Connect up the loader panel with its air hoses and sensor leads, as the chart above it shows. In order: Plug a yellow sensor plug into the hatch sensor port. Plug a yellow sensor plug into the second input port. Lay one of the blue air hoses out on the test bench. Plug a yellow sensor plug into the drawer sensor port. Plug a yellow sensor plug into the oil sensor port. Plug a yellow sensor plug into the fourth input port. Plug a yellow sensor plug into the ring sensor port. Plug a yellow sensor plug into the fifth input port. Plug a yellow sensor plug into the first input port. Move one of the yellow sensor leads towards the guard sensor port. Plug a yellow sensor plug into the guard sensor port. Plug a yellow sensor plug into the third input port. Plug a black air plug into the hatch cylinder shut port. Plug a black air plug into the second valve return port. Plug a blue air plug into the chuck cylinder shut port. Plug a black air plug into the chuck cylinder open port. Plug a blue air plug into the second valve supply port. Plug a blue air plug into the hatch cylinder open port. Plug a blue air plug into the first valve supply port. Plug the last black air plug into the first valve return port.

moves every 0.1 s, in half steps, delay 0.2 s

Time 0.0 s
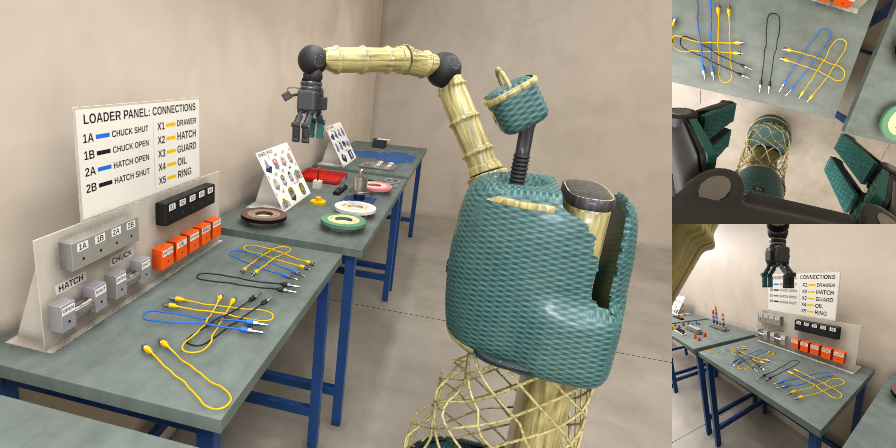C517 R485556637500600500531500595112e592496692

hold
B497500504
B490500515
B480499529
R504496492 B470499542
B462498553
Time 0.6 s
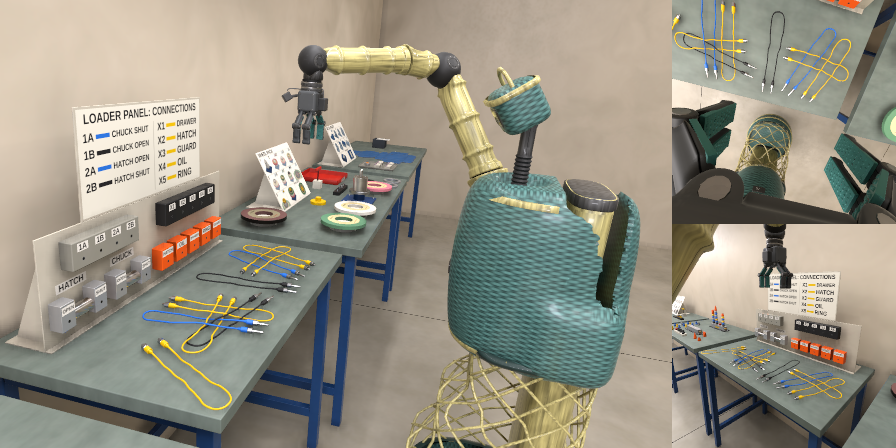C517 R486556632501600499528500596112e592496690

R502498496 B456497563
B451497568
B449497570
B449497571
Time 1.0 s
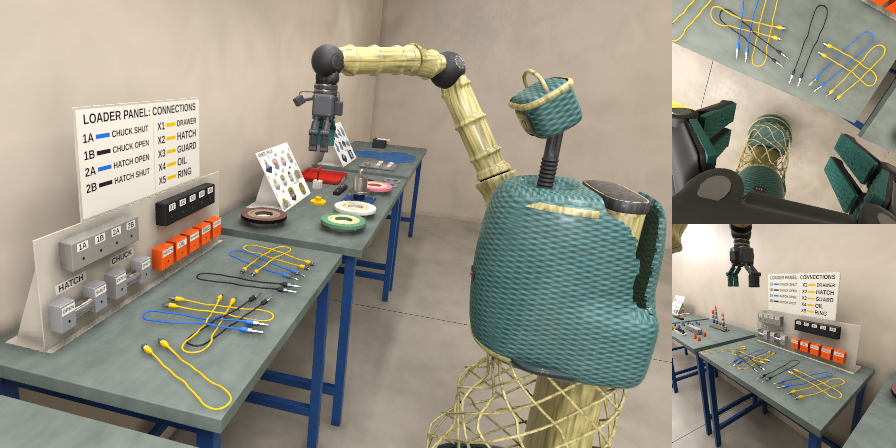C517 R498556598501600500510500599112e591496677

B451497568
B456497562
B462498552
B470499539
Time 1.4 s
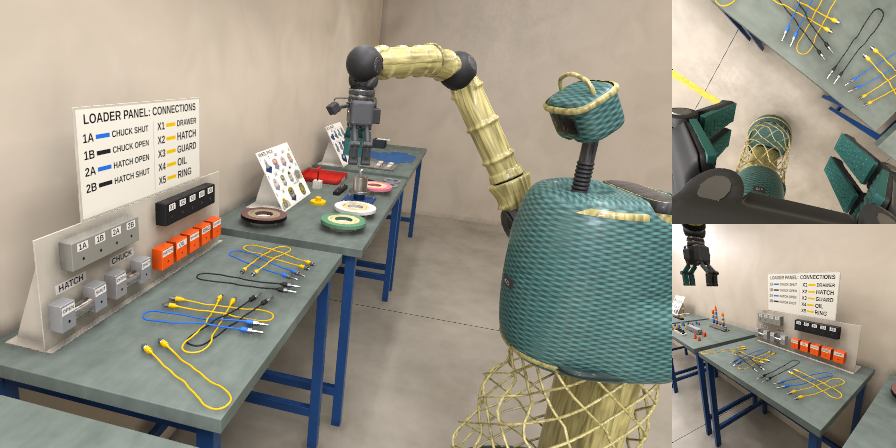C517 R521555562500600500489500599112e596496658

R498500504 B479499527
B490500514
R495502503 B502500509
B515500517
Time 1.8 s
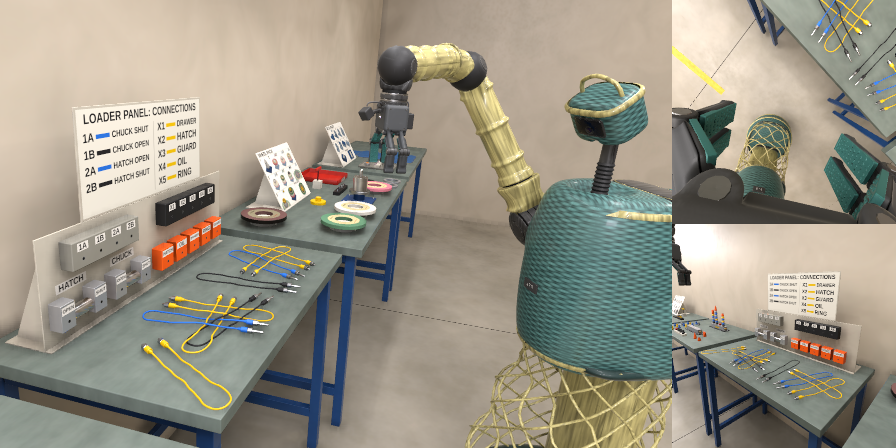C517 R536555547500600500479500598112e600496648

R496504498 B528500532
R496504491 B539501546
B548502557
B556503564
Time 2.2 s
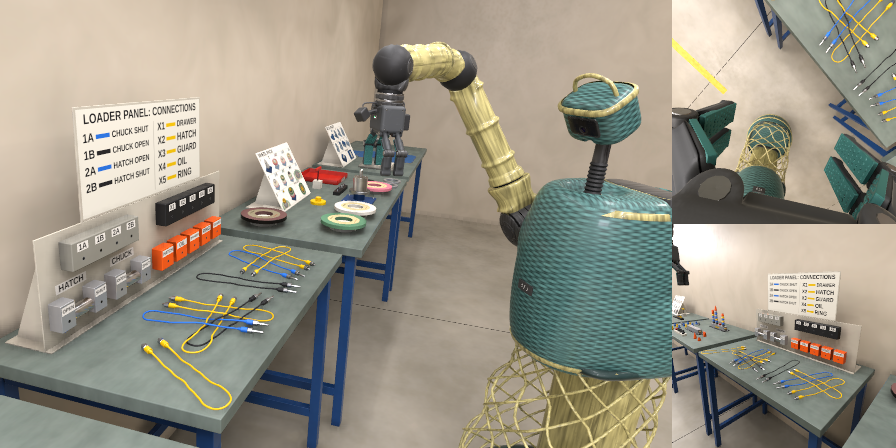C517 R531555535500600500472500596112e591496643

B560504567
R499502496 B561504568
B559503564
B554503559
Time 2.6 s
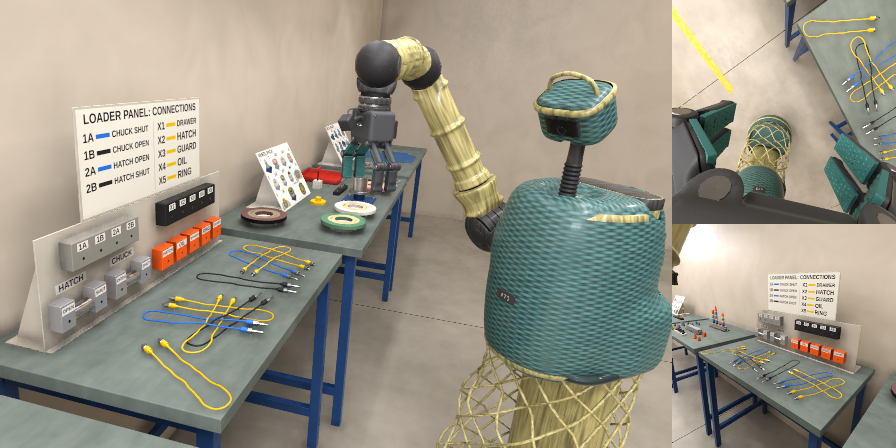C517 R520556494501600500453500588112e560496614

B546502552
B536501539
R503496505 B523501526
B511500512
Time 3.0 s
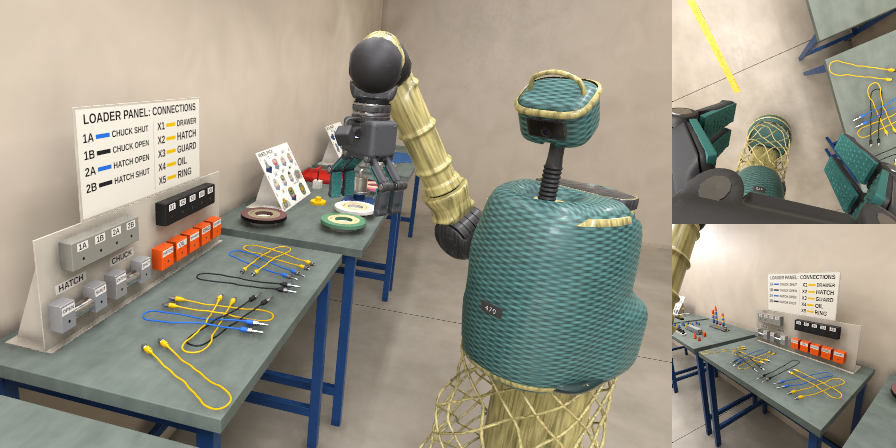C517 R517556458501600501439500579112e535496581

R503494508 B506500496
R502496506 B508500482
B513500468
R493504500 B518500457
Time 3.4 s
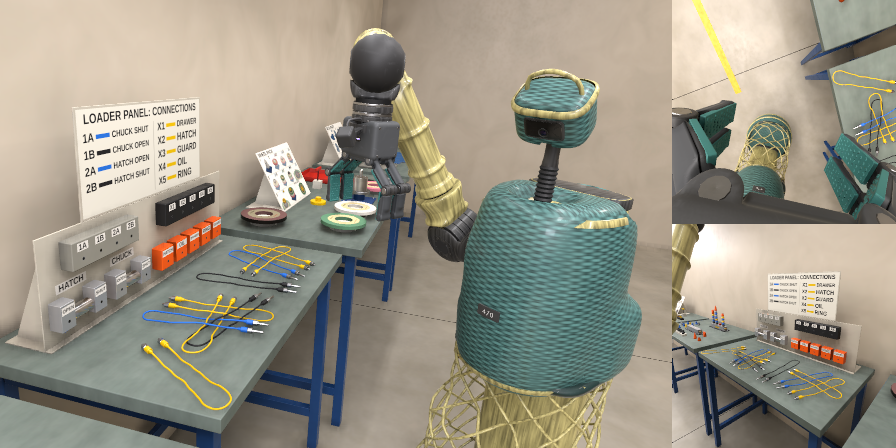C517 R517555452500600501437500578112e529496572

B523499446
B528499437
R499498503 B531498432
B533498427
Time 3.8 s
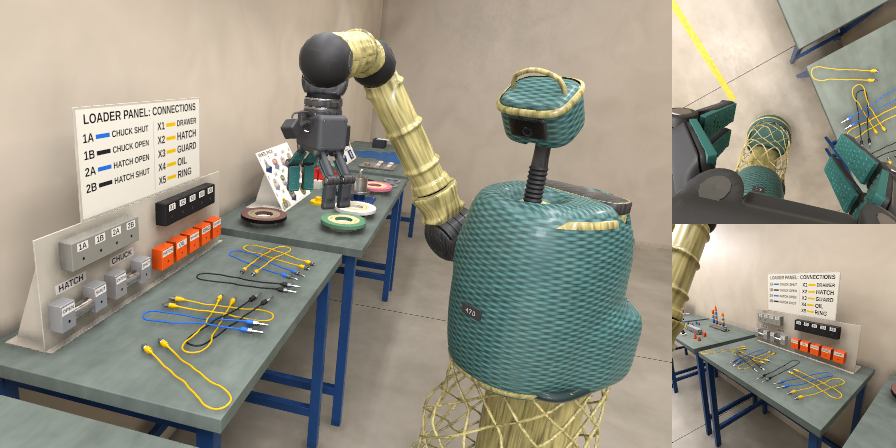C517 R494556467500600500449500586112e525496582

R499500503 B534498427
B534498427
B532498429
B530498435
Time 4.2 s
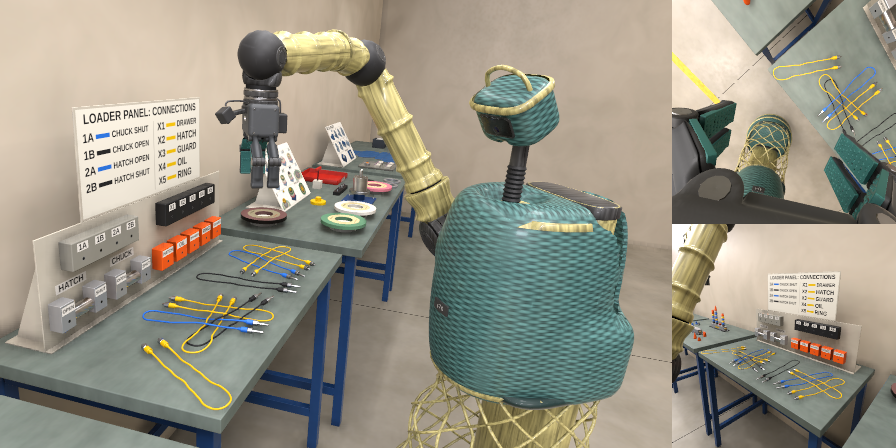C517 R468556491500600500467500594112e520496600

B527498444
R502498496 B522499454
B516499465
B511499477
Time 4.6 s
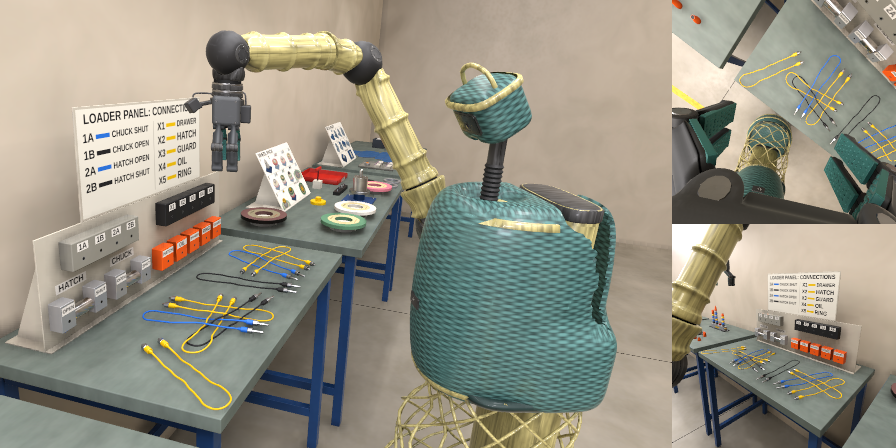C517 R445556524501600500488500599112e520496617

R503498498 B505500490
R501500494
hold
hold
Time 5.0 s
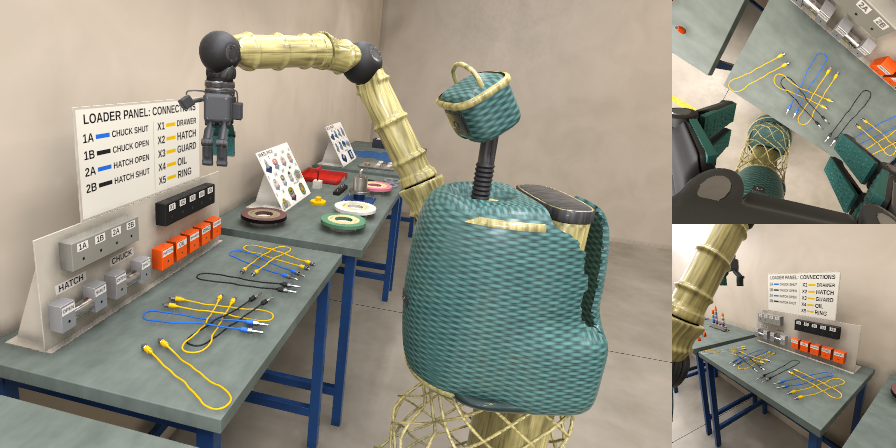C517 R440556532501600500494500600112e520496622

R499500503
hold
hold
hold
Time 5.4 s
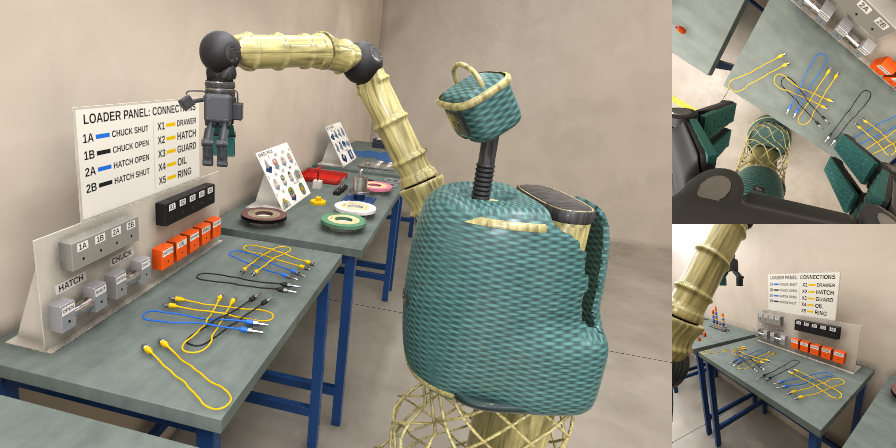C517 R440556532500600500494500600112e520496622

hold
hold
R496512498500504500460
R492530496500508500460
R484556491500514500460
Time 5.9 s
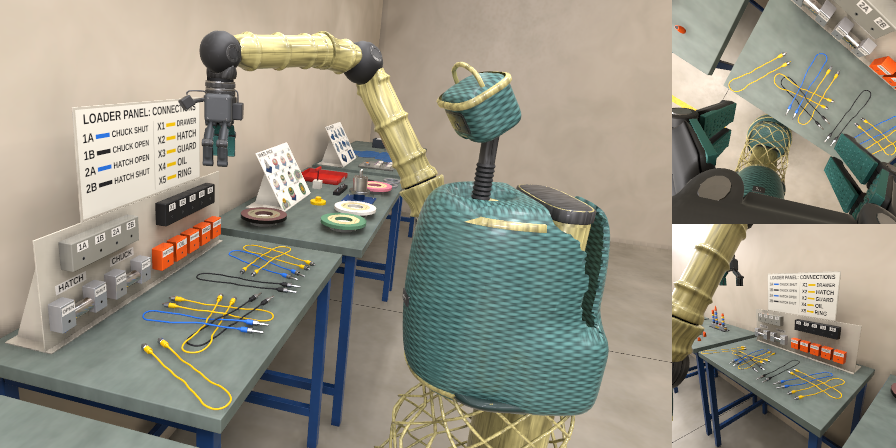C517 R441556532500600500494500600112e521496622

R476580490499522503460e480508485
R469602487499528503474e473512478
R467614487499530503500e468516468
R467620487501532502500e467518462
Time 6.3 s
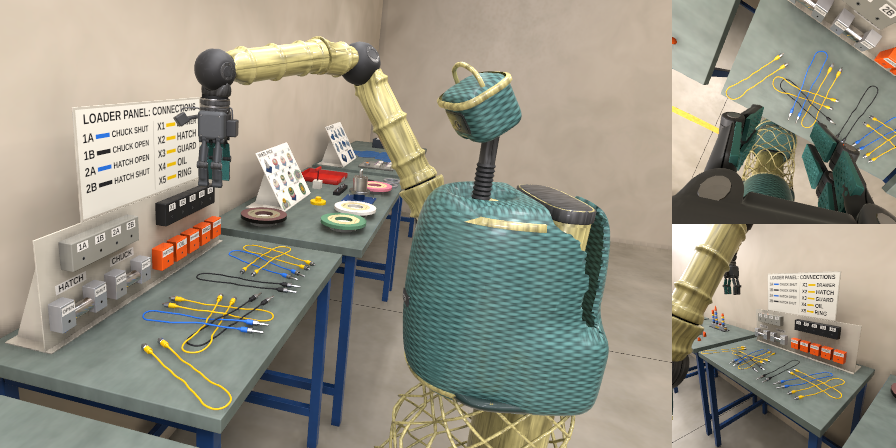C517 R438565531500600500502500600063e518497620

R465620485499534503500e463520457
R465618485499532503500e462520456
R467618487501532504500e460524450
R467618487501532504500e460528445
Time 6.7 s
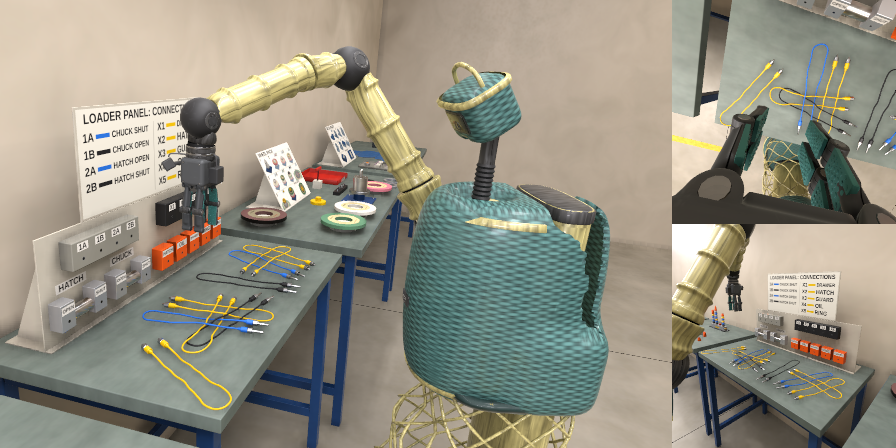C517 R430593527499600501529500596050e510501611

R465620485499532503500e456534443
R465620485501534502500e454540440
R467618487502532503500e455544438
R469606487501528504500e461542444
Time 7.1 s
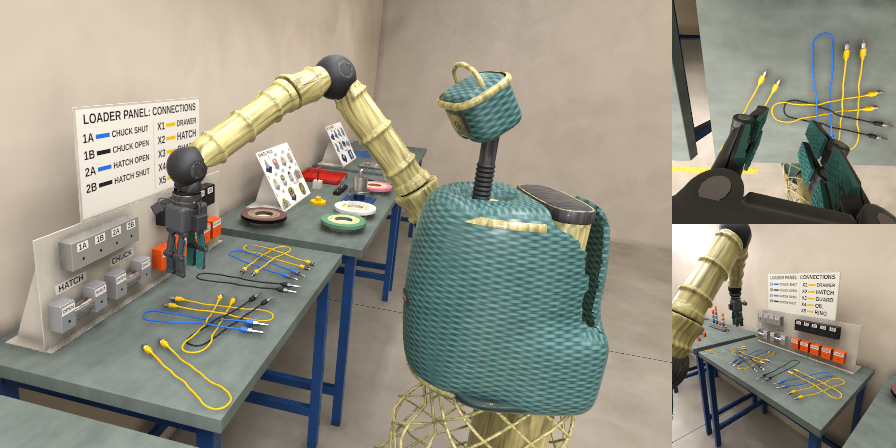C517 R423620524498600502551500586050e501508599

R475588488499524503500e467538452
R483562492499518503500e476528465
R489538495499512503500e485518479
R496516498
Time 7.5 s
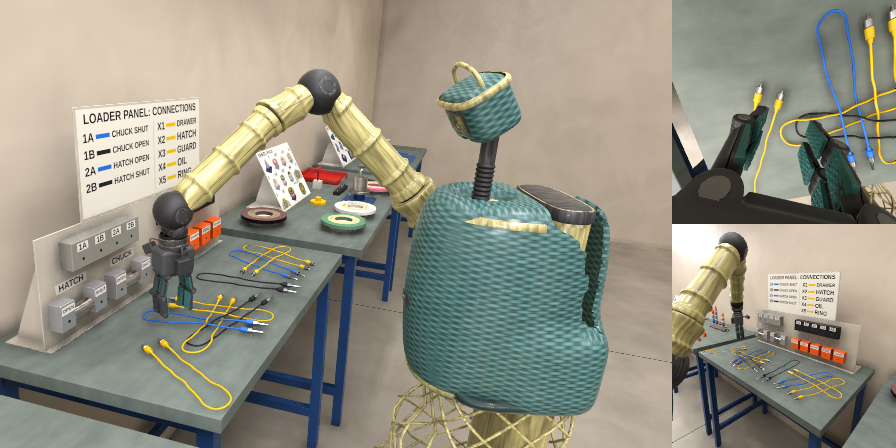C517 R417641522497600503567499574050e492517587

hold
hold
hold
R499508496501500502469
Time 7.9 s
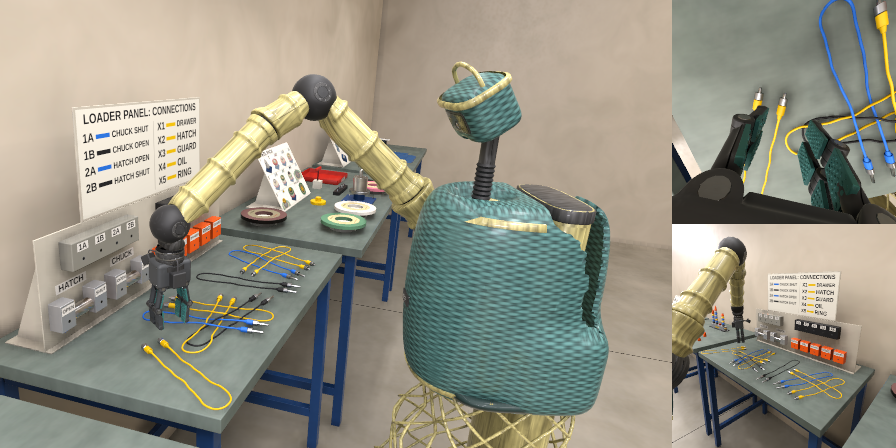C517 R415648521497600503573500569050e490520584

R500520493501498502500
R500538490503496501500
R499552488
R499556488501498502500
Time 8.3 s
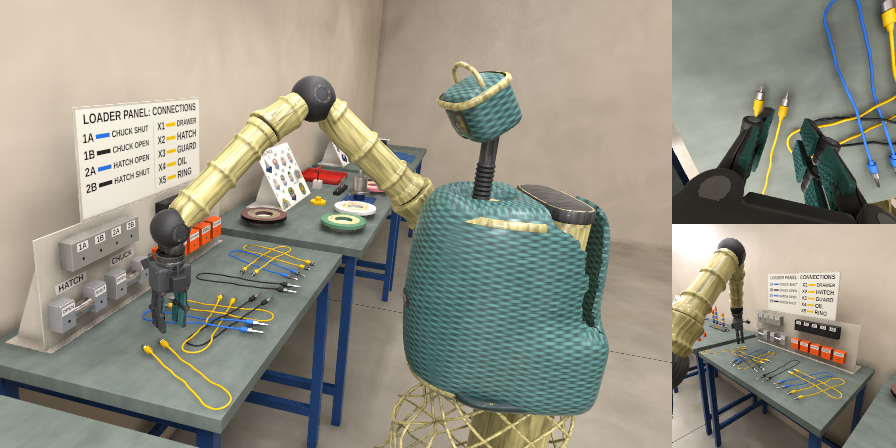C517 R415652520496600504572500569024e489521582

R502552492e483526482
R502538496e487520492
R502524499e491512494
R500512500e496504498
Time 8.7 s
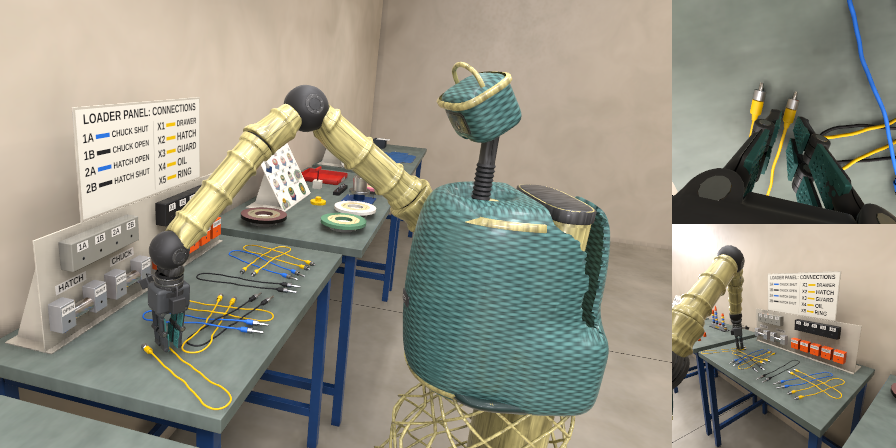C517 R415663518495600505571500570019e486526577

hold
hold
R500502500501500502481
hold
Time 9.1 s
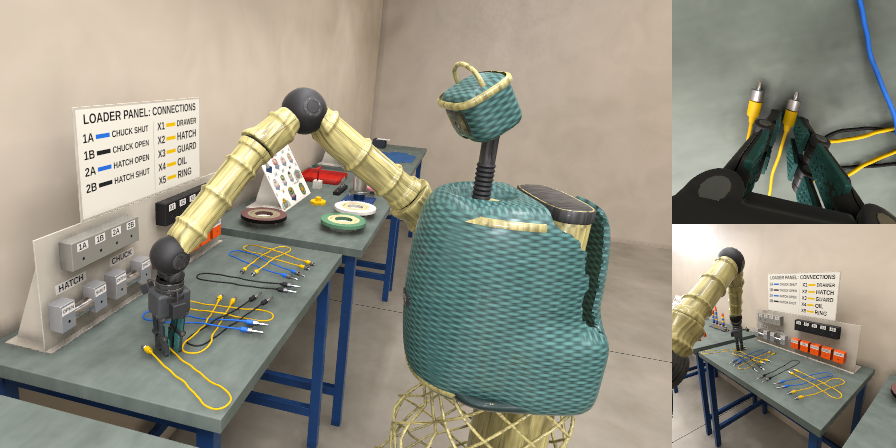C517 R415665518495600505571500570019e484528576

hold
hold
R500500500
R499490503500498500500
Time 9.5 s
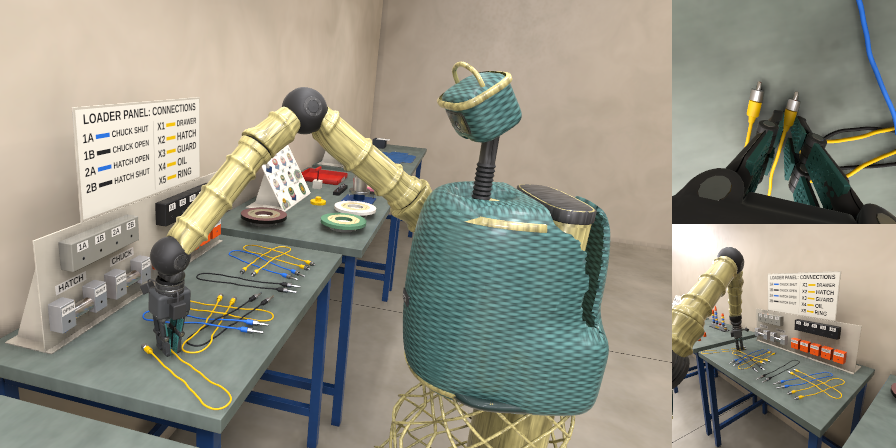C517 R415666518495600505571500570013e485528576

R499476506500496500500
R500448510500492500500
R501424516500488500500e522464543
R502402528500484500500e527456561
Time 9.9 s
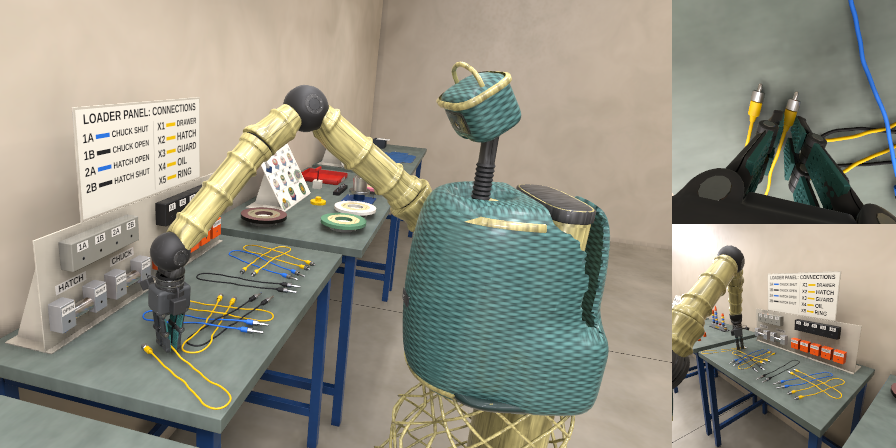C517 R415662518495600505569500572013e486526577

R502392538499480498500e533454569
R500404563501478497500e532460582
R498428589502478499500e528470594
R497464609500480500500e520482600
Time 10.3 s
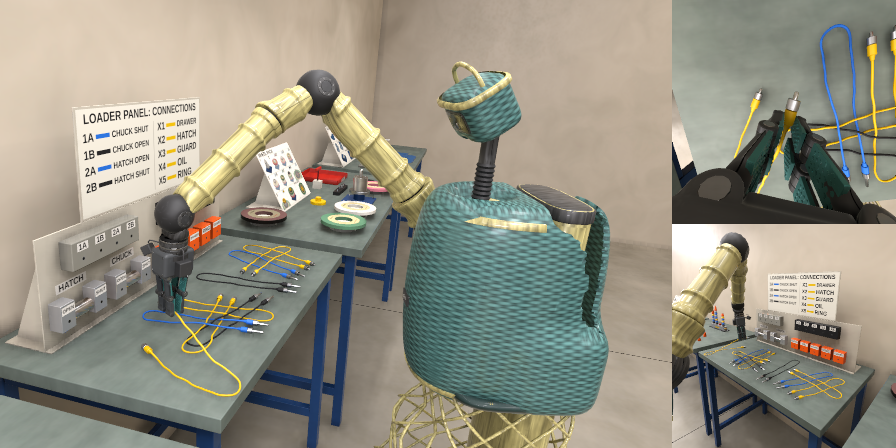C517 R415640526494600504559501581013e492517589

R498494620501482497500e515494599
R497510623501484497500e511502597
R496516622502486499500e511508594
R498518620502486499500e515512592
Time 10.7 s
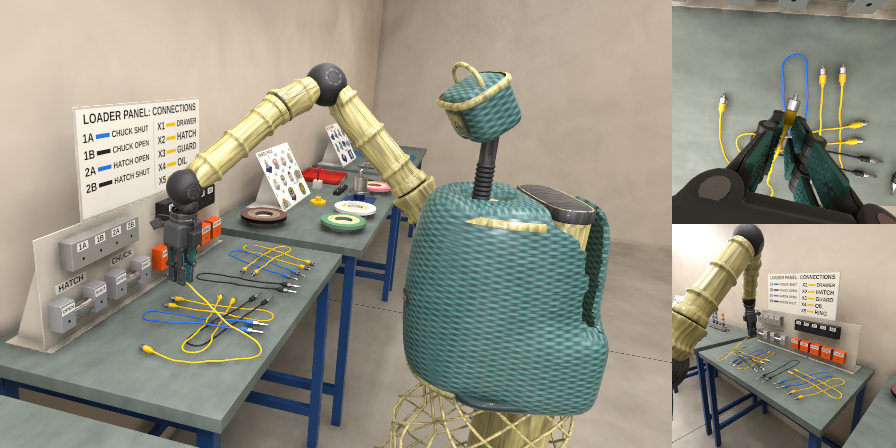C517 R414634547494600503548501588013e497512611

R498518620502486499500e516514591
R498516620500486500500e519516591
R498516620500486500500e522518589
R492520619502486499500e518526582
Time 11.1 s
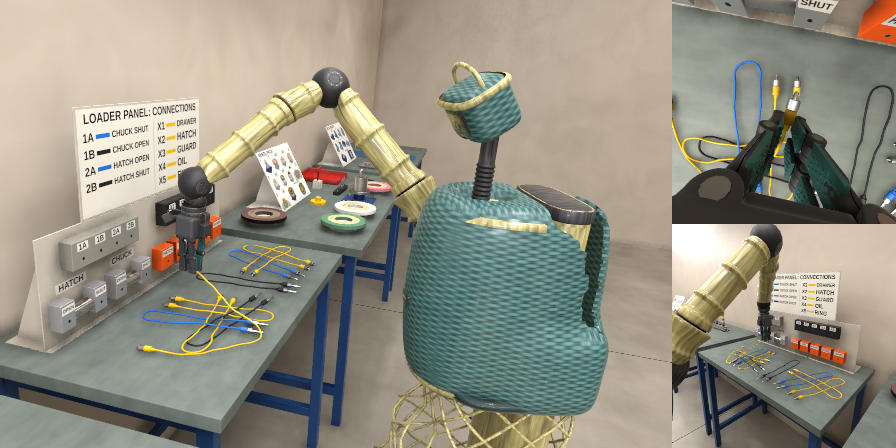C517 R413638577494600502536500593013e499515632

R480526616503488501500e509534574
R461534588503492501500e491540550
R446538556500494500500e470544520
R450532530e468534500
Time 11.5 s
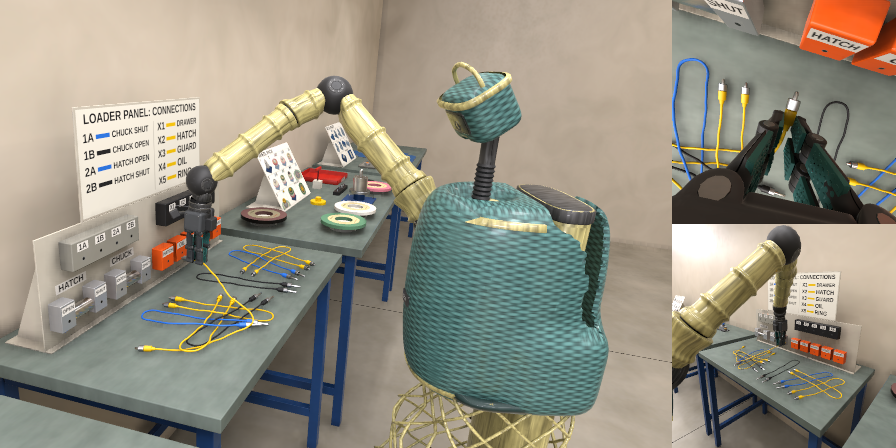C517 R409643603494600501527500596013e503521652

R466520511e478522496
R485506503e488510496
R494500499e496502498
R499500498501500502500e499500498
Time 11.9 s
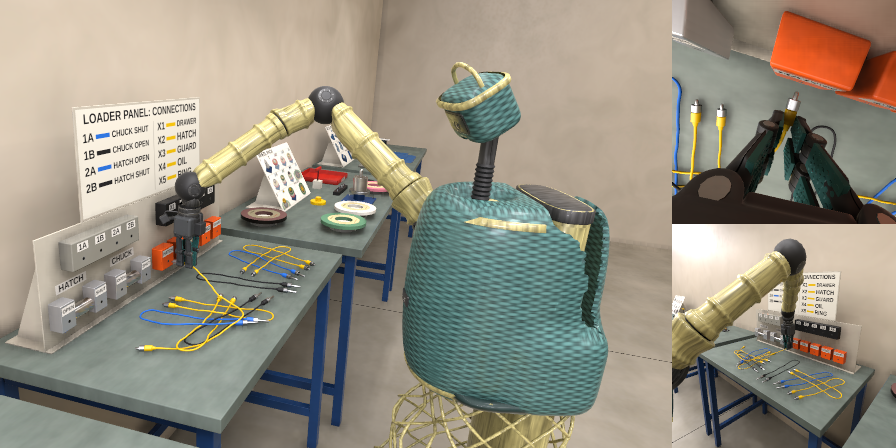C517 R400650609495600501525500597013e497529654

hold
hold
R497498499
R491500501501500497500
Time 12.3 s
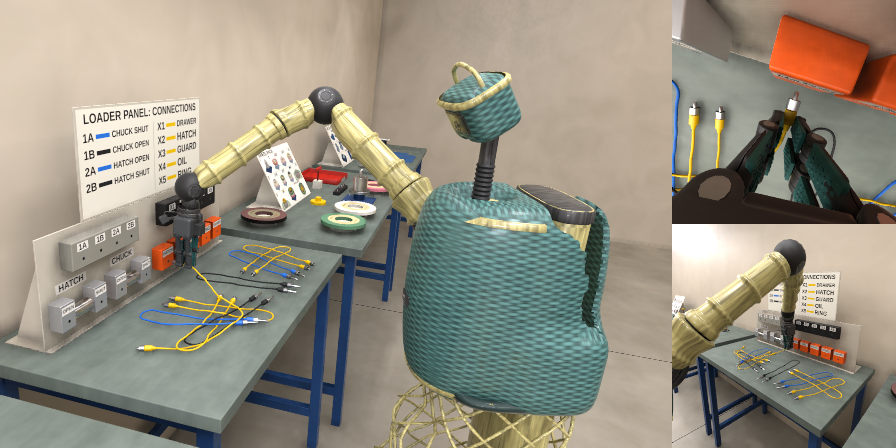C517 R400650609494600502525500597013e496530654

R488502503
R486502505501500502500
R482500505501500504500
R476498504501500504500
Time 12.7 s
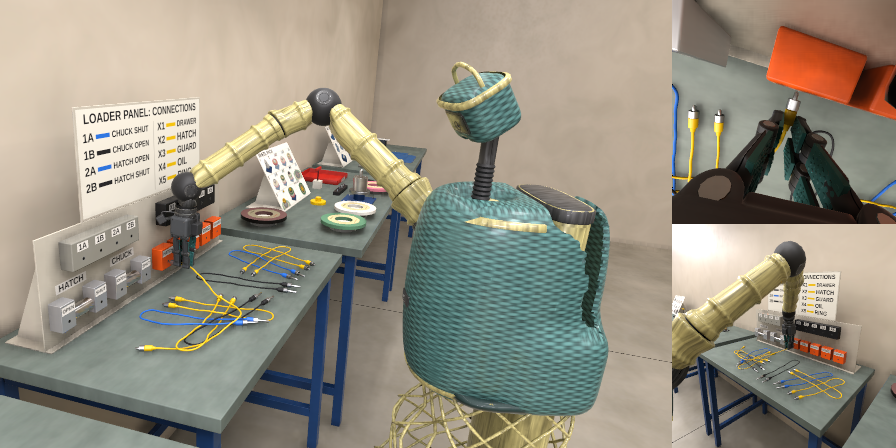C517 R398650610495600502525499597013e495531653

R478498503
hold
R496498501
R502498499
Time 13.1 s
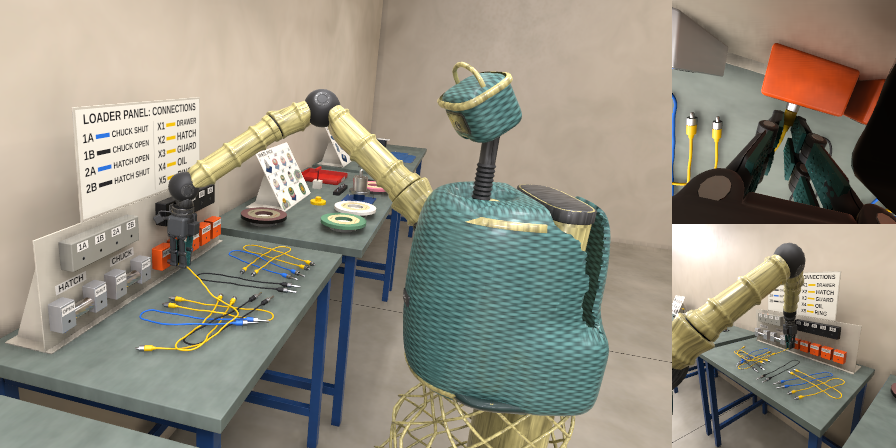C517 R395650611495600502525499597013e494532653

hold
hold
R501496497501500502513
hold
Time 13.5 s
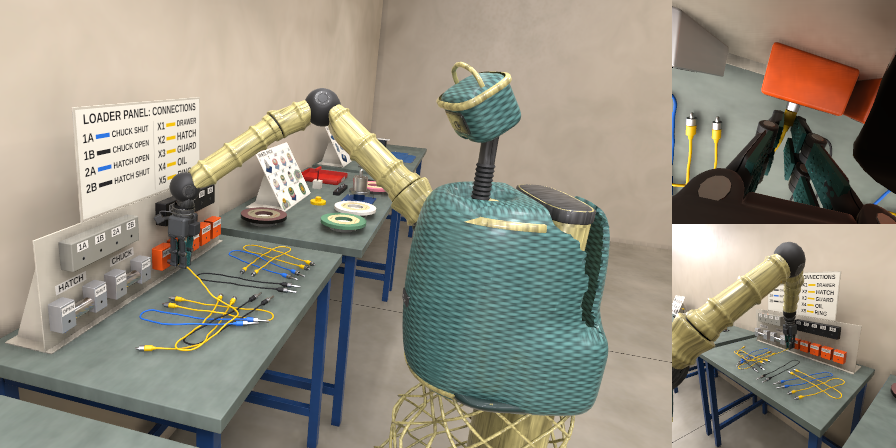C517 R396650611493600502525500597013e494531653

hold
hold
R503500501
R509492499
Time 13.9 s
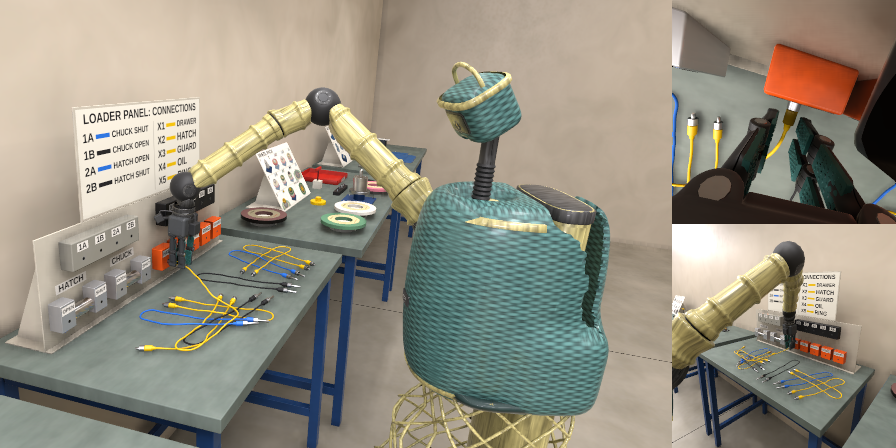C517 R395650610493600503525499597026e494531652

R517478493
R534458486e530474511
R546444476500498500500
R548448446499494498500
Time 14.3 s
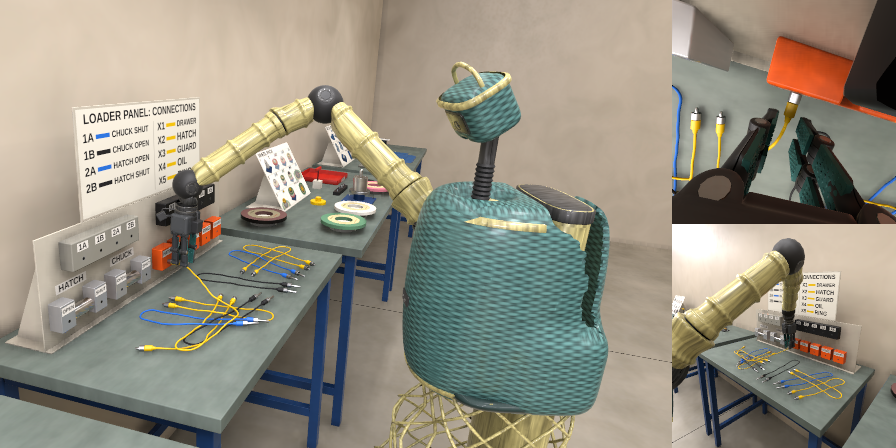C517 R398647610492600503525499597026e496529653

R539462412499492498524
R522488390501488497500e487482449
R507510383501486497500e465500439
R502520382499486498500e459508433
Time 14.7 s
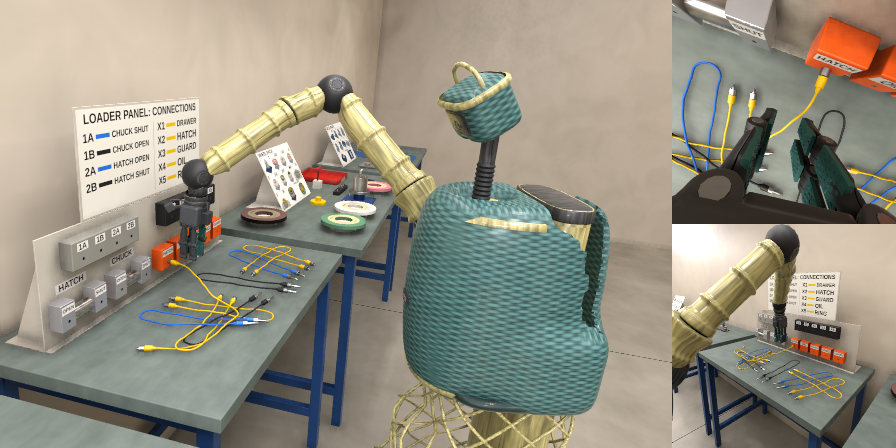C517 R407637599492600502522500598030e503520650

R501518381499484498500e460510431
R501516378499484498500e459512429
R499516379500486500500e462514427
R500520384500486500500
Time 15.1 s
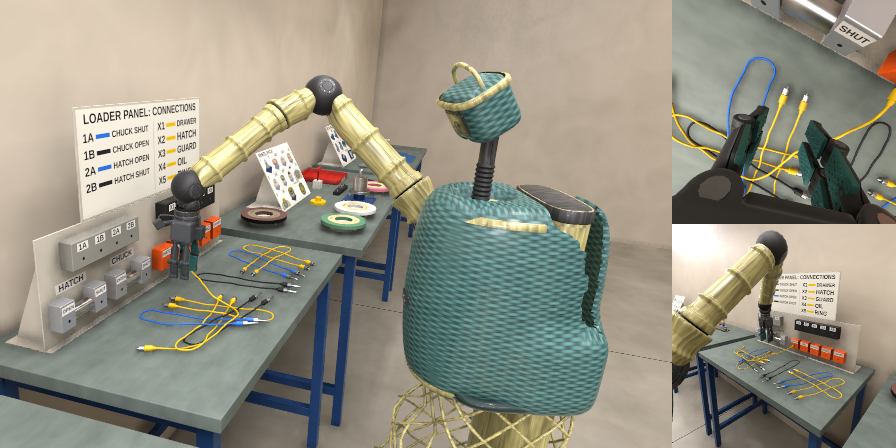C517 R408640573494600501510499599050e495521635

R500520384497484499500
R502516382497484499500e466522426
R501516385499486498500e467526428
R500516398500488500500e474524433
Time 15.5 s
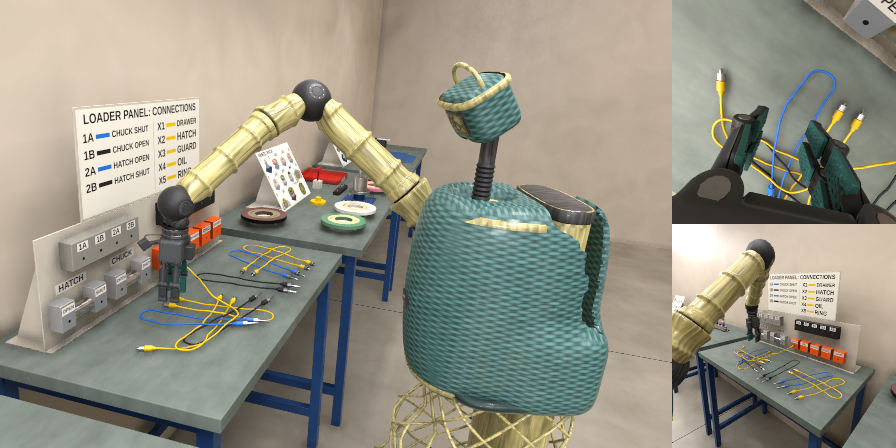C517 R409644546494600501499499600050e487524617

R500514415498490501500
R500508440498492501500
R502504464
R501500484497498499500
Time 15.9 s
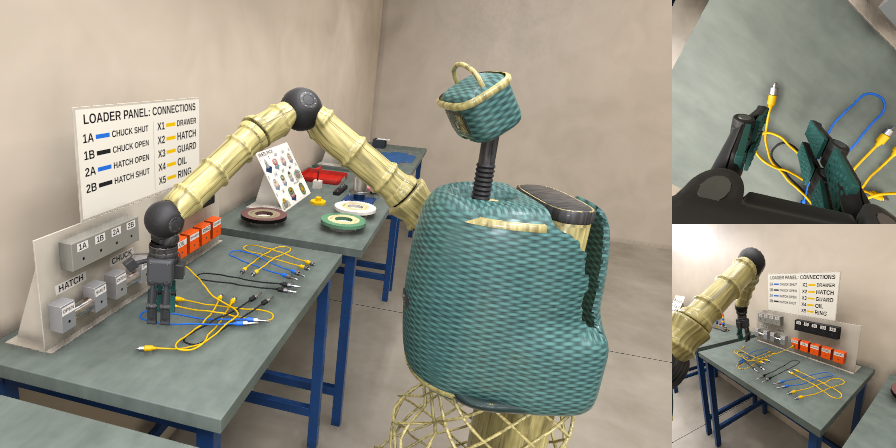C517 R409648522495600500489499599050e481529602

R501500494
R500500500500500500500
R500500500
R500500500500500500474
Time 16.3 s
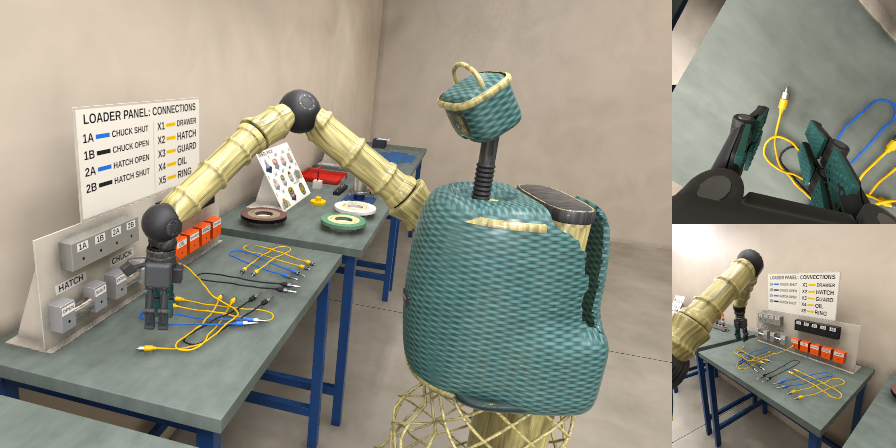C517 R409649519495600499487500599050e480531599

R499508498
R498520497
R496538491501498497500
R494554487501498494500e474540486
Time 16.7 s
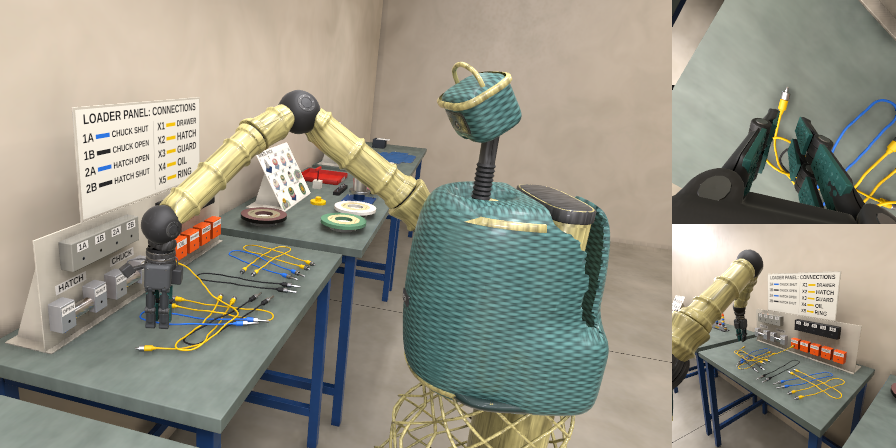C517 R409650518495600499487500599024e480531598

R493560490e474540486
R497554495e480532489
R501538497500500500500
R502524499
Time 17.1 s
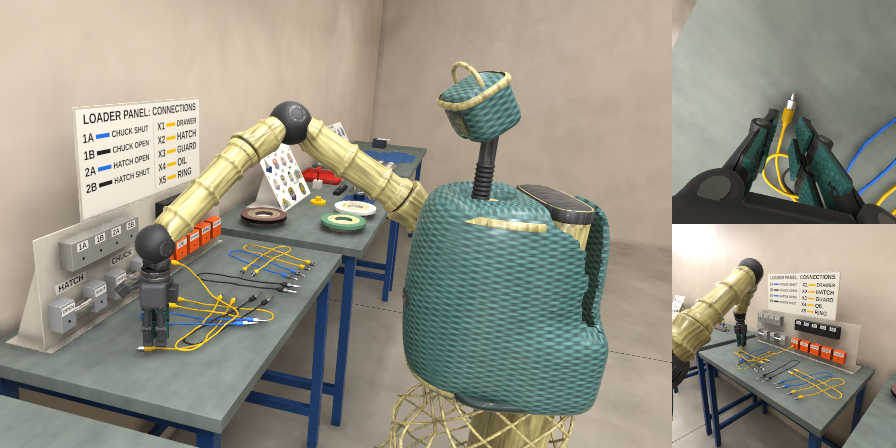C517 R408662516498600500486500599024e475538595

R500512500
hold
hold
R500502500500500500490
R500502500500500500490
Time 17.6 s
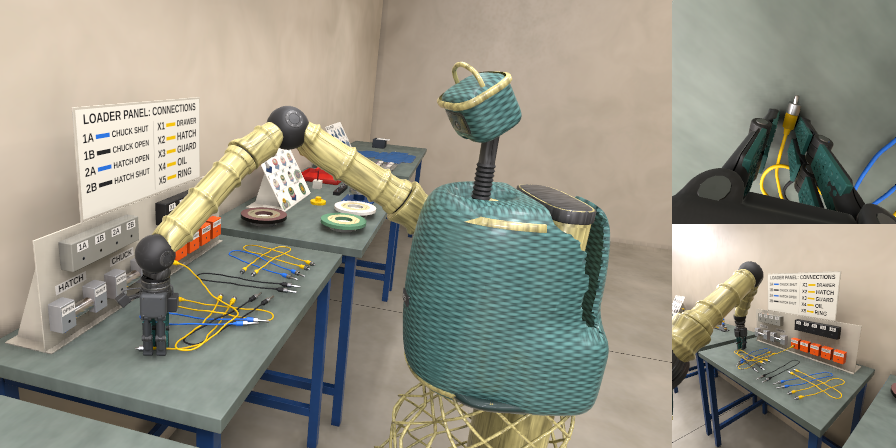C517 R408666516498600500486500599024e473542594

R500502500500500500490
R500502500500500500493
R500502500501500502493
R500500500501500502494
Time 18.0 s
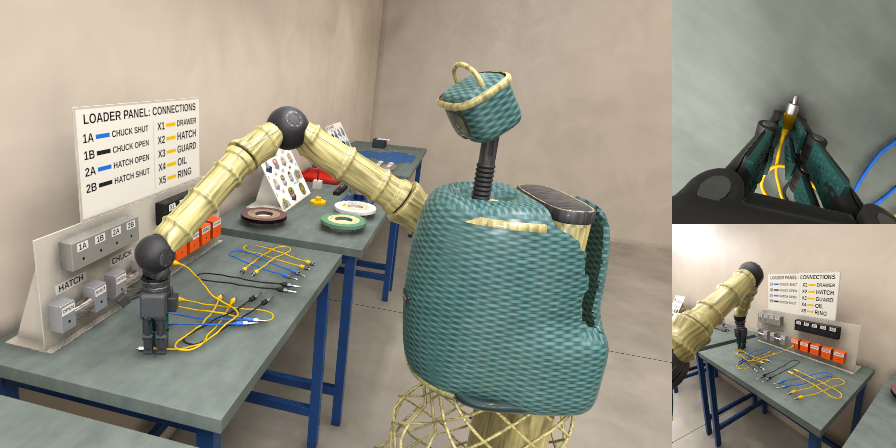C517 R408666516499600500486500599014e473542594

R501494502
R501482504500502500500
R501458509500506500500
R503430512500510500500
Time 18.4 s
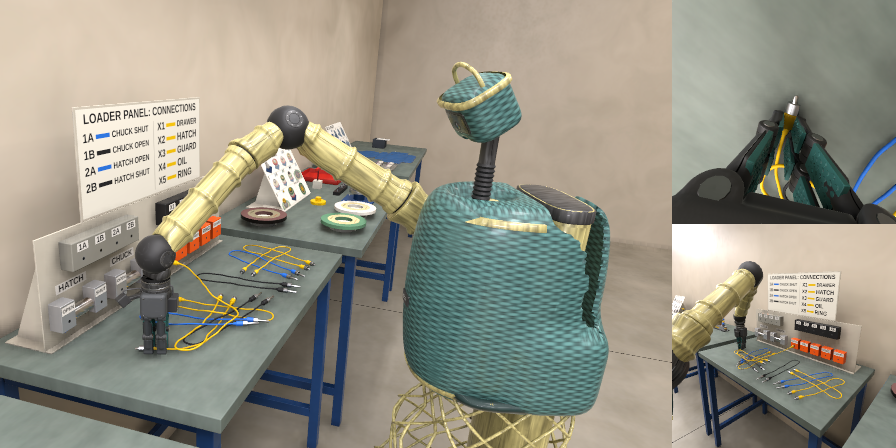C517 R408666516498600500486499599012e473541594

R504408517500514500500e531452527
R503390522499516498500e535448534
R503388539499516498500e542444539
R507394556502516499500e544446550
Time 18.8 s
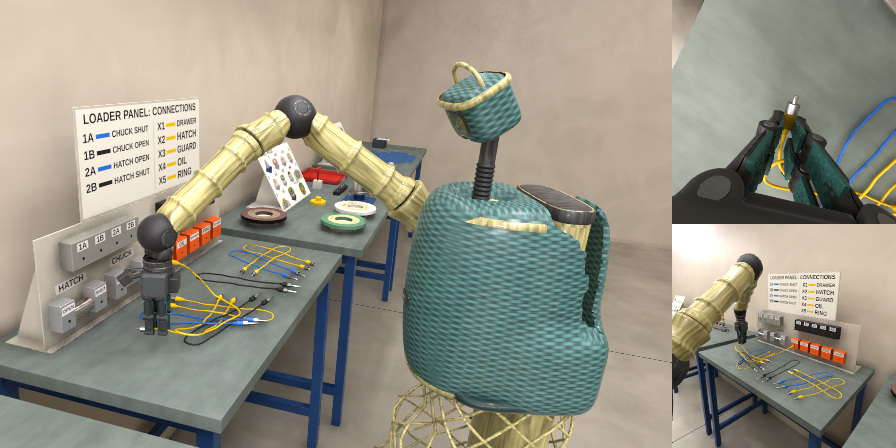C517 R408652519497600500494500600012e478533597

R507414578502516499500
R507438599501514497500
R510464614501510497500e539474585
R511480621502506499500e536484592
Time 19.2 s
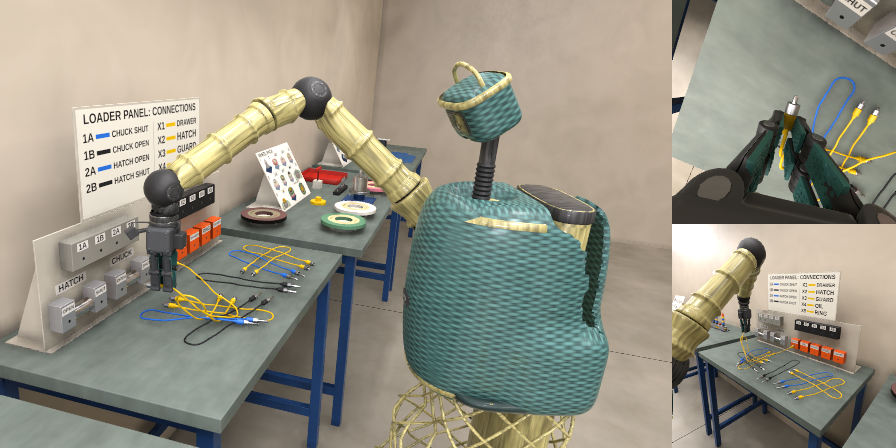C517 R409631529497600500505500600012e488521609

R510488624502506499500e537488589
R512488623501508497500e540492587
R512488623502508499500e541494584
R512488623502506499500e542496583
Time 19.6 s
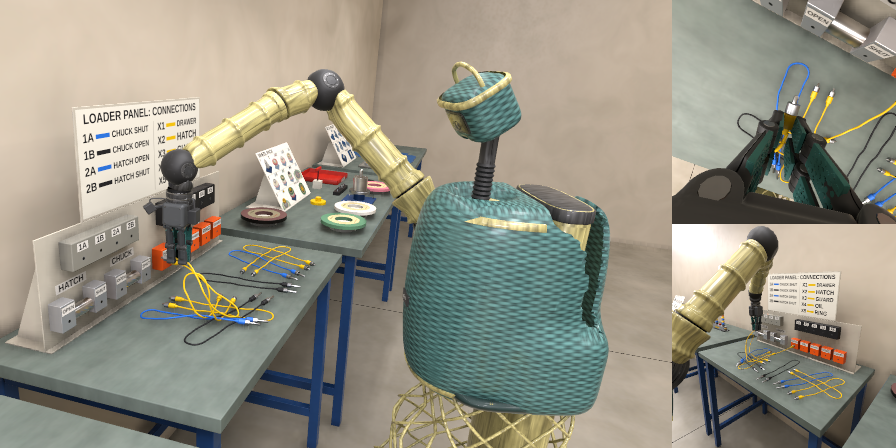C517 R411623557498600500512500599012e496516628

R511490621502506499500e542500578
R511490621502506499500e545504576
R511488621502506499500e547506575
R512488623502506499500e547510572
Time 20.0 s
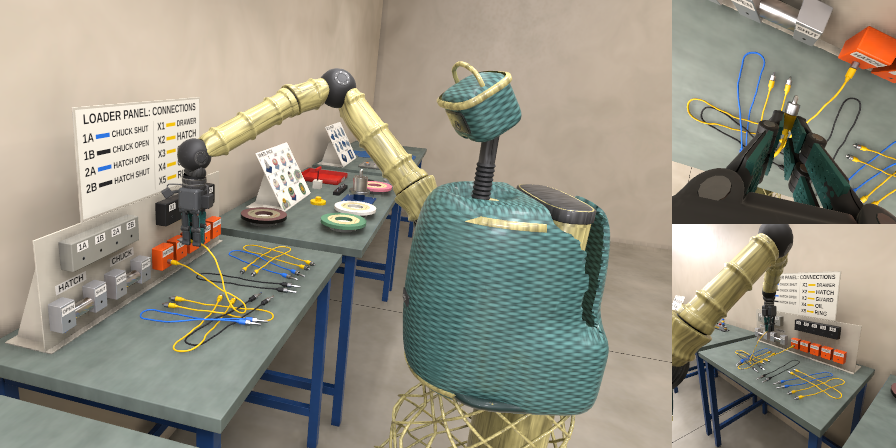C517 R413621581499600500517500599012e506516647

R507488624502506499500e545512569
R502490623502506499500e539516563
R483490606502506499500e521518544
R457494578e491522518
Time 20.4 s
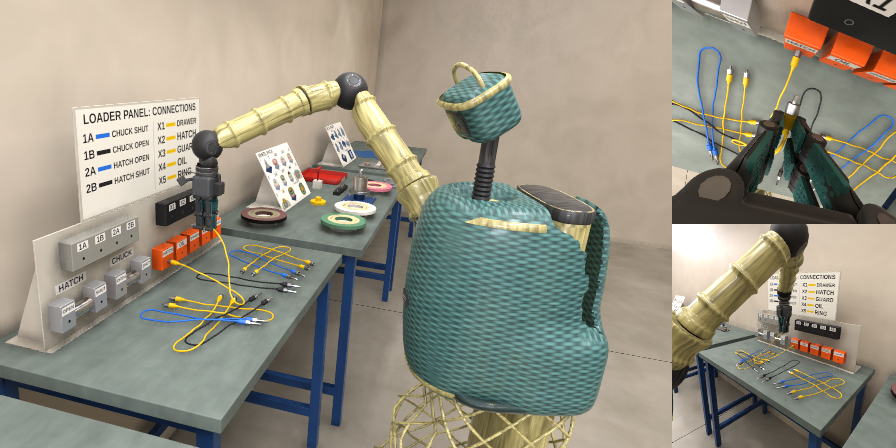C517 R415618612499600500522500598012e516518664

R446498549502502499500
R455500523
R476498507
R491498501
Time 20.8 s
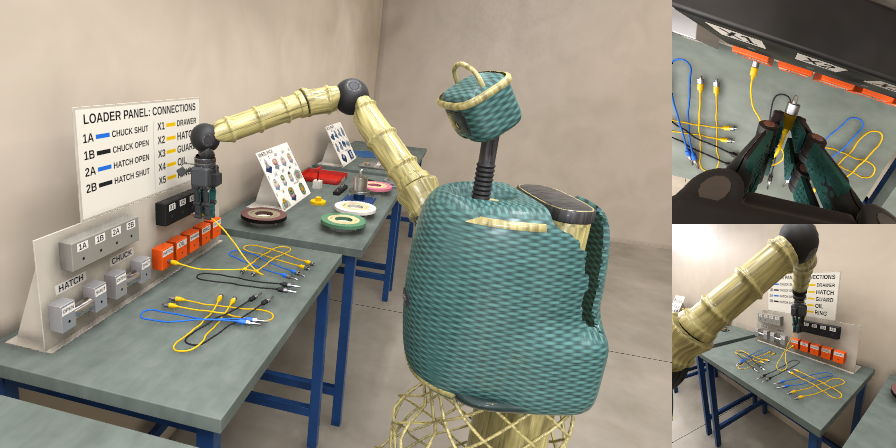C517 R408617630500600500525500597012e516523670

hold
hold
hold
hold
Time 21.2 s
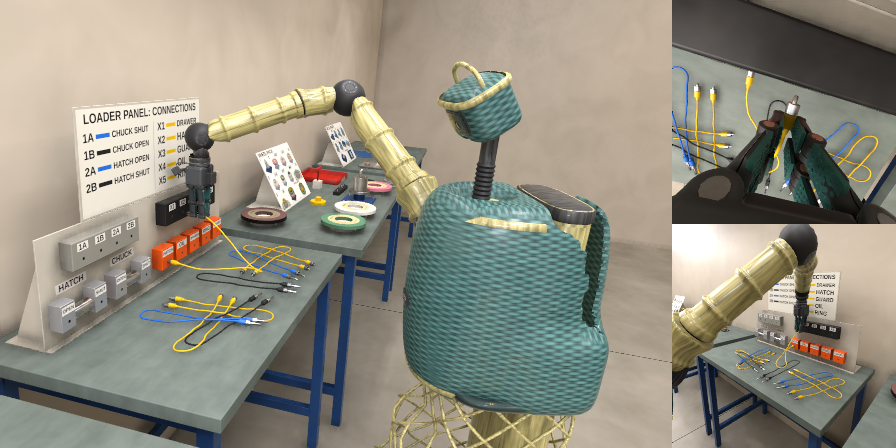C517 R404617631500600500525500597012e514524669

hold
R501496497
hold
R501498497
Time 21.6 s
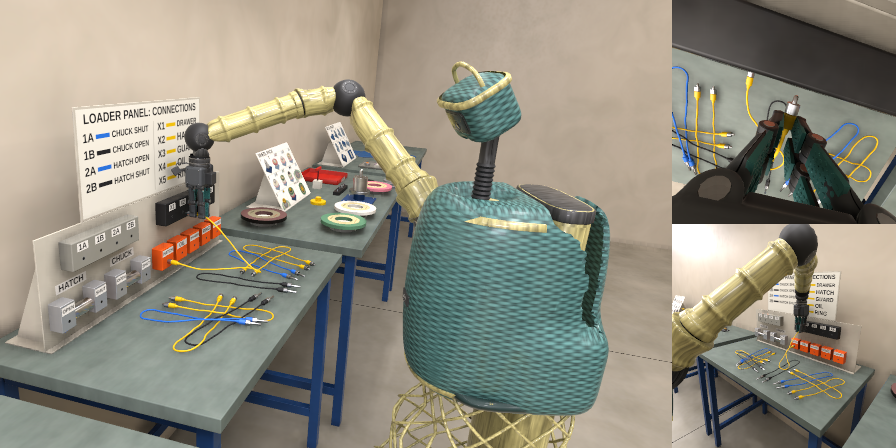C517 R404617631500600500525500597012e513524669

hold
hold
hold
hold
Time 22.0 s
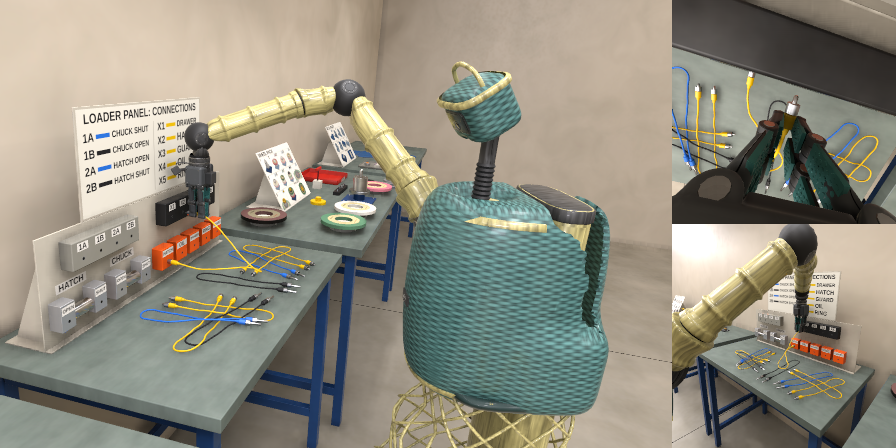C517 R404617631500600500525500597012e513523669

hold
hold
hold
hold
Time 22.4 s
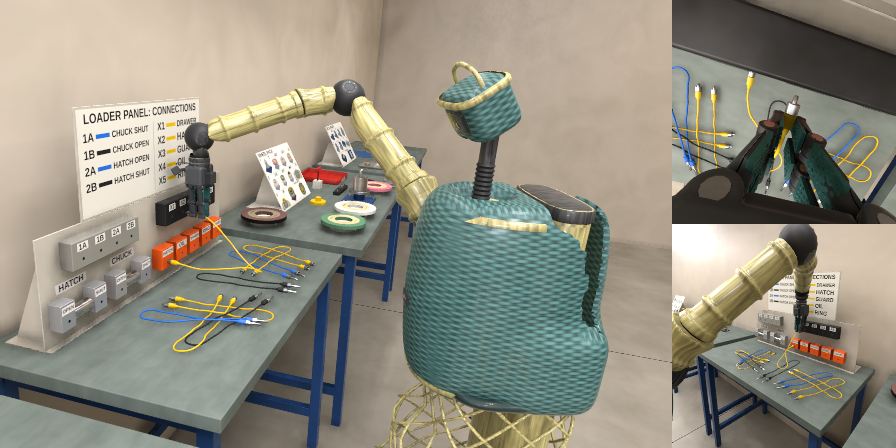C517 R404617631500600500525500597012e513523669

hold
hold
hold
hold
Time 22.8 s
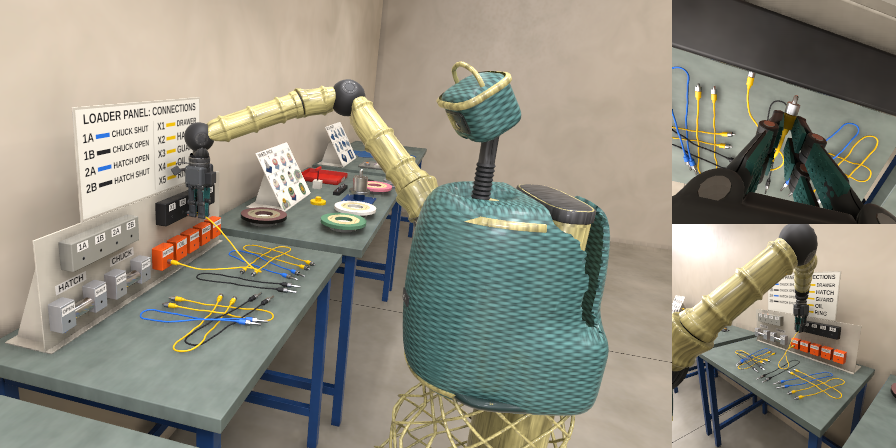C517 R404617631500600500525500597012e513523669

hold
hold
hold
hold
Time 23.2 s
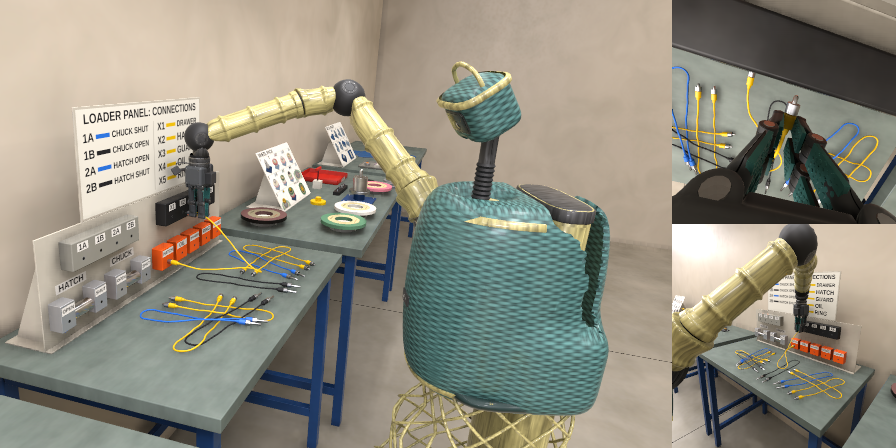C517 R404617631500600500525500597012e513523669

hold
R496498501
R489498502
R487498502
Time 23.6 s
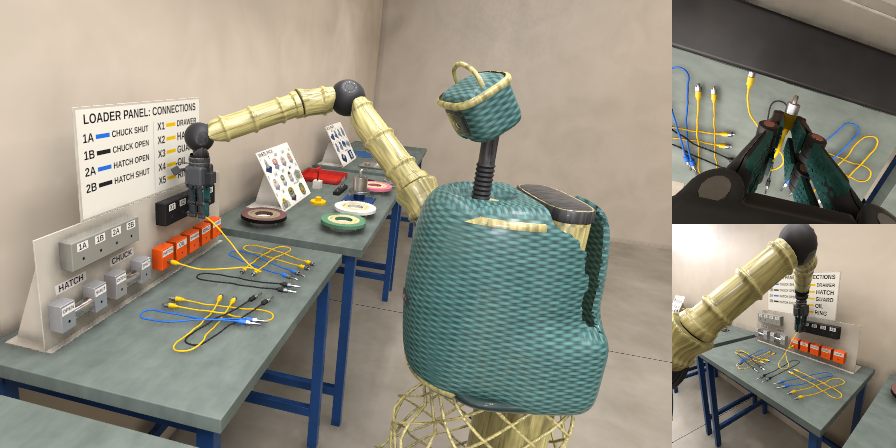C517 R404617631500600500525500597012e513523669

R487498502
R482500502499500498500
R476500504
R478500503500500500500
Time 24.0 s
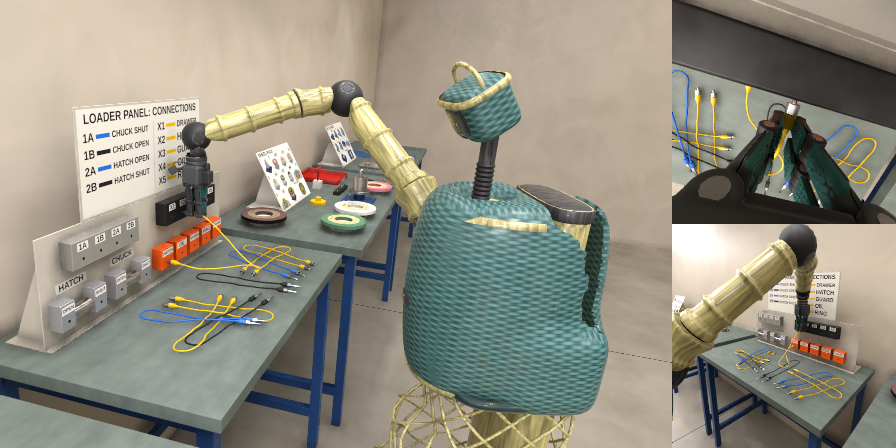C517 R402617632500600501525499597012e512524668

hold
R497500499
R503500498
R505500497
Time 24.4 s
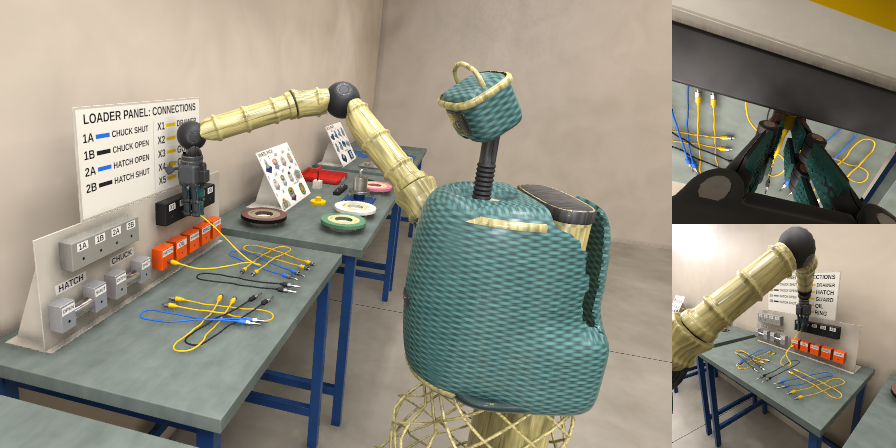C517 R400616632502600500526499597012e509525666

hold
hold
R504498495499498498514
hold
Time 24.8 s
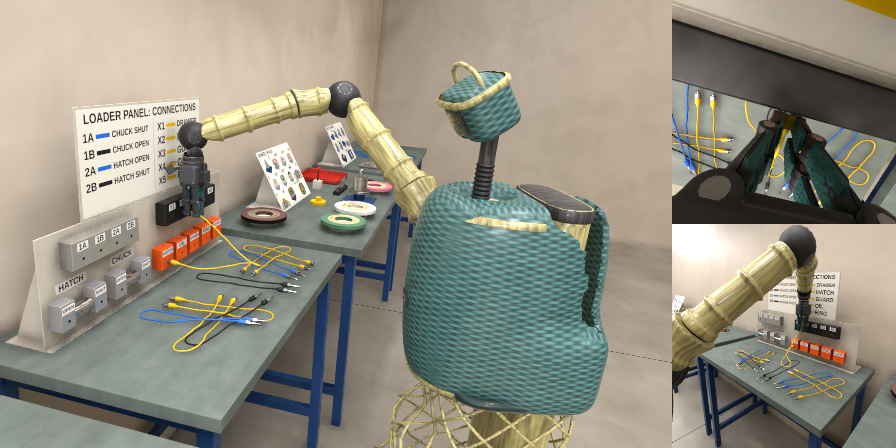C517 R400617632501600500526500597012e510525667

hold
hold
R506496498e505502507
R517490496e514496510
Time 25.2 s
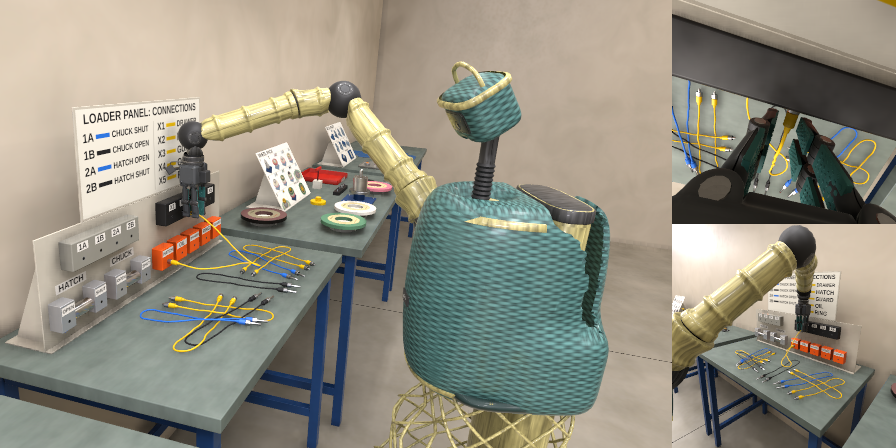C517 R400616632501600500525500597027e510525667

R538478491500502500500e531484513
R562466484e550472517
R570474500501518502516e562468520
R565502531502542503500e562474523
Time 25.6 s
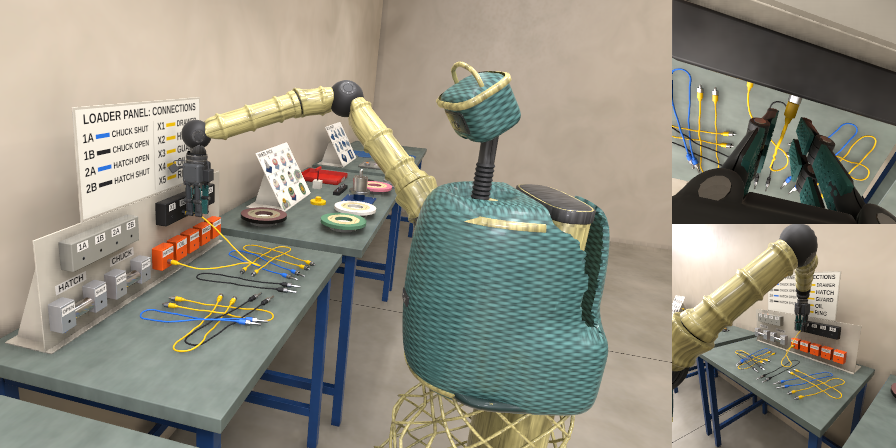C517 R404614631501600500526500597027e514523669

R544534557503558505500e547482519
R519556574503566505500
R507564578503568505500
R504564577505568504500e495496489
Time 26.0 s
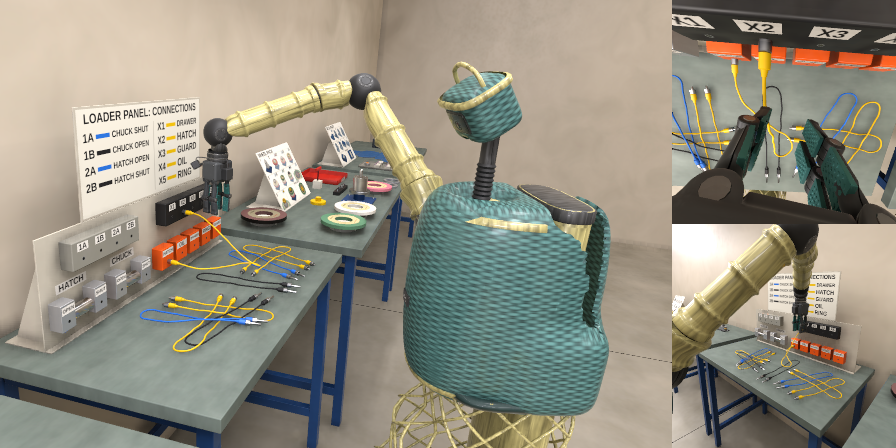C517 R417615637498600502551500586043e526518674

R504562577507568503500e487496485
R506564579507568503500e481496479
R503566578507568503500e473498475
R504564577508568502500e465504473
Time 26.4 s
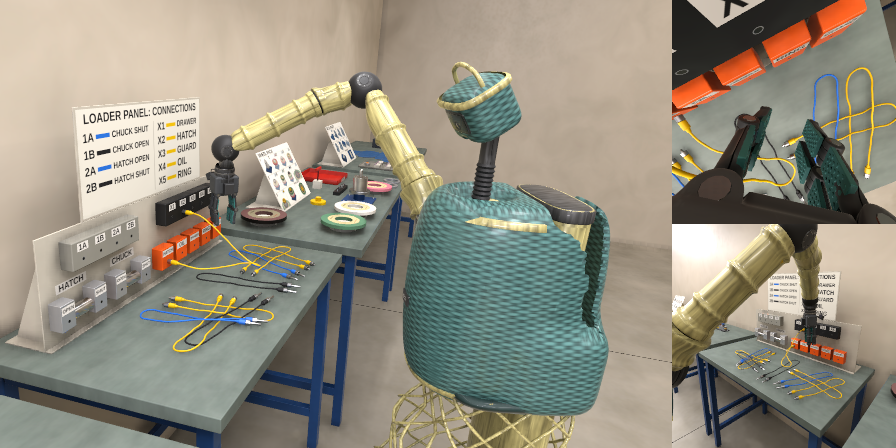C517 R419629654497600506587499549043e526517672

R505558571508564502500e461508476
R505554564507556500500e464512479
R502540549507544500500e469512483
R503526532504528499500e478508489
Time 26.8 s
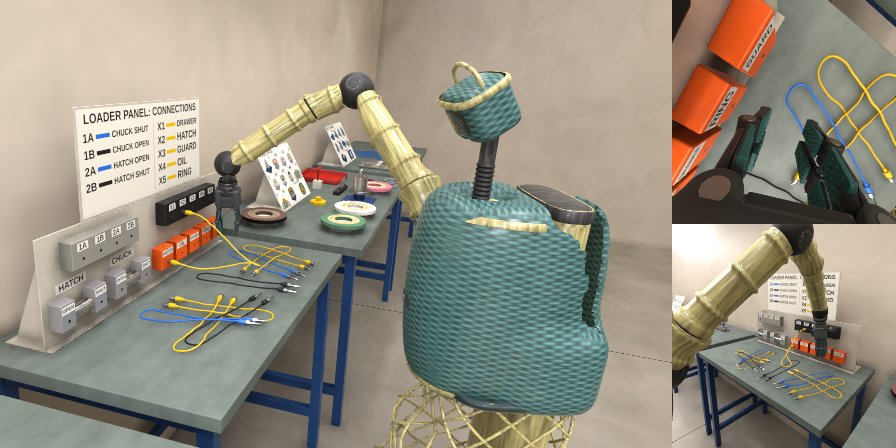C517 R419642670500599511600499505043e519518667

R503512515503514501500e488502494
hold
hold
R499498498500500500500
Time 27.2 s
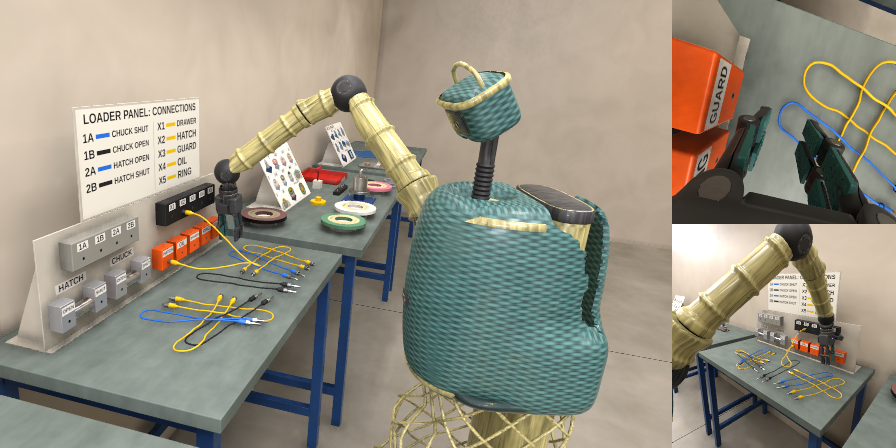C517 R420650680504599514597499475043e514520665

hold
R501504504504500499478
R501516512511500498500
R500534517517500496500
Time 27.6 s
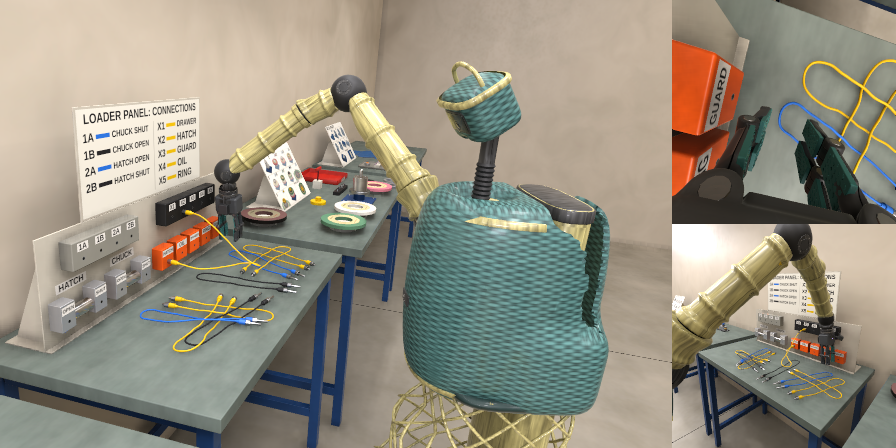C517 R420650680504599515597500475043e514520665

R500554524520500494500
R499558520517500496500e450524466
R500546510
R502524503
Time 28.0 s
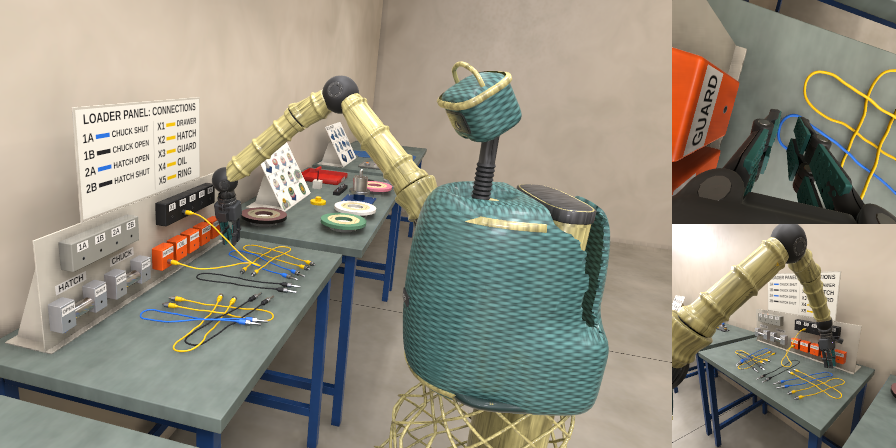C517 R420656683506597523597500475021e506522657

R502508499
R501500497
hold
hold
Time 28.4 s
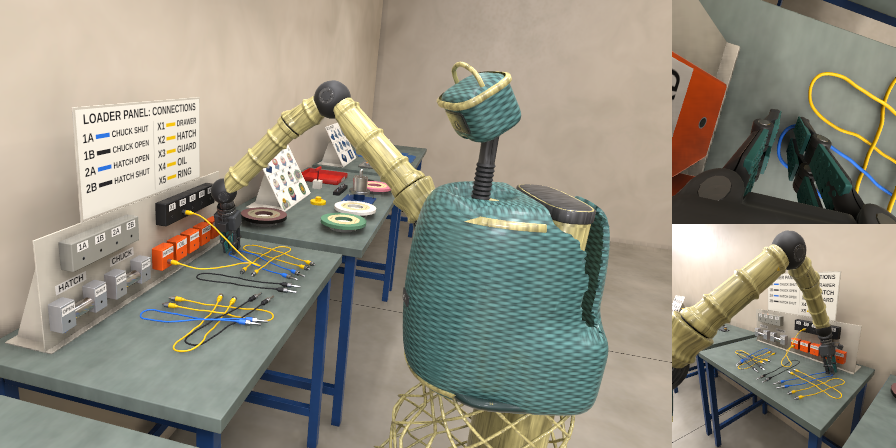C517 R420664686508596529597500475021e501525656

hold
R500498500500500500480
hold
hold
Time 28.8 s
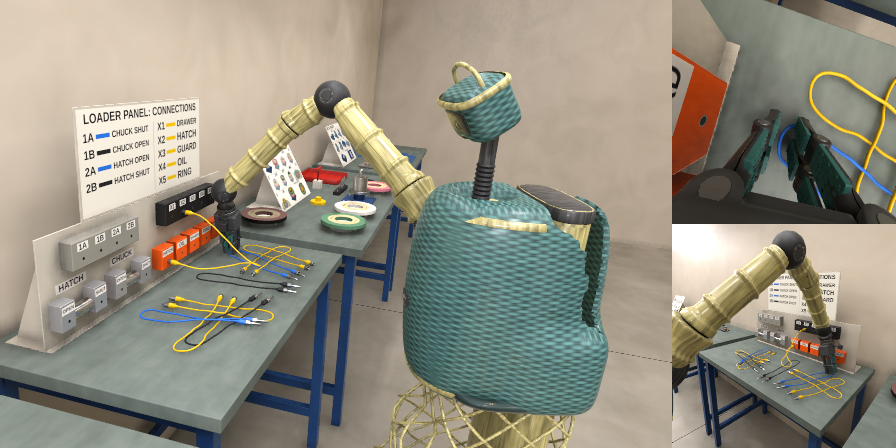C517 R420664685508596529597500475021e502525656

hold
R501498497
R505490494
R514476488
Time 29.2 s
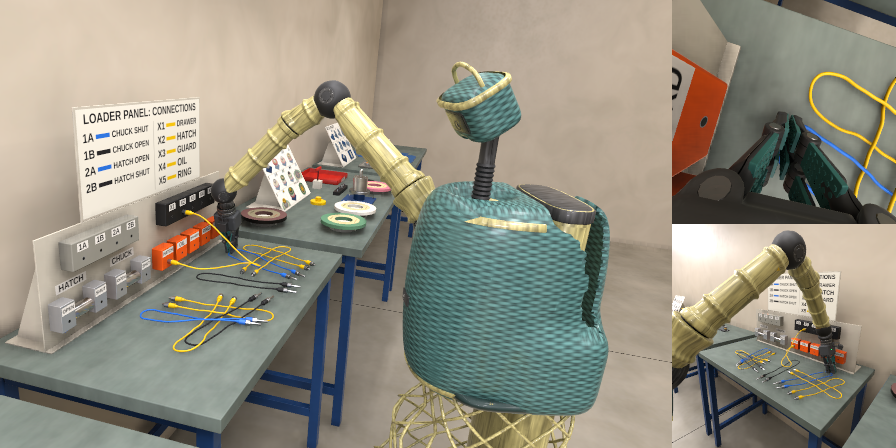C517 R420664686508596528597500475003e502525656

R527452479
R536432471e549448486
R546412464e563438486
R552402462e574434483
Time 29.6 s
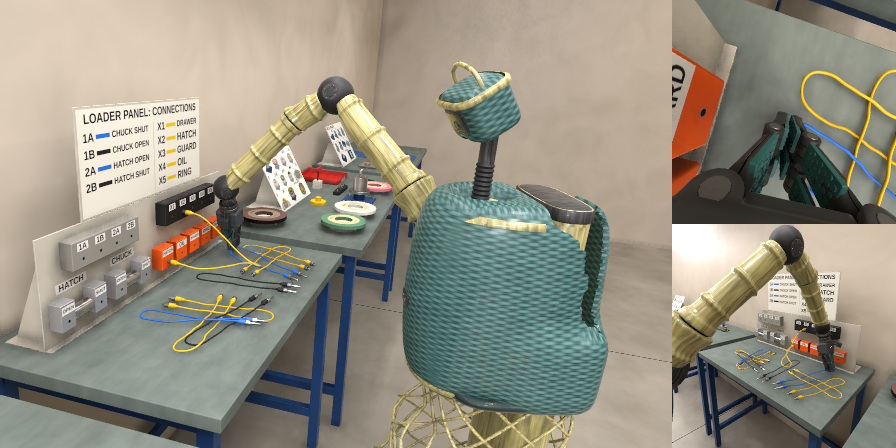C517 R423659683507596529597500475003e505520654

R550394463499500498500e580436486
R543390468496500498500e584444491
R537386472e584452496
R530386477494502499500e582460499
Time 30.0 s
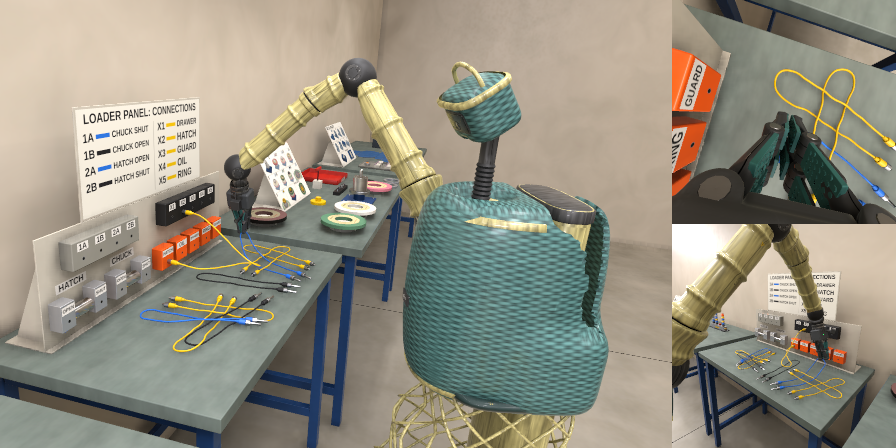C517 R432641676507596529597501475003e522505650

R524382481493502500500e579466502
R520380484493500500500e574472505
R520380484493500500500e568476504
R519384485493500500500e559476491
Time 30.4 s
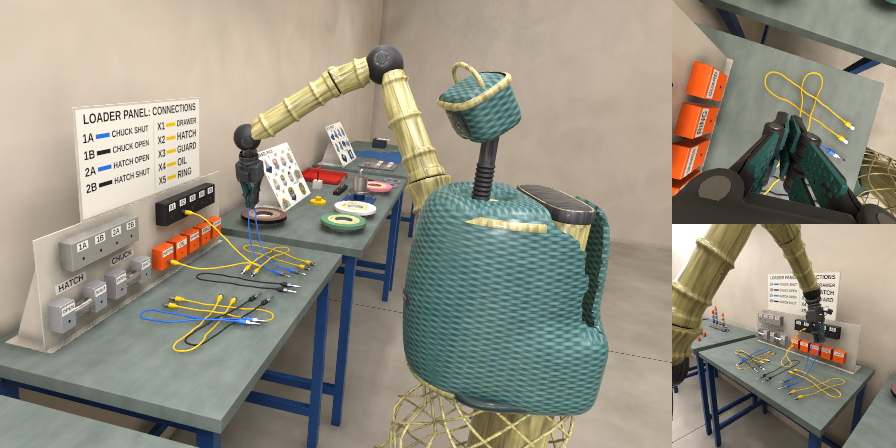C517 R440613670506597525597501475003e541495650

R514404485493500500500e534464436
R511426488e509456389
R506432488497500499500e499462382
R509430489496500501500e499470389
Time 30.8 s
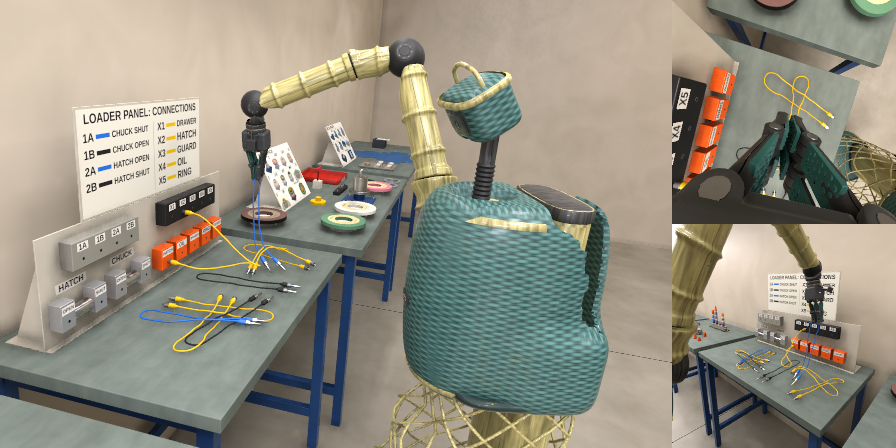C517 R444589668505598519597500475003e554489645

R513424491494500502500e502478397
R513426491e502484414
R506444491498500501500e500492444
R504470495e498496470
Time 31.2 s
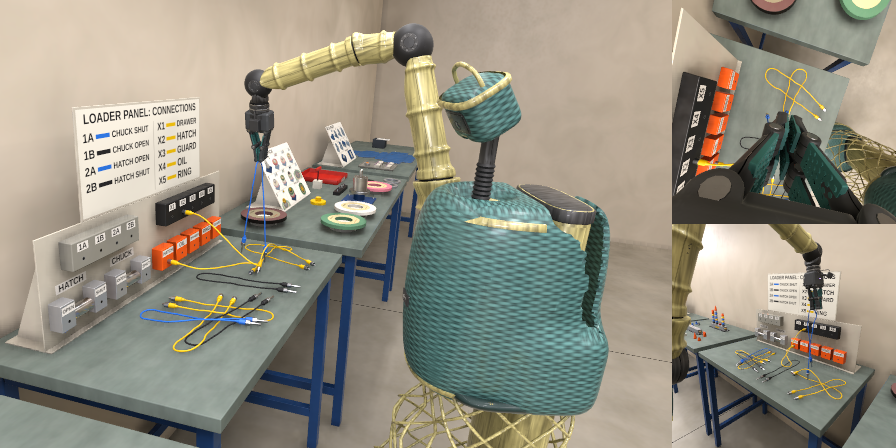C517 R446575666505599517597500475003e555482620

R501490502e497500488
hold
hold
R501498497
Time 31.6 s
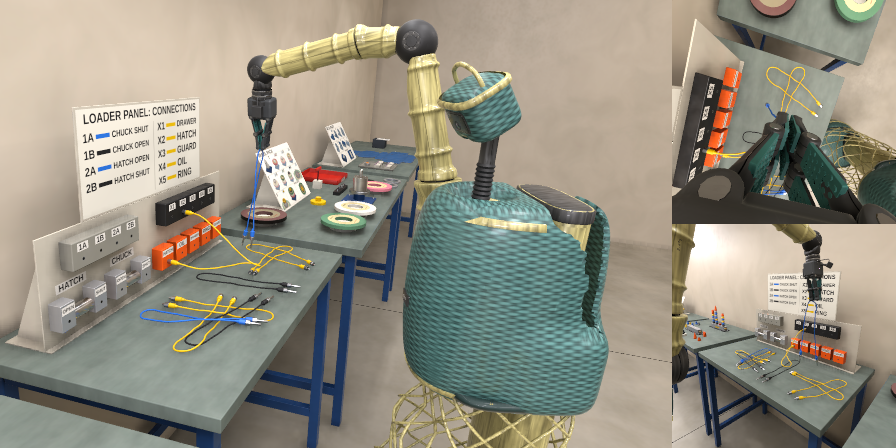C517 R447565665504599515597500475003e555480612

hold
hold
hold
hold
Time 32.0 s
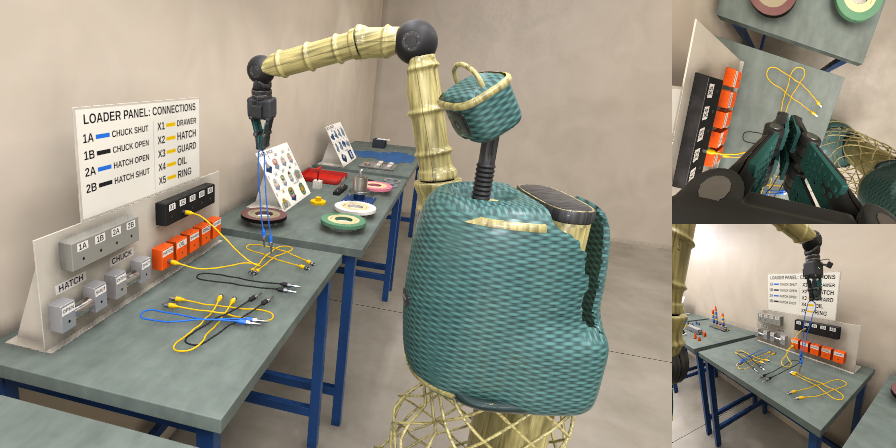C517 R447565664504599515597500475003e555481612

hold
hold
hold
hold
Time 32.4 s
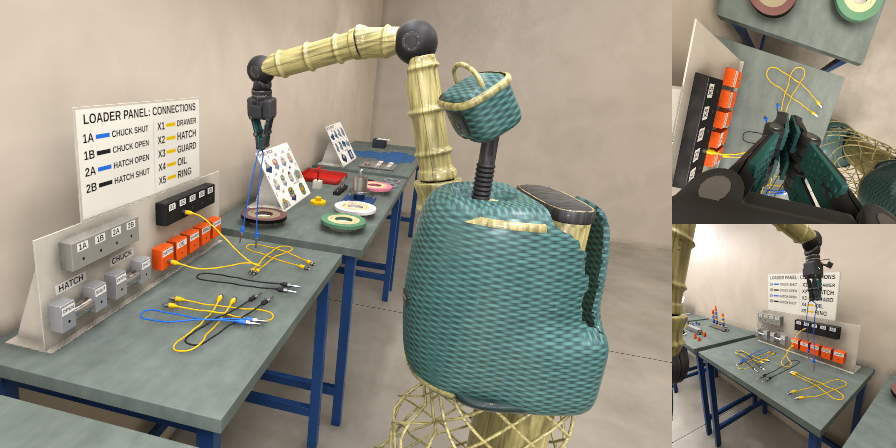C517 R447565664504599515597500475003e555481612

hold
hold
hold
hold
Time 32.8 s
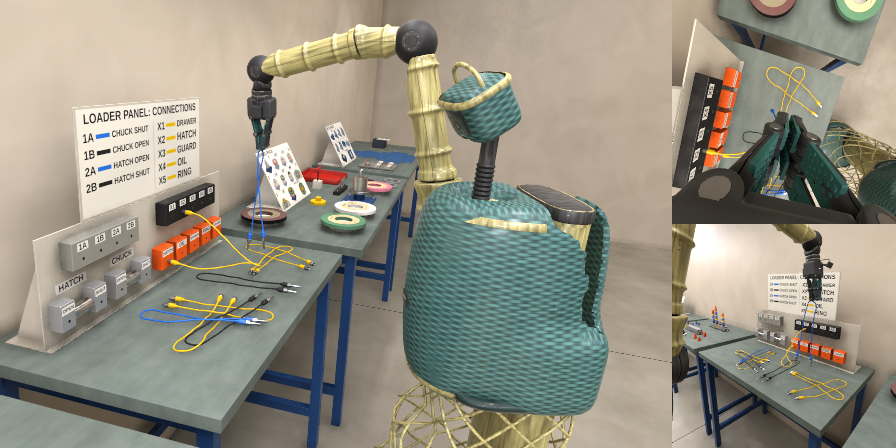C517 R447565664504599515597500475003e555481612

hold
hold
hold
hold
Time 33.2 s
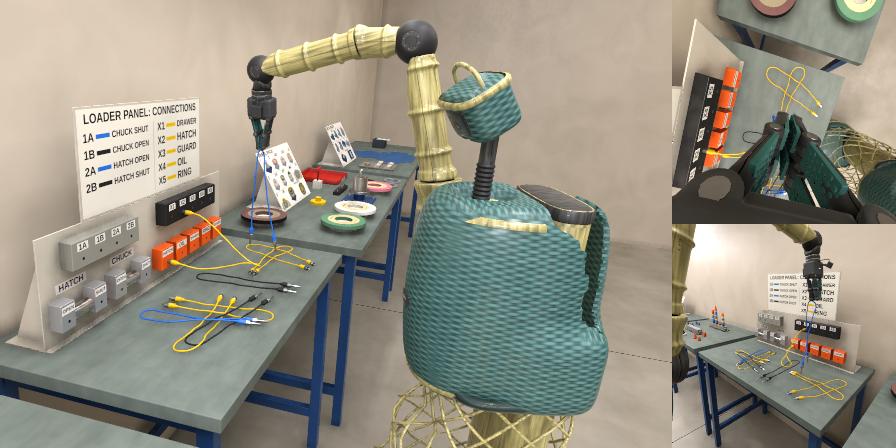C517 R447565664504599515597500475003e555481612

hold
hold
hold
hold
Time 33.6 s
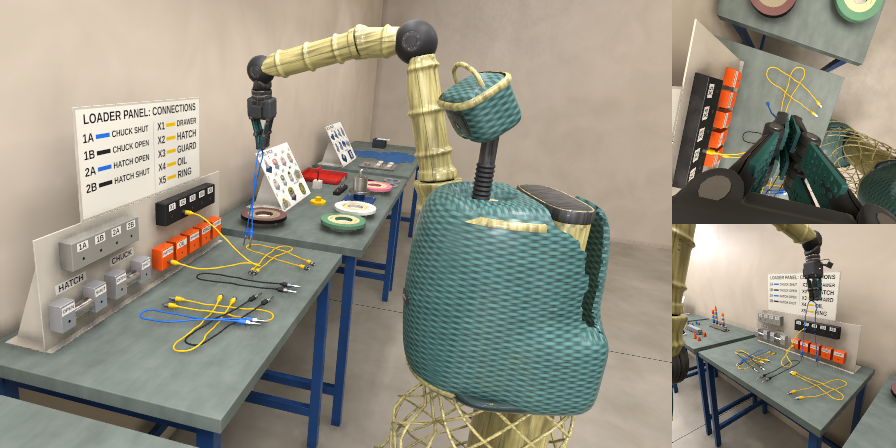C517 R447565664504599515597500475003e555481612

hold
hold
hold
hold
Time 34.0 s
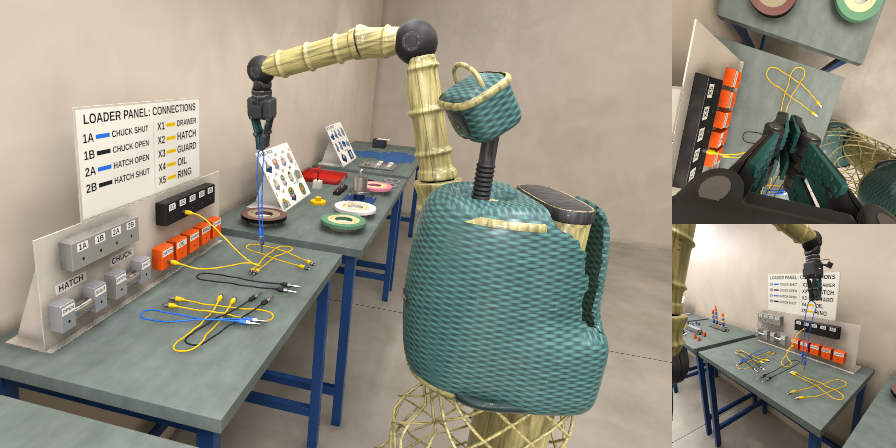C517 R447565664504599515597500475003e555481612

hold
hold
hold
hold
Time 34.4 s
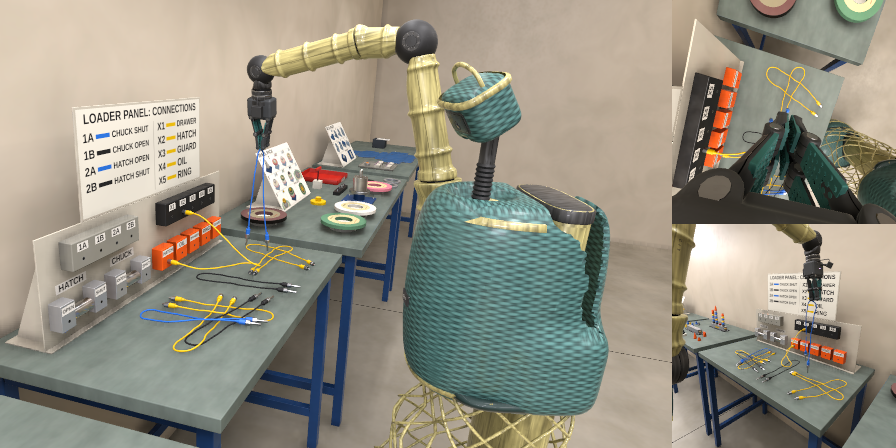C517 R447565664504599515597500475003e555481612

hold
hold
hold
hold
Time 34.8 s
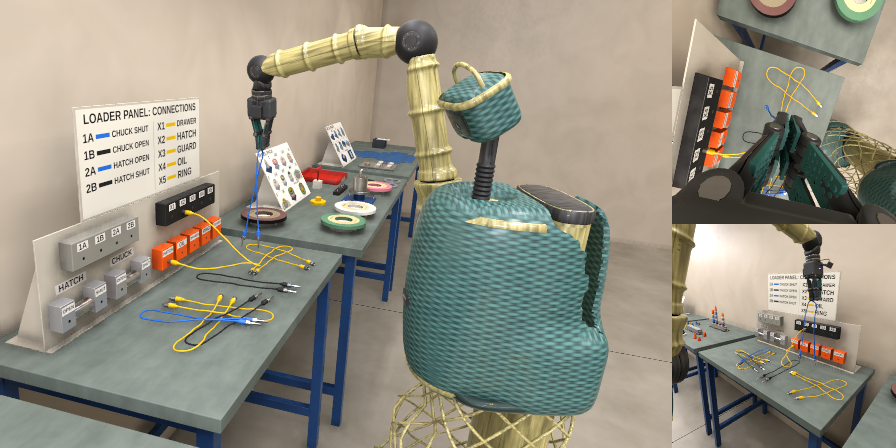C517 R447565664504599515597500475003e555481612

hold
hold
hold
hold
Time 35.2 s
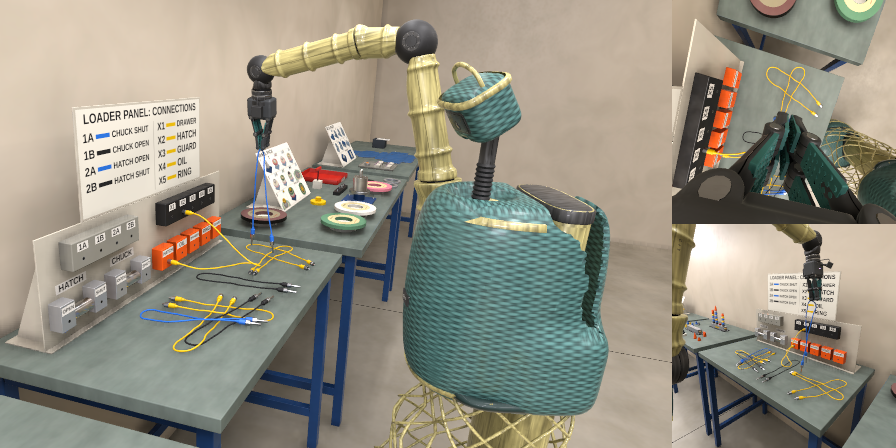C517 R447565664504599515597500475003e555481612

hold
hold
hold
hold
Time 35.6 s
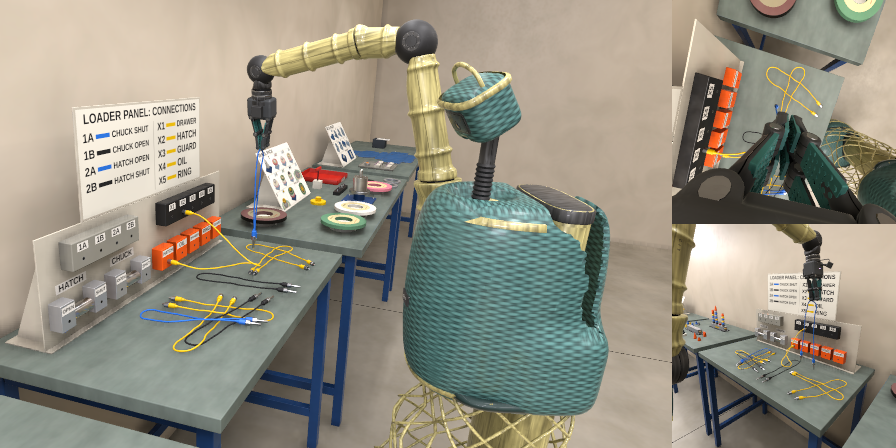C517 R447565664504599515597500475003e555481612

hold
hold
hold
hold
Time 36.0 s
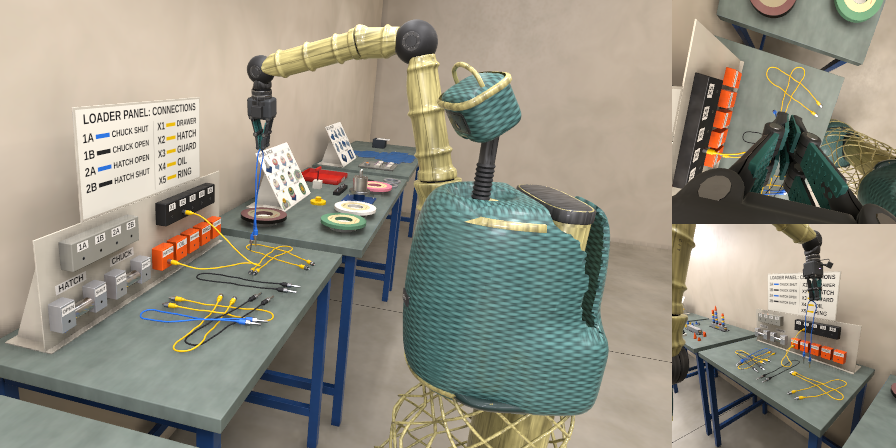C517 R447565664504599515597500475003e555481612

hold
hold
hold
hold
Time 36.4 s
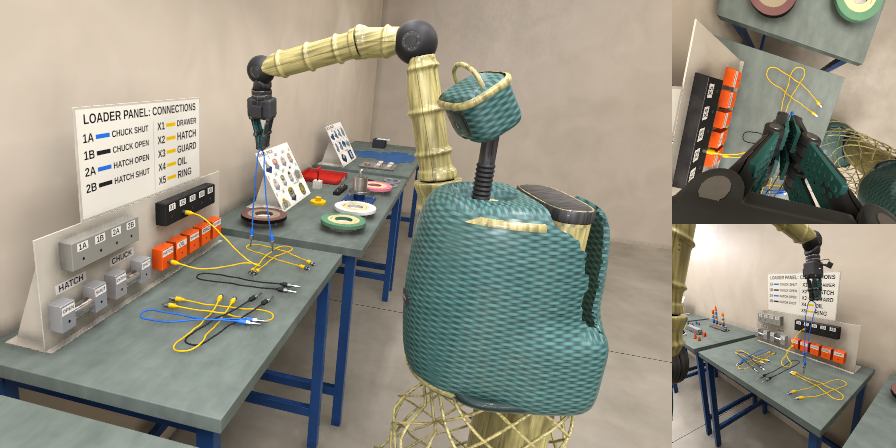C517 R447565664504599515597500475003e555481612

hold
hold
hold
hold
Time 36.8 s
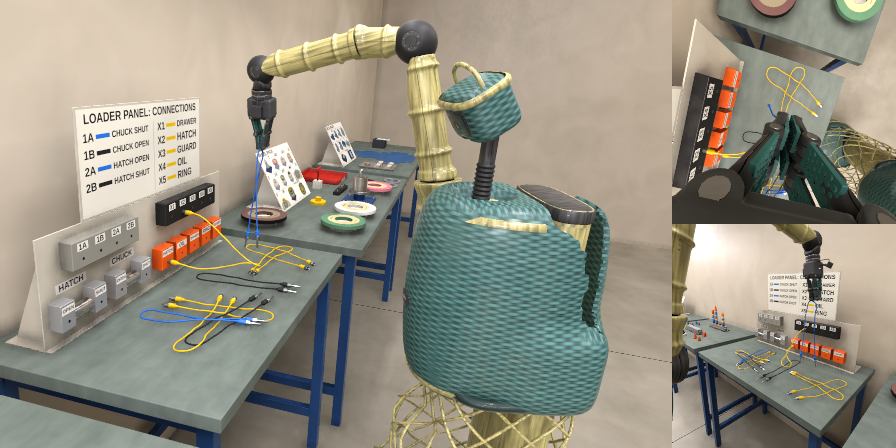C517 R447565664504599515597500475003e555481612

hold
hold
hold
hold
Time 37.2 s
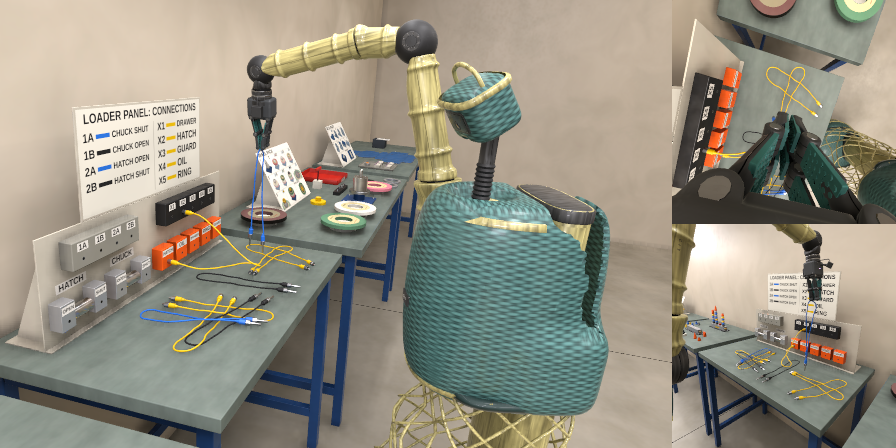C517 R447565664504599515597500475003e555481612

hold
hold
hold
hold
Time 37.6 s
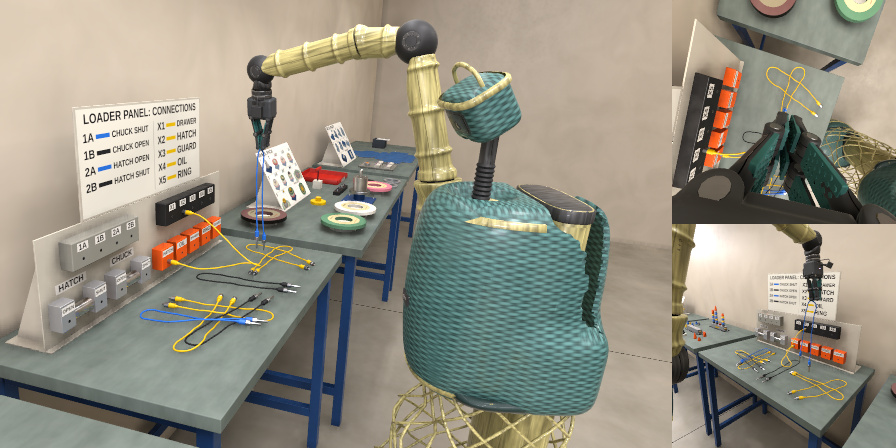C517 R447565664504599515597500475003e555481612

hold
hold
hold
hold
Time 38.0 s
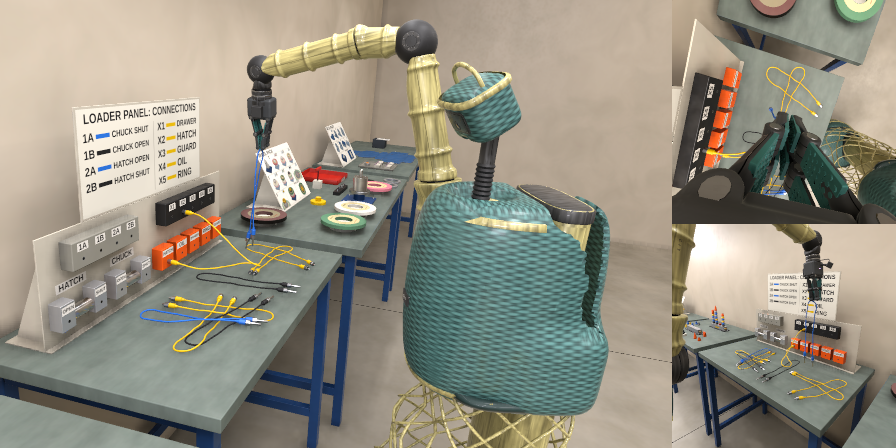C517 R447565664504599515597500475003e555481612

hold
hold
hold
hold
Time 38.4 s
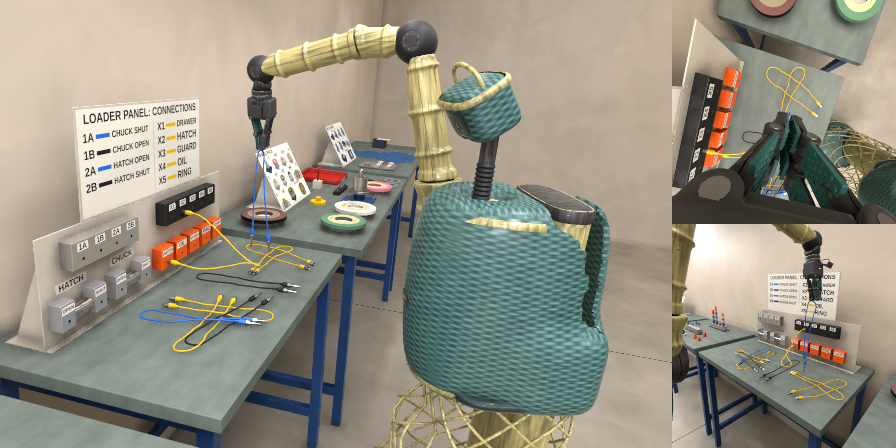C517 R447565664504599515597500475003e555481612

hold
hold
hold
hold
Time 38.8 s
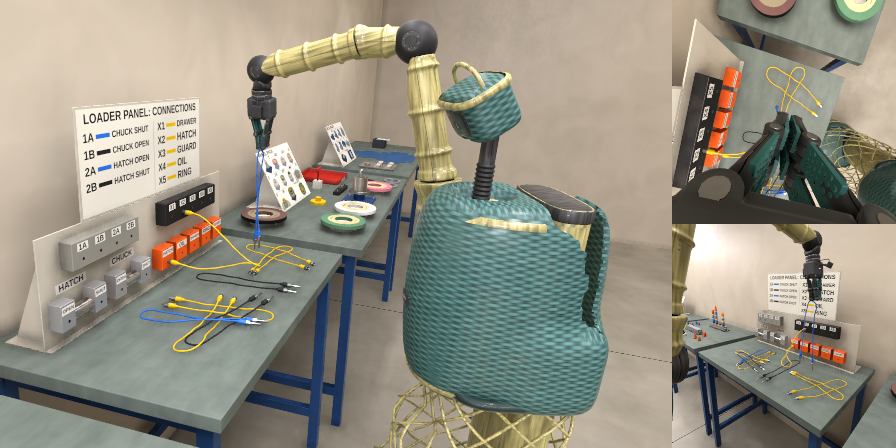C517 R447565664504599515597500475003e555481612

hold
hold
hold
hold
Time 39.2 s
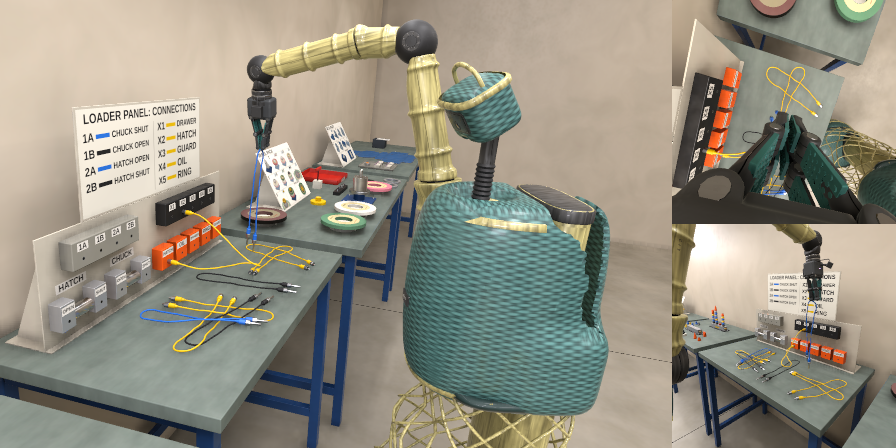C517 R447565664504599515597500475003e555481612

hold
hold
hold
hold
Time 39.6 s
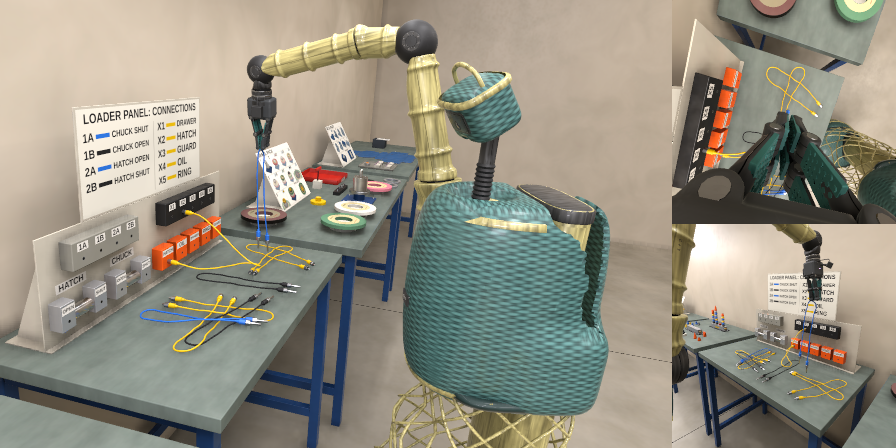C517 R447565664504599515597500475003e555481612

hold
hold
hold
hold
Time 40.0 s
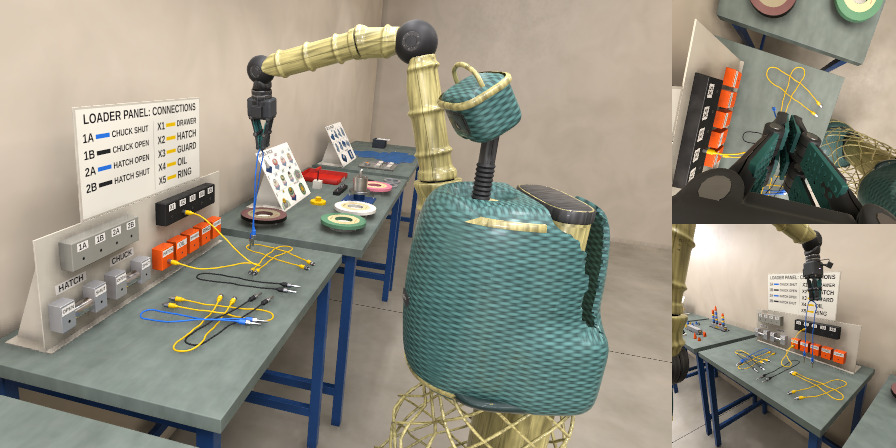C517 R447565664504599515597500475003e555481612

hold
hold
hold
hold
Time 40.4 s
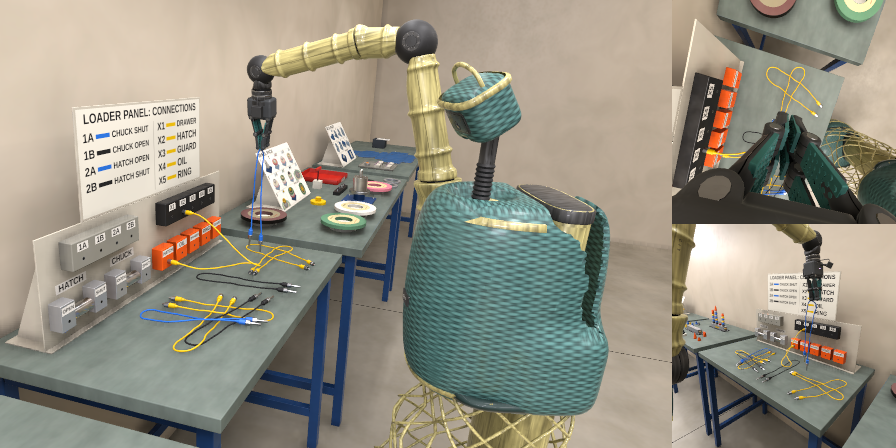C517 R447565664504599515597500475003e555481612

hold
hold
hold
hold
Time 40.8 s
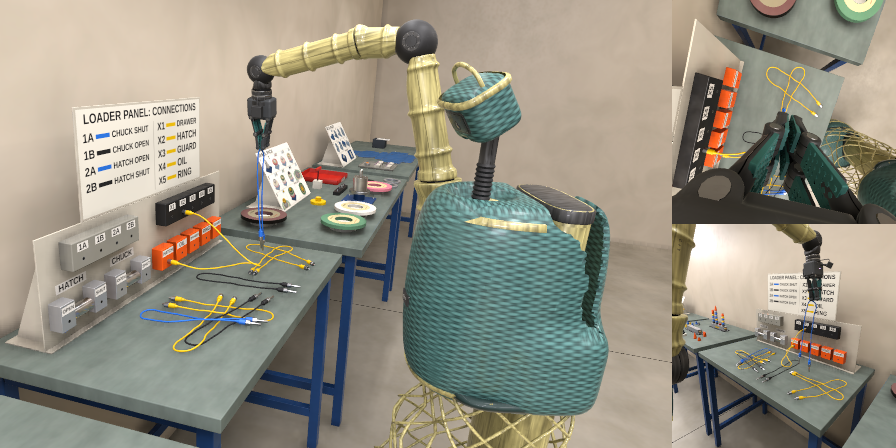C517 R447565664504599515597500475003e555481612

hold
hold
hold
hold
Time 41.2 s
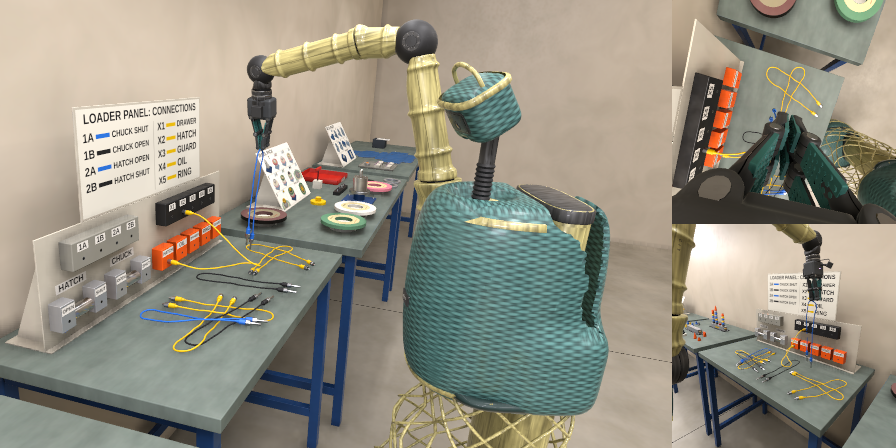C517 R447565664504599515597500475003e555481612

hold
hold
hold
hold
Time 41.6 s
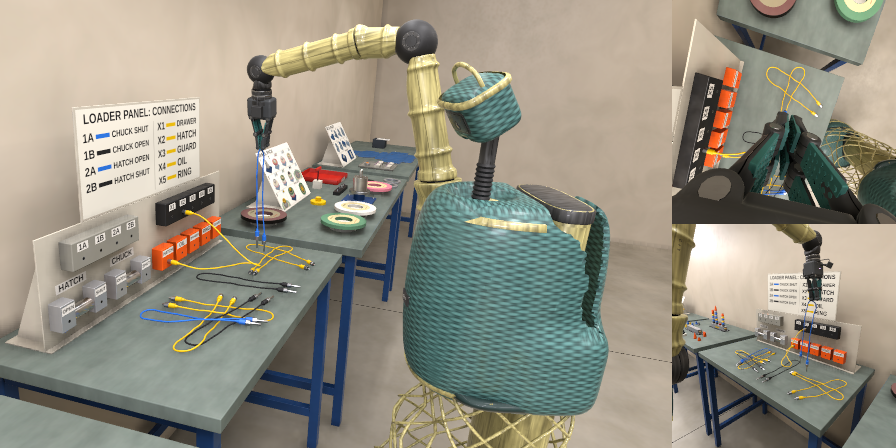C517 R447565664504599515597500475003e555481612

hold
hold
hold
hold
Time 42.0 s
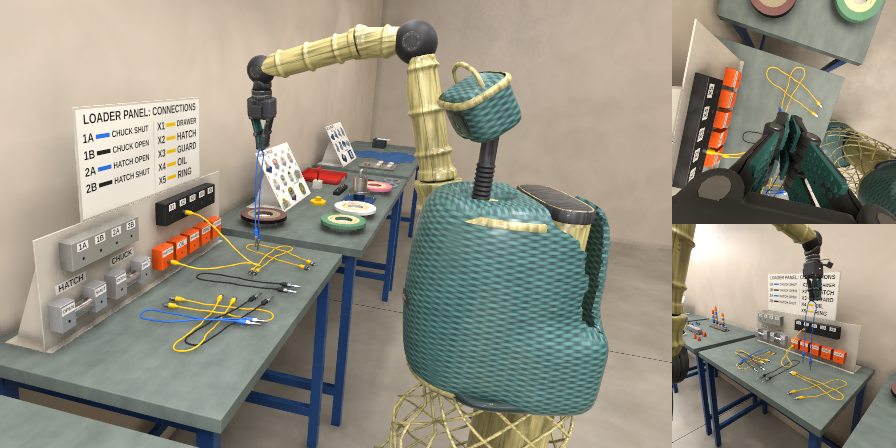C517 R447565664504599515597500475003e555481612

hold
hold
hold
hold
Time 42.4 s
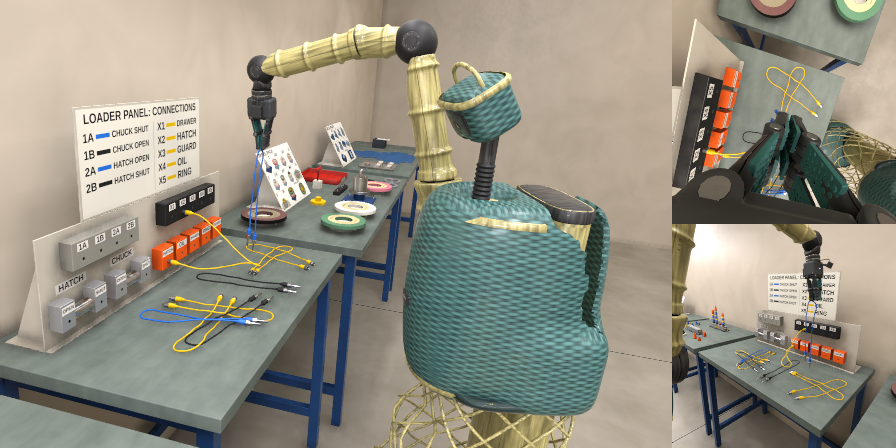C517 R447565664504599515597500475003e555481612

hold
hold
hold
hold
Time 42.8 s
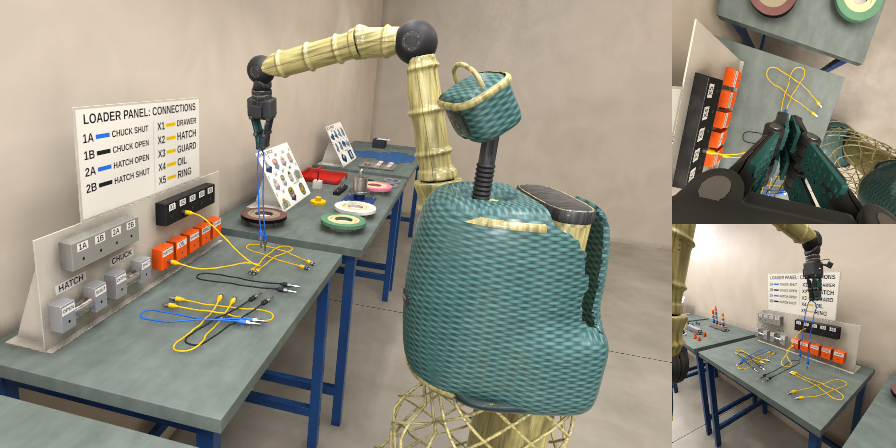C517 R447565664504599515597500475003e555481612

hold
hold
hold
hold
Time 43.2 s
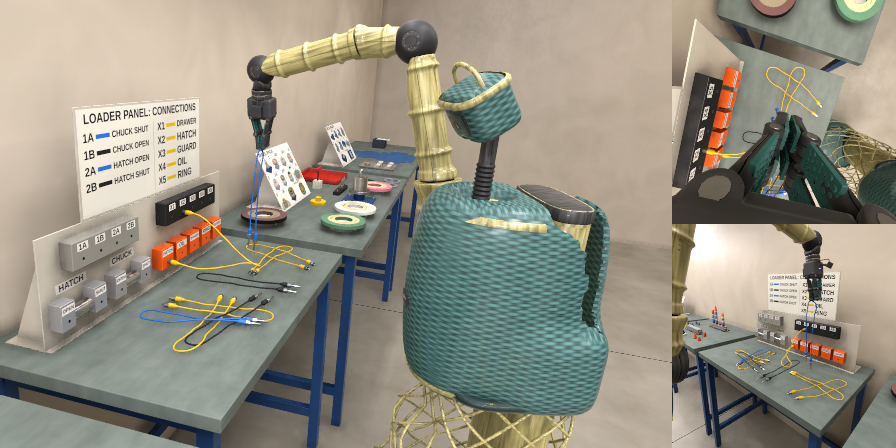C517 R447565664504599515597500475003e555481612

hold
hold
R500500486
R498502470
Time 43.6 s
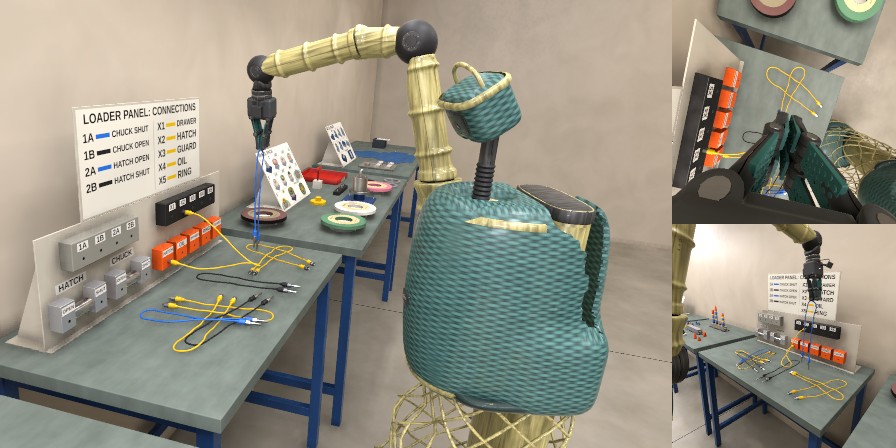C517 R447565664504599515597500475003e555481612

R498506443
R494508421
R494510407499500498500
R493510401
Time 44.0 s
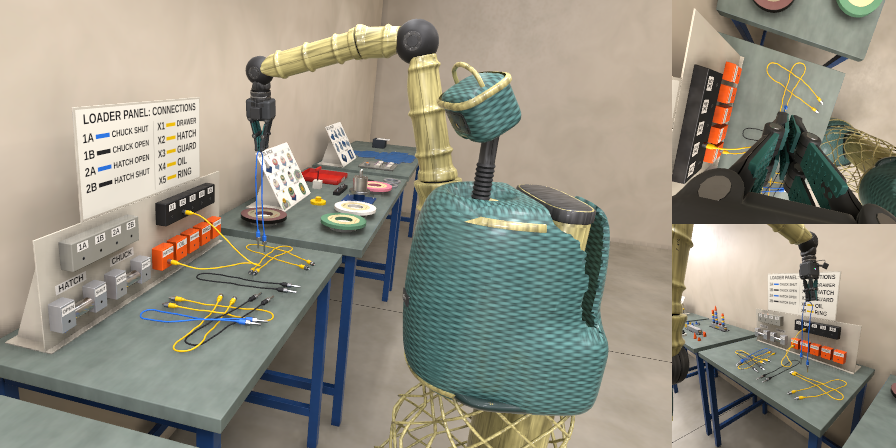C517 R447566658504599515597500475003e555480608

R491510402
R489510403
R486510403
R482510403
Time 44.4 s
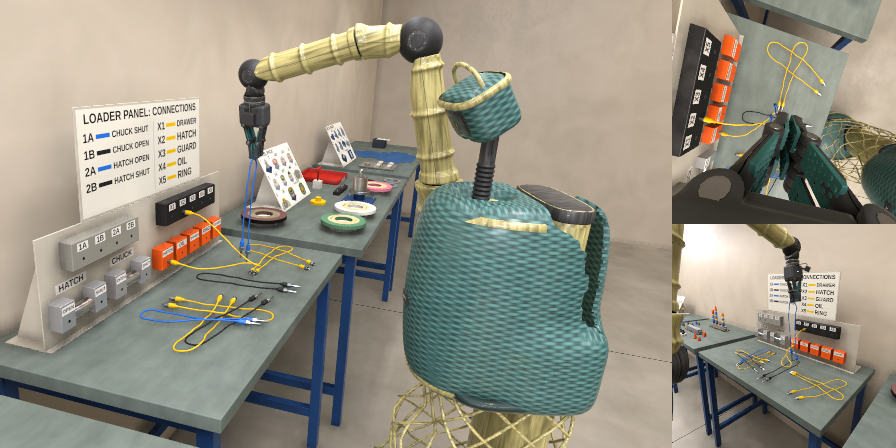C517 R445568637505599515597499475003e555480594

R478510404
R475510403
R472508406e483512458
R467506406e481512462
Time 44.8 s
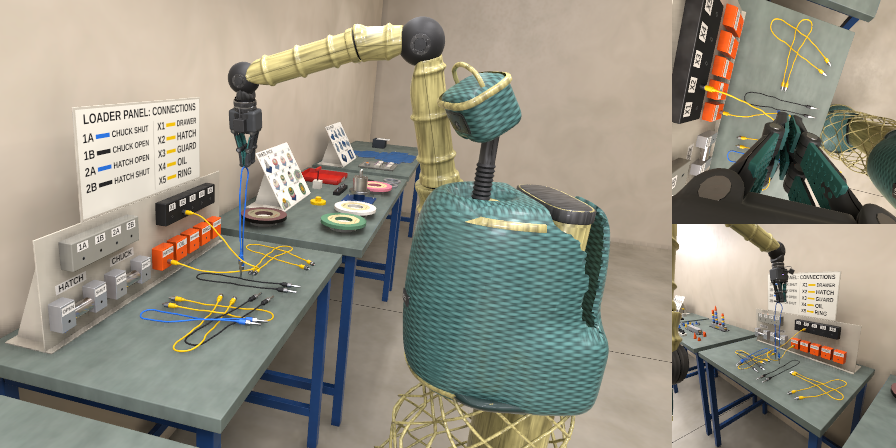C517 R442571615504599515597499475003e553481581

R464506408e476514461
R462506410e472516466
R458504410e469512497
R454502412e463512506
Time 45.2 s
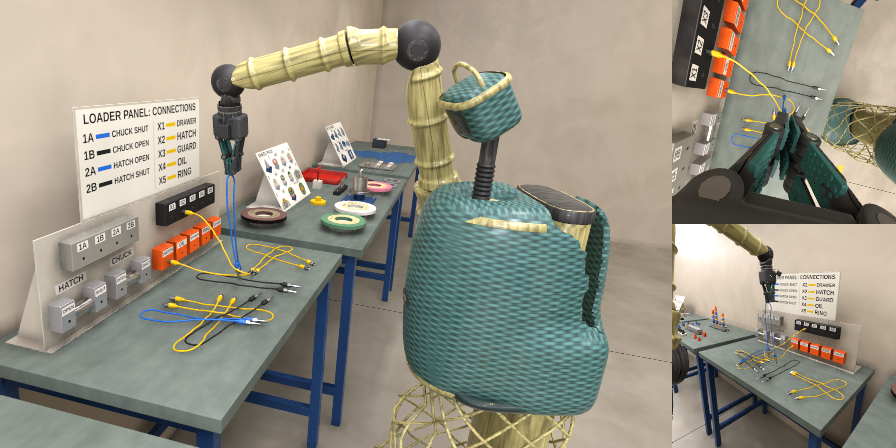C517 R435572594505599515597499475003e549485571

R452502416e457512512
R451504415e453518503
R450502413e450522501
R448502414e445524501
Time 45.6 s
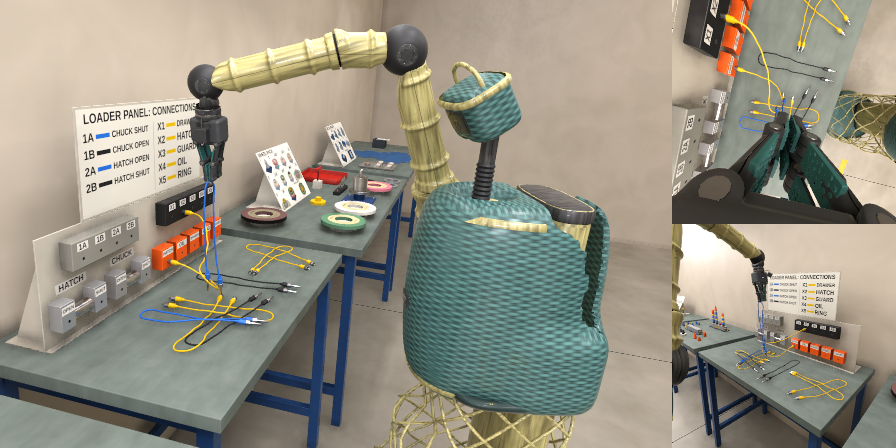C517 R425573575505599515597499475003e540488570

R448504417e446528491
R448506417e440532498
R449508416e440536490
R449510416e438540487
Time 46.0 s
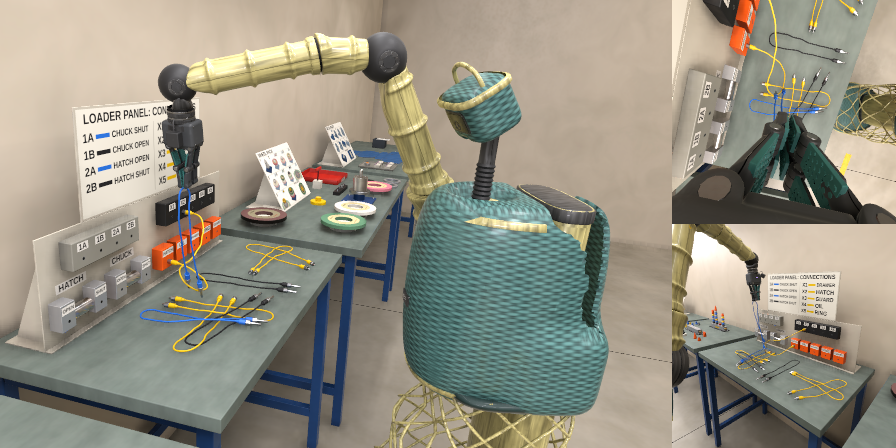C517 R414574556505599515597499475003e529494568

R449512416500500500500e433546488
R449516419e436554474
R448524421503500501500e435560472
R451528425e434564478
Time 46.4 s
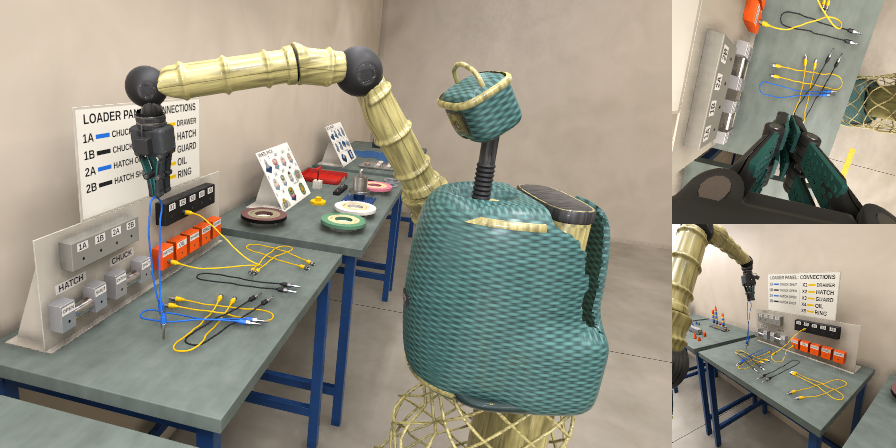C517 R404575539505599515597499475003e514503566

R457530437503500501500e443564474
R465532449503500501500e455558470
R483538451e465542481
R502542453e480524492
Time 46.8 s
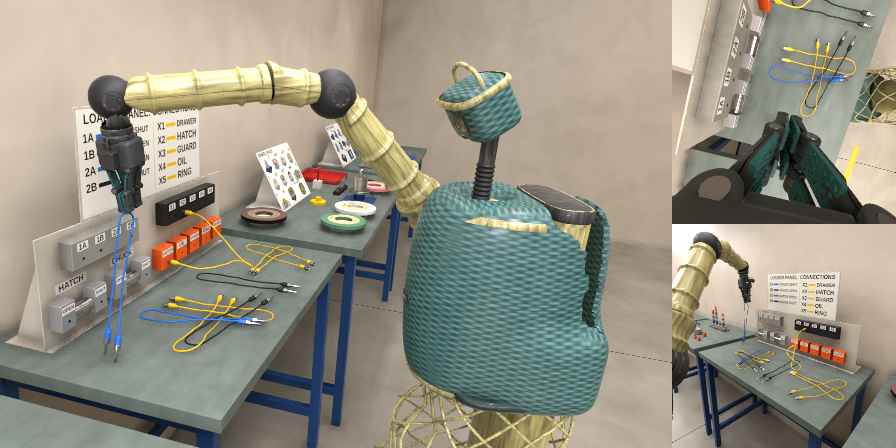C517 R393581522505598517597499475003e500517559

R528544466e509492496
R552546477497500502500e532462505
R573550479496500501500e536452524
R585558478496500501500e535454527
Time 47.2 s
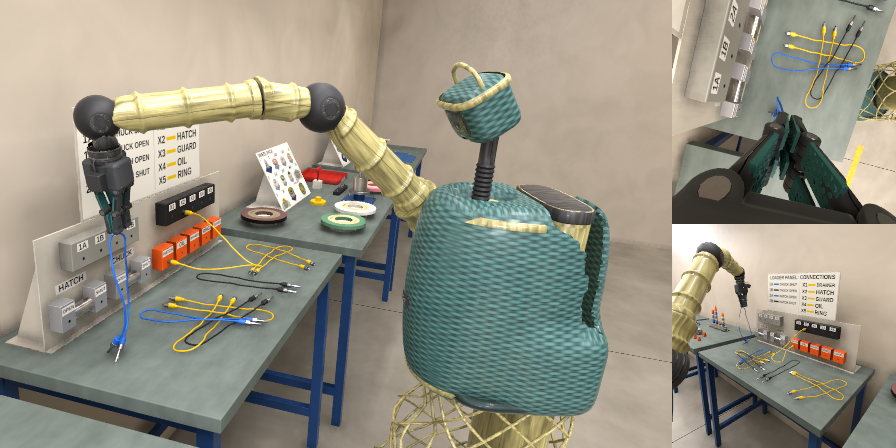C517 R392591511505598518597499475003e496522556

R583564477496500501500e540458512
R585566476e539466497
R583566477e526476506
R582568478e513484515
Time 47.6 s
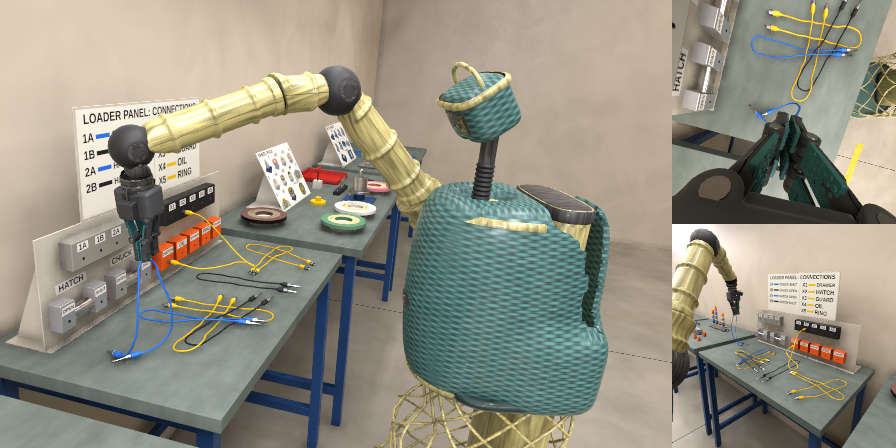C517 R407602507504599516597500475003e505512559

R580570479e515486504
R580570479e517490493
R581570476499500498500e505496504
R582570478e501500502
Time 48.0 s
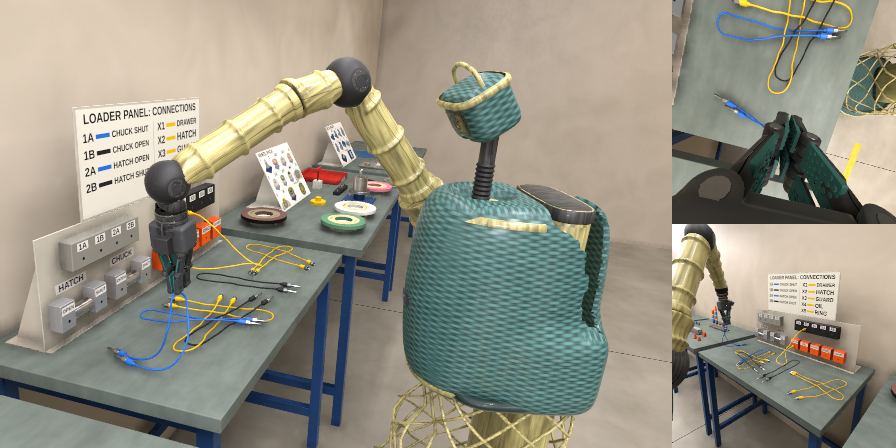C517 R428620501504599515597500475003e510508560

R575576482e497504495
R570580481e485512496
R562588481e472524495
R553592485e465532495
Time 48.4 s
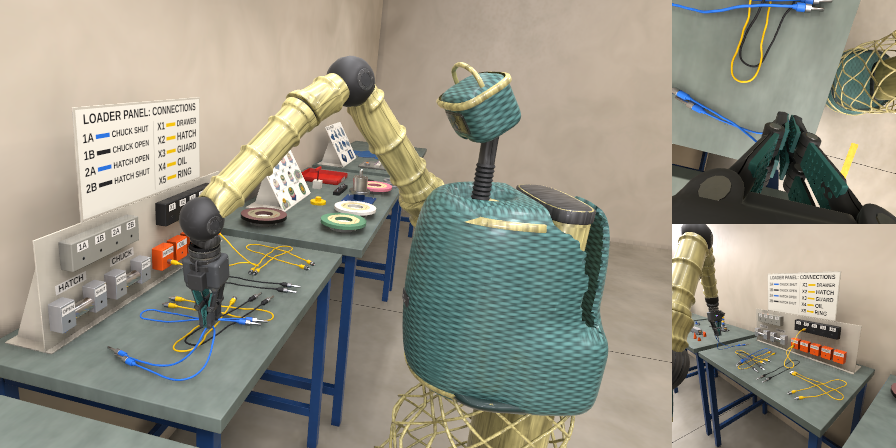C517 R446636497504599515597500475003e511508559

R539584490e469532487
R526570492e470530489
R517552493e477524491
R511536498e489516491
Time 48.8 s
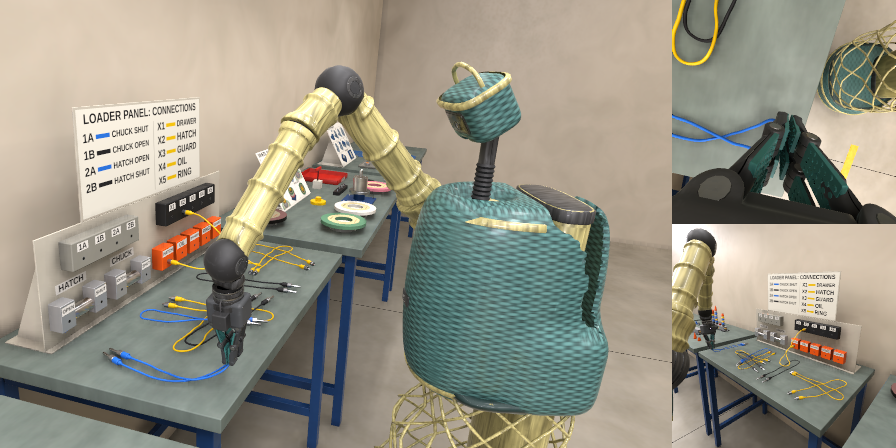C517 R458655493505599515597499475003e505514556

R504516499e497506495
hold
hold
hold
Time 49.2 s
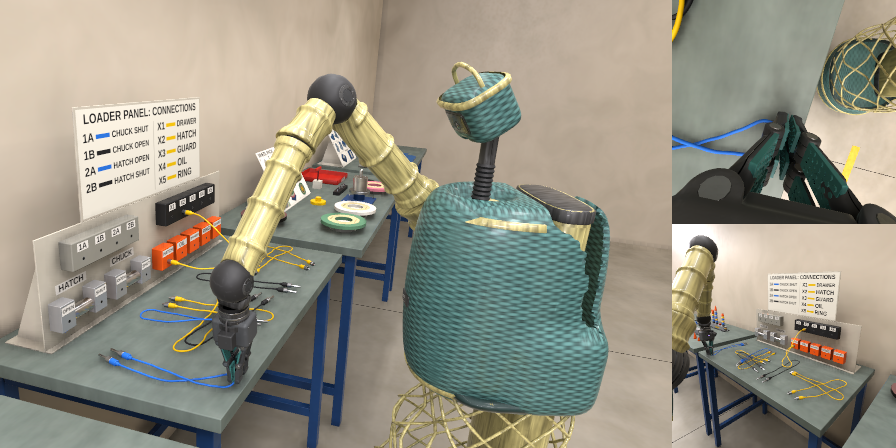C517 R461664492505599515597499475003e502518554

hold
hold
hold
R501500502
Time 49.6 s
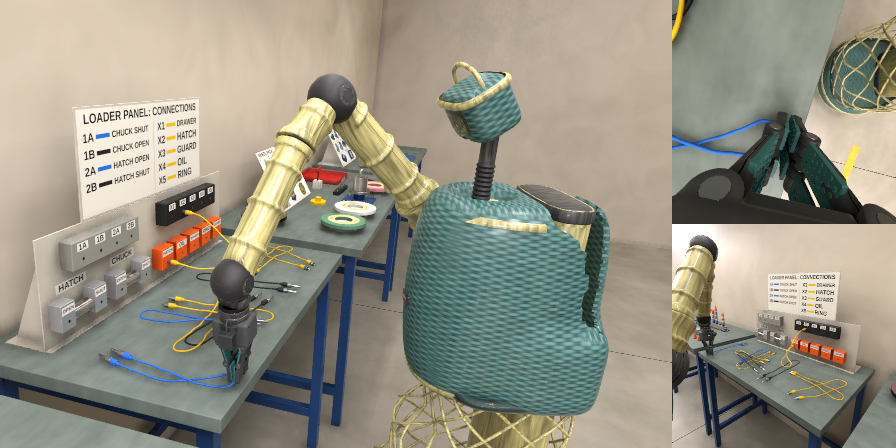C517 R461663492505599515597499475003e502518554

hold
R500500500
hold
hold
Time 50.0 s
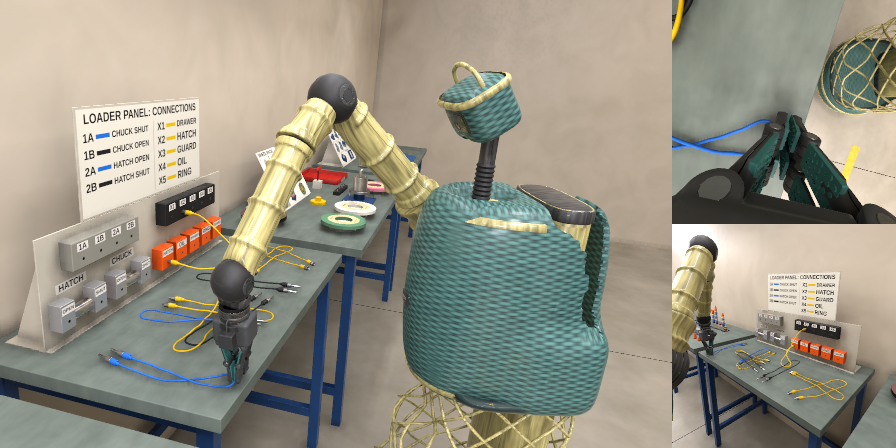C517 R461663493505599515597499475003e502518554

R500500500500500500523
hold
hold
hold
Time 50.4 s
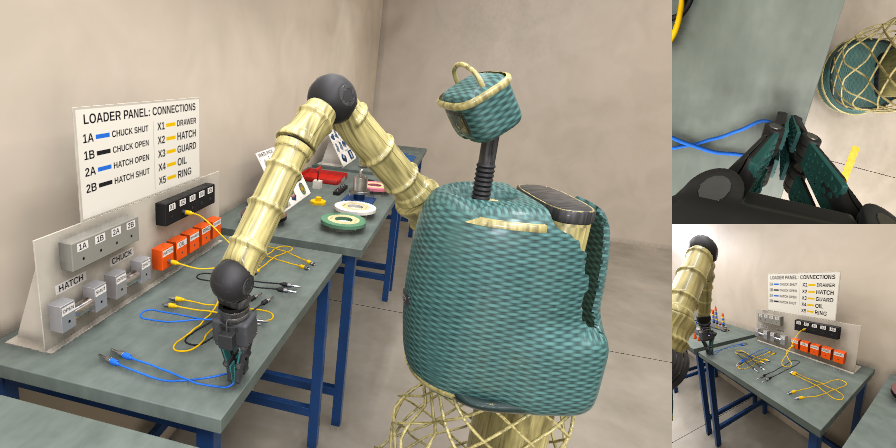C517 R461664493505599515597499475007e501518554

R500498500
R500488500
R501474502
R498448508498496501500e515474529
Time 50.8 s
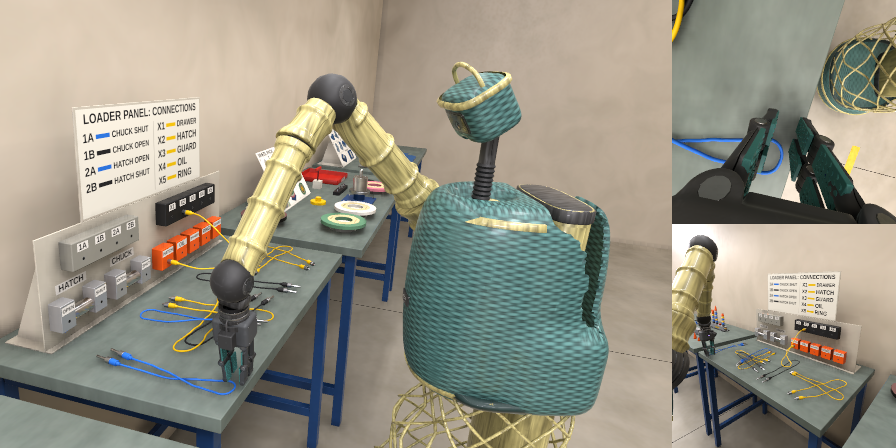C517 R461663493505599515597499475026e502518554

R491426518498490501524e516464547
R472434548498476501500e501470572
R454460578497460499500e483484592
R442484596499450498500e471498602
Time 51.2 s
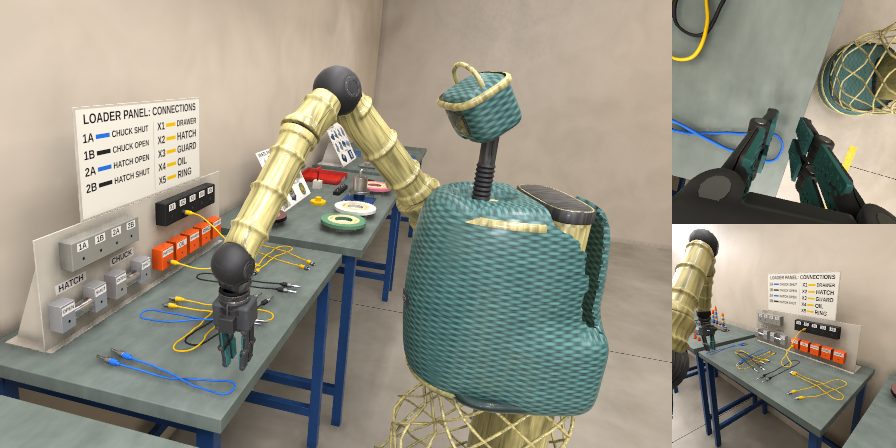C517 R460653495503599514598500479027e505512561

R438496601497446499500e465508609
R440500600497446499500e467514610
R443502600497448499500e470520612
R440502600498448501500e474524615
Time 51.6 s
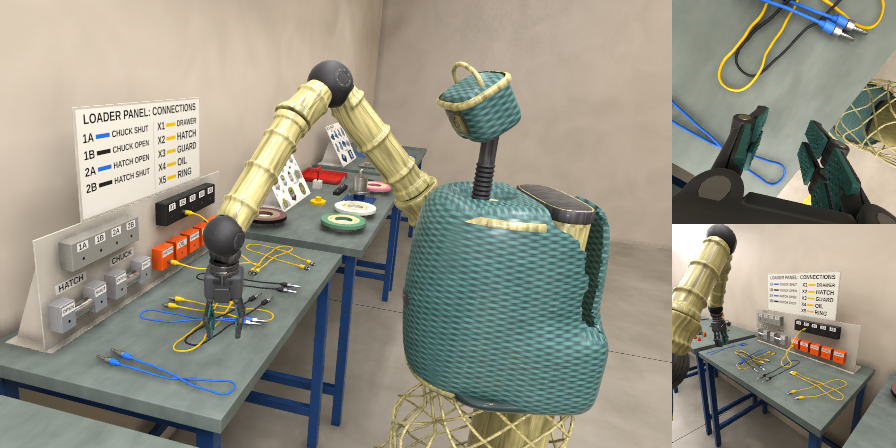C517 R447647514499599512599499514050e499511583

R438500601500446500500e477530615
R440500600499446498500e482534615
R440500600499448498500e486538614
R441500598499448498500e489544612
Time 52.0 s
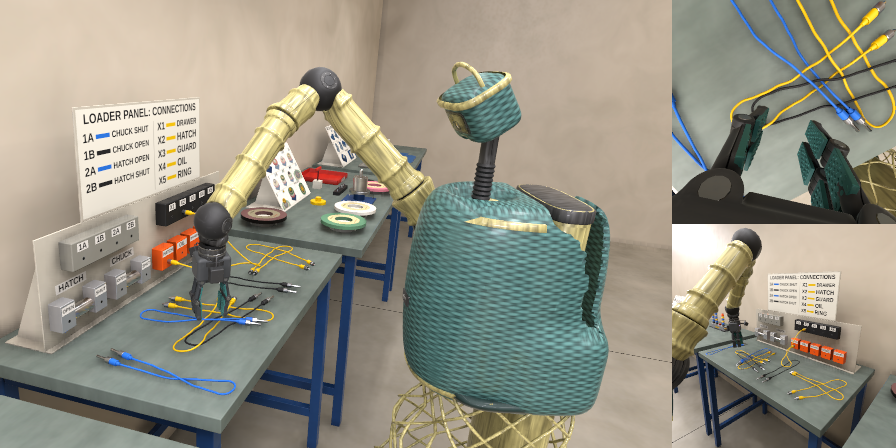C517 R434648536495600508585500553050e492516609

R441500598499446498500e493548607
R440502600499446498500e497550602
R441500598499448498500e500552592
R447500589499452498500e502548577
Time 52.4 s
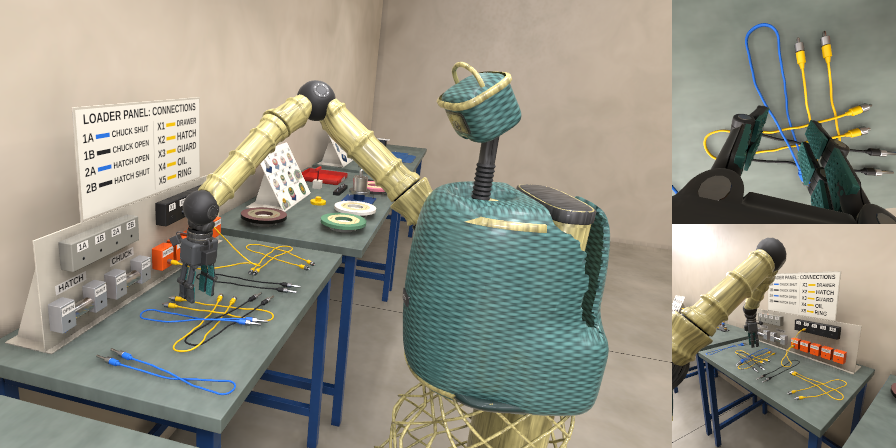C517 R420648558494600504556500583050e489526635

R456500574499460498500e502540559
R469500553502472499500e500530539
R480500531502482499500
R490500514
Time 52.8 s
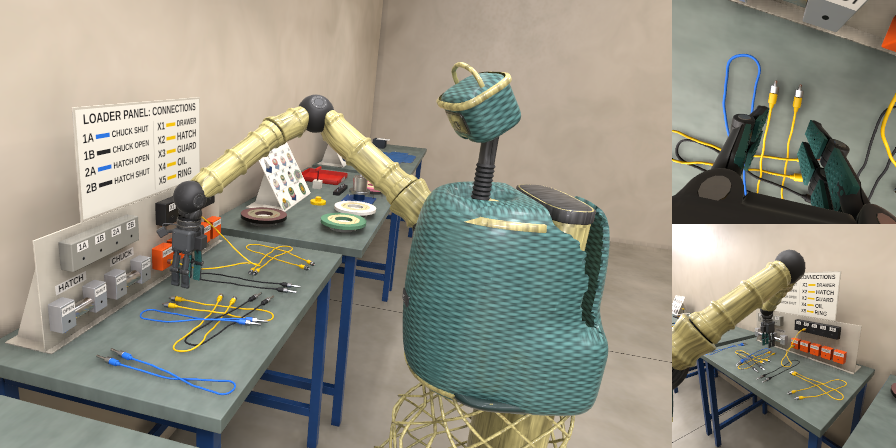C517 R409648576495600501527501596050e489537652

R498498504501498502500
hold
hold
R502510496500500500474
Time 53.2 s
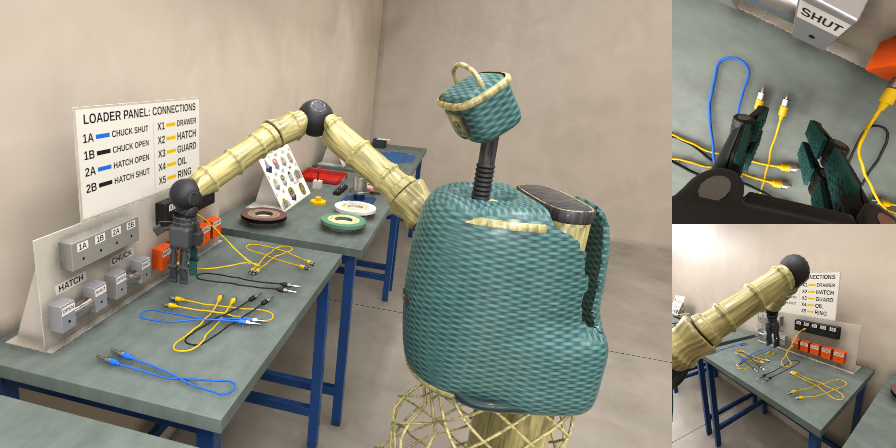C517 R405648583496600501515500599050e489540656

R504522495
R505538494501498502500
R507552493
R507558493499500503500e483520497
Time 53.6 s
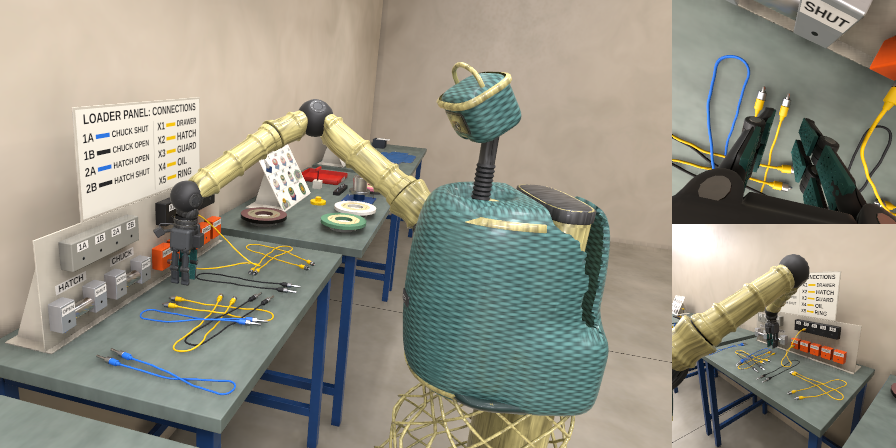C517 R406651582495600501515500599024e489540655

R507554495499500503500e486522500
R504538499e489516498
R502524499
hold
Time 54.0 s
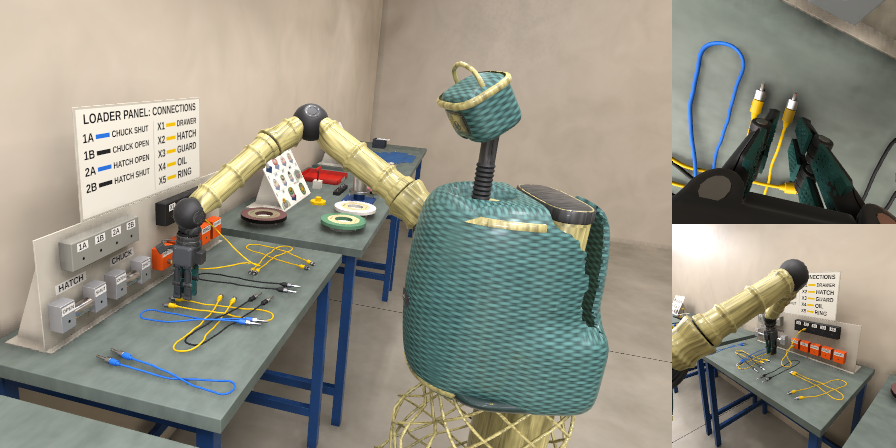C517 R407661581494600501514500599024e485544654

R500504500
hold
hold
R500500500500500500490
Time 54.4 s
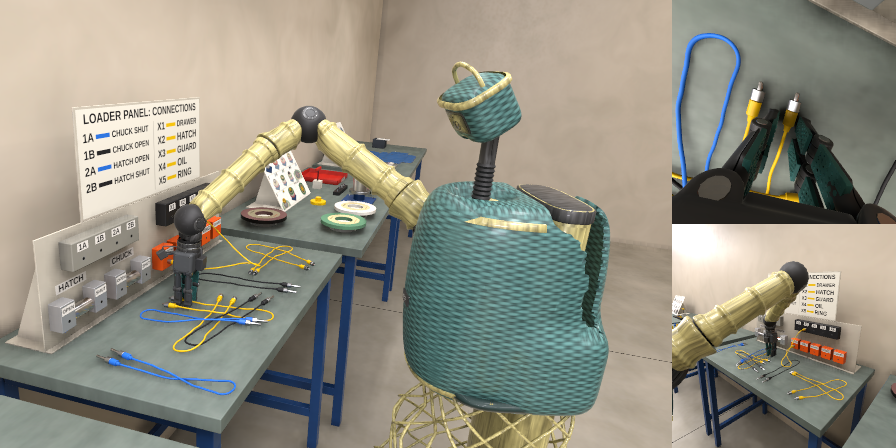C517 R407666581494600501514500599024e484545653

R500500500500500500490
R500500500500500500477
hold
hold
hold
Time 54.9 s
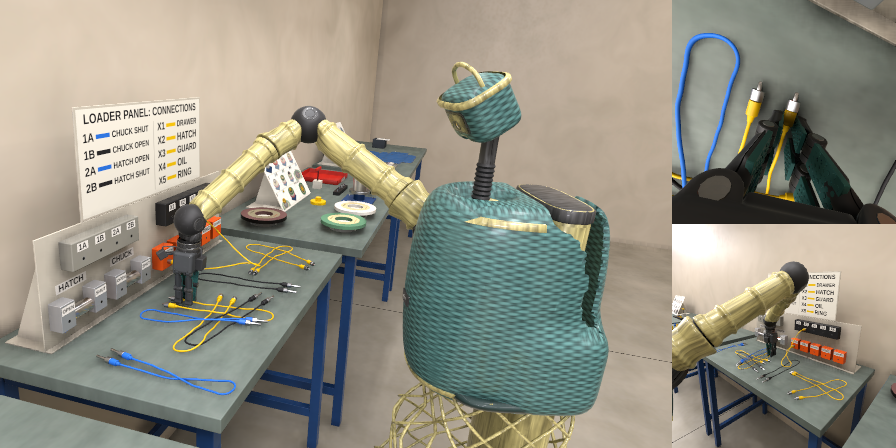C517 R407666581494600501514500599013e484545653

R506496498
R514486500
R530468498500504500500
R549448498500506500500e537462518
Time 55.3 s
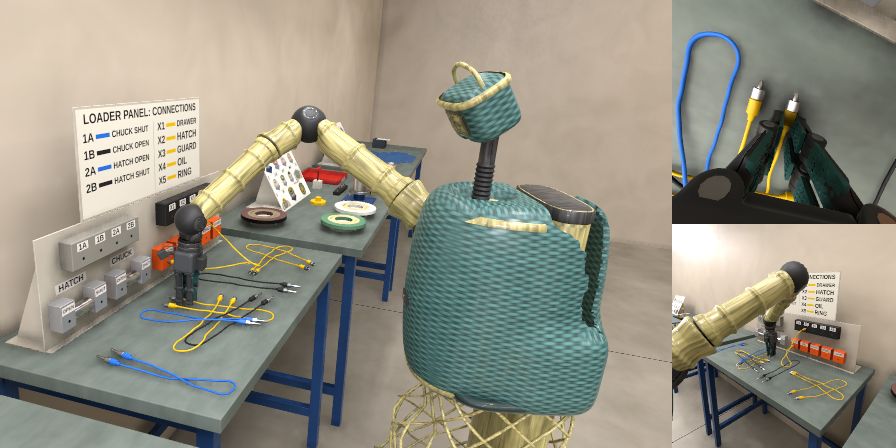C517 R408665581494600501514500599013e485545653

R568432497500506500500e550450524
R581420498502508499500e561442529
R587414506502510499500e571444536
R585416522501508497500e581452547
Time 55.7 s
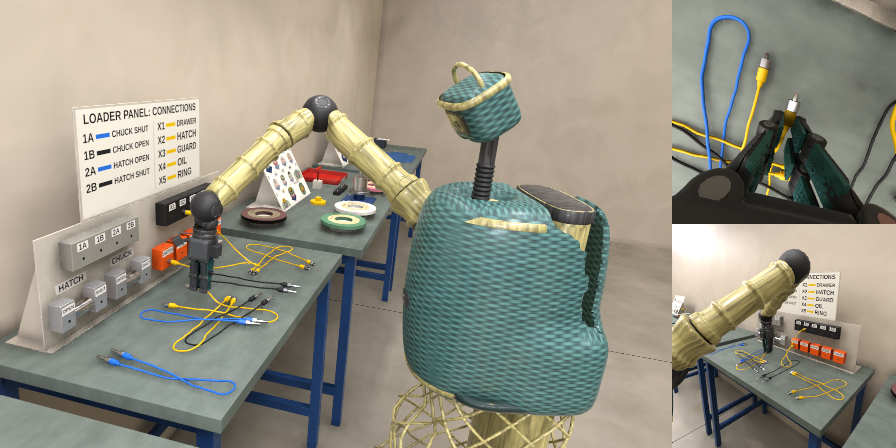C517 R420653581493600501518500598013e493536657

R577428549501506497500e586468565
R564444580501506497500e587490581
R549462603e587510591
R535476614e582526592
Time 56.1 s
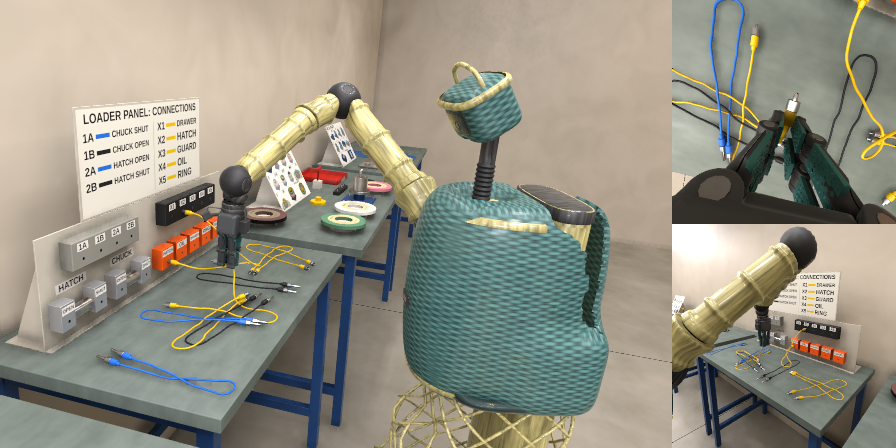C517 R438636589492600502524500597013e510526668

R522486621e579536587
R516492622e574542580
R501502621e559546569
R477514615e535546551
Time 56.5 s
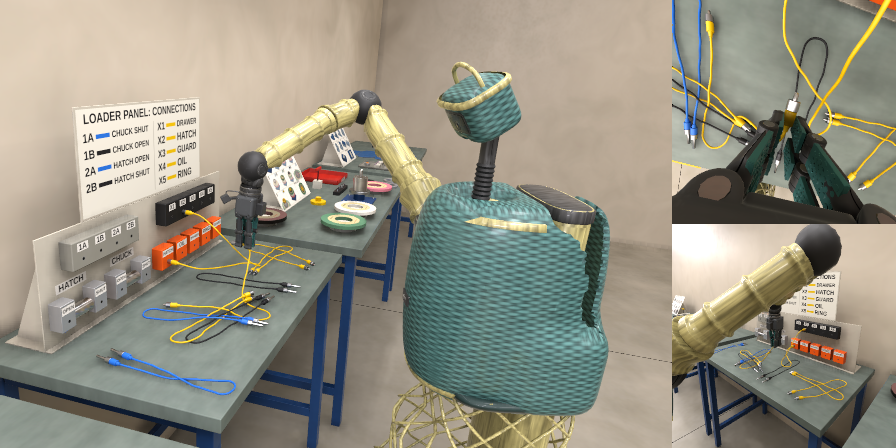C517 R444631611493600501525501597013e529531689

R449528603e505540528
R423540582502500499500e471530503
R411548558e447520486
R411548537e437514475
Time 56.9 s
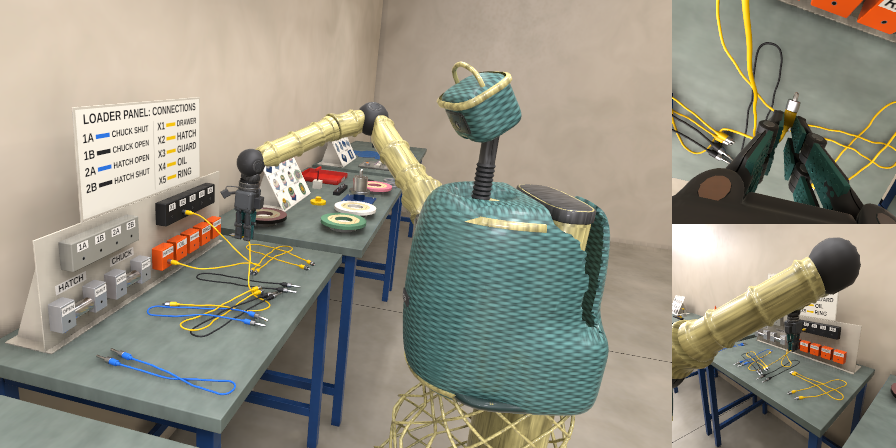C517 R437635638494600501525500597013e537542701

R418544525e437514473
R424540520e441518475
R438532516
R457522512
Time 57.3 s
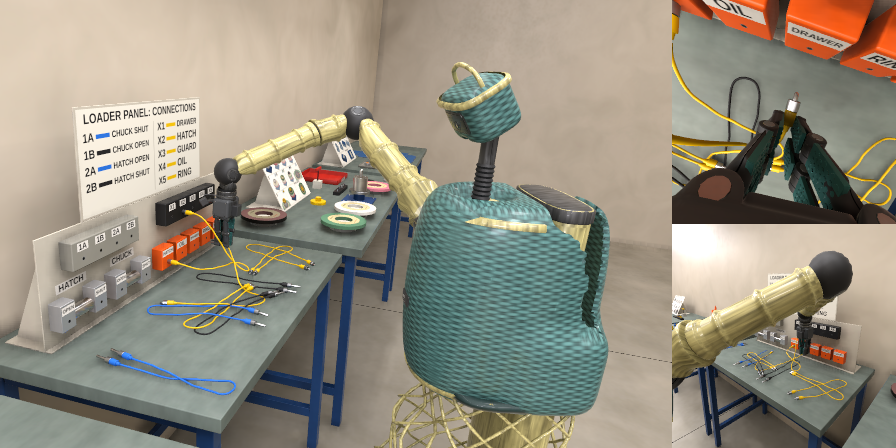C517 R420644645495600502525500597013e524546696

R476512507
hold
hold
hold
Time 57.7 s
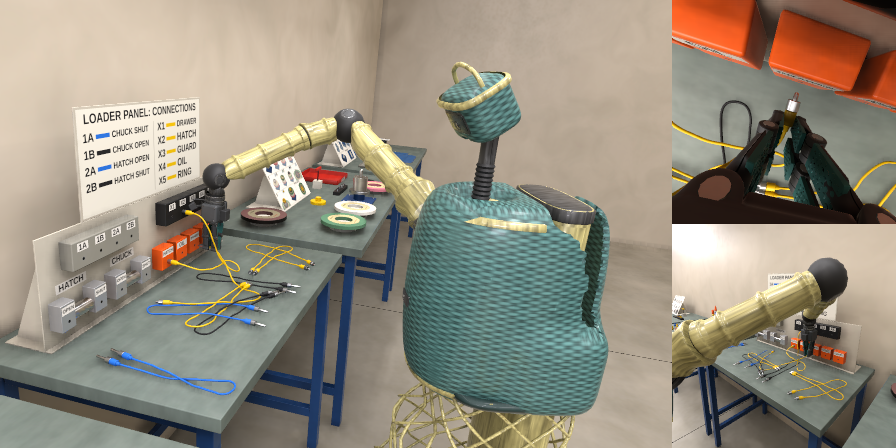C517 R410650648494600502525500597013e517548693

hold
hold
hold
hold
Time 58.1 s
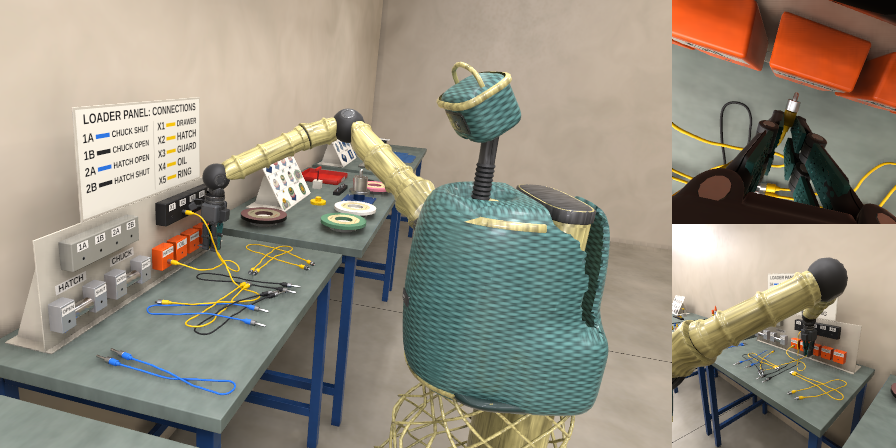C517 R410650648494600502525500597013e516548693

hold
hold
hold
R493498500
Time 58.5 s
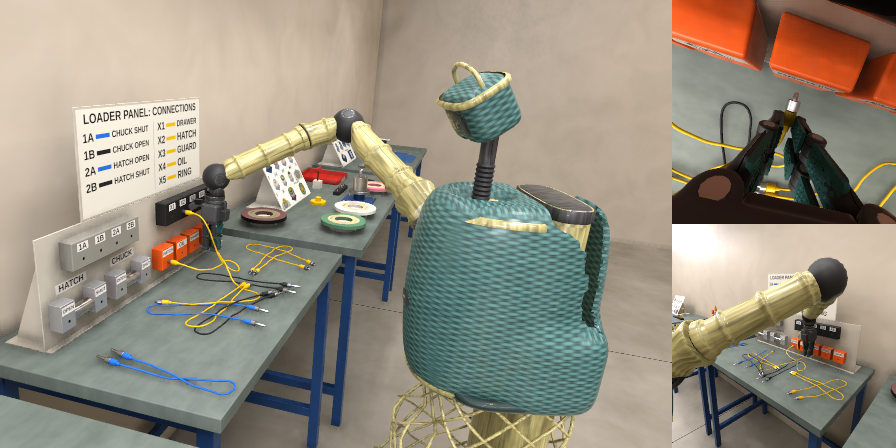C517 R410650648494600502525500597013e516548693

R487498502499500498500
R485500503
R485500503501500502500
R482500505503500505500
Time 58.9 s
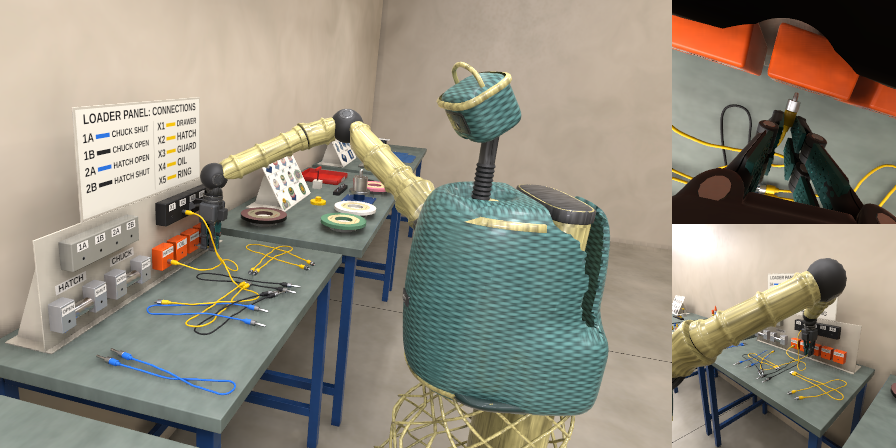C517 R408650649495600501525500597013e515548692

R476498504502500506500
R479498505
hold
R496498501e505504507
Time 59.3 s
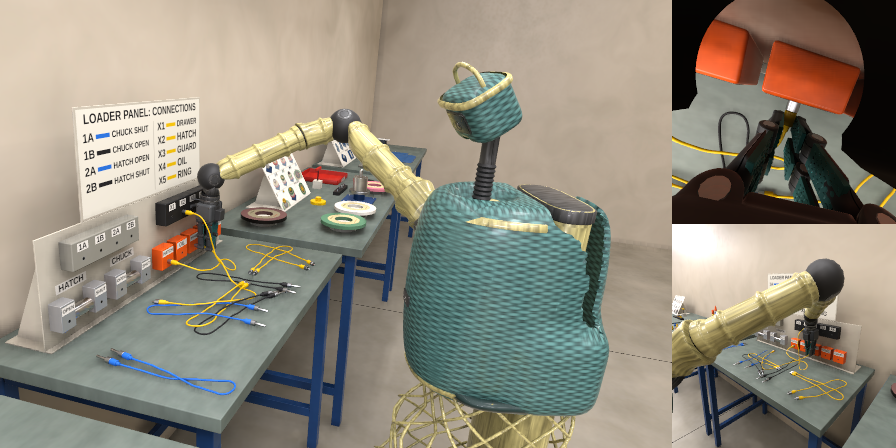C517 R405650650494600502525499597013e513548690

R502498499
R503496498
hold
hold
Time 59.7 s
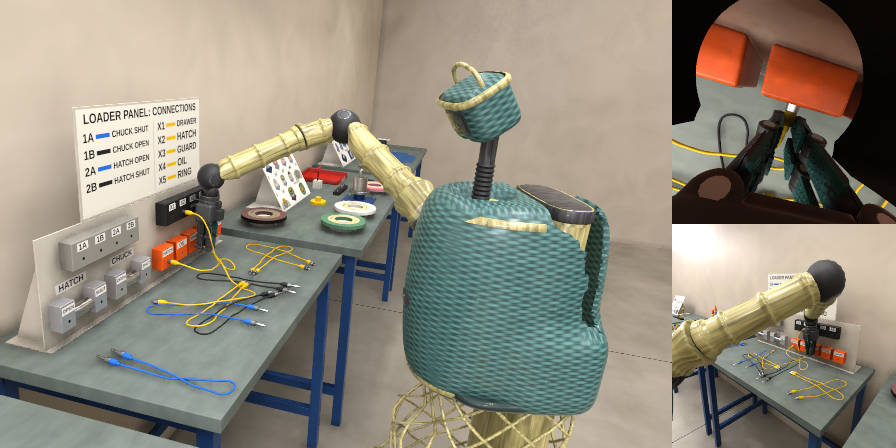C517 R405650650493600502525500597012e513549691

R501496497500500500513
hold
hold
hold
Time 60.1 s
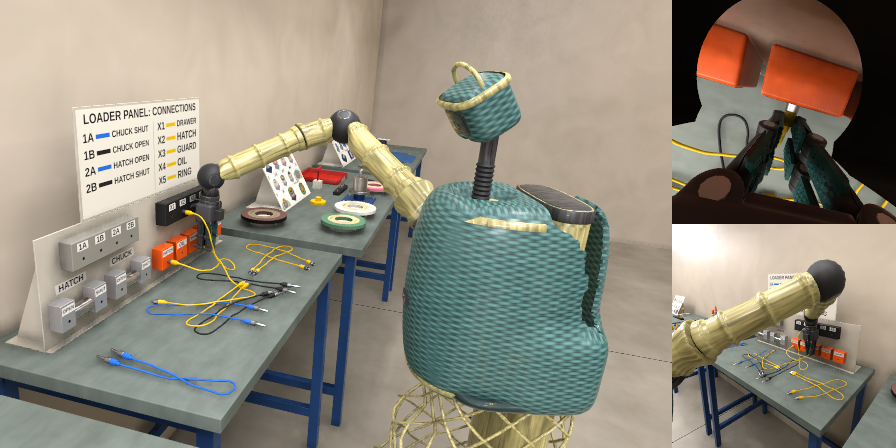C517 R405650650493600502526499597013e513549691

R506496498
R512486497
R526468492
R546448485500496500500e546482522
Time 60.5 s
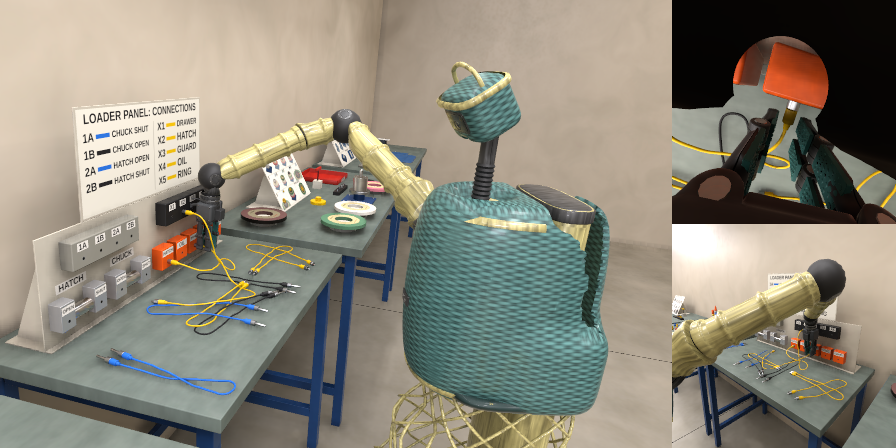C517 R406650649493600502525500597026e514548691

R568440482500484500524e563488535
R587456482500460500500e573502547
R594482484501440497500e572522552
R587506489501426497500e561540553
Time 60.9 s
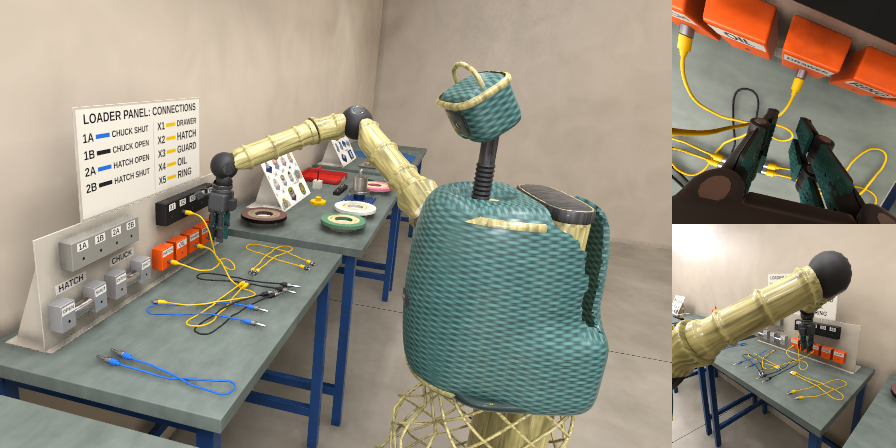C517 R416640647492600502520500598026e524545696

R572522492499420496500e546552549
R560526495501416494500e534550539
R550526499502414496500e527546532
R538524503502416499500e520542525
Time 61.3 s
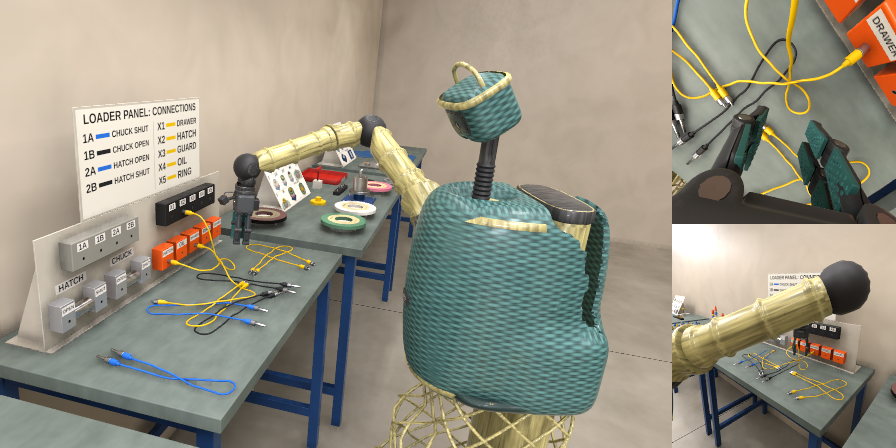C517 R436641645494600497461500592050e537553708

R528524505501420497500e514536520
R516522506501426497500e506528513
R506516505502440499500e500518507
R505510504502460499500
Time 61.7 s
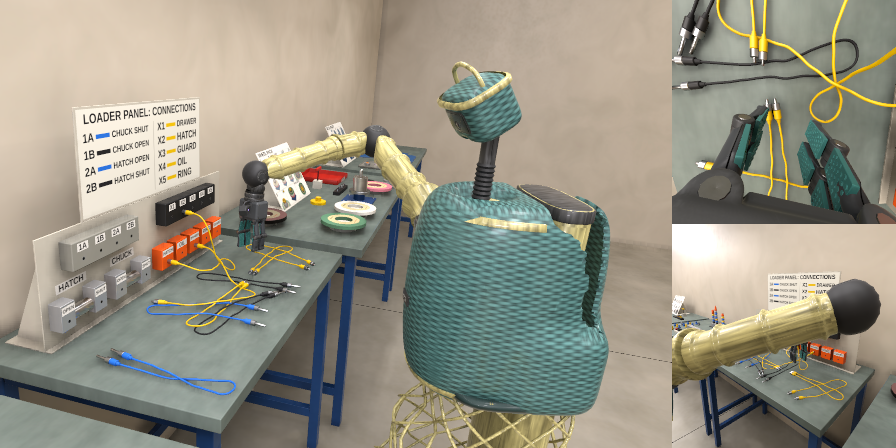C517 R443645645497600495418500557050e542563714

R504504502500476500500
R500502500
hold
hold
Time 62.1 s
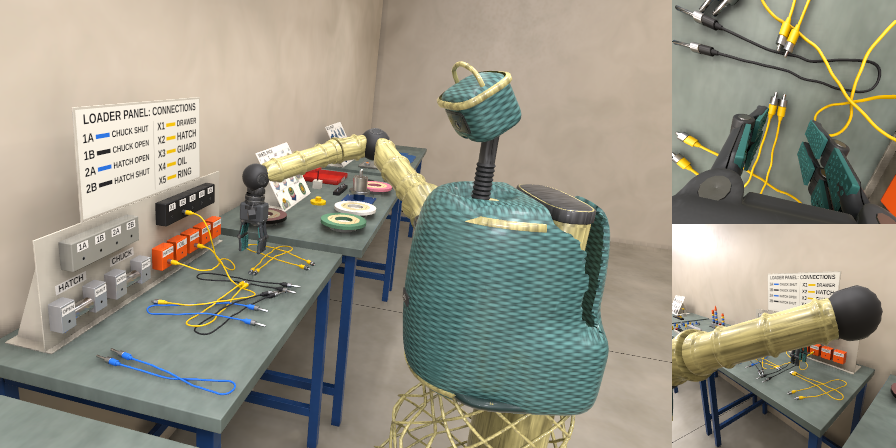C517 R444648647499600495403500525050e543566715

R502498499
hold
R500500500502500499463
R503504508500498500500
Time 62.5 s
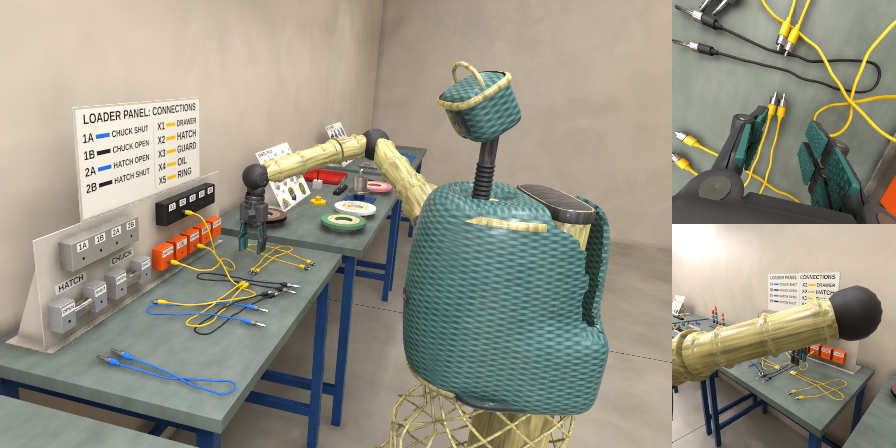C517 R444648647499600495403500525050e543566715

R505510518498496501500
R510524536498494501500
R512540550498492501500
R511554544497492499500
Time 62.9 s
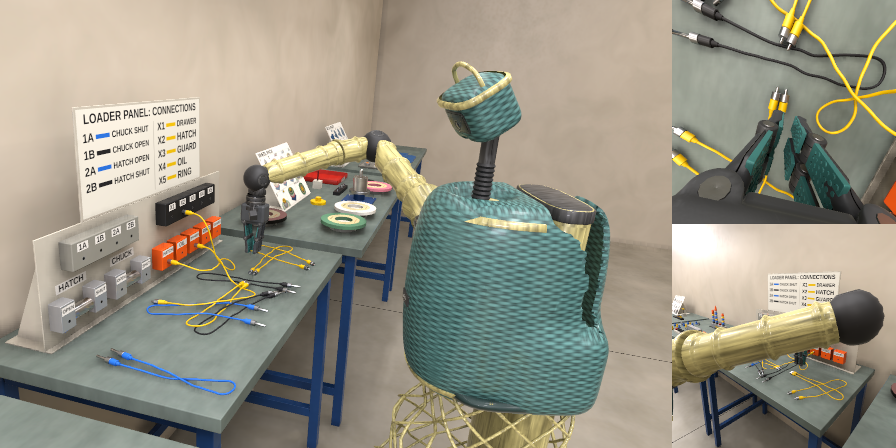C517 R445650650499600494403500523012e544567716

R508558529e511536512
R505548511e502524506
R503534501501498502513
R501516497
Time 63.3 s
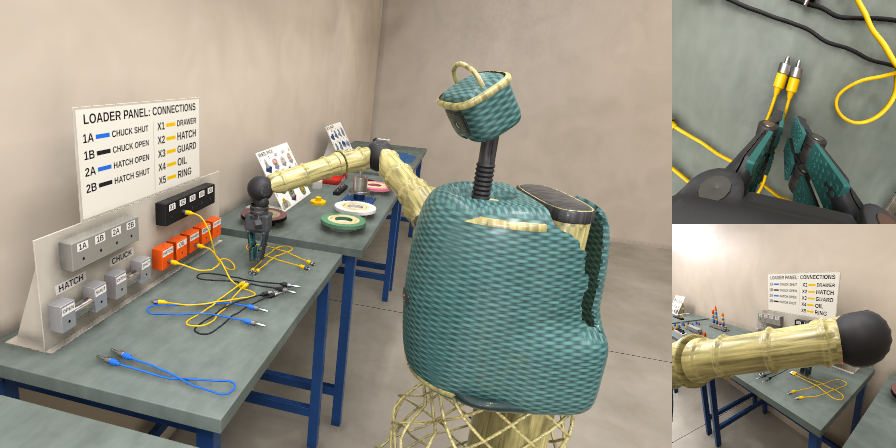C517 R447662659500600493402501519013e549577720

R502504499
hold
hold
R500498493
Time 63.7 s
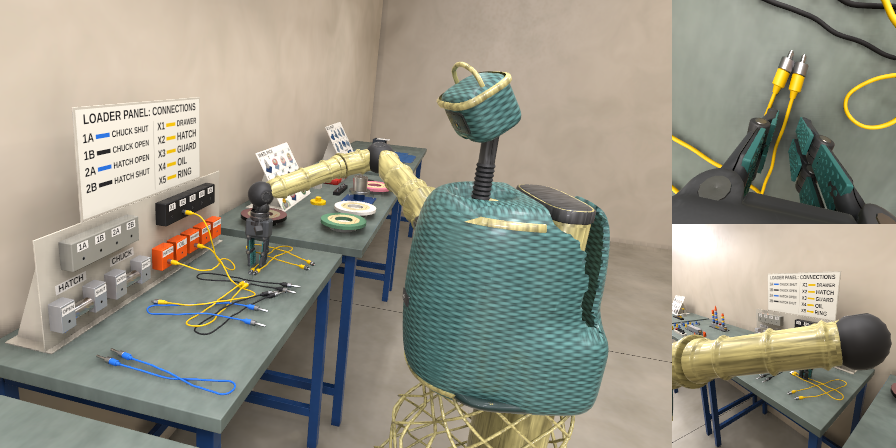C517 R447665659499600493402500518026e549578721

R498498487
R498500482
R496500481
R498500480
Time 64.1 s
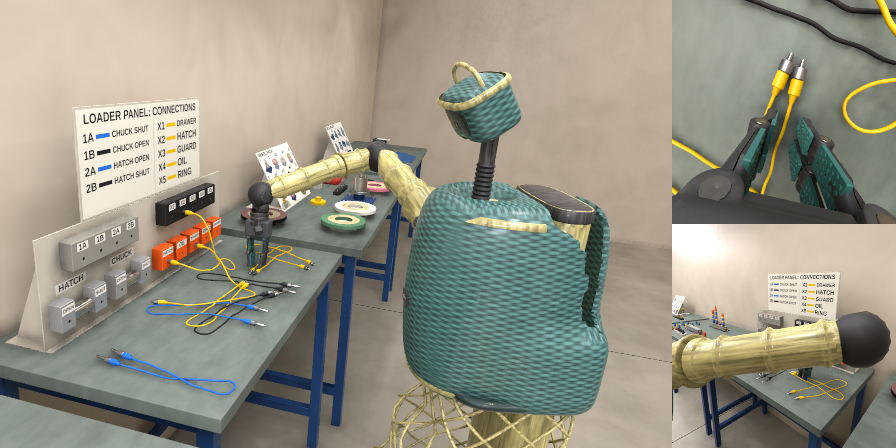C517 R447665657499600493402500518026e548577720

R498500480
R497500478
R497500478
R498500482
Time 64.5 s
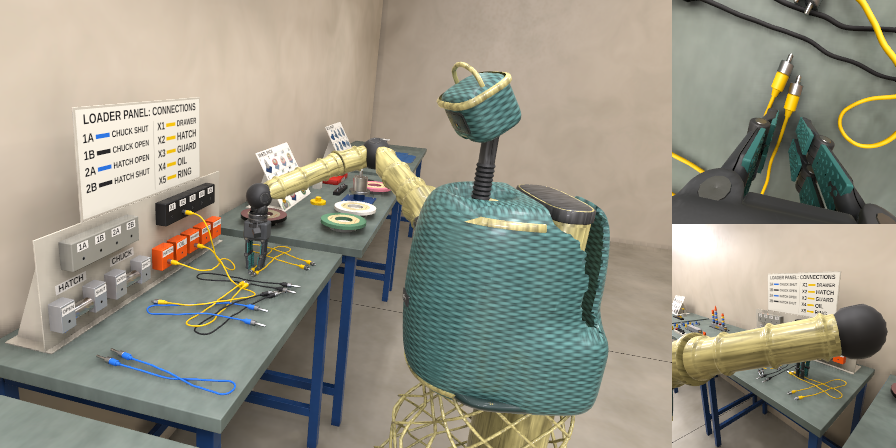C517 R446665653499600493402500518026e545574719

R499500484
R499500488
hold
hold
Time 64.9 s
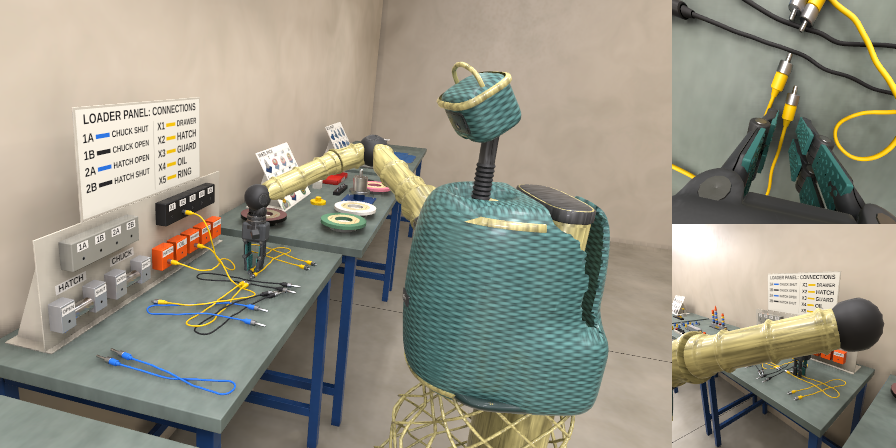C517 R446665649499600493402500518026e542572717

hold
R500500493
R499500488
R499500491
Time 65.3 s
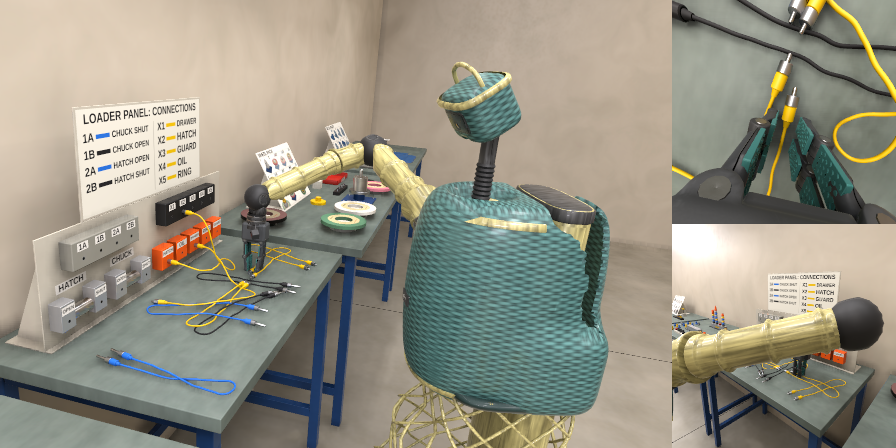C517 R446665649499600493402500518026e542571717

hold
hold
R499500498500500500474
hold
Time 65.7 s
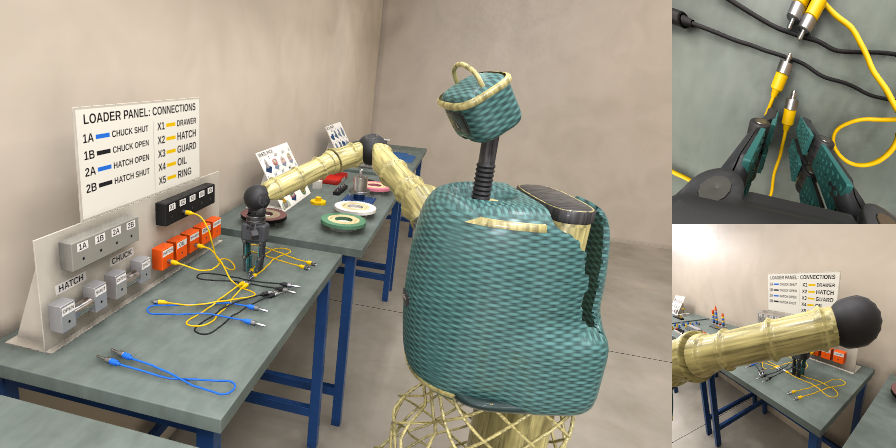C517 R446665647499600493402500518026e541571716

hold
hold
R502496499500502500500
R507486495500504500500
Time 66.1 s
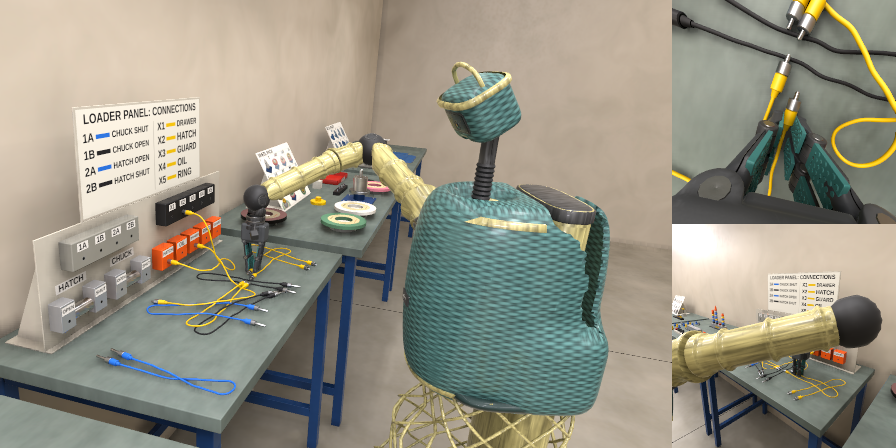C517 R445666647499600493402500518013e540570716

R511472488500508500500e509500503
R520448476501518502500e518494505
R526426463501528502500e520480501
R517418447505546507500e506458488
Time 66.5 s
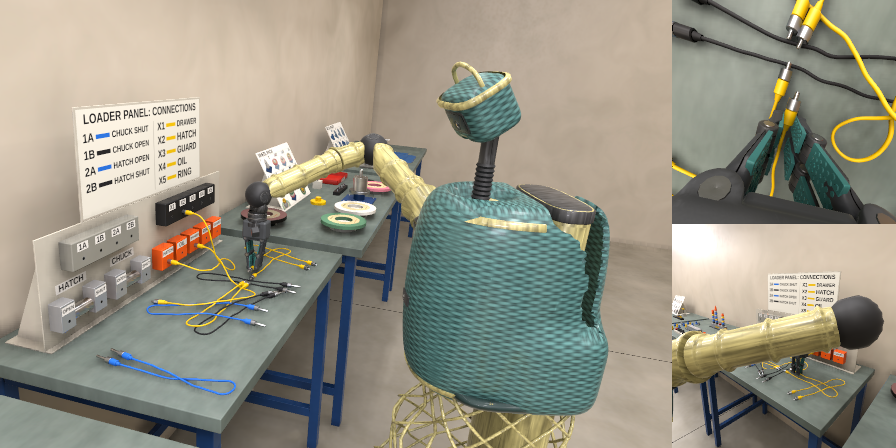C517 R447661645499600493403500523013e542570716

R500424437508562512500
R480446431512568514500
R466466433514572517500e433402427
R460478435516570516500e420418419
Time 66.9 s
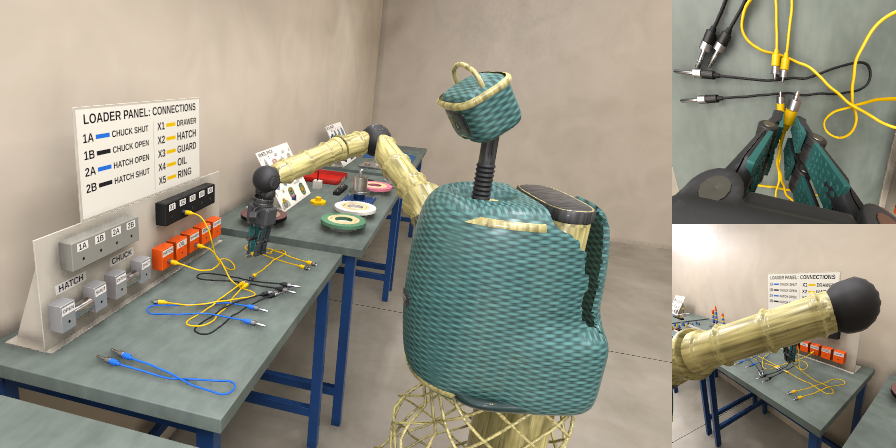C517 R449644634490599500419491558013e543561714

R459480441516568513500e414422406
R458484446520568511500e411420389
R456486453522566507500e411426377
R445490462521566505500e411444374
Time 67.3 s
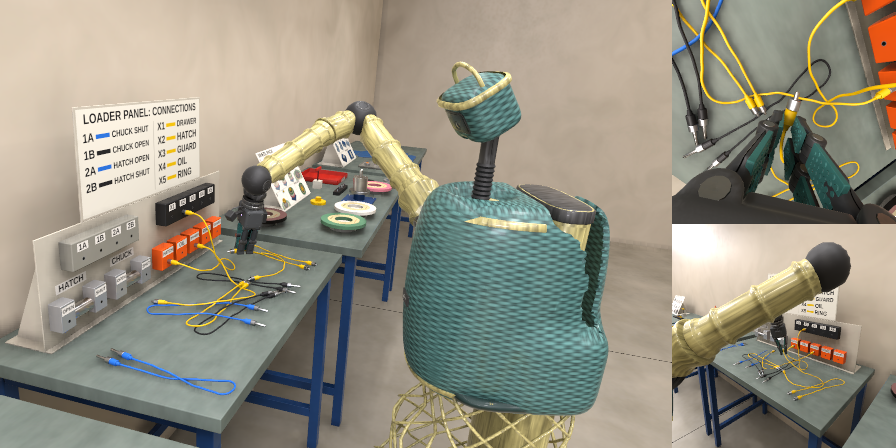C517 R441640622484597518455477586013e526541695

R427500482521568502500e407470379
R415516507517562500500e412500400
R409534533512540499500e429526439
R414542552506520501500e446540474
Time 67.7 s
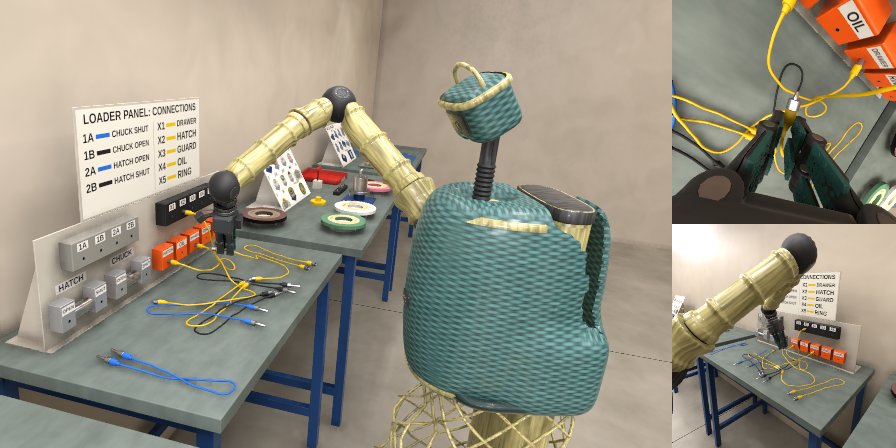C517 R426639614498591541509459591013e506529667

R430540553e464540493
R446532545e477532501
R464522529e485522503
R479512519501498502500e492512503
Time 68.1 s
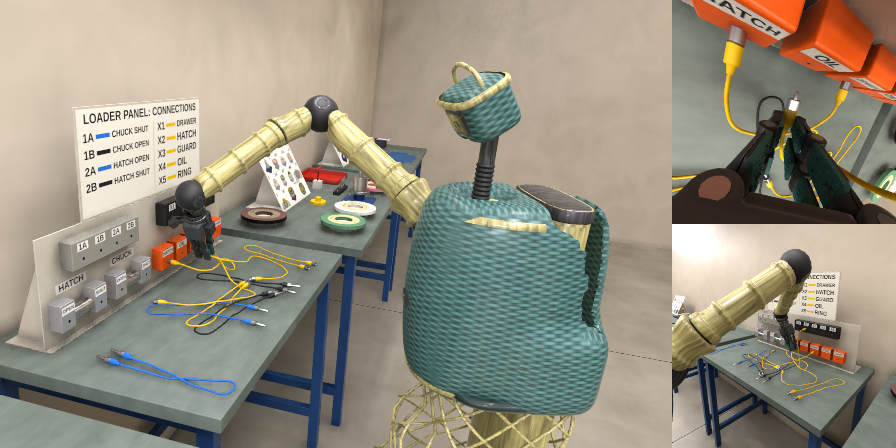C517 R409648624506589545523455587013e493536658

R492504510
hold
hold
hold
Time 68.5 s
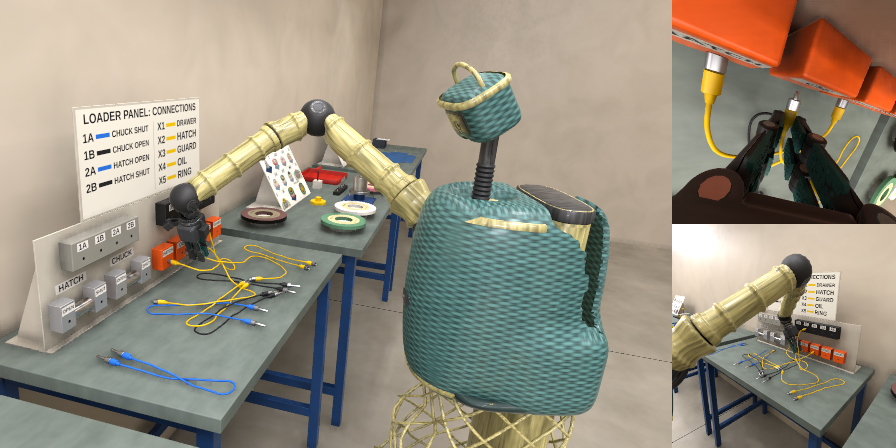C517 R405650627505589545523455587013e491540658

R494500502498502497500
R488500503498502494500
R485500503501500497500
R485500503501500502500
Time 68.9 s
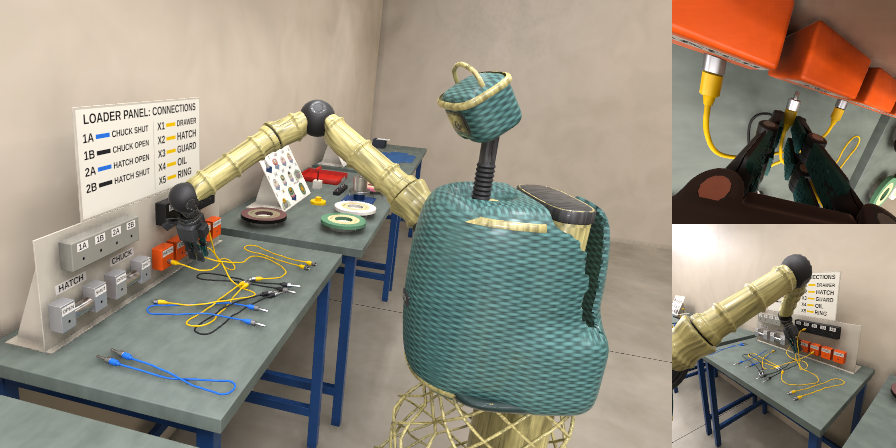C517 R404650628506589544523456587013e491540658

R482498505502498506500
R475498505502496506500
R477498506502496506500
hold
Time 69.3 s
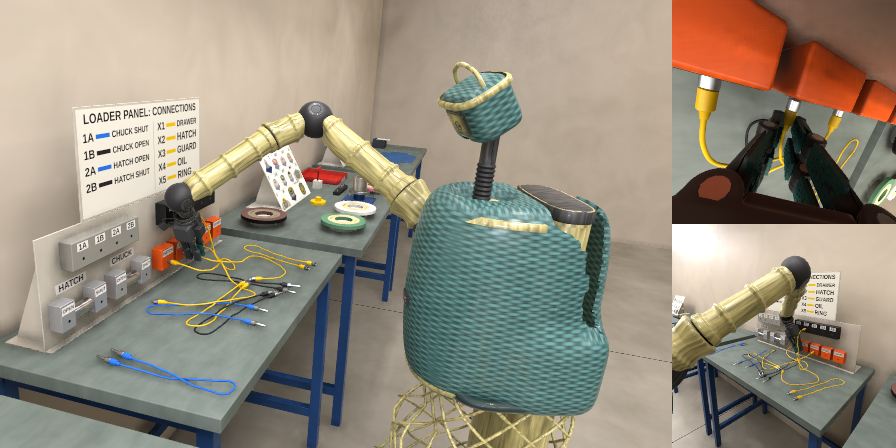C517 R401651629506589545522455586013e489542657

R496500501
R502500499e507500510
Re504502509
hold
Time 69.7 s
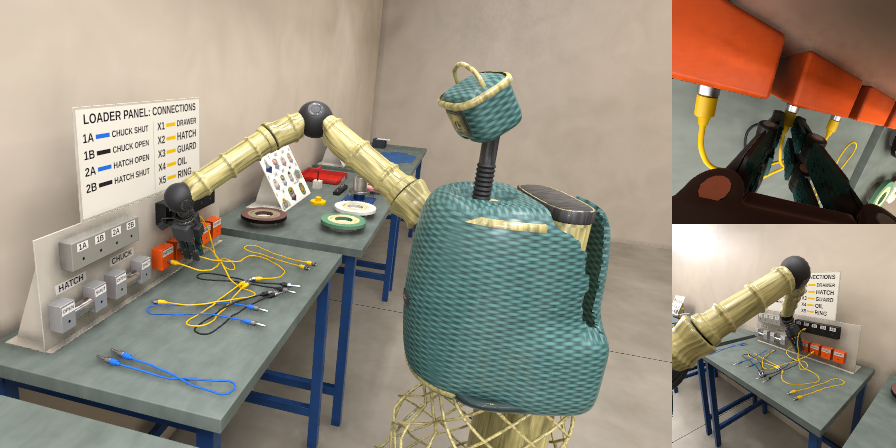C517 R400651629504589545522455586013e489541656

R501498497
hold
R501498497498500501513
hold
hold
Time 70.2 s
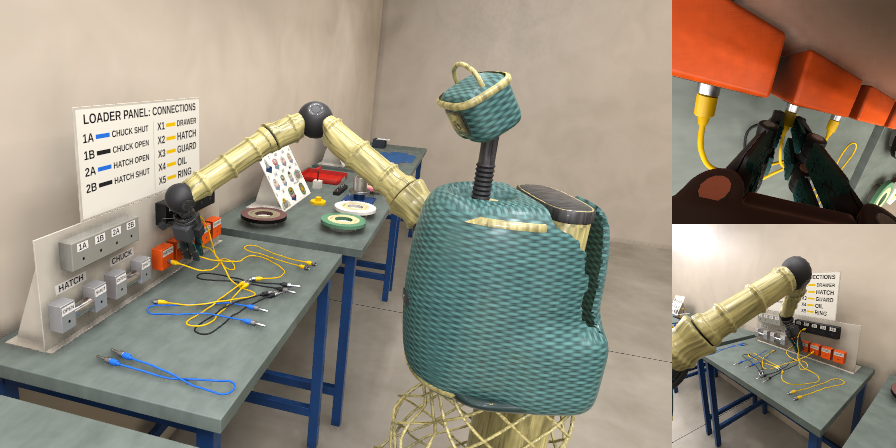C517 R400651629503589546522455586013e489542657

hold
R502498499
R507490493
R516478484
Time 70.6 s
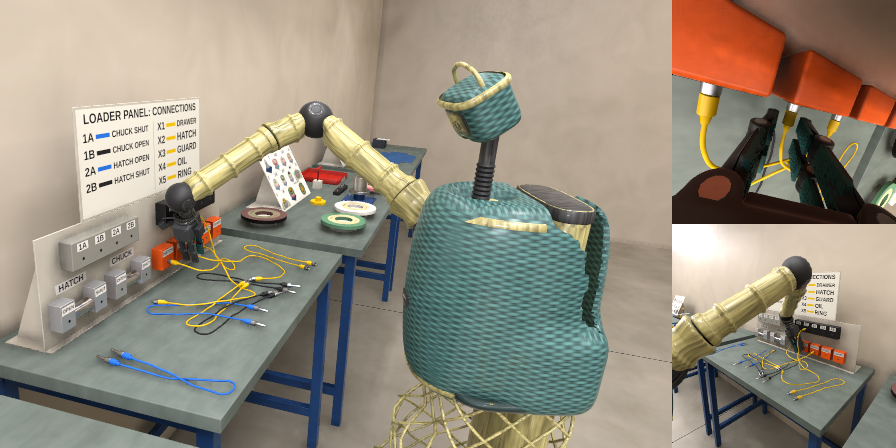C517 R400651629503589545522456587026e489542658

R534460472
R553448461500496500500
R577446464496488501500e555458530
R599454471490480500524e574466561
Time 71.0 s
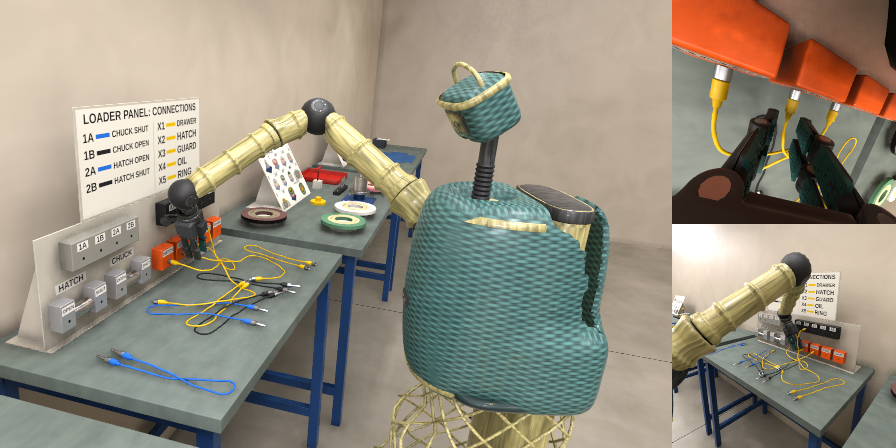C517 R403647627503589545522456587026e492537658

R613472488486472500500e589480587
R619490501482466498500e599502605
R616502510478458496500e603528618
R607510518477452494500e607548623
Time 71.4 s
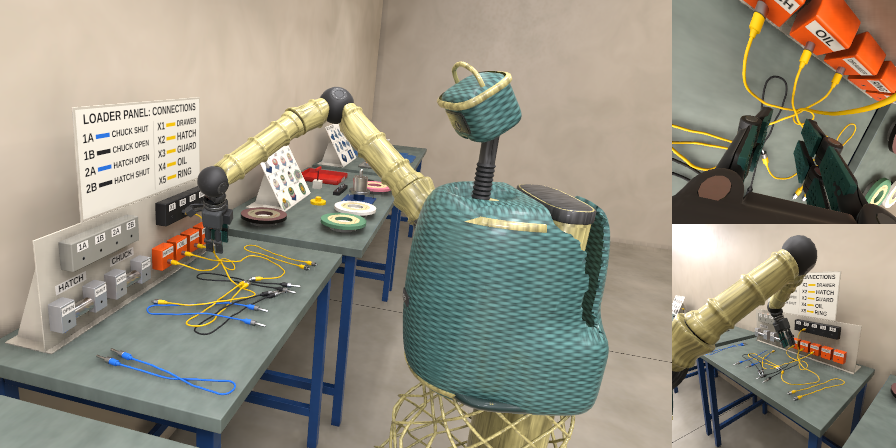C517 R424636620495592539510462592049e507530669

R590520525475448493500e600558611
R572528531475448488500e590578603
R551534535477448487500e575596594
R527542540478448486500e554598575
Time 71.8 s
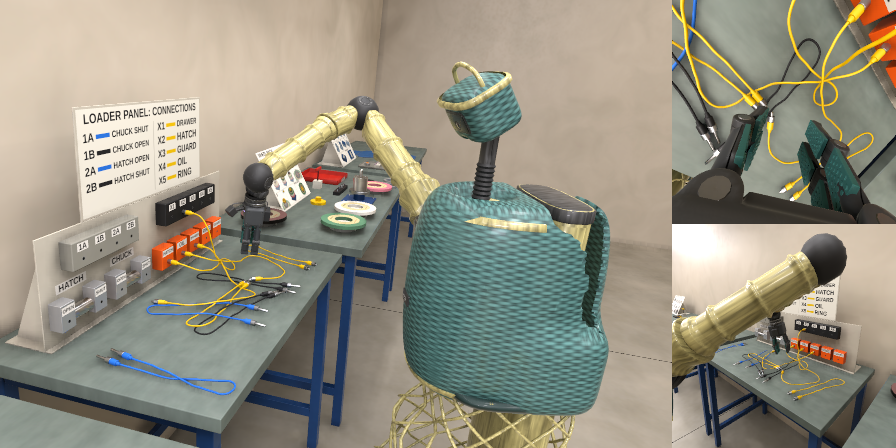C517 R445637623488597522480476595050e530538695

R510538536483456485500e531576549
R503526525489472491500
R498512511495486496500
R499504503
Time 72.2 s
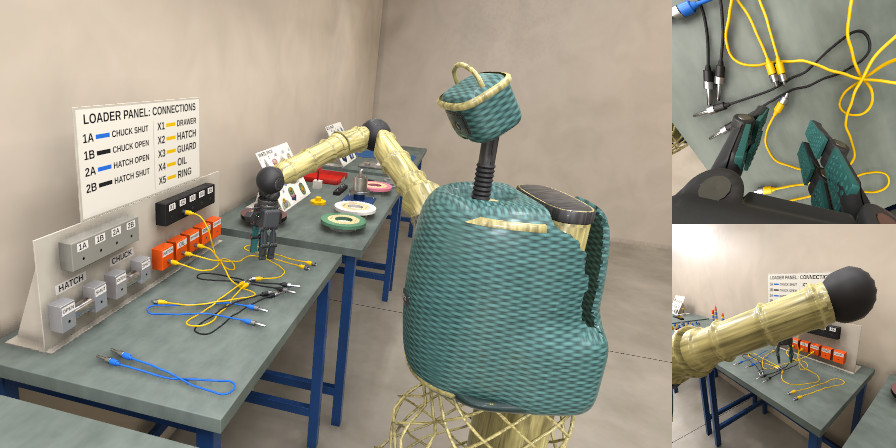C517 R454645631493600501443495582050e542558712

hold
hold
hold
R507506495502508499473
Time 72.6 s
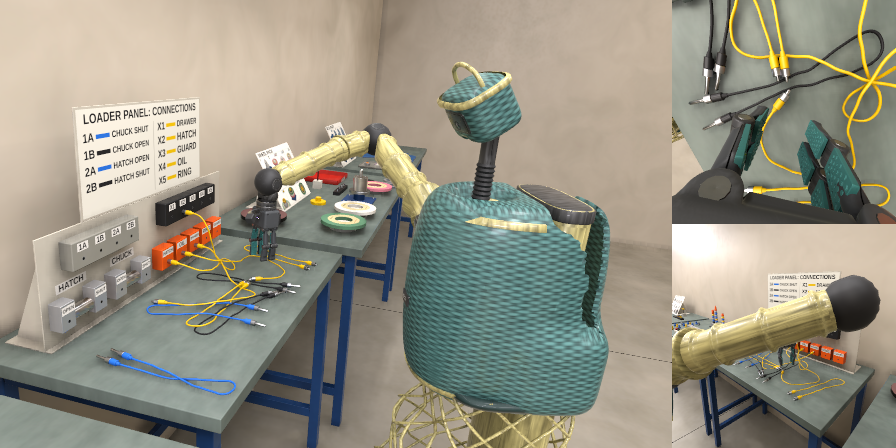C517 R454648633496600497435500576050e543561714

R516514491501518497500
R524528489501532497500
R530542487502540496500e489500495
R525554487502532496500e485504496
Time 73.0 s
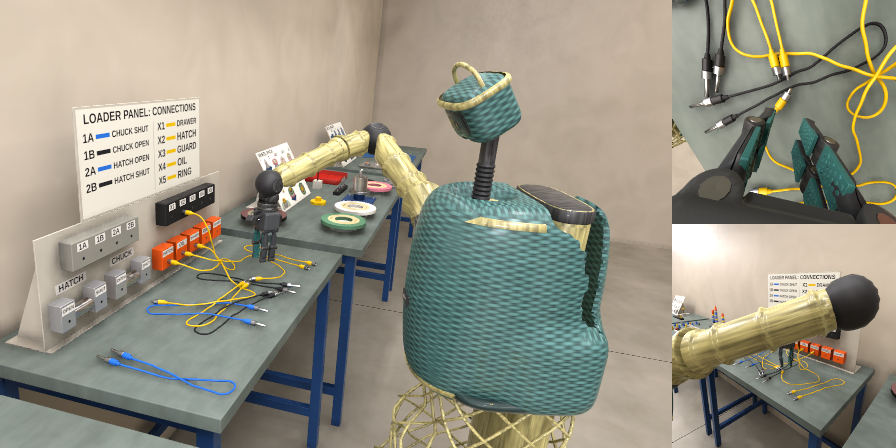C517 R456650633497600497441500580023e543560713

R516558491502522499500e482506495
R509548496500512500500e486508497
R503532498e489506498
R495514496e487504495
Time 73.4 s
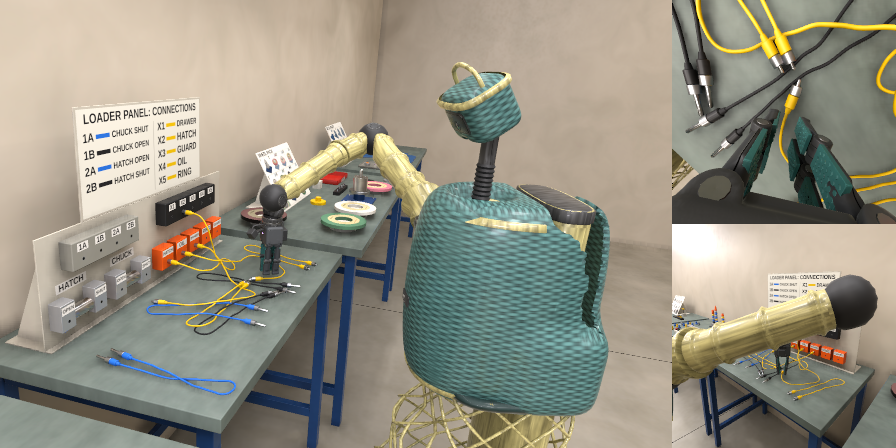C517 R461661631499600499462500592023e540561712

R488504494
R485500493
R485500493
R487500495
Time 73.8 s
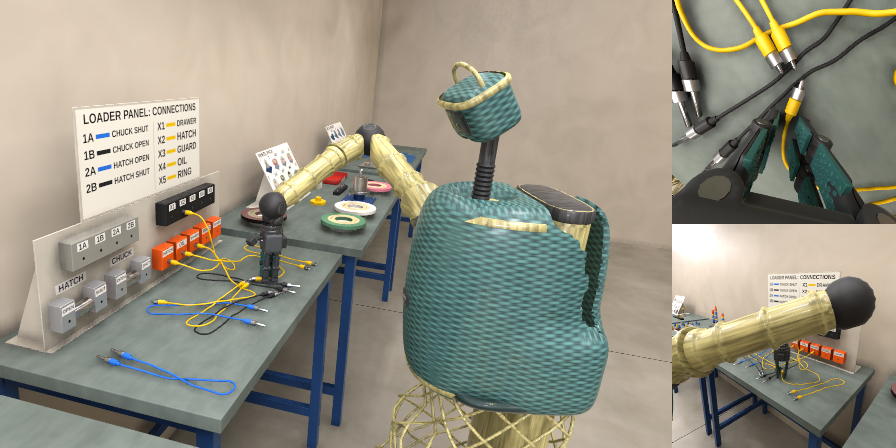C517 R460666630499600499463500593023e537561711

R487500495
hold
hold
hold
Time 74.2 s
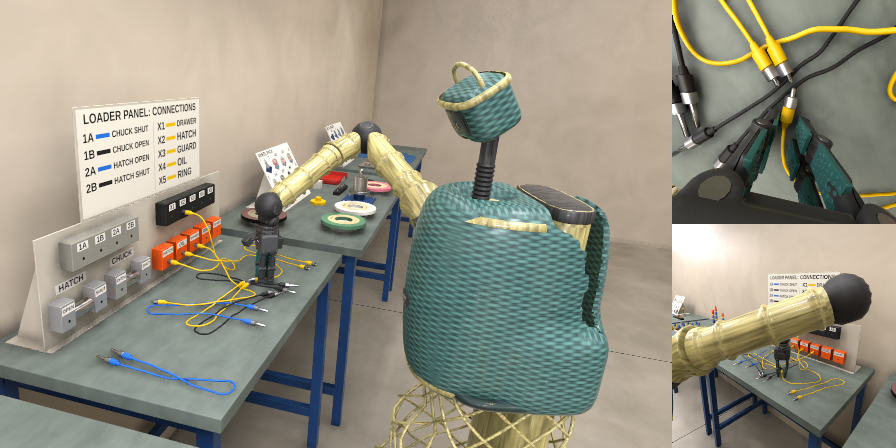C517 R457666629499600499463500593023e534559709

R502500499500500500477
hold
hold
hold
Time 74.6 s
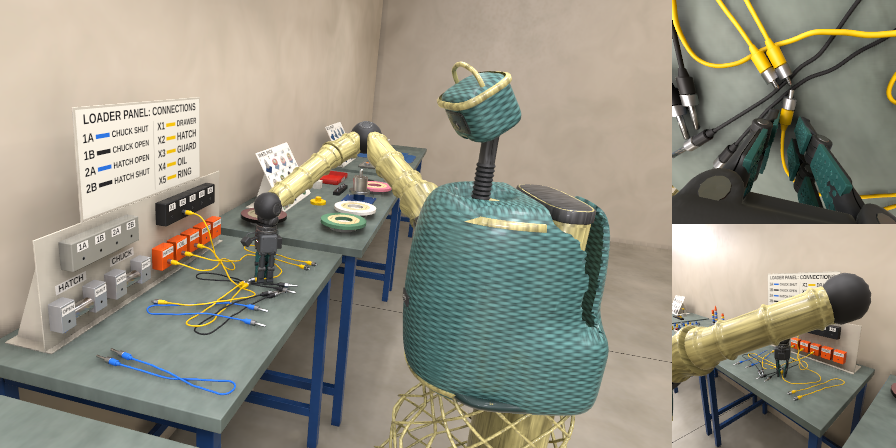C517 R457666629499600499463500593017e534559709

R498492501502502499500
R497480502502504499500
R493460505500508500500
R488436511500514500500e523490506
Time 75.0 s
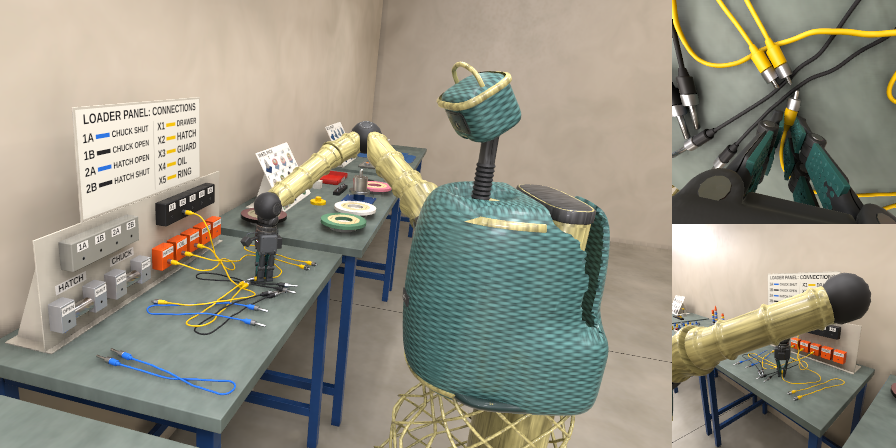C517 R457665629499600499464500593012e534559709

R479414519500522500500e527484504
R468402527500526500500e523474499
R457398537502530499500e514472493
R448406548502534496500
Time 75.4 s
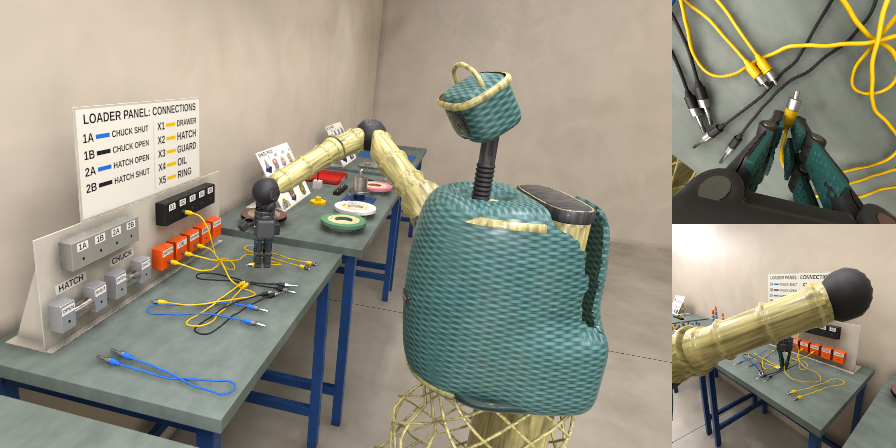C517 R454652632498600499474500597012e539556710

R438416557501534497500
R429426563502534499500
R427434563502534499500e479472476
R421438562502532499500e468474471
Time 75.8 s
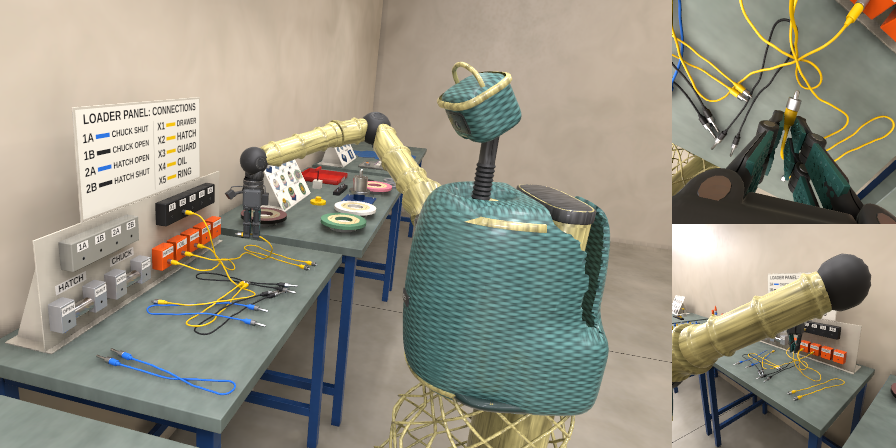C517 R442631642500600499498501600012e541549707

R419450555502526499500e460476467
R419470541502516499500e451482464
R430486526503508501500e452490470
R453496513e466496479
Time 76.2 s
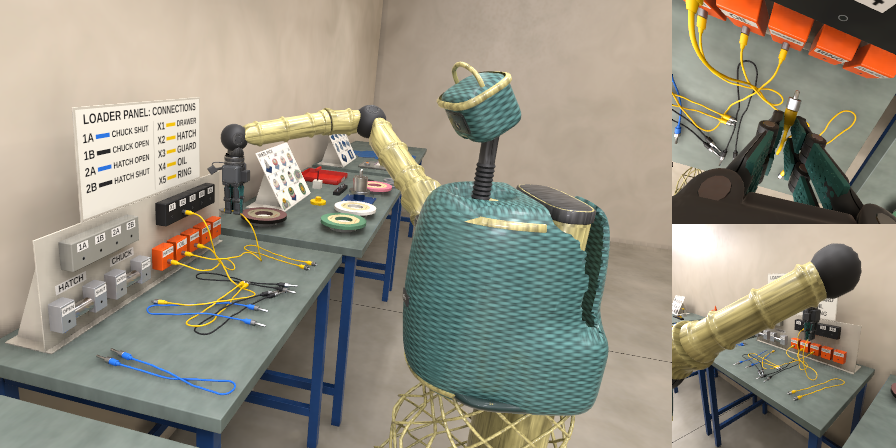C517 R425618656502600499522500598012e534544701

R477500506e483498490
R492500503
hold
R501500497
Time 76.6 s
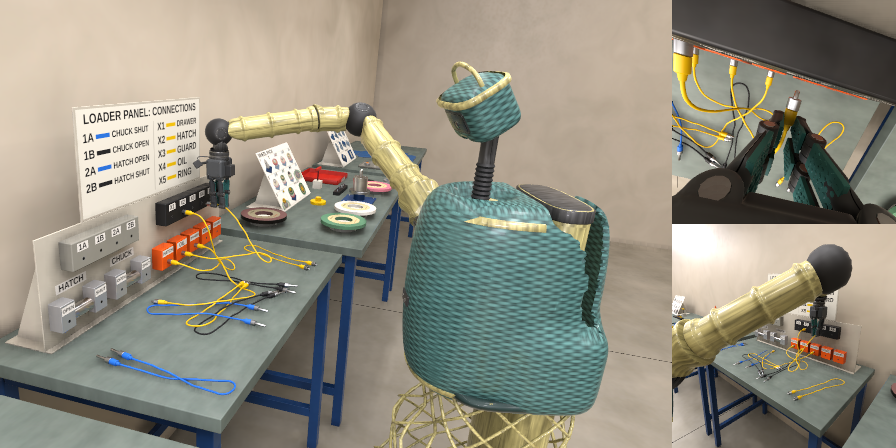C517 R414616660502600500526499597012e527542696

hold
hold
hold
hold
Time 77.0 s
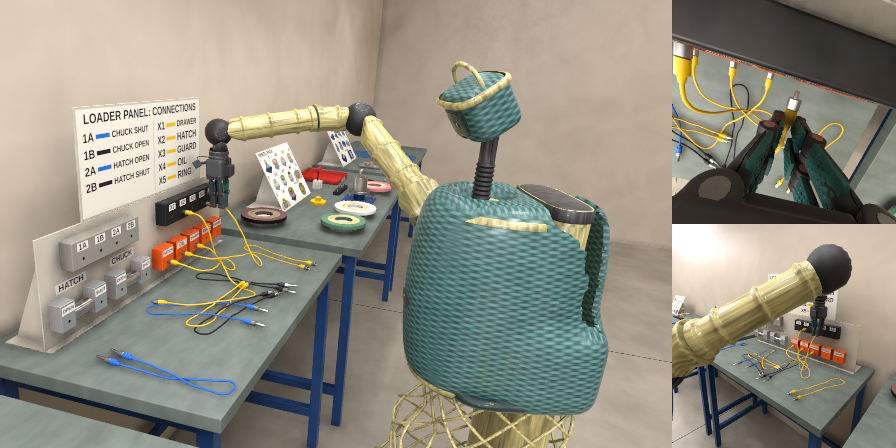C517 R413616660502600500525499597012e526542696

R502498496
hold
hold
hold
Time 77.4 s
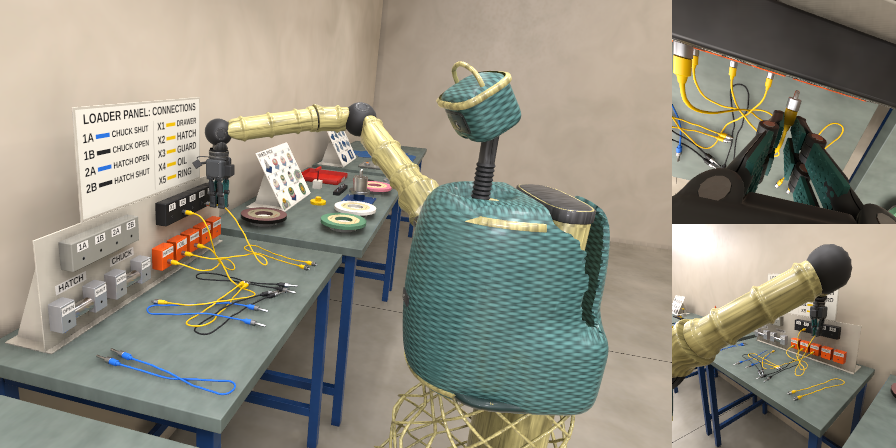C517 R413616660502600500525499597012e526542696

hold
hold
hold
hold
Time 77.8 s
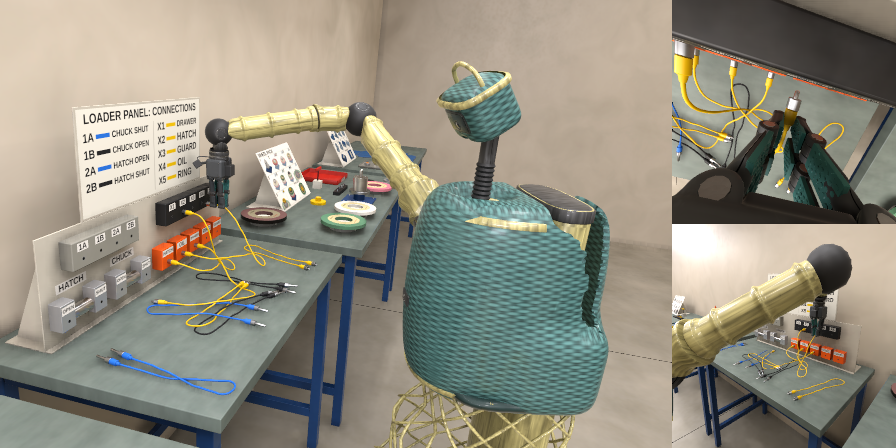C517 R414616659502600500525499597012e527542696

hold
R494500502
R488500503
R487498502
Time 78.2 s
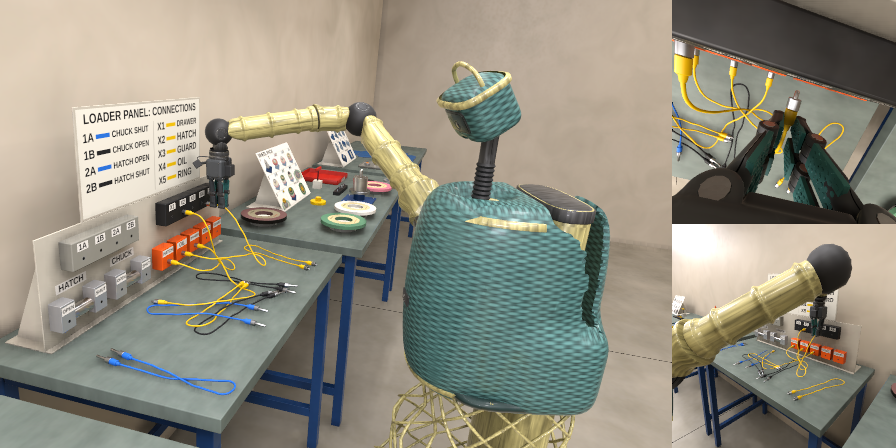C517 R414616659502600500525499597012e527542696

R487496502500500500500
R481498504499500498500
R476500504
R478500503
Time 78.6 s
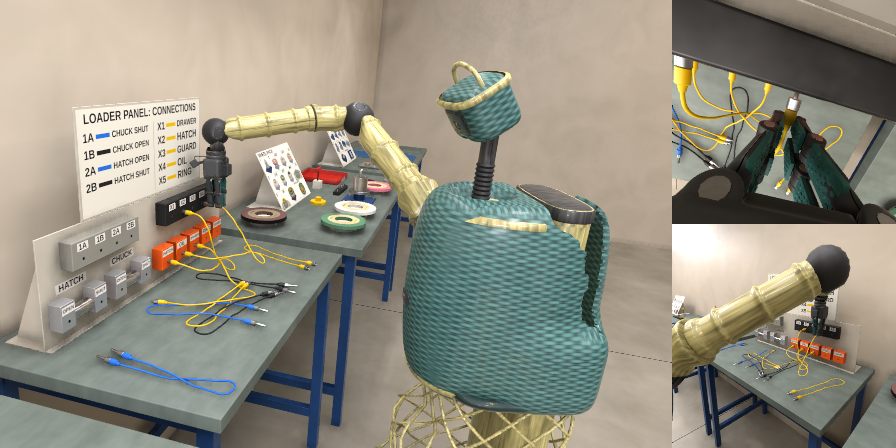C517 R411616660502600500525499597012e524542694

hold
R499500498
R505500497
R507500495
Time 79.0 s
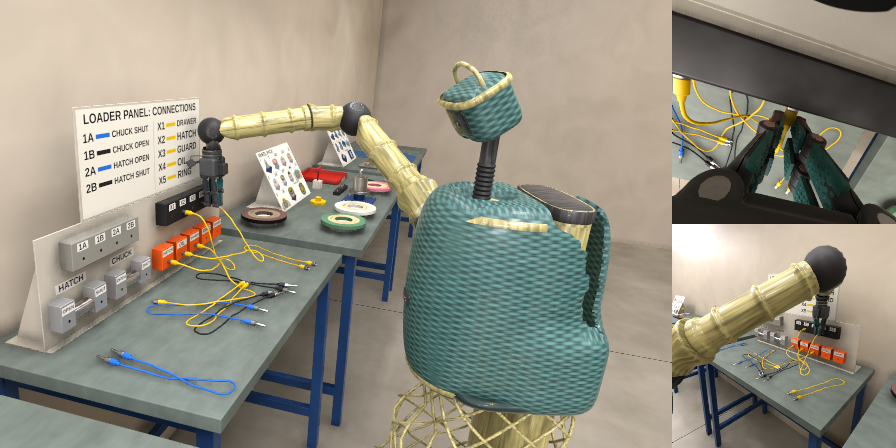C517 R408616661504600499526499597012e521542692

R507498495
hold
hold
R496498498
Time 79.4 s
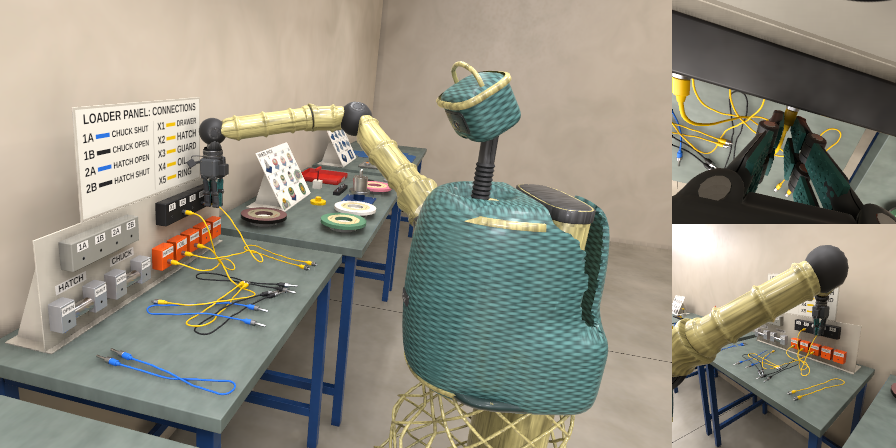C517 R408616661502600500526499597012e523542693

R490498500
R486498500
R488500501
R496500501
R503500498e511504509
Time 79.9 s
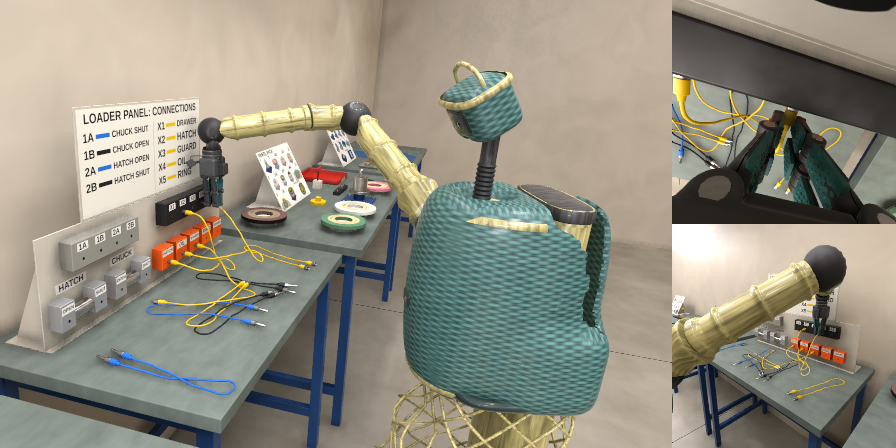C517 R408616661504600499525500597012e521542692

R505500497e508506509
hold
hold
R502498496499500498514
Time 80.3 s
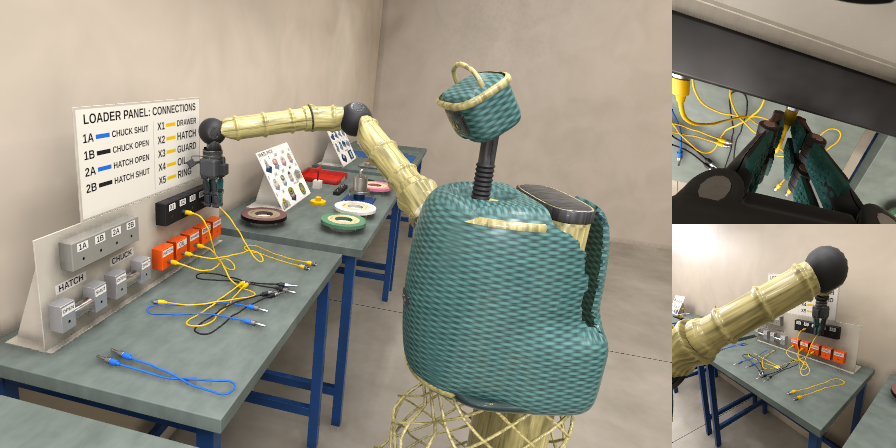C517 R408616661502600500526499597012e522542693

hold
hold
hold
R508494497
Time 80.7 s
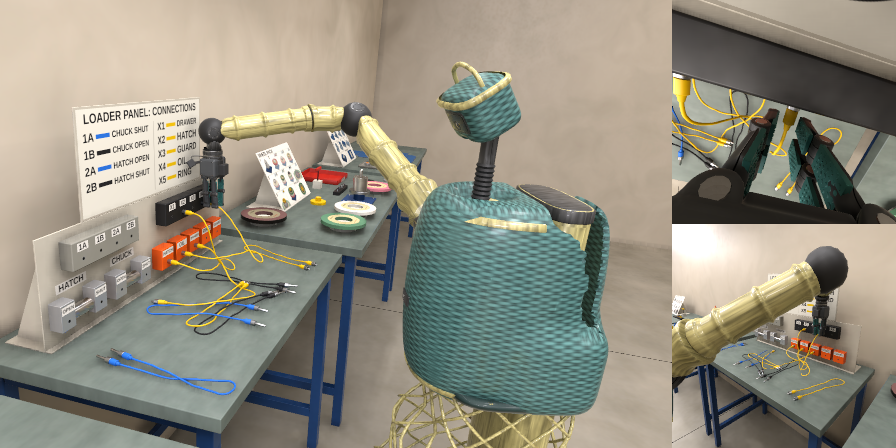C517 R409616661503600500526500597025e522542693

R519488492
R540476487500498500500
R566464484500496500500e554494529
R584468481500480500524e567506541
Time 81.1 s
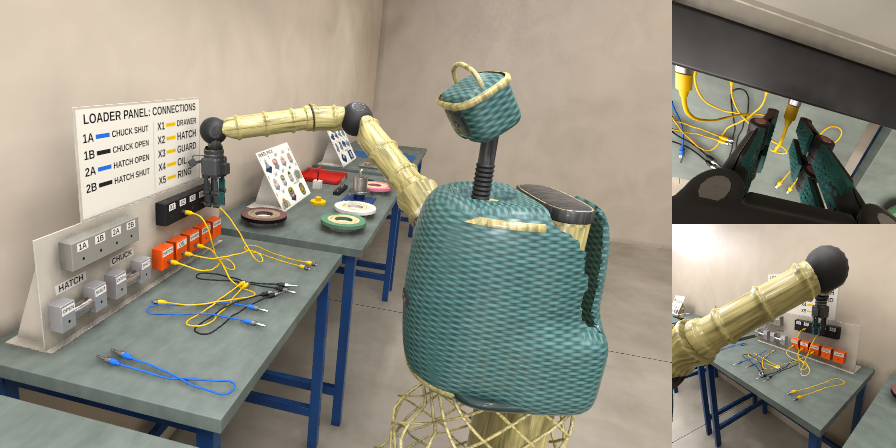C517 R410616661503600499526500597026e524542694

R591488484500454500500e567524548
R583512489500434500500e560542551
R568532497500422500500e548554549
R559542501500418500500e542560547
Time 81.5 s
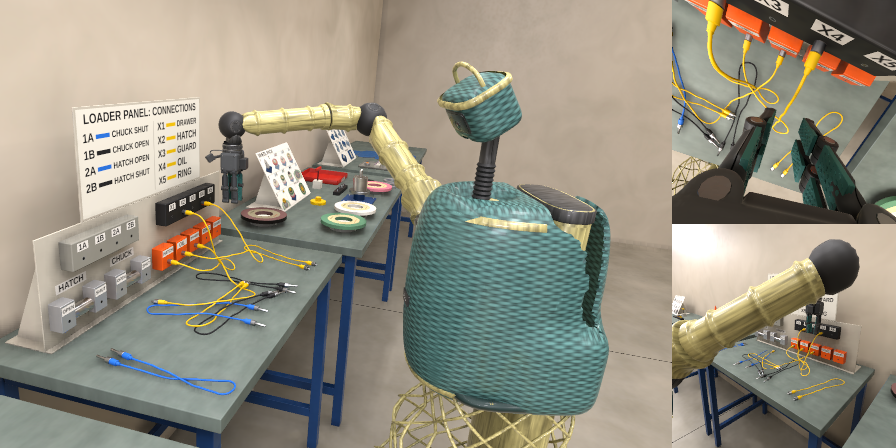C517 R425610657502600500514500599032e537543702

R556542500498418501500e538566544
R558542499498418501500e538566542
R557542498498418501500e536580541
R555540499500418500500e533596541
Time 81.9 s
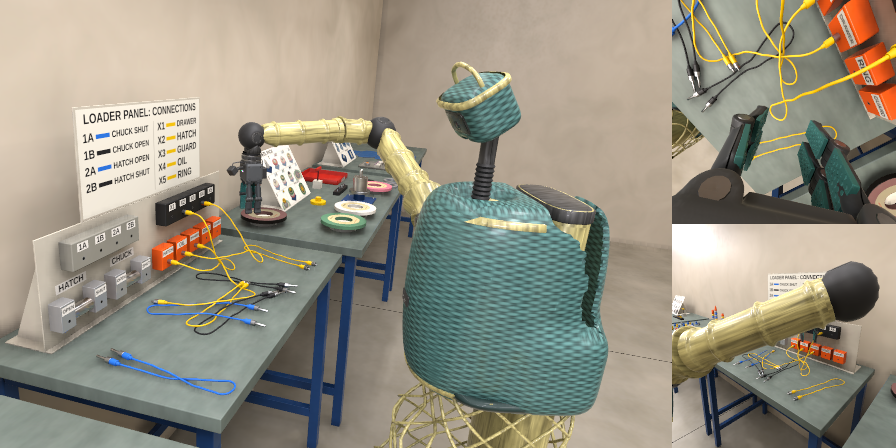C517 R441618657500600500449500586050e548557713

R554542501499418498500e534590535
R556542500497418499500
R555540499497420499500e533582523
R555540499499422498500e531584520
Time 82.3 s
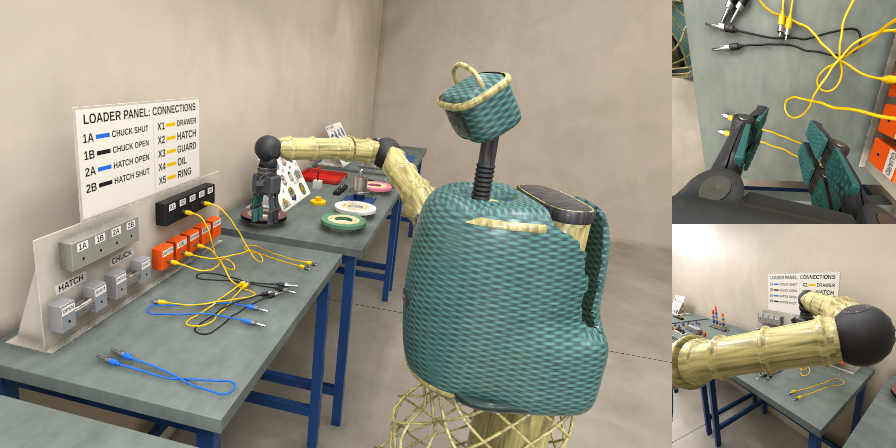C517 R454627657500600499408500539050e555576722

R553542500499420498500
R556542500497418499500
R558540499499418498500
R555538499499422498500
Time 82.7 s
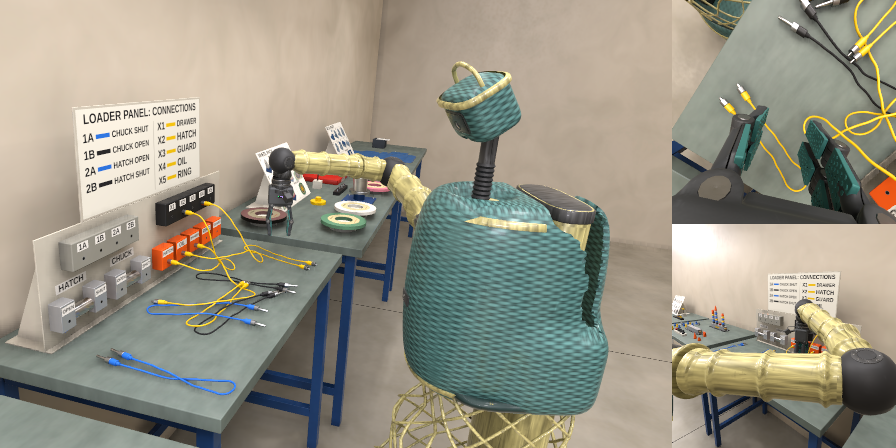C517 R466636658501600497402500478050e563594727

R547534497498430497500
R538528498498444497500
R524518500501464497500
R513510498502480499500
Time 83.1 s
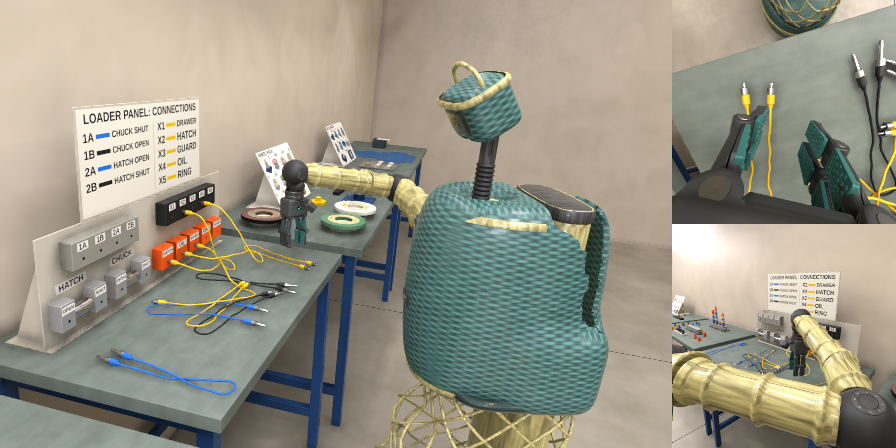C517 R478645658504600497431500428050e572609729

R506504498500492500500
hold
hold
hold
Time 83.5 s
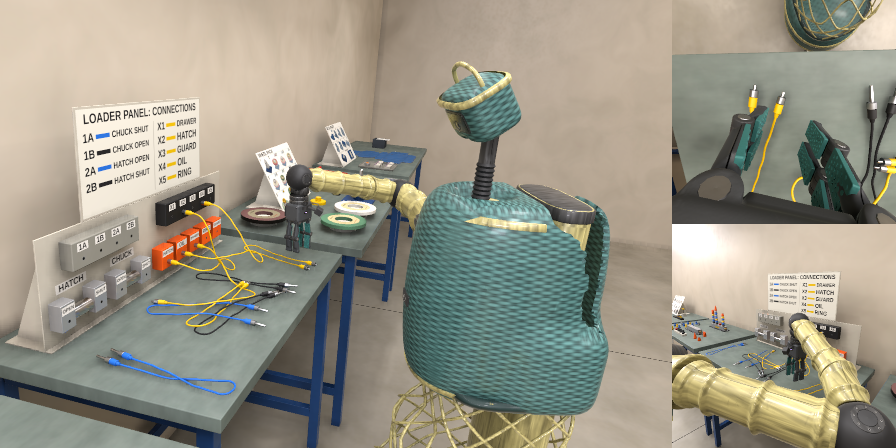C517 R481648658505600497446500416050e574614729

R500506500500500500474
R501518504499498498500e508504502
R502538511e512512499
R503552515501498497500
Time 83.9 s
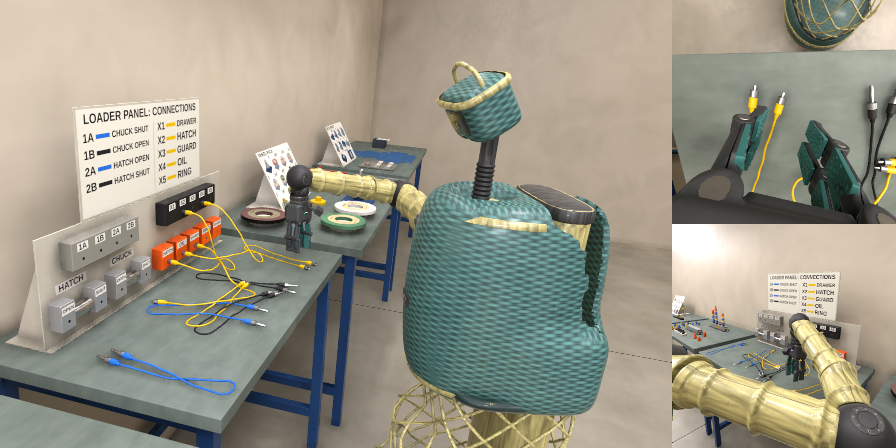C517 R482648658505600497446500416050e574614729

R501554512
R500552507
R501540502
R500524500
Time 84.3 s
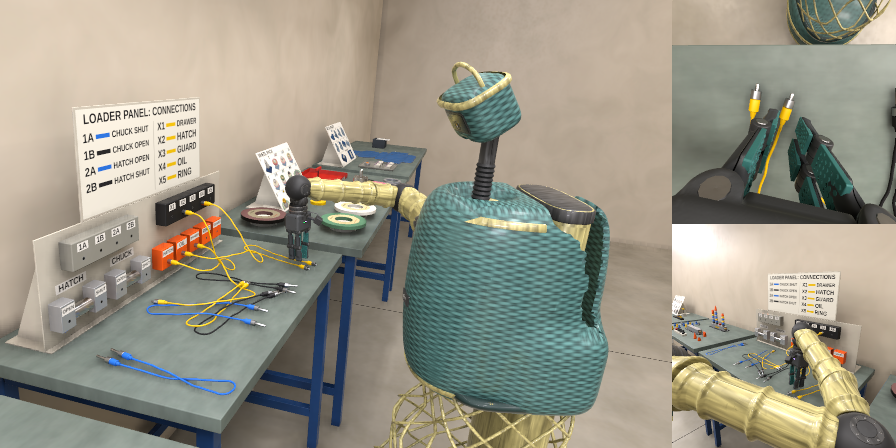C517 R482657661507600497447501415024e577617729

R502510499
hold
hold
hold
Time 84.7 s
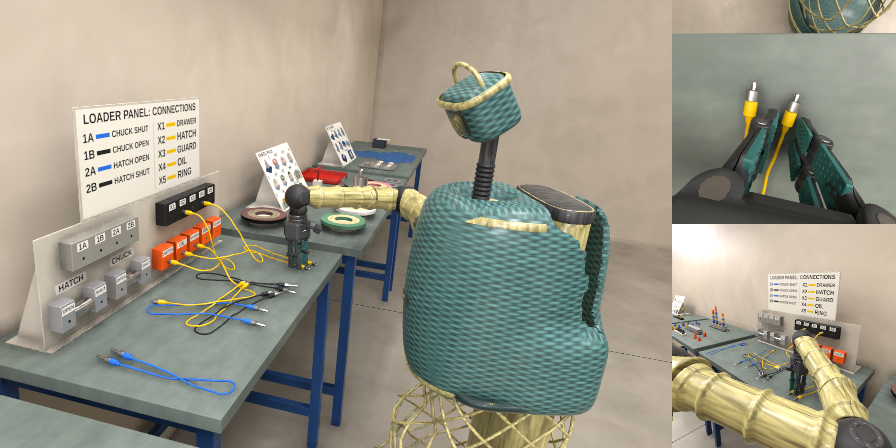C517 R482665661507600497447501415024e578619729

R499500498500500500476
hold
hold
hold
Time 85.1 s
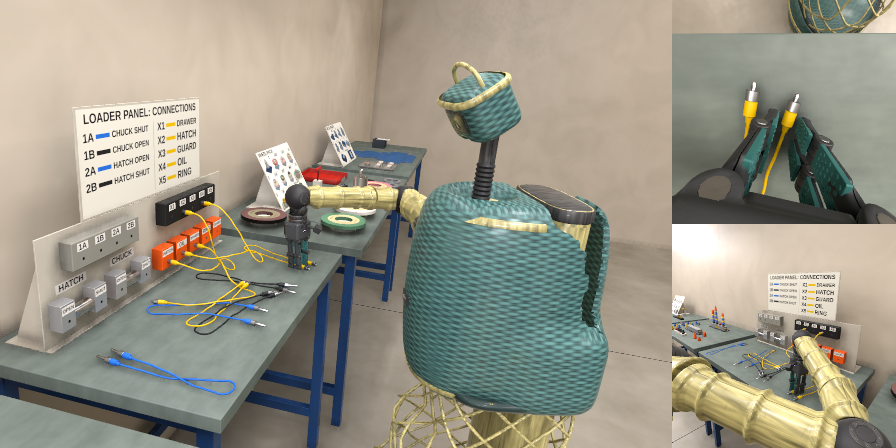C517 R482665661507600497447501415019e578619729

R500496500
R497486499500502500500
R493470500500506500500
R487444502500512500500
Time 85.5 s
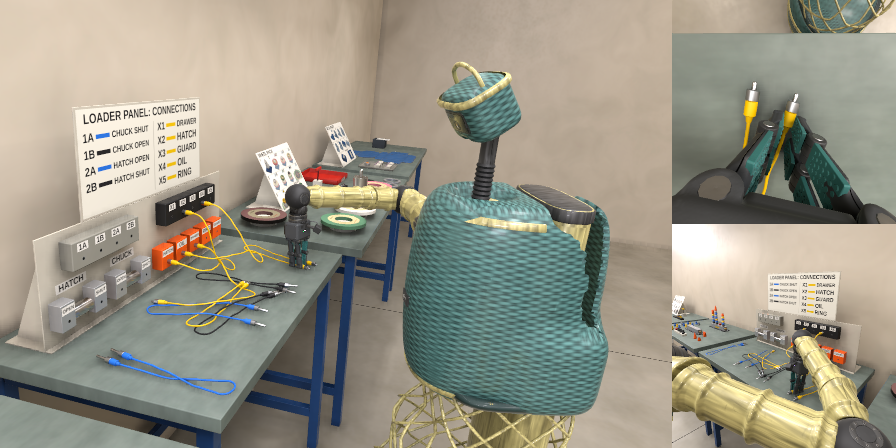C517 R482665662507600497447501415013e578619729

R478420503500520500500
R466406504501534497500
R457404508502550496500
R452430508504564495500
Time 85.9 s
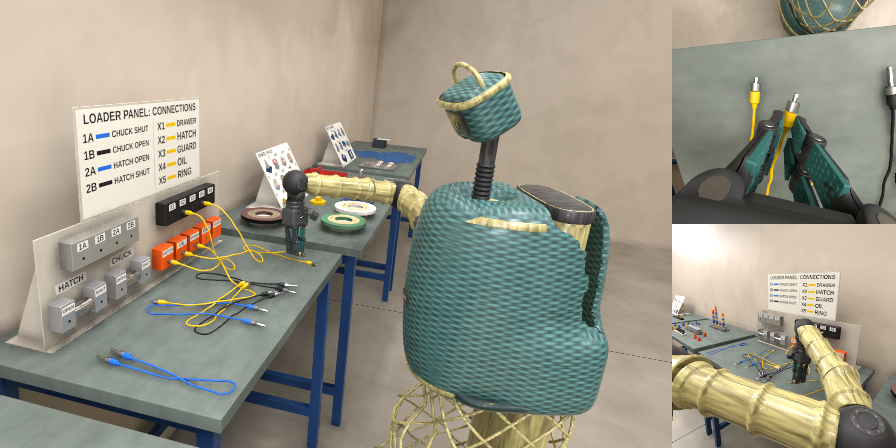C517 R478651662506600496437501423013e575614729

R451462510504574495500
R451488510503580493500
R450500508503582493500
R451506507503580493500
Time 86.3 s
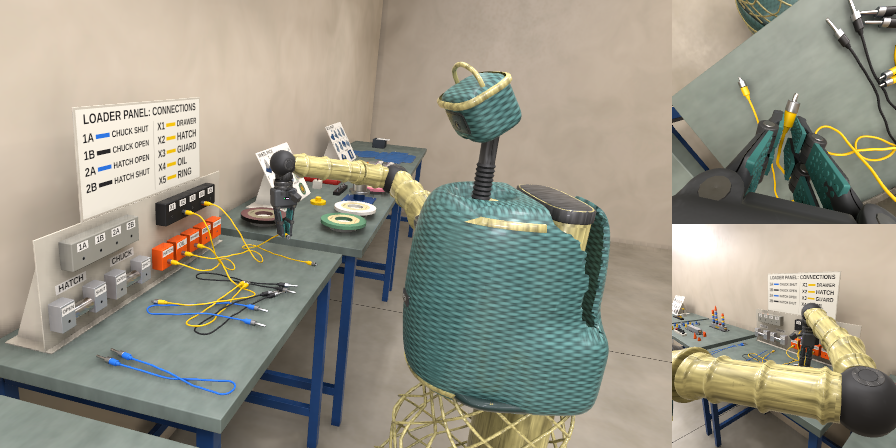C517 R467638664508600495407506464013e566600728

R452506508502580492500
R452504508499582491500
R452504508497582492500
R452504508497580495500
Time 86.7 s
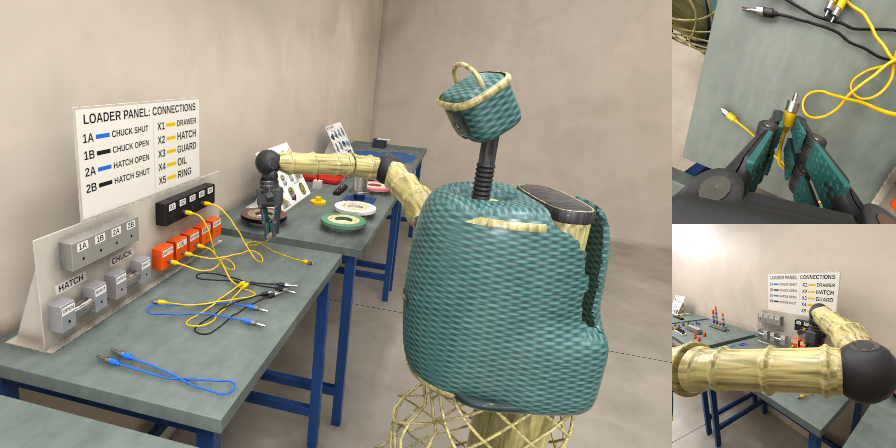C517 R457639666510599491402512518013e558590725

R452504508495580496500
R454504507495582496500
R452506508493582497500e491498497
R451504507492580498500e492502498
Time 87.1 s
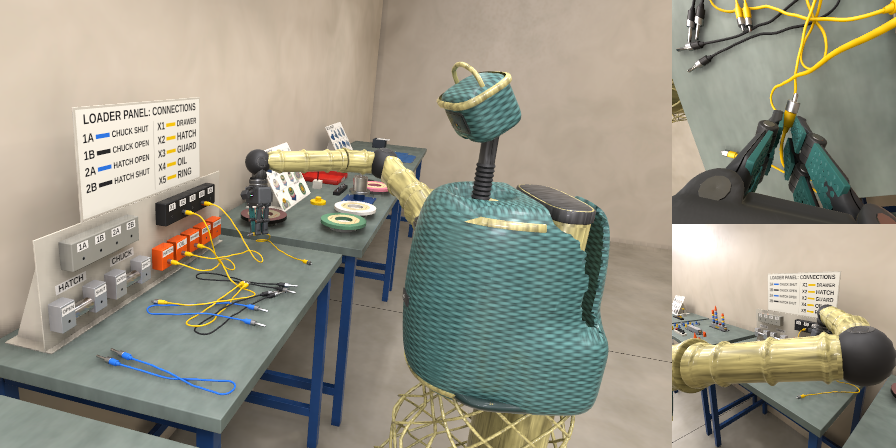C517 R445641668507598482438519576013e553584723

R450506508492580498500e494500499
R443510505493580500500
R432518500494572502500
R425526493495548503500
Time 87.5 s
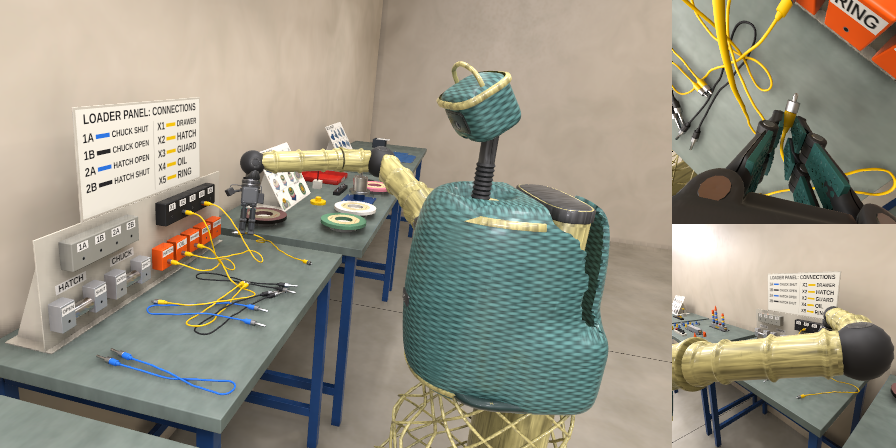C517 R434643670496597475494525597013e551582722

R426532488498526504500
R444526490
R465516492
R487508495
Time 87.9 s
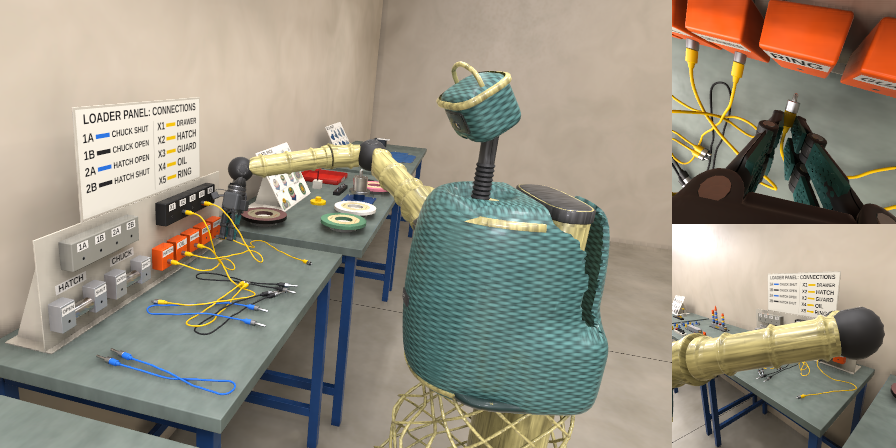C517 R418649669488596475525527593013e541576718

hold
R502498499500500500500
hold
hold
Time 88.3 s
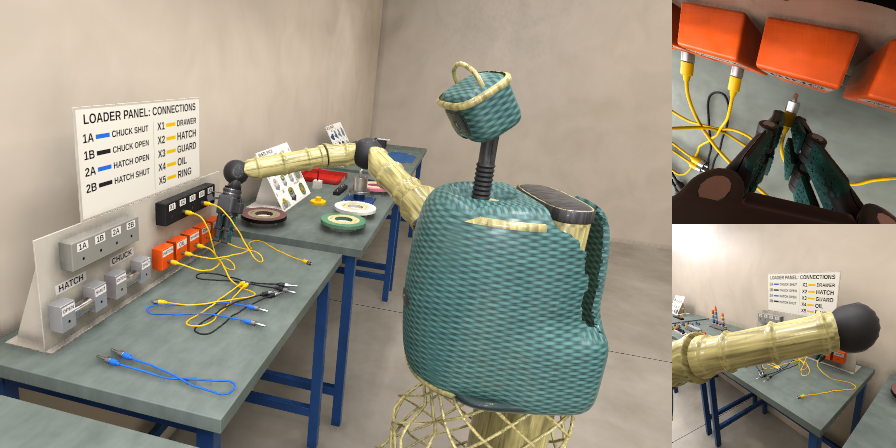C517 R415651668487596475525527593013e537574716

R494500499
R488500501
R485500503e489500495
R485498503501500502500e491504497
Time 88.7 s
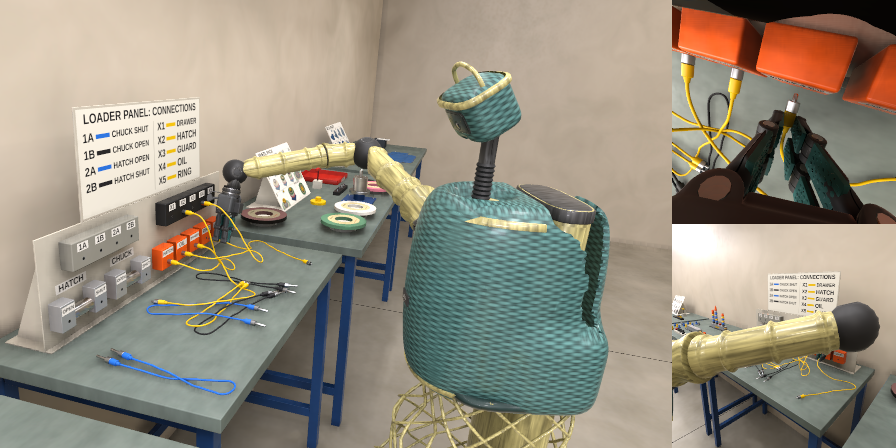C517 R414650669487596475525527593013e536574715

R482498505501502504500
R476498504
R479498505
hold
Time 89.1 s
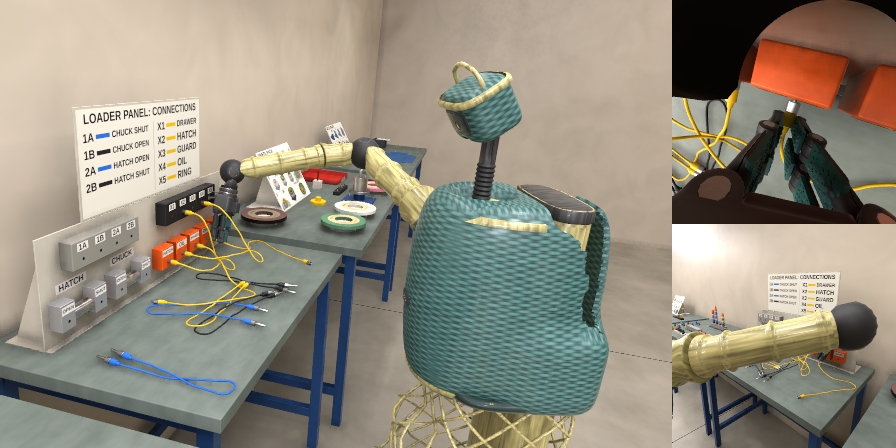C517 R412651669486596475525527593013e534574714

R496498501502500503500
R502498499
R503498498
hold
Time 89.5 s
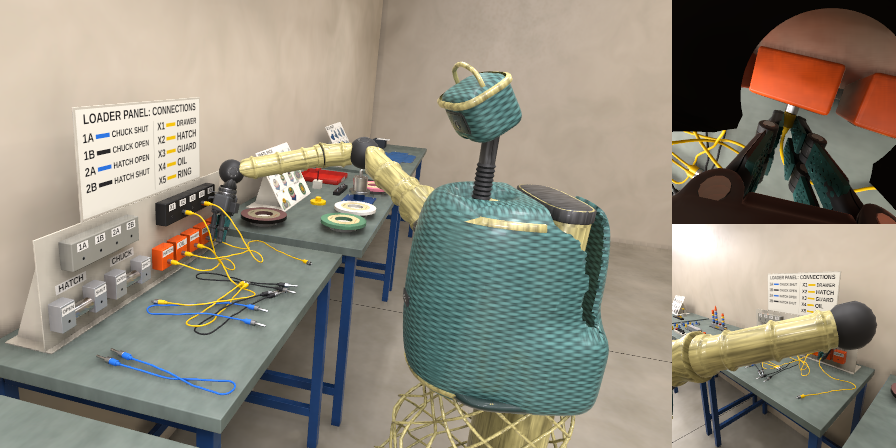C517 R410651670485596476525527593013e533574714

hold
R501498497500500500513
hold
R501498497
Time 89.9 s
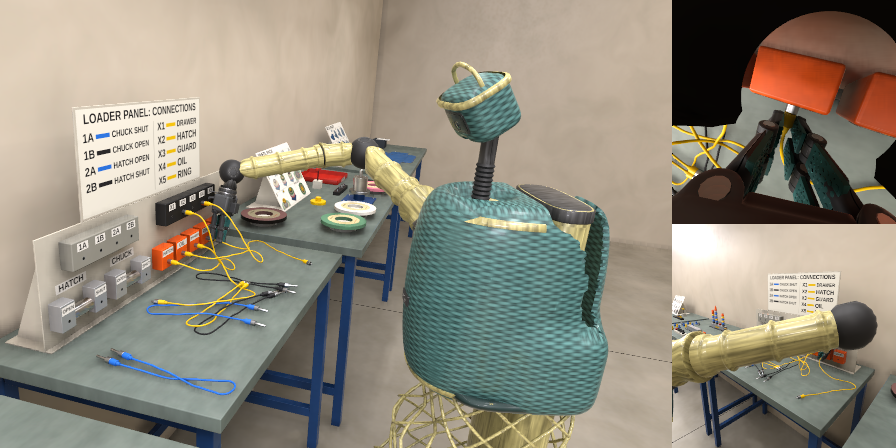C517 R410651670485596476525527593013e534574714

hold
R506494498
R513484498
R529468500
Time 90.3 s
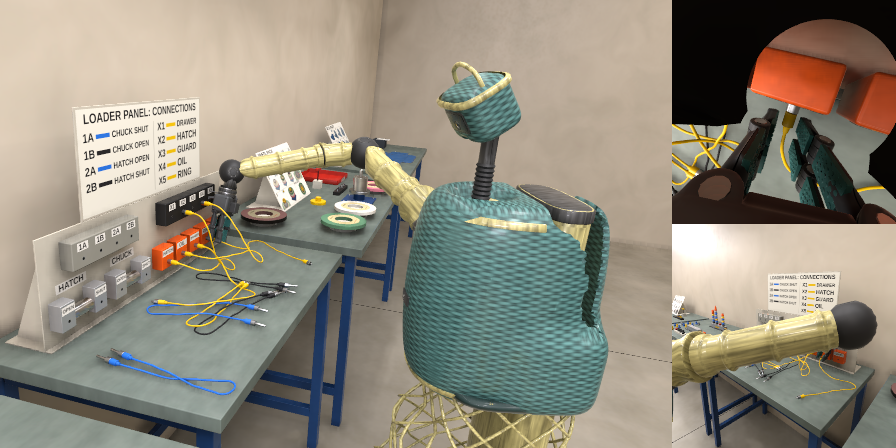C517 R411651670485596476525527593026e534574714

R544452501500498500500
R564446502500484500500
R580452501504462499500
R585470500506444498524e547536523
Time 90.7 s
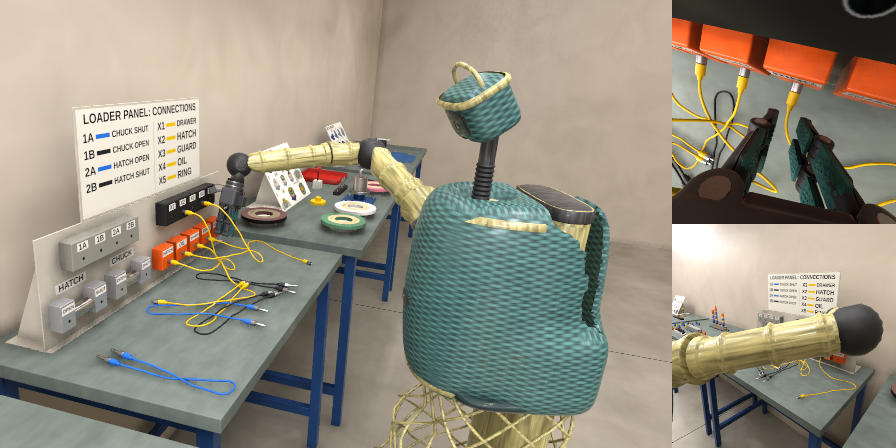C517 R418643670485596476523527593026e540575717

R574494498508432497500e530532516
R567510498508424497500e518522509
R565514496509422499500e518524509
R567512498510422500500
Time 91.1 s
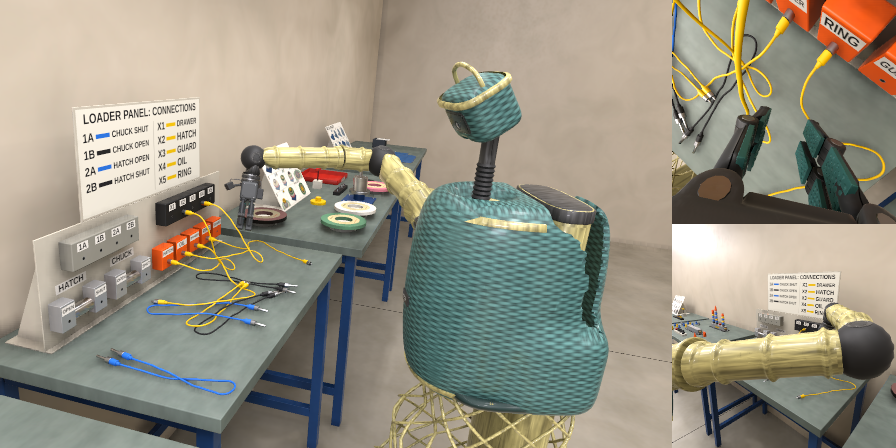C517 R433638670494597476487523596044e551582722

R567512498508422502500
R565512499507422503500
R567514498507422503500
R567512498506422505500
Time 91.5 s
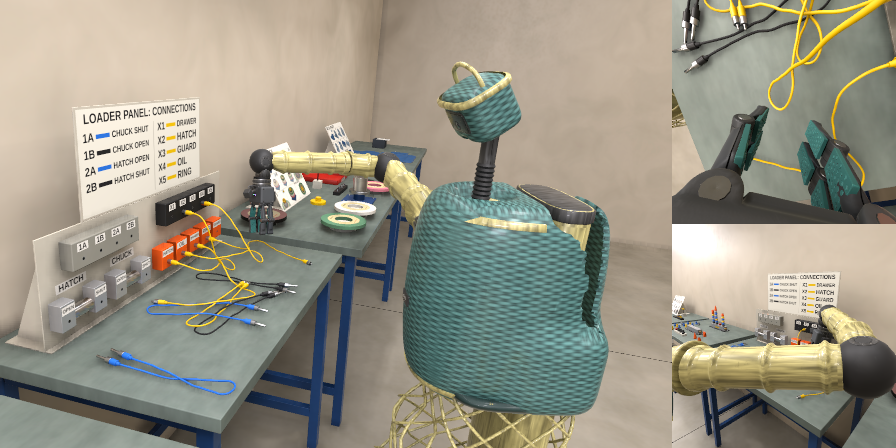C517 R450641670506598483430516569050e557588725

R564512497506424505500
R564512497505424507500
R564512497502422506500
R565512499502422506500
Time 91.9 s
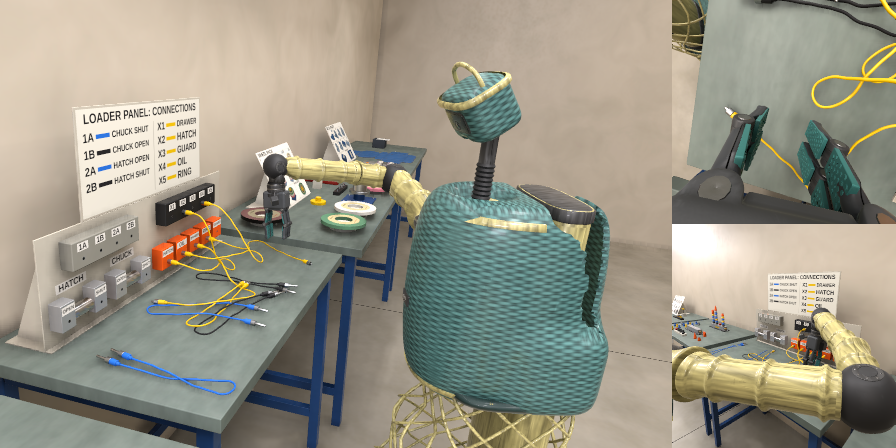C517 R464643670508599491402510520050e565599728

R565512499502424506500
R561512497499428506500e548568499
R551510497499438506500e545550498
R539508497499452503500e532536497
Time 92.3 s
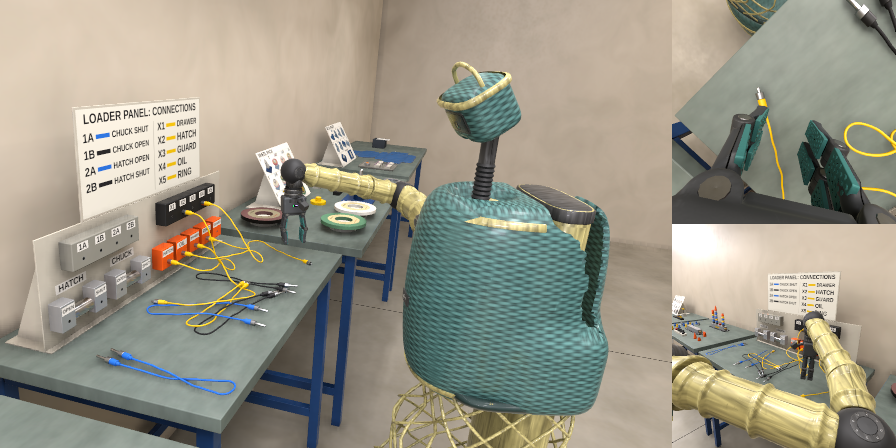C517 R478646670506600496407504463050e575615729

R525506497498468501500e519526496
R513502498498484501500e513514498
R506500498500494500500
hold
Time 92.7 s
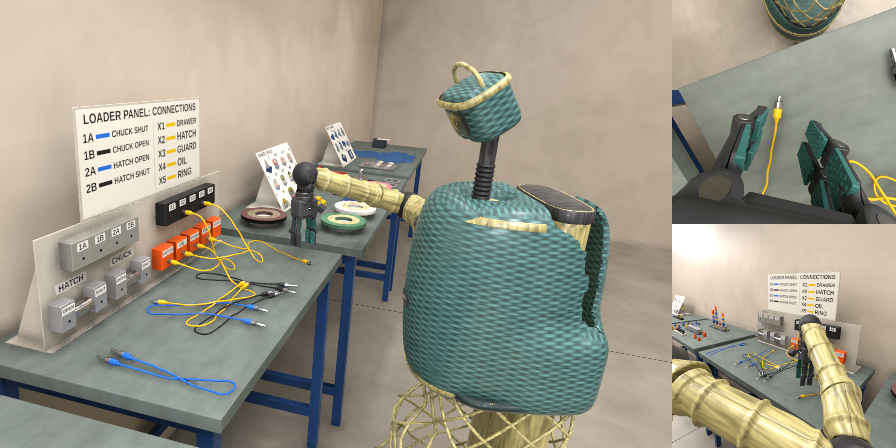C517 R485648670504600496423501436050e583625728

hold
hold
R499508503500496500474
R500520507501490502500
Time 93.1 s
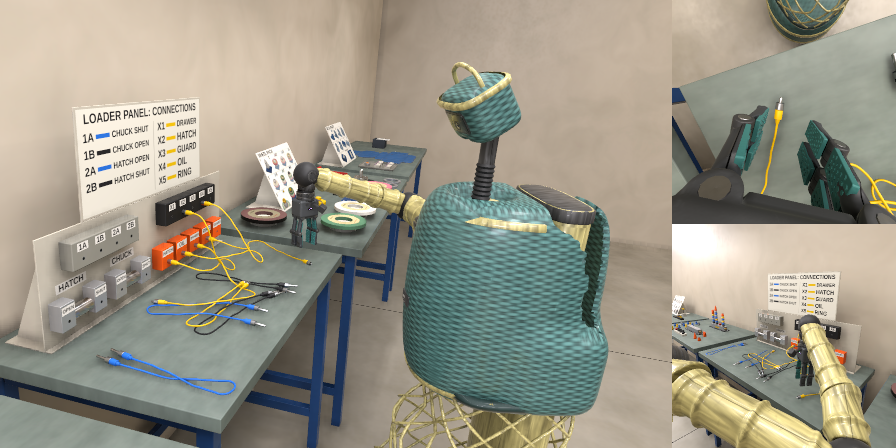C517 R486648670504600496425500434050e584625728

R498538511504486502500
R497552514504482502500
R497556509501484502500
R499554506501490502500
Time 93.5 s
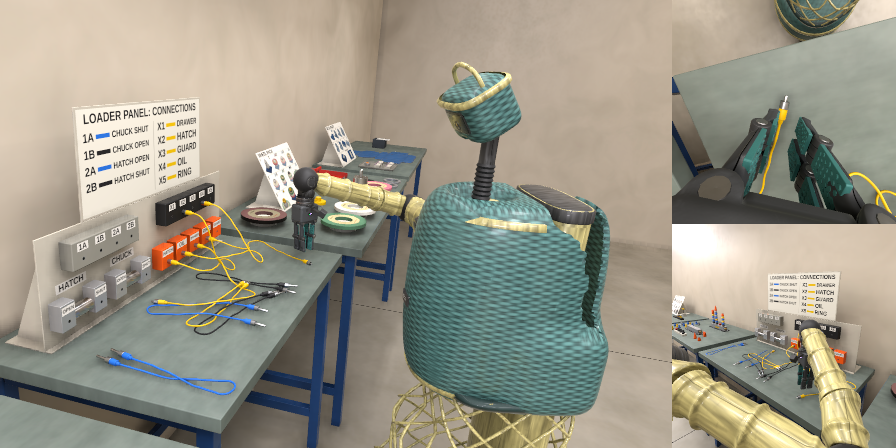C517 R485654672503600498431501428024e585627728

R499540503
R500524500
R499510498
R501502497
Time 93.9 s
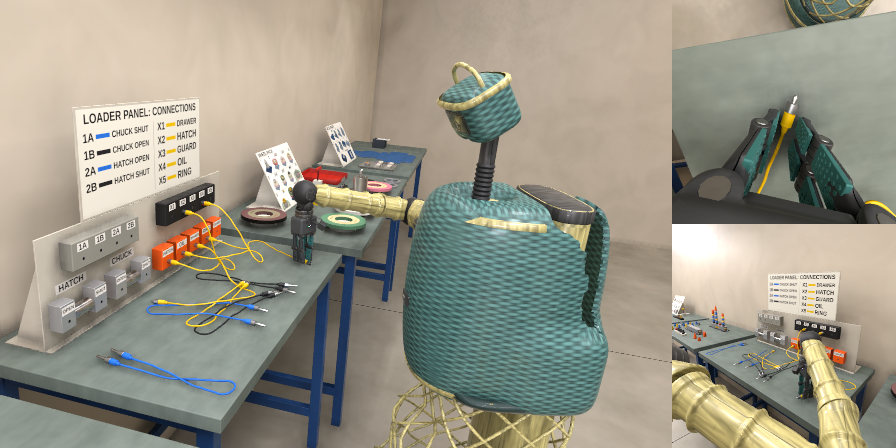C517 R485665674503600499435501424024e589630727

hold
hold
R500498500500500500476
hold
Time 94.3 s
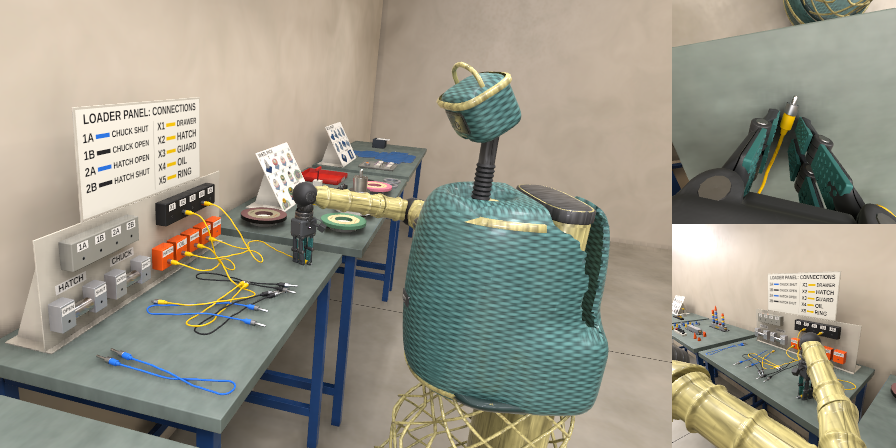C517 R485666674503600499435501424024e589630727

hold
hold
hold
R499488498500502500500
R493472497500504500500
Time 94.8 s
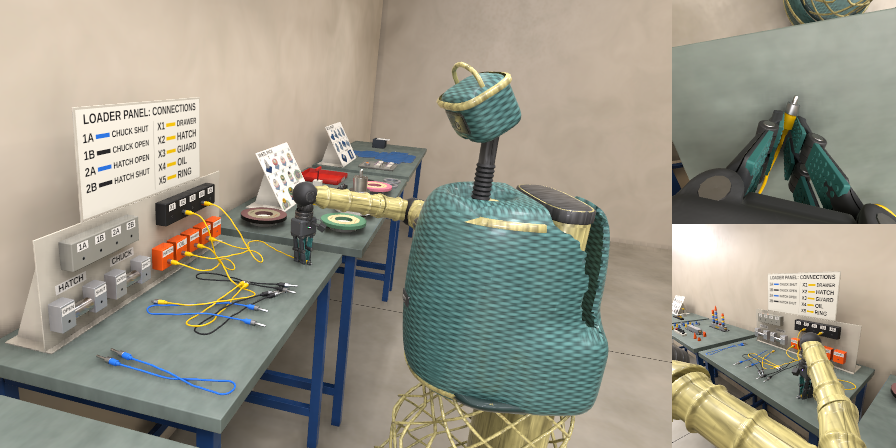C517 R485665674503600499435501424012e589630727

R486448497500510500500
R480426499500518500500
R470406499500528500500
R462400497500538500500
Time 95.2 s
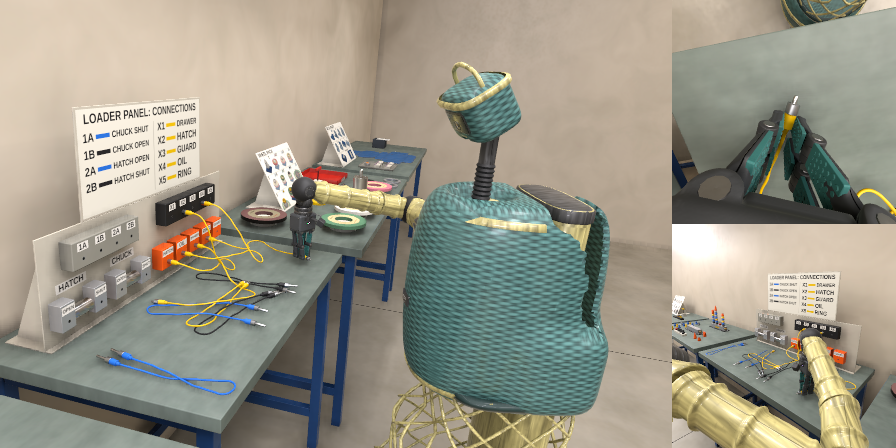C517 R484659673502600499432501426012e586627728

R452410497502554499500
R449430496502566499500
R446452496500574500500
R447470497498576501500
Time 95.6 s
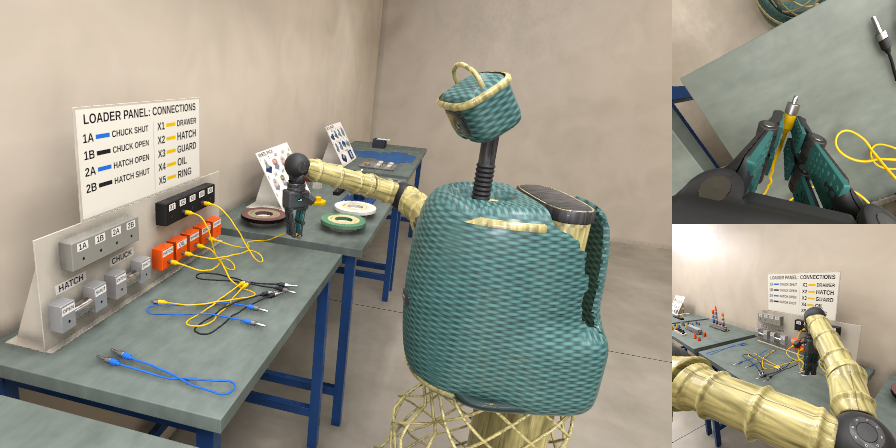C517 R477641673502600498417501445012e576613729

R446476499499576503500
R447476497501578502500
R447478497501578502500
R447478497500578500500
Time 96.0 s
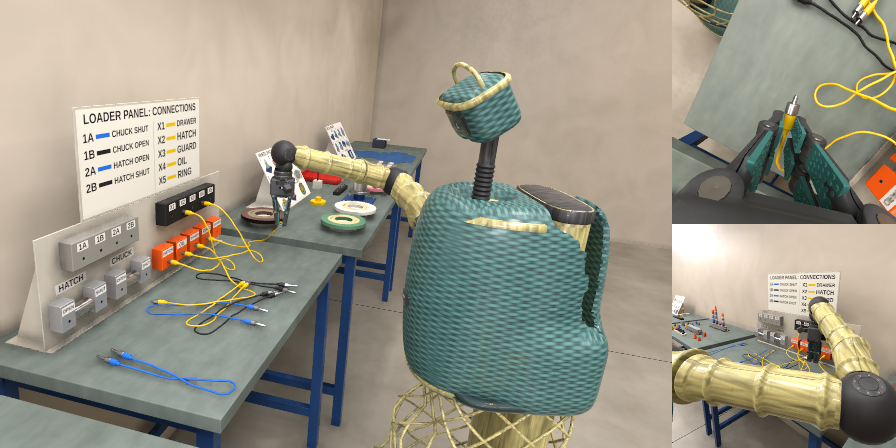C517 R463631673501600497400501505012e566600728

R447478497500578500500
R446478496501578502500
R448476495501578502500
R449476496501578502500
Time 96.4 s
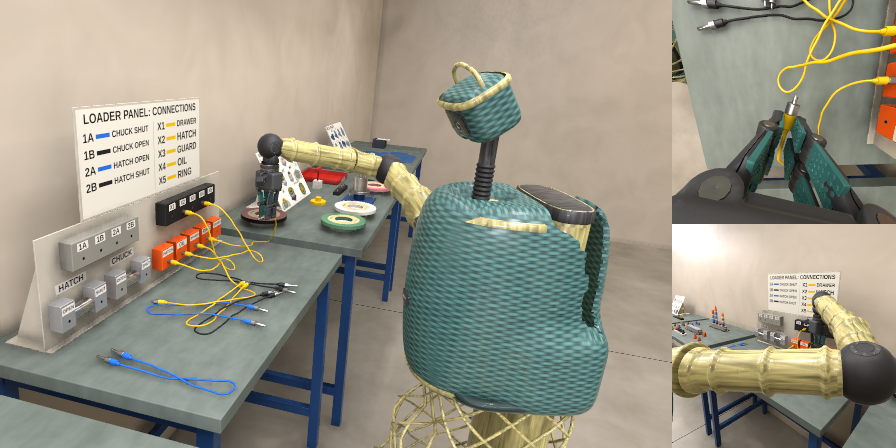C517 R453627673500600498417502555012e558588725

R447476497501578502500
R446476499501576502500
R441476499501576502500
R437478500501572502500
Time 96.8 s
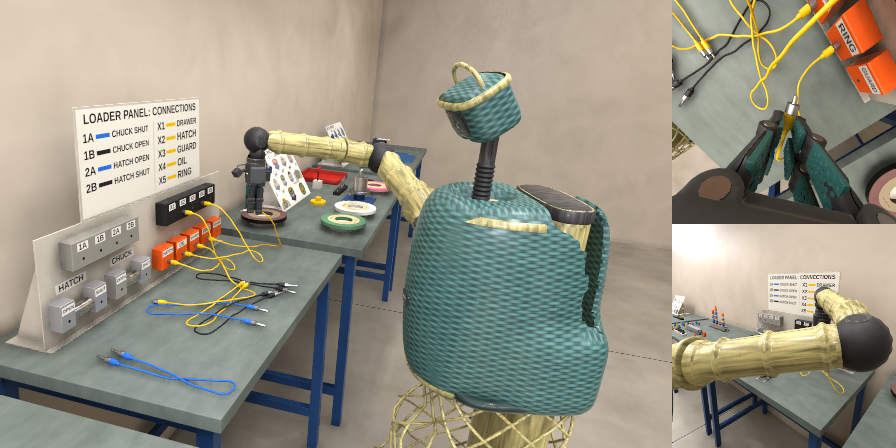C517 R441622672499600499462500593012e549577721

R429484505501552502500
R426492512499530503500
R443496512499514503500e461484478
R465498509e475496488
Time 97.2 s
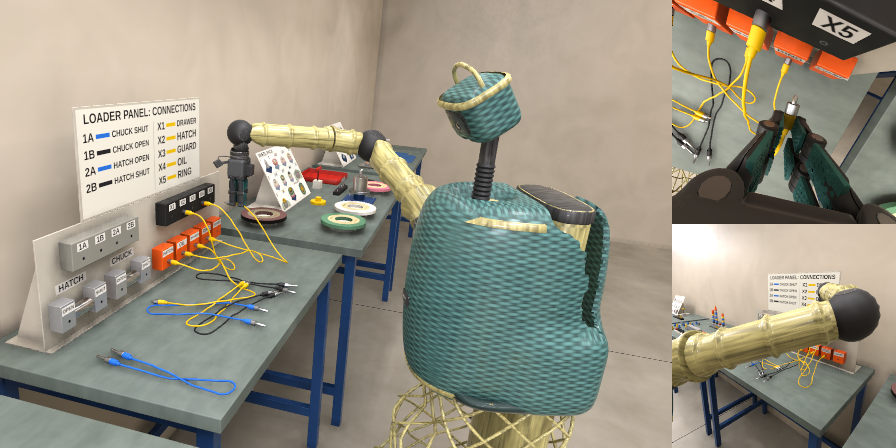C517 R427617672499600501517500599012e538566713

R485498506
R497500499
hold
R502498499
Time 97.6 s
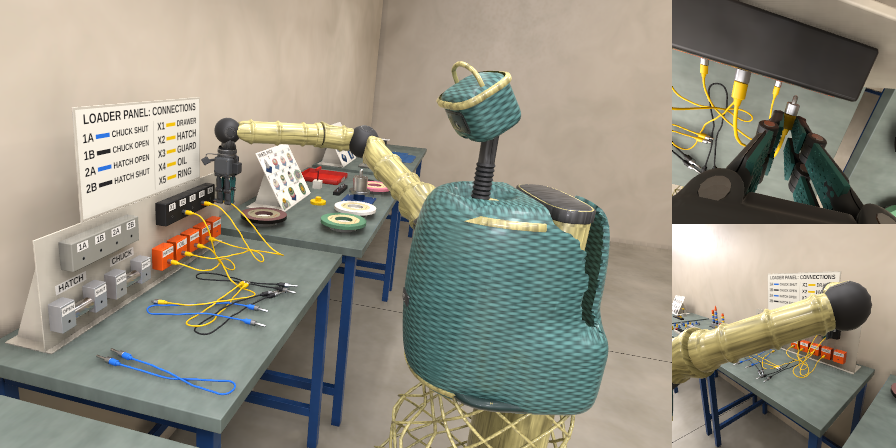C517 R416617675498600501526500597012e532563710

hold
hold
hold
hold
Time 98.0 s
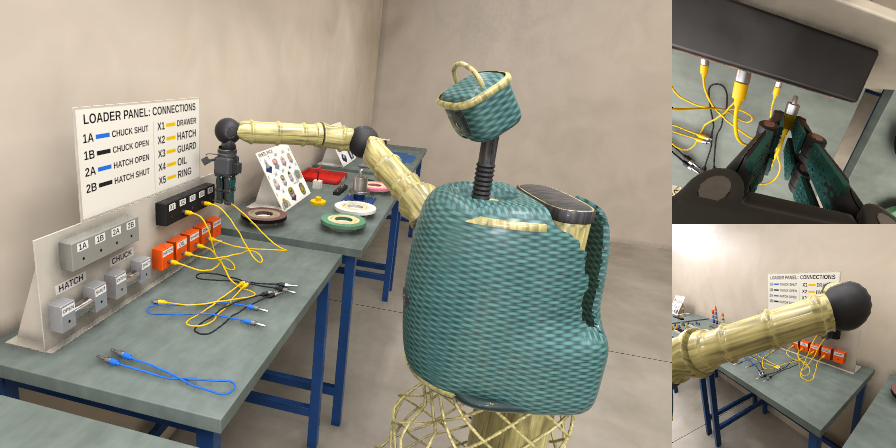C517 R416617675498600501526500597012e532563710

hold
R494498499
R487498502
R485498503501500497500
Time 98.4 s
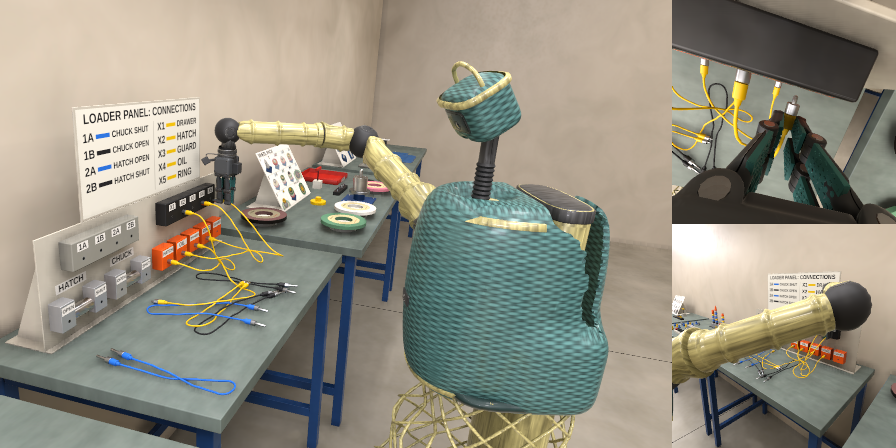C517 R416617675498600501526500597012e532563710

R487500502
R481498504
R475500505
R476500504
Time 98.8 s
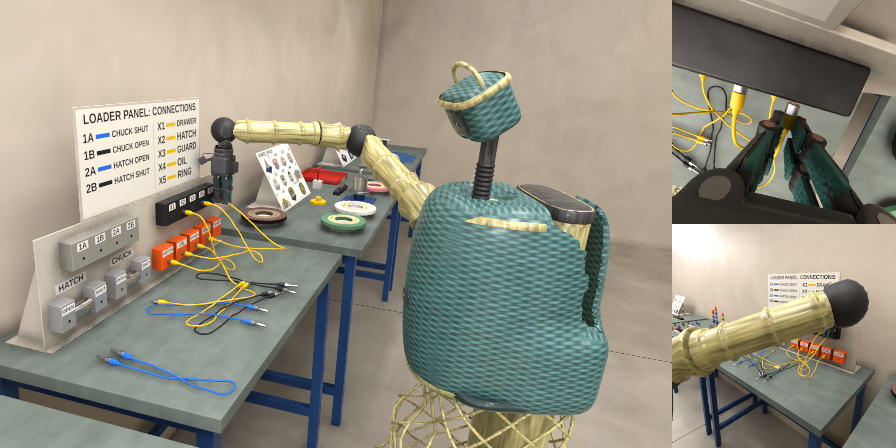C517 R413617675499600501526499597012e529562708

R487502502501500502500
R496502501
R502502499
hold
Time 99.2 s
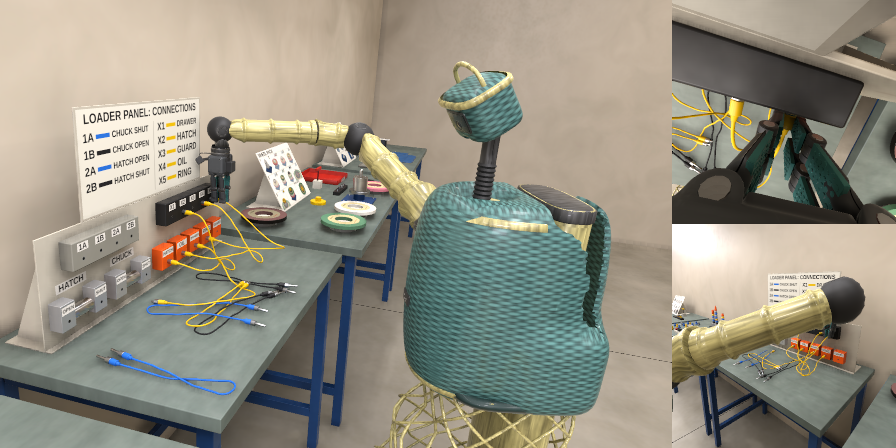C517 R411617676501600500526499597012e527561706

R501500497
hold
hold
hold
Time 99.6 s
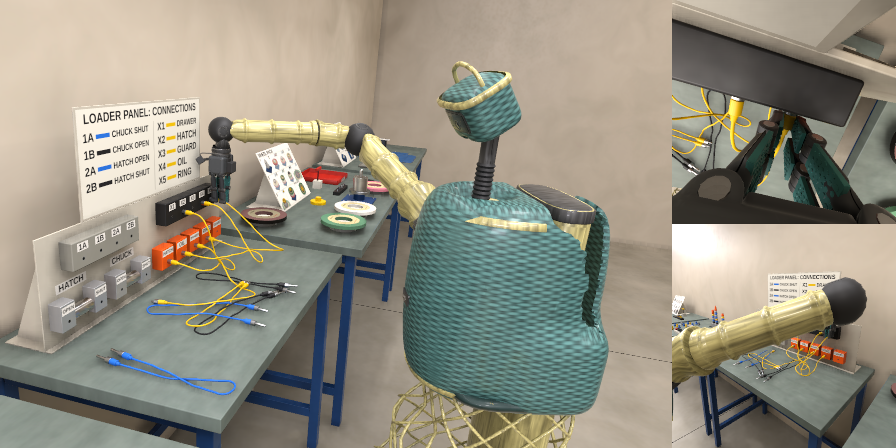C517 R411617676499600501526499597012e528561707

hold
R501500497
hold
R501500497500500500514
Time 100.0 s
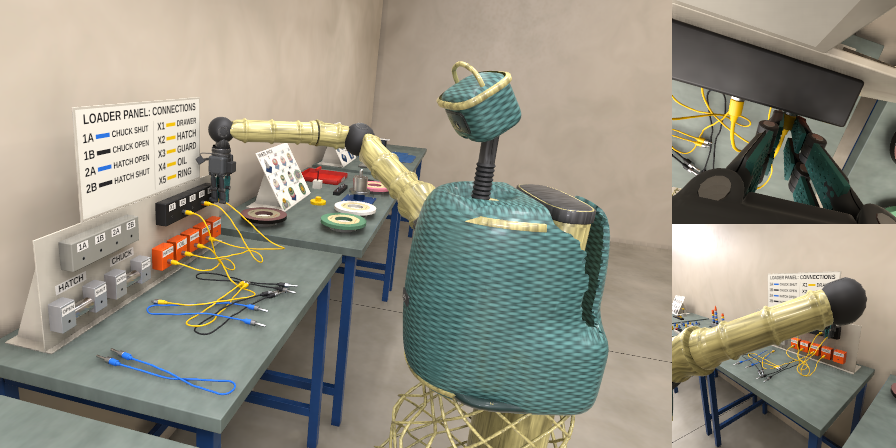C517 R411617676499600501526499597012e528561707

hold
hold
hold
R508494497
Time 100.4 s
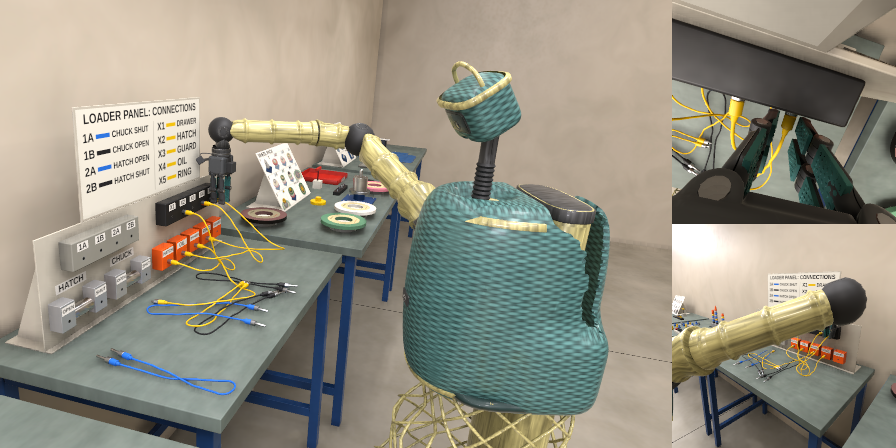C517 R411617676499600501526499597027e528561707

R518488495
R537476487e527506515
R560462478e543510524
R568450458500498500500e544502521
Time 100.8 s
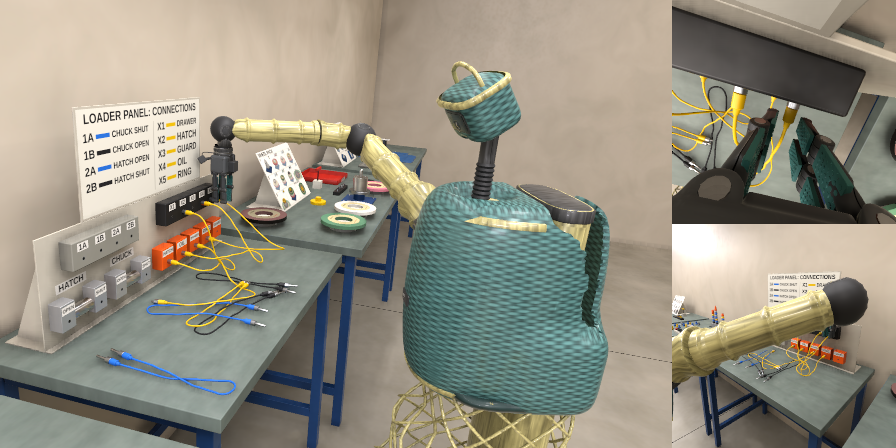C517 R414615675499600501526499597027e529561707

R565442429500496500500e530488508
R547444402500494500523e509472492
R524450386500494500500e483460475
R504464376499494498500e464452462
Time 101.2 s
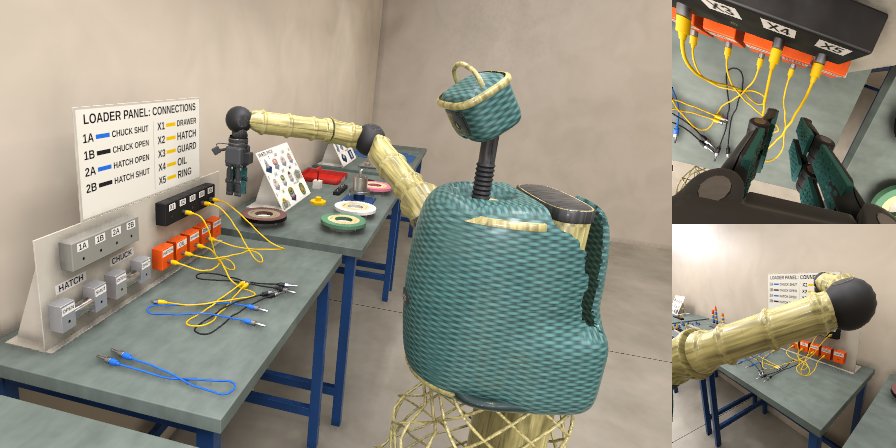C517 R426606667498600501524500597027e538561711

R492484372499492498500e451452454
R480506375500492500500e443458449
R472524381500492500500e435464445
R465540386498492501500e432474443
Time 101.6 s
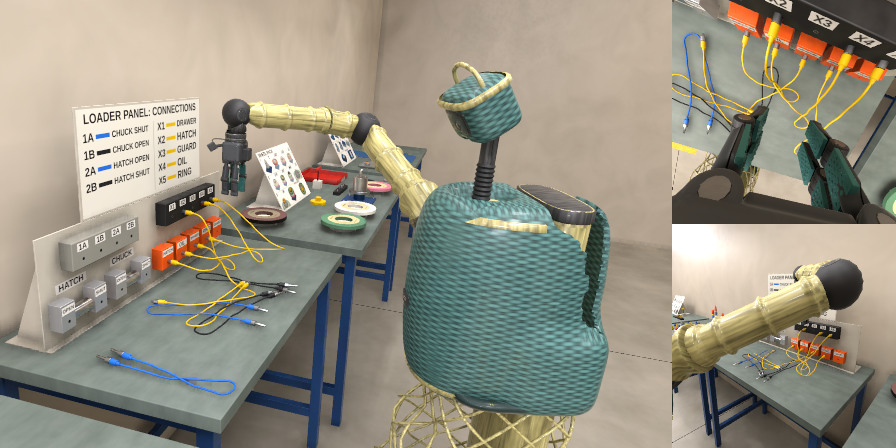C517 R428598637498600501518499598050e531551704

R459550387498494501500e429482439
R456562394498494501500e426492439
R453572404498494501500e426500439
R447580413498494504500e426508439
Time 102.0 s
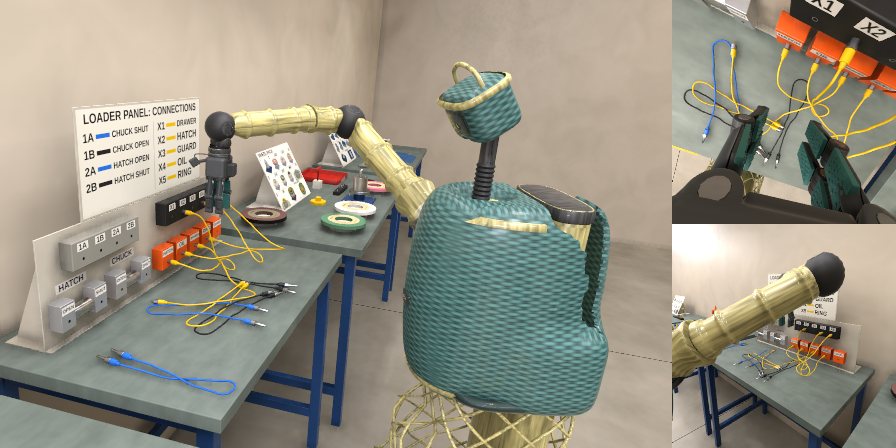C517 R422606616498600501514499599050e517545691

R445584419498494504500e426516439
R446590425499494503500e426524439
R444594432499494503500e428532441
R447590437e434536443
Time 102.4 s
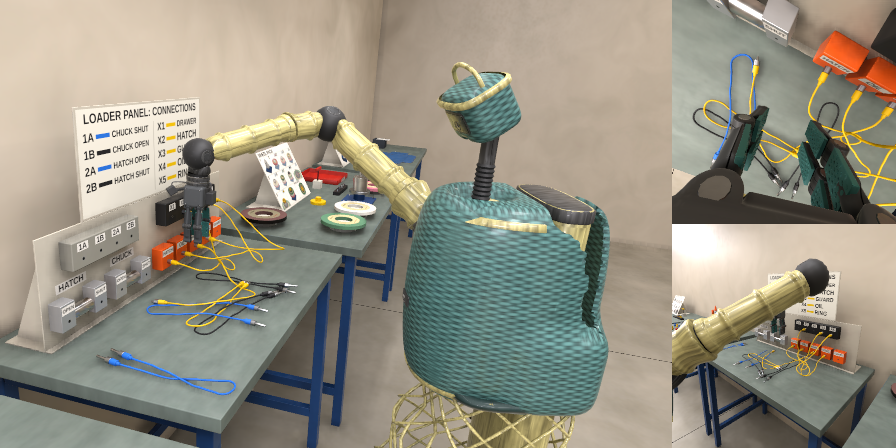C517 R410625594497600501509499600050e500546676

R453580445498496501500
R463562457
R476542473499498503500
R487522485
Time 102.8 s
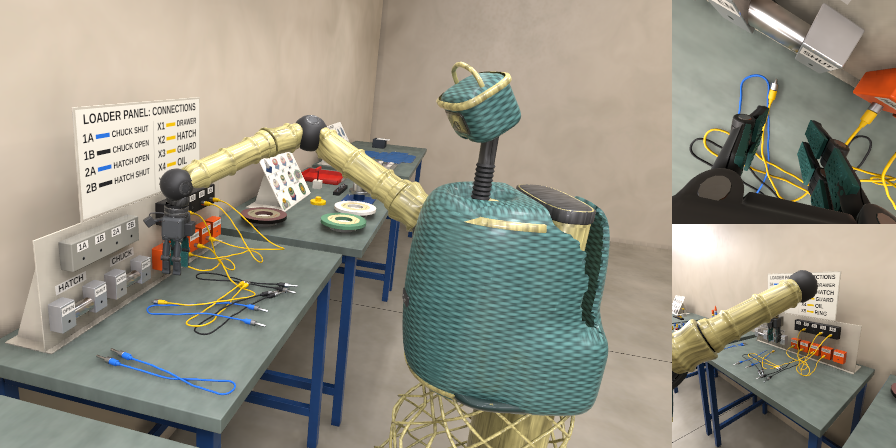C517 R400642583497600501506499600050e486553663

R494508495
hold
hold
hold
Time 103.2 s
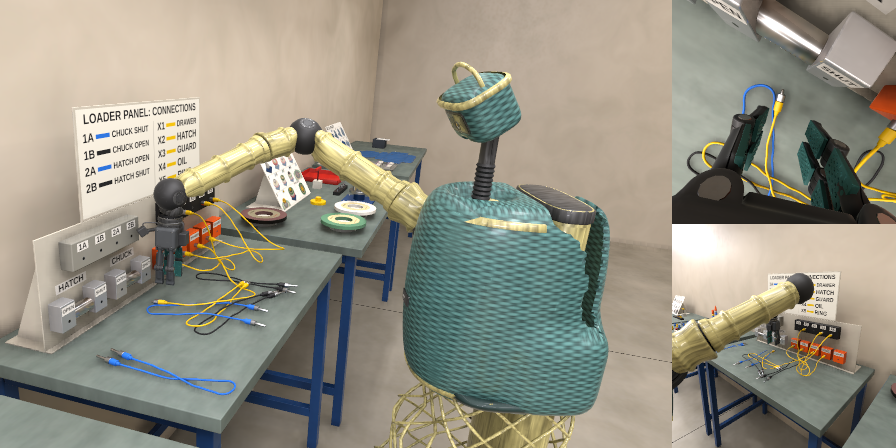C517 R396648579496600501505499600050e482555658

R501510494500498500469
R500524490499498498500e491516497
R499542484499498496500e482528491
R498556482499496496500
R498554487
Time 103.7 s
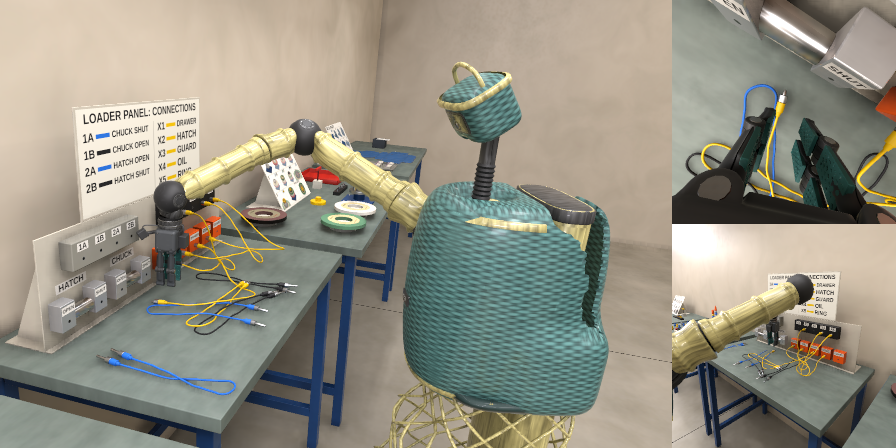C517 R397651578496600500504500600021e481557658

R499544496
R501528504500502500500
R502518513500506500500
R502510520500508500500e507508517
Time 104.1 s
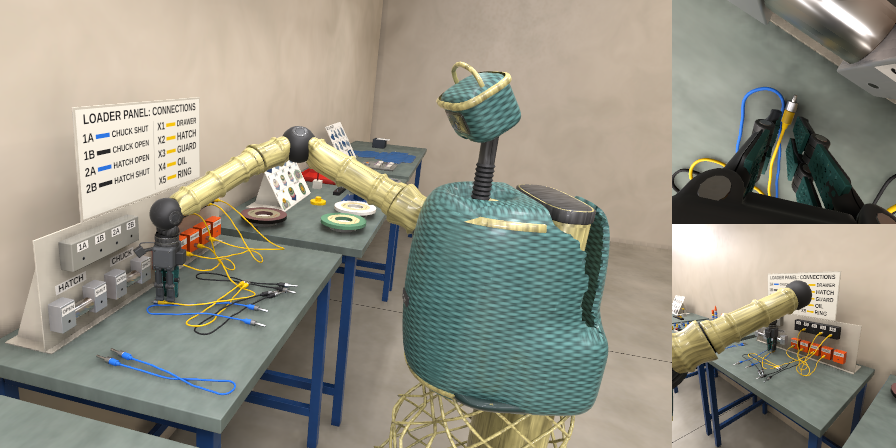C517 R396662575499600500502500600019e477562655

R504502527500510500500e509506520
R504500527500512500500e511500519
R503500525500510500500
R504504517500506500500
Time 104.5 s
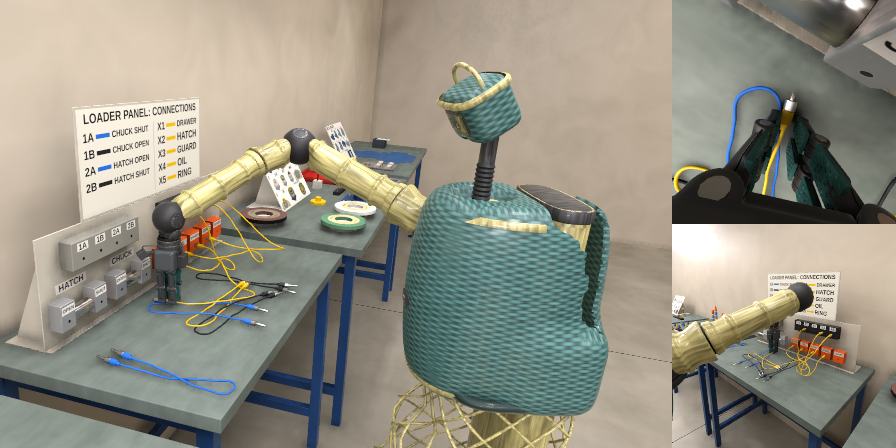C517 R397665580499600500508500600019e478563658

R506508505500504500500
hold
R502504499
hold
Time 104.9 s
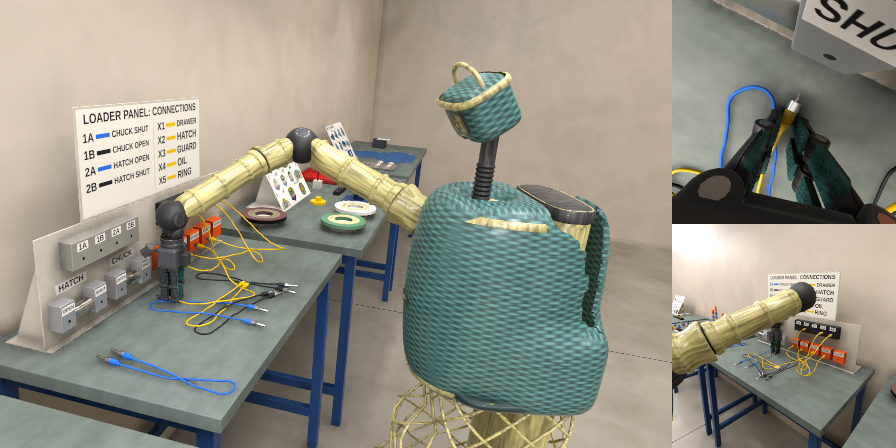C517 R397665583499600500514500599019e479563660

hold
R500502500502500499482
R500500500
hold
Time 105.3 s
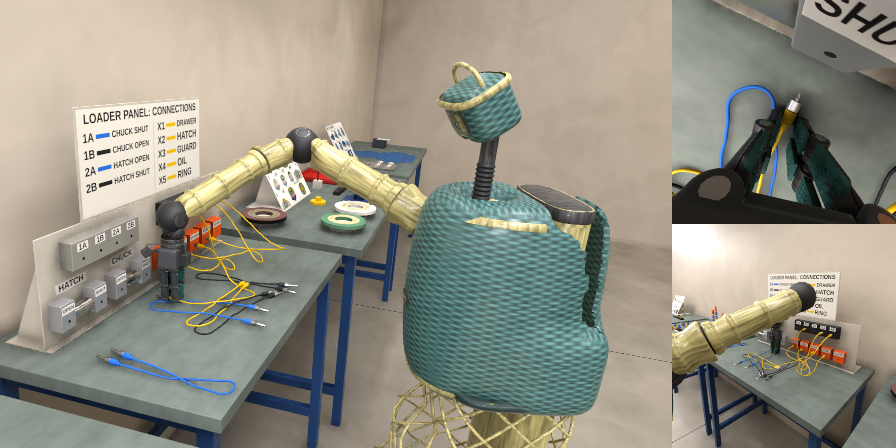C517 R397665583499600500514500599019e480563660

R502498499
R503490501
R501478502500502500500
R503450505500504500500e514480510
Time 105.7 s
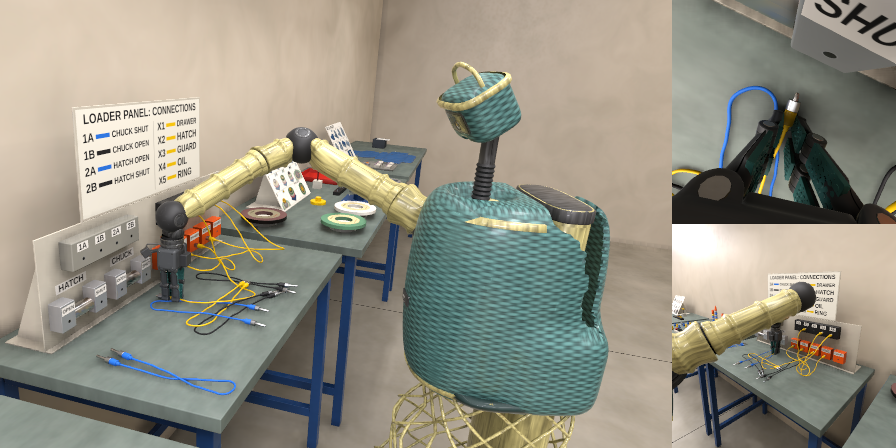C517 R397665583499600500514500599013e479563660

R506424508500506500500e522470514
R507404510500508500500e528460512
R508390512500508500500e531456513
R512386521500508500500e536454517
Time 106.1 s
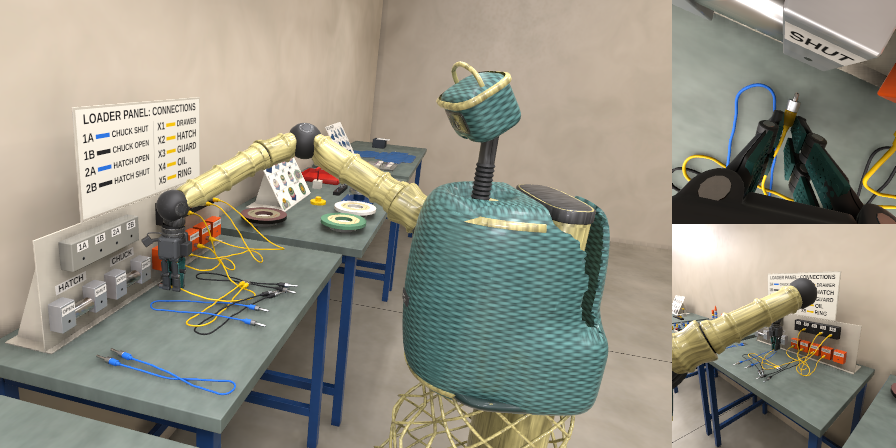C517 R398658584499600500516500599013e482558662

R519390531502508499500e540456523
R530404550502508499500e549466539
R539422570e559476554
R546446588501502497500e564492565
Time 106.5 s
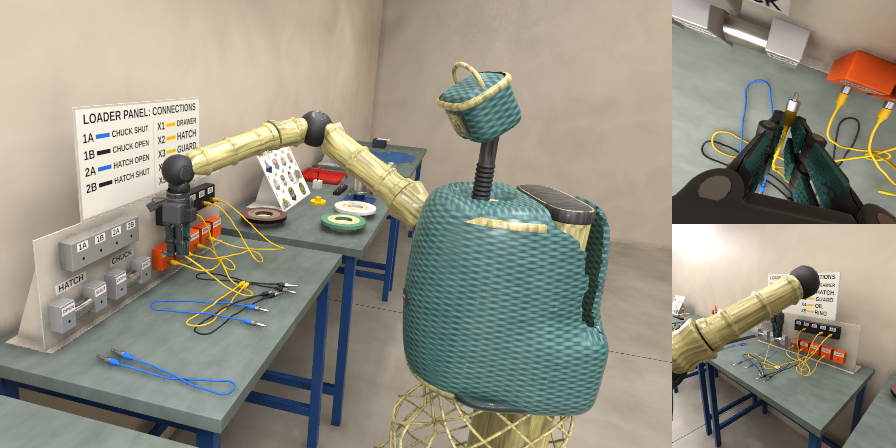C517 R400634588498600500522500597013e491548667

R538464595e560504566
R504480580499500496500e532510539
R468488559e501510509
R458496531
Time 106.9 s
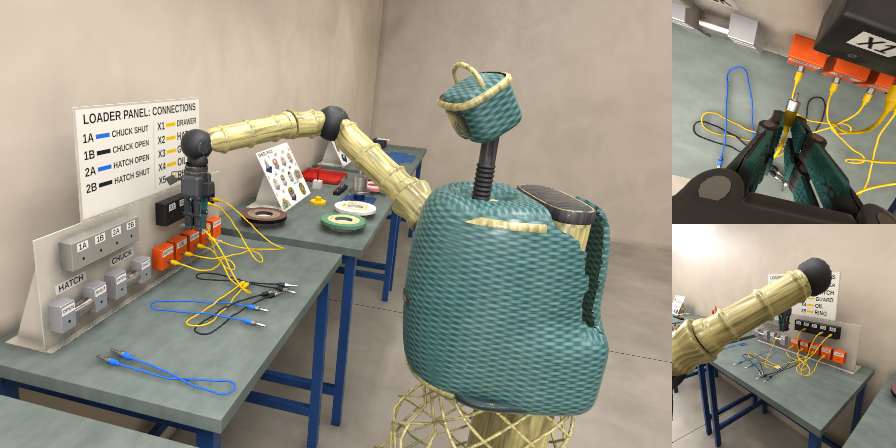C517 R408618605498600500525500597013e504546681

R469500512
R486498505
R496498501
hold
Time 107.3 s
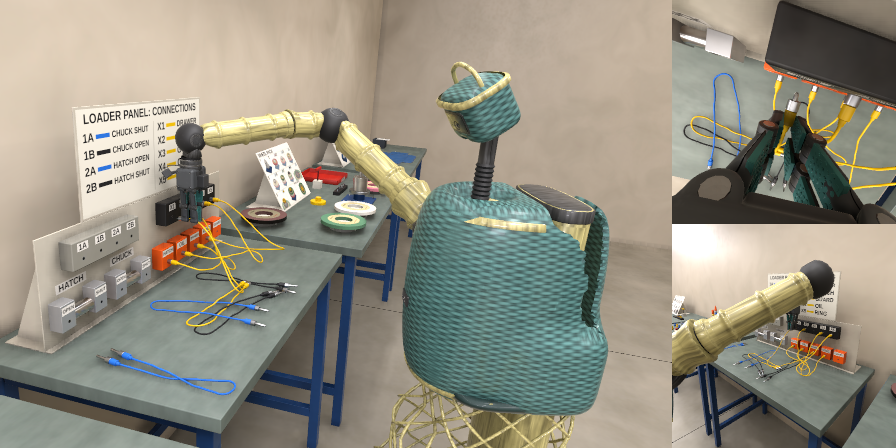C517 R402616616501600500525500597013e503547680

hold
hold
hold
R496498501
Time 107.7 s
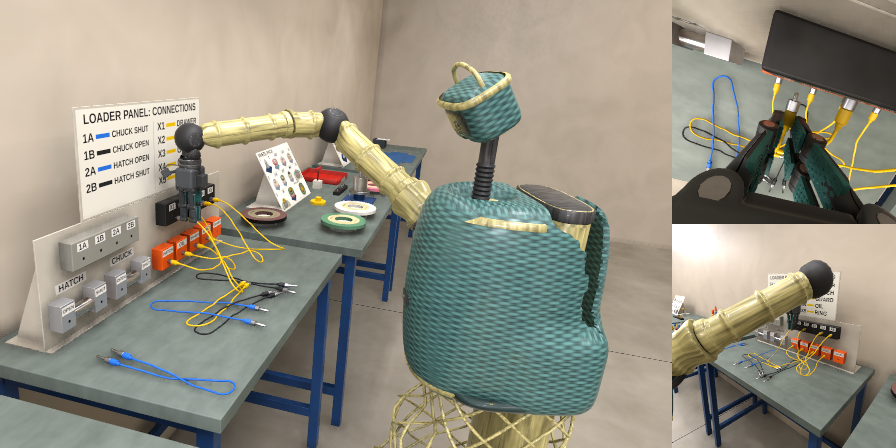C517 R401616617500600500525500597013e503547680

R488500501
R487500502
R485500503
R482498505
R476498504500500500500
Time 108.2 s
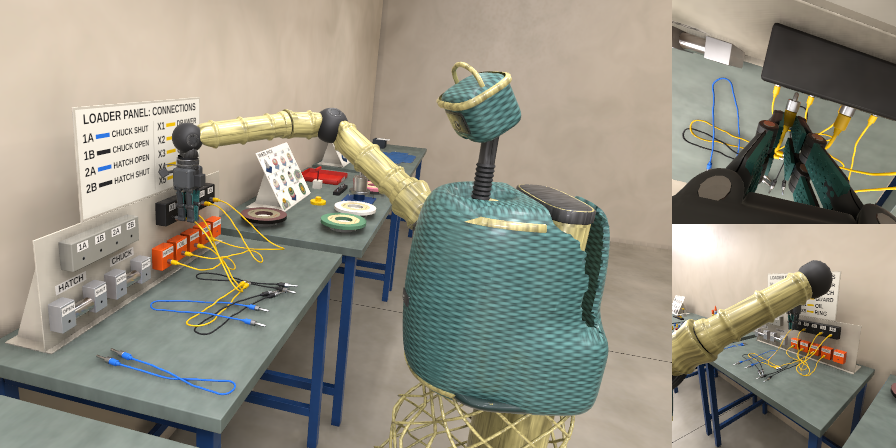C517 R399616617500600500525500597013e502547679

R479500505
R485500503
R497500499
R503498498e507504510
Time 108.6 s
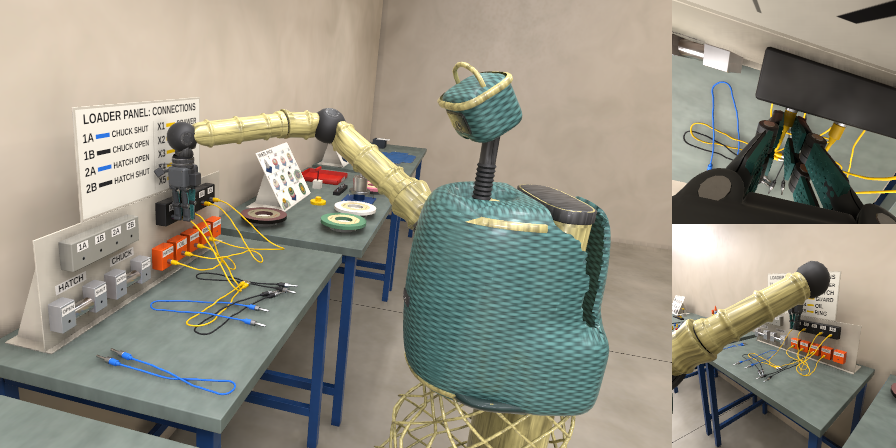C517 R396616618502600500526499597013e499548677

R505498497
hold
hold
R505498497500500500513
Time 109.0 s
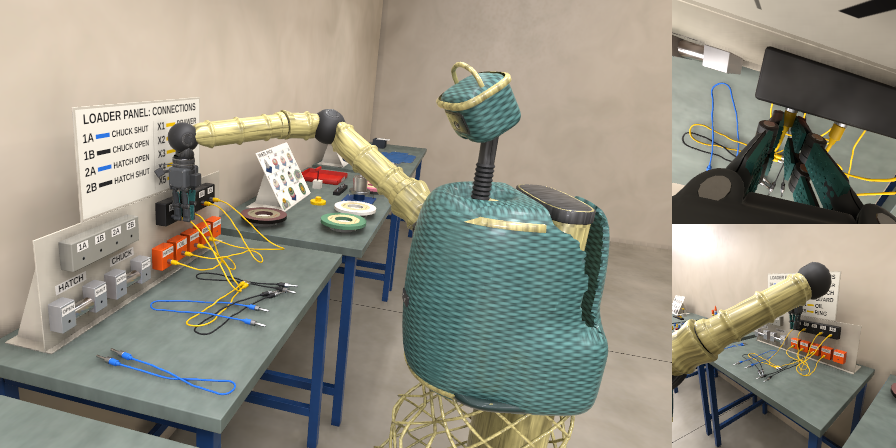C517 R396616618501600500526500597012e500548678

hold
hold
hold
R505496497
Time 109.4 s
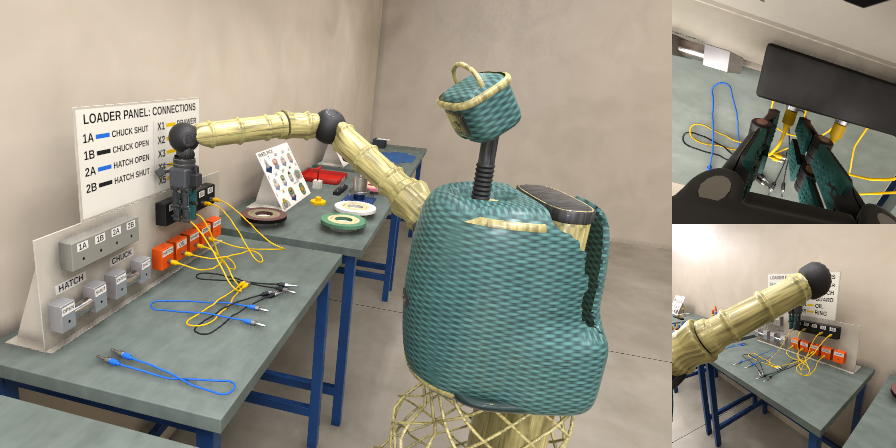C517 R397616617500600500526500597026e500548678

R515490494
R536478490
R560466481
R569474460500502500500e531482517
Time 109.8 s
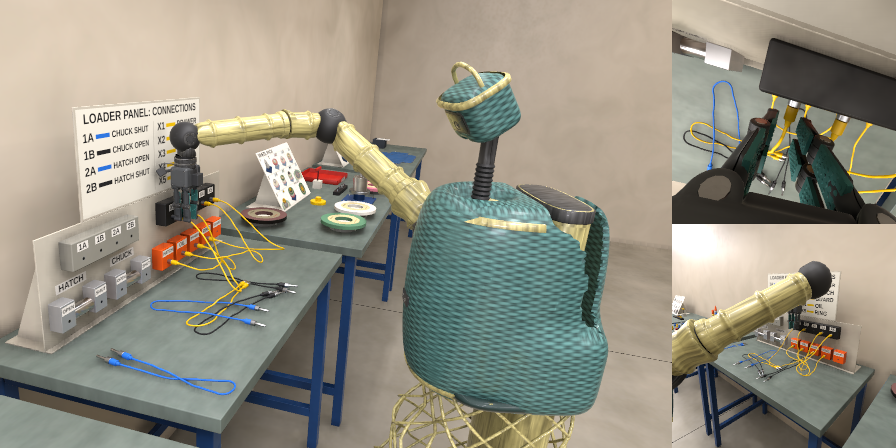C517 R398615617500600500526500597026e501548679

R567498428501504502500e514484503
R549530406502506503524e493486483
R529554398501506504500e472488463
R516566397501506504500e460492452
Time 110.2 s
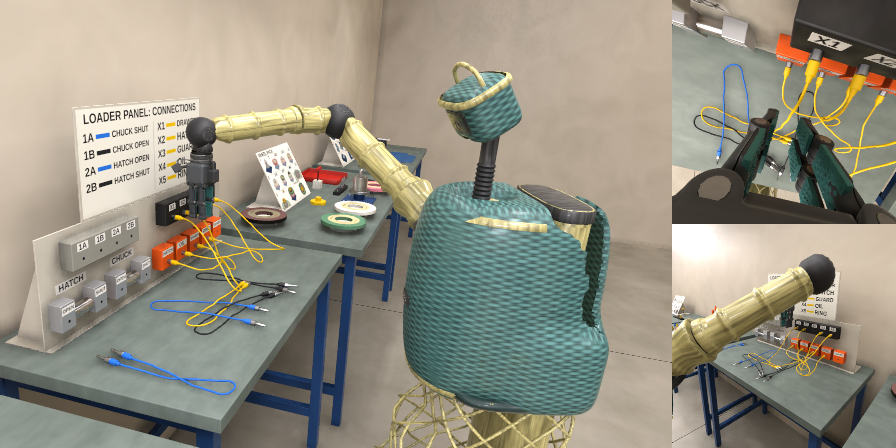C517 R411610611499600500527500596026e507543682

R512570397502508506500e453494442
R511570396502508506500e451494436
R511568396502508506500e449496433
R511568396500508507500e449498426
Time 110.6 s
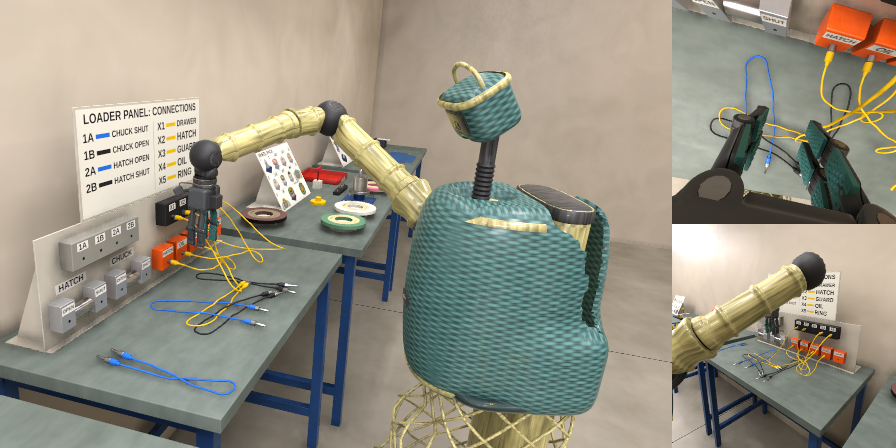C517 R417624586495600503532499595050e500541671

R509570397500508507500e449500419
R511566403502506506500e452502419
R509556411502506506500e458502425
R507544432499506506500e468504439
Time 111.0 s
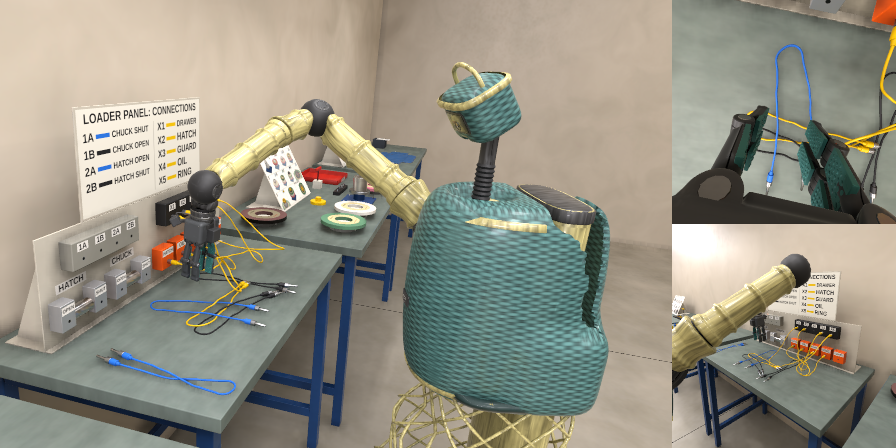C517 R420639564490599505538499592050e489540655

R504528456e480504460
R503516476e488504479
Re495504493
hold
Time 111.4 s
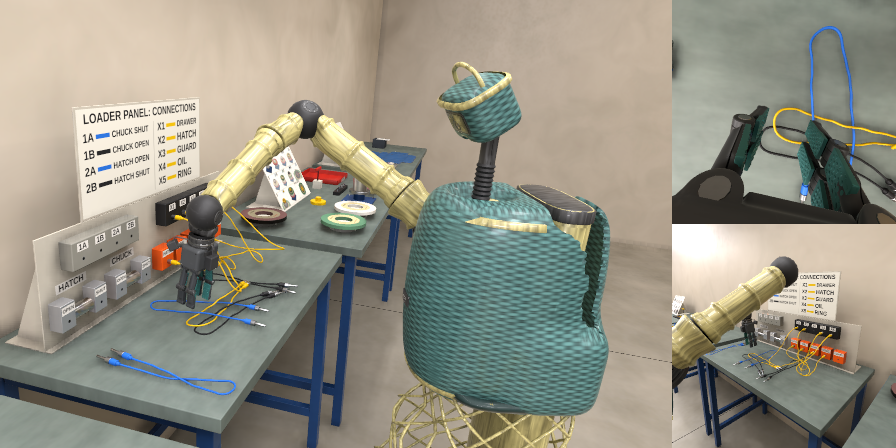C517 R422649549487599506542500591050e482540641

hold
R500500500501500502500
R499500498
hold
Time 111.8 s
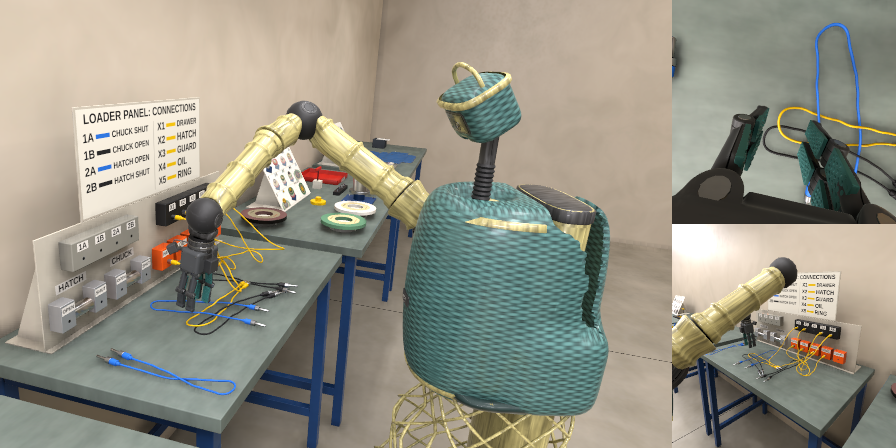C517 R422650548487599506542500591050e481541640

R496504501501502502471
R489516502504506509500
R481534501507510514500e490498471
R477554501510512518500e482504456
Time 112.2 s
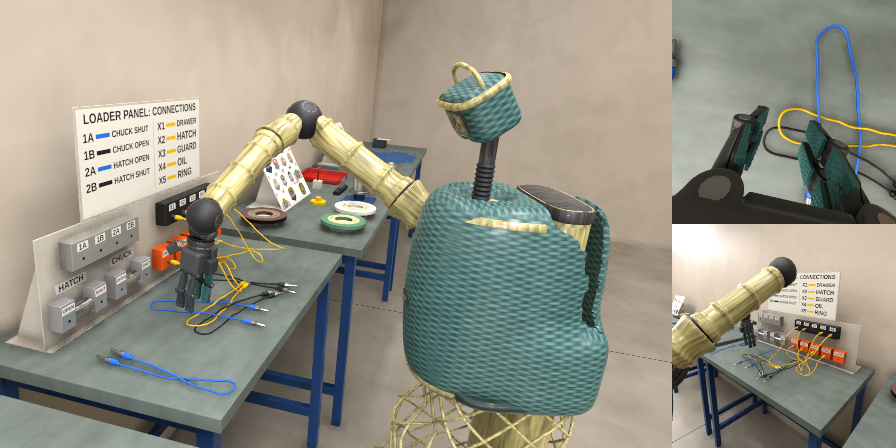C517 R422650548486599506542500591049e481540639

R478560503509510516500e481506458
R489546502e485510471
R498526501e492508488
R502510499e497506495
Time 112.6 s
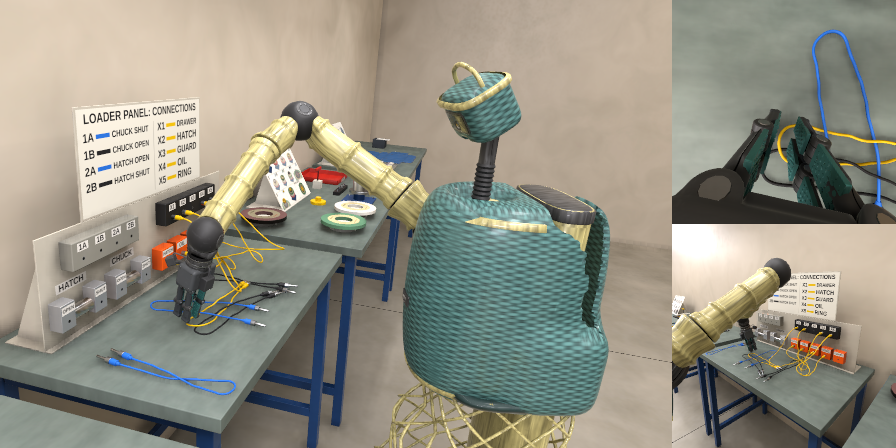C517 R417659548477596513548500587021e478541631

Re499502498
hold
hold
R501500502500500500480
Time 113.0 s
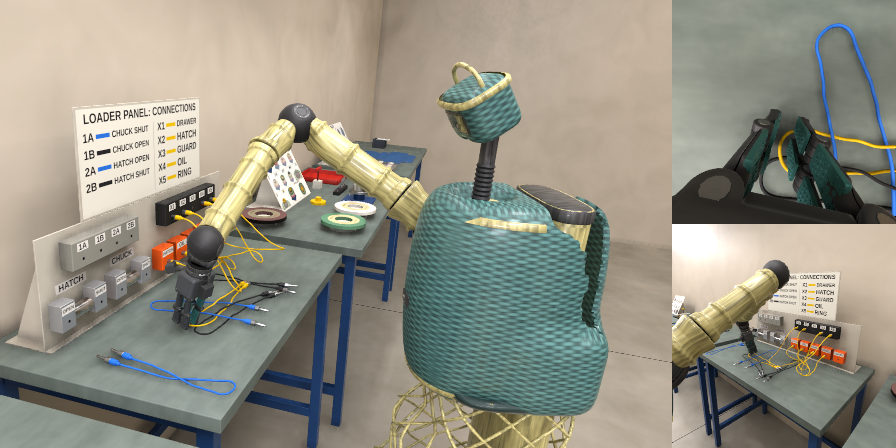C517 R417664548475596514549500587021e477542629

hold
hold
hold
R501494502
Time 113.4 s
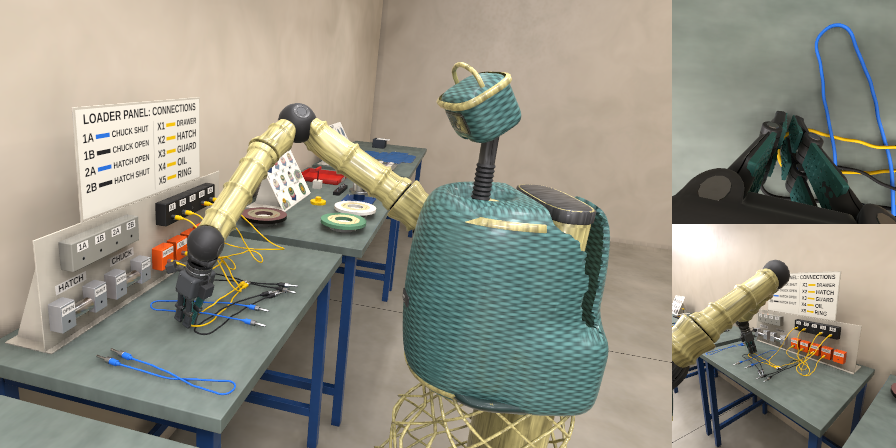C517 R417664548475596514549500587003e477542630

R505484507
R511466516
R518444526e530470537
R522422536e542464551
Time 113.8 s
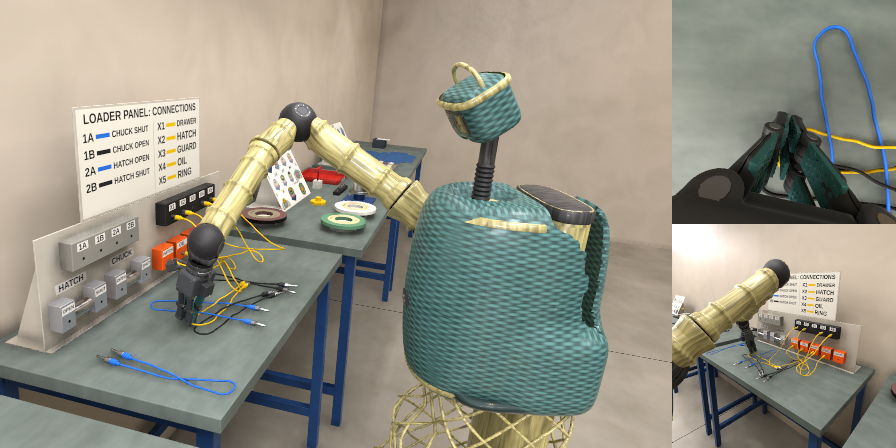C517 R417663549475596514549500587003e478541631

R525404543e552458559
R526396545e558458560
R524390539501502497500e560460556
R521388534499502496500e557466548
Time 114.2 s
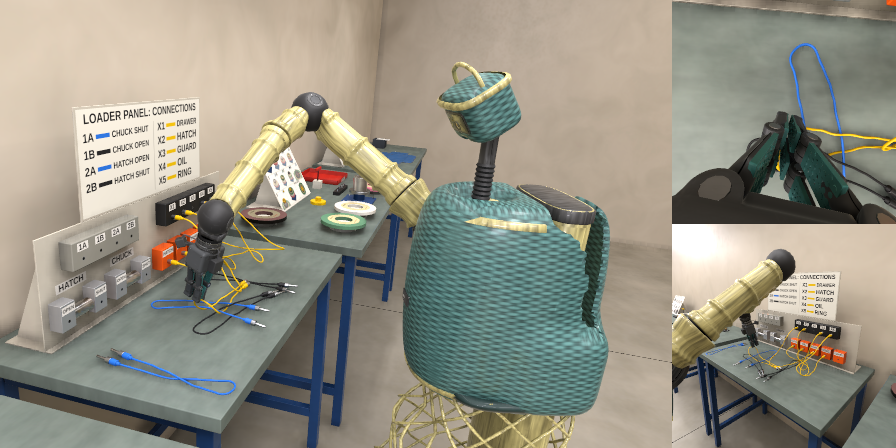C517 R421646557474596514549500587003e487533641

R516384528498500494500e553468541
R515384521497500492500e547472533
R511382516497500492500e543476527
R510382515497500492500e540478519
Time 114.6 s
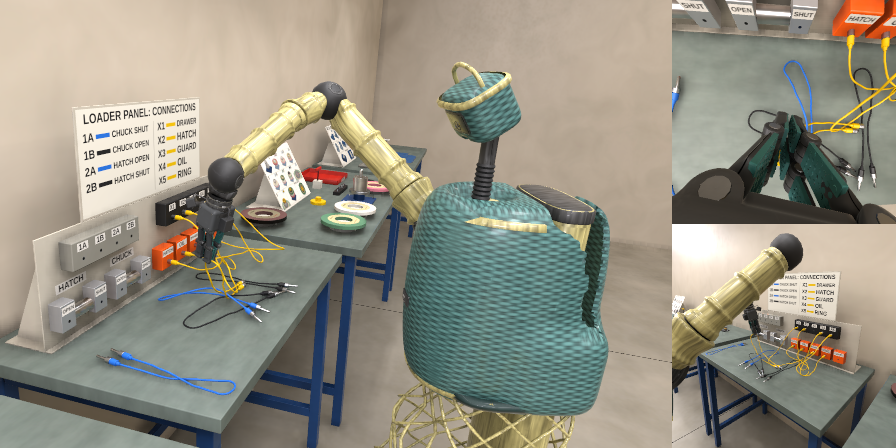C517 R426621565476596513549500587003e500525653

R510380515497500492500e537478516
R510382515497500492500e534478511
R510380515497500492500e531478506
R509388513498502494500e526480502
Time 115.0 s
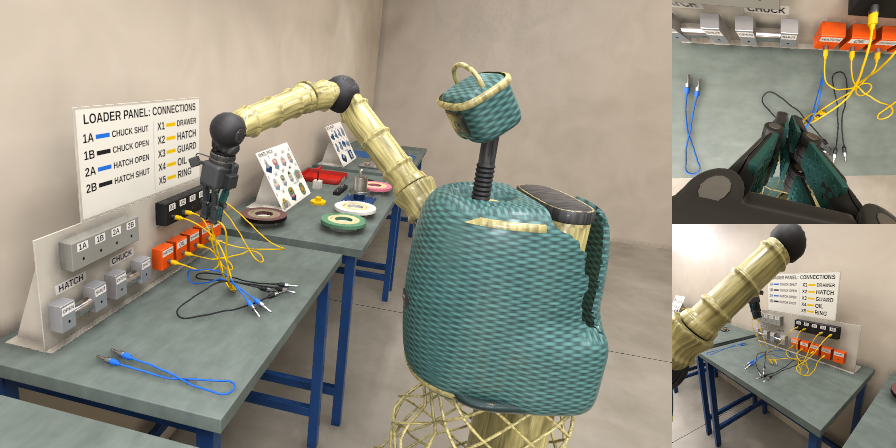C517 R428599568481598511549500587003e509520659

R508404512498502494500e520482498
R506426508e515486497
R503452505499500498500e508490497
R501474502499500498500
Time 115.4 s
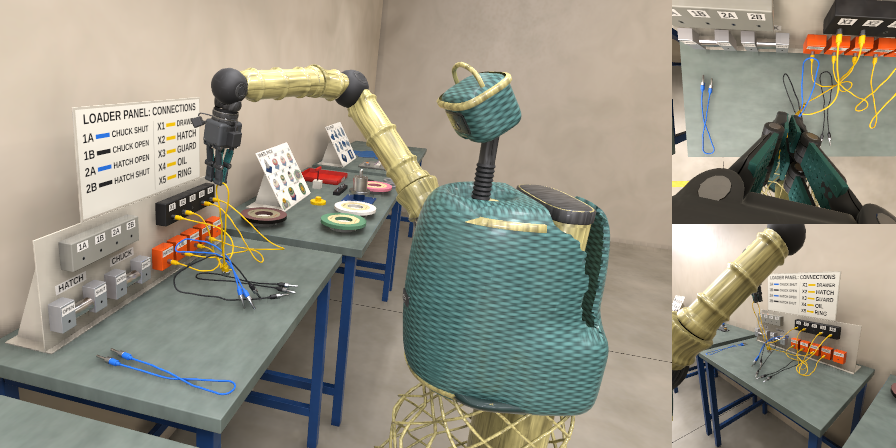C517 R430572572486599508550500587003e515516660

hold
hold
hold
R500498500
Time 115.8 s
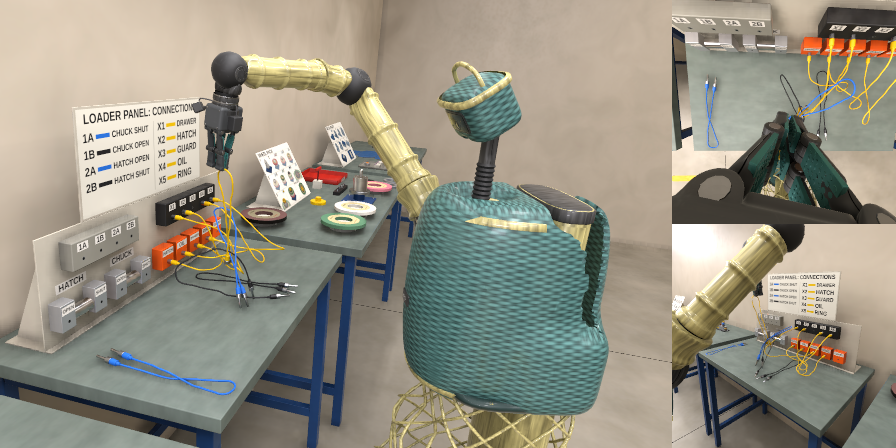C517 R431565573487599507550500587003e517514660

hold
R500498500
hold
hold
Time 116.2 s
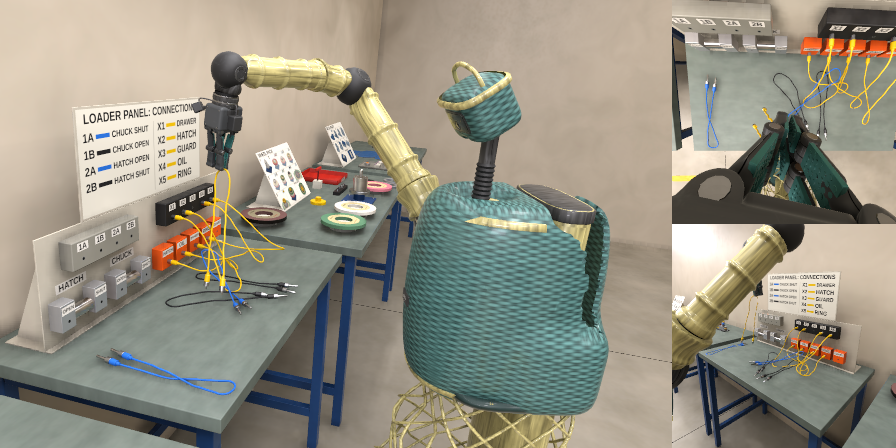C517 R430565573487599507550500587003e517514660

R500500500
hold
hold
hold
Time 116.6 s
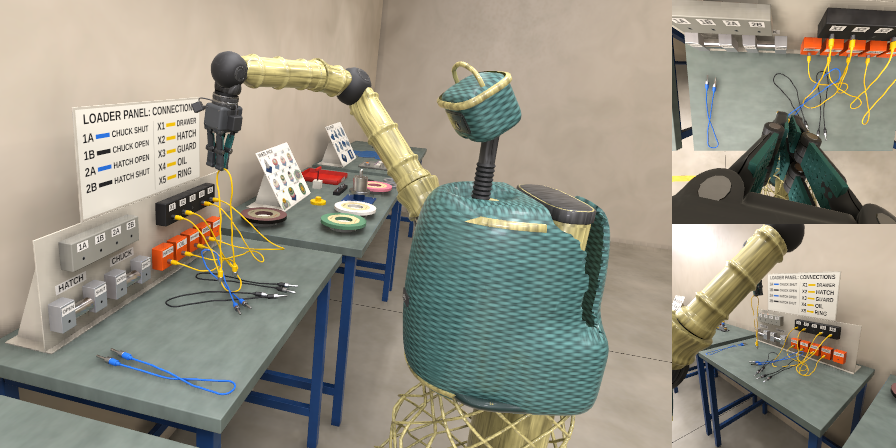C517 R430565573487599507550500587003e517514660

hold
hold
hold
hold
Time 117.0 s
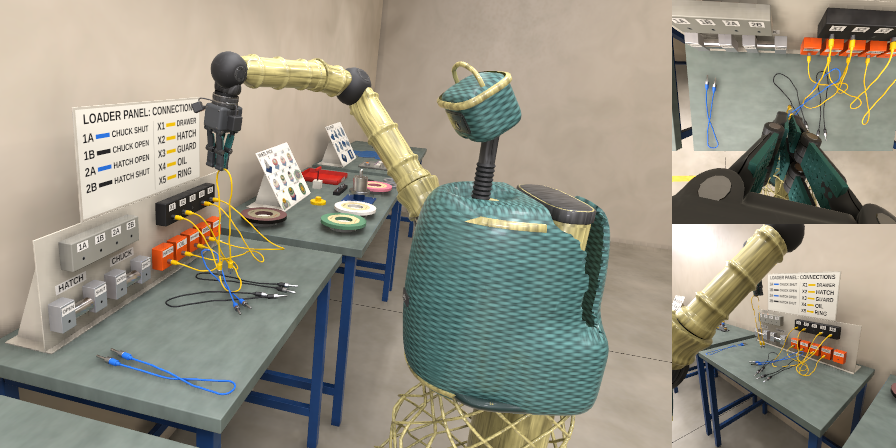C517 R430565573487599507550500587003e517514660

hold
hold
hold
hold
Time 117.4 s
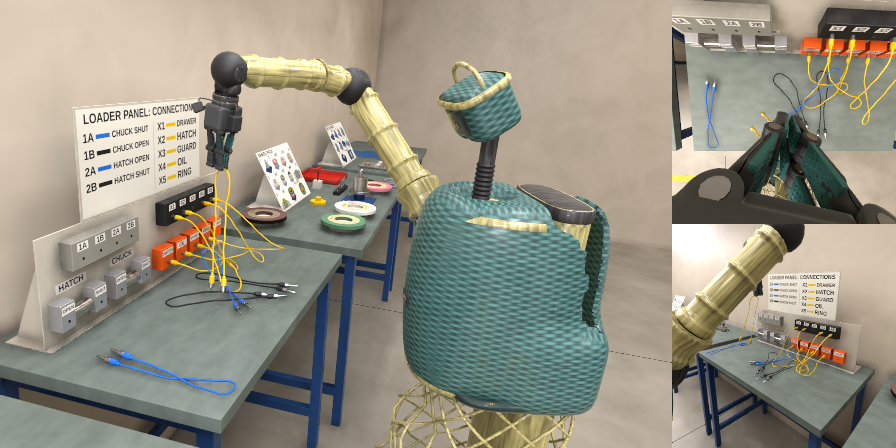C517 R430565573487599507550500587003e517514660

hold
hold
hold
hold
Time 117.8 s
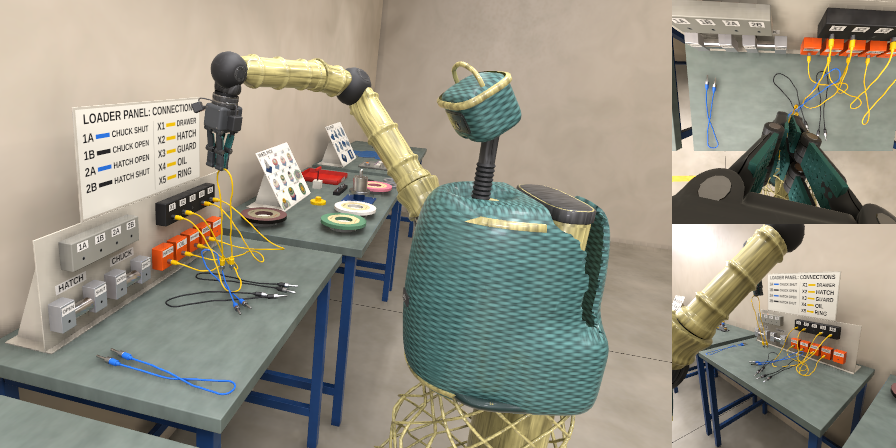C517 R430565573487599507550500587003e517514660

hold
hold
hold
hold
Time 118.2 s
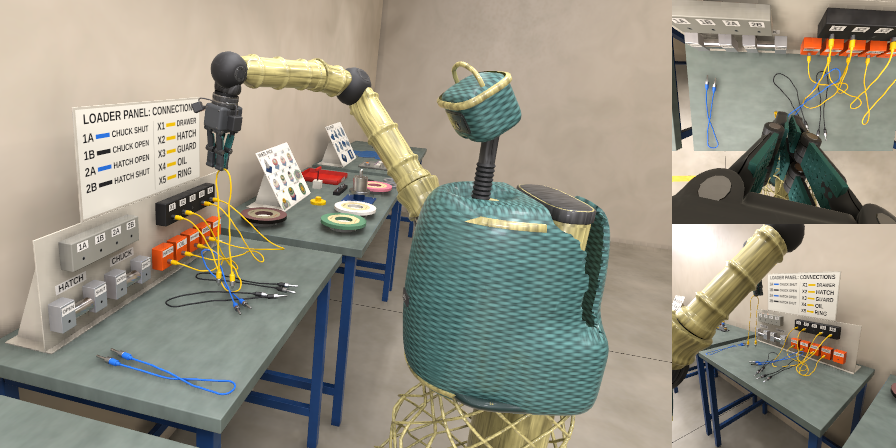C517 R430565573487599507550500587003e517514660

hold
hold
hold
hold
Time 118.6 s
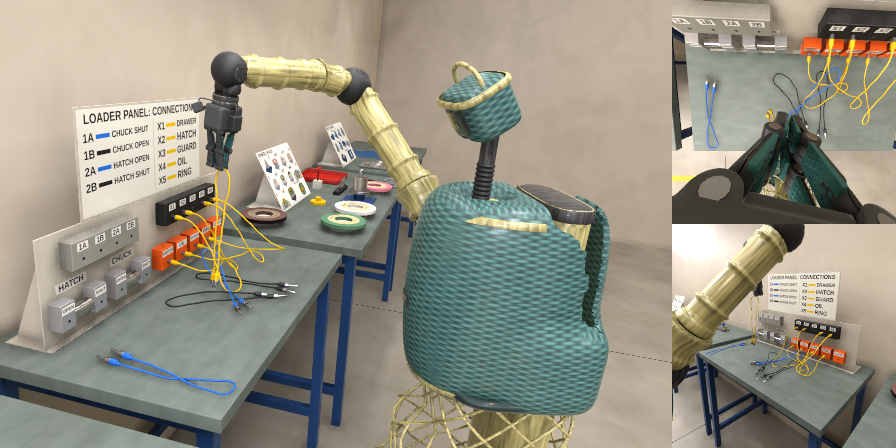C517 R430565573487599507550500587003e517514660

hold
hold
hold
hold
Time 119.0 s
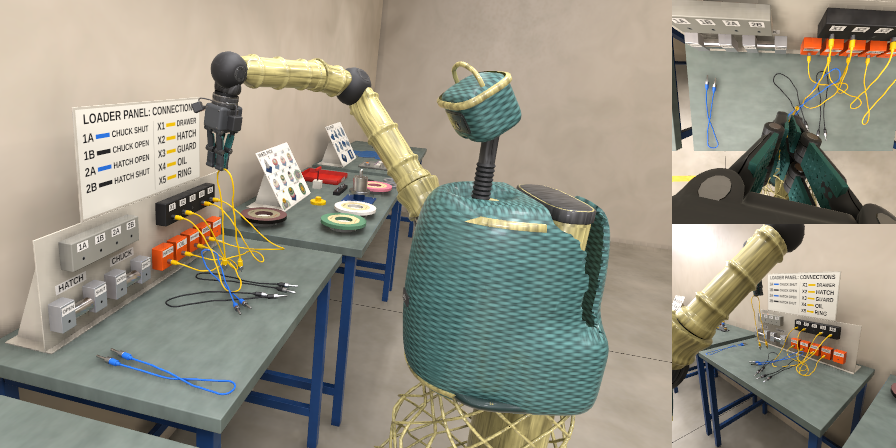C517 R430565573487599507550500587003e517514660

hold
hold
hold
hold
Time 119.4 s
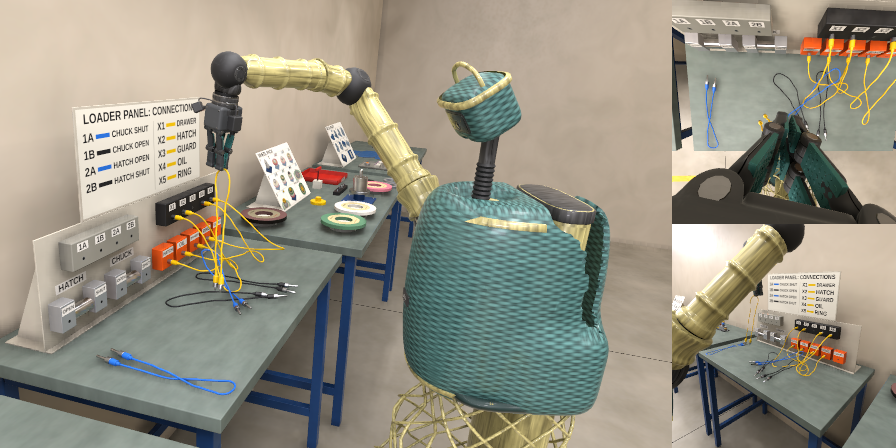C517 R430565573487599507550500587003e517514660

hold
hold
hold
hold
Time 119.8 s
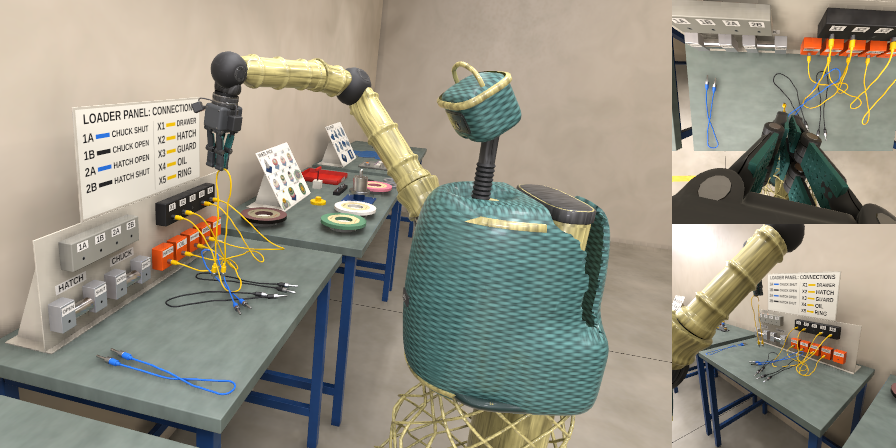C517 R430565573487599507550500587003e517514660

hold
hold
hold
hold
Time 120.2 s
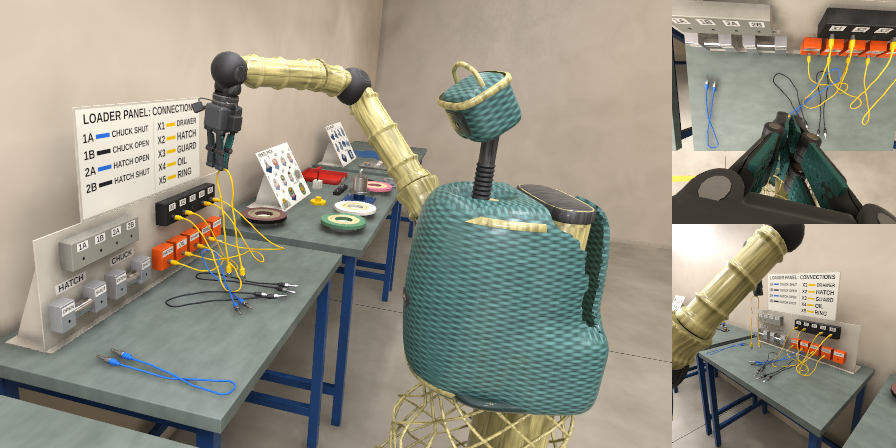C517 R430565573487599507550500587003e517514660

hold
hold
hold
hold
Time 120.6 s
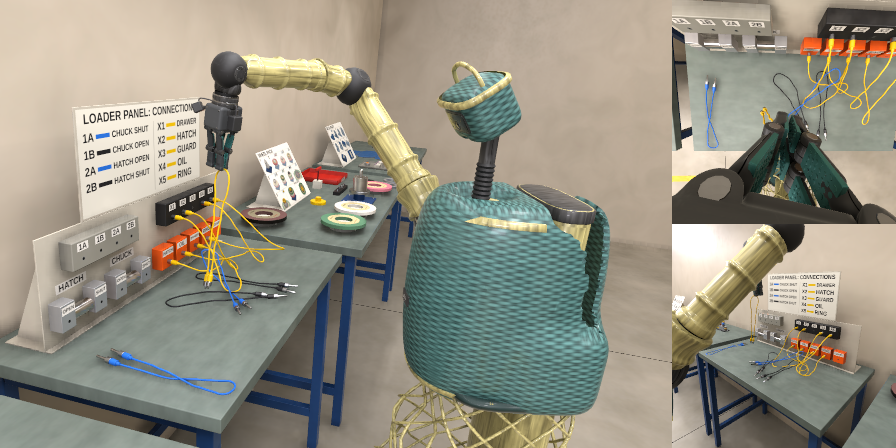C517 R430565573487599507550500587003e517514660

hold
hold
hold
hold
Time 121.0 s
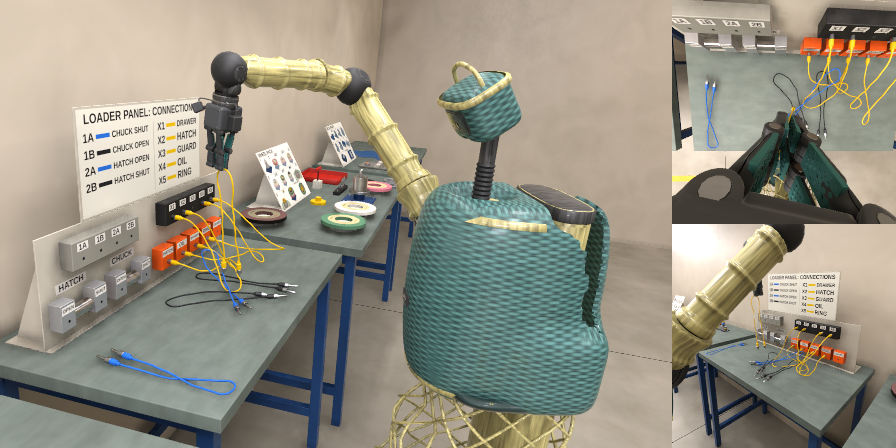C517 R430565573487599507550500587003e517514660

hold
hold
hold
hold
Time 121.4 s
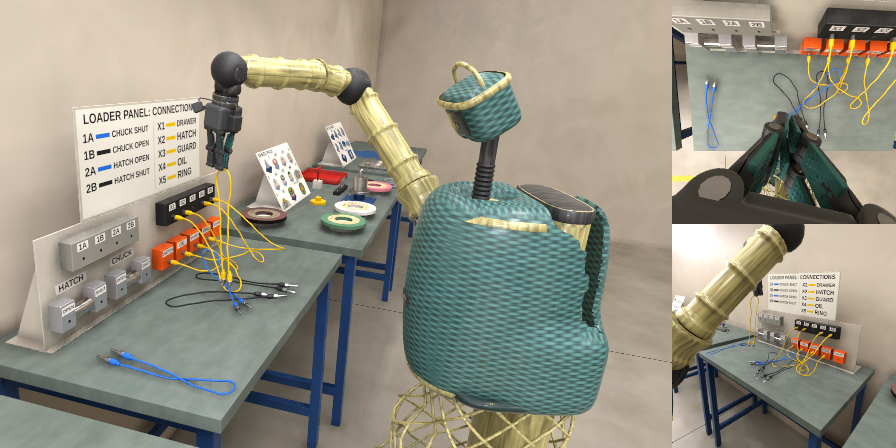C517 R430565573487599507550500587003e517514660

hold
hold
hold
hold
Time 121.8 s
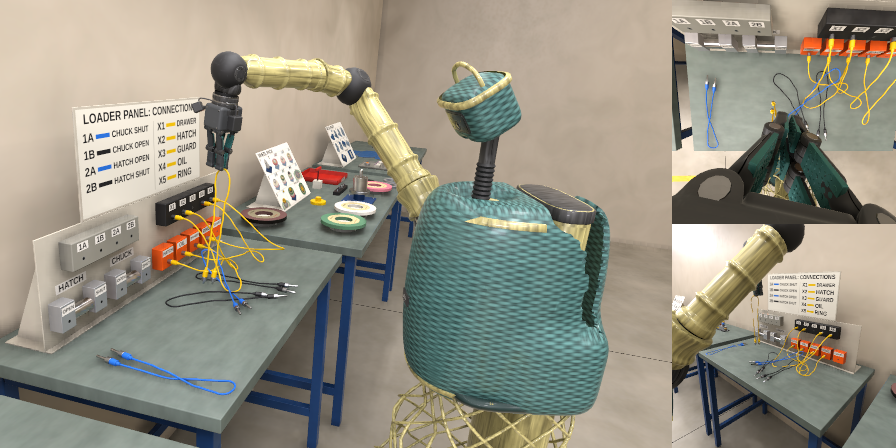C517 R430565573487599507550500587003e517514660

hold
hold
hold
hold
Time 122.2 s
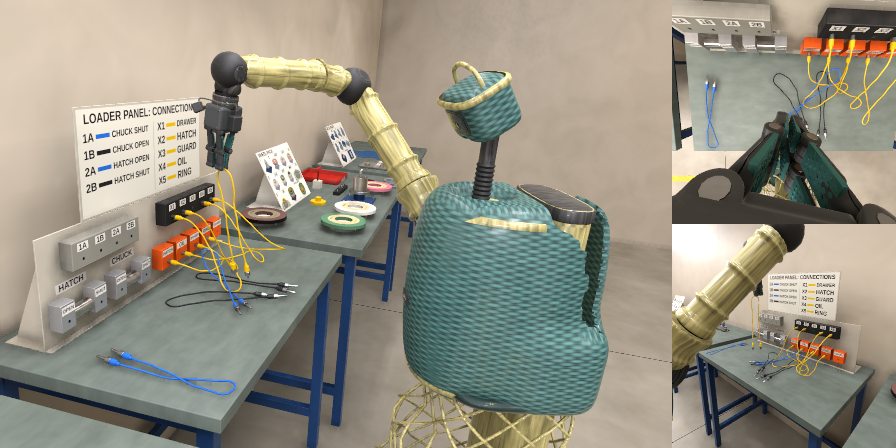C517 R430565573487599507550500587003e517514660

hold
hold
hold
hold
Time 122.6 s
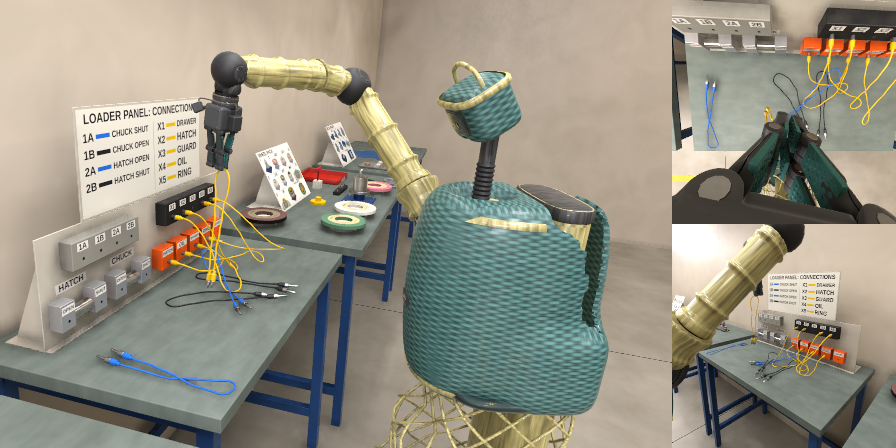C517 R430565573487599507550500587003e517514660

hold
hold
hold
hold
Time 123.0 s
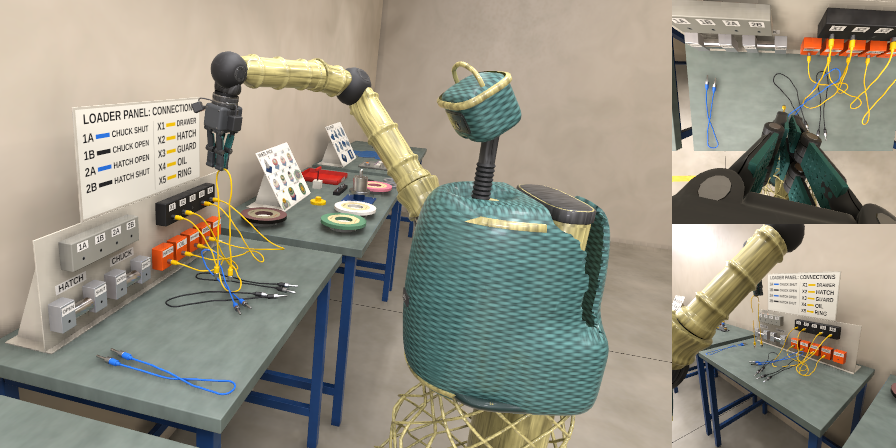C517 R430565573487599507550500587003e517514660

hold
hold
hold
hold
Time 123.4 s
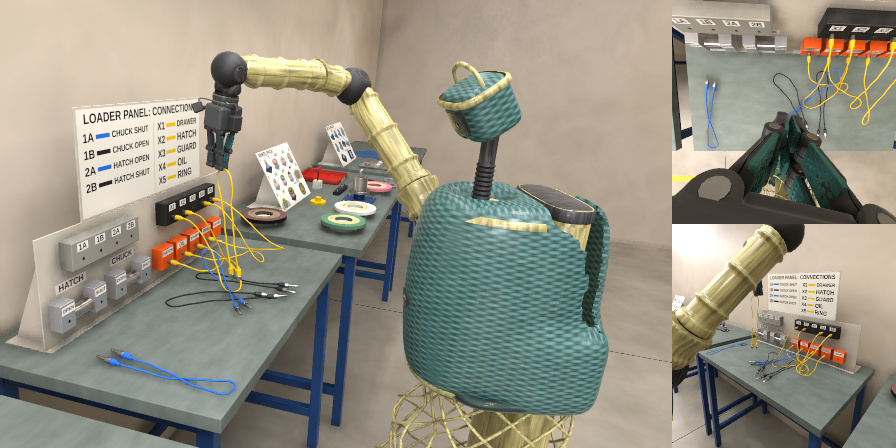C517 R430565573487599507550500587003e517514660

hold
hold
hold
hold
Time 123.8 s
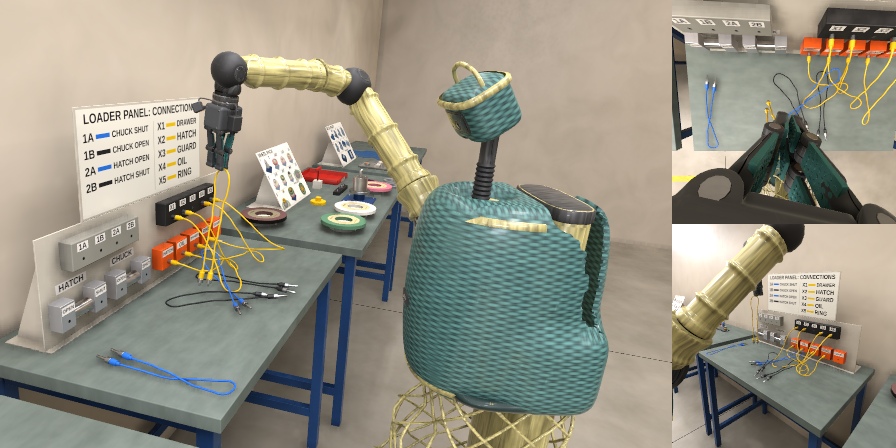C517 R430565573487599507550500587003e517514660

hold
hold
hold
hold
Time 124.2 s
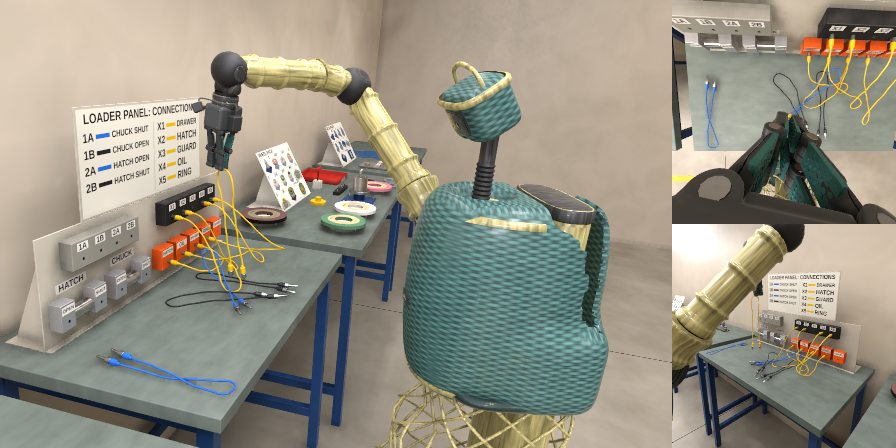C517 R430565573487599507550500587003e517514660

hold
hold
hold
hold
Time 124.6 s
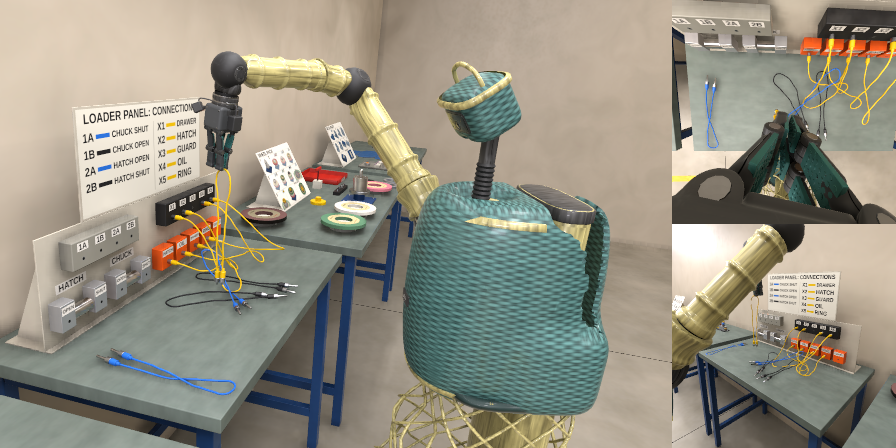C517 R430565573487599507550500587003e517514660

hold
hold
hold
hold
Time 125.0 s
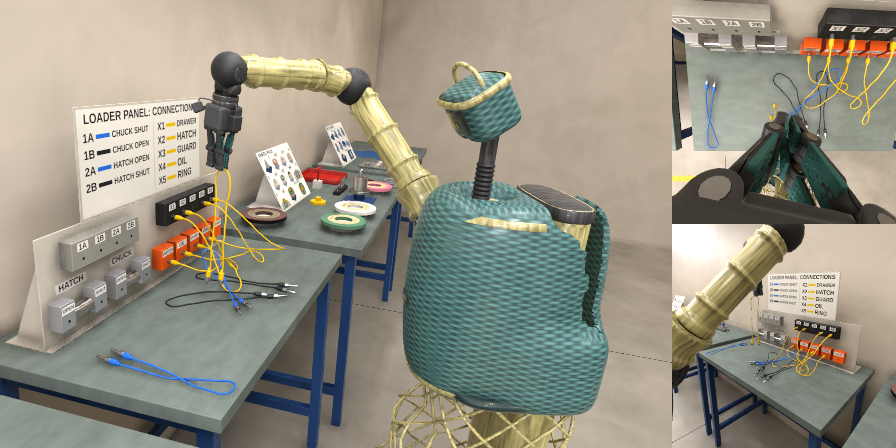C517 R430565573487599507550500587003e517514660

hold
hold
hold
hold
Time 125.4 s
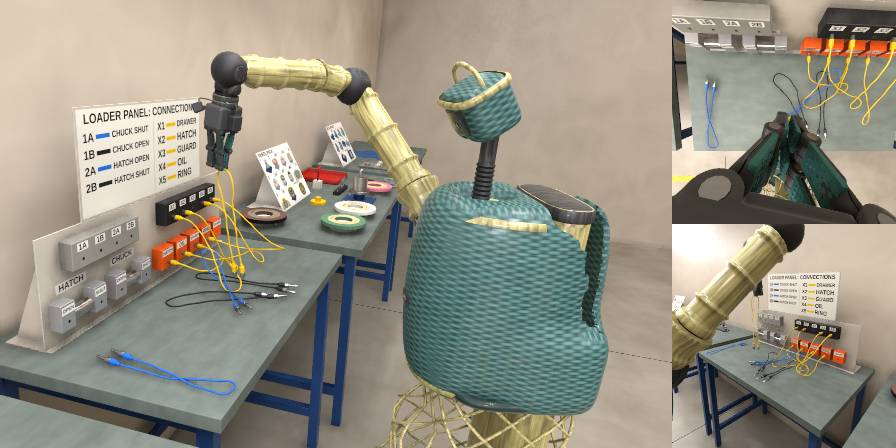C517 R430565573487599507550500587003e517514660

hold
hold
hold
hold
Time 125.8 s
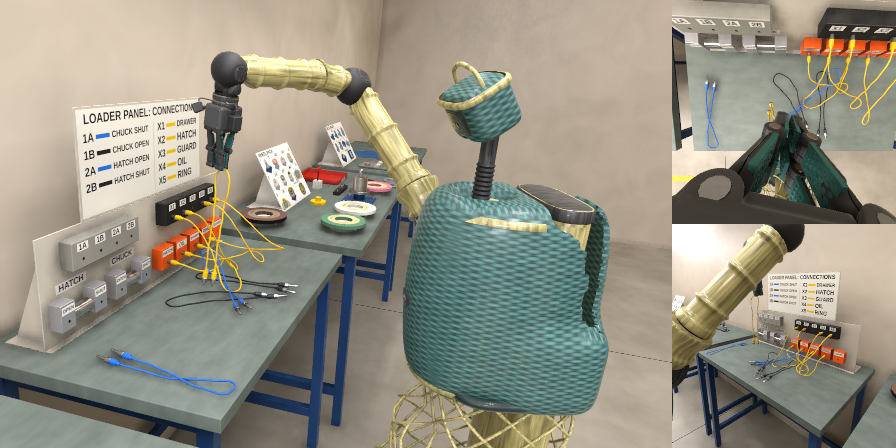C517 R430565573487599507550500587003e517514660

hold
hold
hold
hold
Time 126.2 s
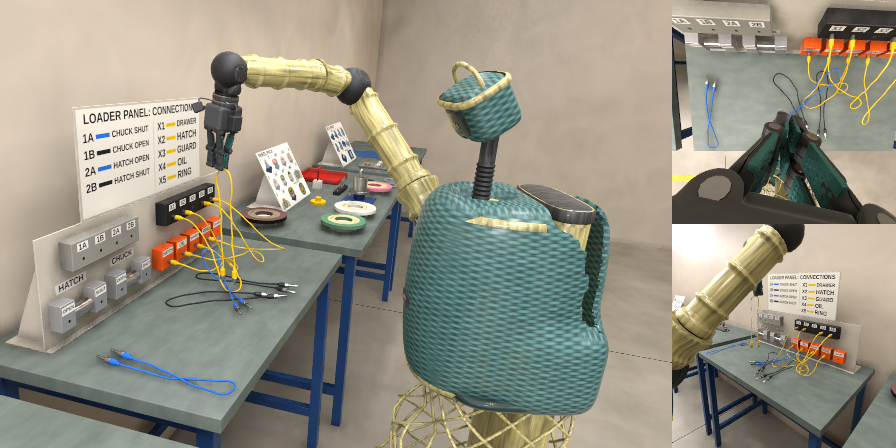C517 R430565573487599507550500587003e517514660

hold
hold
hold
hold
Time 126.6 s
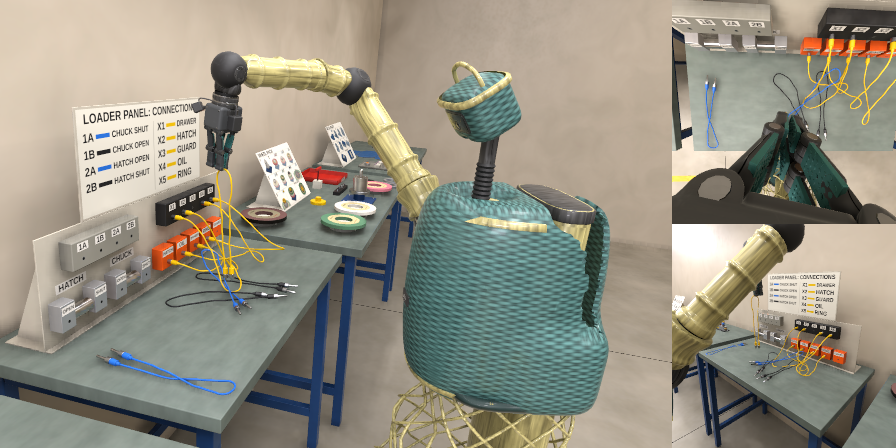C517 R430565573487599507550500587003e517514660

hold
hold
hold
hold
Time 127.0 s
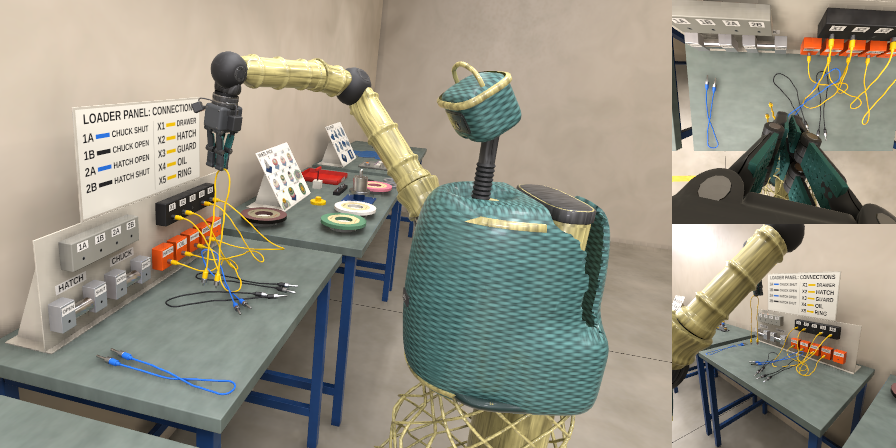C517 R430565573487599507550500587003e517514660

hold
hold
hold
hold
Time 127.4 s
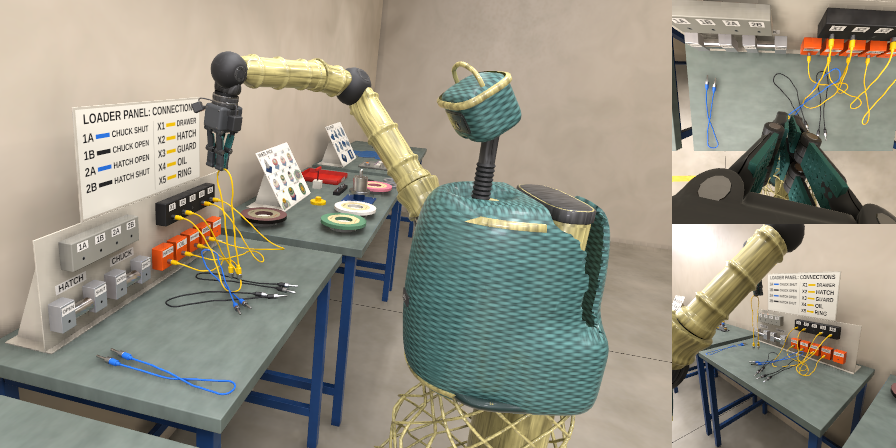C517 R430565573487599507550500587003e517514660

R509500506500492500500
R520500515500484500500
R536502528500472500500
R550504538500462500500e529530563
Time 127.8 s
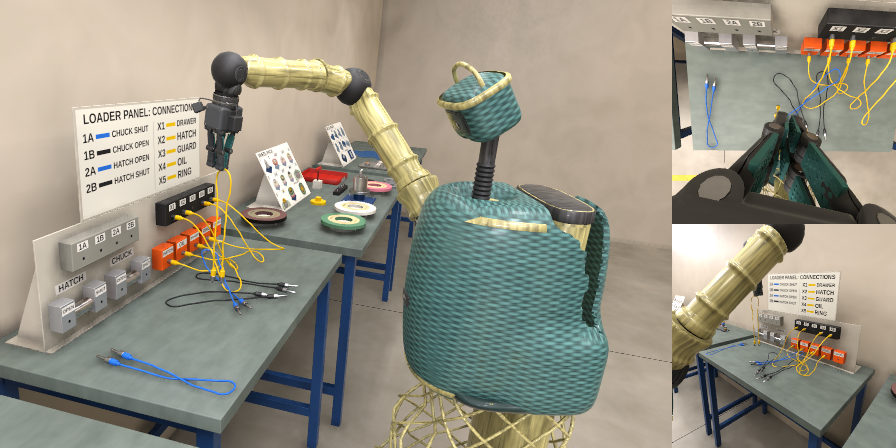C517 R431565573487599507549500587003e517514661

R555504545499458498500e530538572
R556504546501456497500e531540571
R556506546502458499500e534540567
R556508546502458499500e536544567
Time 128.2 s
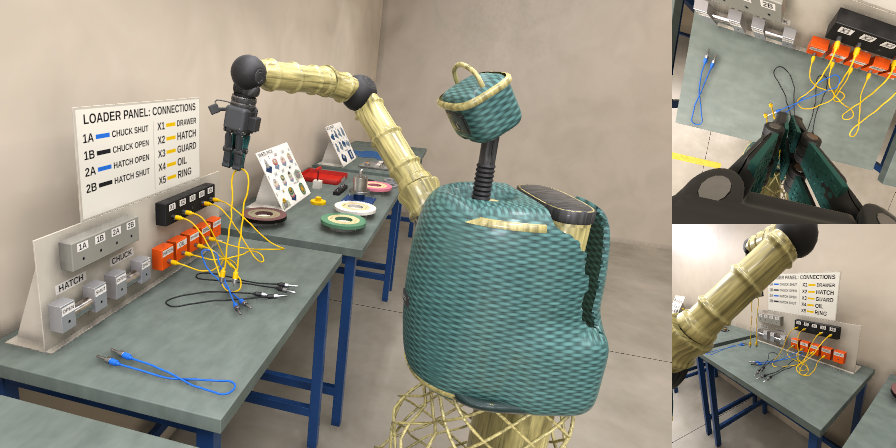C517 R439566580485599504527500596003e523520674

R556508549501460497500e536548567
R553512553499462498500e537552564
R551514557500464500500e540556565
R548516559502468499500e540560562
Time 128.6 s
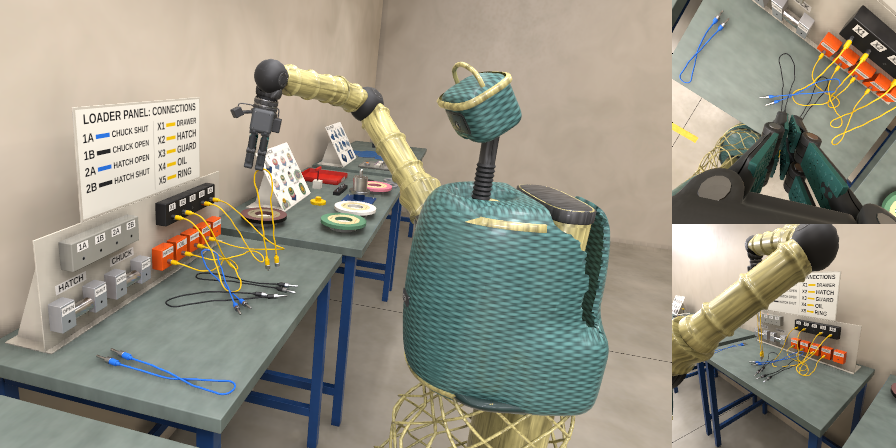C517 R453567593485599499491500600003e531530690

R546520560502472499500
R543522563500474500500
R541524567500478500500
R536526567500482500500
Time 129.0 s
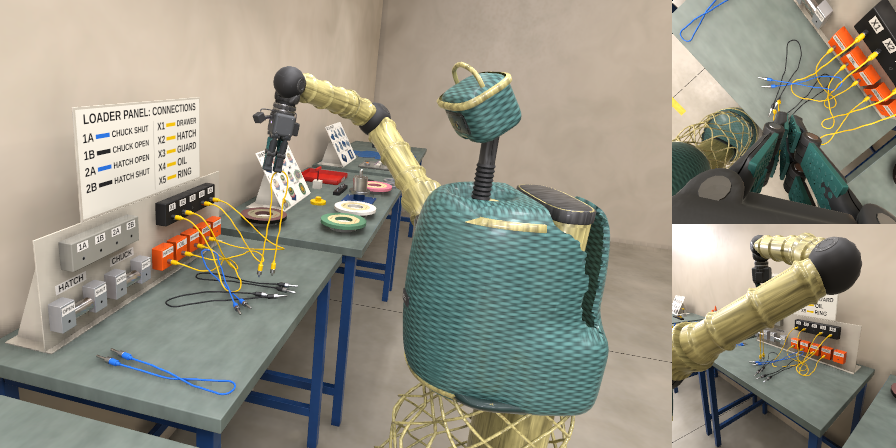C517 R464571606485599495467500594003e540544704

R530526562500488500500
R526524555500492500500
R522524550501494502500
R521522549501494502500
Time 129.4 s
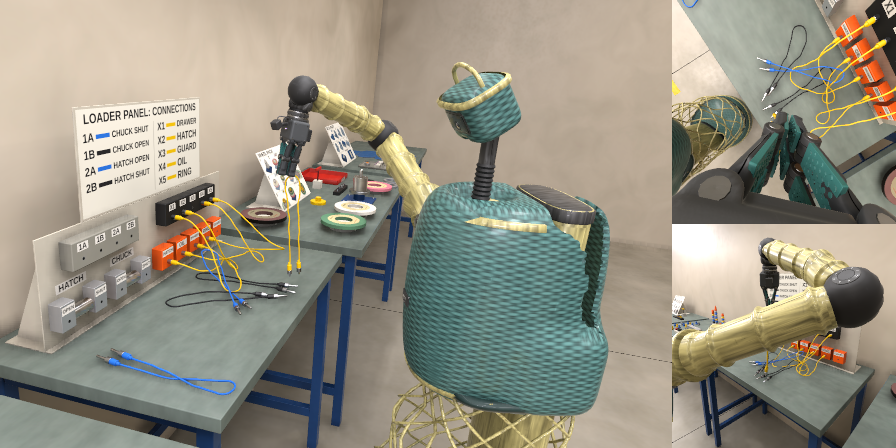C517 R471576619485599492454501589003e550559715

R521522549500494500500
R518522548500494500500
R517522549500494500500
R516524547500494500500
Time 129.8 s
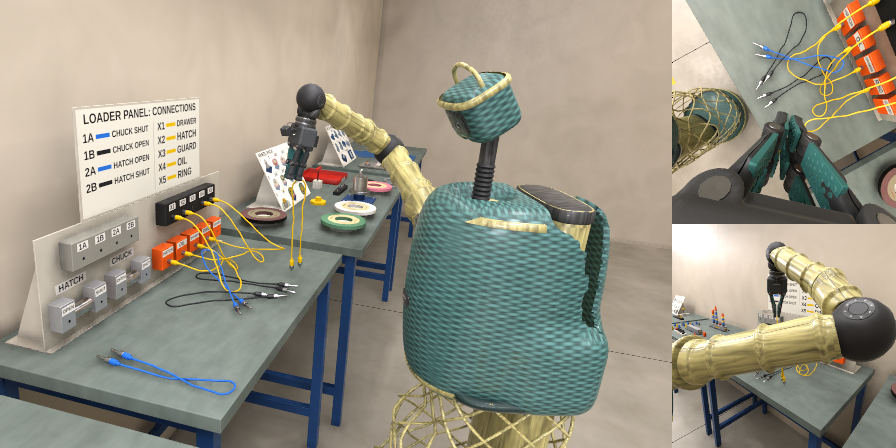C517 R476581631484598490450500586003e558572722

R507526546
R496528547501498502500
R483532546
R474538547
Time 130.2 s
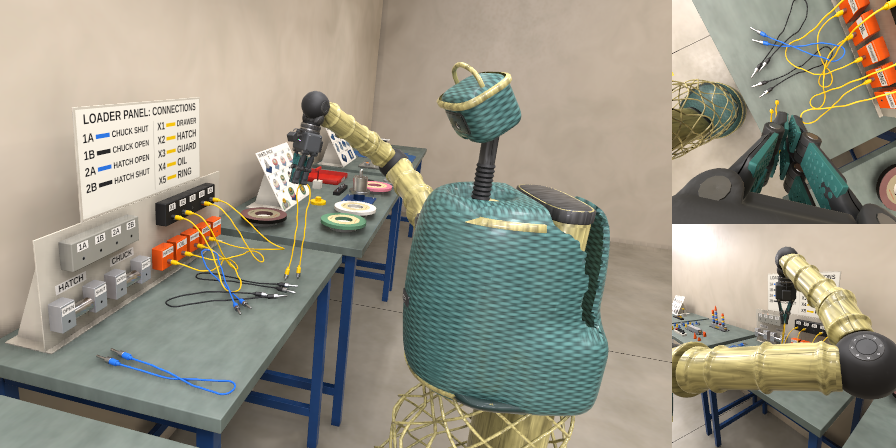C517 R479587642484598489446501584003e564585726

R464546557
R456556567
R453564573
R453566573
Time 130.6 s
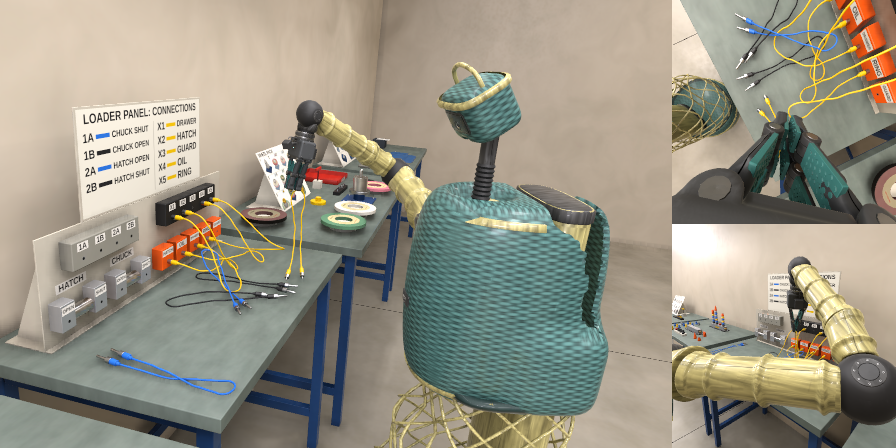C517 R473597655484598489445501584003e567594728

R452568572
R454568571
R454570571
R454570571
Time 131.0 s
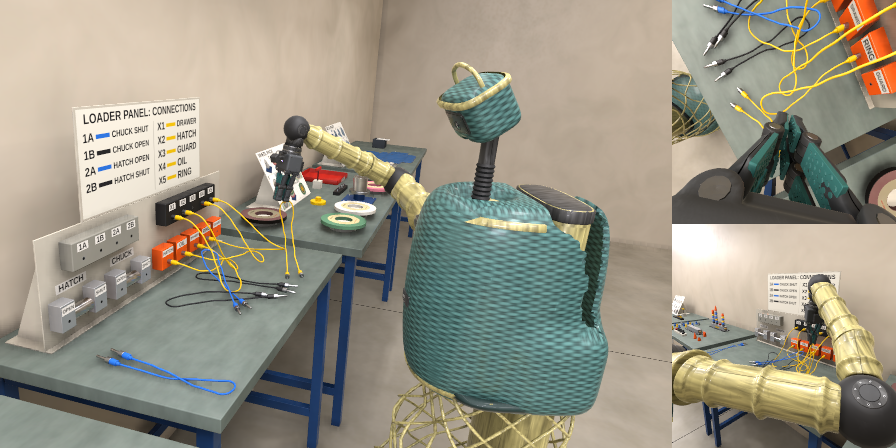C517 R463611671485598488445501584003e570603728

R453570569
R454570568
R456574567
R460580562
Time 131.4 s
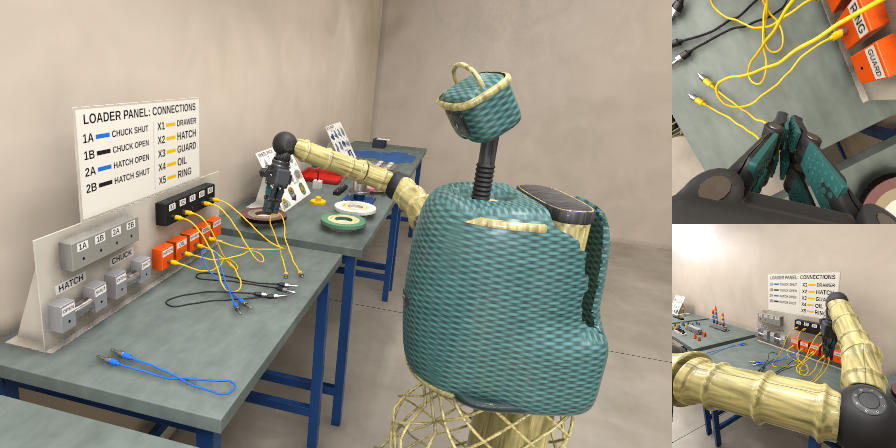C517 R454626685485598488445501584003e571606729

R464586554
R468588546
R477582533
R485570520
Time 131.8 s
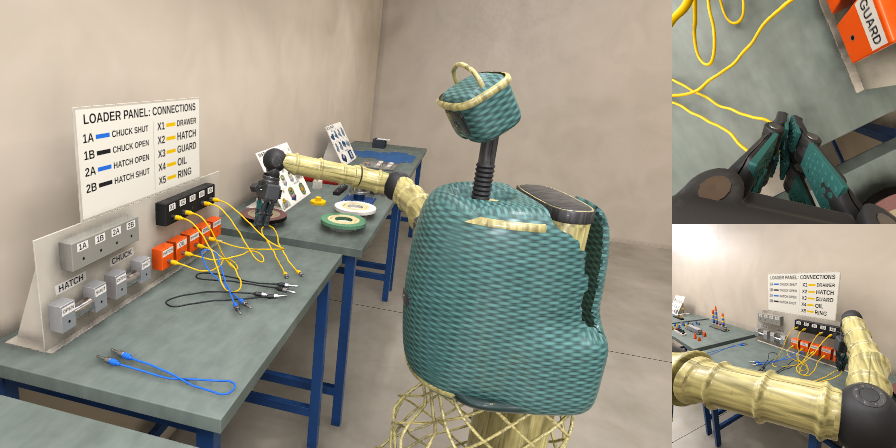C517 R445643700485598489445501584003e569606728

R491550508
R494530502
R498512497
hold
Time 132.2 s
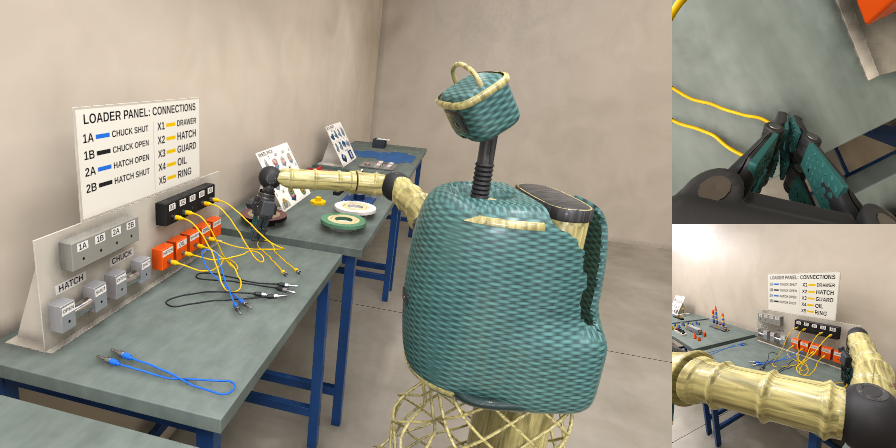C517 R440662708484598489445501584003e568605728

hold
hold
R500498493
R500498493
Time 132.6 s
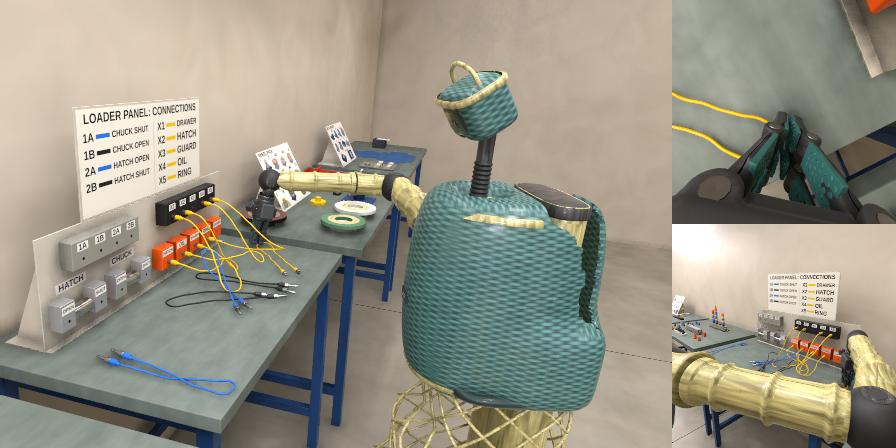C517 R439664708484598489445500584003e568605728

R500498490
R500500490
hold
hold
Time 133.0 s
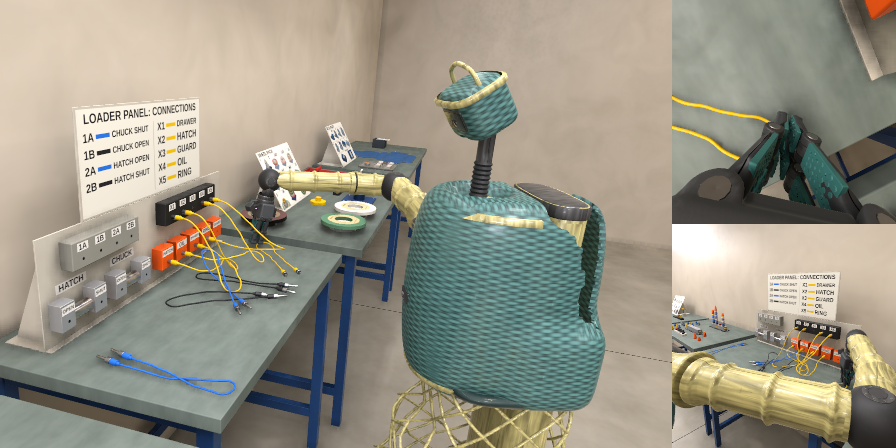C517 R439664707484598489445500584003e568605728

hold
R501502502500500500523
hold
hold
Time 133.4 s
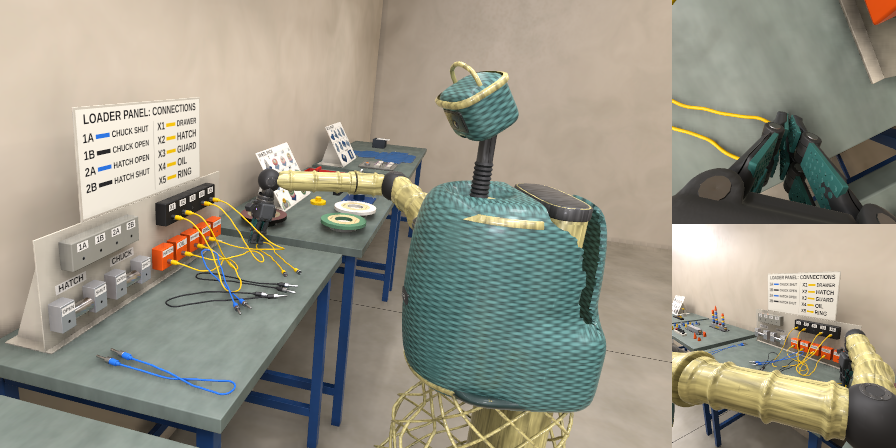C517 R439663706484598489445500584003e568605728

hold
hold
R500492500
R500478500
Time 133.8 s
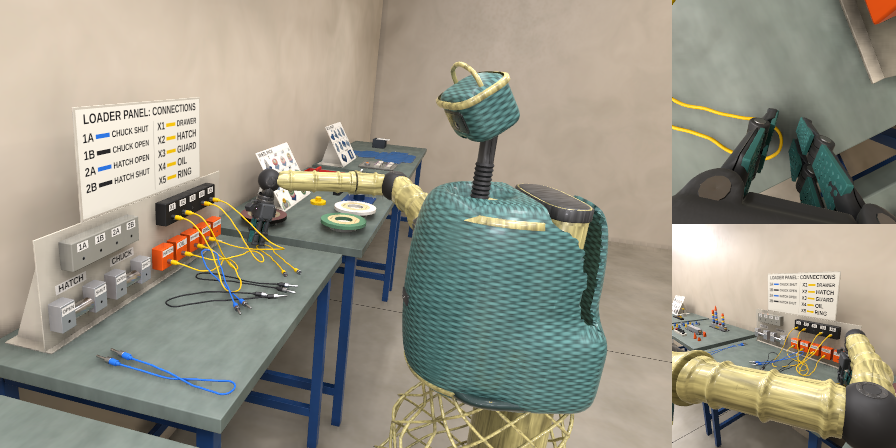C517 R439663706484598490445500584026e568605728

R505452497500498500500
R514428488500494500524
R534426465502482499500
R560440435502470496500
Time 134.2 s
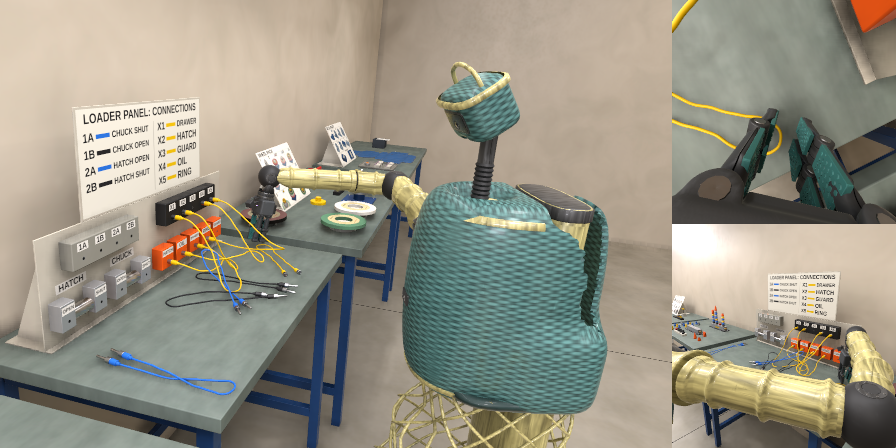C517 R440658706484598489445500583026e568605728

R576460416504460495500
R582474407504454495500
R577486401504450495500
R570490396505446494500
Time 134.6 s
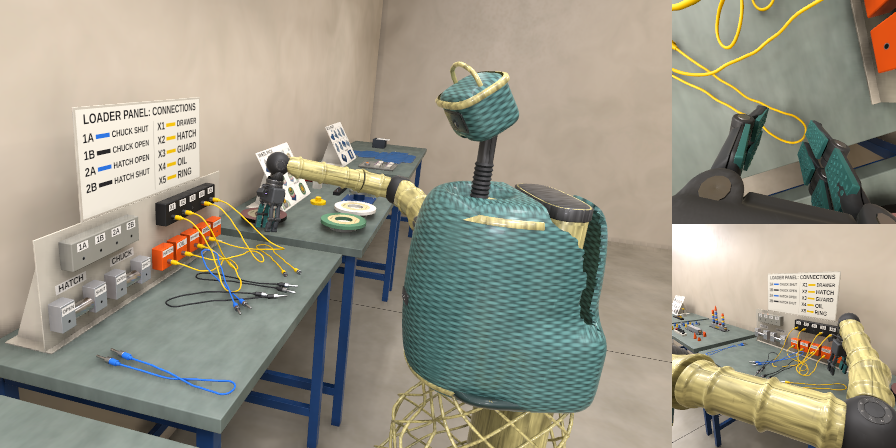C517 R451645695487598488429500570050e573610729

R561496395505442494500
R551500394507438495500
R534508394505434497500
R518514395505432497500
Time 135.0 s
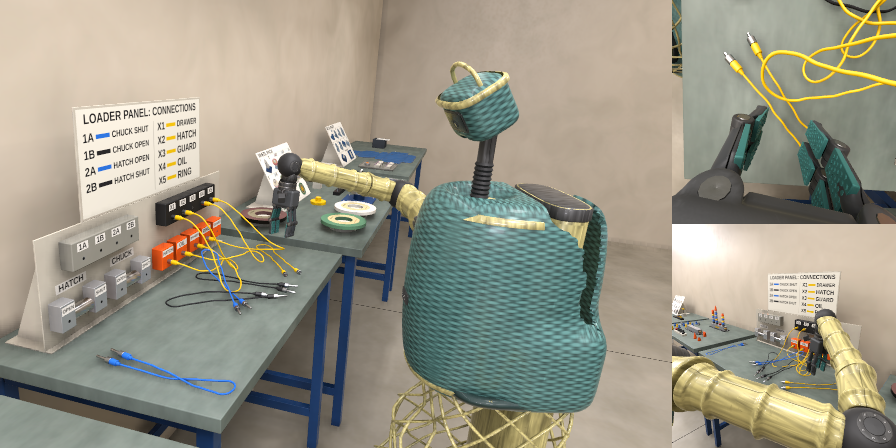C517 R467643674495599489407499537050e575613729

R501520410505436497500
R488522426504444499500
R487520449503458501500
R490514468500472500500
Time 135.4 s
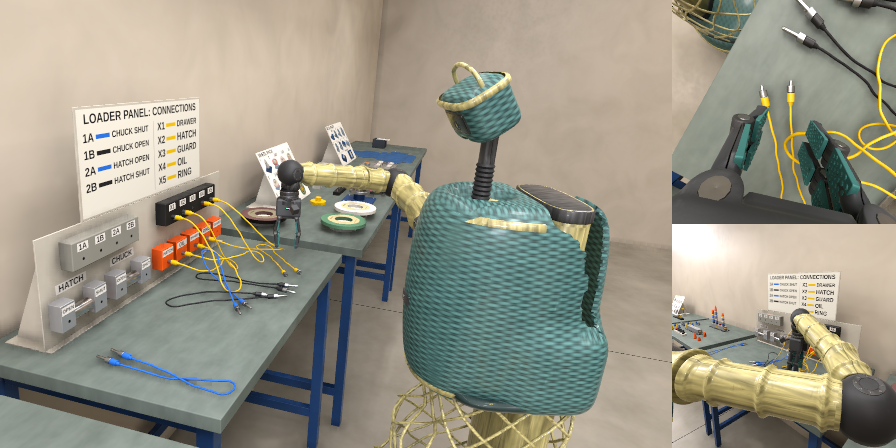C517 R471645651501600494401500489050e566601728

R494506480500484500500e483488497
Re492500498
hold
hold
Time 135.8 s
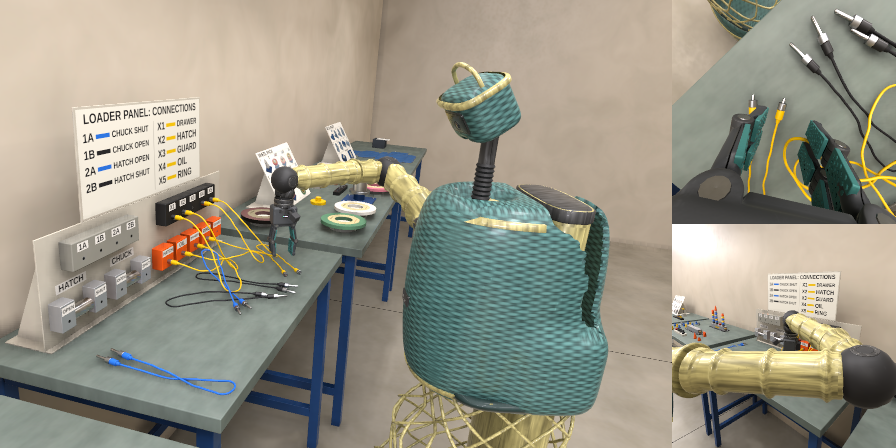C517 R469648644502600496406501466050e558592726

hold
hold
hold
R501500502
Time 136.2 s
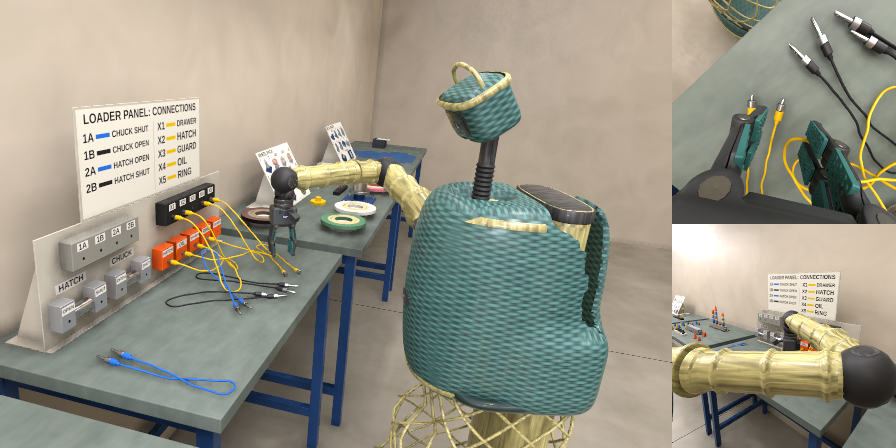C517 R469648643502600496406501465050e557592726

R501500504
hold
hold
hold
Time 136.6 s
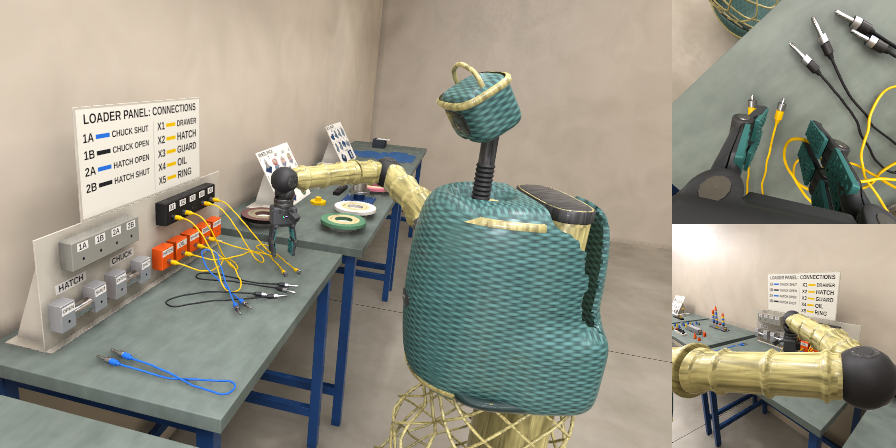C517 R469648644502600496406501465050e558593726

R501498497500500500470
hold
hold
hold
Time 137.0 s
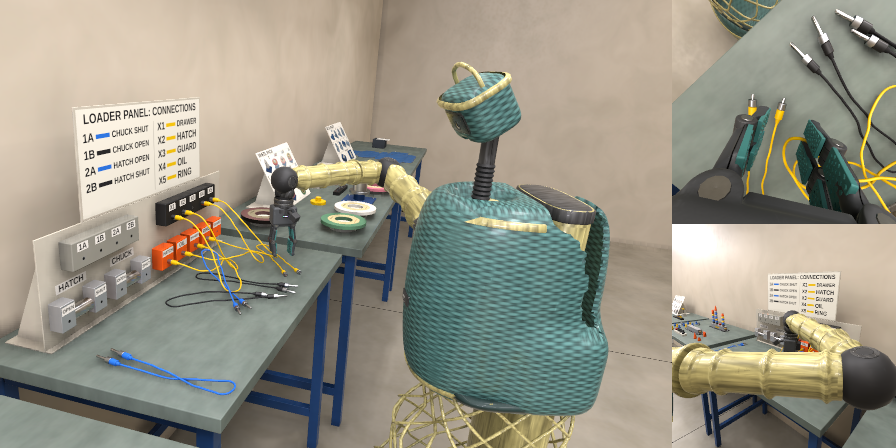C517 R469648644502600496406501466036e558593726

R502504496497500499500
R506512491494500499500
R513524487489500495500
R520538479484500494500
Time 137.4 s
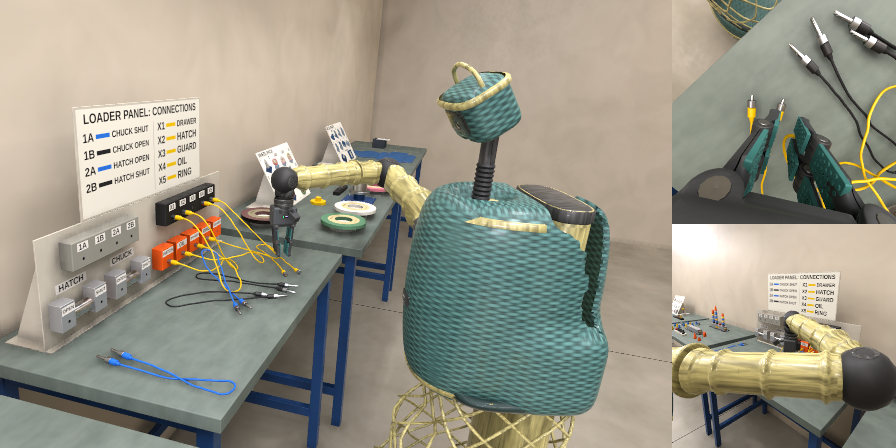C517 R469648644502600495406500466021e558593726

R520550476484500494500
R515554483487500495500
R508546490
R502534496497500499500
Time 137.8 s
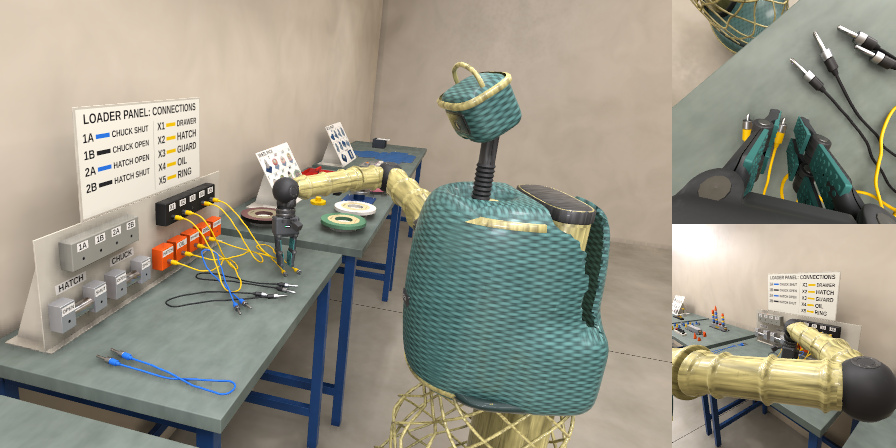C517 R473658639507598484406501466020e560597727

R499520503500500500500
R494508516504500502500
R489502527508500504500
R488500535511500505500
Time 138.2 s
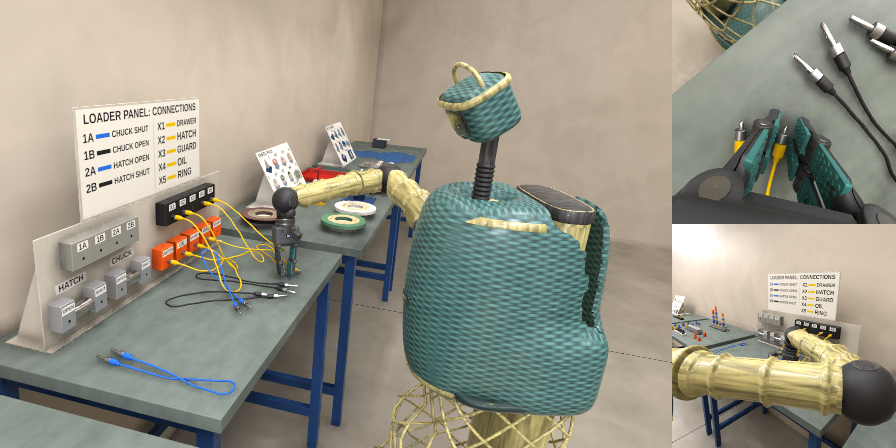C517 R473664640507598482406501466020e561599727

R488500535512500504500
R490502528512500504500
R494502519512500504500
hold
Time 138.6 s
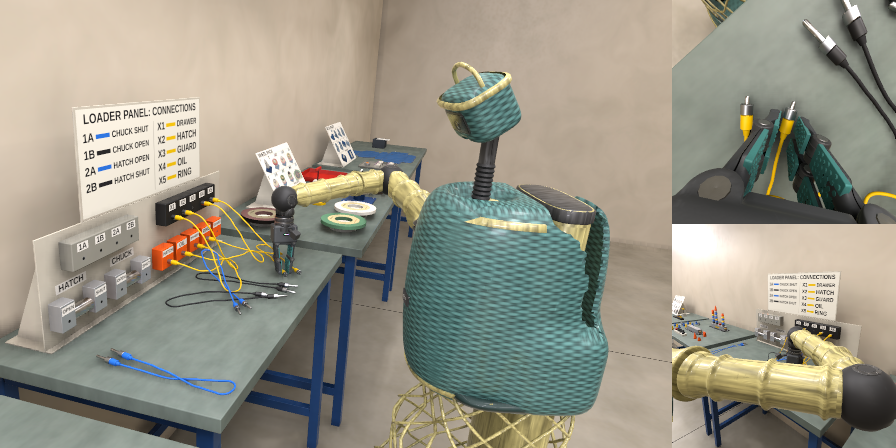C517 R470665647504599490406501466020e562600727

R500500500
hold
hold
hold
R501498497500500500480
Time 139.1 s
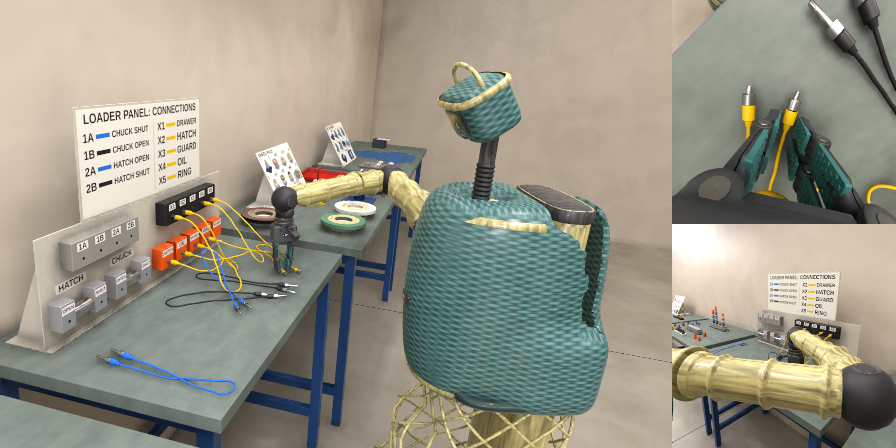C517 R470665649503600494406501466020e562600727

hold
hold
hold
R501500497
R504498488
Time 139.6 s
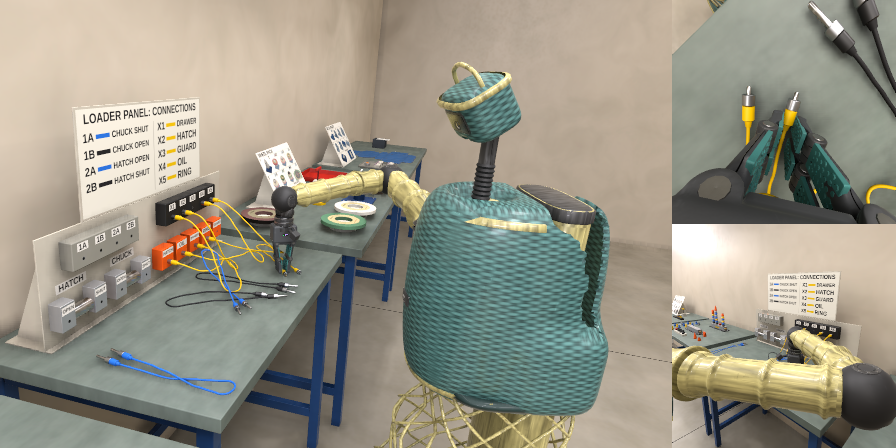C517 R470665649503600494406501466013e562600727

R509494477
R514482471500504500500
R517468476500510500500
R517450503500524500500
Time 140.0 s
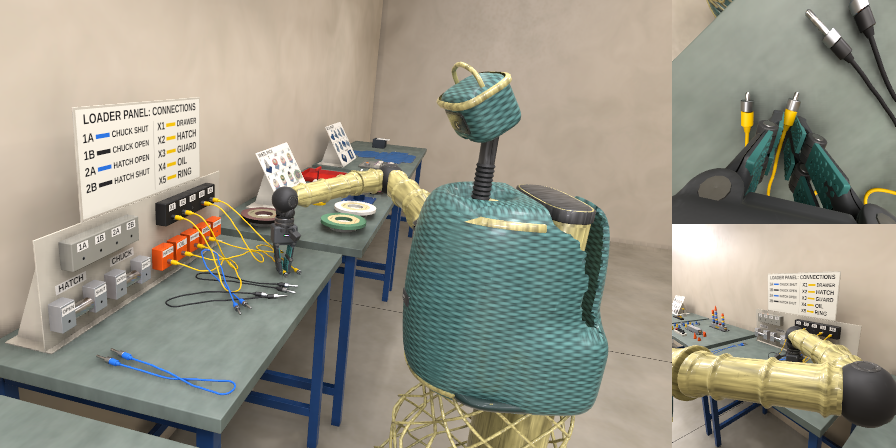C517 R471665646503600494406501466013e561599727

R517438535499540498500
R529450546499556496500
R544468540500572493500
R553484531500580493500
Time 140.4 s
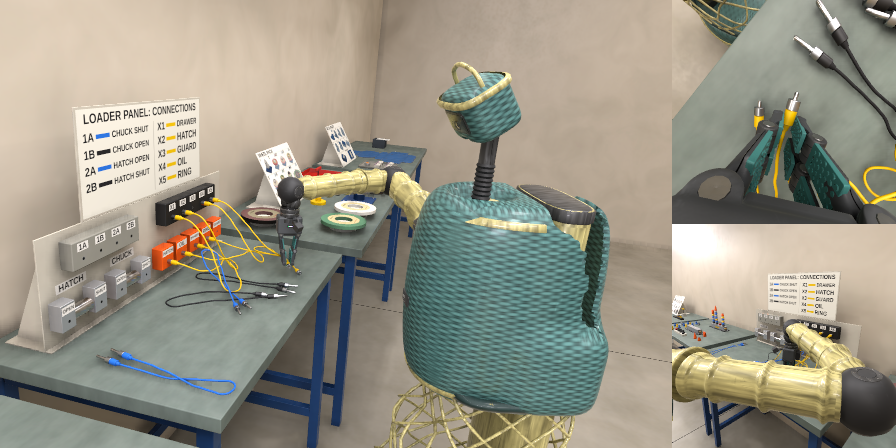C517 R474655647501600493401500484013e566602728

R554492526499580491500
R543496531499580491500
R526496538497580492500
R503494547495580493500
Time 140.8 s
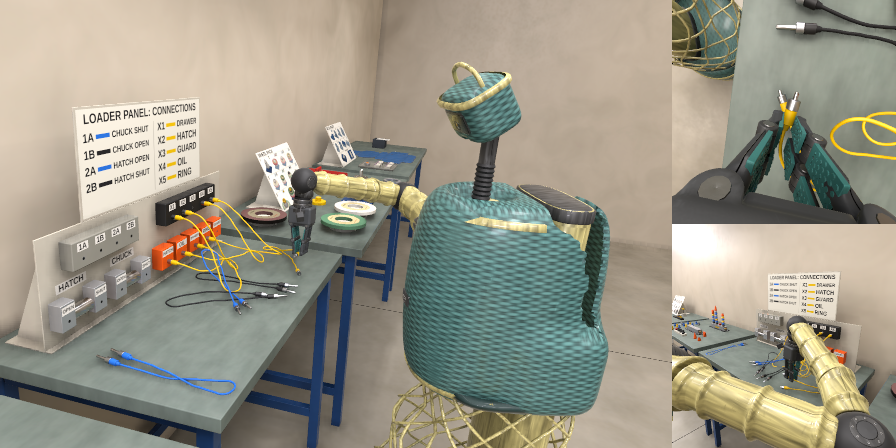C517 R485650655501600491408505540013e579618729

R482492556495580493500
R465490563497578495500
R453488566496576498500
R444486567496574501500
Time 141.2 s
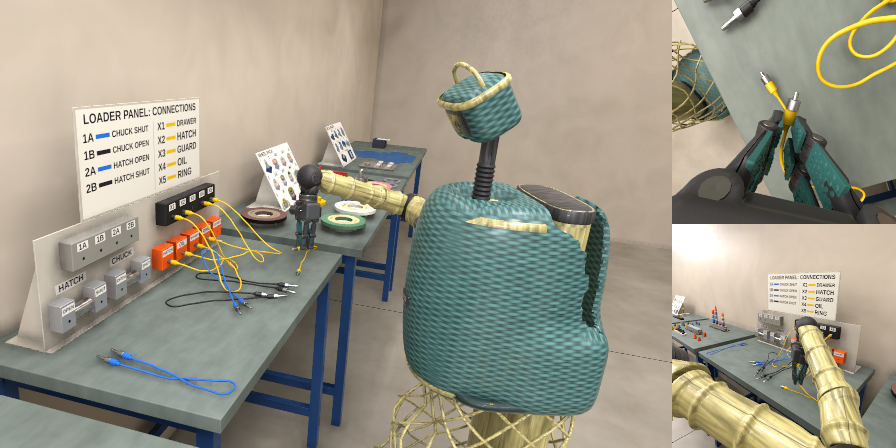C517 R486649665500599487449511585013e587626728

R436486566497572499500
R416486555498560501500
R396486542499544503500
R383486527499526503500
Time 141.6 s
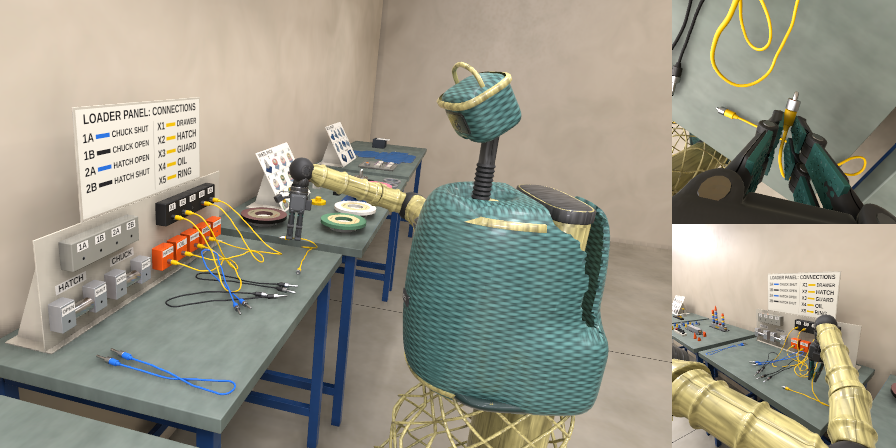C517 R474646680494599485503515599013e585624728

R378488513501510502500
R377494504
R378502499502500503500
R393516496
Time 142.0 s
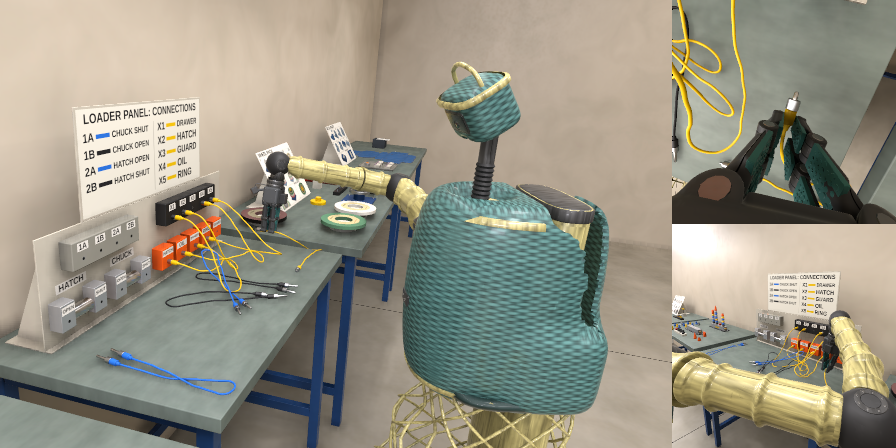C517 R449644688492599486525516595013e568604728

R411524493
R439524493
R465516495
R484510499
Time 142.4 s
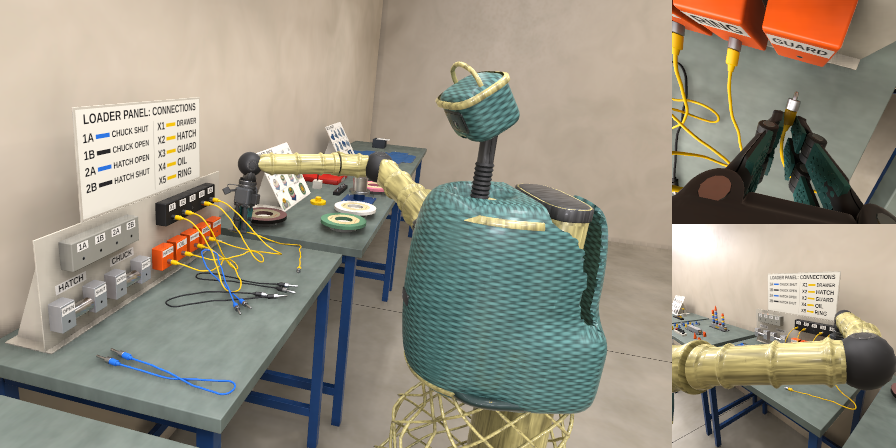C517 R428647688492599486526515595013e548586722

hold
hold
hold
R500500500
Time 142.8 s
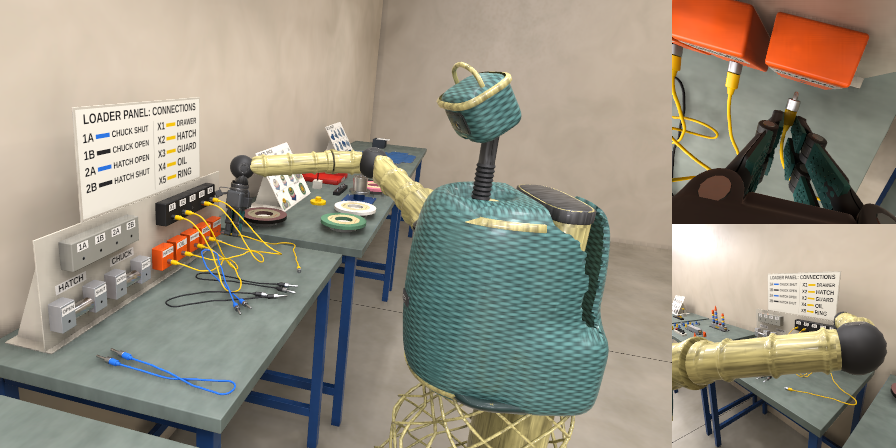C517 R421650687491599487525515596013e544584720

R499496496500500500500
R499496496
R493496497501500502500
R487498499502500503500
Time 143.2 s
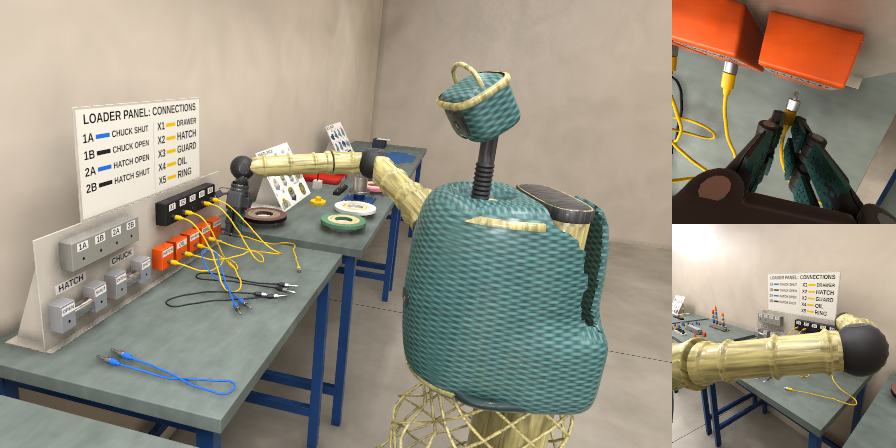C517 R421650688490599486525516595013e544584720

R486498500
R486498500
R481500504499500503500
R475500505499500503500e484500494
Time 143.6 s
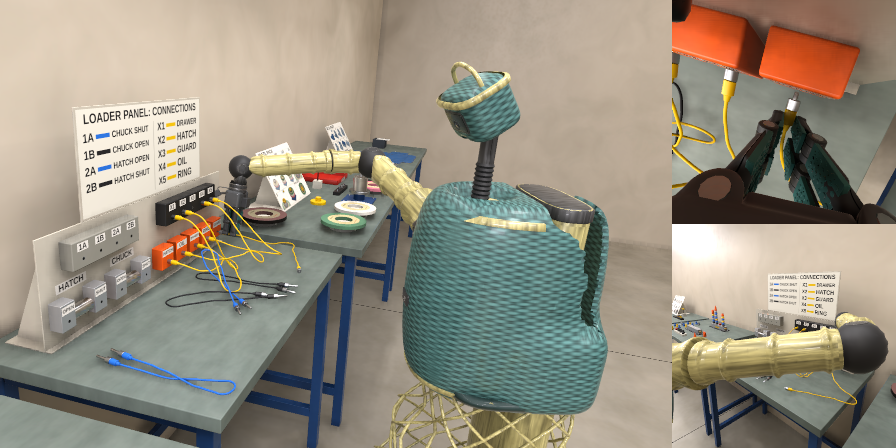C517 R418650688489599487525515596013e542583720

R479500505e488504496
hold
R496500501
R502498499
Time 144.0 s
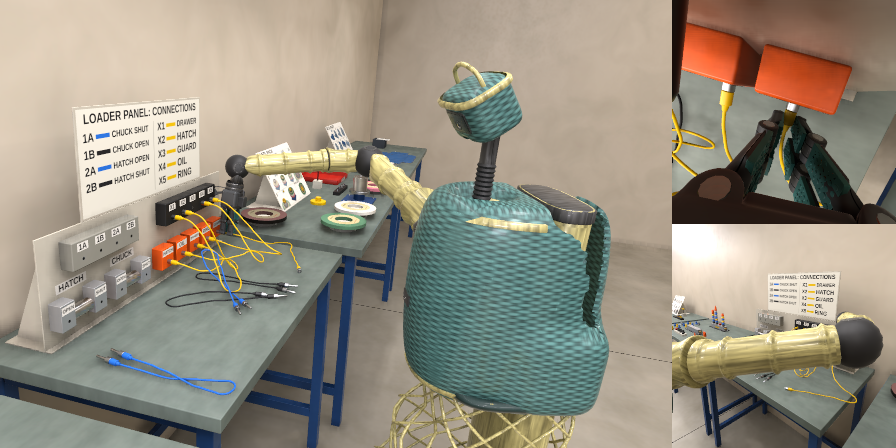C517 R416650689490599487526515595013e539582718

R503498498
hold
hold
R501498494500500500513
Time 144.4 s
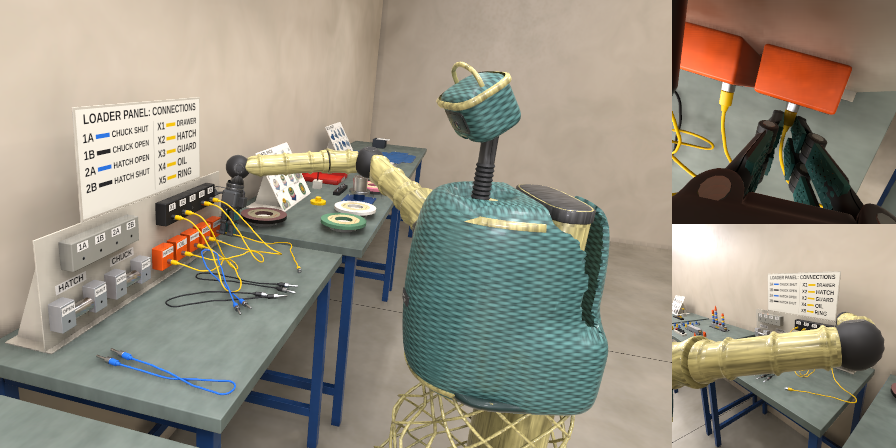C517 R416650689489599487526515595013e540583719

hold
R501498497
hold
R506494498
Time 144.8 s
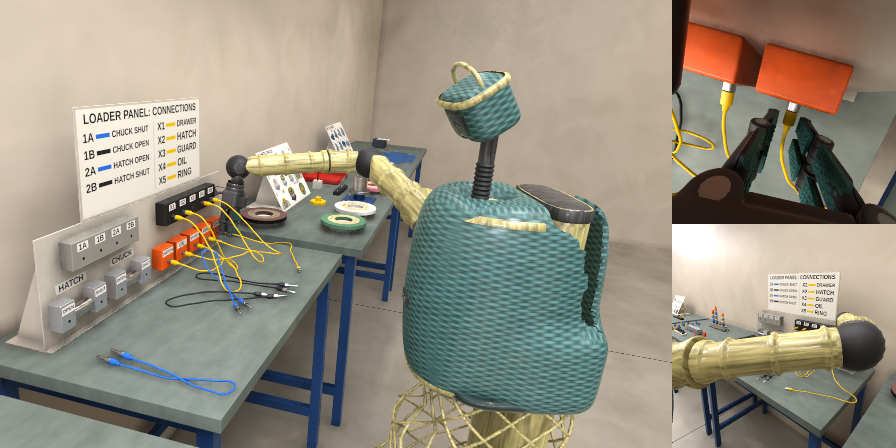C517 R416650688489599487526515595026e540583719

R513484498
R528468498
R548448496500498500500
R568434490501486502500
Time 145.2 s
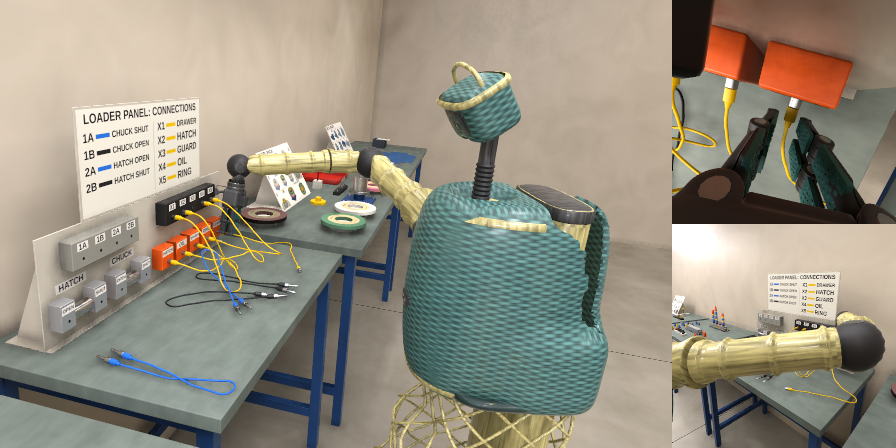C517 R417649688489599487526515595026e542583719

R585432483503472501500
R595440476503456498524
R594454472505440497500
R593470470507430495500
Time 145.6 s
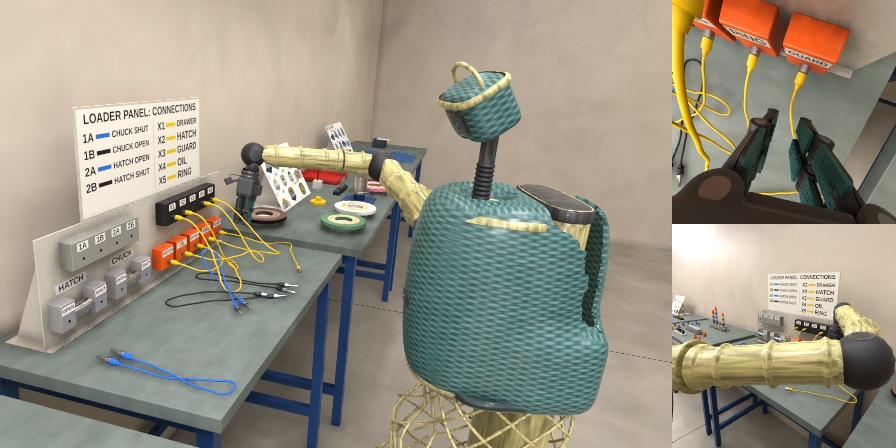C517 R429638687488598487518515597026e554588724

R589480470508426497500
R586488473506424498500
R582496475506424498500
R577504474504422499500
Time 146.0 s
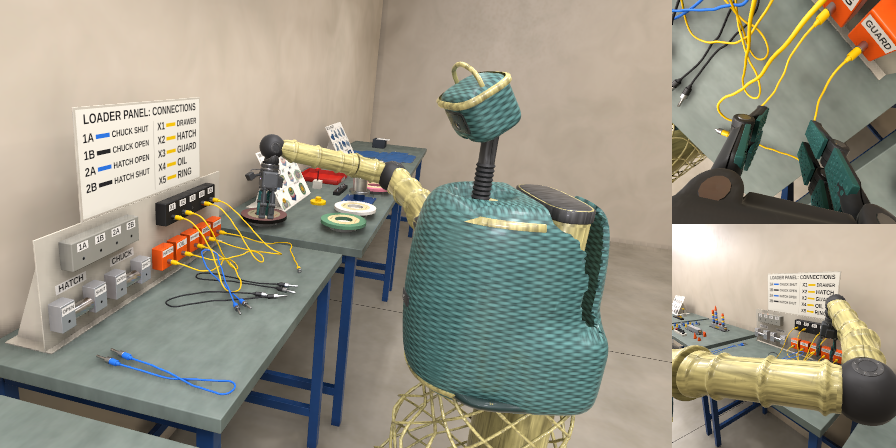C517 R449629682495599487473511596050e564597727

R572512475506420501500
R566520476507420503500
R559530479504420502500
R550544473504422502500
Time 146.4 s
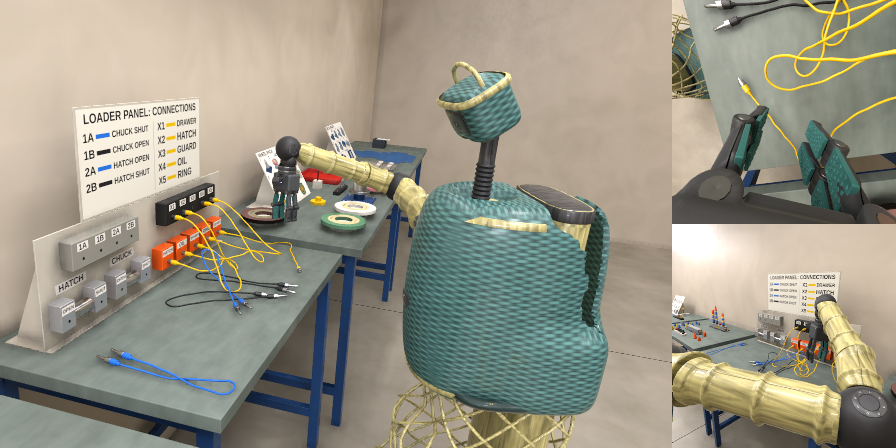C517 R467629676500600490425507565050e572608729

R538556464502424503500
R521558449502440503500
R501550434501466502500
R492538435500486500500
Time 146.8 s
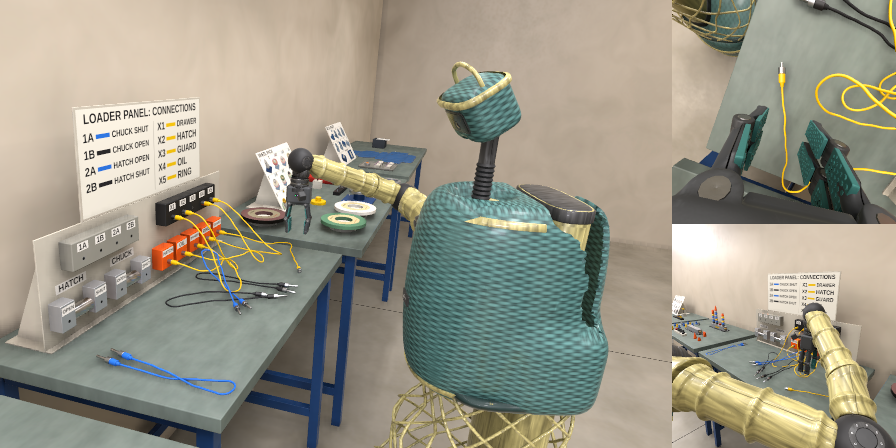C517 R480638670501600495400502504050e579618729

R490524454
R495510475498500501500
R499502491
hold
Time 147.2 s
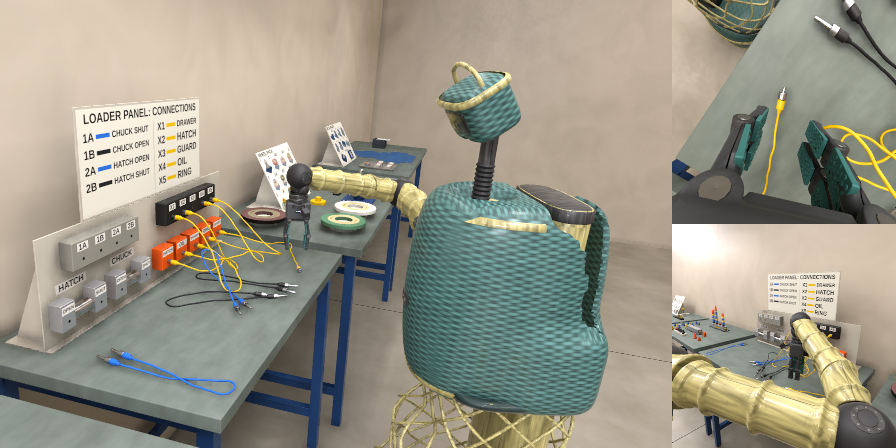C517 R479647658501600496401501487050e574612729

hold
R503508501500500500474
R506520501502498499500
R511538502503494501500
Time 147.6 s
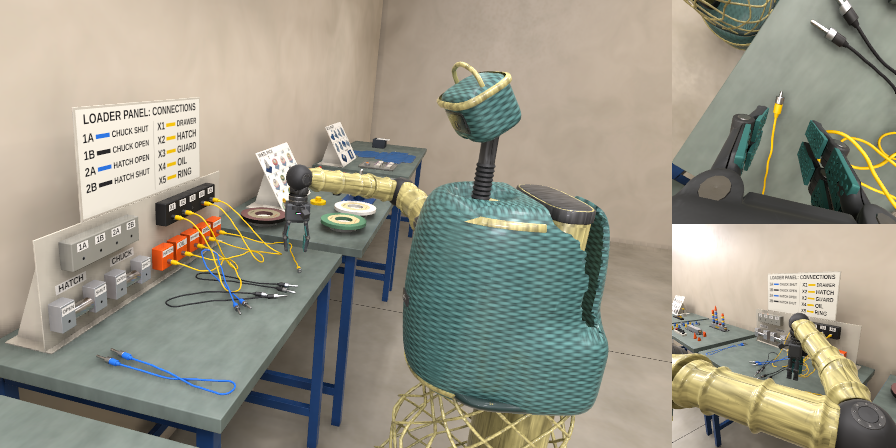C517 R479648657501600495401500487050e574612729

R515552504504492502500
R514556503503494501500
R508552502503496501500
R503540501
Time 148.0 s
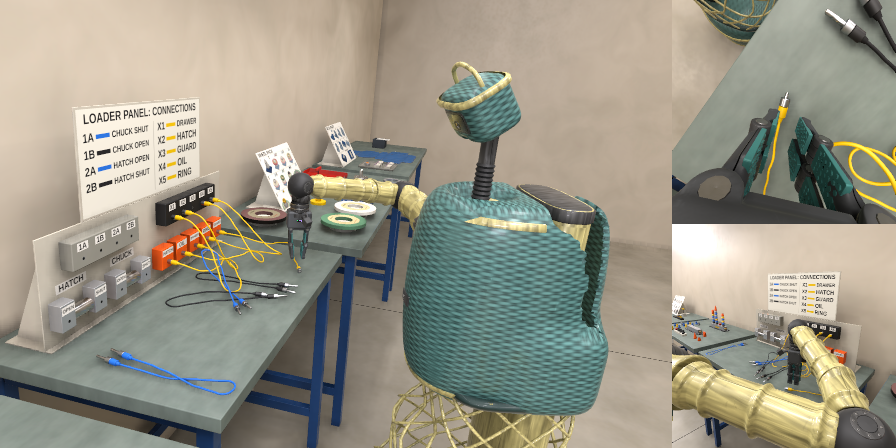C517 R481654657501600497401501484024e577616729

R502524499
R502510499
hold
hold
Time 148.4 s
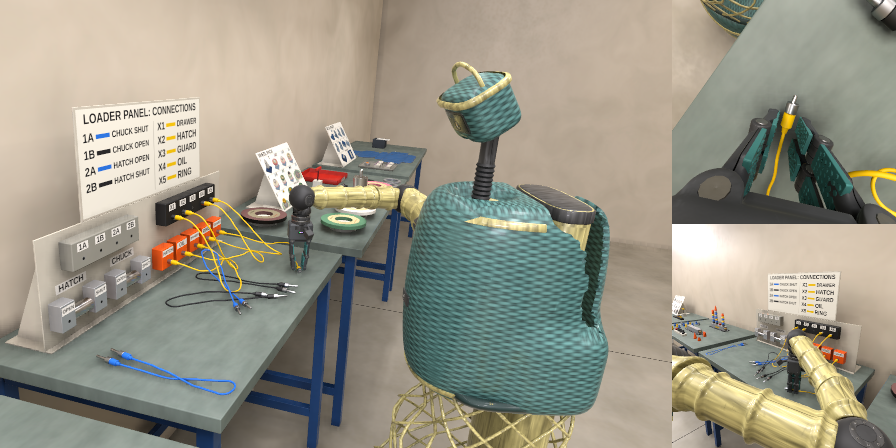C517 R483665658501600498402501482024e579618729

R499500498500500500476
hold
hold
hold
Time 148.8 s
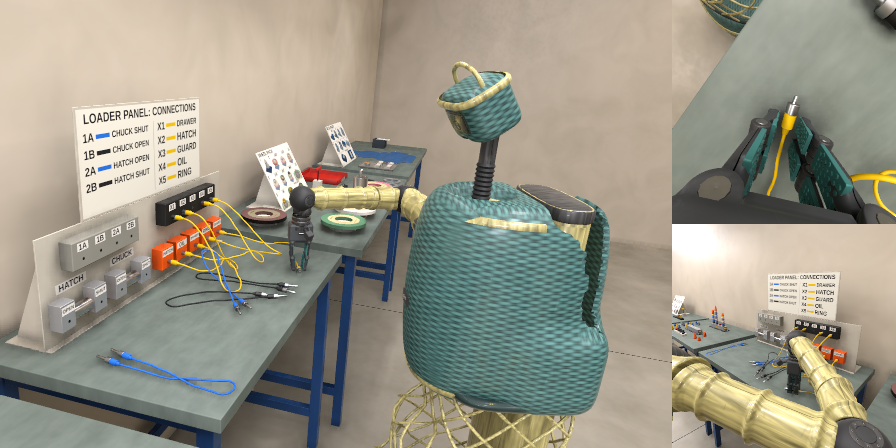C517 R483665658501600498402500482024e579618729

R502496499
R499484498500502500500
R495468496500504500500
R489442495500508500500
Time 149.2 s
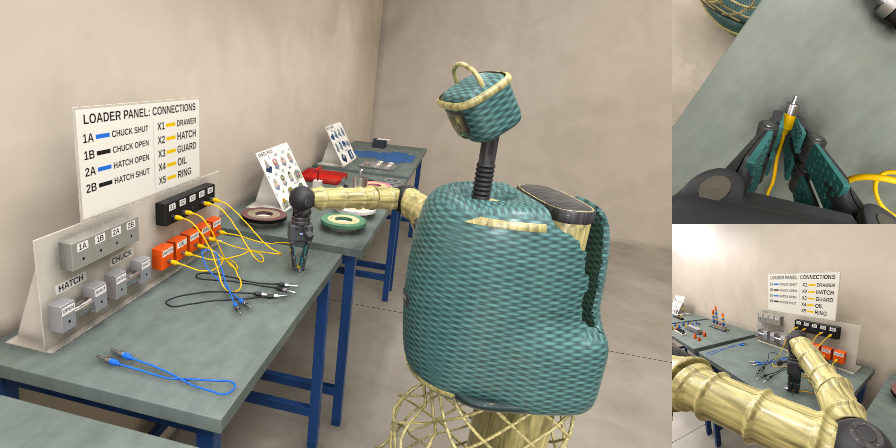C517 R483666658501600498402501482012e579618729

R487414495500512500500
R484392494500514500500
R480380492502516499500
R472380488501526497500
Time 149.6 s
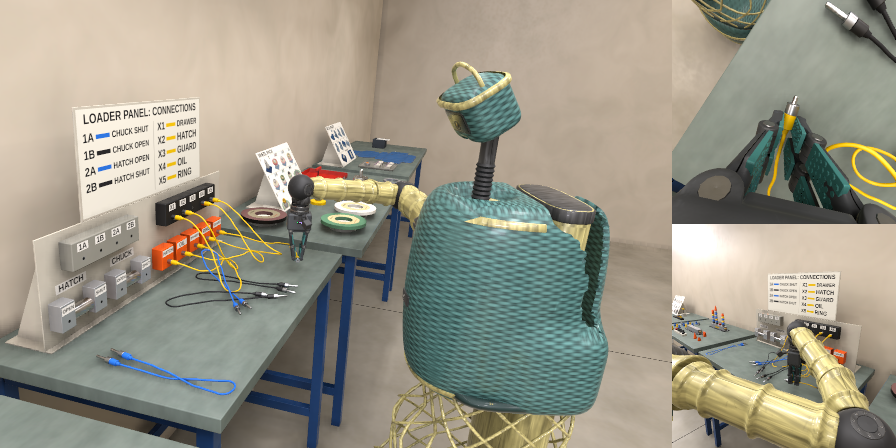C517 R481656657500600498401500487012e576614729

R461386486499538498500
R449410482500554500500
R438436477501570502500
R431462474502578499500
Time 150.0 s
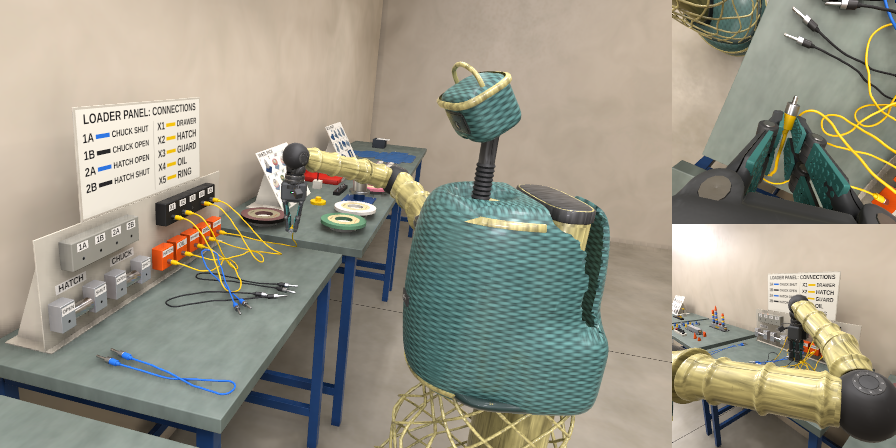C517 R475630655501600498400501504012e566598728

R430478475500580500500e444432475
R428486477501580502500e446442474
R430486475501580502500
R430486475501580502500
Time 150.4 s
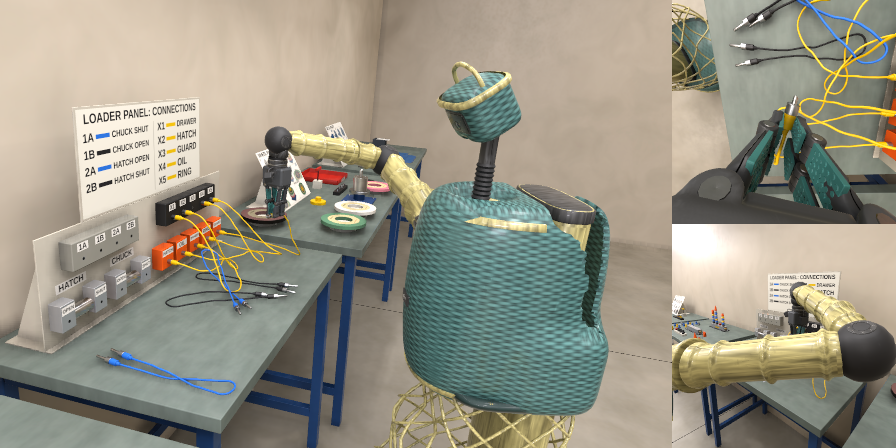C517 R459617650501600499421501561012e553580722

R430486475501580502500
R426486478499580503500e447448461
R420488479499578503500e442454458
R404498491500566500500e433458452
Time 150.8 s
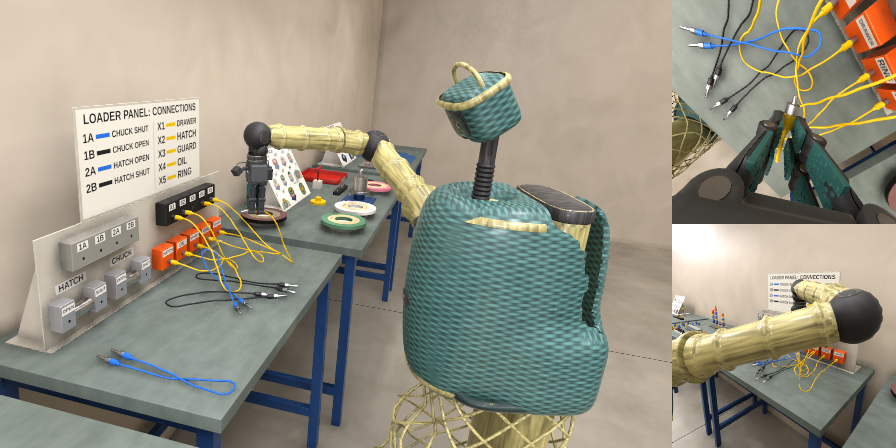C517 R446614645500600500463500593012e541566714

R392506502500550500500e428464448
R397514513499530503500e435480455
R413516518501512504500e446492464
R439514517e465500478
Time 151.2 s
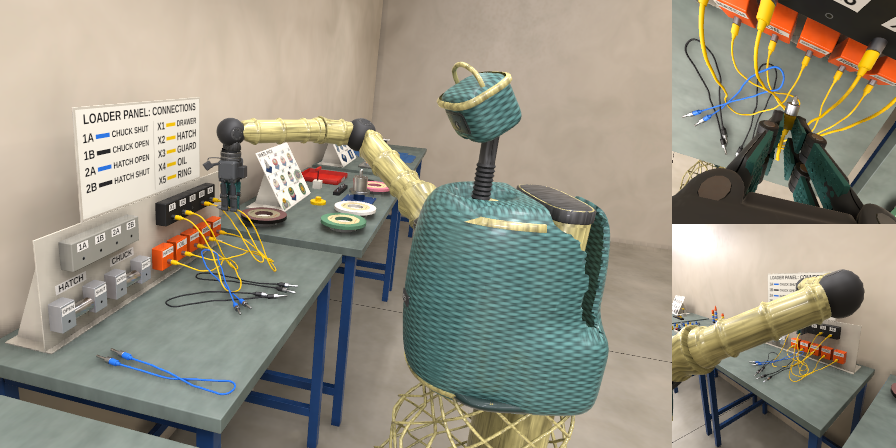C517 R423613642501600500520500598012e526556703

R464510510
R483504504
hold
R500500500500500500500
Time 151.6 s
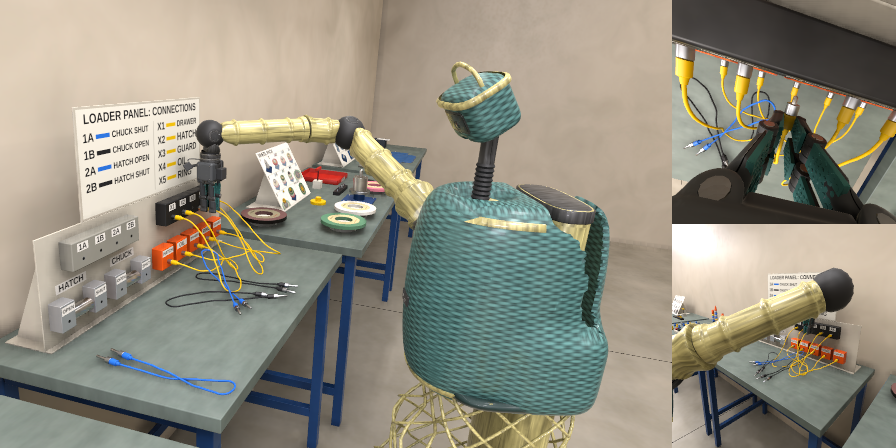C517 R409616645500600500526500597012e517555697

hold
hold
R502500499
hold
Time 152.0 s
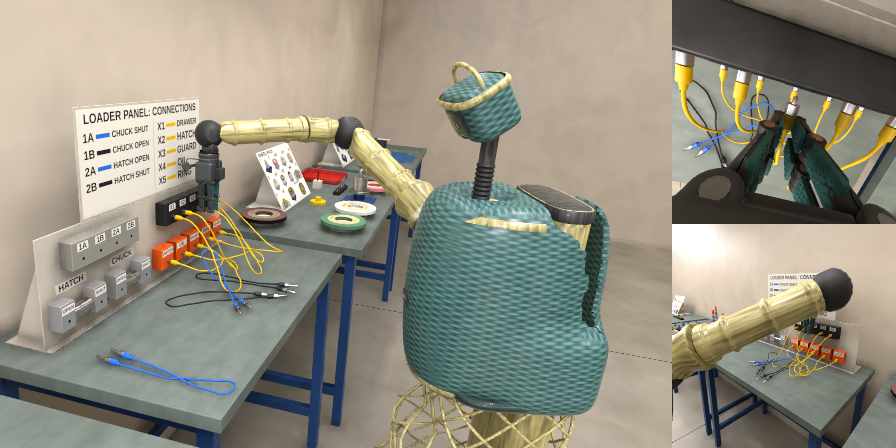C517 R408616646500600500526500597012e517555697

hold
hold
R494498499501500497500
R487498502499500496500
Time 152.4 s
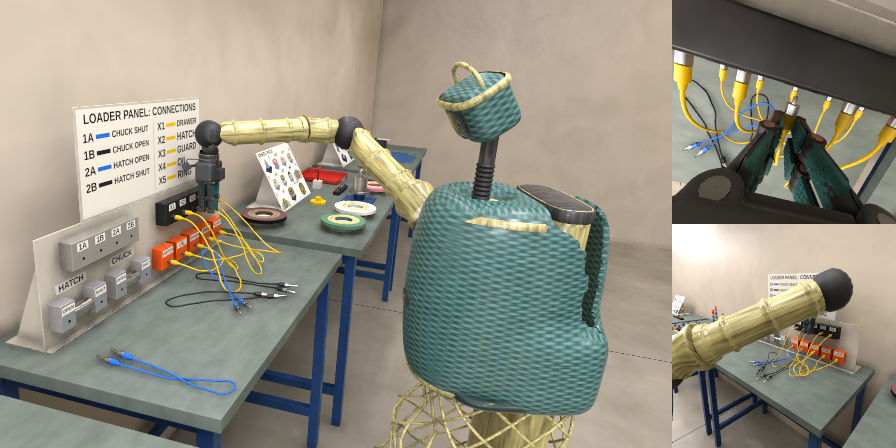C517 R408617646500600500526500597012e517555697

R485500503
R486500505
R482498505499500498500
R475498505
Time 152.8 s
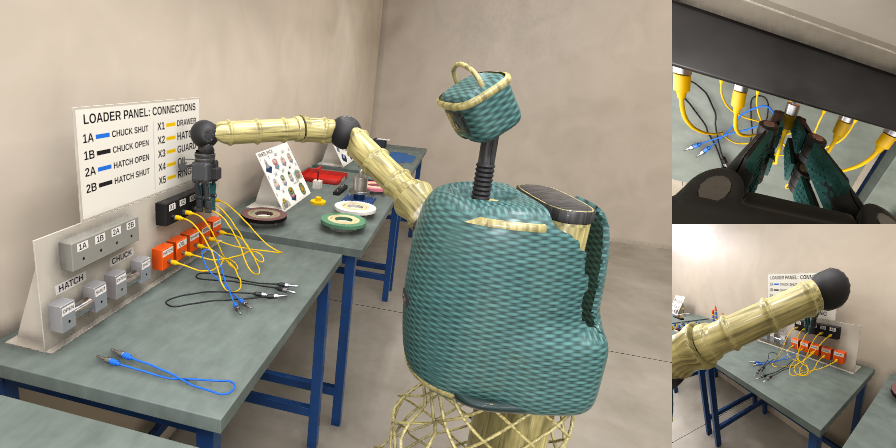C517 R405617646502600500526500597012e515554695

R476500504
R487500502
R496500501
R502500499
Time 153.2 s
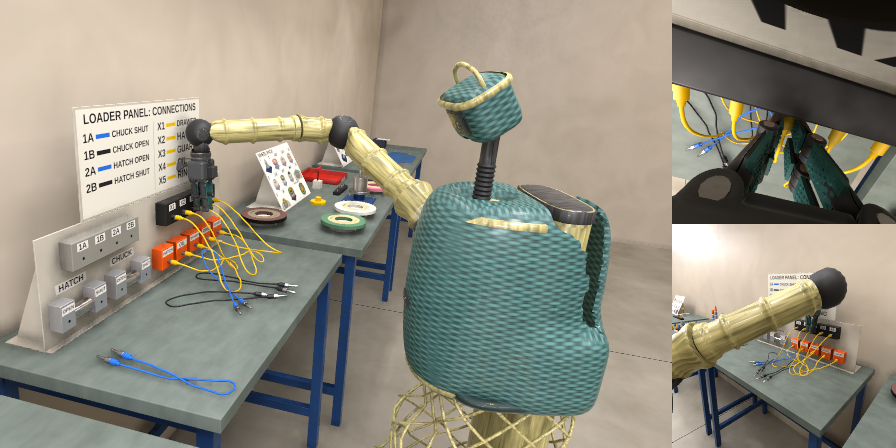C517 R403616647505600499526500597012e512554693

R503500498
hold
hold
R502498496500500500514
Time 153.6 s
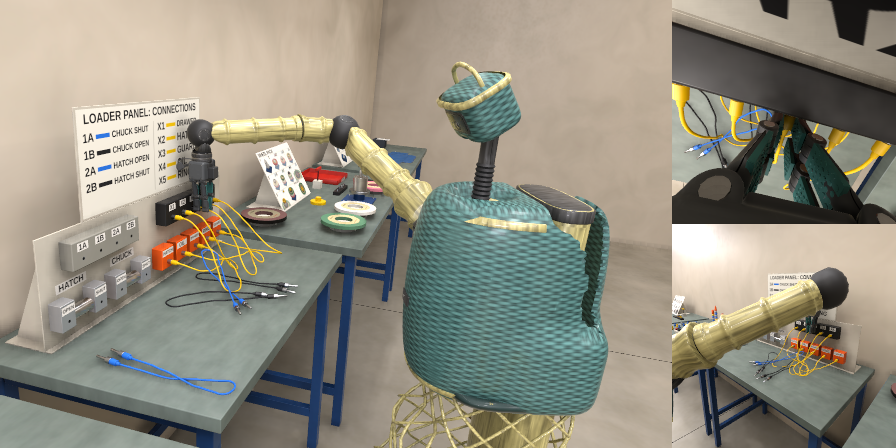C517 R403617647503600499526500597012e513554693

hold
hold
hold
R506496498
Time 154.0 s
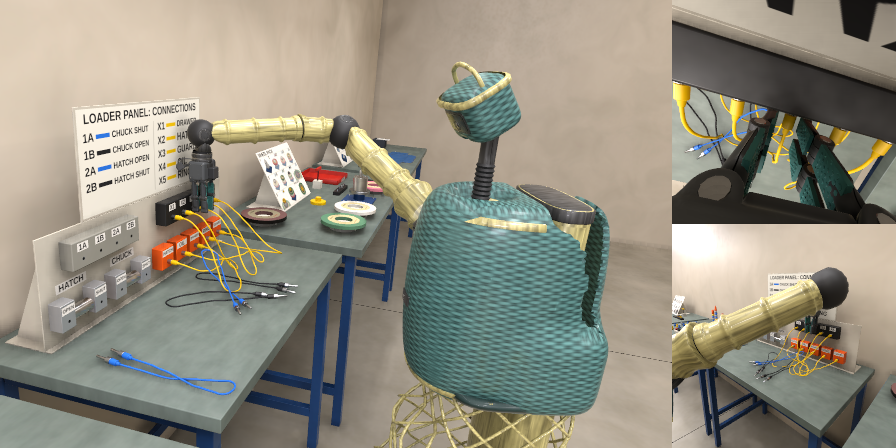C517 R403617647503600499526500597027e513554693

R518490495e512504511
R538478488500498500500e524500517
R562464481500496500500e541494525
R583466472500484500523e551498533
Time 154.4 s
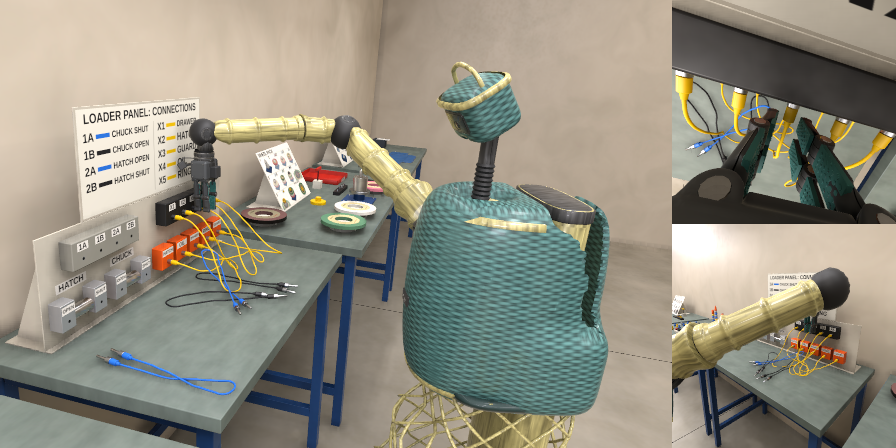C517 R406615646503600499526500597027e514554695

R594482464500462500500e552510537
R589504460500440500500e544520535
R575524461500428500500e530526530
R563536461500422500500e520530525
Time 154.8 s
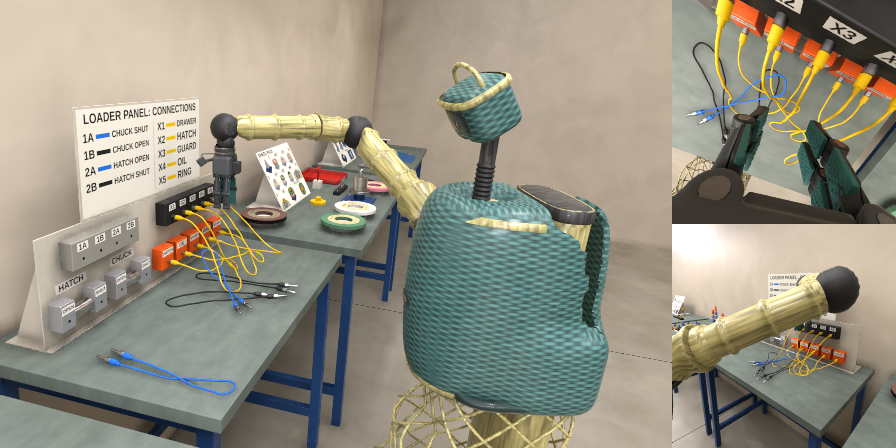C517 R424610640502600500505500600050e525554702

R560538461500420500500e518530522
R559538462499420498500e516530520
R556538464497420499500e512532518
R549538466497420499500
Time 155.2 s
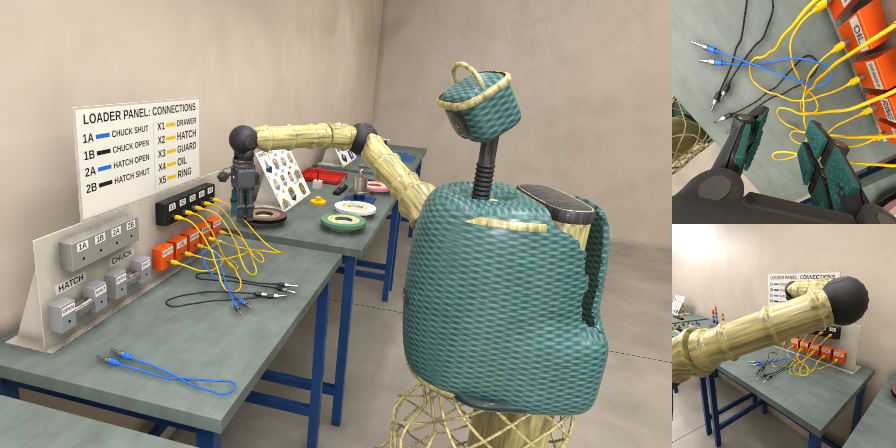C517 R439617632500600501448499586050e531560708

R548538467497420499500
R547538466498418501500
R545536467498418501500e504526509
R543536468497420499500e500526507
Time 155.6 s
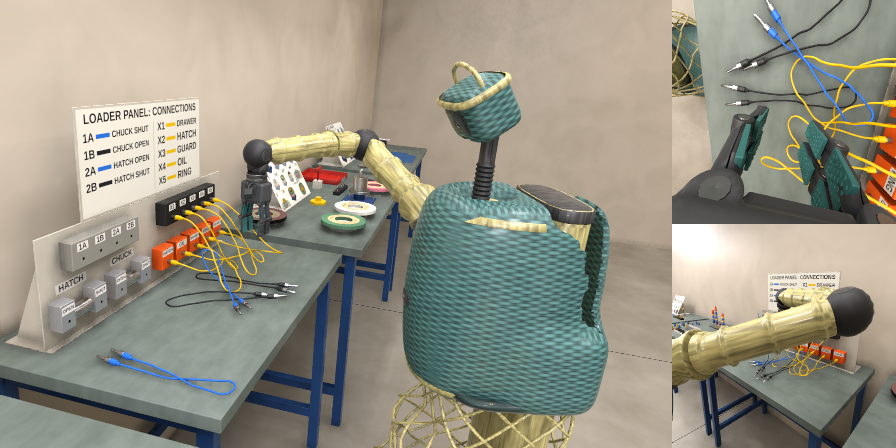C517 R450626625500600499408500539050e533566711

R539538468496420498500e495522503
R535538469497418499500
R533538470497418499500
R531538471499420498500
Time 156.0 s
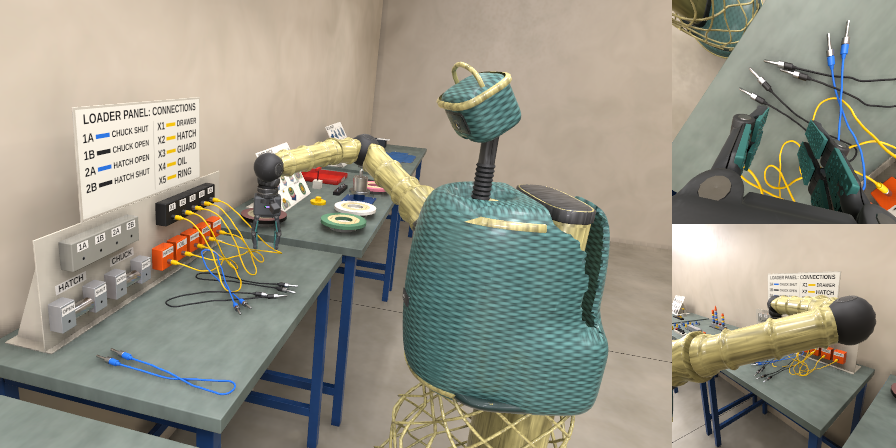C517 R459634618501600498403500477050e533571713

R527538472498418497500e482512495
R521536474498422497500e481516496
R519532478499432498500
R515524483499448498500
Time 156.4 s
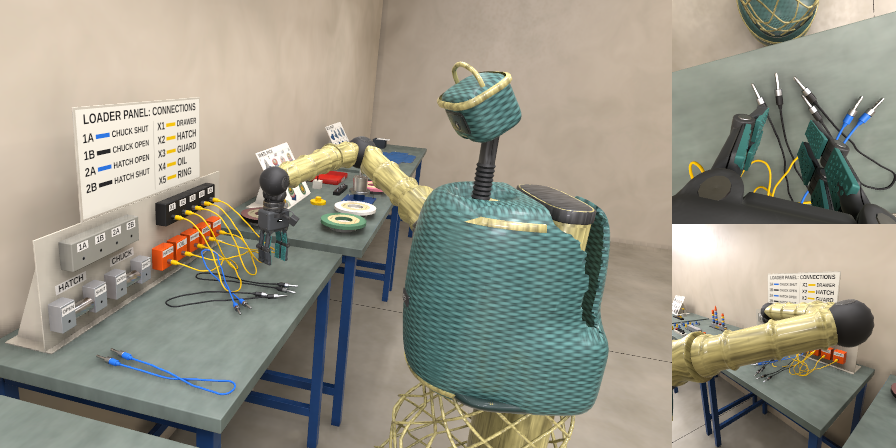C517 R466643612504600498434501424050e531573712

R510514486499466498500
R506508491498480501500
hold
hold
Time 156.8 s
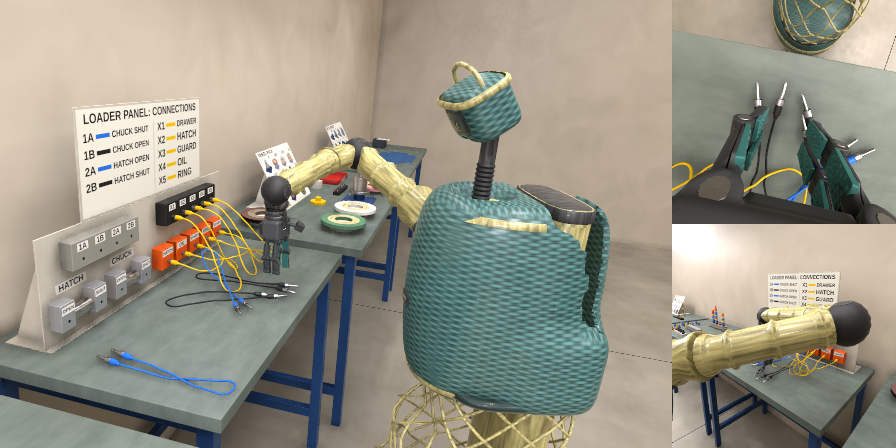C517 R468648608505600499465501406050e527574711

hold
hold
R499508503500502500470
R498520508
R495538513502502499500
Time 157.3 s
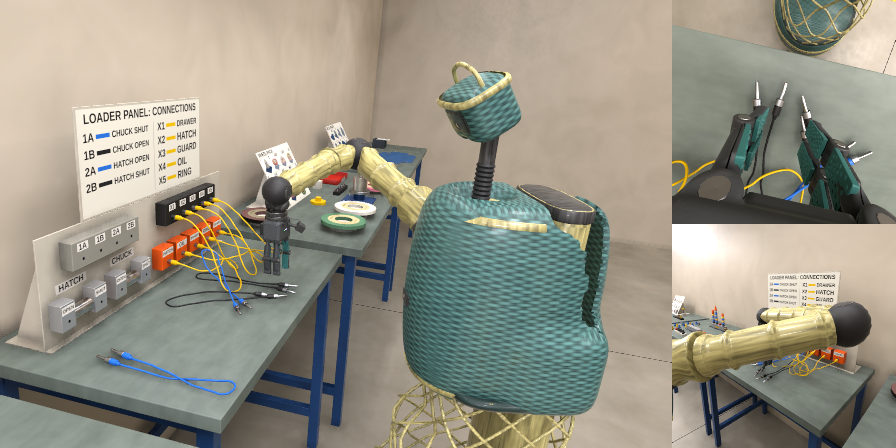C517 R468648608505600498466500406050e527575711

R492552517
R495556513499502498500
R498552508
R499538503e497518502
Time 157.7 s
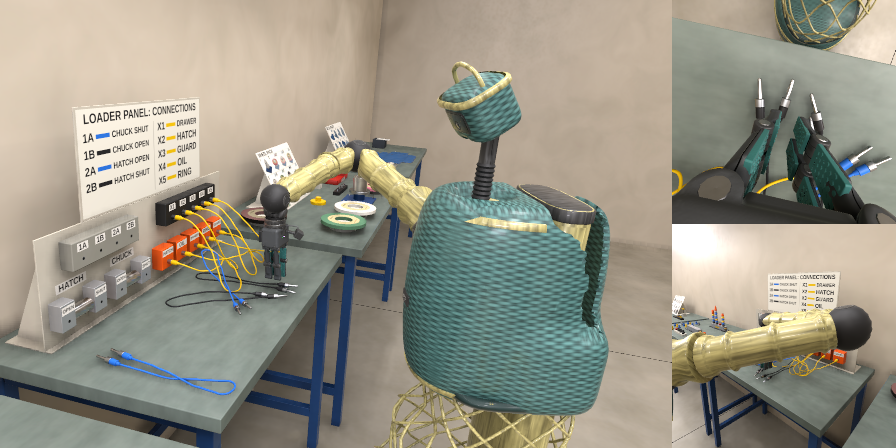C517 R467656611505600499465501406020e527577712

R500524500e494516499
R501512497
hold
hold
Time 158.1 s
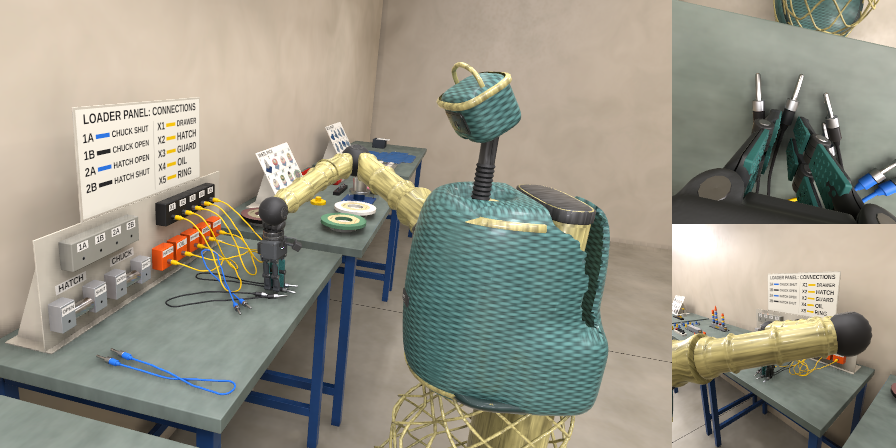C517 R467665612506600498464500407020e527581712

hold
R500500500500500500481
hold
hold
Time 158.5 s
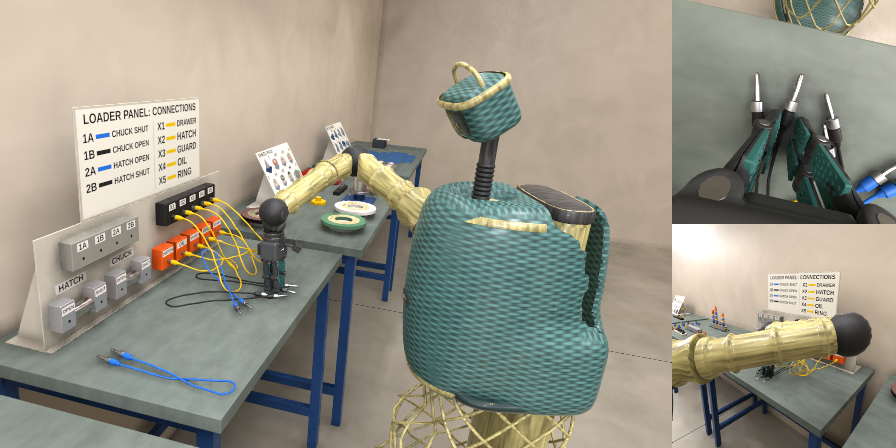C517 R467665612506600498464500407020e526581712

R502498499
R502492496501504502500
R502482492501506502500
R506462481500512500500
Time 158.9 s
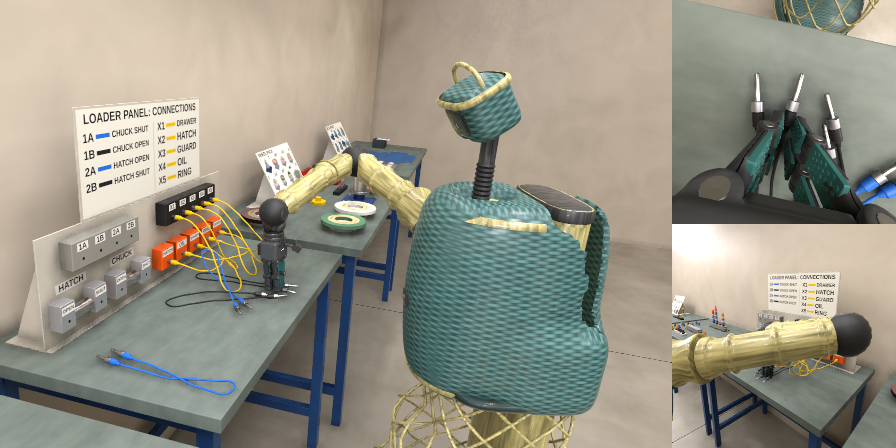C517 R467665612506600498464500407012e527581712

R510440469500524500500
R517432447500536500500
R524436423499546498500e465452466
R529452405501554497500e447450454
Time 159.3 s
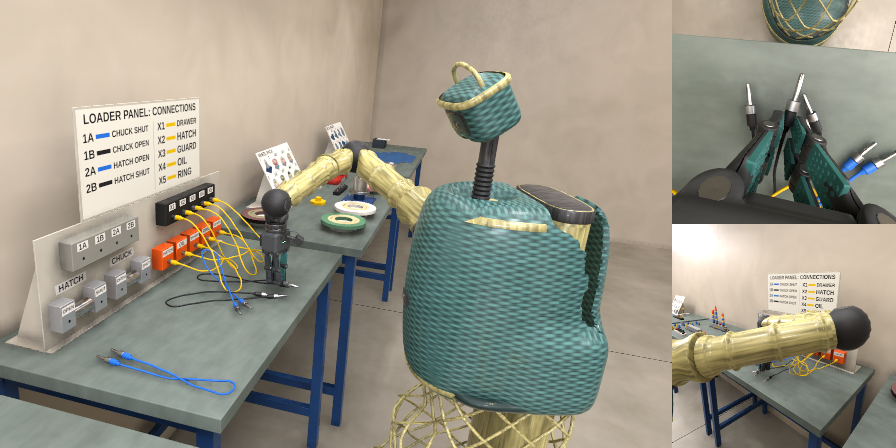C517 R469655607504600497451500413012e526577711

R531472396499558498500
R530486392500558500500
R527492391500560500500
R514492393497564499500e434444414
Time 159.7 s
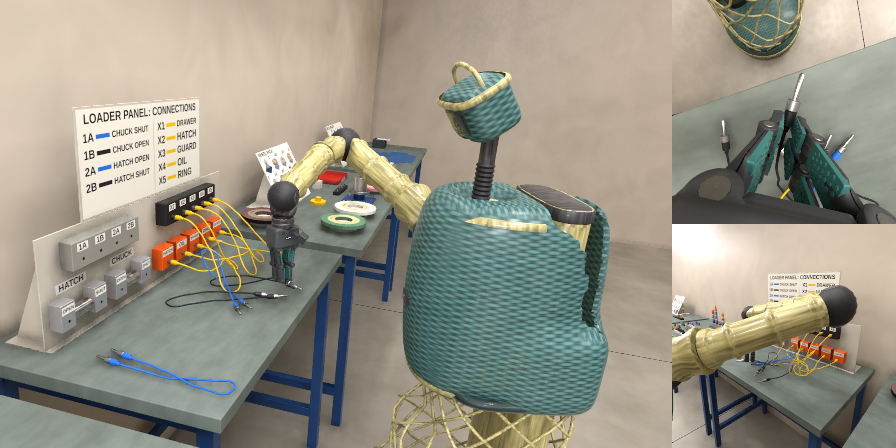C517 R475646586503600496420501440012e515565701

R496490396497566499500e436452413
R478490401497568499500e440452405
R460490406498570501500e446454404
R450490410498570501500e454456405
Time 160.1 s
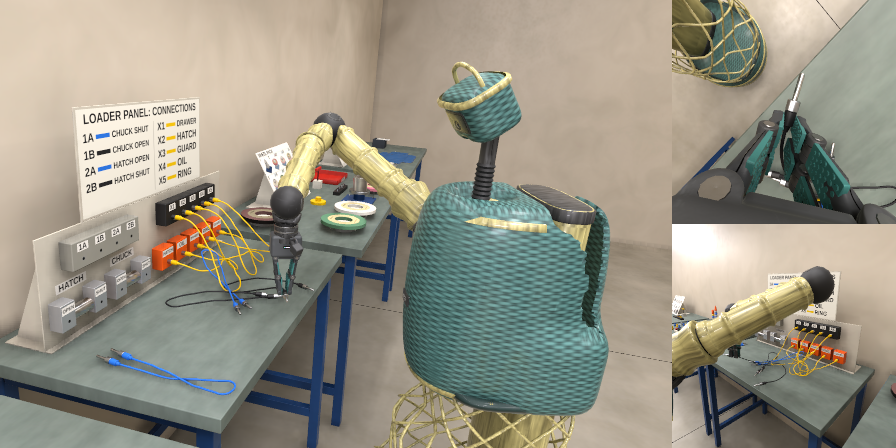C517 R478644566502600496402501479012e500552681

R447490415498570501500e459460405
R443490418498570501500e466464405
R441490417498572501500e469464402
R433492424499572503500e474470406
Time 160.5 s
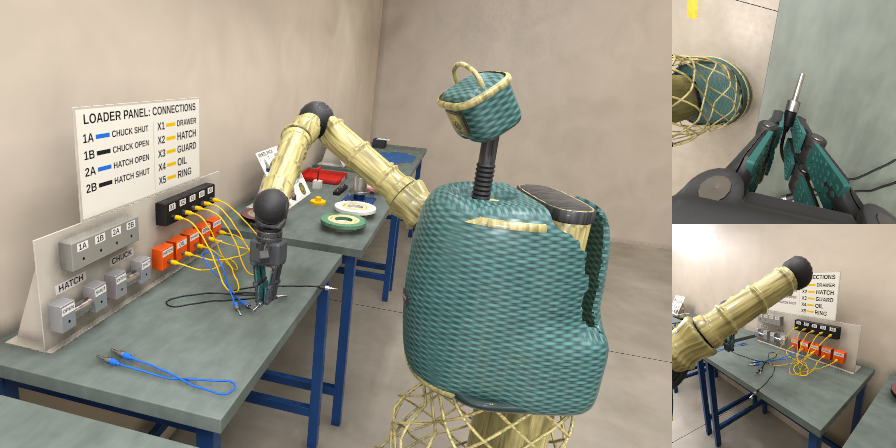C517 R467642544499600496408501538012e490542659

R422494440499570503500e478478418
R406498462498566501500e482490435
R392500484498564501500e483498451
R385502499499560503500e484506462
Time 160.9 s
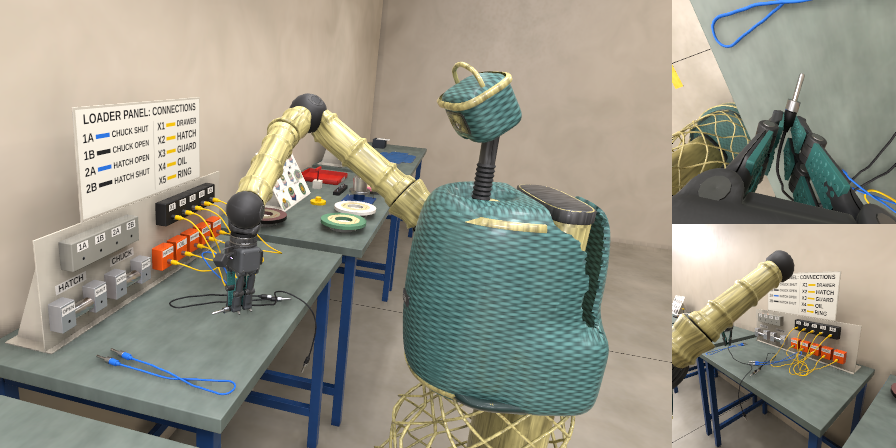C517 R454641529497600497435500576012e484535638

R382504508499556503500e482510466
R381504514499556503500e480514468
R380506517499554503500e478518464
R382510518501552502500e476524461
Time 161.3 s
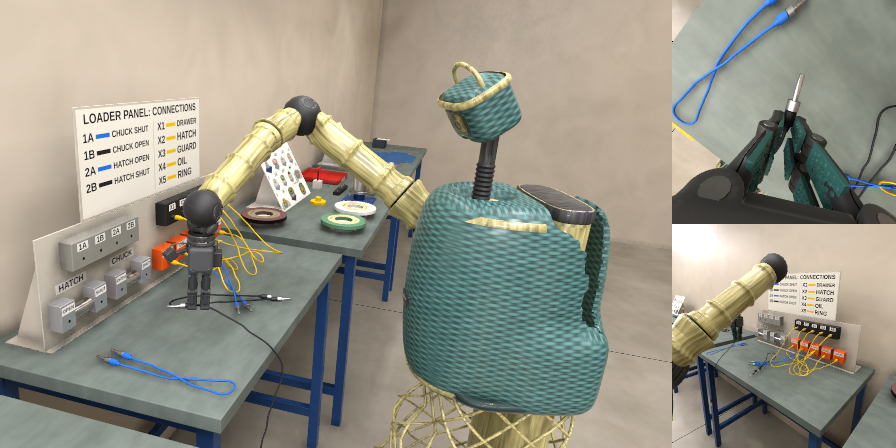C517 R430641528496600499476500597012e480536628

R382514518501548502500e472532459
R388524521499536503500e471540464
R403532521499520503500e472544473
R428532518499510503500e478540481
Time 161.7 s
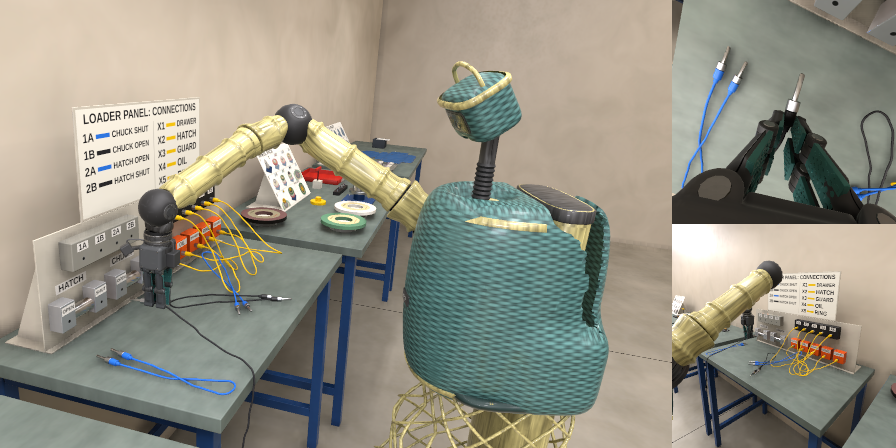C517 R404643531497600501516499599012e474542620

R454524515e485528489
R475514510e492514496
Re497504499
R497502502501500502500
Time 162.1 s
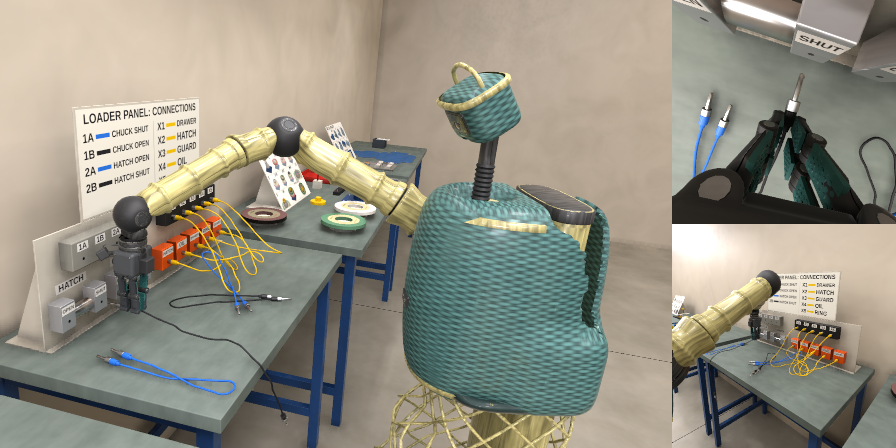C517 R388650534496600501526500597012e470551615

R500500500
hold
hold
hold
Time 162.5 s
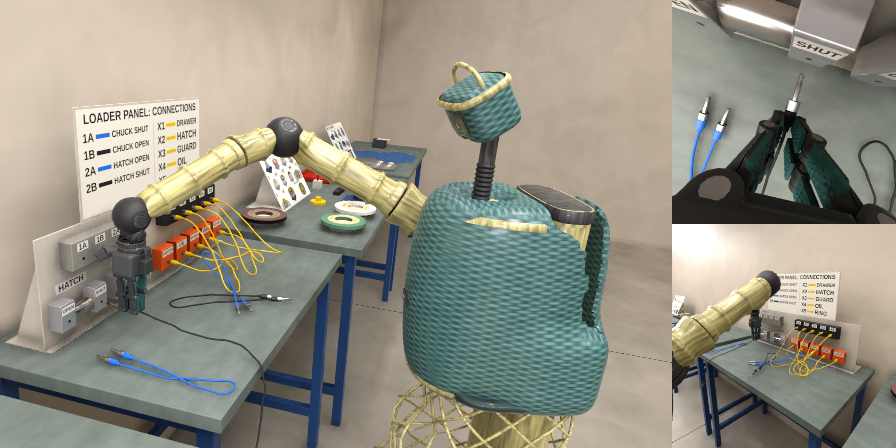C517 R387650535495600502526500597012e469551615

hold
hold
hold
hold
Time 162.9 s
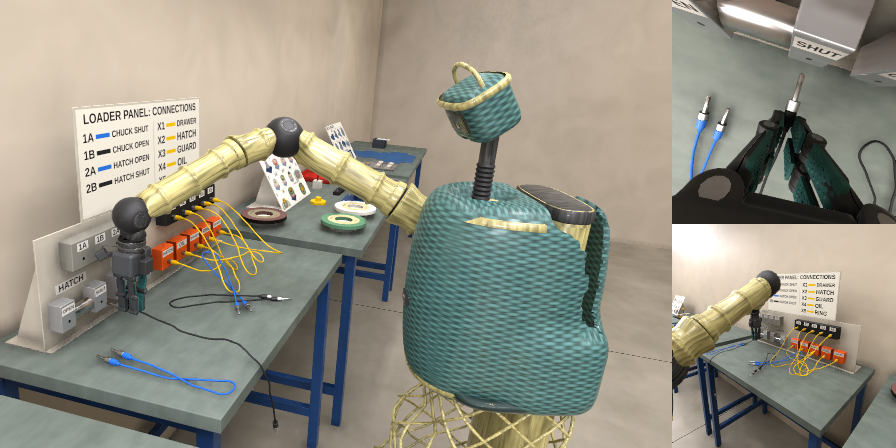C517 R387650535495600502526500597012e469551615

hold
hold
hold
hold
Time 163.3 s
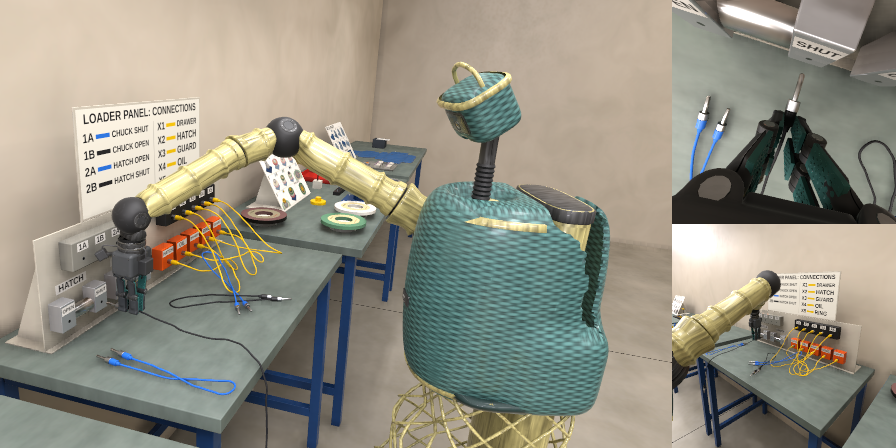C517 R387650535495600502526500597012e469551615

hold
hold
hold
hold
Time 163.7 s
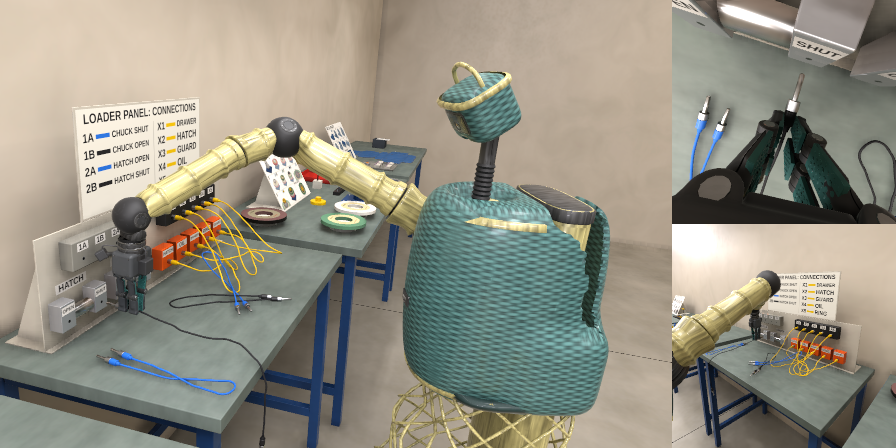C517 R387650535495600502526500597012e469551615

hold
hold
hold
hold
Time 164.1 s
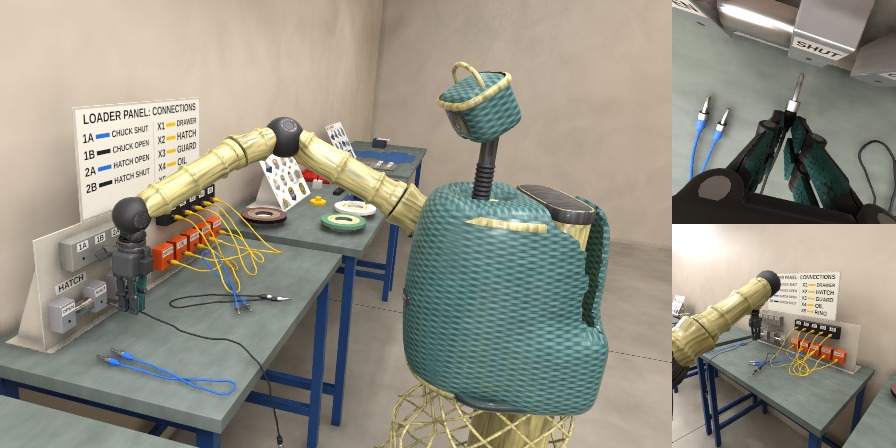C517 R387650535495600502526500597012e469551615

hold
hold
hold
hold
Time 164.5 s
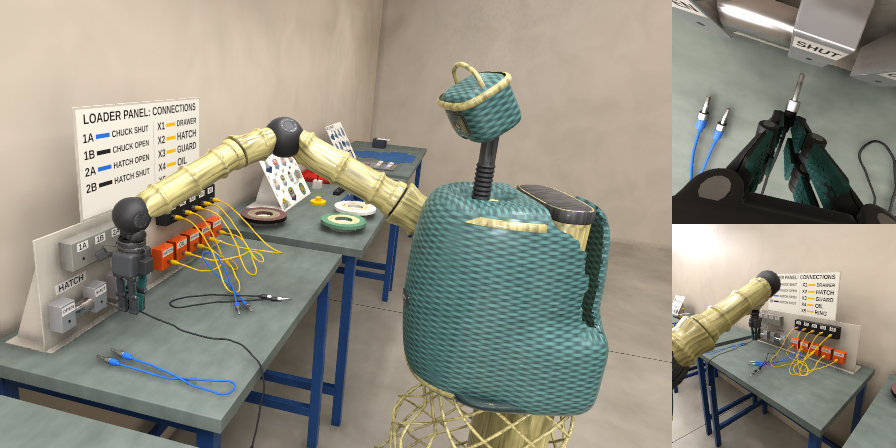C517 R387650535495600502526500597012e469551615

hold
hold
hold
hold
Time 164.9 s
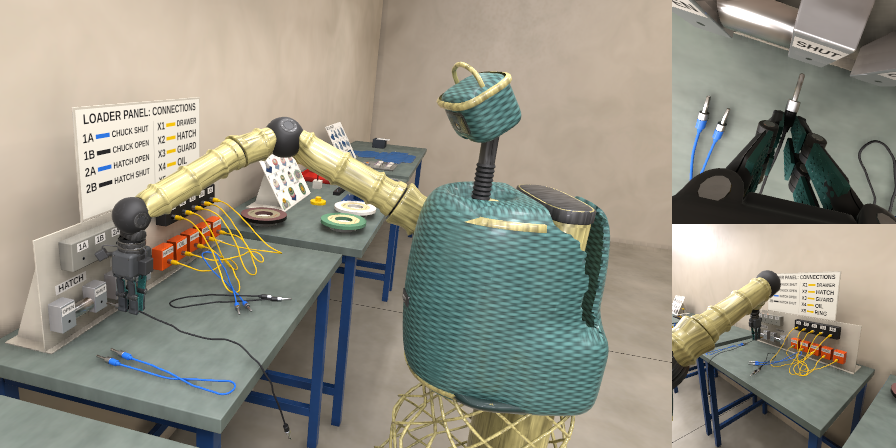C517 R387650535495600502526500597012e469551615

hold
hold
hold
hold
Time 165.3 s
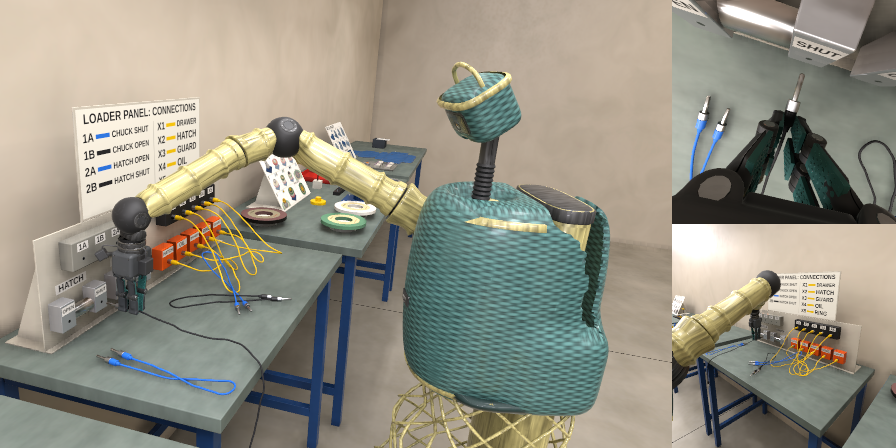C517 R387650535495600502526500597012e469551615

hold
hold
hold
hold
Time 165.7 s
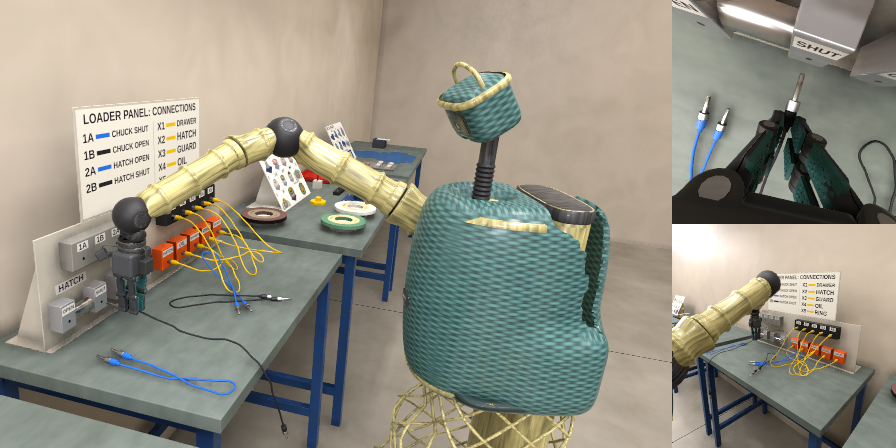C517 R387650535495600502526500597012e469551615

hold
hold
hold
hold
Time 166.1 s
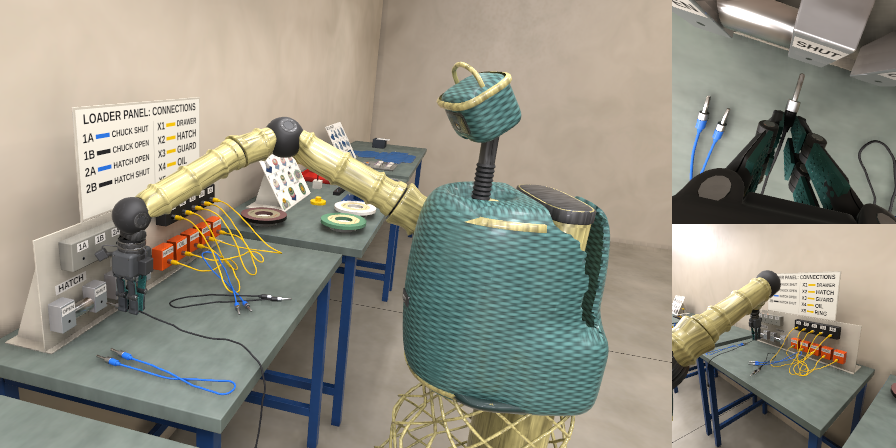C517 R387650535495600502526500597012e469551615

hold
R492500503
R483498504
R483500504
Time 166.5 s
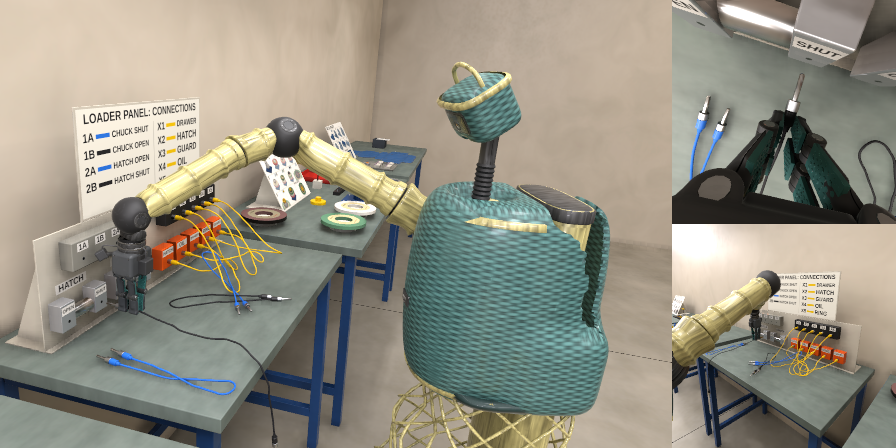C517 R387650535495600502526500597012e469551615

R485500503
R485498503
R483500504
R479502505499498503500e494512499
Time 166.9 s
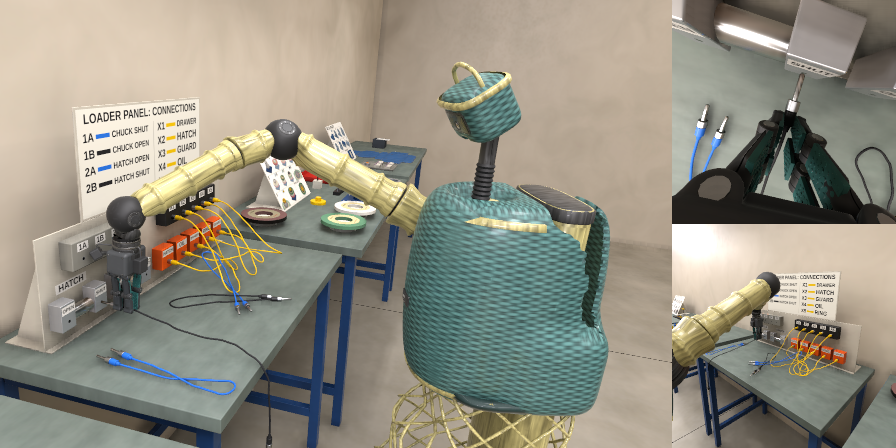C517 R383650536495600502526500597012e468553614

R477502506501498504500e494512499
R477502506502500506500e495508496
R475500505503500508500
R471500508
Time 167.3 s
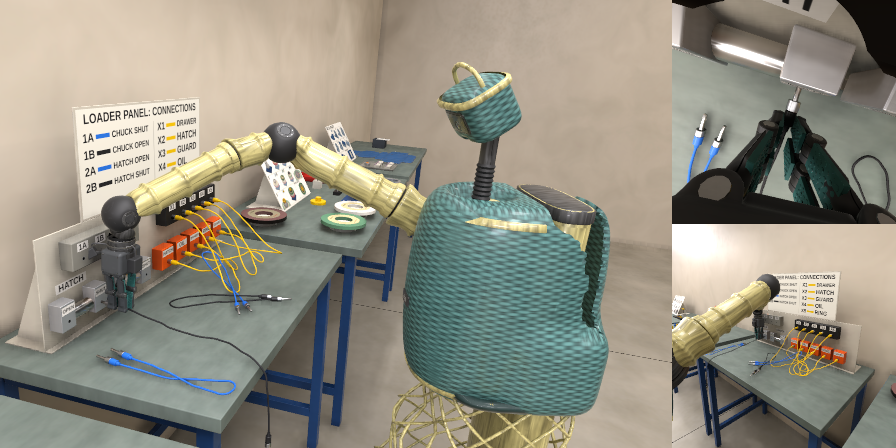C517 R379651537494600502525500597013e467555613

R470502506501498509500
R479500505
R487500502
R496500501
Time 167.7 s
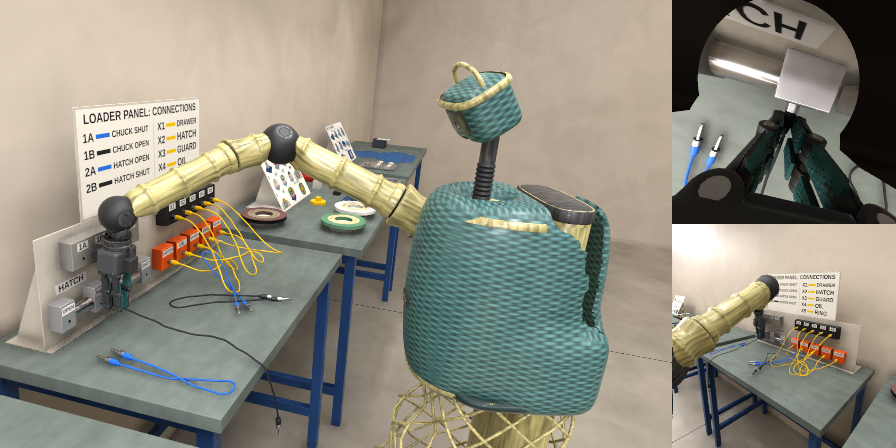C517 R376651538491600503525499597013e467556612

R502500499
R503500498499500503500
hold
hold
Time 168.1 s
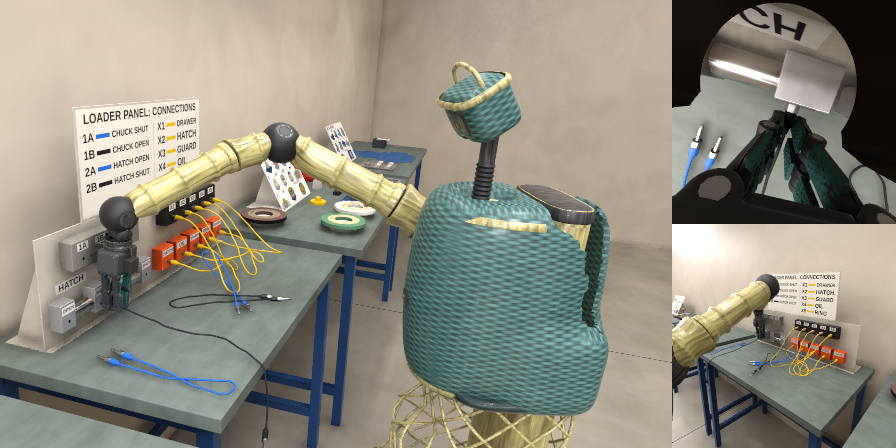C517 R376651538490599503525500597012e467555612

hold
hold
hold
hold
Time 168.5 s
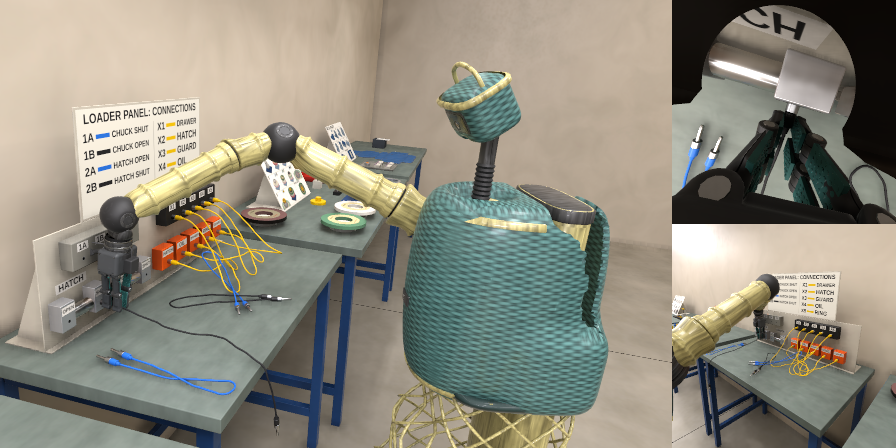C517 R376651538490599503526500597012e467555612

hold
hold
hold
hold
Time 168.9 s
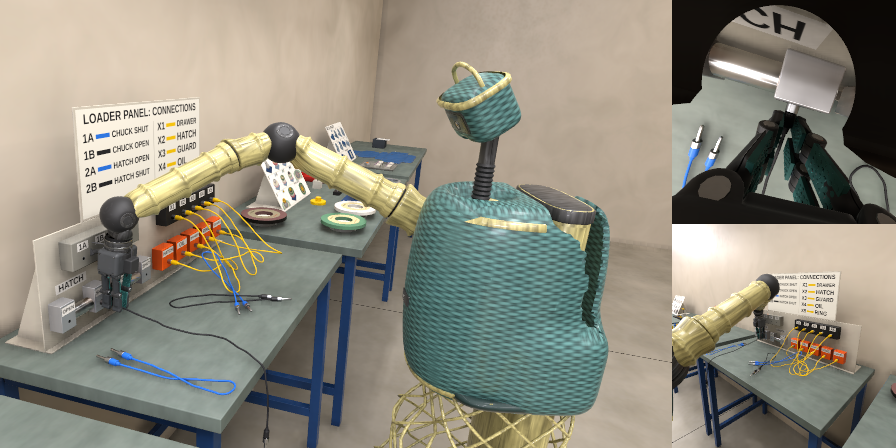C517 R376651538490599503526500597012e467555612

hold
hold
hold
hold
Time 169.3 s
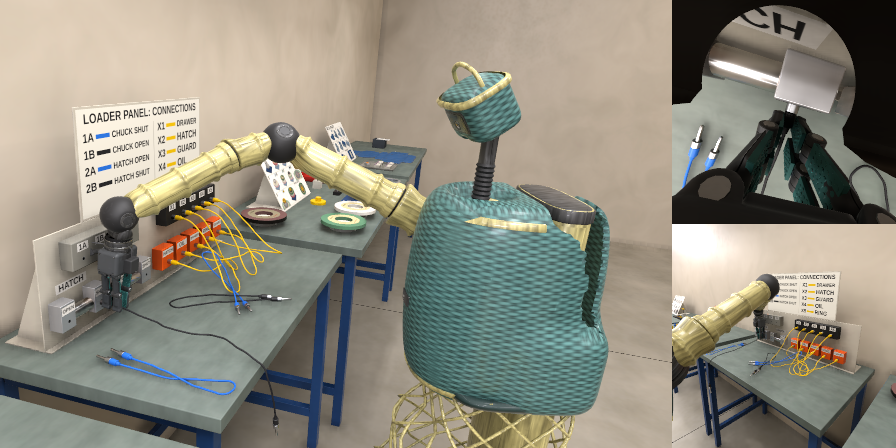C517 R376651538490599503526500597012e467555612

hold
hold
hold
hold
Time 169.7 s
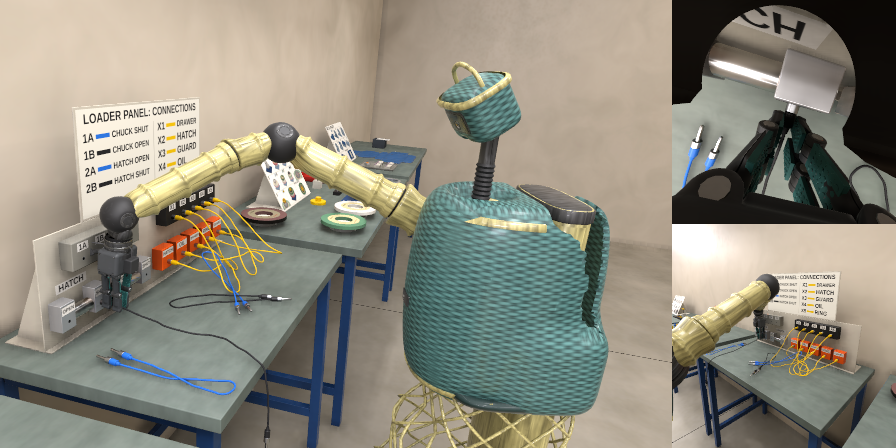C517 R376651538490599503526500597012e467555612

hold
hold
hold
hold
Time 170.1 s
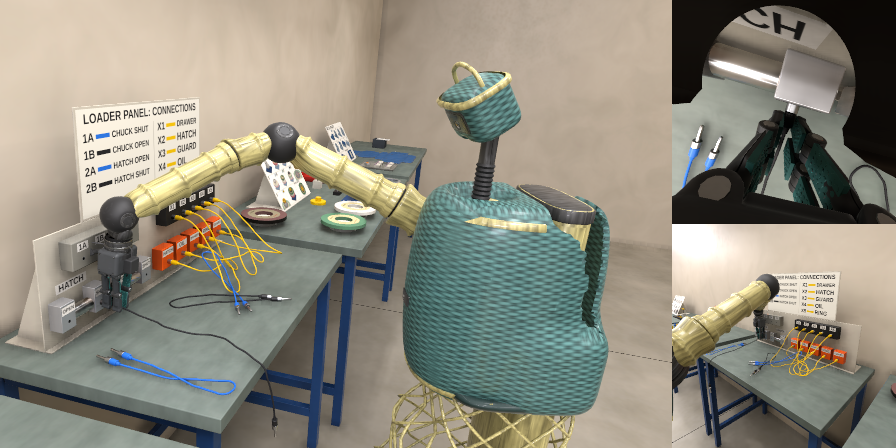C517 R376651538490599503526500597012e467555612

hold
hold
hold
hold
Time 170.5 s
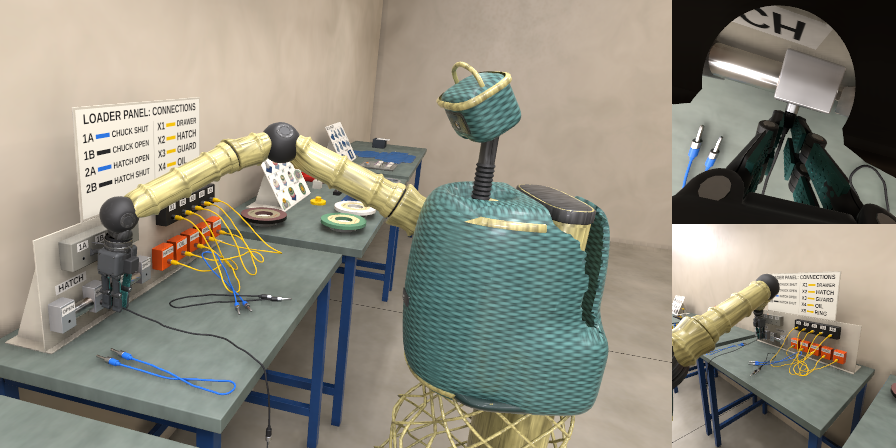C517 R376651538490599503526500597012e467555612

hold
hold
hold
hold
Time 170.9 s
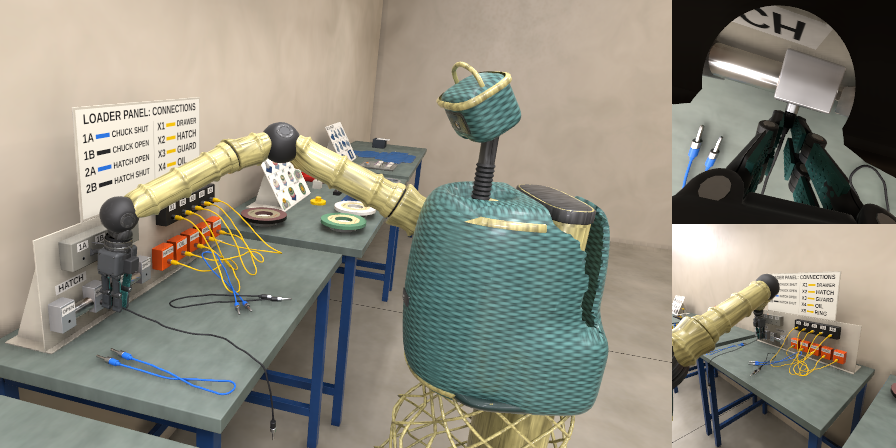C517 R376651538490599503526500597012e467555612

hold
hold
R503498498500500500513
hold
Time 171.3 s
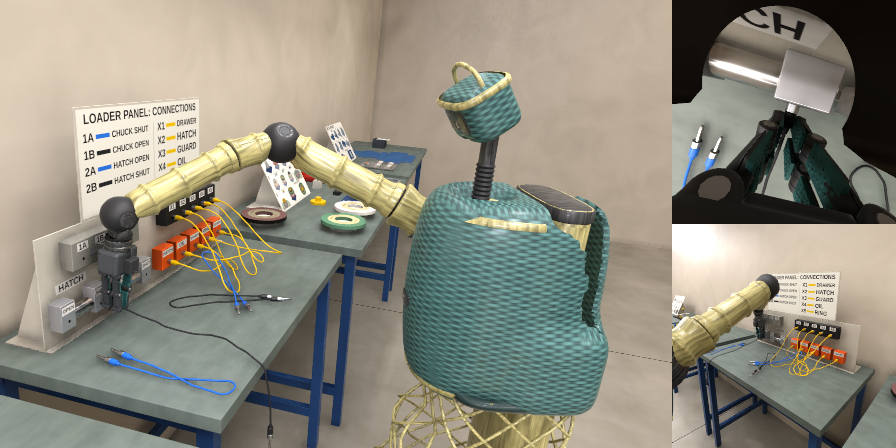C517 R376651538490599503526500597012e467555612

hold
hold
R503496501
R511488498
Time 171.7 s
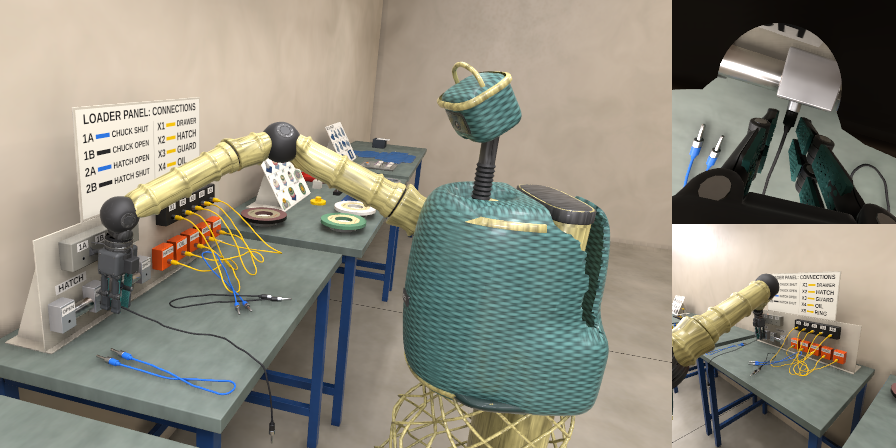C517 R376651537490599503526500597026e467554612

R526472492
R544452487e520462515
R567444481e528448520
R592452471e536438517
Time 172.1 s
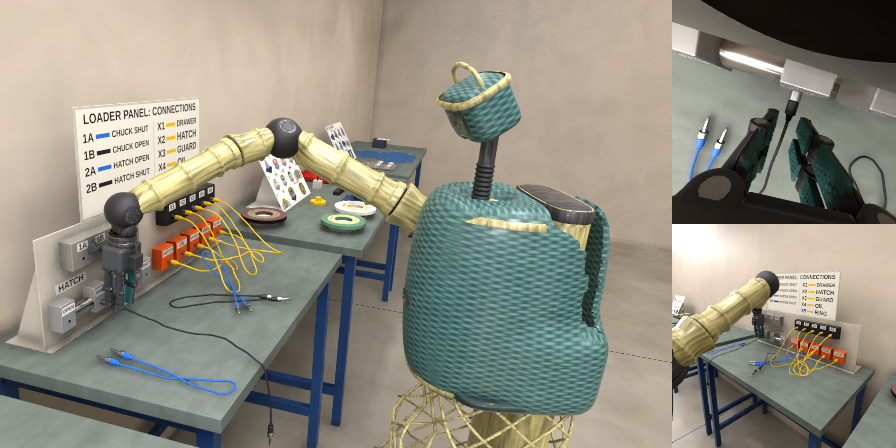C517 R380646536490599503526500597026e469551613

R609472464500500500524e538440513
R615498462501500502500e533450506
R617516461e528458498
R617524461e525462490
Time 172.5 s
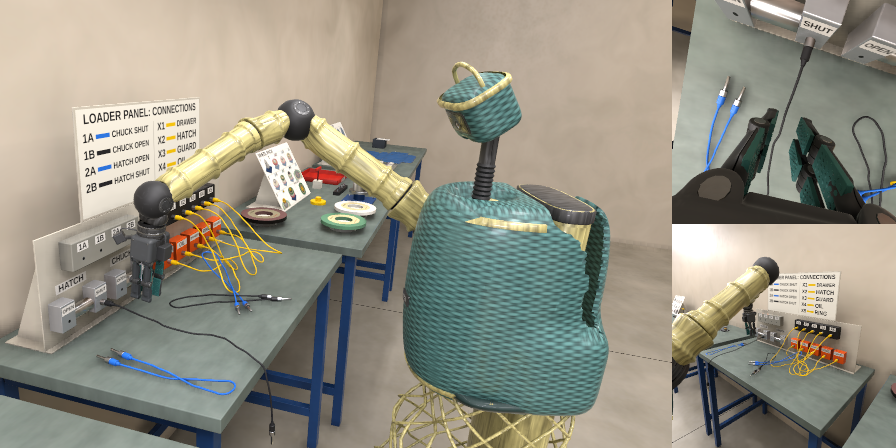C517 R401638530488599503526500597034e476539617

R617524461500500500500e523462484
R619522462e523464477
R618522460e522466473
R618524460500500500500e521468464
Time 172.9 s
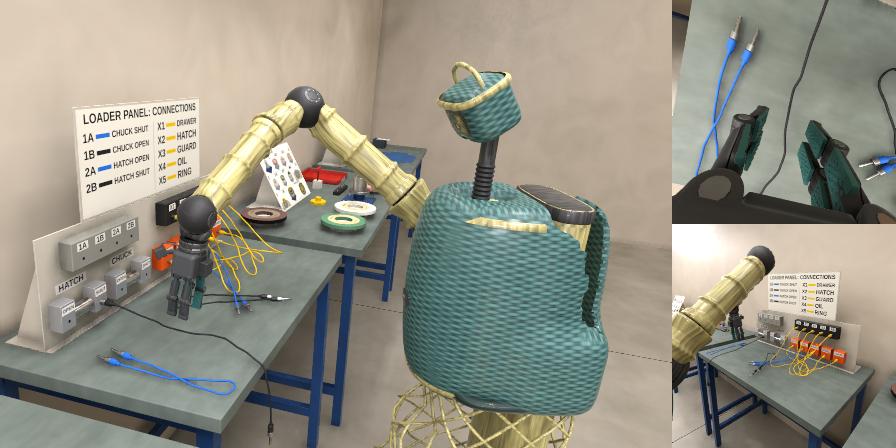C517 R426643522487599503526500597050e482529615

R612522462e521468459
R600520465e521472459
R581516473500498500500e517480464
R554510483e510488476
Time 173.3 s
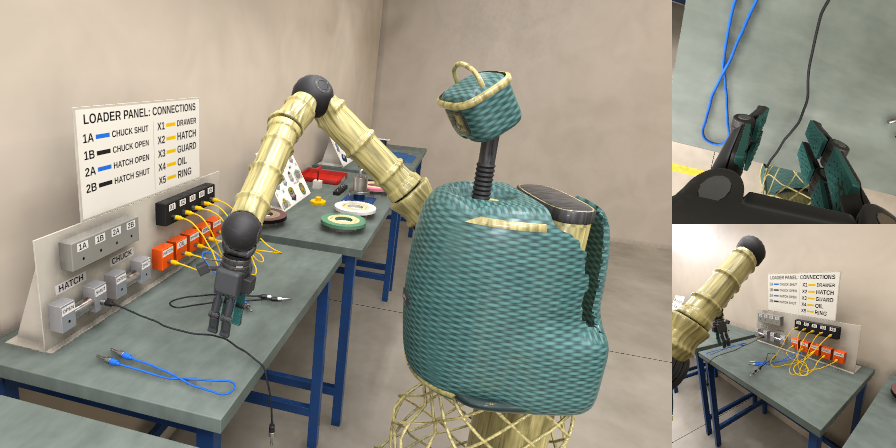C517 R449647515486599503526500597050e488521607

R529506490e503496486
Re499500496
R502500499
hold
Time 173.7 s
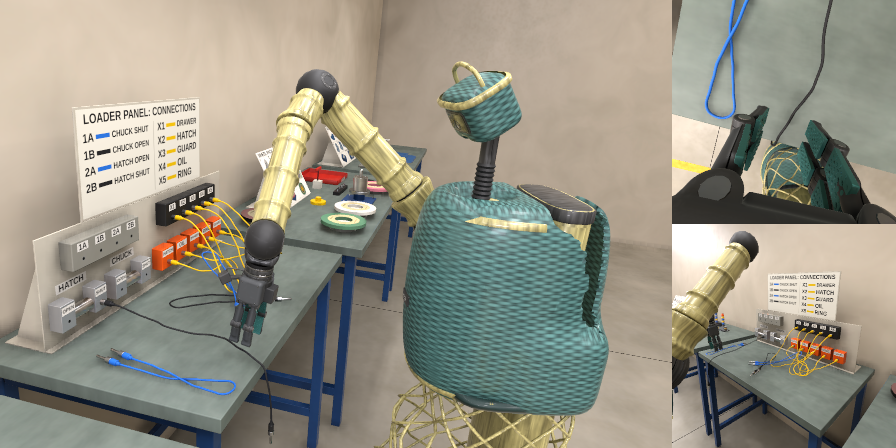C517 R462649511485599504525500597050e491517601

hold
hold
hold
hold
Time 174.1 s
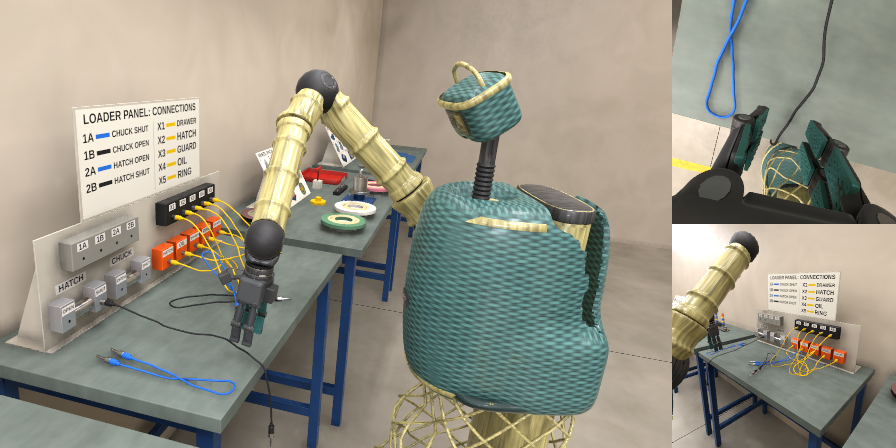C517 R462649511486599503525500597050e491517601

R500500500
hold
hold
hold
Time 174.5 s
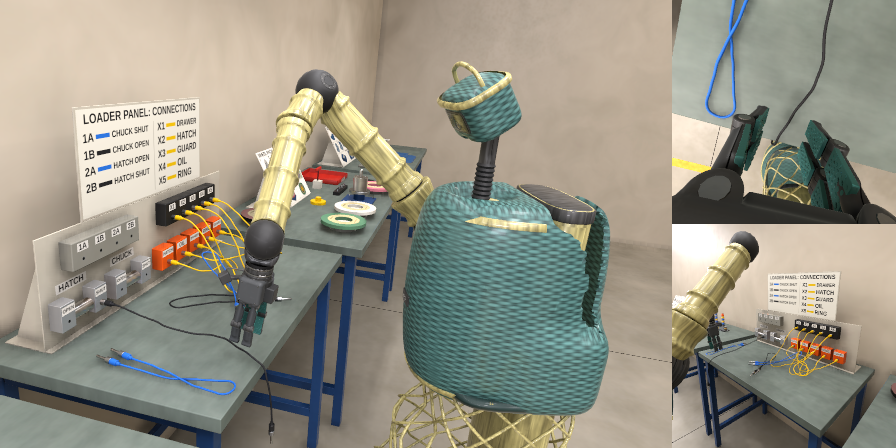C517 R462649511486599503525500597050e491517601

hold
hold
R498506501502506503471
R495514503503510508500
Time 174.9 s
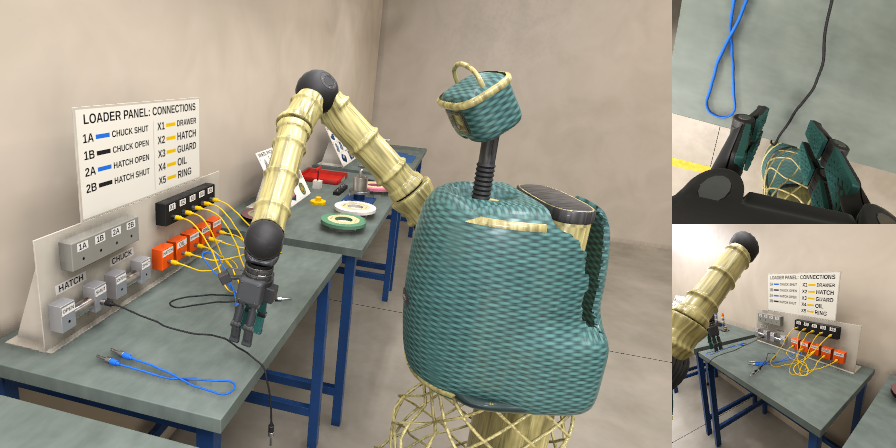C517 R462649511486599503525500597050e491517601

R492526506505516514500e517484450
R490538510507522517500e521484428
R491546508506518515500e517492425
R493548505505512511500e506502438
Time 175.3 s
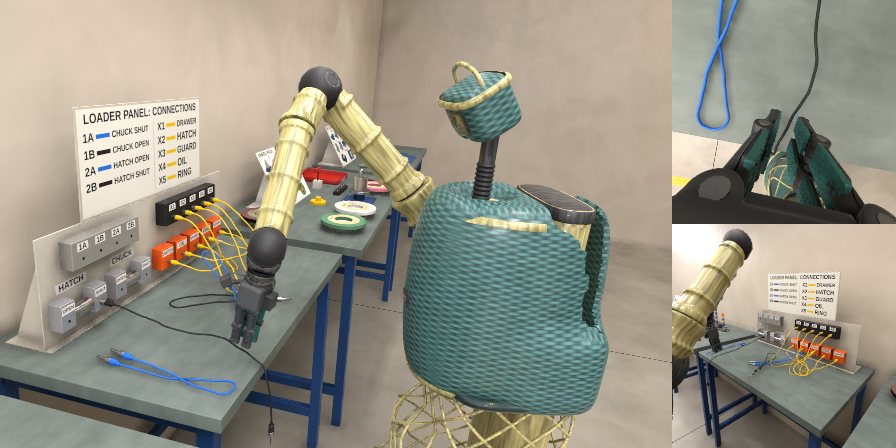C517 R461653512480598506532500595020e493515595

R498536504
R499524503
hold
R500502500
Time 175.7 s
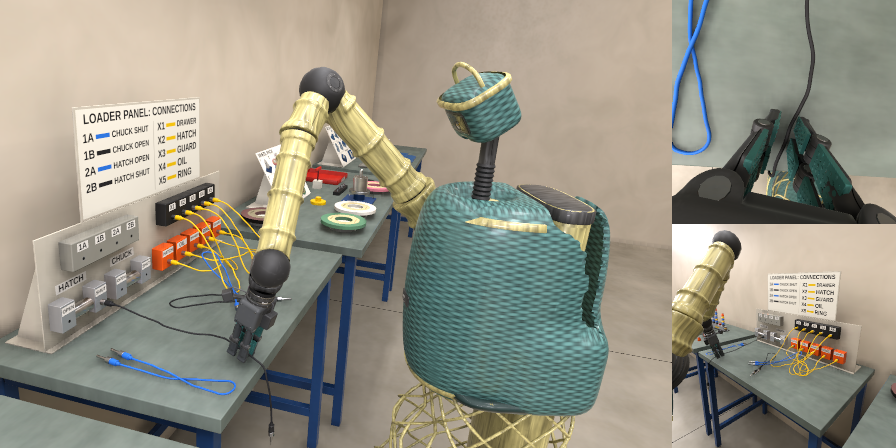C517 R459662513474596512542500591021e495515582

hold
hold
R502500499500500500479
hold
hold
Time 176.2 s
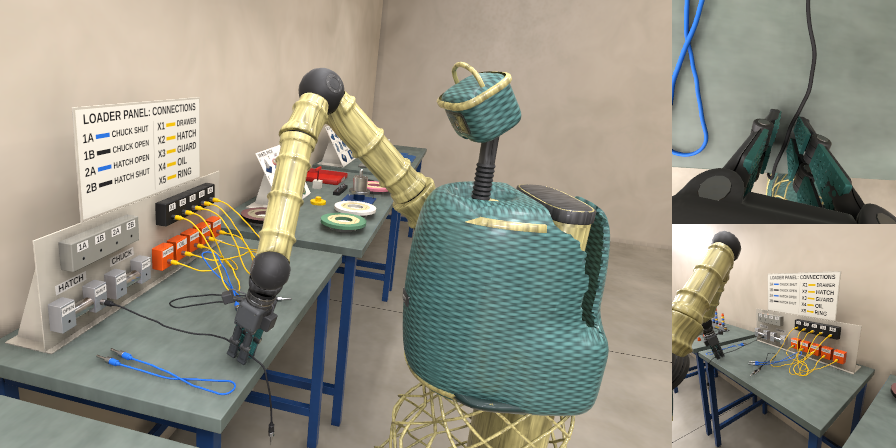C517 R459664513474596512541500591021e495516581

hold
R497494502
R494480502500498500500
R489458505499494498500
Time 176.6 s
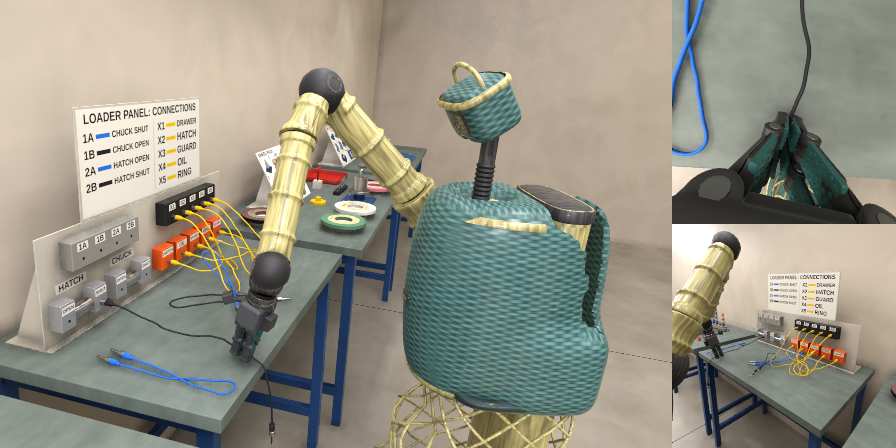C517 R460664513474596512541500591003e495515580

R481434508498490497500e508484568
R476418511498486497500e506486583
R473410514499484496500e510488585
R472408512499482496500e511492583
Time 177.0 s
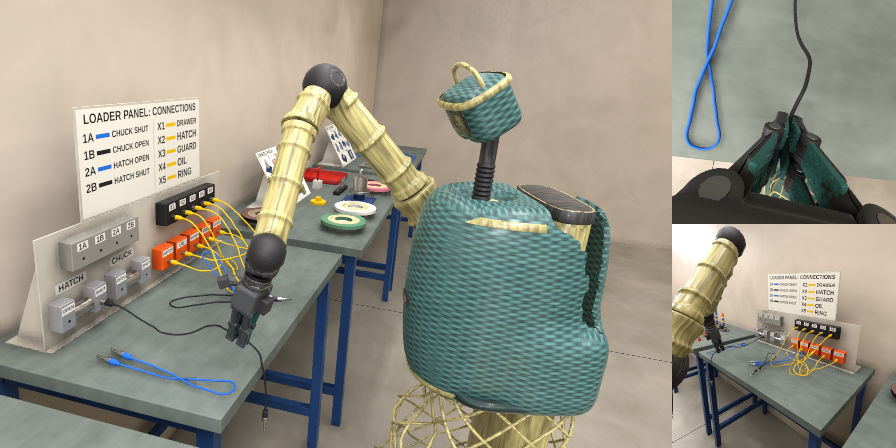C517 R457655514474596510537500593003e496513589

R470408513499478496500e508498582
R468412517499470496500e503504583
R465414519500464493500e499514583
R465418519500460493500e496522578
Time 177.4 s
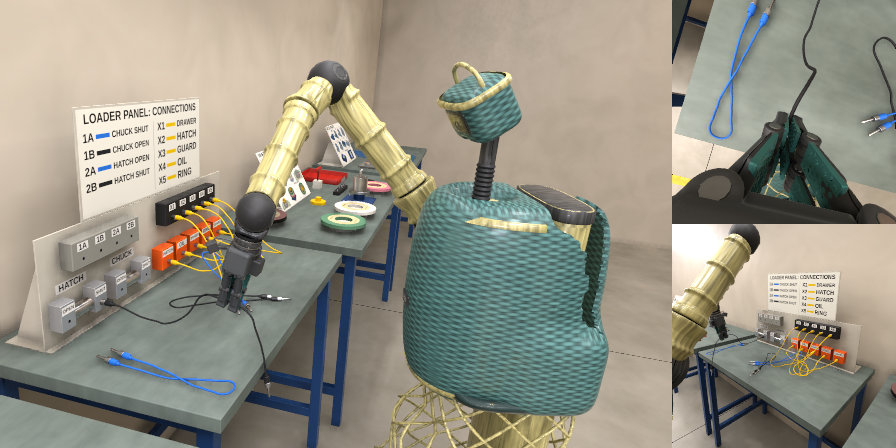C517 R450635517476597506523500597003e498511608

R462420519500456493500e494526572
R460420520501454494500e491528564
R461422522501454494500e490530556
R455432523501452494500e486532546
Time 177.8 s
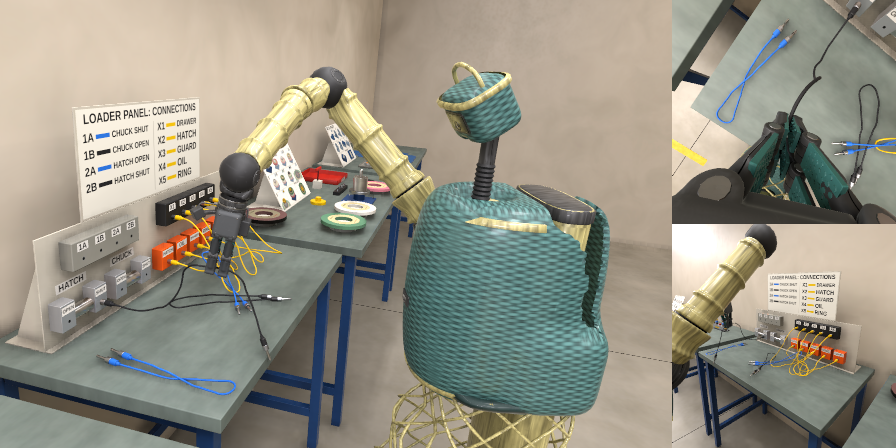C517 R441613522481598498488500599003e497515626

R447444525502448496500e477538537
R439464527502446496500e473544531
R434486528502446499500e469550526
R434500528500450500500e468550520
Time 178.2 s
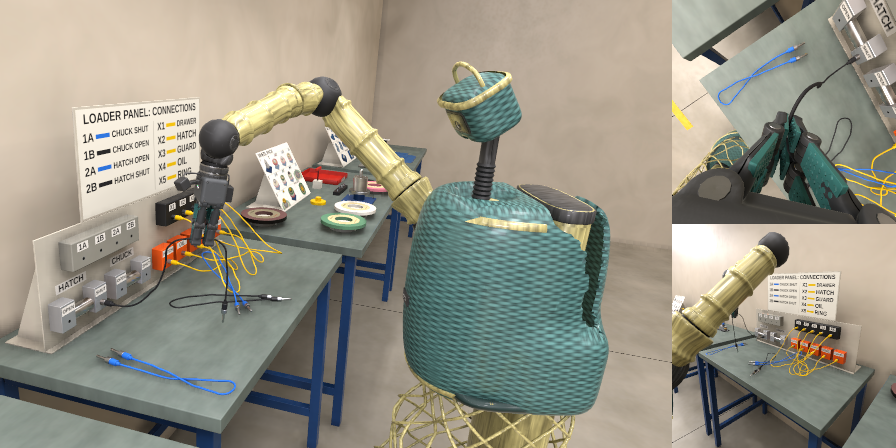C517 R430599528487599492452501588003e494522637

R436506527501454502500e470548516
R438508526501454502500
R439508525501454502500
R447516522500456500500
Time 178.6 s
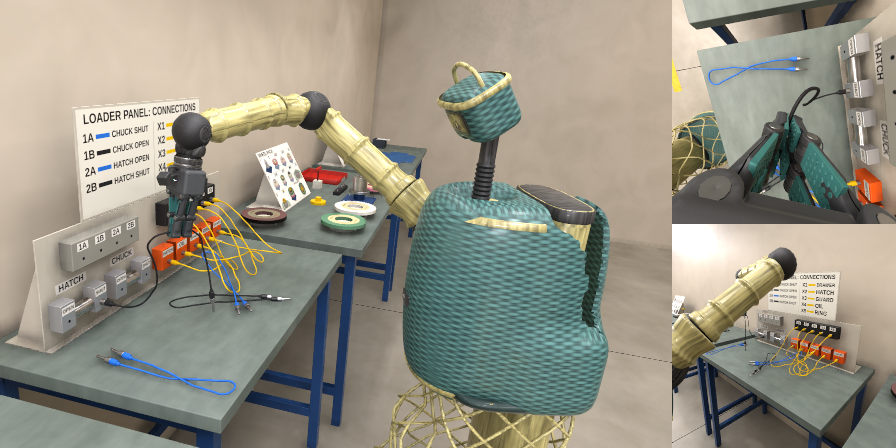C517 R418599533491599489426501567003e487533642

R462532516500458500500e474546508
R487548506501466502500e480542514
R518562498501478502500
R540564487498486501500
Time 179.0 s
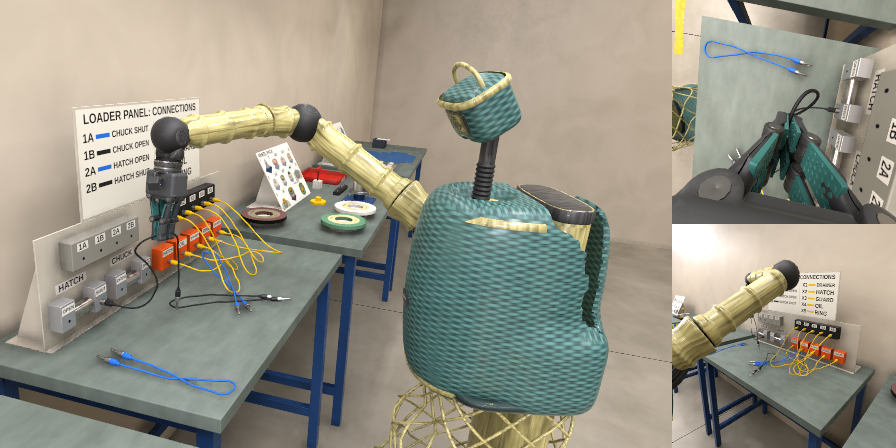C517 R406605538496599486406501535003e481543643

R549562483498492501500
R550560485500496500500e499516516
R552558484497498499500
R560560481
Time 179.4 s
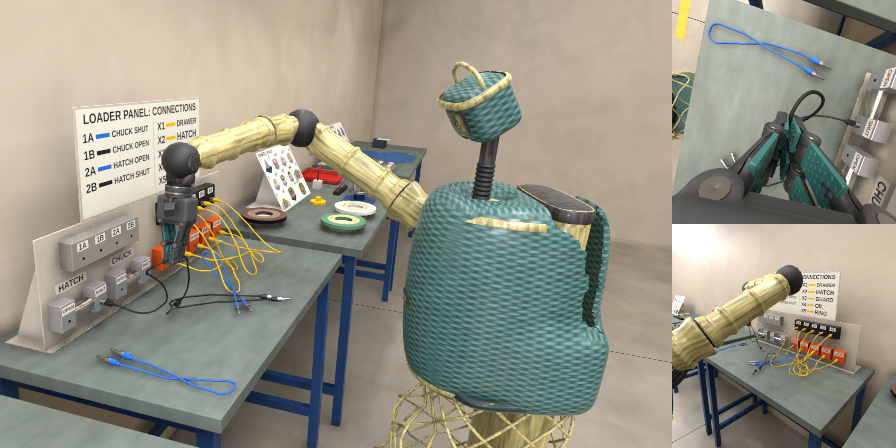C517 R413617536496599485404500526003e479548646

R569564477497500499500e498512508
R575568475497500499500e496514508
R573572476497500499500e495512503
R570574479496500501500e492516498
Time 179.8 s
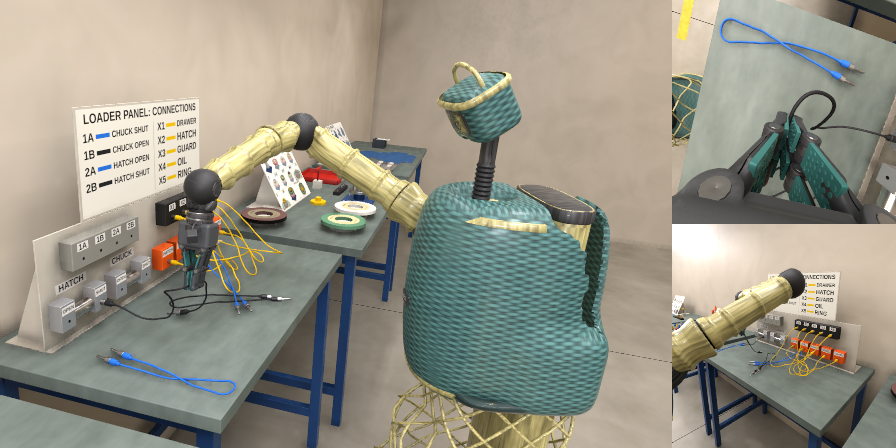C517 R428633531496599483403500525003e479551648

R567580478e488520494
R557582480e484520487
R543580485e481524484
R529566490
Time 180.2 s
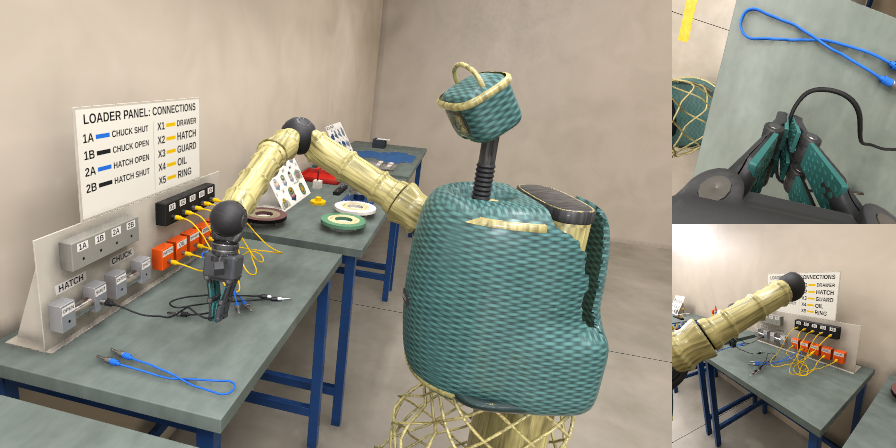C517 R444650527495598481403500526003e477554648

R518546495
R512524497
hold
hold
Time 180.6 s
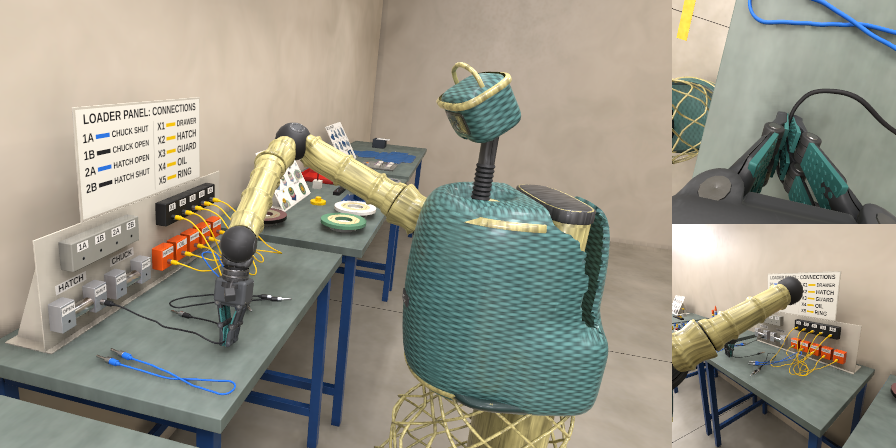C517 R450663525495598481403500526003e474558644

hold
hold
hold
hold
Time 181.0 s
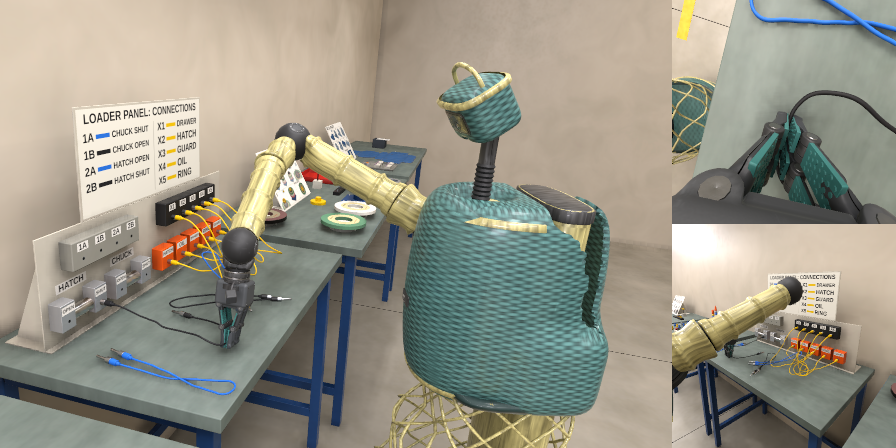C517 R450664525495598481403500525003e474558644

R500500500500500500523
hold
hold
hold
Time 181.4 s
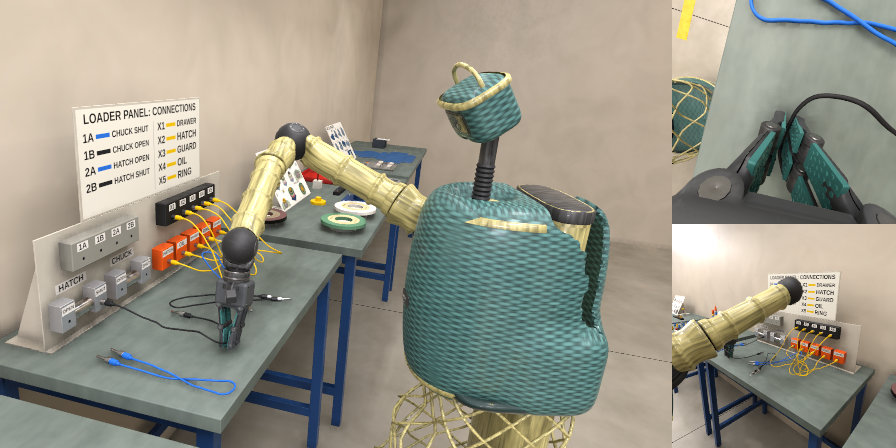C517 R450664525495598481403500525018e474558644

R499494498
R499482498
R500464500500502500500e510486510
R498438504500506500500e517476515
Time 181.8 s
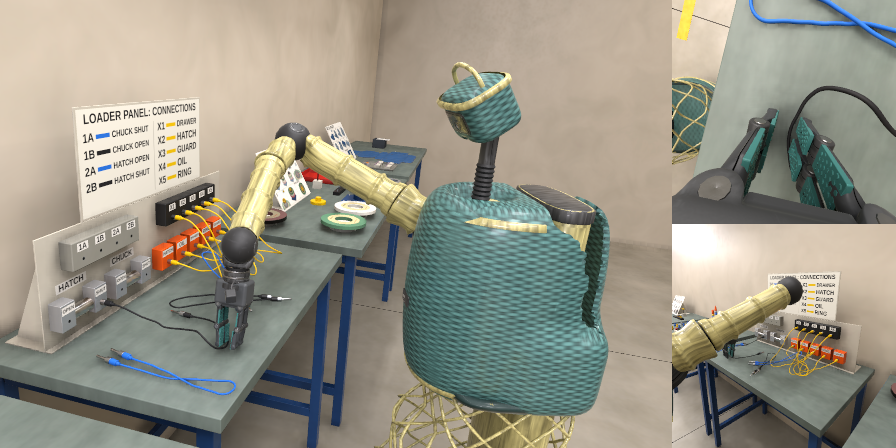C517 R450663525496598481403500525026e474558644

R489432515502522499524e525462515
R472446529504548499500e526456509
R461470542505566497500e523460506
R455488548505574497500e519464499
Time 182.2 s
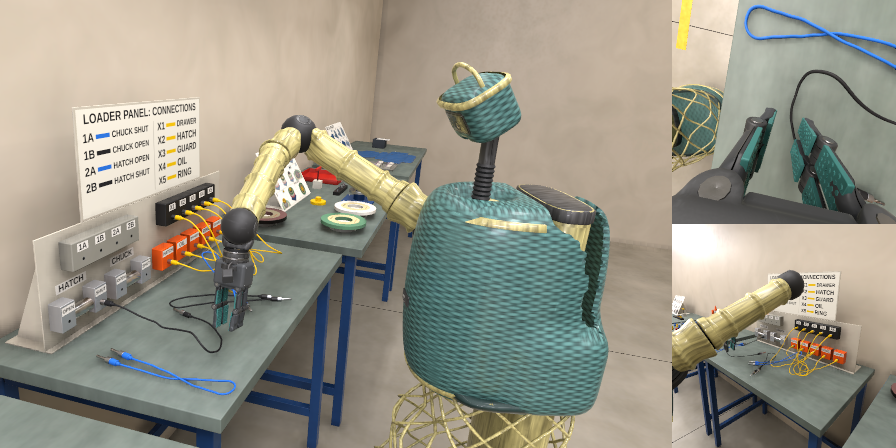C517 R448650527493598482408500538040e477552646

R454498549507576495500e515468494
R455500548505576494500e510474490
R457500547504576495500e509478489
R455500548504576495500e509482492
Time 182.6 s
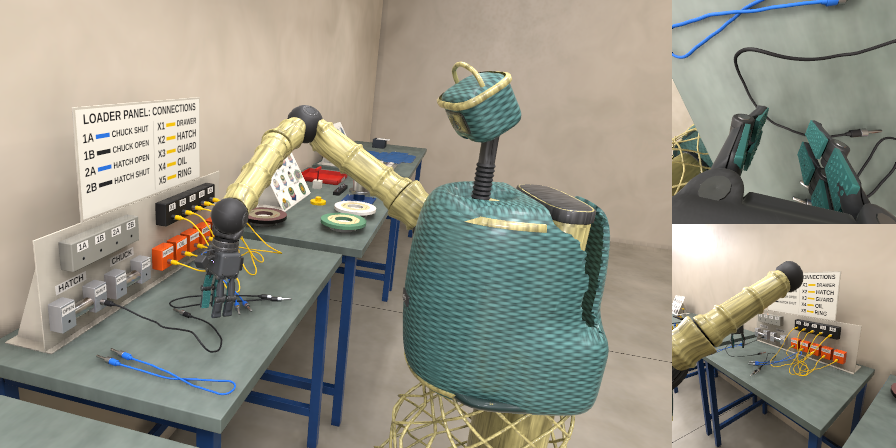C517 R438648538489599492442501582050e482544647

R455500548501576494500e507486493
R454500546501576494500e505486494
R457500544501572494500e503490493
R464500537501562494500e502494496
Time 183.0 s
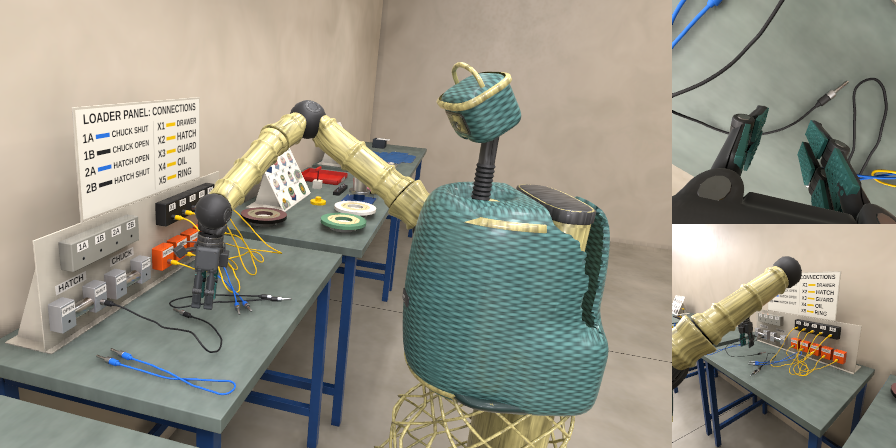C517 R429648547491600498490501600050e484540646

R473500531501548497500e501496497
R482500520500532500500
R490500510500518500500
hold
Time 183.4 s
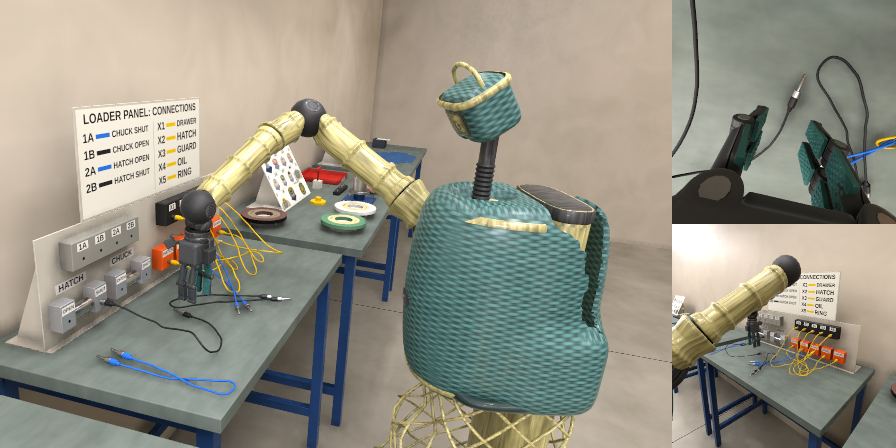C517 R420648556495600502540500591050e484539645

R500500500
R501500502500500500500
hold
hold
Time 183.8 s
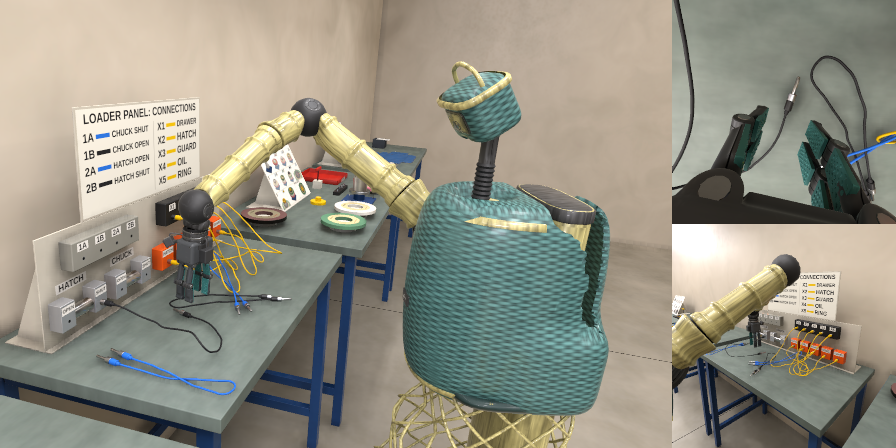C517 R419648557496600502545500589050e484539644

R499508498500500500474
R498520501499500498500
R498538504
R496552505498500497500e481532501
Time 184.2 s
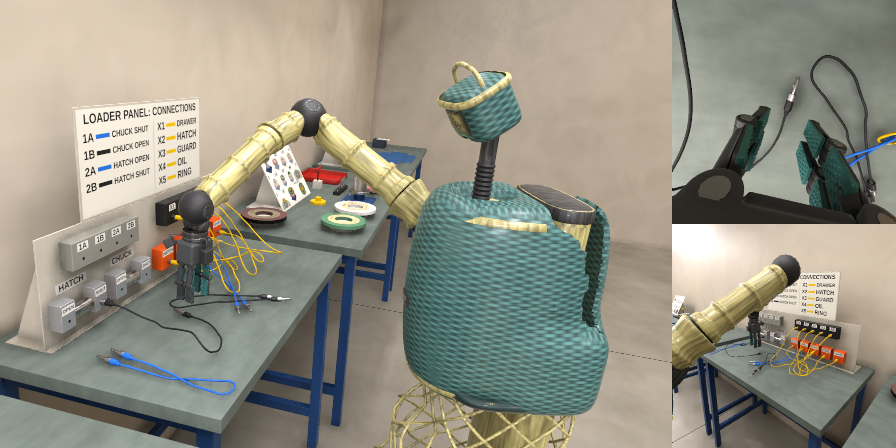C517 R419650557496600502545500589036e484539644

R497558502e478538500
R497554502499500498500e482530498
R500540500e487520495
R500524500
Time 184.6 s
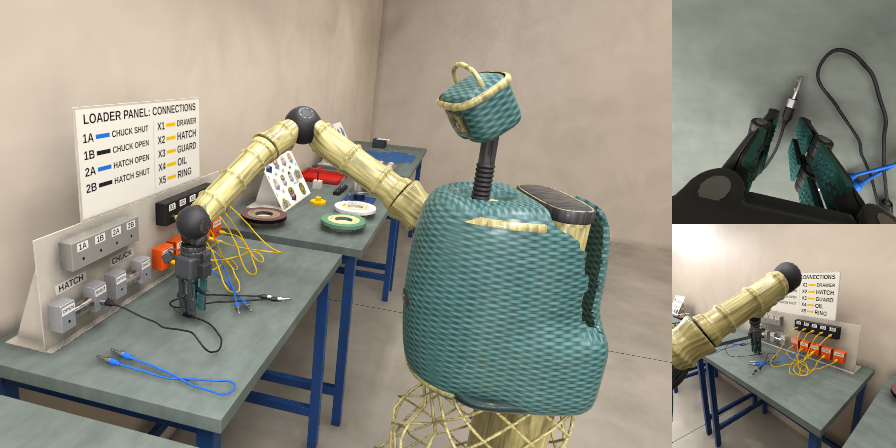C517 R418661558498600501545500589024e480545644

R502512499
hold
hold
R500500500500500500476
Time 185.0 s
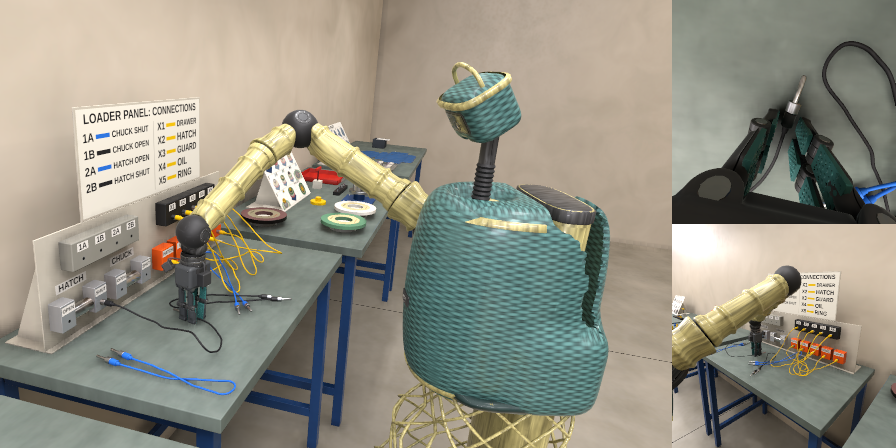C517 R418666558498600501545500589024e478548644

hold
hold
hold
hold
hold
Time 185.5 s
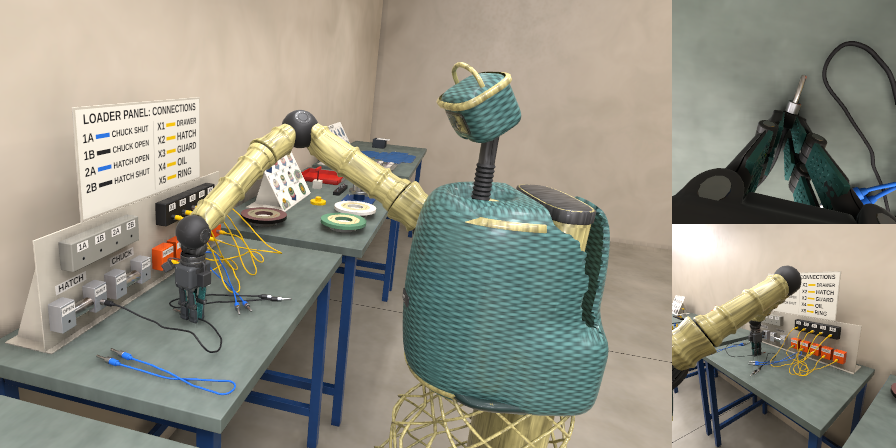C517 R418666558499600501545500589012e478548643

R500494500500498500500
R500482500500496500500
R498462501500490500500
R494440502500484500500e515484514
R488418503500480500500e518482519
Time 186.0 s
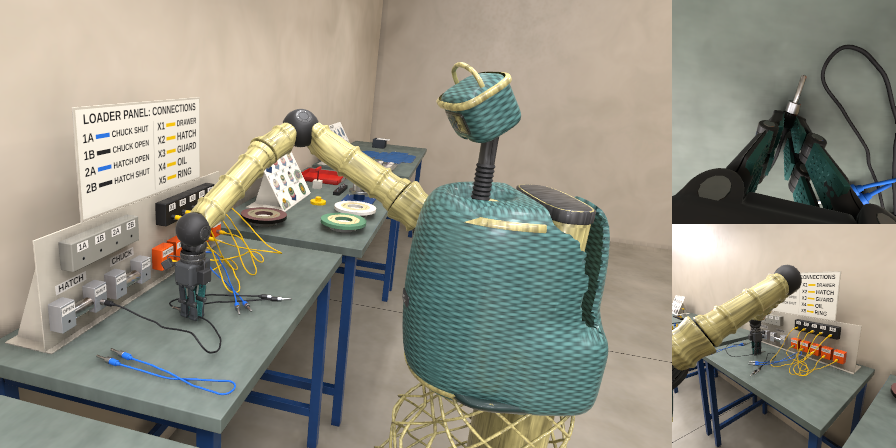C517 R418663558498600501543500590012e479547644

R484400509502480499500e522476519
R480392509502484499500e525472515
R472390512500490500500e523472509
R464394515499494498500e518476502
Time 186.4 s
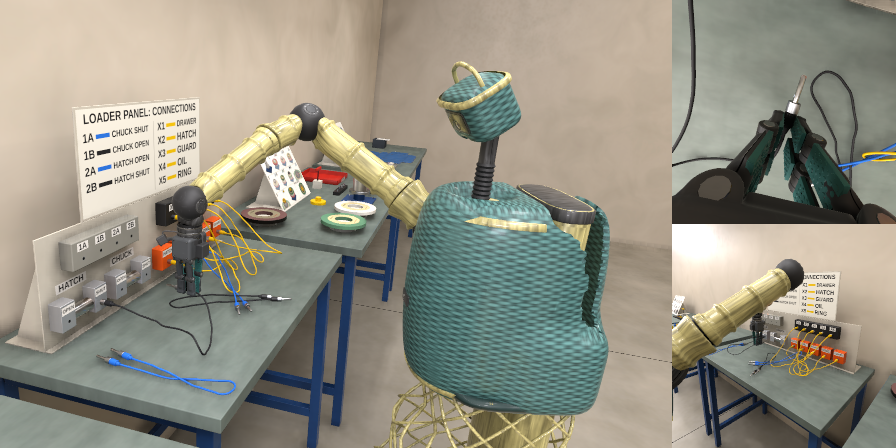C517 R415644560498600501530500596012e483543648

R454398517e511480495
R445420519502498499500e498492487
R436452520
R441480516
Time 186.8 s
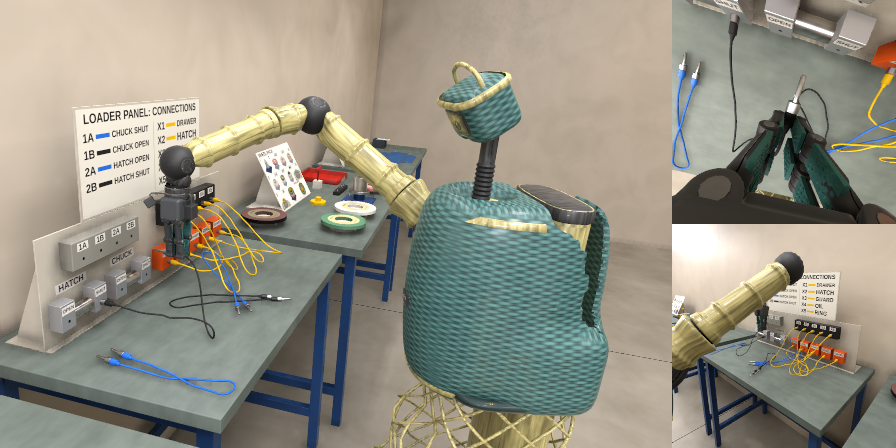C517 R407623563499600500526501597012e487537649

R457496512
R477500506
hold
R499498498
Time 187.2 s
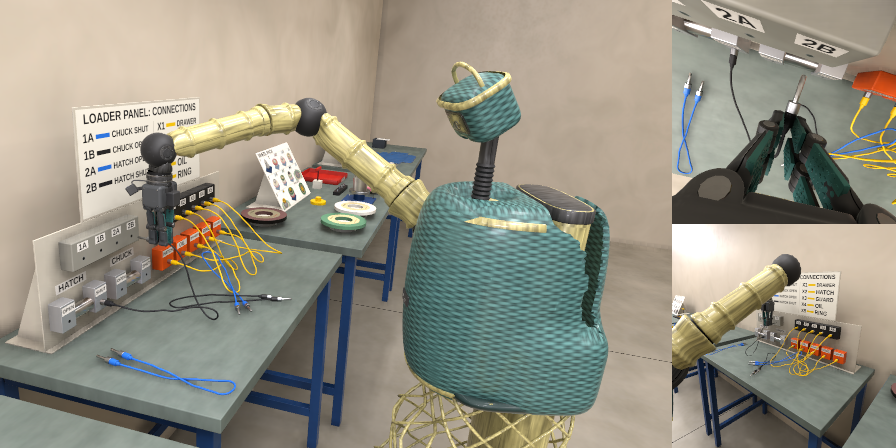C517 R395617567500600500525500597012e485539645

hold
hold
hold
hold
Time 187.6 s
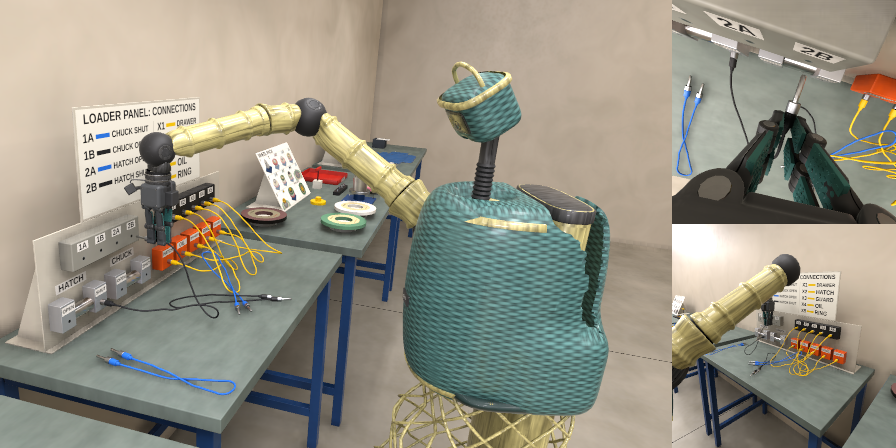C517 R394617567499600501525500597012e484539644

hold
R494500502499500498500
R485500503
R483500504
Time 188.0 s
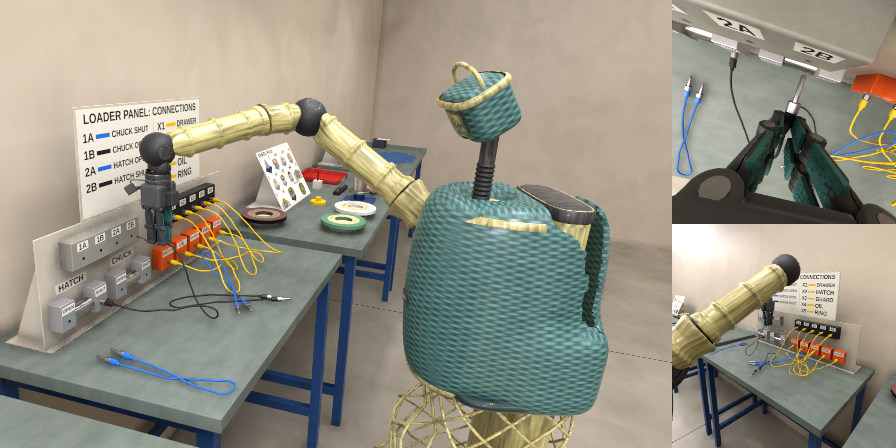C517 R394617567499600500525500597012e484539644

R485500503e491512497
R485500503
R483500504
R482500505
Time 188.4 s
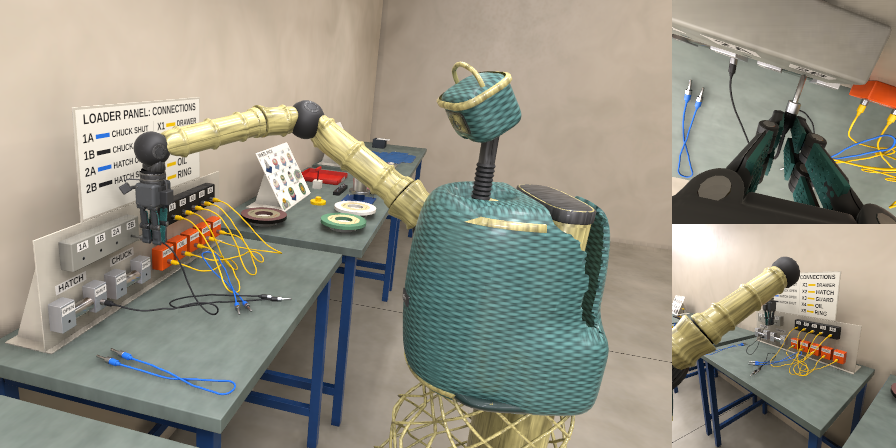C517 R391617567500600500525500597012e483540643

R477500506
R476500507
R473500506
R473500506
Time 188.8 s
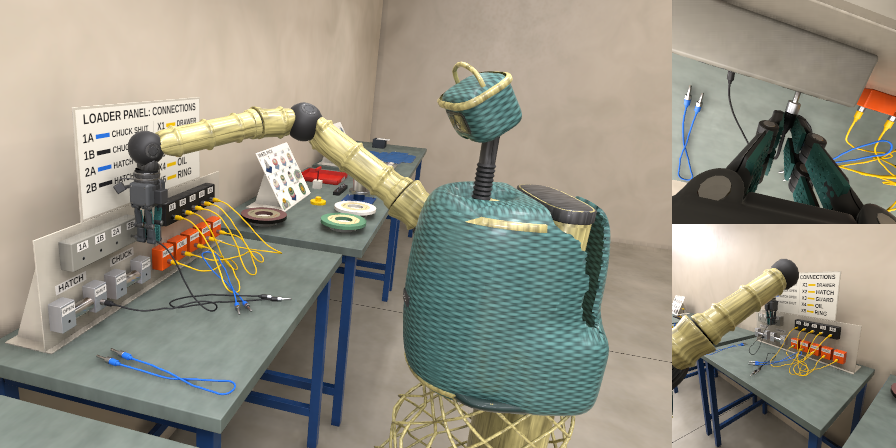C517 R387617569501600500525500597012e481542642

R475502505
R481502504
hold
R494502502
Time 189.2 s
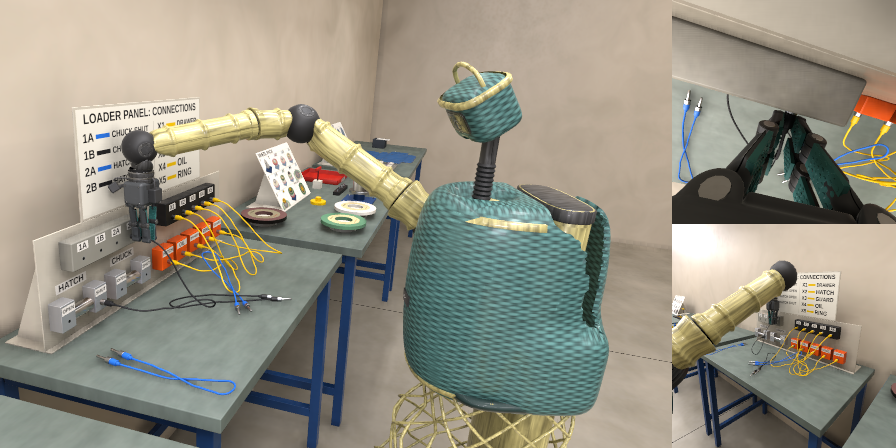C517 R383617569502600500525499597012e479543639

R500502500
R502502499
hold
hold
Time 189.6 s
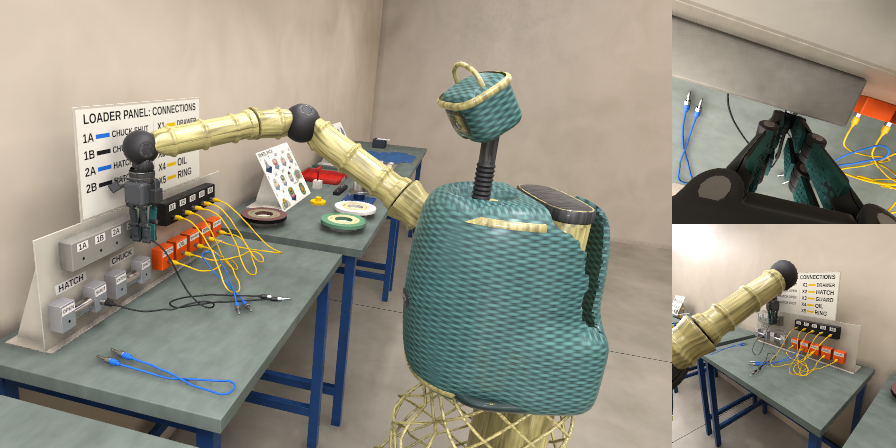C517 R384617569500600500525500597012e480543640

hold
hold
hold
hold
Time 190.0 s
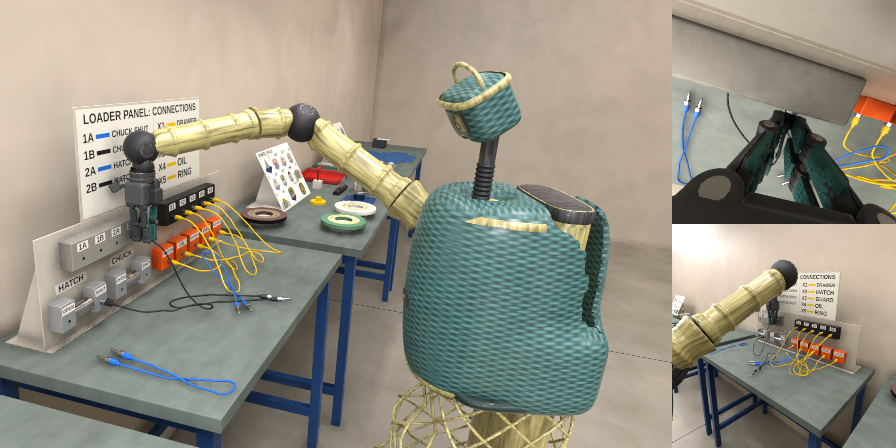C517 R384617569500600500525500597012e480543640

hold
R502500499500500500514
hold
hold
hold
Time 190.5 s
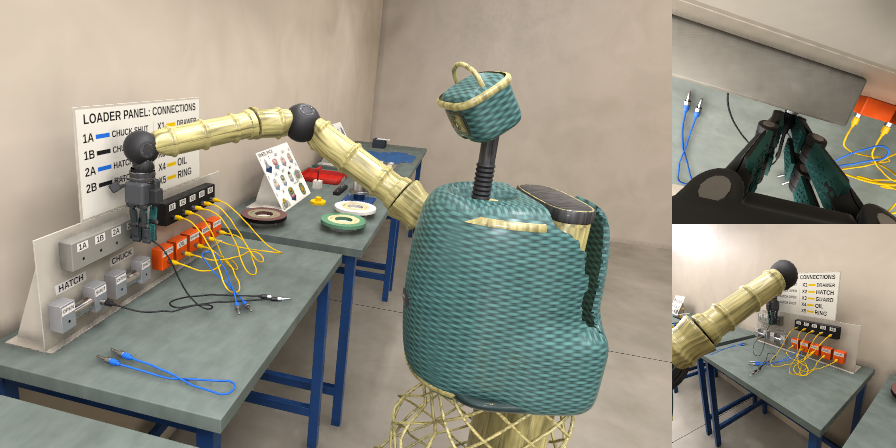C517 R384617569500600500525500597019e480543640

R502496499
R514492495e505498507
R530482491e513490515
R556468486500498500500e526474523
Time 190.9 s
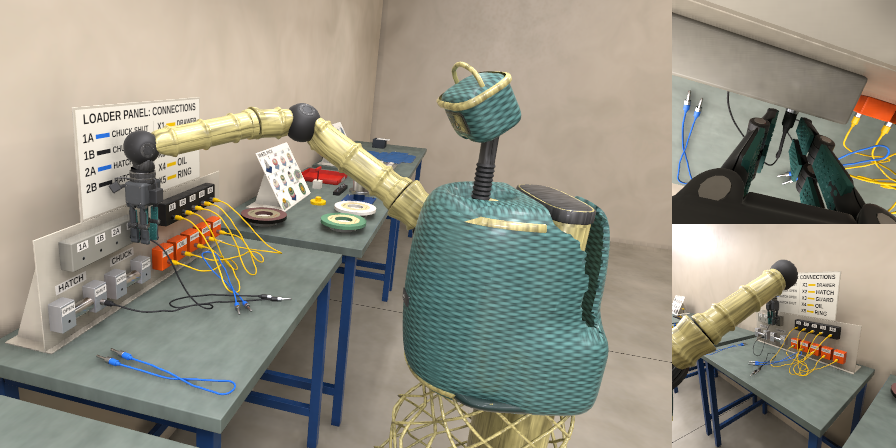C517 R384617569500600500525500597027e480543640

R577466486500488500524e537466533
R589486492500464500500e536480548
R586514502500440500500e529502560
R568538514500426500500e520522561
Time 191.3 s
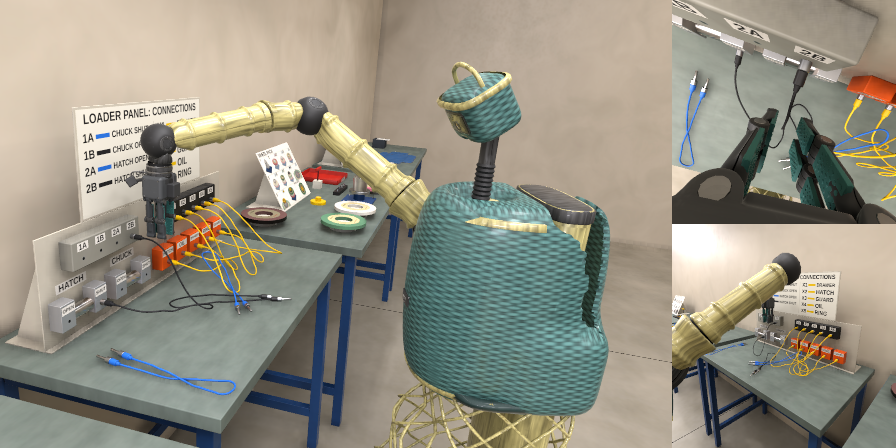C517 R395611567500600500522500598027e486538645

R557550519500420500500e513536561
R555554520500420500500e510542561
R554554521500420500500e511542558
R552554520498420501500e513542554
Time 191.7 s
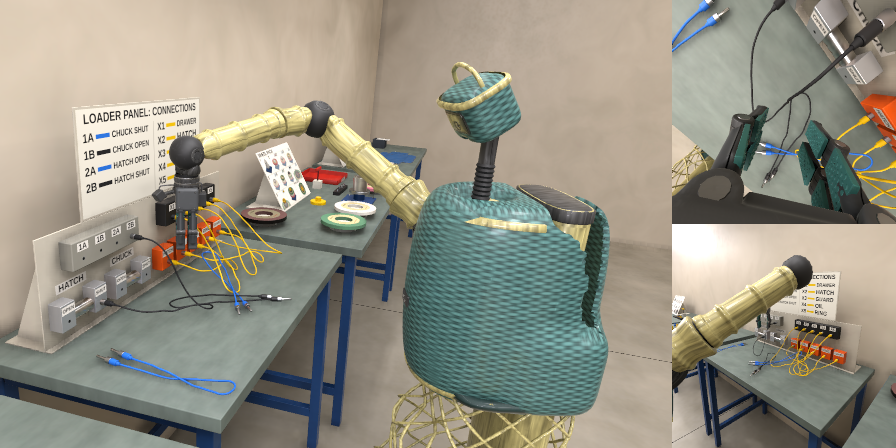C517 R413619570498600500462500593051e490541659

R552554520498420501500e513542551
R552554520499420498500e512546550
R552554520499420498500e513546547
R552554520497422499500e515546546
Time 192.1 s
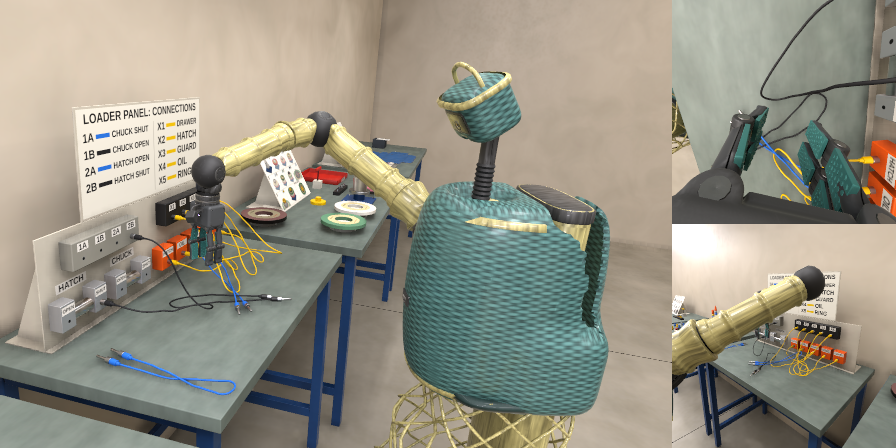C517 R425631575498600498415500553051e493550671

R552552520497424499500e515544543
R547546519500430500500e512540535
R538538513500442500500
R526526506499460498500
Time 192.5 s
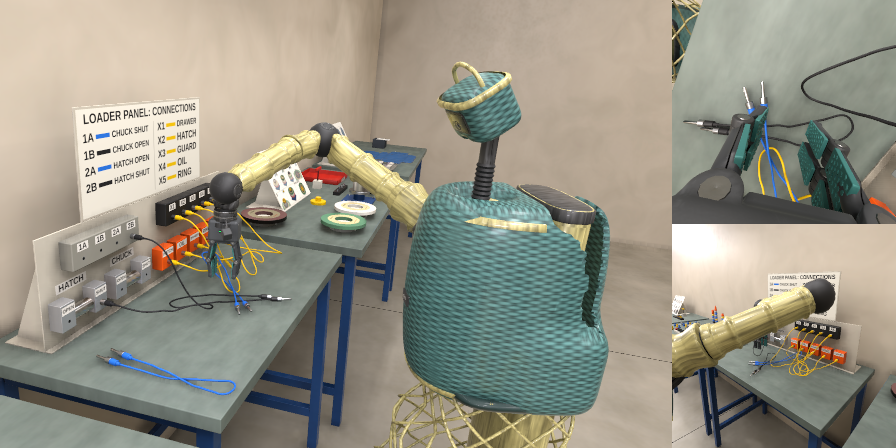C517 R435642579500600496400500504050e496560682

R515514504499478498500
R507506503500490500500
R503500501500498500500
hold
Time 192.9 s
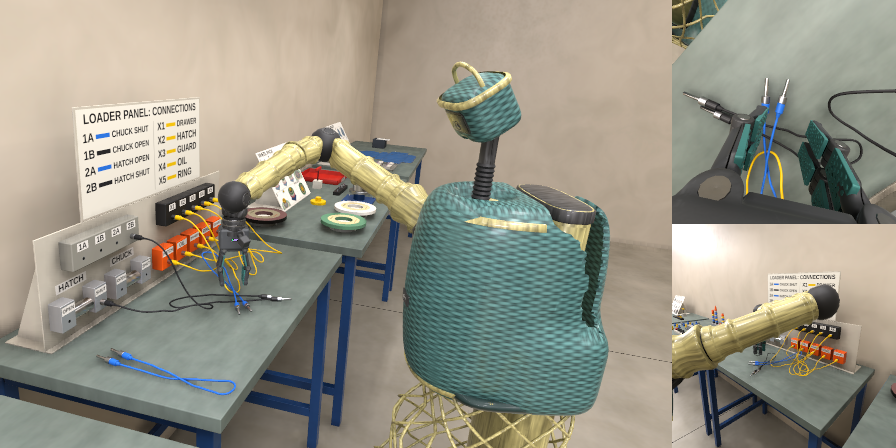C517 R441648581502600495404500470051e498565686

hold
R505506489496500498469
R511514478492500498500
R520528462486500497500
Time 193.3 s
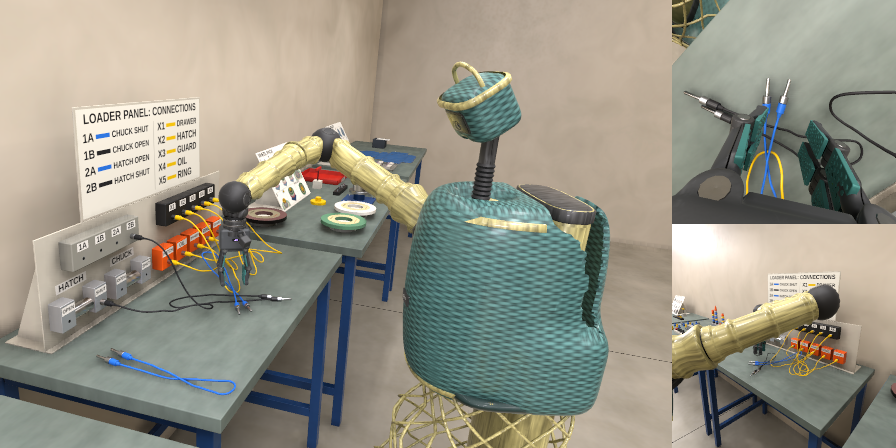C517 R441648581502600495405500470050e498565686

R526540453482498495500e487536502
R522552461484498494500
R512558475489500495500
R506546488
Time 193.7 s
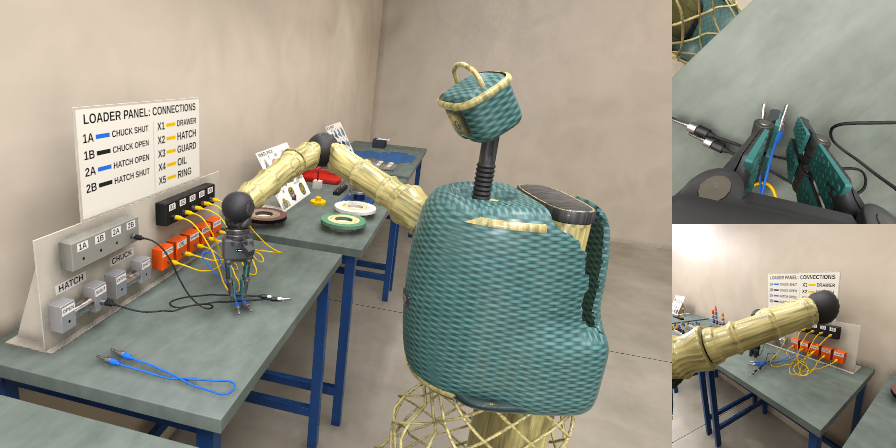C517 R446655573505599484405500469020e496569686

R502530496
R498514508501500502500
R494504519504500502500
R492500527507500503500e508502509
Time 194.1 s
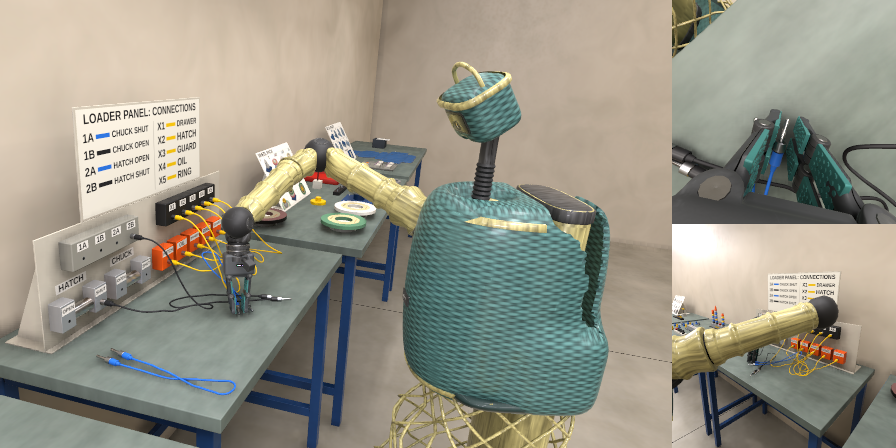C517 R447664571507598482405501469020e494574685

R491502533508500502500e508502509
R489504534509500503500e508500509
R488502532511500505500
R493502525512500504500
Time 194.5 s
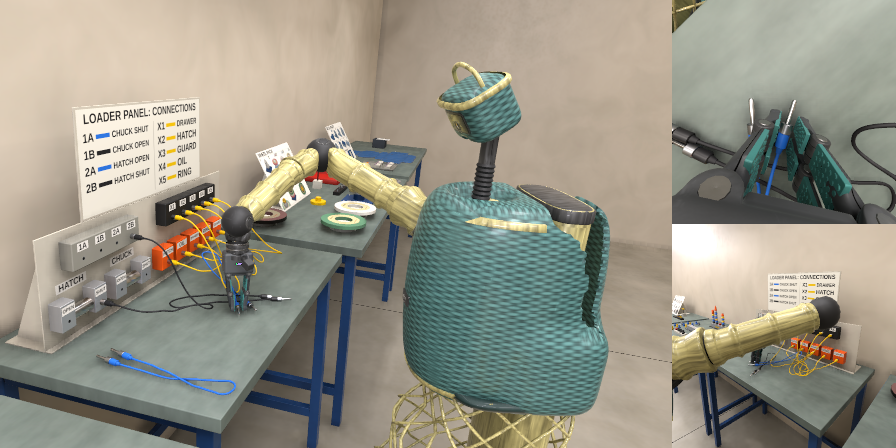C517 R445665577505599487405500469020e495574687

R494502516511500502500
R498502508508500502500
R499500503
hold
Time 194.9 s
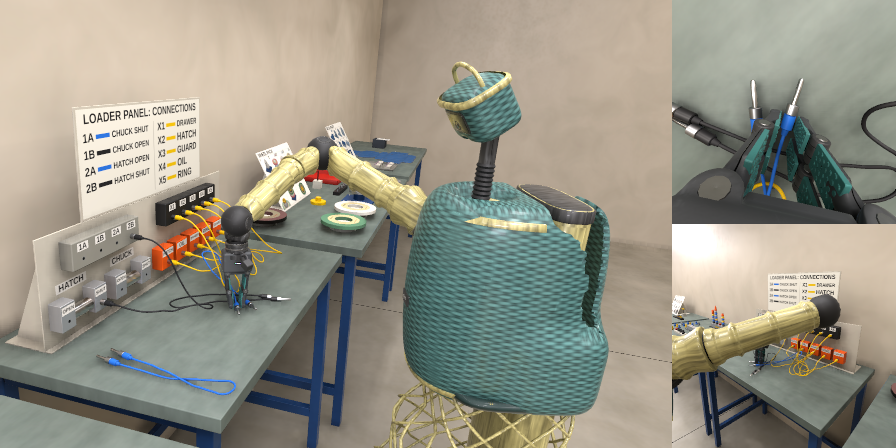C517 R443666582502600494405501469019e496573687

hold
R500500500500500500490
R500500500500500500490
R502500499500500500490
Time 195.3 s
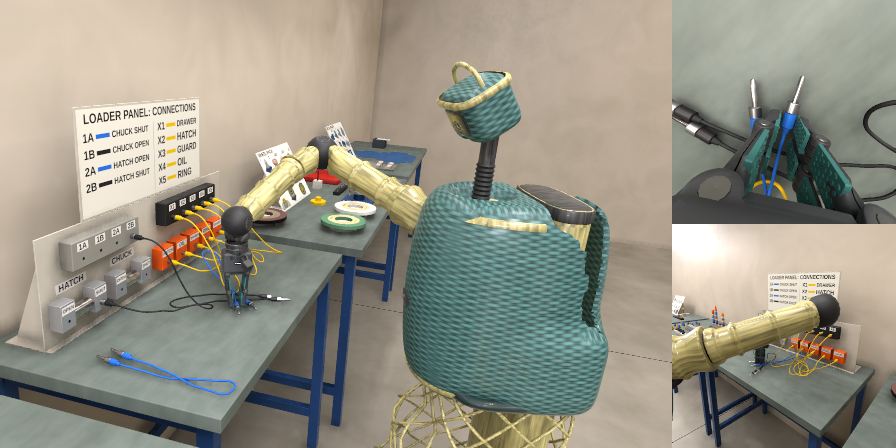C517 R443666583502600495405501469020e496572687

R502500499500500500493
R502500499500500500494
R499498498500500500494
hold
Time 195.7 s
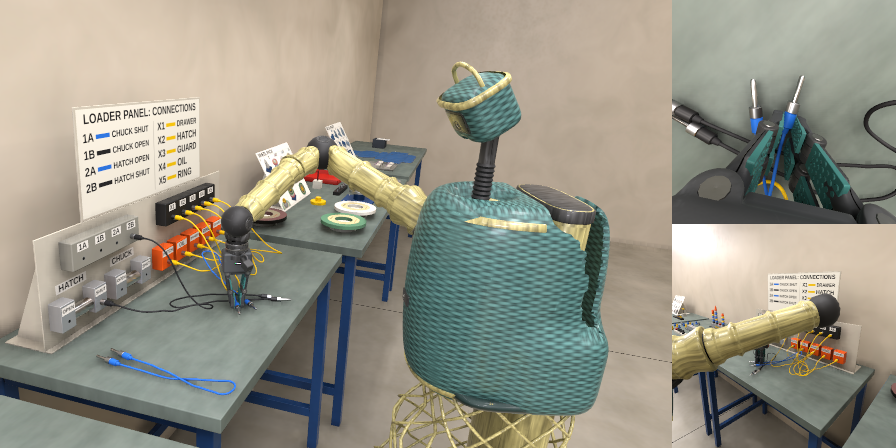C517 R443666583502600495405501469013e496572687

R499488498500502500500
R497472499500506500500
R493446500500510500500e509484503
R489422498500516500500
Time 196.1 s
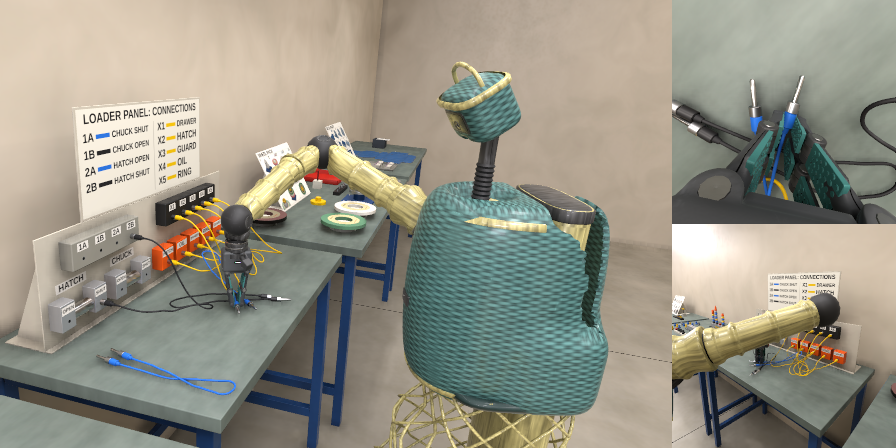C517 R443664582502600495404500471012e496571687

R480404499500530500500
R474400498501546497500e512454489
R467424498501560497500e504464485
R463456499501572497500e496472481
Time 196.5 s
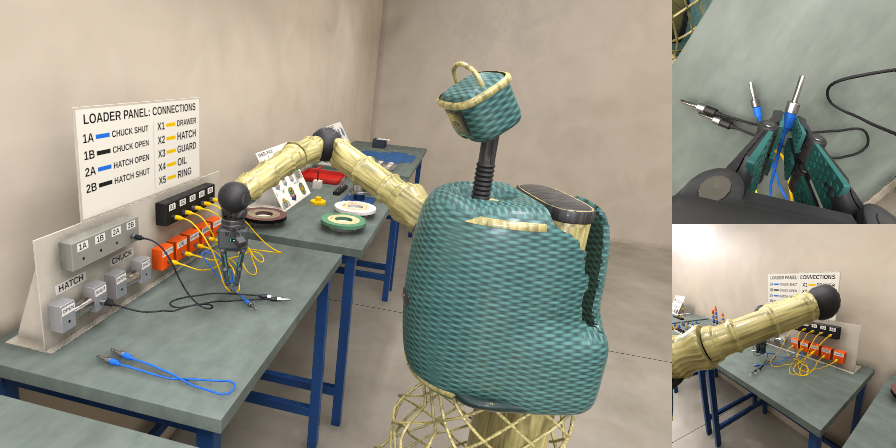C517 R440649583501600494401500484012e499565687

R460484498499578496500e491478480
R462502497499578496500e488484479
R462510497498578497500e489486481
R463510499499580498500e490488482
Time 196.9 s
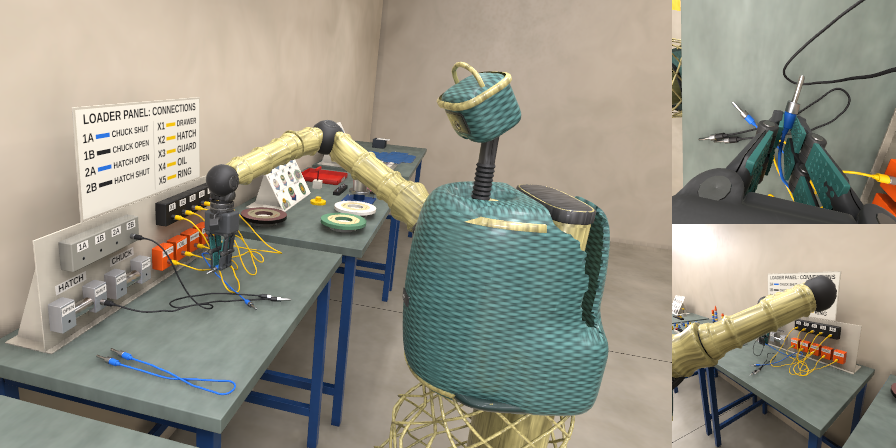C517 R432637582501600494407503536012e499558683

R463508499497580499500e491488484
R463508499497578499500e493484483
R463510499497578499500e492486481
R462510497496578501500e489490481
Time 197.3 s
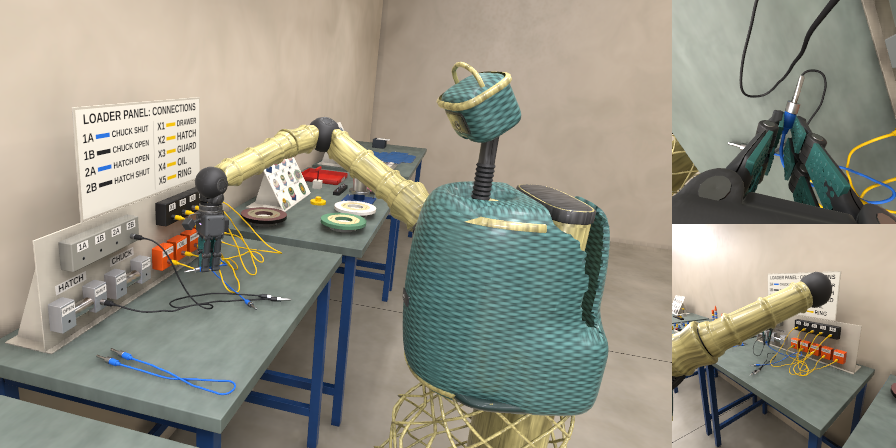C517 R422640582499600492451506587012e496555679

R453516498496578501500e486490476
R444522500496572501500e478492469
R434530496497548499500e469506465
R432534496498524501500e463516464
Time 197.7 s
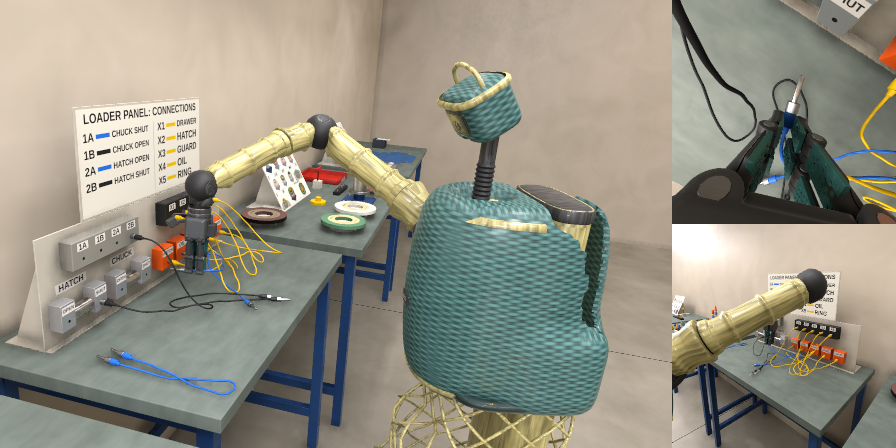C517 R412643582495600492508509599012e494553674

R447530497499510503500e472518473
R468518500
R487504499
R497500499
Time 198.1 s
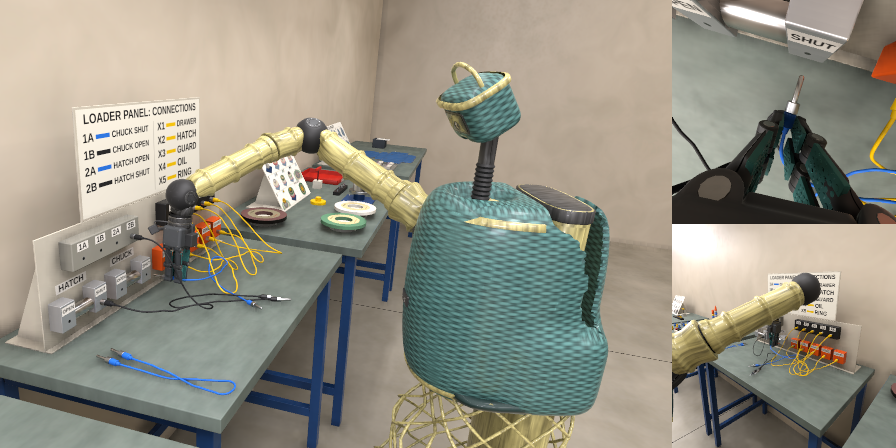C517 R400650581494599492526510596012e487555666

hold
hold
R493498500
R485498503501500502500
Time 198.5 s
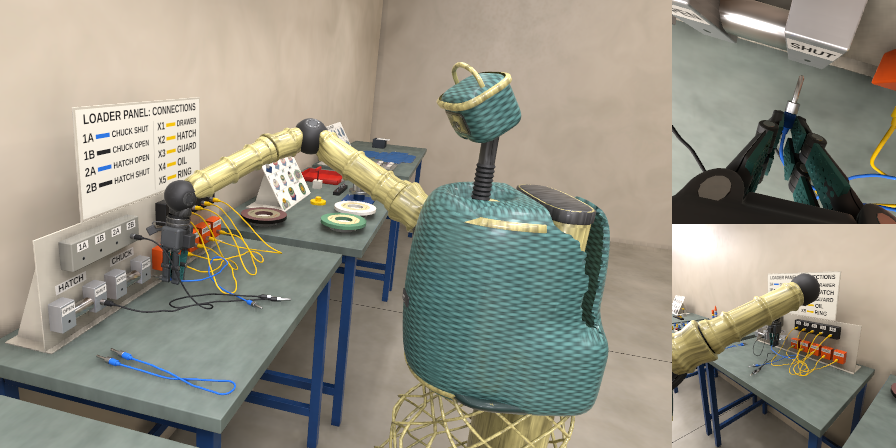C517 R399650581493599492526510596012e486556665

R482500502
R485500503
R485500503
R485500503
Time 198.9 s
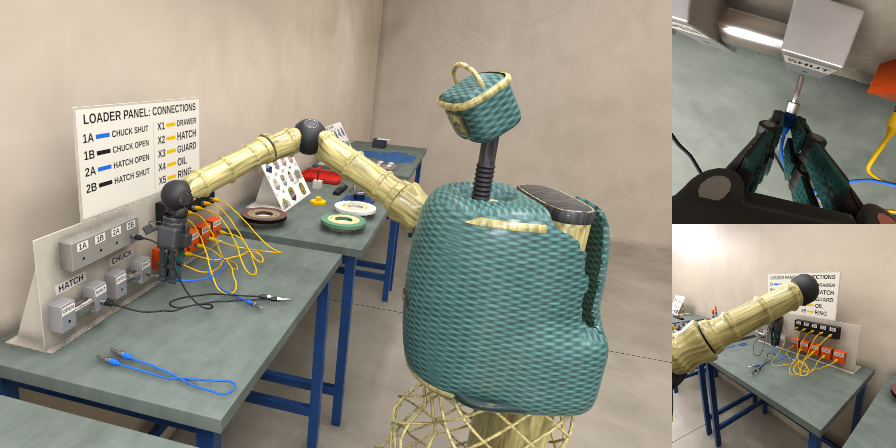C517 R396650582492599492525510596012e485556664

R481498504499500503500
R477500506501500504500e493508497
R476500504503500508500e495504496
R475500505503500508500e497502495
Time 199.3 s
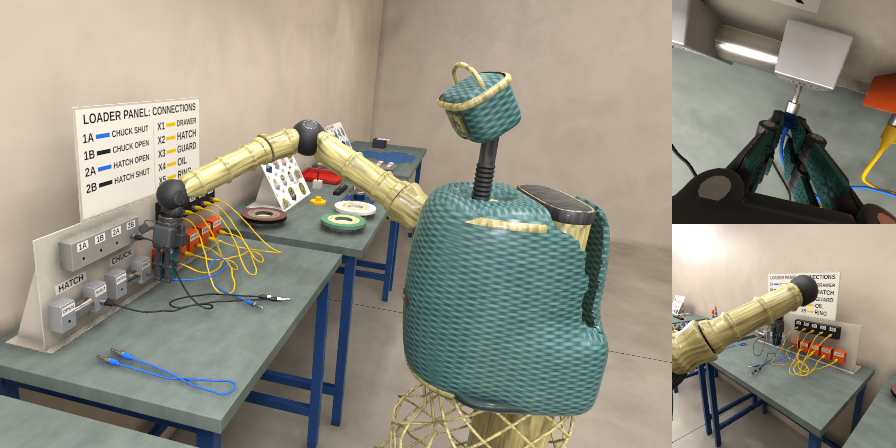C517 R392651583492599492525510596012e484557663

R473500506501500509500
R471502508501502509500
R479502505
R488500501501500504500
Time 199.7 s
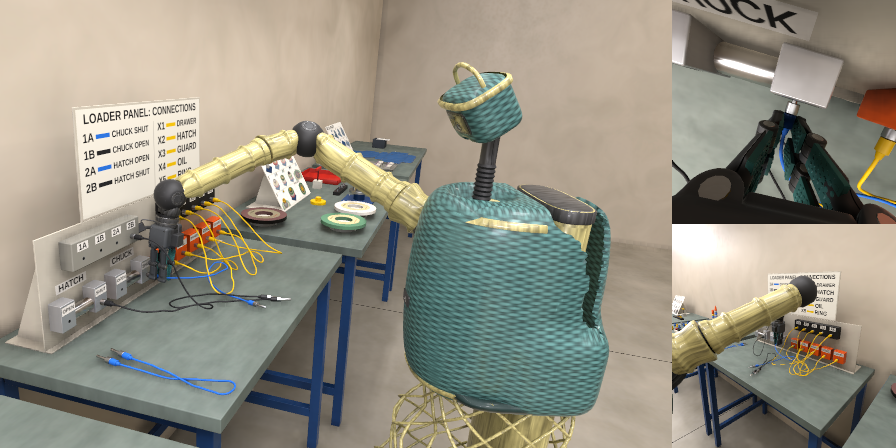C517 R388651584488599493525510596013e483558662

R497500499
R503500498
hold
R503500498
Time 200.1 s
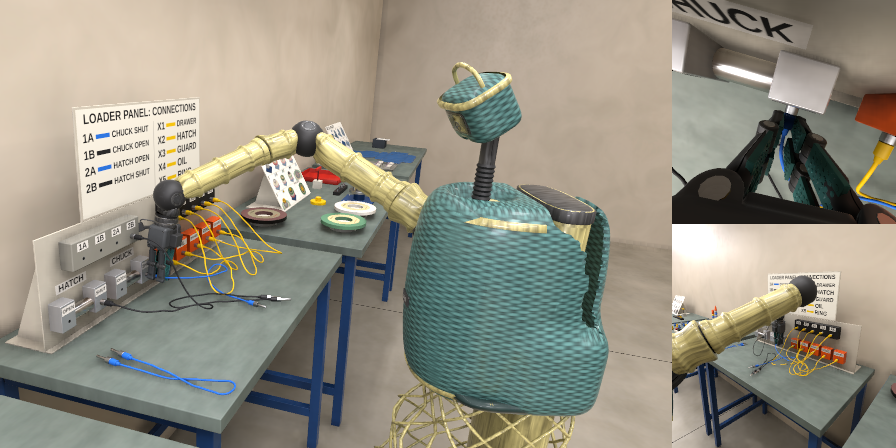C517 R388651584487599493525510596012e483558662

hold
hold
R503500498500500500514
hold
hold
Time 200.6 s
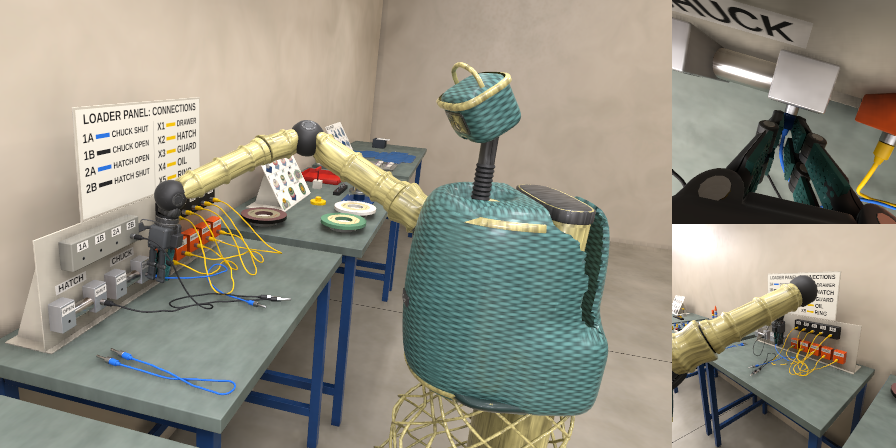C517 R388651584486599494525510596012e483557662

hold
R504492499
R513482498
R531464496500498500500
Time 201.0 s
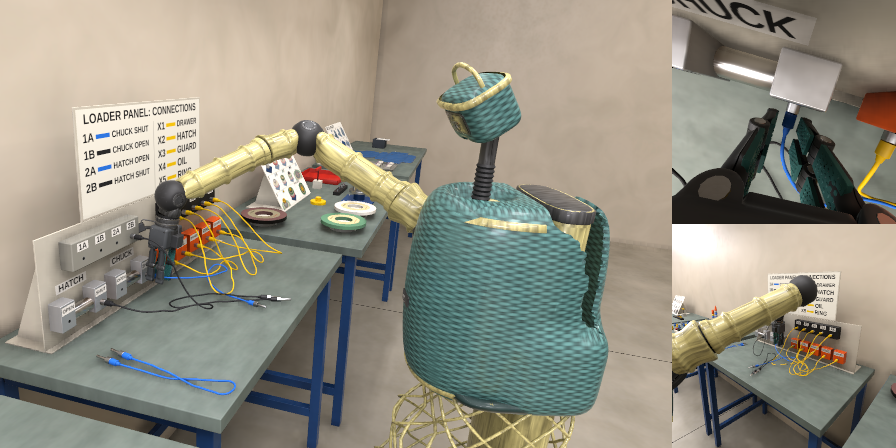C517 R388651584486599494525510596027e483557662

R552446491500496500500e531470525
R569442491502480499523e538476537
R581454495502454499500e540490548
R584476498502434496500e537506550
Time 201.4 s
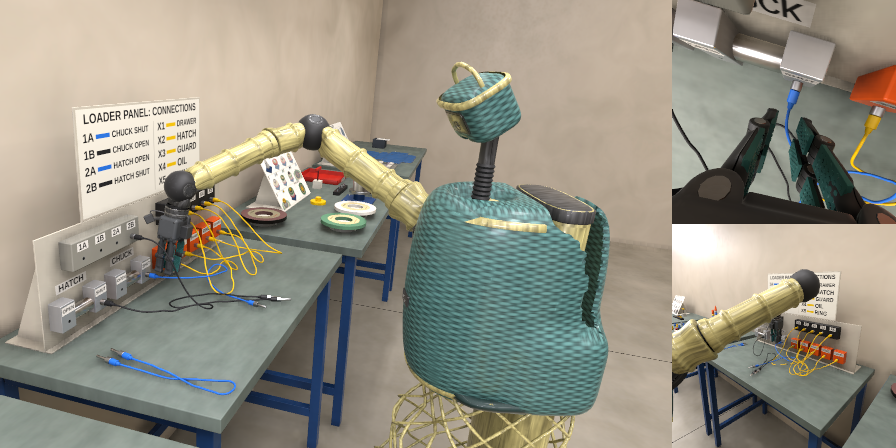C517 R396642583486599493522510597027e488552666

R576498501502422496500e527522547
R569508501503418498500e521526541
R566512501503416498500e516530538
R564510502503416498500e514530534
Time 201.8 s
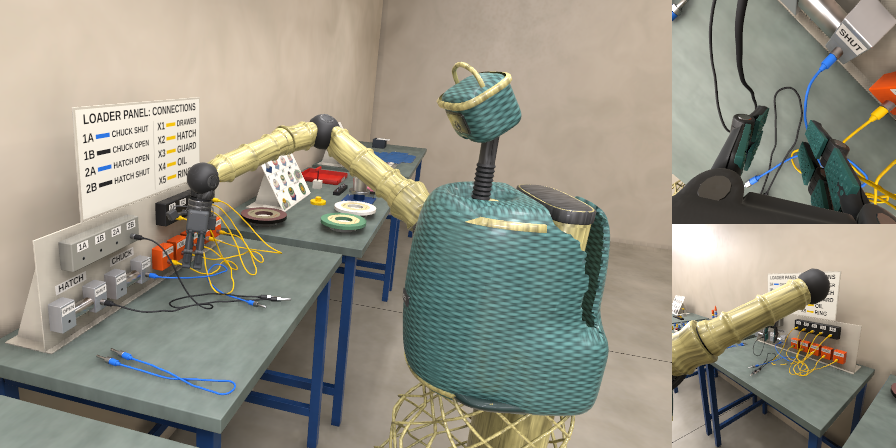C517 R414638583491599489472508596050e496553676

R561512504503418498500e513526530
R558512506503418498500e513524525
R555510506502416499500e510524522
R553510507503416501500e512520521
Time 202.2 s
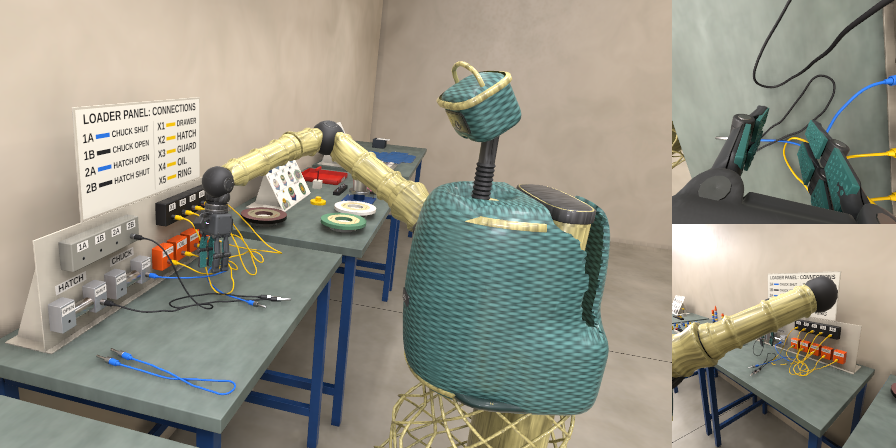C517 R428640584499599488420506560050e499559684

R552510508503416501500e510520518
R549510508503416501500e510520518
R548510506501416502500e509518516
R546510507501418502500e509518516
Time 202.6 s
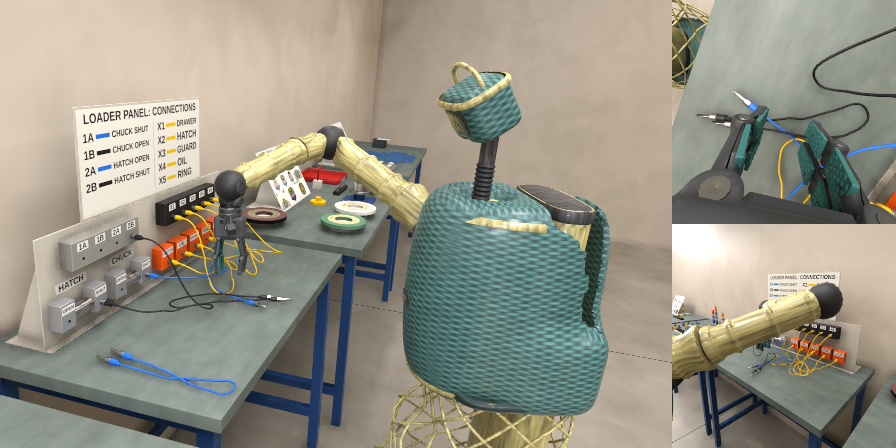C517 R439642586505600491400505500050e502563689

R543510509501418502500e510518518
R540510512501418502500e511518516
R537510511499418503500e513514515
R534510511499416503500e511518516
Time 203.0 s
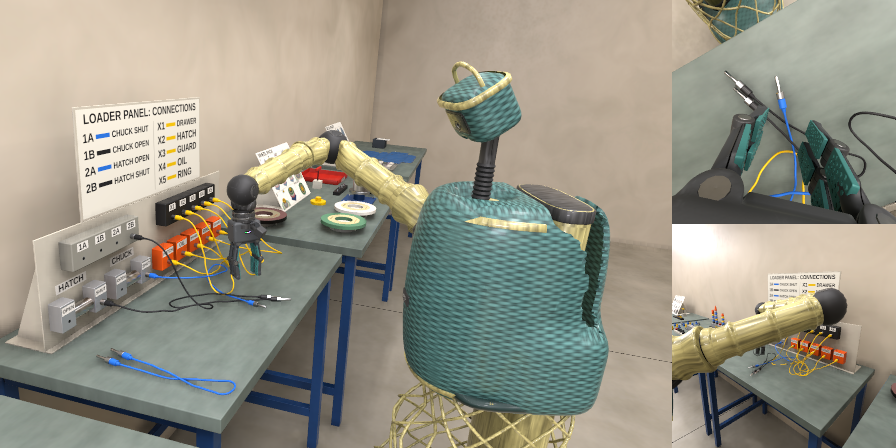C517 R449645588507600496420503440050e504567693

R532508512499416503500e511520516
R528510512499422503500e513516515
R524508510498430501500e512514514
R520506508500446500500e510510510
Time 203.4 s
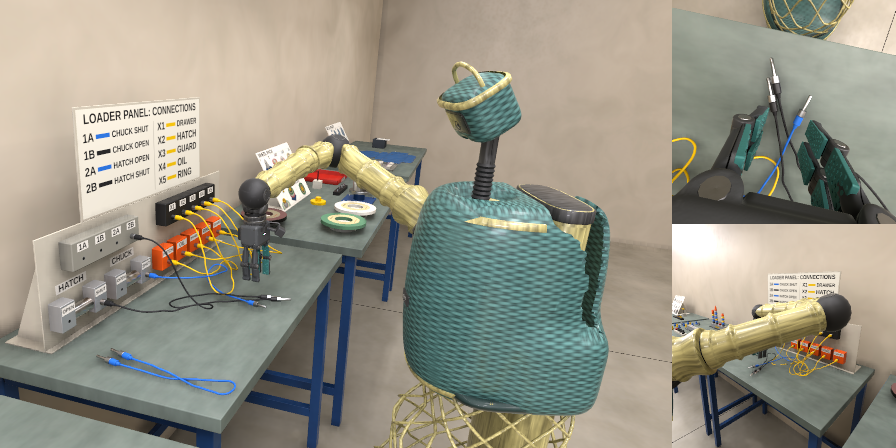C517 R457647591506600499472501404050e507571697

R513504505500464500500e507506507
R507502503500480500500e503506505
hold
hold
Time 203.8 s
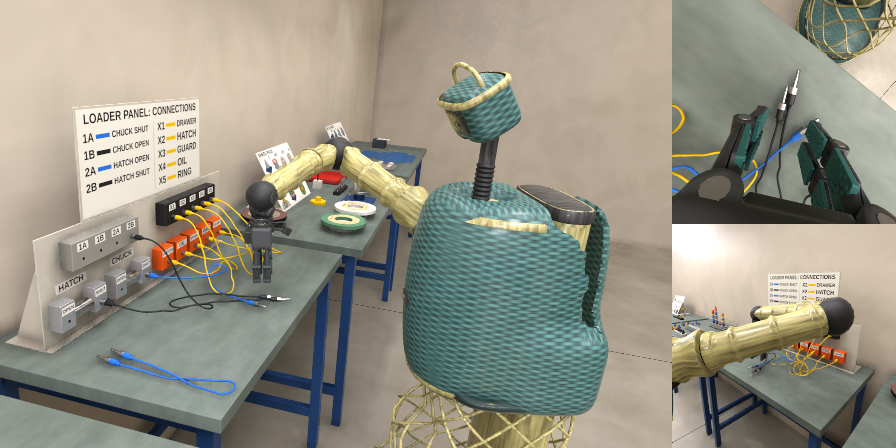C517 R460648593505600501508500400050e509574699

hold
R497508499500500500469
R491518501498500501500
R483536504499500503500
R480550506501500504500
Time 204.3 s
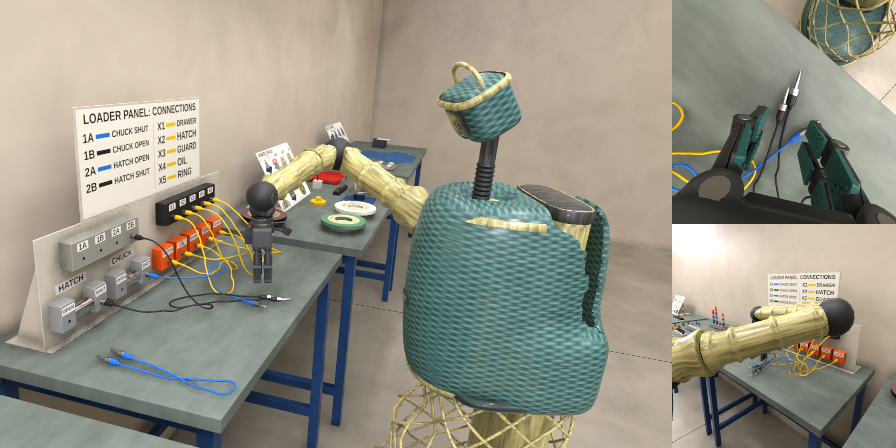C517 R460648593505600501509500400049e509574700

R486554505
R492550503499500503500
R496538501e494522502
R498524501
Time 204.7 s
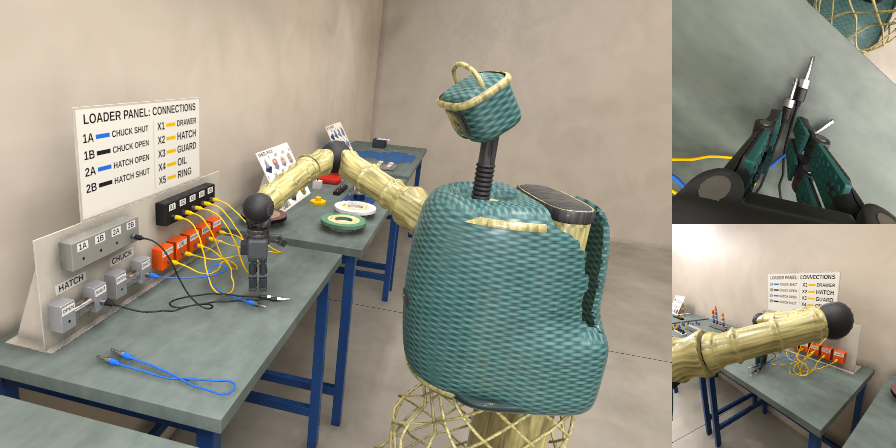C517 R457659594503600501510500400019e508577699

R500512500
hold
hold
hold
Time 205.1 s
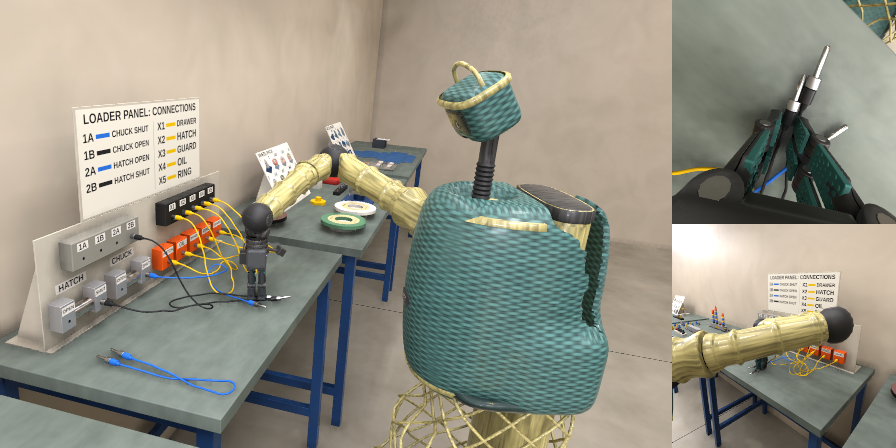C517 R456665595503600500510500400019e507581699

R502502499500500500482
hold
hold
hold
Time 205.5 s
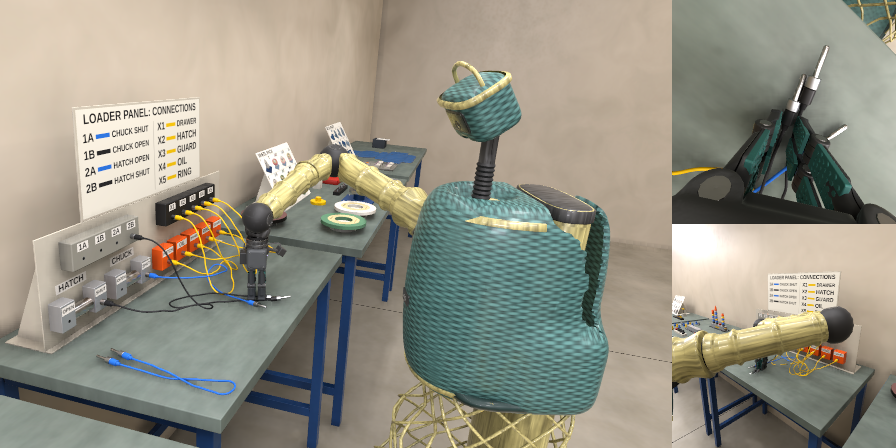C517 R456665595502600500509500400018e507581699

R499494498
R499480496500502500500
R497454492500508500500
R495426486500512500500
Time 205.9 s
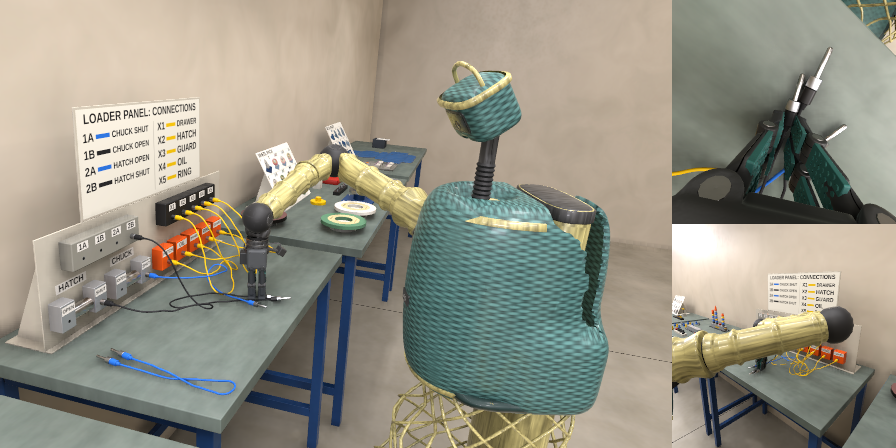C517 R456665594502600500510500400013e507580699

R494402480502514499500e499462488
R493386476502518499500e499454484
R490384471500532500500e497446478
R487392463498550501500e492442471
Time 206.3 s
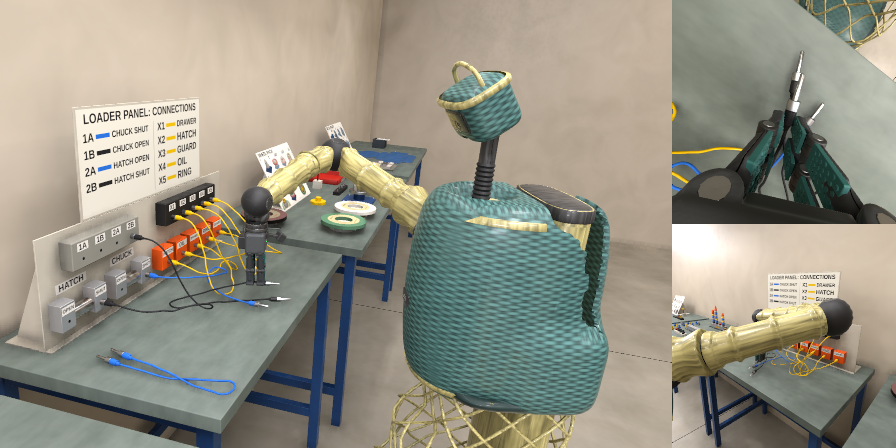C517 R455652592502600500503500400013e507574698

R485420457497564499500e487450467
R483456454496574501500e483458465
R483484454497582502500e482466466
R482492456498584504500e482468466
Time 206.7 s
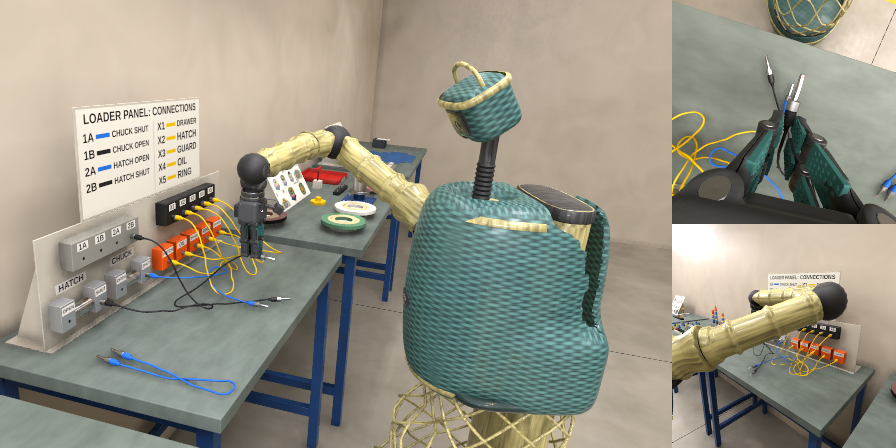C517 R453628585501600499473499404013e506562692

R484496455496582505500e483468465
R484498455496582505500e484464462
R482496456498584504500e482460456
R482498456499584506500e482460452
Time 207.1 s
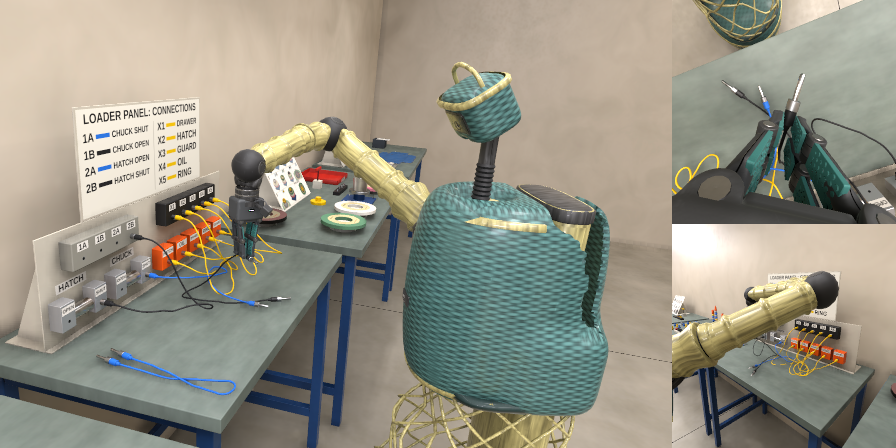C517 R448624574498600496417496444013e502554684

R482496456499584506500e483456446
R485496457501584504500e482454442
R485496457502582506500e482454435
R482498456502584506500e483452429
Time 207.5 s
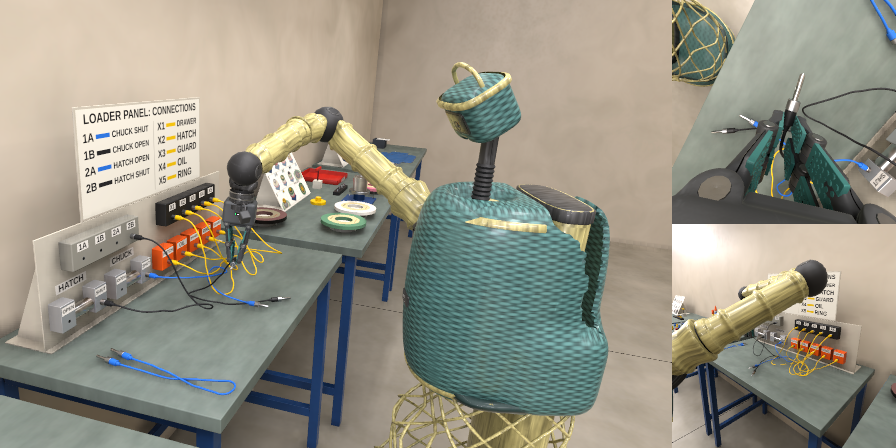C517 R445624566493600498400493497013e498545673

R485498457502584503500e482454425
R485496457502582503500e483456422
R481500458503584505500e482460418
R474502459505584504500e483468415
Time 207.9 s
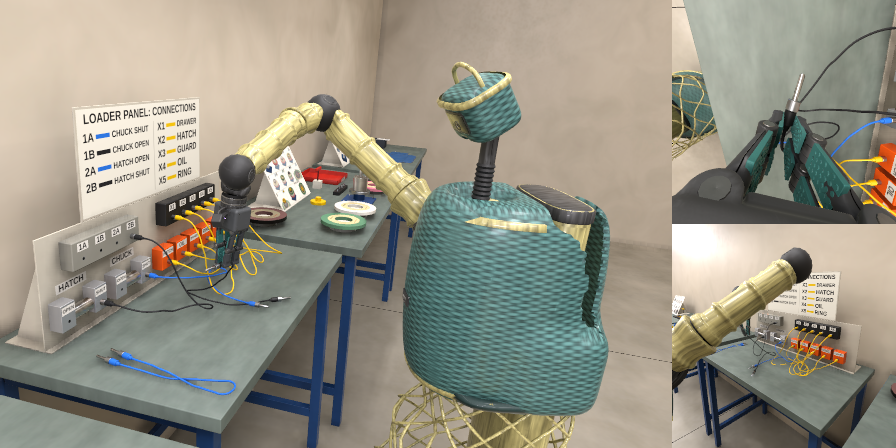C517 R441623555491599506424489564013e494535657

R456514465504580502500e476482415
R430530473504572502500e464502420
R409546485503562501500e455524427
R396556494501548502500e451542439
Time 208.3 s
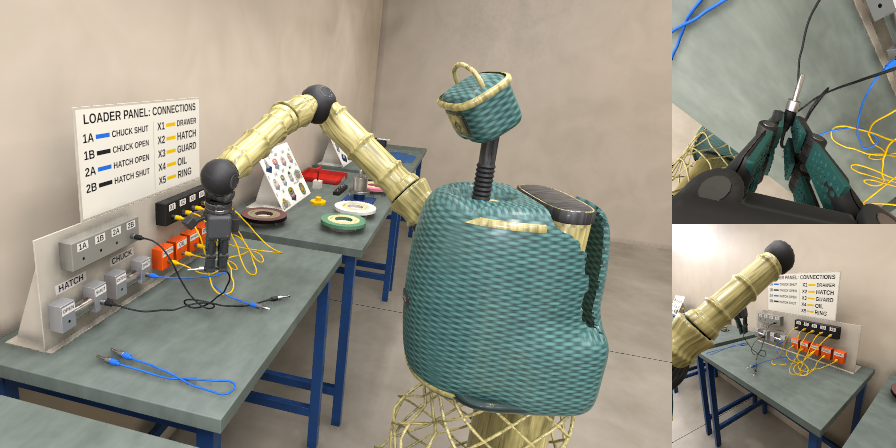C517 R436624547494599514469485594013e490528639

R391560504501536502500e450552452
R394564515501528502500e451558461
R403560528499520503500e460556477
R420552538499510503500e469550494
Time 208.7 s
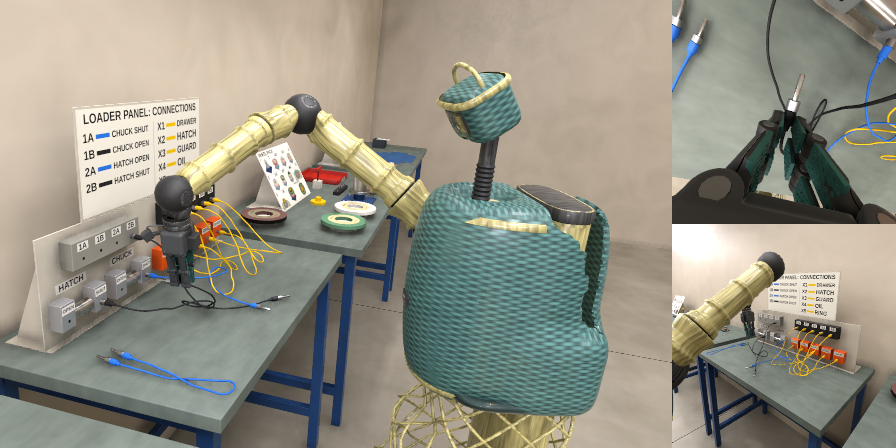C517 R413636544503598518515482597013e479536624

R442538540e481538504
R464526532499500503500e489524505
R481514518e495514506
hold
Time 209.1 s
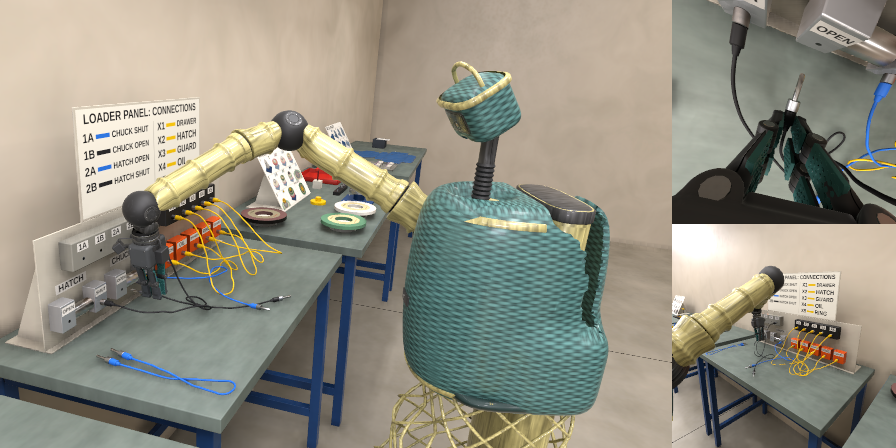C517 R396647550505598518525482595013e472548621

R500500500
hold
hold
hold
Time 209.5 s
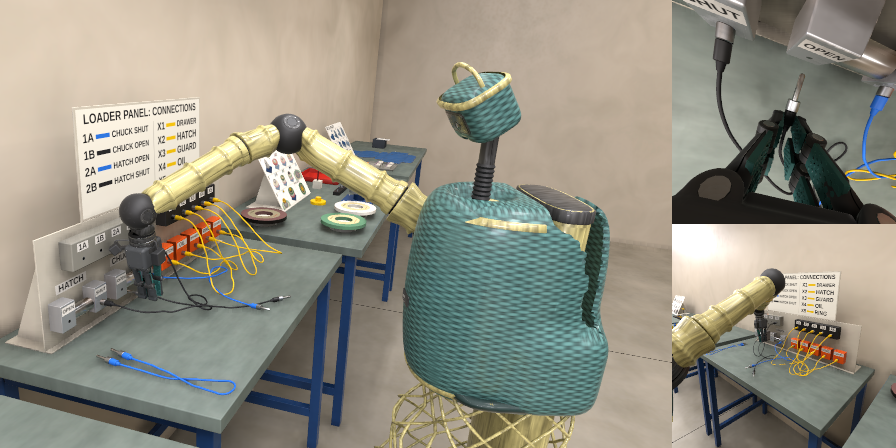C517 R392650553503598517525482595013e471549622

R492500503501500502500
R486500505502500503500
R483500504
R485498503
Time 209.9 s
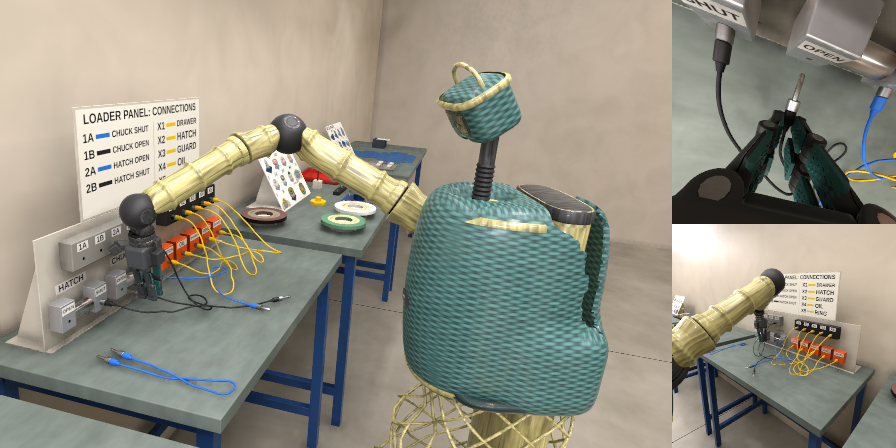C517 R392650553503598517525482595013e471549621

R486498505
R485500506
R480502506501498504500
R477502506502498506500
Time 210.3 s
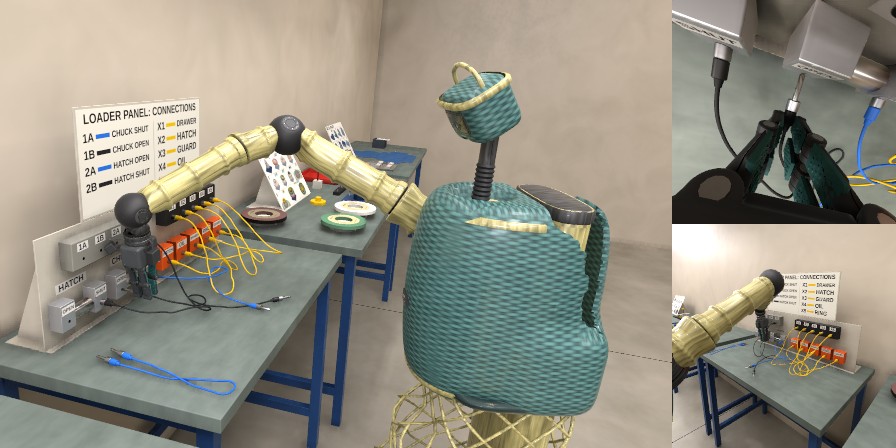C517 R388649555502598518525482595013e470550620

R479500505502498506500e496506498
R475502505503498508500e496508501
R475502505501498509500e498502497
R473502506501498509500e501500497
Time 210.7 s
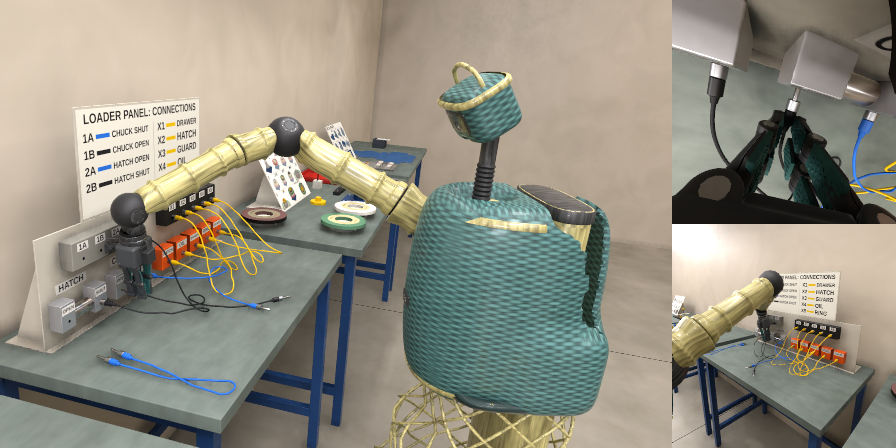C517 R384650556500598519525482595013e470552619

R481502504
hold
R497500499
R503500498
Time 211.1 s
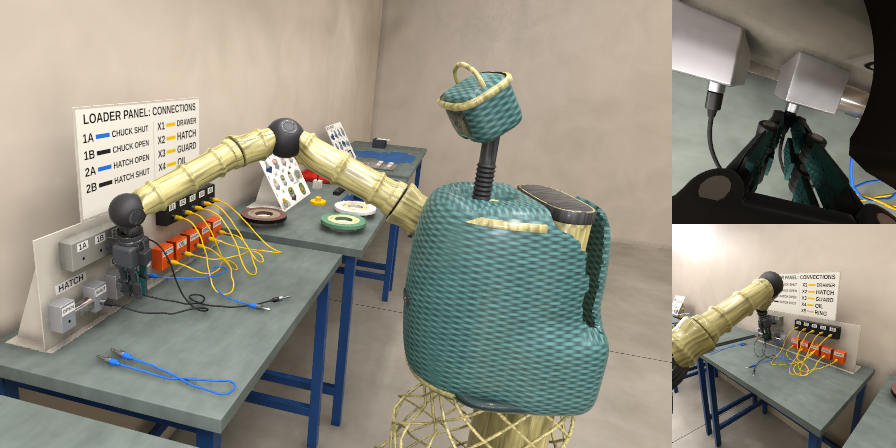C517 R381650557496598520525481595012e469552618

R506500498
hold
R505500497
hold
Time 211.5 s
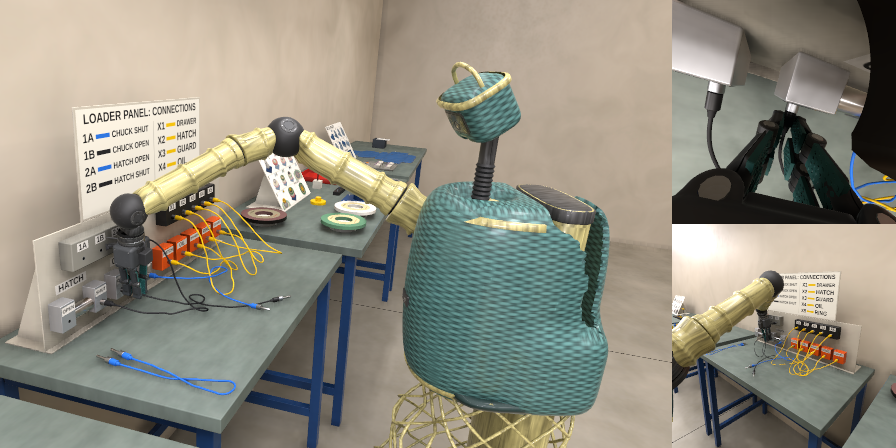C517 R381650557495598520525482595012e470551619

R505500497499500498514
hold
hold
hold
R502498499
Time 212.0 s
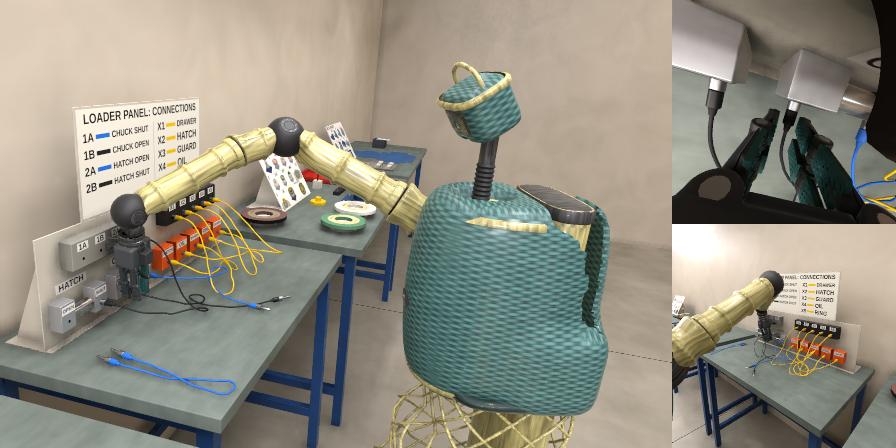C517 R381650556495598520525482595027e470551619

R508490497
R516480491
R529462482
R542450469e518464502
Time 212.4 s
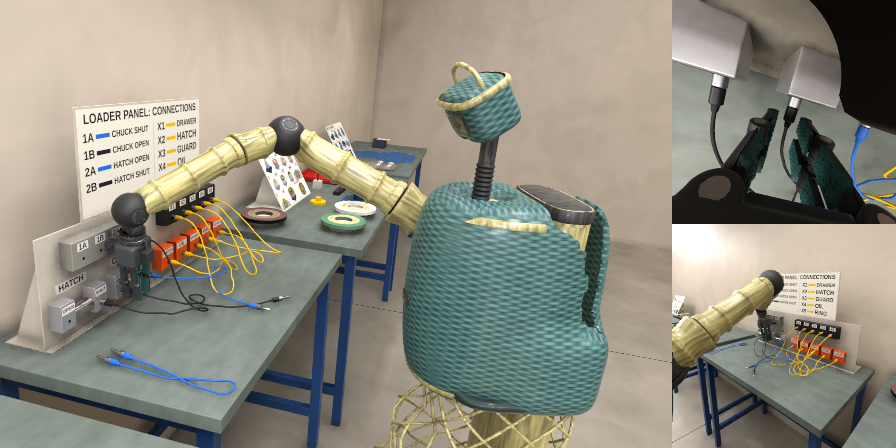C517 R382649556495598520525482595026e470551619

R548452443497504499500e515468490
R545468418493506500524e507478471
R532496398490508500500e495496455
R521520389487510499500e483516444
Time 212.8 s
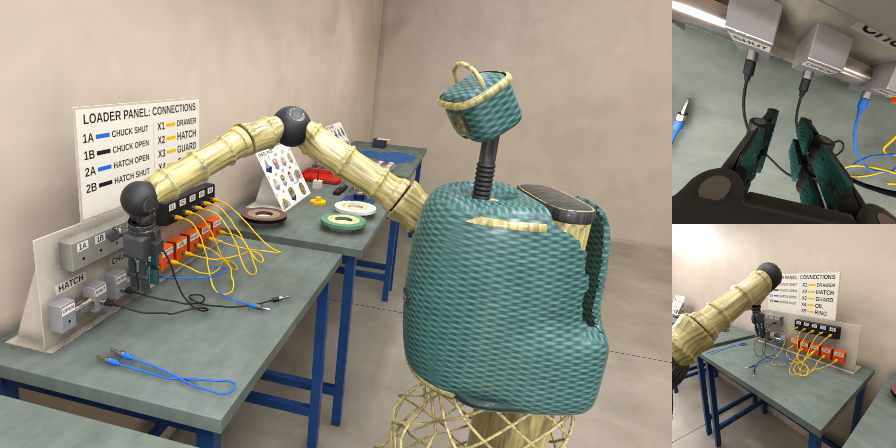C517 R392639546495598518527484595026e473543618

R512532387486510500500e479526441
R510532391486510500500e482528442
R511526403487508502500e484524448
R509522418488508501500e488520457
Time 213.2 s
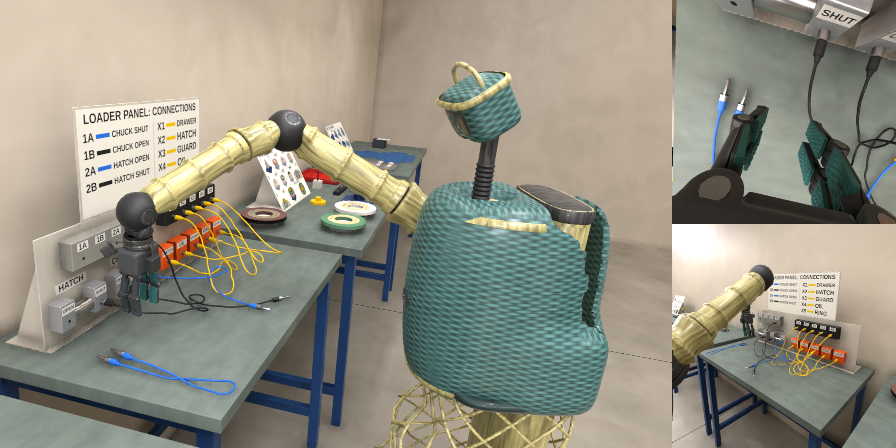C517 R396644522496599509534493594051e471545607

R506516445491506501500e492514471
R502510467e496510483
R501502484
hold
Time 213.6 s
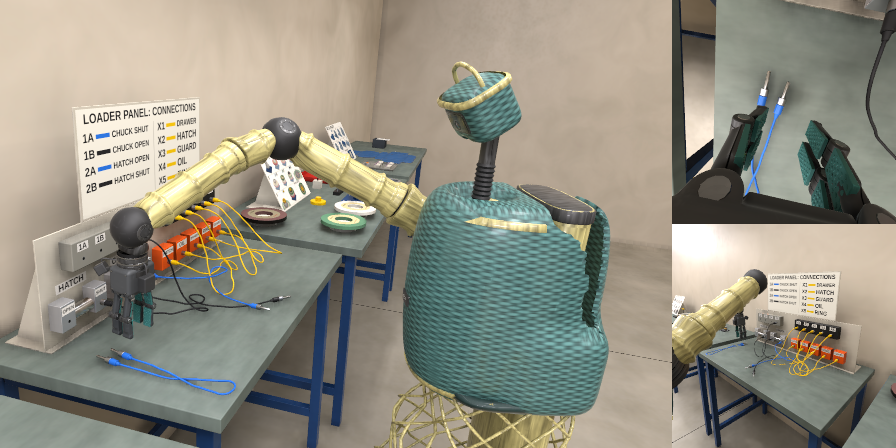C517 R398648507496600503538499592050e469550597

R500500500
hold
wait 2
R500510500499502498470
R501522497499504498500
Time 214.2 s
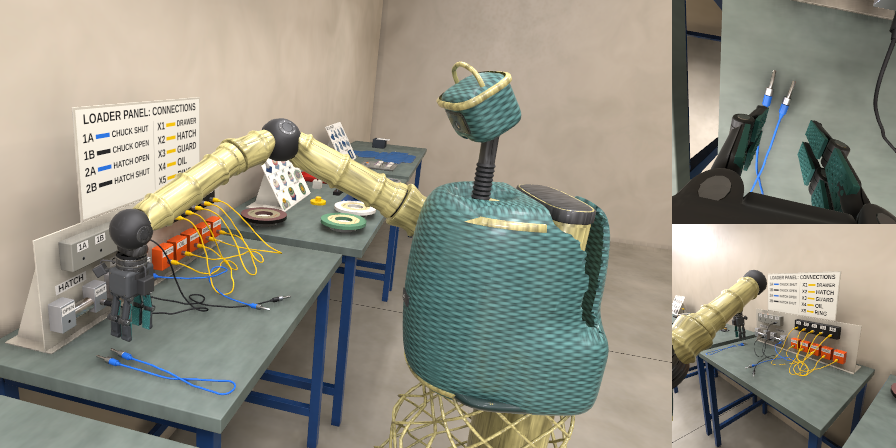C517 R398648506496600502538499592051e469550596

R501540494499508498500
R502552492498510497500
R500558493e485536493
R499554496499504498500e487534495
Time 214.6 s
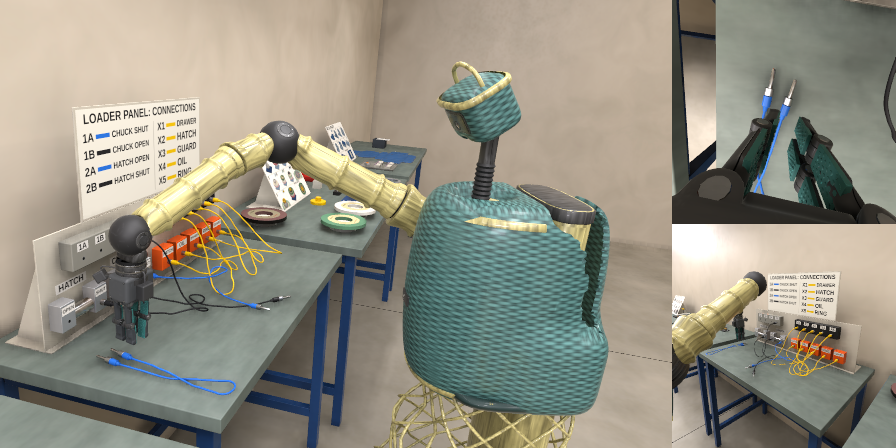C517 R398651505497600502540500592023e468552594

R501540497e492522496
R500524500e496510498
Re497506499
hold
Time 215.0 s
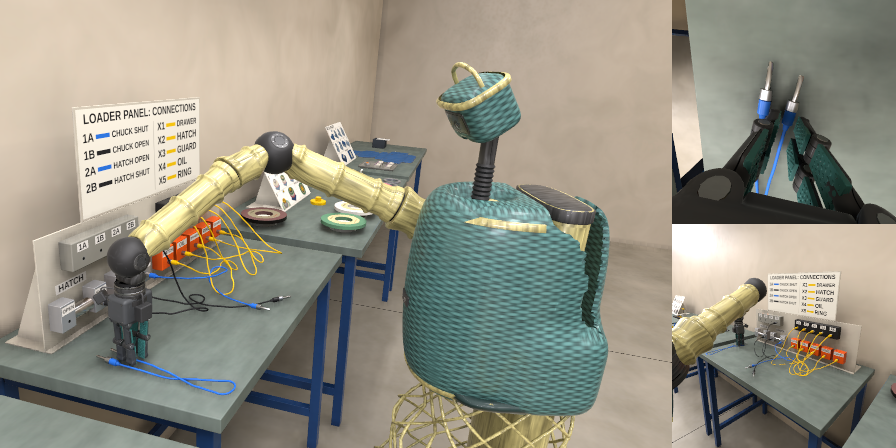C517 R398664504499600501545500589020e465559593

R500500500
hold
R502500499500500500480
hold
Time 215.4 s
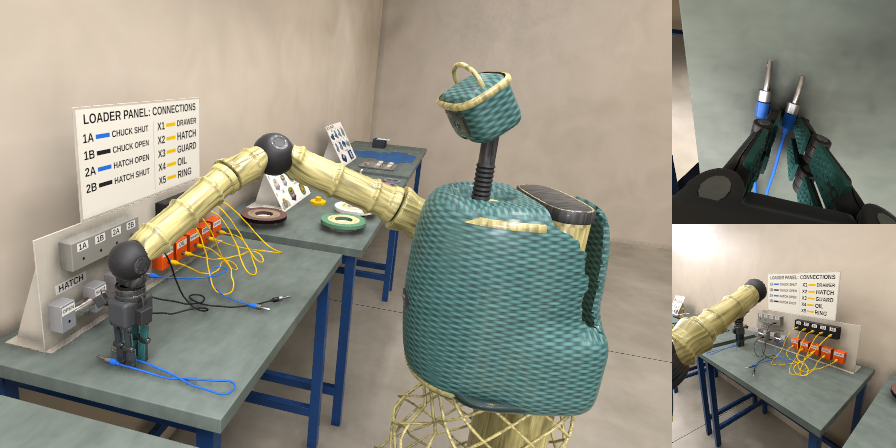C517 R398666504499600501545500589020e465560593

hold
hold
R500498500
R499488503500498500500
R502472506500494500500
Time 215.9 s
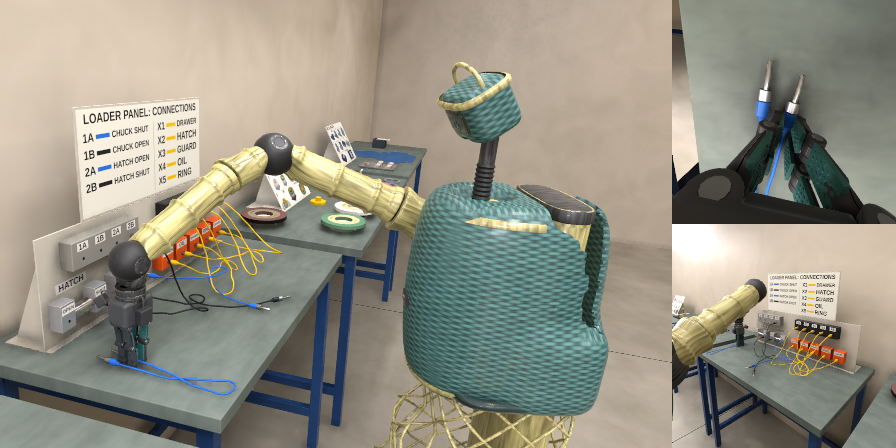C517 R398666504499600501545500589012e465560593

R503446515500490500500
R503424522500484500500e514464534
R506406537500482500500e518458548
R507400553502482499500e524454559
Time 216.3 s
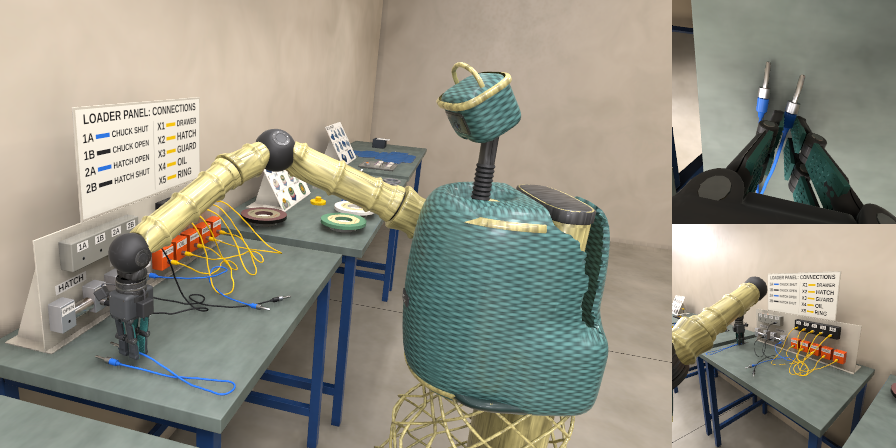C517 R399660506498600501541500591012e466556595

R508402568501486497500
R509412581501490497500
R510424593501494497500e533462584
R510432600e534470588
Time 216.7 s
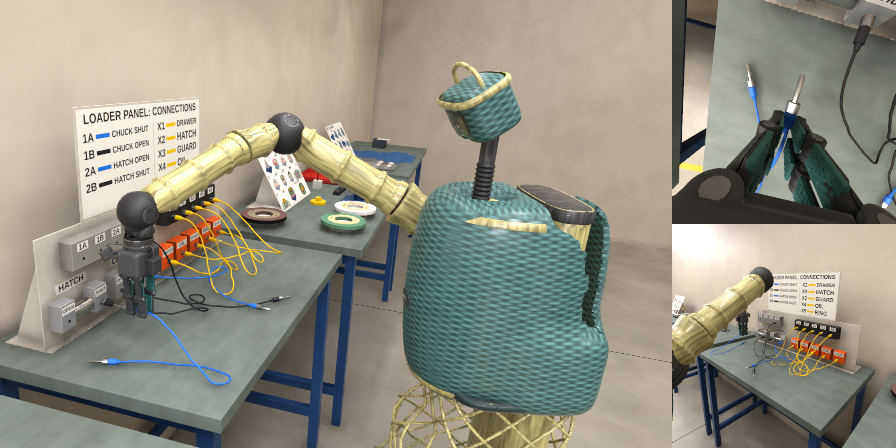C517 R400639517498600500529500596012e471546608

R505438603e534476586
R496442600501500497500
R472458580
R451474556
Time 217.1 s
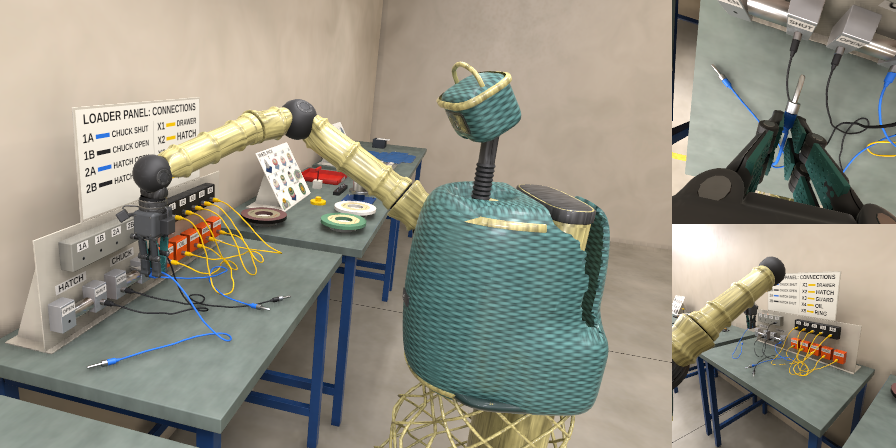C517 R401623538499600500526500597012e479538627

R451492531e489518498
R466500514
R483500504
hold
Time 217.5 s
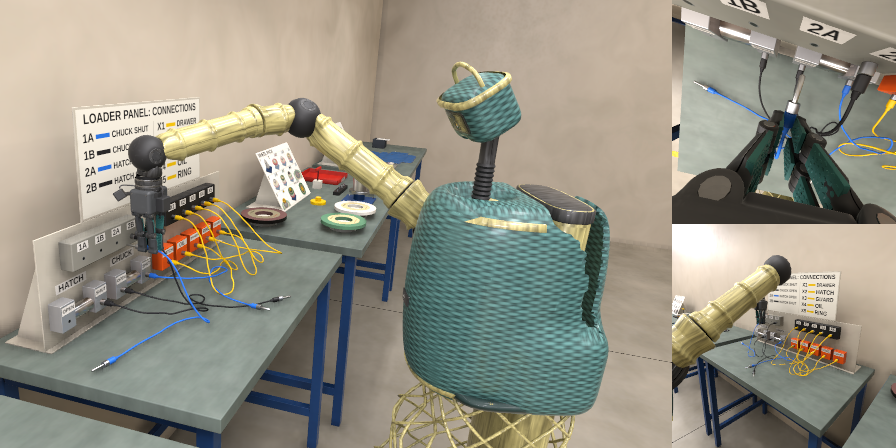C517 R394616551500600500526500597012e480539633

hold
hold
R492500503
R486498505
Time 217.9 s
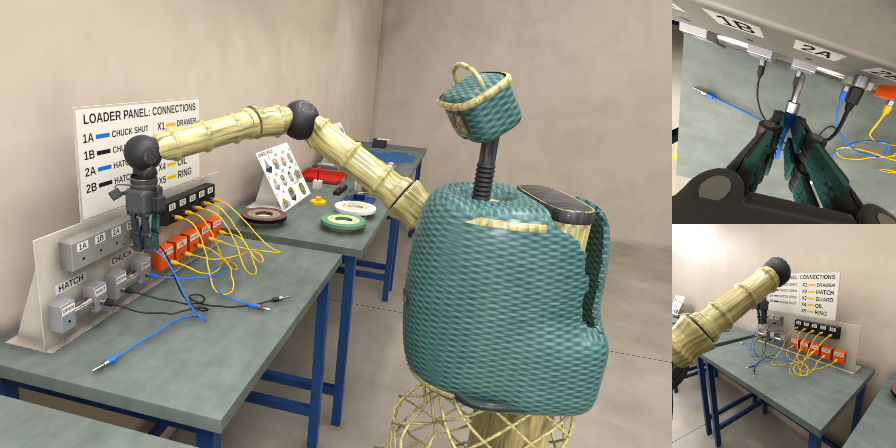C517 R391617552500600500526500597012e479540632

R483500504
R483500504
R485500503
R485498503
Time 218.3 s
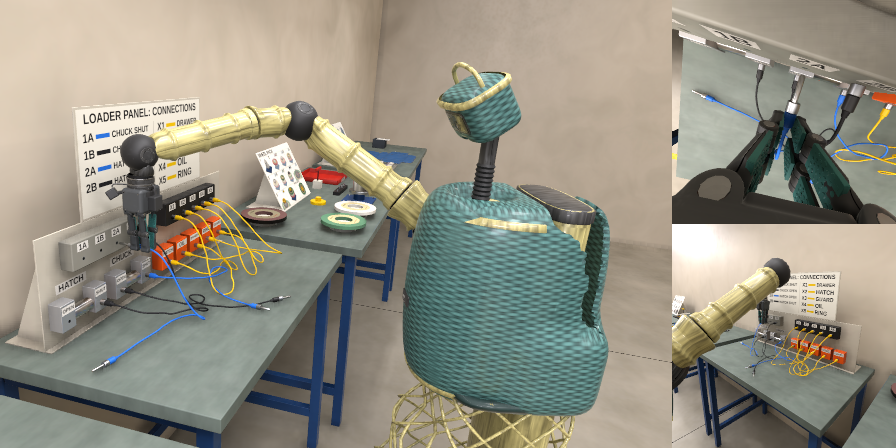C517 R388617553500600500526500597012e478541631

R481500504
R477500506
R476500507
R475500505e489516495
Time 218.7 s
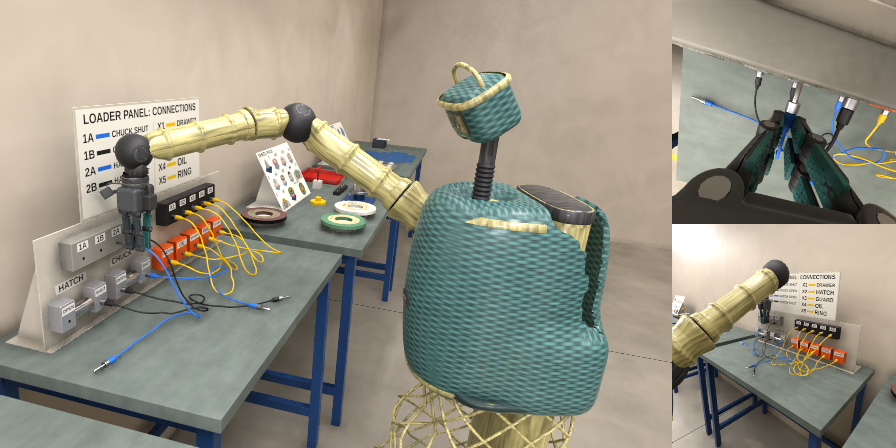C517 R385617554500600500526500597012e477542629

R476500507e489514495
R473502506499498503500
R479502505
hold
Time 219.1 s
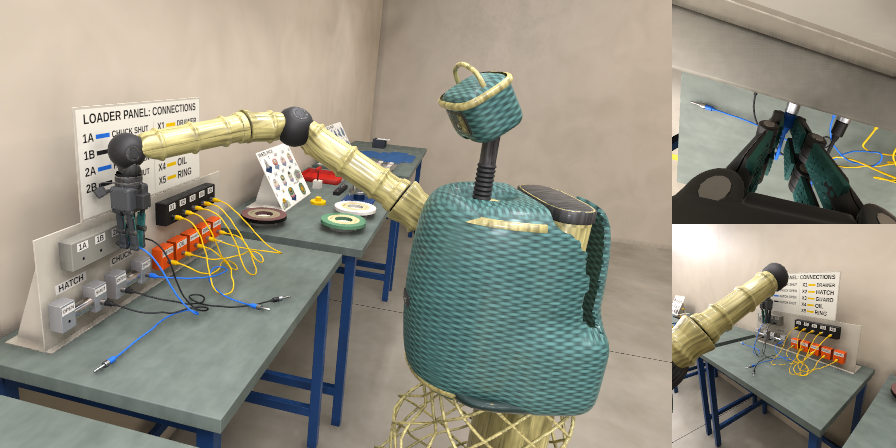C517 R381617555501600500526499597012e475545627

R494500502
R502502499
hold
R502500499
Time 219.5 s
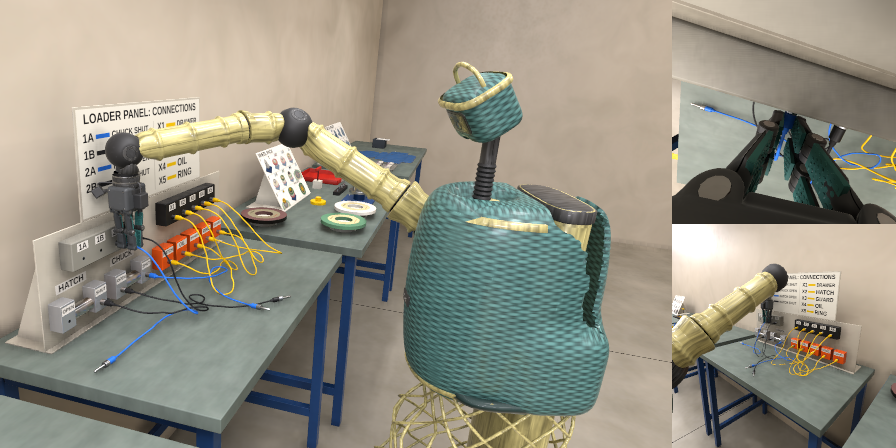C517 R380617555502600500525499597012e474545627

hold
hold
R502500499500500500514
hold
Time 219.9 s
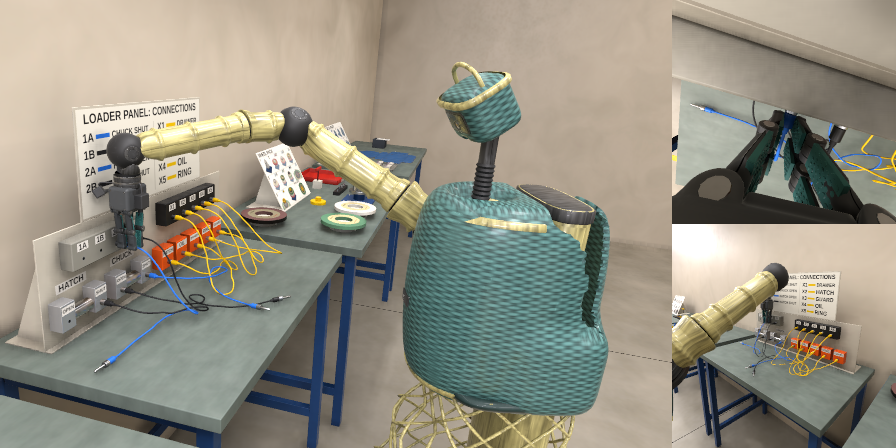C517 R380617555500600500525500597012e475544627

hold
hold
R506496498
R517490496
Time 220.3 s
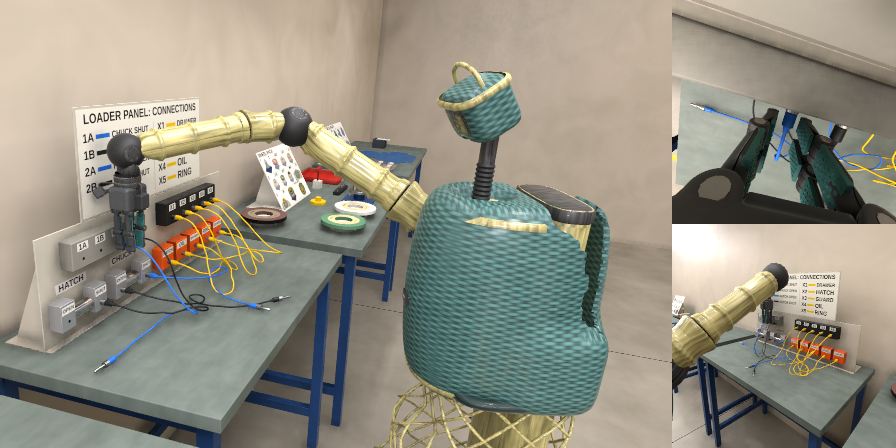C517 R380617555500600500525500597027e475545627

R535480491
R556468483500498500500e524470520
R561474465500486500523e520476515
R552498442500464500500e504492495
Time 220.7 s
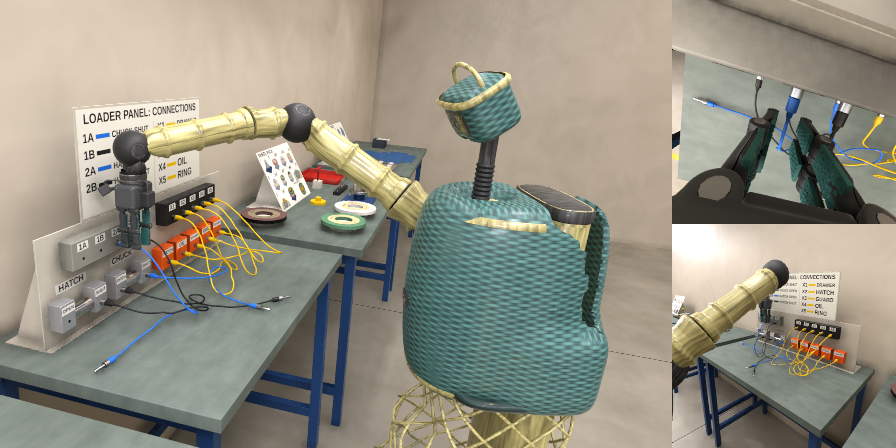C517 R385614553500600500525500597027e477542629

R529528429501446502500e484514477
R502550426501436502500e468536464
R486562427500432500500e459550455
R482564428498432501500e460554452
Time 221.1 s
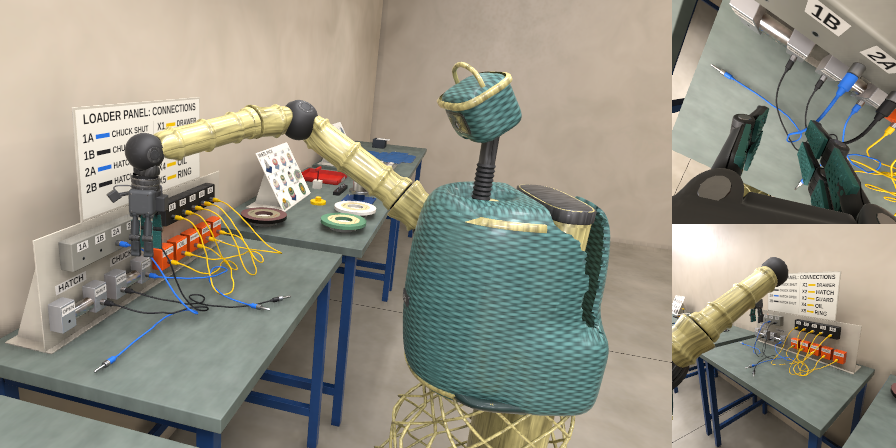C517 R395615541499600500494500600050e478540629

R483564426498434501500e463556453
R483562426497434502500e464556452
R482564428498432504500e468558449
R482566428498432504500e470560445
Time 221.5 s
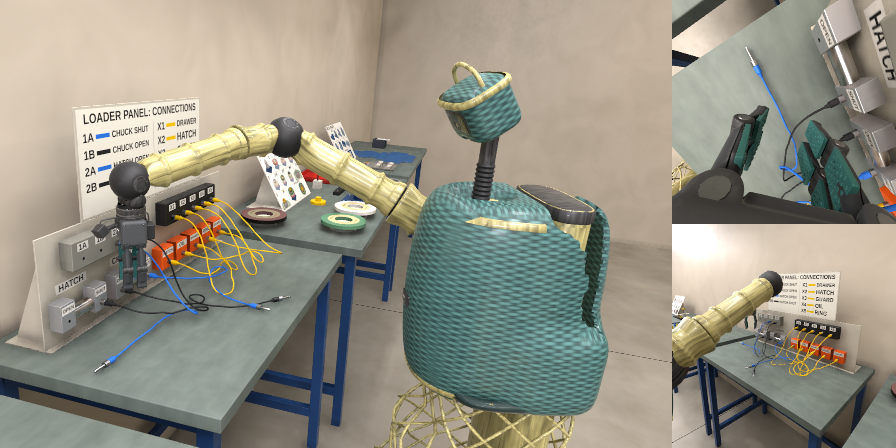C517 R391630525499600499445500584050e469551618

R484560431497438502500e474556448
R485550440497446502500e480550453
R489538456498458501500e486540461
R494526473498472501500e491526477
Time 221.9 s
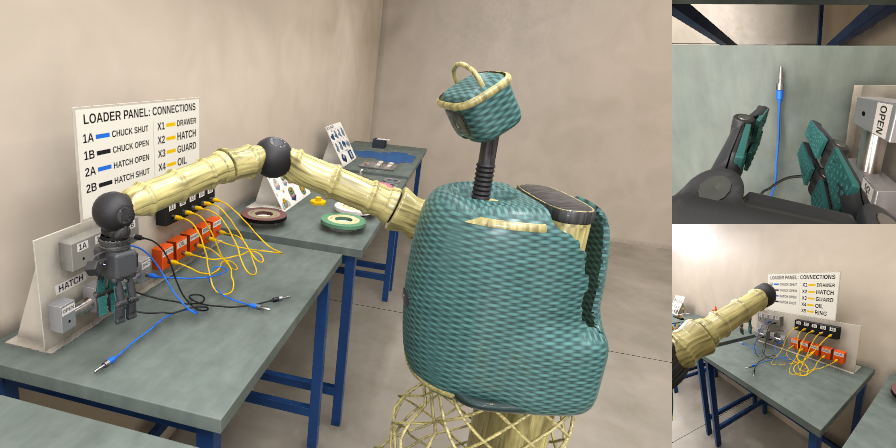C517 R387643509499600496412501547050e463564605

R497512485499486503500e496512491
R498504494
hold
hold
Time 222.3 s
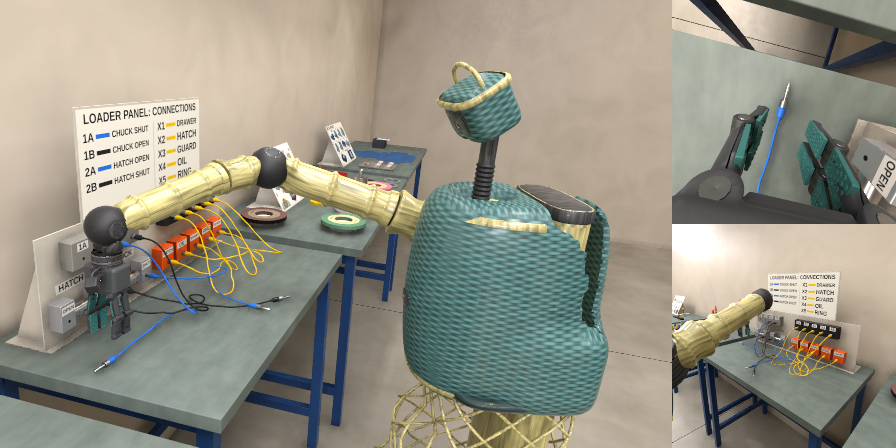C517 R386648504499600496405500530050e461571599

hold
R504508502500498500475
R508520504
R510538508498496501500
R510552510498494501500
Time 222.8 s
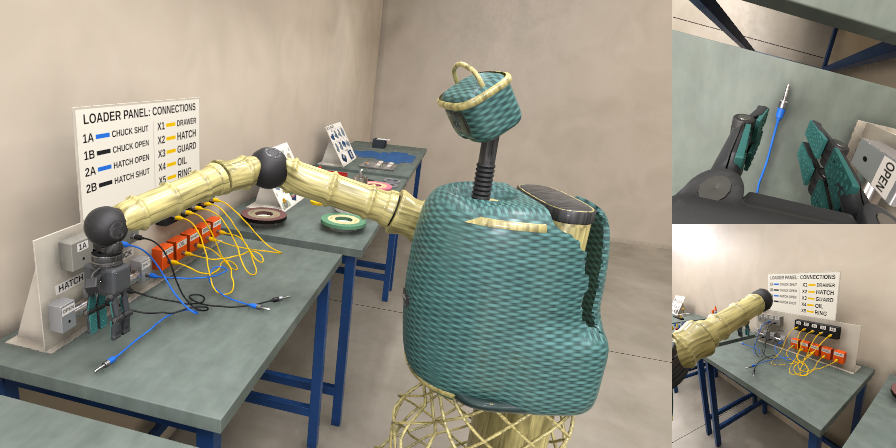C517 R386649504499600496405500530046e461571599

R510558510e493528515
R506554505499498498500
R504540502
R502524499
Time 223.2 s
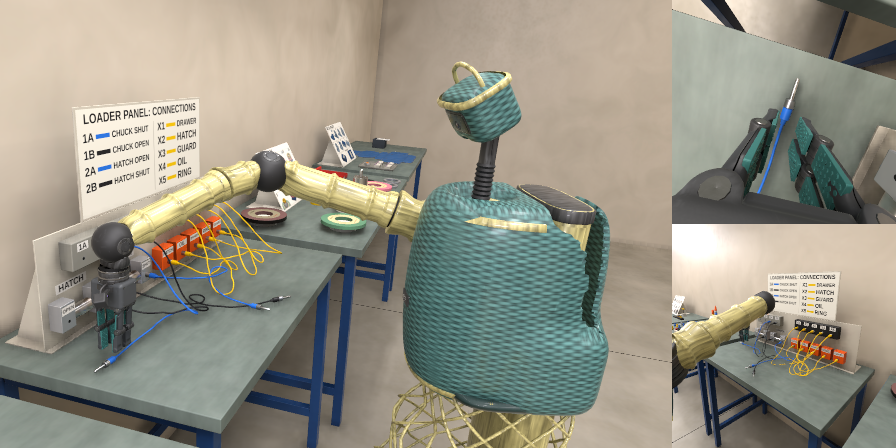C517 R388659506498600495404500527025e460575602

R502510499
R500504500
hold
hold
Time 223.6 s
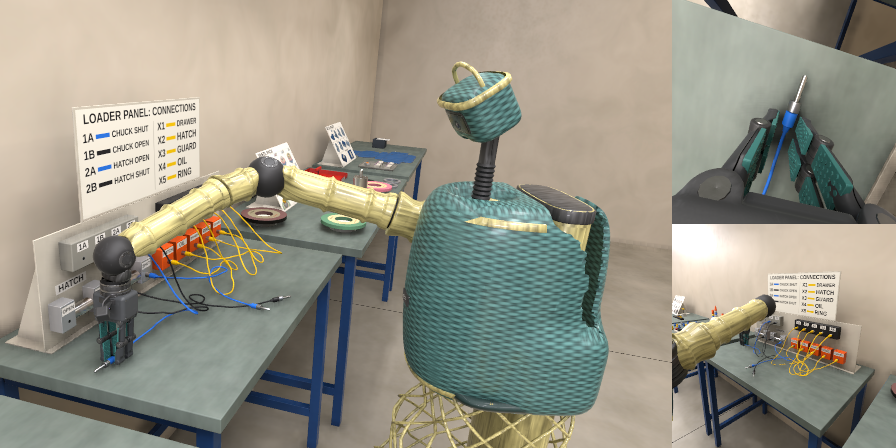C517 R389666506499600495404501526025e459578603

R502500499500500500476
hold
hold
hold
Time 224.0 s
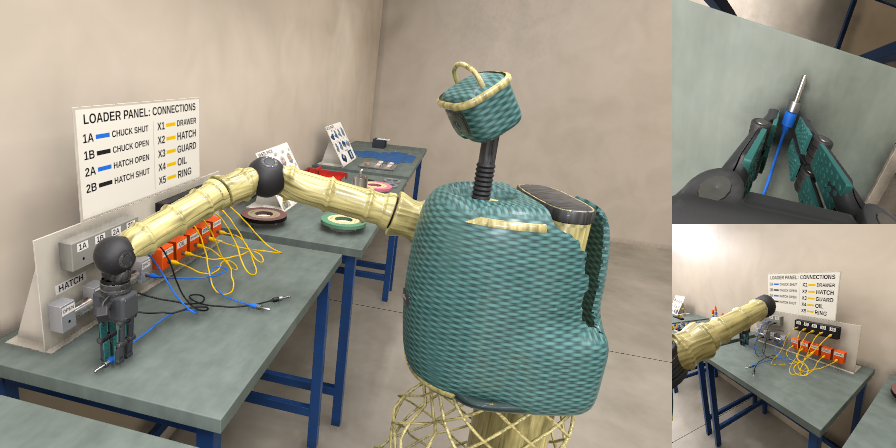C517 R389666506499600495404501527023e459578603

R500496500
R500486500500504500500
R500470500501510502500
R503444501501522502500e507470503
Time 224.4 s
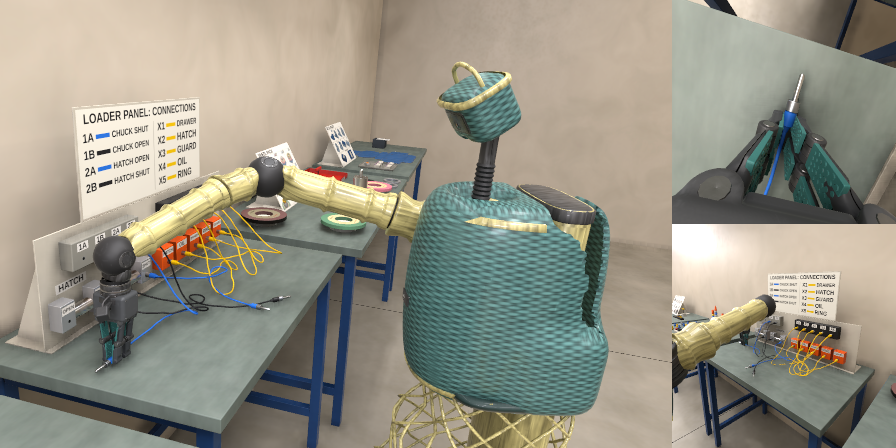C517 R389666506499600495404501527013e459578603

R504424499500538500500
R506428498499556498500
R508442497502572499500e515452490
R508464497502580499500
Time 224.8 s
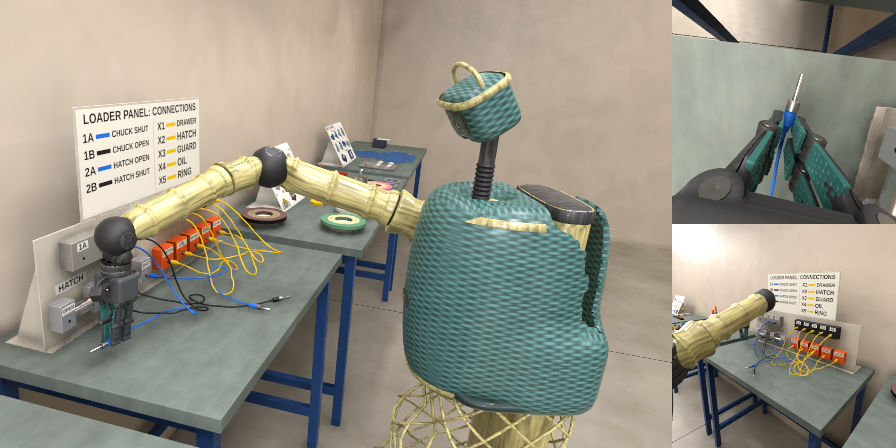C517 R389652506497600495412500548013e461571603

R506480498501582497500
R506486498501582497500e511470480
R506488498502582499500e509474482
R502492499502582499500e510476479
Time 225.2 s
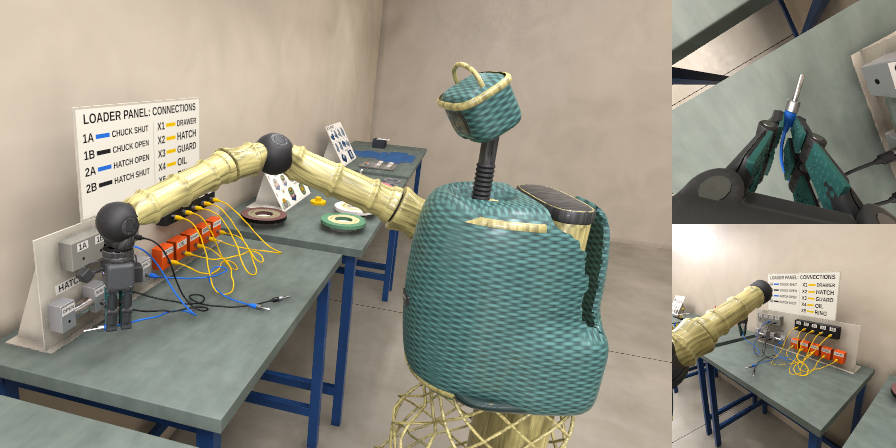C517 R391645506497600498456501590013e464561600

R491498501500578500500e507484478
R467516508500558500500
R445530516500536500500
R449530513
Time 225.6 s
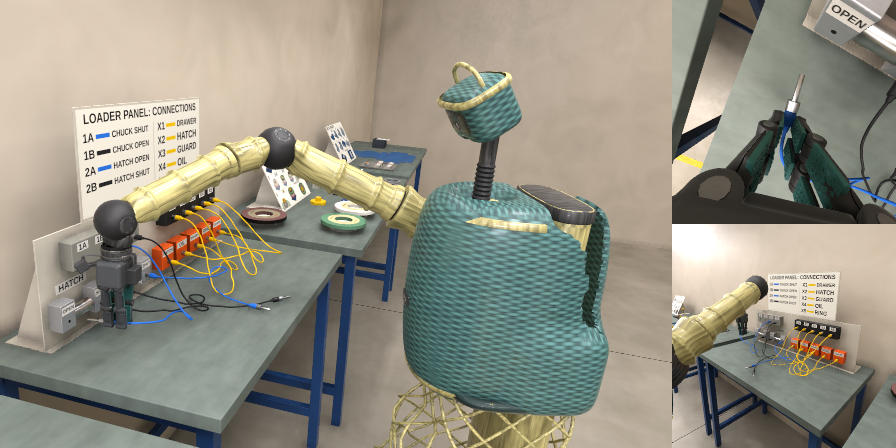C517 R391644506497600501509500600013e466556596

R467520508500504500500
R488506503
hold
R500500500
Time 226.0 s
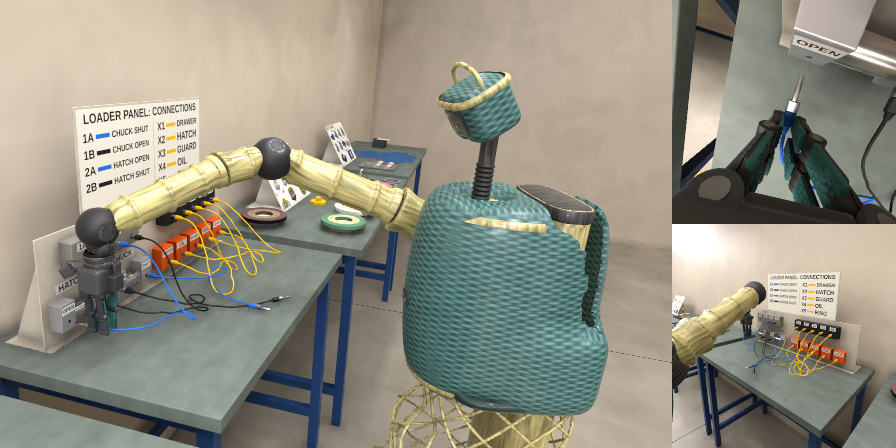C517 R380650508498600501525499597013e464563591

hold
R500500500
R494500502
R485500503
R482500505
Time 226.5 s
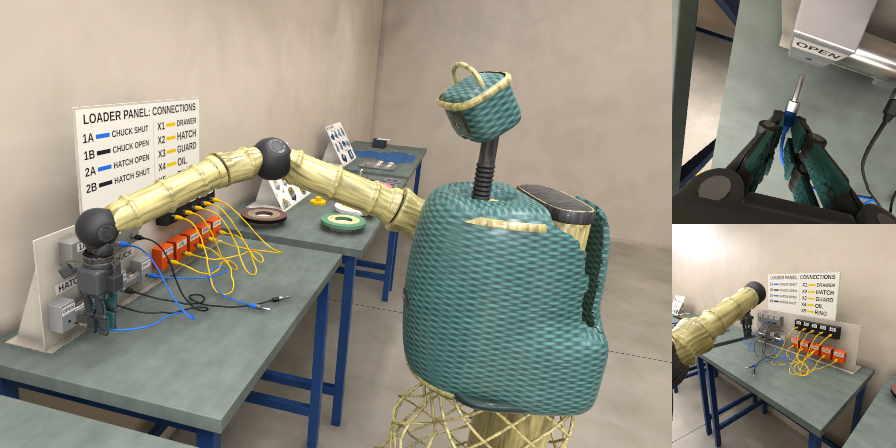C517 R380650508497600501525499597013e464563591

R483498504
R485498503
R485498503499500503500
R482500505501500504500e496510501
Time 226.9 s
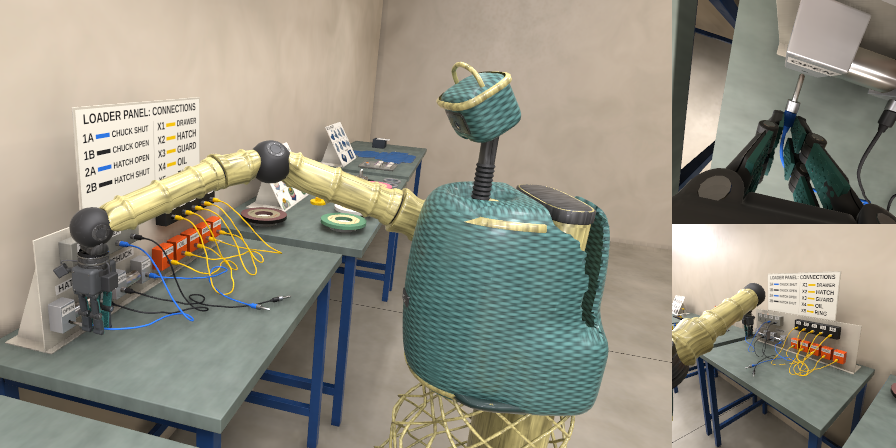C517 R377650509498600501525499597013e463565589

R477500506502500506500
R475502505501500509500
R475502505502500511500
R473502506502500511500
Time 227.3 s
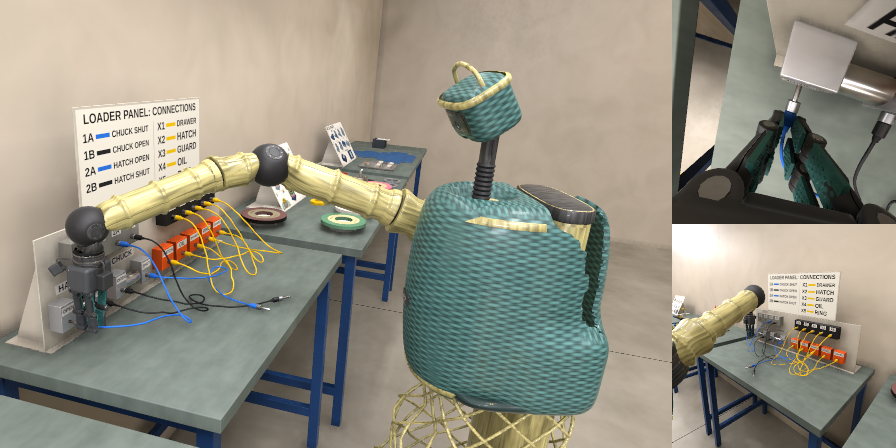C517 R373650510496600502525500597013e462567589

R471502508
R479502505500498507500
hold
R496500501
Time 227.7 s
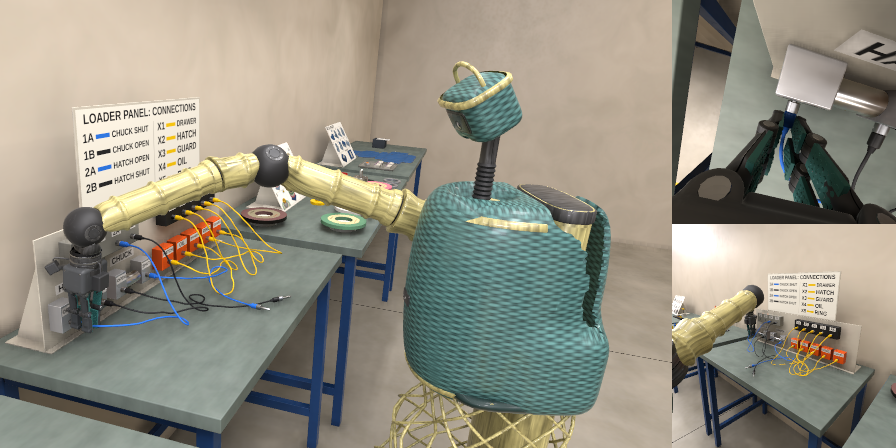C517 R370651511492600503526499597013e462567587

R502500499
R504500499
hold
hold
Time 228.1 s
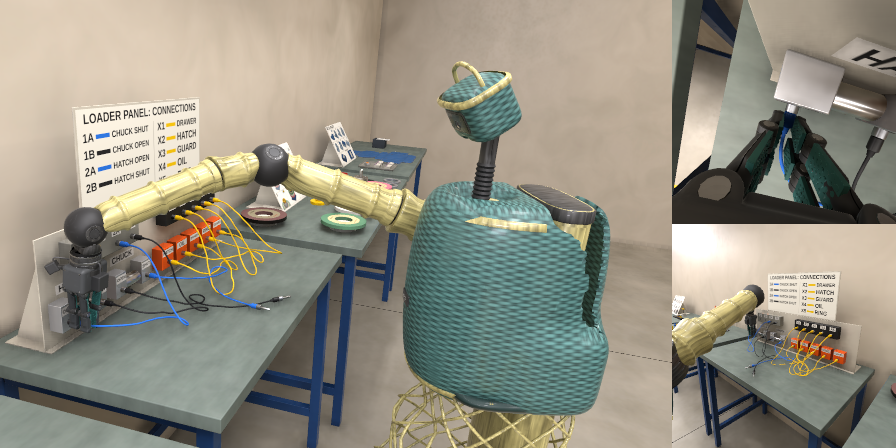C517 R369651511490599503526500597012e463566588

R503500498502500499513
hold
hold
hold
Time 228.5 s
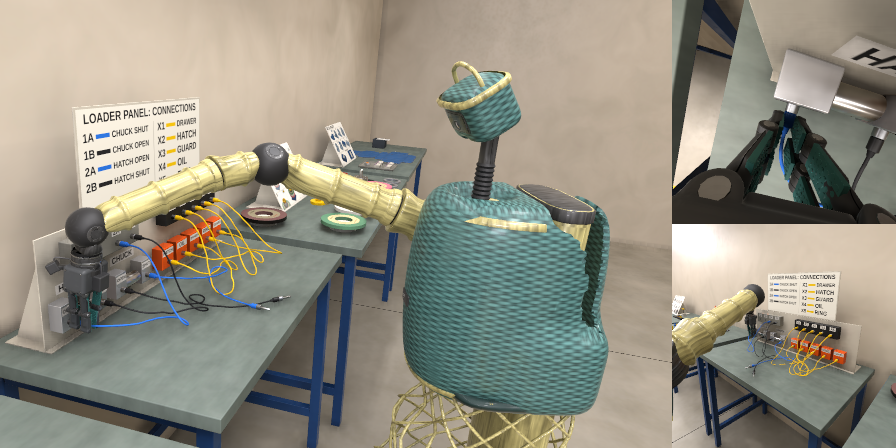C517 R369651511489599502525500597012e463566588

R503498501
R509490499
R518478495
R535456491e512464518
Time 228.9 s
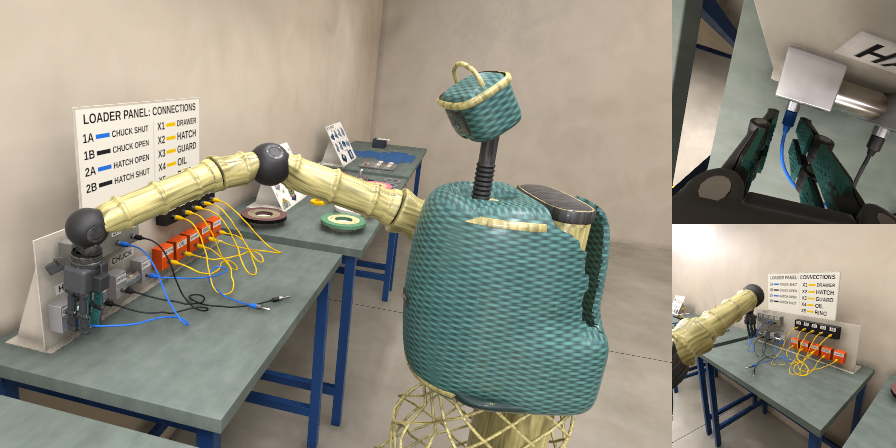C517 R369651511490599503525500597026e463566588

R552440491500494500500
R568440497500472500500
R578448504499450498524e521450566
R575468517499434496500e514472577
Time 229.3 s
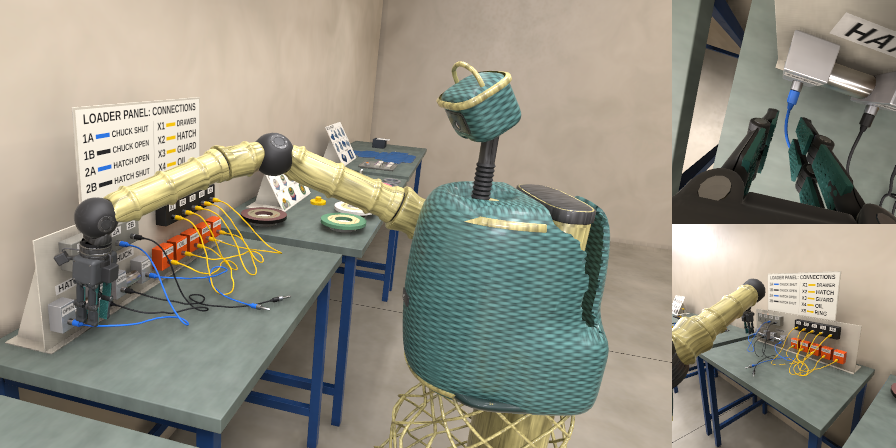C517 R377642510489599503523500597026e465558592

R563488525501424497500e510490578
R559496525501422497500e506502576
R560496524502422496500e505508571
R561494526502420496500e505510567
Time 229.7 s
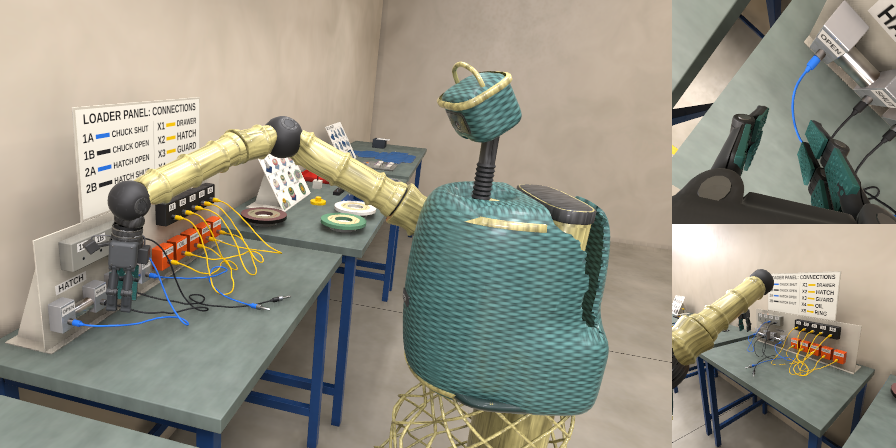C517 R392635513489599498477500597050e469550608

R560496527501420497500e506512566
R560496527501420497500e506514561
R561496526502422496500e507516556
R560496524503422498500e506518552
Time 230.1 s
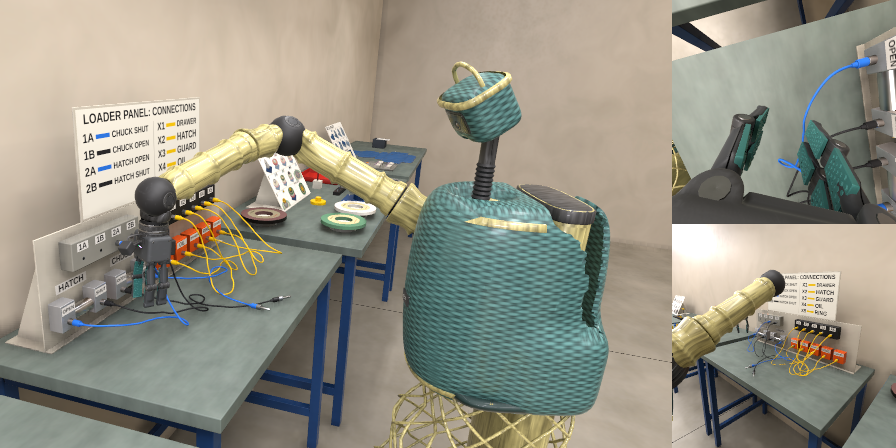C517 R406634518493600493425500567050e470551623

R560498524503420498500e507518549
R561496526503420498500e507518546
R560496527502422499500e509516545
R561496526502422499500e509514542
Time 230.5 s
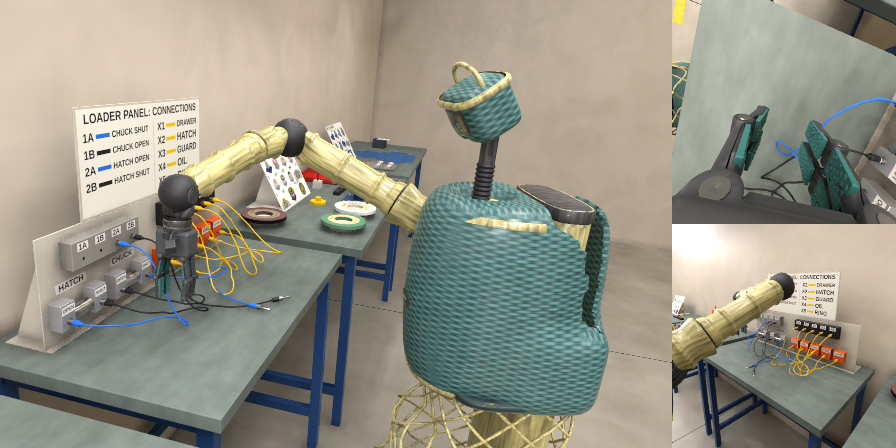C517 R419633524498600493401499513050e472554635

R561496526502420499500e507518539
R560496527503422498500e507520539
R560500531502424499500e510518539
R558510552502432499500e520518557
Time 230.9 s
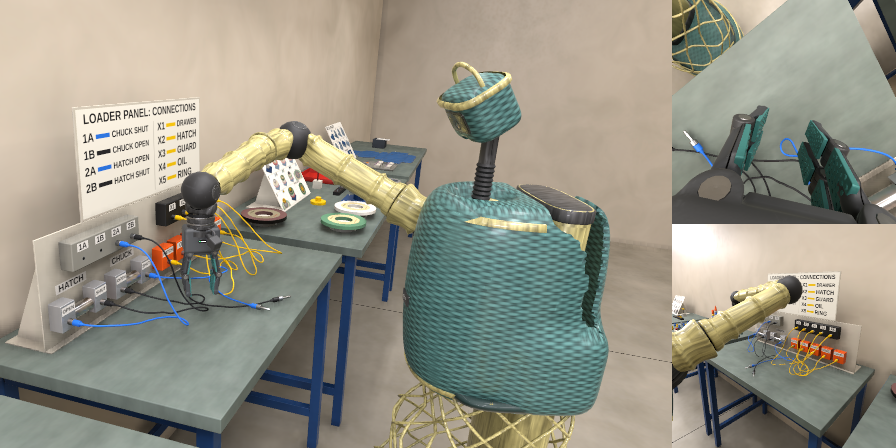C517 R432632530502600494411499454050e474557645

R553520577502444499500e529526577
R542532597502466499500e539532592
R530540608502486499500e548534598
R525544611e555534598
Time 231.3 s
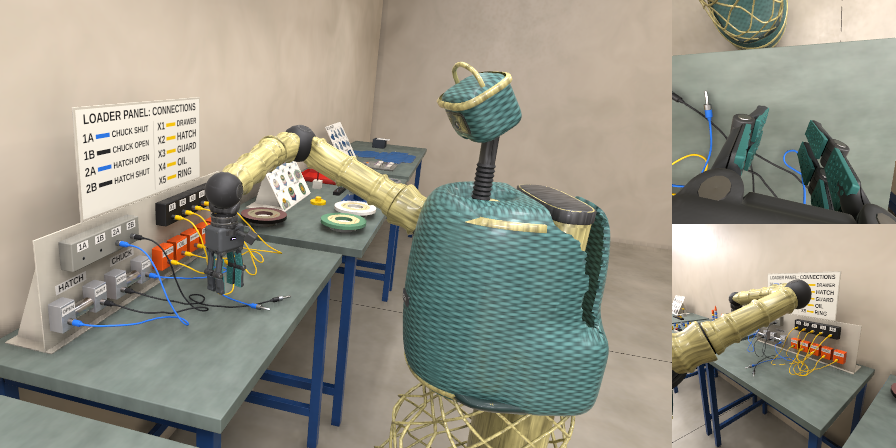C517 R445633542504600497445500416050e478562657

R523544608e557538594
R521540597
R517532581
R513522554
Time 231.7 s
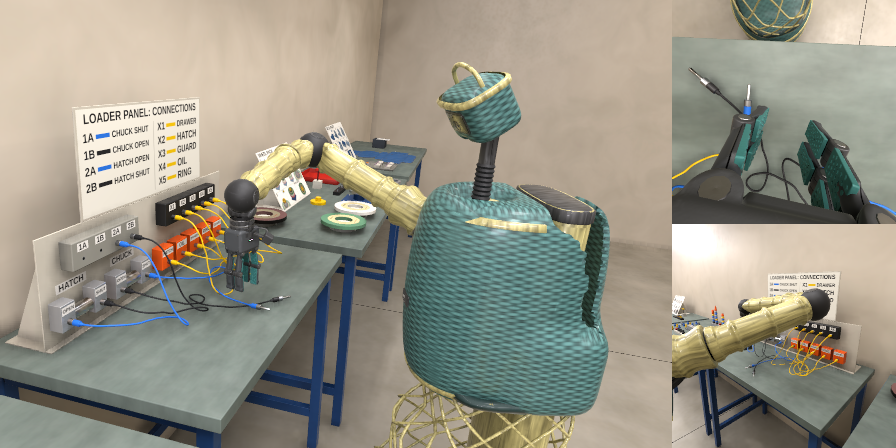C517 R451643566504600497451500413050e490570679

R508514533
hold
R499500503500500500500
hold
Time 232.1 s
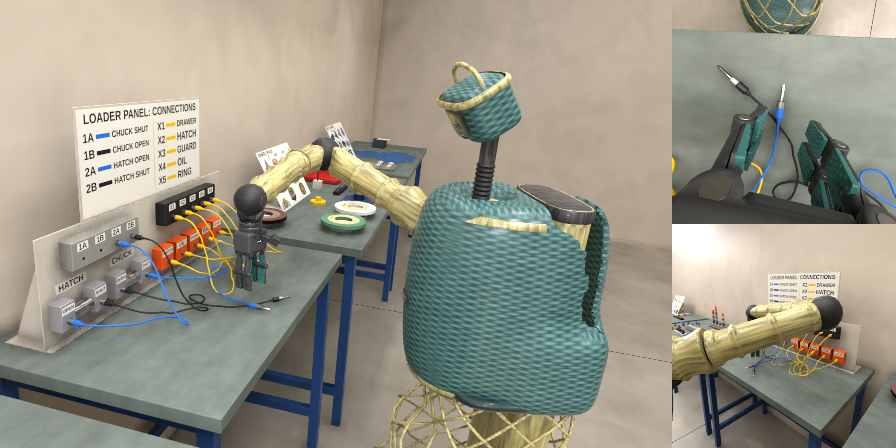C517 R454648578505600497451500413050e498574690

R502500499
R502500499
hold
R500504500500498500471
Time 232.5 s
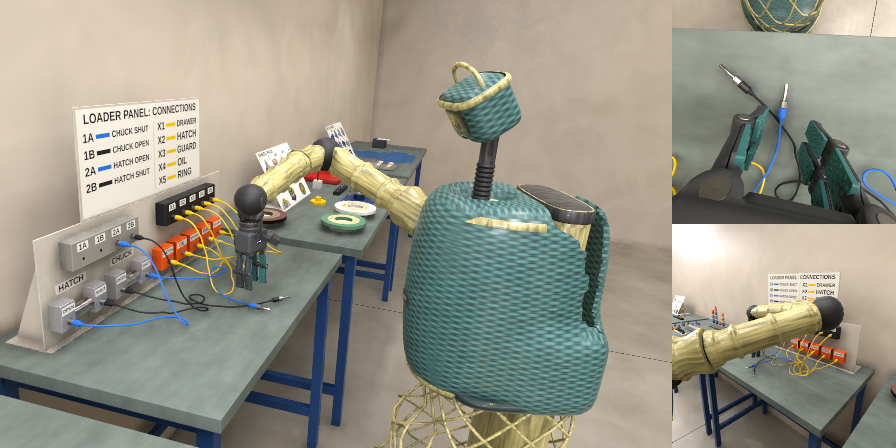C517 R454648580504600497451500413050e499574690

R498512501501496502500
R496528505502492503500e496516501
R495544506502488503500e494524502
R495554506502488503500e492522498
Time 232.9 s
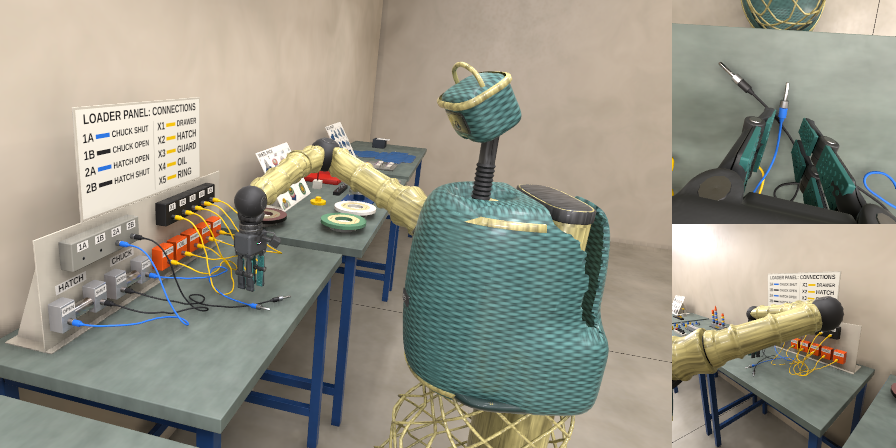C517 R453650580504600498453500412022e499574690

R498554504502490503500e492522498
R498544501e493520500
R500532500
R500518500
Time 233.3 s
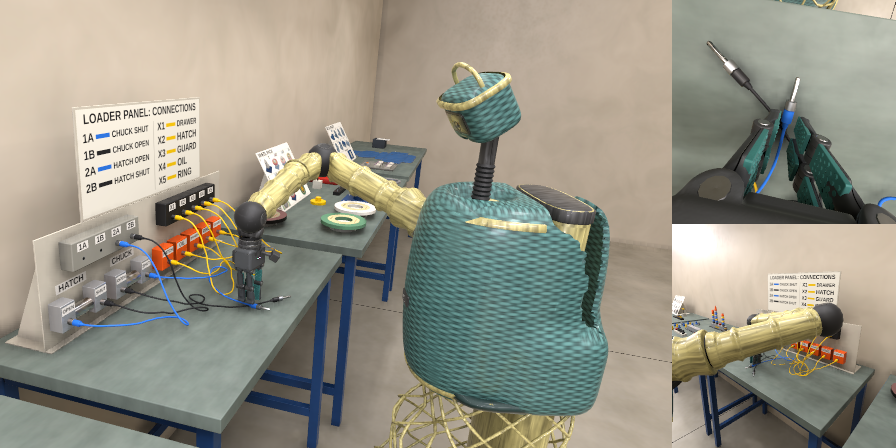C517 R453661581502600500460500409021e497579690

hold
hold
hold
R500502500500500500490
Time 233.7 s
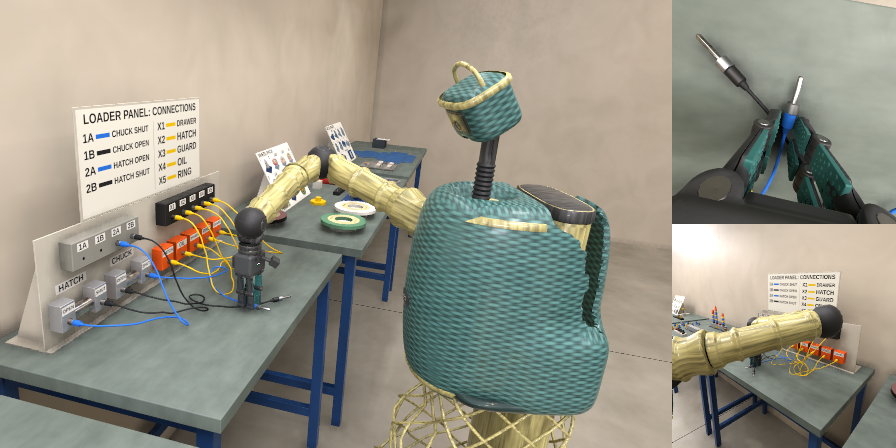C517 R453665581501600500460500408021e496581690

R500502500500500500490
R500502500500500500491
R499502498500500500493
R499502498500500500493
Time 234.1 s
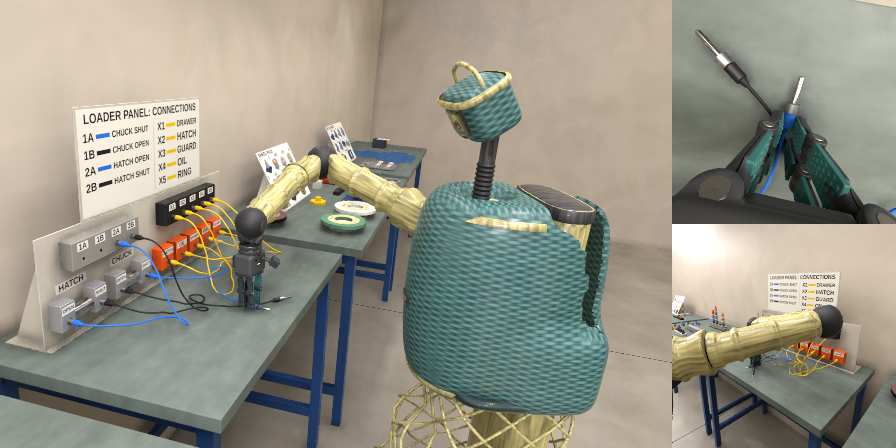C517 R453665581501600500460500408013e496581690

R500502500500500500494
R502500499
R501490497500502500500
R498474494500506500500
R495444489500510500500e501478494
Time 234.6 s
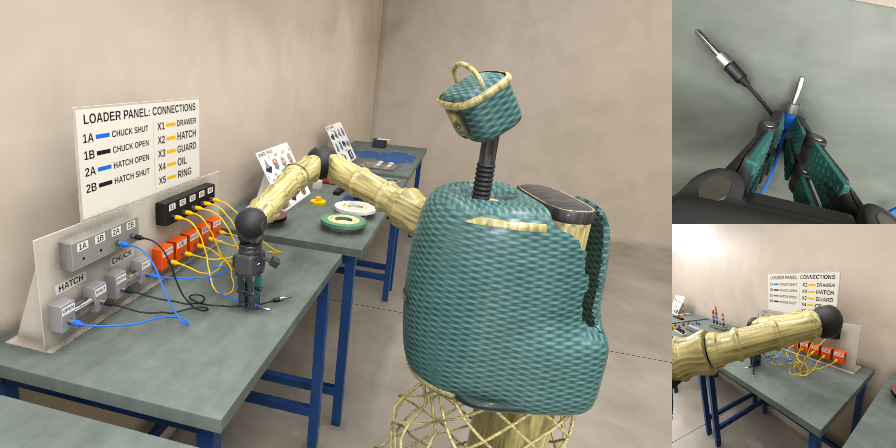C517 R453665581501600499460500408012e496581690

R495416482502516499500e499464488
R491398472502530499500e495450479
R488392462500544500500e492444471
R485408454500558500500e486444461
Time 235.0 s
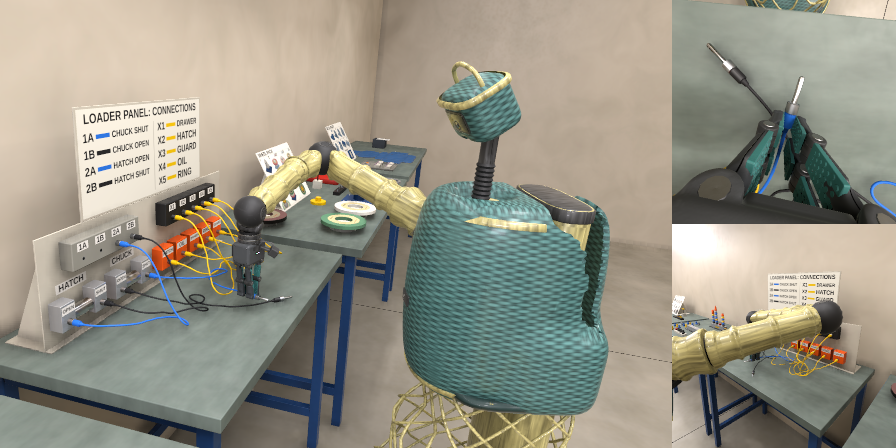C517 R452653579501600499453500412012e497576689

R482430449502570499500e479446451
R480452446502578499500e477450448
R481468445500582500500e477456448
R481476445501582502500e478458447
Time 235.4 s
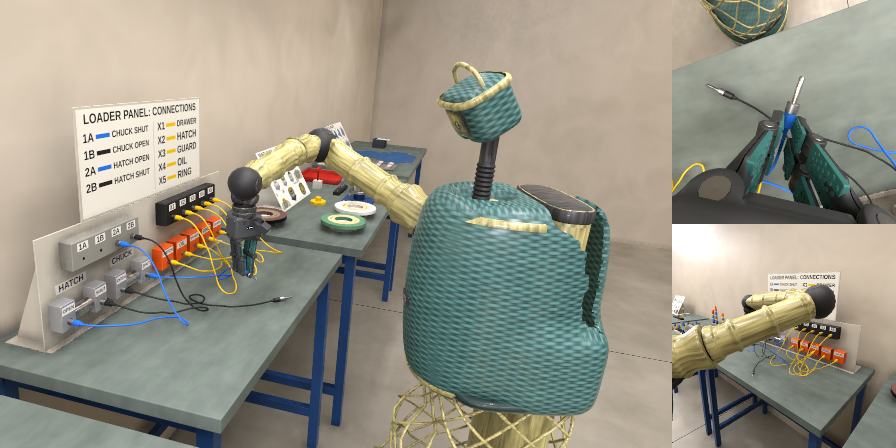C517 R448633570501600499420500440012e494564680

R480476446501582502500e480458446
R480474446500582500500e483458446
R480476446500582500500e486456444
R475476447500582500500e486458441
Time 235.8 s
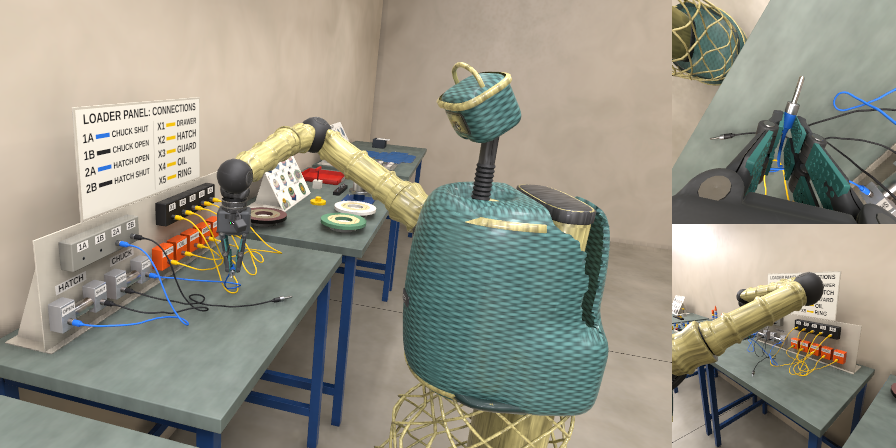C517 R444627558501600500400501499012e489554668

R467476445501582502500e486462437
R453480445501580502500e482466432
R437482444498578501500e481472426
R419486446498574501500e477478421
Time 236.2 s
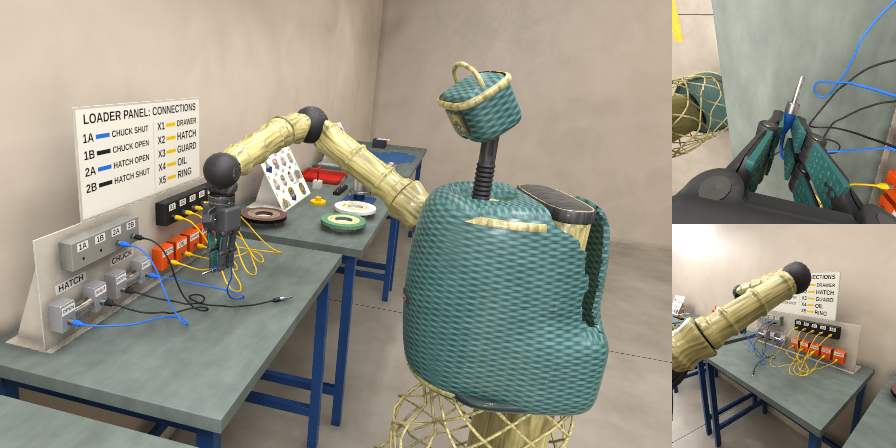C517 R438622546501600501419500558012e485545654

R409488449500570500500e474488416
R404488449501568502500e472494413
R403490450501568502500e473500412
R399490453499566503500e474506409
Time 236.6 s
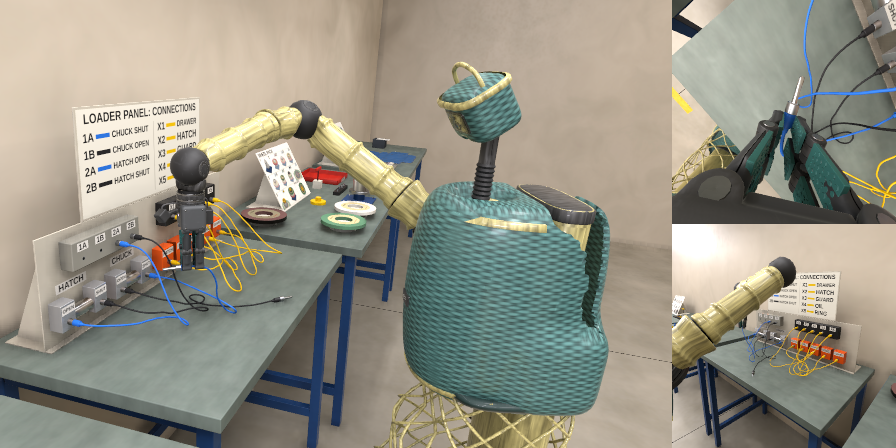C517 R424619535502600500457501590012e480540636

R397492456499562503500e474514409
R400492474499546503500e476522422
R406496494499528503500e476530441
R430498507499512503500e482526464
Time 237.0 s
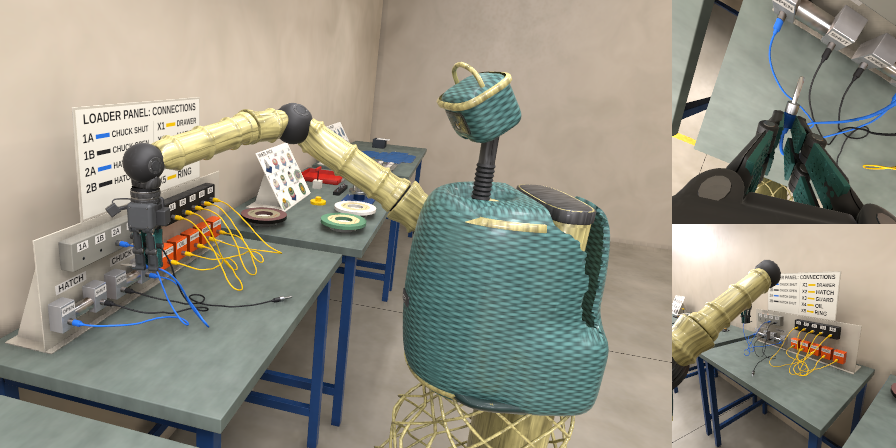C517 R402616524502600500507500600012e474542615

R458502509e489516481
R480500506e497508495
hold
hold
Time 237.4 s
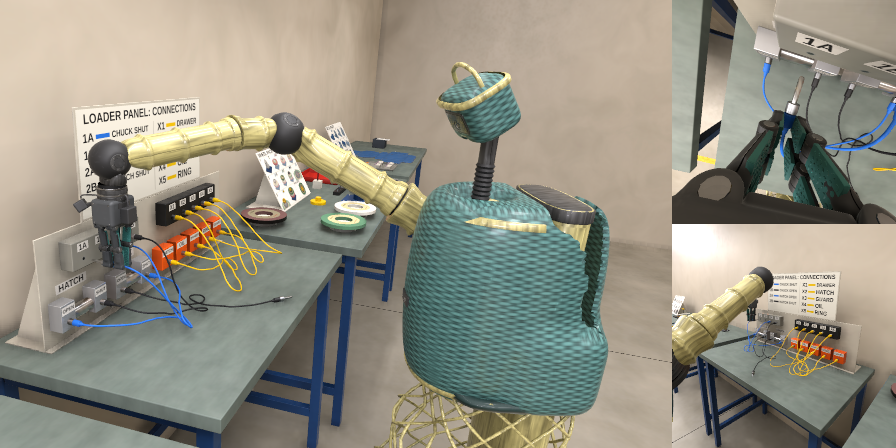C517 R384616523502600500526500597012e470547605

hold
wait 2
R492500503
R486500505
R483500504
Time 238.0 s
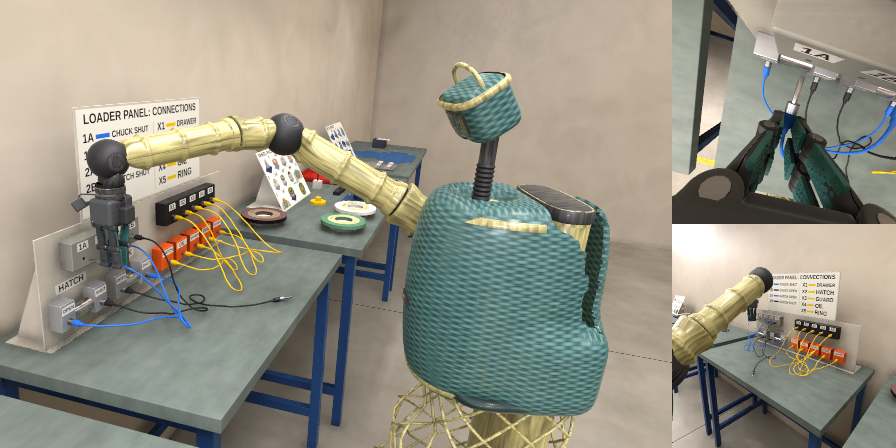C517 R383616523501600500525500597012e470548605

R485500503
R485498503
R483498504
R482500505
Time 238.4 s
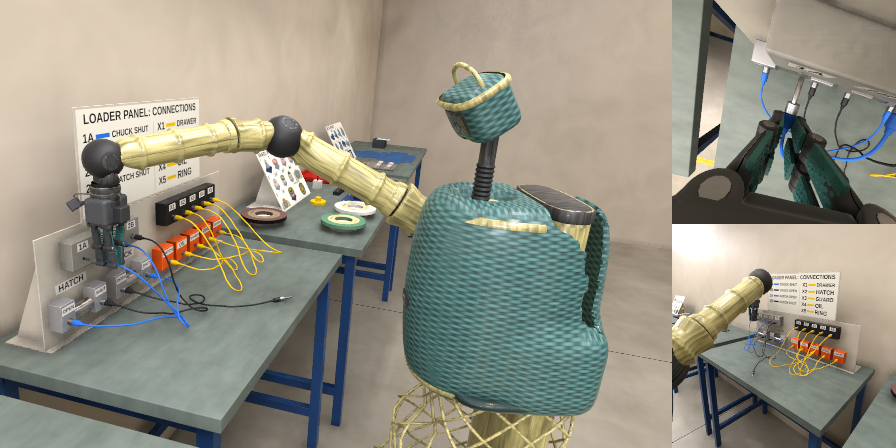C517 R380616524501600500525500597012e469549604

R477500506
R477500506
R473500506
R476500507
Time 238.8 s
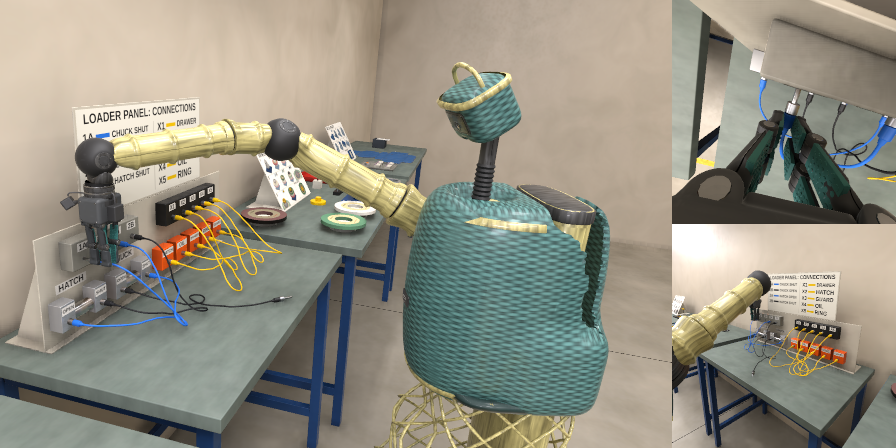C517 R376616525502600500525500597012e468551601

R476502507
R482502505
hold
R496502501
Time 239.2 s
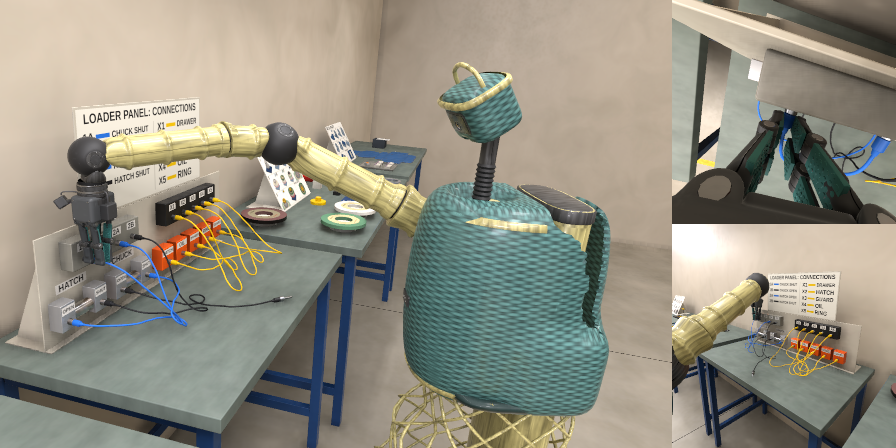C517 R372616526502600500526500597012e467554598

R503502498e502496513
R504502499
hold
hold
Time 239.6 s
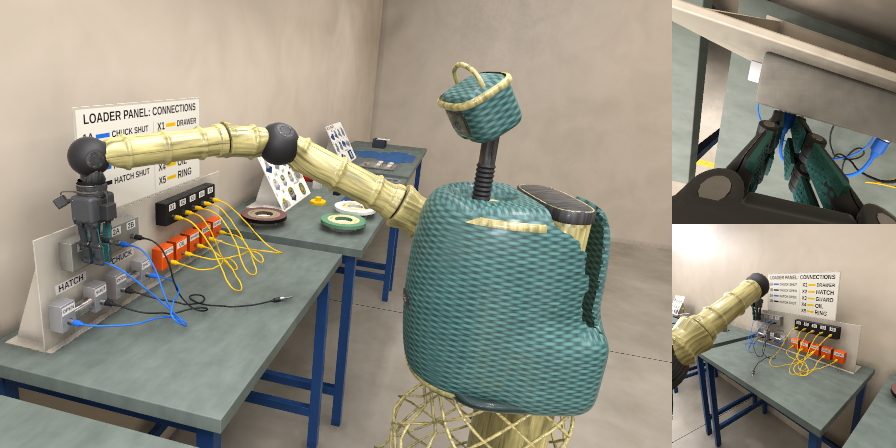C517 R372616526501600500525500597012e467553599

R503500498500500500513
hold
hold
hold
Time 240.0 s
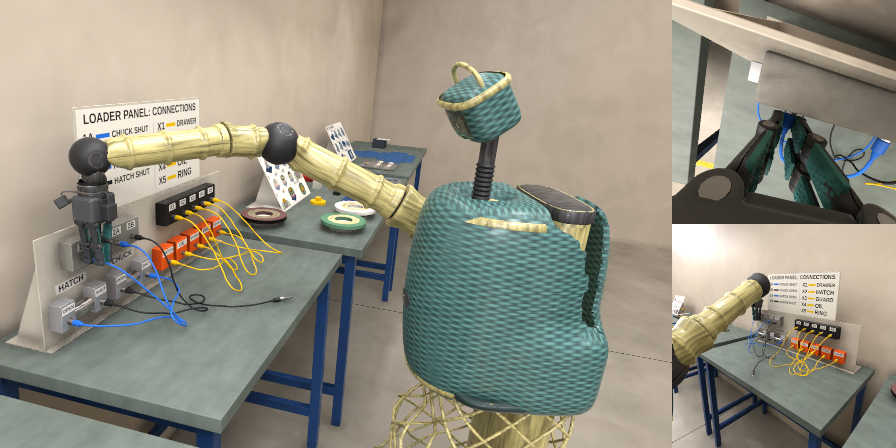C517 R372616526501600500525500597019e467553600

R506496498
R517490496
R536478492
R560466485500498500500
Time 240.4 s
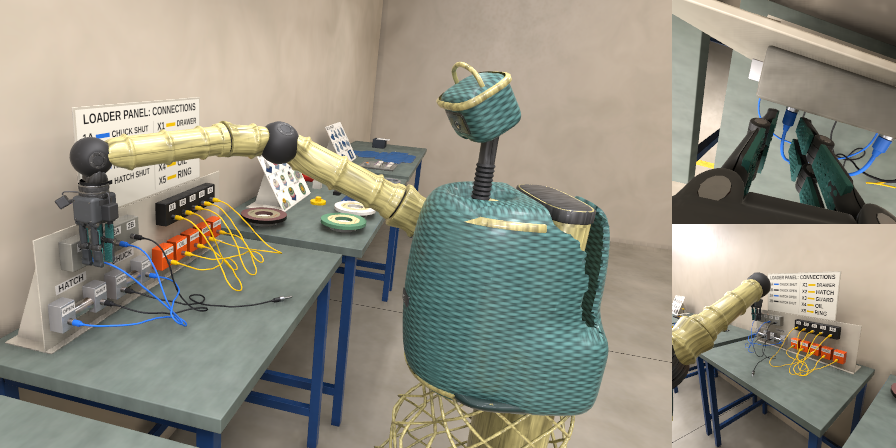C517 R373616526501600500525500597026e467553600

R579466492500484500500e526456548
R589476507500462500500e526464570
R585496524500442500524e522478582
R570516539500430500500e516496584
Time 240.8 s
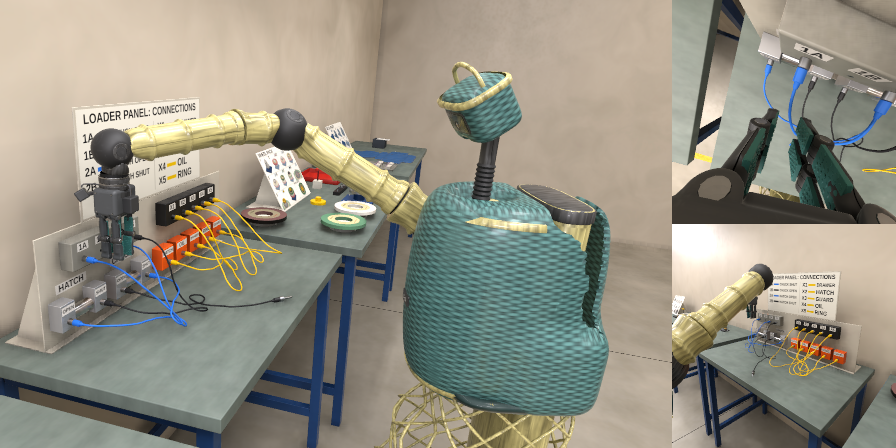C517 R387609524500600500516500599026e472544607

R559528544501424497500e511512583
R556532546501422497500e508522582
R556532546499422498500e509524581
R556530546500422500500e512526577
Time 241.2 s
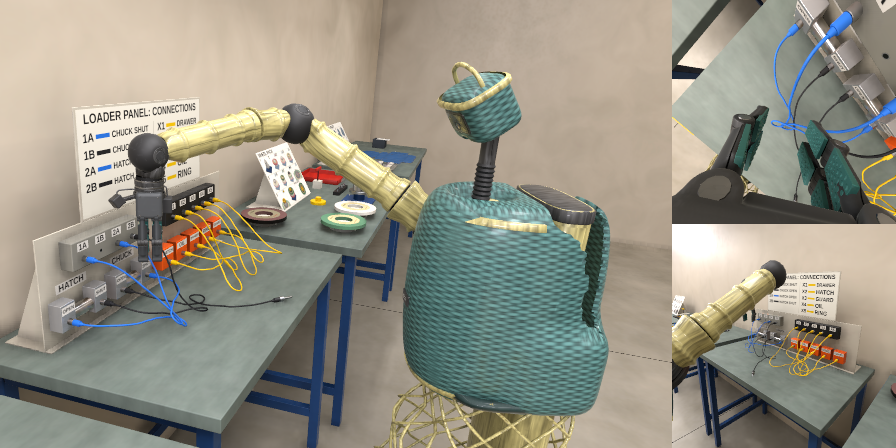C517 R401612531499600500471500596050e476542625

R555528545500422500500e512528574
R555530545499424498500e514530573
R555530545499424498500e517532571
R556530546500422500500e518534568
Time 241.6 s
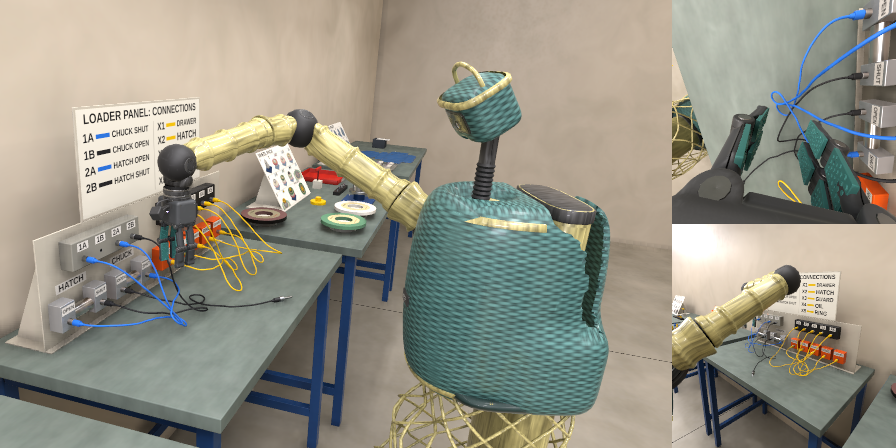C517 R413619541499600499422500562050e478547643

R556530546500424500500e518536565
R555530545499424498500e520536564
R555530545501424497500e520536561
R555530545501424497500e522538560
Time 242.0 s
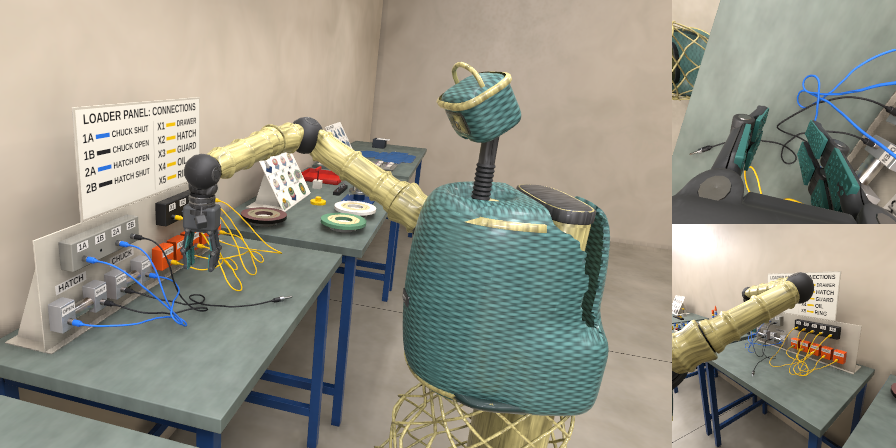C517 R425625552499600498400499508050e482554658

R555530545499424498500e525536558
R556530546499422498500e529532556
R555528545499422498500e529532553
R555528545502424499500e528536551
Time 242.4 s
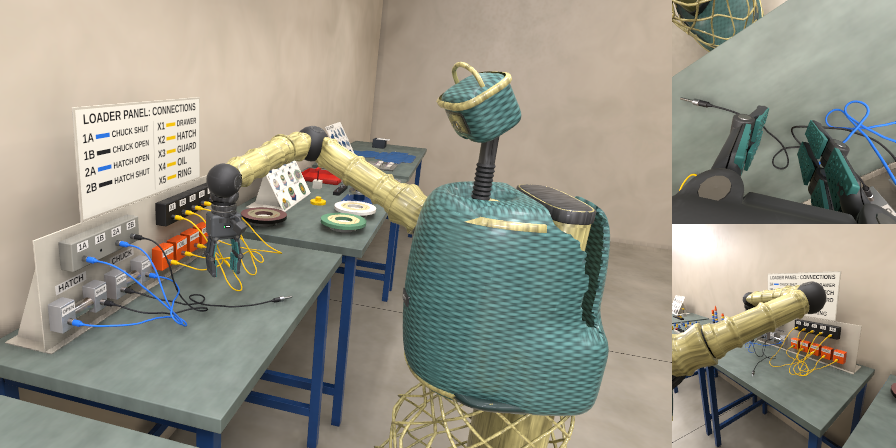C517 R438632562501600497413500451050e487563672

R555530545502424499500e528536548
R555530545501424497500e532532546
R555530545501424497500e533532545
R557530544501424497500e535532544
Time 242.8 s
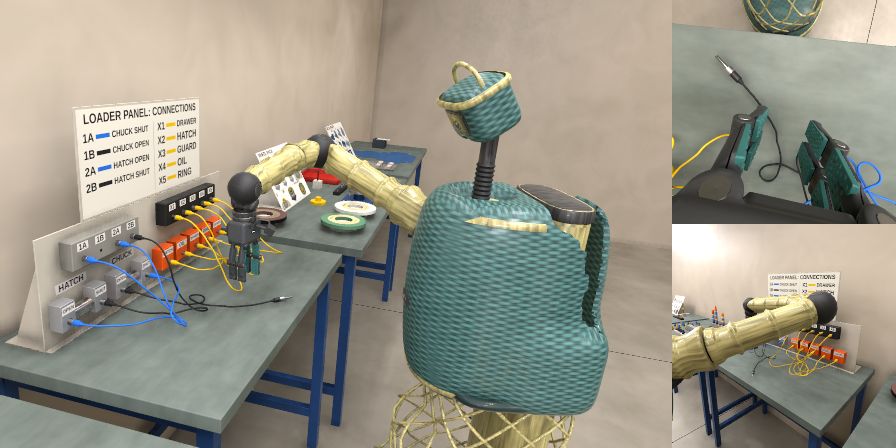C517 R450639572503600498456500410050e494570684

R552526540501430497500e533530541
R544522535501438497500
R535518527502452499500
R524514517500468500500
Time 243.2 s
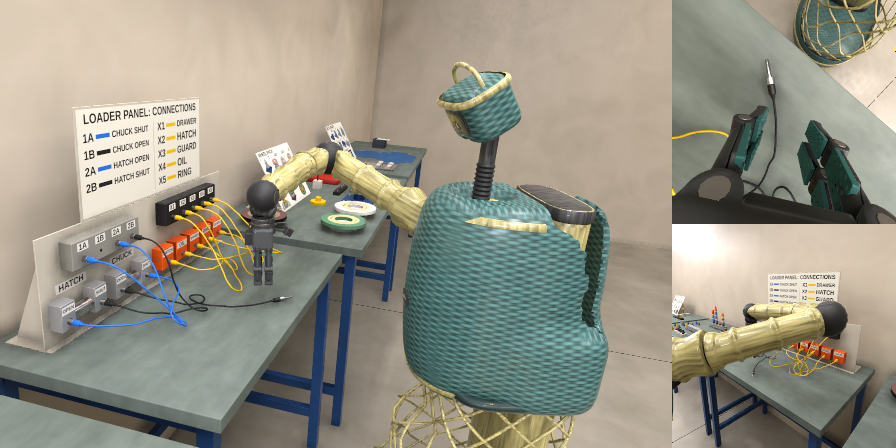C517 R462645582505600500511500401050e502577694

R513506508500482500500
R505502504
R500500500502498499500
hold
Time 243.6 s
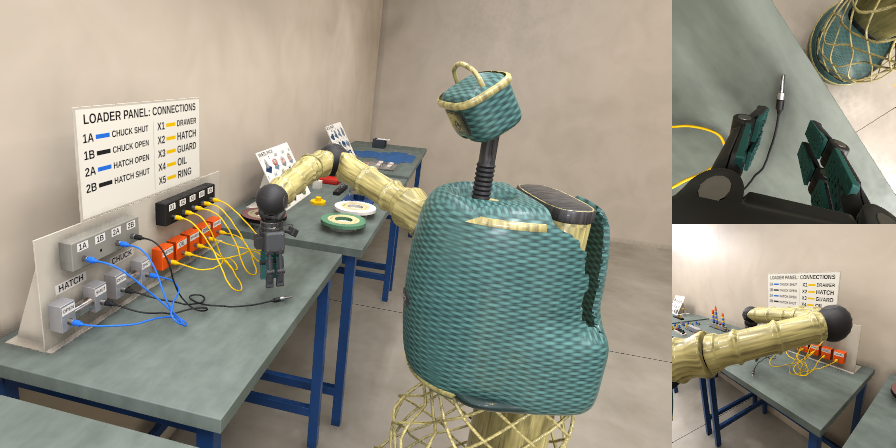C517 R467648587504600501538500407050e506580698

hold
R501508502500498500474
R501520504498492501500
R500538507498486504500
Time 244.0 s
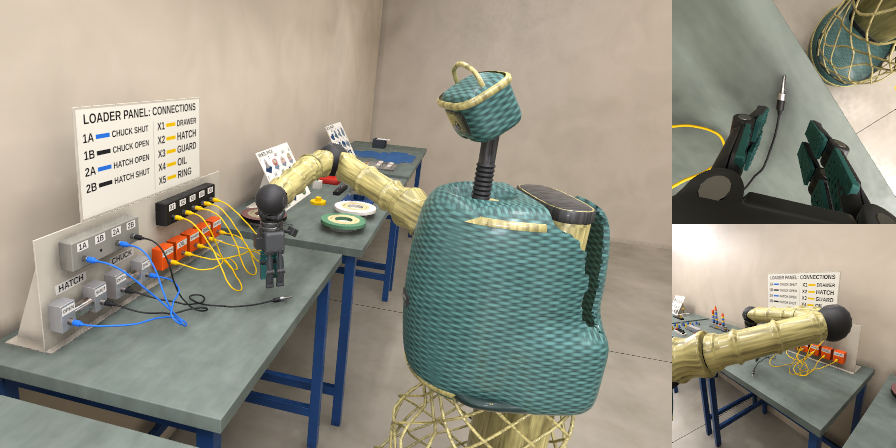C517 R467648587505600502539500408050e506580698

R500552510498482504500e506534513
R500556507499484503500
R498554504499490503500
R500540500
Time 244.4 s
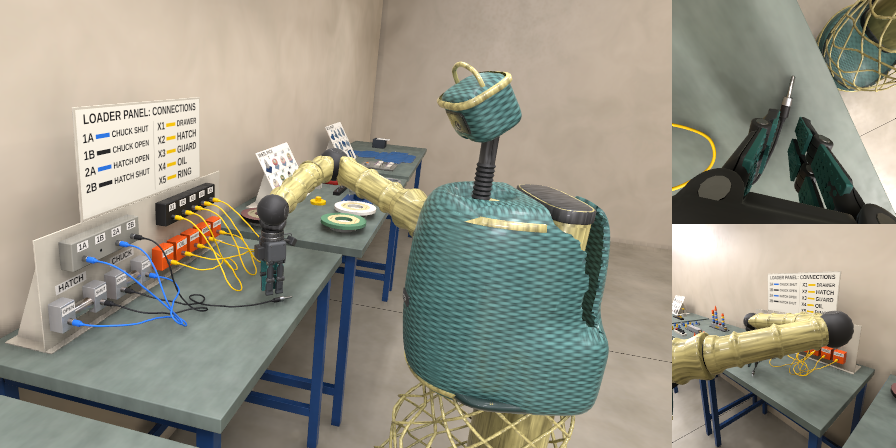C517 R467658589503600501548500413024e507584700

R503524501500498500500
R500512500
hold
hold
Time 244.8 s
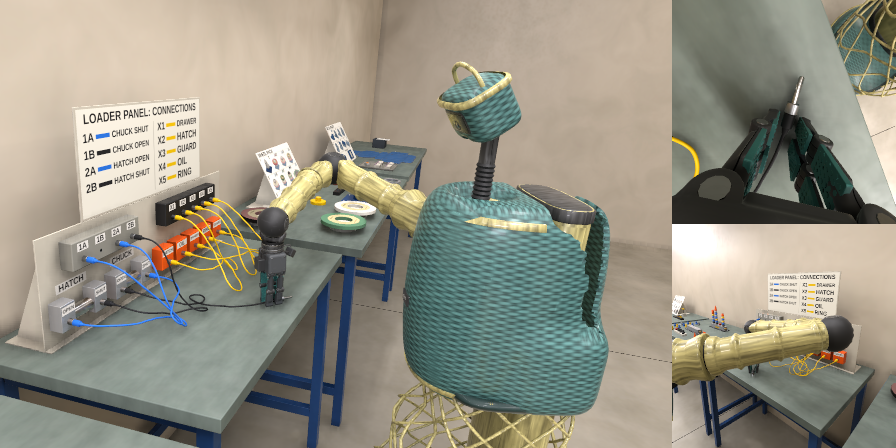C517 R467666589502600501552500414024e506588700

R500500500500500500490
R500500500500500500490
R501500497500502500476
R501500497
R502500499500500500500
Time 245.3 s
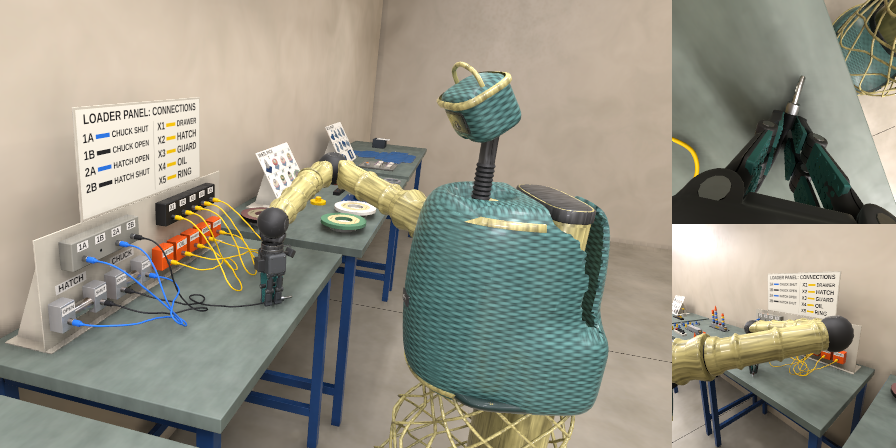C517 R467666590502600501552500414013e506588700

R500500500
R500498500
R498486497500502500500
R495470493500504500500
R492442488500510500500e496478491
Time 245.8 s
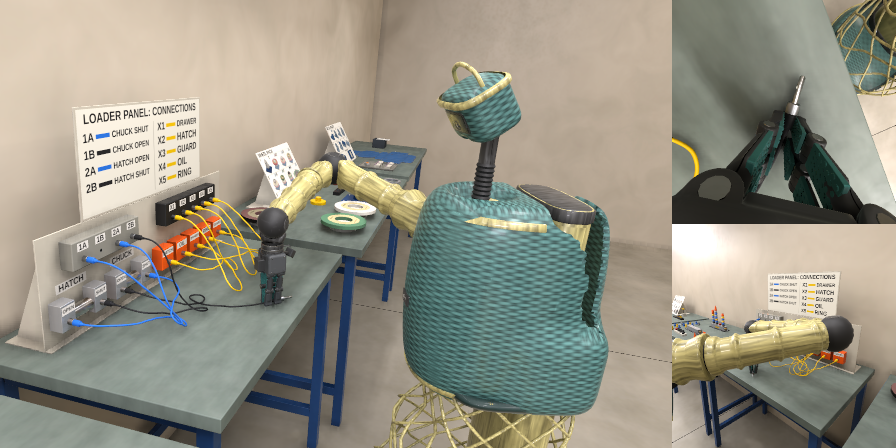C517 R467665589502600501551500414012e506588700

R490414485500516500500e497466488
R486394480502522499500e492452481
R482386474502532499500e486444473
R476396465500548500500e482444466
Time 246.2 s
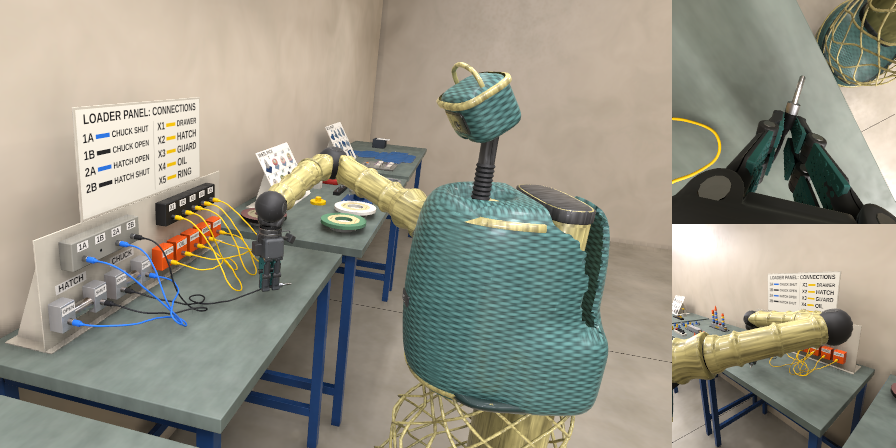C517 R465650587502600500543500410012e506583699

R470414460500564500500e477448463
R469442458500576500500e473456460
R469466458500582500500e473462460
R469478458500582500500e474466459
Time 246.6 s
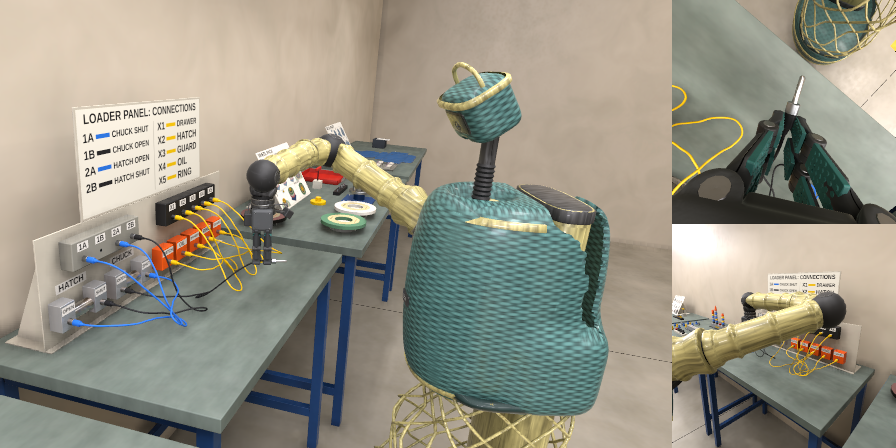C517 R460631580502600500510500401012e502571692

R469480458500582500500e477466460
R467480459501584502500e479464459
R470480460501584502500e481464462
R470480460499582503500e483462458
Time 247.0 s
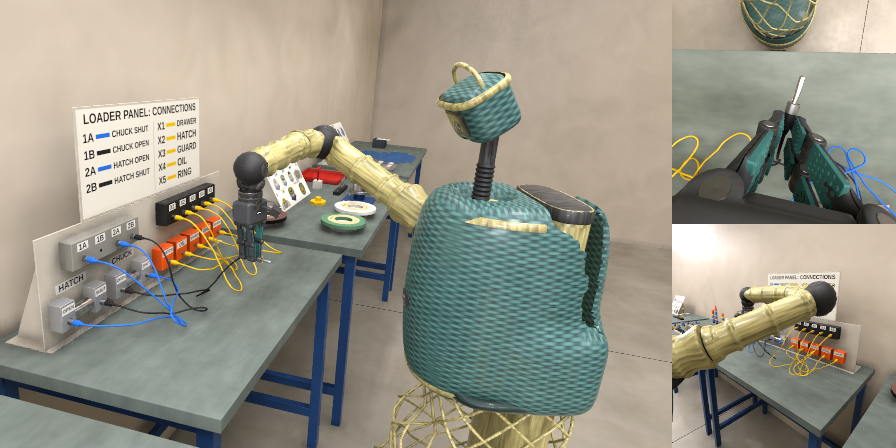C517 R453625571503600499449501414012e497562683

R470480460501582502500e484460455
R469480458500582500500e484464455
R469478458500582500500e486460451
R470480460501584502500e489460452
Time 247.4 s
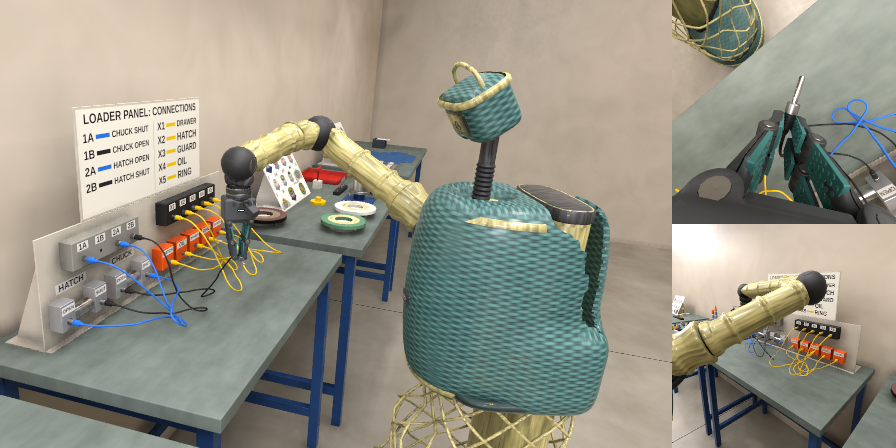C517 R446620561501600499405501469012e492554673

R470480460501584502500e490460451
R467482459501582502500e489462449
R463482460500582500500e490464446
R454488461498582501500e488466440
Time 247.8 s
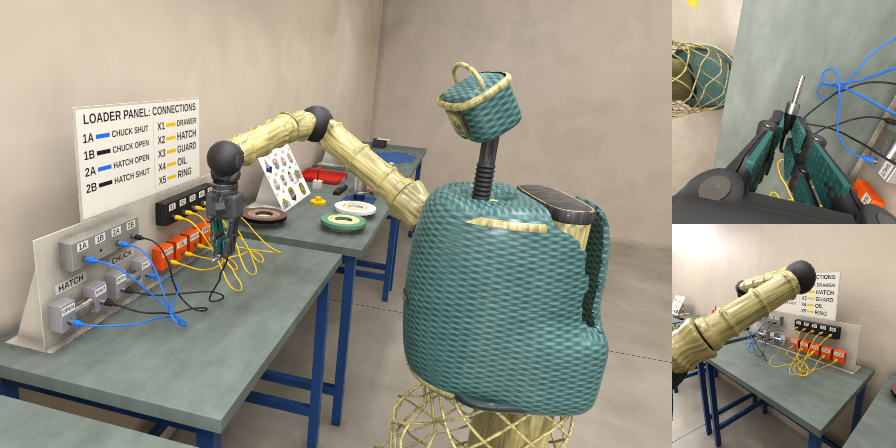C517 R440616553501600500403501524012e490545662

R445492462499582503500e485472440
R435494465501580502500e483478436
R429498467500580500500e481482433
R424502467500580500500e480486431
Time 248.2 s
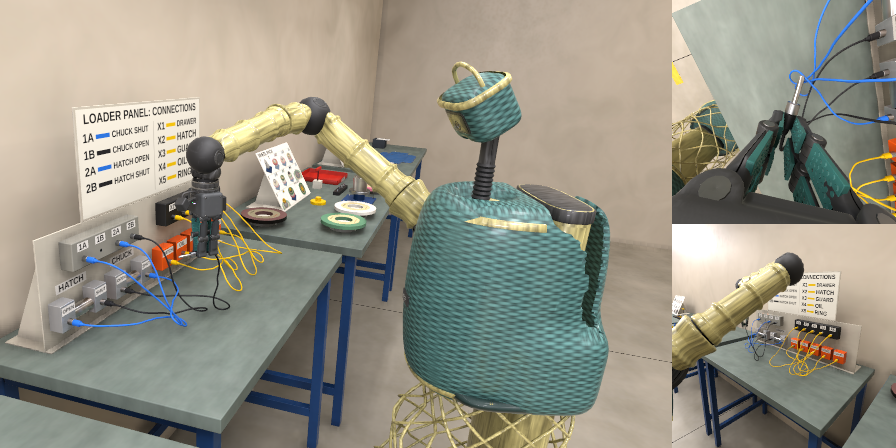C517 R430613545500600500436500577012e487538649

R421504469501578502500e480490429
R413506475499572503500e476500429
R404508484499564503500e472512434
R402510499499542503500e468526447
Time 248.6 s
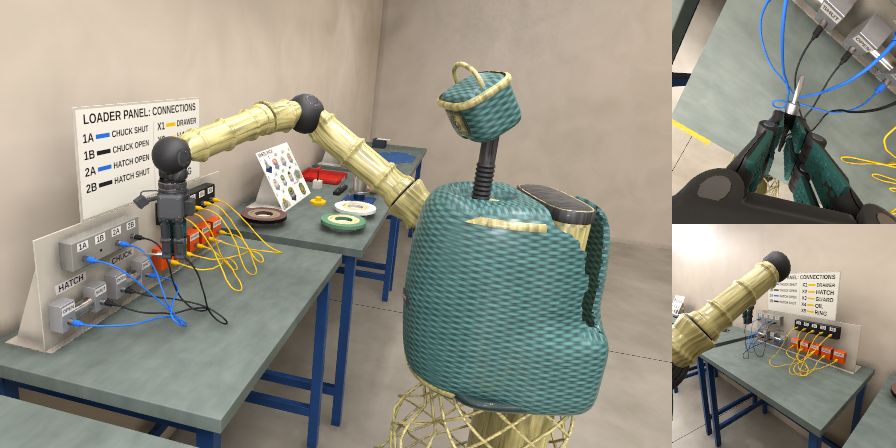C517 R410614537501600500499500600012e482535633

R411512512501520502500
R435508515
R461506510
R482502505
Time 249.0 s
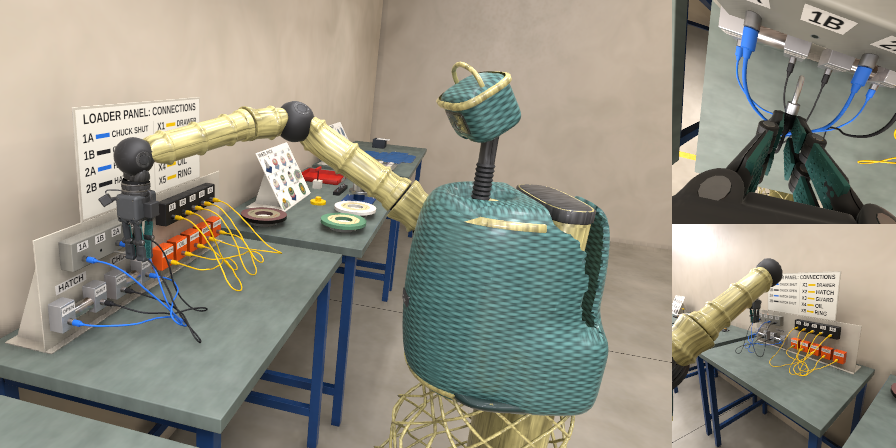C517 R390616537501600500526499597012e476540620

hold
hold
hold
R494500502
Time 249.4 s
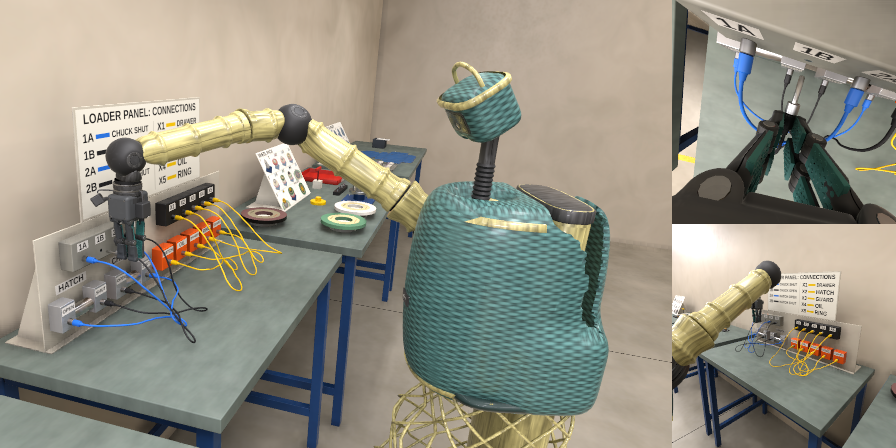C517 R387617537500600501526499597012e474542618

R486500505
R483500504499500498500
R485500503
R485498503
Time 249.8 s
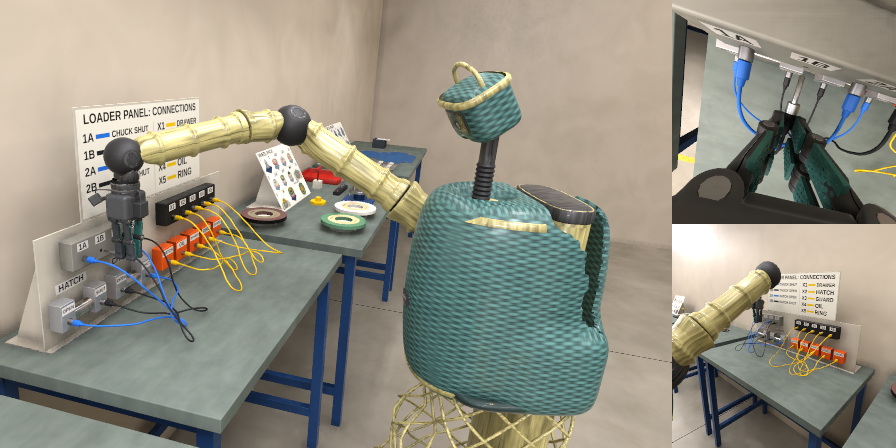C517 R385617538501600500525499597012e474543618

R485498503e493512497
R482498505
R476502507
R476502507
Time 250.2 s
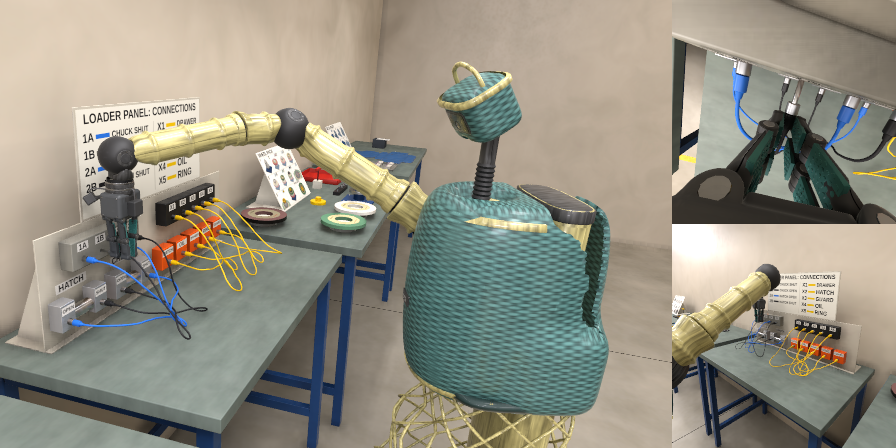C517 R381617539501600500526500597012e472545616

R475502505
R476502507
R474502508
R480502506499500503500
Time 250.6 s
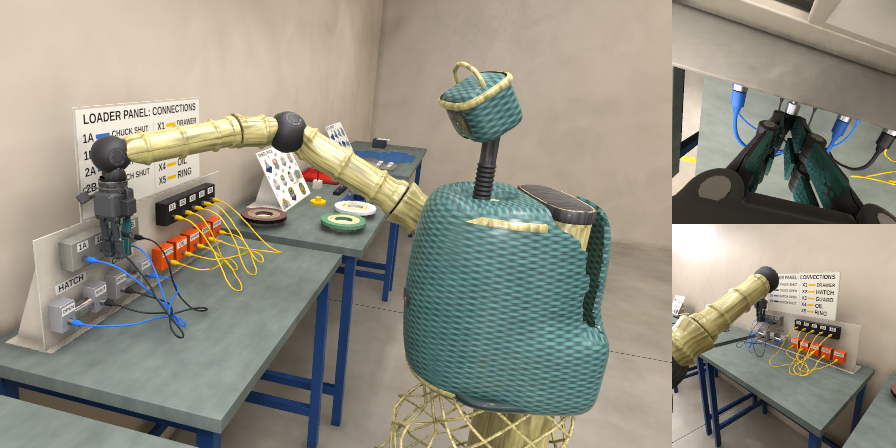C517 R378617540502600500526499597012e471547614

R489502502
R496502501
R502502499
R504502499
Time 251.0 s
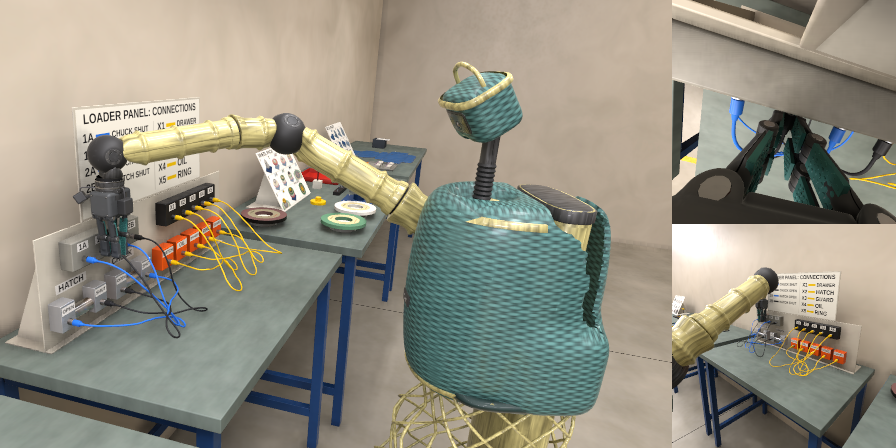C517 R376617540502600500526500597012e470548613

hold
hold
R502500499502500499514
hold
hold
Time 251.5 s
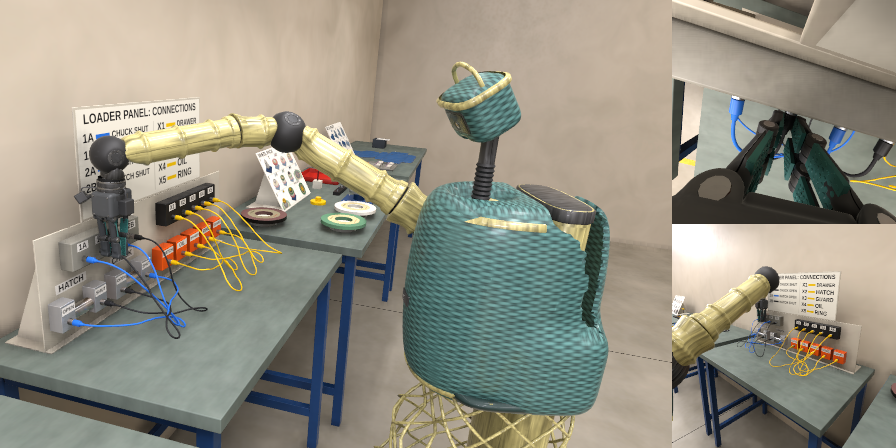C517 R376617541500600500525500597012e471547614

hold
R507496500
R518488495
R539474490e515478521
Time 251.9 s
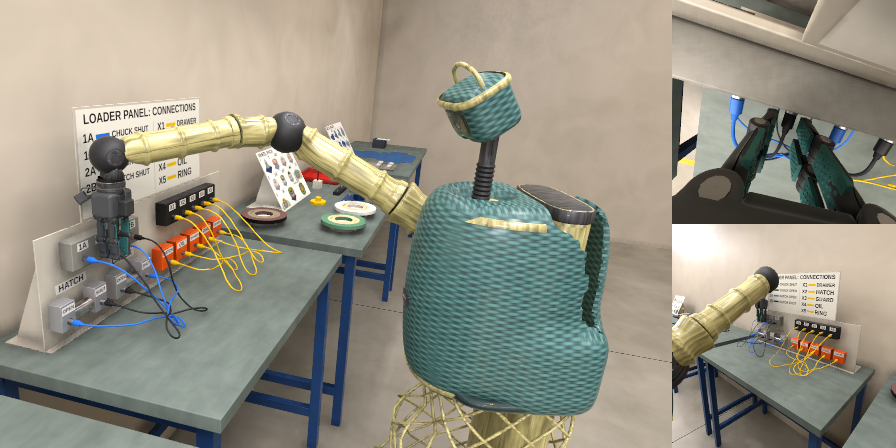C517 R376617540500600500525499597027e471547613

R563460486498500501500e527462532
R577444496500502507500e547438543
R586428512505504518500e566416554
R584416534509508528540e583406564
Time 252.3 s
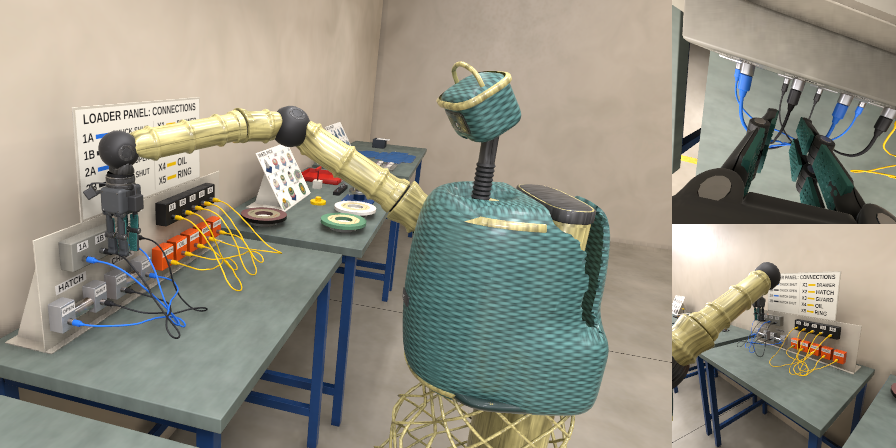C517 R384612539500600500525500597027e475542618

R572414555512510535540e596406565
R562416566513510540540e606410558
R561416567516510540540e610416551
R557418562516510538540e603428541
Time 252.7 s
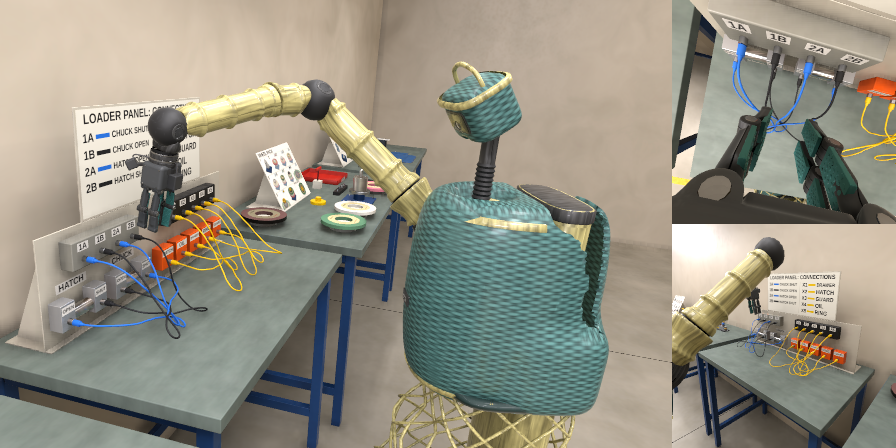C517 R400597544483598505530500596041e492522631

R550426555513510533532e594440530
R539444543513508525500e574456519
R525464529509506516500
R510482515506504508500
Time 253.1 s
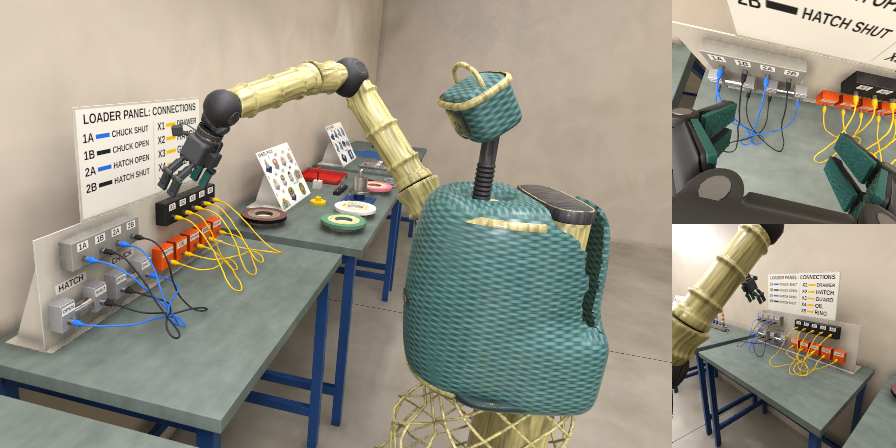C517 R412579558455588517536501593111e515506642

R502494503
hold
hold
hold
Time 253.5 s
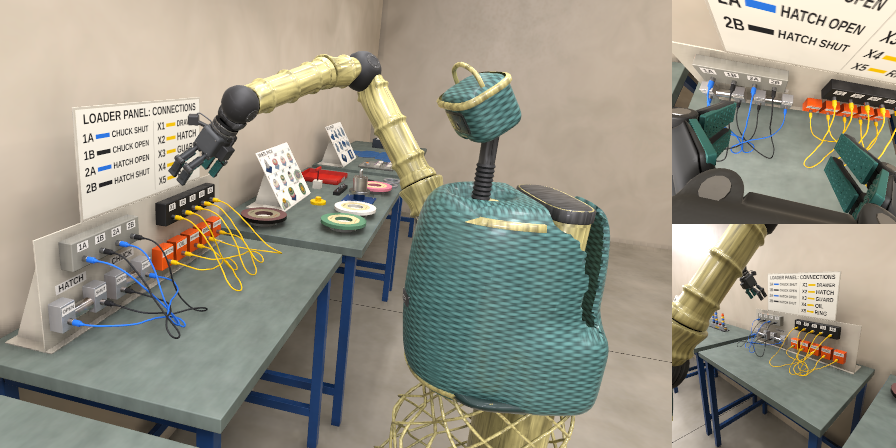C517 R417572564446581523540500592112e522502643

hold
hold
hold
hold
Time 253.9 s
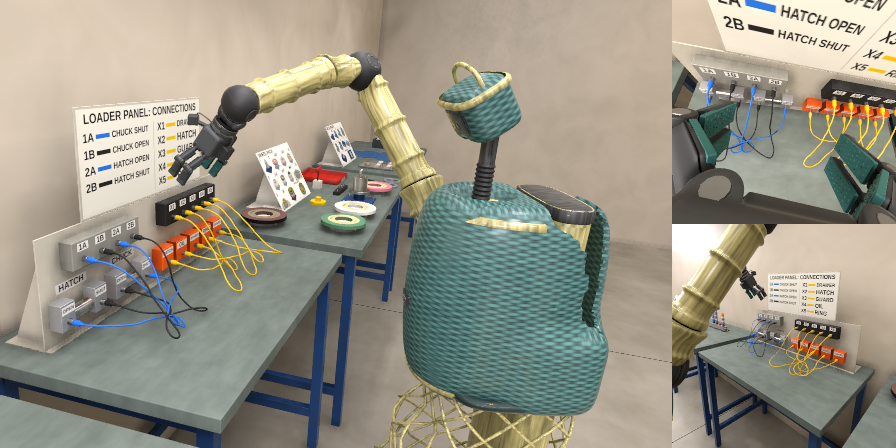C517 R417572564446581523540500592112e522502643

hold
hold
hold
hold
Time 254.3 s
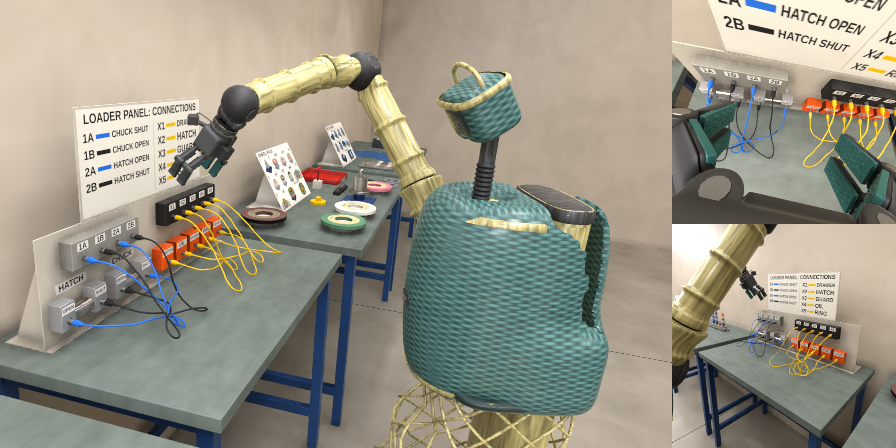C517 R417572564446581523540500592112e522502643

done
